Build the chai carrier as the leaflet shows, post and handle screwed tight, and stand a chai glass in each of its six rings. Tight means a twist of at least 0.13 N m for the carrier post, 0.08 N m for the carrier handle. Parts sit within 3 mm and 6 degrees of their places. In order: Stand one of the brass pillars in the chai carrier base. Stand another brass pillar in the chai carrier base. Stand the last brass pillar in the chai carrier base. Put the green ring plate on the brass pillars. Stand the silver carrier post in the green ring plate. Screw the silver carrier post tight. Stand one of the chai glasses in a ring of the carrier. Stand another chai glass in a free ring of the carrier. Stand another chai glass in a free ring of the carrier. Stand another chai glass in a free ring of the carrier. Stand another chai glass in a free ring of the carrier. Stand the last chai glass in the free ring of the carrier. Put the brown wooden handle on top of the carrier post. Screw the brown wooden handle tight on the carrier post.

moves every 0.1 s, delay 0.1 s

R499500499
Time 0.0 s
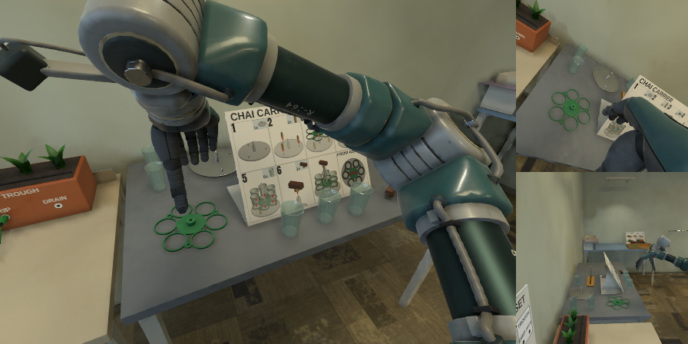C532 R479548327500600500484500599096t515488623i521606624m504606625r487607622l472604602e557534319 E490533

hold
Ri501500500r500489501l500498501
Ri502500500m501500500r500458494l502476507
Rm502500500r502436467l506446496
Rm502500500r503448447l507438468
Ri501500500r502476456l504462454
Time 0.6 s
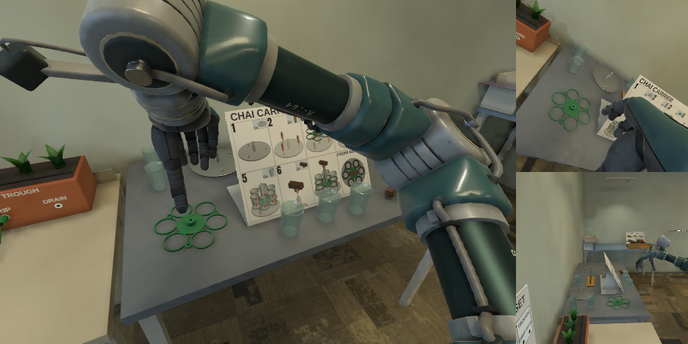C532 R479548327500600500484500599096t515488623i523605624m505606625r488564614l474578609e557534319 E490533

Rl502488462
Rl500500484
Rr500501495l501500495
R499498498r500500498
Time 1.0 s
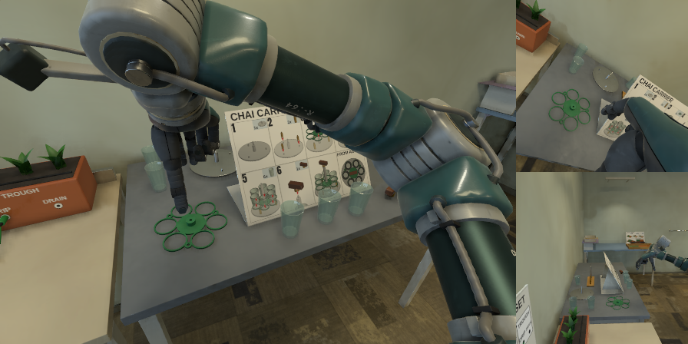C532 R479548327500600500484500599096t515488623i524605624m506606625r490540570l479539562e557534319 E490533

R499495498r500500498e500497500
R499492498r500500498l500500499e501493500
R499488499r500500498e501488500
R499484499e501485500
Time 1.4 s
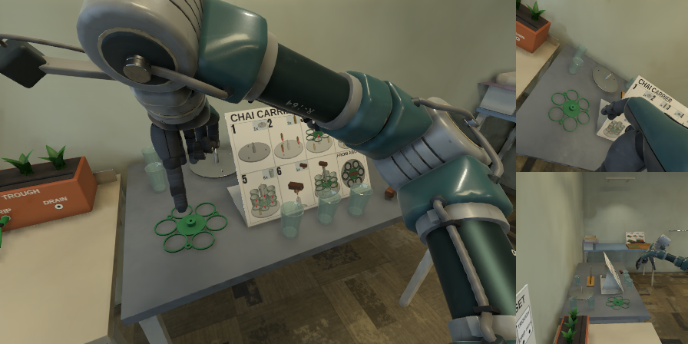C532 R479548327500600500484500599096t515488623i524605624m506606625r490540567l479539560e557533319 E490533

R499481499e500482500
R499478498e500480500
R499475498e500478500
R499475498e500477500
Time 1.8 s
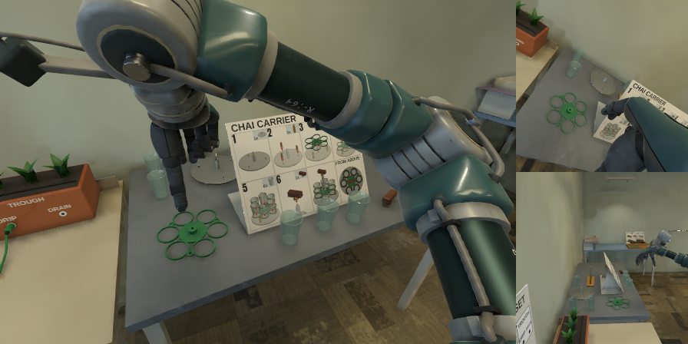C532 R479547327500600500484500599096t515488623i524605624m506606625r490540566l479539559e556533319 E490533

R499476499e500478500
R499478499e501479500
R499479499e501480500
R499479498e501480500
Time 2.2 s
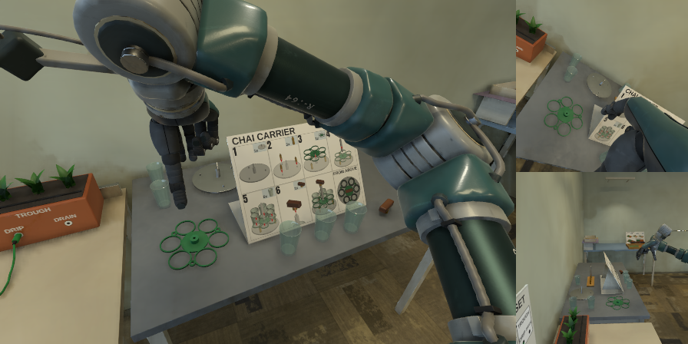C532 R479547327500600500484500599096t515488623i524605624m506606625r490540566l479539559e556533319 E490533

R499480498e501481500
R499480498e501482500
R499482499e501483501
R499480499e501481501
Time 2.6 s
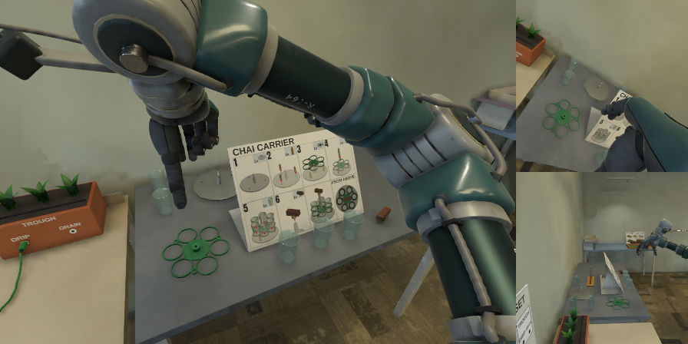C532 R479546327500600500484500599096t515488623i524605624m506606625r490540566l479539559e556532319 E490533

R499478498e501479500
R499478498e501480500
R499480498e501481500
R499480499e500481500
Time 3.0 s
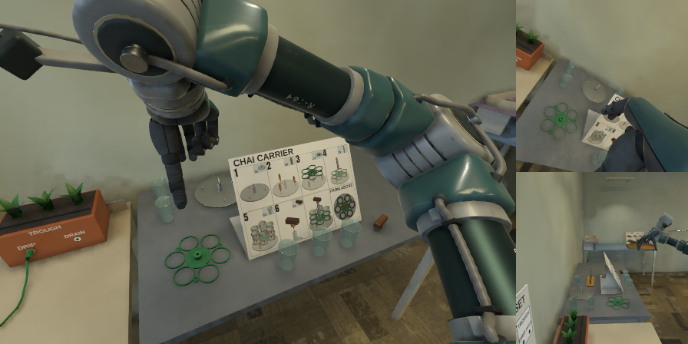C532 R479546327500600500484500599096t515488623i524605624m506606625r490540566l479539559e556532319 E490533

R499482499e501482501
R499480498e501480501
R499478498e501478500
R499476498e500478500
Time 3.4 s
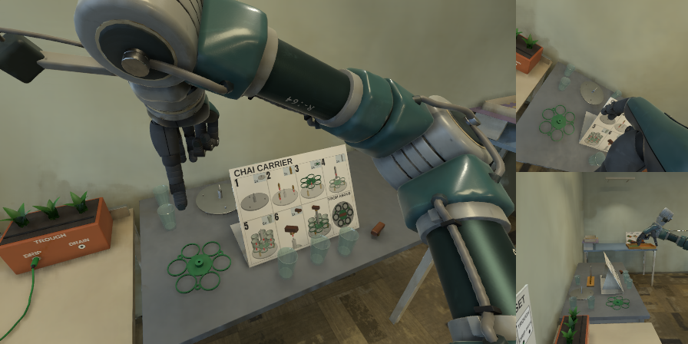C532 R479547327500600500484500599096t515488623i524605624m506606625r490540566l479539559e556533319 E490533

R499476499e500478500
R499477499e500478500
R499478498e501479500
R499480498e501480500
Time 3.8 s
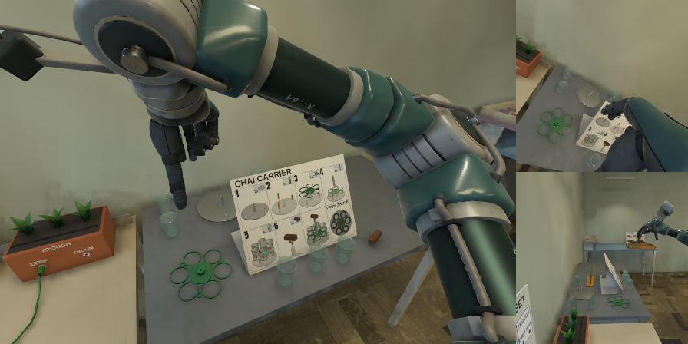C532 R479547327500600500484500599096t515488623i524605624m506606625r490540566l479539559e556533319 E490533

R499480498e500481500
R499480498e500481500
R498480498e500481500
R498481499e500482500
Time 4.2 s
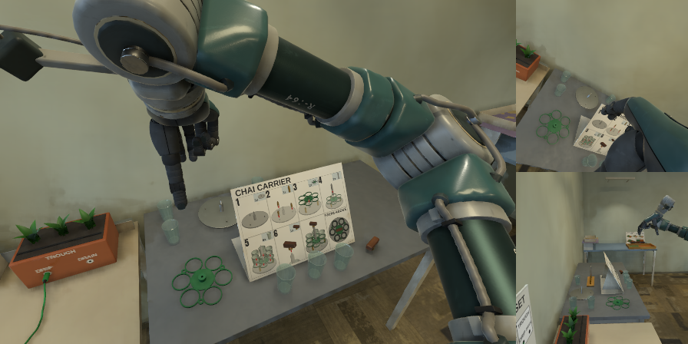C532 R479547327500600500484500599096t515488623i524605624m506606625r490540566l479539559e556532319 E490533

R499482499e501483501
R499479498e501481501
R499477498e501478500
R499478498e501479500
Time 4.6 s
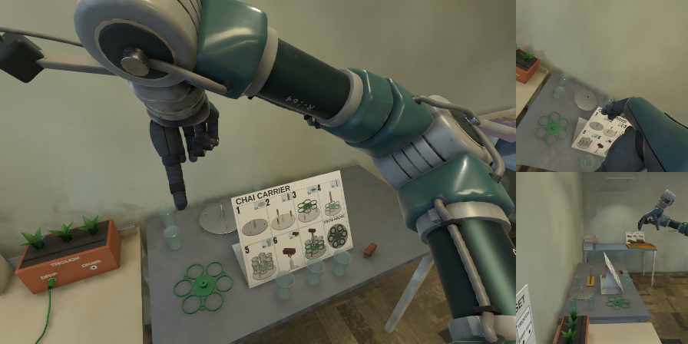C532 R479547327500600500484500599096t515488623i524605624m506606625r490540566l479539559e556533319 E490533

R499482498e501482501
R499485498e502484501
R499489499e502488501
R499493499
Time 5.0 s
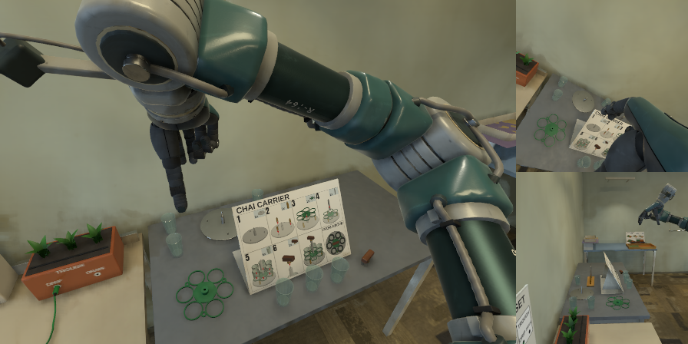C532 R479548327500600500484500599096t515488623i524605624m506606625r490540566l479539559e556533319 E490533

hold
hold
hold
hold
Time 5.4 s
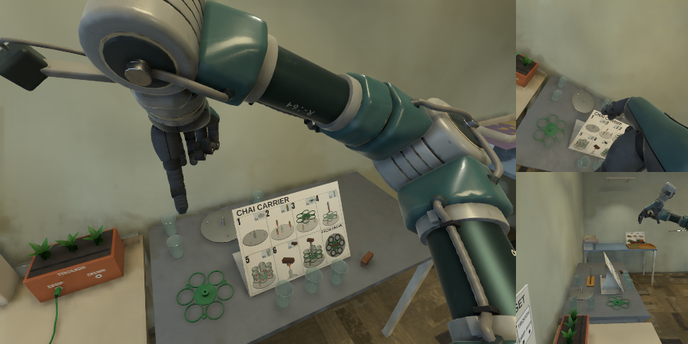C532 R479548327500600500484500599096t515488623i524605624m506606625r490540566l479539559e557534319 E490533

B502498501
B506494505
B513488511
B521482516
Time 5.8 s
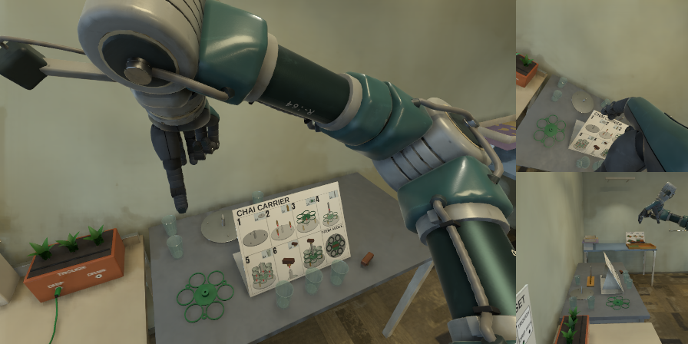C532 R479548327500600500484500599096t515488623i524605624m506606625r490540566l479539559e557534320 E490533

B528477521
B533472525
B538467530
B543463533
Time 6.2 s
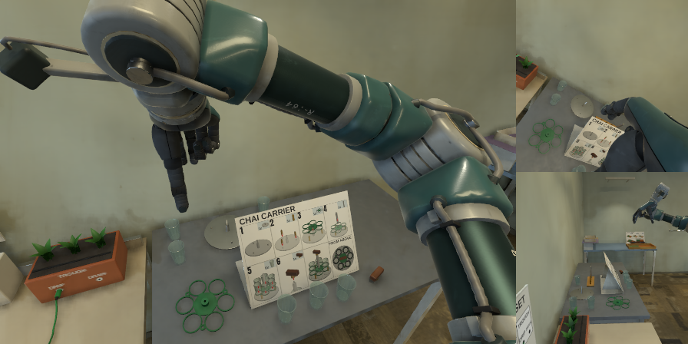C532 R479548328500600500484500599096t515488623i524605624m506606625r490540566l479539559e557534319 E490533

B547461536
B549459538
B551457540
B553455541
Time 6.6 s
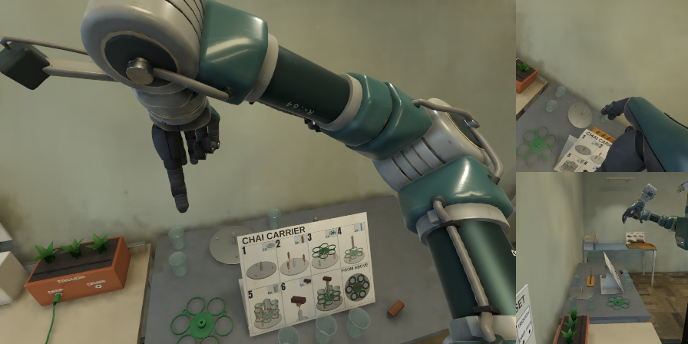C532 R479548327500600500484500599096t515488623i524605624m506606625r490540566l479539559e557534323 E490533

B554455541
B553456541
B551458539
B548460537
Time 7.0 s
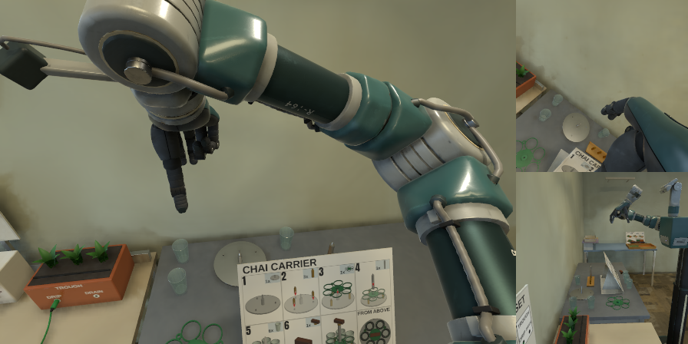C532 R479548327500600500484500599096t515488623i524605624m506606625r490540566l479539559e556534319 E490533

B544462534
B540465532
B535470528
B530475523
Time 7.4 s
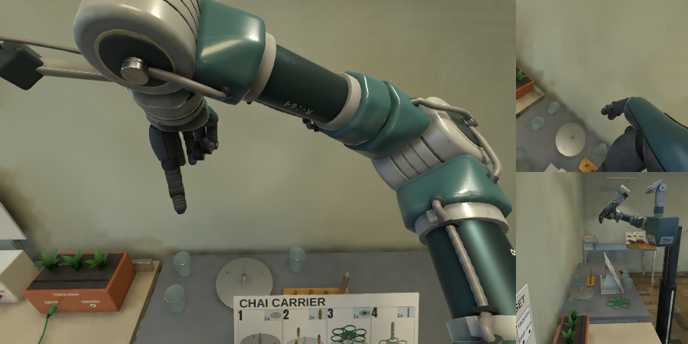C532 R478548327500600500484500599096t515488623i524605624m506606625r490540566l479539559e556533318 E490533

B524479518
B517484514
B510491509
hold
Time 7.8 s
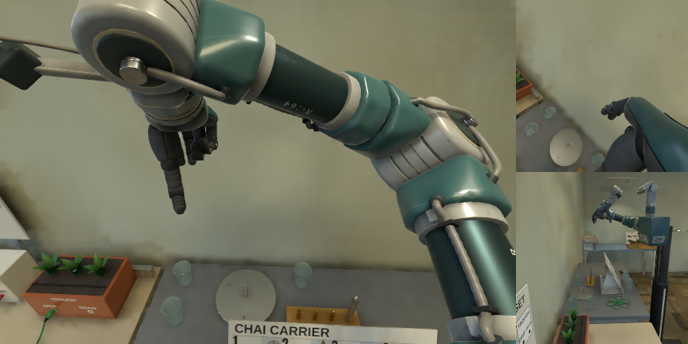C533 R478548326500600500484500599096t515488623i524605624m506606625r490540566l479539559e556533318 E490533

hold
hold
hold
hold
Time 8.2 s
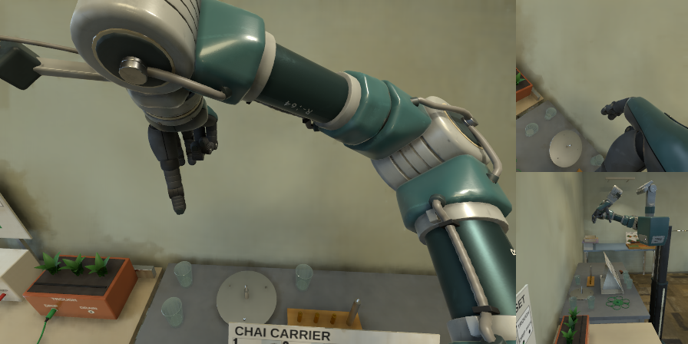C532 R478548326500600500484500599096t515488623i524605624m506606625r490540566l479539559e556533319 E490533

hold
hold
hold
hold
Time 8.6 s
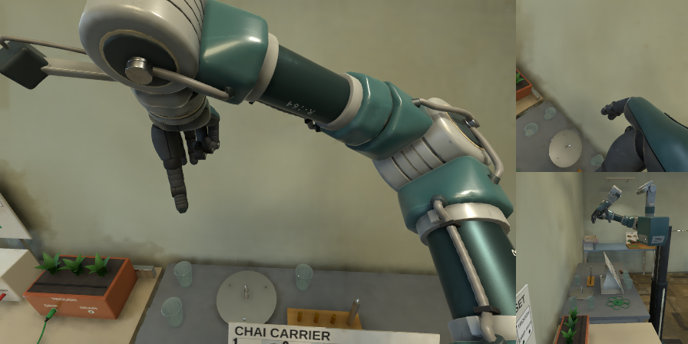C532 R479548327500600500484500599096t515488623i524605624m506606625r490540566l479539559e556533319 E490533

R499500498 E502510
E506536
E512568
E517594
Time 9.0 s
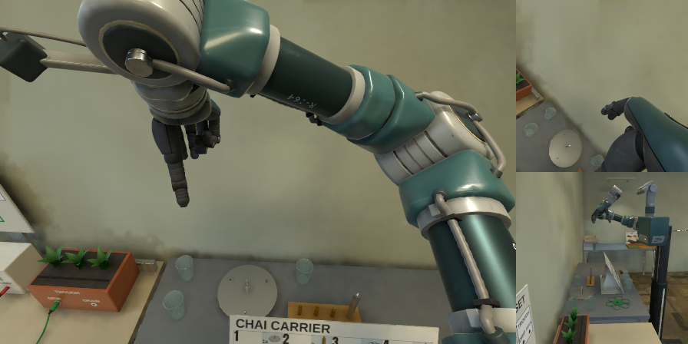C535 R480547328500600500485500599096t515488623i524605624m506606625r490540566l479539559e557533319 E491535

E518601
E515586
E510555
hold
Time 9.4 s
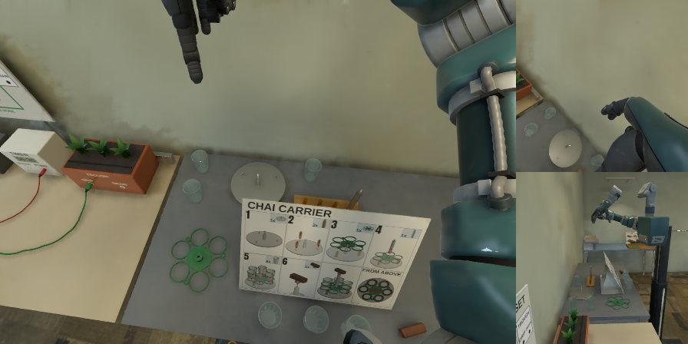C557 R487541334500600500492500600096t515488623i524605624m506606625r490540566l479539559e563526320 E495557

hold
hold
hold
hold
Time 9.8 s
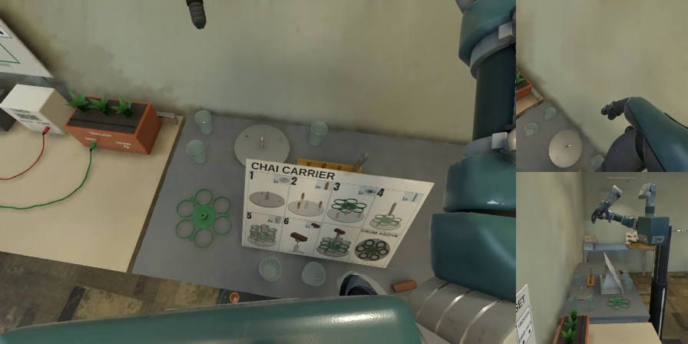C563 R488540336500600500494500600096t515488623i524605624m506606625r490540566l479539559e565525320 E496563

hold
hold
R498501498499500501500
R497503497497500502500
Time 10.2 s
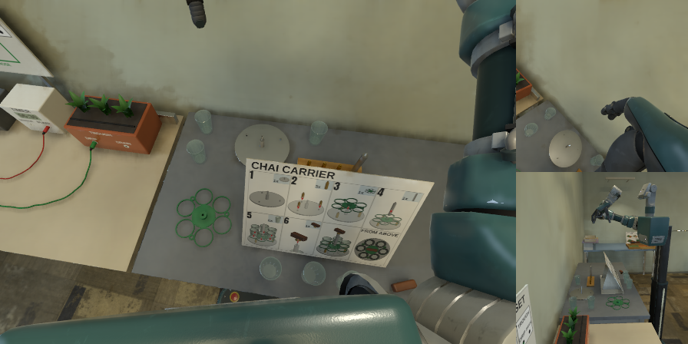C563 R488540336500600500494500600096t515488623i524605624m506606625r490540566l479539559e565525320 E496563

R496507496495501504500e503506501
R494511495492502506500e506508501
R492514493488502508500e508510501
R491517490484503511500e509513501
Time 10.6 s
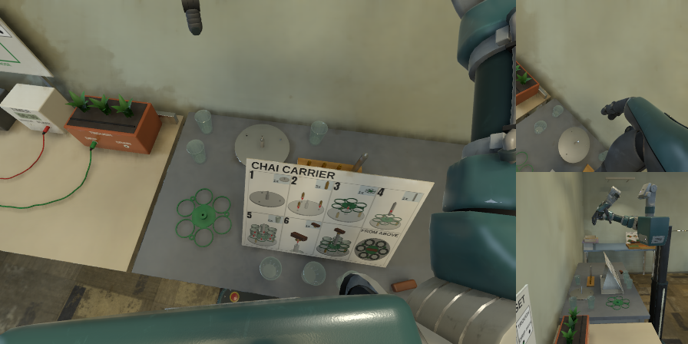C563 R487543335494600493495507600096t515488623i524605624m506606625r490540566l479539559e566527321 E496563

R489519488481504513500e511516501
R488519485478506514500e511519501
R488518483475508515500e512523501
R487515480471510517500e513525500
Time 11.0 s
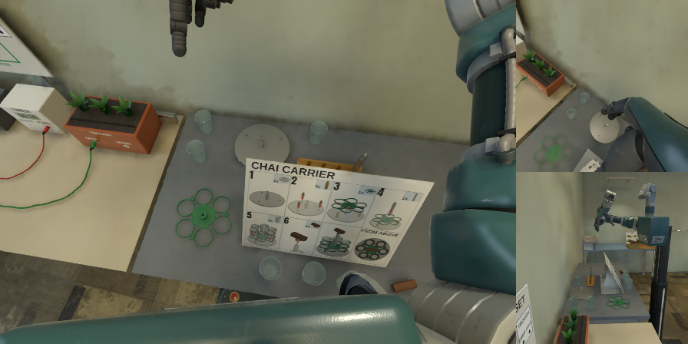C563 R482550329475591468497533594096t515488623i524605624m506606625r490540566l479539559e570533321 E496563

R486511479467512518500e516524498
R486507480463515518500e516527497
R487502482458518517500e519529495
R488496486454520517500e520528493
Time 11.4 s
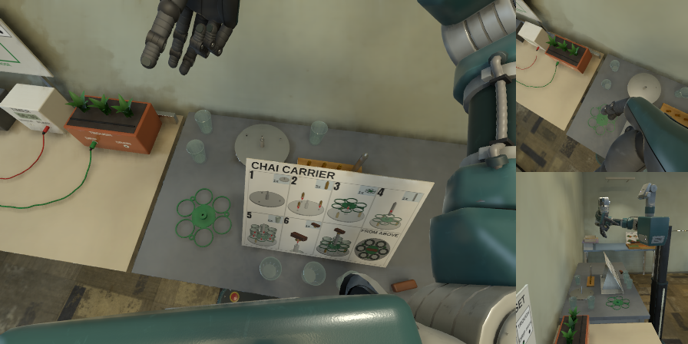C563 R476554320447558439498572570096t515488623i524605624m506606625r490540566l479539559e576543321 E496563

R490490493450522515500e521530491
R493486502446524514500e520533489
R497484513442525512500e520533487
R501486525438526510500e522531484
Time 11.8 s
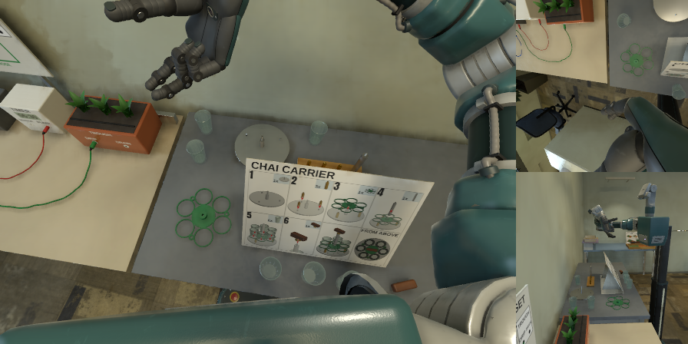C563 R470548318419496441491599507096t515488623i524605624m506606625r490540566l479539559e584556317 E496563

R507491536434525509500e522530482
R513497547432524508500e522529480
R519508556429524507500e521528478
R526521562427523507500e521526476
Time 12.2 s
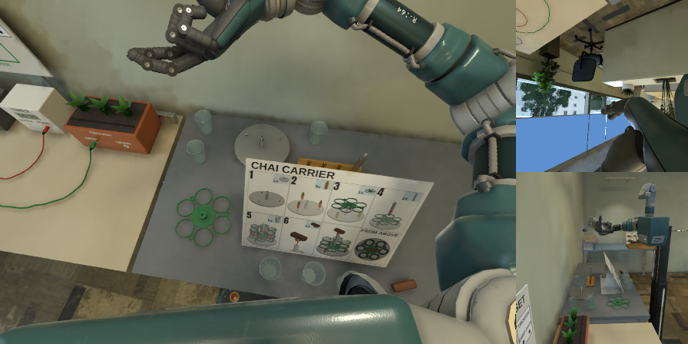C563 R473542335411454502466564431096t515488623i524605624m506606625r490540566l479539559e592567310 E496563

R533536563426521508500e521524474
R539551561425520510500e520522473
R544565555425521511500
R548578545426521512500
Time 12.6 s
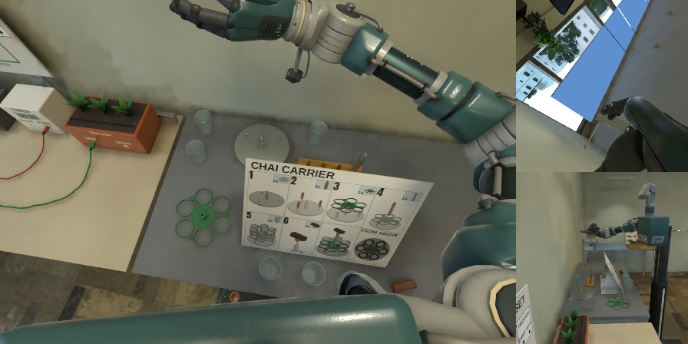C563 R488557364427485566439471426096t515488623i524605624m506606625r490540566l479539559e601577299 E496563

R551586532428520513500
R553591519430521514500
R547583507439522510500
R535562499457519500500
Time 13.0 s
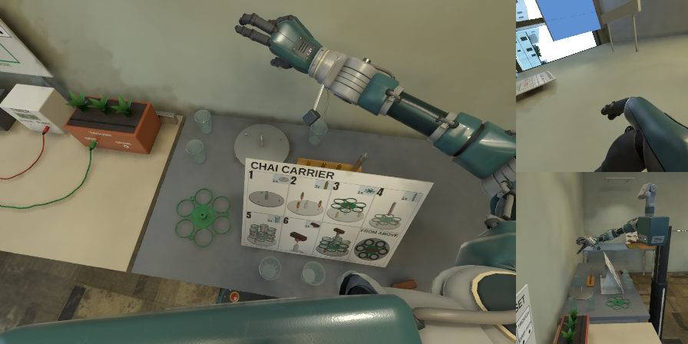C563 R510595379444550567441420510096t515488623i524605624m506606625r490540566l479539559e608583288 E496563

R525541496472515491500
R522532493478513488500e506495494
R522529489480512488500
R523527486481511488500
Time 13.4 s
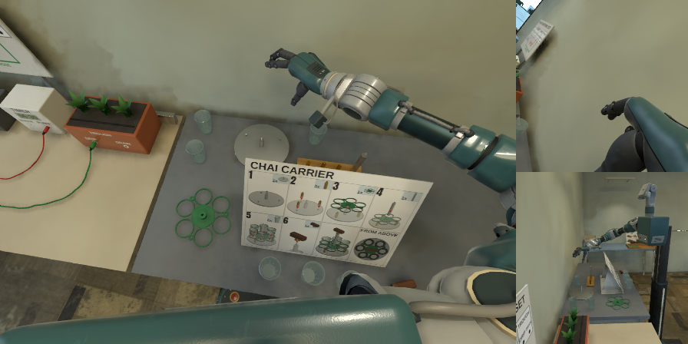C563 R524618377462581545447441561096t515488623i524605624m506606625r490540566l479539559e612582283 E496563

R522523485483510488500
R520521483484509489500
R519518482485508490500
R518515482486507491500e503497497
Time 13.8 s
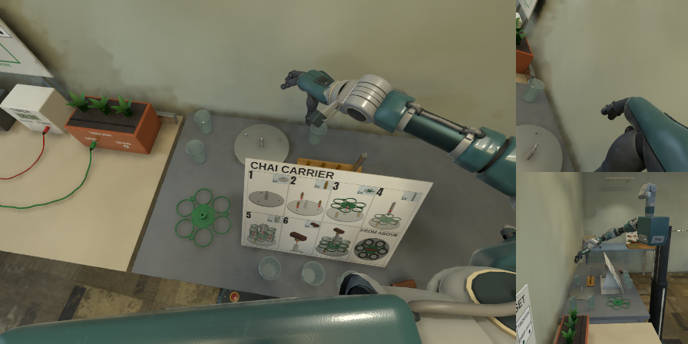C563 R534629370481595526450468581096t515488623i524605624m506606625r490540566l479539559e614580281 E496563

R516512483488506492500e503499496
R514510484489505493500
R512508486491504494500
R509506488493504495500
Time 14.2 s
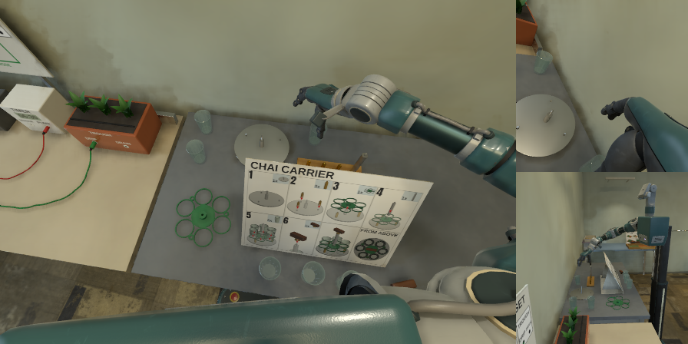C563 R542635363494599509456489589096t515488623i524605624m506606625r490540566l479539559e615578280 E496563

R506504490495503496500
R504502493497502498500
R502501496498501499500
hold
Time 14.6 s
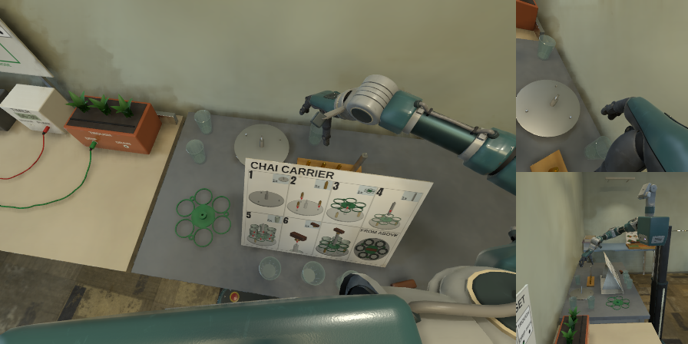C563 R546637359499600501459499591096t515488623i524605624m506606625r490540566l479539559e615578279 E496563

hold
hold
hold
R498499498
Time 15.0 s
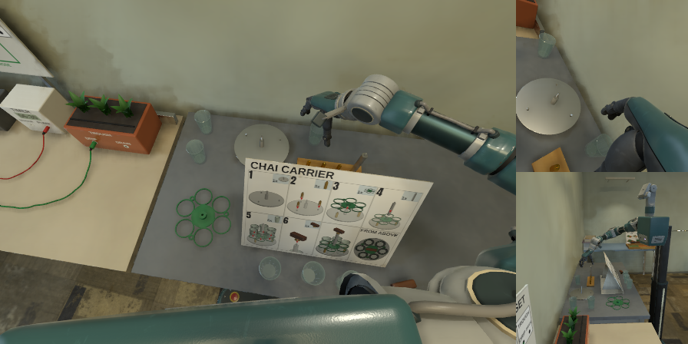C563 R546637358500600500460500592096t515488623i524605624m506606625r490540566l479539559e615578280 E496563

R497498497
hold
hold
hold
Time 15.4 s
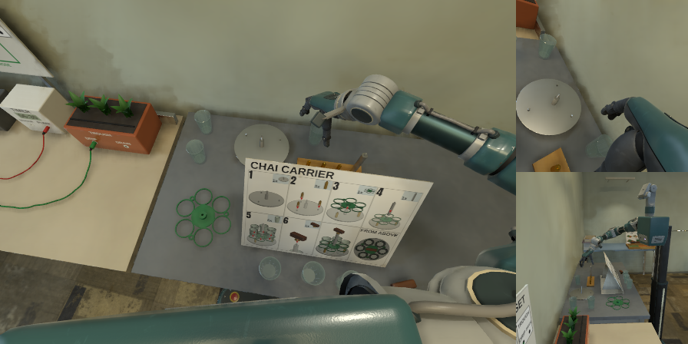C563 R545637358500600500460500591096t515488623i524605624m506606625r490540566l479539559e615578280 E496563

R499498499500497500500t500504501i500493501m500496500
R499496499500493500500t500509501i500487501m500491500
R500496499500487500500t500511501i500486501m500488500
R500498498500481500500t500513500i500488500m500488500
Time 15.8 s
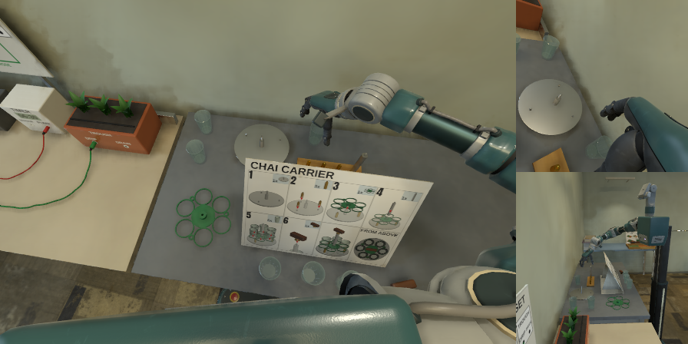C563 R545636358500600500455500589093t515492624i524598626m506602625r490540566l479539559e616577280 E496563

R500503497500477500500t500512500i500489500m500488500
R501508496500474500500t500513500i500489500m500488500
R501512496500472500500t500514500i500489500m500488500
R500513496501472500500t500512500i500488500m500488500
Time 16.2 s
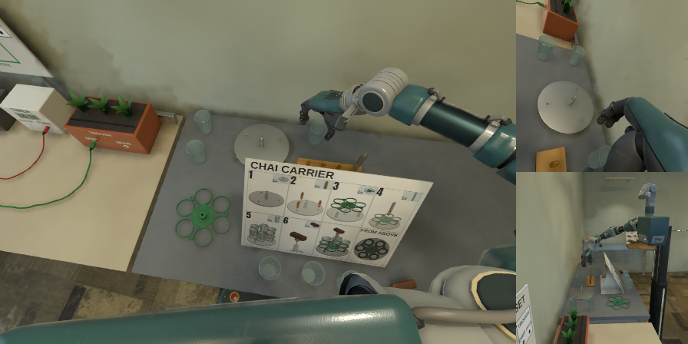C563 R546638357500600499429500571063t515507624i524583626m506587625r490540566l479539559e616575280 E496563

R500515495501472500500t500510500i500489500m500488500
R500516495500471500500t500509500i500494500m500489500
R500516495500471500500t500502500i500496500m500495500
R500515495500472500500t500503500m500497500
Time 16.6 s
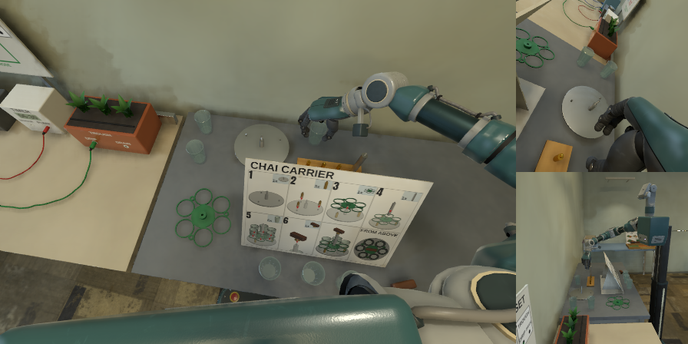C563 R547644356500600500407500537035t515521624i524570626m506572625r490540566l479539559e613578283 E496563

R500516495500472500500t500499500
R500516496500472500500t500506499i500497499m500496499r500500499l500500499
R501516496501472500500t500502500i500500499m500499500r500501500l501500500
R501515496501472500500t500503500i500499500m500498500
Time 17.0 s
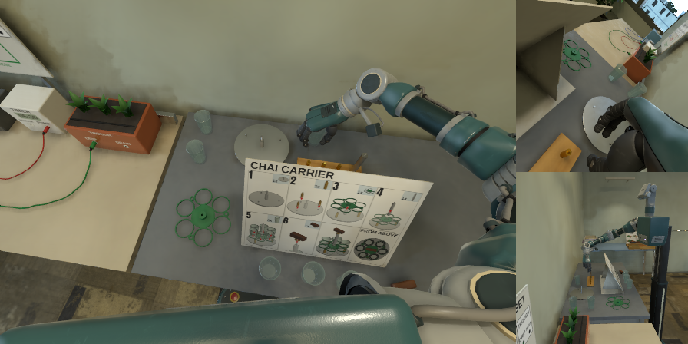C563 R547651354499600499400499496030t515523624i524568625m506568625r490540566l478539559e607584289 E496563

R501515495500472499500i500502500m500501500l500500501
R501514495500472499500e479504520
R501515496500472499500i500501500
R500515497500472500500
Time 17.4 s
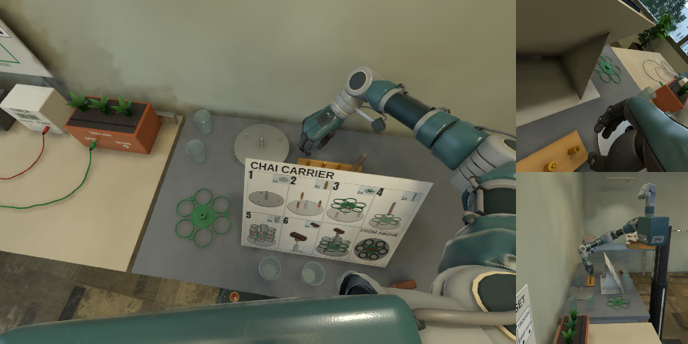C563 R548659353500600500412500452028t515526624i524568625m506568625r490541566l478539560e597587298 E496563

R499514497500474500500
R500512497500478499500r500499500
R500508498500485499500
R499505498500491500500
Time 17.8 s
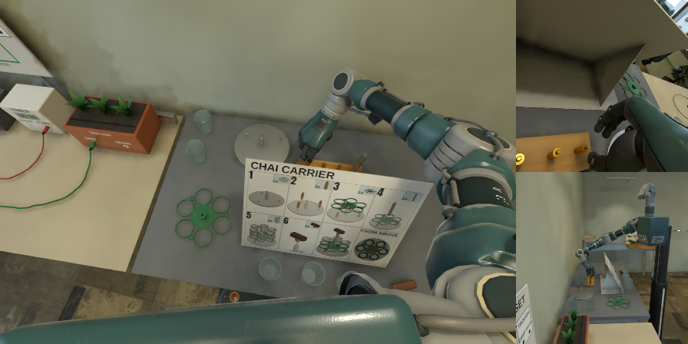C563 R548664352500600500432499426028t515526624i524568625m506568625r490541566l478539560e590589302 E496563

R499502499501495500500t500499500
hold
hold
hold
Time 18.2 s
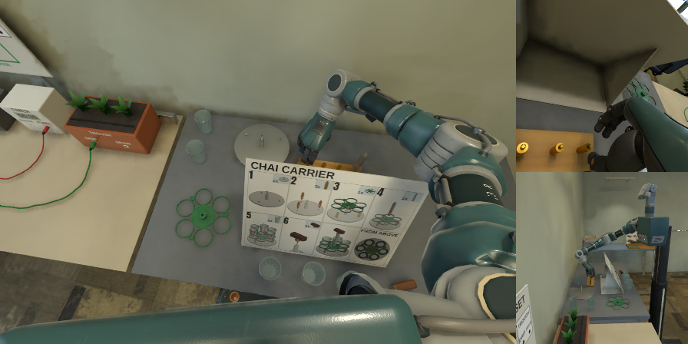C563 R549666352500600500439500421028t515525624i524568625m506568625r490540566l478539560e588589303 E496563

R498506499
R497514499500501499500
R497522499
R497526499
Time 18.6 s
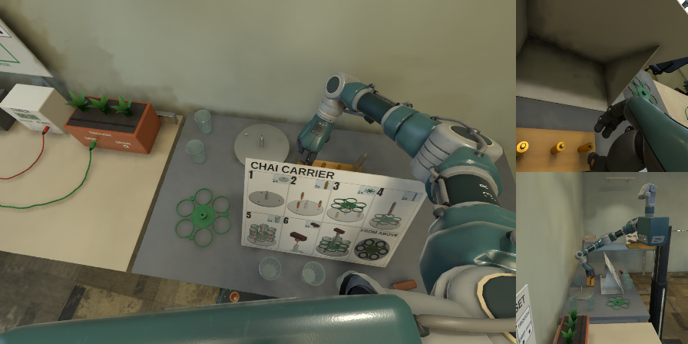C563 R548668352500600500439500421029t515525624i524568625m506568625r490540566l478539560e586591304 E496563

R499522499500500500500
R500513499
R500505499
hold
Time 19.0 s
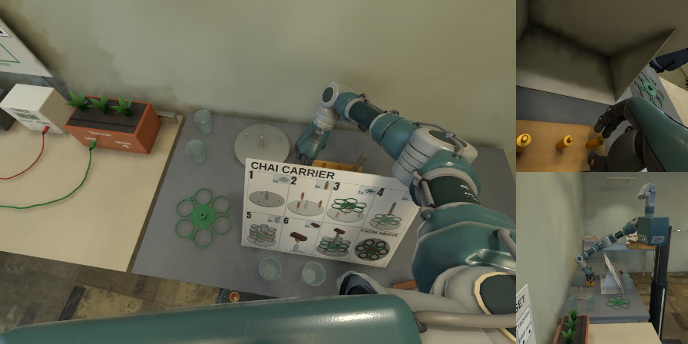C563 R548677352500600500439500421029t515525624i524568625m506568625r490540566l478539560e581594305 E496563

hold
hold
Rt500505500i500496500m500496500
hold
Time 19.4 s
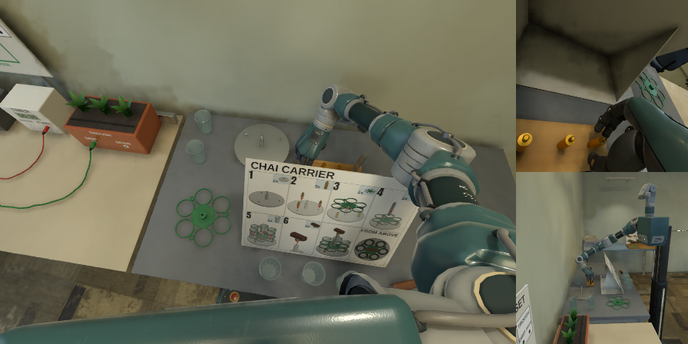C563 R548678352500600500439500421029t515525624i524568625m506568625r490540566l478539560e580595305 E496563

Rt500505500i500496500m500496500
Rt500504500i500495500m500496500
Rt500504500m500496500
Rt500504500i500495500m500496500
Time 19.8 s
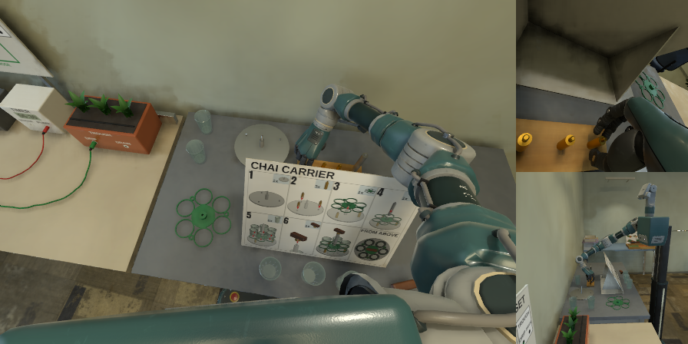C563 R548678352500600500439500421018t515530624i524564625m506563625r490540566l478539560e580595305 E496563

Rt500504500i500495500m500496500
Rt500504500i500495500m500496500
Rt500504500i500495500m500496500
Rt499500500i500499500m500495500
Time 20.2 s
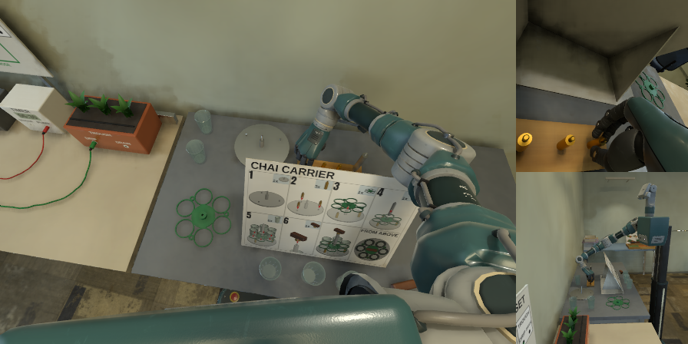C563 R548678352500600500439500421008t515535624i524558626m506558625r490540566l478539560e580595305 E496563

Rt500502500i500498500m500499500
Rt500506498i499497499m500499499r500501499l501500499
R499498499t501510497i499495498m500498498r500500497l501500497
R499497499
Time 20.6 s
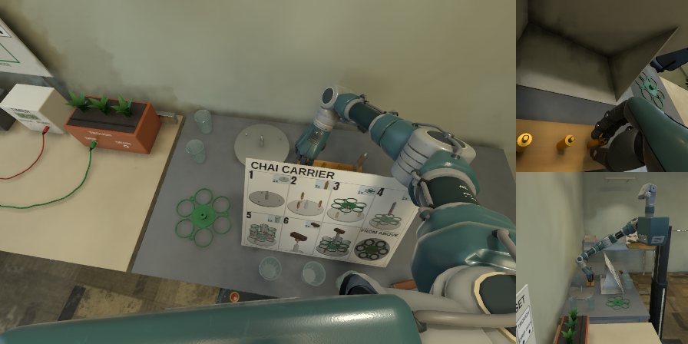C563 R548678352500600500439500421007t515535625i524557626m506557626r490540566l478539560e580595305 E496563

R499494498t501509497i499494498m500495498r500500497
R499491498r500500497l501501497
R499488498r500500497e505493502
R499487499r500500497
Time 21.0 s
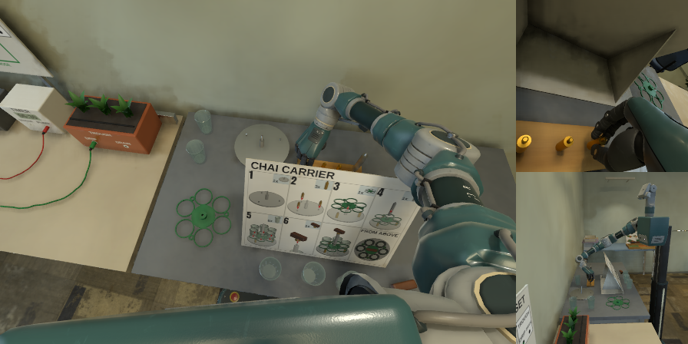C563 R548676352500600500439500421005t515537624i524556626m506557625r490540563l479539556e582594304 E496563

R499489499r500500497l500500498
R499494498l500500498
Rr500501497l500500498
hold
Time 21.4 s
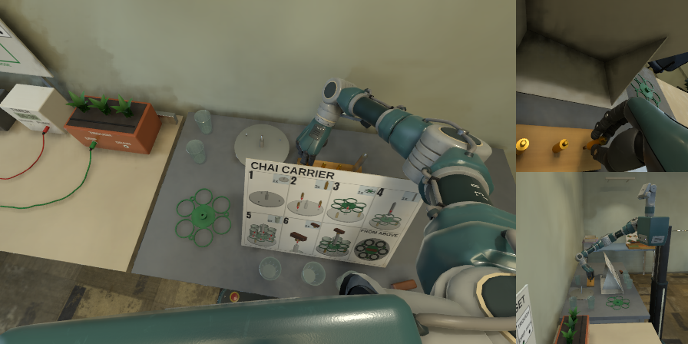C563 R548672352500600500439500421005t515537624i524556626m506557625r490540559l479540553e584592304 E496563

hold
R499496499500503500500r500501499l500501499
R498492500500506500500
R497487503500512500500
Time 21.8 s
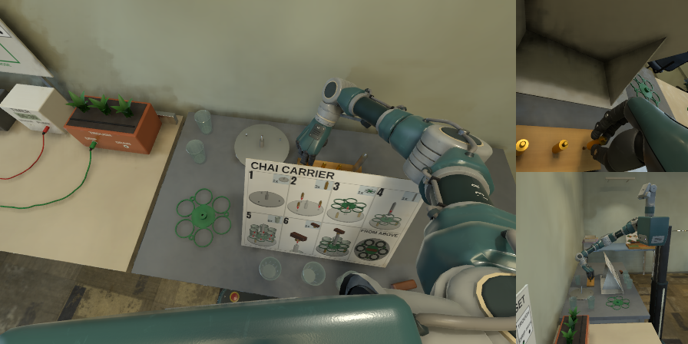C563 R548671352500600500436500423005t515537624i524556626m506557625r490541557l479540552e586591304 E496563

R493484507499518500500r499501499l500501499
R487484515499523500500
R481488522500525500500
R478493526500527500500
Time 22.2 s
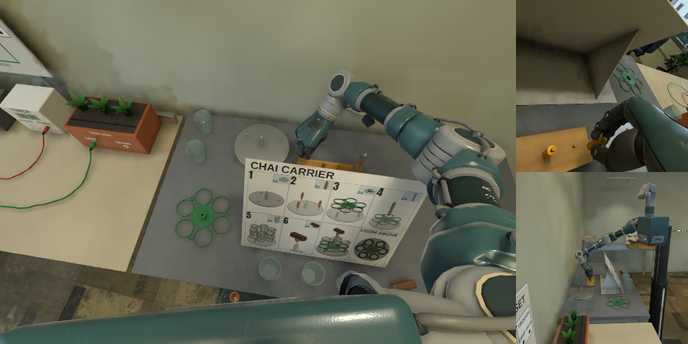C563 R545666356500600499420499439005t515537624i524556626m506557625r490542556l478541551e587590303 E496563

R477497526500527501500e490501506
R477500526500527501500t502511497i498494498m500495498r500501500
R478501528501527500500t502512497i498493498m500494498
R479505528501528500500
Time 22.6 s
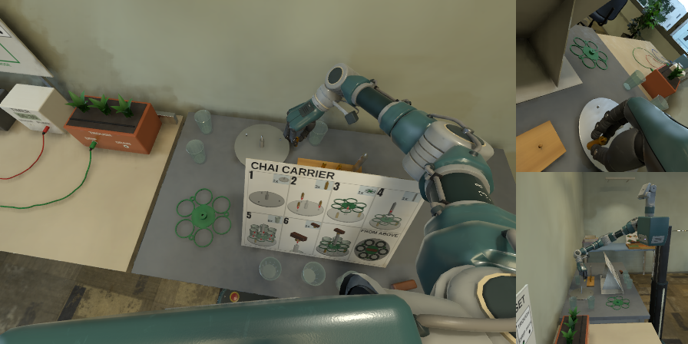C563 R536664368499600498403498475005t515537624i524556626m506556625r490542556l478542551e583591305 E496563

R480509526501527500500m499494497
R483515520501526500500i498493497
R486518515501524500500
R492517508501520501500
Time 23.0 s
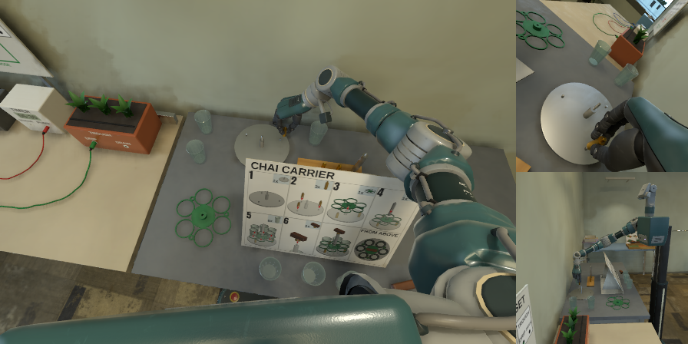C563 R528668379498600499401498514004t516537625i524556626m506556625r490543556l478542551e578594306 E496563

R496514503501515500500
R499511499501510500500e501503497
R499507498501506500500
R500503498
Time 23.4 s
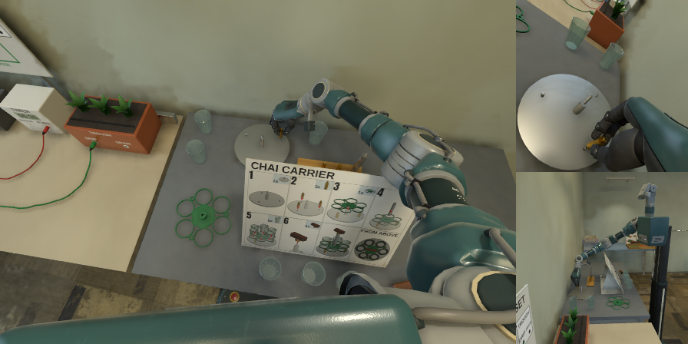C563 R526675382497600499407498536004t516537625i524556626m506556625r490543556l478542551e577597305 E496563

hold
hold
hold
R499500498500500498500
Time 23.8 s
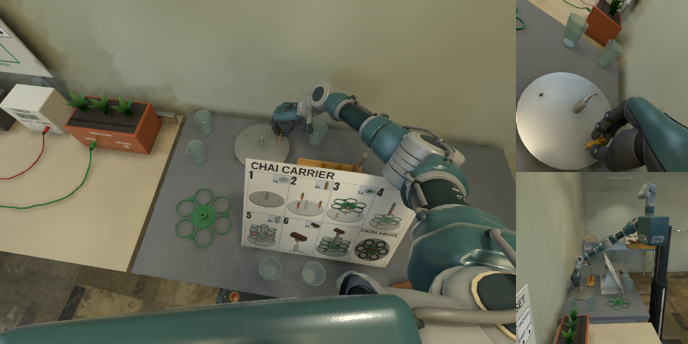C563 R527676382497600500408497539004t516537625i524556626m506556625r490543556l478542551e578597304 E496563

R499502497499500497500
Rt500512496m500496498
R498501498
R499501499
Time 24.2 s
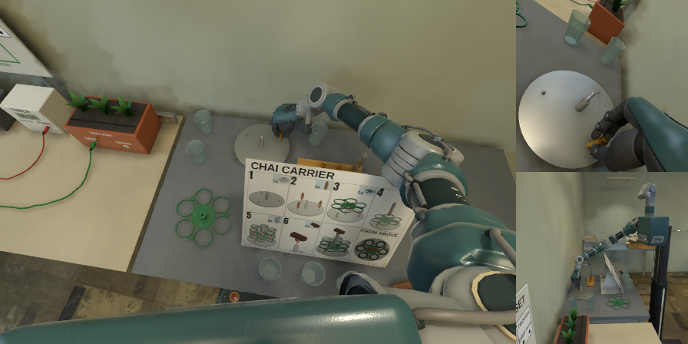C563 R527677381500600499408500539004t516537625i524556626m506556625r490543556l478542551e577597305 E496563

R499502499
R499503499
R499504498
R499504498
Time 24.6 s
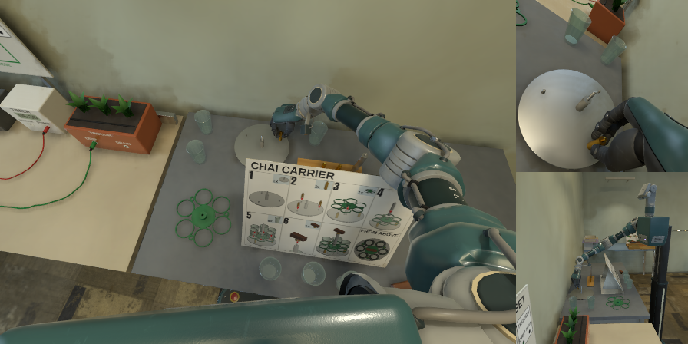C563 R526678381500600499408500539004t515537625i524556626m506556625r490543556l478542551e576597305 E496563

R499503498
hold
hold
Rt500506498i499497499m500497499
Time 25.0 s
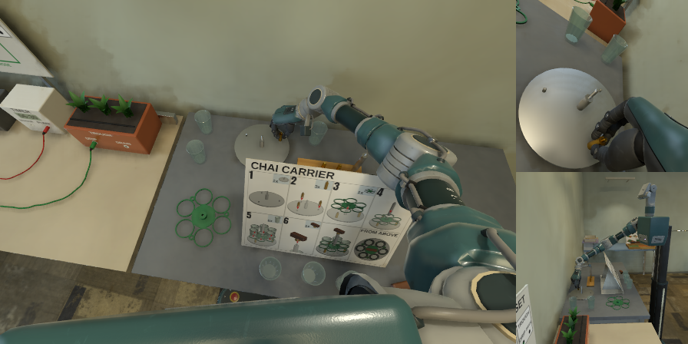C563 R527679381499600499408500539004t515537625i524556626m506556625r490543556l478542551e575598305 E496563

Rt501500500i500500501m500499500
Rt500499500i500501500m500501500
Rt500499500i500502500m500502500
Rt500498500i500502499m500503500
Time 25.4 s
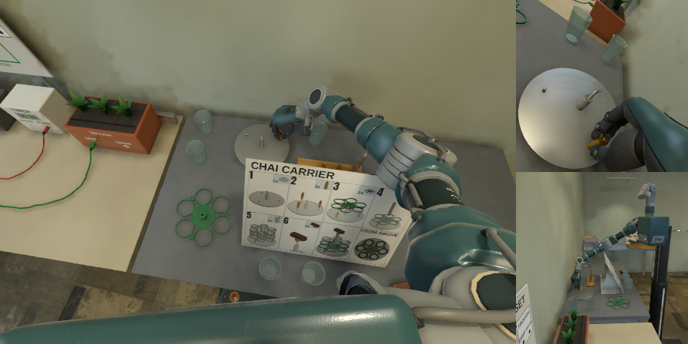C563 R527679381499600499408500539006t515535625i524557626m506556625r490543556l478542551e575598305 E496563

Rt500498500i500503500m500504500
Rt500492500i500509500m500509500r500499502l500499503
Rt500491500i500510500m500509500r500498506
Rr500499505l501498506
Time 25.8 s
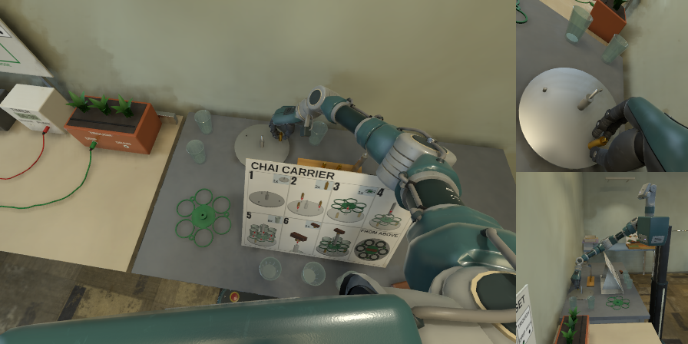C563 R527680381500600499408500539014t515532625i524561626m506562625r490543557l478541551e575598305 E496563

Rm501503500r500499503l500499504
Rr500500502l500500502
Rr500500502l500500502
R499496499500498500500r500500502
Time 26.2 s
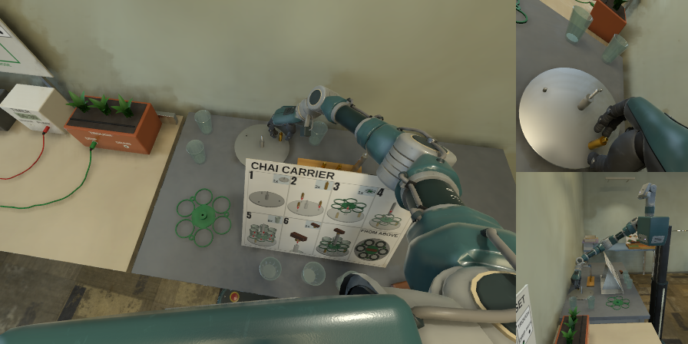C563 R527680381500600499408500539028t515525625i524569626m506568625r490541562l478540556e575598305 E496563

R500491499500496500500r500500502
R501482497500491499500r500500502l501500502
R503471494500484499500
R506466490500479500500
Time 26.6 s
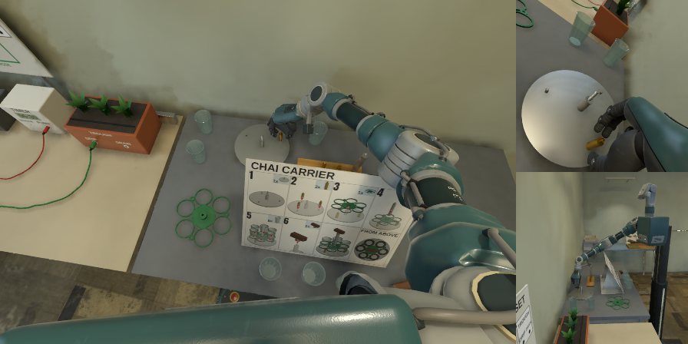C563 R527676381500600499405500532029t515525625i524569626m507568625r490541564l478539558e576597305 E496563

R511468482500475500500r500499501
R515473476500473500500
R519480473500472500500e514489499
R522487472500471500500e512490499
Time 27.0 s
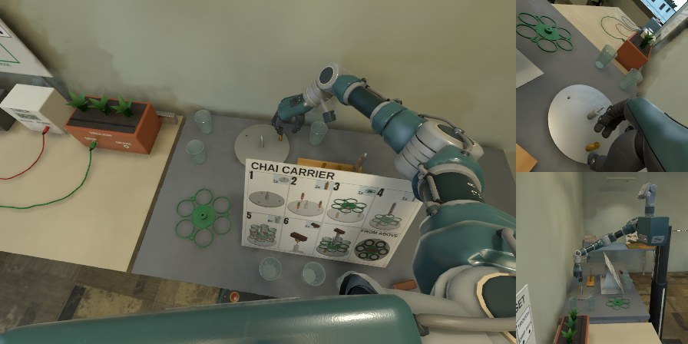C563 R531663374501600500400501498029t515525625i524569626m507568625r490540566l479539560e582591305 E496563

R526491473499471500500e510492499
R528496474499471500500e507495498
R529500474499472500500e506496498
R529503475499472500500e505496498
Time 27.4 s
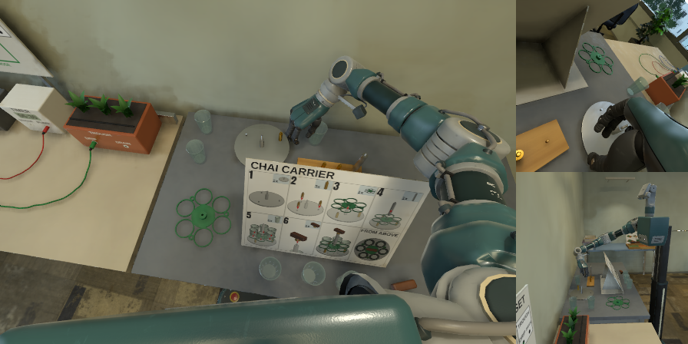C563 R542659364501600500409501458029t515525625i524569626m507568625r490540566l479539560e588588304 E496563

R527503478500471500500
R525504481500471500500
R522507483499472500500
R518510486499474500500
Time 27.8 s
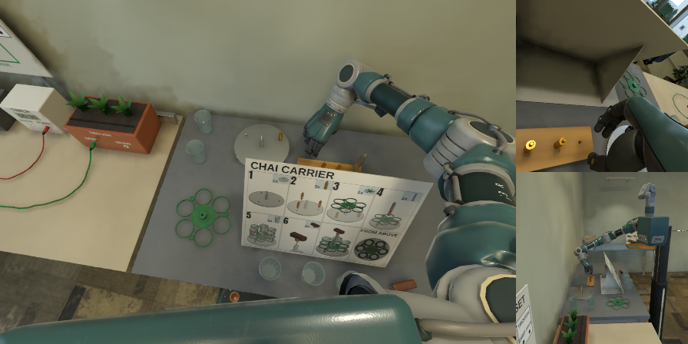C563 R553661355500600501434501425029t515525625i524569626m507568625r490540566l479539560e591586303 E496563

R512510490500476499500
R507509493500481499500
R503507496500487500500
R501505498500493500500
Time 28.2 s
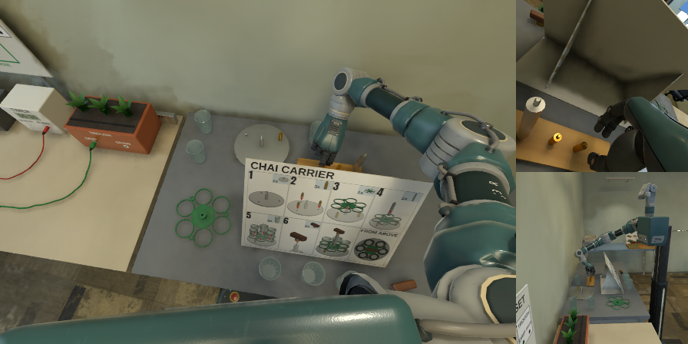C563 R560665350500600500464500407029t515525625i524569626m507568625r490540566l479539560e589587304 E496563

hold
hold
hold
R499505498
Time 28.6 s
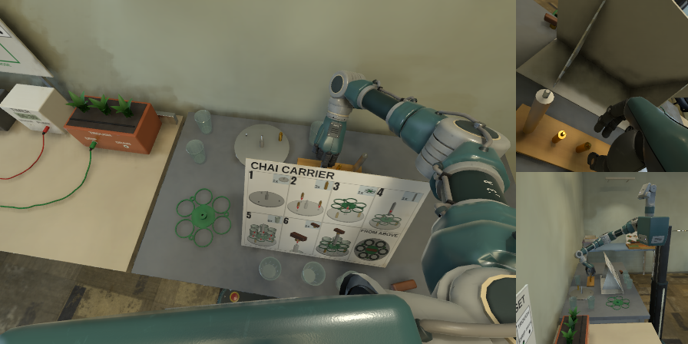C563 R560667350500600500470500405029t515525625i524569626m507568625r490540566l479539560e588588305 E496563

R500513498500500499500
R500521498
R499524499
R499520499
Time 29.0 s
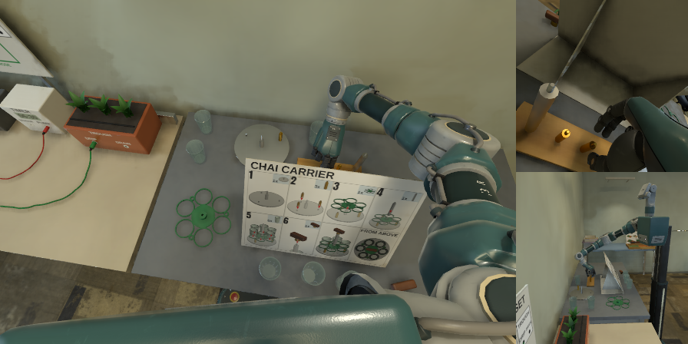C563 R560673350500600500470500405029t515525625i524569626m507568625r490540566l479539560e583591305 E496563

R498512498
R499505498
hold
hold
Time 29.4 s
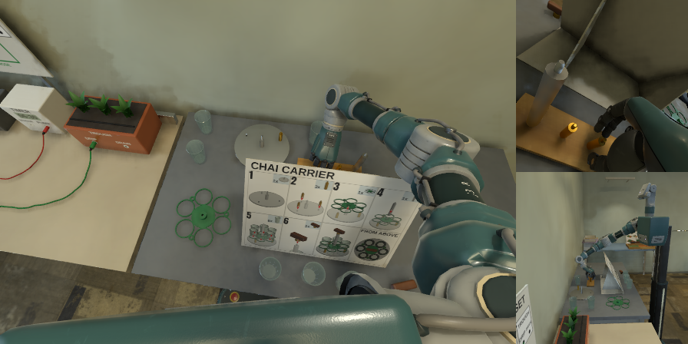C563 R560678350501600500470500405029t515525625i524569626m507568625r490540566l479539560e581593305 E496563

hold
Rt500507500i500494500m500495500
hold
Rt500507499i500494499m500495500
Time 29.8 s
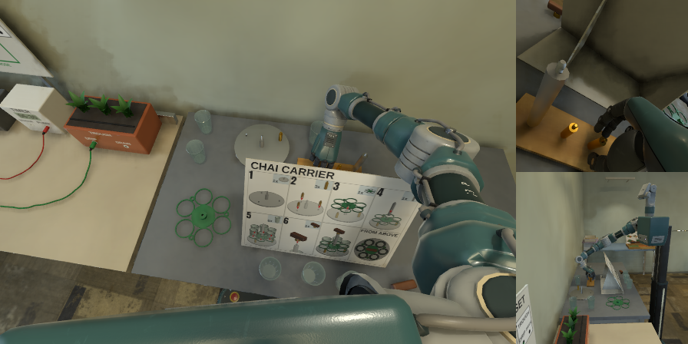C563 R560678350501600500470500405027t515526625i524568626m507568625r490540566l479539560e581593306 E496563

Rt500506499i500494499m500495500
Rt500505500i500495500m500495500
Rm500495500
Rt500503500i500496500m500495500
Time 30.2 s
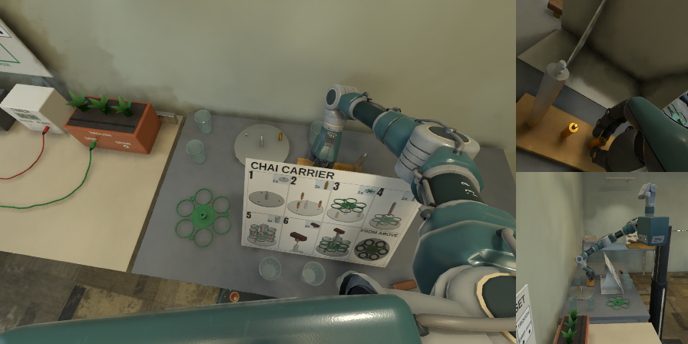C563 R560678350501600500470500405011t515534624i524559625m507561625r490540566l479539560e581593306 E496563

Rt500500499i500495500m500495500
Ri500495500m500500499
Ri500495500
R499498499t500504499i499499499m500497499
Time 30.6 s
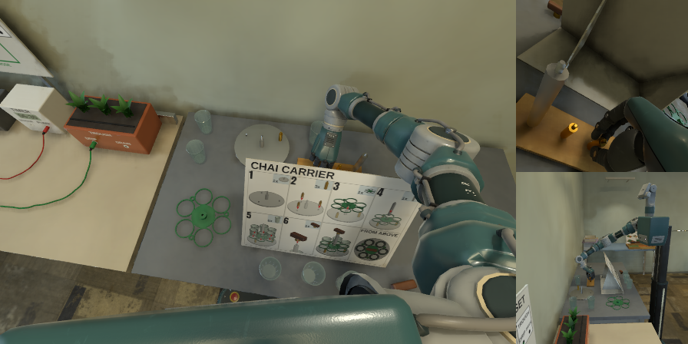C563 R560678350501600500470500405007t515534624i524555626m507557626r490540566l479539560e581593306 E496563

R499496499t501508498i499498499m499494499r500500498l500500499
R499493498t501510498r500500497l500500497
R499490498i499497499l501500497e505493502
R499488499t500508498i499496498r500500497
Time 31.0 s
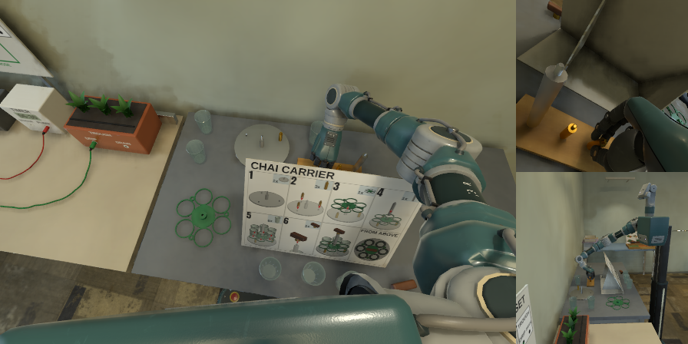C563 R560677350501600500470500405005t516536624i524555626m506557626r490540564l479539558e582592305 E496563

R500487499r500500497l501501498
R499490498l500500498
R499494499i499497499m500495497r500500497l500500498
Rl500500498
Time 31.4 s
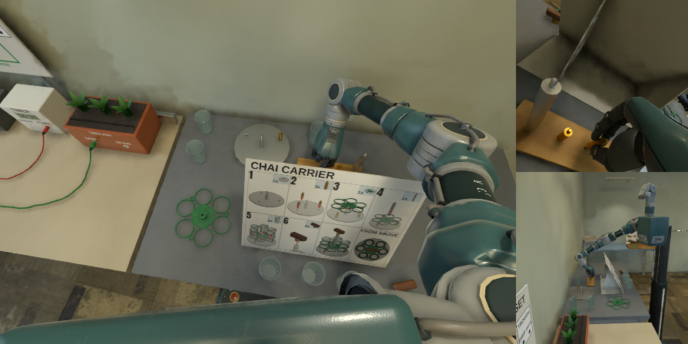C563 R560672350501600500470501405004t516536624i524554625m506557626r490540561l479540555e585589305 E496563

hold
Rt499507498r500501498l500501498
R499496499500501500500
R498489499500503500500
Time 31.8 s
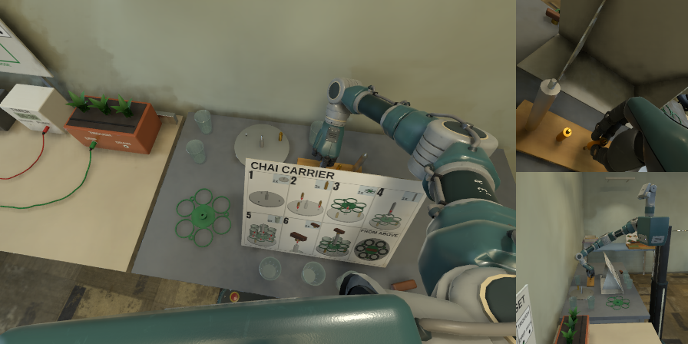C563 R560672350501600500470500405004t516536624i523554625m506557625r490540559l479540553e585589305 E496563

R492481500500506500500m500494498r500501499l500501499
R483476501500509501500
R469477502500512501500
R456481504500515501500m500494497r499501499
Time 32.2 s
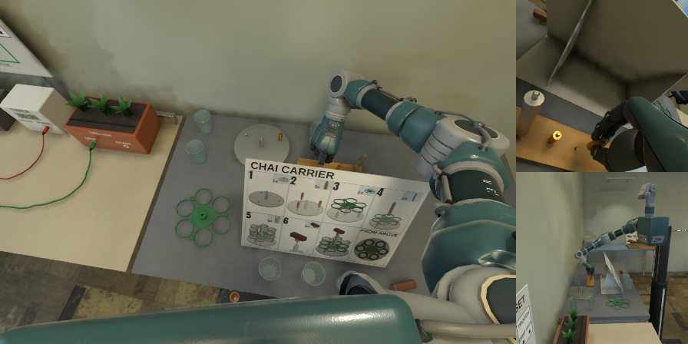C563 R557665351500600500462500408005t515536624i523554625m506557626r490541557l478541552e588587305 E496563

R446488505500516501500
R442494505500516501500e481505508
R441502504501516501500e478507508
R441508504501517501500t499509497m500494497r500501499e475510507
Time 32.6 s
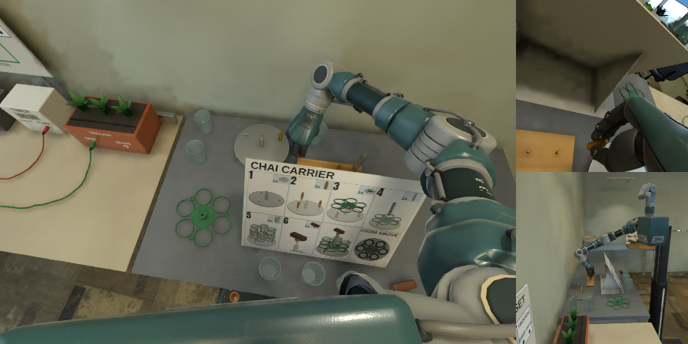C563 R536660353499600500442499418005t515536624i523554625m506557626r490542557l478542552e583588307 E496563

R445515503501517501500t499510497m500493497e473514505
R450520504501516501500i499496498l500500499e471515504
R460524504501514501500m500492496
R474527502501512501500i499497499
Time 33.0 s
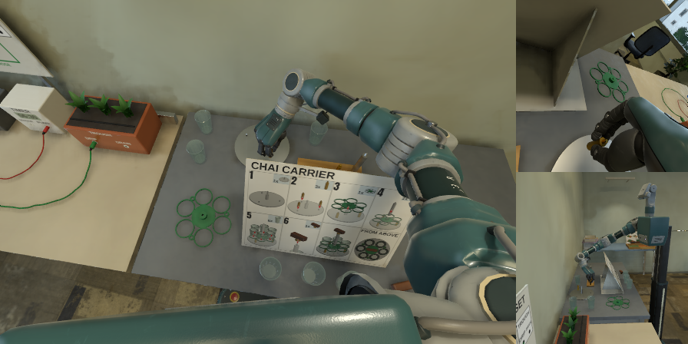C563 R514666356498600501424499435004t515536624i523554625m506557626r490543556l478542551e572593310 E496563

R488524500501509500500m499492496
R496517499501505500500
R499509499501503500500
R499503499501501500500
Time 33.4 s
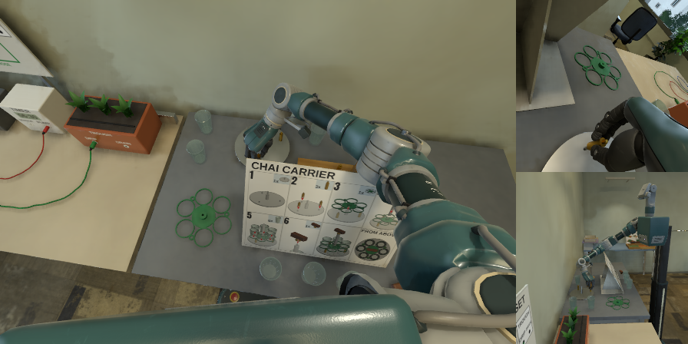C563 R506675357498600501416499445004t515536624i523554625m506557625r490543556l478542551e566598308 E496563

hold
hold
R500501498501500499500
R500502498502500498500
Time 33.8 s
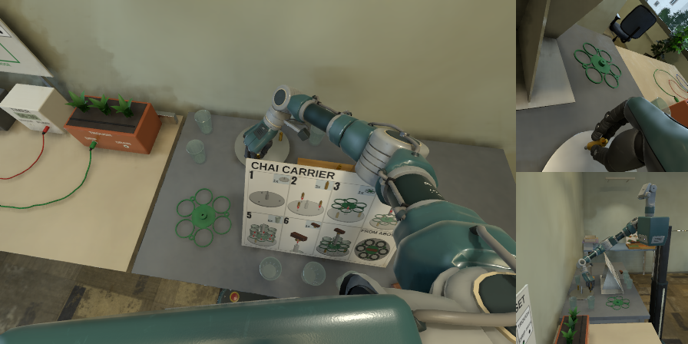C563 R506676357498600502416500446004t515536624i523554625m506556625r490543556l478542551e566599308 E496563

R500503498
R500503499
R500505499
R500506498
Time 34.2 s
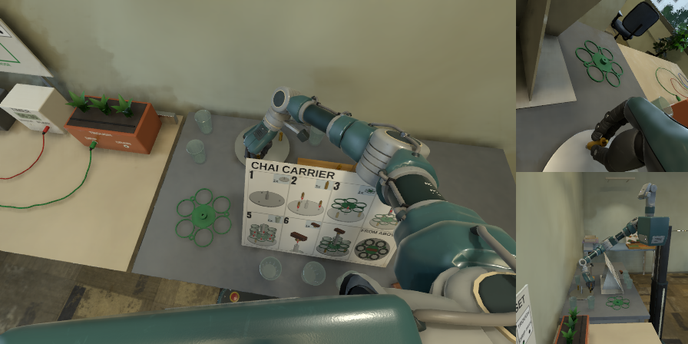C563 R506677357500600504416502446004t515536624i523554625m506556625r490543556l478542551e566599308 E496563

R501507498
R502508498
hold
hold
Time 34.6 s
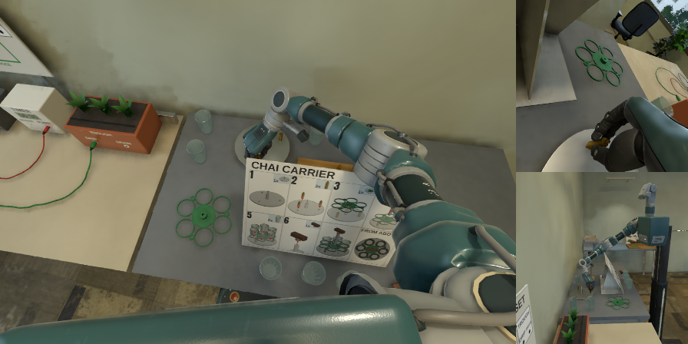C563 R506678358499600504416502446004t515536624i523554625m506556625r490543556l478542551e565599309 E496563

hold
R501499498
R501495497
R500495498
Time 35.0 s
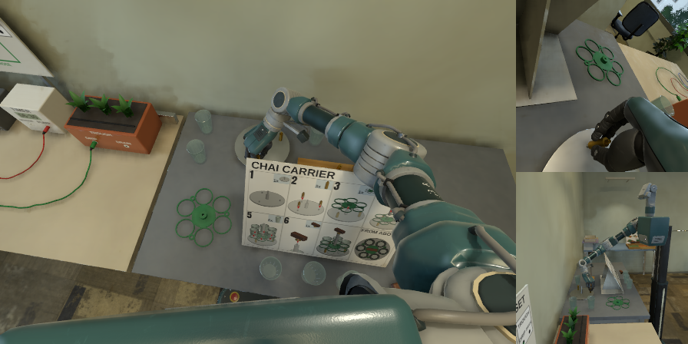C563 R507678357500600504416502446004t515536624i523554625m506556625r490543556l478542551e566599308 E496563

Rt499509497i500499500m500493497
Rt499507498m500495498
hold
R500499498m500494497
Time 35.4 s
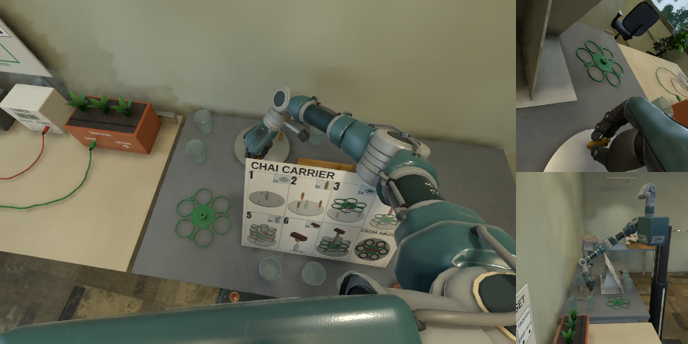C563 R507677357500600504416502446004t514536624i523554625m506556625r490543556l478542551e566599308 E496563

R501499498502501503500
R503498497504501506500
R502498497504500505500t499508497
R501499498t499509497
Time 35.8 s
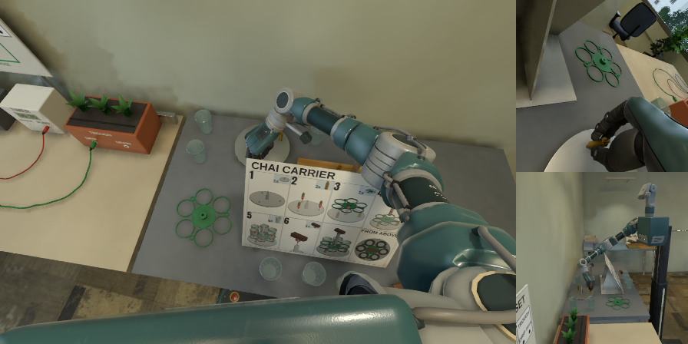C563 R507677356496600507415500447005t514536625i523554625m506556625r490543556l478542551e570600306 E496563

hold
hold
Ri500498499m500493497
hold
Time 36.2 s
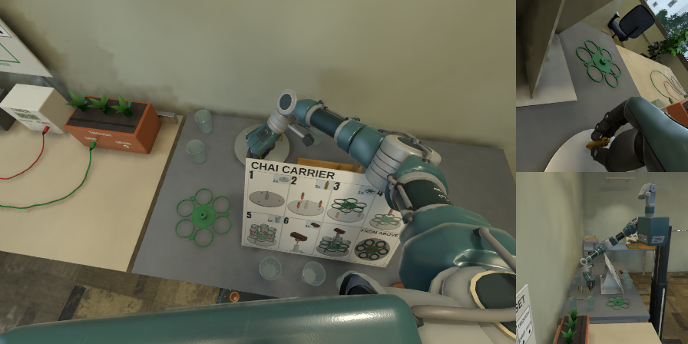C563 R507677356494599508416499446005t514536624i524554625m506556625r490543556l478542551e571600305 E496563

R499500499500500501500t500510497
R498501499499500501500
R498502499
R498503499499500500500
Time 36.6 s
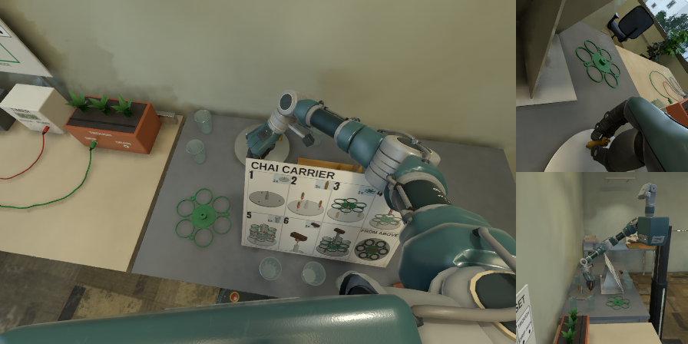C563 R507677357493599508416498446004t515536624i524554625m506556625r490543556l478542551e570600305 E496563

R499504498m499492496
R500504498t500511496
R500504499
R499503499
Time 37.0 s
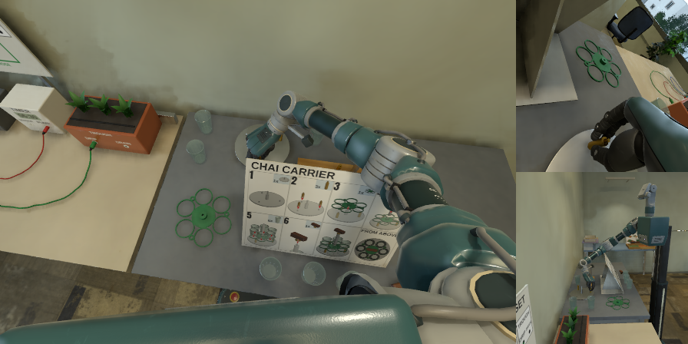C563 R507679356493600507416497447004t515536624i524554625m506556625r490543556l478542551e569601305 E496563

R499502499
hold
hold
hold
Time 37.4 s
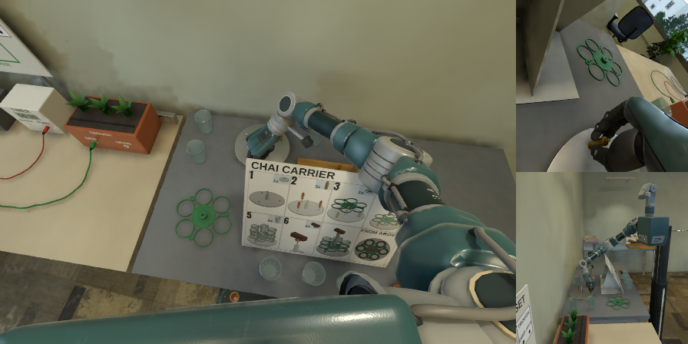C563 R507680357493600507416497447004t515536624i524554625m506556625r490543556l478542551e568601305 E496563

Rt499505499m500496499
Rt500501500i500499500m500499500
Rt500499500i500501500m500501500
Rt500499500i500502500m500502500
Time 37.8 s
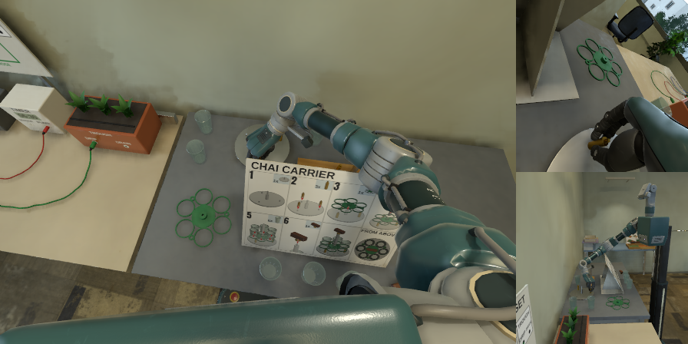C563 R507680357493600507416497447005t515535624i524554625m506556625r490543556l478542551e568601305 E496563

Rt500498500i500503500m500502500
Rt500498500i500504500m500503500
Rt500492500i500511500m500509500r500499504l501499503
Rt500492500i500511500m500509500
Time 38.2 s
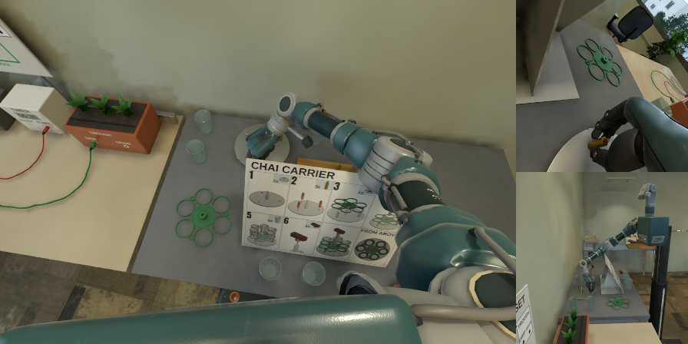C563 R507680357493600507416497447010t515533624i524557625m506559625r490543556l478542551e568601305 E496563

Rm501507500r500498507l501498506
Rl500499504
Rr500500504l500500503
Rr500500502l500500502
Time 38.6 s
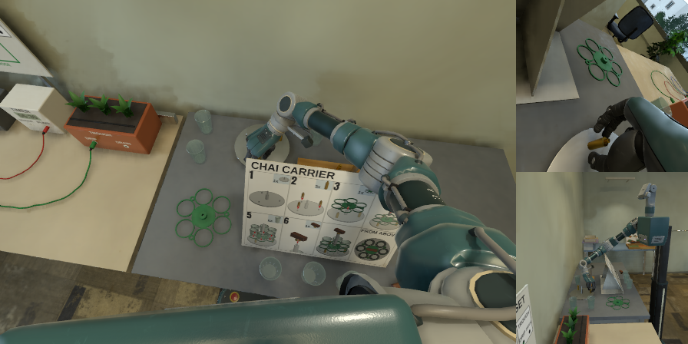C563 R507680357493600507416497447027t515526624i524568625m506568625r490541563l478540557e568601306 E496563

R499497498500499500500r500500502
R500491498500498500500
R502481498500495499500r500500502l501500501e506489506
R506471499499492499500
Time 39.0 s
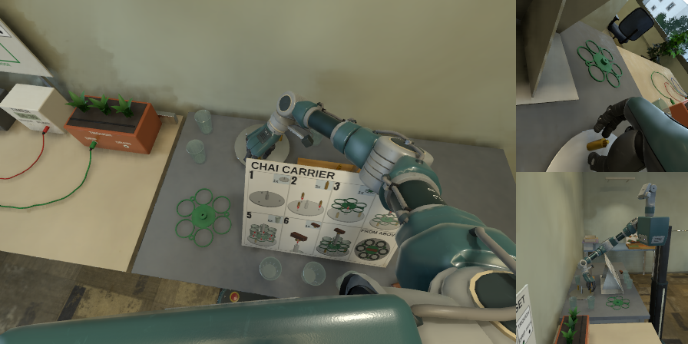C563 R507677356493600506417497445028t515525624i524568625m506568625r490541565l478540558e570599306 E496563

R513465498499490499500
R522464496499488499500l500499501
R532467495499487498500
R539472494499487498500
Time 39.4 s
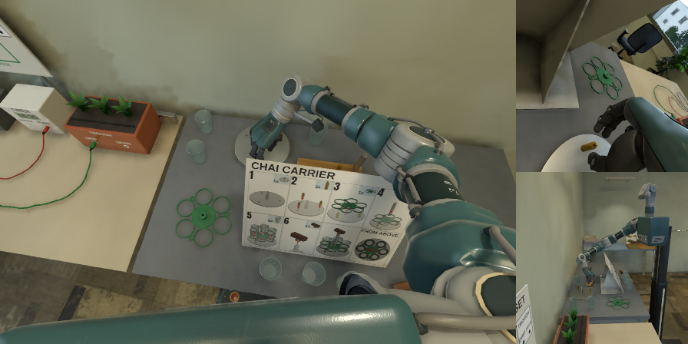C563 R513665356493600505425498434028t515525624i524568625m506568625r490541566l479539559e575594308 E496563

R545477493499487499500e524483498
R549482493499487499500
R551486494499486498500
R552491494499486497500
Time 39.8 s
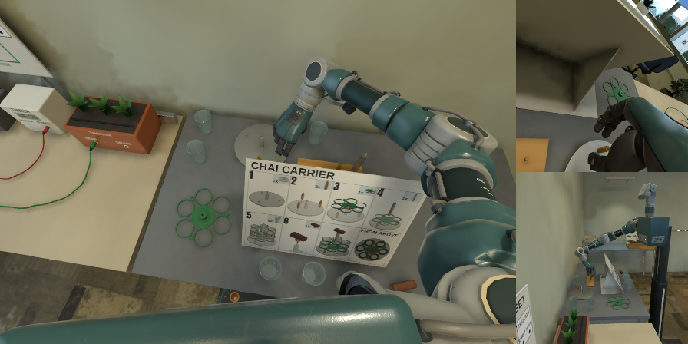C563 R532655353494600503439499421028t515525624i524568625m506568625r490541566l478539560e586587306 E496563

R552495494499487498500
R552500493499487498500
R551506492499487498500e512492495
R546511493499487498500
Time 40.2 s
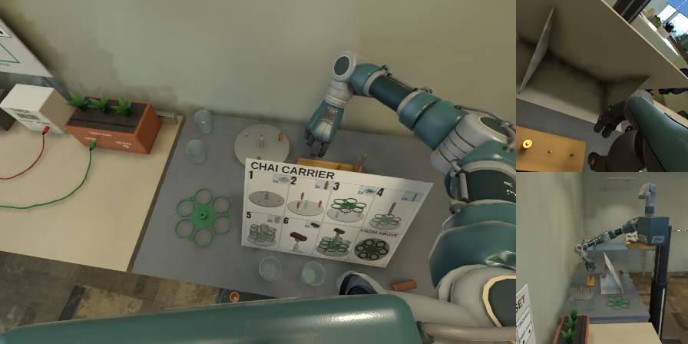C563 R554653351496600501456499410028t515525624i524568625m506568625r490541566l478539560e593584303 E496563

R537516495500488498500
R525523494500489497500
R515525495500491498500
R506520497500493499500
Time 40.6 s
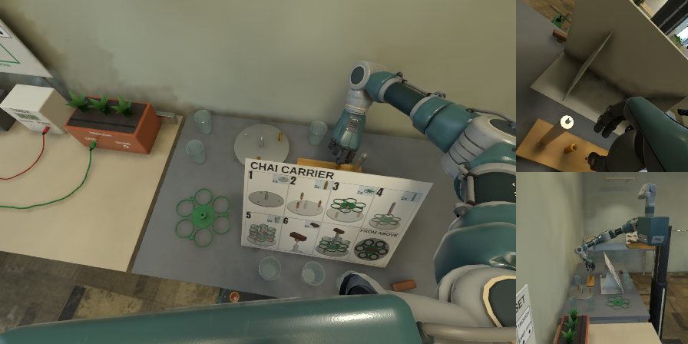C563 R570660348499600500472499404028t515525624i524568625m506568625r490541566l478539560e595583301 E496563

R501512498
R499505498
hold
hold
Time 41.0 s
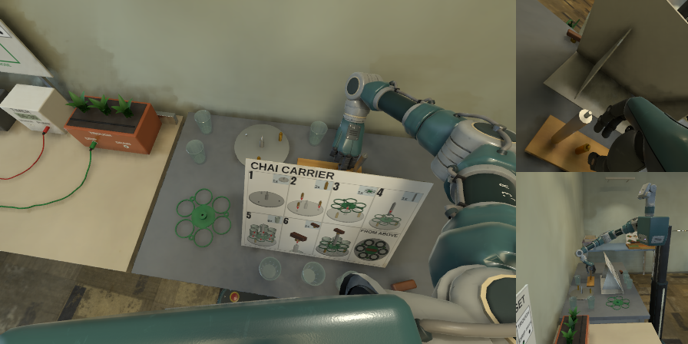C563 R572666348499600500478499402028t515525624i524568625m506568625r490541566l478539560e593586302 E496563

hold
R499505500501500499500
R499513500
R498522499
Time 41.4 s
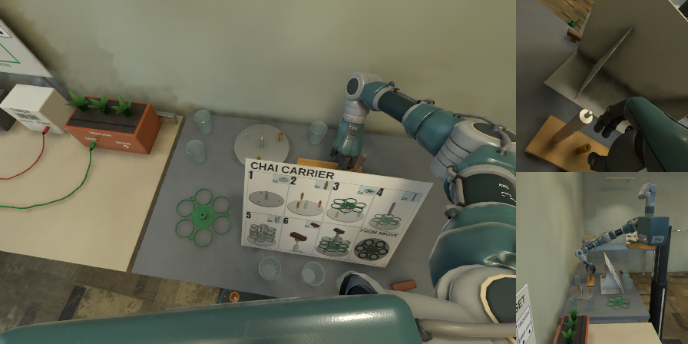C563 R572667348500600500478500402028t515525624i524568625m506568625r490541566l478539560e592586302 E496563

R498525500
R498521499
R499512499
R500505498
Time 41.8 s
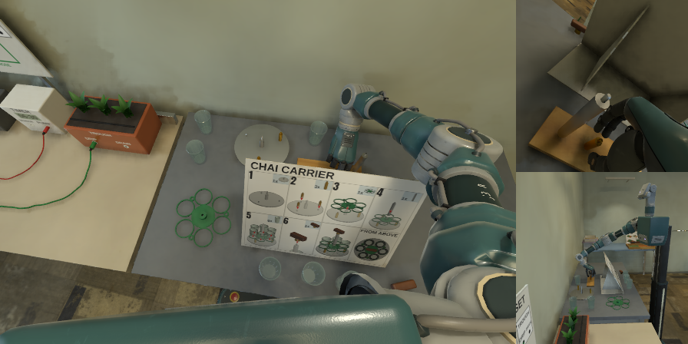C563 R572677348500600500478500402028t515525624i524568625m506568625r490541566l478539560e586591303 E496563

hold
hold
hold
Rt500503500i499498500m500497500
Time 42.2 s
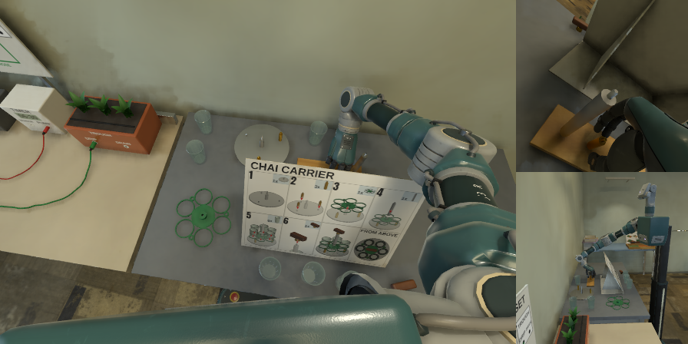C563 R572678348500600500478500402028t515525624i524568625m506568625r490541566l478539560e586591304 E496563

Rt500505500i499495500m500495500
Rt500505500
Rt500505500i500495500m500495500
Rt500504500i500495500m500495500
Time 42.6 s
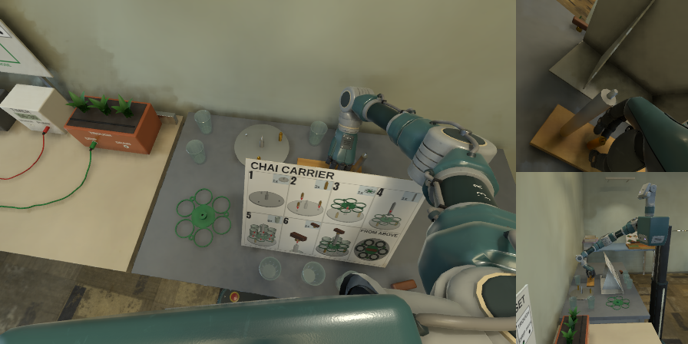C563 R572678348500600500478500402020t515529624i523564625m506564625r490541566l478539560e586591303 E496563

Rt500505500i500495500m500495500
Rt500505500i500495500m500495500
Rt500505500i500495500m500495500
Rt500503500i500495500m500495500
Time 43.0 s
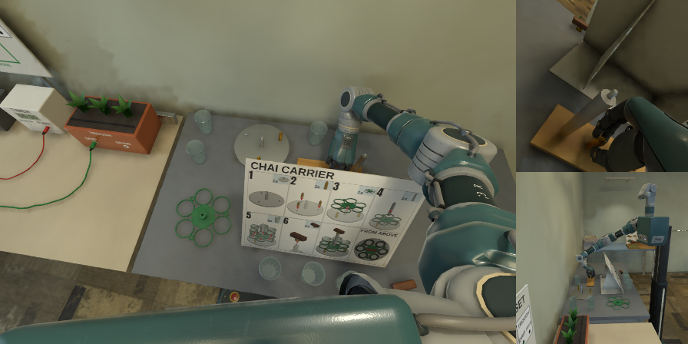C563 R572678348500600500478500402009t515535625i523559625m506558625r490541566l478539560e586591303 E496563

Rt500503499i500499499m500499499
Rt501508497i499498499m499498498r500500498l501501498
Rt501513495i499497498m499496497r500500497
Ri499495498l501500497
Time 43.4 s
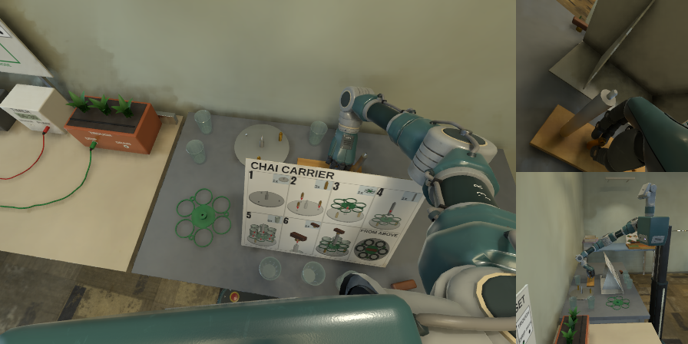C563 R572678348500600500478500402007t515536625i524557625m506557625r490541566l479539559e586591304 E496563

Rt501510497i499494498m500494498r500500497l501500497
Rr500500497
R499497499i499493498l500500498
R499495499r500500497l500500498
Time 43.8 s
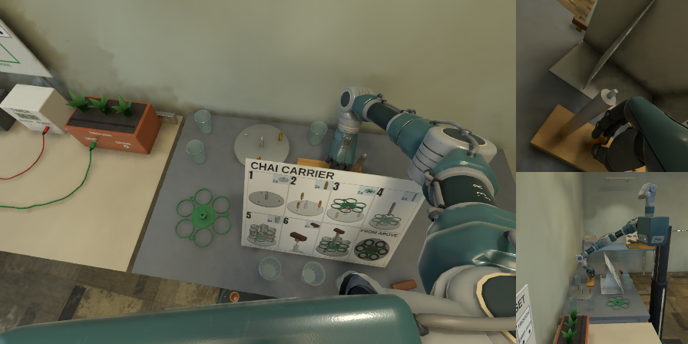C563 R572678348500600500478500402005t515537624i524557625m506556625r490541562l479539556e586591303 E496563

R499492499
R499490499r500501497l500501498
R499488499
R499487498
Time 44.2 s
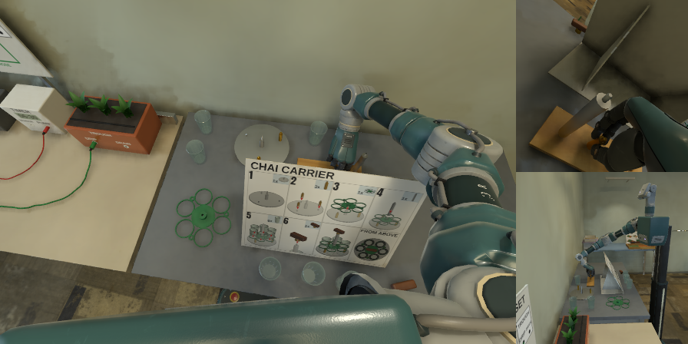C563 R572676348500600500478500402004t515537624i524556625m506556625r490541559l479540553e587590303 E496563

R499491498i498495498r500501498l500501498
hold
hold
R499494499500502500500i499494498r499501499l500501499
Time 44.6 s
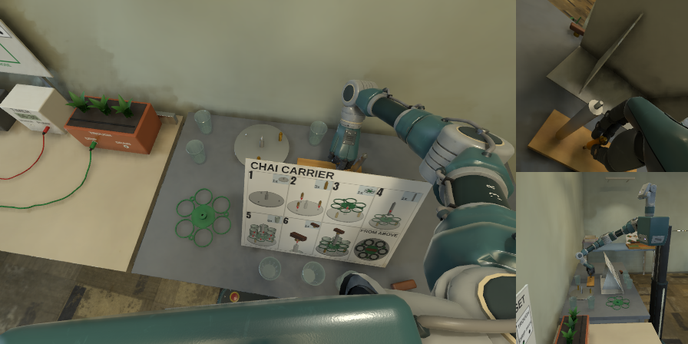C563 R572672348500600501478501402005t515537624i524557625m506556625r490542557l478541551e589589303 E496563

R499486499500505500500e507492500
R498475499500511500500
R495467501500516500500
R490465504499521500500
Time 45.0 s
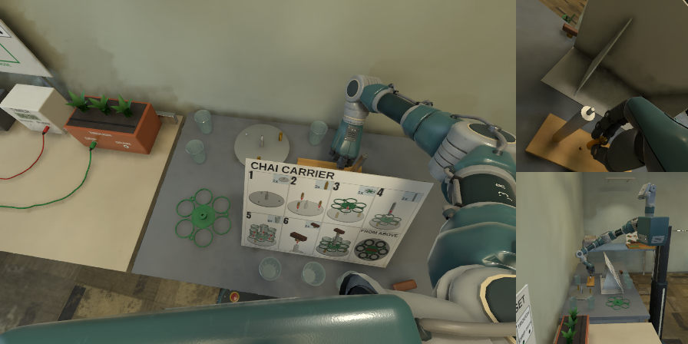C563 R572667348500600500470500405004t515537624i524556625m506556625r489543556l478542551e593586301 E496563

R484471507499523500500
R478481511500525500500
R473489515500527500500
R467495520500528501500
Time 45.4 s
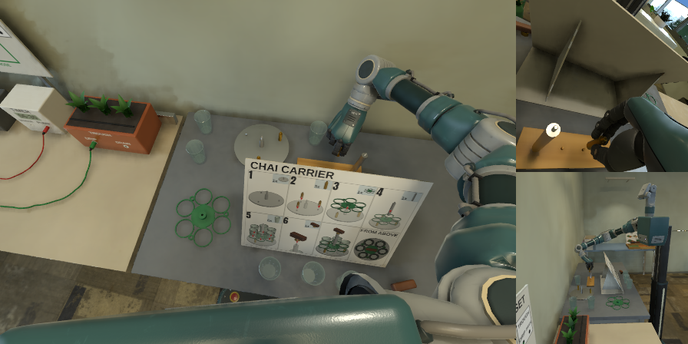C563 R566655352501600500441500419004t515537624i524556625m506556625r489543556l478542550e597583300 E496563

R463499523500528501500e486504509
R460502525500528500500e483504511
R458504526500528500500e482506510
R454506526501527501500
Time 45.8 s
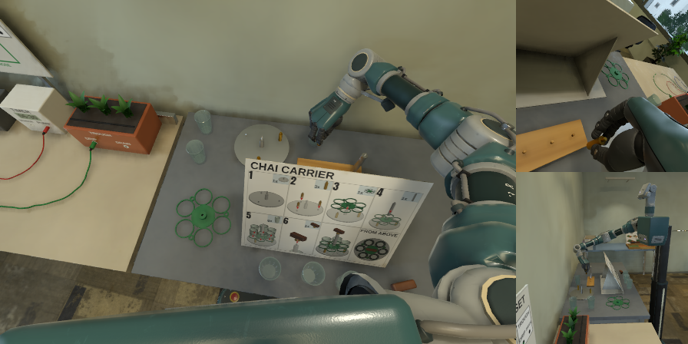C563 R552655362500600499414499450004t515537624i524556625m506556625r489543556l478542550e591585303 E496563

R452506526501526501500
R451507524501524500500
R450507522501522500500
R448505520501519500500
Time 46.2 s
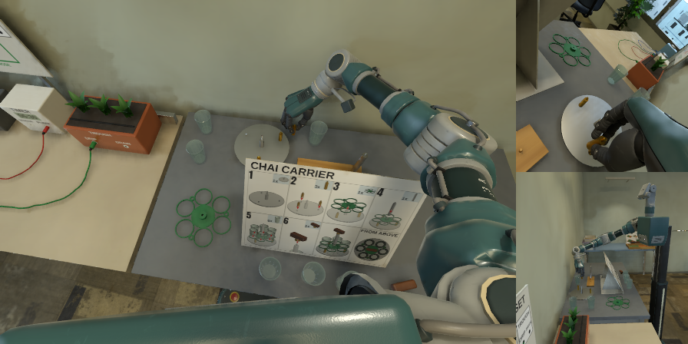C563 R532657373499600498401498486004t515537624i524556625m506556625r489543556l478542550e582588307 E496563

R447503518501518500500e470502512
R448504515501517500500
R454508513502518500500
R462514510502521500500
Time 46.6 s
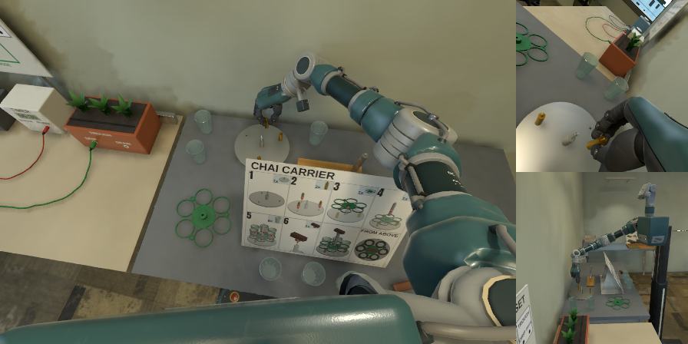C563 R511660382498600498401498513004t515537624i524556625m506556625r489543556l478542550e571590312 E496563

R470520507501523500500
R478525504501525500500
R485526503501525499500
R491522501502521500500
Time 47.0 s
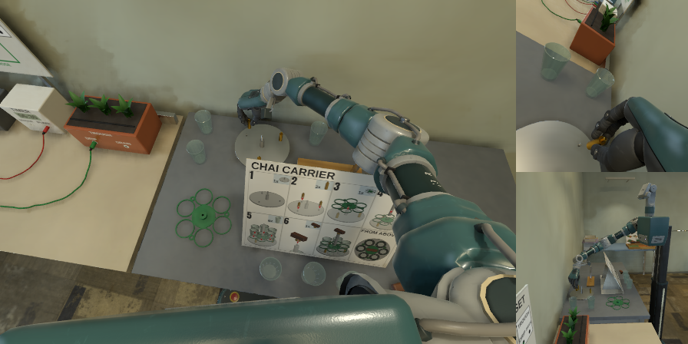C563 R498667386497600499411498545004t515537624i524556625m506556625r489543556l478542550e563594312 E496563

R495517499502516500500e497504499
R498512497501511500500
R499506499501507500500
hold
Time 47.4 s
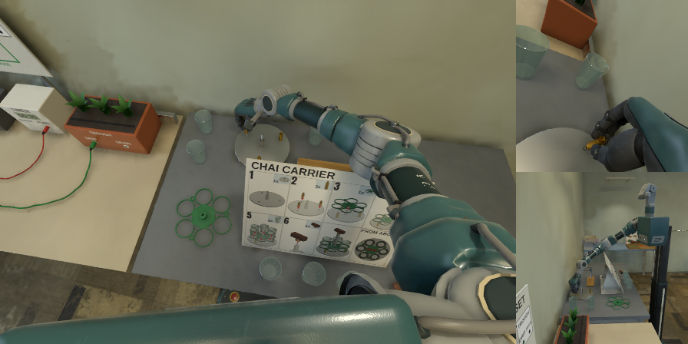C563 R496675387497600501424497565004t515537624i524556625m506556625r489543556l478542550e562596311 E496563

R499500498
hold
hold
hold
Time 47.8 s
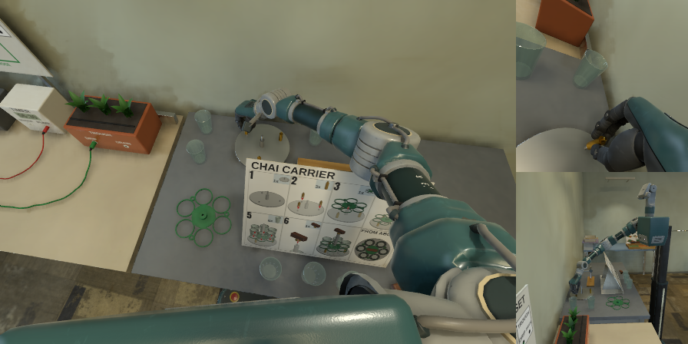C563 R496676387497600502426497567004t515537624i524556625m506556625r489543556l478542550e562596311 E496563

hold
hold
R500499498
hold
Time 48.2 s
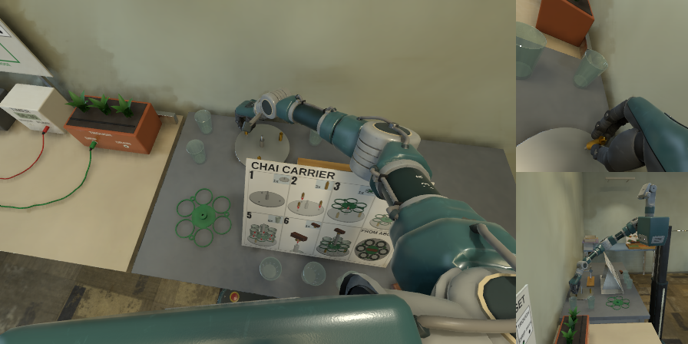C563 R496676387497600502426497567004t515537624i524556625m506556625r489543556l478542550e562596311 E496563

hold
hold
R499501498
R499502497
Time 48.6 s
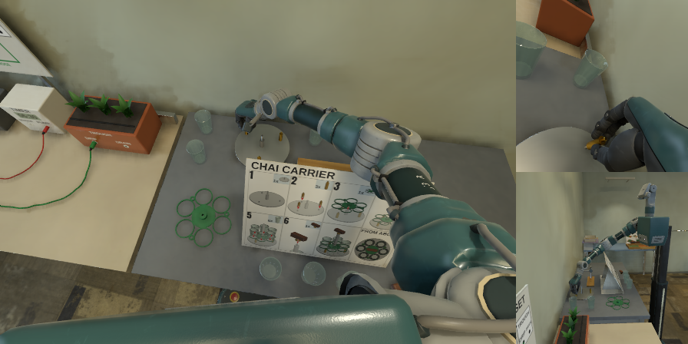C563 R496676387497600502426497567004t515537624i524556625m506556625r489543556l478542550e562596311 E496563

R499503497
R499503498t500510497i498493497m500495497
R499503498
R499503498
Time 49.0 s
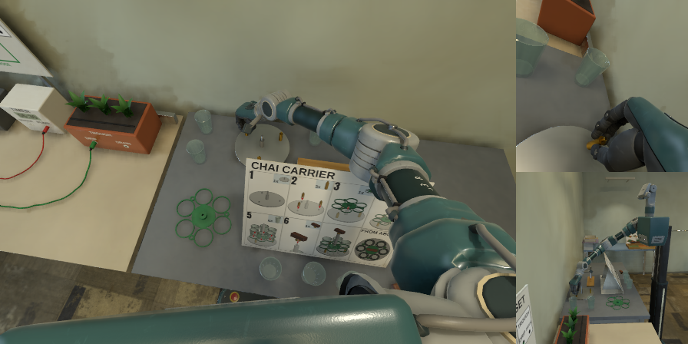C563 R496678386497600502426497567004t515537624i524556625m506556625r489543556l478542550e562597310 E496563

R499503498
R499503498
hold
R500501499500501499500
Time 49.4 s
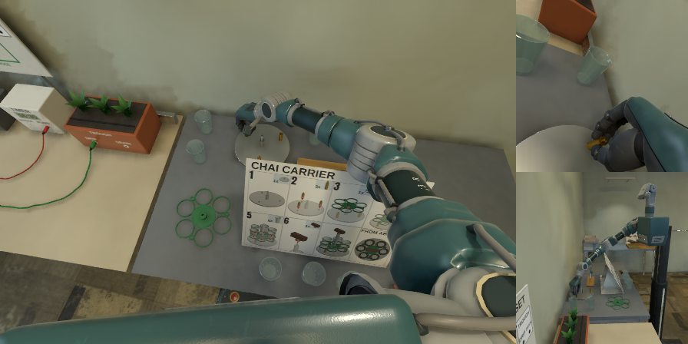C563 R496679386497600502426497567004t514537624i524556625m506556625r489543556l478542550e561598310 E496563

hold
hold
R500501498t501508498i499496499m500497499
Rt500503499i500499499m500499499
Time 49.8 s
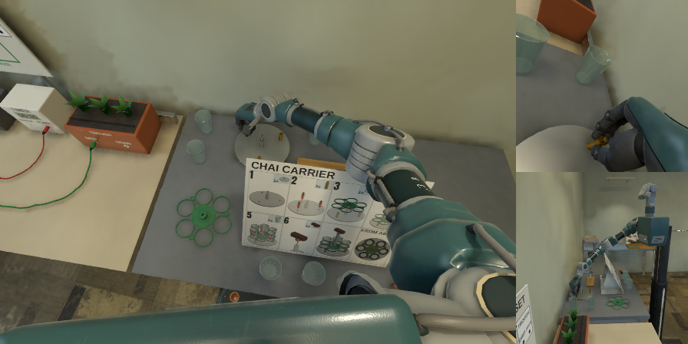C563 R496679387498600502427497568004t514537624i524555625m506556625r489543556l478542550e560598311 E496563

Rt500499500i500501500m500501500
Ri500501500m500501500
Rt500498500i500502500m500502500
Rt500498500i500502500m500503500
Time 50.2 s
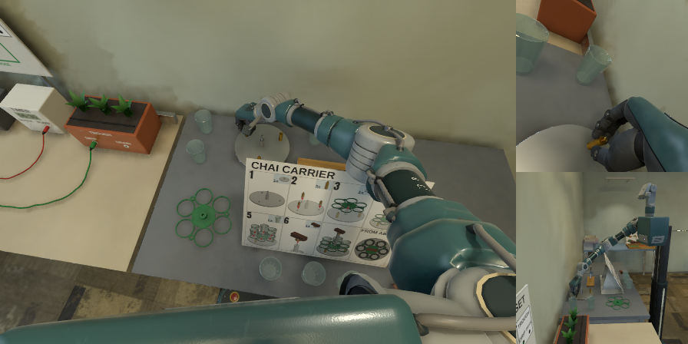C563 R496679386498600502427497568007t514535624i524557625m506557625r489543556l478542550e560598310 E496563

Rt500494500i500506500m500506500r500499501l500499501
Rt500491500i500510500m500510500r501497503l501497503
Rr500498506l500499504
Rt501496500r500499505l501498504
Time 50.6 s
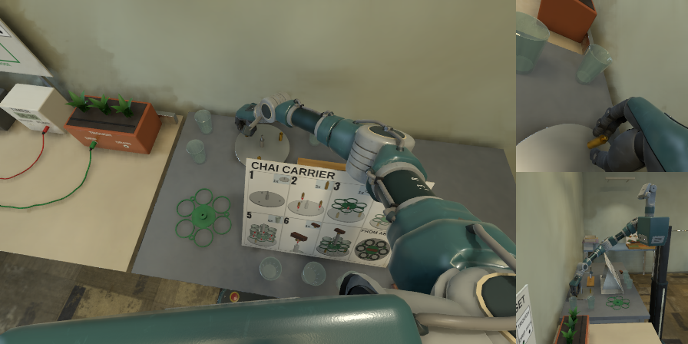C563 R496680386498600501427498568019t514530624i524563625m506563625r490541557l478541552e560598310 E496563

Rl501499505
Rr500500502l501499504
R499498499r500500502l500500503
R499493498r500500502l500500502
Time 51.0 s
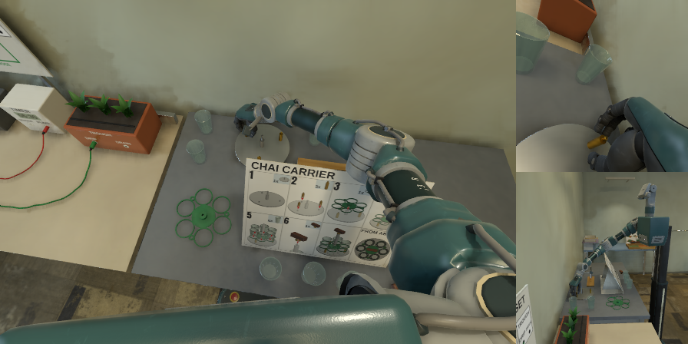C563 R496680386498600502427498568028t515526624i524568625m506569625r490540562l479539557e560598310 E496563

R498485497500499500500m500500501r500500502
R496475491r500500502
R493466483500499500500
R488463472500499500500
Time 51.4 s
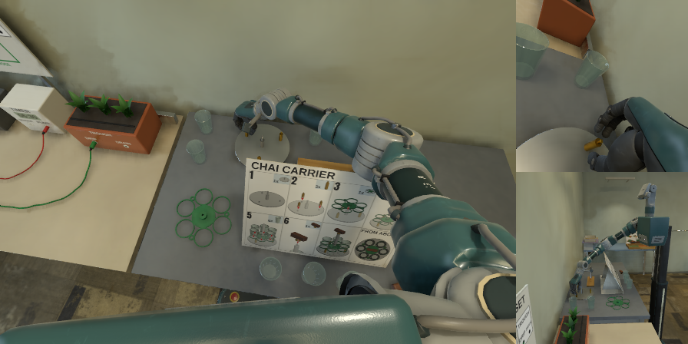C563 R495674385498600502426497567028t515526624i524568625m506569626r490540565l478539559e565596311 E496563

R483466462499499499500e522488499
R480472454499499499500
R480478450
R480483448499499500500
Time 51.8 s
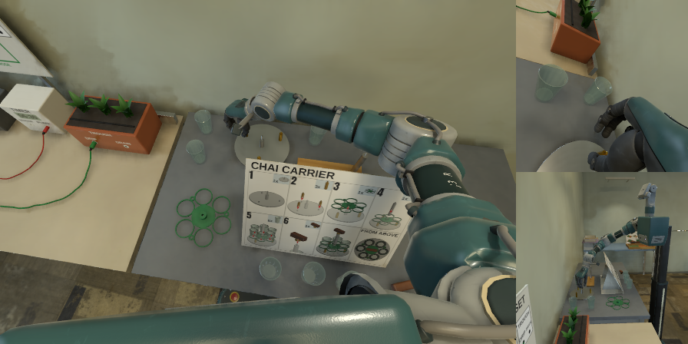C563 R489660371499600502425498566028t515526624i524568625m506569626r490540566l478539559e574591310 E496563

R479484448
R480485447
R481486446500499500500
R484489445e500508494
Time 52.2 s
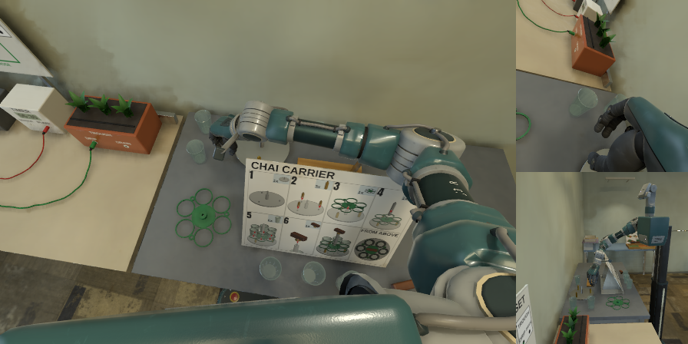C563 R481653349498600501425498566028t515526624i524568625m506569626r490540566l478539559e578595306 E496563

R486494446
R485504452499499499500
R482516458499498499500
R478529464
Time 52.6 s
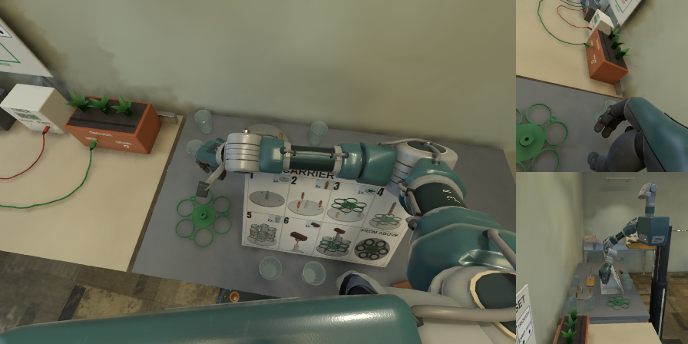C563 R475651328499600501424498565028t515526624i524568625m506569626r490540566l478539559e577600303 E496563

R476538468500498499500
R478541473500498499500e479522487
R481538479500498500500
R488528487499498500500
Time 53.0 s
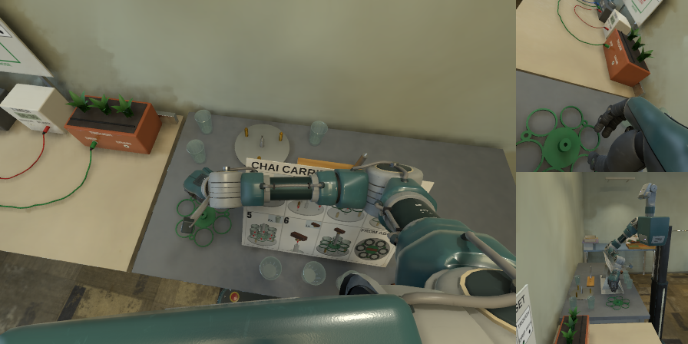C563 R466665315500600501422499563028t515526624i524568625m506569626r490540566l478539559e568611297 E496563

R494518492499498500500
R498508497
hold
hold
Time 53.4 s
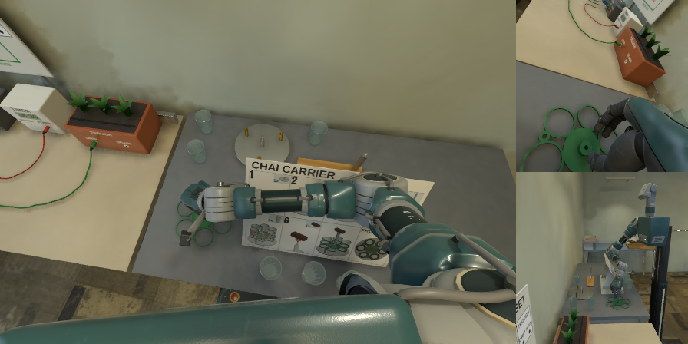C563 R462674311500600499421500561028t515526624i524568625m506569626r490540566l478539559e565614295 E496563

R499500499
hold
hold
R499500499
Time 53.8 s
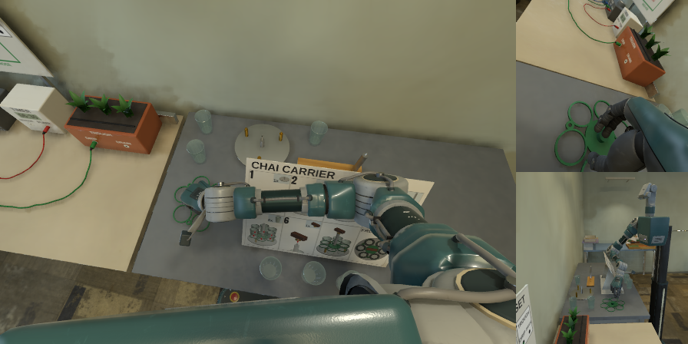C563 R462674311500600500421500561028t515526624i524568625m506569626r490540566l478539559e565614295 E496563

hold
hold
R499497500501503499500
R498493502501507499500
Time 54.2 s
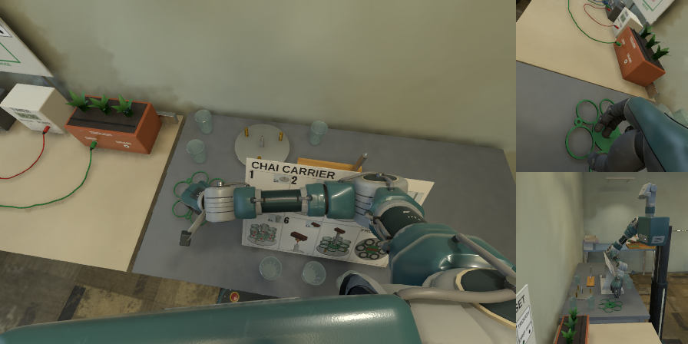C563 R462674311500600500421500561028t515526624i524568625m506569626r490540566l478539559e564614295 E496563

R495489507500512500500
R493488515500518500500
R491492523500523500500e478506498
R490497529500526499500
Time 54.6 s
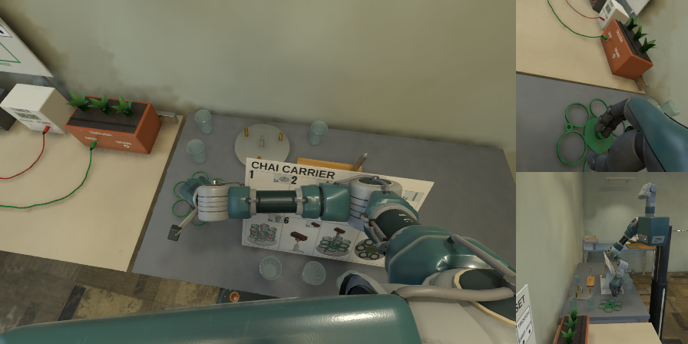C563 R461670315500600500432500574028t515526624i524568625m506569626r490540566l478539559e561616293 E496563

R490502526501524499500
R492507519501520499500
R495509510501515500500
R498508504501510500500
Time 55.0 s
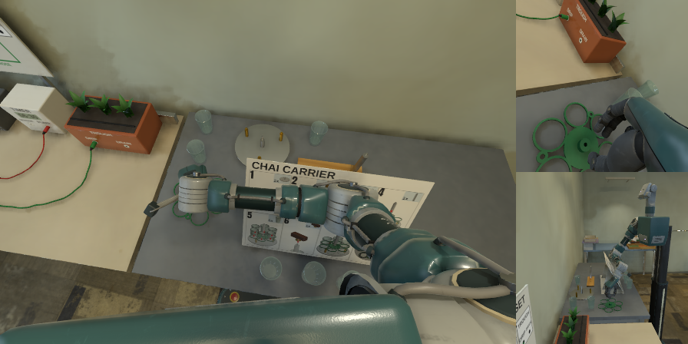C563 R458671326501600500461501592028t515526624i524568625m506569626r490540566l478539559e550619291 E496563

R500505500
hold
R499500499500500500500
hold
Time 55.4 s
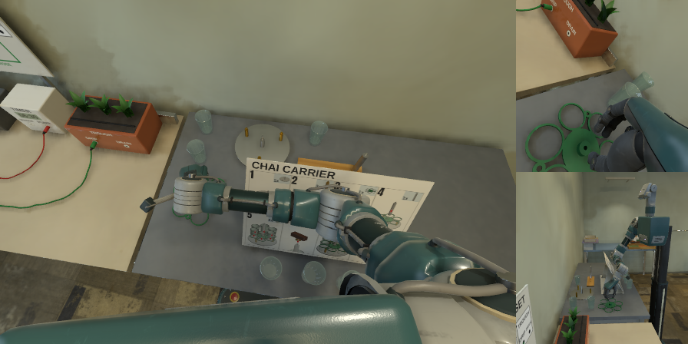C563 R457673327501600500470500595028t515526624i524568625m506569626r490540566l478539559e547621290 E496563

R499501499
R500506500
R500513500500501500500
R500522500
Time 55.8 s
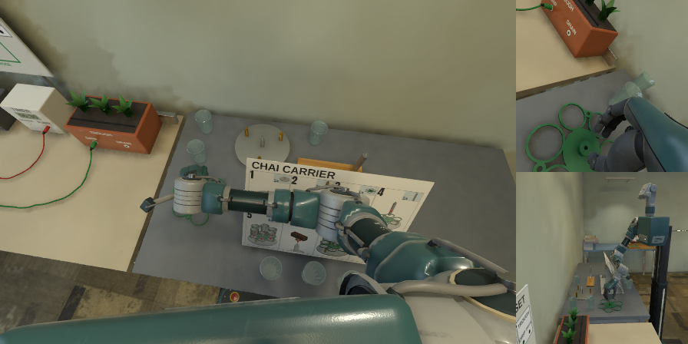C563 R457674327501600500470500595028t515526624i524568625m506569626r490540566l478539559e547621289 E496563

R499527499e497503496
R500523499
R500514499
R500506499
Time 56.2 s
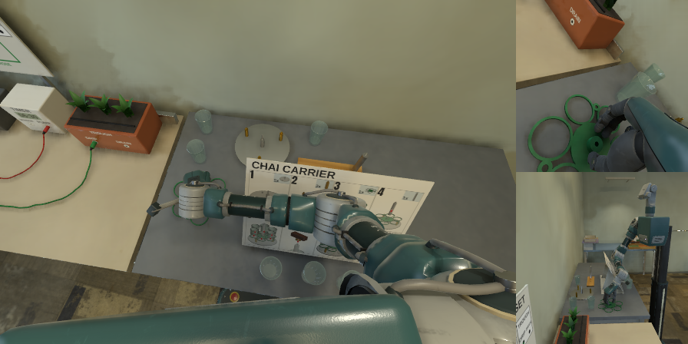C563 R458684327501600500470500596028t515526624i524568625m506569626r490540566l478539559e546622288 E496563

hold
R500503499
Rt500499500
R500503499500500500500
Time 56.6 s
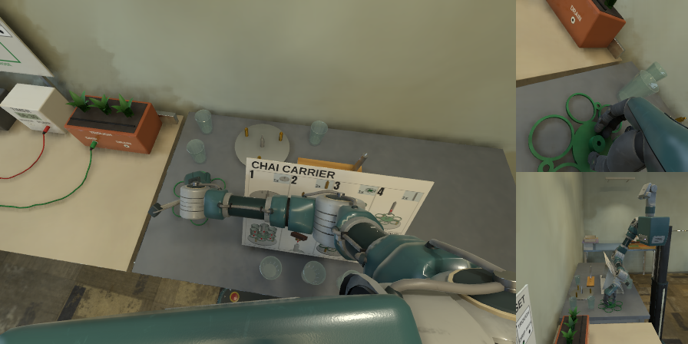C563 R457685328500600500470500596028t515526624i524568625m506568625r490540566l478539559e546622288 E496563

hold
Rt500502500i500499500m500497500
Rt500505500i500497500m500495500
hold
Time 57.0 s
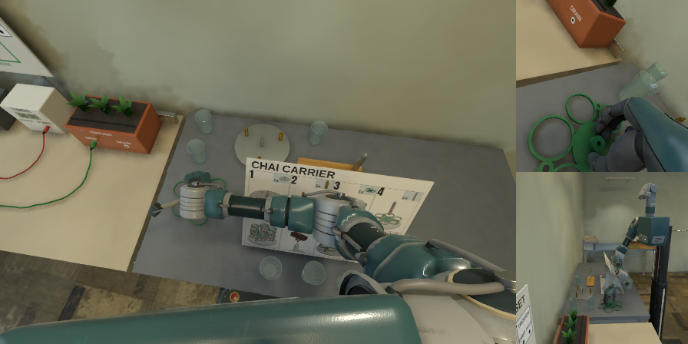C563 R457685328500600500470500596028t515525624i524568625m506568625r490540566l478539559e546622288 E496563

Ri500497500m500495500
Rt501506500i500497501m500495500
Ri500497501m500495500
Rt501506500i500496500m500500499
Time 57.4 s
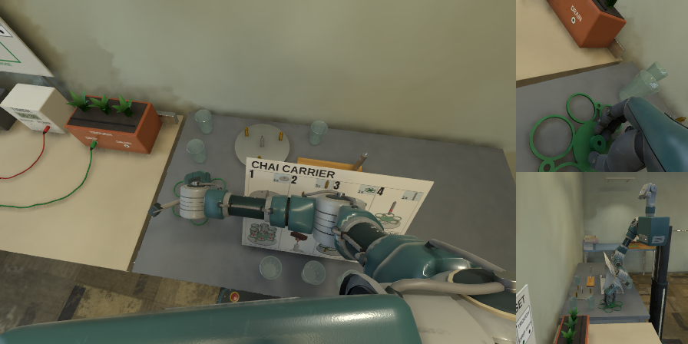C562 R457684328500600499470501595022t514527625i524565625m506562626r490540566l478539559e545622288 E496563

Rt501503499i500494499m500501499
Ri500494499
Rt501505499i499499500m500499500
Rt501510498i499498499m500497499r500500499l501501499
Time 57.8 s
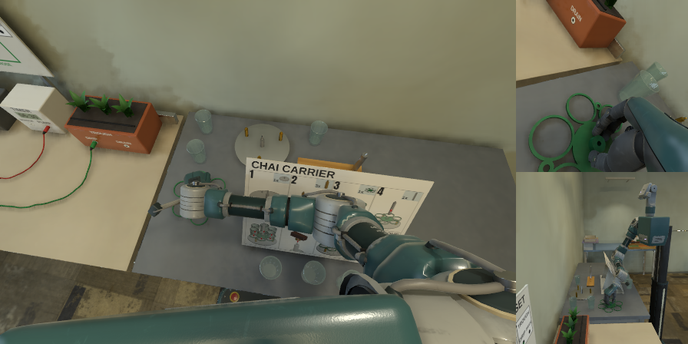C562 R457684328500600499470501595019t515528625i524561626m506562625r490540566l478539559e545622288 E496563

R501501498t501515497i499497499m500495499r500500497l501500497
R501499499t502516496i499495498m500495498
R500495499t501514496i499493498r500500497l501500497
R499490499t501511497m499494498r500500497l501500497
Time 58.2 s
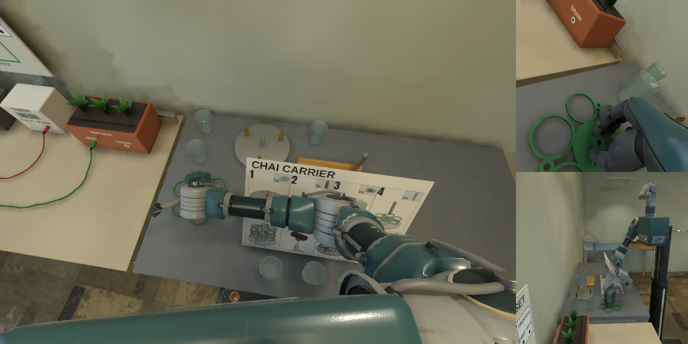C563 R458684328500600499470501596014t515532624i524561625m507561625r490540563l479539557e546622287 E496563

R499486499
R500486499r500500497l500500498
R500490499r500501497l500500498
hold
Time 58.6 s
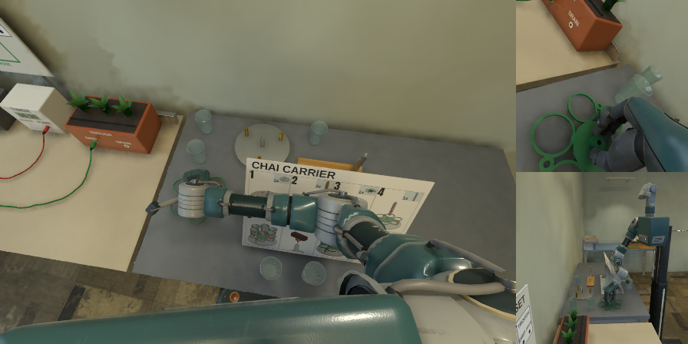C563 R458680327500600500471500596015t515531625i524562626m506561625r490540560l479539554e547622288 E496563

hold
Rr500501498l500501499
R499498499
R499493499
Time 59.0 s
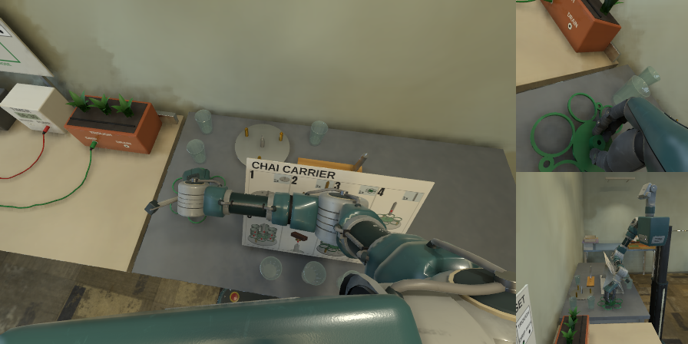C563 R458679327500600500471500596015t515531625i524562626m506561625r490541558l479539552e547622288 E496563

R499485499500502500500
R499471500500504500500r500501499l500501499e499495507
R498458501500506500500e496492510
R497449504500509500500e490491512
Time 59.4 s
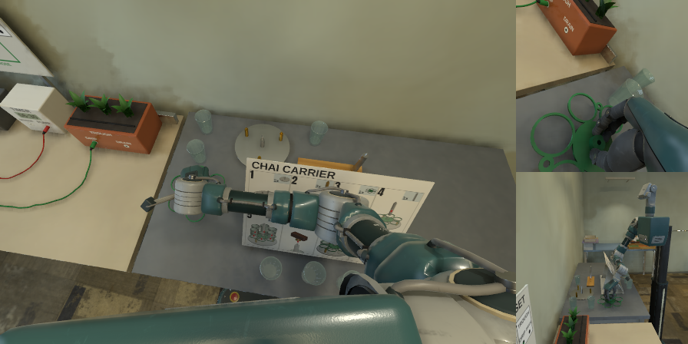C563 R458670328500600500474500597015t515531625i524562626m506561625r490542556l478541551e547620290 E496563

R495446507500511500500e483491513
R494451512500514500500e477490512
R493460517500516499500e473489511
R492474522500518499500e471487512
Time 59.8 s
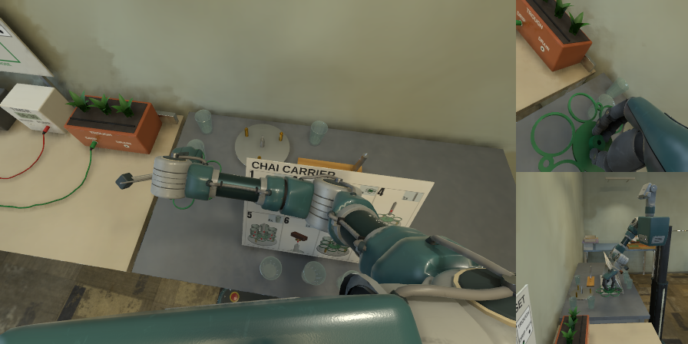C563 R456652331499600500489500599015t515531625i524562626m506561625r490542556l478541551e541617294 E496563

R492486526500520499500e474481517
R497494533501522500500e479475521
R504498539501523500500e484473522
R517502541500522500500e495473524
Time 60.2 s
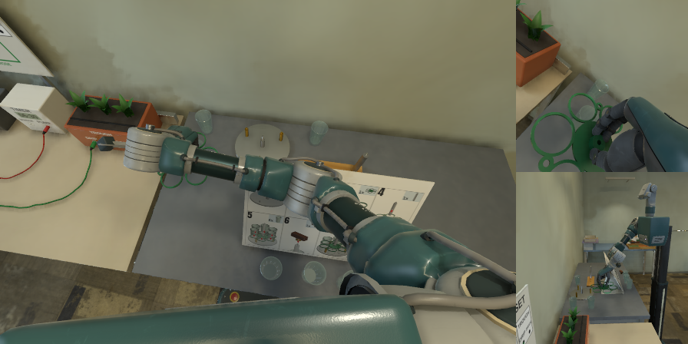C563 R454644343500600500518500598015t515531625i524562626m506561625r490542556l478541551e531610301 E496563

R529504540500521500500e507472525
R542502536501521500500e518479520
R549500530501521500500e522490512
R553498524500520500500e525497506
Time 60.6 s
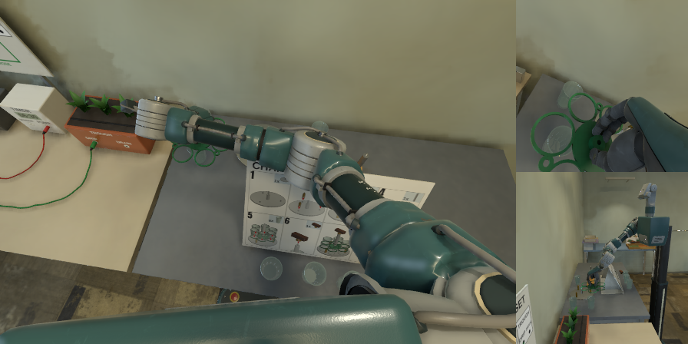C563 R466646359500600500548500588015t515531625i524562626m506561625r490542556l478541551e533599310 E496563

R554496520500520500500t500511497i498492497r499501500l500501500e525499503
R555497518500521499500e524499502
R554500516500523499500e521500501
R548507514500524499500e513502499
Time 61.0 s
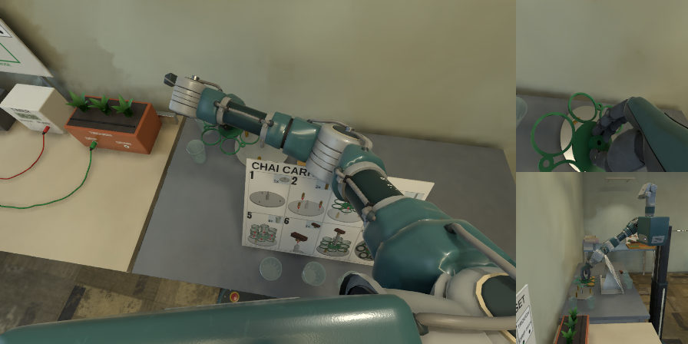C563 R488645369500600500572500570015t514531625i524561625m506561625r490543556l478542551e544599311 E496563

R540515511500525499500e503503498
R530525508500527499500e491504497
R522531505501527499500e482504497
R512532502501523499500
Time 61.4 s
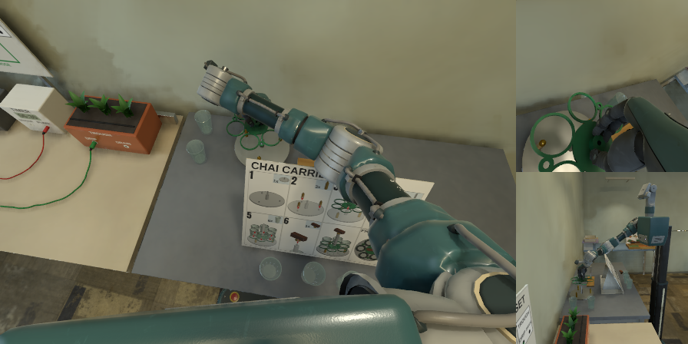C563 R506652374501600499592500538015t514531625i524561625m506561625r490543556l478542551e546600310 E496563

R504526500501517500500
R500518499500511500500
R499510498500507500500
R499504499
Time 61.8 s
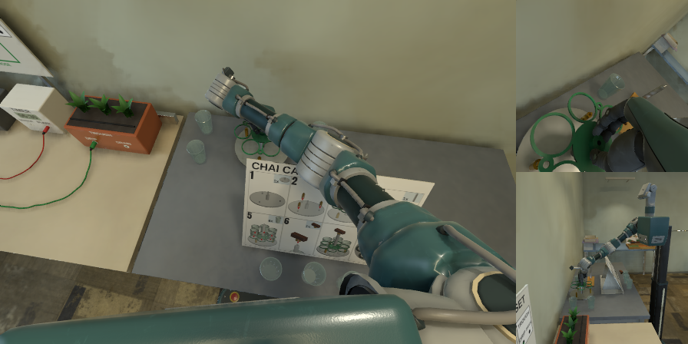C563 R510664375501600499599499512015t514531625i524561625m506560625r490543556l478542551e538601309 E496563

hold
hold
hold
hold
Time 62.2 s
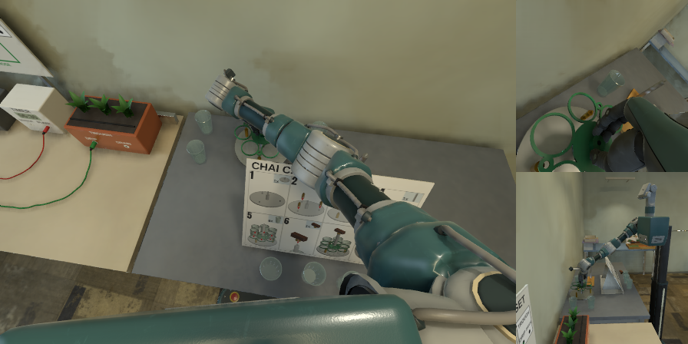C563 R510665375501600500600499510015t514531625i524561625m506560625r490543556l478542551e536601309 E496563

hold
R499497499
hold
hold
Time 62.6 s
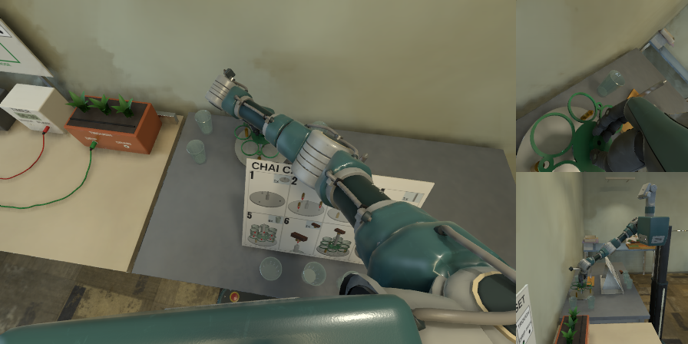C563 R510665375501600500600499510015t514531625i524561625m506560625r490543556l478542551e536601309 E496563

hold
R500501499499501500500
R500503499498501500500
R499504500
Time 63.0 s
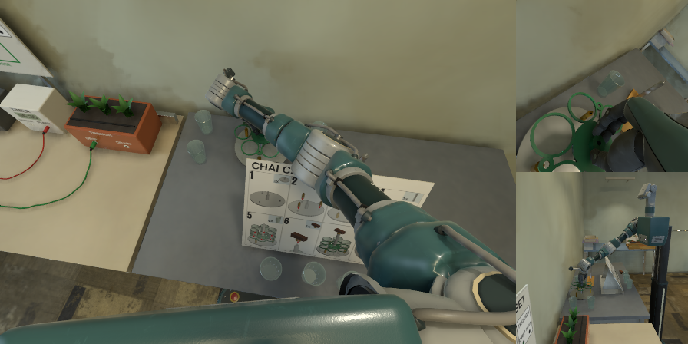C563 R510665375501600499600499509015t514531625i524561625m506560625r490543556l478542551e536601309 E496563

R499504500
R500505499
R499506498e497497502
R499507498e496496503
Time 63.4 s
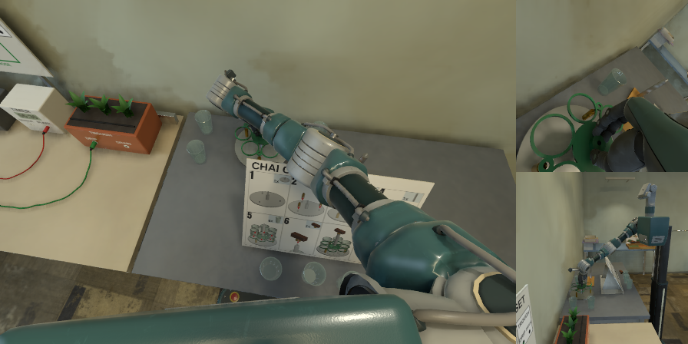C563 R510667375501600498600500509015t514531625i524561625m505560625r490543556l478542551e534600309 E496563

R499505499e495496502
R499503499e495497500
Re497498501
hold
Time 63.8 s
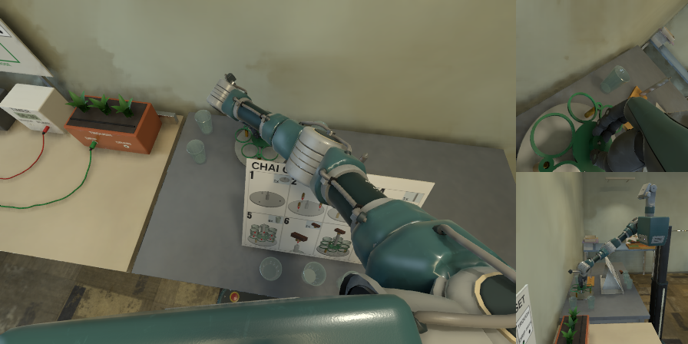C563 R510670375501600498600500509015t514531625i524561625m505561625r490543556l478542551e533599310 E496563

hold
R500498499500500501500
R500499498
R500501498e499496502
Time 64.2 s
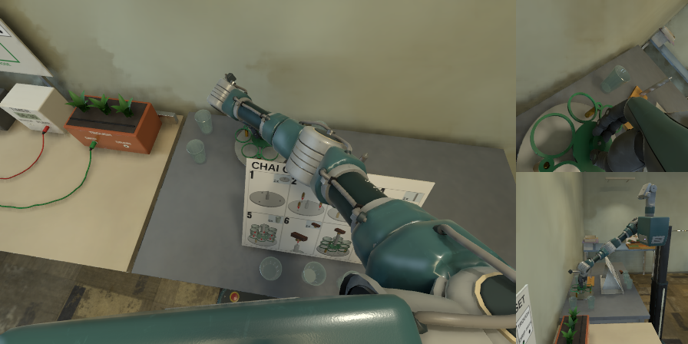C563 R510670375500600498600500509015t513531625i524561625m505561625r490543556l478542551e533599310 E496563

R500503498e496494503
R500503498e495495504
R499504498e495496502
R499504498e494497503
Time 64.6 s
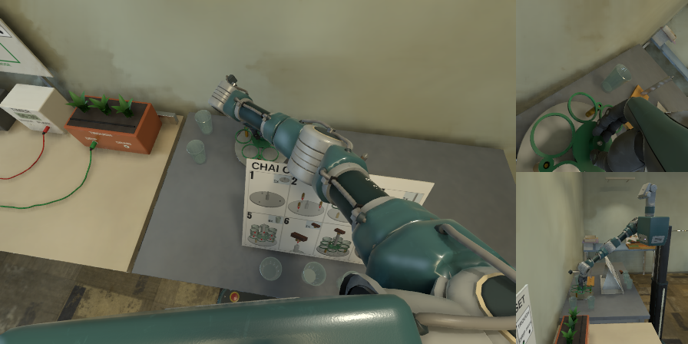C563 R510672375500600498600501509015t514531625i524561625m505561625r490543556l478542551e533598311 E496563

R499503499e493496502
Rt502512497m501494497e495497502
hold
hold
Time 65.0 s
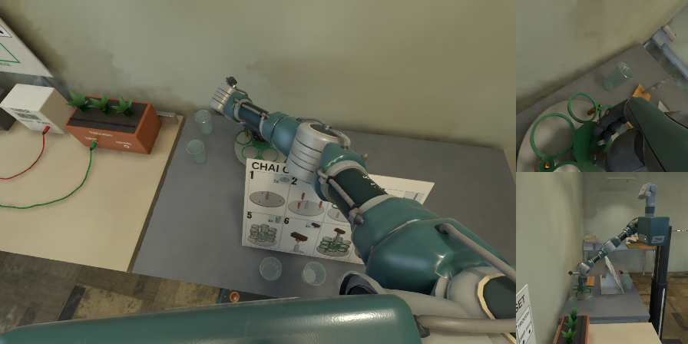C563 R510673375500600498600501509015t513531625i524561625m506560625r490543556l478542551e532597311 E496563

hold
R499500498t501506499i499496499m500497499
Rt500501500i500500501m499500500
Rt500499500i500501500m500501500
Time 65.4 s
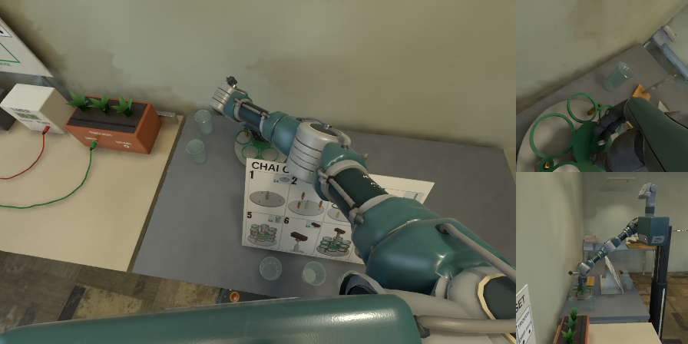C563 R510673375500600498600501509016t514530625i524561625m507561625r490543556l478542551e532597311 E496563

Rt500498500i500501500m500502500
Rt500498500i500502500m500502500
Rt500497500i500503500m500503500
Rt501493500i500508500m500507500r500498503l500499503
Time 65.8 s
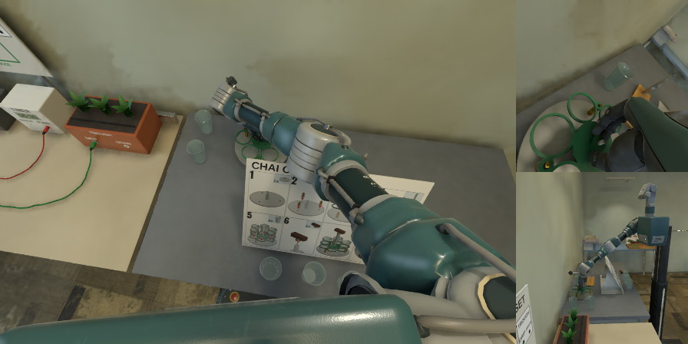C563 R510673375500600498600501509019t514529625i524563626m506563625r490543556l478542551e532597311 E496563

Rt501493499i499509499r500499503
R500500499i499508499m500504500r500498506l501498506
Rt501497499i499505500r500500504l501499503
R500498499500499500500t501499500r500500504l500500503
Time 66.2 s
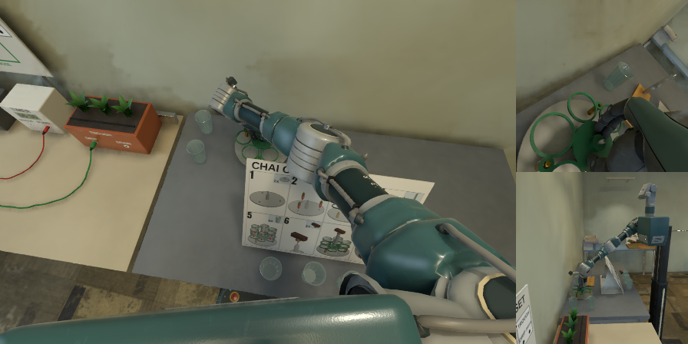C563 R510673375500600498600501509034t514522624i523572624m506569625r490541561l478540555e532597311 E496563

R499495498500496500500t501502500i500499501r500499504l501499504
R501490498500490500500t500505500i501500500m500498500l501499503
R503483498500483500500t500509499i500497500m500496499r500499500l501500500
R508477497500478500500t500501500i500497500m500501500r500500501l500500501
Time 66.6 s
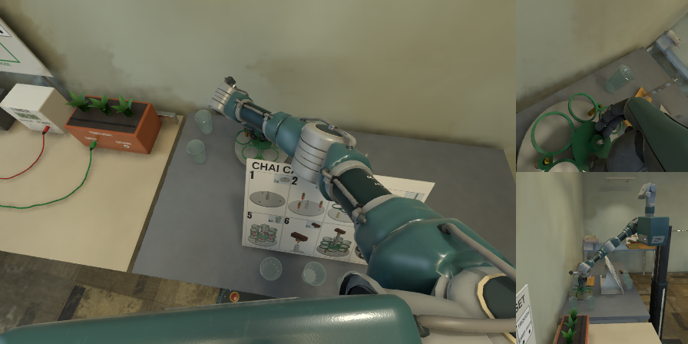C563 R510671375500600497599501516033t515523624i523572625m506569625r490540565l479539559e537598311 E496563

R513472497500474500500t500501500m500500499l501500500
R520470495500473500500t500497501m500503501l500500501
R527471493500473500500
R530474491500474500500m500501501e561483494
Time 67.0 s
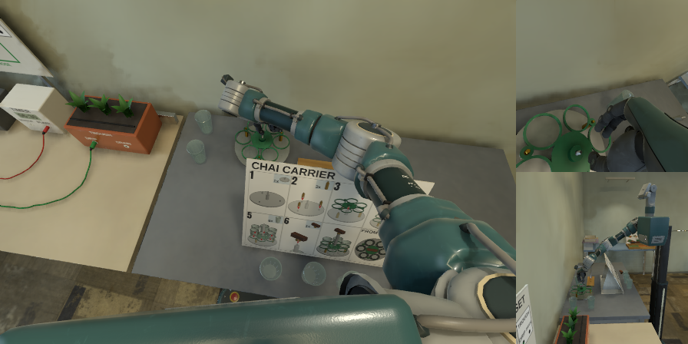C563 R515660374501600498587500550028t515526624i523569625m506568625r490540566l479539559e558597311 E496563

R530477490500473500500
R528481489500472500500
R526484489500471501500
R523487490500471501500
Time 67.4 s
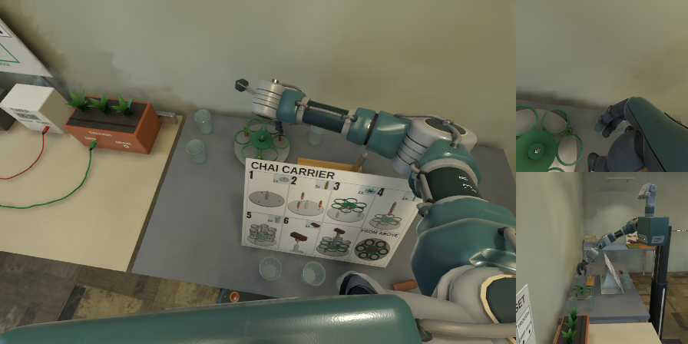C563 R528651370502600499561500580030t515525624i523569625m506569626r490540566l478539560e582590307 E496563

R522489490500471500500
R521491490500472500500e539478478
R520491491500472501500e536476477
R520492491500471501500
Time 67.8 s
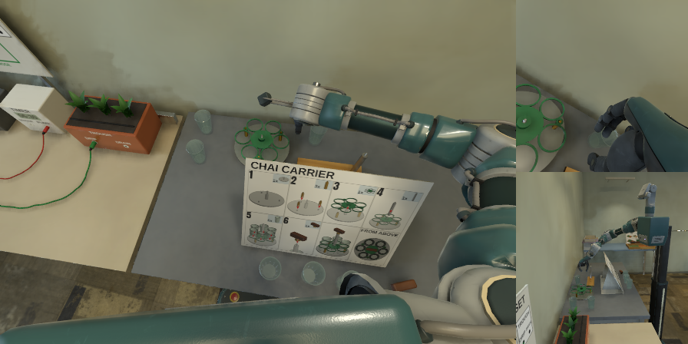C563 R538646366502600499522500598030t515525624i523569625m506569626r490540566l478539560e600581298 E496563

R519493491500471500500
R520493490500471500500
R522493490500471501500
R523494489500472501500
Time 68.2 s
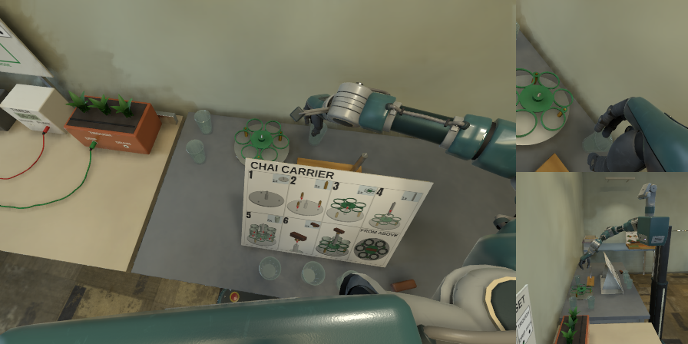C563 R546643363502600500480501598030t515525624i523569625m506569626r490540566l478539560e612573288 E496563

R524496488500472500500
R525497488500473500500
R526498489500474500500
R528499488499475500500
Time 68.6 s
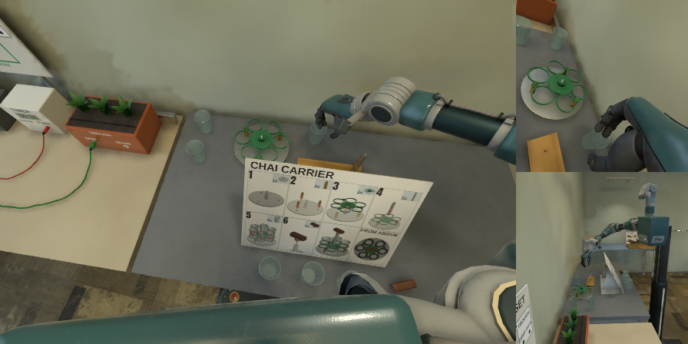C563 R557641358501600501442500582030t515525624i523569625m506569626r490540566l478539560e619565279 E496563

R531499486499474500500
R534500484500474501500
R534501483500473501500
R533503483500471500500
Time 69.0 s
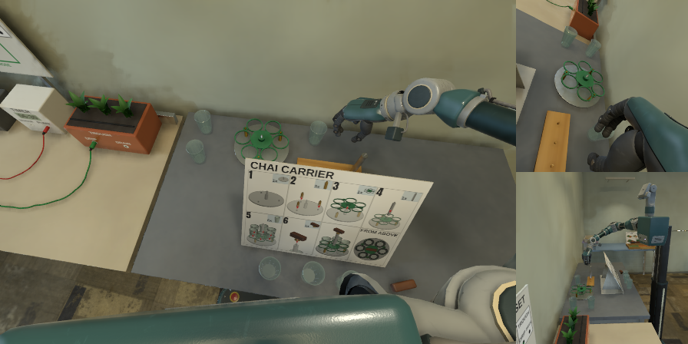C563 R570641353501600501417500556030t515525624i523569625m506569626r490540566l478539560e622562273 E496563

R527504486500470500500
R521506489500471500500
R513506492499473500500e492506516
R507506494499475500500
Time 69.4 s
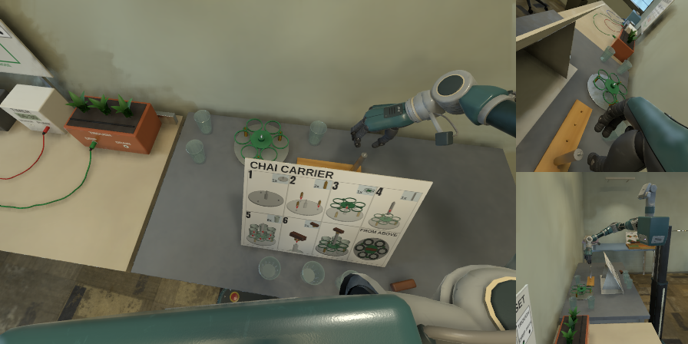C563 R582643347500600501401500517030t515525624i523569625m506569626r490540566l478539560e622564273 E496563

R503504496500482500500
R501503497500488499500
R500500498500494499500
hold
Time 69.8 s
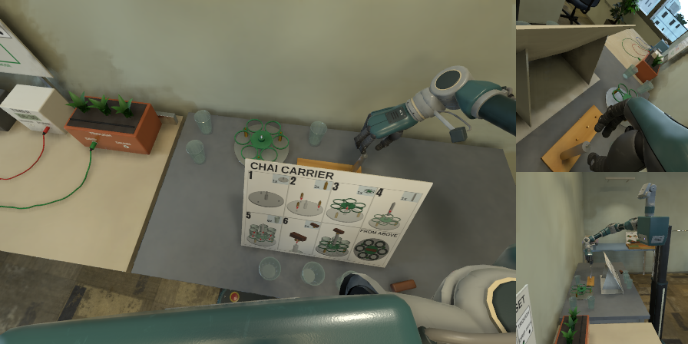C563 R585646346500600501401500489030t515525624i523569625m506569626r490540566l478539560e619566277 E496563

hold
R498505498
R498512499499500500500
R499524499
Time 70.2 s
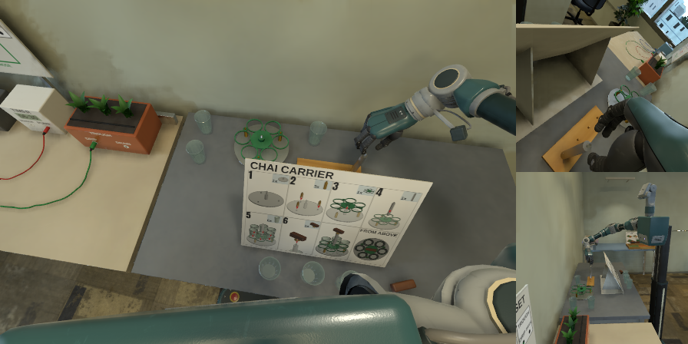C563 R585646346500600501401500488030t515525624i523569625m506569626r490540566l478539560e619567278 E496563

R499532500
R499533499
R499528499
R499519498e494508507
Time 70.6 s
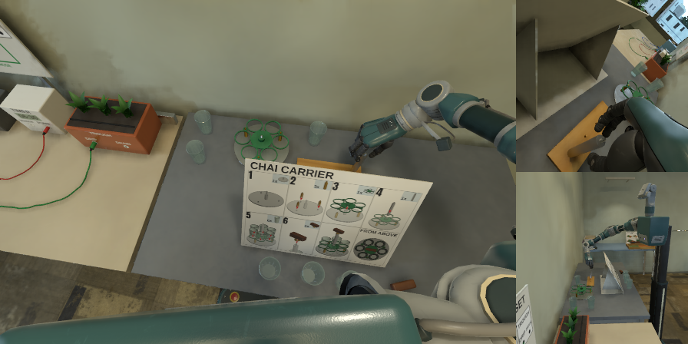C563 R585659346500600499401499488030t515525624i523569625m506569625r490540566l478539560e616573281 E496563

R499510498
R499503499
hold
hold
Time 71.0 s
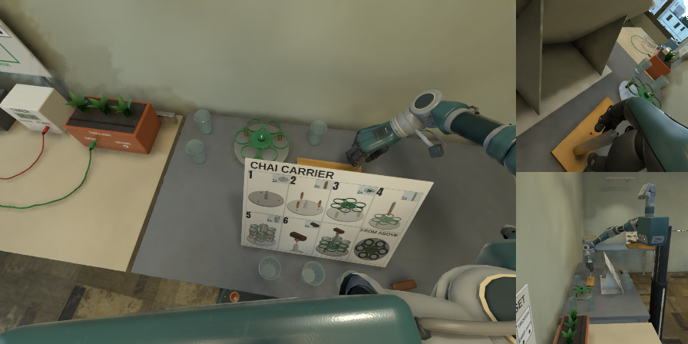C563 R585664346500600500401500488030t515525624i523569625m506569626r490540566l478539560e614574283 E496563

hold
Rt500505500i500495500m500495500
hold
Rt500505500i500495500m500494500
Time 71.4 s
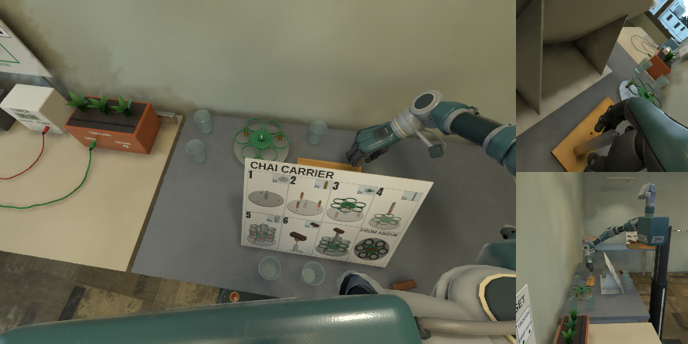C563 R585664346500600500401500488028t515525624i523568625m506568626r490540566l478539560e614574283 E496563

Rt500505500i500495500m500494500
Rt500504500i500495500m500494500
Rt500504500i500495500m500494500
Ri500495500m500499500
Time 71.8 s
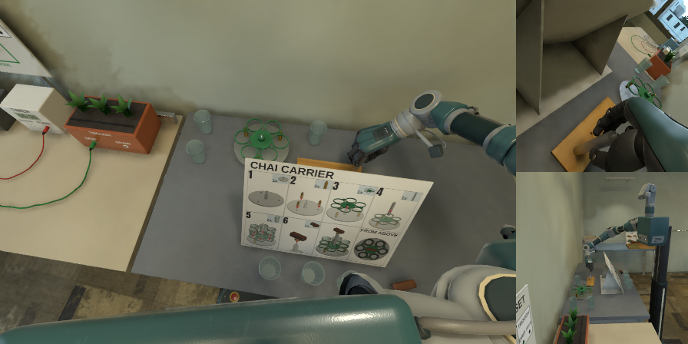C563 R585664346500600500401500488015t515532625i523562625m506561626r490540566l478539560e614574283 E496563

Rt500500499i500495500m500500499
Rt500506498i500498499m500496498
Rt501512496i499496498m500493497r500500497l501500498
Rt501515496i499496498
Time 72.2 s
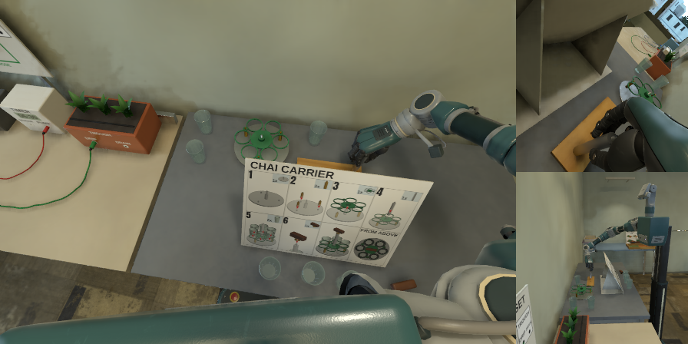C563 R585664346500600500401500488013t515531624i524558626m506559625r490540566l478539560e614574283 E496563

Rr500500497l501500497
R499498498i499495498r500500497
R499496498t501512496m499493497l501500498
R499493499r500500497l500500498
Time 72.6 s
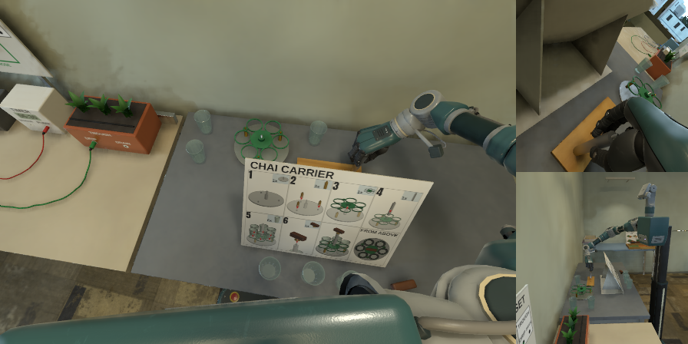C563 R585664346500600500401500488011t515533624i524559625m507559625r490540563l479539557e614574283 E496563

R498489499
R498487499r500501497l500500498
R499485499
R499488499t501513496i499493498m500492497r500501497l500501498
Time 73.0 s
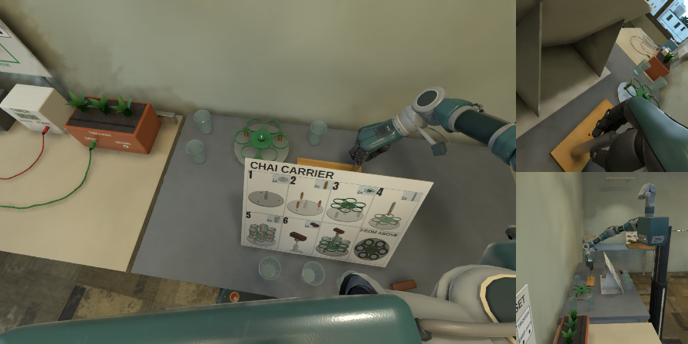C563 R585660346500600500401500488010t516534624i524559625m506559625r490540560l479539554e616573282 E496563

R499494499t501515495l500501498
Rt501516495i498492497m500491496r500501498
Ri498492497l500501499
Rr500501499l500501499
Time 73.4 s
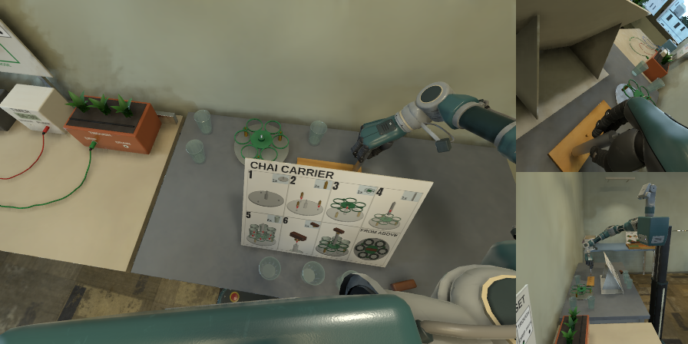C563 R585658346500600500401500488010t516534624i524559625m506559626r490541557l478540552e616572281 E496563

R497497499500499500500r500501499l500501499
R495495500500496500500
R487491502500495500500
R475486506500496500500
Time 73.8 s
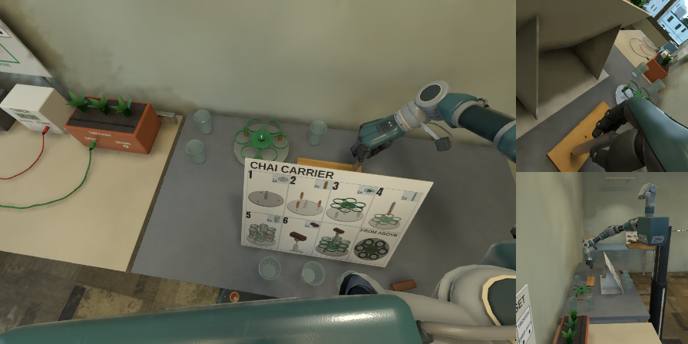C563 R584657346500600500401500485010t515534624i523558625m506559625r490542556l478542551e616572282 E496563

R463482509
R454481512e490497516
R449482514e487498520
R447483514501499500500e484500522
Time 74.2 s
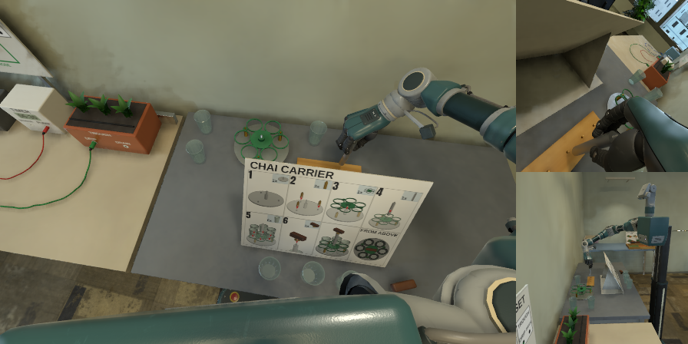C563 R570651350500600500402499482010t515534624i523558625m506559625r490542556l478542551e613571287 E496563

R449484512501497500500e482501523
R452485510500495500500
R453489511500494500500
R451491515501493501500
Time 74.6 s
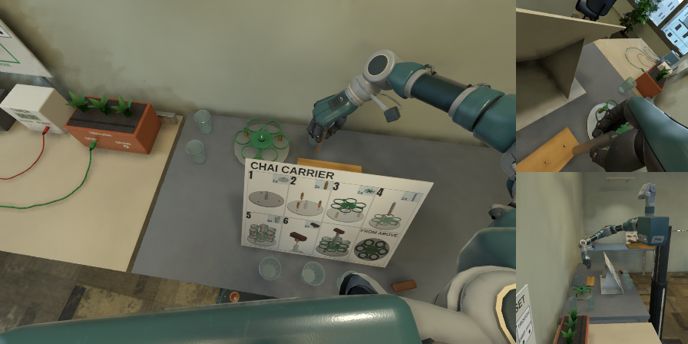C563 R547644357500600500403500477010t516534624i523558625m506559625r490542556l478542551e604571299 E496563

R448493520501494501500
R447496523501495500500e456504533
R448499525501494500500e450503532
R451501525501493501500e445505529
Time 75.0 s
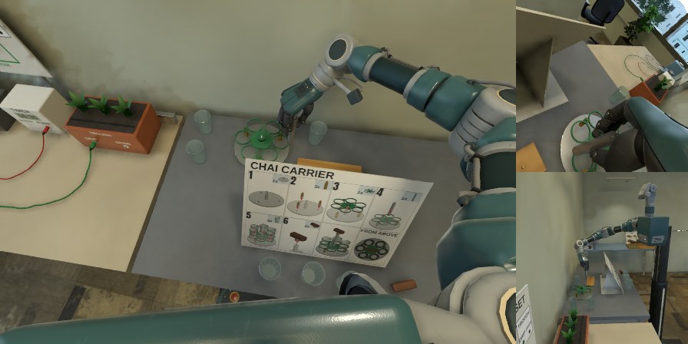C563 R528642365499600500405499469010t516534624i523558625m506559625r490542556l478542551e591573309 E496563

R458505519501493501500e448508522
R470508514501493500500e454506516
R482510507501493500500
R491509502501494500500
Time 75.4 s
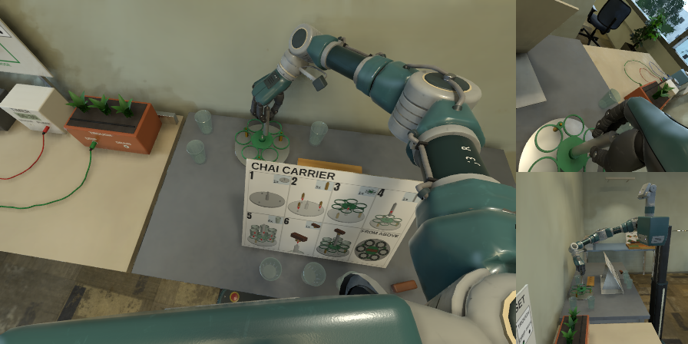C563 R512645374498600500409499459010t516534624i523558625m506559625r490542556l478542551e571575318 E496563

R496507499501496500500
hold
R499500498
hold
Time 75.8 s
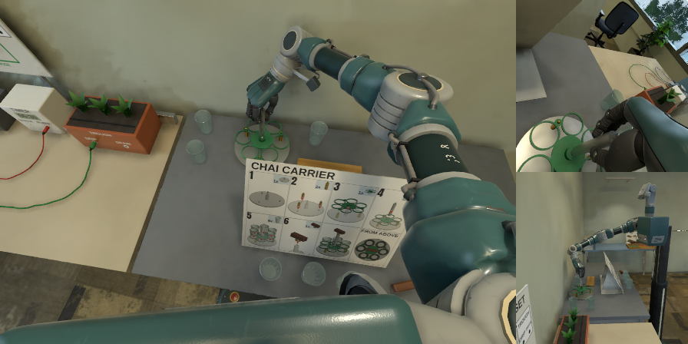C563 R509648375498600501411499454010t516534624i523558625m506559625r490542556l478542551e565577319 E496563

R499499498
hold
hold
R500499498
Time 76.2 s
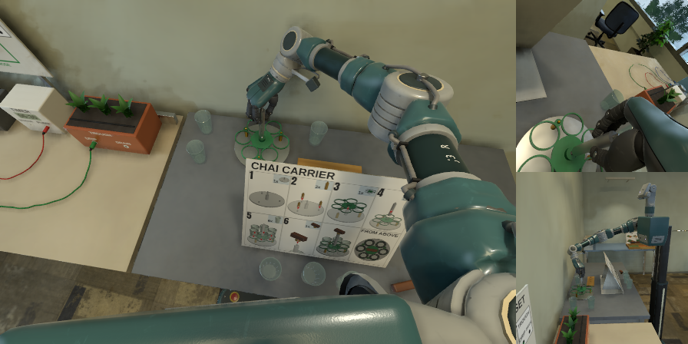C563 R509648375498600501411499454010t516534624i523558625m506559625r490542556l478542551e565577319 E496563

R501500498500500499500
hold
hold
R499501498
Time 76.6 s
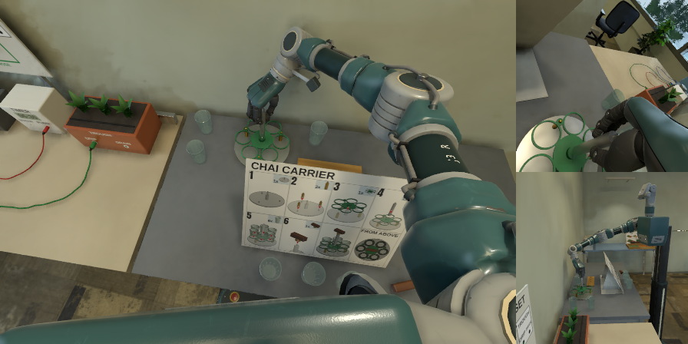C563 R510648375499600501411500454010t516534624i523558625m506559625r490542556l478542551e565577319 E496563

R499503498
R500504498
R500503498
R499503498
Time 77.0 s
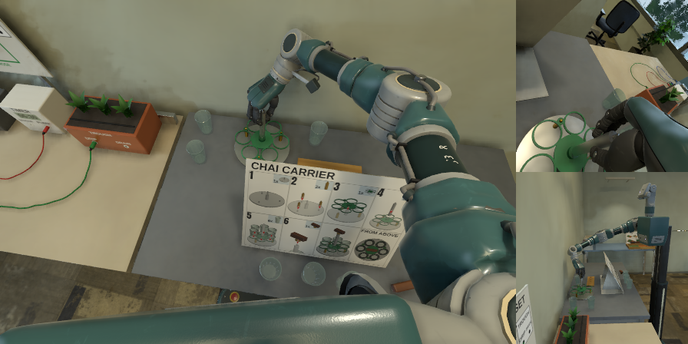C563 R510649375499600501411500454010t516534624i523558625m506559625r490542556l478542551e565578319 E496563

R499502499t500516495m500490495r499501500
hold
hold
R500499498500515500500
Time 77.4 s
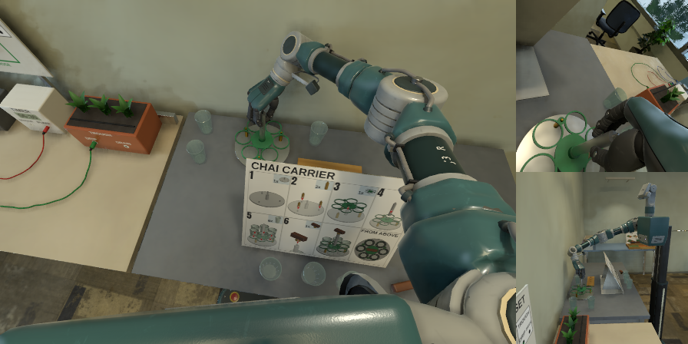C563 R510651375499600501411499454010t516534624i524559625m507559625r490543556l478542551e564578319 E496563

R499499498500530500500
R500499498500540500500e542497486
R500499498501544500500e540489488
R499499498501542500500
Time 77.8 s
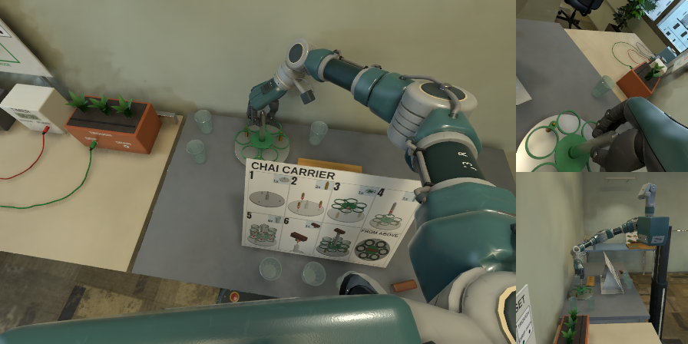C563 R510651375500600501401500488010t515534624i524558625m507559625r489543556l478542551e576578315 E496563

R499499498500534500500e519483496
R499499499500529500500
R499500499500527500500
R499499498501526500500e500477506
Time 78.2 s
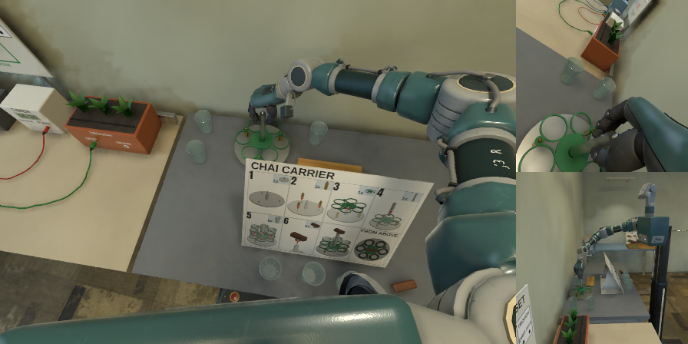C563 R510651375501600501410500544010t514534624i524558625m507559625r489543556l478542551e586569313 E496563

R499499498500525500500
R499500498500524500500t502515495m499489495
R499500498500524500500e501503499
R499500498500524500500
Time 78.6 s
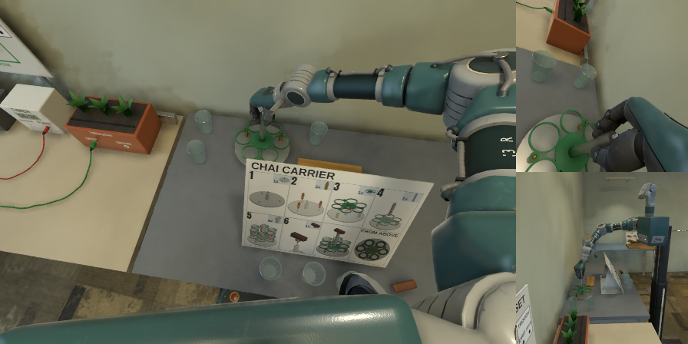C563 R510651375501600501428500569010t514534624i524558625m507559625r489543556l478542551e586564314 E496563

R498500498500532500500
R498500499500542500500
R498500499500550500500e479523504
R498500499500554500500t503515495
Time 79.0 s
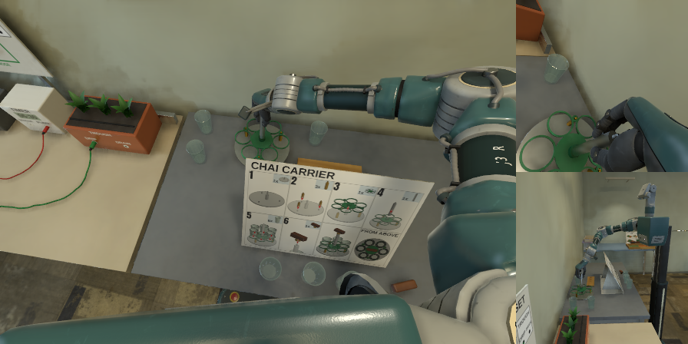C563 R509650375501600500467500594010t514534624i524558625m507559625r489543556l478542551e585571313 E496563

R498500500500556499500e460518511
R498500500500556499500
R498500500500556499500
R499499500500556499500t503517495i499494498e449514506
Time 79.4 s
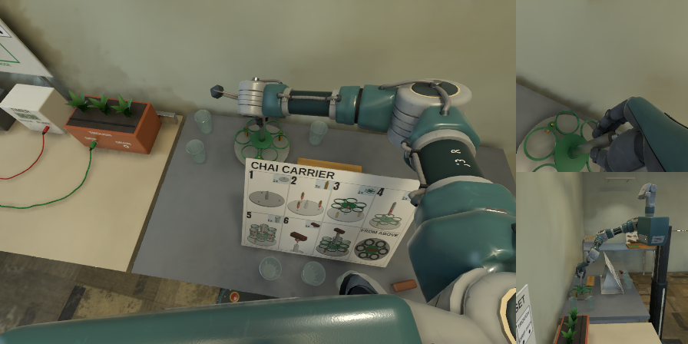C563 R509651375501600500544500590010t515533624i523558625m507558625r489543556l478542551e570579318 E496563

R499499499499552499500
R499499499499545499500
R499499499500531500500
R498500499500514500500
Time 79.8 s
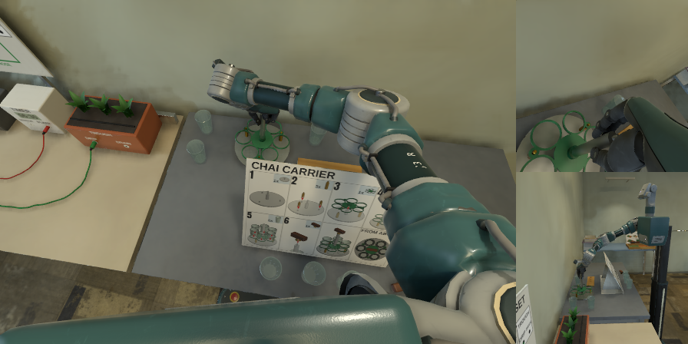C563 R510651375501600499593500536010t514533624i524557625m507558625r489543556l478542551e552585319 E496563

Rt504517494
hold
hold
Rt502509498i499497499m499495498
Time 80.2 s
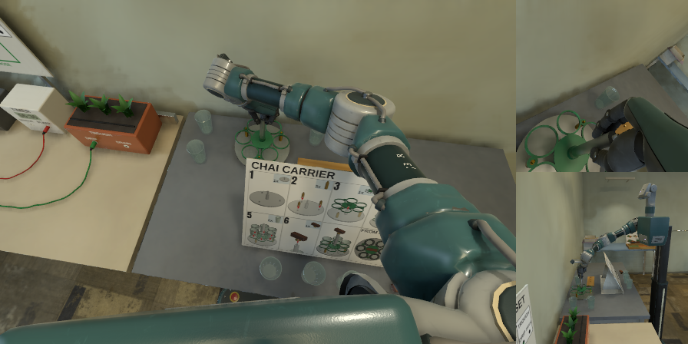C563 R510651375501600499597500524010t515533624i524558625m507558625r489543556l478542551e548586319 E496563

Rt499500500i500499500m500499500
Rt500499500i500501500m500501500
Rt500499500i500502500m501502500
Rt501498500i500503500m500502500
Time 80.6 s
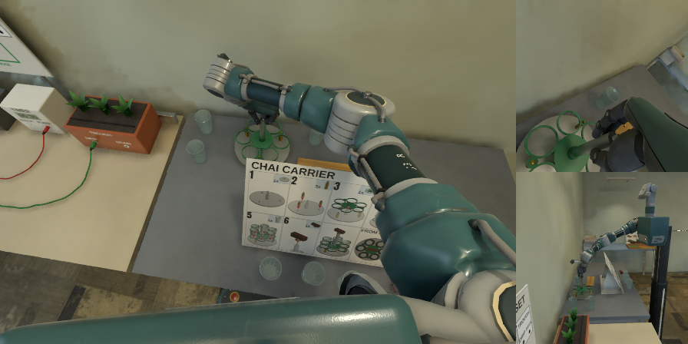C563 R510651375501600499597499524012t514531625i524558625m506559626r489543556l478542551e548585319 E496563

Rt501498500i500503500m500503500
Rt501493499i500508500m500508499r500498503l501499503
R499499498t500495500m500509499r501497504l500499503
Rm500506500r500498507l501498506
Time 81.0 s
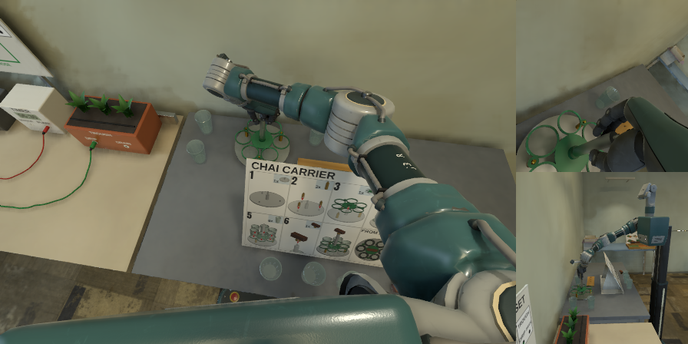C563 R509651375501600499597500524020t515529625i524562625m507563625r489543556l478541551e548585319 E496563

Rm500501500r500500504l500499504
R499499499500493500500i500501500r500500503l500500503
R499499499500480500500m500499500r500500502l500500502e517494502
R500498498500466500500r500499503
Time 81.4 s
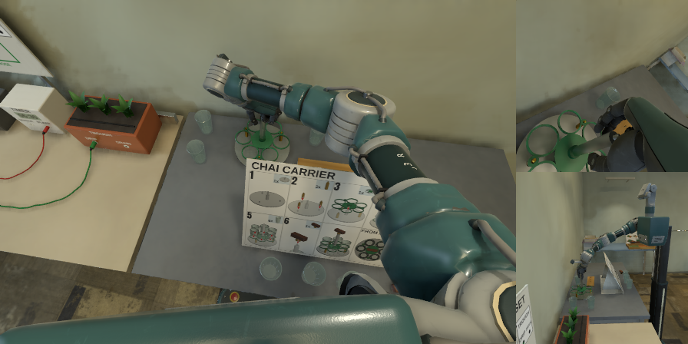C563 R509651375501600499596500528029t515525625i524568625m507569625r490541563l478540557e549585319 E496563

R500498498500455500500r500500502
R500498497500450500500r500500502l501500501e545486496
R500498497500448501500
R499497498500447501500
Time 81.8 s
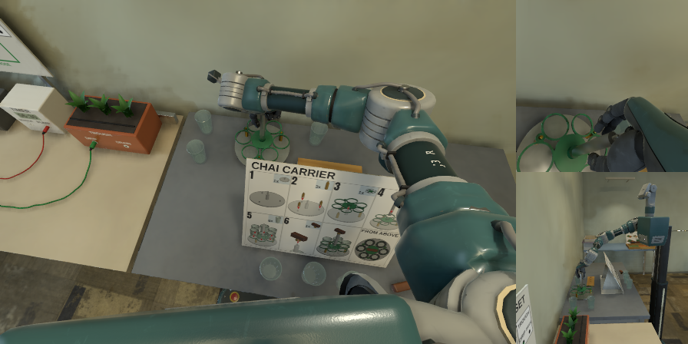C563 R510650375502600499563500577029t515525625i524568625m507568625r490540565l478540558e565581318 E496563

R499498499500447501500l500499501e541483491
R499498499500448501500
R499497499500448501500e528479493
R499497499500453501500e517475498
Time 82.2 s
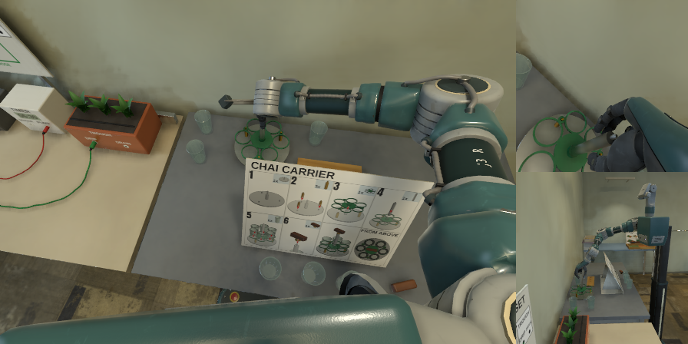C563 R509650375502600499491501600029t515525625i524568625m507568625r490540566l479539560e581574315 E496563

R500497501500463501500
R500498501500471501500e501478504
R499498500500474501500
R499497500500475501500
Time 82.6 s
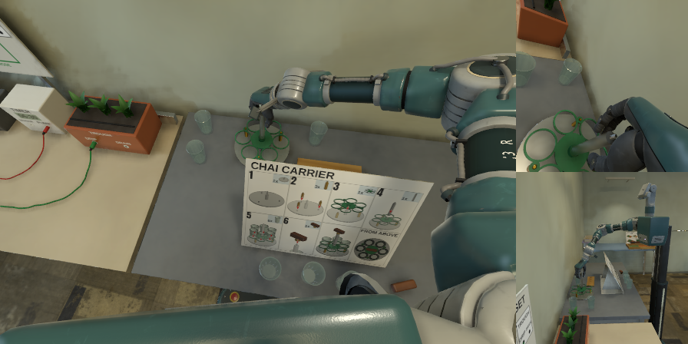C563 R510649375501600500438501579029t515525625i524568625m507568625r490540566l478539560e586564314 E496563

R500498500500476500500
R499498500501477500500e501516497
R498498499500477500500e502531493
R499499498500475500500e499534493
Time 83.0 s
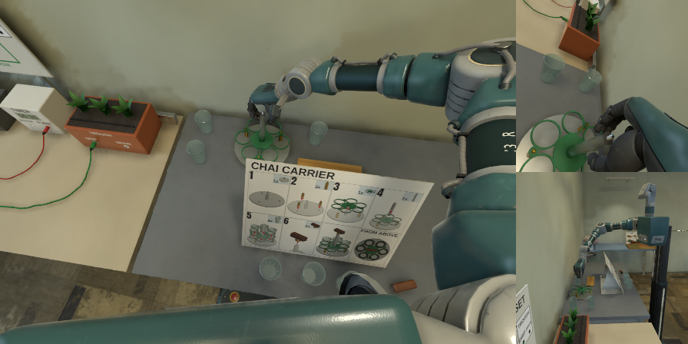C563 R510649375501600501415500553029t515525625i524568625m507568625r490540566l478539560e585563315 E496563

R499499499500468500500e489538495
R499500499500460500500
R499500498500459500500
R498499499500462500500
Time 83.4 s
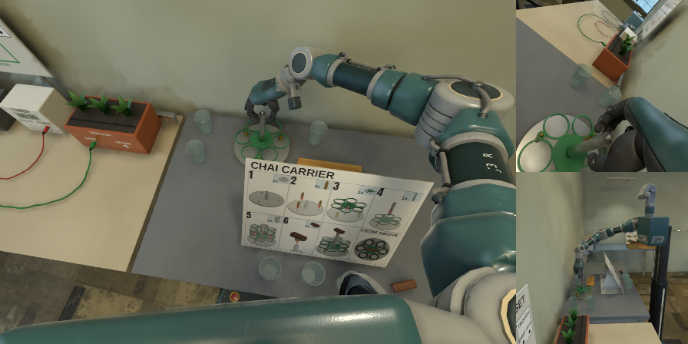C563 R510648375501600500400501510029t515525625i524568625m507568625r490540566l478539560e581576314 E496563

R499499498500473500500
hold
R500499498501497500500
R500499499
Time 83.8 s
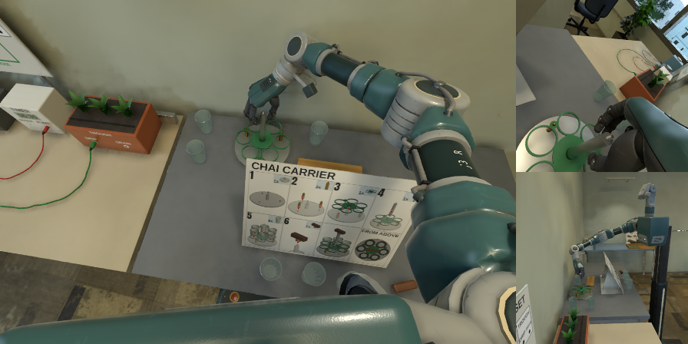C563 R510648375499600500404500471029t515525625i524568625m507568625r490540566l478539560e572578317 E496563

hold
hold
hold
Rt500505499i500498500m500497500
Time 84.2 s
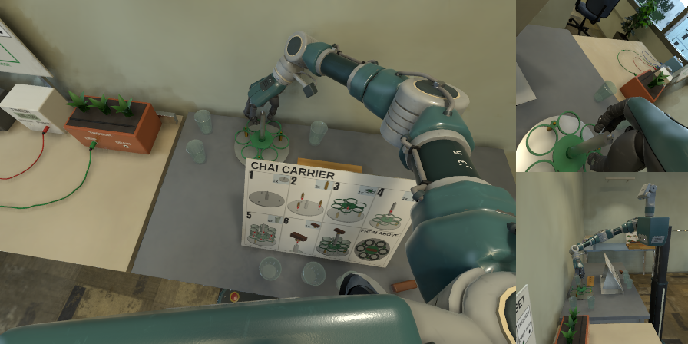C563 R509648375499600501404499471029t515525625i524568625m507568625r490540566l478539560e571578317 E496563

Rt500506499i500496500m500495500
Rt500506500i500496500
Ri500496500m500495500
Rt500503500i500496500m500495500
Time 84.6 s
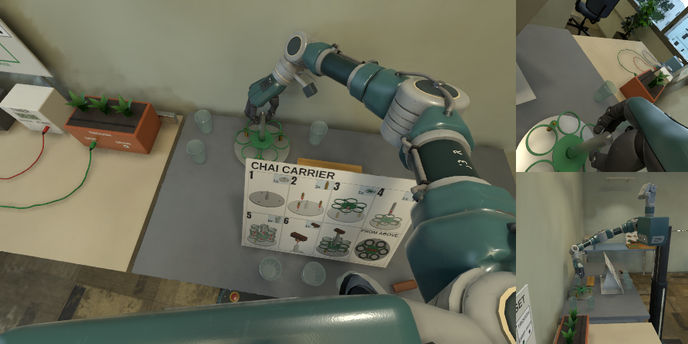C563 R510648375499600501404500471020t515530624i524565625m507564625r490540566l478539560e571578317 E496563

Rt500504500i500496500m500495500
Rt500504500i500496500m500495500
Rt500499500i500499500m500495500
R499500498500503500500t501503499i500499499m500499499
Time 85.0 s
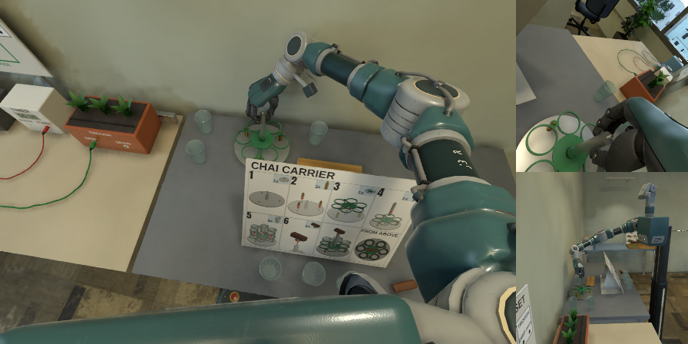C563 R510648375499600501404500471013t515533625i524561625m507559625r490540566l478539560e571578317 E496563

R500500498500515499500t501509497i499496499m499497498r500500498l501501498
R501500499500527499500t501512497i499496499r500500497
R500500498500535500500l501501497e530494489
R499500498500539500500i499494498m500496498r500500497l501500497
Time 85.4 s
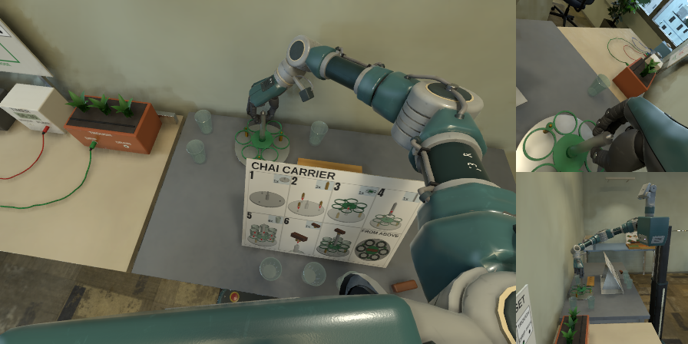C563 R510648375501600501400501491011t514534624i524561625m506558625r490540565l479539558e577578315 E496563

R499500498500537500500t503510497i499493498m500495498r500500497e522483494
R499500498500532500500t503512496r500500497l500500498
R499500498500528500500r500500497l500500498e508481501
R498500498500527500500i498493498l500500498e503479504
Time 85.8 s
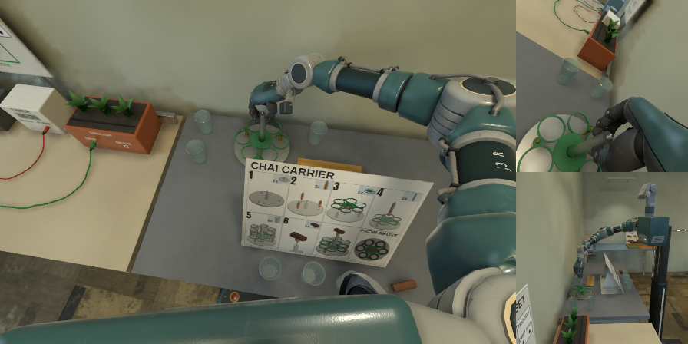C563 R510649375501600500409501542010t514535624i524561625m506558625r490540561l479540555e586572313 E496563

R498500498500527500500r500501497l500501498
R498500498500527500500
R498500498500528500500
R498500498500530500500t504513496r500501498l500501498
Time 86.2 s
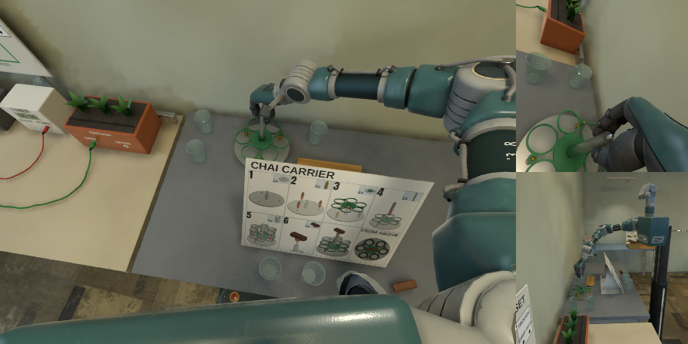C563 R510648375501600500432501573010t514534624i524560625m506558625r490541558l479540553e587566313 E496563

R498500498500537500500
R497500498500546500500
R497500498500551500500r499502499e473520507
R497500499500553499500
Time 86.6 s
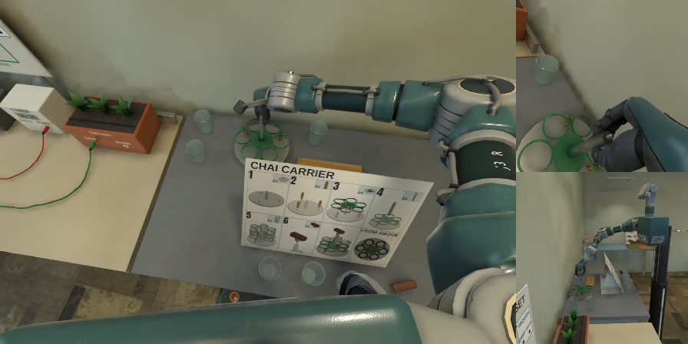C563 R509648375500600500478500598010t514535624i523560625m506558625r490542556l478541551e584574313 E496563

R497500500500553499500
R497500500500553499500e456516510
R498500500500552500500
R498500500499552499500
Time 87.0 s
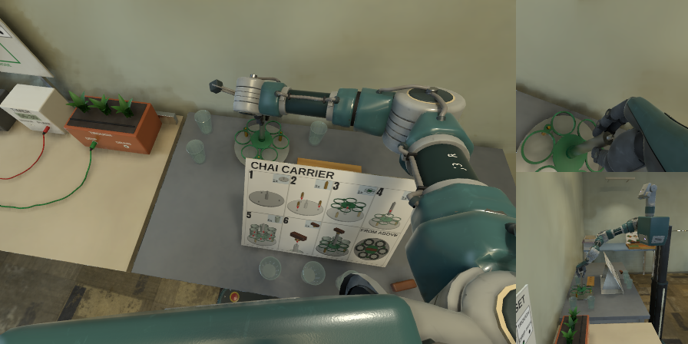C563 R509648375500600500551500586010t513534624i523560625m506557625r490543556l478542551e569581317 E496563

R497500500499546499500e455509503
R497501499499538499500t507514496
R498501499500523500500
hold
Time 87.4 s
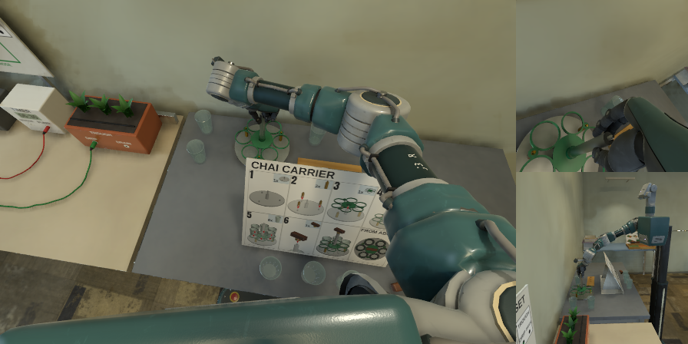C563 R509649375501600500593500537010t512534624i523560625m506558625r490543556l478542551e552585319 E496563

R498500499
hold
Rt505510497i499494498m500496498
Rt502504499i500498499m500498499
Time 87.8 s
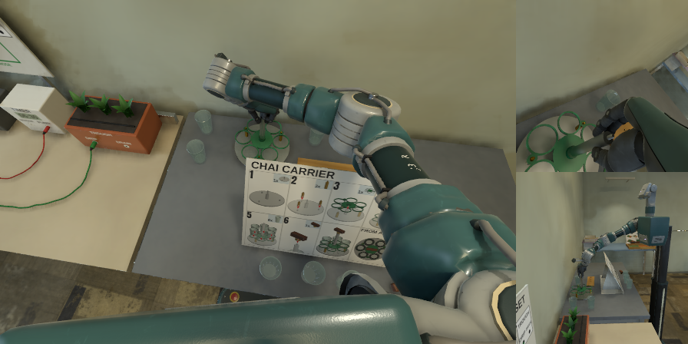C563 R509649375500600500595499530010t513535624i523560625m506558625r490543556l478542551e550586319 E496563

Rt500499500i500501500m500501500
Rt500499500i500501500
Rt500498500i500502500m500502500
Rt501498500i500502500m500502500
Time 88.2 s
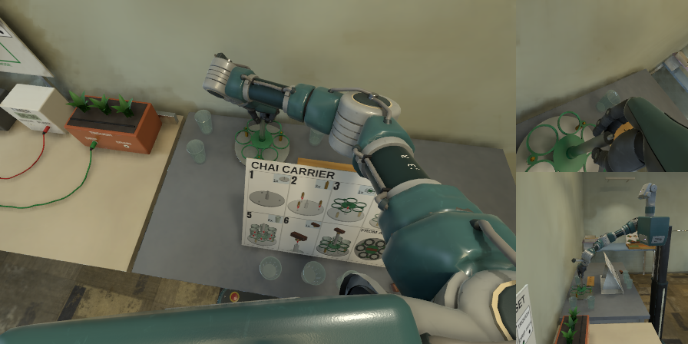C563 R509649375501600500595499530012t512533624i524561625m506559625r490543556l478542551e550586319 E496563

Rt501495500i500505500m500506500r500499501l500500501
Rt502493500i500506500m500509500r500498504l500499504
Rm501509500r500499503l500499503
Rm500504500r500499506l501498505
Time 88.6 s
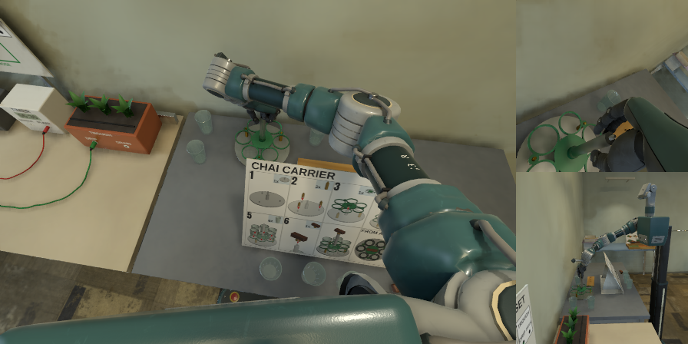C563 R509649375500600500595500530022t513529624i524566625m506565625r490542557l478541552e550586318 E496563

R500500498499499500500t501499500m501500500l501500503
R500500499499488500500m500498500r500500502l500500503
R499499499500474500500r500500502l500500502
R500498499500462500500r500500502e534491500
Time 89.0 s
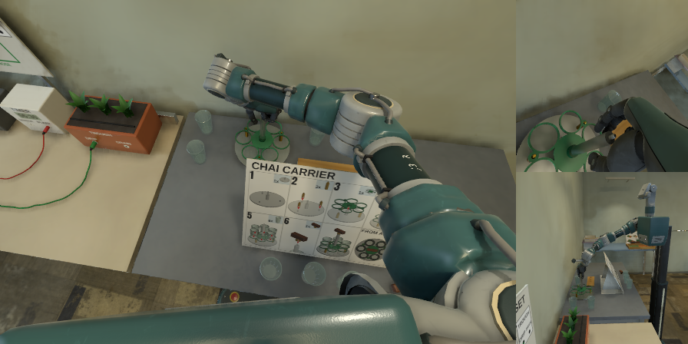C563 R509649375500600499593500536029t515525624i524568625m507569625r490541563l478540557e552586318 E496563

R500499498500454500500
R500499498500450500500r500500502l501500501e544486495
R499499498500449500500
R499499498500448501500r500499501e542483491
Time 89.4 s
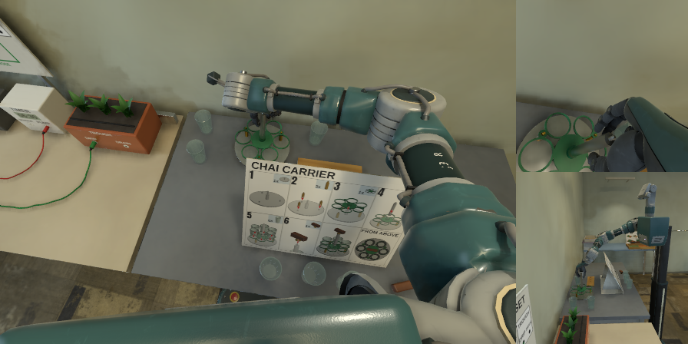C563 R509648375501600499554500584028t515525624i524568625m506568625r490541565l478540558e568581317 E496563

R499499499500448501500r500499501l500499501
R500499499500449501500
R500499499500450501500e524479494
R500498500500457501500e513472501
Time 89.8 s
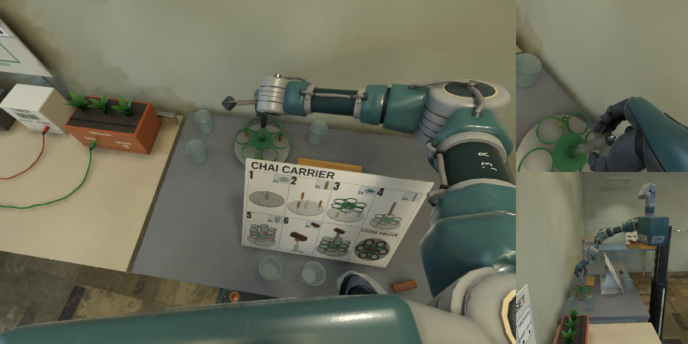C563 R509649375502600499481501598028t515525624i524568625m506568625r490540566l478539560e584575313 E496563

R499497501500466501500
R499498500500471501500
R500499500500473501500
R500499501500474500500
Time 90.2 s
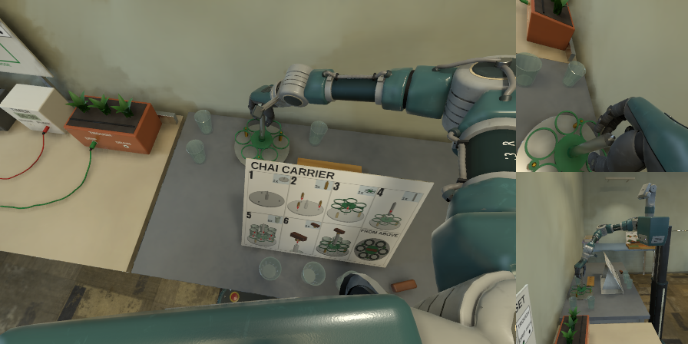C563 R509648374501600500433501574028t515525624i524568625m506568625r490540566l478539560e587565314 E496563

R499498500501475500500
R498499499501474500500e498523496
R499499499500472500500e495535494
R499499498500465500500e485541496
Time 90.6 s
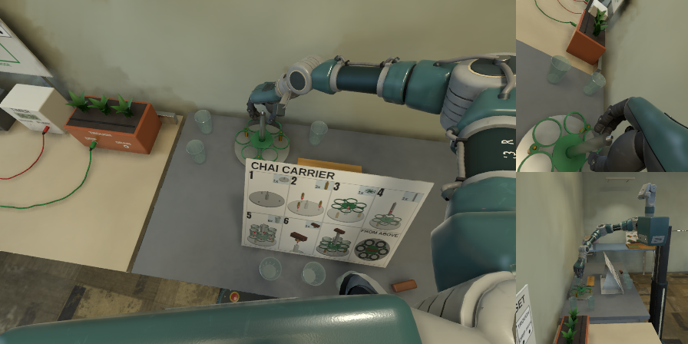C563 R510648375501600501408501540028t515525624i524568625m506568625r490540566l478539560e585571313 E496563

R499500498500460500500
R499501498500460500500
R498499499500464500500
R498499499500477500500
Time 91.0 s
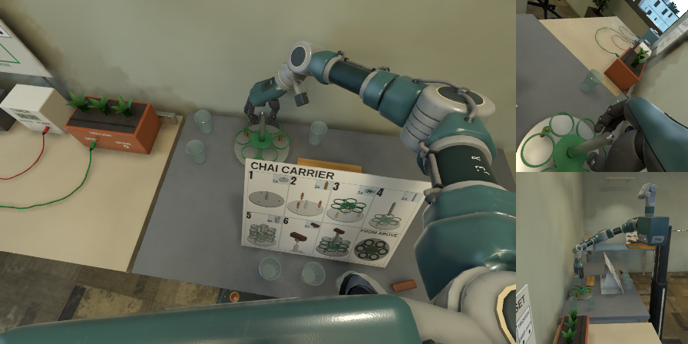C563 R509648375500600501400500493028t515525624i524568625m506568625r490540566l478539560e577579315 E496563

R499499499500491500500
hold
hold
hold
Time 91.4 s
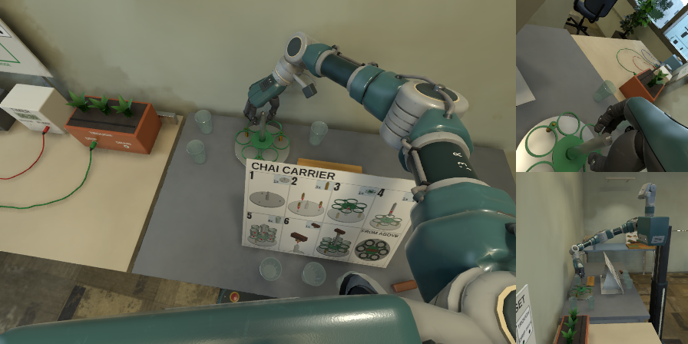C563 R510648375499600501404500472028t515525624i524568625m506568625r490540566l478539560e571580317 E496563

hold
hold
R499500499
hold
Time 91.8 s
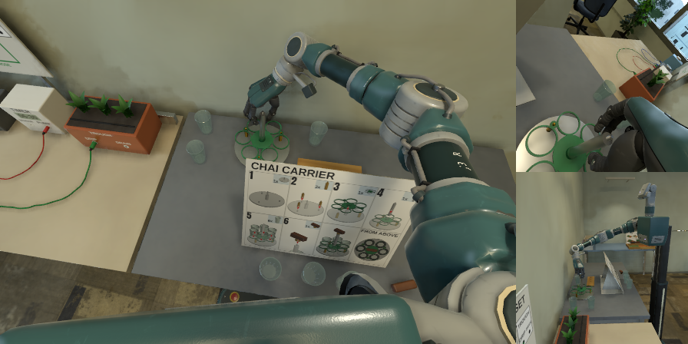C563 R509648375500600501404500473028t515525624i524568625m506568625r490540566l478539560e571579317 E496563

hold
hold
Rt500504500i500496500m500496500
Ri500495500m500495500
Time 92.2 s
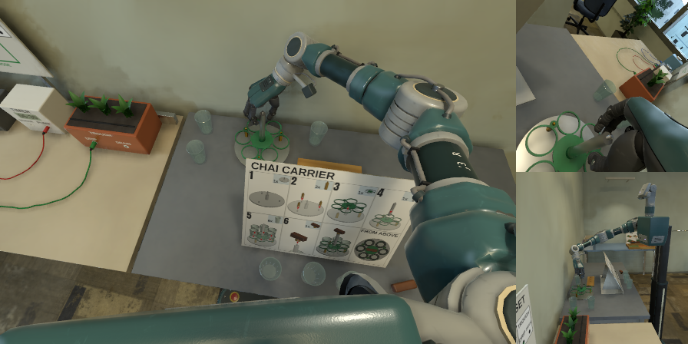C563 R509648375500600501404500473028t515525624i524568625m506568625r490540566l478539560e571579317 E496563

Rt500504500i500495500
Rt500503500i500495500m500495500
Rt500503500i500495500m500495500
Rt500503500i500495500m500495500
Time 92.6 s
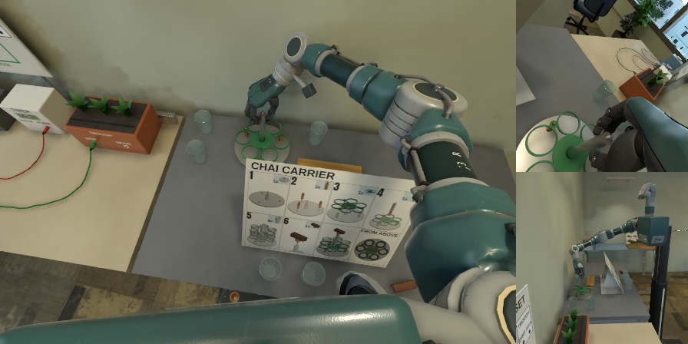C563 R509648375500600501404500473018t515530624i524563625m506563625r490540566l478539560e571580317 E496563

Rt500503500i500495500m500495500
Rt500501500i500500499m500495500
R499500499501505500500t500499500i500500499m500495500
R500500498500517499500t500504499i499496499m500499499
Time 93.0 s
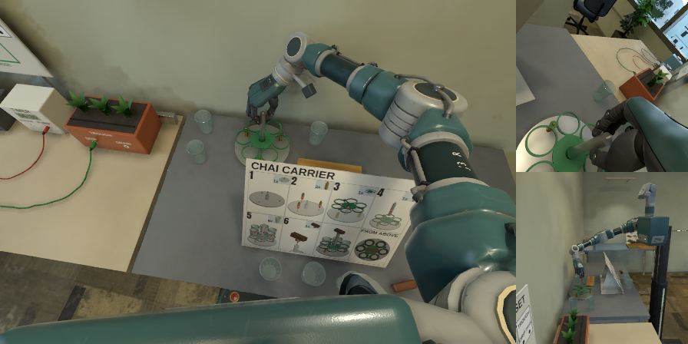C563 R509648375500600501404500473013t515531624i524560626m506557626r490540566l478539560e571580317 E496563

R500500498500529499500t501510498i499493499m500498498r500500497l501501498
R500500498500538500500t501513496i499492498m500497497
R500500498501541500500t502513496i498492497m499495497r500500497l501501497
R500500498501539500500t503513496i498491497m499494497r500500497l501500497e522487494
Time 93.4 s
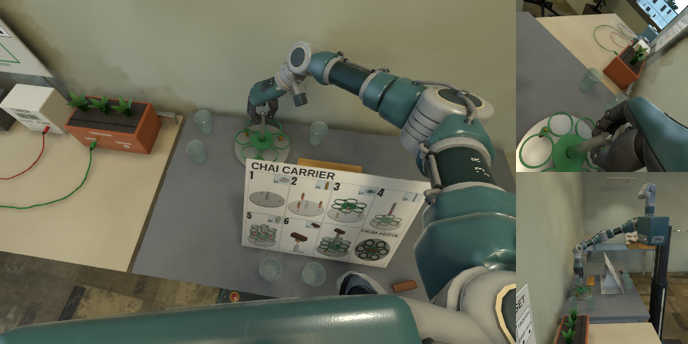C563 R510649375501600501400501510010t514533624i524559626m506557625r490540564l479539558e581579313 E496563

R499500498500535500500t504512496r500500497
R499500498500533500500r500500497l500500498e510494496
R499500498500532500500m500496498r500500497l500500498
R499500497500533500500
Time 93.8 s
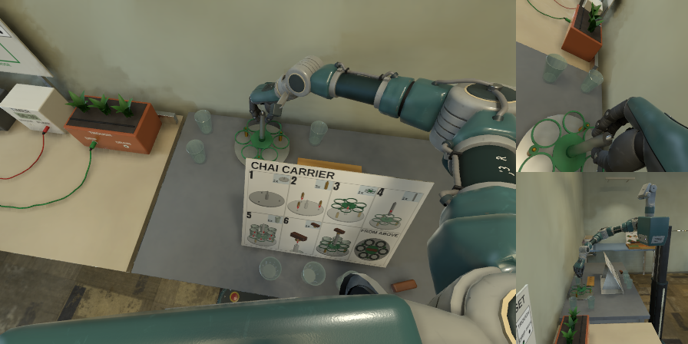C563 R510649375501600500423501563009t513534624i524559626m506555624r490540560l479540555e588575310 E496563

R499500498500534500500i498491497r500501497l500501498
R498500498500538500500
R498500498500545500500
R498500498500550499500t505513497r500501499l500501498
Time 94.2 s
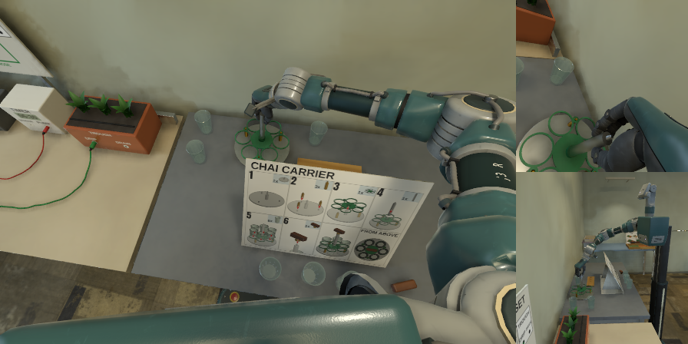C563 R510648375501600499457501590009t513534624i524559626m506555624r490540558l478541553e587579309 E496563

R498500498500552499500e467519508
R498500498500552499500
R498500498500552499500t505513496m500497499r500501499
R498500498500552499500e451513509
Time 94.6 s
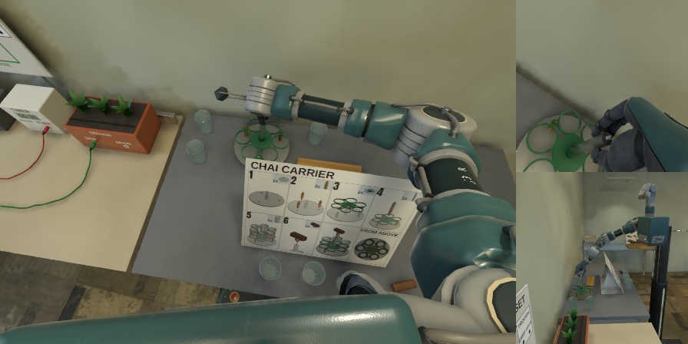C563 R510648375500600499529501596009t513533624i524559626m506555624r490541557l478541551e575587312 E496563

R498500499499552499500
R498500499499548499500
R498500499499541499500
R498500498499527499500
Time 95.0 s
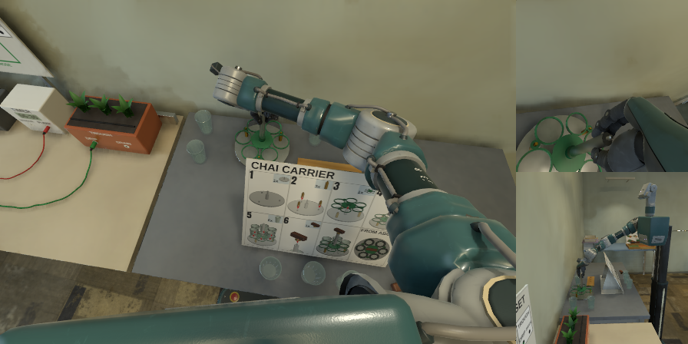C563 R510649375500600499585501552009t513533624i524558626m506555624r490542556l478541551e557593315 E496563

R498500498500512500500t507514496i498491497r499501500e487498503
R499500499500503500500
R499500499
Rt506513496
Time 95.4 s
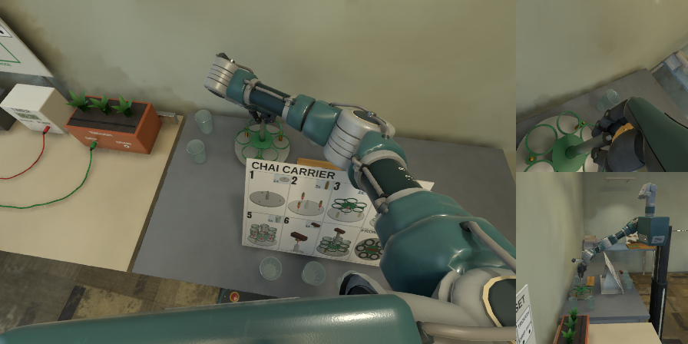C563 R510649375500600500596500530009t514533624i525558626m506555624r490543556l478542551e550593315 E496563

Rt503506498i499496498m500499499
Rt499500500i499500500m500501500
Rt500499500i500501500
Rt500498500i500502500m500502500
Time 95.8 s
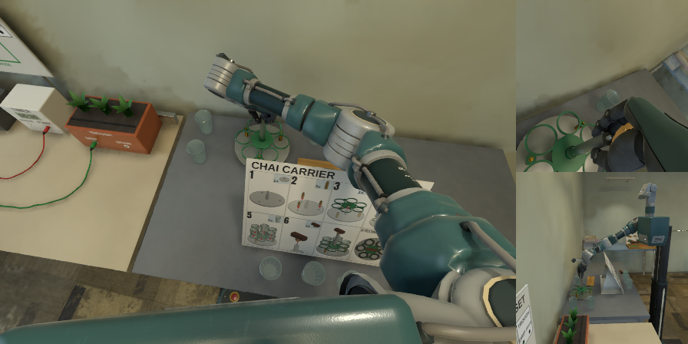C563 R510649375500600500596500530010t513533624i524559626m506556624r489543556l478542551e550593315 E496563

Rt501498500i500502500m500503500
Rt501497500i500504500m500504500
Rt501493500i500508500m500511501r500500503l500499501
Rt501495500m500511501r500500504l501498505
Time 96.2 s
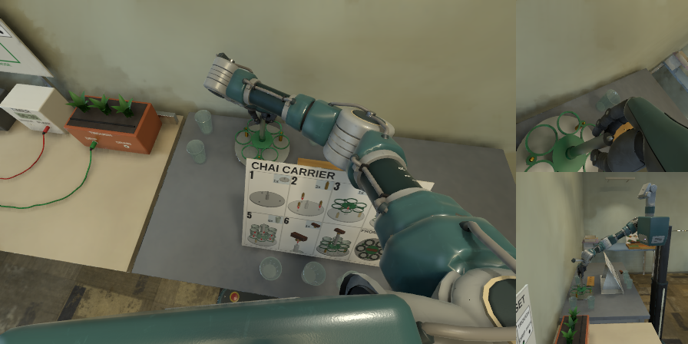C563 R510649375500600500596500530016t513530624i524562626m506559624r489543556l478542551e550593315 E496563

Rt501497500m501507501r501497505l500499504
Ri499501500r500498505l501499506
Rt501500500r500500503
Rr500501503l501499504
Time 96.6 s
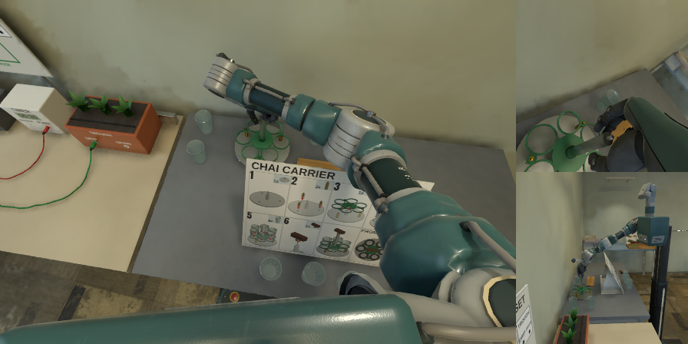C563 R510649375500600499595500530029t514525624i524568626m506569625r490540562l478540555e550593315 E496563

R499499499500492500500r500500502l500500502
R499499499500479500500r500499503
R499499499500465500500r500499501
R499500498500455500500r500499501e542492497
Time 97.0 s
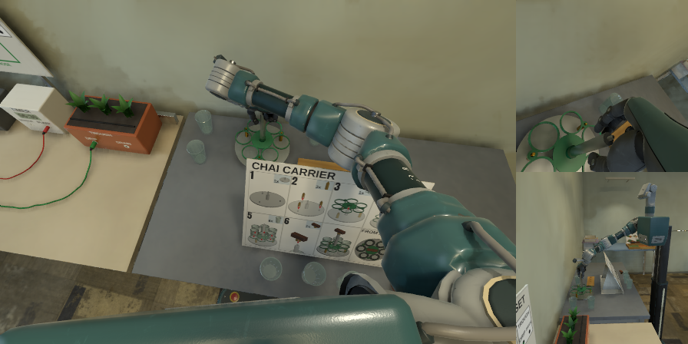C563 R510649375500600499590500543028t515525624i523568626m507568625r490541565l478539559e554593315 E496563

R499500498500450500500
R500499499500449500500
R499499499500448500500e544485492
R499499498500448501500
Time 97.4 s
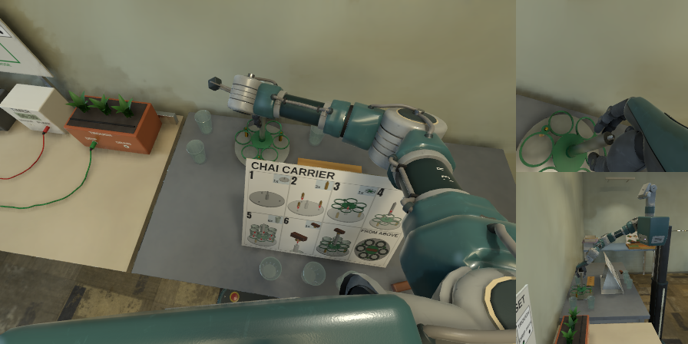C563 R510649375501600499542500591028t515525624i523568626m507568625r490540566l478539559e571589312 E496563

R499499498500448501500
R499499499500449501500e528479494
R498498500500454501500e518473501
R499498500500461501500
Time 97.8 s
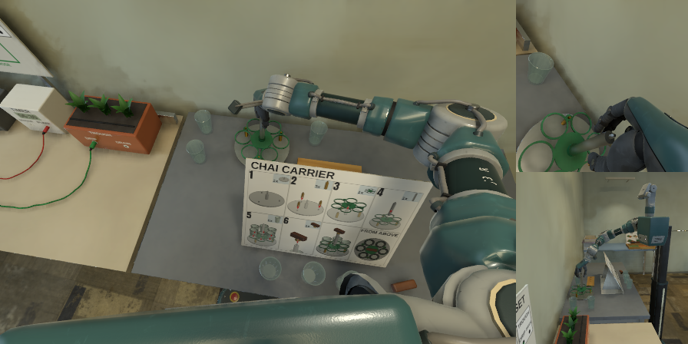C563 R509649374502600499468501595028t515525624i523568626m507568625r490540566l478539559e586581309 E496563

R499499500500466501500
R500499500500468501500
R500498501500470501500
R499498501500470501500
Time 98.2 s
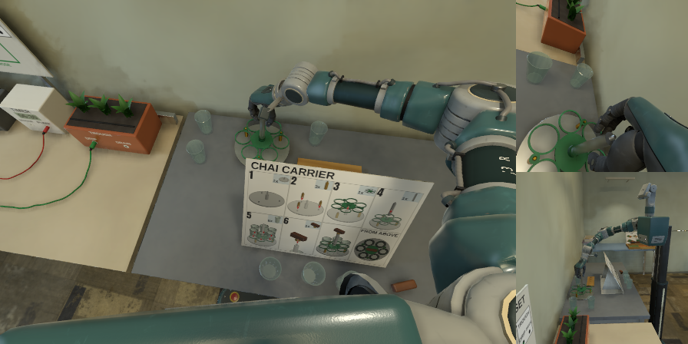C563 R510649374502600500425501566028t515525624i523568626m507568625r490540566l478539559e589573311 E496563

R498498500500469500500
R498499499500464500500e482522502
R498499499500459501500
R499500498500459501500
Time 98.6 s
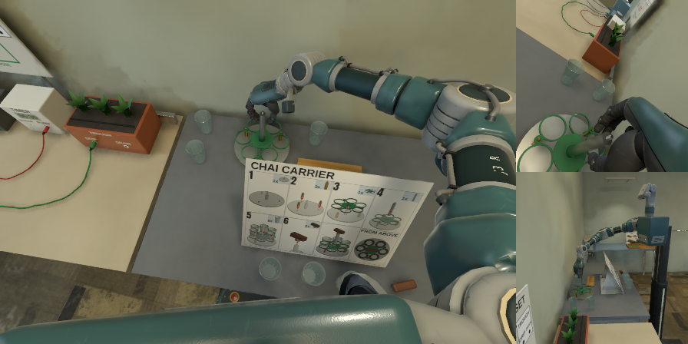C563 R510648375501600501403501525028t515525624i523568626m507568625r490540566l478539559e584577312 E496563

R499499499501463500500
R499500499500474500500
R499499499500488500500
hold
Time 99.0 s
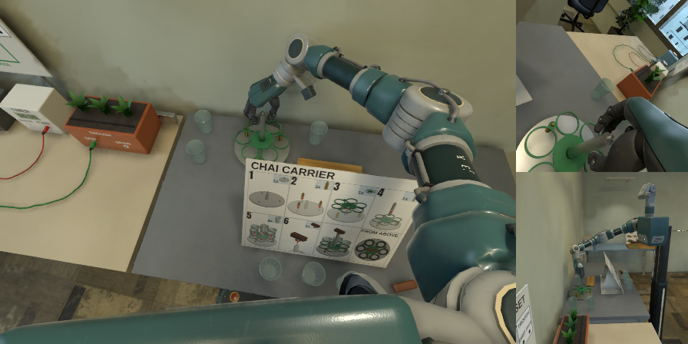C563 R509648375499600501403499474028t515525624i523568626m507568625r490540566l478539559e572581316 E496563

R500499498
hold
hold
Rt500503500i500496500m500496500
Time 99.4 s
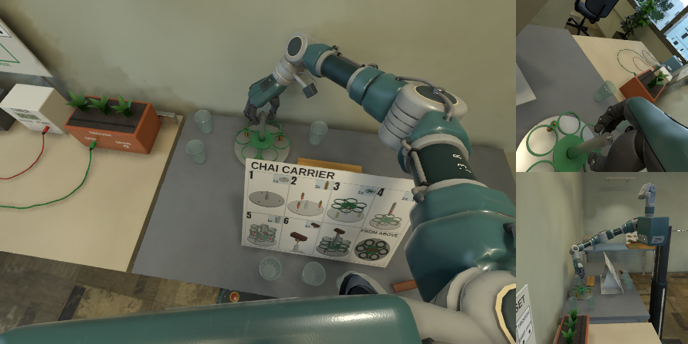C563 R510648375499600501404500472028t515525624i523568626m507568625r490540566l478539559e571581316 E496563

Rt500505500i500494500m500495500
Ri500494500m500495500
Rt500504500i500494500m500495500
Rt500504500i500494500m500495500
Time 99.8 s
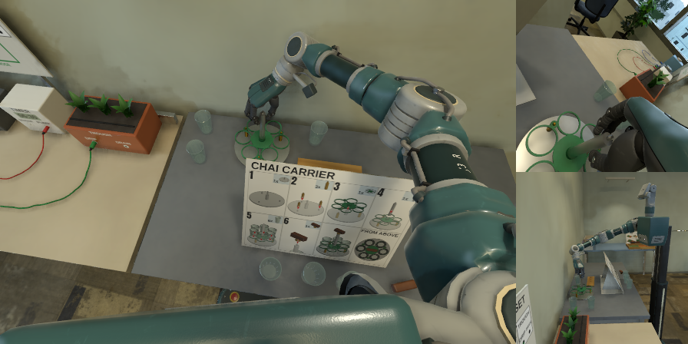C563 R509648375499600501404500472020t515529624i523563626m507564625r490540566l478539559e571580316 E496563

Ri500494500m500494500
Rt500504500i500499499m500494500
Rt500499500m500494500
Rt500505499i499495499m499498499
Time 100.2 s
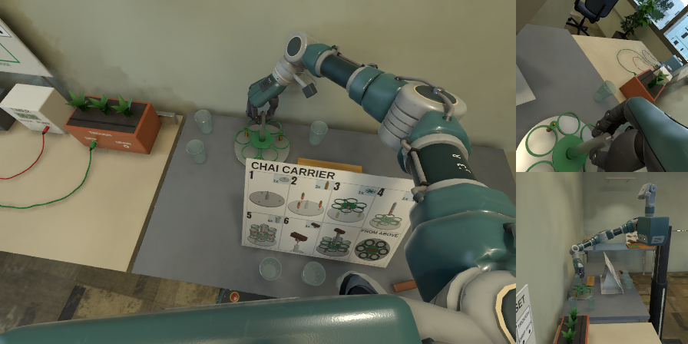C563 R509648375499600501404500472013t515531625i524559626m507558626r490540566l478539559e571580316 E496563

Rt501510497i499492498m499497497r500500498l501500498
R500500499500503500500t501512497i499491498m499496497r500500497
R500500499500515499500i499493498l501501497
R500500498500528499500t501510497r500500497
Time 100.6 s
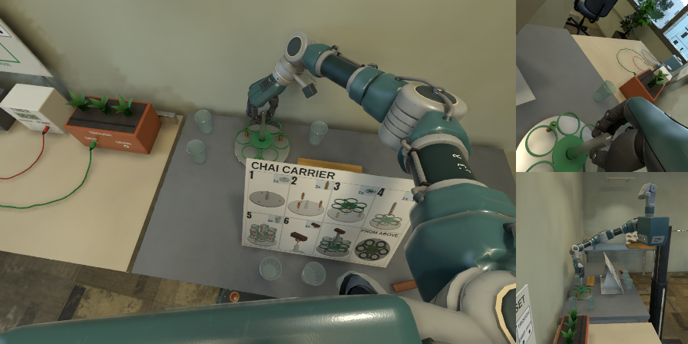C563 R510648375499600501404500473011t515532624i524558626m506557625r490540564l479539558e572581316 E496563

R500500498500537500500i498492497r500500497l501500498
R500500499501541500500t502512496i498491497m500495498r500500497l500500498e531492488
R500500499501540500500t503513496m500494497r500500497l500500498
R500500499500536500500l500500498e517492493
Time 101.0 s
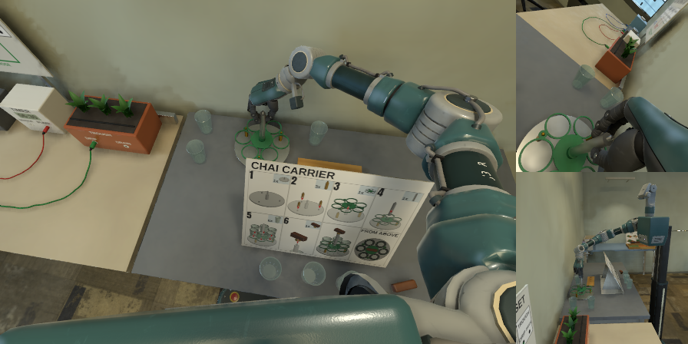C563 R510648375501600501402501522010t514533624i525558626m506557625r490540561l479540555e583579311 E496563

R499500499500534500500r500501497l500501498
R499500498500534500500l500501498
R499500498500534500500
R499500498500535500500
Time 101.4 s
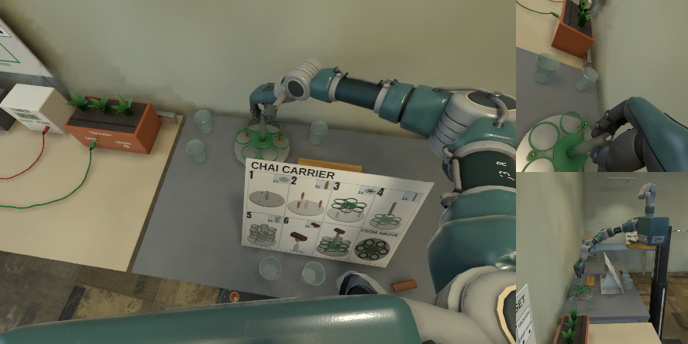C563 R510648375501600500426501567009t514533624i525558626m506557625r490540558l478541553e589577309 E496563

R498500498501539499500t503513496i497490497m500495498r500501499l500501499
R498500499501546499500
R498500499500550500500
R498500499500552500500r499501499e465519508
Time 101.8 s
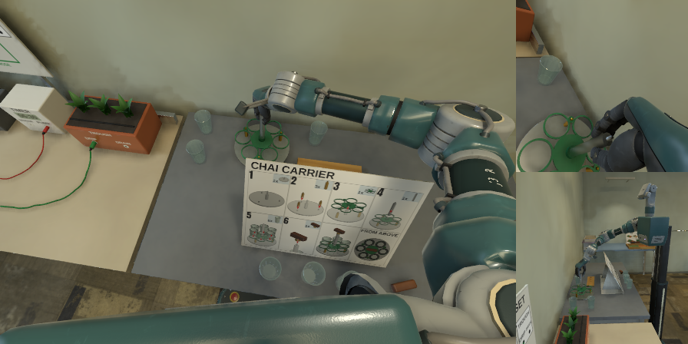C563 R510648375501600500474500596009t514533624i524558626m506557625r490541557l478542551e585583308 E496563

R498501500500552499500
R498501500500552499500
R498500499499552499500e450513509
R498500499499552499500t505515495m500496498r500501500
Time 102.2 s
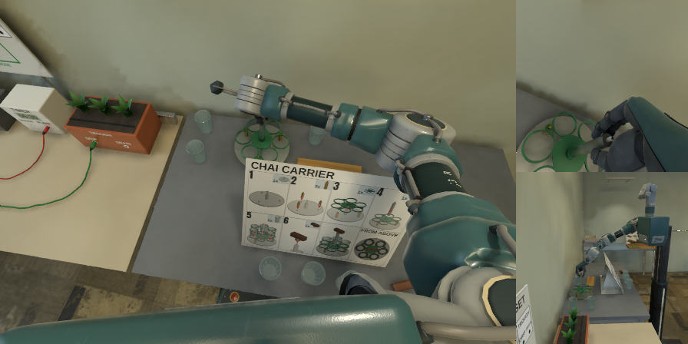C563 R510648376500600500547500588010t513532624i524557626m506556625r490542556l478542551e570592312 E496563

R497500499499548499500
R497500499500541499500e458501504
R497500499500527500500
R498500499499512500500
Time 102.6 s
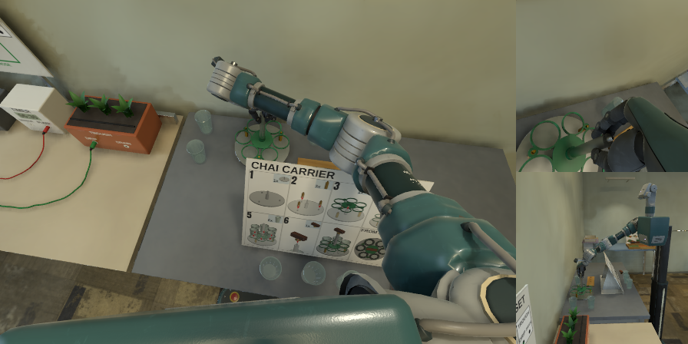C563 R510648375500600499592500539009t513533624i524557626m506557625r490543556l478542551e551594314 E496563

hold
Rt507514496
Ri498492497
Rt503507498i499496498m500498499
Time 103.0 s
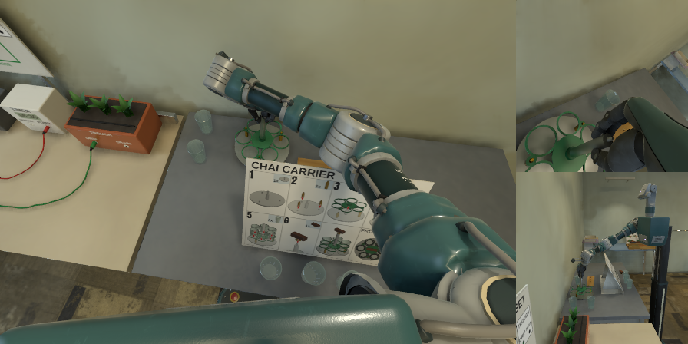C563 R510648375500600499596500529010t513533624i524557626m506557625r490543556l478542551e548594315 E496563

Rt499500500i500499500m500501500
Rt499499500i500501500
Rt500498500i500501500m500502500
Rt501498500i500502500m500502500
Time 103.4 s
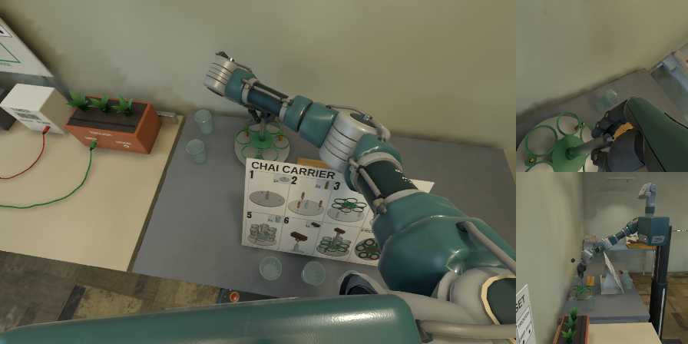C563 R510648375501600499596500529012t512531624i524558626m506558625r490543556l478542551e548594315 E496563

Rt501497500i500504500m500503500
R498499498t501493500i499511499m500509500r500499504l500500502
Rt501495500i500509499m500510500l501498505
Rt501498500m500507500r500497504l500499503
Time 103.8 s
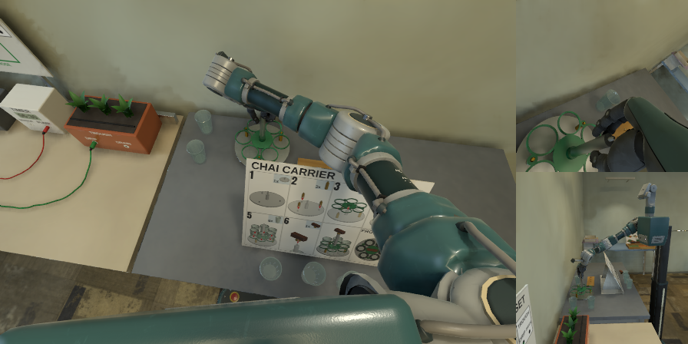C563 R510648375500600499596500529020t513527624i524563626m506563625r490542557l478542552e548594314 E496563

Rt501500500m500502500r500499505l501498505
R499500499500491500500m500499500r500499505
R499500499501478500500
R500500498501465500500r500500502l500500502
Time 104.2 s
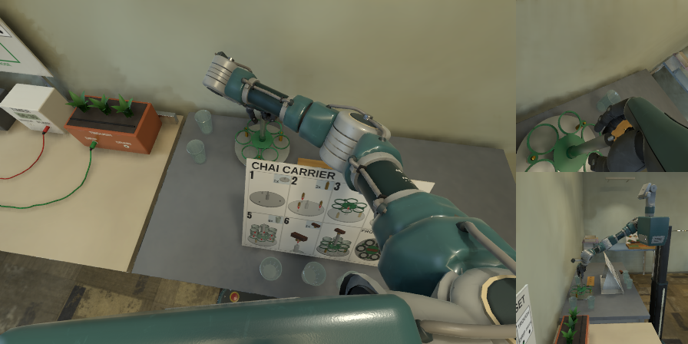C563 R509648375500600499594500534029t514525624i524569625m506569625r490540563l479540557e550594314 E496563

R500499498500456500500r500500501e544493497
R500499499500450500500r500500501l500500501
R499499499500448501500
R499499498500448501500e546485491
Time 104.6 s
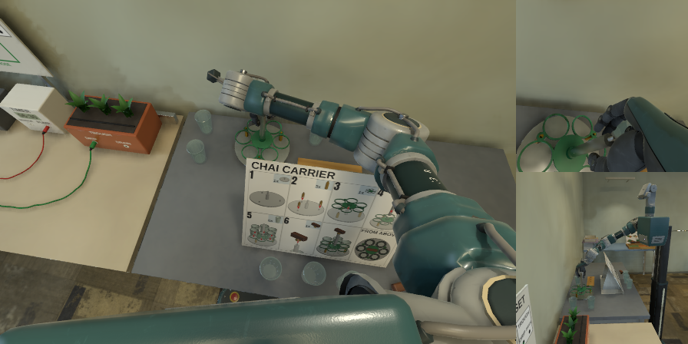C563 R510648375501600499558500581029t514525624i524569625m506568625r490540566l478540559e566592313 E496563

R499499498500449501500
R499499499500449501500
R499499499500448501500e529479495
R499498500500453501500e520472501
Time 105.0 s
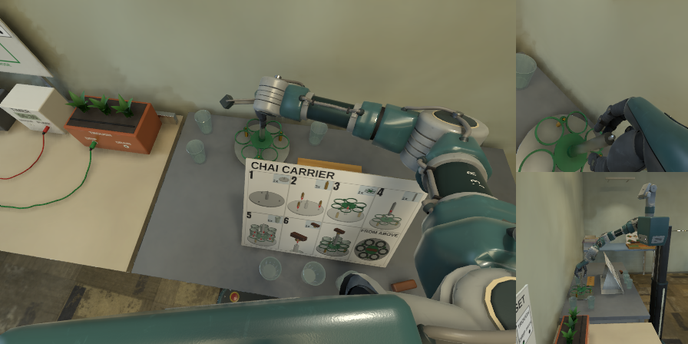C563 R509649375501600499487501599029t514525624i524569625m506568625r490540566l478539559e583586309 E496563

R500498501500460501500
R500498501500465501500
R499499501500468501500
R499498501500468501500
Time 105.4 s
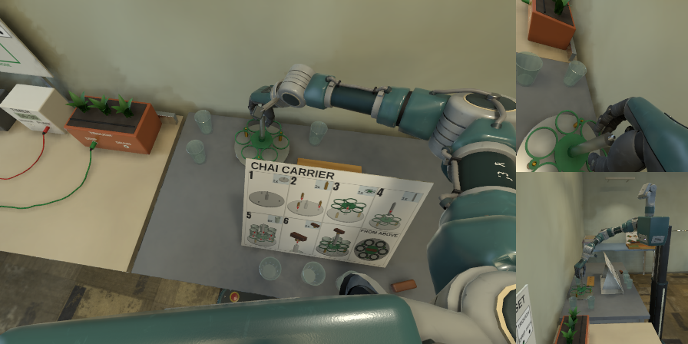C563 R509649374502600500432501573029t514525624i524569625m506568625r490540566l478539559e588577309 E496563

R499498501500468501500
R499498501500466501500
R498499499500462500500e478520504
R498499498500458500500
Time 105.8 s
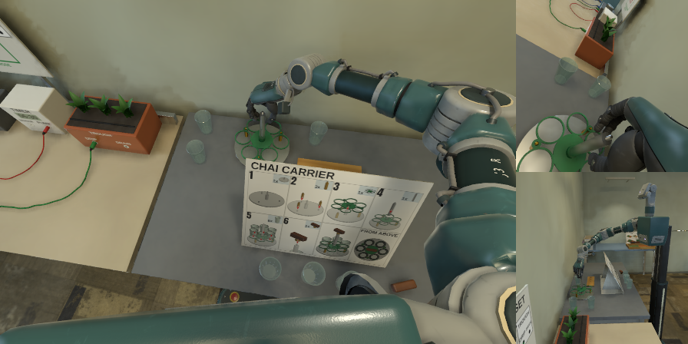C563 R510649376501600500406501534029t514525624i524569625m506568625r490540566l478539559e585577311 E496563

R499500498500460501500
R499499499500465501500
R499499498500478500500
hold
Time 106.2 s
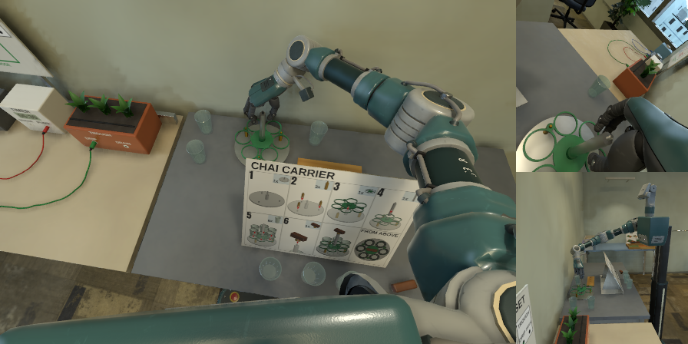C563 R509648375499600500402499479029t514525624i524569625m506568625r490540566l478539559e572582315 E496563

hold
hold
hold
R498500499
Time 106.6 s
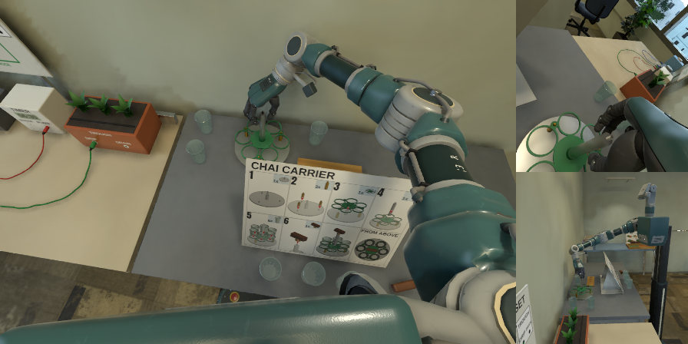C563 R509648375500600500404500472029t514525624i524569625m506568625r490540566l478539559e570581316 E496563

Rt501504500i500495500m500496500
hold
Rt500504500m500496500
Rt500504500i500495500m500495500
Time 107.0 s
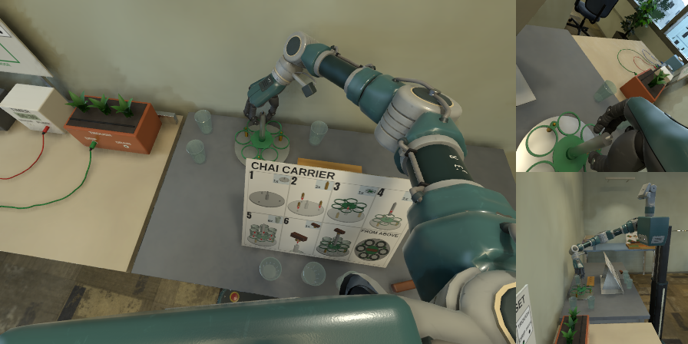C563 R509648375500600500404500472023t515528624i524565625m506566625r490540566l478539559e570581316 E496563

Ri500495500
Rt500503500i500495500m500495500
Rt500503500i500495500m500495500
Rt500499500i499500500m500495500
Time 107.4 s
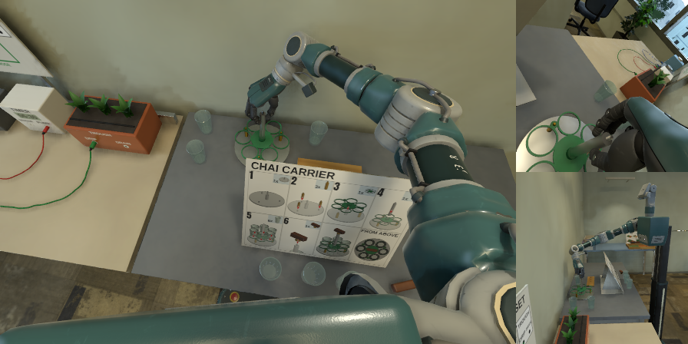C563 R509648375500600500404500472015t515531624i524560625m506561625r490540566l478539559e570581316 E496563

R499499499501506500500m500495500
R500500499501519500500t500502499i499497499m500500499
R500500498500531500500t501509498i500494499m500499499r500500499l501500499
R500499498500538500500t501512497i499492498m500497498r500500497l501500497
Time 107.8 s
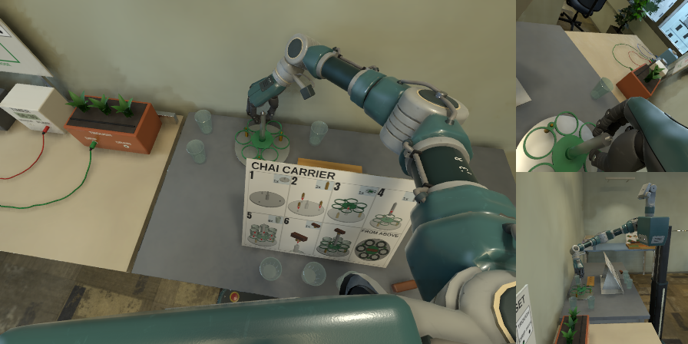C563 R509648375500600501401500483013t515530624i523560626m506556625r490540566l478539559e574582315 E496563

R500499498500541500500t502513497i499492498m500494498
R499500498500539500500t503513497i498491497m500493497r500500497e523489492
R499500498500536500500r500500497l500500498e515492495
R498500498500535500500t504513496l500500498
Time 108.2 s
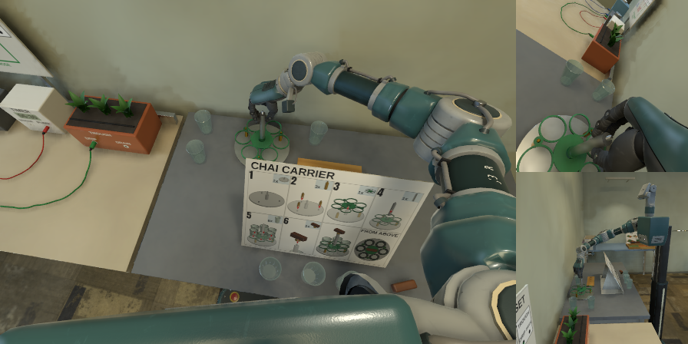C563 R509648375501600500408501538010t513533624i524559626m506557625r490540563l479539557e586580310 E496563

R498500498500535500500r500500497l500501498
R498500497500536500500
R498500497500536500500t505513496m499494497r500501497l500501498
R497500498500541499500
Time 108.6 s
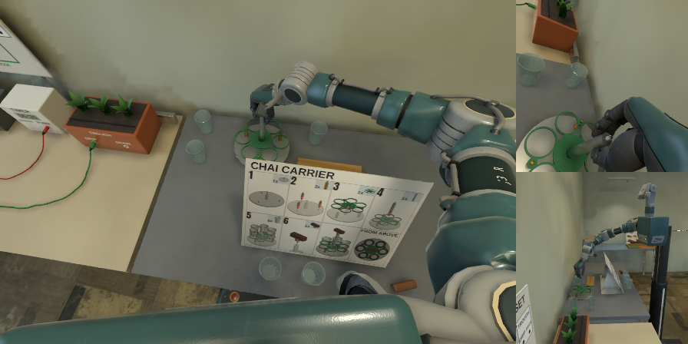C563 R509648375500600499438501579009t513533624i524558626m507556625r490540560l479540554e588580308 E496563

R497500498500548499500
R497500498501553499500t505513496r500501498l500501498
R497500499501554499500
R497500499500554499500e455517510
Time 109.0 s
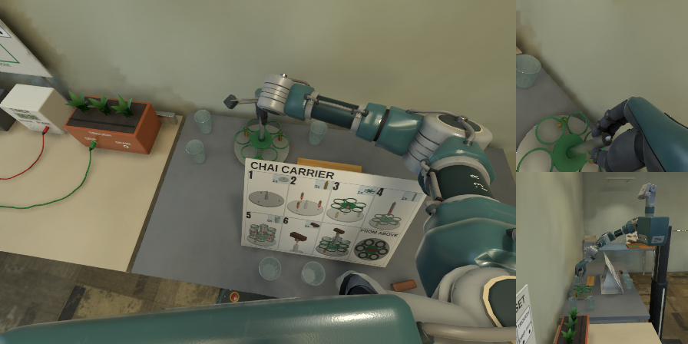C563 R509648375500600499500501600009t514533624i524558626m506556625r490541558l478541552e581589308 E496563

R497499500500554500500t506514496m500495498r500501499
R497499500500549499500
R497499500500541499500
R497500500500526499500e472500504
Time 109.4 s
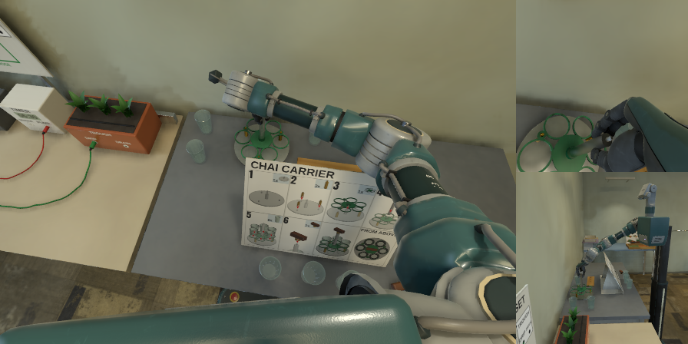C563 R510648375499600499569501573009t513532624i524558626m506556625r490542556l478542551e563595312 E496563

R497500500500511499500
hold
hold
Rt505509498i499494498m500497499
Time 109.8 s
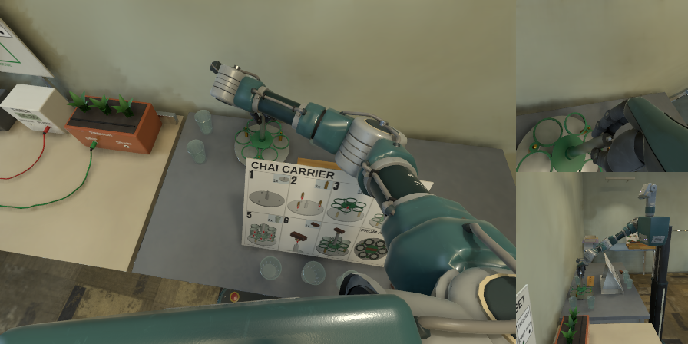C563 R510649375500600499584500555009t513533624i524558626m506556625r490542556l478542551e556596313 E496563

Rt501502500i500499500m500499500
Rt500499500i500501500m500501500
Rt500499500i500502500m500502500
Rt501498500i500502500m500503500
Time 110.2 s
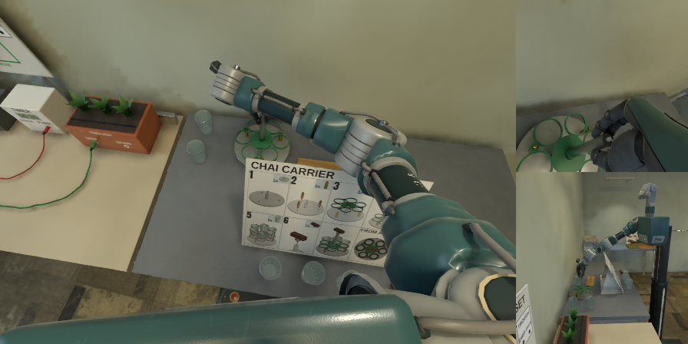C563 R510649375500600499584500555011t513531625i524558626m506556625r490542556l478542551e556596313 E496563

Rt501498500i500503500m500503500
Rt501494500i500508500m500509500r500499502l500499501
Rt501494500i500508500m500511500r500498506l500500503
Rt501497500r500499505l500499504
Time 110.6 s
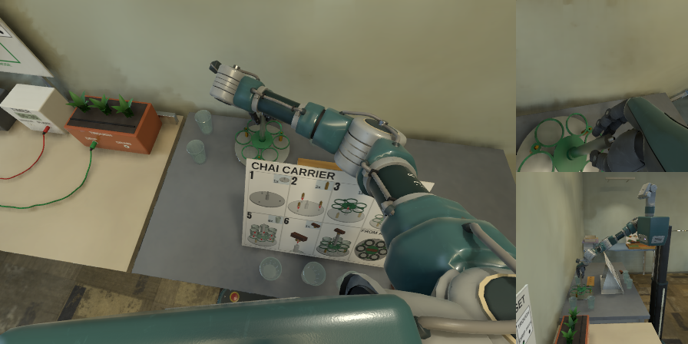C563 R510649375500600500584500555019t514528625i524562626m506561625r490542556l478542551e556596312 E496563

Rm500503500
Ri499501500r500500502l501498505
Rm500498500r500500502l501498503
R499499498500496500500l501499503
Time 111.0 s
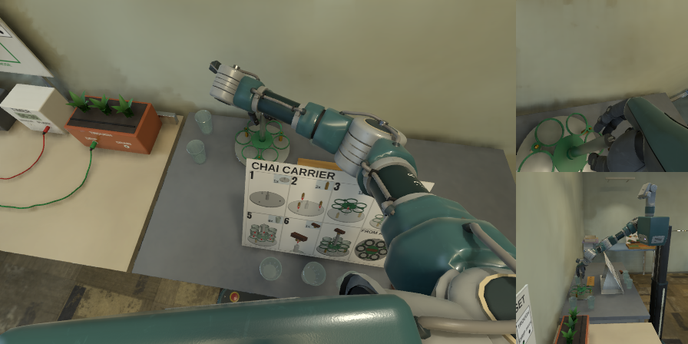C563 R510649375500600499584500555029t514525624i524568626m506569625r490541561l478540556e556596313 E496563

R499499499500484500500r500500502l500500502
R499499499500469500500r500500502
R500499498500457500500r500500502l500500501
R500499498500450501500r500500502e547488493
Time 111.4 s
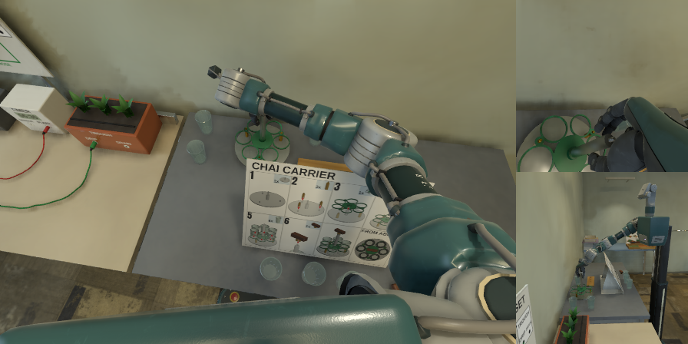C563 R510649375500600499569500573028t514525625i523569626m506568625r490540564l479539559e562595311 E496563

R499499498500447501500
R499499498500446501500e542481492
R498499499500446501500
R499498499501449501500
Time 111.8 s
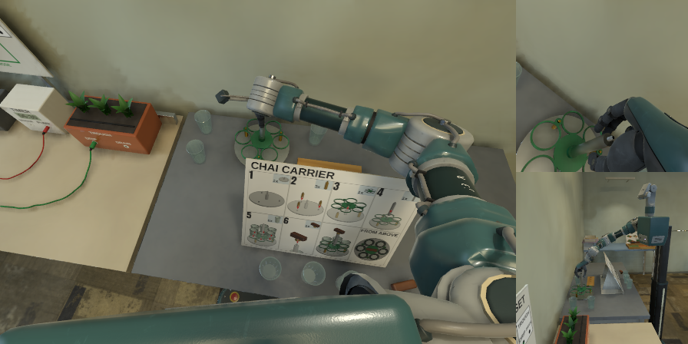C563 R509649375501600499501501600028t514525625i523569626m506568625r490540566l479539560e580589308 E496563

R499498499501455501500e519474502
R499498500500461501500
R499497501500465501500
R499498500500466501500
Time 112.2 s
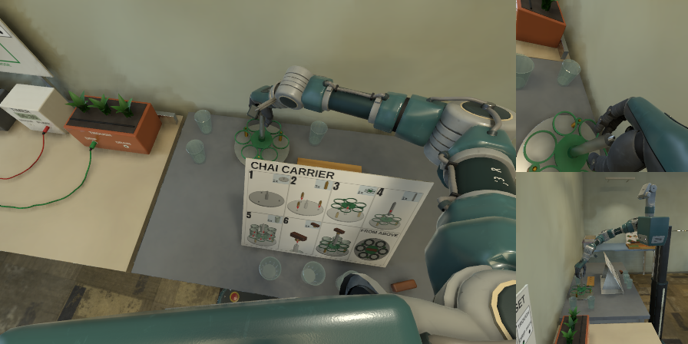C563 R509648375501600500438501579028t514525625i523569626m506568625r490540566l479539560e588579308 E496563

R499499500500467501500
R499499500500466500500
R499499500500463500500
R498499499500460501500
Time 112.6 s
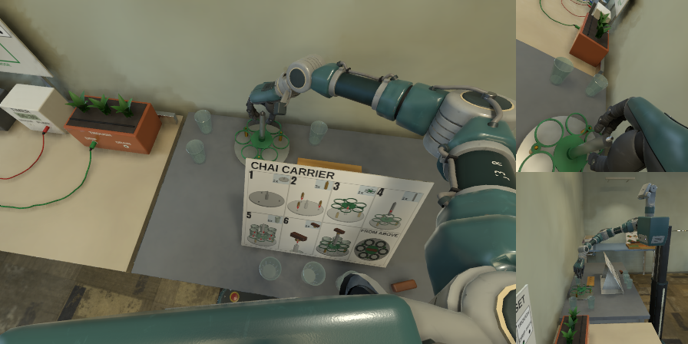C563 R509648375501600500409501540028t514525625i523569626m506568625r490540566l479539560e586578311 E496563

R498499499500460501500
R498499499500462500500
R499499499500471500500
R499499498500485500500
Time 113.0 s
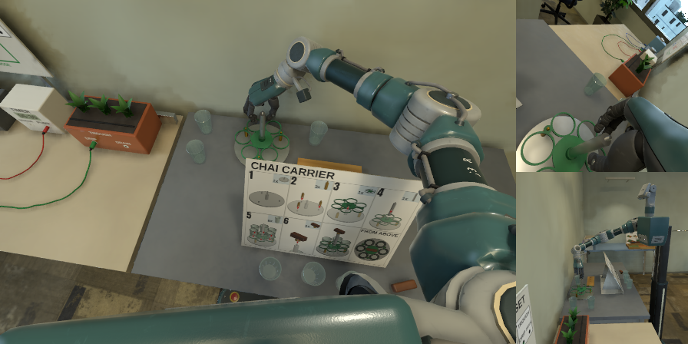C563 R509648375500600500401500485028t514525625i523569626m506568625r490540566l479539560e574581315 E496563

hold
hold
hold
hold
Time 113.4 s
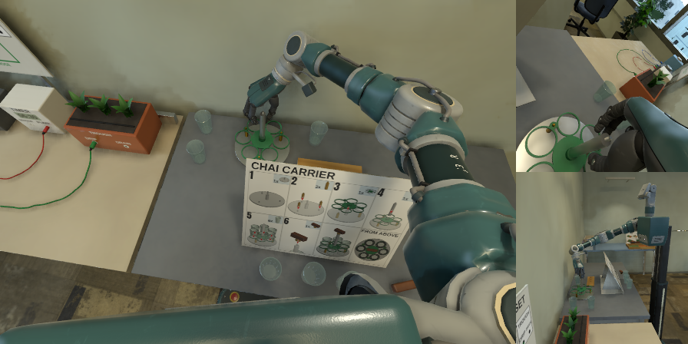C563 R509648375500600500404500472028t514525625i523569626m506568625r490540566l479539560e570581317 E496563

Rt501503500i500496500m500498500
Rt501506500i500494500m500495500
Ri500493500
Rt500505500i500493500m500495500
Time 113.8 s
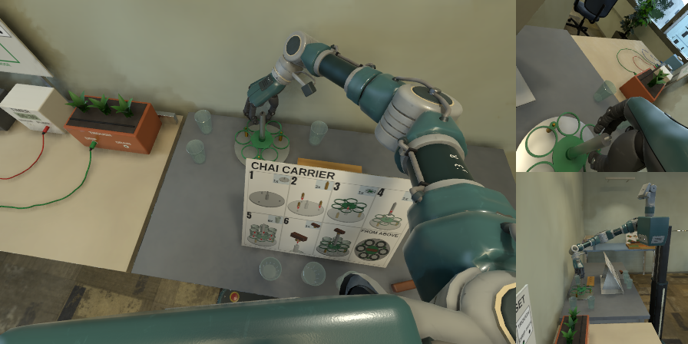C563 R509648375500600500404500472023t515528625i523566626m506566625r490540566l479539560e570581316 E496563

Rt500504500i500493500m500495500
Rt499500500i500493499m500495500
R499499499500501500500t500499500i500498499m500495500
R499500499500512500500m500495500
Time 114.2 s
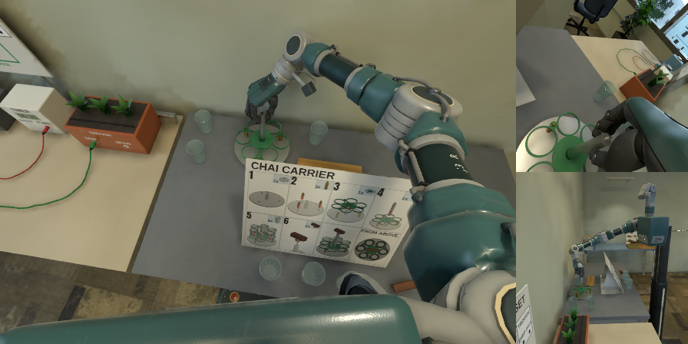C563 R509648375500600500404500472014t515531625i524559626m506560625r490540566l479539560e570581317 E496563

R500500499501526500500m500495500
R501500499501536499500m500495500
R500499499500541500500t500503500m500497500e531494488
R500500499500542500500t501508498i499496499m500497498r500500499l500500499
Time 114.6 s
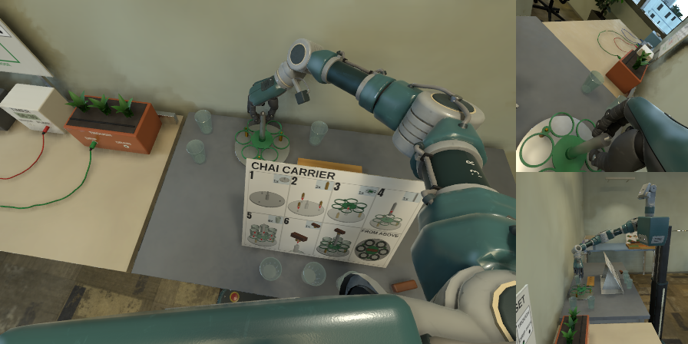C563 R509648375501600500400501504013t515530625i524559626m506555626r490540566l479539560e579582313 E496563

R500500499500538500500t501513496i499494498m500495496r500500497l500500497
R499500498500535500500t502516495i499492497m500493496l501500497e512495495
R499500498501534500500r500500497
R498500498501535500500i498492498r500500497l501501498
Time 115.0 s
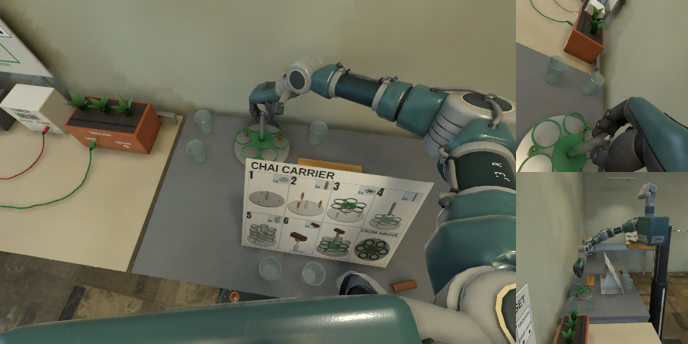C563 R509648376500600499418501557009t514532624i524558625m506554625r490540564l479539557e587578310 E496563

R498500498500535500500l501500498
R498500498500539500500r500500497l500500498
R498500498500545500500t504515496i498492497r499500497l500500498
R498500498500551500500
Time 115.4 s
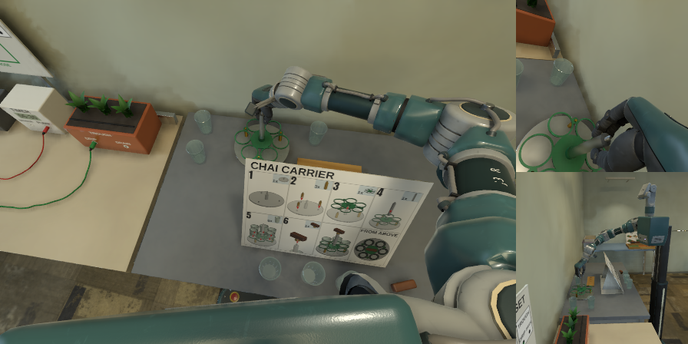C563 R510648376500600500457500590009t514532624i524558626m506554625r491540561l479539555e587582308 E496563

R498500498500553499500r500501497l500501498
R498500499500553499500e459517510
R498500499500553500500
R497499499500550500500m499495497r499501499l500501499
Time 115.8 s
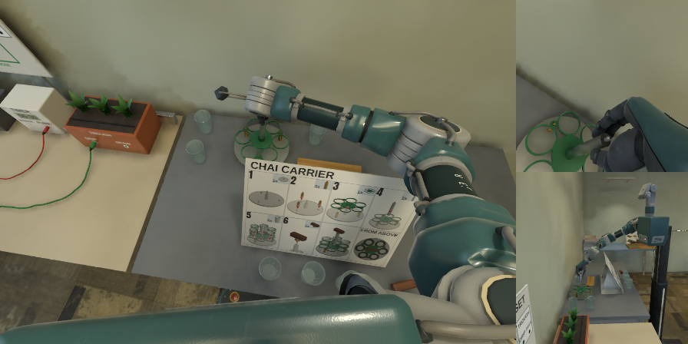C563 R510648376499600500530500595009t514532625i524557625m506554625r490541557l479540552e575591310 E496563

R497500499499543499500e456507508
R497500500499531499500
R498499500499516499500t506516495r500501499l500501499
hold
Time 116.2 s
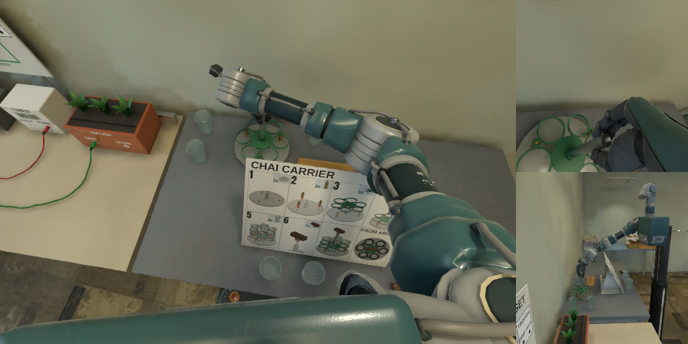C563 R510648375500600500579500561009t512532624i523557625m505554625r490542557l478541552e559594313 E496563

hold
R498499500500500500500t506513496i499494498m500495498
Rt502505499i500498499m500498499
Rt500499500i500501500m500501500
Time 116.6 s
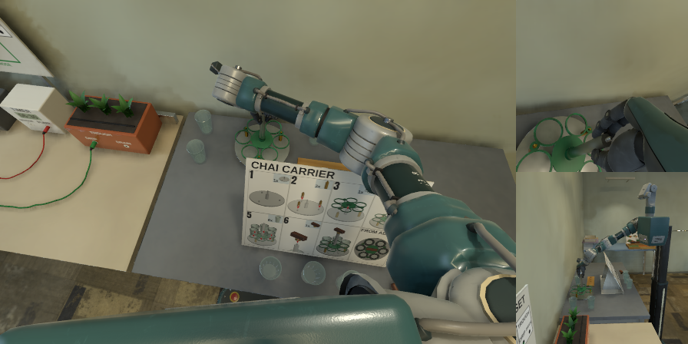C563 R510648375500600500582500558009t512532624i523557625m505554625r490542556l478542551e558595313 E496563

Rt500499500i500501500
Rt500498500i500502500m500502500
Rt501498500i500503500m500503500
Rt501496500i500506500m500506500r500499501l500499501
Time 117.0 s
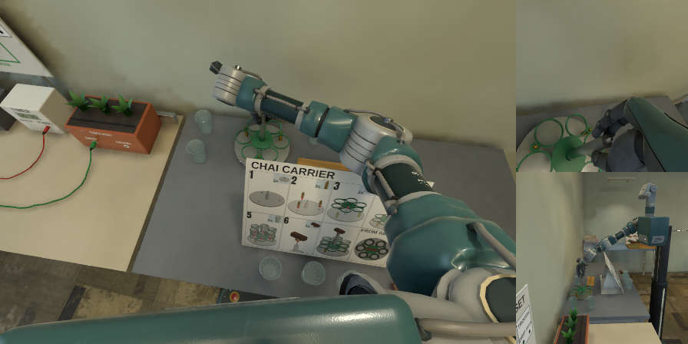C563 R510648376500600500582500558013t511529625i524559625m505556625r490542556l478542551e558595313 E496563

Rt503493500i500508500m500513500r500499504l500500503
Rt502496500i500507500m501513500l500499504
Rt502499500m501507500r500499507l501498506
Rm501501500r500499505
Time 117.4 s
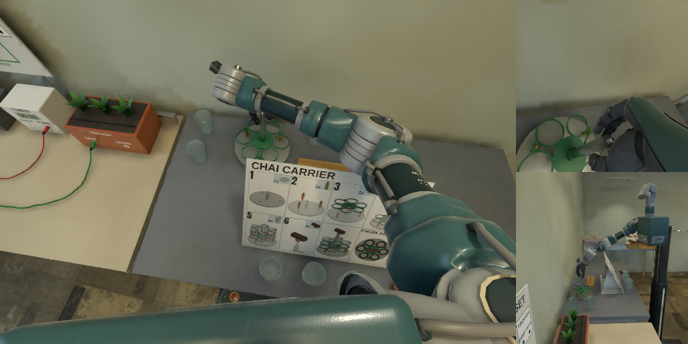C563 R510648375500600500582500558029t514524625i524567625m506568625r490541559l478542553e558594313 E496563

Rr500500504l500499502
R499500498500498500500t501501500r500500502l500500502
R499500498500487500500r500500502
R499500499500474500500
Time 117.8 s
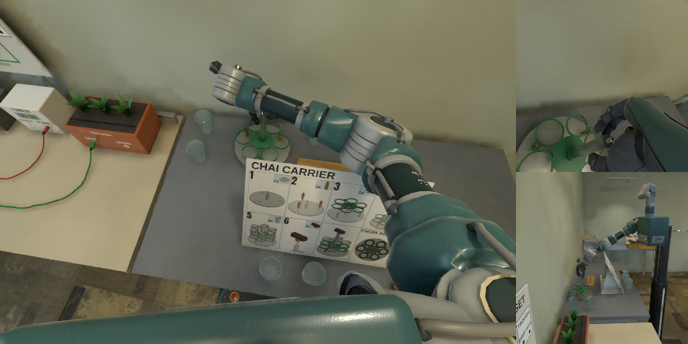C563 R510648375500600500581500559029t514525625i524568625m507569625r490541564l478540558e558594313 E496563

R500499499500461500500
R500499498500452500500l501499501e544488493
R499499498500448500500
R499499498500447501500e542481492
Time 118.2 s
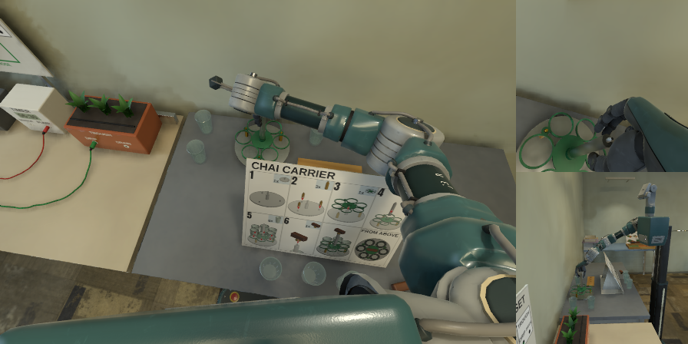C563 R510648375500600500541500591028t515525625i524568625m507569625r490541566l478540559e572592311 E496563

R498499498500447501500
R499498499500448501500
R499499499500454501500e518475501
R499498500500461501500
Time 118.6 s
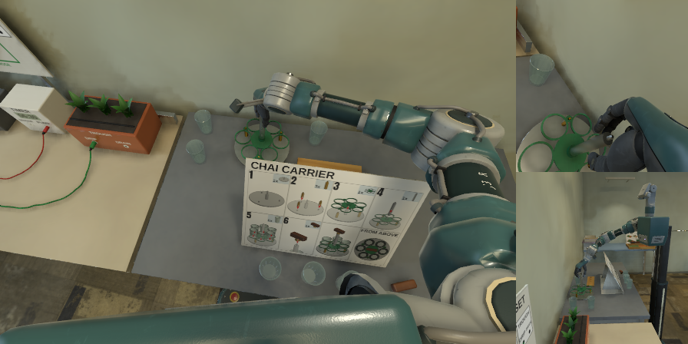C563 R509648375501600499466501594028t515525625i524568625m507569625r490540566l479539560e586584308 E496563

R499498500500465501500
R499499500500466501500
R500499500500467501500
R499499500500467501500
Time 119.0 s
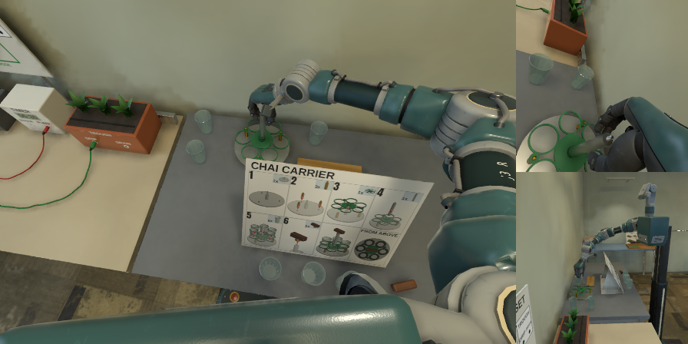C563 R510648375501600499423501563028t515525625i524568625m507569625r490540566l479539560e589576310 E496563

R498499500500465500500
R498499499500461500500
R497499499500459501500
R498500498500461501500
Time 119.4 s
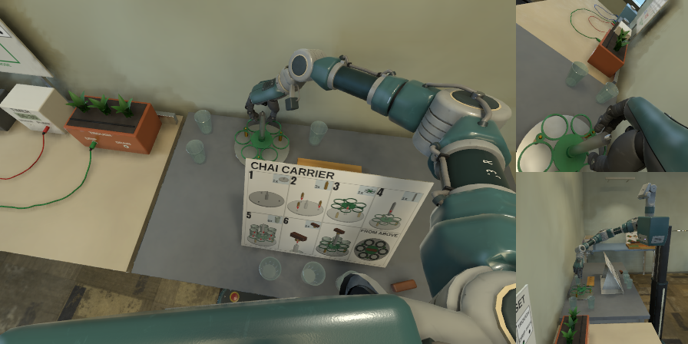C563 R510648375500600500400501510028t515525625i524568625m507569625r490540566l479539560e579580313 E496563

R499499499500467500500
R499498499501480500500
hold
hold
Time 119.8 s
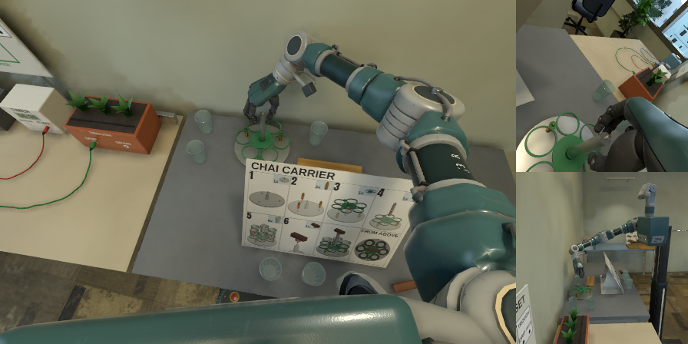C563 R509648375499600500404499472028t515525625i524568625m507569625r490540566l479539560e570581316 E496563

hold
hold
Rt500501500
Rt500506500i500495500m500495500
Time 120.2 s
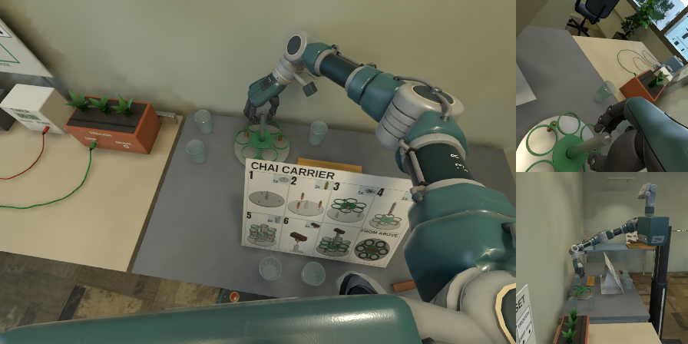C563 R509648375499600500404499471028t515525625i524568625m507569625r490540566l479539560e570581317 E496563

hold
Rt500505500i500495500m500495500
Rt500505500i500495500m500495500
Rt500505500i500495500m500495500
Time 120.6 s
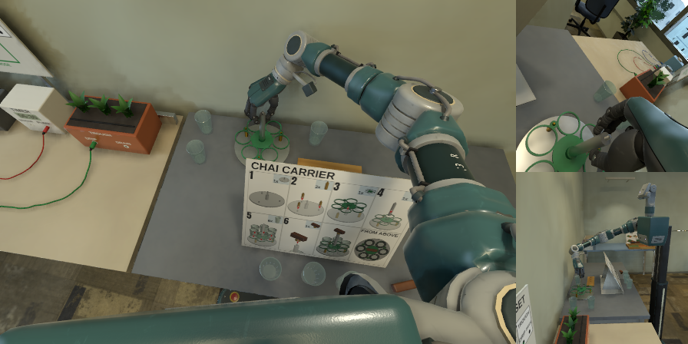C563 R509648375500600500404500471018t515531625i524564625m507564625r490540566l479539560e570581317 E496563

Rt500505500i500495500m500495500
Rt500500499i500500499m500495500
Rt500499499i500500499m500495500
R500500498500508499500t500505498i499497499m500499499
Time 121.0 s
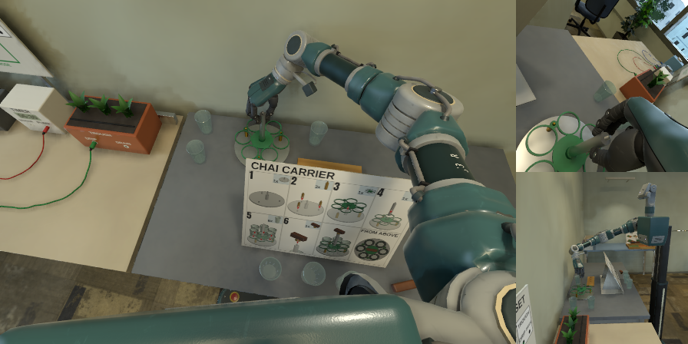C563 R509648376500600500404500471012t515532625i524561626m507559626r490540566l479539560e570581317 E496563

R500500498500522499500t501511497i499494499m499498498r500500499l500500499
R501500498500533500500t501515497i499493499m499498498r500500497l501500497
R500500498500539500500t502513497m500496498e533495486
R499500498500541500500t503513497i498492498m500495498r500500497l501500497
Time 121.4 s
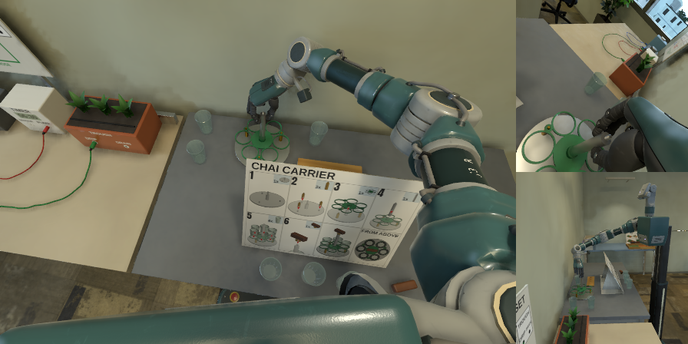C563 R510648375501600500400501499010t513534624i524560626m506558625r490540565l479539559e578581313 E496563

R499500498500539500500t504514496i498490497m500494497r500500497l501500497
R499500498501535500500
R499500498501533500500t505515495r500500497l500500498e509497496
R498500498500533500500r500500497l500500498
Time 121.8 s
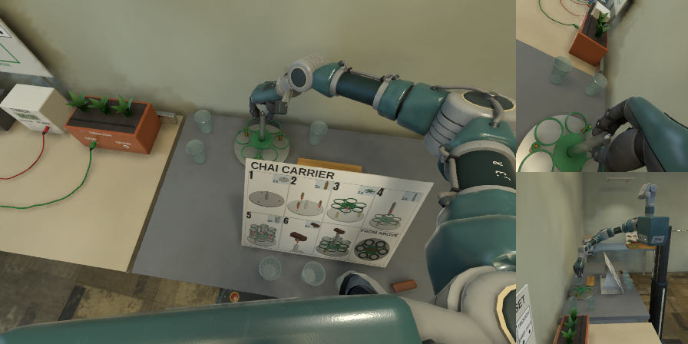C563 R510648375501600500414501552009t513535624i524560626m506557625r490540561l480539555e588577310 E496563

R498500498500534500500l500500498
R498500498500535500500
R498500498500541500500r500501498l500501499
R498500499500548500500
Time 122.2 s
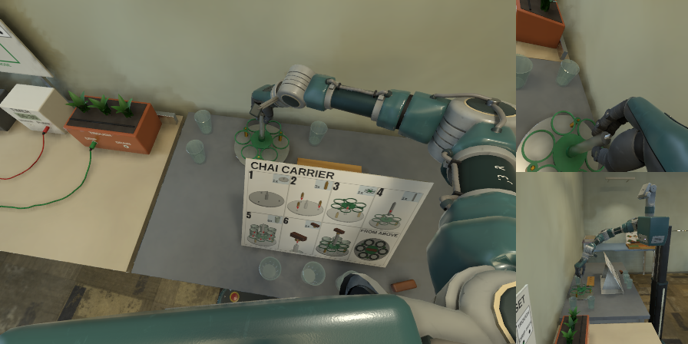C563 R510648375500600500449500586009t513535624i525560626m506557624r490540558l479539553e588580308 E496563

R498500499500552500500e471521506
R498500499500553499500t506515495i497490496m500495498r499501499l500501499
R498500500500552499500
R498500499500551499500e454513510
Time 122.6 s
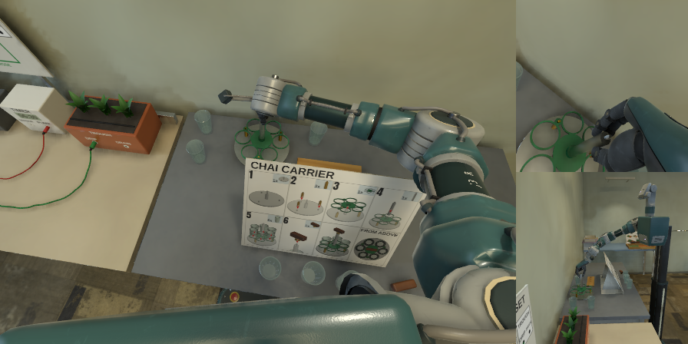C563 R510648375499600500518500598009t513535624i524560626m506556624r490541557l479540552e578588310 E496563

R498500499500545499500m500497499r500502499l500501499
R498500499500536499500
R498500499499521499500
R498500500499508500500
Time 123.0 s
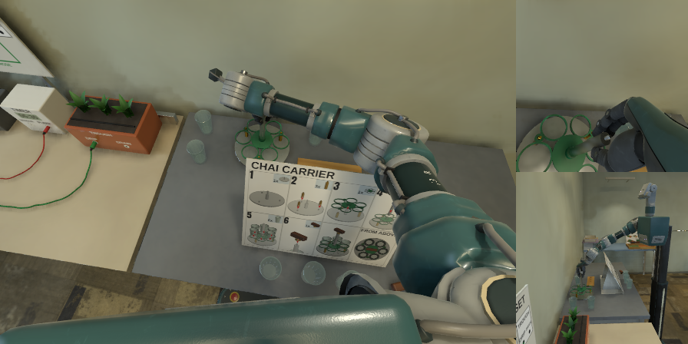C563 R510648375500600501573500568009t514534625i524560625m506556624r490543556l478541551e562593313 E496563

hold
hold
Rt503508498i499495499m500499500
Rt499500500i500499500m500500501
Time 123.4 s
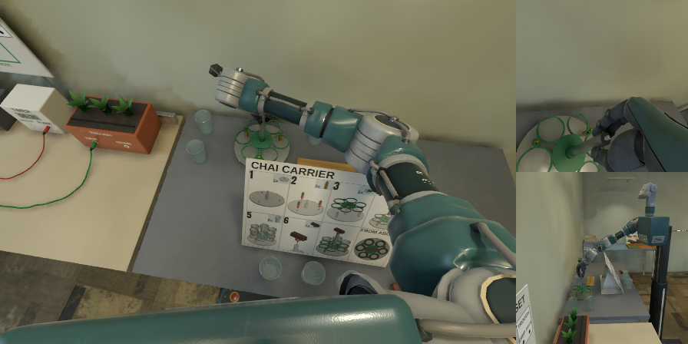C563 R510648375500600500578500563009t514534624i524560625m506556624r490543556l478542551e560594314 E496563

Rt500499500i500501500m500501500
Rt500498500i500502500m500502500
Ri500503500m500503500
Rt501498500i500503500m500503500
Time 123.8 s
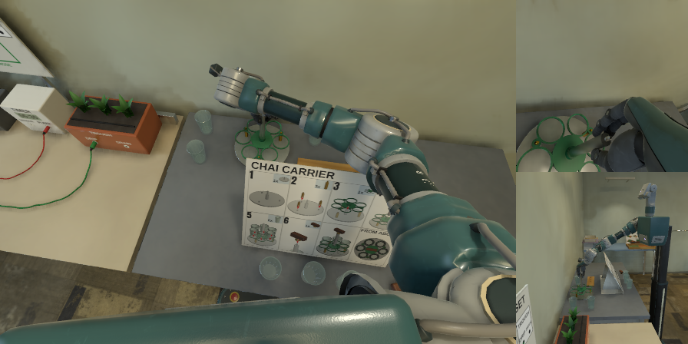C563 R510648375500600500578500563013t512532625i524561626m506557625r490543556l478542551e560594313 E496563

Rt502493500i500507500m500510500r500498504l500499503
Ri500505500m500512500r500499504
Rt502495500m500508501r500498507l501498506
Rt501499500m500502501l501499503
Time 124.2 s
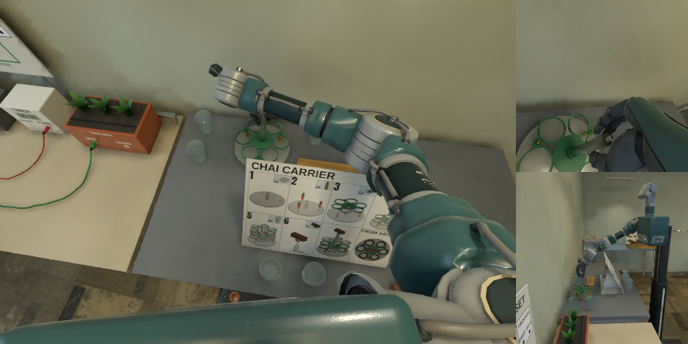C563 R510648375499600500578500563028t514525625i524568626m506568625r490542559l478541553e560594313 E496563

Rr500500504l500500502
Rr500500502l500500502
R500500499500493500500r500500502
R500499499500480500500
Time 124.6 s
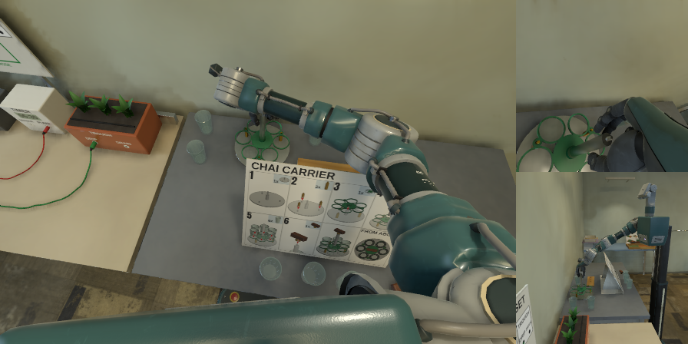C563 R510648375499600500578501563028t515525625i524568626m506569626r490541564l478540556e560594313 E496563

R500499499500466500500r500500502l500500502e532491497
R500499498500456500500r500499501
R500500498500450500500
R499500499500448500500l501500501e541483491
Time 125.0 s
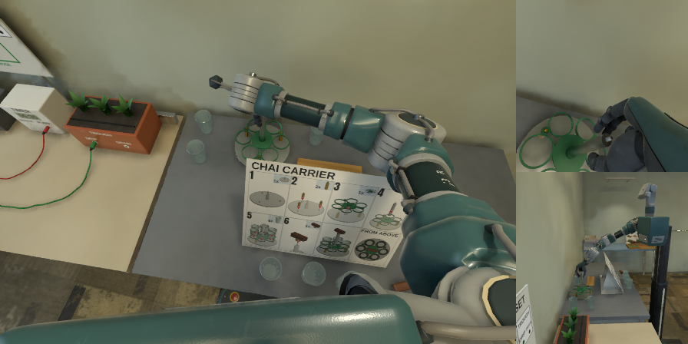C563 R510648375500600499544501590028t515525625i524568626m506569626r490541566l478539559e572591311 E496563

R498499499500448500500
R498499499500448501500e529478495
R498499499500452501500e521474500
R500498500500460501500
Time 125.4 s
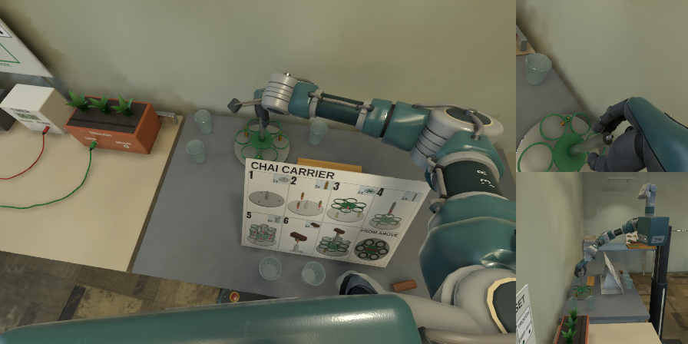C563 R509649375501600499470501595028t515525625i524568626m506569626r490540566l479539560e586583308 E496563

R500498500500465501500
R499499500500467501500
R499498501500468501500
R499499500500468501500
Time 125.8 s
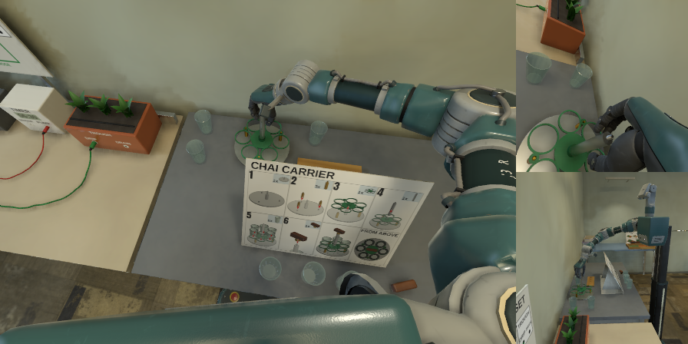C563 R510648375501600500425501566028t515525625i524568626m506569626r490540566l479539560e589575310 E496563

R498498500500466501500
R498499499500462501500e478521504
R498499499500458500500
R499501498500460500500
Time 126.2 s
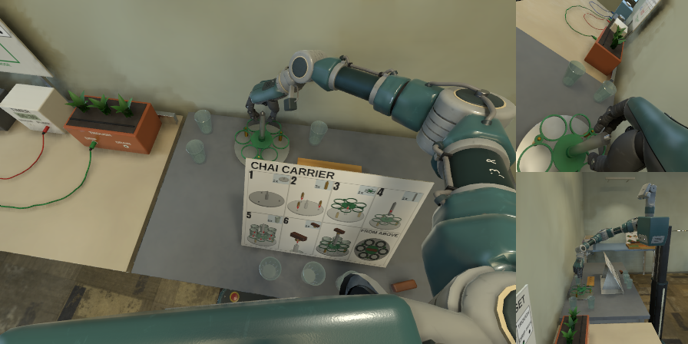C563 R510648376500600500402500522028t515525625i524568626m506569626r490540566l479539560e583579312 E496563

R498499499501464500500
R499499498500476500500
R499498498500490500500
hold
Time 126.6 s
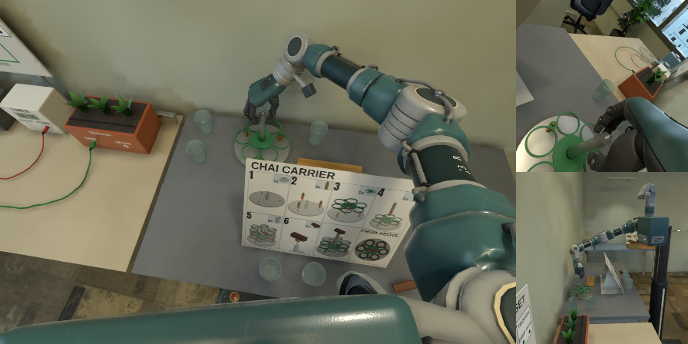C563 R510648375500600500404500472028t515525625i524568626m506569626r490540566l479539560e571581316 E496563

hold
hold
hold
Rt500506500i500494500m500495500
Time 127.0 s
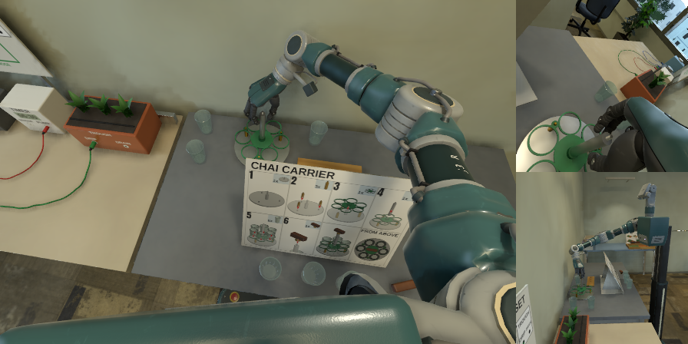C563 R510648375500600500404500471028t515525625i524568626m506569626r490540566l479539560e570581316 E496563

R499499499m500494500
Rt500506500i500493500m500494500
Rt500506500i500493500m500494500
Rt500506500i500493500m500494500
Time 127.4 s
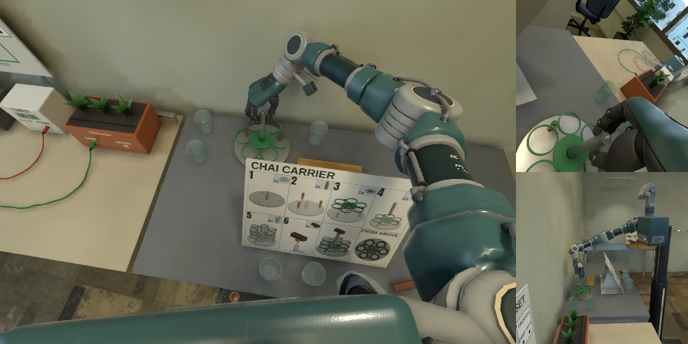C563 R510648375500600500404500471017t515531625i524562626m506563626r490540566l479539560e570581316 E496563

Rt500506499i500499499m500494499
R499500499500506500500t500501499m500494499
R499500499500520500500t500507498i499493498m500498499
R500500498500532500500t501512497i498490498m500497498r500501498l500500498
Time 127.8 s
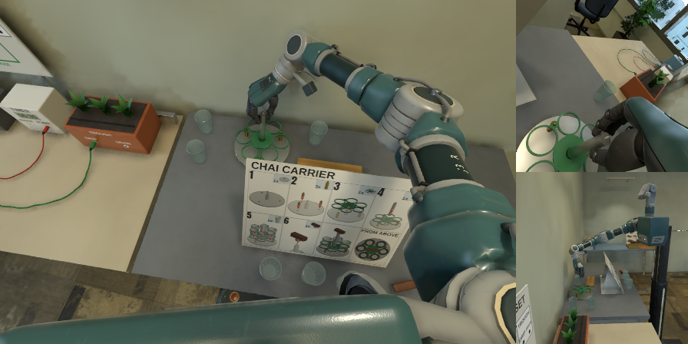C563 R510648375500600500403500474012t515533625i524561626m506558626r490540566l479539560e571581316 E496563

R500500498501538500500t501514496i498490498m500497498r500500497e533497486
R499500498501540500500t503514496i498490497m500495498l501500497
R499500498500540500500t504515495i498489496m500494497r500500497
R498500498500538500500t505516495r500500497l501500498e516497492
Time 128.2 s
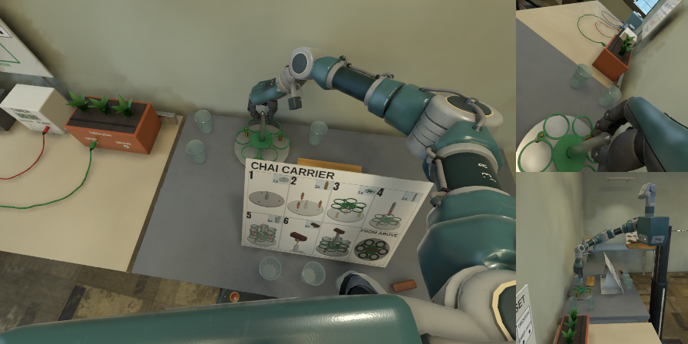C563 R510648376500600500403500525009t513534625i525559626m506558625r490540564l479540558e584581311 E496563

R498500498500536500500r500500497l500500498e509511490
R497500497500536500500r500500497l500500498e503527485
R497500497500540500500t506517495r500500497l500500498e493543481
R497500498500545500500e482548481
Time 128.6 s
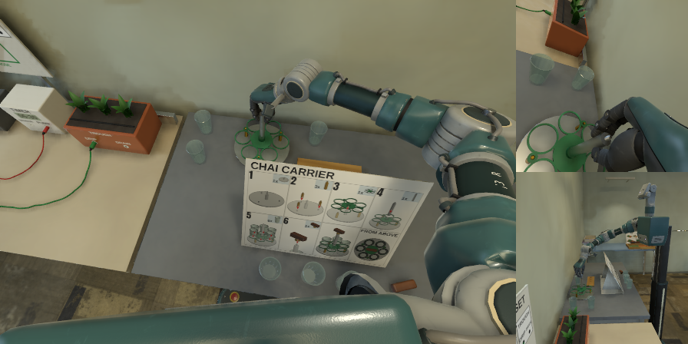C563 R509648375500600500430500571009t513534625i525558626m506557625r490540560l479540555e588584306 E496563

R497500498500550500500i497490497r500501498l500501498
R497500499500555499500
R497500499500558499500t508517495l500501498
R496500500500559500500t508517494r499501499
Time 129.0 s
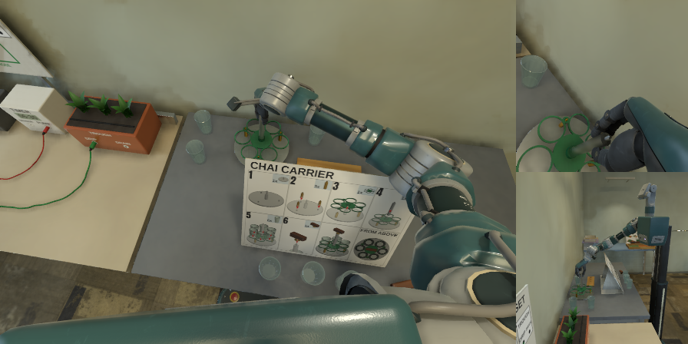C563 R509648375500600500493500600009t512534625i525558626m506557625r491540558l479540553e578600302 E496563

R496500500500554500500e450508512
R496500500500546499500e456500513
R497500500499531499500t509518494r500501499l500501499
R497500500499514499500
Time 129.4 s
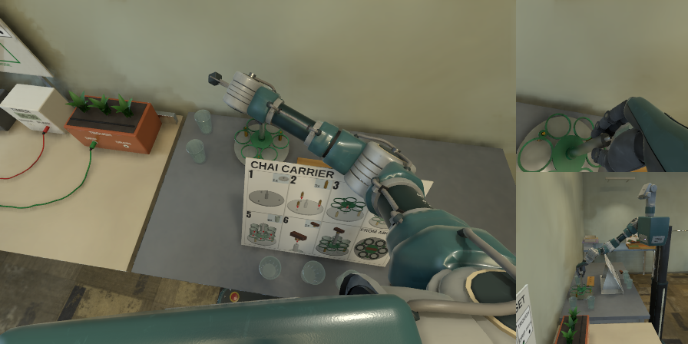C562 R509648376500600501564500577009t512533625i525557626m506556625r490541557l478541552e560605306 E496563

hold
hold
Rt507513497i498493498m500497499r500501500
Rt502504499i499498499m500499499r500501500
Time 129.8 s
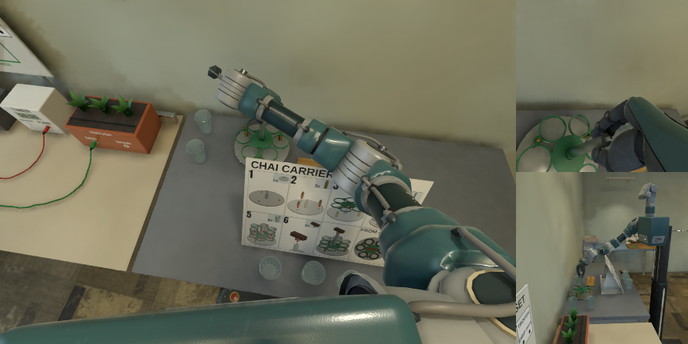C562 R510648376500600500573500568009t512533625i525557626m506557625r490542556l478542551e556605307 E496563

Rt500499500i500501500m500501500r500499500
Rt500499500m500502500r500499500
Rt501499500i500502500m500502500
Rt502498500i500503500m500502500
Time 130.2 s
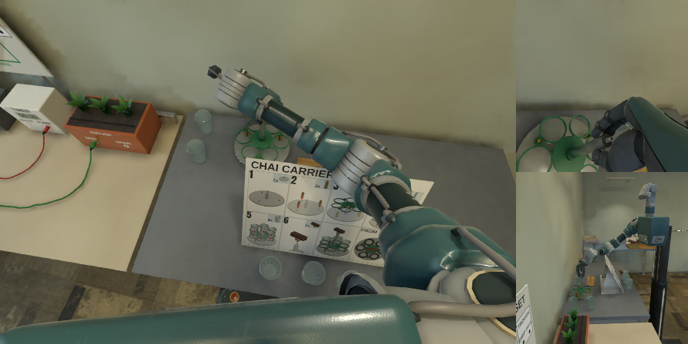C563 R509648376500600500573500568012t511531625i525558626m506558625r490542556l478542551e556605306 E496563

Rt502495500i500508500m500506500r500500502l500499501
Rt503492499i500510499m500510500l500499503
Rt502495499i499507499m500510500r500499506l501498506
Rt502498499m500504500r500499504l500499504
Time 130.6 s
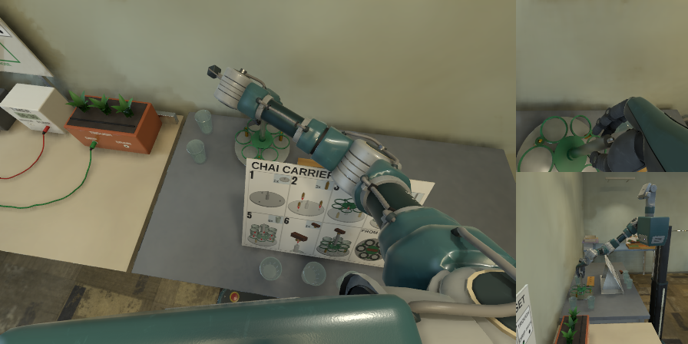C563 R509648375500600500573500568024t513526625i525565626m506565625r490541558l478541552e556605306 E496563

Rt501501500
Rm500498500r500500502l500500502
R499500499500497500500
R499500498500484500500r500500502
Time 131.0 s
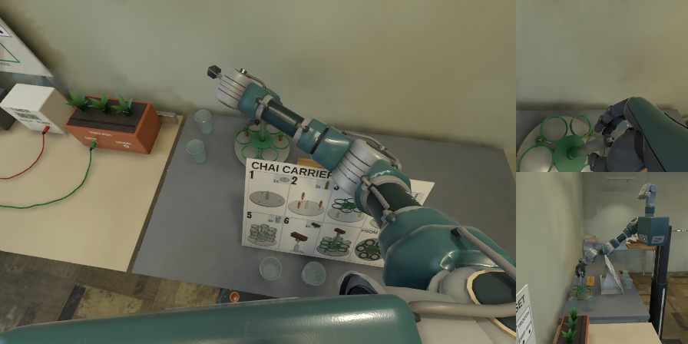C563 R509648375500600500573500568029t515525624i524568625m506569625r490541562l478540556e556605306 E496563

R499500498500468500500r500500502l500500502
R500499498500454500500r500500502e545491493
R500499498500446501500r500500502
R500500499500442501500l501499501
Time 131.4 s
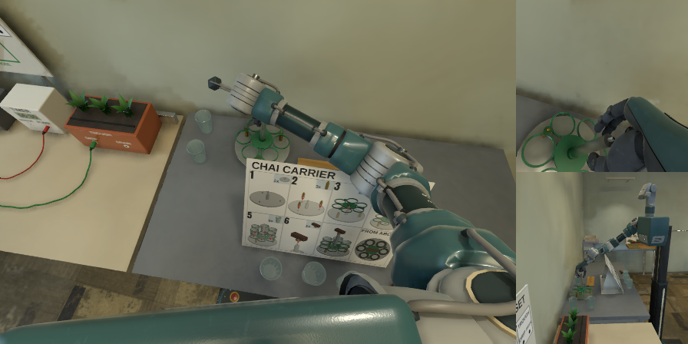C563 R509648375501600499539500592028t515525624i524568625m506568625r490541564l478540559e568604304 E496563

R499500499500443500500
R498498499500448501500e531474502
R498498499500453501500e522471508
R499499500500457501500
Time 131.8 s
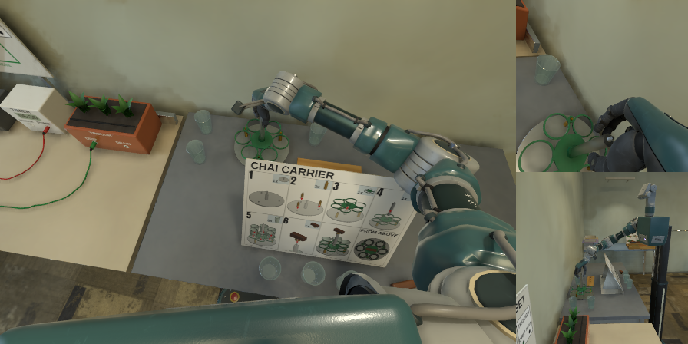C563 R509649375501600499461501592028t515525624i524568625m506568625r490540566l479539560e584595302 E496563

R499499500500460501500
R499498500500461501500
R499498500500460501500
R499498500500459501500
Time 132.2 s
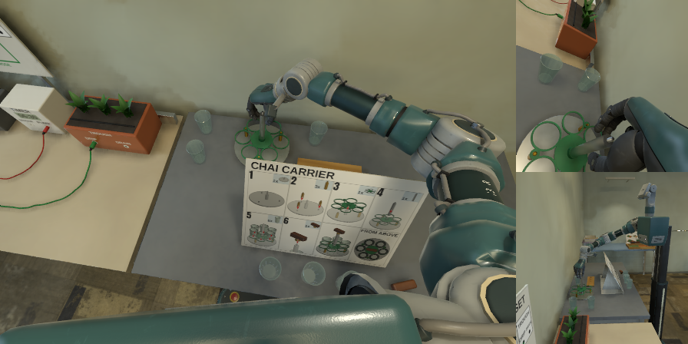C563 R509649375502600500416501554028t515525624i524568625m506568625r490540566l479539560e586588306 E496563

R499499500500457501500
R498499499500458501500
R498499499500461500500
R499498499500472500500
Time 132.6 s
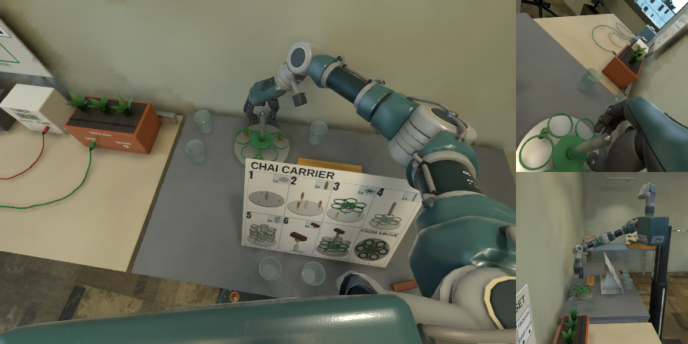C563 R509648375500600500400500496028t515525624i524568625m506568625r490540566l479539560e575587312 E496563

hold
hold
hold
hold
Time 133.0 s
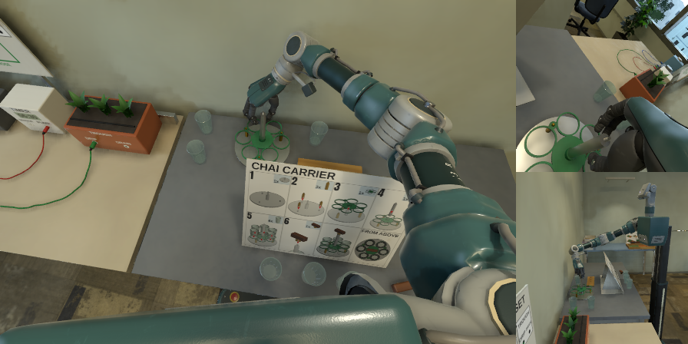C563 R509648375500600500404500472028t515525624i524568625m506568625r490540566l479539560e569586315 E496563

hold
Rt500503500i500497500m500497500
Rt500504500i500496500m500496500
Rt500504500i500496500m500496500
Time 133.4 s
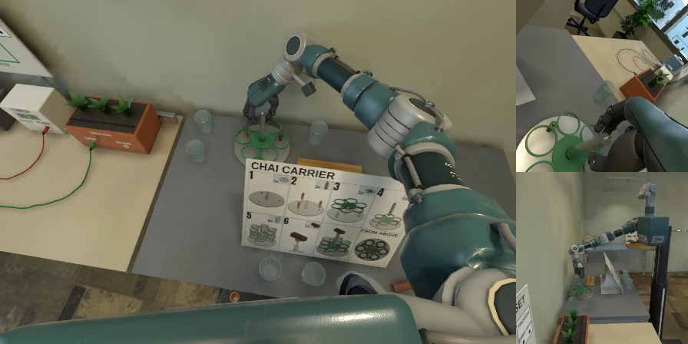C563 R509648375500600500404500472027t515526624i524568625m506568625r490540566l479539560e568586315 E496563

Rt500504500i500496500m500495500
Rt500504500i500496500m500496500
Ri500496500m500495500
Rt500504500i500496500m500495500
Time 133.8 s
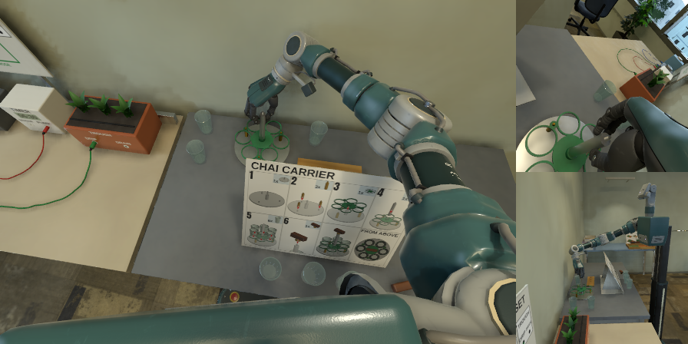C563 R509648375500600500404500472017t515531624i524563625m506562625r490540566l479539560e568586315 E496563

Rt500499500i500495500m500495500
R499500498501504500500i500501500m500495500
R499500499501516500500i500501500m500495500
R500500499500529500500m500495500e527503488
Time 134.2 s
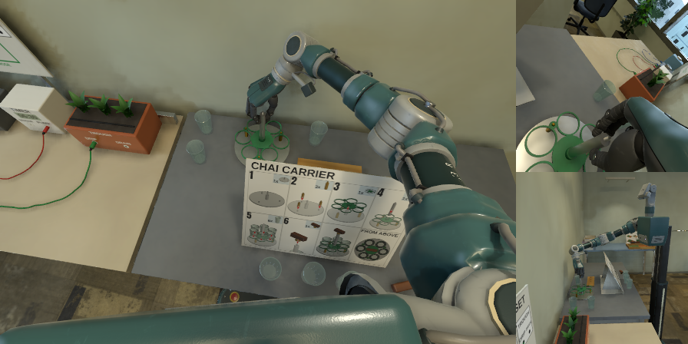C563 R509648375500600500403500474013t515530625i524560626m506556625r490540566l479539560e570586314 E496563

R501500498500538500500t501508498i499495499m500498498
R500500498500542500500t502518495i498490497m499494496r500500498l500500498
R499500497500543500500t503527490i498485495m499489493r500500497l501500497
R499499497500542500500t504527489i498485494m499488493e516511485
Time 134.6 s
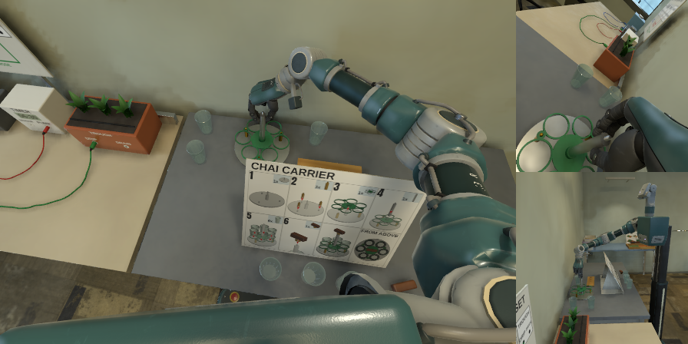C563 R509649376501600500403501524010t514532624i524559625m506554625r490540565l479539559e582587308 E496563

R498499497500542500500i497484494r500500497l501501497e504529480
R497499497501545500500t506525490m499489494r500500497e491542476
R497499498501548500500i496484494l500500498e483539481
R498499498500550500500t507525490m500491496r500500497l500500498
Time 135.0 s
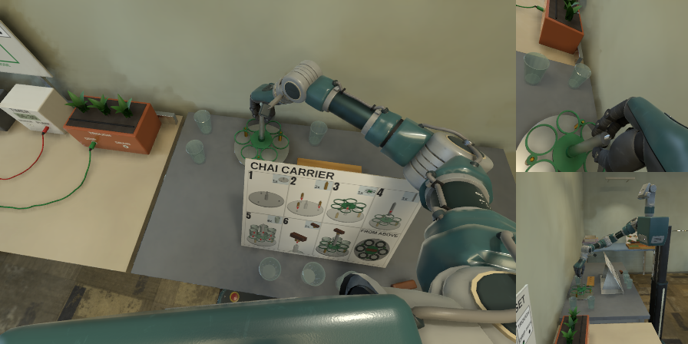C563 R509648375500600500442500582005t512535623i524559626m505550623r491540561l479540555e583601298 E496563

R498500499500551499500i496482493m501495498l500500498
R497500500500552499500m501499500r499501497l500501498
R497499500500550499500
R497500500501543499500t508526489i497481492l500501498
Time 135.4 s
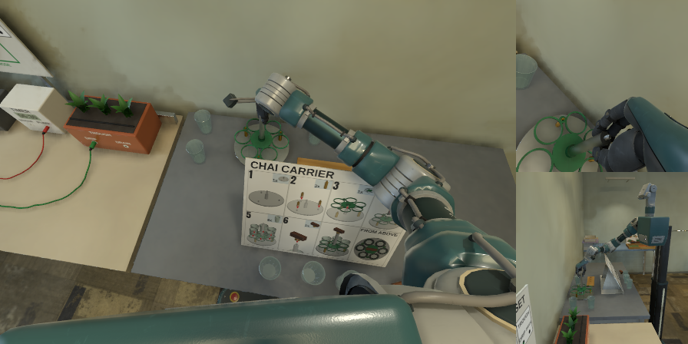C563 R510648375500600499503501600003t513535623i524559626m505547622r490540558l479540553e573608298 E496563

R497500500501533499500
R497499500500518499500m500501500r500501499l500501499
R497499501
R497499501500501500500
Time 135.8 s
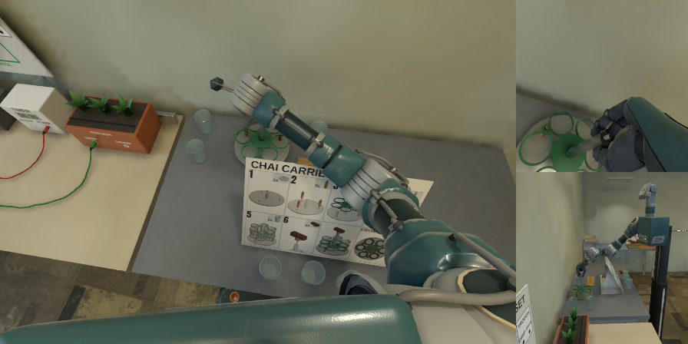C562 R510648375500600500548500588002t512536623i527558625m505548622r490541557l478541551e561611299 E496563

Rt510525489r500501499
hold
Rt507517494i495488495
Rt502504499i499497499
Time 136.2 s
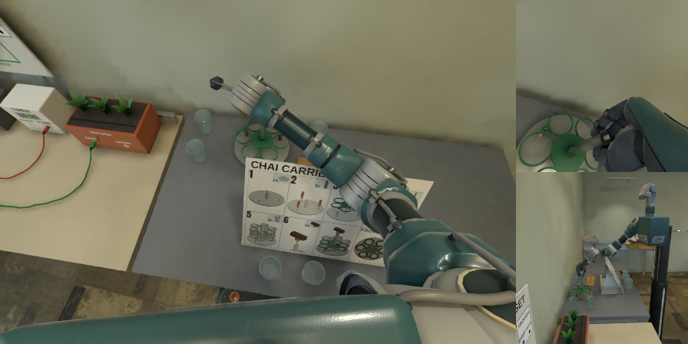C562 R510648375500600500549500587002t512536623i527558625m505548622r490542556l478542551e560611299 E496563

Rt500499500i500501500m500501500r500499501
Rt500499500i501501500m500502500
R497499501t500499500i500502500m500503501
Rt501498500i500503500m500505501
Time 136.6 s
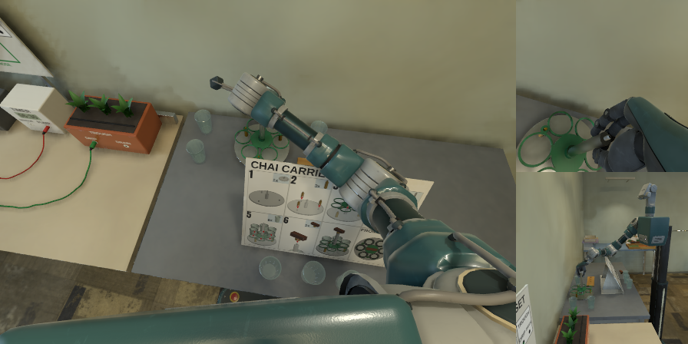C563 R510648375500600500549500587005t511533624i527560626m505547621r490542557l478542551e560611299 E496563

Rt502494500i500506500m500514502r500500502l500499501
Rt504490500i499508500m501520503r500500504l500499504
Ri498506500m501523504r500499503l500499503
Rt502497501i498503500m501513503r500497504l501499505
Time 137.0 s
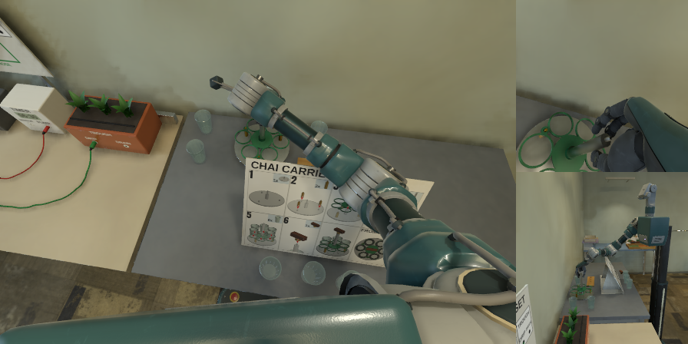C563 R510648375500600500549500587020t513528624i526565626m505559623r490541559l478541553e560611299 E496563

Ri498501500m500503501r500498504l501499504
Rm500497500l501499504
R499500498500496499500l500500502
R498500499500484499500t500501500r500501501l500500502e515495500
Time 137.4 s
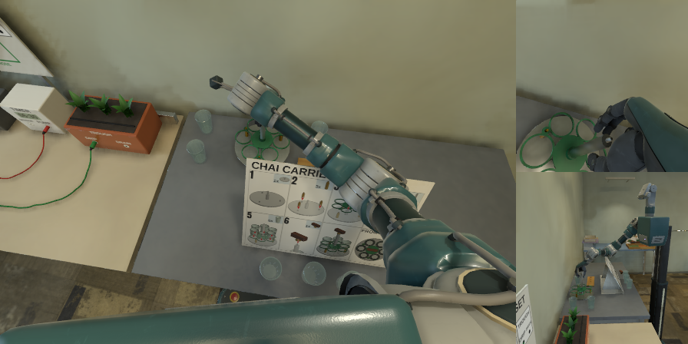C563 R510648375500600500549500587030t515524625i524568626m506570625r490539564l479539558e561611299 E496563

R498499499500471500500r500501501l500500501
R499498499500459500500r500501501
R499499498500452500500r500501501
R498499499500449501500e538479501
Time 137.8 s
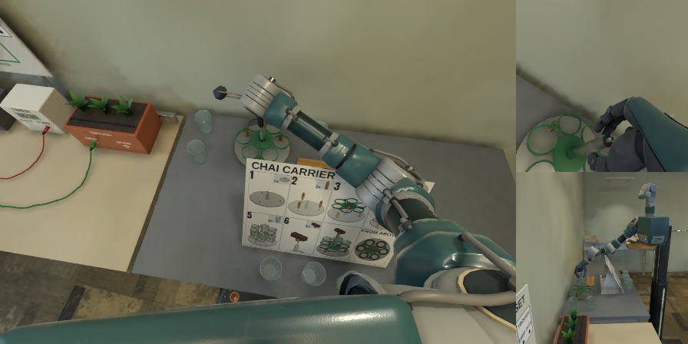C563 R510648375501600499513501599029t515525625i524569626m506569625r490540565l479539560e571609298 E496563

R498499499500449501500r500500501
R499498500500452501500
R499498500500455501500
R500498500500459501500
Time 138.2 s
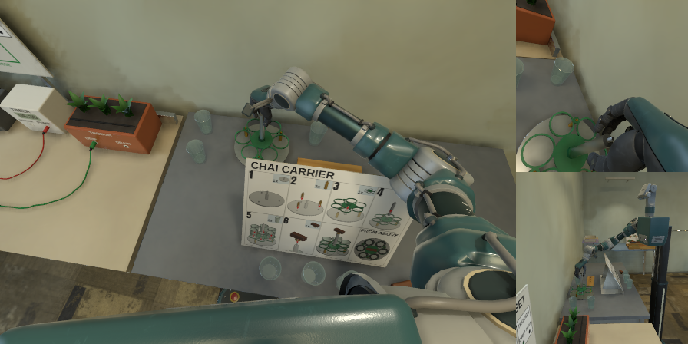C563 R509648375501600500444501583029t515525625i524569626m506569625r490540566l479539560e583600299 E496563

R500498500501465501500
R499499500501478501500
hold
hold
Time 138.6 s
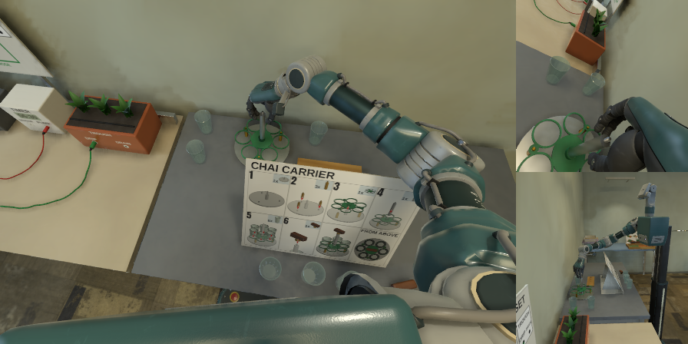C563 R509648376501600501412500547029t515525625i524569626m506569625r490540566l479539560e583595303 E496563

hold
hold
hold
hold
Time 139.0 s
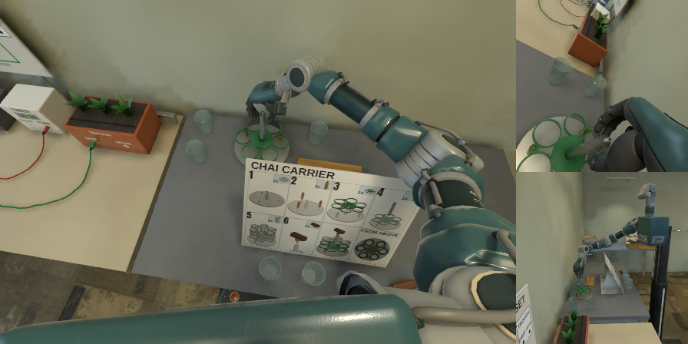C563 R509648376500600501411500546029t515525625i524569626m506569625r490540566l479539560e583595303 E496563

R500500498
hold
hold
hold
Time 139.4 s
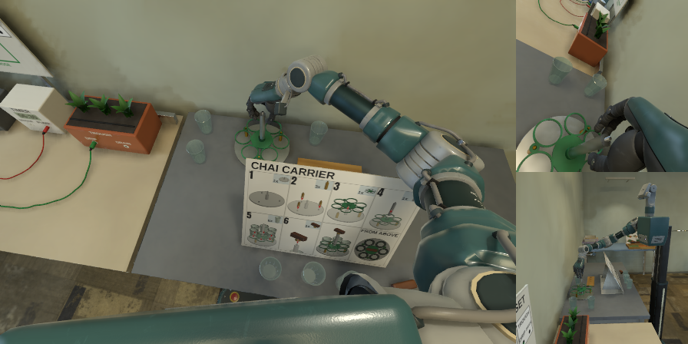C563 R509648375500600501411500547029t515525625i524569626m506569625r490540566l479539560e583595303 E496563

Rt500506500i500494500m500495500
hold
Rt500506500i500494500
Rt500505500i500494500m500495500
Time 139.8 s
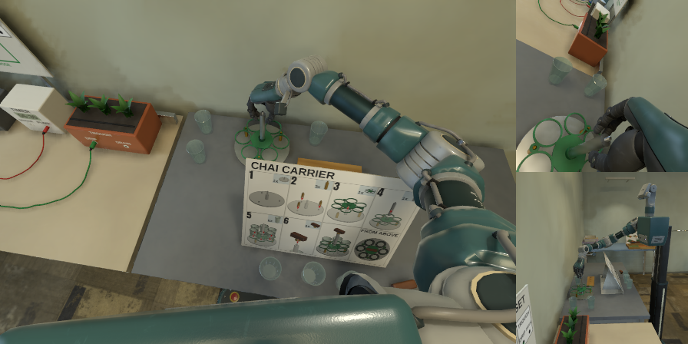C563 R509648376500600501411500547021t515529625i524564626m506565625r490540566l479539560e583595303 E496563

Rt500501500i500494500m500495500
Ri500494499m500495500
Ri500499499m500495500
Rm500495500
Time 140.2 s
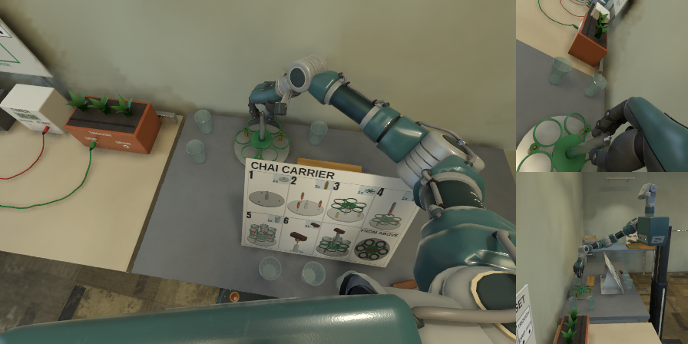C563 R509648376500600501411500547014t515530625i524559626m506559625r490540566l479539560e583595303 E496563

R499499498500506500500m500495500
R499499498500519500500t500503499m500500499
R500500498500532500500t501513496i499495498m500496497r500500499l500500499e501513489
R501500498500541500500t503524492i498490497m499491495r500500497l500500497e494523485
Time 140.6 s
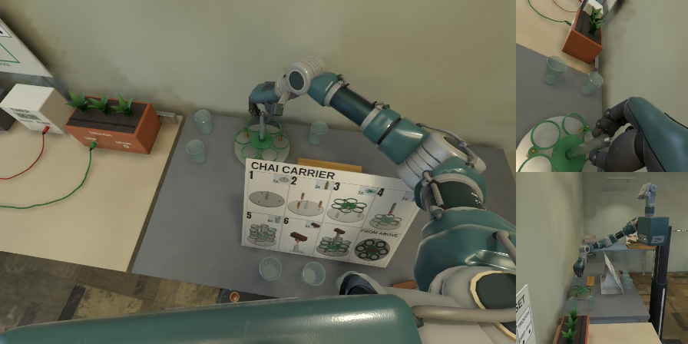C563 R509648375500600500418500557013t514530625i524559625m506556626r490540566l479539560e584596301 E496563

R501500499500547500500t505529488i497486495m499487493l501500497
R501499499500551500500t505527489m499487493r500500497
R501499500500549499500i497484494m500489494r500500497l501501498
R501499499501543499500l501500498
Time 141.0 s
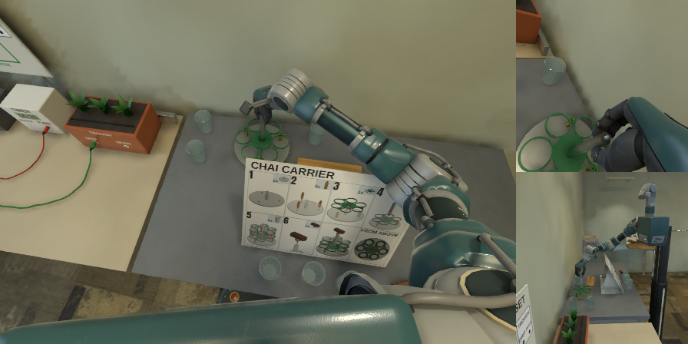C563 R510648375500600499469500595007t514535624i524559625m505554624r490540563l479539557e579605297 E496563

R501498499501532499500m500492496r500500497l500500498
R501498499500517499500r500500497l500500498
hold
Rr500501497l500501498
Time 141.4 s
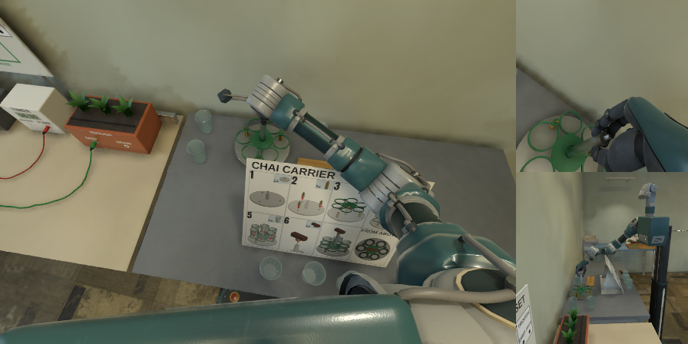C563 R511648375500600500515500599006t514535624i525559625m505552623r491540560l479540554e571611296 E496563

hold
Rt502516494i497490496m500496498r500500499l500500499
Rt500503500i499498500m500499500r500499501l500499501
Rt500499500i500501500m500501500
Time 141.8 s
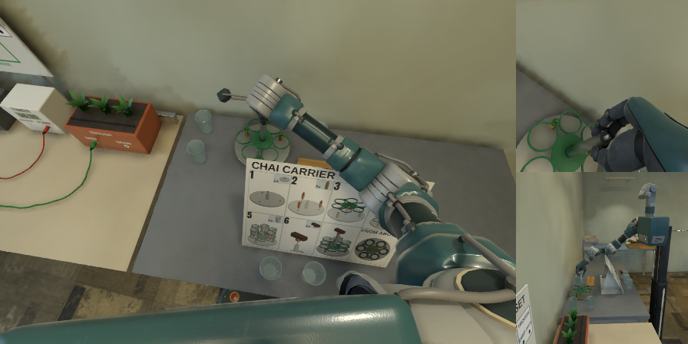C563 R511648375500600500515500599006t514535624i525559625m505552623r491541557l479540552e570611296 E496563

Rt500499500i500501500m500502500r500500501
Rt500499499i500502499m500503499
Rt500498499i500502499m500504500
Rt500494500i500507500m500511501r500500502l500500502
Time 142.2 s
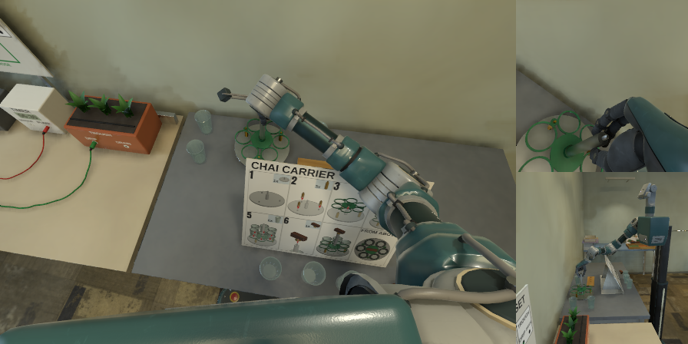C563 R511648375500600500515500599011t515532624i525561626m505553623r491540559l478539553e570610296 E496563

Rt500492500i499507500m500512502l500500503
Rt500495501m501510502r499501504l500500503
Rm501505501r499500504l501500504
R499500499500495500500i499500500r500500504l501499503
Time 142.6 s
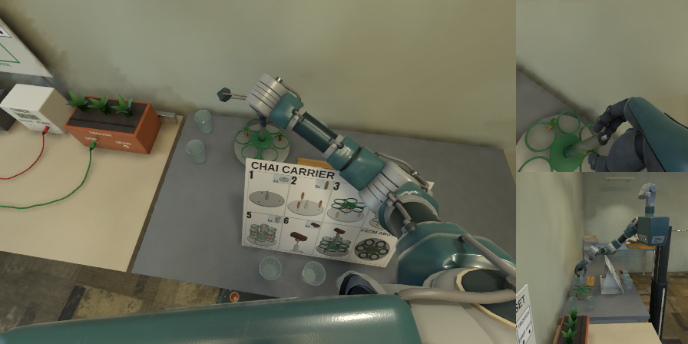C563 R511648375500600500515500599027t514525624i525568625m506566625r491540561l478539556e570610296 E496563

R498500499500483500500m500501500r500500502l500500502
R498500499500470500500m500501500r500500502l500500501
R499500499500459500500e530482501
R499499499500453501500
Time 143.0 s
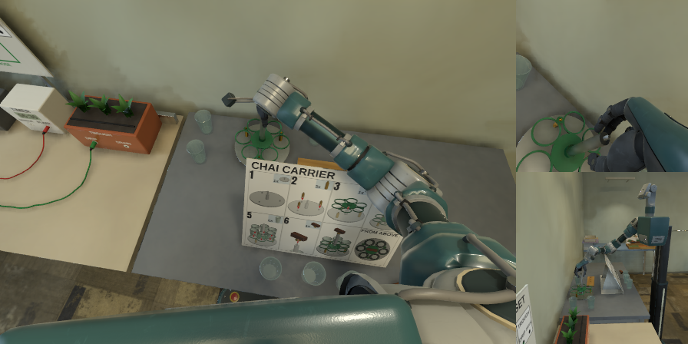C563 R511648375501600500492501600028t514525625i524568625m506568625r490540565l479539559e575608296 E496563

R499499499500452501500
R498499499501454501500
R498499499501455501500
R499499500500456501500
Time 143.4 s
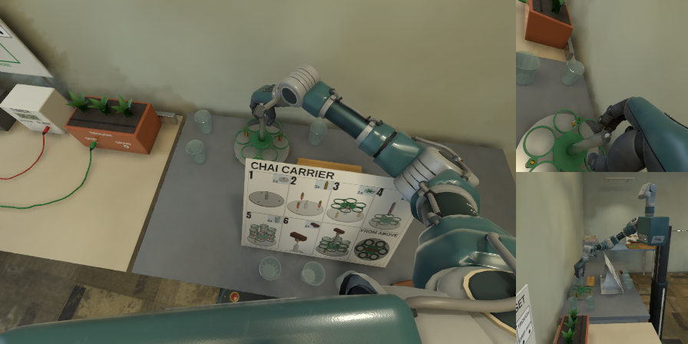C563 R510648375501600500431501573029t514525625i524568625m506568625r490540566l479539559e584600299 E496563

R499498500500460501500
R498498499500465501500
R498498498500478501500e488493512
R499499498500491500500
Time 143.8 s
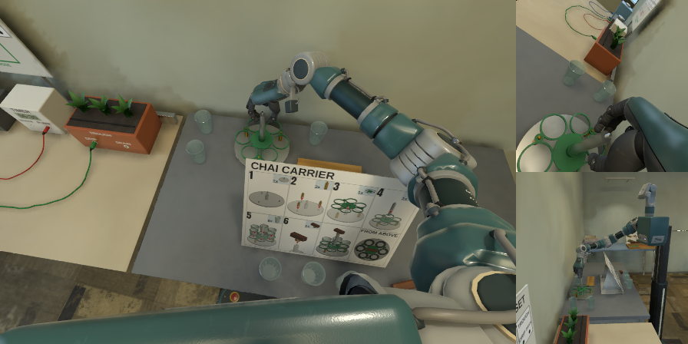C563 R510648375500600501403500523029t514525625i524568625m506568625r490540566l479539559e580595305 E496563

R500500498500498500500
R500499499
hold
hold
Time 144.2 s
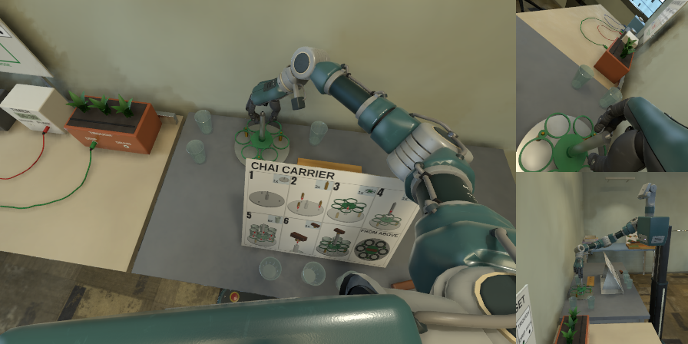C563 R510648375499600501401499515029t514525625i524568625m506568625r490540566l479539559e579594306 E496563

hold
Rt501506499i500496500m500496500
hold
Rt500506500i500496500m500496500
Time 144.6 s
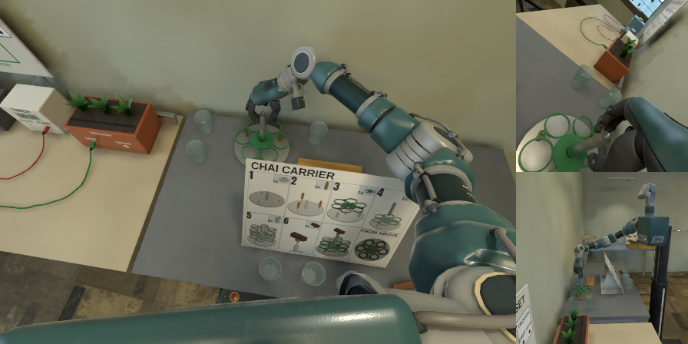C563 R510648375499600501401499515027t515526625i524568625m506568625r490540566l479539559e579594306 E496563

Ri500496500m500496500
Rt500503500i500496500m500496500
Rt500504500i500501500m500496500
Rt500505500i500501500m500495500
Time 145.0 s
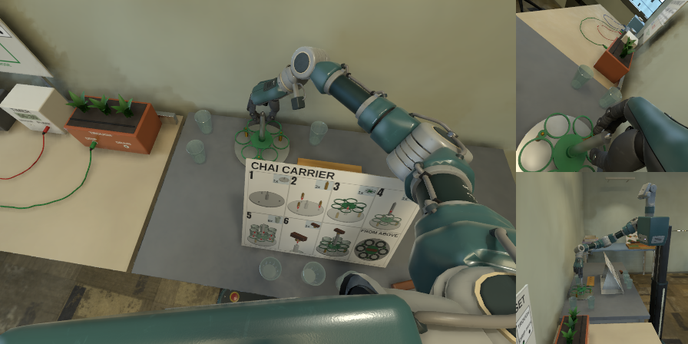C563 R510648375499600501401499515016t515532624i524563625m506562625r490540566l479539559e579594306 E496563

Rm500495500
Rt500502499i500498499m500499499
Rt501510496i499494498m500495497r500501498l500500499
Rt502519492i498490497m499491495r500500497l501500497
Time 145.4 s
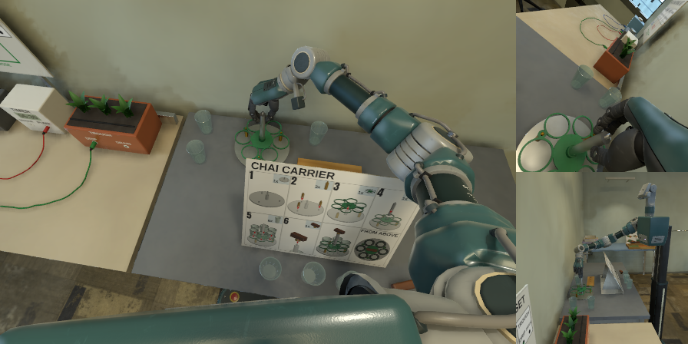C563 R510648375499600501401499515013t515534625i524564625m506560626r490540566l479539559e579594306 E496563

Rt502521492i498489497m499489495
R499499498500505500500t502517494i499491498m499491496r500500497
R499500498500518500500r500500497l501500498
R499500498500531499500m500493497l501500498e513509486
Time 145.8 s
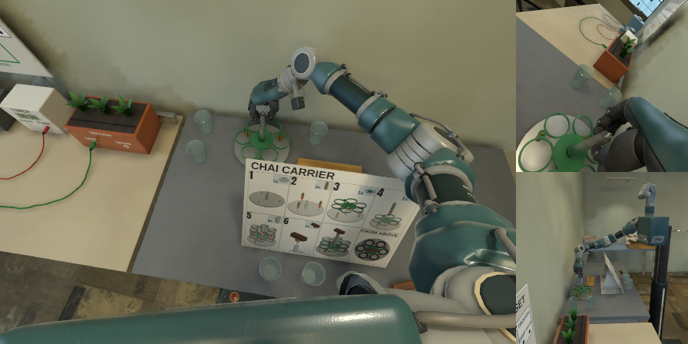C563 R510648375499600501402499518009t515537623i524562625m506558624r490540563l479539557e580594306 E496563

R499500498500540499500i498491497r500500497l500500498e506524478
R500500499500546500500t503520492i497489496m500492496l500500498e495536473
R501500499500549500500t503522490i497487495m500491495r500501497l500500498
R502500499500548500500t503524489i497486495m500491495l500501498e485526483
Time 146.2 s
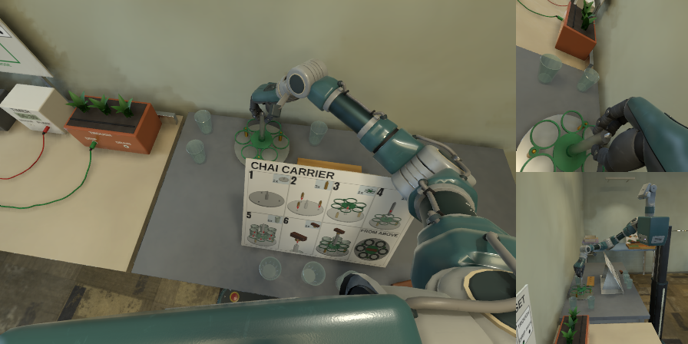C563 R510648375500600500425500566008t515537624i524563625m506557624r490540559l479539554e582603298 E496563

R501500499501543499500
R501499499501534499500i497484494m500493497r499501499l500501499
R501499499500520499500m500494498l500501499
R501499500
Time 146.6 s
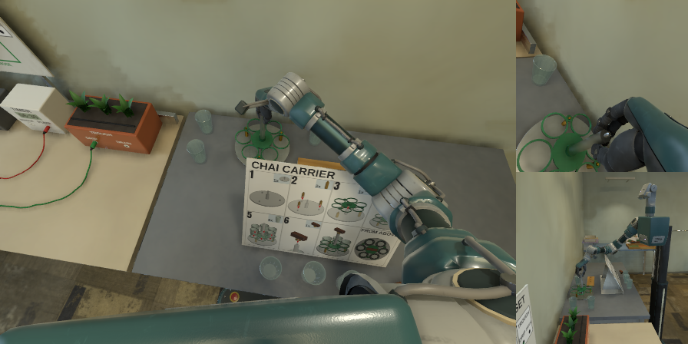C563 R511648375500600501476499597006t516538623i524563625m506554623r490541557l479540552e575612292 E496563

Rr500501499l500501499
hold
Rt501517493i498488496m500497498
Rt500505498i500497499m500499499
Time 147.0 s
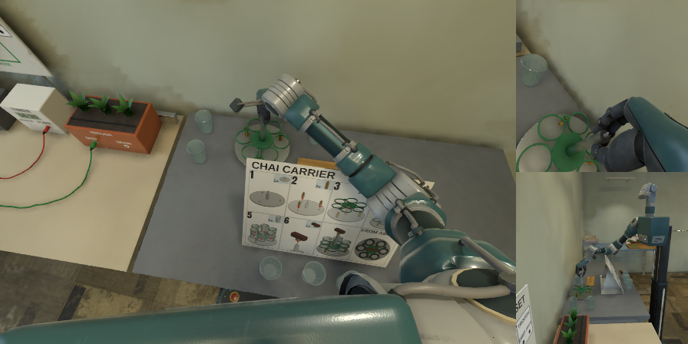C563 R511648375500600500482500598006t516538623i524563625m506554623r490542556l478541551e574613292 E496563

Rt500499500i500501500m500501500r500499501l500499501
Rt500499500i500501500m500501500
Rt499499500i499502500m500502500
Rt500498500i499502500m500503500
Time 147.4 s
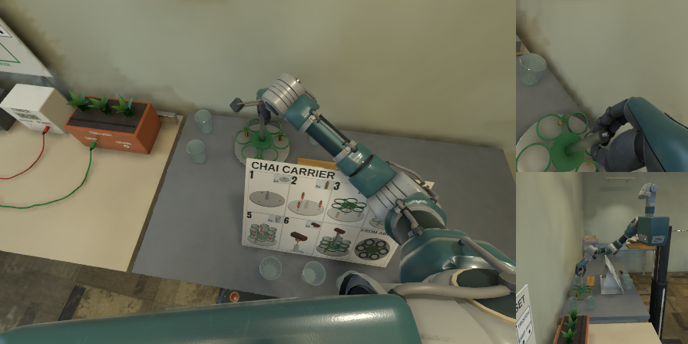C563 R511648375500600500483500598010t516535624i524565625m506555623r490541557l478541552e574612292 E496563

Rt500492500i500506500m500509501r500500502l501500501
Rt499491501m500510502l500500503
Ri500503500m500509502r500500504l501499503
Ri500499500r500499504l501498503
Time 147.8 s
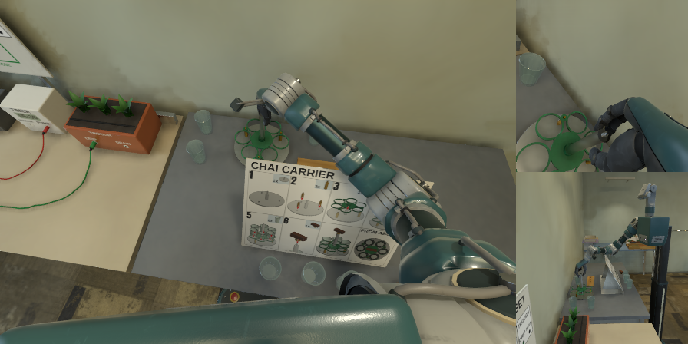C563 R511648375501600500482500598022t516529624i524570625m506563624r490541559l478540553e574612292 E496563

R499500499500497500500i500497500l501498503
R498500499500485500500t500499500m500501500r500500502l501499503
R498500499500472500500i500499500m500501500r500500502
R499500499500461500500r500500502
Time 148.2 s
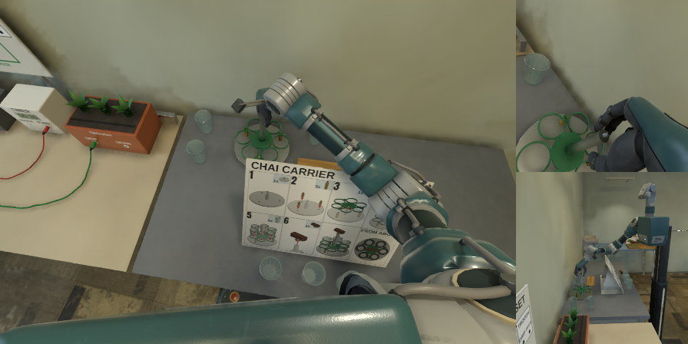C563 R511648375501600500474500596027t515526624i524568625m506567625r490540563l479538557e575611292 E496563

R499500499500454500500r500500502l500500501
R498499500500452500500r500500502
R497499500500451501500l500501501
R497499500500451501500
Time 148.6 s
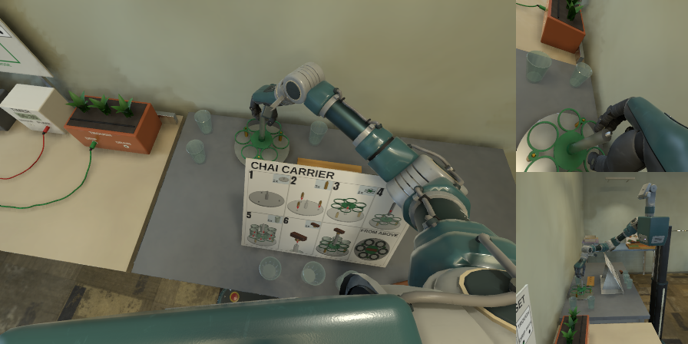C563 R511648375502600500423501563028t515526624i524568625m506568625r490540565l479538559e581603297 E496563

R498498500500451501500
R498498499500457501500
R498498499500465501500
R499499498500480500500
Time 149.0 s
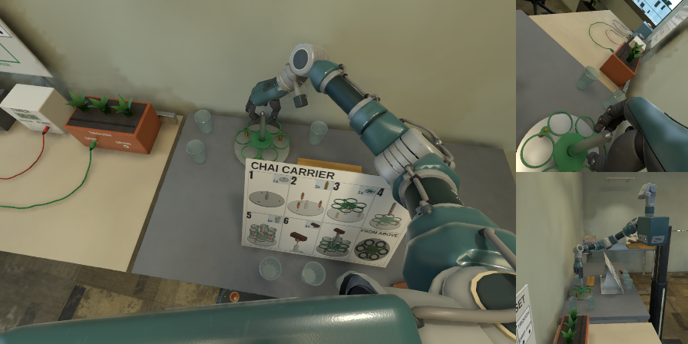C563 R510648375500600501400500500028t515526624i524568625m506568625r490540566l479539559e573597307 E496563

R500499498500493500500
R500499498
hold
Rt500503500i500497500m500498500
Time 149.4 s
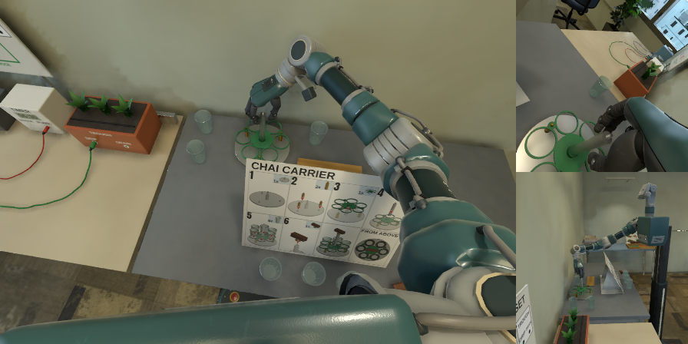C563 R510648375499600501402499482028t515526624i524568625m506568625r490540566l479539559e569595310 E496563

Rt500505500i500495500m500495500
Rt500505500i500495500
Rt500505500i500495500m500495500
Rt500504500i500495500m500495500
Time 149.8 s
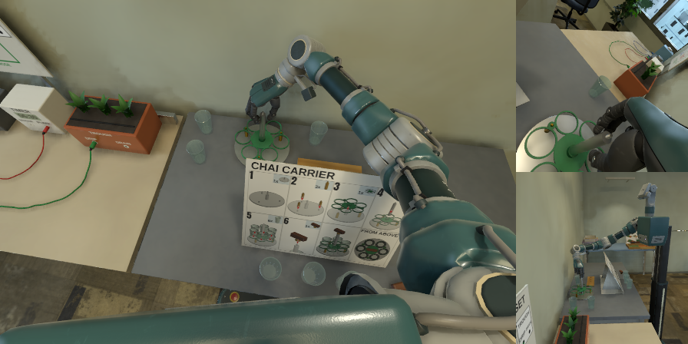C563 R510648375499600501402500482020t515530624i524564625m506564625r490540566l479539559e569595310 E496563

Rt500504500i500499500m500495500
Rt500504500m500498500
Rt500505500m500501500
Rt500505499i499495499m500497499
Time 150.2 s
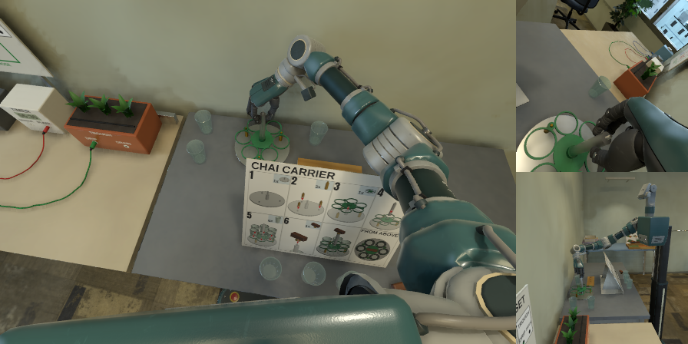C563 R510648375499600501402500482013t515534625i524563626m506561626r490540566l479539559e569595310 E496563

Rt501514495i498489497m500491496r500500498l500500498
Rt502522490i497485495m499485493r500500497
Rt502518493i498488496m499489495l501500497
R500499499500502500500r500500497
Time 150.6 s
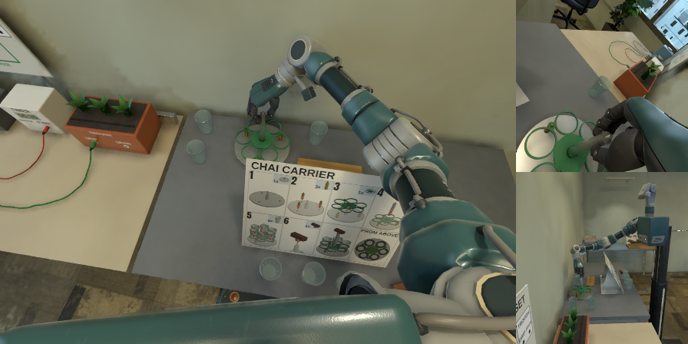C563 R510648375499600501402500482010t515536624i524561626m506560625r490540564l479539558e569595310 E496563

R500499499500513500500r500500497l501501498
R500499499500526499500l500500498
R500499499500539499500r500500497l500500498
R501499499500547500500t502520492i498488496l500500498
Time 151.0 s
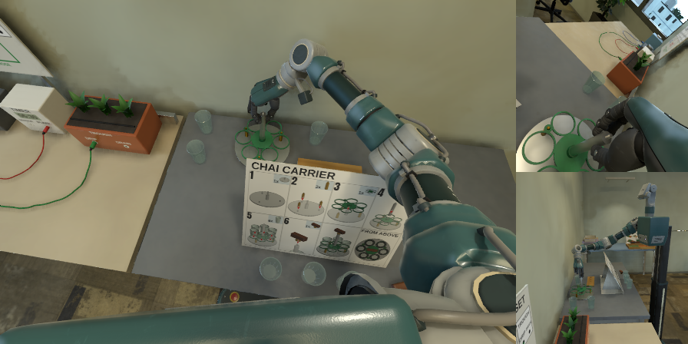C563 R510648375500600500400500501009t515536624i524561626m505559625r490540561l479540555e573597307 E496563

R501499499501549500500t502523490i497486495m500490495r500501497l500501498e518517476
R501499500501548500500t503525489i497485494m500488494l500501498e505522477
R501499500501543500500l500501498
R501499500501536500500t503524489i497484494r499501498
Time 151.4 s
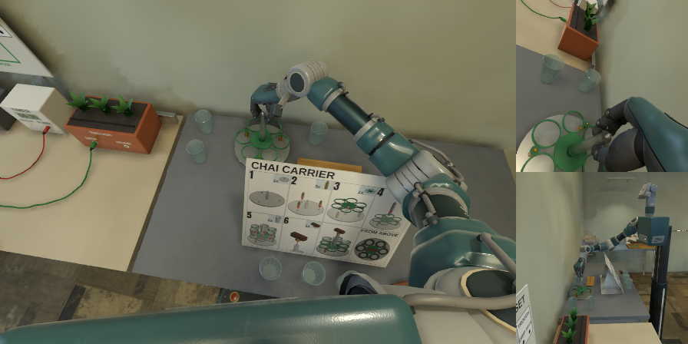C563 R511648375500600500423500564008t515537624i525561626m505558625r490541558l479540553e581604297 E496563

R501499500501523499500m500489495l500501499
hold
Ri495484494r500502499
hold
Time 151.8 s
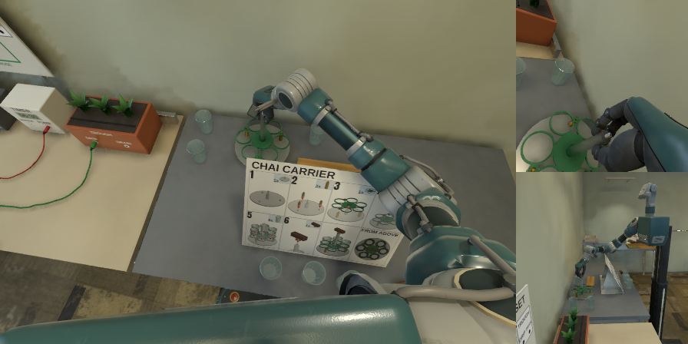C563 R511648375500600501450499586006t515537623i526561625m505557624r490541556l478542551e579609293 E496563

R501498501500500500500t503519492i496487495m500493497
Rt501508498i499495499m500497499r500499500
Rt500499500i501500500m500501500
Rt500499500i500501500m500502500
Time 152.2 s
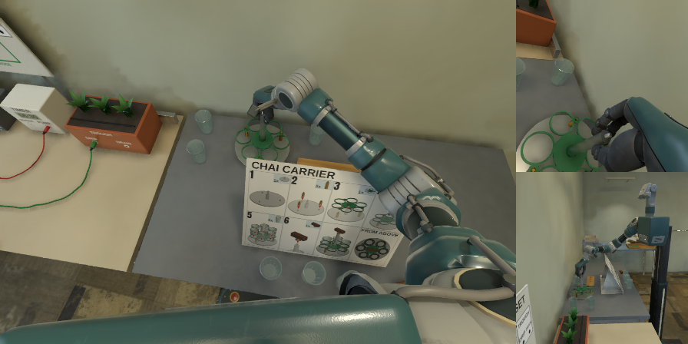C563 R511648375500600501450499587007t515537624i526561626m505557624r490543556l478542551e579609293 E496563

Rt500499500i500502500m500502500
Rt500498499i499501499m500503500
Rt500494500i499504499m500505500r500499501l500500501
Rt500491500i498506499m501508500r500500504l500498504
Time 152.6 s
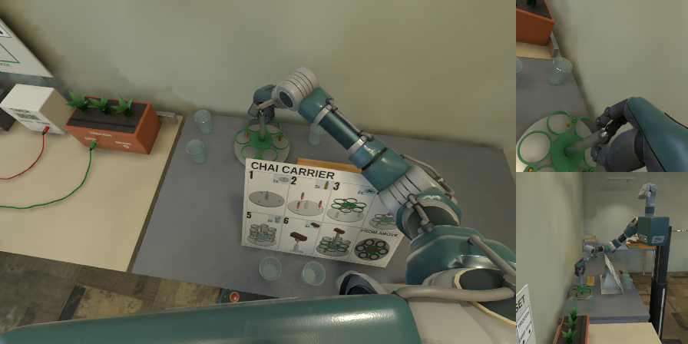C563 R511648375500600501450499587012t515535624i527564626m505559624r490542556l478542551e579609293 E496563

Ri498506500m501507501r500499503l500499503
Ri498502500m501505501r500499506l501498505
R499500499500498500500t500498501r500500504l500500503
R498500499500488500500i499498500r500500504l500500503
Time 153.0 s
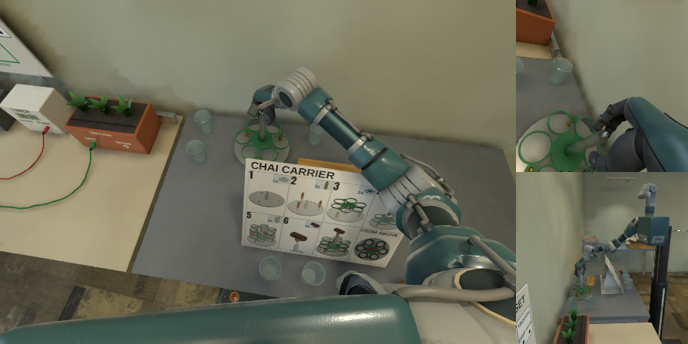C563 R511648375500600501450499587027t515526624i524570625m506567625r490541560l478540555e579609293 E496563

R498500499499475499500m500501500r500500503l500500502
R498500499499463499500i500499500
R499499500499455500500r500500502l501500501
R499499500500451501500l501500501
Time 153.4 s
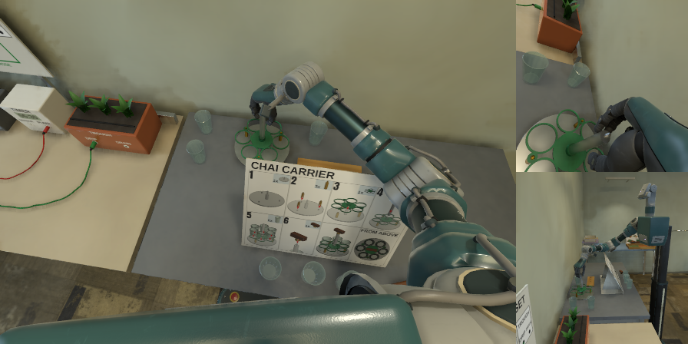C563 R511648375501600500425501566028t515525625i523568625m506568625r490540565l478540558e580604297 E496563

R498499501500450501500r500500501
R497499500500449500500
R498498499500450500500
R498498499500456500500
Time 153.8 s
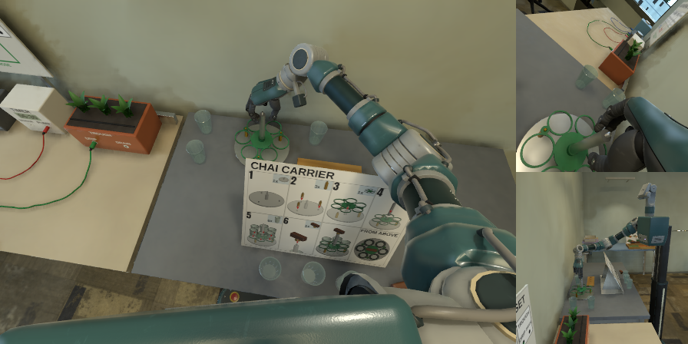C563 R510648376501600500400501500028t515525625i524568625m506568625r490540566l479540559e572597307 E496563

R499499498499464500500
R500499498500479500500
R500499498500492500500
hold
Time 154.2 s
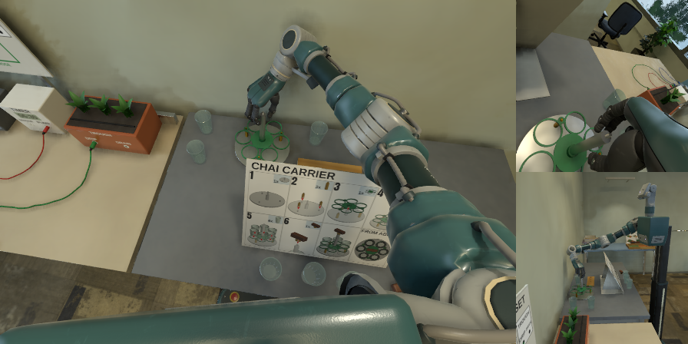C563 R510648376500600500413500451028t515525625i524568625m506568625r490540566l479540559e558589316 E496563

hold
Rt500504499i500498500m500498500
Rt500506499i500496500m500495500
Rt500506500i500496500
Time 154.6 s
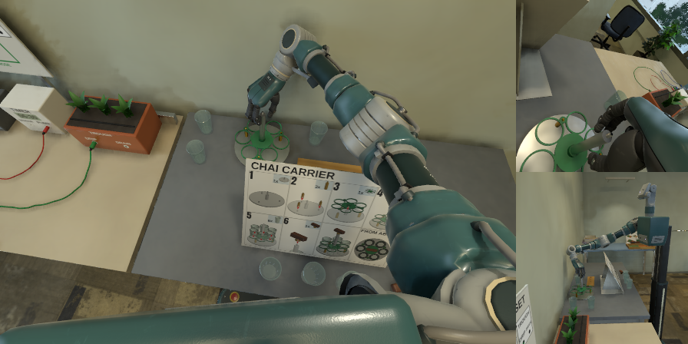C563 R510648376500600500414500450027t515526625i524568625m506568625r490540566l479540559e557589316 E496563

Ri500496500m500495500
Rt500503500i500501500m500495500
Rt500504500i500501500m500495500
Rt500505500m501500500
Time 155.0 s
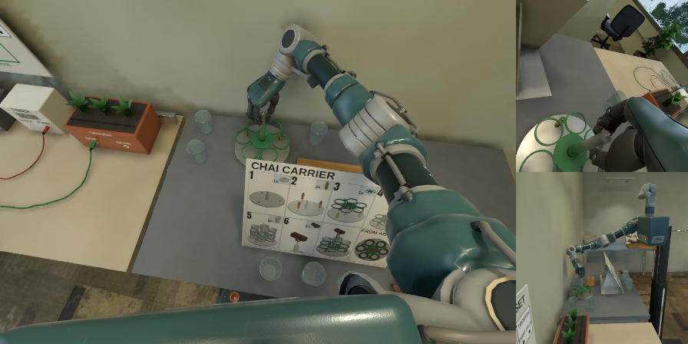C563 R510648376500600500414500450017t515532624i524565625m506562625r490540566l479540559e557589316 E496563

Rm500501500
Rt500504500
Rt500505500
Rt501506498i499496499m500495498r500500499
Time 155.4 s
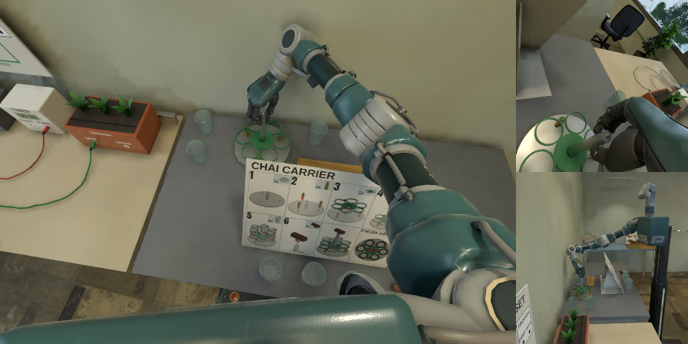C563 R510648376500600500414500450013t515536625i524566625m506563626r490540566l479540559e557589316 E496563

Rt501511496i499493499m500492497r500500497l500500497
R499499498500501500500t502513494i499492498m500491496
R499499498500512499500t502515494i499492498m500491496r500500497
R500499498500525499500t502518493i499492497m499491496r500500497l501501498
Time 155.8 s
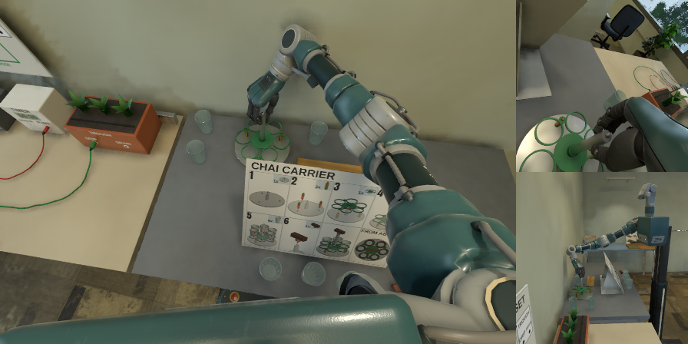C563 R510648376500600500413500450010t515538624i524564625m506561625r490540564l479540557e558589316 E496563

R501499498501538500500t502518493l501501498
R501499499501546500500t503519492i498492497m499491496r500500497l500501498
R500499499500550500500t504517493r500500497l500500498
R500499499500550500500t506518493i497489497m500491496l500500498
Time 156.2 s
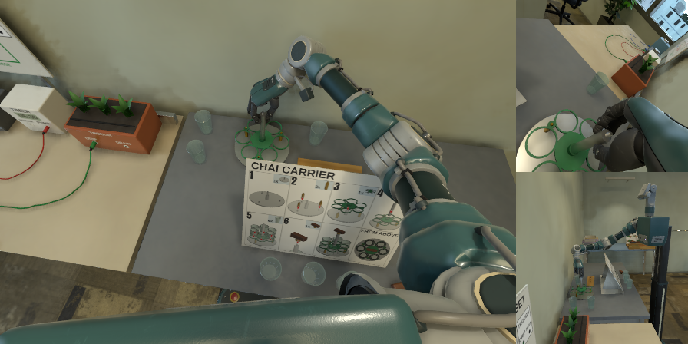C563 R511648376501600500400501498007t512540623i525565625m505560624r490540561l479541554e571597307 E496563

R500498499501545501500t506515494i498490497m500494497r500501497l500501498
R499498498501537501500i498488497m501498500l500501498
R499498498500522501500t507513495m500498500
R499498499500508500500t507509497i497490497m500500501r499501499
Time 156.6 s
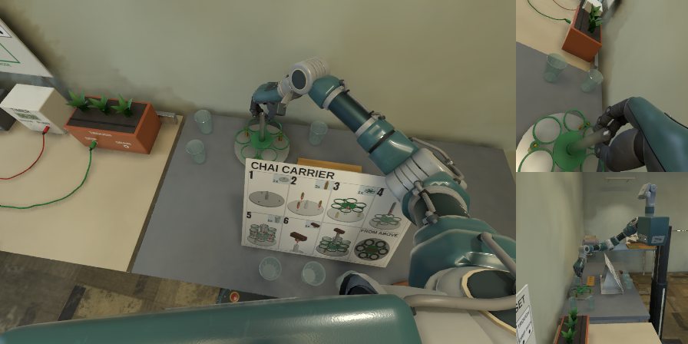C563 R511648376500600500419501558003t512542622i525565625m506554622r490541557l478541552e580603298 E496563

Rt508511496i497489496m500499499
Rt508513495i497488496m500499499r499501499
Rt508516494i497487496m500497499r500502499
Rt509518492i497486495m500496498
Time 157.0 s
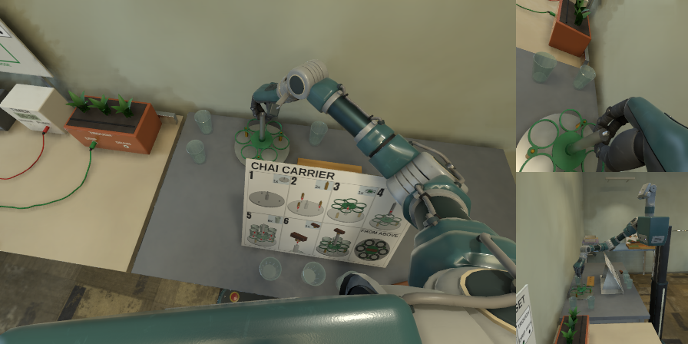C563 R511648375500600500423500564003t512541623i524565625m506553622r490542556l478542551e581603297 E496563

R498497498t509521491i497484495m500495498
R498496498t509521490
Rt510522490i498483494m500495498
Ri497482494
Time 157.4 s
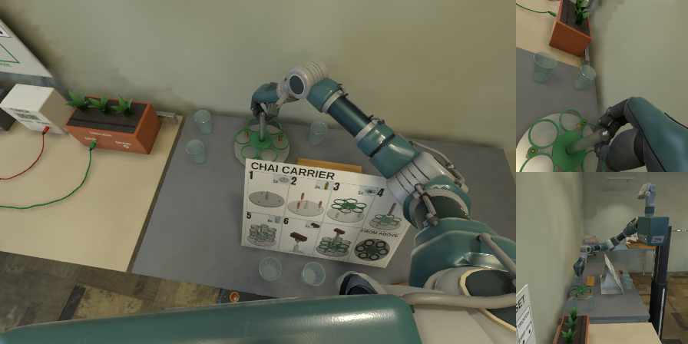C563 R511648375500600499423501563002t512542623i524565625m506552622r490543556l478542551e581603297 E496563

Ri497482494
hold
Rt506513495i499490497m499497499
Rt501501500i500499500m500499500
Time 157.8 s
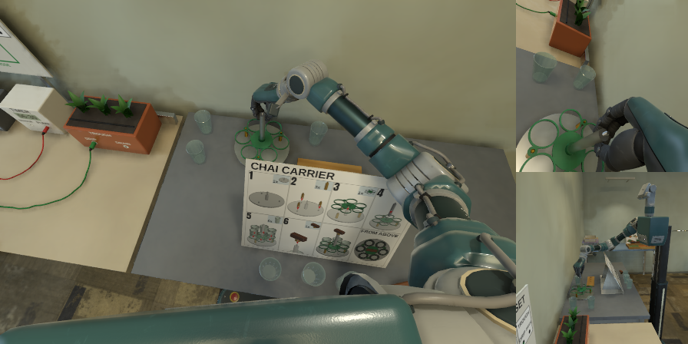C563 R511648375500600500423501563002t512542623i524565626m506551622r490543556l478542551e581603297 E496563

Rt500499500i500501500m500501500
Rt500499500i500502500m501502500
Rt501499500i500502500m500503500
R499500498t501498500i500503500m500503500
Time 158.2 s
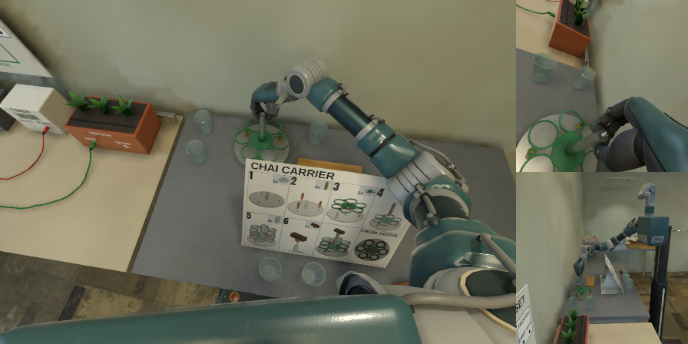C563 R511647375500600500423500564006t511539623i524566626m506552622r490543556l478542551e581603297 E496563

Rt502488500i500507499m500512501r500499502l500499502
Rt503485500m500516502r500498506l500499503
Rt502489501i500502500m500517503r500498504l501497504
Ri499498500m500507502r500497504l501499505
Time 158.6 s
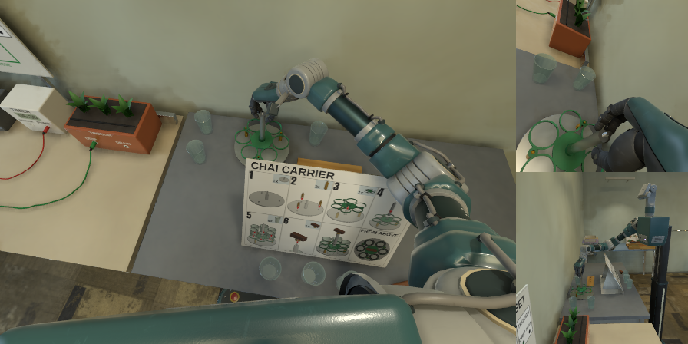C563 R511647375500600500423500564023t513530624i524572625m507563623r490542558l478541553e581603297 E496563

R499500499500495500500i499496500m500500501r500498504l500500503
R498500498500482500500t501500500i500496500l500500503
R497499498500469500500
R497500498500458500500r500500502l500500502
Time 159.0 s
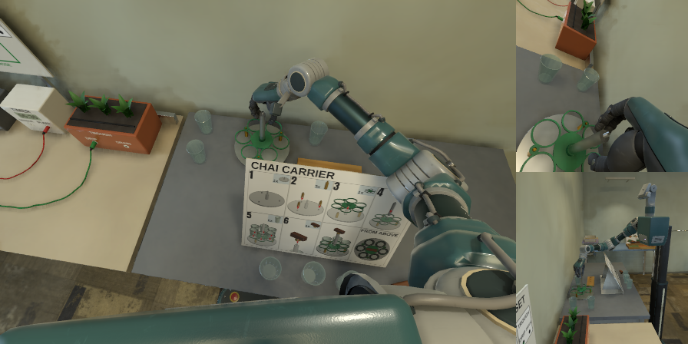C563 R511648375500600500416500554030t514525624i524570625m506569625r490539564l478540557e580602299 E496563

R497499499500452500500
R496499498501450501500r500501501
R496499498501450501500r500501501l501500501
R497499498500450500500
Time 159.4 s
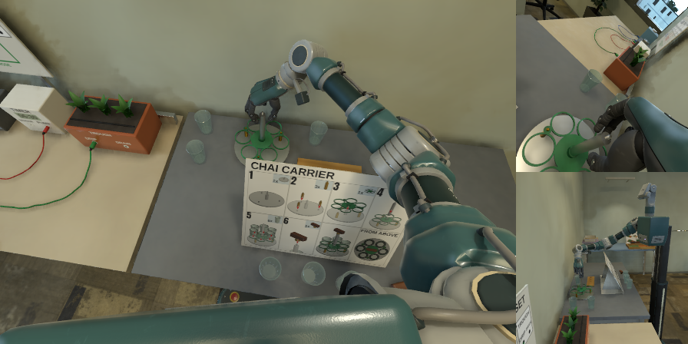C563 R510648375500600500400500492029t515525624i524568625m506569625r490539565l478540559e571596308 E496563

R498498499500454499500
R499498499500462499500
R500499499500471499500
R500499498500484499500
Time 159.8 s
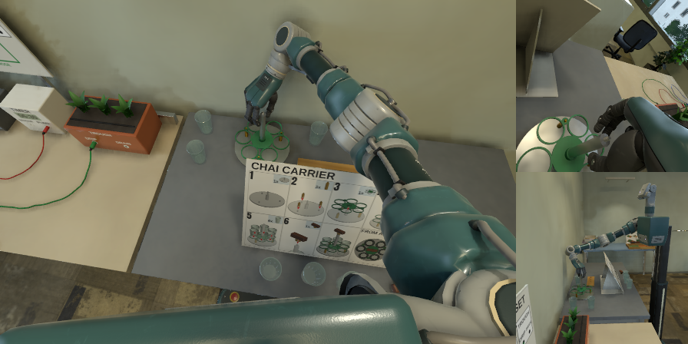C563 R509648375499600500426499433029t515525624i524568625m506569625r490540566l479539560e550585319 E496563

hold
R502499496
hold
hold
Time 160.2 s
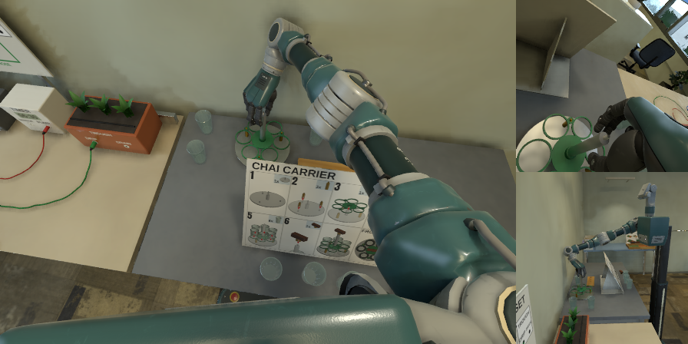C563 R510648375499600500436499423029t515525624i524568625m506569625r490540566l479539560e541580321 E496563

Rt500503500i500497500m500497500
Rt500505500i500495500m500495500
Ri500495500
Rt500504500i500495500m500495500
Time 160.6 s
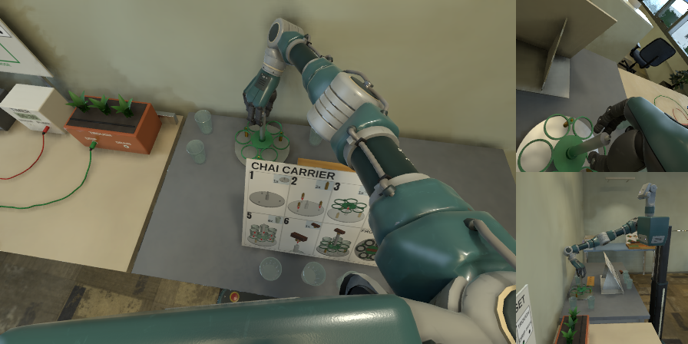C563 R510648375500600500436500423024t515527624i524566625m506566625r490540566l479539560e541580321 E496563

Rt500504500i500495500m500495500
Ri500495500m500495500
Rt500504500i499499500m500495500
Rt500504500m500495500
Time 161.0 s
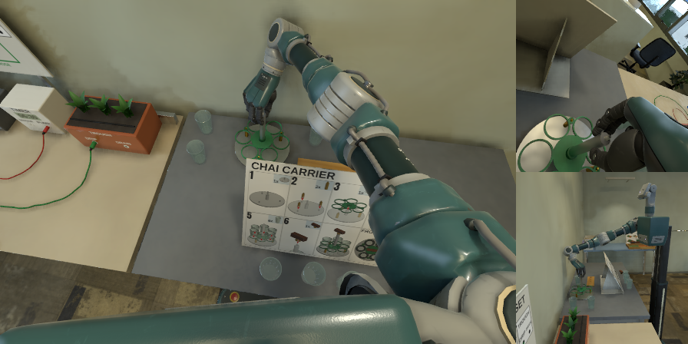C563 R510648375500600500436500423014t515532624i524561626m506560625r490540566l479539560e541580321 E496563

R499499497500502500500t500505499i499495499m500498499
R499500498501513500500t501514495i499489497m499494496r500500497l500500498
R500500498501524500500t502520493i498487496m499491495
R501499498500536500500t502520492i497487495r500500497l501500497e551527484
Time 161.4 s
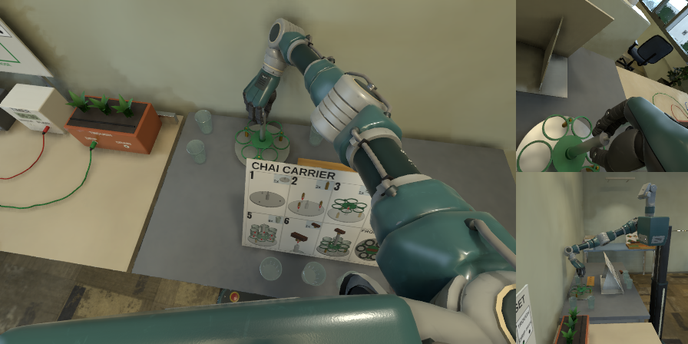C563 R510648376500600500430500428010t515533624i524560626m506557625r490540566l479540560e546582320 E496563

R500499499500546500500t504522491i497487495m500492496r500500497l501500497
R500499500500552500500t506524490i497485494m500490495r500500497
R501499501501553501500t508524489m500488494r500500497l500500498
R501499502501552501500t510523490m499487494r500500497l500500498
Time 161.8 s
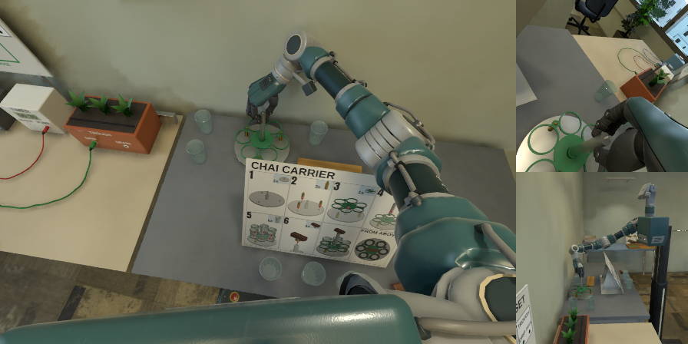C563 R510647375501600500402501481007t510536623i525558625m506558625r490540561l479540556e567594311 E496563

R501499501501551500500t511523490l500500498
R501499500501551500500t513522491m498486493r500501497l500501498e513524472
R502498500501551500500e499531471
R502498499501547500500t516521491i495485493m500489494l500501498
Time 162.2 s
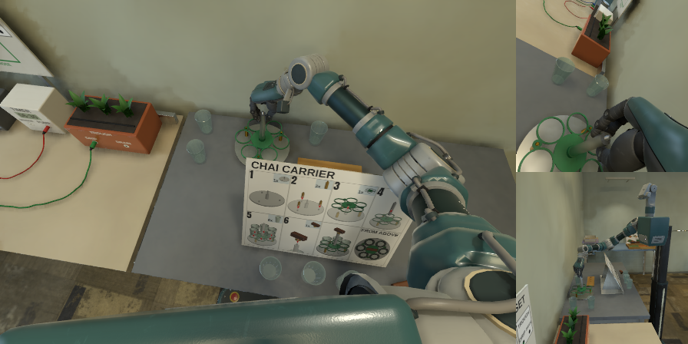C563 R510648376500600500415501552004t507539622i526558625m505557624r491540558l479540553e579603299 E496563

R502498498501541500500i494482492m501495497r499501499
R501498497501528500500t516518492m501495497
R500498496500513499500t509520491i495483494m500493497r499501499l500501499
hold
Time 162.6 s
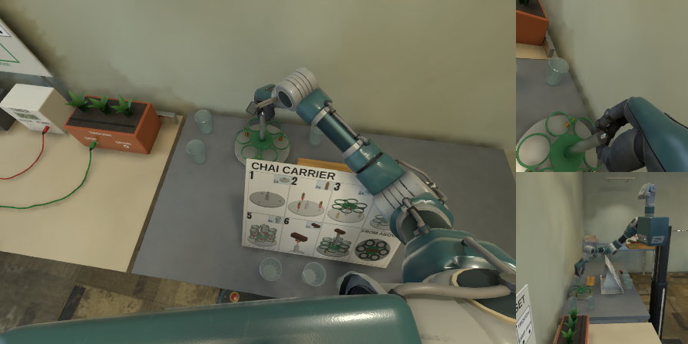C563 R511648375499600501457499590000t510541621i525560626m506552622r490541557l478541552e576612291 E496563

hold
R497498496t507519492m499492497r500501500
Rt507515494i496485494m499494497l500500501
Rt505501499i498495497m500504500r501499502l501498503
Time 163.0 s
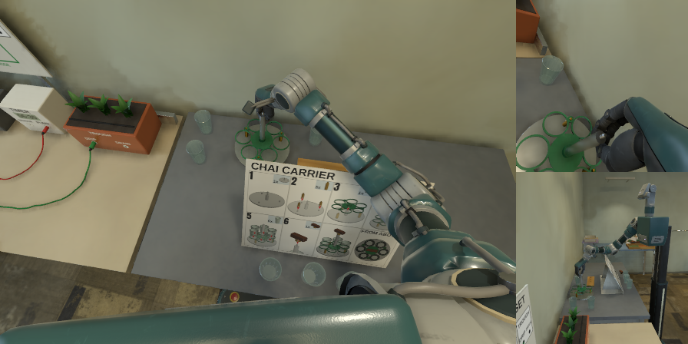C563 R512647375500600501460499592000t510543621i525560626m506552623r490542556l478542551e575612290 E496563

Rt505487503i499506499m500513502r500499505l501499505
Rt505483503i500508499m500513502r500498509l500498504
Rt505482503i500508500m500512502r500499507l500499503
Rt502490501i500505500l500500502
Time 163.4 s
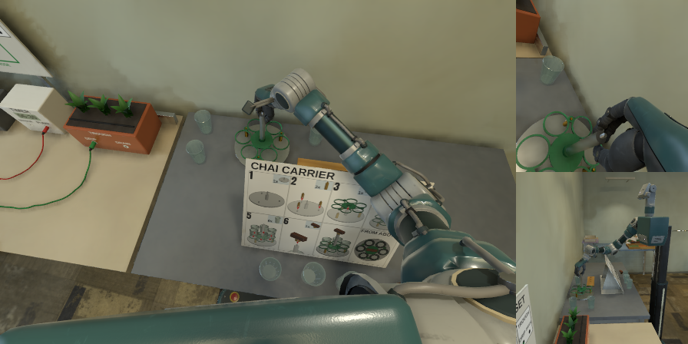C563 R511647375500600501460500591016t514533623i524565625m506563624r490541561l478540555e575612291 E496563

Rt500497500i499501500r500500502l500500502
Rt500501500
R498500498500492500500i500499500l500500501
R497500497500479500500l501500501
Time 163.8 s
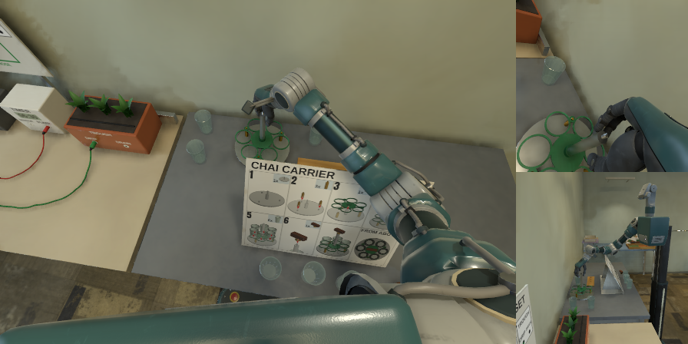C563 R511647375500600500459500591030t515524624i523569625m506568625r490540566l478540558e575612291 E496563

R497500497500466500500
R497500497500456500500
R497500498500451500500l500499501
R497500498500450500500
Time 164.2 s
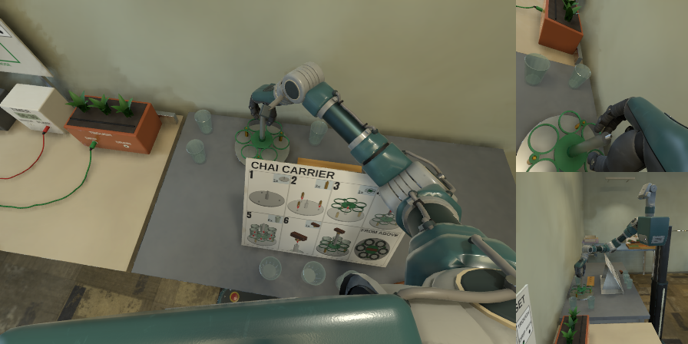C563 R510648374501600500424501565028t516525624i524568625m506568625r490540566l479540559e579607296 E496563

R496499498500450500500
R497499498500450500500
R498499499500454501500
R499498499500461501500
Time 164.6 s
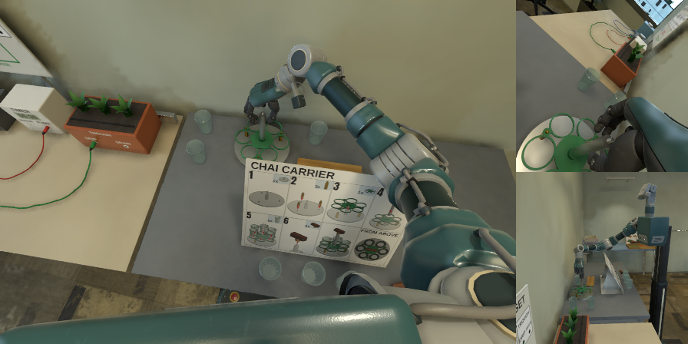C563 R509648374501600501400501498028t516525624i524568625m506568625r490540566l478539560e571599306 E496563

R499498498500474500500
R499499498500488499500
hold
hold
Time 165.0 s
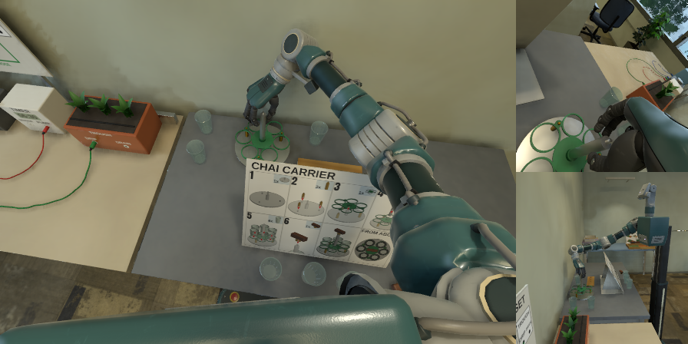C563 R509648374500600501409500459028t516525624i524568625m506568625r490540566l478539560e562593313 E496563

hold
R499499499
hold
R499500499
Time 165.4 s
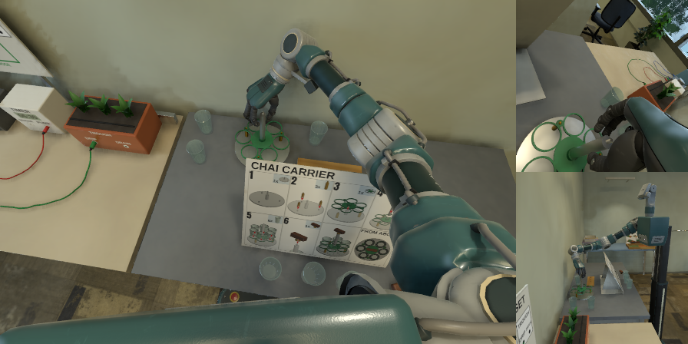C563 R509648374500600501409501459028t516525624i524568625m506568625r490540566l478539560e562593313 E496563

hold
hold
R499499499
R500499501t499505500i500496500m500495500
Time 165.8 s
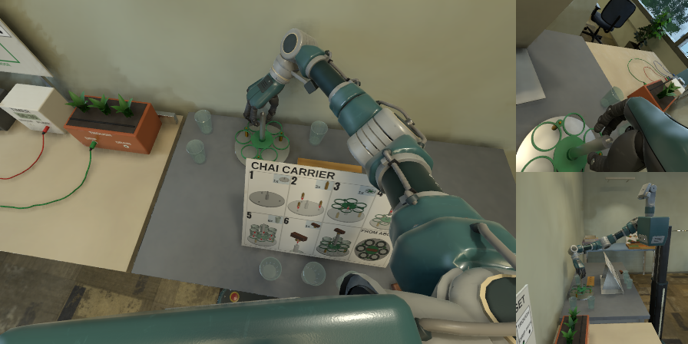C563 R509648374501600501409501459028t516525624i524568625m506568625r490540566l478539560e561593313 E496563

R501499502
Rt500505500i500496500m500495500
Rt500504500i500496500m500495500
Rt500504500i500496500m500495500
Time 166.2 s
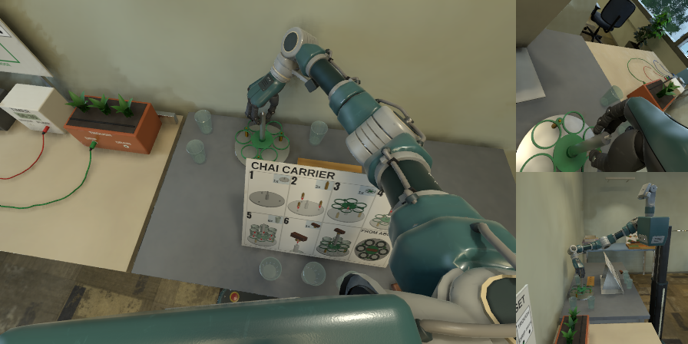C563 R510648375501600501409501459019t515530624i524564625m506564625r490540566l478539560e561592314 E496563

R500500498500502500500t500504500i500495500m500495500
R500500499500510500500t500504500i499500500m500495500
R500500499500519500500t500501500i499499500m500499500
R500500499500528500500t501512496i499494498m500495497r500501498l500500499
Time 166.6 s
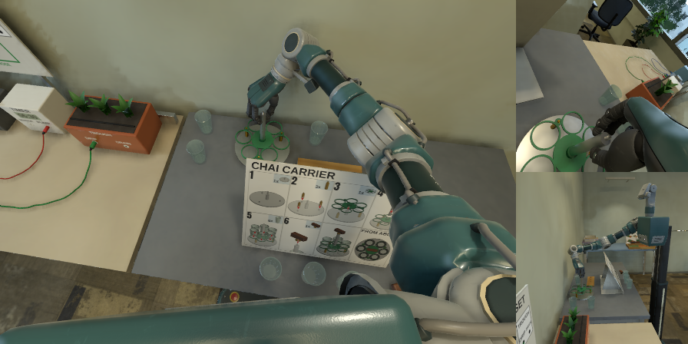C563 R510648375501600501407501464012t515533625i524561626m506559626r490540566l478539560e563593313 E496563

R500500498500533500500t503523491i498487496m499490495r500500497l501500497
R500499498500535500500t504529487i497483494m499486493
R499499498500535500500t506527487m499487493r500500497l501501497
R499499499501531500500t508527488i497483494m499486493r500500497l501501497
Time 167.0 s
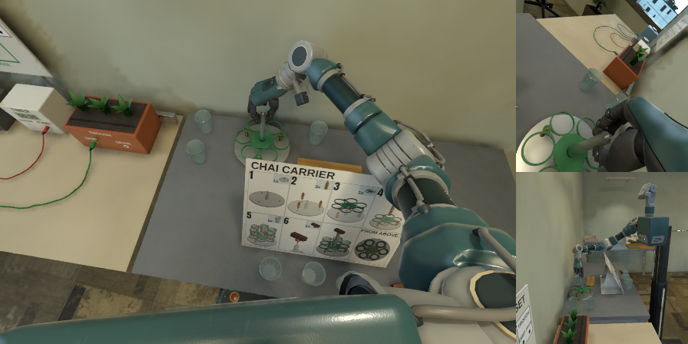C563 R510648375501600500400501508008t512537623i524561625m506558625r490540564l479539557e572600305 E496563

R499498499501525500500t510527488r500500497
R499498500501515500500t512527488r500500497l500500498
Ri496484493r500500497l500500498
R498498500500501500500
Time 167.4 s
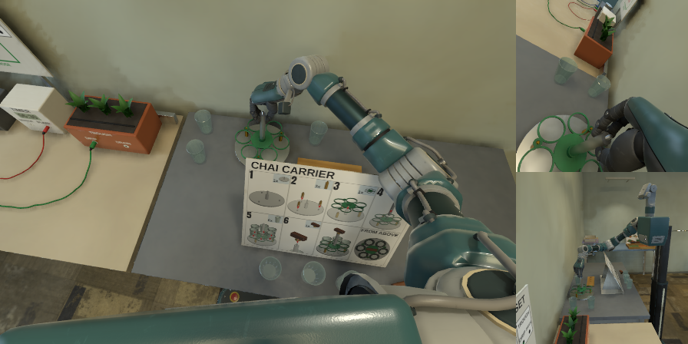C563 R510648375501600500410501543004t509538623i525559625m504555624r490540560l479540554e578603299 E496563

Rt513527488m501492496r500501498l500501498
Rt511521492i496488495m501494497
Rt504507498i499496499m500498499r500500501l500500501
Rt499499500i500501500m499500500
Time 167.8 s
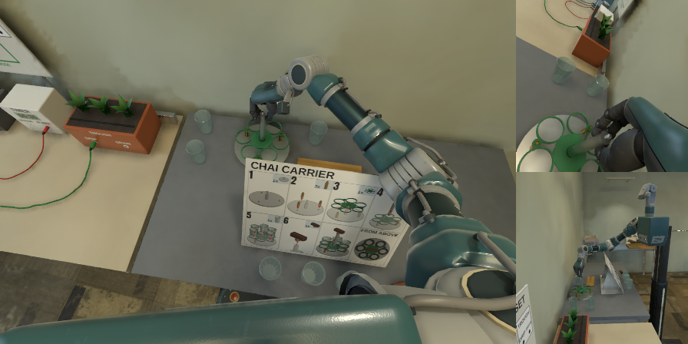C563 R510648375500600500410500543004t510538623i525560625m505553624r490541558l479541552e577603299 E496563

Rt499499500m499501500
Rt500499500i500502500m500502500
R499499498t500499500i500502500m500503500
Rt502495500i500505500m500507501r500500501l500500501
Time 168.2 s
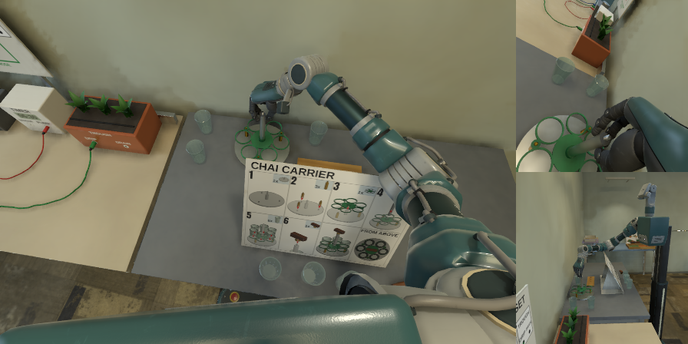C563 R510648375500600500410500543008t508535624i526561625m504554624r491540559l479540553e577603299 E496563

Rt505490500i499507500m501511501r500500503l500499502
Rt506490500m501510501r500500504l501498503
Rt504494501i499503500m502507501r500500504
Rt502499501r499501503l500500502
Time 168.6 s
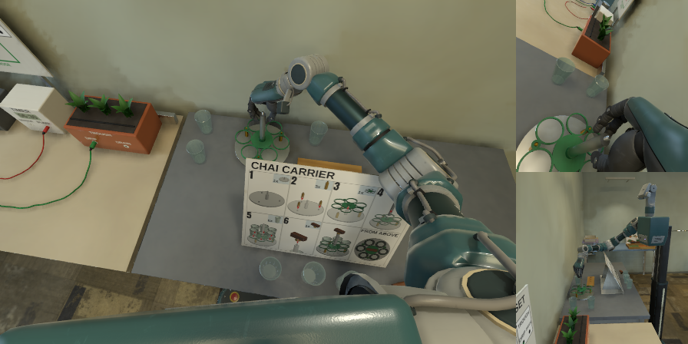C563 R510648375500600500410500543025t513527624i525568625m505565625r491540562l479539555e578603299 E496563

Ri499500500r500500502l500500502
R499499499m500501500r500500502
R500494499m500501500l500500502
R499486499
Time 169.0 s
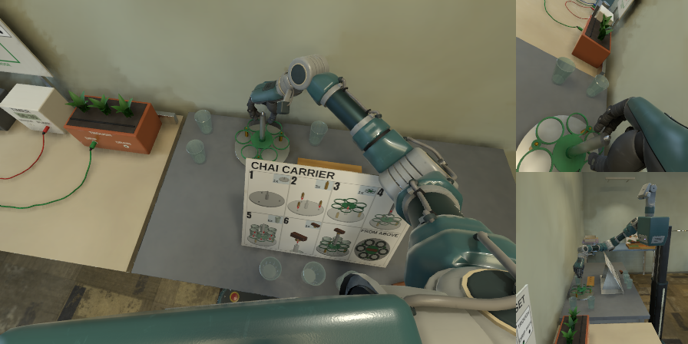C563 R510648375501600500410500543028t515525625i524569625m506568625r490540565l479538558e578603299 E496563

R498474499l500501501
R495463499
R490455500500499500500
R484454502500497500500
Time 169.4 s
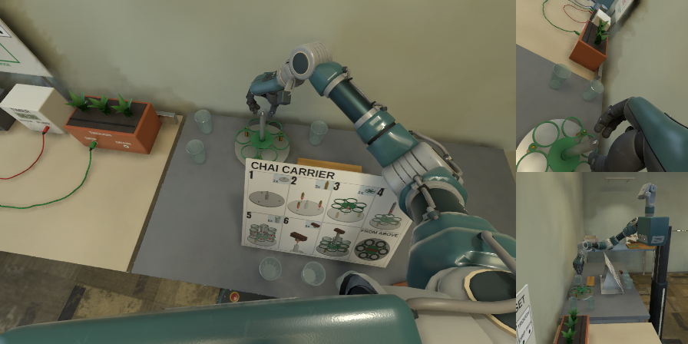C563 R509638376501600500410500543028t515525625i524569625m506568625r490540566l479539559e579600301 E496563

R477464503500496500500
R473477503500496500500
R466492503500495500500
R459503505500494500500
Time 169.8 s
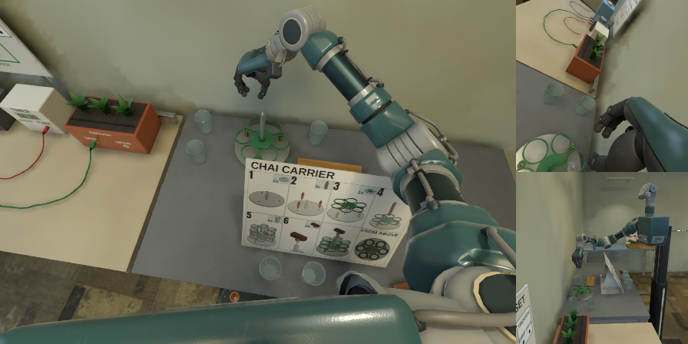C563 R501623377500600500408500539028t515525625i524568625m506568625r490540566l479539559e573595308 E496563

R452511505500494500500
R448516505500494500500
R447519503500494500500
R448521501501494500500
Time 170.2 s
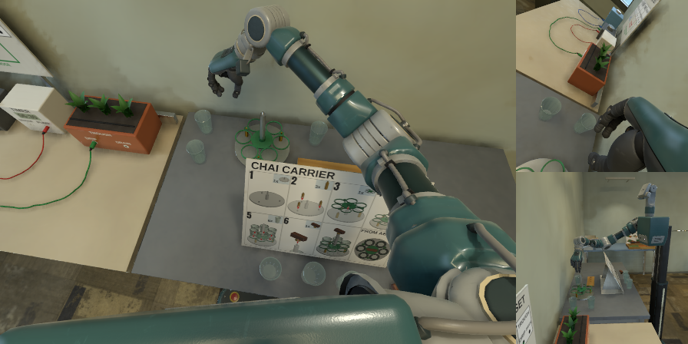C563 R482627380500600499405500531028t515525625i524568625m506568625r490540566l479539559e557593314 E496563

R450524500501495500500
R453527498501495500500e454492501
R459528492501495500500e464490501
R468528487501496500500e477492501
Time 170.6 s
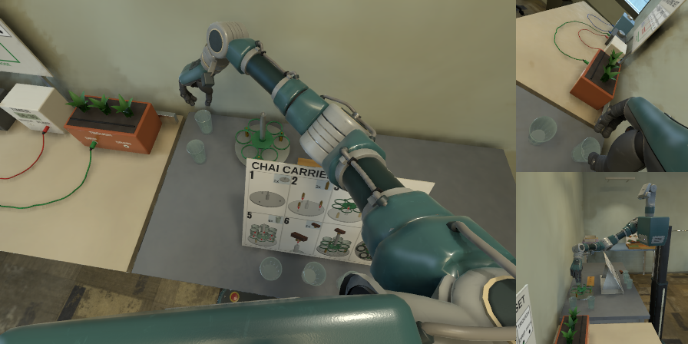C563 R462637381501600499403501523028t515525625i524569625m506568625r490540566l479539559e538591316 E496563

R481527480501497501500e493501500
R492525475500497501500e506509496
R503524469500497501500e518517493
R507522467500497500500
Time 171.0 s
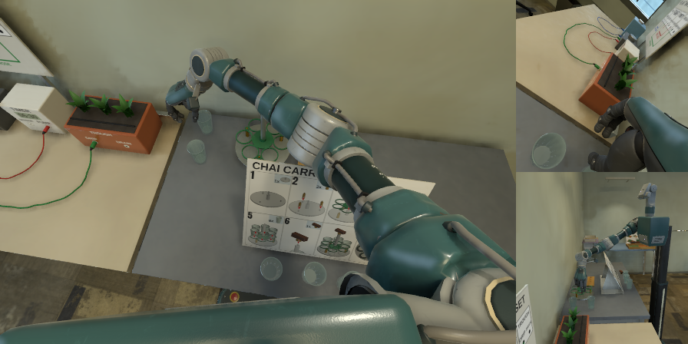C563 R452649374501600500401501517028t515525625i524569625m506568625r490540566l479539559e534591315 E496563

R507517473500498500500
R504512483500498500500
R502506492
R499502496
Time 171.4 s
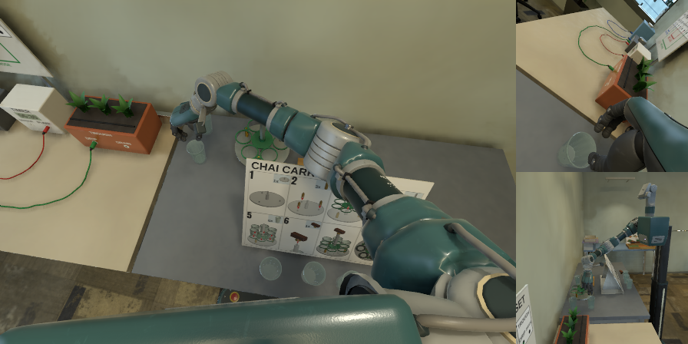C563 R454657363500600500401500514028t515525625i524569625m506568625r490540566l479539559e541598312 E496563

R499500498
hold
hold
hold
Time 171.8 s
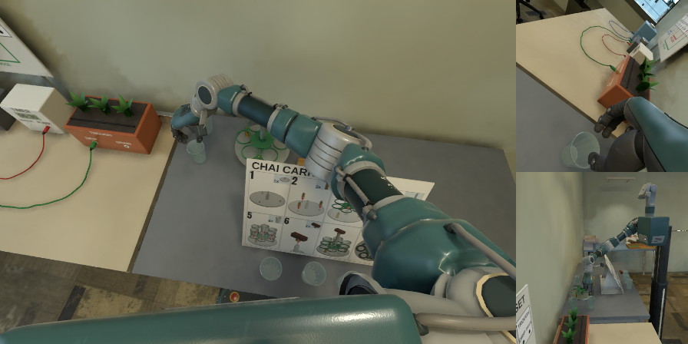C563 R455657363500600500401500513028t515525625i524569625m506568625r490540566l479539559e542598311 E496563

Rt500499500i500502500m500499500
Rt500491501i499511502m499491494
Rt500478502i497522502m499478477
Rt500470500i495530499m500477462
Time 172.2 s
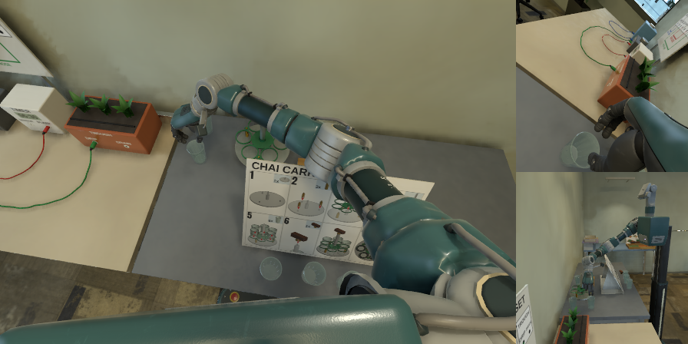C563 R455657363500600500401500513030t515524625i524572626m506566624r490540566l479539559e542598312 E496563

Rt501471497i495526496m501488461
Ri494516496m501496472
Rm501500487
Rt500497499m500499495
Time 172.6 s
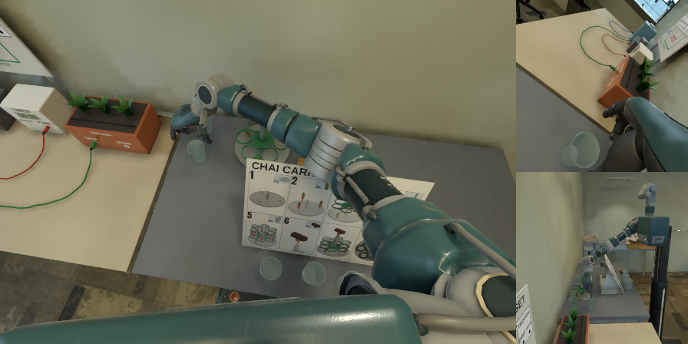C563 R455657363500600500401500513069t515491624i518604624m506545580r490540566l479539559e542598312 E496563

hold
hold
Re500496503
Re502489507
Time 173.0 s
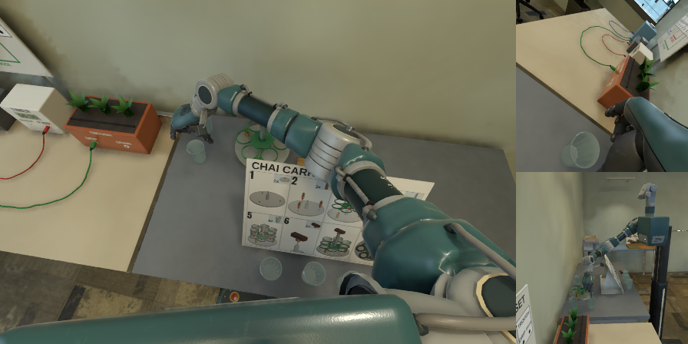C563 R455657363500600500401500513072t515488623i515606623m506544575r490540566l479539559e542598312 E496563

Re503484510
Re503483511
Re502483510
Re500484508
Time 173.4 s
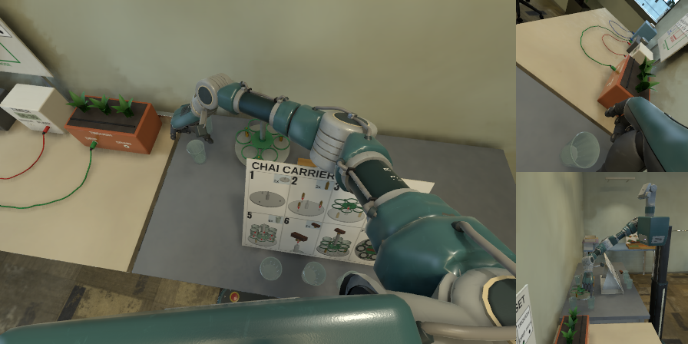C563 R455657363501600500401501513072t515488623i515606624m506544575r490540566l479539559e544593315 E496563

hold
hold
hold
R500494499t500508501i500497501
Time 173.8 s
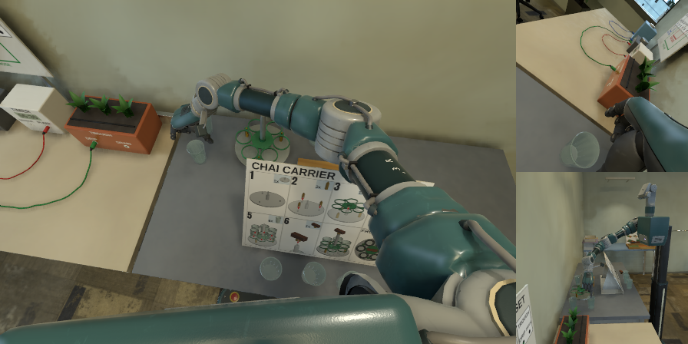C563 R455657363500600500401500513072t515488623i515606624m506544575r490540566l479539559e544589317 E496563

R500490499t500514502i500491502
R500496499t500516501i500489502
R500507498t500511500i500487501
Rt500504500i500490500
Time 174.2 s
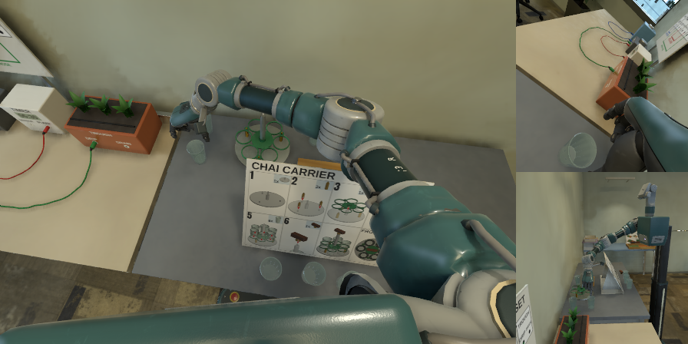C563 R455655363500600500401500513056t515500625i515598626m506544575r490540566l479539559e545588318 E496563

R499503499t500502500i500497500
hold
Rt500507500i500498500m500500499r500500499
R499500498t500501500i500498500r499500500
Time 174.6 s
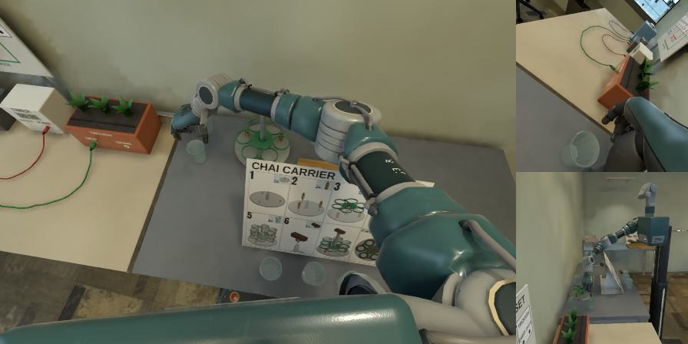C563 R455657363500600500401500513047t515506625i515590626m506544575r490540566l479539559e544589317 E496563

R499506498t500504500i500496500
R500514498t500497500i500499500r500500501
R500523499500500501500
R499528499m500500501
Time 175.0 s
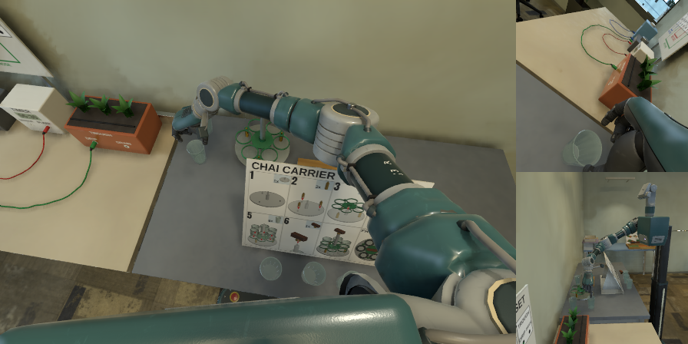C563 R455660363500600500401500513042t516509625i515587626m506544574r490540566l479539559e543591316 E496563

R499523498
R500513498
R500505498
hold
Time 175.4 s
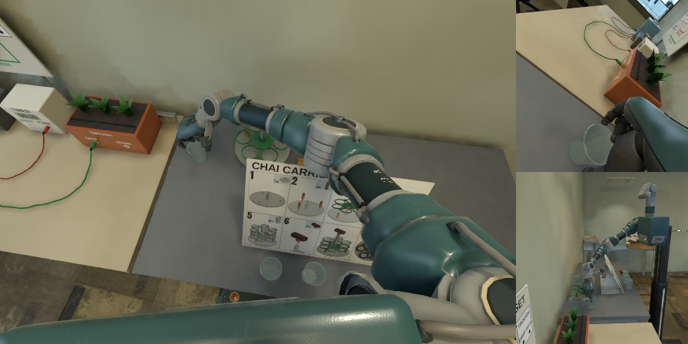C563 R455669363499600500401499513044t515506625i515587626m506544575r490540566l479539559e540595313 E496563

hold
hold
hold
hold
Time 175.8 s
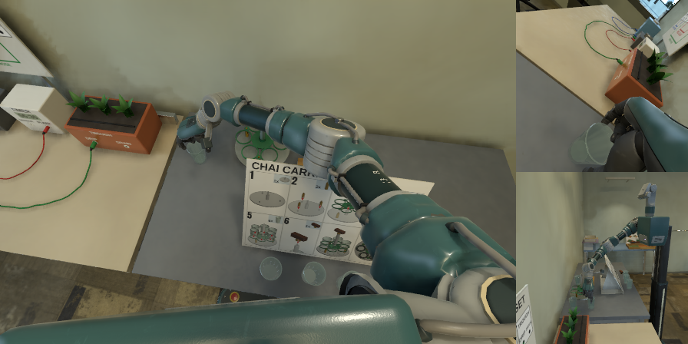C563 R455670363499600500401499513044t515506625i515587626m506544575r490540566l479539559e540596313 E496563

R500499499
hold
hold
R500500499
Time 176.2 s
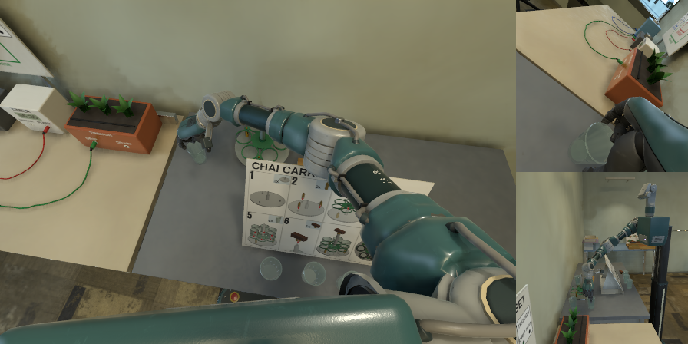C563 R455670363499600500401499513044t515506625i515587626m506544575r490540566l479539559e540595313 E496563

hold
Rt500504500i500496500
Rt500510500i500490500
Rt500511500i500489500
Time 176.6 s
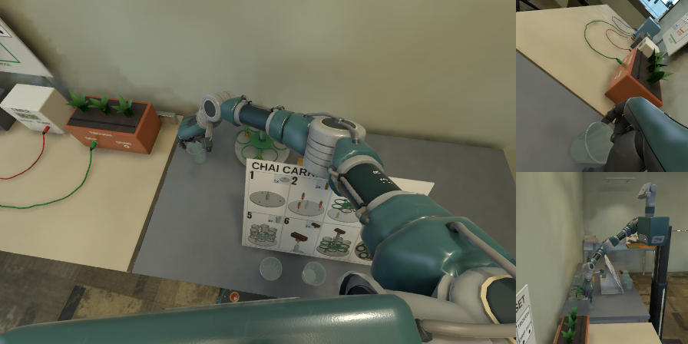C563 R455670363499600500401499513044t515507625i515587626m506544575r490540566l479539559e540596313 E496563

Rt500510500i500489500
Rt500498500i500499500
Rt500502499i501495499m500500499r500500499l500500499
Rt500507499i501490499m500500497r500500497l500500497
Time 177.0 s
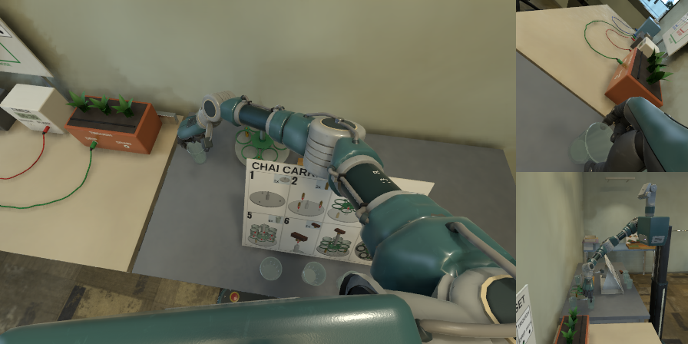C563 R455670363499600500401499513033t515514625i515579626m506544575r490540566l479539559e540596313 E496563

Rt501511499i501489499l501500497
Rm500500497r500500497
Rt501514498i501488498m500500497r500500497l501501498
R500498498m500500497r500500497l501501498
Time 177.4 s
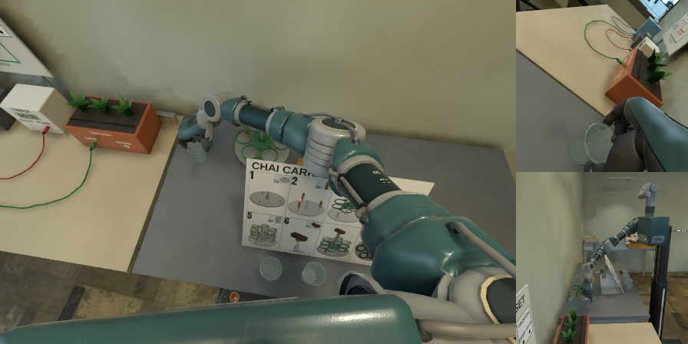C563 R455670363499600500401499513032t515513624i515577626m506544572r490540563l479539557e540596313 E496563

R499496498m500500497r500500497l500500498e501496503
R499493498t500512499i501487498m500500497r500500497l500500498
R499490499
R500488499m500500497r500501497l500501498
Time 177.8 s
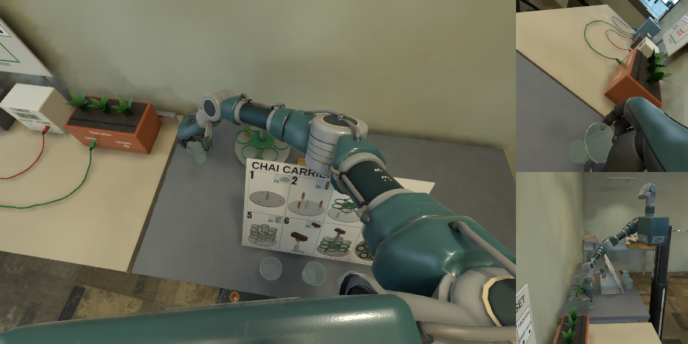C563 R455668363500600500401500513032t516514624i515578626m506544568r490540560l479540554e541594314 E496563

R499486498
R499488498m500500497l500501498
hold
Rm500501498r499501499l500501499
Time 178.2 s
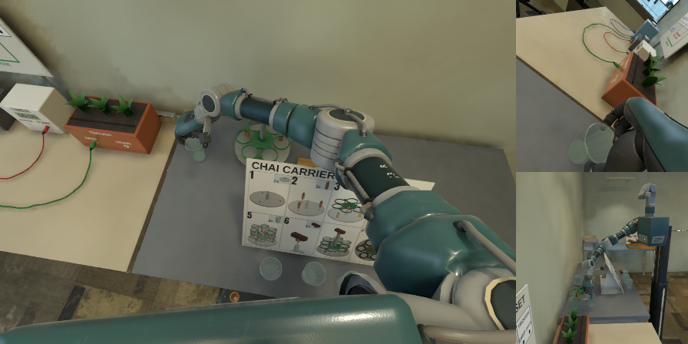C563 R455664362499600500401499513032t515514624i515577625m506544565r491541557l479541552e543592316 E496563

hold
hold
Rr500502499
R500498498500501500500
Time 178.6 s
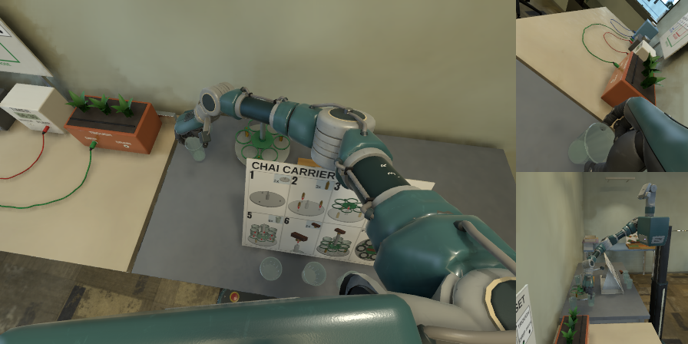C563 R455663363499600500401499513032t515514624i515577625m506545563r490542556l478542551e543592316 E496563

R500492499500503500500
R503485500500505500500
R510478503500508500500
R521474508500512499500
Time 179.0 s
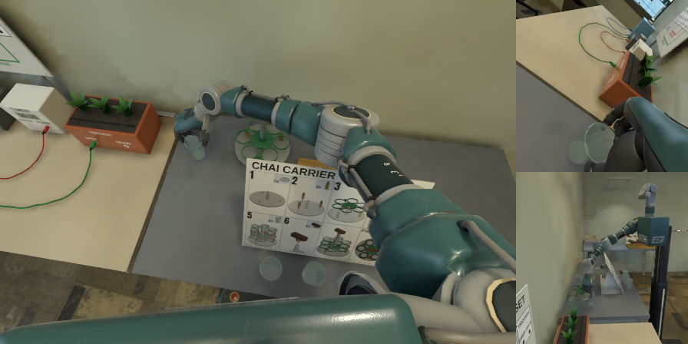C563 R456660363499600500401499517032t515514624i515577625m506545563r490543556l478542551e545590316 E496563

R534473514500516499500e535481506
R545477519500517500500e540482503
R551484521500518500500
R551491521499518500500
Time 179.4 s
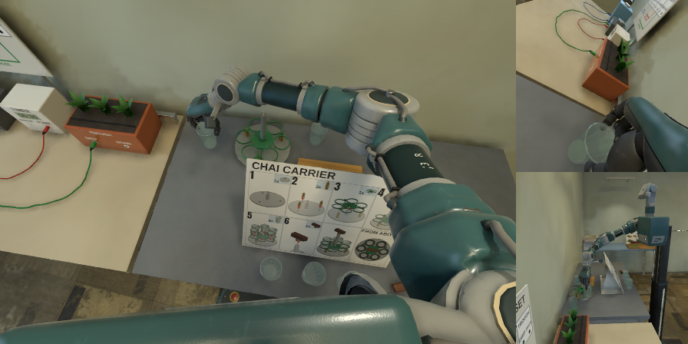C563 R469650369500600500407500537032t515514624i515577625m506545563r490543556l478542551e560584318 E496563

R546499518499517500500
R538507515499515500500
R526514510500512499500
R515517506500510499500
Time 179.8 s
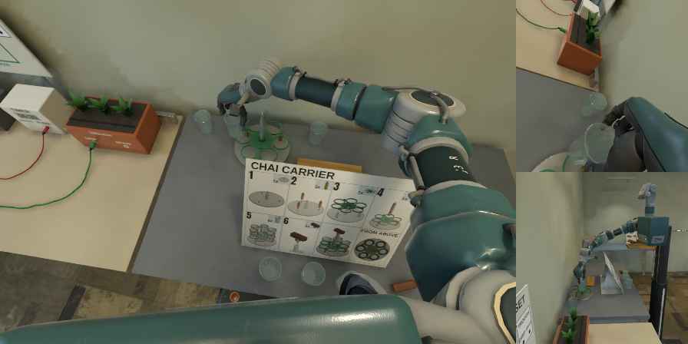C563 R489650377499600499419500559032t515514624i515577625m506545563r490543556l478542551e573582315 E496563

R507515502500507500500
R502509500500504500500
R499503499
hold
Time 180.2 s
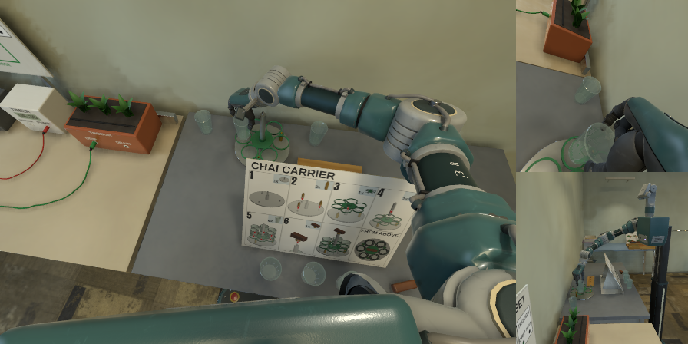C563 R493656379499600499426500568032t515514624i515577625m506545563r490543556l478542551e574585313 E496563

R499500498
hold
hold
hold
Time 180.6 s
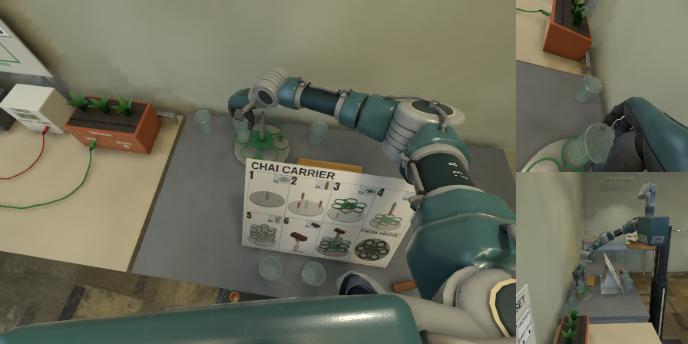C563 R493656379500600499426501568032t515514624i515577625m506545563r490543556l478542551e574585313 E496563

hold
R499501498
R499508498e497501501
R499514499
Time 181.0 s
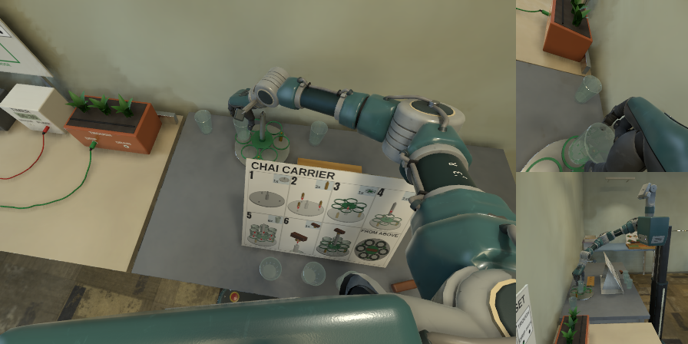C563 R493656379500600499426501568032t515514624i515577625m506545563r490543556l478542551e574585313 E496563

R499517499
R499517498
R499513498501501500500
R499510498
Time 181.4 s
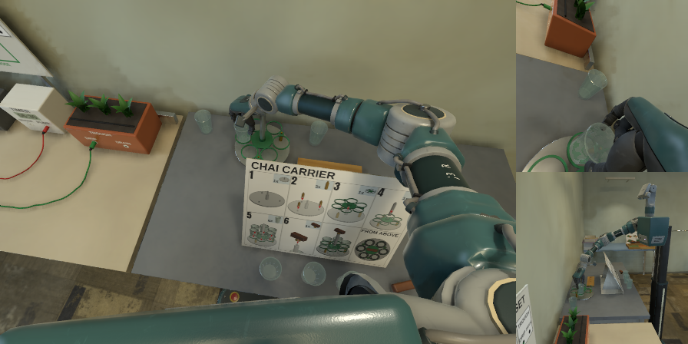C563 R493663378500600498426501568032t515514624i515577625m506545563r490543556l478542551e571588313 E496563

R500507499
R499505500
hold
hold
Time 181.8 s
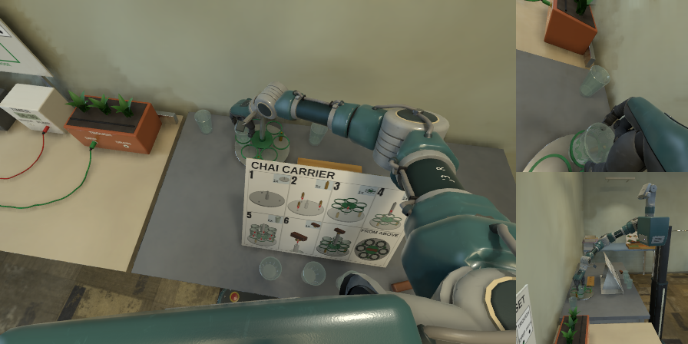C563 R493666379500600500427500568032t515514624i515577625m506545563r490543556l478542551e570590313 E496563

hold
R500496498
R500490498
R499481499
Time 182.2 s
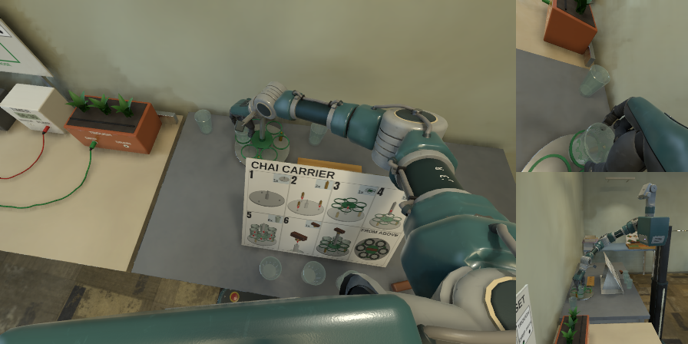C563 R494666379500600499427501568032t515514624i515577625m506545563r490543556l478542551e570589313 E496563

R499476498
R499478498
R500484499
R500491499
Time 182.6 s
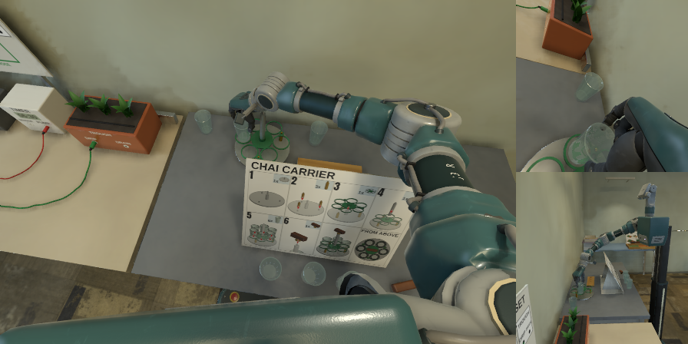C563 R493658379499600499427500568032t515514624i515577625m506545563r490543556l478542551e573586313 E496563

hold
hold
hold
hold
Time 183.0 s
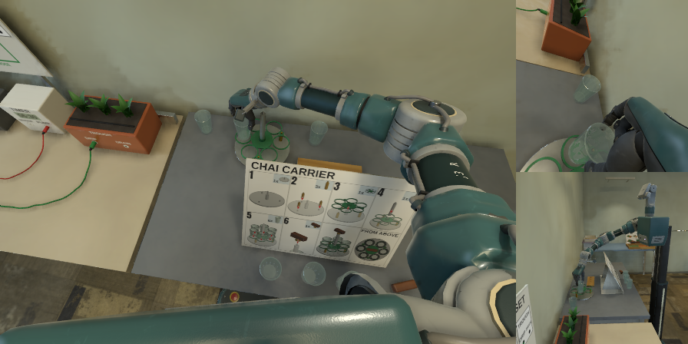C563 R494656379499600499427500568032t515514624i515577625m506545563r490543556l478542551e574585313 E496563

Rt501513498
R498500498
hold
hold
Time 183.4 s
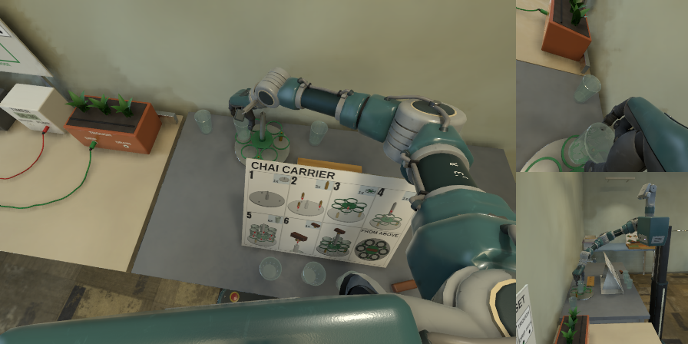C563 R494656379499600499427500568032t515514624i515577625m506545563r490543556l478542551e574585313 E496563

hold
R499498499500499500500
R499498498
hold
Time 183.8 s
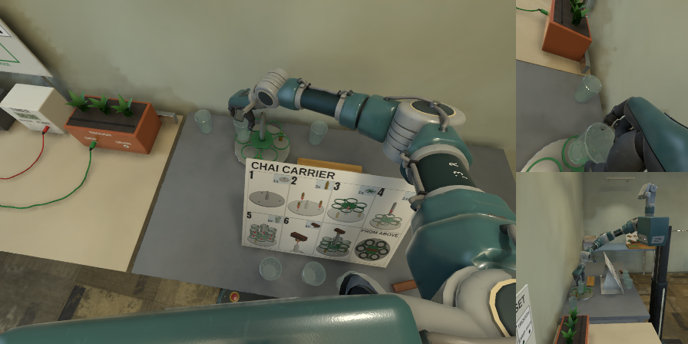C563 R493656379499600499427500568032t516514624i515577625m506545563r490543556l478542551e574585313 E496563

hold
hold
R499500499
R499502499
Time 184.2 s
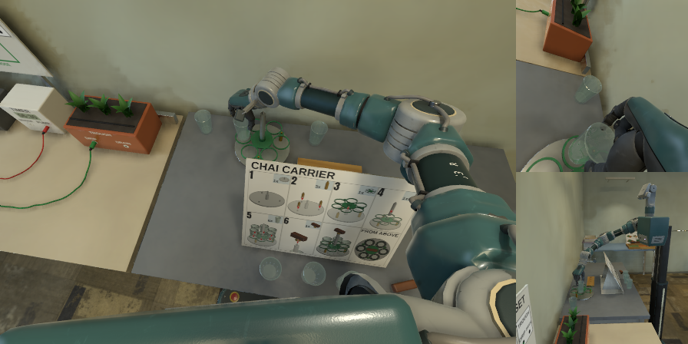C563 R493656378499600499426500568032t516514624i515577625m506545563r490543556l478542551e574585313 E496563

R499508498e496501501
R499514498
R499518498
R499518498
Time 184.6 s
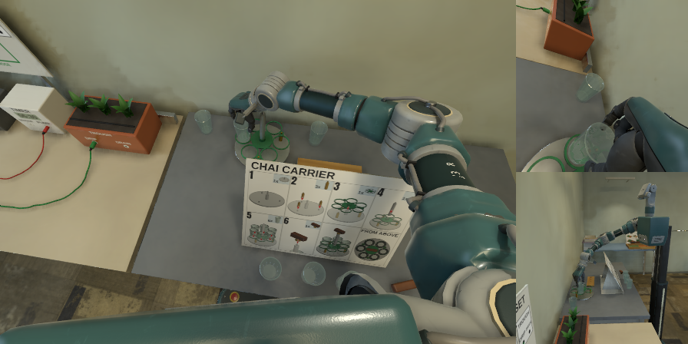C563 R493660378499600499426500568032t516514624i515577625m506545563r490543556l478542551e573586313 E496563

R499514499
R499510498
R500507498501500500500
R500505499
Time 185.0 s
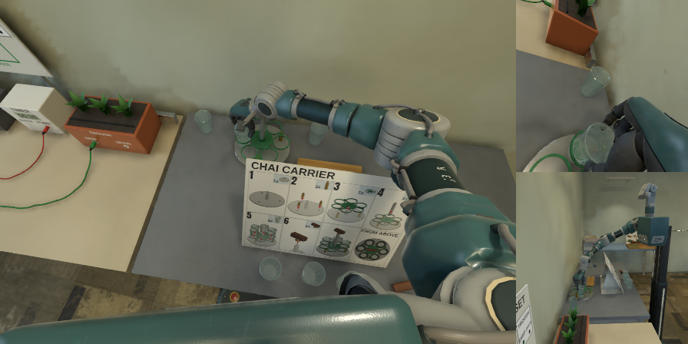C563 R493666378499600499426500568032t516514624i515577625m506545563r490543556l478542551e571589312 E496563

R500505498
hold
hold
R499499498
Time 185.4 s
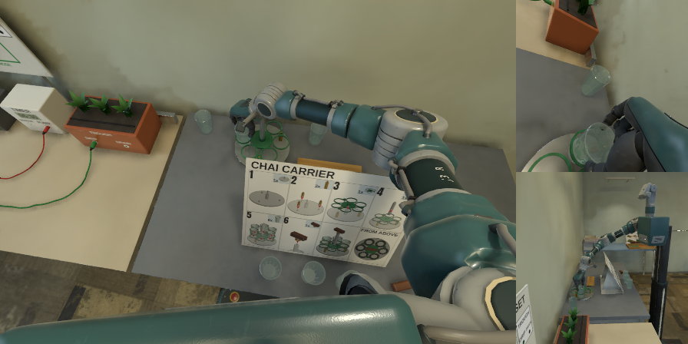C563 R494667379500600500426500568032t516514624i515577625m506545563r490543556l478542551e570590313 E496563

R498493498
R498483499
R499476498
R499478498
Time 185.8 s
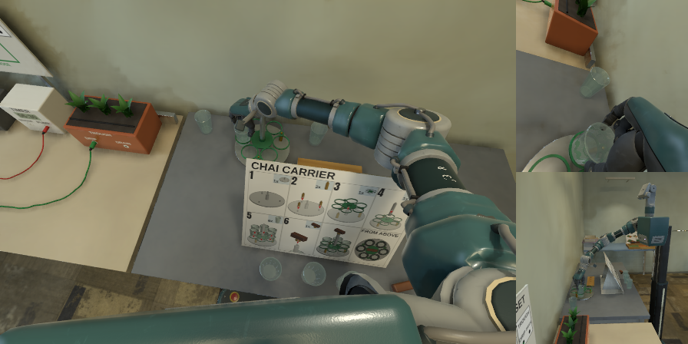C563 R493664378500600500426500568032t516514624i515577625m506545563r490543556l478542551e571588312 E496563

R498484498
R499491499
hold
R499499498
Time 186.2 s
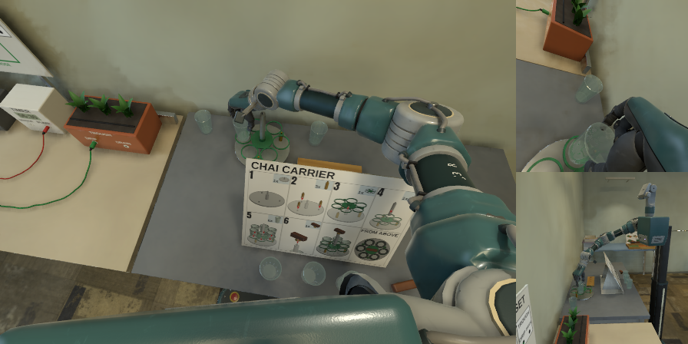C563 R493657378499600500426500568032t516514624i515577625m506545563r490543556l478542551e574586313 E496563

hold
hold
R499498499
R500496499499500500500
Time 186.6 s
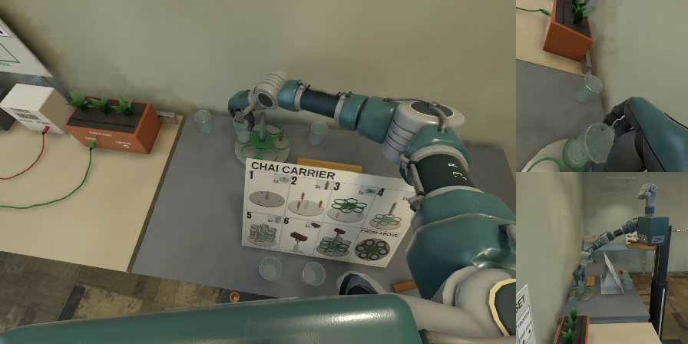C563 R493657378499600500426500568032t516514624i515577625m506545563r490543556l478542551e574586313 E496563

hold
hold
hold
hold
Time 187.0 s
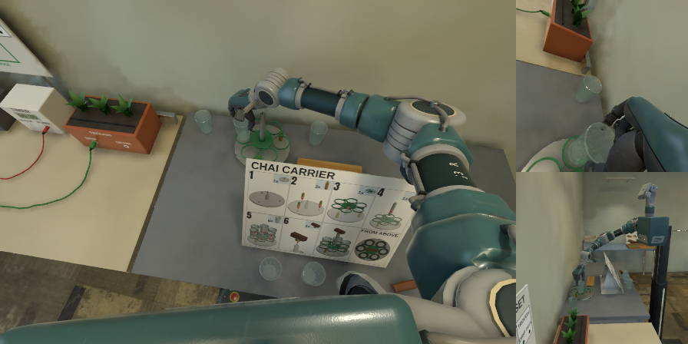C563 R493656378499600499426500568032t516514624i515577625m506545563r490543556l478542551e574585313 E496563

R499502499
R499508499501500500500
R499514499e494504500
R499517499
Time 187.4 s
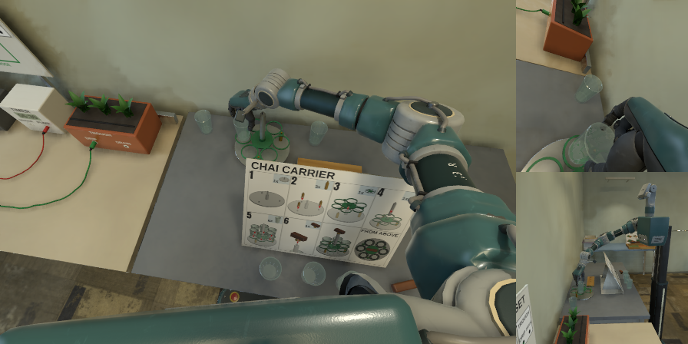C563 R493658378499600499426500568032t516514624i515577625m506545563r490543556l478542551e573586313 E496563

R499517499
R499515498
R499511498
R499507499
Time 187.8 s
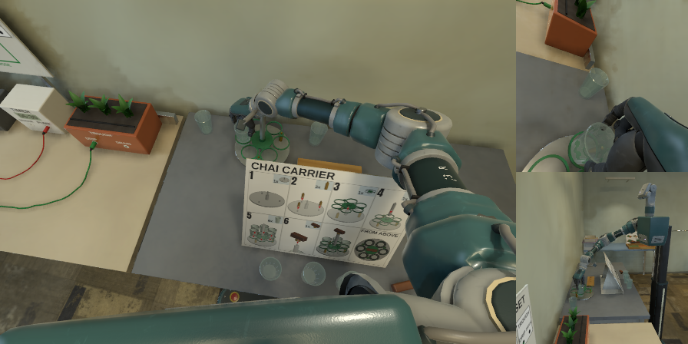C563 R493666378499600499426500568032t516514624i515577625m506545563r490543556l478542551e571589312 E496563

R499505499
hold
R499505498
hold
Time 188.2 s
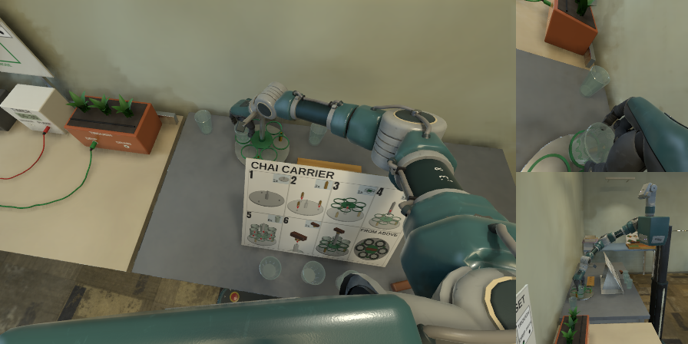C563 R493667380500600500426500568032t516514624i515577625m506545563r490543556l478542551e570590313 E496563

hold
R499499498
R499493497
R499484497
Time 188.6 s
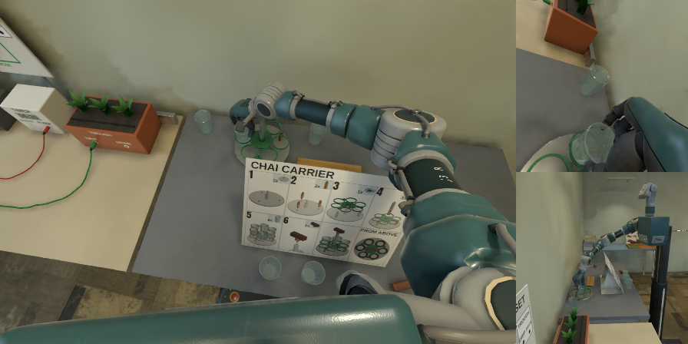C563 R493667379500600500427500568032t516514624i515577625m506545563r490543556l478542551e570590313 E496563

R499478497
R500479498
R499484498
R499491499
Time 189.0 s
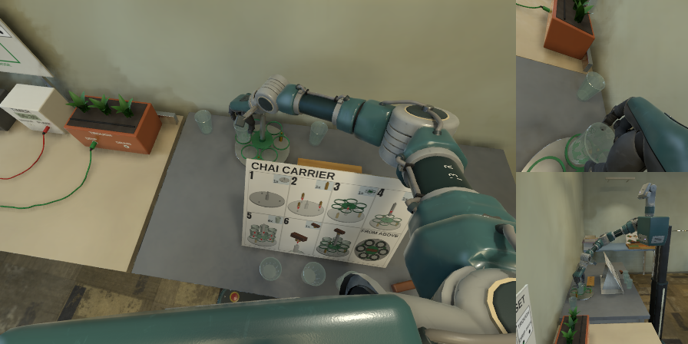C563 R493660378499600500426500568032t516514624i515577625m506545563r490543556l478542551e573587313 E496563

hold
hold
hold
R499496498499500500500
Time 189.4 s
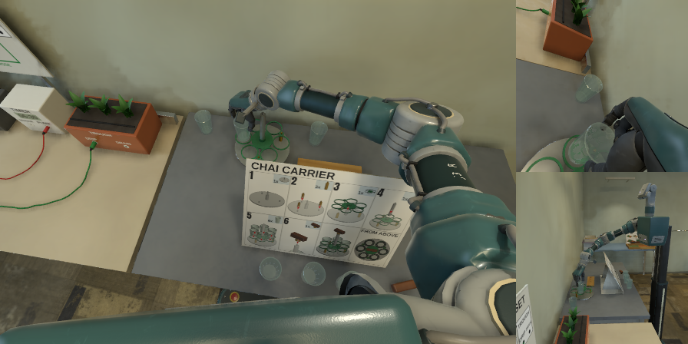C563 R493658378499600500426500568032t516514624i515577625m506545563r490543556l478542551e574586313 E496563

R499494498499501501500
R499494499
R499498499500500500500
R499499499
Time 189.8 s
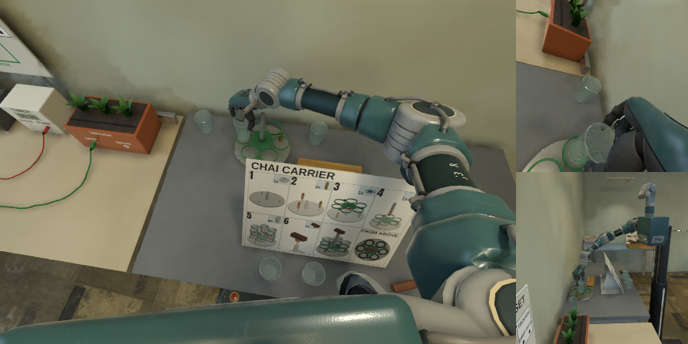C563 R493656378498600499427500568032t516514624i515577625m506545563r490543556l478542551e574586313 E496563

hold
hold
R499500498
R499502498
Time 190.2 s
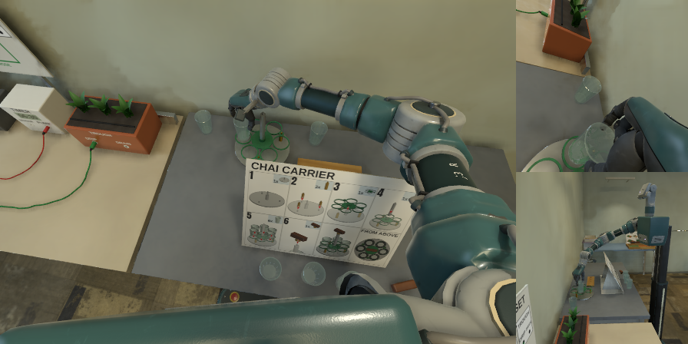C563 R493656378498600499427500568032t516514624i515577625m506545563r490543556l478542551e574586313 E496563

R499508498
R498514499e494504501
R499517499501500499500
R499517499
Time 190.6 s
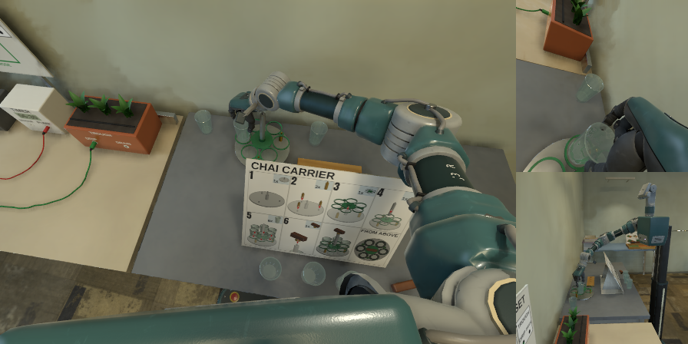C563 R493660378498600498427500568032t516514624i515577625m506545563r490543556l478542551e573587313 E496563

R499514498
R499511498
R500508498
R499505498
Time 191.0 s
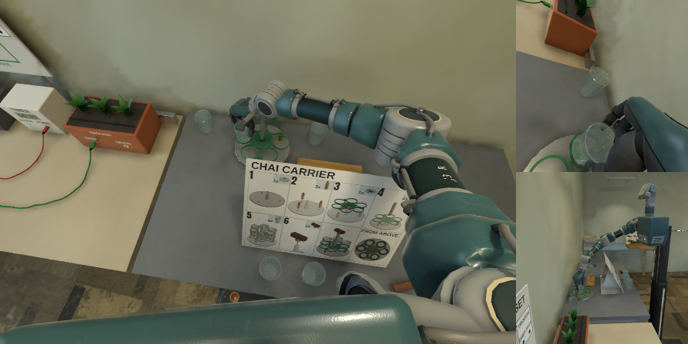C563 R493666378499600499427500568032t516514624i515577625m506545563r490543556l478542551e571589312 E496563

R499504498
R499504498
hold
hold
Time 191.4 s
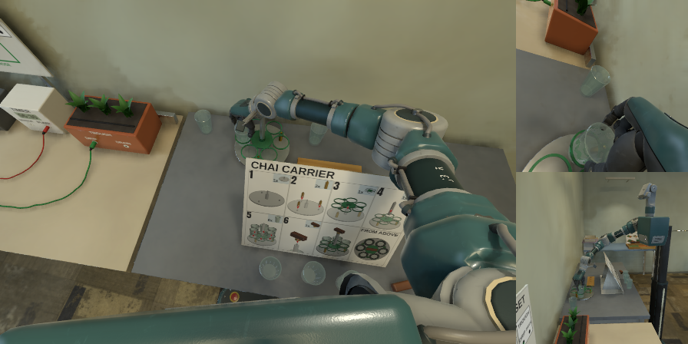C563 R493667379500600499427500568032t516514624i515577625m506545563r490543556l478542551e570589313 E496563

hold
R499498497t500512499
R499492497
R499483498
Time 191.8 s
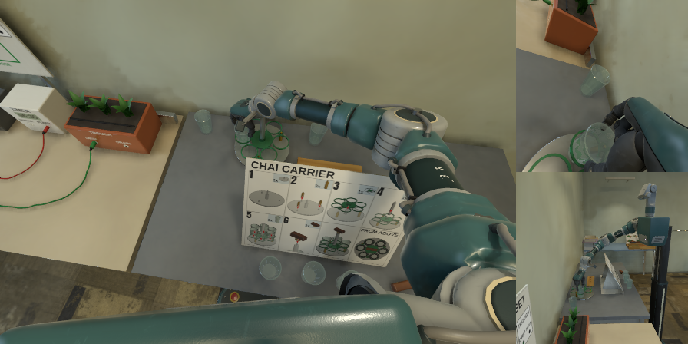C563 R493667379500600499427501568032t516514624i515577625m506545563r490543556l478542551e570589313 E496563

R499477498500500501500
R499479498
R499484498
R500491499
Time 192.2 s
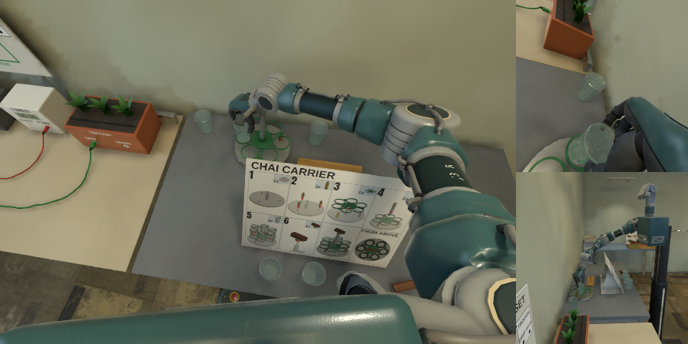C563 R493659378499600499427500568032t515514624i515577625m506545563r490543556l478542551e573587313 E496563

hold
hold
R498497499
R498495500499499500500
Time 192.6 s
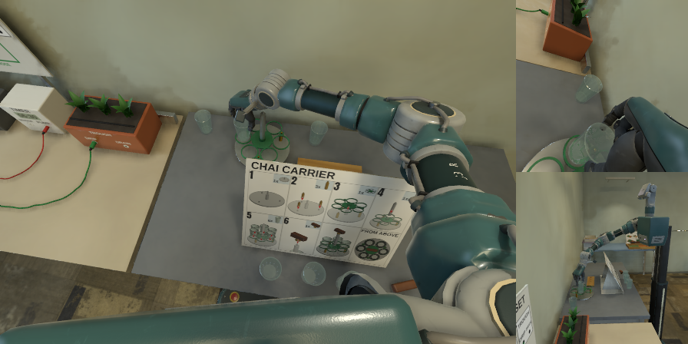C563 R494657378499600499427500568032t515514624i515577625m506545563r490543556l478542551e574586313 E496563

hold
hold
hold
R500495497500503500500
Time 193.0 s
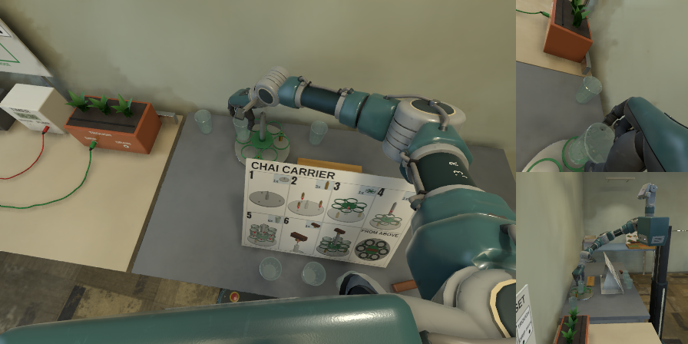C563 R493656379499600498426500567032t515514624i515577625m506545563r490543556l478542551e574585313 E496563

R501490494500505500500
R505481486500505500500e515490498
R510474478500505500500
R515470472500504500500
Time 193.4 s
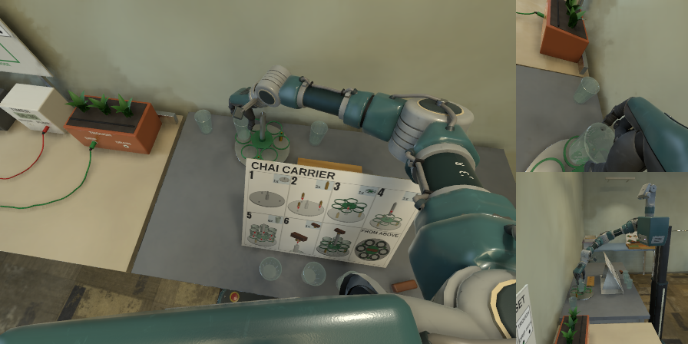C563 R494652376499600498430500571032t515514624i515577625m506545563r490543556l478542551e577583313 E496563

R519472469500504500500
R527476473500506499500
R534481481500510499500
R542489491499515500500
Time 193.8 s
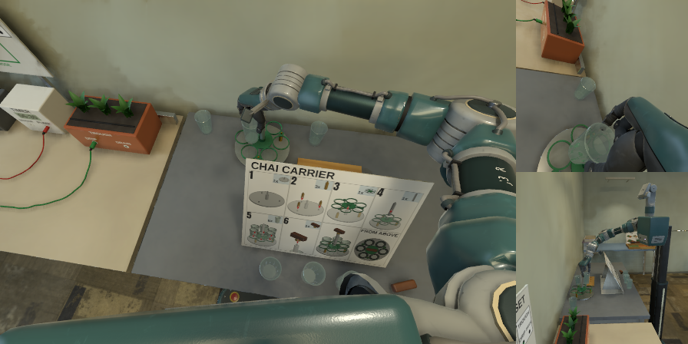C563 R503641365499600499435500576032t515514624i515577625m506545563r490543556l478542551e591579307 E496563

R545496500499518500500
R537501508499517500500e517495487
R524505516500515500500
R510511527500513499500
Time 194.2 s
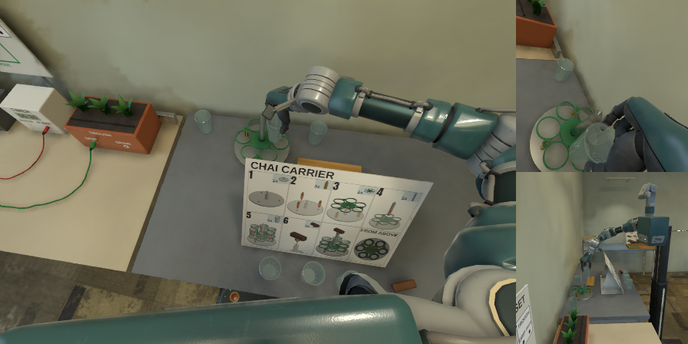C563 R520638364498600498455500589032t515514624i515577625m506545563r490543556l478542551e601577299 E496563

R501517535500512499500
R493521540500510500500
R490523539501509500500
R490523529501507499500
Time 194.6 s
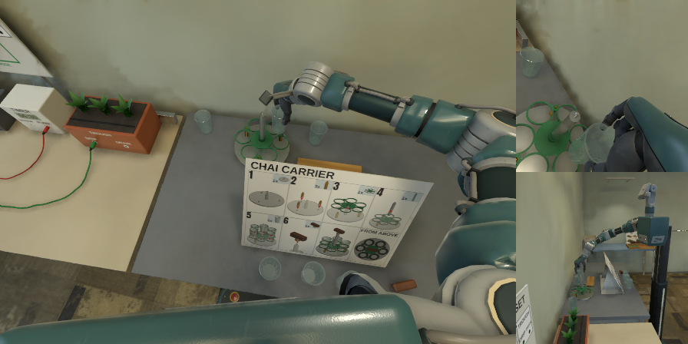C563 R523645378498600498471501596032t515514624i515577625m506545563r490543556l478542551e594581304 E496563

R493521518501504499500
R496516508501502500500e487505505
R499510502
R499504500
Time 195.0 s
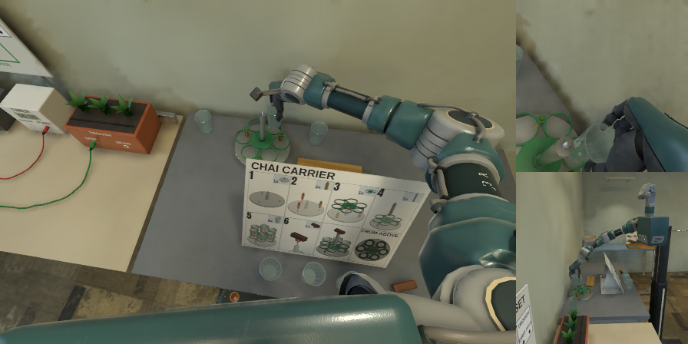C563 R520654387498600498478501598032t515514624i515577625m506545563r490543556l478542551e585585308 E496563

R499501499
hold
hold
hold
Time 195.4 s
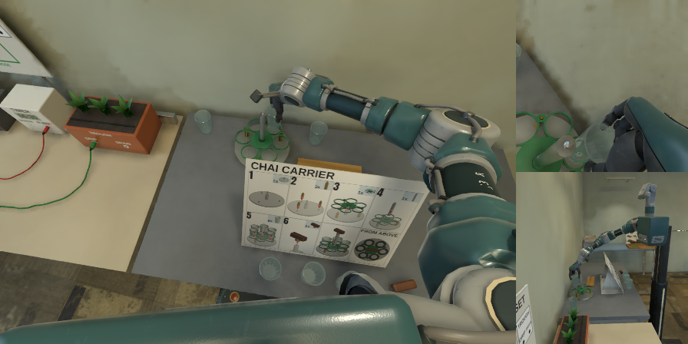C563 R520656388498600499479501598032t515514624i515577625m506545563r490543556l478542551e584586308 E496563

hold
R499498499
hold
hold
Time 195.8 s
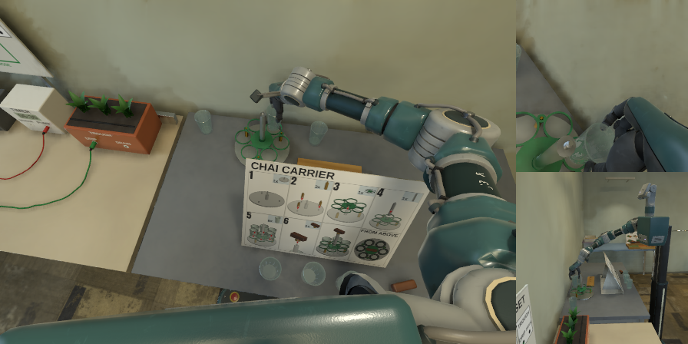C563 R520656388498600499478500598032t515514624i515577625m506545563r490543556l478542551e584585308 E496563

hold
R500501497
R500504496
R500510497
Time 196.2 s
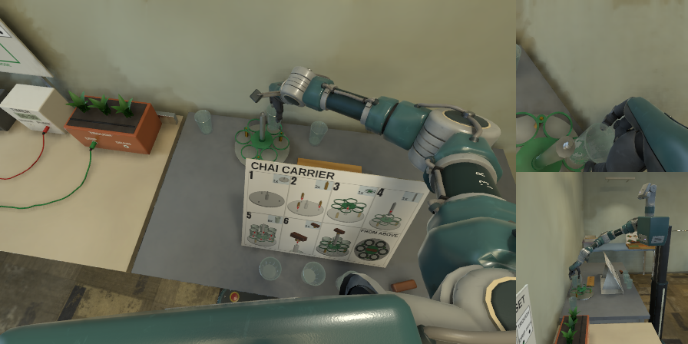C563 R520656388498600499478500598032t515514624i515577625m506545563r490543556l478542551e585586308 E496563

R499515498
R499517498
R499517499
R500514499
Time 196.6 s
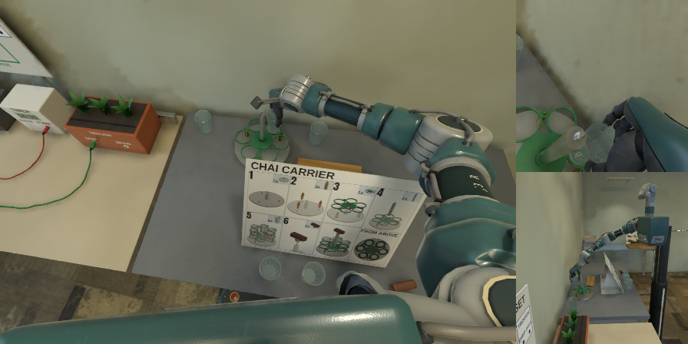C563 R520662387498600499478501598032t515514624i515577625m506545563r490543556l478542551e583588307 E496563

R500512498
R499507499
R499504499
R499502499
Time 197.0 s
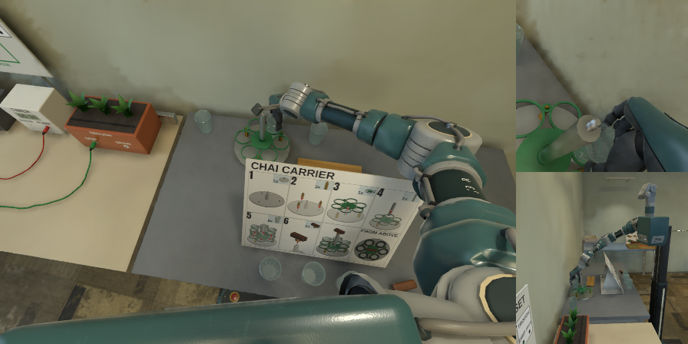C563 R521667387498600499478500598032t515514624i515577625m506545563r490543556l478542551e581591307 E496563

hold
hold
hold
Rt500506499i500494499
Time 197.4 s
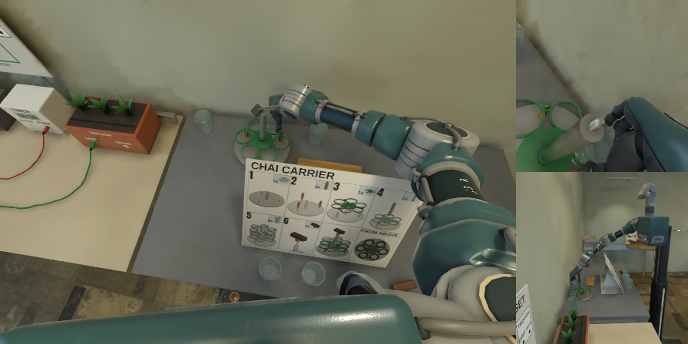C563 R521668388498600499478500598032t515514624i515577625m506545563r490543556l478542551e581591307 E496563

Rt499500500i500499500
Rt500499500i500501500
Rt500499500i500502500
Rt500498500i500502500
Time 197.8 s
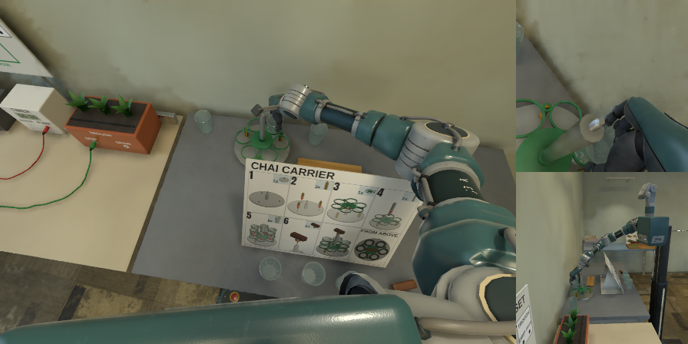C563 R521668388498600499478500598034t515512624i515578626m506545563r490543556l478542551e581591307 E496563

Rt500497500i500503500
Rt500493500i500508500m500499504r500498504l500499503
Rt500495500i500507500m500498507
Rt500497500m500499509r500498507l501498506
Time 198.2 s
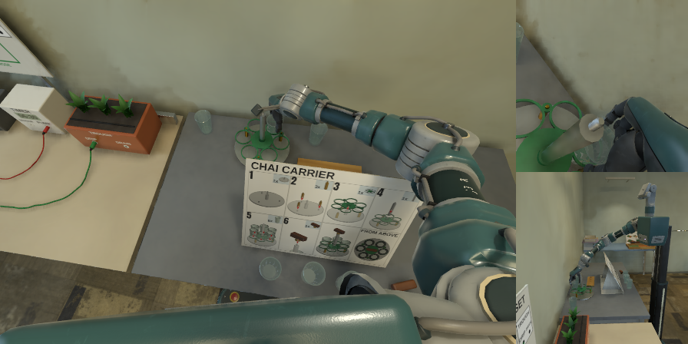C563 R521668388498600499478500598040t515509624i515583626m506544563r490543556l478542551e581591307 E496563

Rl500499503
R500496498m500501504l500500503
R500491498m500500502r500500502l500500502
R502482498500501500500m500500502r500500502
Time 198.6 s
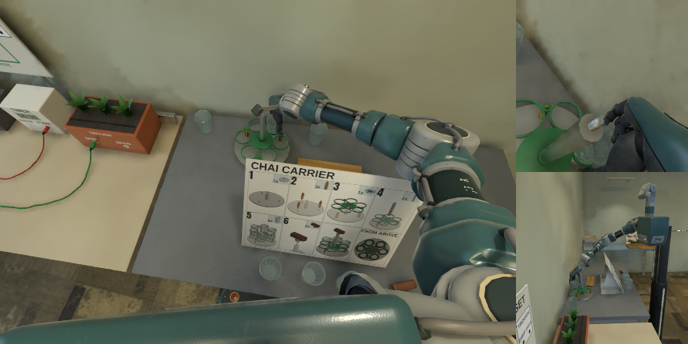C563 R521667387498600499478500598045t515506624i515587625m506543572r490541563l478540556e581591307 E496563

R504474497500503499500r500500502
R510473496500507498500r500500502l500500501
R517480494499510497500e512489499
R525487492498515497500e513491497
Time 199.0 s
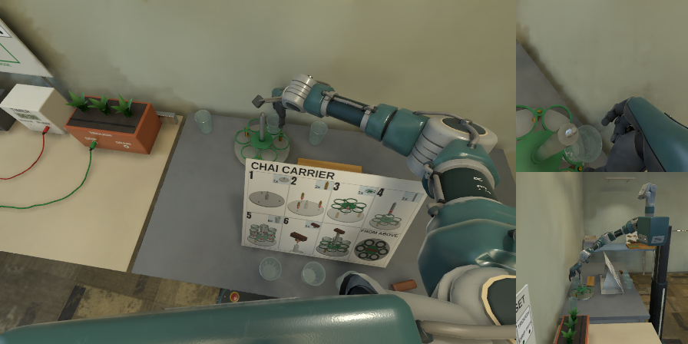C563 R524657386499600499485501599045t515506624i515587625m506543574r490541566l478540558e587587306 E496563

R535491491497520496500
R544494489496523495500l501499501
R549495490496524495500
R548498492496522496500
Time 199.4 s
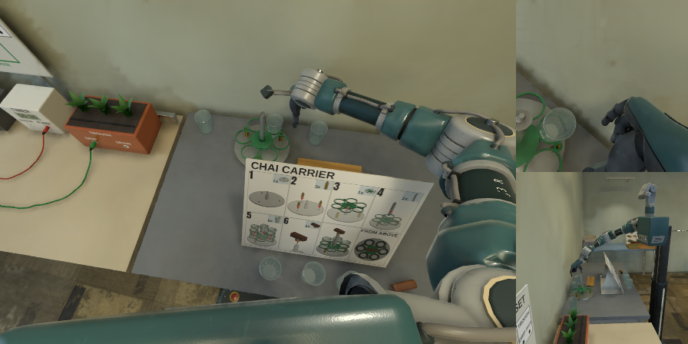C563 R541654383504600494515505599045t515506624i515587625m506543574r490541566l479539559e593584302 E496563

R543503494496517497500e510495495
R531507496497512497500
R517509498499506498500
R507507499499503499500
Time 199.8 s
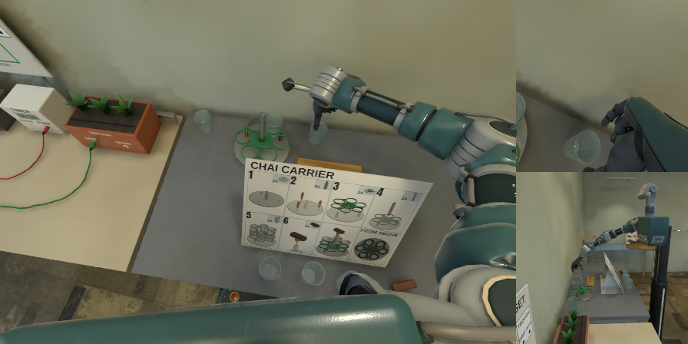C563 R556655380506599489536509593045t515506624i515587625m506543574r490540566l479539560e596583301 E496563

R502503499
hold
hold
R499506499
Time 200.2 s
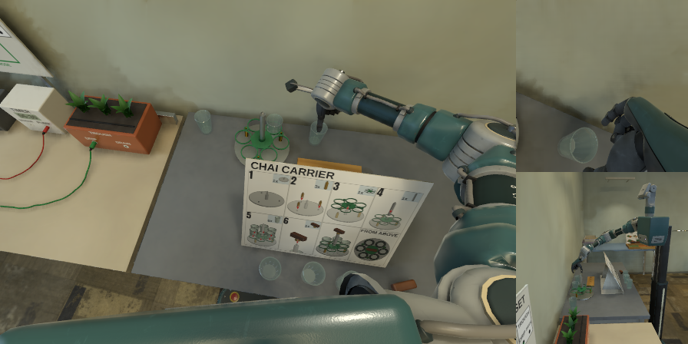C563 R558657380506599487539509592045t515506624i515587625m506543574r490540566l479539560e596584300 E496563

R498514499501499499500
R498524498
R498528498
R499523498
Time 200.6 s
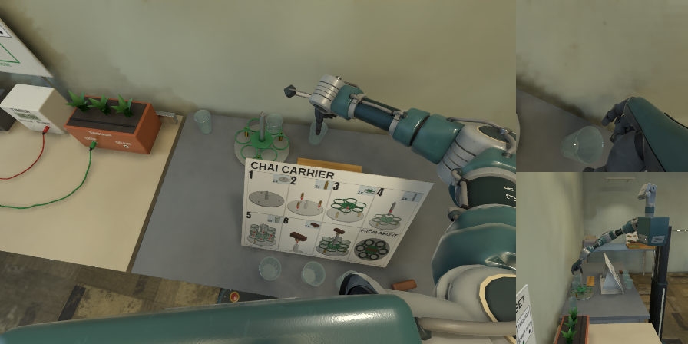C563 R558663380507599488538508592045t515506624i515587625m506543574r490540566l479539560e594587300 E496563

R499513498
R499505499
hold
R499499499
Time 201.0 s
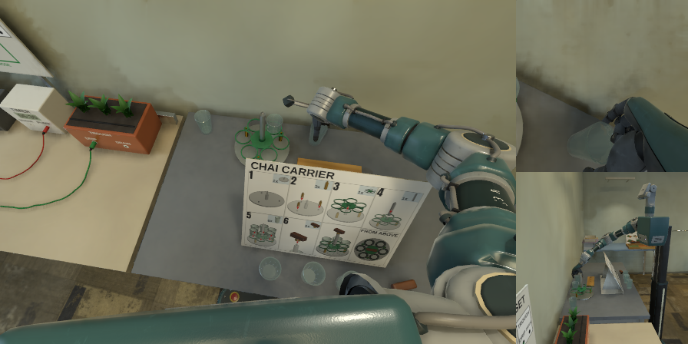C563 R558670380507599488538508592045t515506624i515587625m506543574r490540566l479539560e592590300 E496563

hold
Rt500502500i500498500
Rt500508500i500492500
Rt500511500i500489500
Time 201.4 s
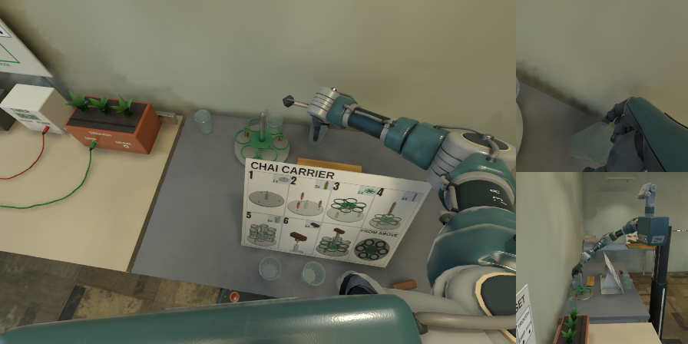C563 R558670380507599488538508592044t515506624i515587625m506543574r490540566l479539560e592590300 E496563

Rt500511500i500488500
Rt500510500i500498500
Rt500501500i500496500
Rt501505499i501492499m500500497r500500498l500501498
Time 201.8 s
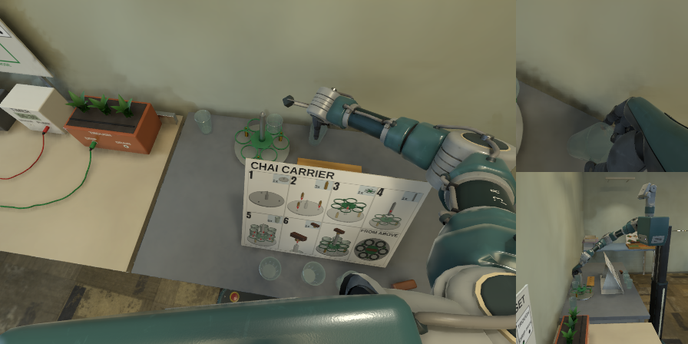C563 R558670380507599488538508592033t515514625i515579626m506543574r490540566l479539560e592590300 E496563

Rt501508499i502486498r500500497l501500497
Ri502488498m500500497
Rt500513498i501487498m500500497r500500497l501500497
Rm500500497r500500497
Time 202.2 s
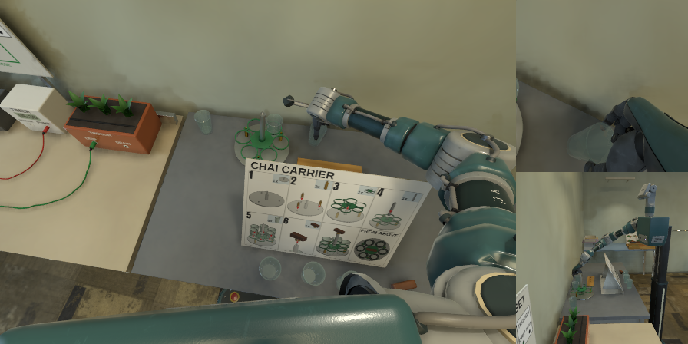C563 R558670380507599488538508592033t515513624i515578625m506543571r490540564l479539557e592590300 E496563

R499496499i501488499m500500497l500500498
R499494499t501513499m500500497r500500497l500500498
R499490500
R498489499t501512499m500500497r500500497l500501498
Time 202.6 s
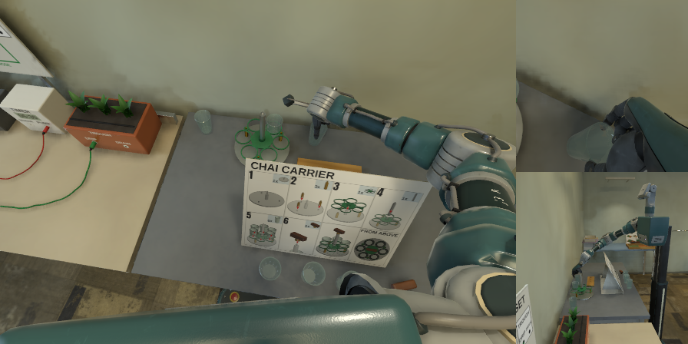C563 R558669380507599488538508592032t515514624i515578626m506544568r490540561l479539555e592589300 E496563

R498486499
R499486499i501487498m500500497r500501498l500501498
R499490500
Re500496502
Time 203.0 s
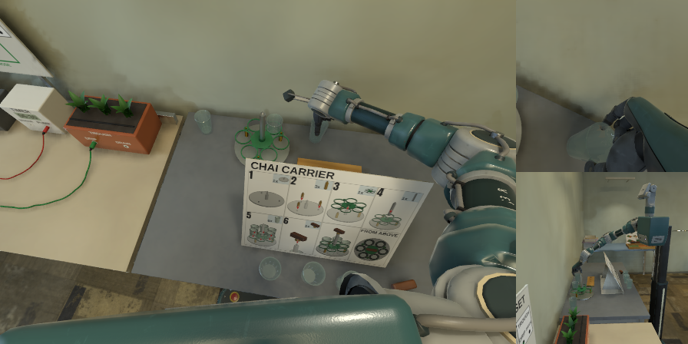C563 R558664380507599488538508592032t515514624i515578626m506544565r490540558l479540552e594588300 E496563

R499499499m500501499r499501499l500501499
hold
hold
Rr500501499
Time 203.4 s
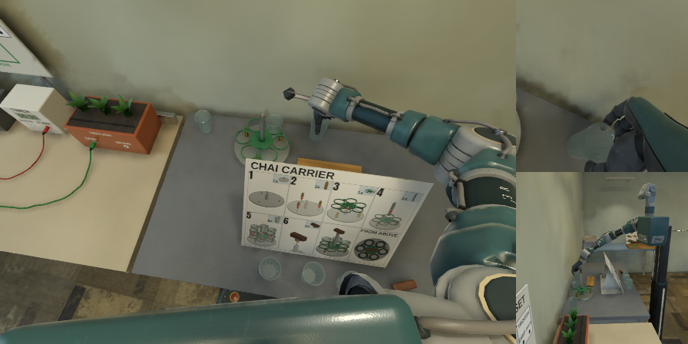C563 R558664381507599488538508592032t515514624i515578626m506544563r490542557l478541551e594587300 E496563

R498495498
R497489499500501500500
R490479499
R479471499
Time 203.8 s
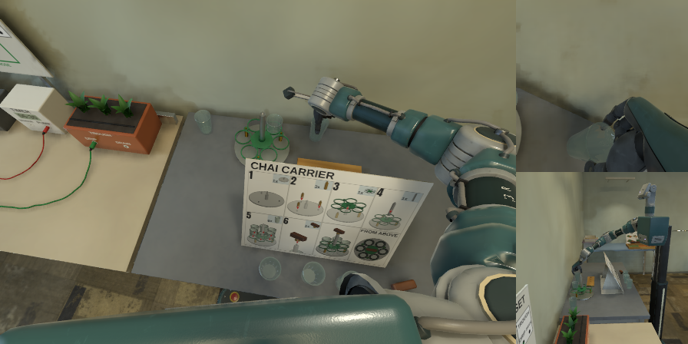C563 R557662380507599488539508592032t515514624i515578626m506545563r490542556l478542551e594586300 E496563

R467466500500501500500
R459466502500502500500e482492518
R453467505500503500500e473492522
R449469508500506500500e463494525
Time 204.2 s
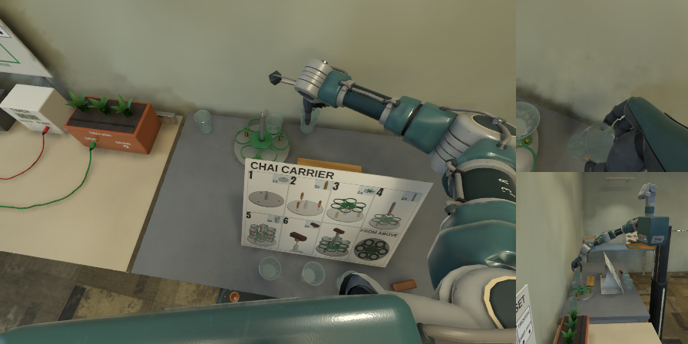C563 R545649381506599488540508591032t515514624i515578626m506545563r490542556l478542551e590583305 E496563

R446475511500508500500e454497525
R445484511500508500500e449499523
R448494511501506500500e449500518
R453503509501503500500e453502512
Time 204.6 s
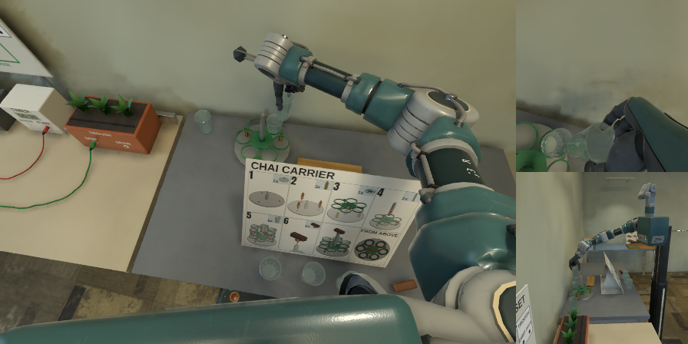C563 R524639386505599488549508587032t515514624i515578626m506545563r490542556l478542551e573582315 E496563

R463514506e459505507
R472525504500501500500e464509502
R482531502500502500500e471512498
R489530501501502501500e479512497
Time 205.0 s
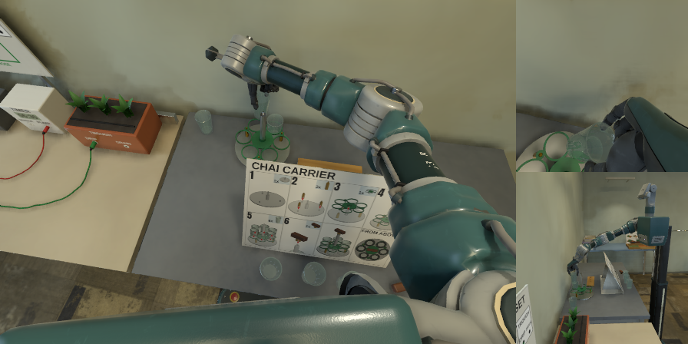C563 R508645390505599488552508585032t515514624i515578626m506545563r490542556l478542551e556584319 E496563

R495524500
R498516499501501500500
R500508498
R500503498
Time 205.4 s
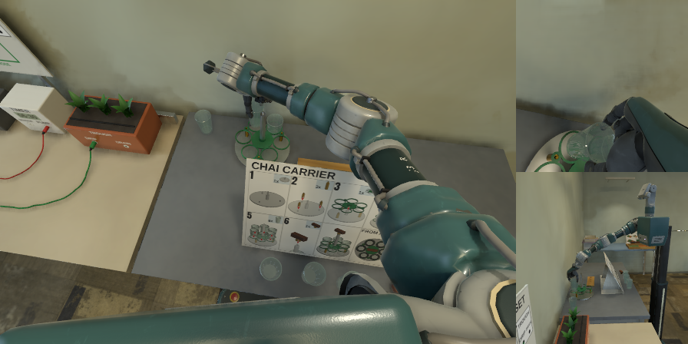C563 R505655390504599488554508584032t515514624i515578626m506545563r490542556l478542551e549587318 E496563

hold
hold
hold
R498500499
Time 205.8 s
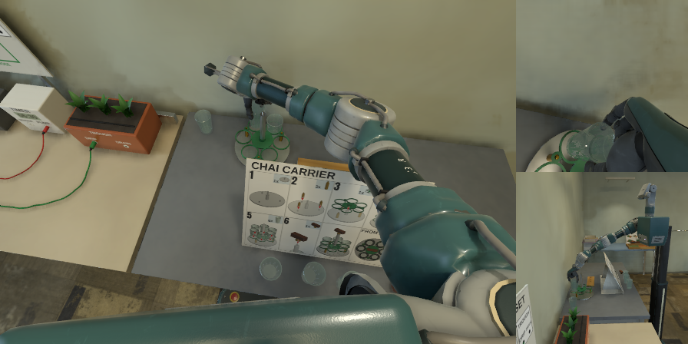C563 R505656390504599488554508584032t515514624i515578626m506545563r490542556l478542551e549588317 E496563

R499503499
R499509499
R500515499
R500518498
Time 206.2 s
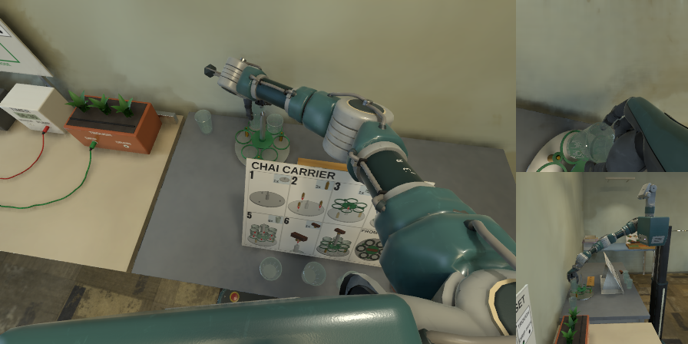C563 R505658391504599488554508584032t515514624i515578626m506545563r490542556l478542551e548589317 E496563

R500518498
R499514498
R498510498
R499507499
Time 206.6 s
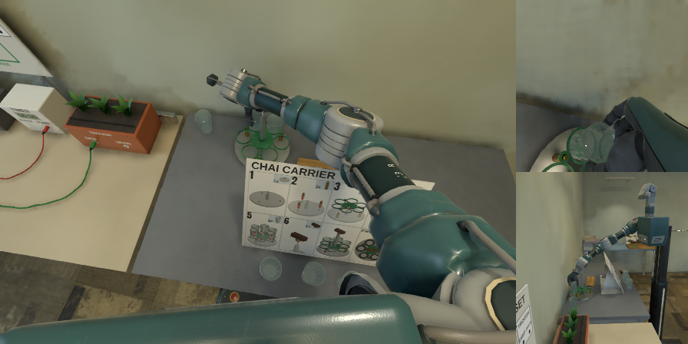C563 R505666390504599488554508584032t515514624i515578626m506545563r490542556l478542551e545592316 E496563

R500505498
hold
R499500498
hold
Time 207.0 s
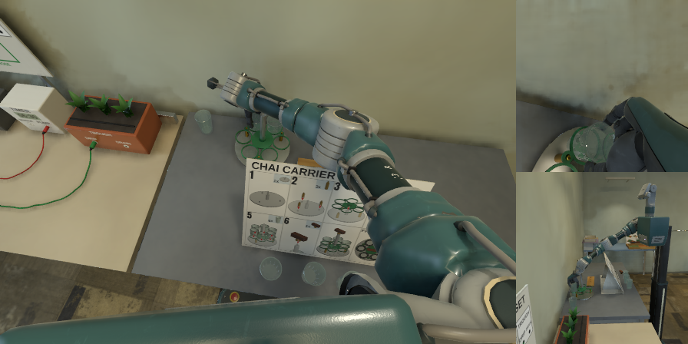C563 R505668390504599488554508584032t515514624i515578626m506545563r490542556l478542551e544593315 E496563

hold
Rt501506499i500494499
Rt501500500i500499500
Rt500499500i500501500
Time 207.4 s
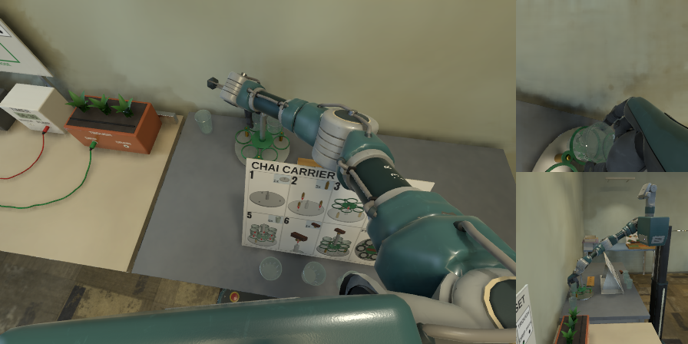C563 R505668390504599488554508584033t515514624i515578625m506545563r490542556l478542551e544593315 E496563

Rt500499500i500502500
Rt500498500i500502500
Rt500497500i500502500
Rt500493500i500507500m500499504r500500503l500499503
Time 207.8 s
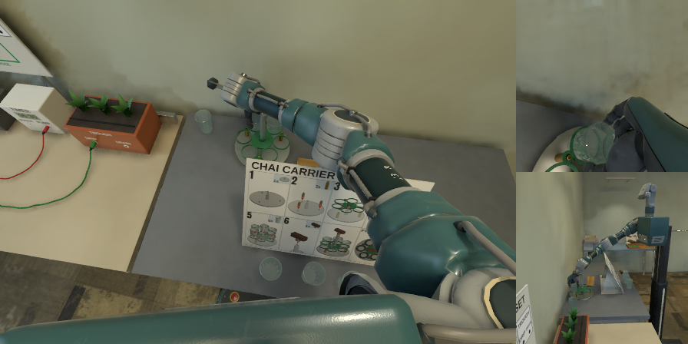C563 R505668390504599488554508584036t515512624i515580625m506545563r490542556l478542551e544593315 E496563

Rt500495500m500498507r500499504
Rm500498507r500498507l501498506
Rm500500506
R500496498m500501505r500500504l500500503
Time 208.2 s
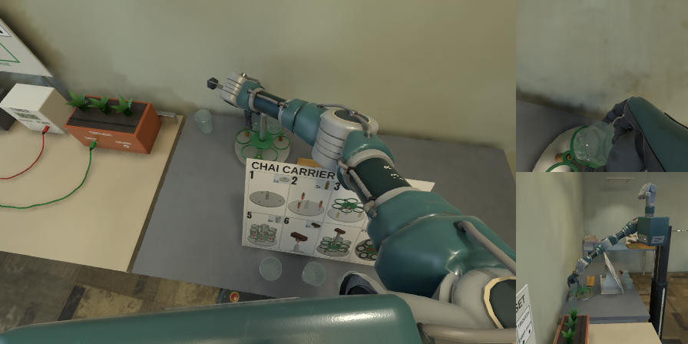C563 R505668390504599488554508584044t515506624i515587625m506542569r490541560l478540554e544593315 E496563

R500491498r500500502l500500502
R500480498501500500500r500500502l500500502
R500467498502500500500e516487506
R501455498503500501500r500500502e520482509
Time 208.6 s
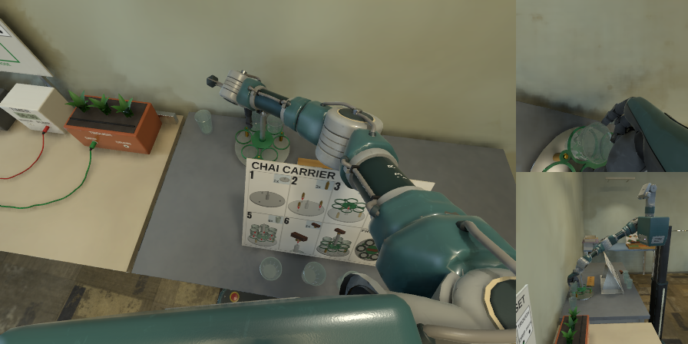C563 R505664390504599489554507584045t515506624i515587625m506543574r490540564l478539558e546592316 E496563

R501446498503500501500r500500501l500500501
R501442497502500501500
R500442496502500501500
R500450495502500500500
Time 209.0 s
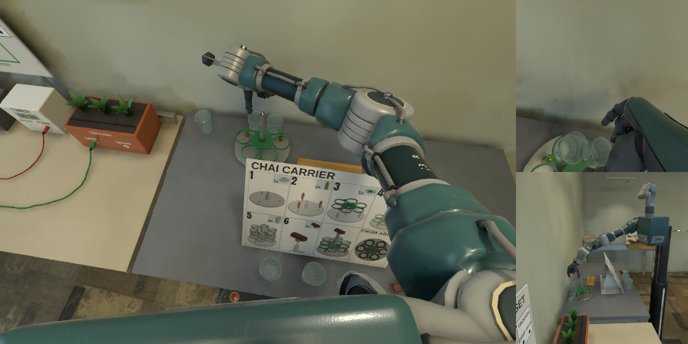C563 R506643390502600493554504584045t515506624i515587625m506543574r490540566l478539559e556584319 E496563

R500461494502500500500e510484504
R502475491e511489502
R505486486
R509493478501500500500
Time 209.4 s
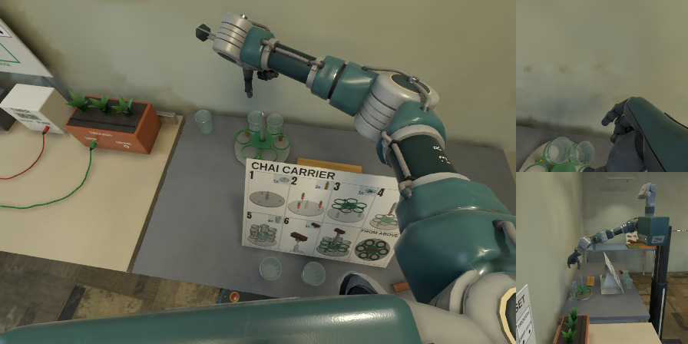C563 R506626388502600496554502584045t515506624i515587625m506543574r490540566l478539560e561578320 E496563

R513496469502500501500
R514497465
R513498468501500500500
R508501477501500500500
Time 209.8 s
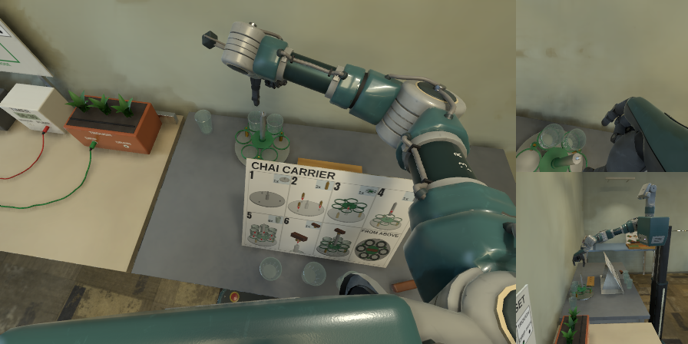C563 R511624376501600499554501584045t515506624i515587625m506543574r490540566l478539560e571580317 E496563

R503507487e510502495
R499507494500500500500
hold
hold
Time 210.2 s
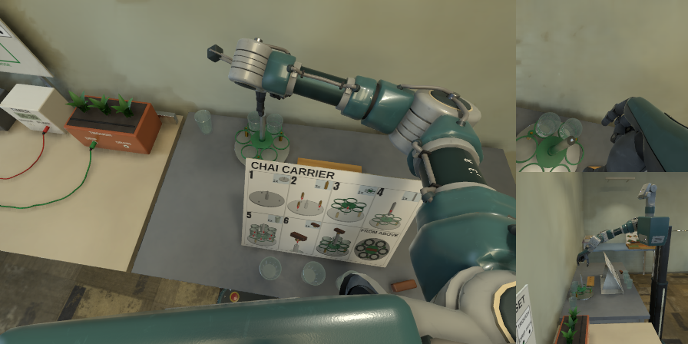C563 R514626370500600500554500584045t515506624i515587625m506543574r490540566l478539560e576581315 E496563

hold
B500500501
B500500511
B500500528
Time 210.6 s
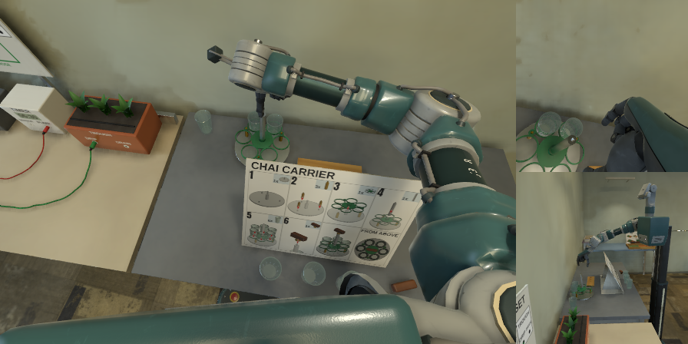C563 R514626370500600500554500584045t515506624i515587625m506543574r490540566l478539560e576581314 E496563

B500501545
B500501553
R498500499 B500500549
B500500534
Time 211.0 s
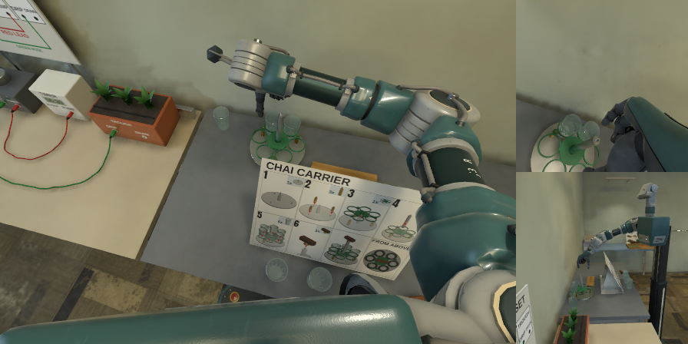C563 R513626370500600500554500584045t515506624i515587625m506543574r490540566l478539560e575581315 E496563

B500500514
hold
hold
hold
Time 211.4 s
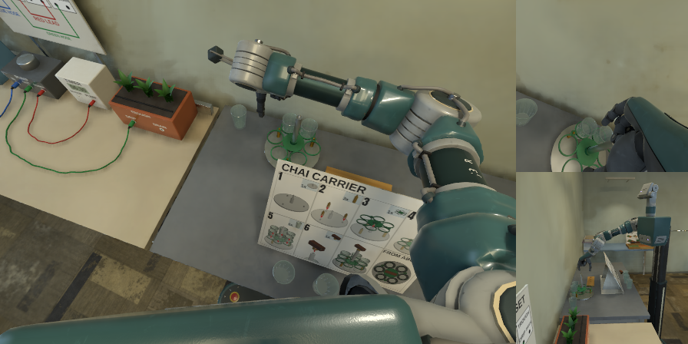C563 R514626370501600500554500584045t515506624i515587625m506543574r490540566l478539560e576581314 E496563

hold
hold
hold
hold
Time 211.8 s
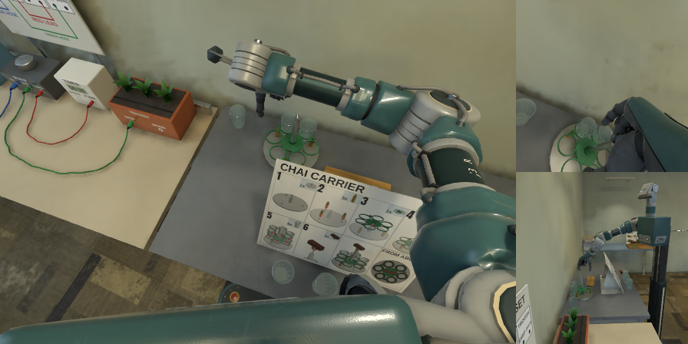C563 R514626370500600500554500584045t515506624i515587625m506543574r490540566l478539560e576581314 E496563

R499499499
R497496500500497500500
R495494503500494499500
R489496510500490499500
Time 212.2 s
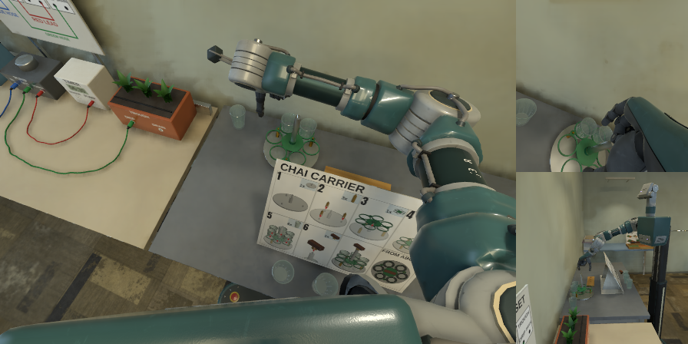C563 R513626370500600500552500585045t515506624i515587625m506543574r490540566l478539560e576581315 E496563

R482503517499486498500
R474513526499482498500
R470523531500478498500
R469530533500476498500
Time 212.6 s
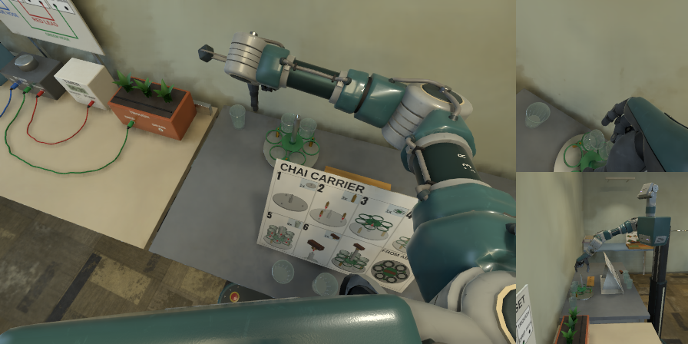C563 R507627378503600498535500594045t515506624i515587625m506543574r490540566l478539560e571580317 E496563

R471533532500476498500e473504505
R472535529501476498500e471505504
R474536527502476498500e469508502
R478537520501478498500e470510500
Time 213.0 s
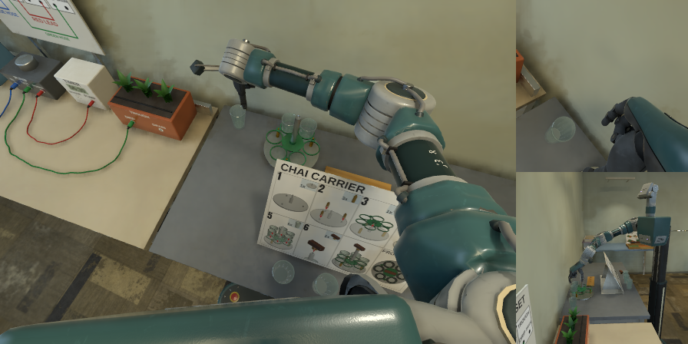C563 R495641392507600499501501600045t515506624i515587625m506543574r490540566l478539560e560581319 E496563

R483534513501481498500
R489526506502486499500
R495518502502491500500
R499509499
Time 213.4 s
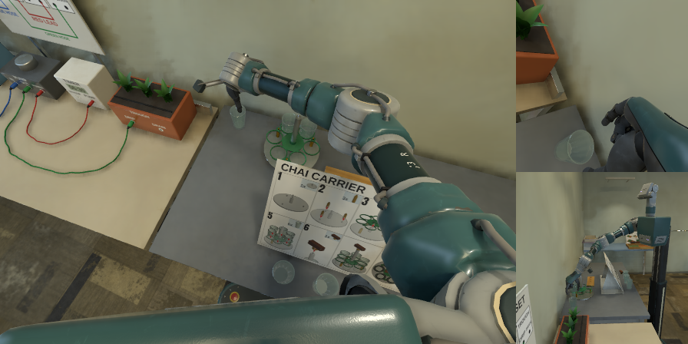C563 R488655399510599502474501596045t515506624i515587625m506543574r490540566l478539560e549585319 E496563

hold
hold
hold
R499507499
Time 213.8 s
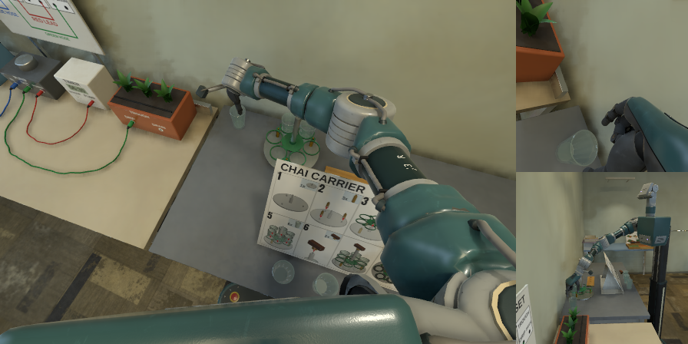C563 R488657399510599503470500596045t515506624i515587625m506543574r490540566l478539560e549586318 E496563

R499515498500499499500
R499523498
R499525499
R499522498
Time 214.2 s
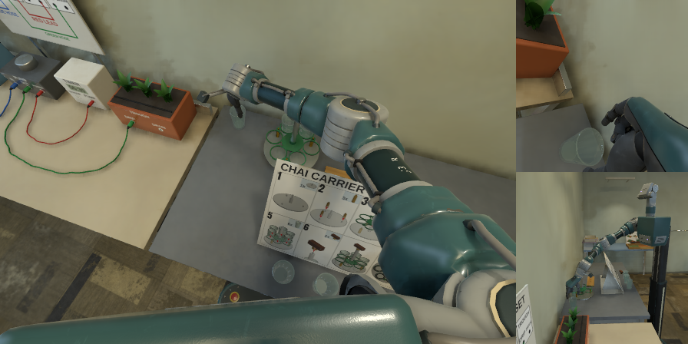C563 R488663399510599503470500595045t515506624i515587625m506543574r490540566l478539560e546589317 E496563

R499513498
hold
R500501498
hold
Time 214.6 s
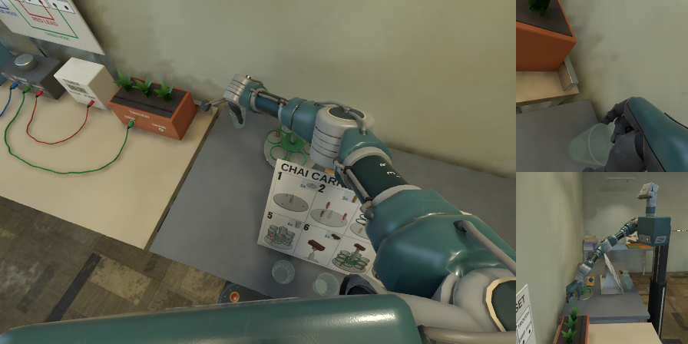C563 R488670399510599503470500595045t515506624i515587625m506543574r490540566l478539560e542591316 E496563

hold
hold
Rt500503500i500497500
Rt500508500i500492500
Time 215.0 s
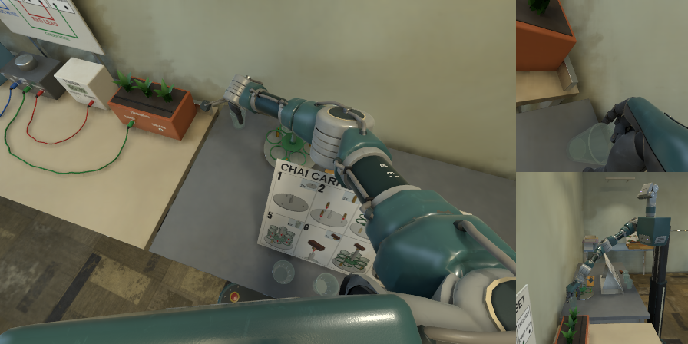C563 R488670399510599503470500595045t515506624i515587625m506543574r490540566l478539560e542591316 E496563

Rt500512500i500488500
Rt500511500i500488500
Rt500510500i500499500
Rt500501500i501496500
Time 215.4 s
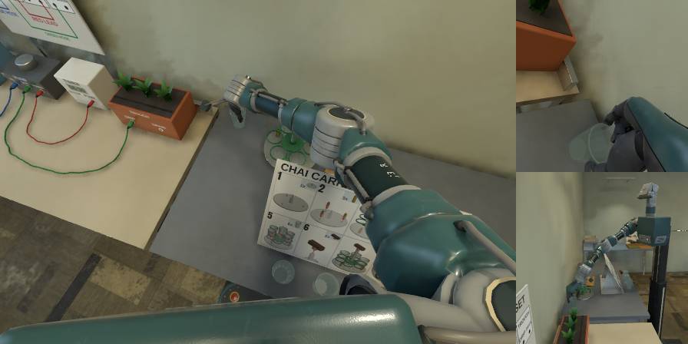C563 R488670399510599503470500595032t515514624i514579626m506543574r490540566l478539560e542591316 E496563

Rt500505499i501491499m500500498r500500497l501500498
Rt501507499i502486498m500500497
Rt501509499i501488498m500500497r500500497l501500497
Rt501513498i501488498m500500497r500500497l501500497
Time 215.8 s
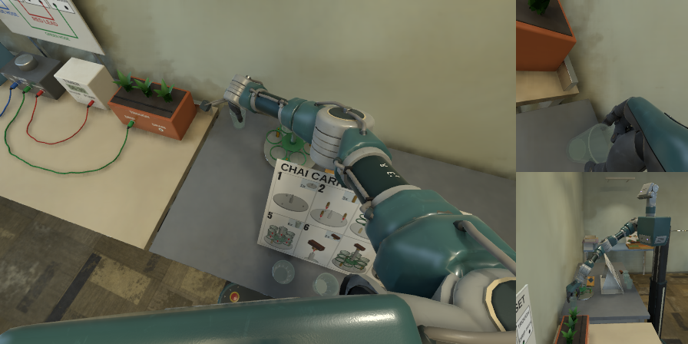C563 R488670399510599503470500595032t515513624i515577625m506544572r490540564l479539558e542591316 E496563

Rm500500497r500500497
R500497499m500500497r500500497l500500498
R500495499m500500497r500500497l500500498
R500491499
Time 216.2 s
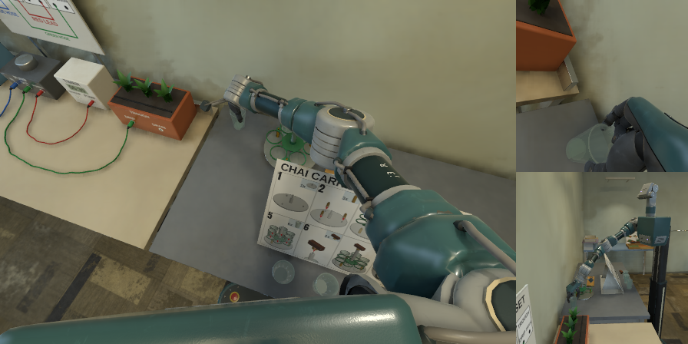C563 R488670399510599503470500595032t515514624i515577625m506544568r490540561l479539555e542591316 E496563

R500489498m500500497r500501497l500501498
R499487498
R499486498m500500497l500501498
R499490498e502493503
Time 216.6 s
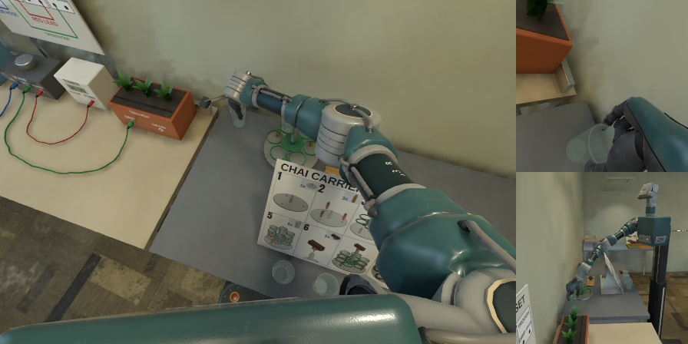C563 R488666399510599503470500595032t515514624i515577625m506544565r490541558l479540553e545590316 E496563

R499495498t500512499m500501498r499501499l500501499
hold
hold
R500493498r500502499
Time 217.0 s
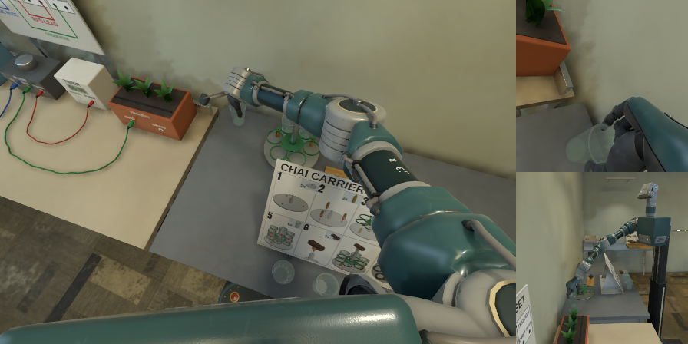C563 R488663399510599503470500595032t515514624i515577625m506544563r490542556l478541551e546588317 E496563

R502487497500501500500
R509479492500502500500
R518475486500502500500
R530473479500502500500
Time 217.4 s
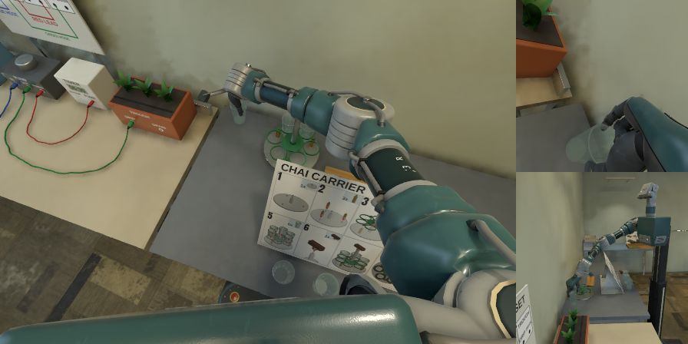C563 R490659398510599503471500596032t515514624i515577625m506545563r490543556l478542551e551587318 E496563

R539475473499503499500
R544481469499503499500e554490489
R543489469499503500500
R538499474
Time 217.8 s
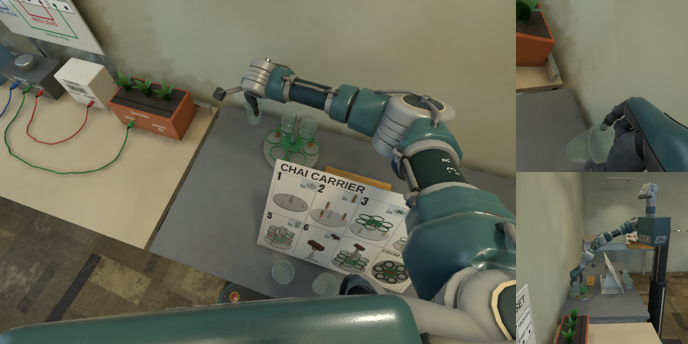C563 R505649388511599503475500597032t515514624i515577625m506545563r490543556l478542551e572584315 E496563

R531508479499502499500
R520514485
R511517490499502499500
R505514494
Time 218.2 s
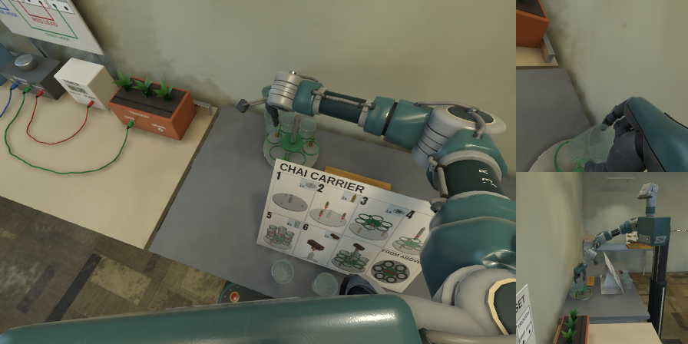C563 R518651379511599502478500597032t515514624i515577625m506545563r490543556l478542551e585584308 E496563

R502510497
R501504498
hold
hold
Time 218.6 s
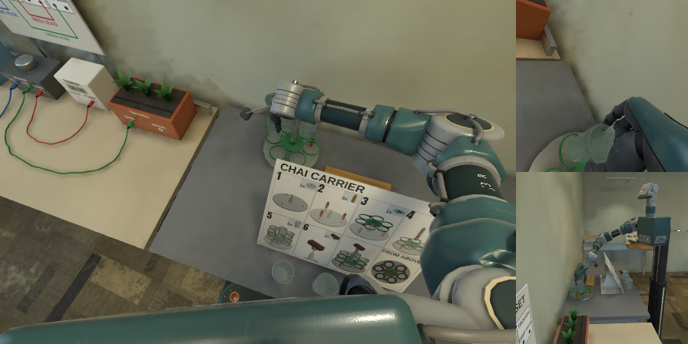C563 R520656378512599501479501598032t515514624i515577625m506545563r490543556l478542551e586586307 E496563

hold
R498501500501500500500
R497503500
R498509500
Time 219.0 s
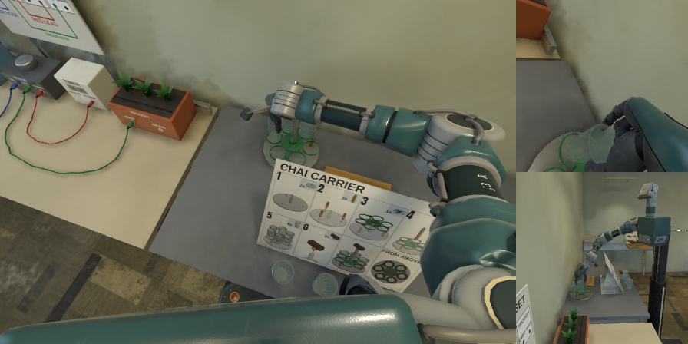C563 R520656378512599502479501598032t515514624i515577625m506545563r490543556l478542551e586586307 E496563

R500514500e496504500
R500518499e495505500
R499517500
R498515499
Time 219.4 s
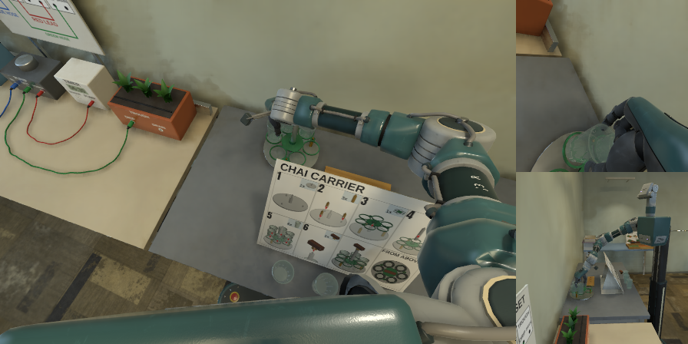C563 R520662378512599502479501598032t515514624i515577625m506545563r490543556l478542551e584588307 E496563

R499511499
R499508499
R499505499
hold
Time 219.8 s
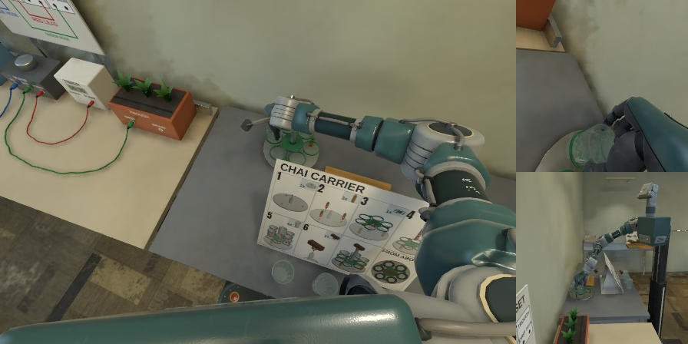C563 R520667378512599502479501598032t515514624i515577625m506545563r490543556l478542551e582591306 E496563

hold
R499500499t501510499i501491499
Rt500503500i500497500
Rt500499500i500501500
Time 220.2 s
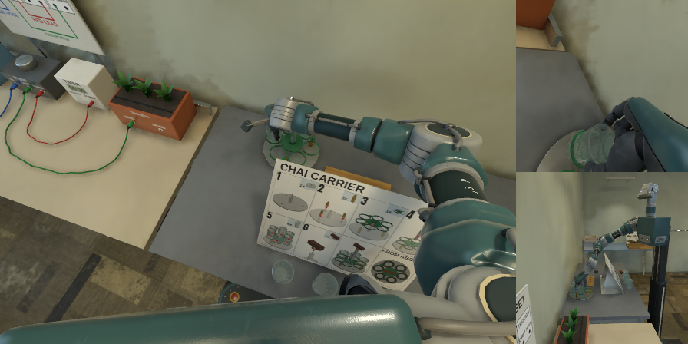C563 R519668379512599502479501598032t515514624i515577625m506545563r490543556l478542551e582591306 E496563

Rt500499500i500501500
Rt500498500i500502500
Rt500498500i500502500
Rt500495500i500506500m500500502r500499501l500499501
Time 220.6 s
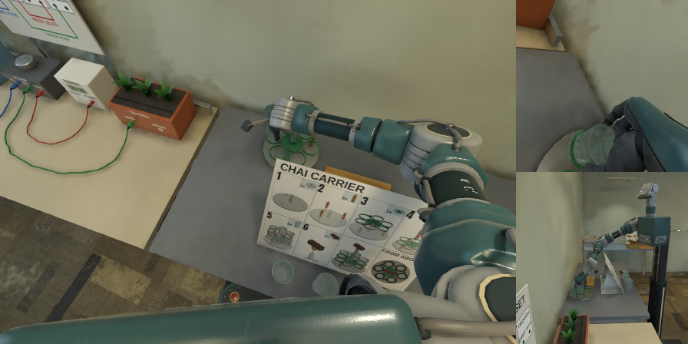C563 R519668379512599502479501598035t515512624i515579625m506545563r490543556l478542551e582591306 E496563

Rt500494500i500508500m500499506r500499502l500499504
Rt500496500r500498506l500499503
Rm500500506r500499504l501499505
R499498498m500500506r500498506l501499504
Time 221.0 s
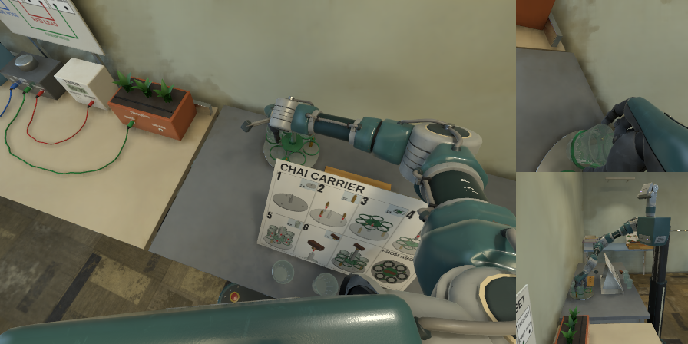C563 R519668378511599502479501598044t515506624i515586625m506544567r490542558l478540554e582591306 E496563

R499492499500500501500m500500505r500499505l501499504
R499483499500500502500r500499503
R501468500500500503500r500500502
R502455500499500505500m500500501l500500501e517478502
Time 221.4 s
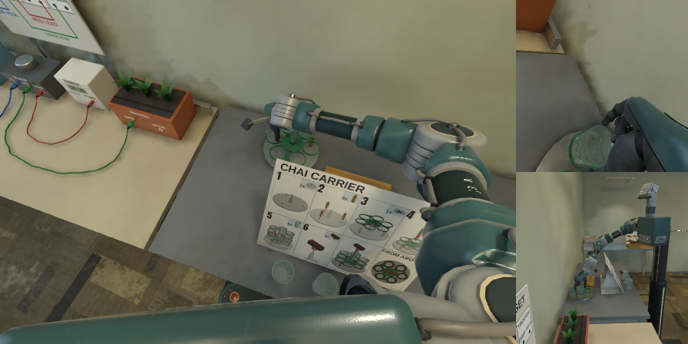C563 R519665378510599502479500598045t515506624i515587625m506544573r490540565l479539559e584590306 E496563

R500448500499500506500r500500501e517476502
R498450499499500505500e514478502
R498462498499500504500
R500475499
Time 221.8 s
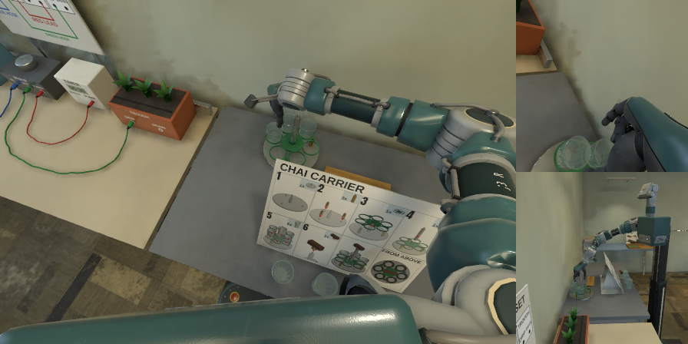C563 R519645379502600501479499598045t515506624i515587625m506544574r490540566l479539560e590581306 E496563

R500488499499500501500
hold
hold
hold
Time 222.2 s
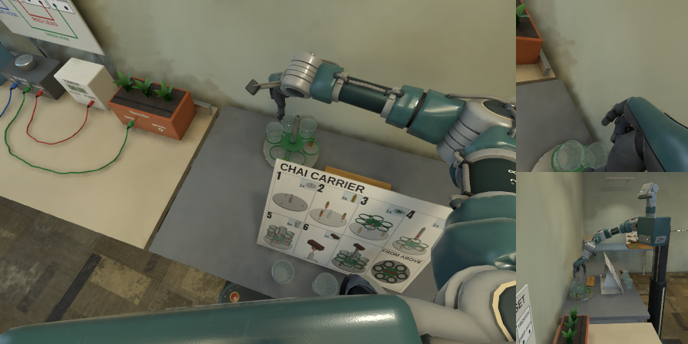C563 R520638379500600500479500598045t515506624i515587625m506544574r490540566l479539560e592578306 E496563

hold
hold
hold
hold
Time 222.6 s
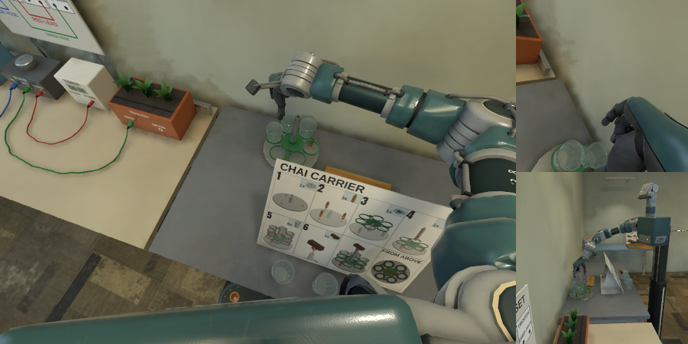C563 R520638379500600500479500598045t515506624i515587625m506544574r490540566l479539560e592578306 E496563

R499500499
hold
R499500498
hold
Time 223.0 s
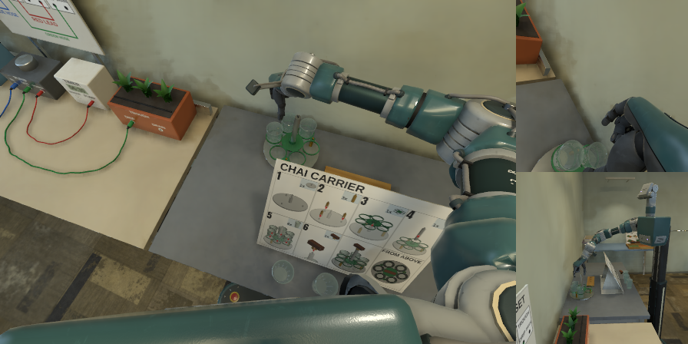C563 R520639379500600500479500598045t515506624i515587625m506544574r490540566l479539560e592578306 E496563

B496500501
B483499503
B467498506
B455498508
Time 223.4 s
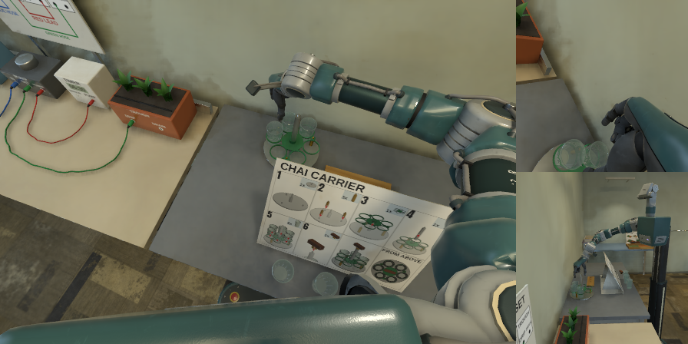C563 R520639378500600500479500598045t515506624i515587625m506544574r490540566l479539560e592578304 E496563

B453498508
B460498507
B475499504
hold
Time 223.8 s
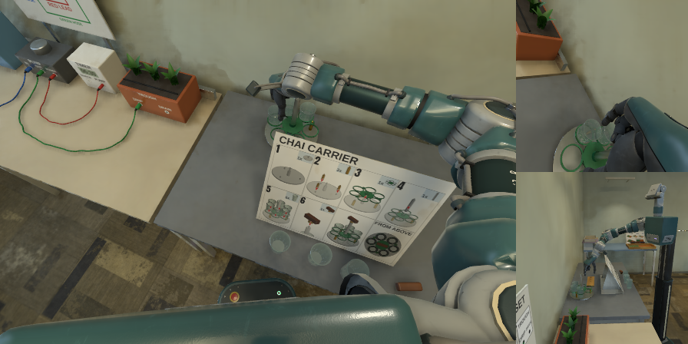C562 R520638379500600501479499598045t515506624i515587625m506544574r490540566l479539560e592578308 E496563

R499503506500500500500
hold
hold
hold
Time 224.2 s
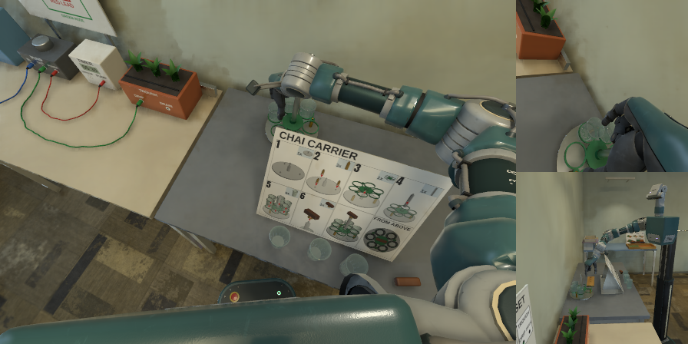C563 R520639379500600500479500598045t515506624i515587625m506544574r490540566l479539560e592578306 E496563

hold
hold
hold
hold
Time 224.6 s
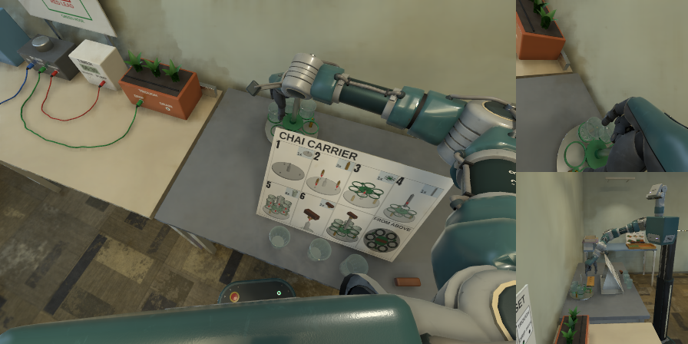C563 R520639379500600501479499598045t515506624i515587625m506544574r490540566l479539560e592578306 E496563

hold
R496495495500499500500
R492491490500498500500
R484489480500495499500
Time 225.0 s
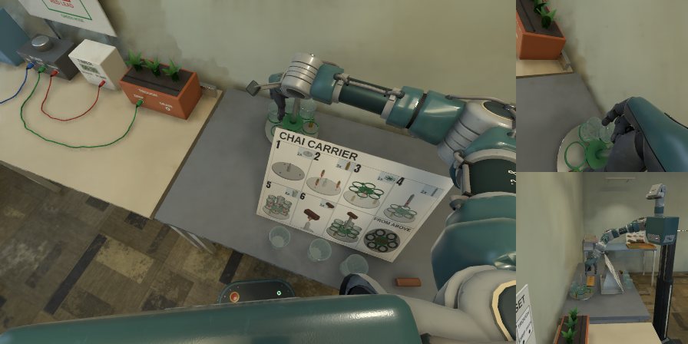C563 R519638378500600500478500598045t515506624i515587625m506544574r490540566l479539560e592578306 E496563

R475490470500491499500
R469491462500489499500
R467492457499487498500
R470497452499484498500e498501501
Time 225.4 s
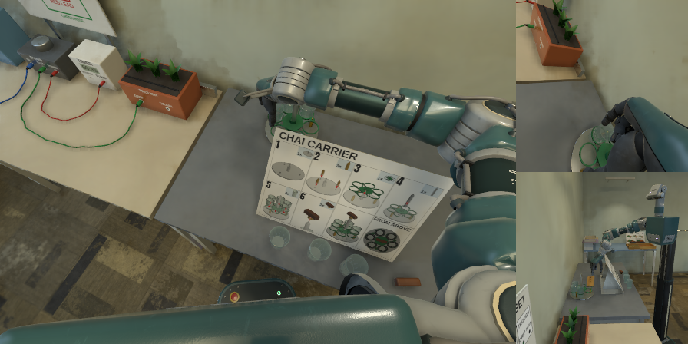C563 R510634367501600501468500595045t515506624i515587625m506544574r490540566l479539560e592578306 E496563

R476503448499481498500e502501498
R487507446499478497500e509499494
R498509445499476497500e516497489
R508512447500475497500e523497483
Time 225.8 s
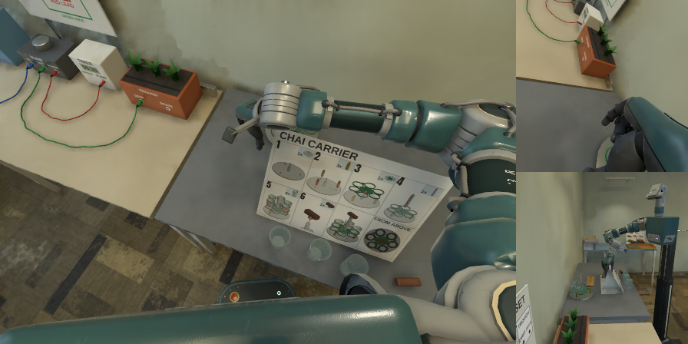C563 R501635346505600501443502582045t515506624i515587625m506544574r490540566l479539560e593579306 E496563

R514515448500475497500e525496480
R515516449500477498500e524496479
R515516450500480498500
R517518450500483498500
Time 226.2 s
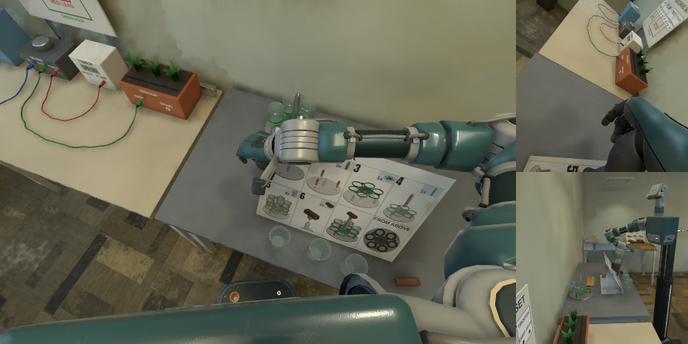C563 R505641325508600504418504558045t515506624i515587625m506544574r490540566l479539560e602578298 E496563

R519519450500486498500
R521520450500487499500
R521520451500487499500
R519520458500486498500
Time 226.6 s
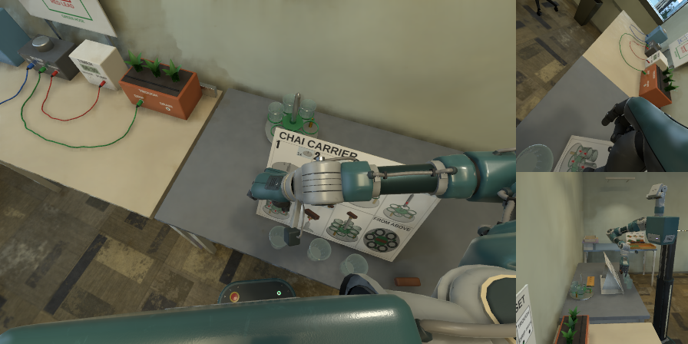C563 R513649304509599506408506538045t515506624i515587625m506544574r490540566l479539560e611578287 E496563

R514518468501486498500
R508514481501489499500
R503510491500492499500
R500505497
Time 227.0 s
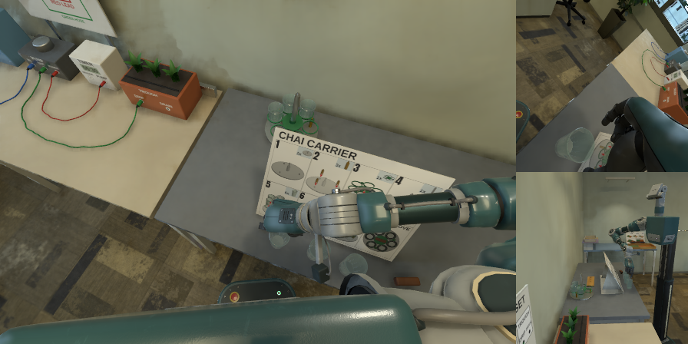C562 R519656291510599509402508520045t515506624i515587625m506544574r490540566l479539560e615578280 E496563

hold
hold
R498506498500499500500e498500503
R497515498e496505504
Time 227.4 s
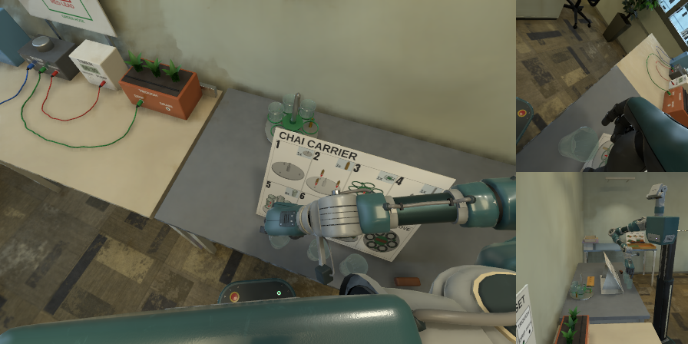C563 R520657290510599509402508516045t515506624i515587625m506544574r490540566l479539560e615578280 E496563

R498524499
R499528498
R500522499
R499513499
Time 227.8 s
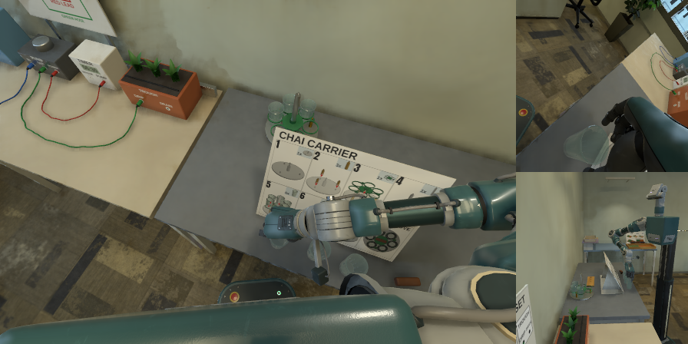C563 R519666290510599509402508515045t515506624i515587625m506544574r490540566l479539560e613582281 E496563

R499506499
R499502499
hold
hold
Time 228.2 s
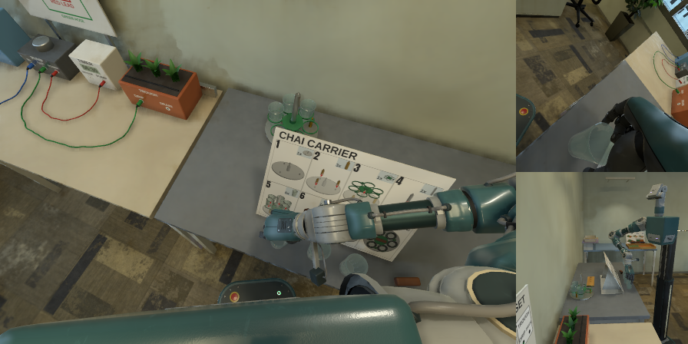C563 R519670290510599509402508515045t515506624i515587625m506544574r490540566l479539560e612584281 E496563

Rt500505500i500494500
Rt500511500i500489500
Rt500511500i500488500
Rt500511500i500489500
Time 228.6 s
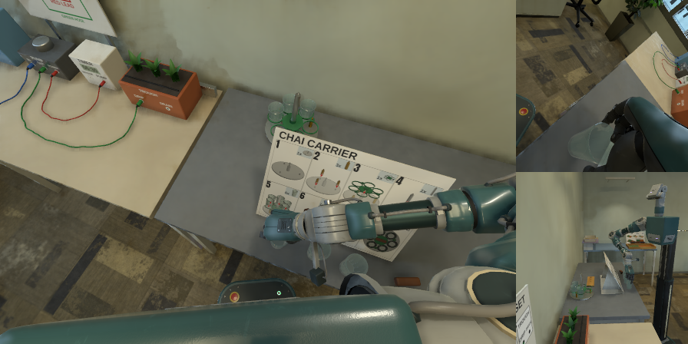C563 R519670290510599509402508515038t515510624i515582625m506544574r490540566l479539560e612584281 E496563

Rt500499500i500498500
Rt500504499i501494499m500500499r500500499l500500499
Rt501508499i502490499m500500497r500500497l501500497
Rt501511499i502489499
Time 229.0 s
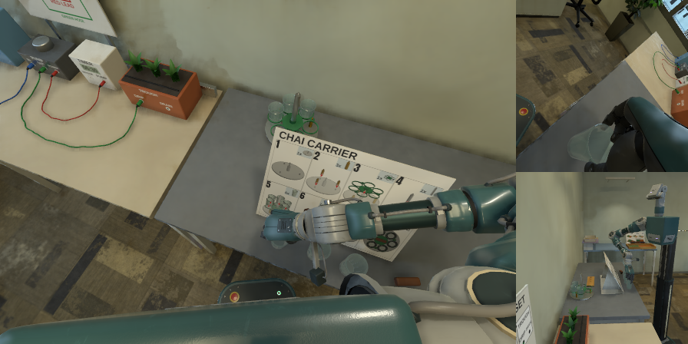C563 R519670290510599509402508515034t515512624i514578626m506544574r490540566l479539559e612584281 E496563

Rt501513499i501488499m500500497r500500497
Ri501488498m500500497r500500497l501500497
R499499499m500500497
R498497499m500500497r500500497
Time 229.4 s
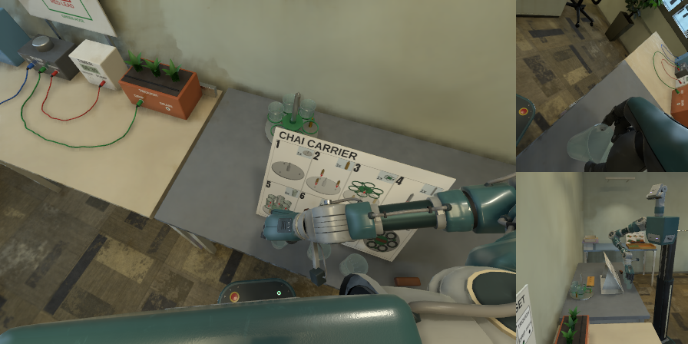C563 R519670290510599509402508515032t515514624i515577626m506544570r490540562l479539556e612584281 E496563

R498494498m500500497r500500497l500500498
R499491498
R499489499m500500497r500501498l500501498
R498486499
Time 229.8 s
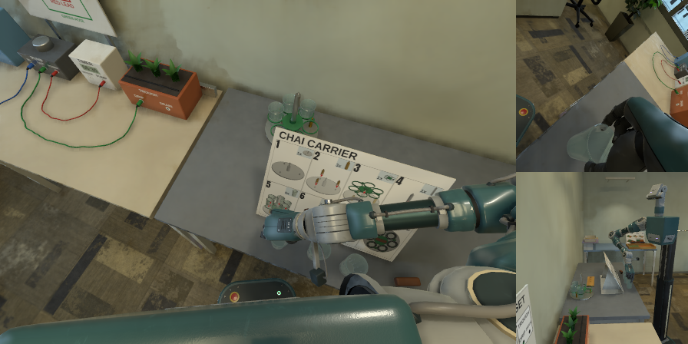C563 R519668290510599509402508515032t515513624i515577625m506544567r491540559l479539553e613583281 E496563

R498488499
Rm500501498r499501499l500501499
hold
hold
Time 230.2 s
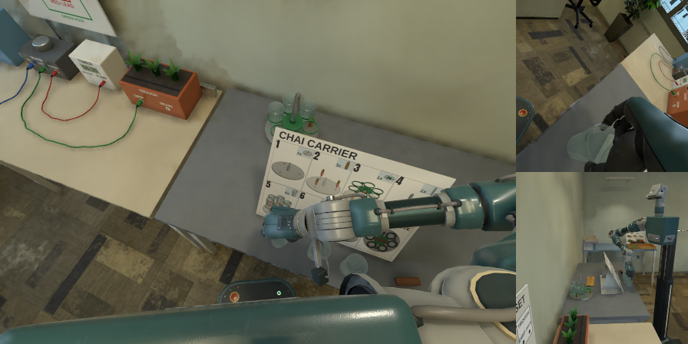C563 R519663290510599509402508515032t515513624i515577625m506544564r490541557l479540552e613581281 E496563

Rt502513498r500501499l500501499
R498499499
R495495503500501500500
R490491508500503500500
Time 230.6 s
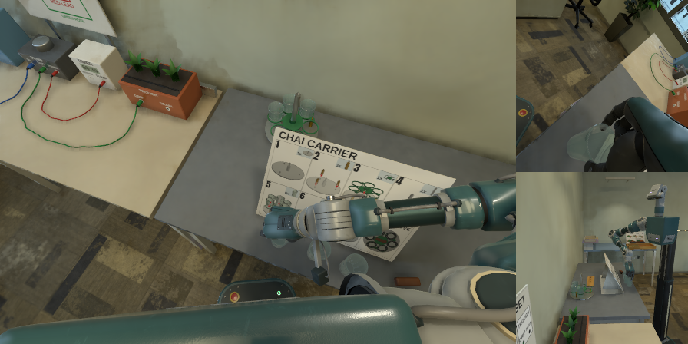C563 R519663290510599509402508515032t516514624i515577625m506545563r490542556l478542551e613581281 E496563

R482484518500503500500
R475478526500502499500
R468474534500502499500e477493535
R464475538e472491538
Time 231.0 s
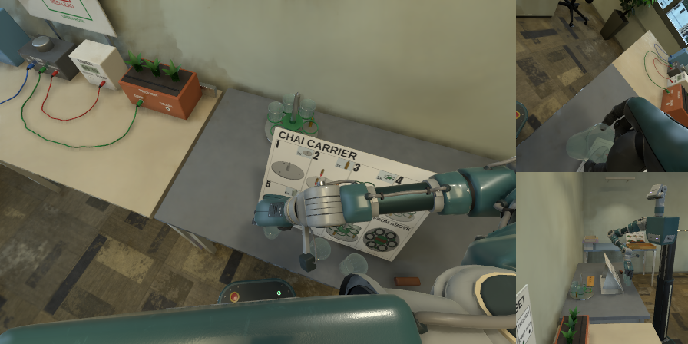C562 R512657297510599509402508519032t516514624i515577625m506545563r490542556l478542551e609581288 E496563

R464475541500501500500e471489536
R468476543e473487531
R474479546501501500500e476486526
R479483549501502501500t500512499r500501500e479484522
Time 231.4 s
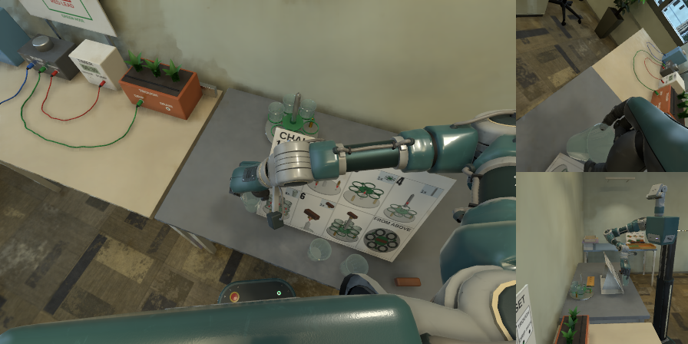C563 R499647315511599508403509520032t516514624i515577625m506545563r490542556l478542551e597577303 E496563

R489489552500503501500
R499494554500503500500
R508500554501503500500
R515503553501503500500
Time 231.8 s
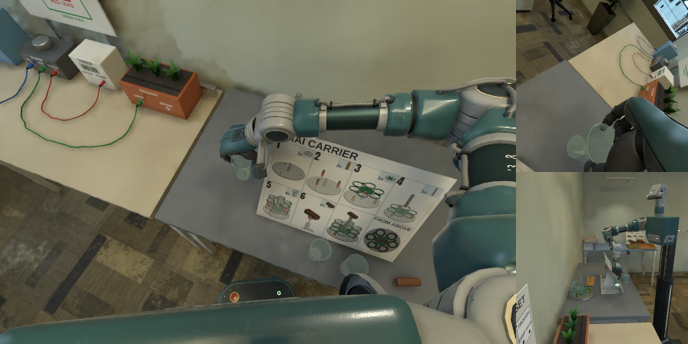C563 R495642337511599507403509524032t516514624i515577625m506545563r490543556l478542551e590571311 E496563

R522505551501503500500
R526504550
R532506549500501500500
R535508547500501500500
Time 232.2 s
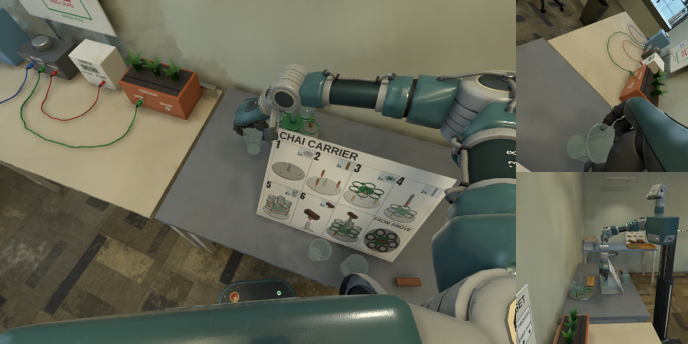C563 R503644359511599508404509527032t516514624i515577625m506545563r490543556l478542551e589570311 E496563

R536511543
R533513537501501500500e493508502
R525515528501502500500
R517516519501503499500
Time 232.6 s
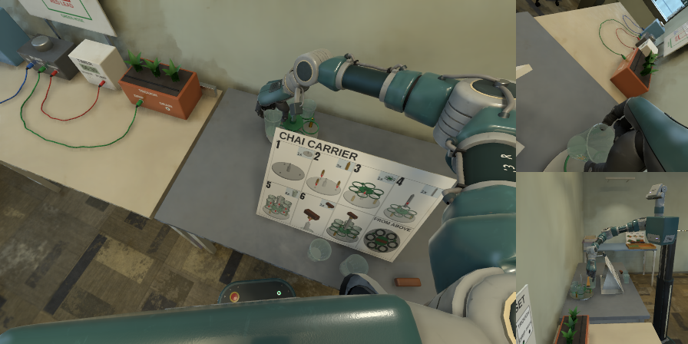C563 R520650380510599507405508529032t516514624i515577625m506545563r490543556l478542551e586574311 E496563

R509514509501503499500
R502509503
R500504500501501500500
hold
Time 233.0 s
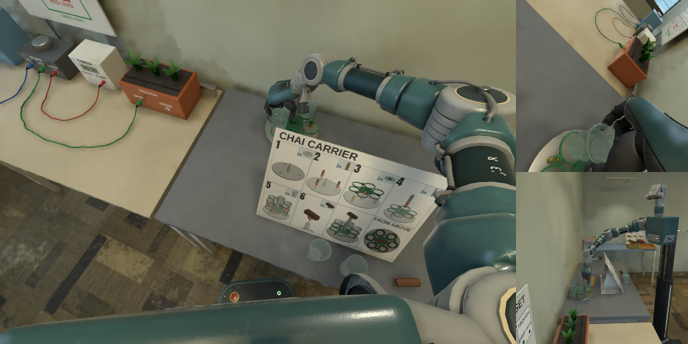C563 R524655384511599507406508532032t516514624i515577625m506545563r490543556l478542551e585576311 E496563

hold
hold
R499501497
R499504496501501499500
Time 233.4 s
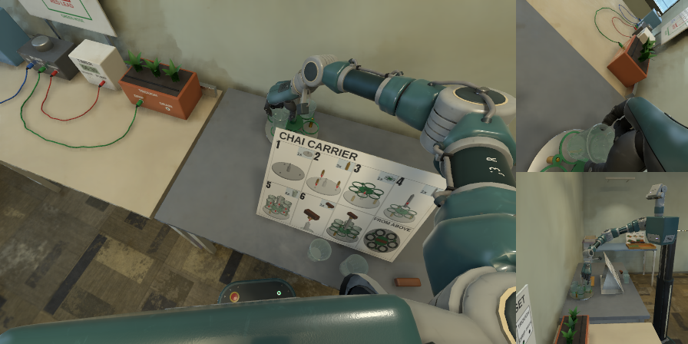C563 R524656384511599508406508533032t516514624i515577625m506545563r490543556l478542551e585577311 E496563

R499510496
R498515498
R498518499
R499517499
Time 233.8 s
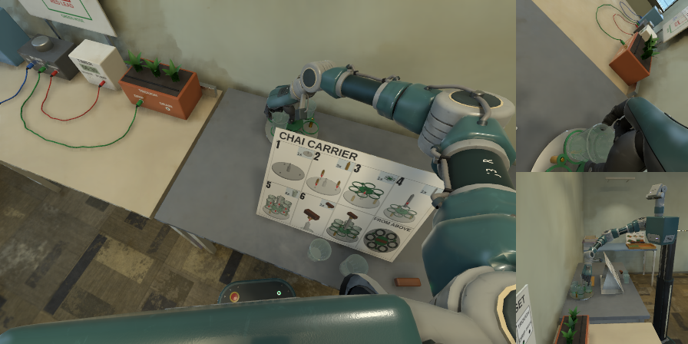C563 R524660383512599508406509533032t516514624i515577625m506545563r490543556l478542551e584579311 E496563

R499514498
R499510498
R499507498
R499504499
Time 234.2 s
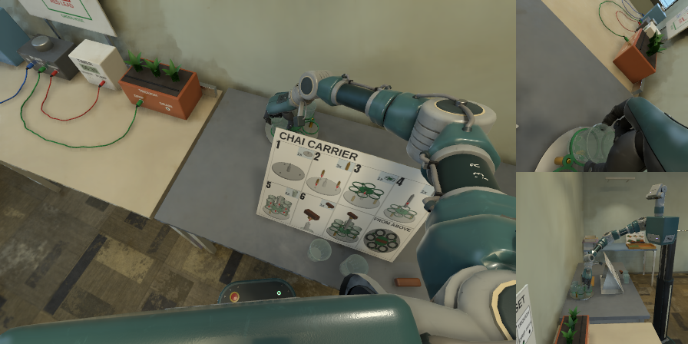C563 R524667383512599508406509534032t516514624i515577625m506545563r490543556l478542551e582583311 E496563

hold
hold
hold
R499500498t500506499i500494499
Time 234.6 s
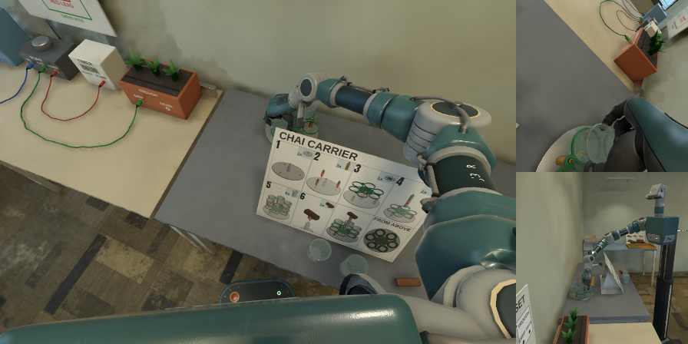C563 R524668383512599508406508534032t516514624i515577625m506545563r490543556l478542551e581583311 E496563

Rt500501500i500499500
Rt500499500i500501500
Rt500499500i500502500
Rt500498500i500502500
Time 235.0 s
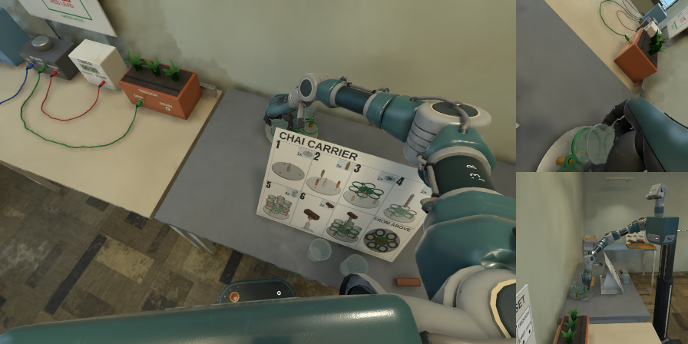C563 R524668383512599508406508534035t515512624i515578625m506545563r490543556l478542551e581583311 E496563

Rt500498500i500503500
Rt500493500i500508500m500499504r500499502l500499503
Rt500495500m500498507r500498506
Rt500497500m500498508r500499505l501498506
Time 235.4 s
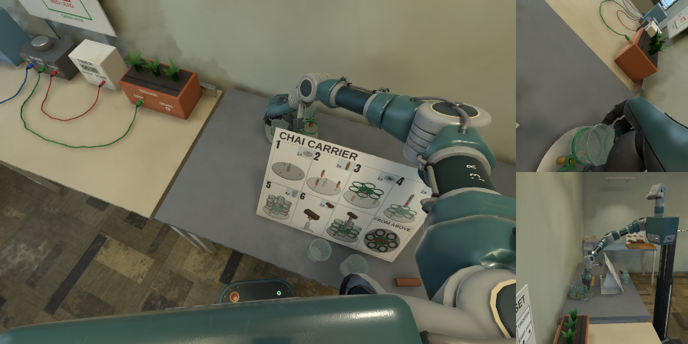C563 R524668383512599508406509534039t515509624i515582625m506544564r490543557l478542551e581584311 E496563

R499499499m500500506r500499503l500499504
R499496499500499500500m500501504r500500502l500500503
R499489499500497500500m500501503r500500502l500500502
R497478496500494500500r500500502
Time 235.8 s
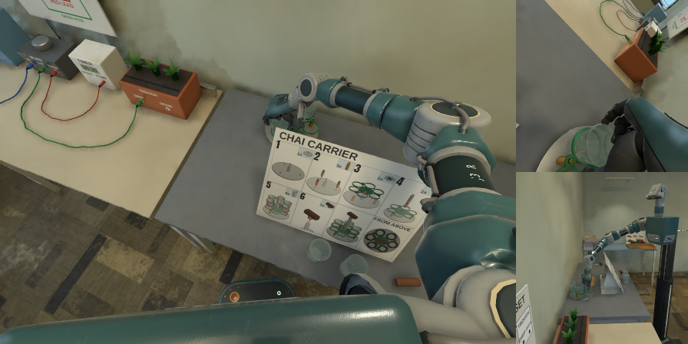C563 R524668383512599508406509533044t515506624i515587625m506543572r490541562l478540557e581583311 E496563

R494466491500491500500r500500502e511482502
R488458483501486500500r500500502l500500501e513478502
R481457475501482499500
R473462467501480499500
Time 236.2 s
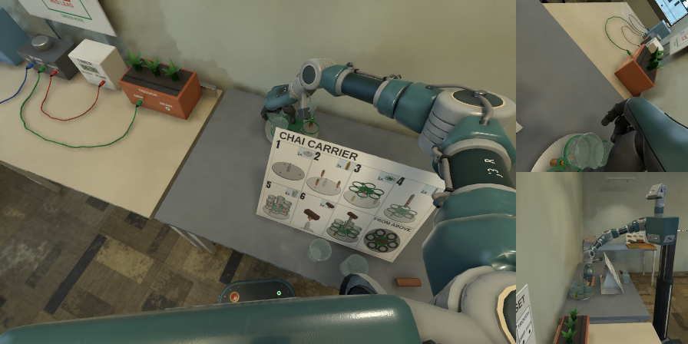C563 R521655380510599510402508520045t515506624i515587625m506544574r490541564l478540558e586577311 E496563

R468469460501480500500r500499501l501499501
R465476456500479500500
R465481455500479500500e496492505
R468485452501478500500
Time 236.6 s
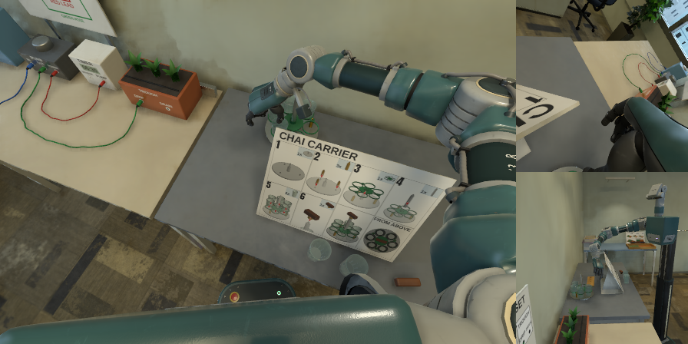C563 R509642365507599515401509491045t515506624i515587625m506544574r490540566l479539560e588571311 E496563

R474488447501477500500
R484492443501475500500
R495497443501474500500e506501496
R506503444501474500500e512501492
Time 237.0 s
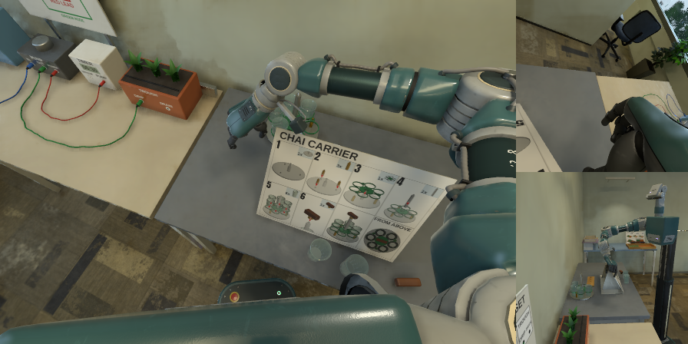C563 R498636344502598519410510458045t515506624i515587625m506544574r490540566l479539560e589569312 E496563

R517508446500474501500e518503487
R524512447500476501500e522505483
R528513450500478500500e524504481
R532514453500479500500e524503479
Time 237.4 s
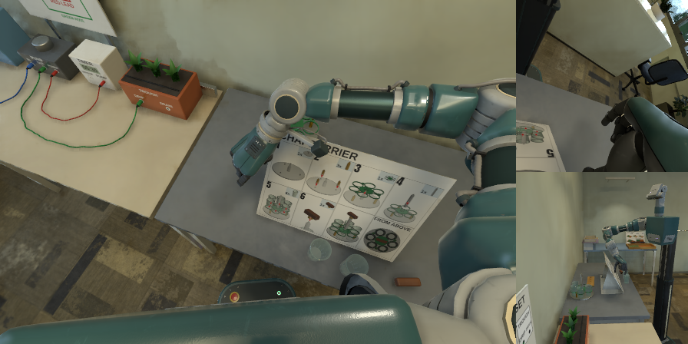C563 R503639321494598520431510428045t515506624i515587625m506544574r490540566l479539560e595570307 E496563

R536515457500481500500e527501475
R540515460500483500500e529498472
R542515462500484500500
R543515464500485500500
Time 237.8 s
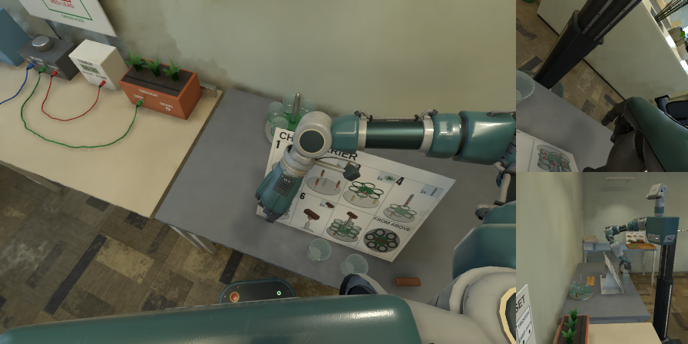C563 R518645303488598518454511412045t515506624i515587625m506544574r490540566l479539560e606571297 E496563

R544516464500486500500
R542517467500487500500
R539518469500488500500
R531516476500490500500
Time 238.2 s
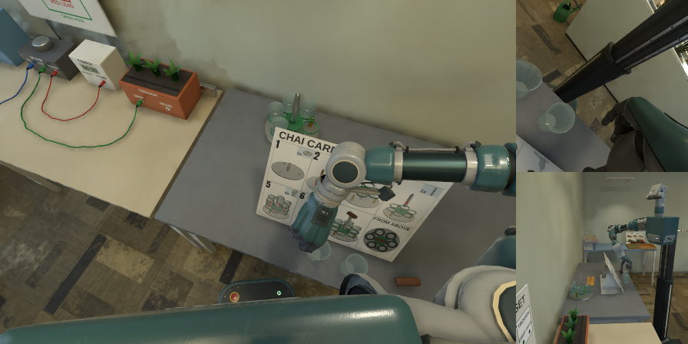C563 R536652288483597516473511404045t515506624i515587625m506544574r490540566l479539560e617569282 E496563

R519512485500494500500
R509508493500497500500
R502504497
hold
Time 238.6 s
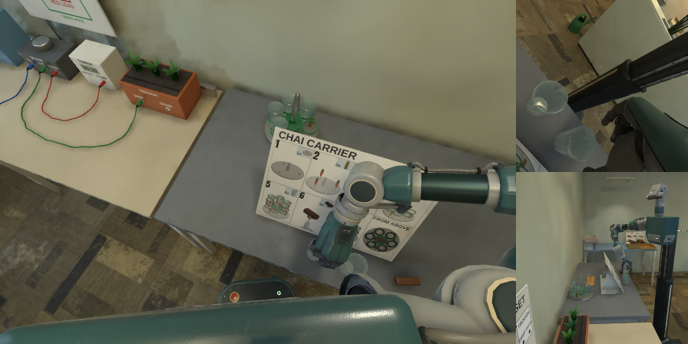C562 R546657281481597514483511402045t515506624i515587625m506544574r490540566l479539560e621567275 E496563

hold
hold
R499506499500500499500
R498513500
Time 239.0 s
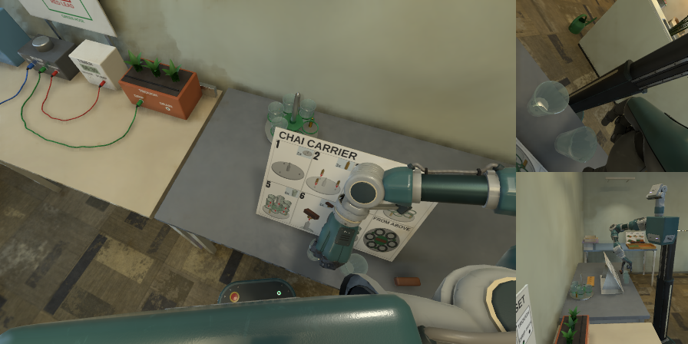C563 R546658281481597514483511402045t515506624i515587625m506544574r490540566l479539560e621568275 E496563

R498522500
R499526499499500500500e492511509
R499521498e494507508
R499512499
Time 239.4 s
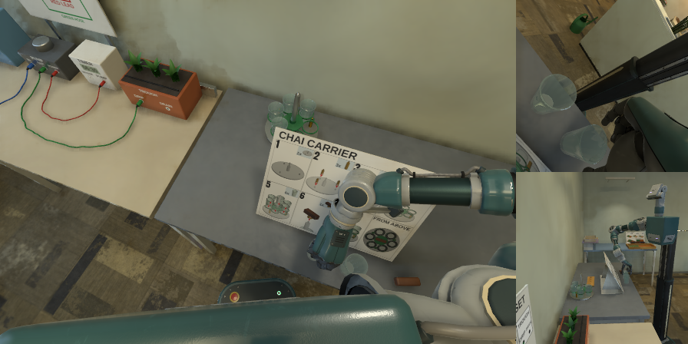C563 R546666281481597513483510402045t515506624i515587625m506544574r490540566l479539560e618572278 E496563

R500505498
hold
hold
hold
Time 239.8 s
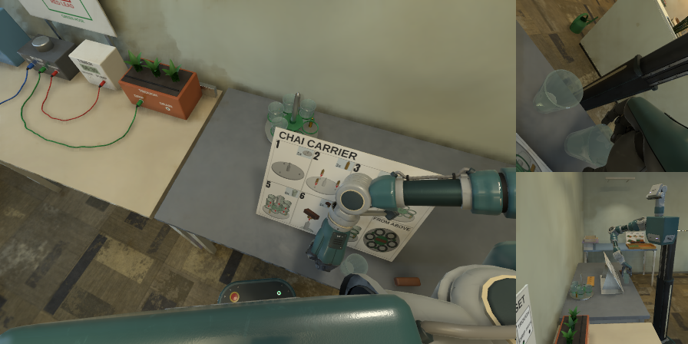C563 R546669281481597513483510402045t515506624i515587625m506544574r490540566l479539560e617573279 E496563

hold
hold
R498500500
hold
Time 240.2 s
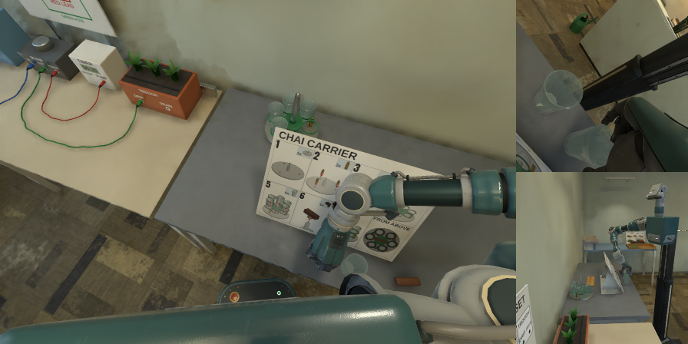C563 R546669281481597513483510402045t515506624i515587625m506544574r490540566l479539560e617573280 E496563

hold
hold
Rt500506500i500494500
Rt500511500i500488500
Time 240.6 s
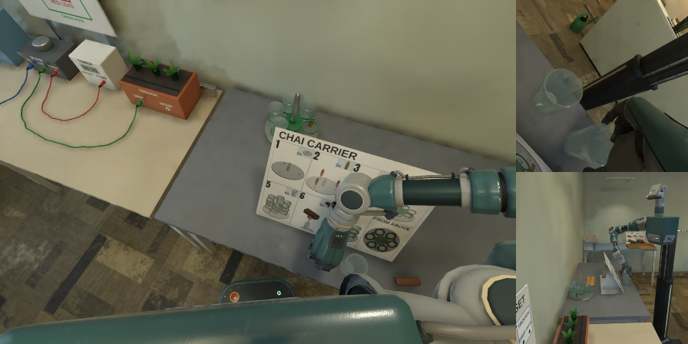C563 R546669281481597513483510402045t515506624i515587625m506544574r490540566l479539560e617573280 E496563

Rt500512500i500488500
Rt500510500i500490500
Rt499500500i500498500
Rt500504499i501493499m500500498r500500499l500500499
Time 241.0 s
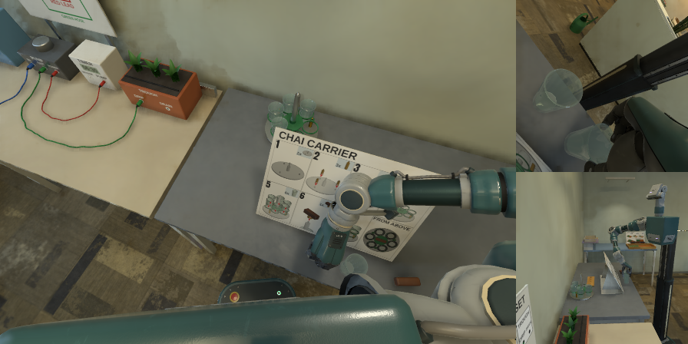C563 R546669281481597513483510402033t515514625i515579626m506544574r490540566l479539560e617573280 E496563

Rt501509499i502489498m500500497r500500497l500500497
Rt501511499m500500497l501500497
R499499499t501513499i501488499m500500497r500500497
Rm500500497r500500497l501501497
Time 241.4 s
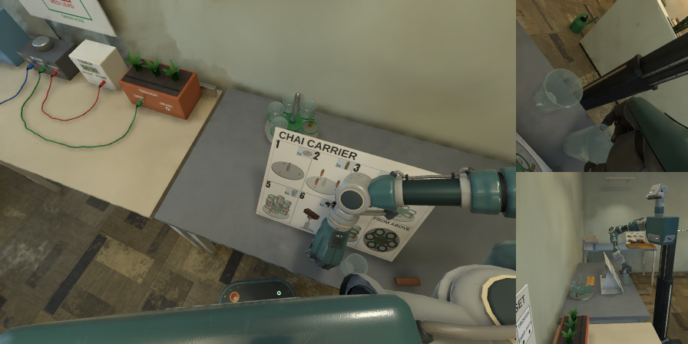C563 R546669281481597513483510402033t515513624i516577625m506544571r490540564l479539557e617573280 E496563

R499498499m500500497
R499497499i501488498m500500497r500500497
R499494498m500500497r500500497l500500498
R500491498
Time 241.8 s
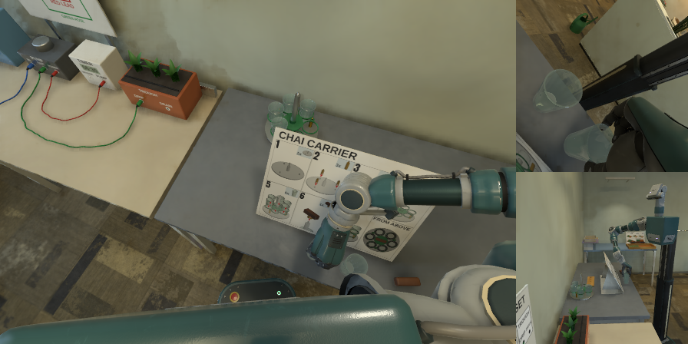C563 R546669281481597513483510402032t515514624i515577626m506544568r491540560l479540555e617573280 E496563

R500488498m500500497r499501498l500500498
R499486498
R498489498
R499495499m500501498r500501499l500501499
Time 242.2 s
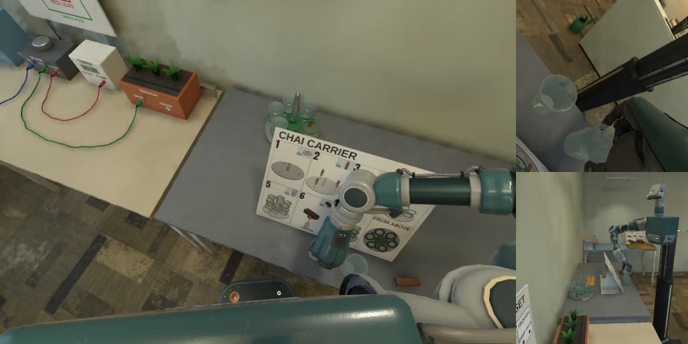C563 R546664281481597513483510402032t515513624i515577625m506544564r490540558l479540552e619570278 E496563

R499498499
hold
Rr500501499l500501499
R499496499501501500500
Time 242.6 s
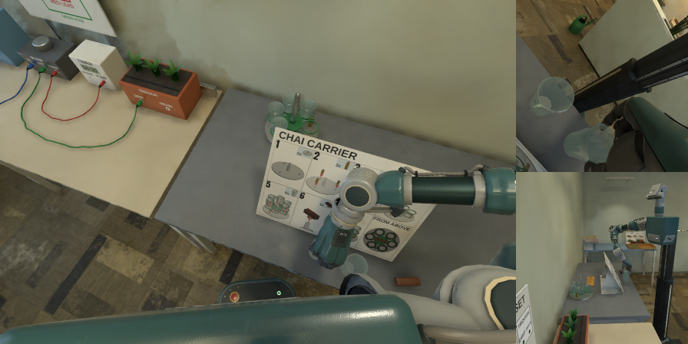C563 R546663281481597513483510402033t515513624i515577625m506545563r490541557l478541552e619570277 E496563

R498491500501503500500
R495482502500507500500
R491471505500510499500
R483465512500512499500
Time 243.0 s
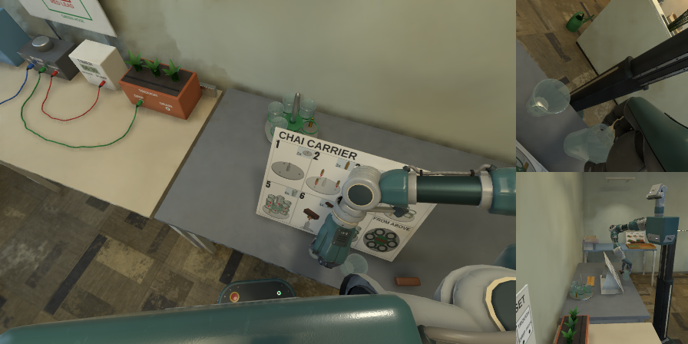C563 R545659281482597514478510403033t515513624i515577625m506545562r490542556l478542551e620568276 E496563

R473465519500511500500
R466469525499509500500
R463474529500507500500
R461480531500505500500e476501537
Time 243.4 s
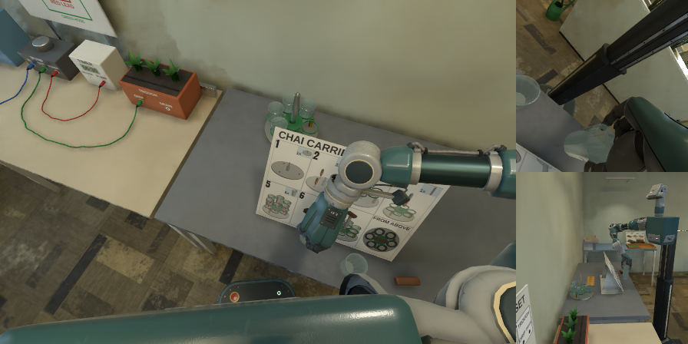C562 R536645290485598516463510407033t515513624i515577625m506545562r490542556l478542551e618566281 E496563

R459483532
R458485533500501500500
R458487533500502500500
R460488534501503500500
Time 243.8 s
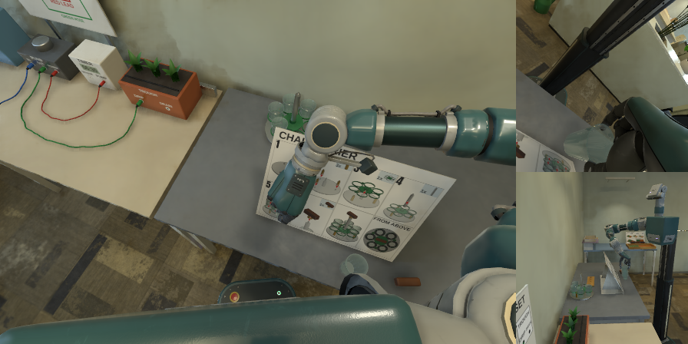C563 R519637304486598517459510409033t515513624i515577625m506545562r490542556l478542551e607567297 E496563

R463487537501504501500
R466487541501505501500e470496524
R471487545500507500500e470494522
R478488548500510500500e475495517
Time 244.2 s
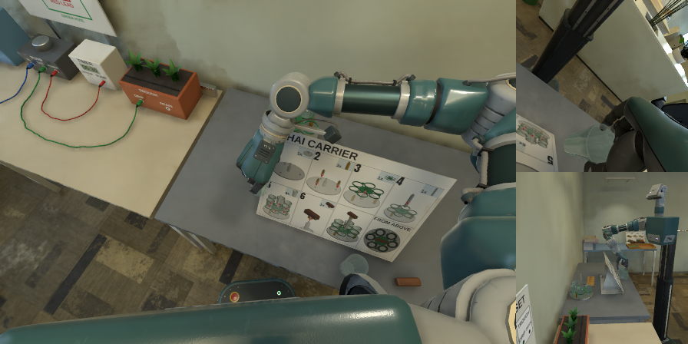C563 R504632320487598517454510412033t515513624i515577625m506545562r490542556l478542551e593567309 E496563

R486490549501514500500e482497511
R497492550501515500500e489496507
R508494551501515500500
R518497549501514500500
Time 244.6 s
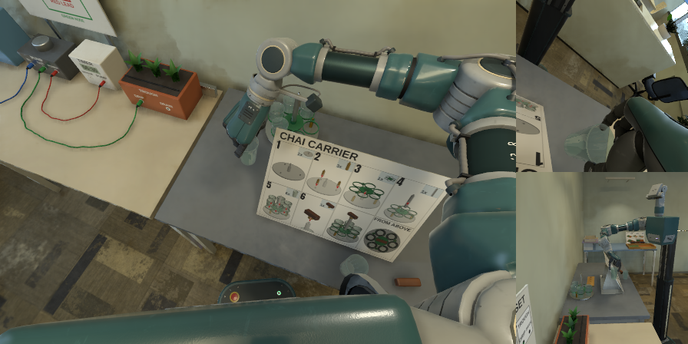C563 R499628341491598519439509421033t515513624i515577625m506545562r490542556l478542551e585565315 E496563

R527498545501511500500
R535500539500507500500
R540501533e505500497
R543505528501502499500e506498497
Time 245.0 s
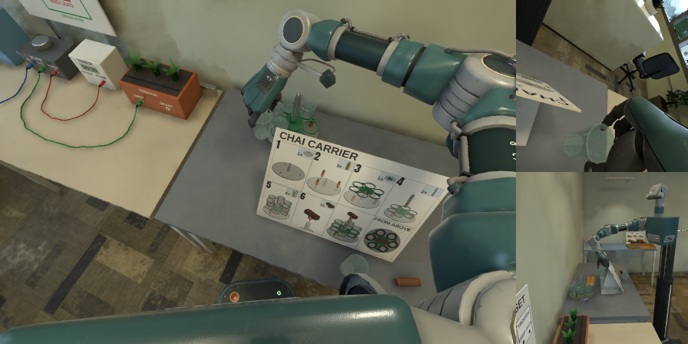C563 R510628361493598520427509432033t515513624i515577625m506545562r490542556l478542551e585566314 E496563

R544509525e504501498
R542517522500503500500e502507497
R537526518500506500500
R529535514500510499500
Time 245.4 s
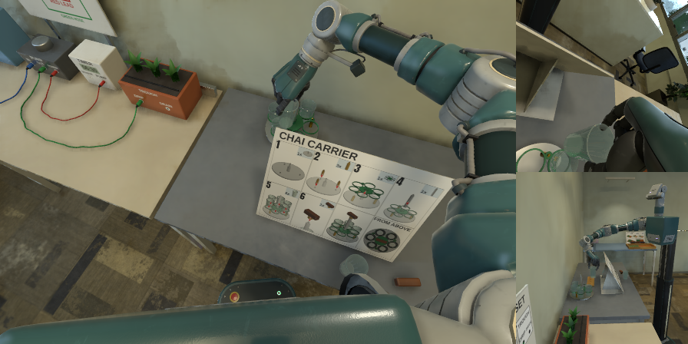C563 R531634373494598520424509435033t515513624i515577625m506545562r490542556l478542551e588568313 E496563

R520541509500514499500
R512539505501514499500
R506532502501512499500
R501522499501509500500e498509499
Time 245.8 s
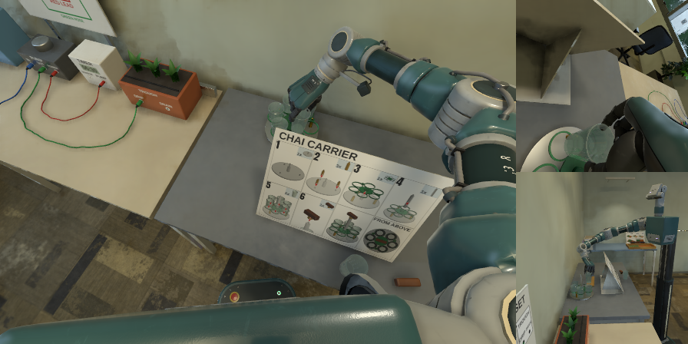C563 R539648377498598521415509448033t515513624i515577625m506545562r490542556l478542551e587574311 E496563

R498514498500506500500
R498506498
hold
R499499498501500500500t502513498r499501499
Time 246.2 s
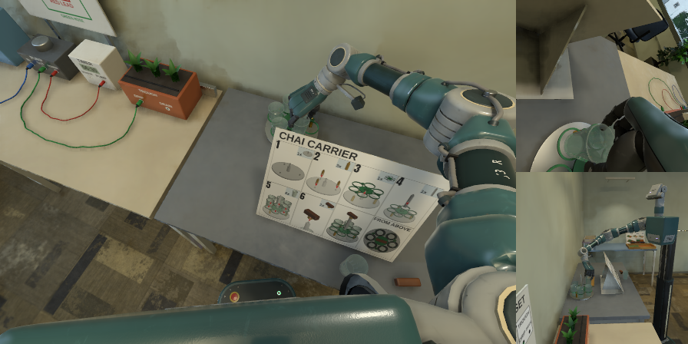C563 R539656377500598521410509457033t515513624i515577625m506545562r490542556l478542551e586577310 E496563

hold
hold
R499500498499501500500
R498501498t500512499
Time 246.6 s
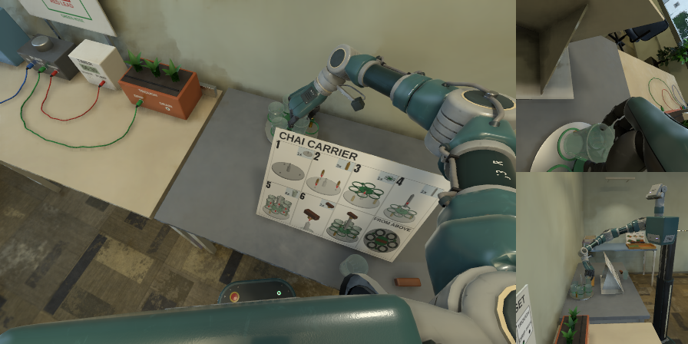C563 R539656377500598521410510457032t517514624i515577625m506545562r489543556l478542551e587577310 E496563

R498507497
R499514497
R499517497
R498517498
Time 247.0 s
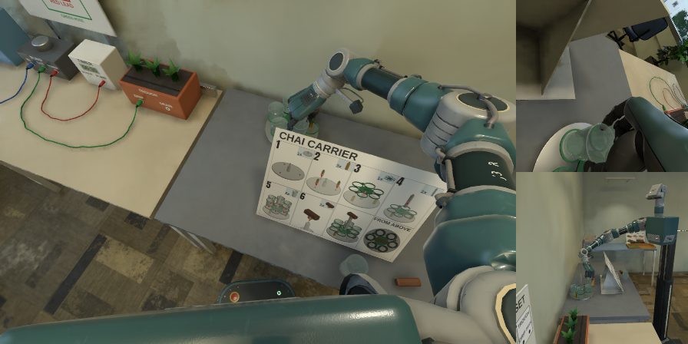C563 R539659377500598520410509457033t517514624i515577625m506545562r489543556l478542551e586579310 E496563

R499514499500500500500
R499511498
R499506498
R499504499
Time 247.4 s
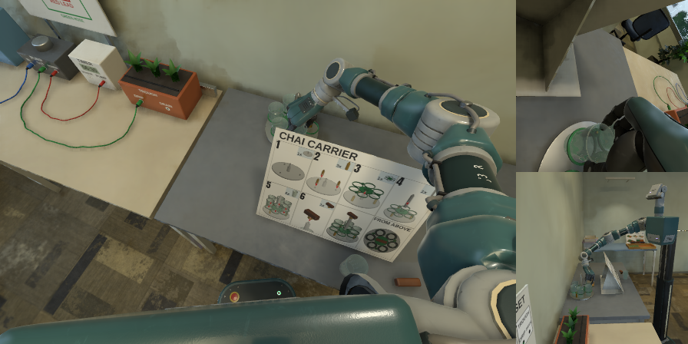C563 R539666377500598520410509457033t517514624i515577625m506545562r489543556l478542551e582583310 E496563

hold
hold
R499499498
hold
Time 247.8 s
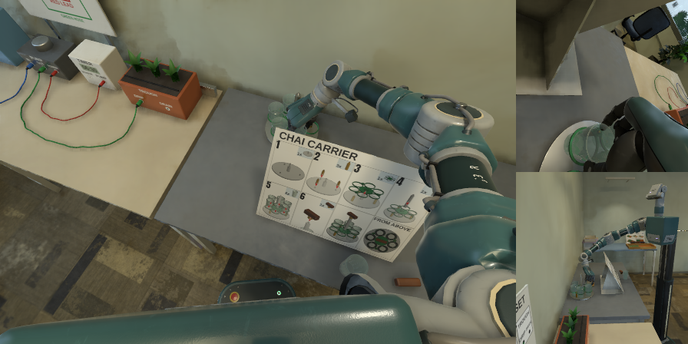C563 R539667377500598520410509457033t517514624i515577625m506545562r489543556l478542551e581583310 E496563

hold
hold
hold
R499498497t499512498
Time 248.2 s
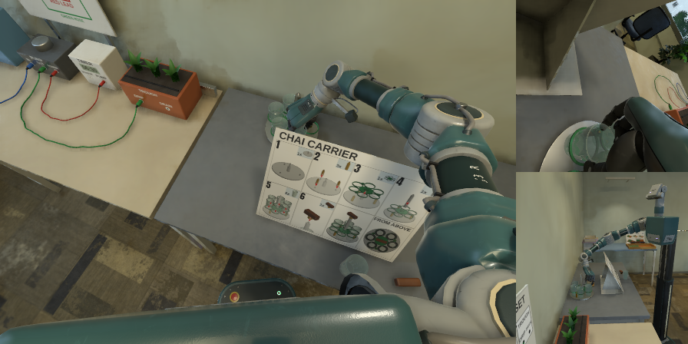C563 R539667377500598520410509457033t516514624i515577625m506545562r489543556l478542551e581583310 E496563

hold
hold
hold
R499499499t500506500i500494500
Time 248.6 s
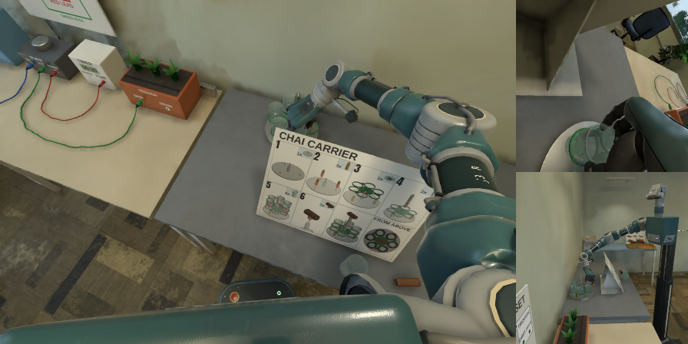C563 R539667376500598520410509457032t515514624i515577625m506545562r489543556l478542551e582583310 E496563

Rt501500500i500499500
Rt500499500i500501500
Rt500498500i500501500
Rt500498500i500502500
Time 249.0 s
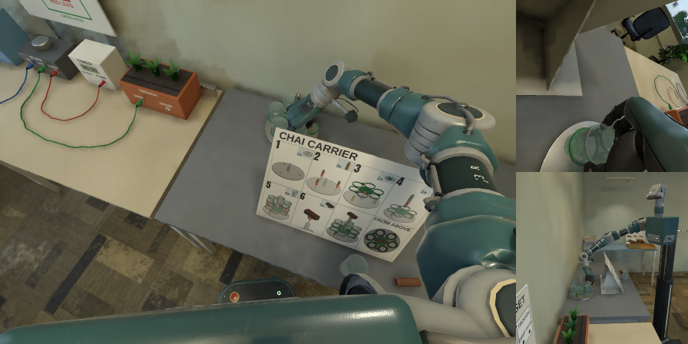C563 R539667377500598520410509457035t516512624i515578626m506545562r489543556l478542551e582583310 E496563

Rt500497500i500503500
Rt500494500i500508500m500499504r500499504l500499503
Rm500499506r500499503
Rt500497500m500501507r500498507l501498506
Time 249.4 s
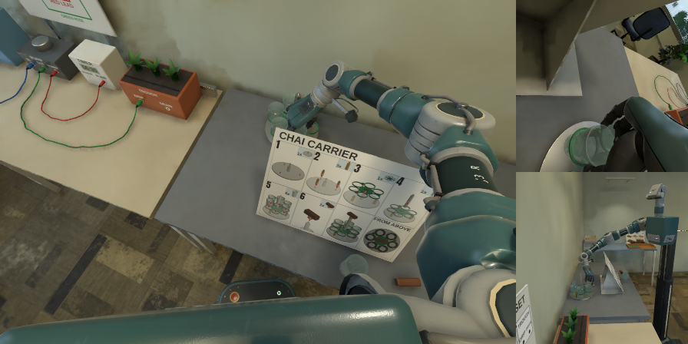C563 R539667377500598520410509457040t515509624i515582626m506544563r489542556l478541551e582583310 E496563

Rm500500506r500499504l501499504
R499496498m500500505l500500503
R498491498500499500500m500499504r500500502l500500502
R499480498500497500500
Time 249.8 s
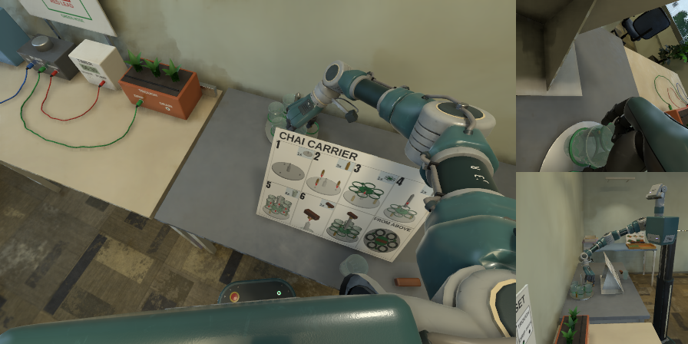C563 R539667376500598520410509457045t515506624i515587626m506544572r490541562l478540557e582583310 E496563

R500468498499496500500r500500502e507483504
R501456496498494500500m500500501r500500502l501500501e511477502
R502450491498492500500e514475501
R504447486498491500500e518475497
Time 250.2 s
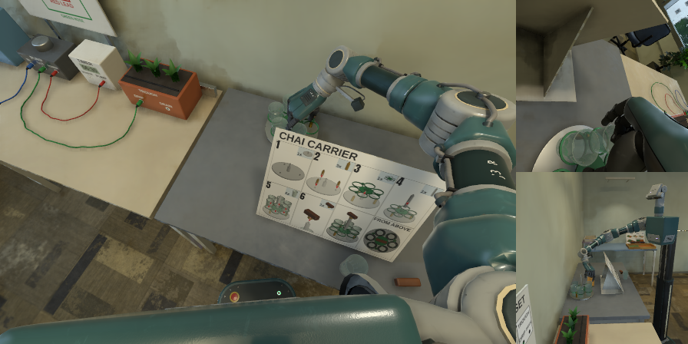C563 R539654376499598519413508452045t515506624i515587626m506544574r490541564l478540558e586577311 E496563

R507447482498491500500r500500501l500499501e520476494
R510450477497490499500e520479491
R511453472497489499500e521480488
R512457467497489500500e522481486
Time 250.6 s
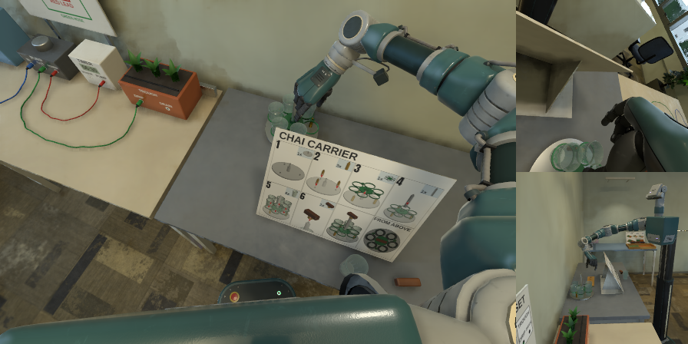C563 R542633369497599516420507440045t515506624i515587626m506544574r490540566l478539559e595566308 E496563

R514462461497489500500e524484482
R515469457497488499500e523485481
R515475454496486498500
R514481451496483498500
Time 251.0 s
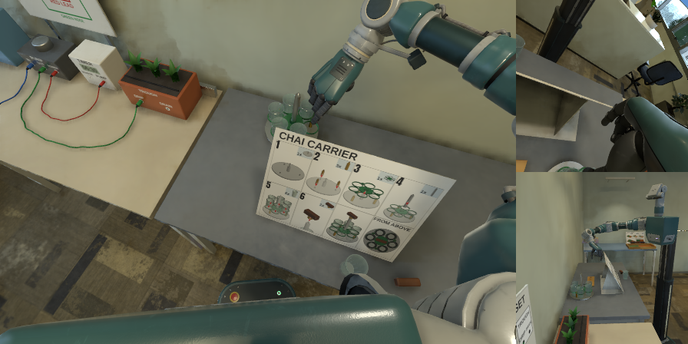C563 R548617353495599512431506428045t515506624i515587626m506544574r490540566l478539560e606558300 E496563

R513488449495481498500
R511496447495480498500
R510503446495478497500
R509511446495477496500e510501485
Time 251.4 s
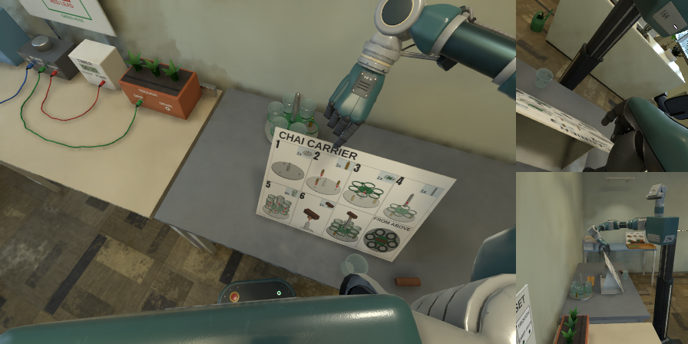C563 R554611332496600506453503412045t515506624i515587626m506544574r490540566l478539560e613556291 E496563

R507517447495476496500e508501488
R506522448496477496500
R506524450496478496500
R508527452497480496500
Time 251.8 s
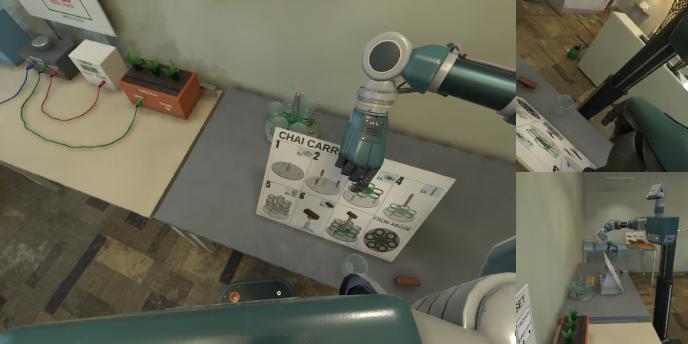C563 R557618310500600500485500401045t515506624i515587626m506544574r490540566l478539560e617557285 E496563

R509530453498481496500
R511532455498483497500
R512534458498486497500
R511537460499488497500e503510491
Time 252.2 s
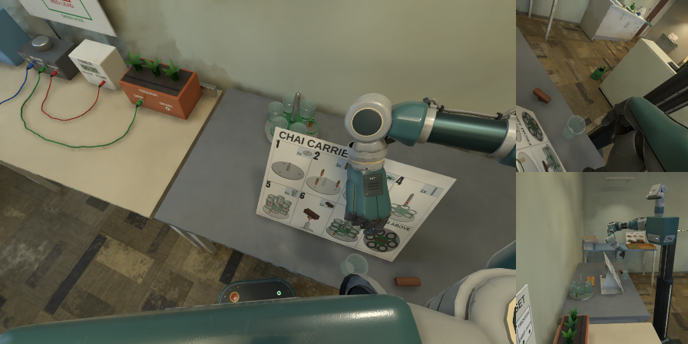C563 R562630291506600497513496401045t515506624i515587626m506544574r490540566l478539560e619562281 E496563

R509540462499489498500e500511495
R507540466499490498500
R506537472500491498500
R505529481500494499500
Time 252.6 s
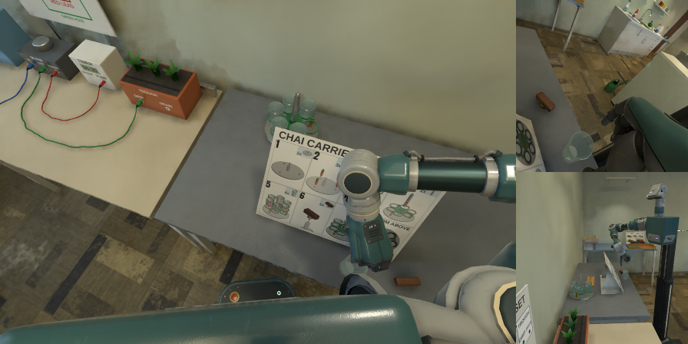C563 R566647275510599497529494404045t515506624i515587626m506544574r490540566l478539560e619567279 E496563

R503519490500497499500
R501511496500498499500
hold
hold
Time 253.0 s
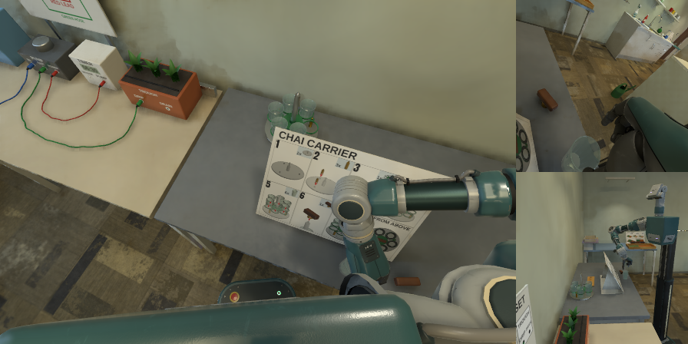C563 R568657270512599497535493407045t515506624i515587626m506544574r490540566l478539560e617572280 E496563

hold
hold
hold
R498500500
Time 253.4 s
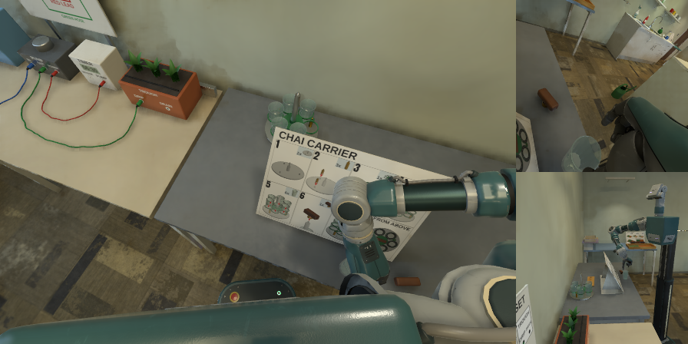C563 R568657270512599497535493407045t515506624i515587626m506544574r490540566l478539560e617572280 E496563

hold
hold
hold
R499506500
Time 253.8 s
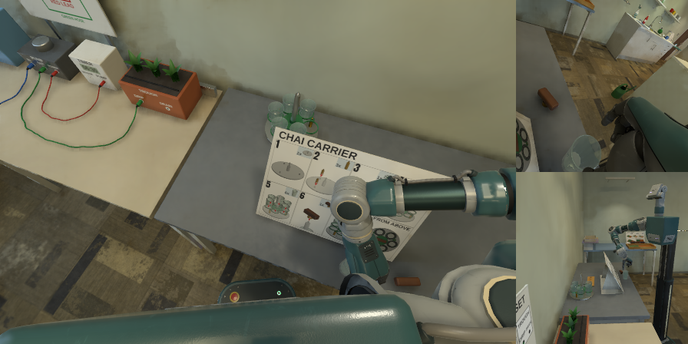C563 R568657270512599497535493407045t515506624i515587626m506544574r490540566l478539560e617572280 E496563

R499514501
R499523501
R498527501
R499523500
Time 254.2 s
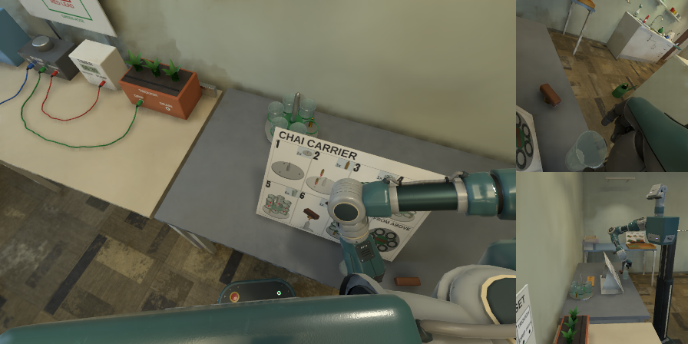C563 R568662271512599498535493407045t515506624i515587626m506544574r490540566l478539560e616575281 E496563

R499514499
R499506498
R499501498
hold
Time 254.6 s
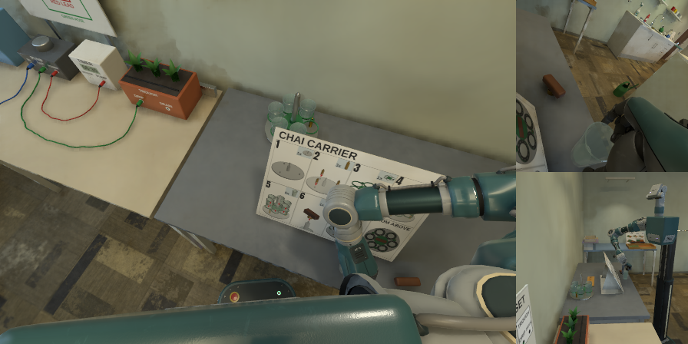C563 R568669271512599497535493407045t515506624i515587626m506544574r490540566l478539560e613579283 E496563

hold
Rt500503500i500499499
Rt500509500i500493499
Rt500513500i500489500
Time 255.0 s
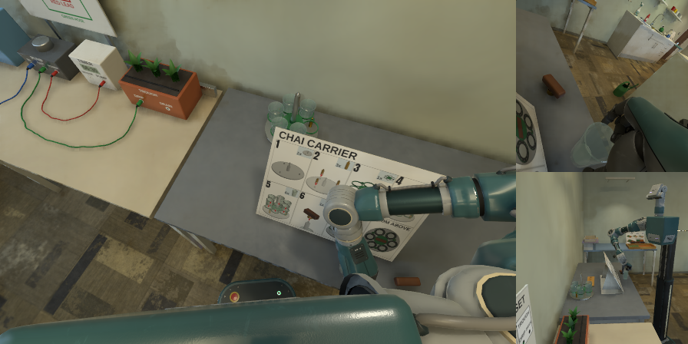C563 R568669271512599497535493407044t515506624i515587626m506544574r490540566l478539560e614578283 E496563

Rt500512500i500487500
Rt500505500i500497500
Rt500501500i501496500m500500499r500500499
Rt500506499i501492499m500500497r500500497l501501498
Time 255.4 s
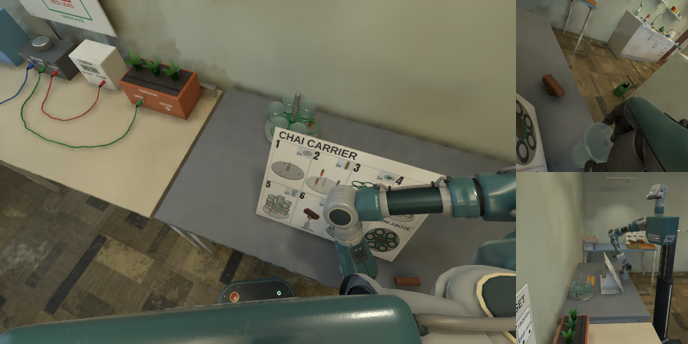C563 R568669271512599497535493407032t515514624i515580625m506544574r490540566l478539560e614578283 E496563

Rt500509499i501488499
Ri501489499m500500497r500500497l501501497
Rt501512499i501488499m500500497r500500497l501500497
Rt501513499m500500497
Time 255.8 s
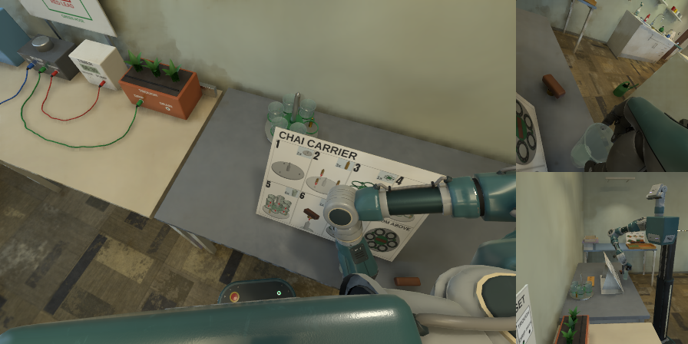C563 R568669271512599498535493407032t515514624i515578625m506544571r490541563l479540557e614578283 E496563

R499498499m500500497r500500497l500500498
R499495499i501488498m500500497r500501497l500500498
R499492499
R498490499m500500497r500501497l500501498
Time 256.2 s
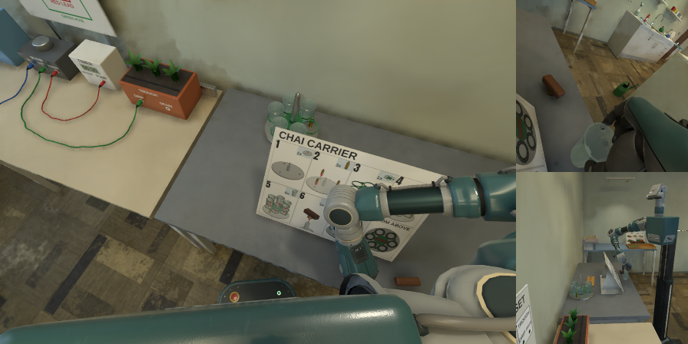C563 R568669271512599498535493407032t515515625i515579626m506544568r490541560l479540554e614578282 E496563

R498487500
R498486500m500500497r500501498l500501498
R499491499
hold
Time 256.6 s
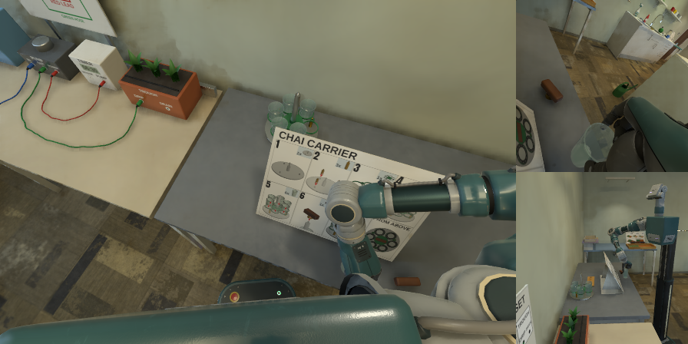C563 R567664271512599498535493407032t515515625i515578625m506544564r490542557l478541552e615576282 E496563

Rm500501499r500501499l500501499
hold
R499499499
R499493499
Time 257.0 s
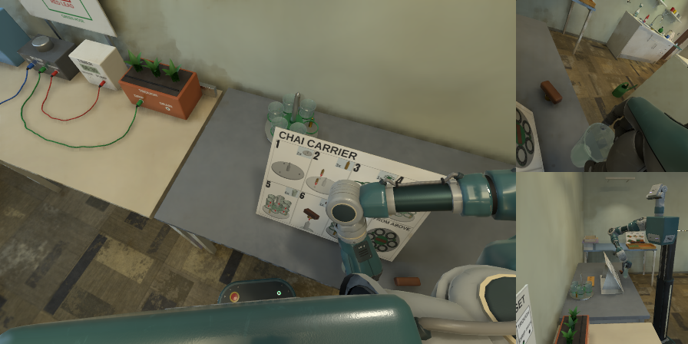C563 R567663271512599498535493407032t515515625i515578625m506545563r490543556l478542551e615576281 E496563

R499484499
R499471501500501500500
R499460502500502500500
R497450505500504500500
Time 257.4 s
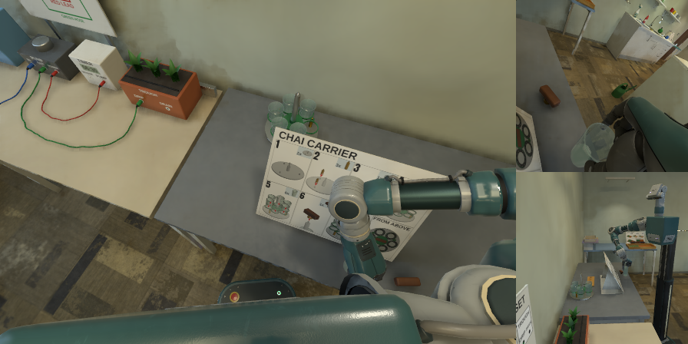C563 R567657272512599497535493407032t515515625i515578625m506545563r490543556l478542551e617573280 E496563

R494445508500506500500
R492444513500509500500e508474494
R492446518499512500500
R490449525499515499500
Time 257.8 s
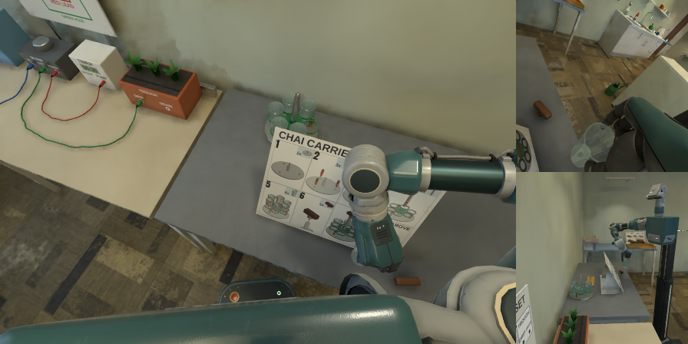C562 R566634276511599497527494404032t515515625i515578625m506545563r490543556l478542551e621563277 E496563

R488453531500518499500
R486458537500522500500
R486462542500525500500
R484468546500528500500
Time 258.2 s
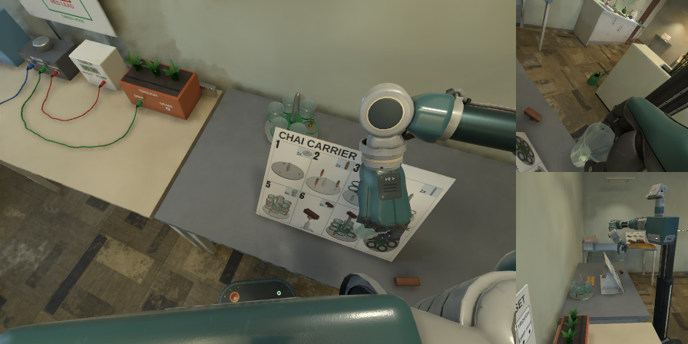C563 R562614288510599493502493400032t515515625i515578625m506545563r490543556l478542551e621556278 E496563

R482473548501529500500
R481477549501529500500e491491517
R481479549501529500500
R482480550501530499500
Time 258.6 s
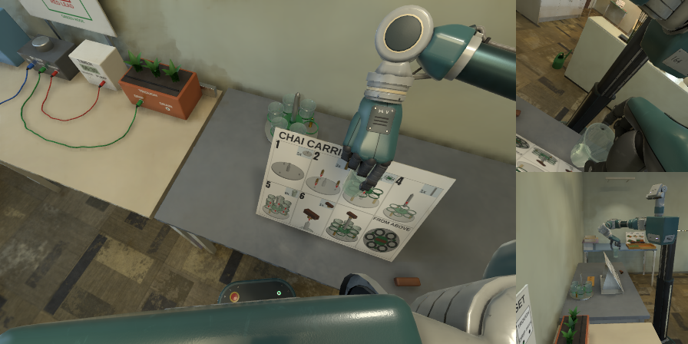C563 R555602308507599490461493408032t515515625i515578625m506545563r490543556l478542551e617553285 E496563

R484482551501530499500
R486487552501529500500
R488492552501528500500e488497516
R492500548501524500500e488498515
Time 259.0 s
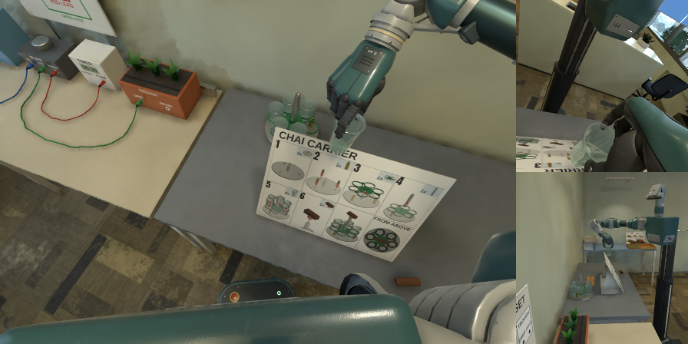C563 R549595330503599488426494433032t515515625i515578625m506545563r490543556l478542551e613551292 E496563

R496506544501521500500e489500513
R500514545501520499500
R502519550501521499500
R504523551501523499500
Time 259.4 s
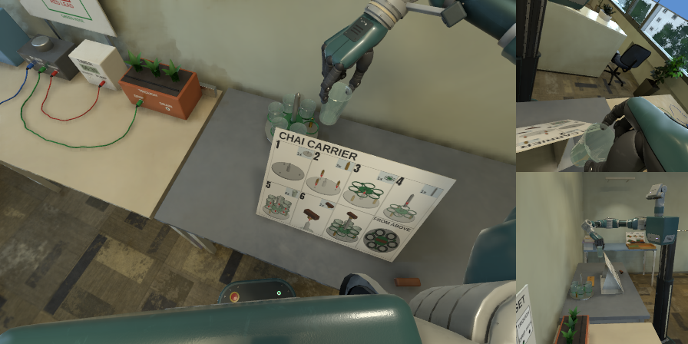C563 R547597351499599487408494460032t515515625i515578625m506545563r490543556l478542551e607551299 E496563

R505525550502523499500
R506529546502523499500e483509515
R505534542501524499500
R504543535501525499500
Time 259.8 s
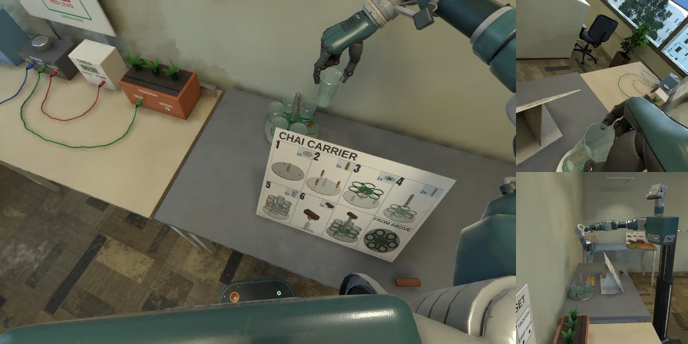C563 R550607372495599488400494492032t515515625i515578625m506545563r490543556l478542551e600555305 E496563

R504551527501526499500
R504556518501526499500
R503558512502525499500e499524496
R501558507502523499500e499523494
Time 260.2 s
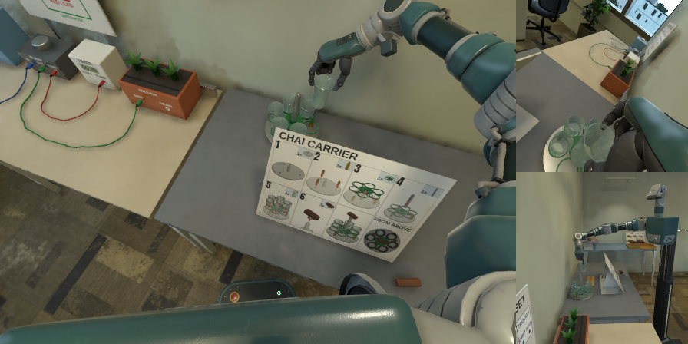C563 R552627385491599490405495529032t515515625i515578625m506545563r490543556l478542551e596564307 E496563

R500555504501521499500e496524496
R499546500501517499500e497520496
R499534498501513499500
R499521497501508499500
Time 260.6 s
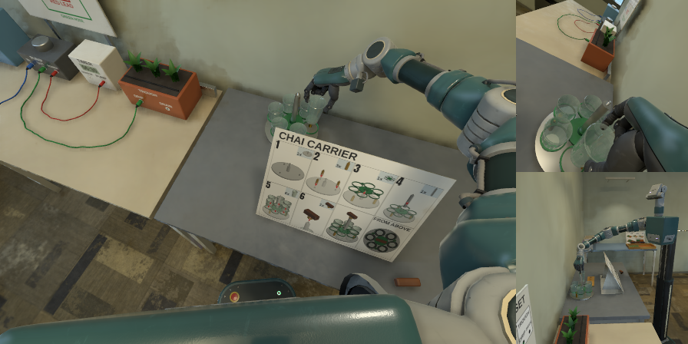C563 R552649388490599493418495557032t515515625i515578625m506545563r490543556l478542551e596573305 E496563

R499511497501504499500
R499504498
R499501498
hold
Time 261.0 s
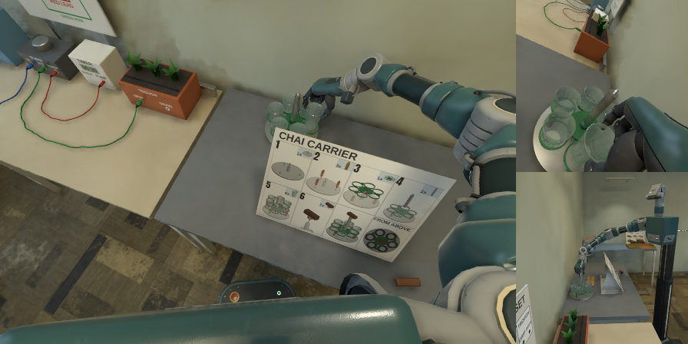C563 R552655388490599495422495563032t515515625i515578625m506545563r490543556l478542551e596575304 E496563

R499499498500500500500
hold
R500500497
R500503497499501500500
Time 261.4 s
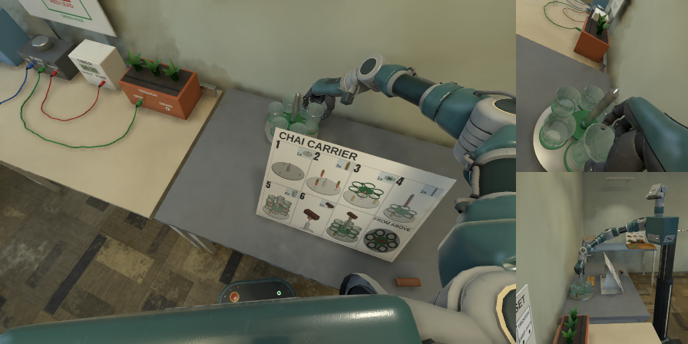C563 R552656388490599495422495563032t515515625i515578625m506545563r490543556l478542551e596575304 E496563

R499509496
R498515497
R498518498
R498517499
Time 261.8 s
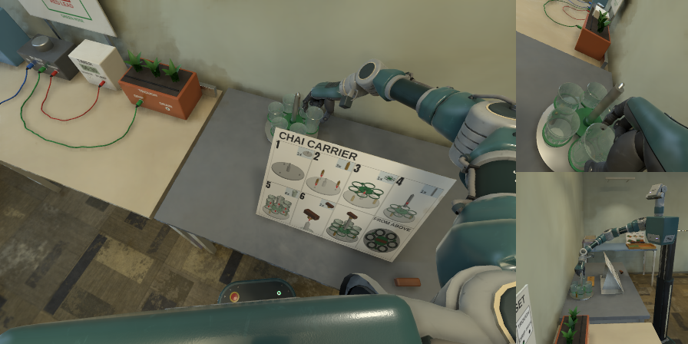C563 R553660387490599494423496564032t515515625i515578625m506545563r490543556l478542551e594578304 E496563

R499514498
R499510498
R499506499
R499504499
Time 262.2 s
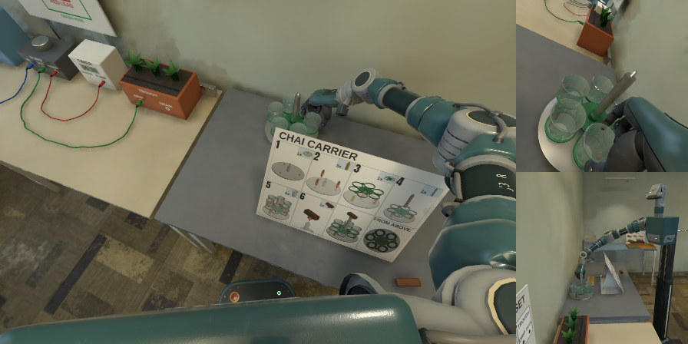C563 R552666387490599494423496564032t515515625i515578625m506545563r490543556l478542551e591582305 E496563

hold
R499500498
hold
hold
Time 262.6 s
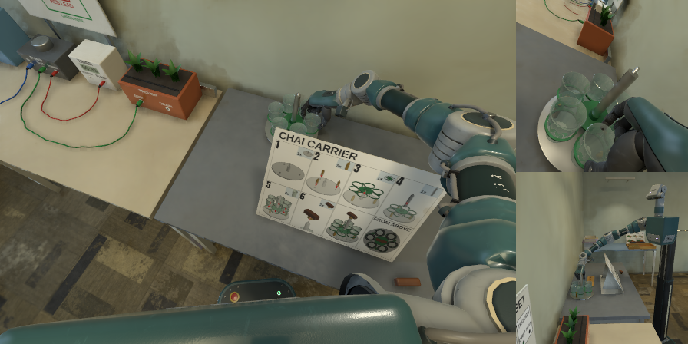C563 R552667387490599494423496564032t515515625i515578625m506545563r490543556l478542551e590583305 E496563

Rt500506499i500494499
Rt500499500i500499500
Ri500501500
Rt500499500i500502500
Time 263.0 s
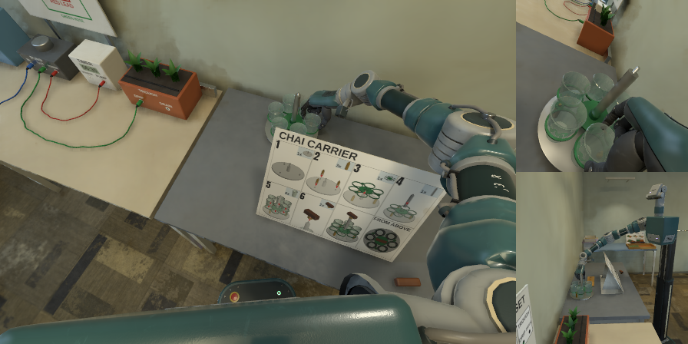C563 R552667387490599494423496564033t515514624i515579625m506545563r490543556l478542551e590583305 E496563

Rt500498500i500502500
Rt500497500i500503500
Rt500493500i500507500m500499504r500500503l500499503
Ri500506500m500499506r500499504
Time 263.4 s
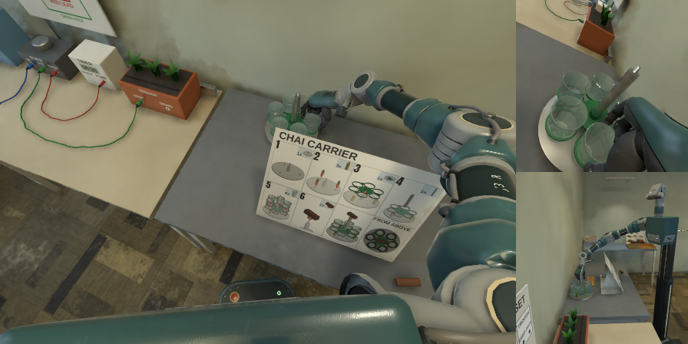C563 R552668387490599494423496564037t515512625i515581625m506545563r490543556l478542551e590583305 E496563

Rt500496500m500500506r500498507l501498506
Rm500500506l501499503
R499495498500501500500m500500506r500501504l500500503
R499489497500503500500r500500502l500500502
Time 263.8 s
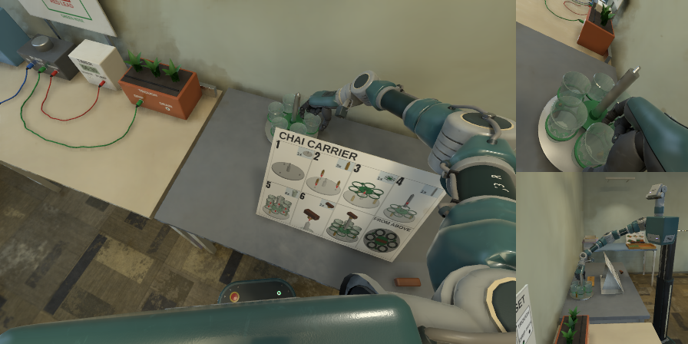C563 R552668387490599494423496564045t515506625i515587625m506544569r490541562l478540556e590583305 E496563

R502478496501505499500r500500502e517481496
R506465493501508498500
R513460487501510499500r500499501l501500501
R521464479500509499500r500499501
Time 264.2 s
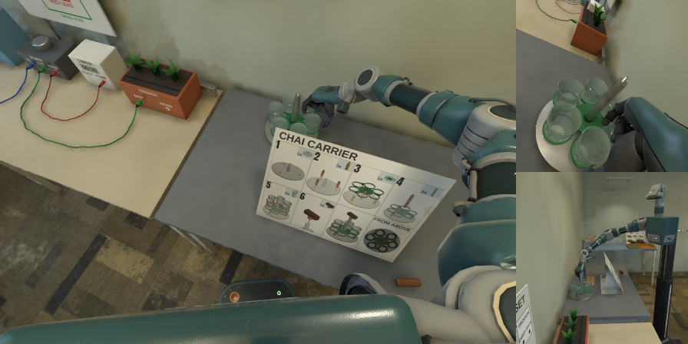C563 R554659386490599496428496569045t515506625i515587625m506544574r490541565l478540558e598575302 E496563

R527473474500506500500
R530482472500503500500l500499501
R528491474
R519495481e513493484
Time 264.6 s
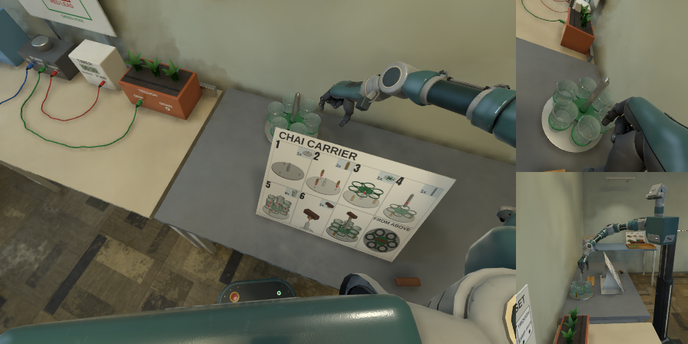C563 R565648376491600497435496576045t515506625i515587625m506544574r490540566l479540559e612565291 E496563

R510498488e506496493
Re502500497
hold
hold
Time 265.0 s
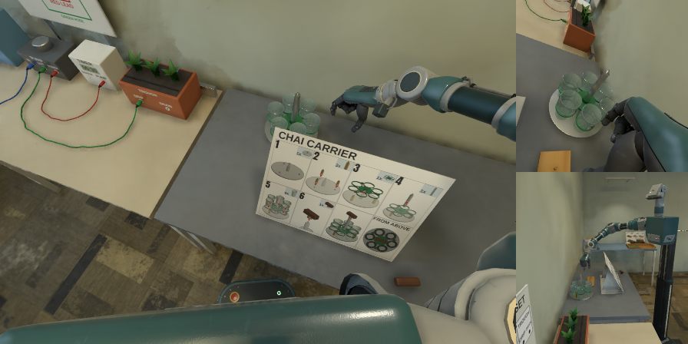C563 R570646371491600497435496576045t515506625i515587625m506544574r490540566l479539560e615563286 E496563

hold
hold
hold
R499499498
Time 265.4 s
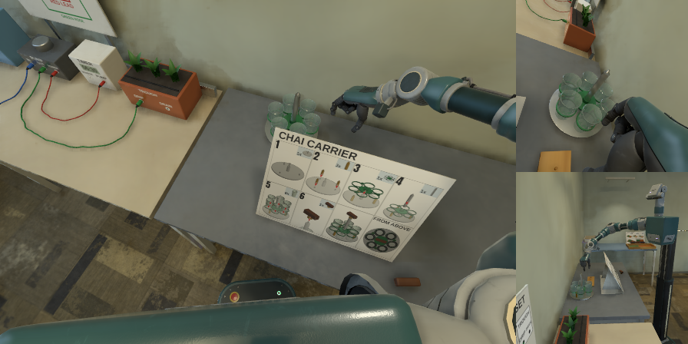C563 R570647371491600497435496576045t515506625i515587625m506544574r490540566l479539560e615563286 E496563

hold
hold
hold
hold
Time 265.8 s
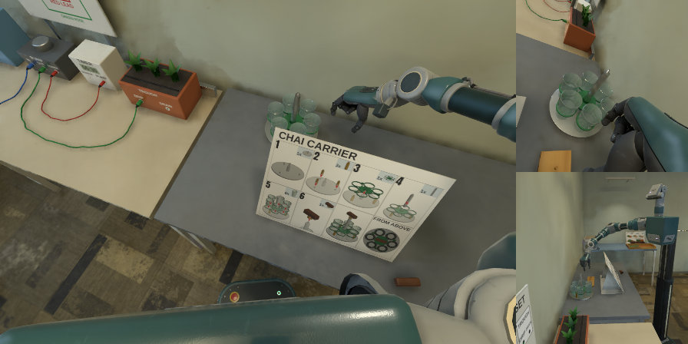C563 R570647371491600497435496576045t515506625i515587625m506544574r490540566l479539560e615563286 E496563

Re500511497
Re501517492
Re500520492
Re499519493
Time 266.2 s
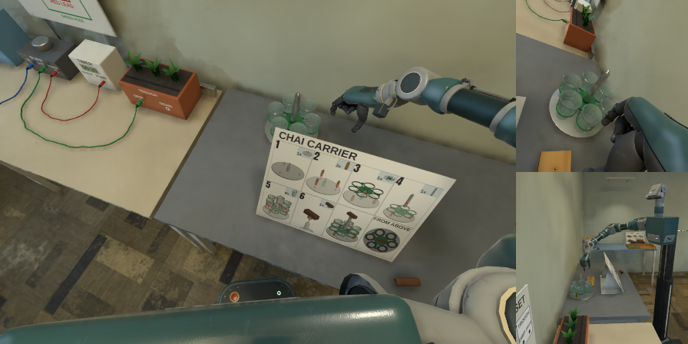C563 R570647371491600497435496576045t515506625i515587625m506544574r490540566l479539560e616566284 E496563

Re498519494
Re498519494
Re497519494
Re496520494
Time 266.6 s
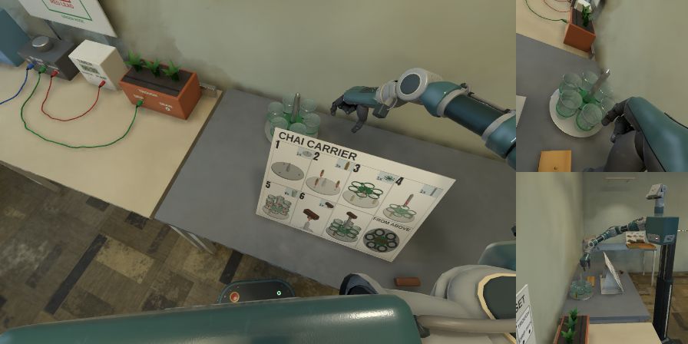C563 R570647371491600497435496576045t515506625i515587625m506544574r490540566l479539560e615574281 E496563

Re495521494
Re494522494
Re492522495
Re491523495
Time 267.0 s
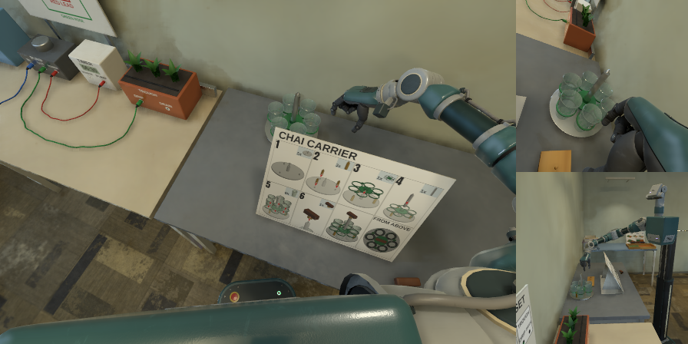C563 R570646371491600497435496576045t515506625i515587625m506544574r490540566l479539560e614582279 E496563

Re489525495
Re487526496
Re485525496
Re483526497
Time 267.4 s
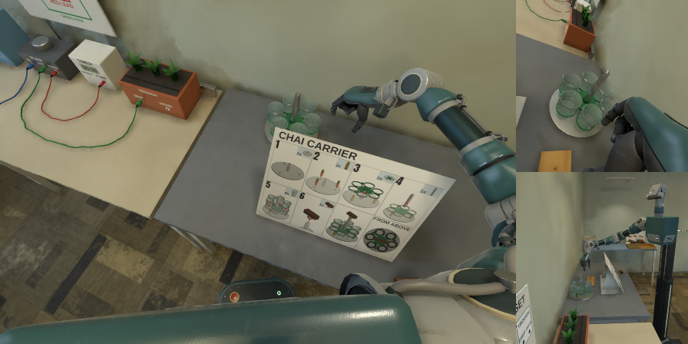C563 R570646371490599497435496576045t515506625i515587625m506544574r490540566l479539560e610592276 E496563

Re481526498
Re478526500
Re476525501
Re474524502
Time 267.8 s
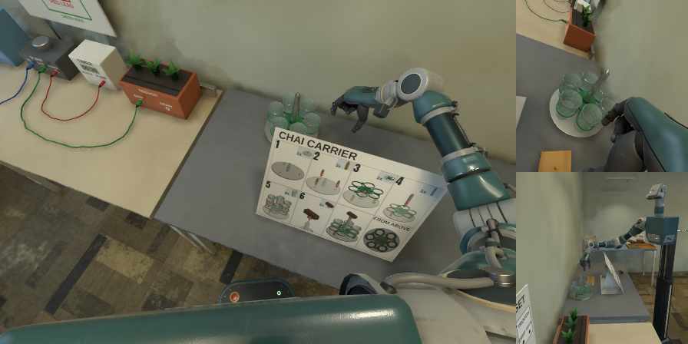C563 R570646371490599497435496576045t515506625i515587625m506544574r490540566l479539560e602603275 E496563

Re478518503
hold
hold
R505499495
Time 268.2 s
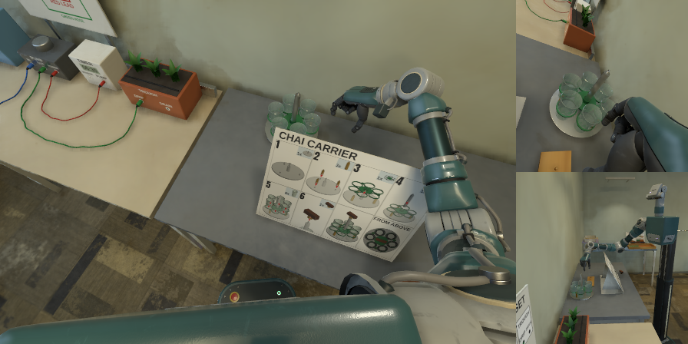C563 R571647371490599497435496576045t515506625i515587625m506544574r490540566l479539560e594611275 E496563

R512499490
R522500482500501500500
R530500476500502500500
R538500471500502500500
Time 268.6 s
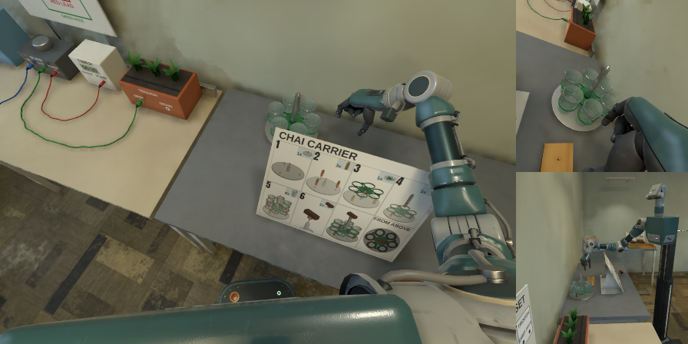C563 R576647367491600497435496576045t515506625i515587625m506544574r490540566l479539560e597610271 E496563

R543499468500502499500
R545500466500504499500
R543503465500506499500
R540504464500507499500
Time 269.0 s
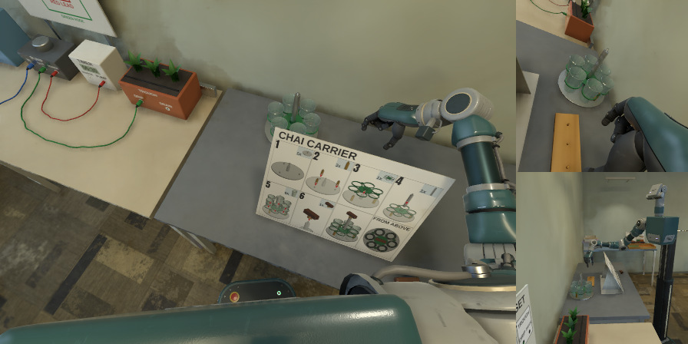C563 R593647354491600498439497579045t515506625i515587625m506544574r490540566l479539560e605607258 E496563

R537504462500509499500e506498463
R536504460500511498500
R535505458500513498500
R533506458500514498500
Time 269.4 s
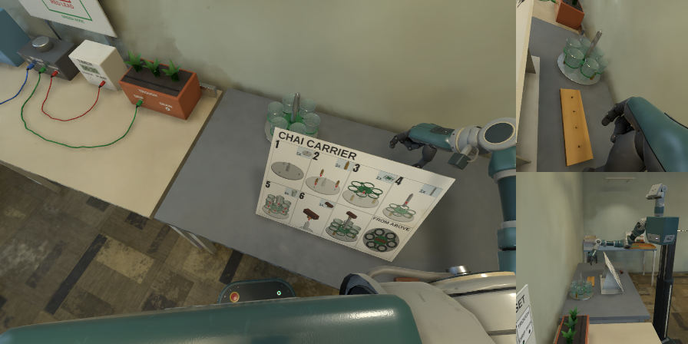C563 R610649339492600499450497586045t515506625i515587625m506544574r490540566l479539560e608606241 E496563

R531508457499515498500
R527511455499516497500
R522512451499515497500
R513512447500514498500
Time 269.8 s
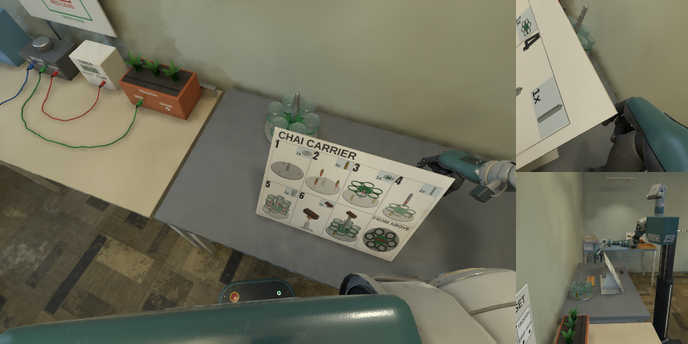C562 R623653321495600500470498595045t515506625i515587625m506544574r490540566l479539560e604607223 E496563

R505511446500512498500
R494513446499510498500
R486515449499509499500
R479516451499507499500
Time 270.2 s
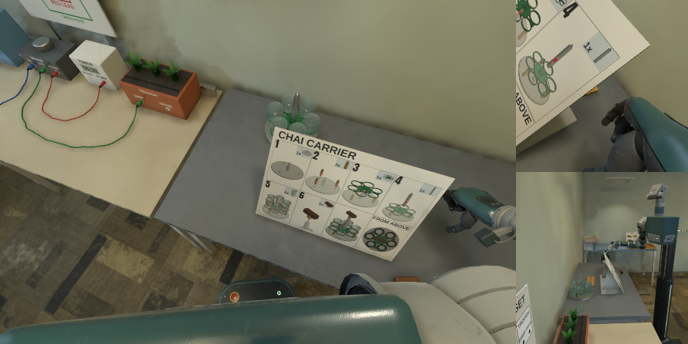C562 R626658299498600501487499599045t515506625i515587625m506544574r490540566l479539560e592608204 E496563

R475515453499505499500
R472515455499504500500
R472515457500504500500e457495470
R474514460500504500500e458494475
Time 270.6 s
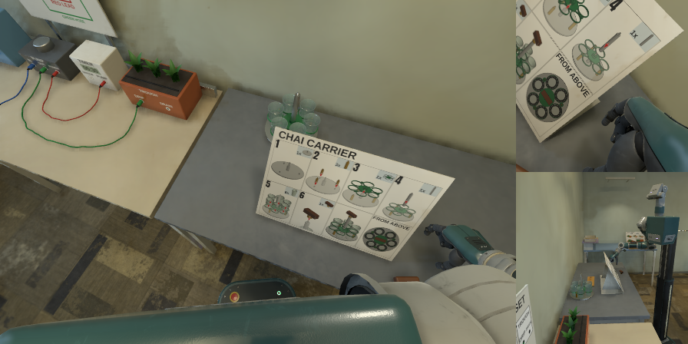C562 R617664278499600500496500600045t515506625i515587625m506544574r490540566l479539560e575607187 E496563

R477513465499503500500
R483510475499502500500
R490507485
R495503494
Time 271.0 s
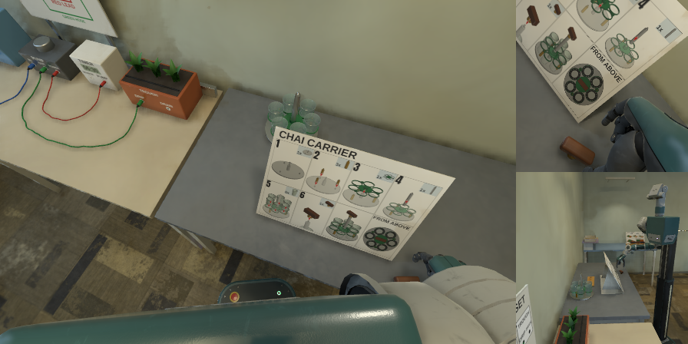C562 R608669264500600500501500600045t515506625i515587625m506544574r490540566l479539560e560603178 E496563

hold
hold
hold
hold
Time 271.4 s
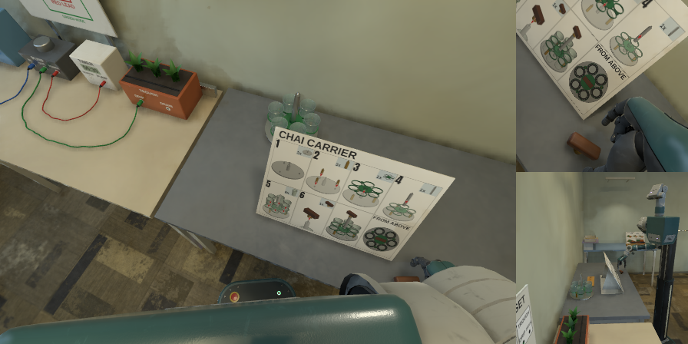C562 R607670262499600500501500600045t515506625i515587625m506544574r490540566l479539560e558603177 E496563

R498500501
R498501502
hold
R499500502
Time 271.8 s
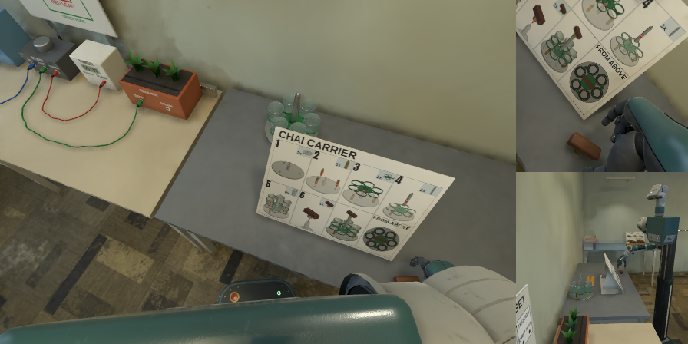C562 R606670262500600500501500600045t515506625i515587625m506544574r490540566l479539560e558603177 E496563

hold
hold
hold
Rt500497500i502505501m500500508
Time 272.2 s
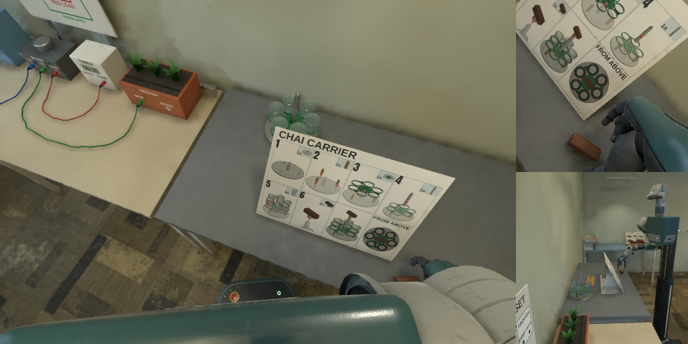C562 R606670262499600500501500600045t515506625i515587625m506544574r490540566l479539560e558603178 E496563

Rt500491500i505508501m499509530
Rt500485499i506515500m499536547
Rt500485499i506513499m500560541
Ri505509498m501546522
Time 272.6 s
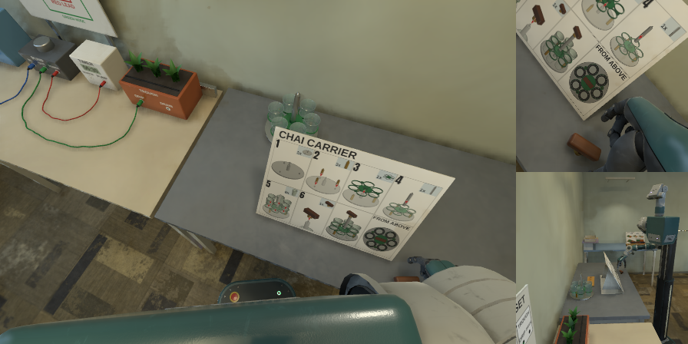C562 R606670262499600500501500600062t515497625i519597626m505552604r490540566l479539560e558603178 E496563

Rm501527503
Rt500498500m501512499
hold
hold
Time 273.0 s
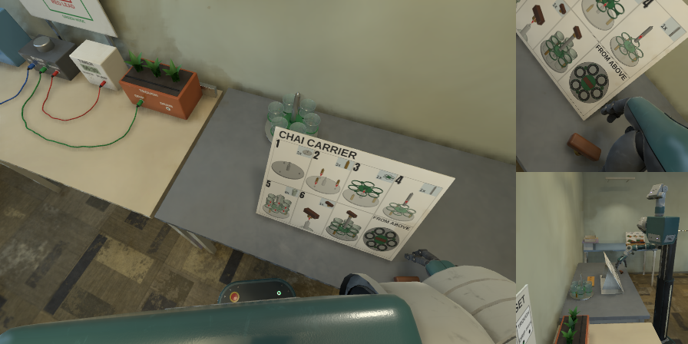C562 R606670262499600500501500600096t515488623i524606624m506602625r490540566l479539560e558603178 E496563

Rm500501500
hold
R499498501t500504501i500492501m500496500
R499493501t500509501i500486501m500490500
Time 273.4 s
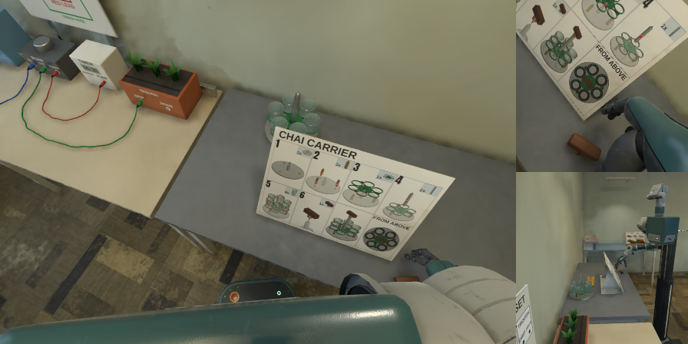C562 R606670262499600500501500600096t515488623i524606624m506606625r490540566l479539560e558603178 E496563

R499492501t500511501i500485501m500488500
R499500502t500513500i500487500m500488500
R499507502t500513500i500488500m500488500
Rt500513500i500488500m500488500
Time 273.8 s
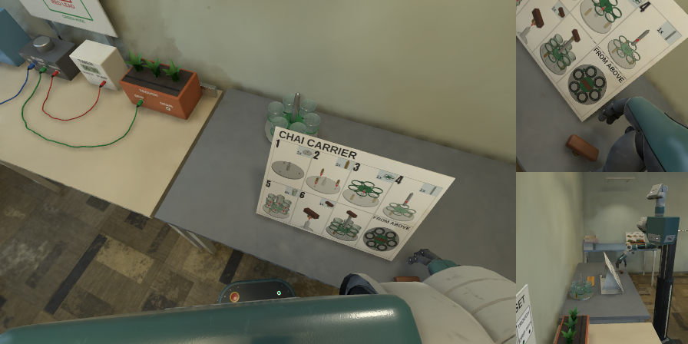C562 R606669262500600500501500600077t515499624i524589625m506594625r490540566l479539560e558602177 E496563

R499502501t500514500i500494500m500488500
Rt500511500i500495500m500489500
Rt500504500i500496500m500495500
Rt500502500i500497500m500496500
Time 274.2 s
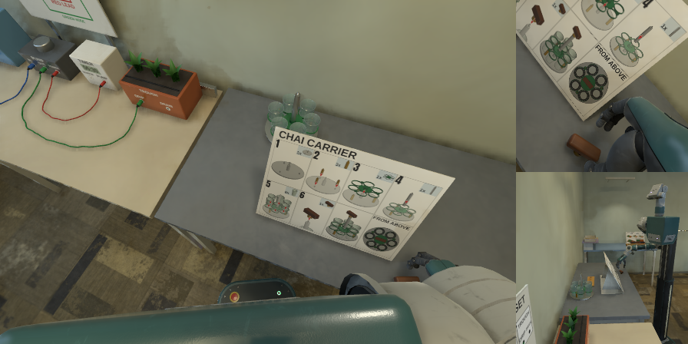C562 R606670262499600500501500600049t515516624i524578625m506579625r490540566l479539560e558603178 E496563

Rt500501500
R499502501t500507499i499497499m500496499r500501498l500501498
R498508501500501499500t499500500i500499500m500499500r499500500l501500500
R498516501t500499500r500500501l500500501
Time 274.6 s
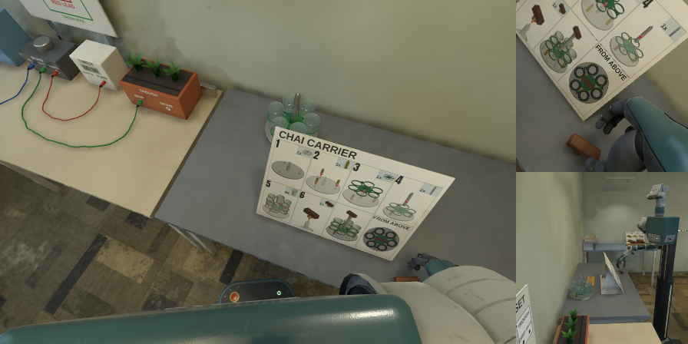C562 R606671262499600500501500600042t515519624i524575625m506575625r490540565l479539559e558603178 E496563

R498523500t500498501i500501501l500500501
R499524500i500501500m500501500
R499519500
R499510501
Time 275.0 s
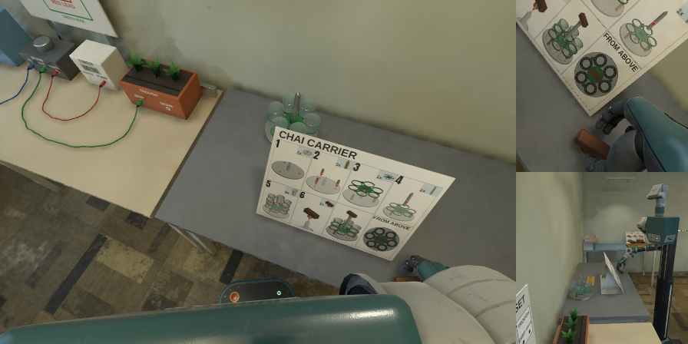C562 R606679262500600500502500600042t515518625i524575626m506575625r490540566l478539560e557606180 E496563

R498504501
hold
hold
hold
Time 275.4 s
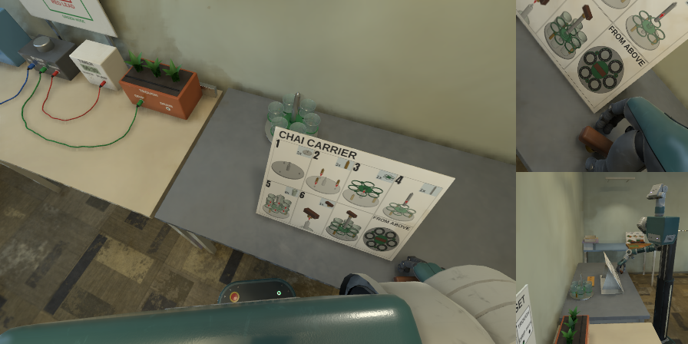C562 R606682262500600500502500600042t515518625i524575625m506575625r490540566l478539559e557607181 E496563

Rt500506499i500495500m500495500
hold
Rt500506500i500495500m500495500
Ri500495500m500495500
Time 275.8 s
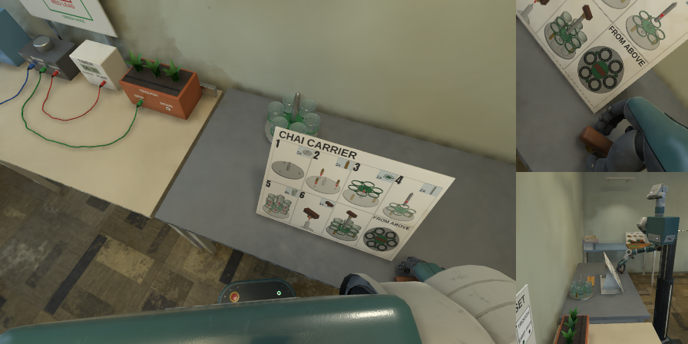C562 R606682262500600500502500600035t515522624i524572625m506572625r490540566l478539559e557607181 E496563

Rt500503500i500495500m500495500
Rt500504500i500495500m500495500
Rt500505500i500495500m500495500
Ri500495500m500495500
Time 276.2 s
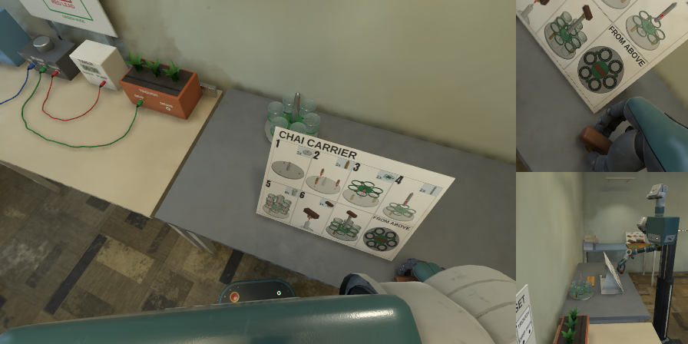C562 R606682262500600500502500600025t515526624i524566625m506566625r490540566l478539559e557607181 E496563

Rt500504500i500495500m500495500
Rt500503499i500499499m500499499
Rt501509498i499498499m500498499r500500498l501500499
Rt501514495i499495498m500495497r500500497l501500497
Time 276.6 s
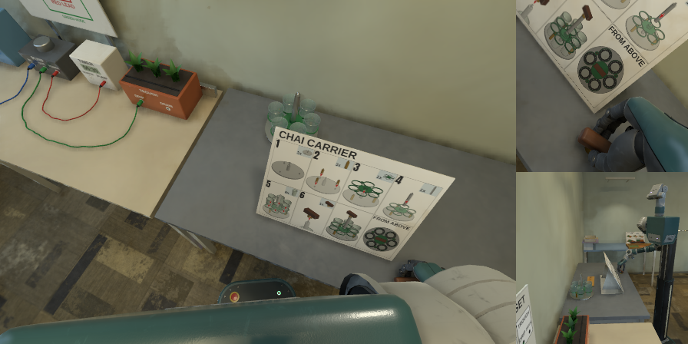C562 R606682262500600500502500600019t515528625i524562626m506563626r490540566l478539559e557607181 E496563

Rt501515495i499494498
Rt501514496i499492498m499492497r500500497
R499499501r500500497l500500498
R500497501l500500498
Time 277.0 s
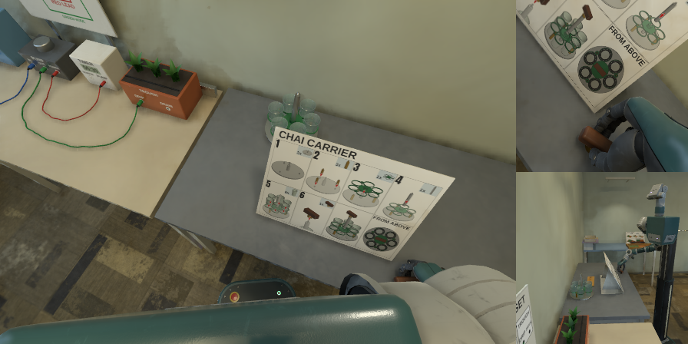C562 R606682262500600500502500600017t515531624i524563625m507563625r490540563l479539557e557607181 E496563

R500494501r500500497l501501498
R499491501m500494498r500500497l501501498
R499489501
R499487501r500501497l500500498
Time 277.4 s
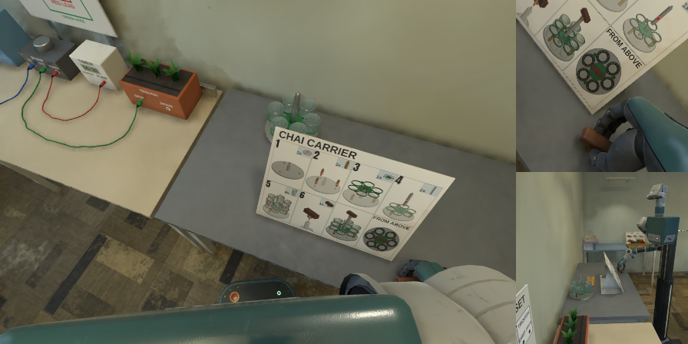C562 R606680262500600500502500600017t515530624i524563625m506563625r491540560l479540554e557606180 E496563

R499488501e499499499
Re499501500
Rm500493497r499501499l500501499
R499500501
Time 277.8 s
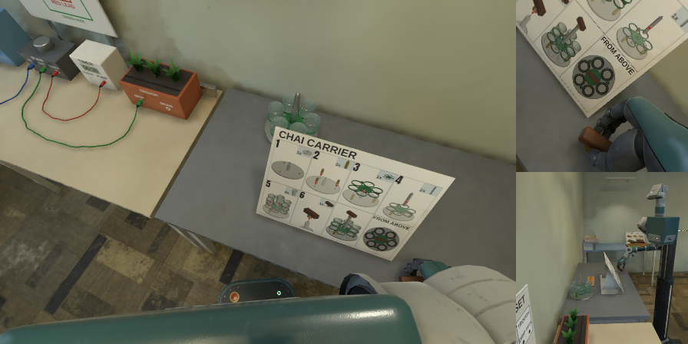C562 R606676262500600500502500600017t515530624i524563625m506563625r491541557l479540552e557605179 E496563

hold
R500498503r500501499l500501499
R503495509500499500500
R509491518
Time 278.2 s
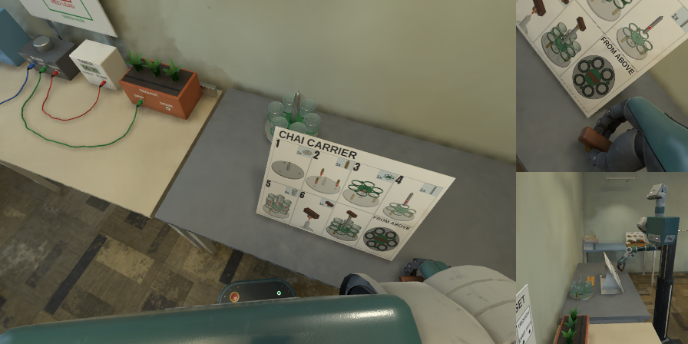C562 R606675263500600500502500600017t515530624i524563625m507563625r490542556l479541551e557605179 E496563

R517488528500498500500
R523484537500498500500
R527482543500498500500
R528481546500498499500
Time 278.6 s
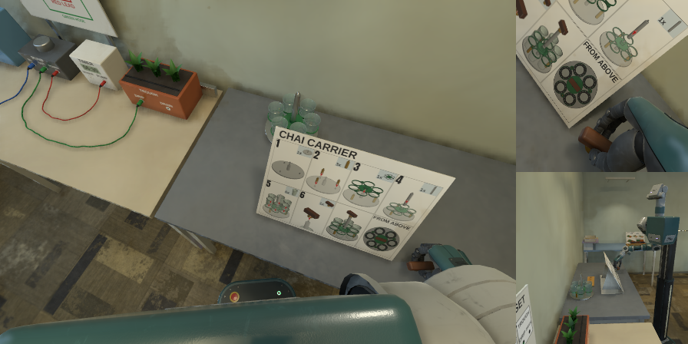C562 R613671273500600500499500600017t515530624i524563625m507563625r490542556l478542551e568608185 E496563

R528481547500498499500
R526482548500498500500
R523482550500498500500
R517481552500497499500
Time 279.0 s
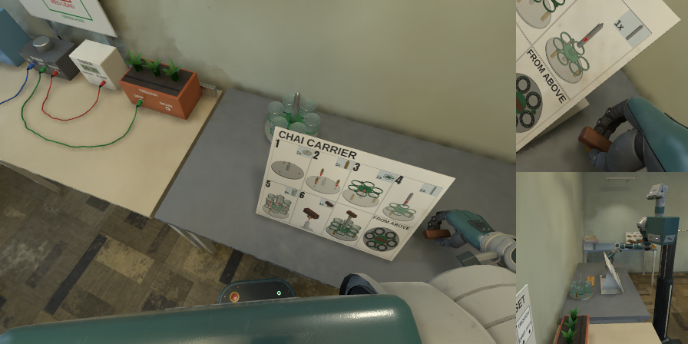C562 R627662295500600500496500600017t515530624i524563625m507563625r490542556l478542551e590611204 E496563

R509481553501497499500
R500481552501498499500e521501544
R490482551500498500500
R480483549500498500500
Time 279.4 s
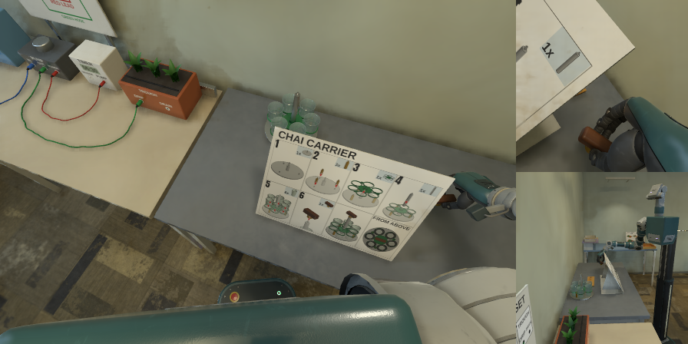C562 R630655317500600500492500600017t515530624i524563625m507563625r490542556l478542551e600611221 E496563

R470485546
R462487543501498499500
R458487540
R457487538501498500500
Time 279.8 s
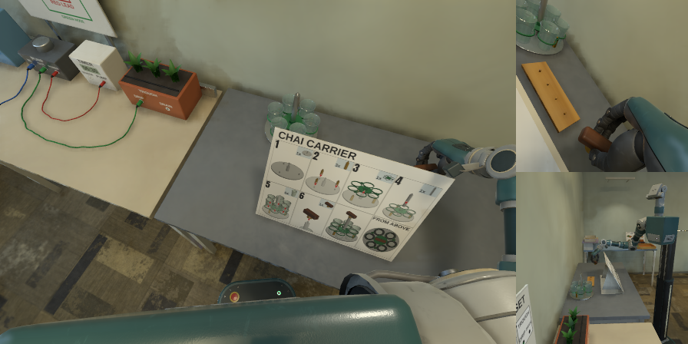C562 R619650334501600500490500599017t515530624i524563625m507563625r490542556l478542551e602611232 E496563

R457488537501498500500
R457487536501498500500
R456487534501497500500
R455487532
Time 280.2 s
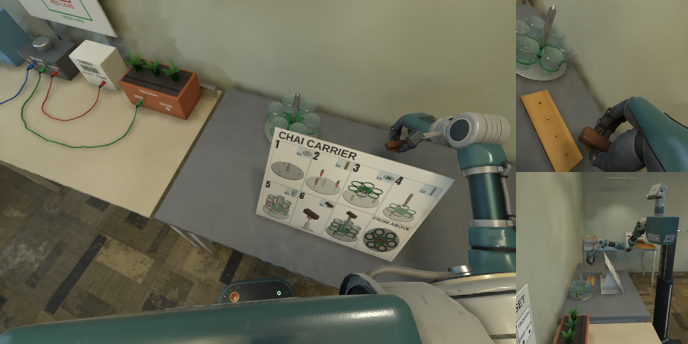C563 R602645351501600500487500599017t515530624i524563625m507563625r490542556l478542551e601613247 E496563

R453487530500497501500e483507538
R452486530500497501500
R452485530501497500500
R453484529501497500500
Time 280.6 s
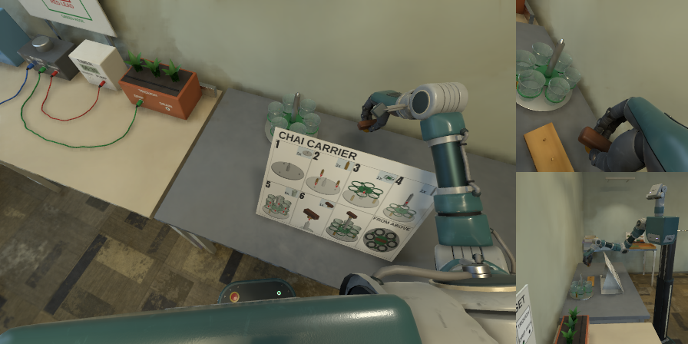C563 R583639365500600500483500599017t515530624i524563625m507563625r490542556l478542551e595615263 E496563

R453485528501497500500
R453486528501497500500
R451487528500497500500
R451489528500496500500
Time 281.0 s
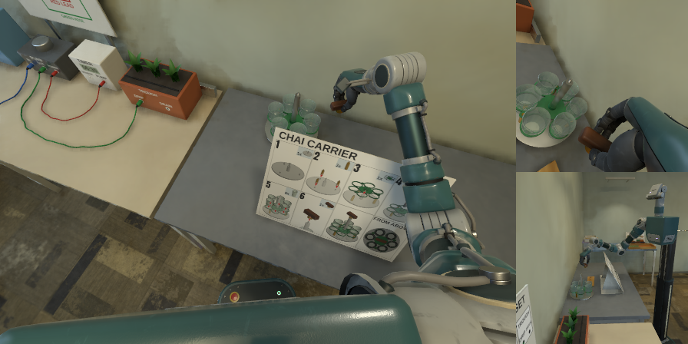C563 R564634378501600501479499598017t515530624i524563625m507563625r490542556l478542551e586615279 E496563

R451491528501497500500
R456495525501497500500
R465499519
R477503512501499500500
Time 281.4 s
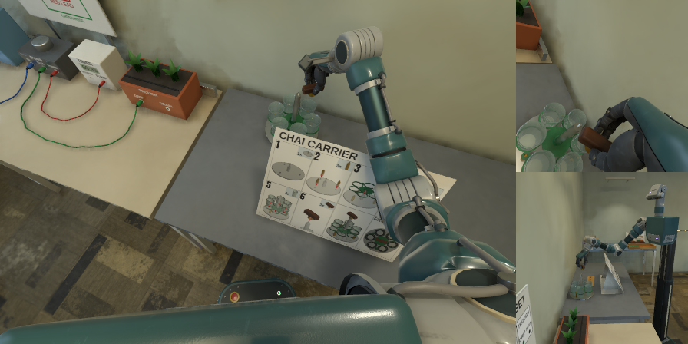C563 R544630390501600501474499597017t515530624i524563625m507563625r490542556l478542551e574612293 E496563

R488505506501499500500
R494505501
hold
hold
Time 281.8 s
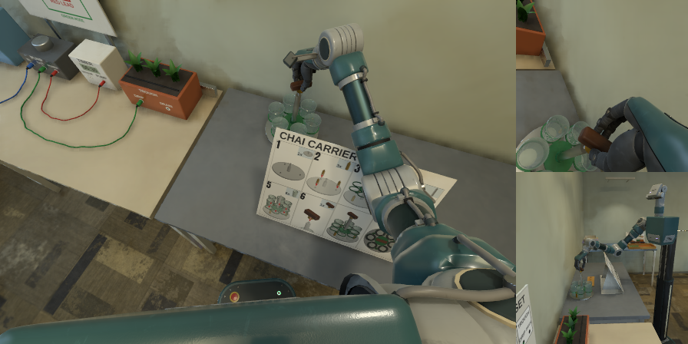C563 R538632394501600501472499596017t515530624i524563625m507563625r490542556l478542551e569611296 E496563

R499499499
hold
hold
hold
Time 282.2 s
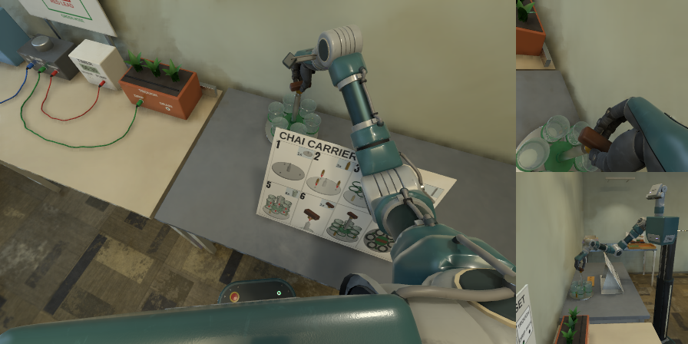C563 R538633394501600501472499596017t515530624i524563625m507563625r490542556l478542551e569611296 E496563

R499499497
hold
hold
hold
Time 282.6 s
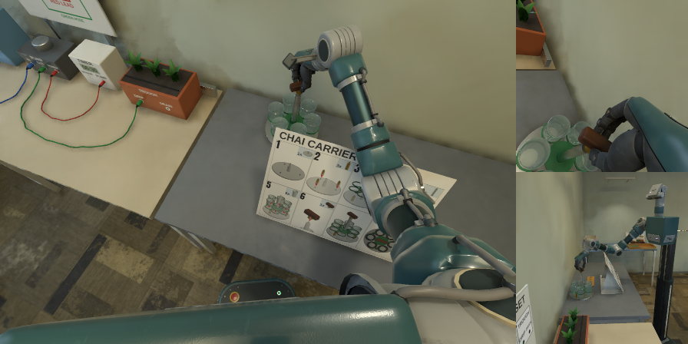C563 R538633393501600501472499596017t515530624i524563625m507563625r490542556l478542551e569611295 E496563

R499499499500500501500
R499500499500500502500
R499502499
R499503499
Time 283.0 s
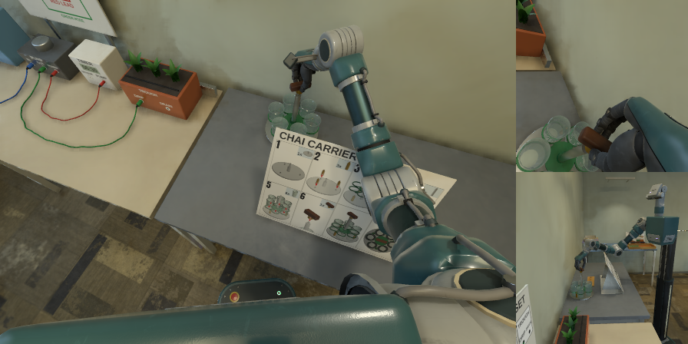C563 R538633393499600502473498596017t515530624i524563625m507563625r490542556l478542551e569611295 E496563

R498503499
R498504499
R499504499
R499502499
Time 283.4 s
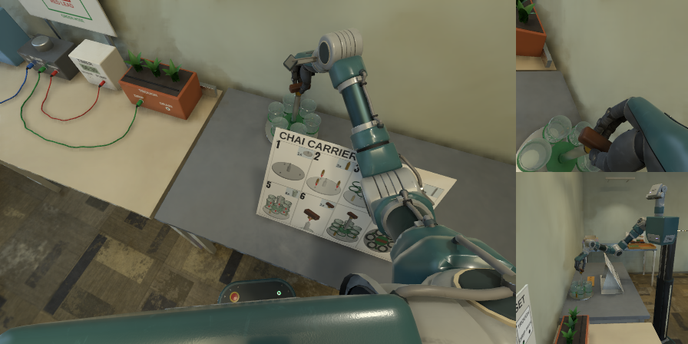C563 R538634394499600501473498596017t515530624i524563625m507563625r490542556l478542551e569612295 E496563

hold
hold
R499500499501513500500
R499500499501528500500
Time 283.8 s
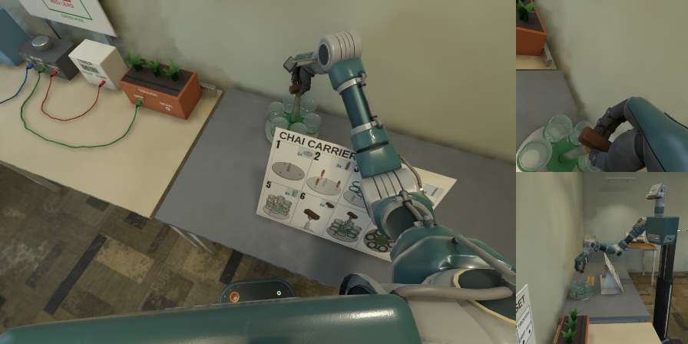C563 R538635394499600501474498597017t515530624i524562625m507562625r490542556l478542551e568613294 E496563

R499500499500539500500
R499500499499546500500e471502506
R498500499500550499500e478493514
R499500499500551499500e486483522
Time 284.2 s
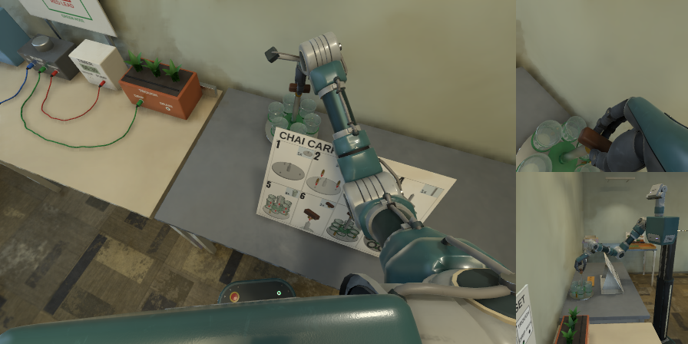C563 R538635394499600502523499597017t515530624i524562625m507563625r490542556l478542551e560615295 E496563

R500500499500550499500e478480525
R500500499500549499500
R499500499500543499500
R499500499499535499500
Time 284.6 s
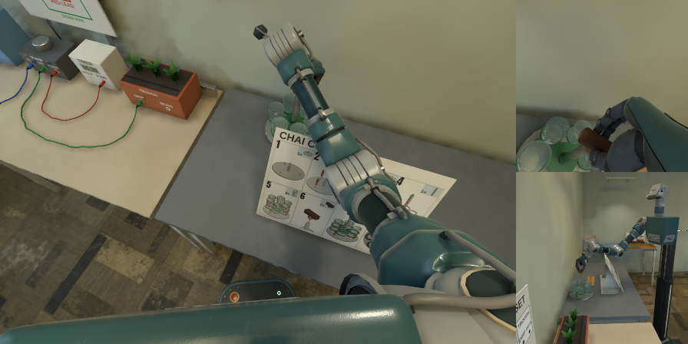C563 R538635394501600502582498557017t514530624i524562625m507562625r490542556l478542551e550608304 E496563

R499500499499521500500
hold
hold
R499500498
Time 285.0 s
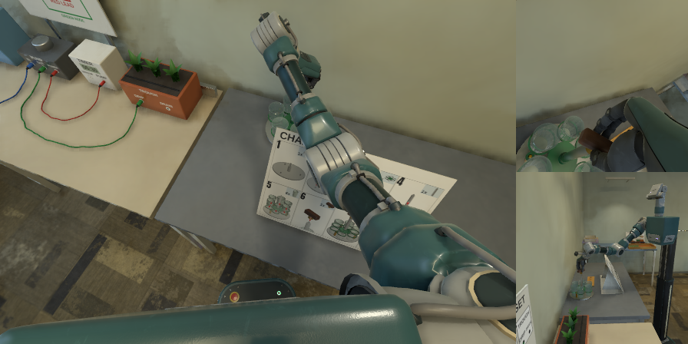C563 R538635394501600501596498527017t514530624i523562625m507563625r490542556l478542551e542603309 E496563

hold
Rt503510497i500496498m499494498r500501500
Rt501504499i500498499m500498499
Rt500499500i500501500m500501500r500499500
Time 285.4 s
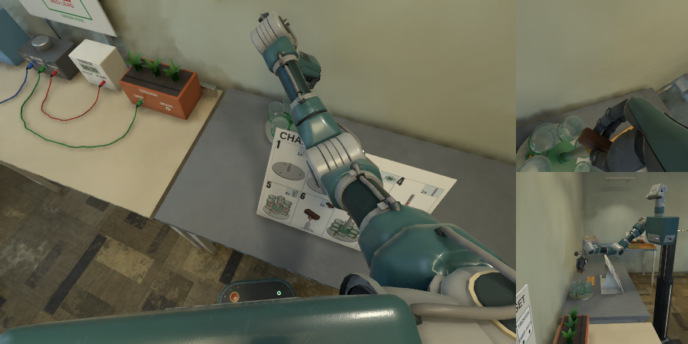C563 R538635394502600501596498527018t514530624i524562625m506563625r490543556l478542551e542603308 E496563

Rt499499500r500499500
Rt500498500i500502500m500502500
Rt500498500i500502500m500502500
Rt500494500i500507500m500506500r500500501l500499501
Rt500490500i500511500m500511500r500499504
Rt501485500i500515500m500515500l501498505
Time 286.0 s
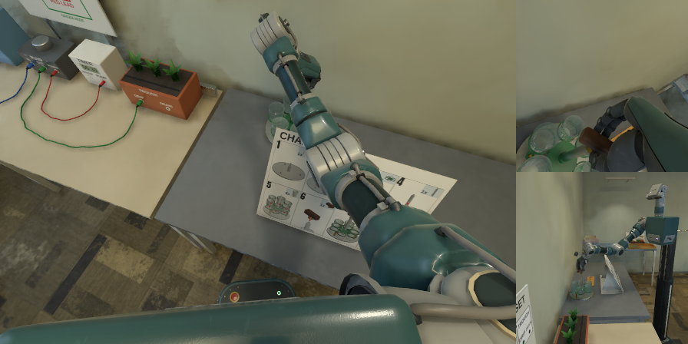C563 R538636394501600501596498527025t514526624i524566625m507567625r490542556l478542551e542603308 E496563

Rt501483500i500517500m500517500r500499507l500499504
Rt501482500i500518500m500517500l501498504
Rt500486500i500514500m500514500r500500504l501498503
Rt500492500l501499503
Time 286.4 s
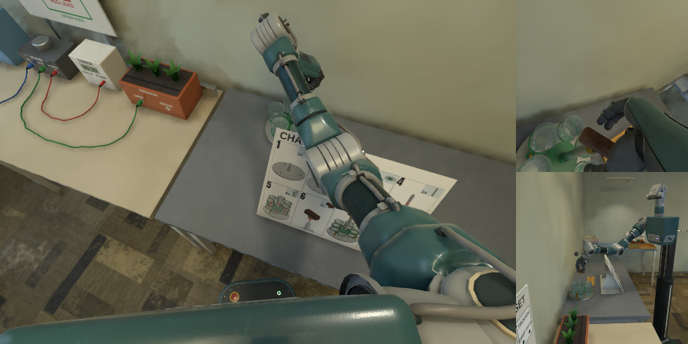C563 R538636394501600501596498527064t515507625i524586625m507586625r490540563l478540556e542603308 E496563

Rr500500502
R500499500
R502499505l500500501
R505499511499499501500
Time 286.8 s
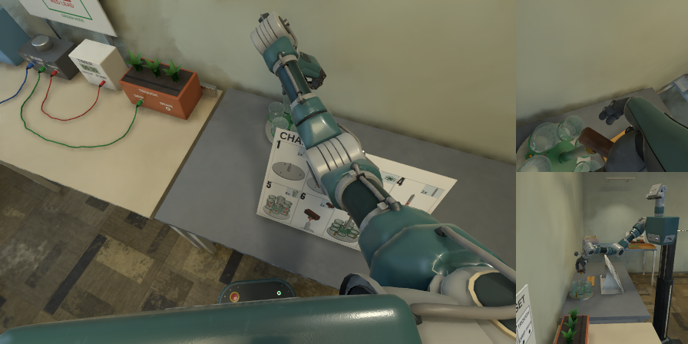C563 R538636394502600501596498527080t515499624i524594625m507594625r491540566l479539558e542603308 E496563

R509499517499497501500
R513499520500494500500
R519500518
R524500514501498500500
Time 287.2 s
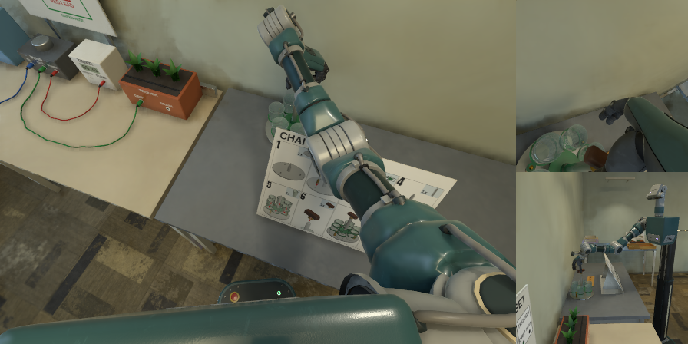C563 R542636401501600500595499532080t515499624i524594625m507595625r491540566l479538559e542597312 E496563

R528499504
R528499493
R522499480
R511499471e521523482
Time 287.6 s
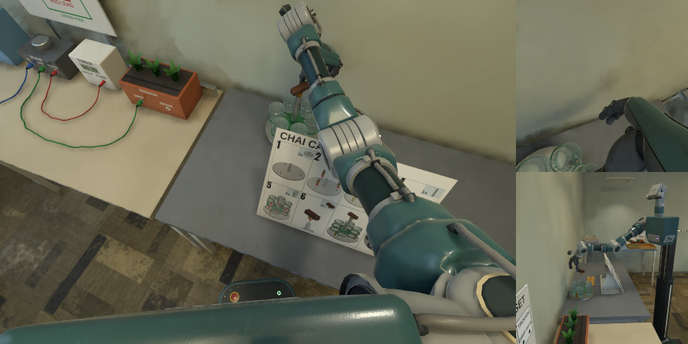C563 R554636403500600500594500533081t515498624i524594625m507595625r491540566l479538559e548597312 E496563

R497500468t499501500
R486500470
R476499479
R471499491
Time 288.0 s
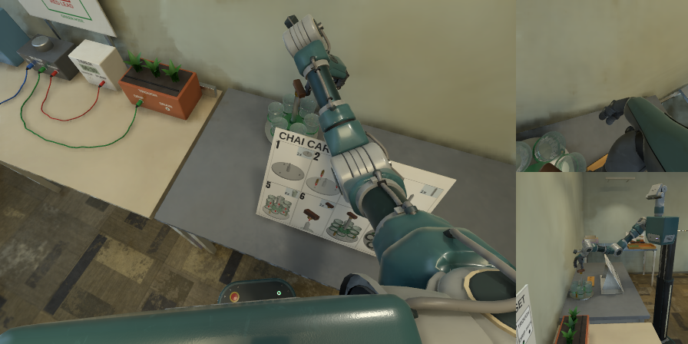C563 R554636392501600501594499533079t515500625i524594625m507595625r491540566l479538559e554607304 E496563

R471499505
R475499516t500499500
R486498525t500498499
R498498529
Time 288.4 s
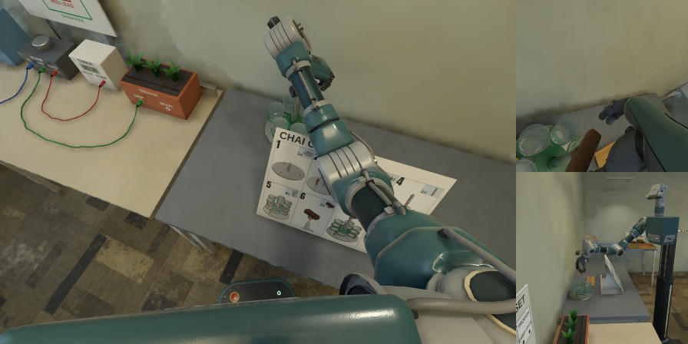C563 R543636393501600500594499533079t514500625i524594625m507595625r491540566l479538559e547605307 E496563

R511498526
R520498518t501500500
R527498506
R528499494t501501501
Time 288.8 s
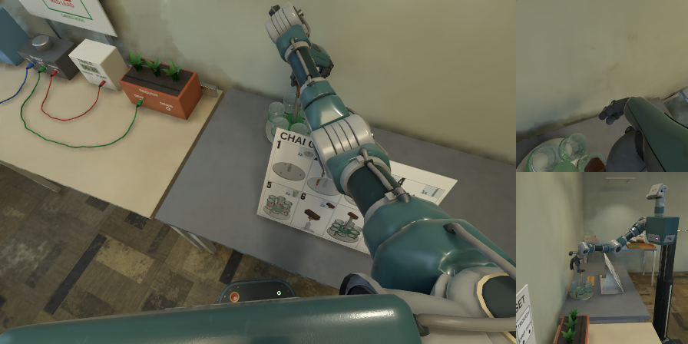C563 R547636404501600500594500533082t514498624i524594625m507595625r491540566l479538559e544595314 E496563

R524500482t501502501
R515500474t500502501
R502499470
R490499471e508517485
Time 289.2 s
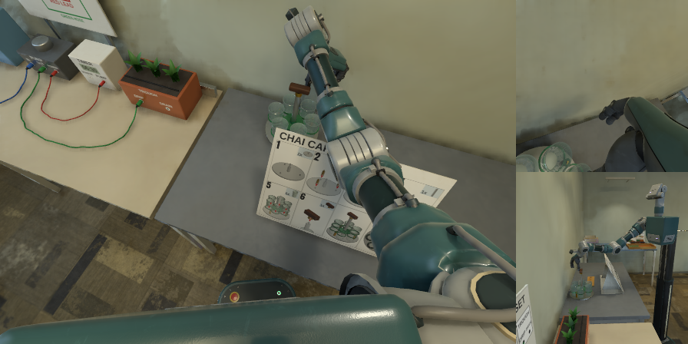C563 R556636398500600501594499533080t517500625i524594625m507595625r491540566l479538559e552602308 E496563

R478499478t498500500
R472499488
R469500502t499499499
R473501513t499498499
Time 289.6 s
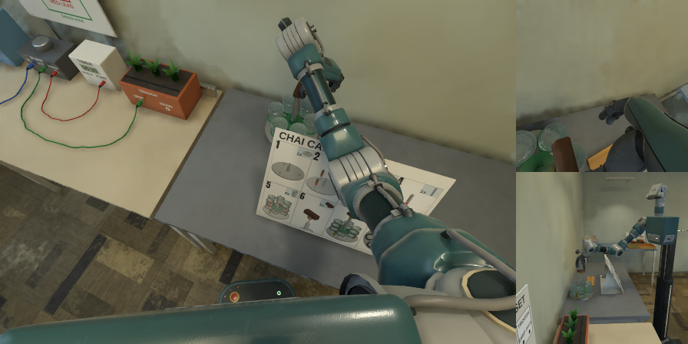C563 R549636390501600501594499533078t515501625i524594625m507595625r491540566l479538559e552608304 E496563

R482500523
R493499528t501498500
R507499527
R518500521
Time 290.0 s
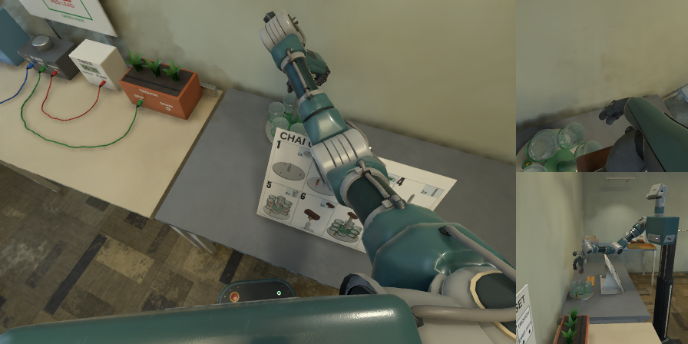C563 R542636399501600500594499533081t513499624i524594625m507595625r491540566l479538559e544600311 E496563

R526501509t502501500
R529500498
R526500485t501502500
R519499476
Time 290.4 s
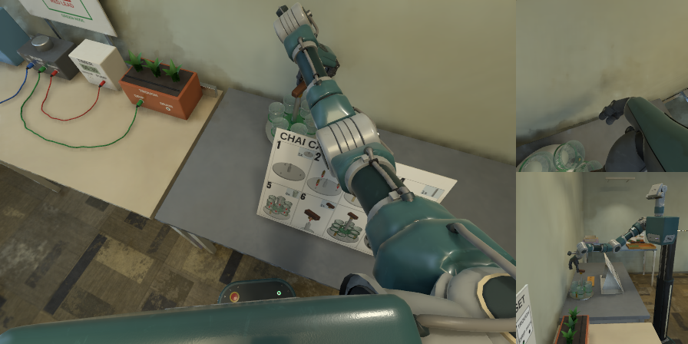C563 R552637404501600500594499533082t516497624i524594625m507595625r491540566l479538559e547596313 E496563

R505499470t499502500
R492498470t498501500
R480498476
R473499484t498500500e492506497
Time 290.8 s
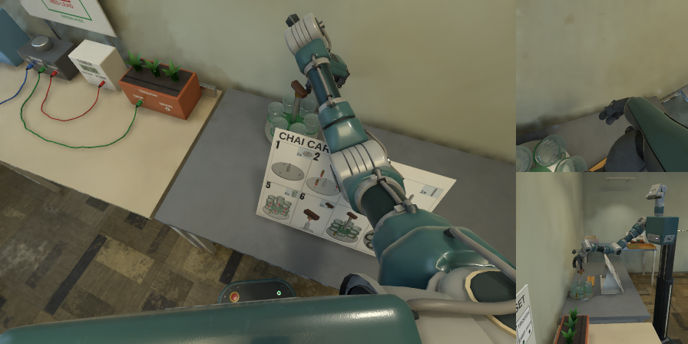C563 R555636393500600501594499533079t516500624i524594625m507595625r491540566l479538559e553606305 E496563

R469499497t499499500e486496506
R472499509
R481498521t500498500
R491499528
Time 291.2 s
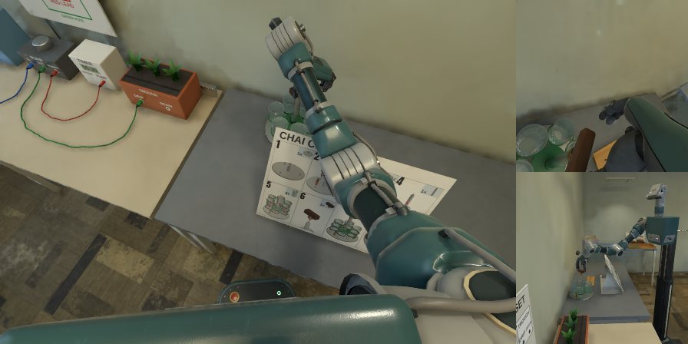C563 R544636392501600500594499533079t514500624i524594625m507595625r491540566l479538559e548606306 E496563

R504499528
R515499523t501500501
R524499513t502500501
R529499502t502501501
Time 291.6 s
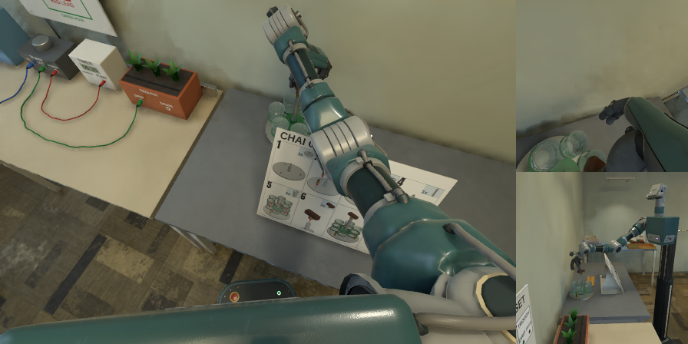C563 R545636403501600500594499533082t514498624i524594625m507595625r491540566l479538559e544595313 E496563

R528499487t501502500
R522499476t500503500
R510499470
R498499470
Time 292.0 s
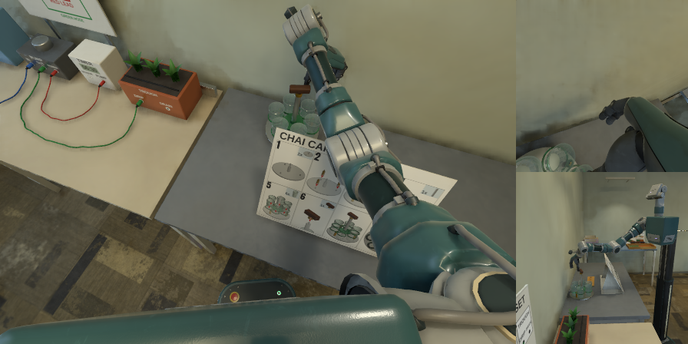C563 R556636400501600500594499533080t517499625i524594625m507595625r491540566l479538559e552600310 E496563

R488500477t498500500
R483500485
R483500491t498499499
R487499493t499498499
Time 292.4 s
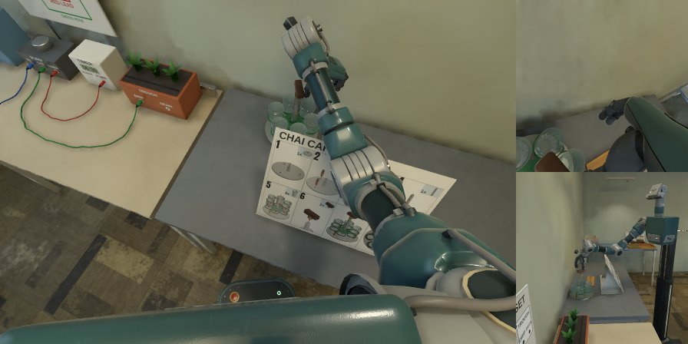C563 R553636391501600501594499533078t515501625i524594625m507595625r491540566l479538559e553607304 E496563

R493500495
R497500497t500498500
Rt500498500
Rt501498500
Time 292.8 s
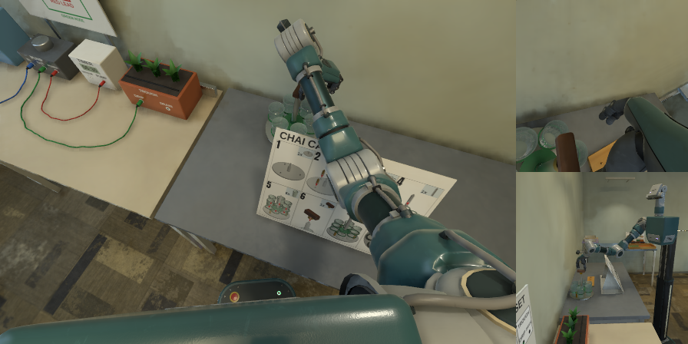C563 R550636389501600500594499533080t514500624i524594625m507595625r491540566l479538559e552608303 E496563

R498498499t501503500i500497500m500497500
R498492499500499500500t501509500i500491500m500492500
R498486499500496500500t501512500i500488500m500488500
R497483499500487500500t500512500i500488500m500488500
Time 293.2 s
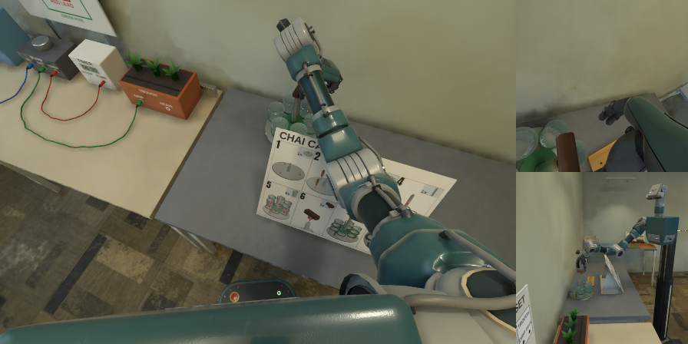C563 R550635389501600500594499534074t515502624i524591625m507591625r491540566l479538559e552608303 E496563

R495484500500478500500t500511500i500489500m500488500e519501496
R493488500500466500500t500503500i500498500m500499500l500501500
R491493501500455500500t501507499i500496499m499497499r500500498l500501499
R490496502500449500500t500501500i500498500m500497500r499500500l500500501
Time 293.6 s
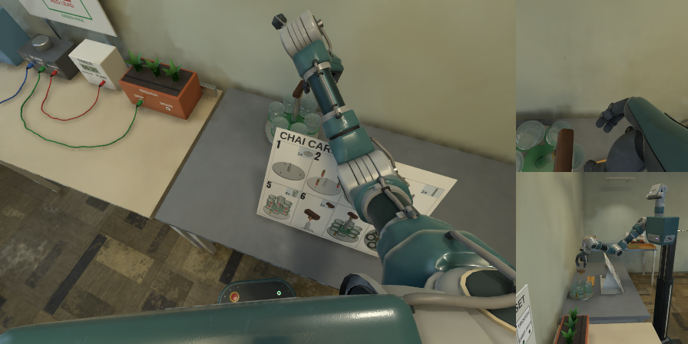C563 R548629390500600500579500561047t515515624i524577625m507578625r491540566l479539559e559609301 E496563

R489497502500447500500i500498500m500498500l500500501
R488498502500446501500t500506500i499496500m500495500r500500499l500500499
R488498502500446501500t500501500i500499500m500499500r500500501l501500500
R489498502500446501500t500506499i500497500m500497499r500500499l500500499
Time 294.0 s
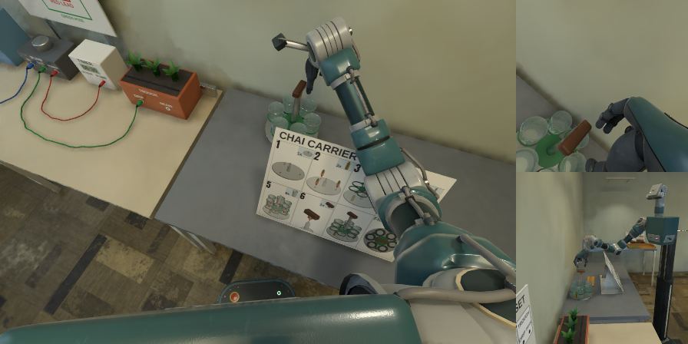C563 R543628391501600500515500599043t515518624i524575625m506576625r490540565l479539559e572609296 E496563

R489499502501447501500t500498500i500501500m500501500r500500501l500500501
R490501503501449502500
R490503503500452502500
R492508502500462501500
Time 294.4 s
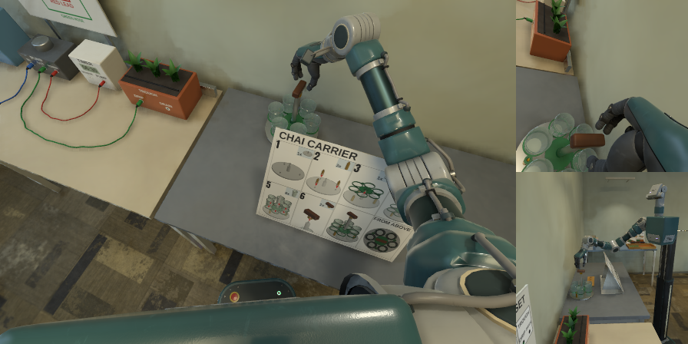C563 R539628392501600500442501581040t515520624i523574625m506575625r490540566l479539559e579603299 E496563

R494514501500473501500
R496516499500485501500
R498512499501493500500
R499507498
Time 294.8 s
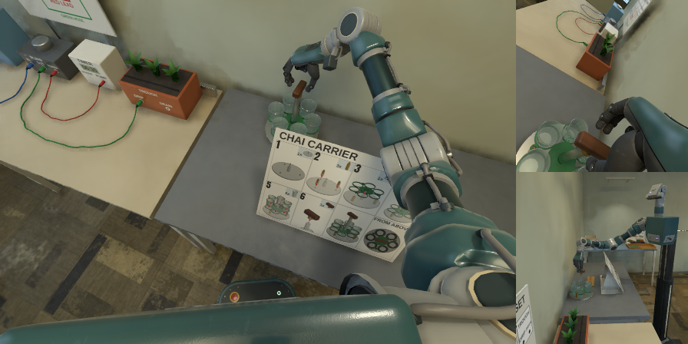C563 R537633393500600500414500550042t515519624i523575625m506575625r490540566l478539559e575598305 E496563

R499502498500500500500
hold
R499499499
hold
R501499499
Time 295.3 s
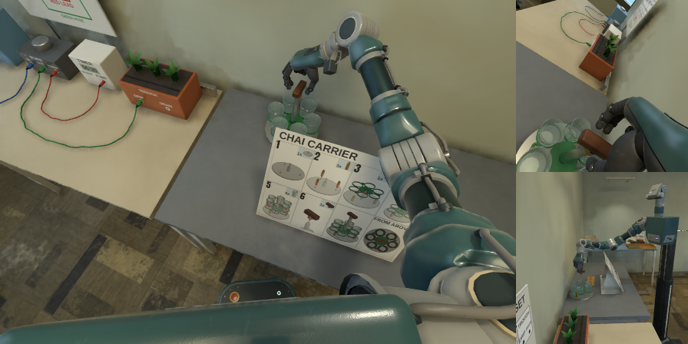C563 R537635393500600500413500549042t515519624i523575625m506575625r490540566l478539559e575598305 E496563

R502499499500501500500
hold
hold
hold
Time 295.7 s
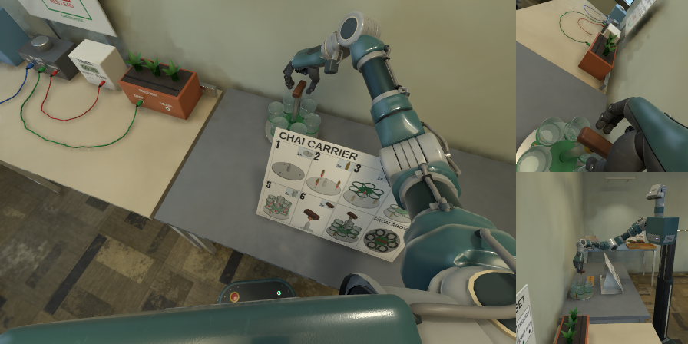C563 R538635394500600500413500550042t515519624i523575625m506575625r490540566l478539559e575598305 E496563

Rt500505500i500496500m500496500
hold
Ri500496500m500495500
Rt500503500i500496500m500495500
Rt500503500i500496500
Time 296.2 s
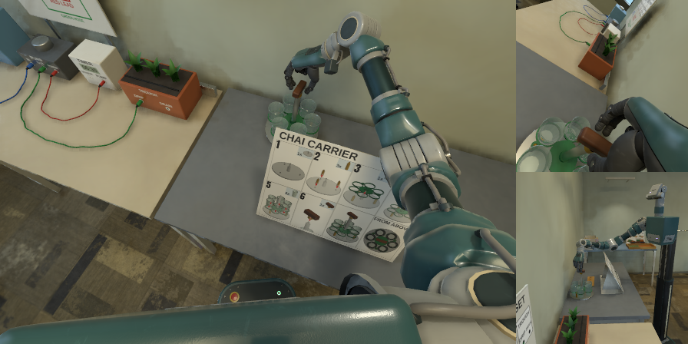C563 R538635394500600500413500549033t515523624i523571625m506571625r490540566l478539559e575598305 E496563

Rt500503500i500496500m500495500
Rt500503500i500496500m500495500
Rt500503500i500496500
Rt500504500i500496500m500495500
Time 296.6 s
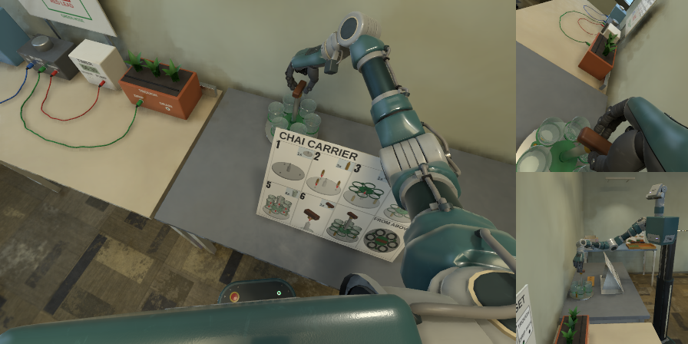C563 R538635394500600500413500550024t515526624i523566625m506565625r490540566l478539559e575598305 E496563

Ri500496500m500500501
Rt499504500i500501500m500501500
Ri500499500m500498499
Rt500509498i499496499m500494498r500500498l500500498
Rt501514495i499491497m499491496r500500497l501500497
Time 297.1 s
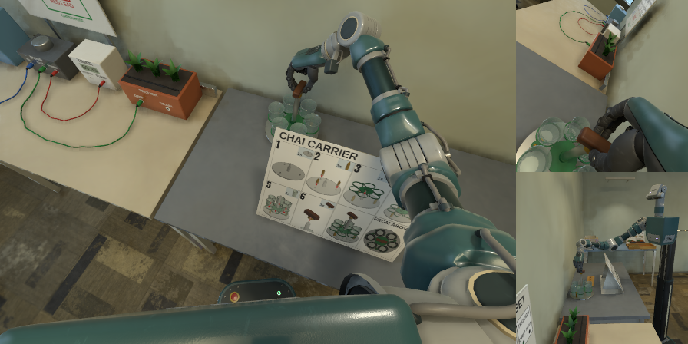C563 R538635394500600500413500550020t515530625i524564626m506564626r490540566l478539559e575598305 E496563

R499499499500505500500t502515495i499491497m499491496
R499498498500514500500t502516495i499490497m499490496r500500497l501501497
R500498498500523500500i499491498m500491497r500500497
R500498498500530500500l500500498
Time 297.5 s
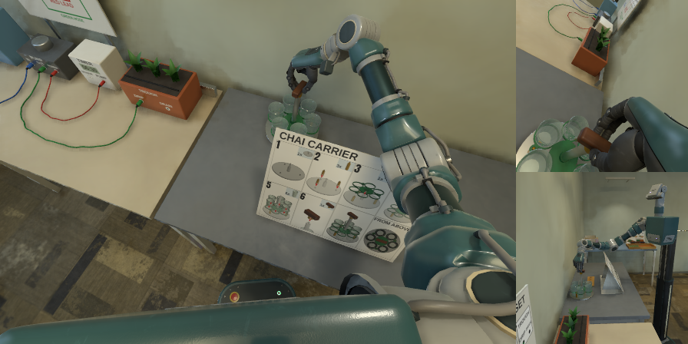C563 R538635393499600500421500561017t515530624i524563625m506563625r490540562l479540556e576600303 E496563

R500498498500534499500r500500497l500500498
R499498498501535499500
R499498499501535500500m499490496r500501497l500501498
R499498498500535500500
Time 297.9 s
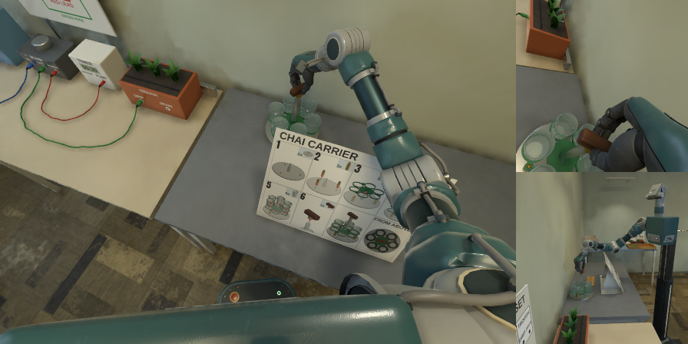C563 R538635393500600500458499591017t514531624i524562625m507563626r490540559l479540553e578605297 E496563

R500499499500535500500
R500499499500535499500t505516495m499489496r500501498l500501499
R500499498500532499500
R500499498500528499500
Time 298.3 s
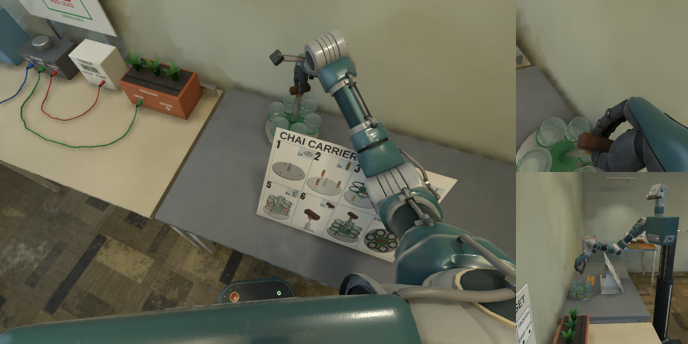C563 R538635394500600501507499600017t511531624i524560625m507565626r490541557l478541552e572610296 E496563

R501499498500520499500t511517495i499495498r499502499l500501499
R501499497499510499500
Rt515517495i499497499
hold
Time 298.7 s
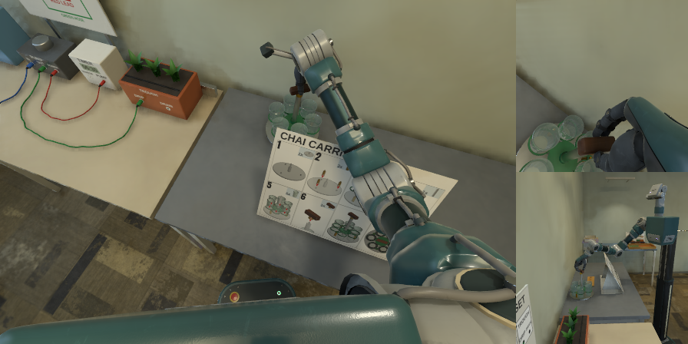C563 R538635393500600501529499596018t508531623i523559624m508567627r490543556l478542551e566611296 E496563

Rt516517495m498485494
Rt508509498i500498499m499492497
Rt499500500i500499500m500499500
Rt499499500i500501500m499500500
Rt499498500i500501500m499501500
Rt500498499i500502499m499501499
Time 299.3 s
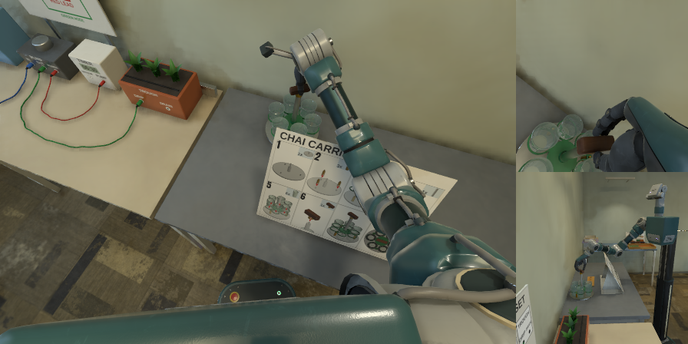C563 R538635393500600501529499596021t508529624i524561625m508570628r490543556l478542551e566611297 E496563

Rt500497500i500502500m500501499
R499500499500500500500t503492500i500510500m499505498r500498504l501498502
Rt505487501i500518500m499509497r500499504l500499502
Rt505484501i500520500m498515497r500498507l500499504
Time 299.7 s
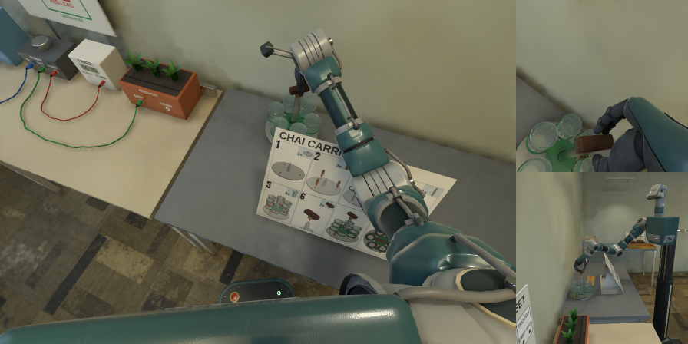C563 R538635393500600501530499595032t509524624i524568625m508574626r490542557l478541552e565611297 E496563

Rt504488500m499510499r500500504l500499503
Rt502493500i500506500m499504500r500500504l501498505
Rm500499501r500500502
Rt501499500r500500502l501499503
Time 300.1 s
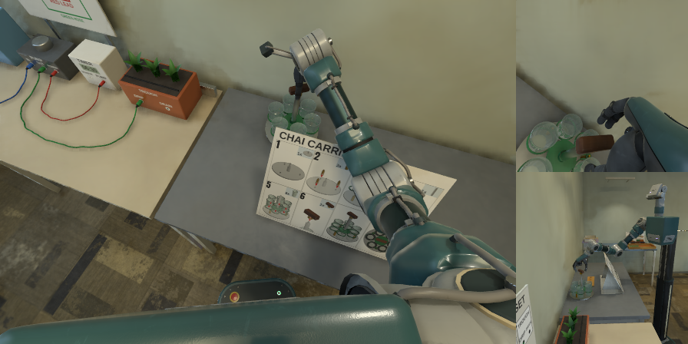C563 R538635394500600500530499595060t514510624i524584625m506586625r490541563l478539557e565611297 E496563

Rr500500502
R499496498500499500500r500500501l500500502
R500490498500496500500r500499501l500500501
R501480494500491500500
R501470487500485500500
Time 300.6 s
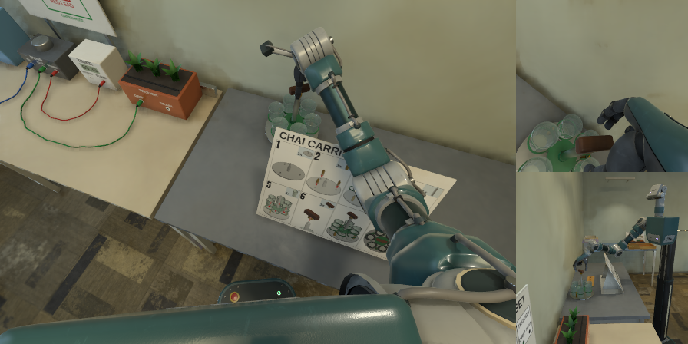C563 R538634393500600500527500596060t515510624i524584625m507585625r490541565l478539559e566611297 E496563

R504465475500481500500
R506464462500478500500
R507469452499477500500
R508476448499476500500
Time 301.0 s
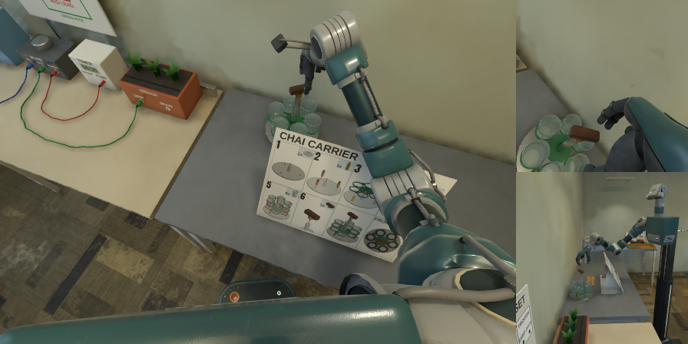C563 R540620384500600501502499600060t515510624i524584625m507585625r490540566l478539559e576609294 E496563

R507486453499478500500
R505496463499482500500
R503505475499487500500
R501511486499490500500
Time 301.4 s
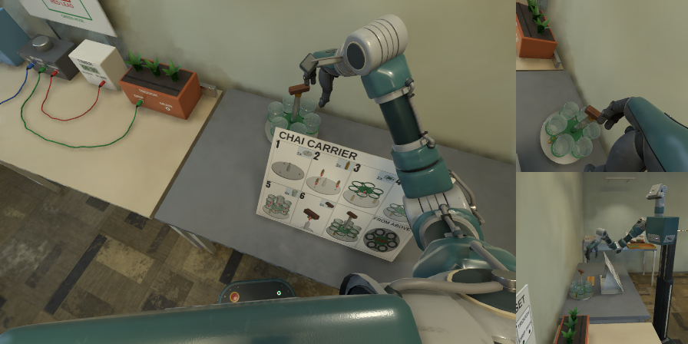C563 R542613366500600501471499596060t515510624i524584625m507585625r490540566l478539559e588610285 E496563

R499510494499493500500
R499505497
hold
hold
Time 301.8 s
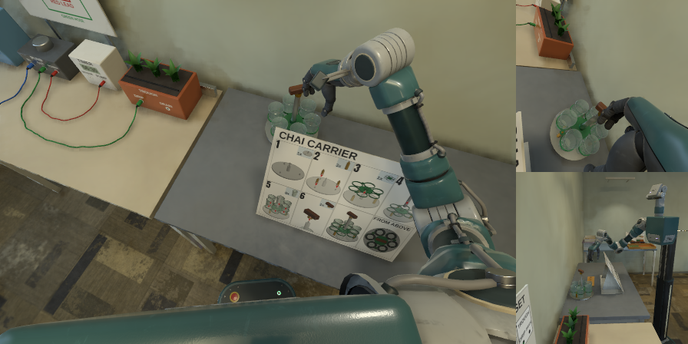C563 R543617362501600500461500592060t515510624i524584625m507585625r490540566l478539559e590610281 E496563

hold
hold
hold
hold
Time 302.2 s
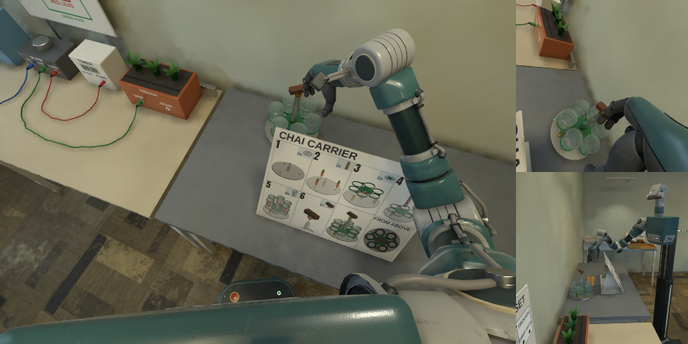C563 R543617362500600500461500592060t515510624i524584625m507585625r490540566l478539559e591610280 E496563

hold
hold
hold
hold
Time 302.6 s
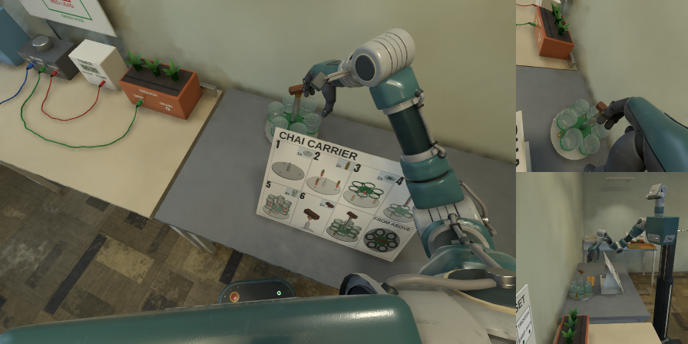C563 R543617362500600500462500592060t515510624i524584625m507585625r490540566l478539559e591610280 E496563

done
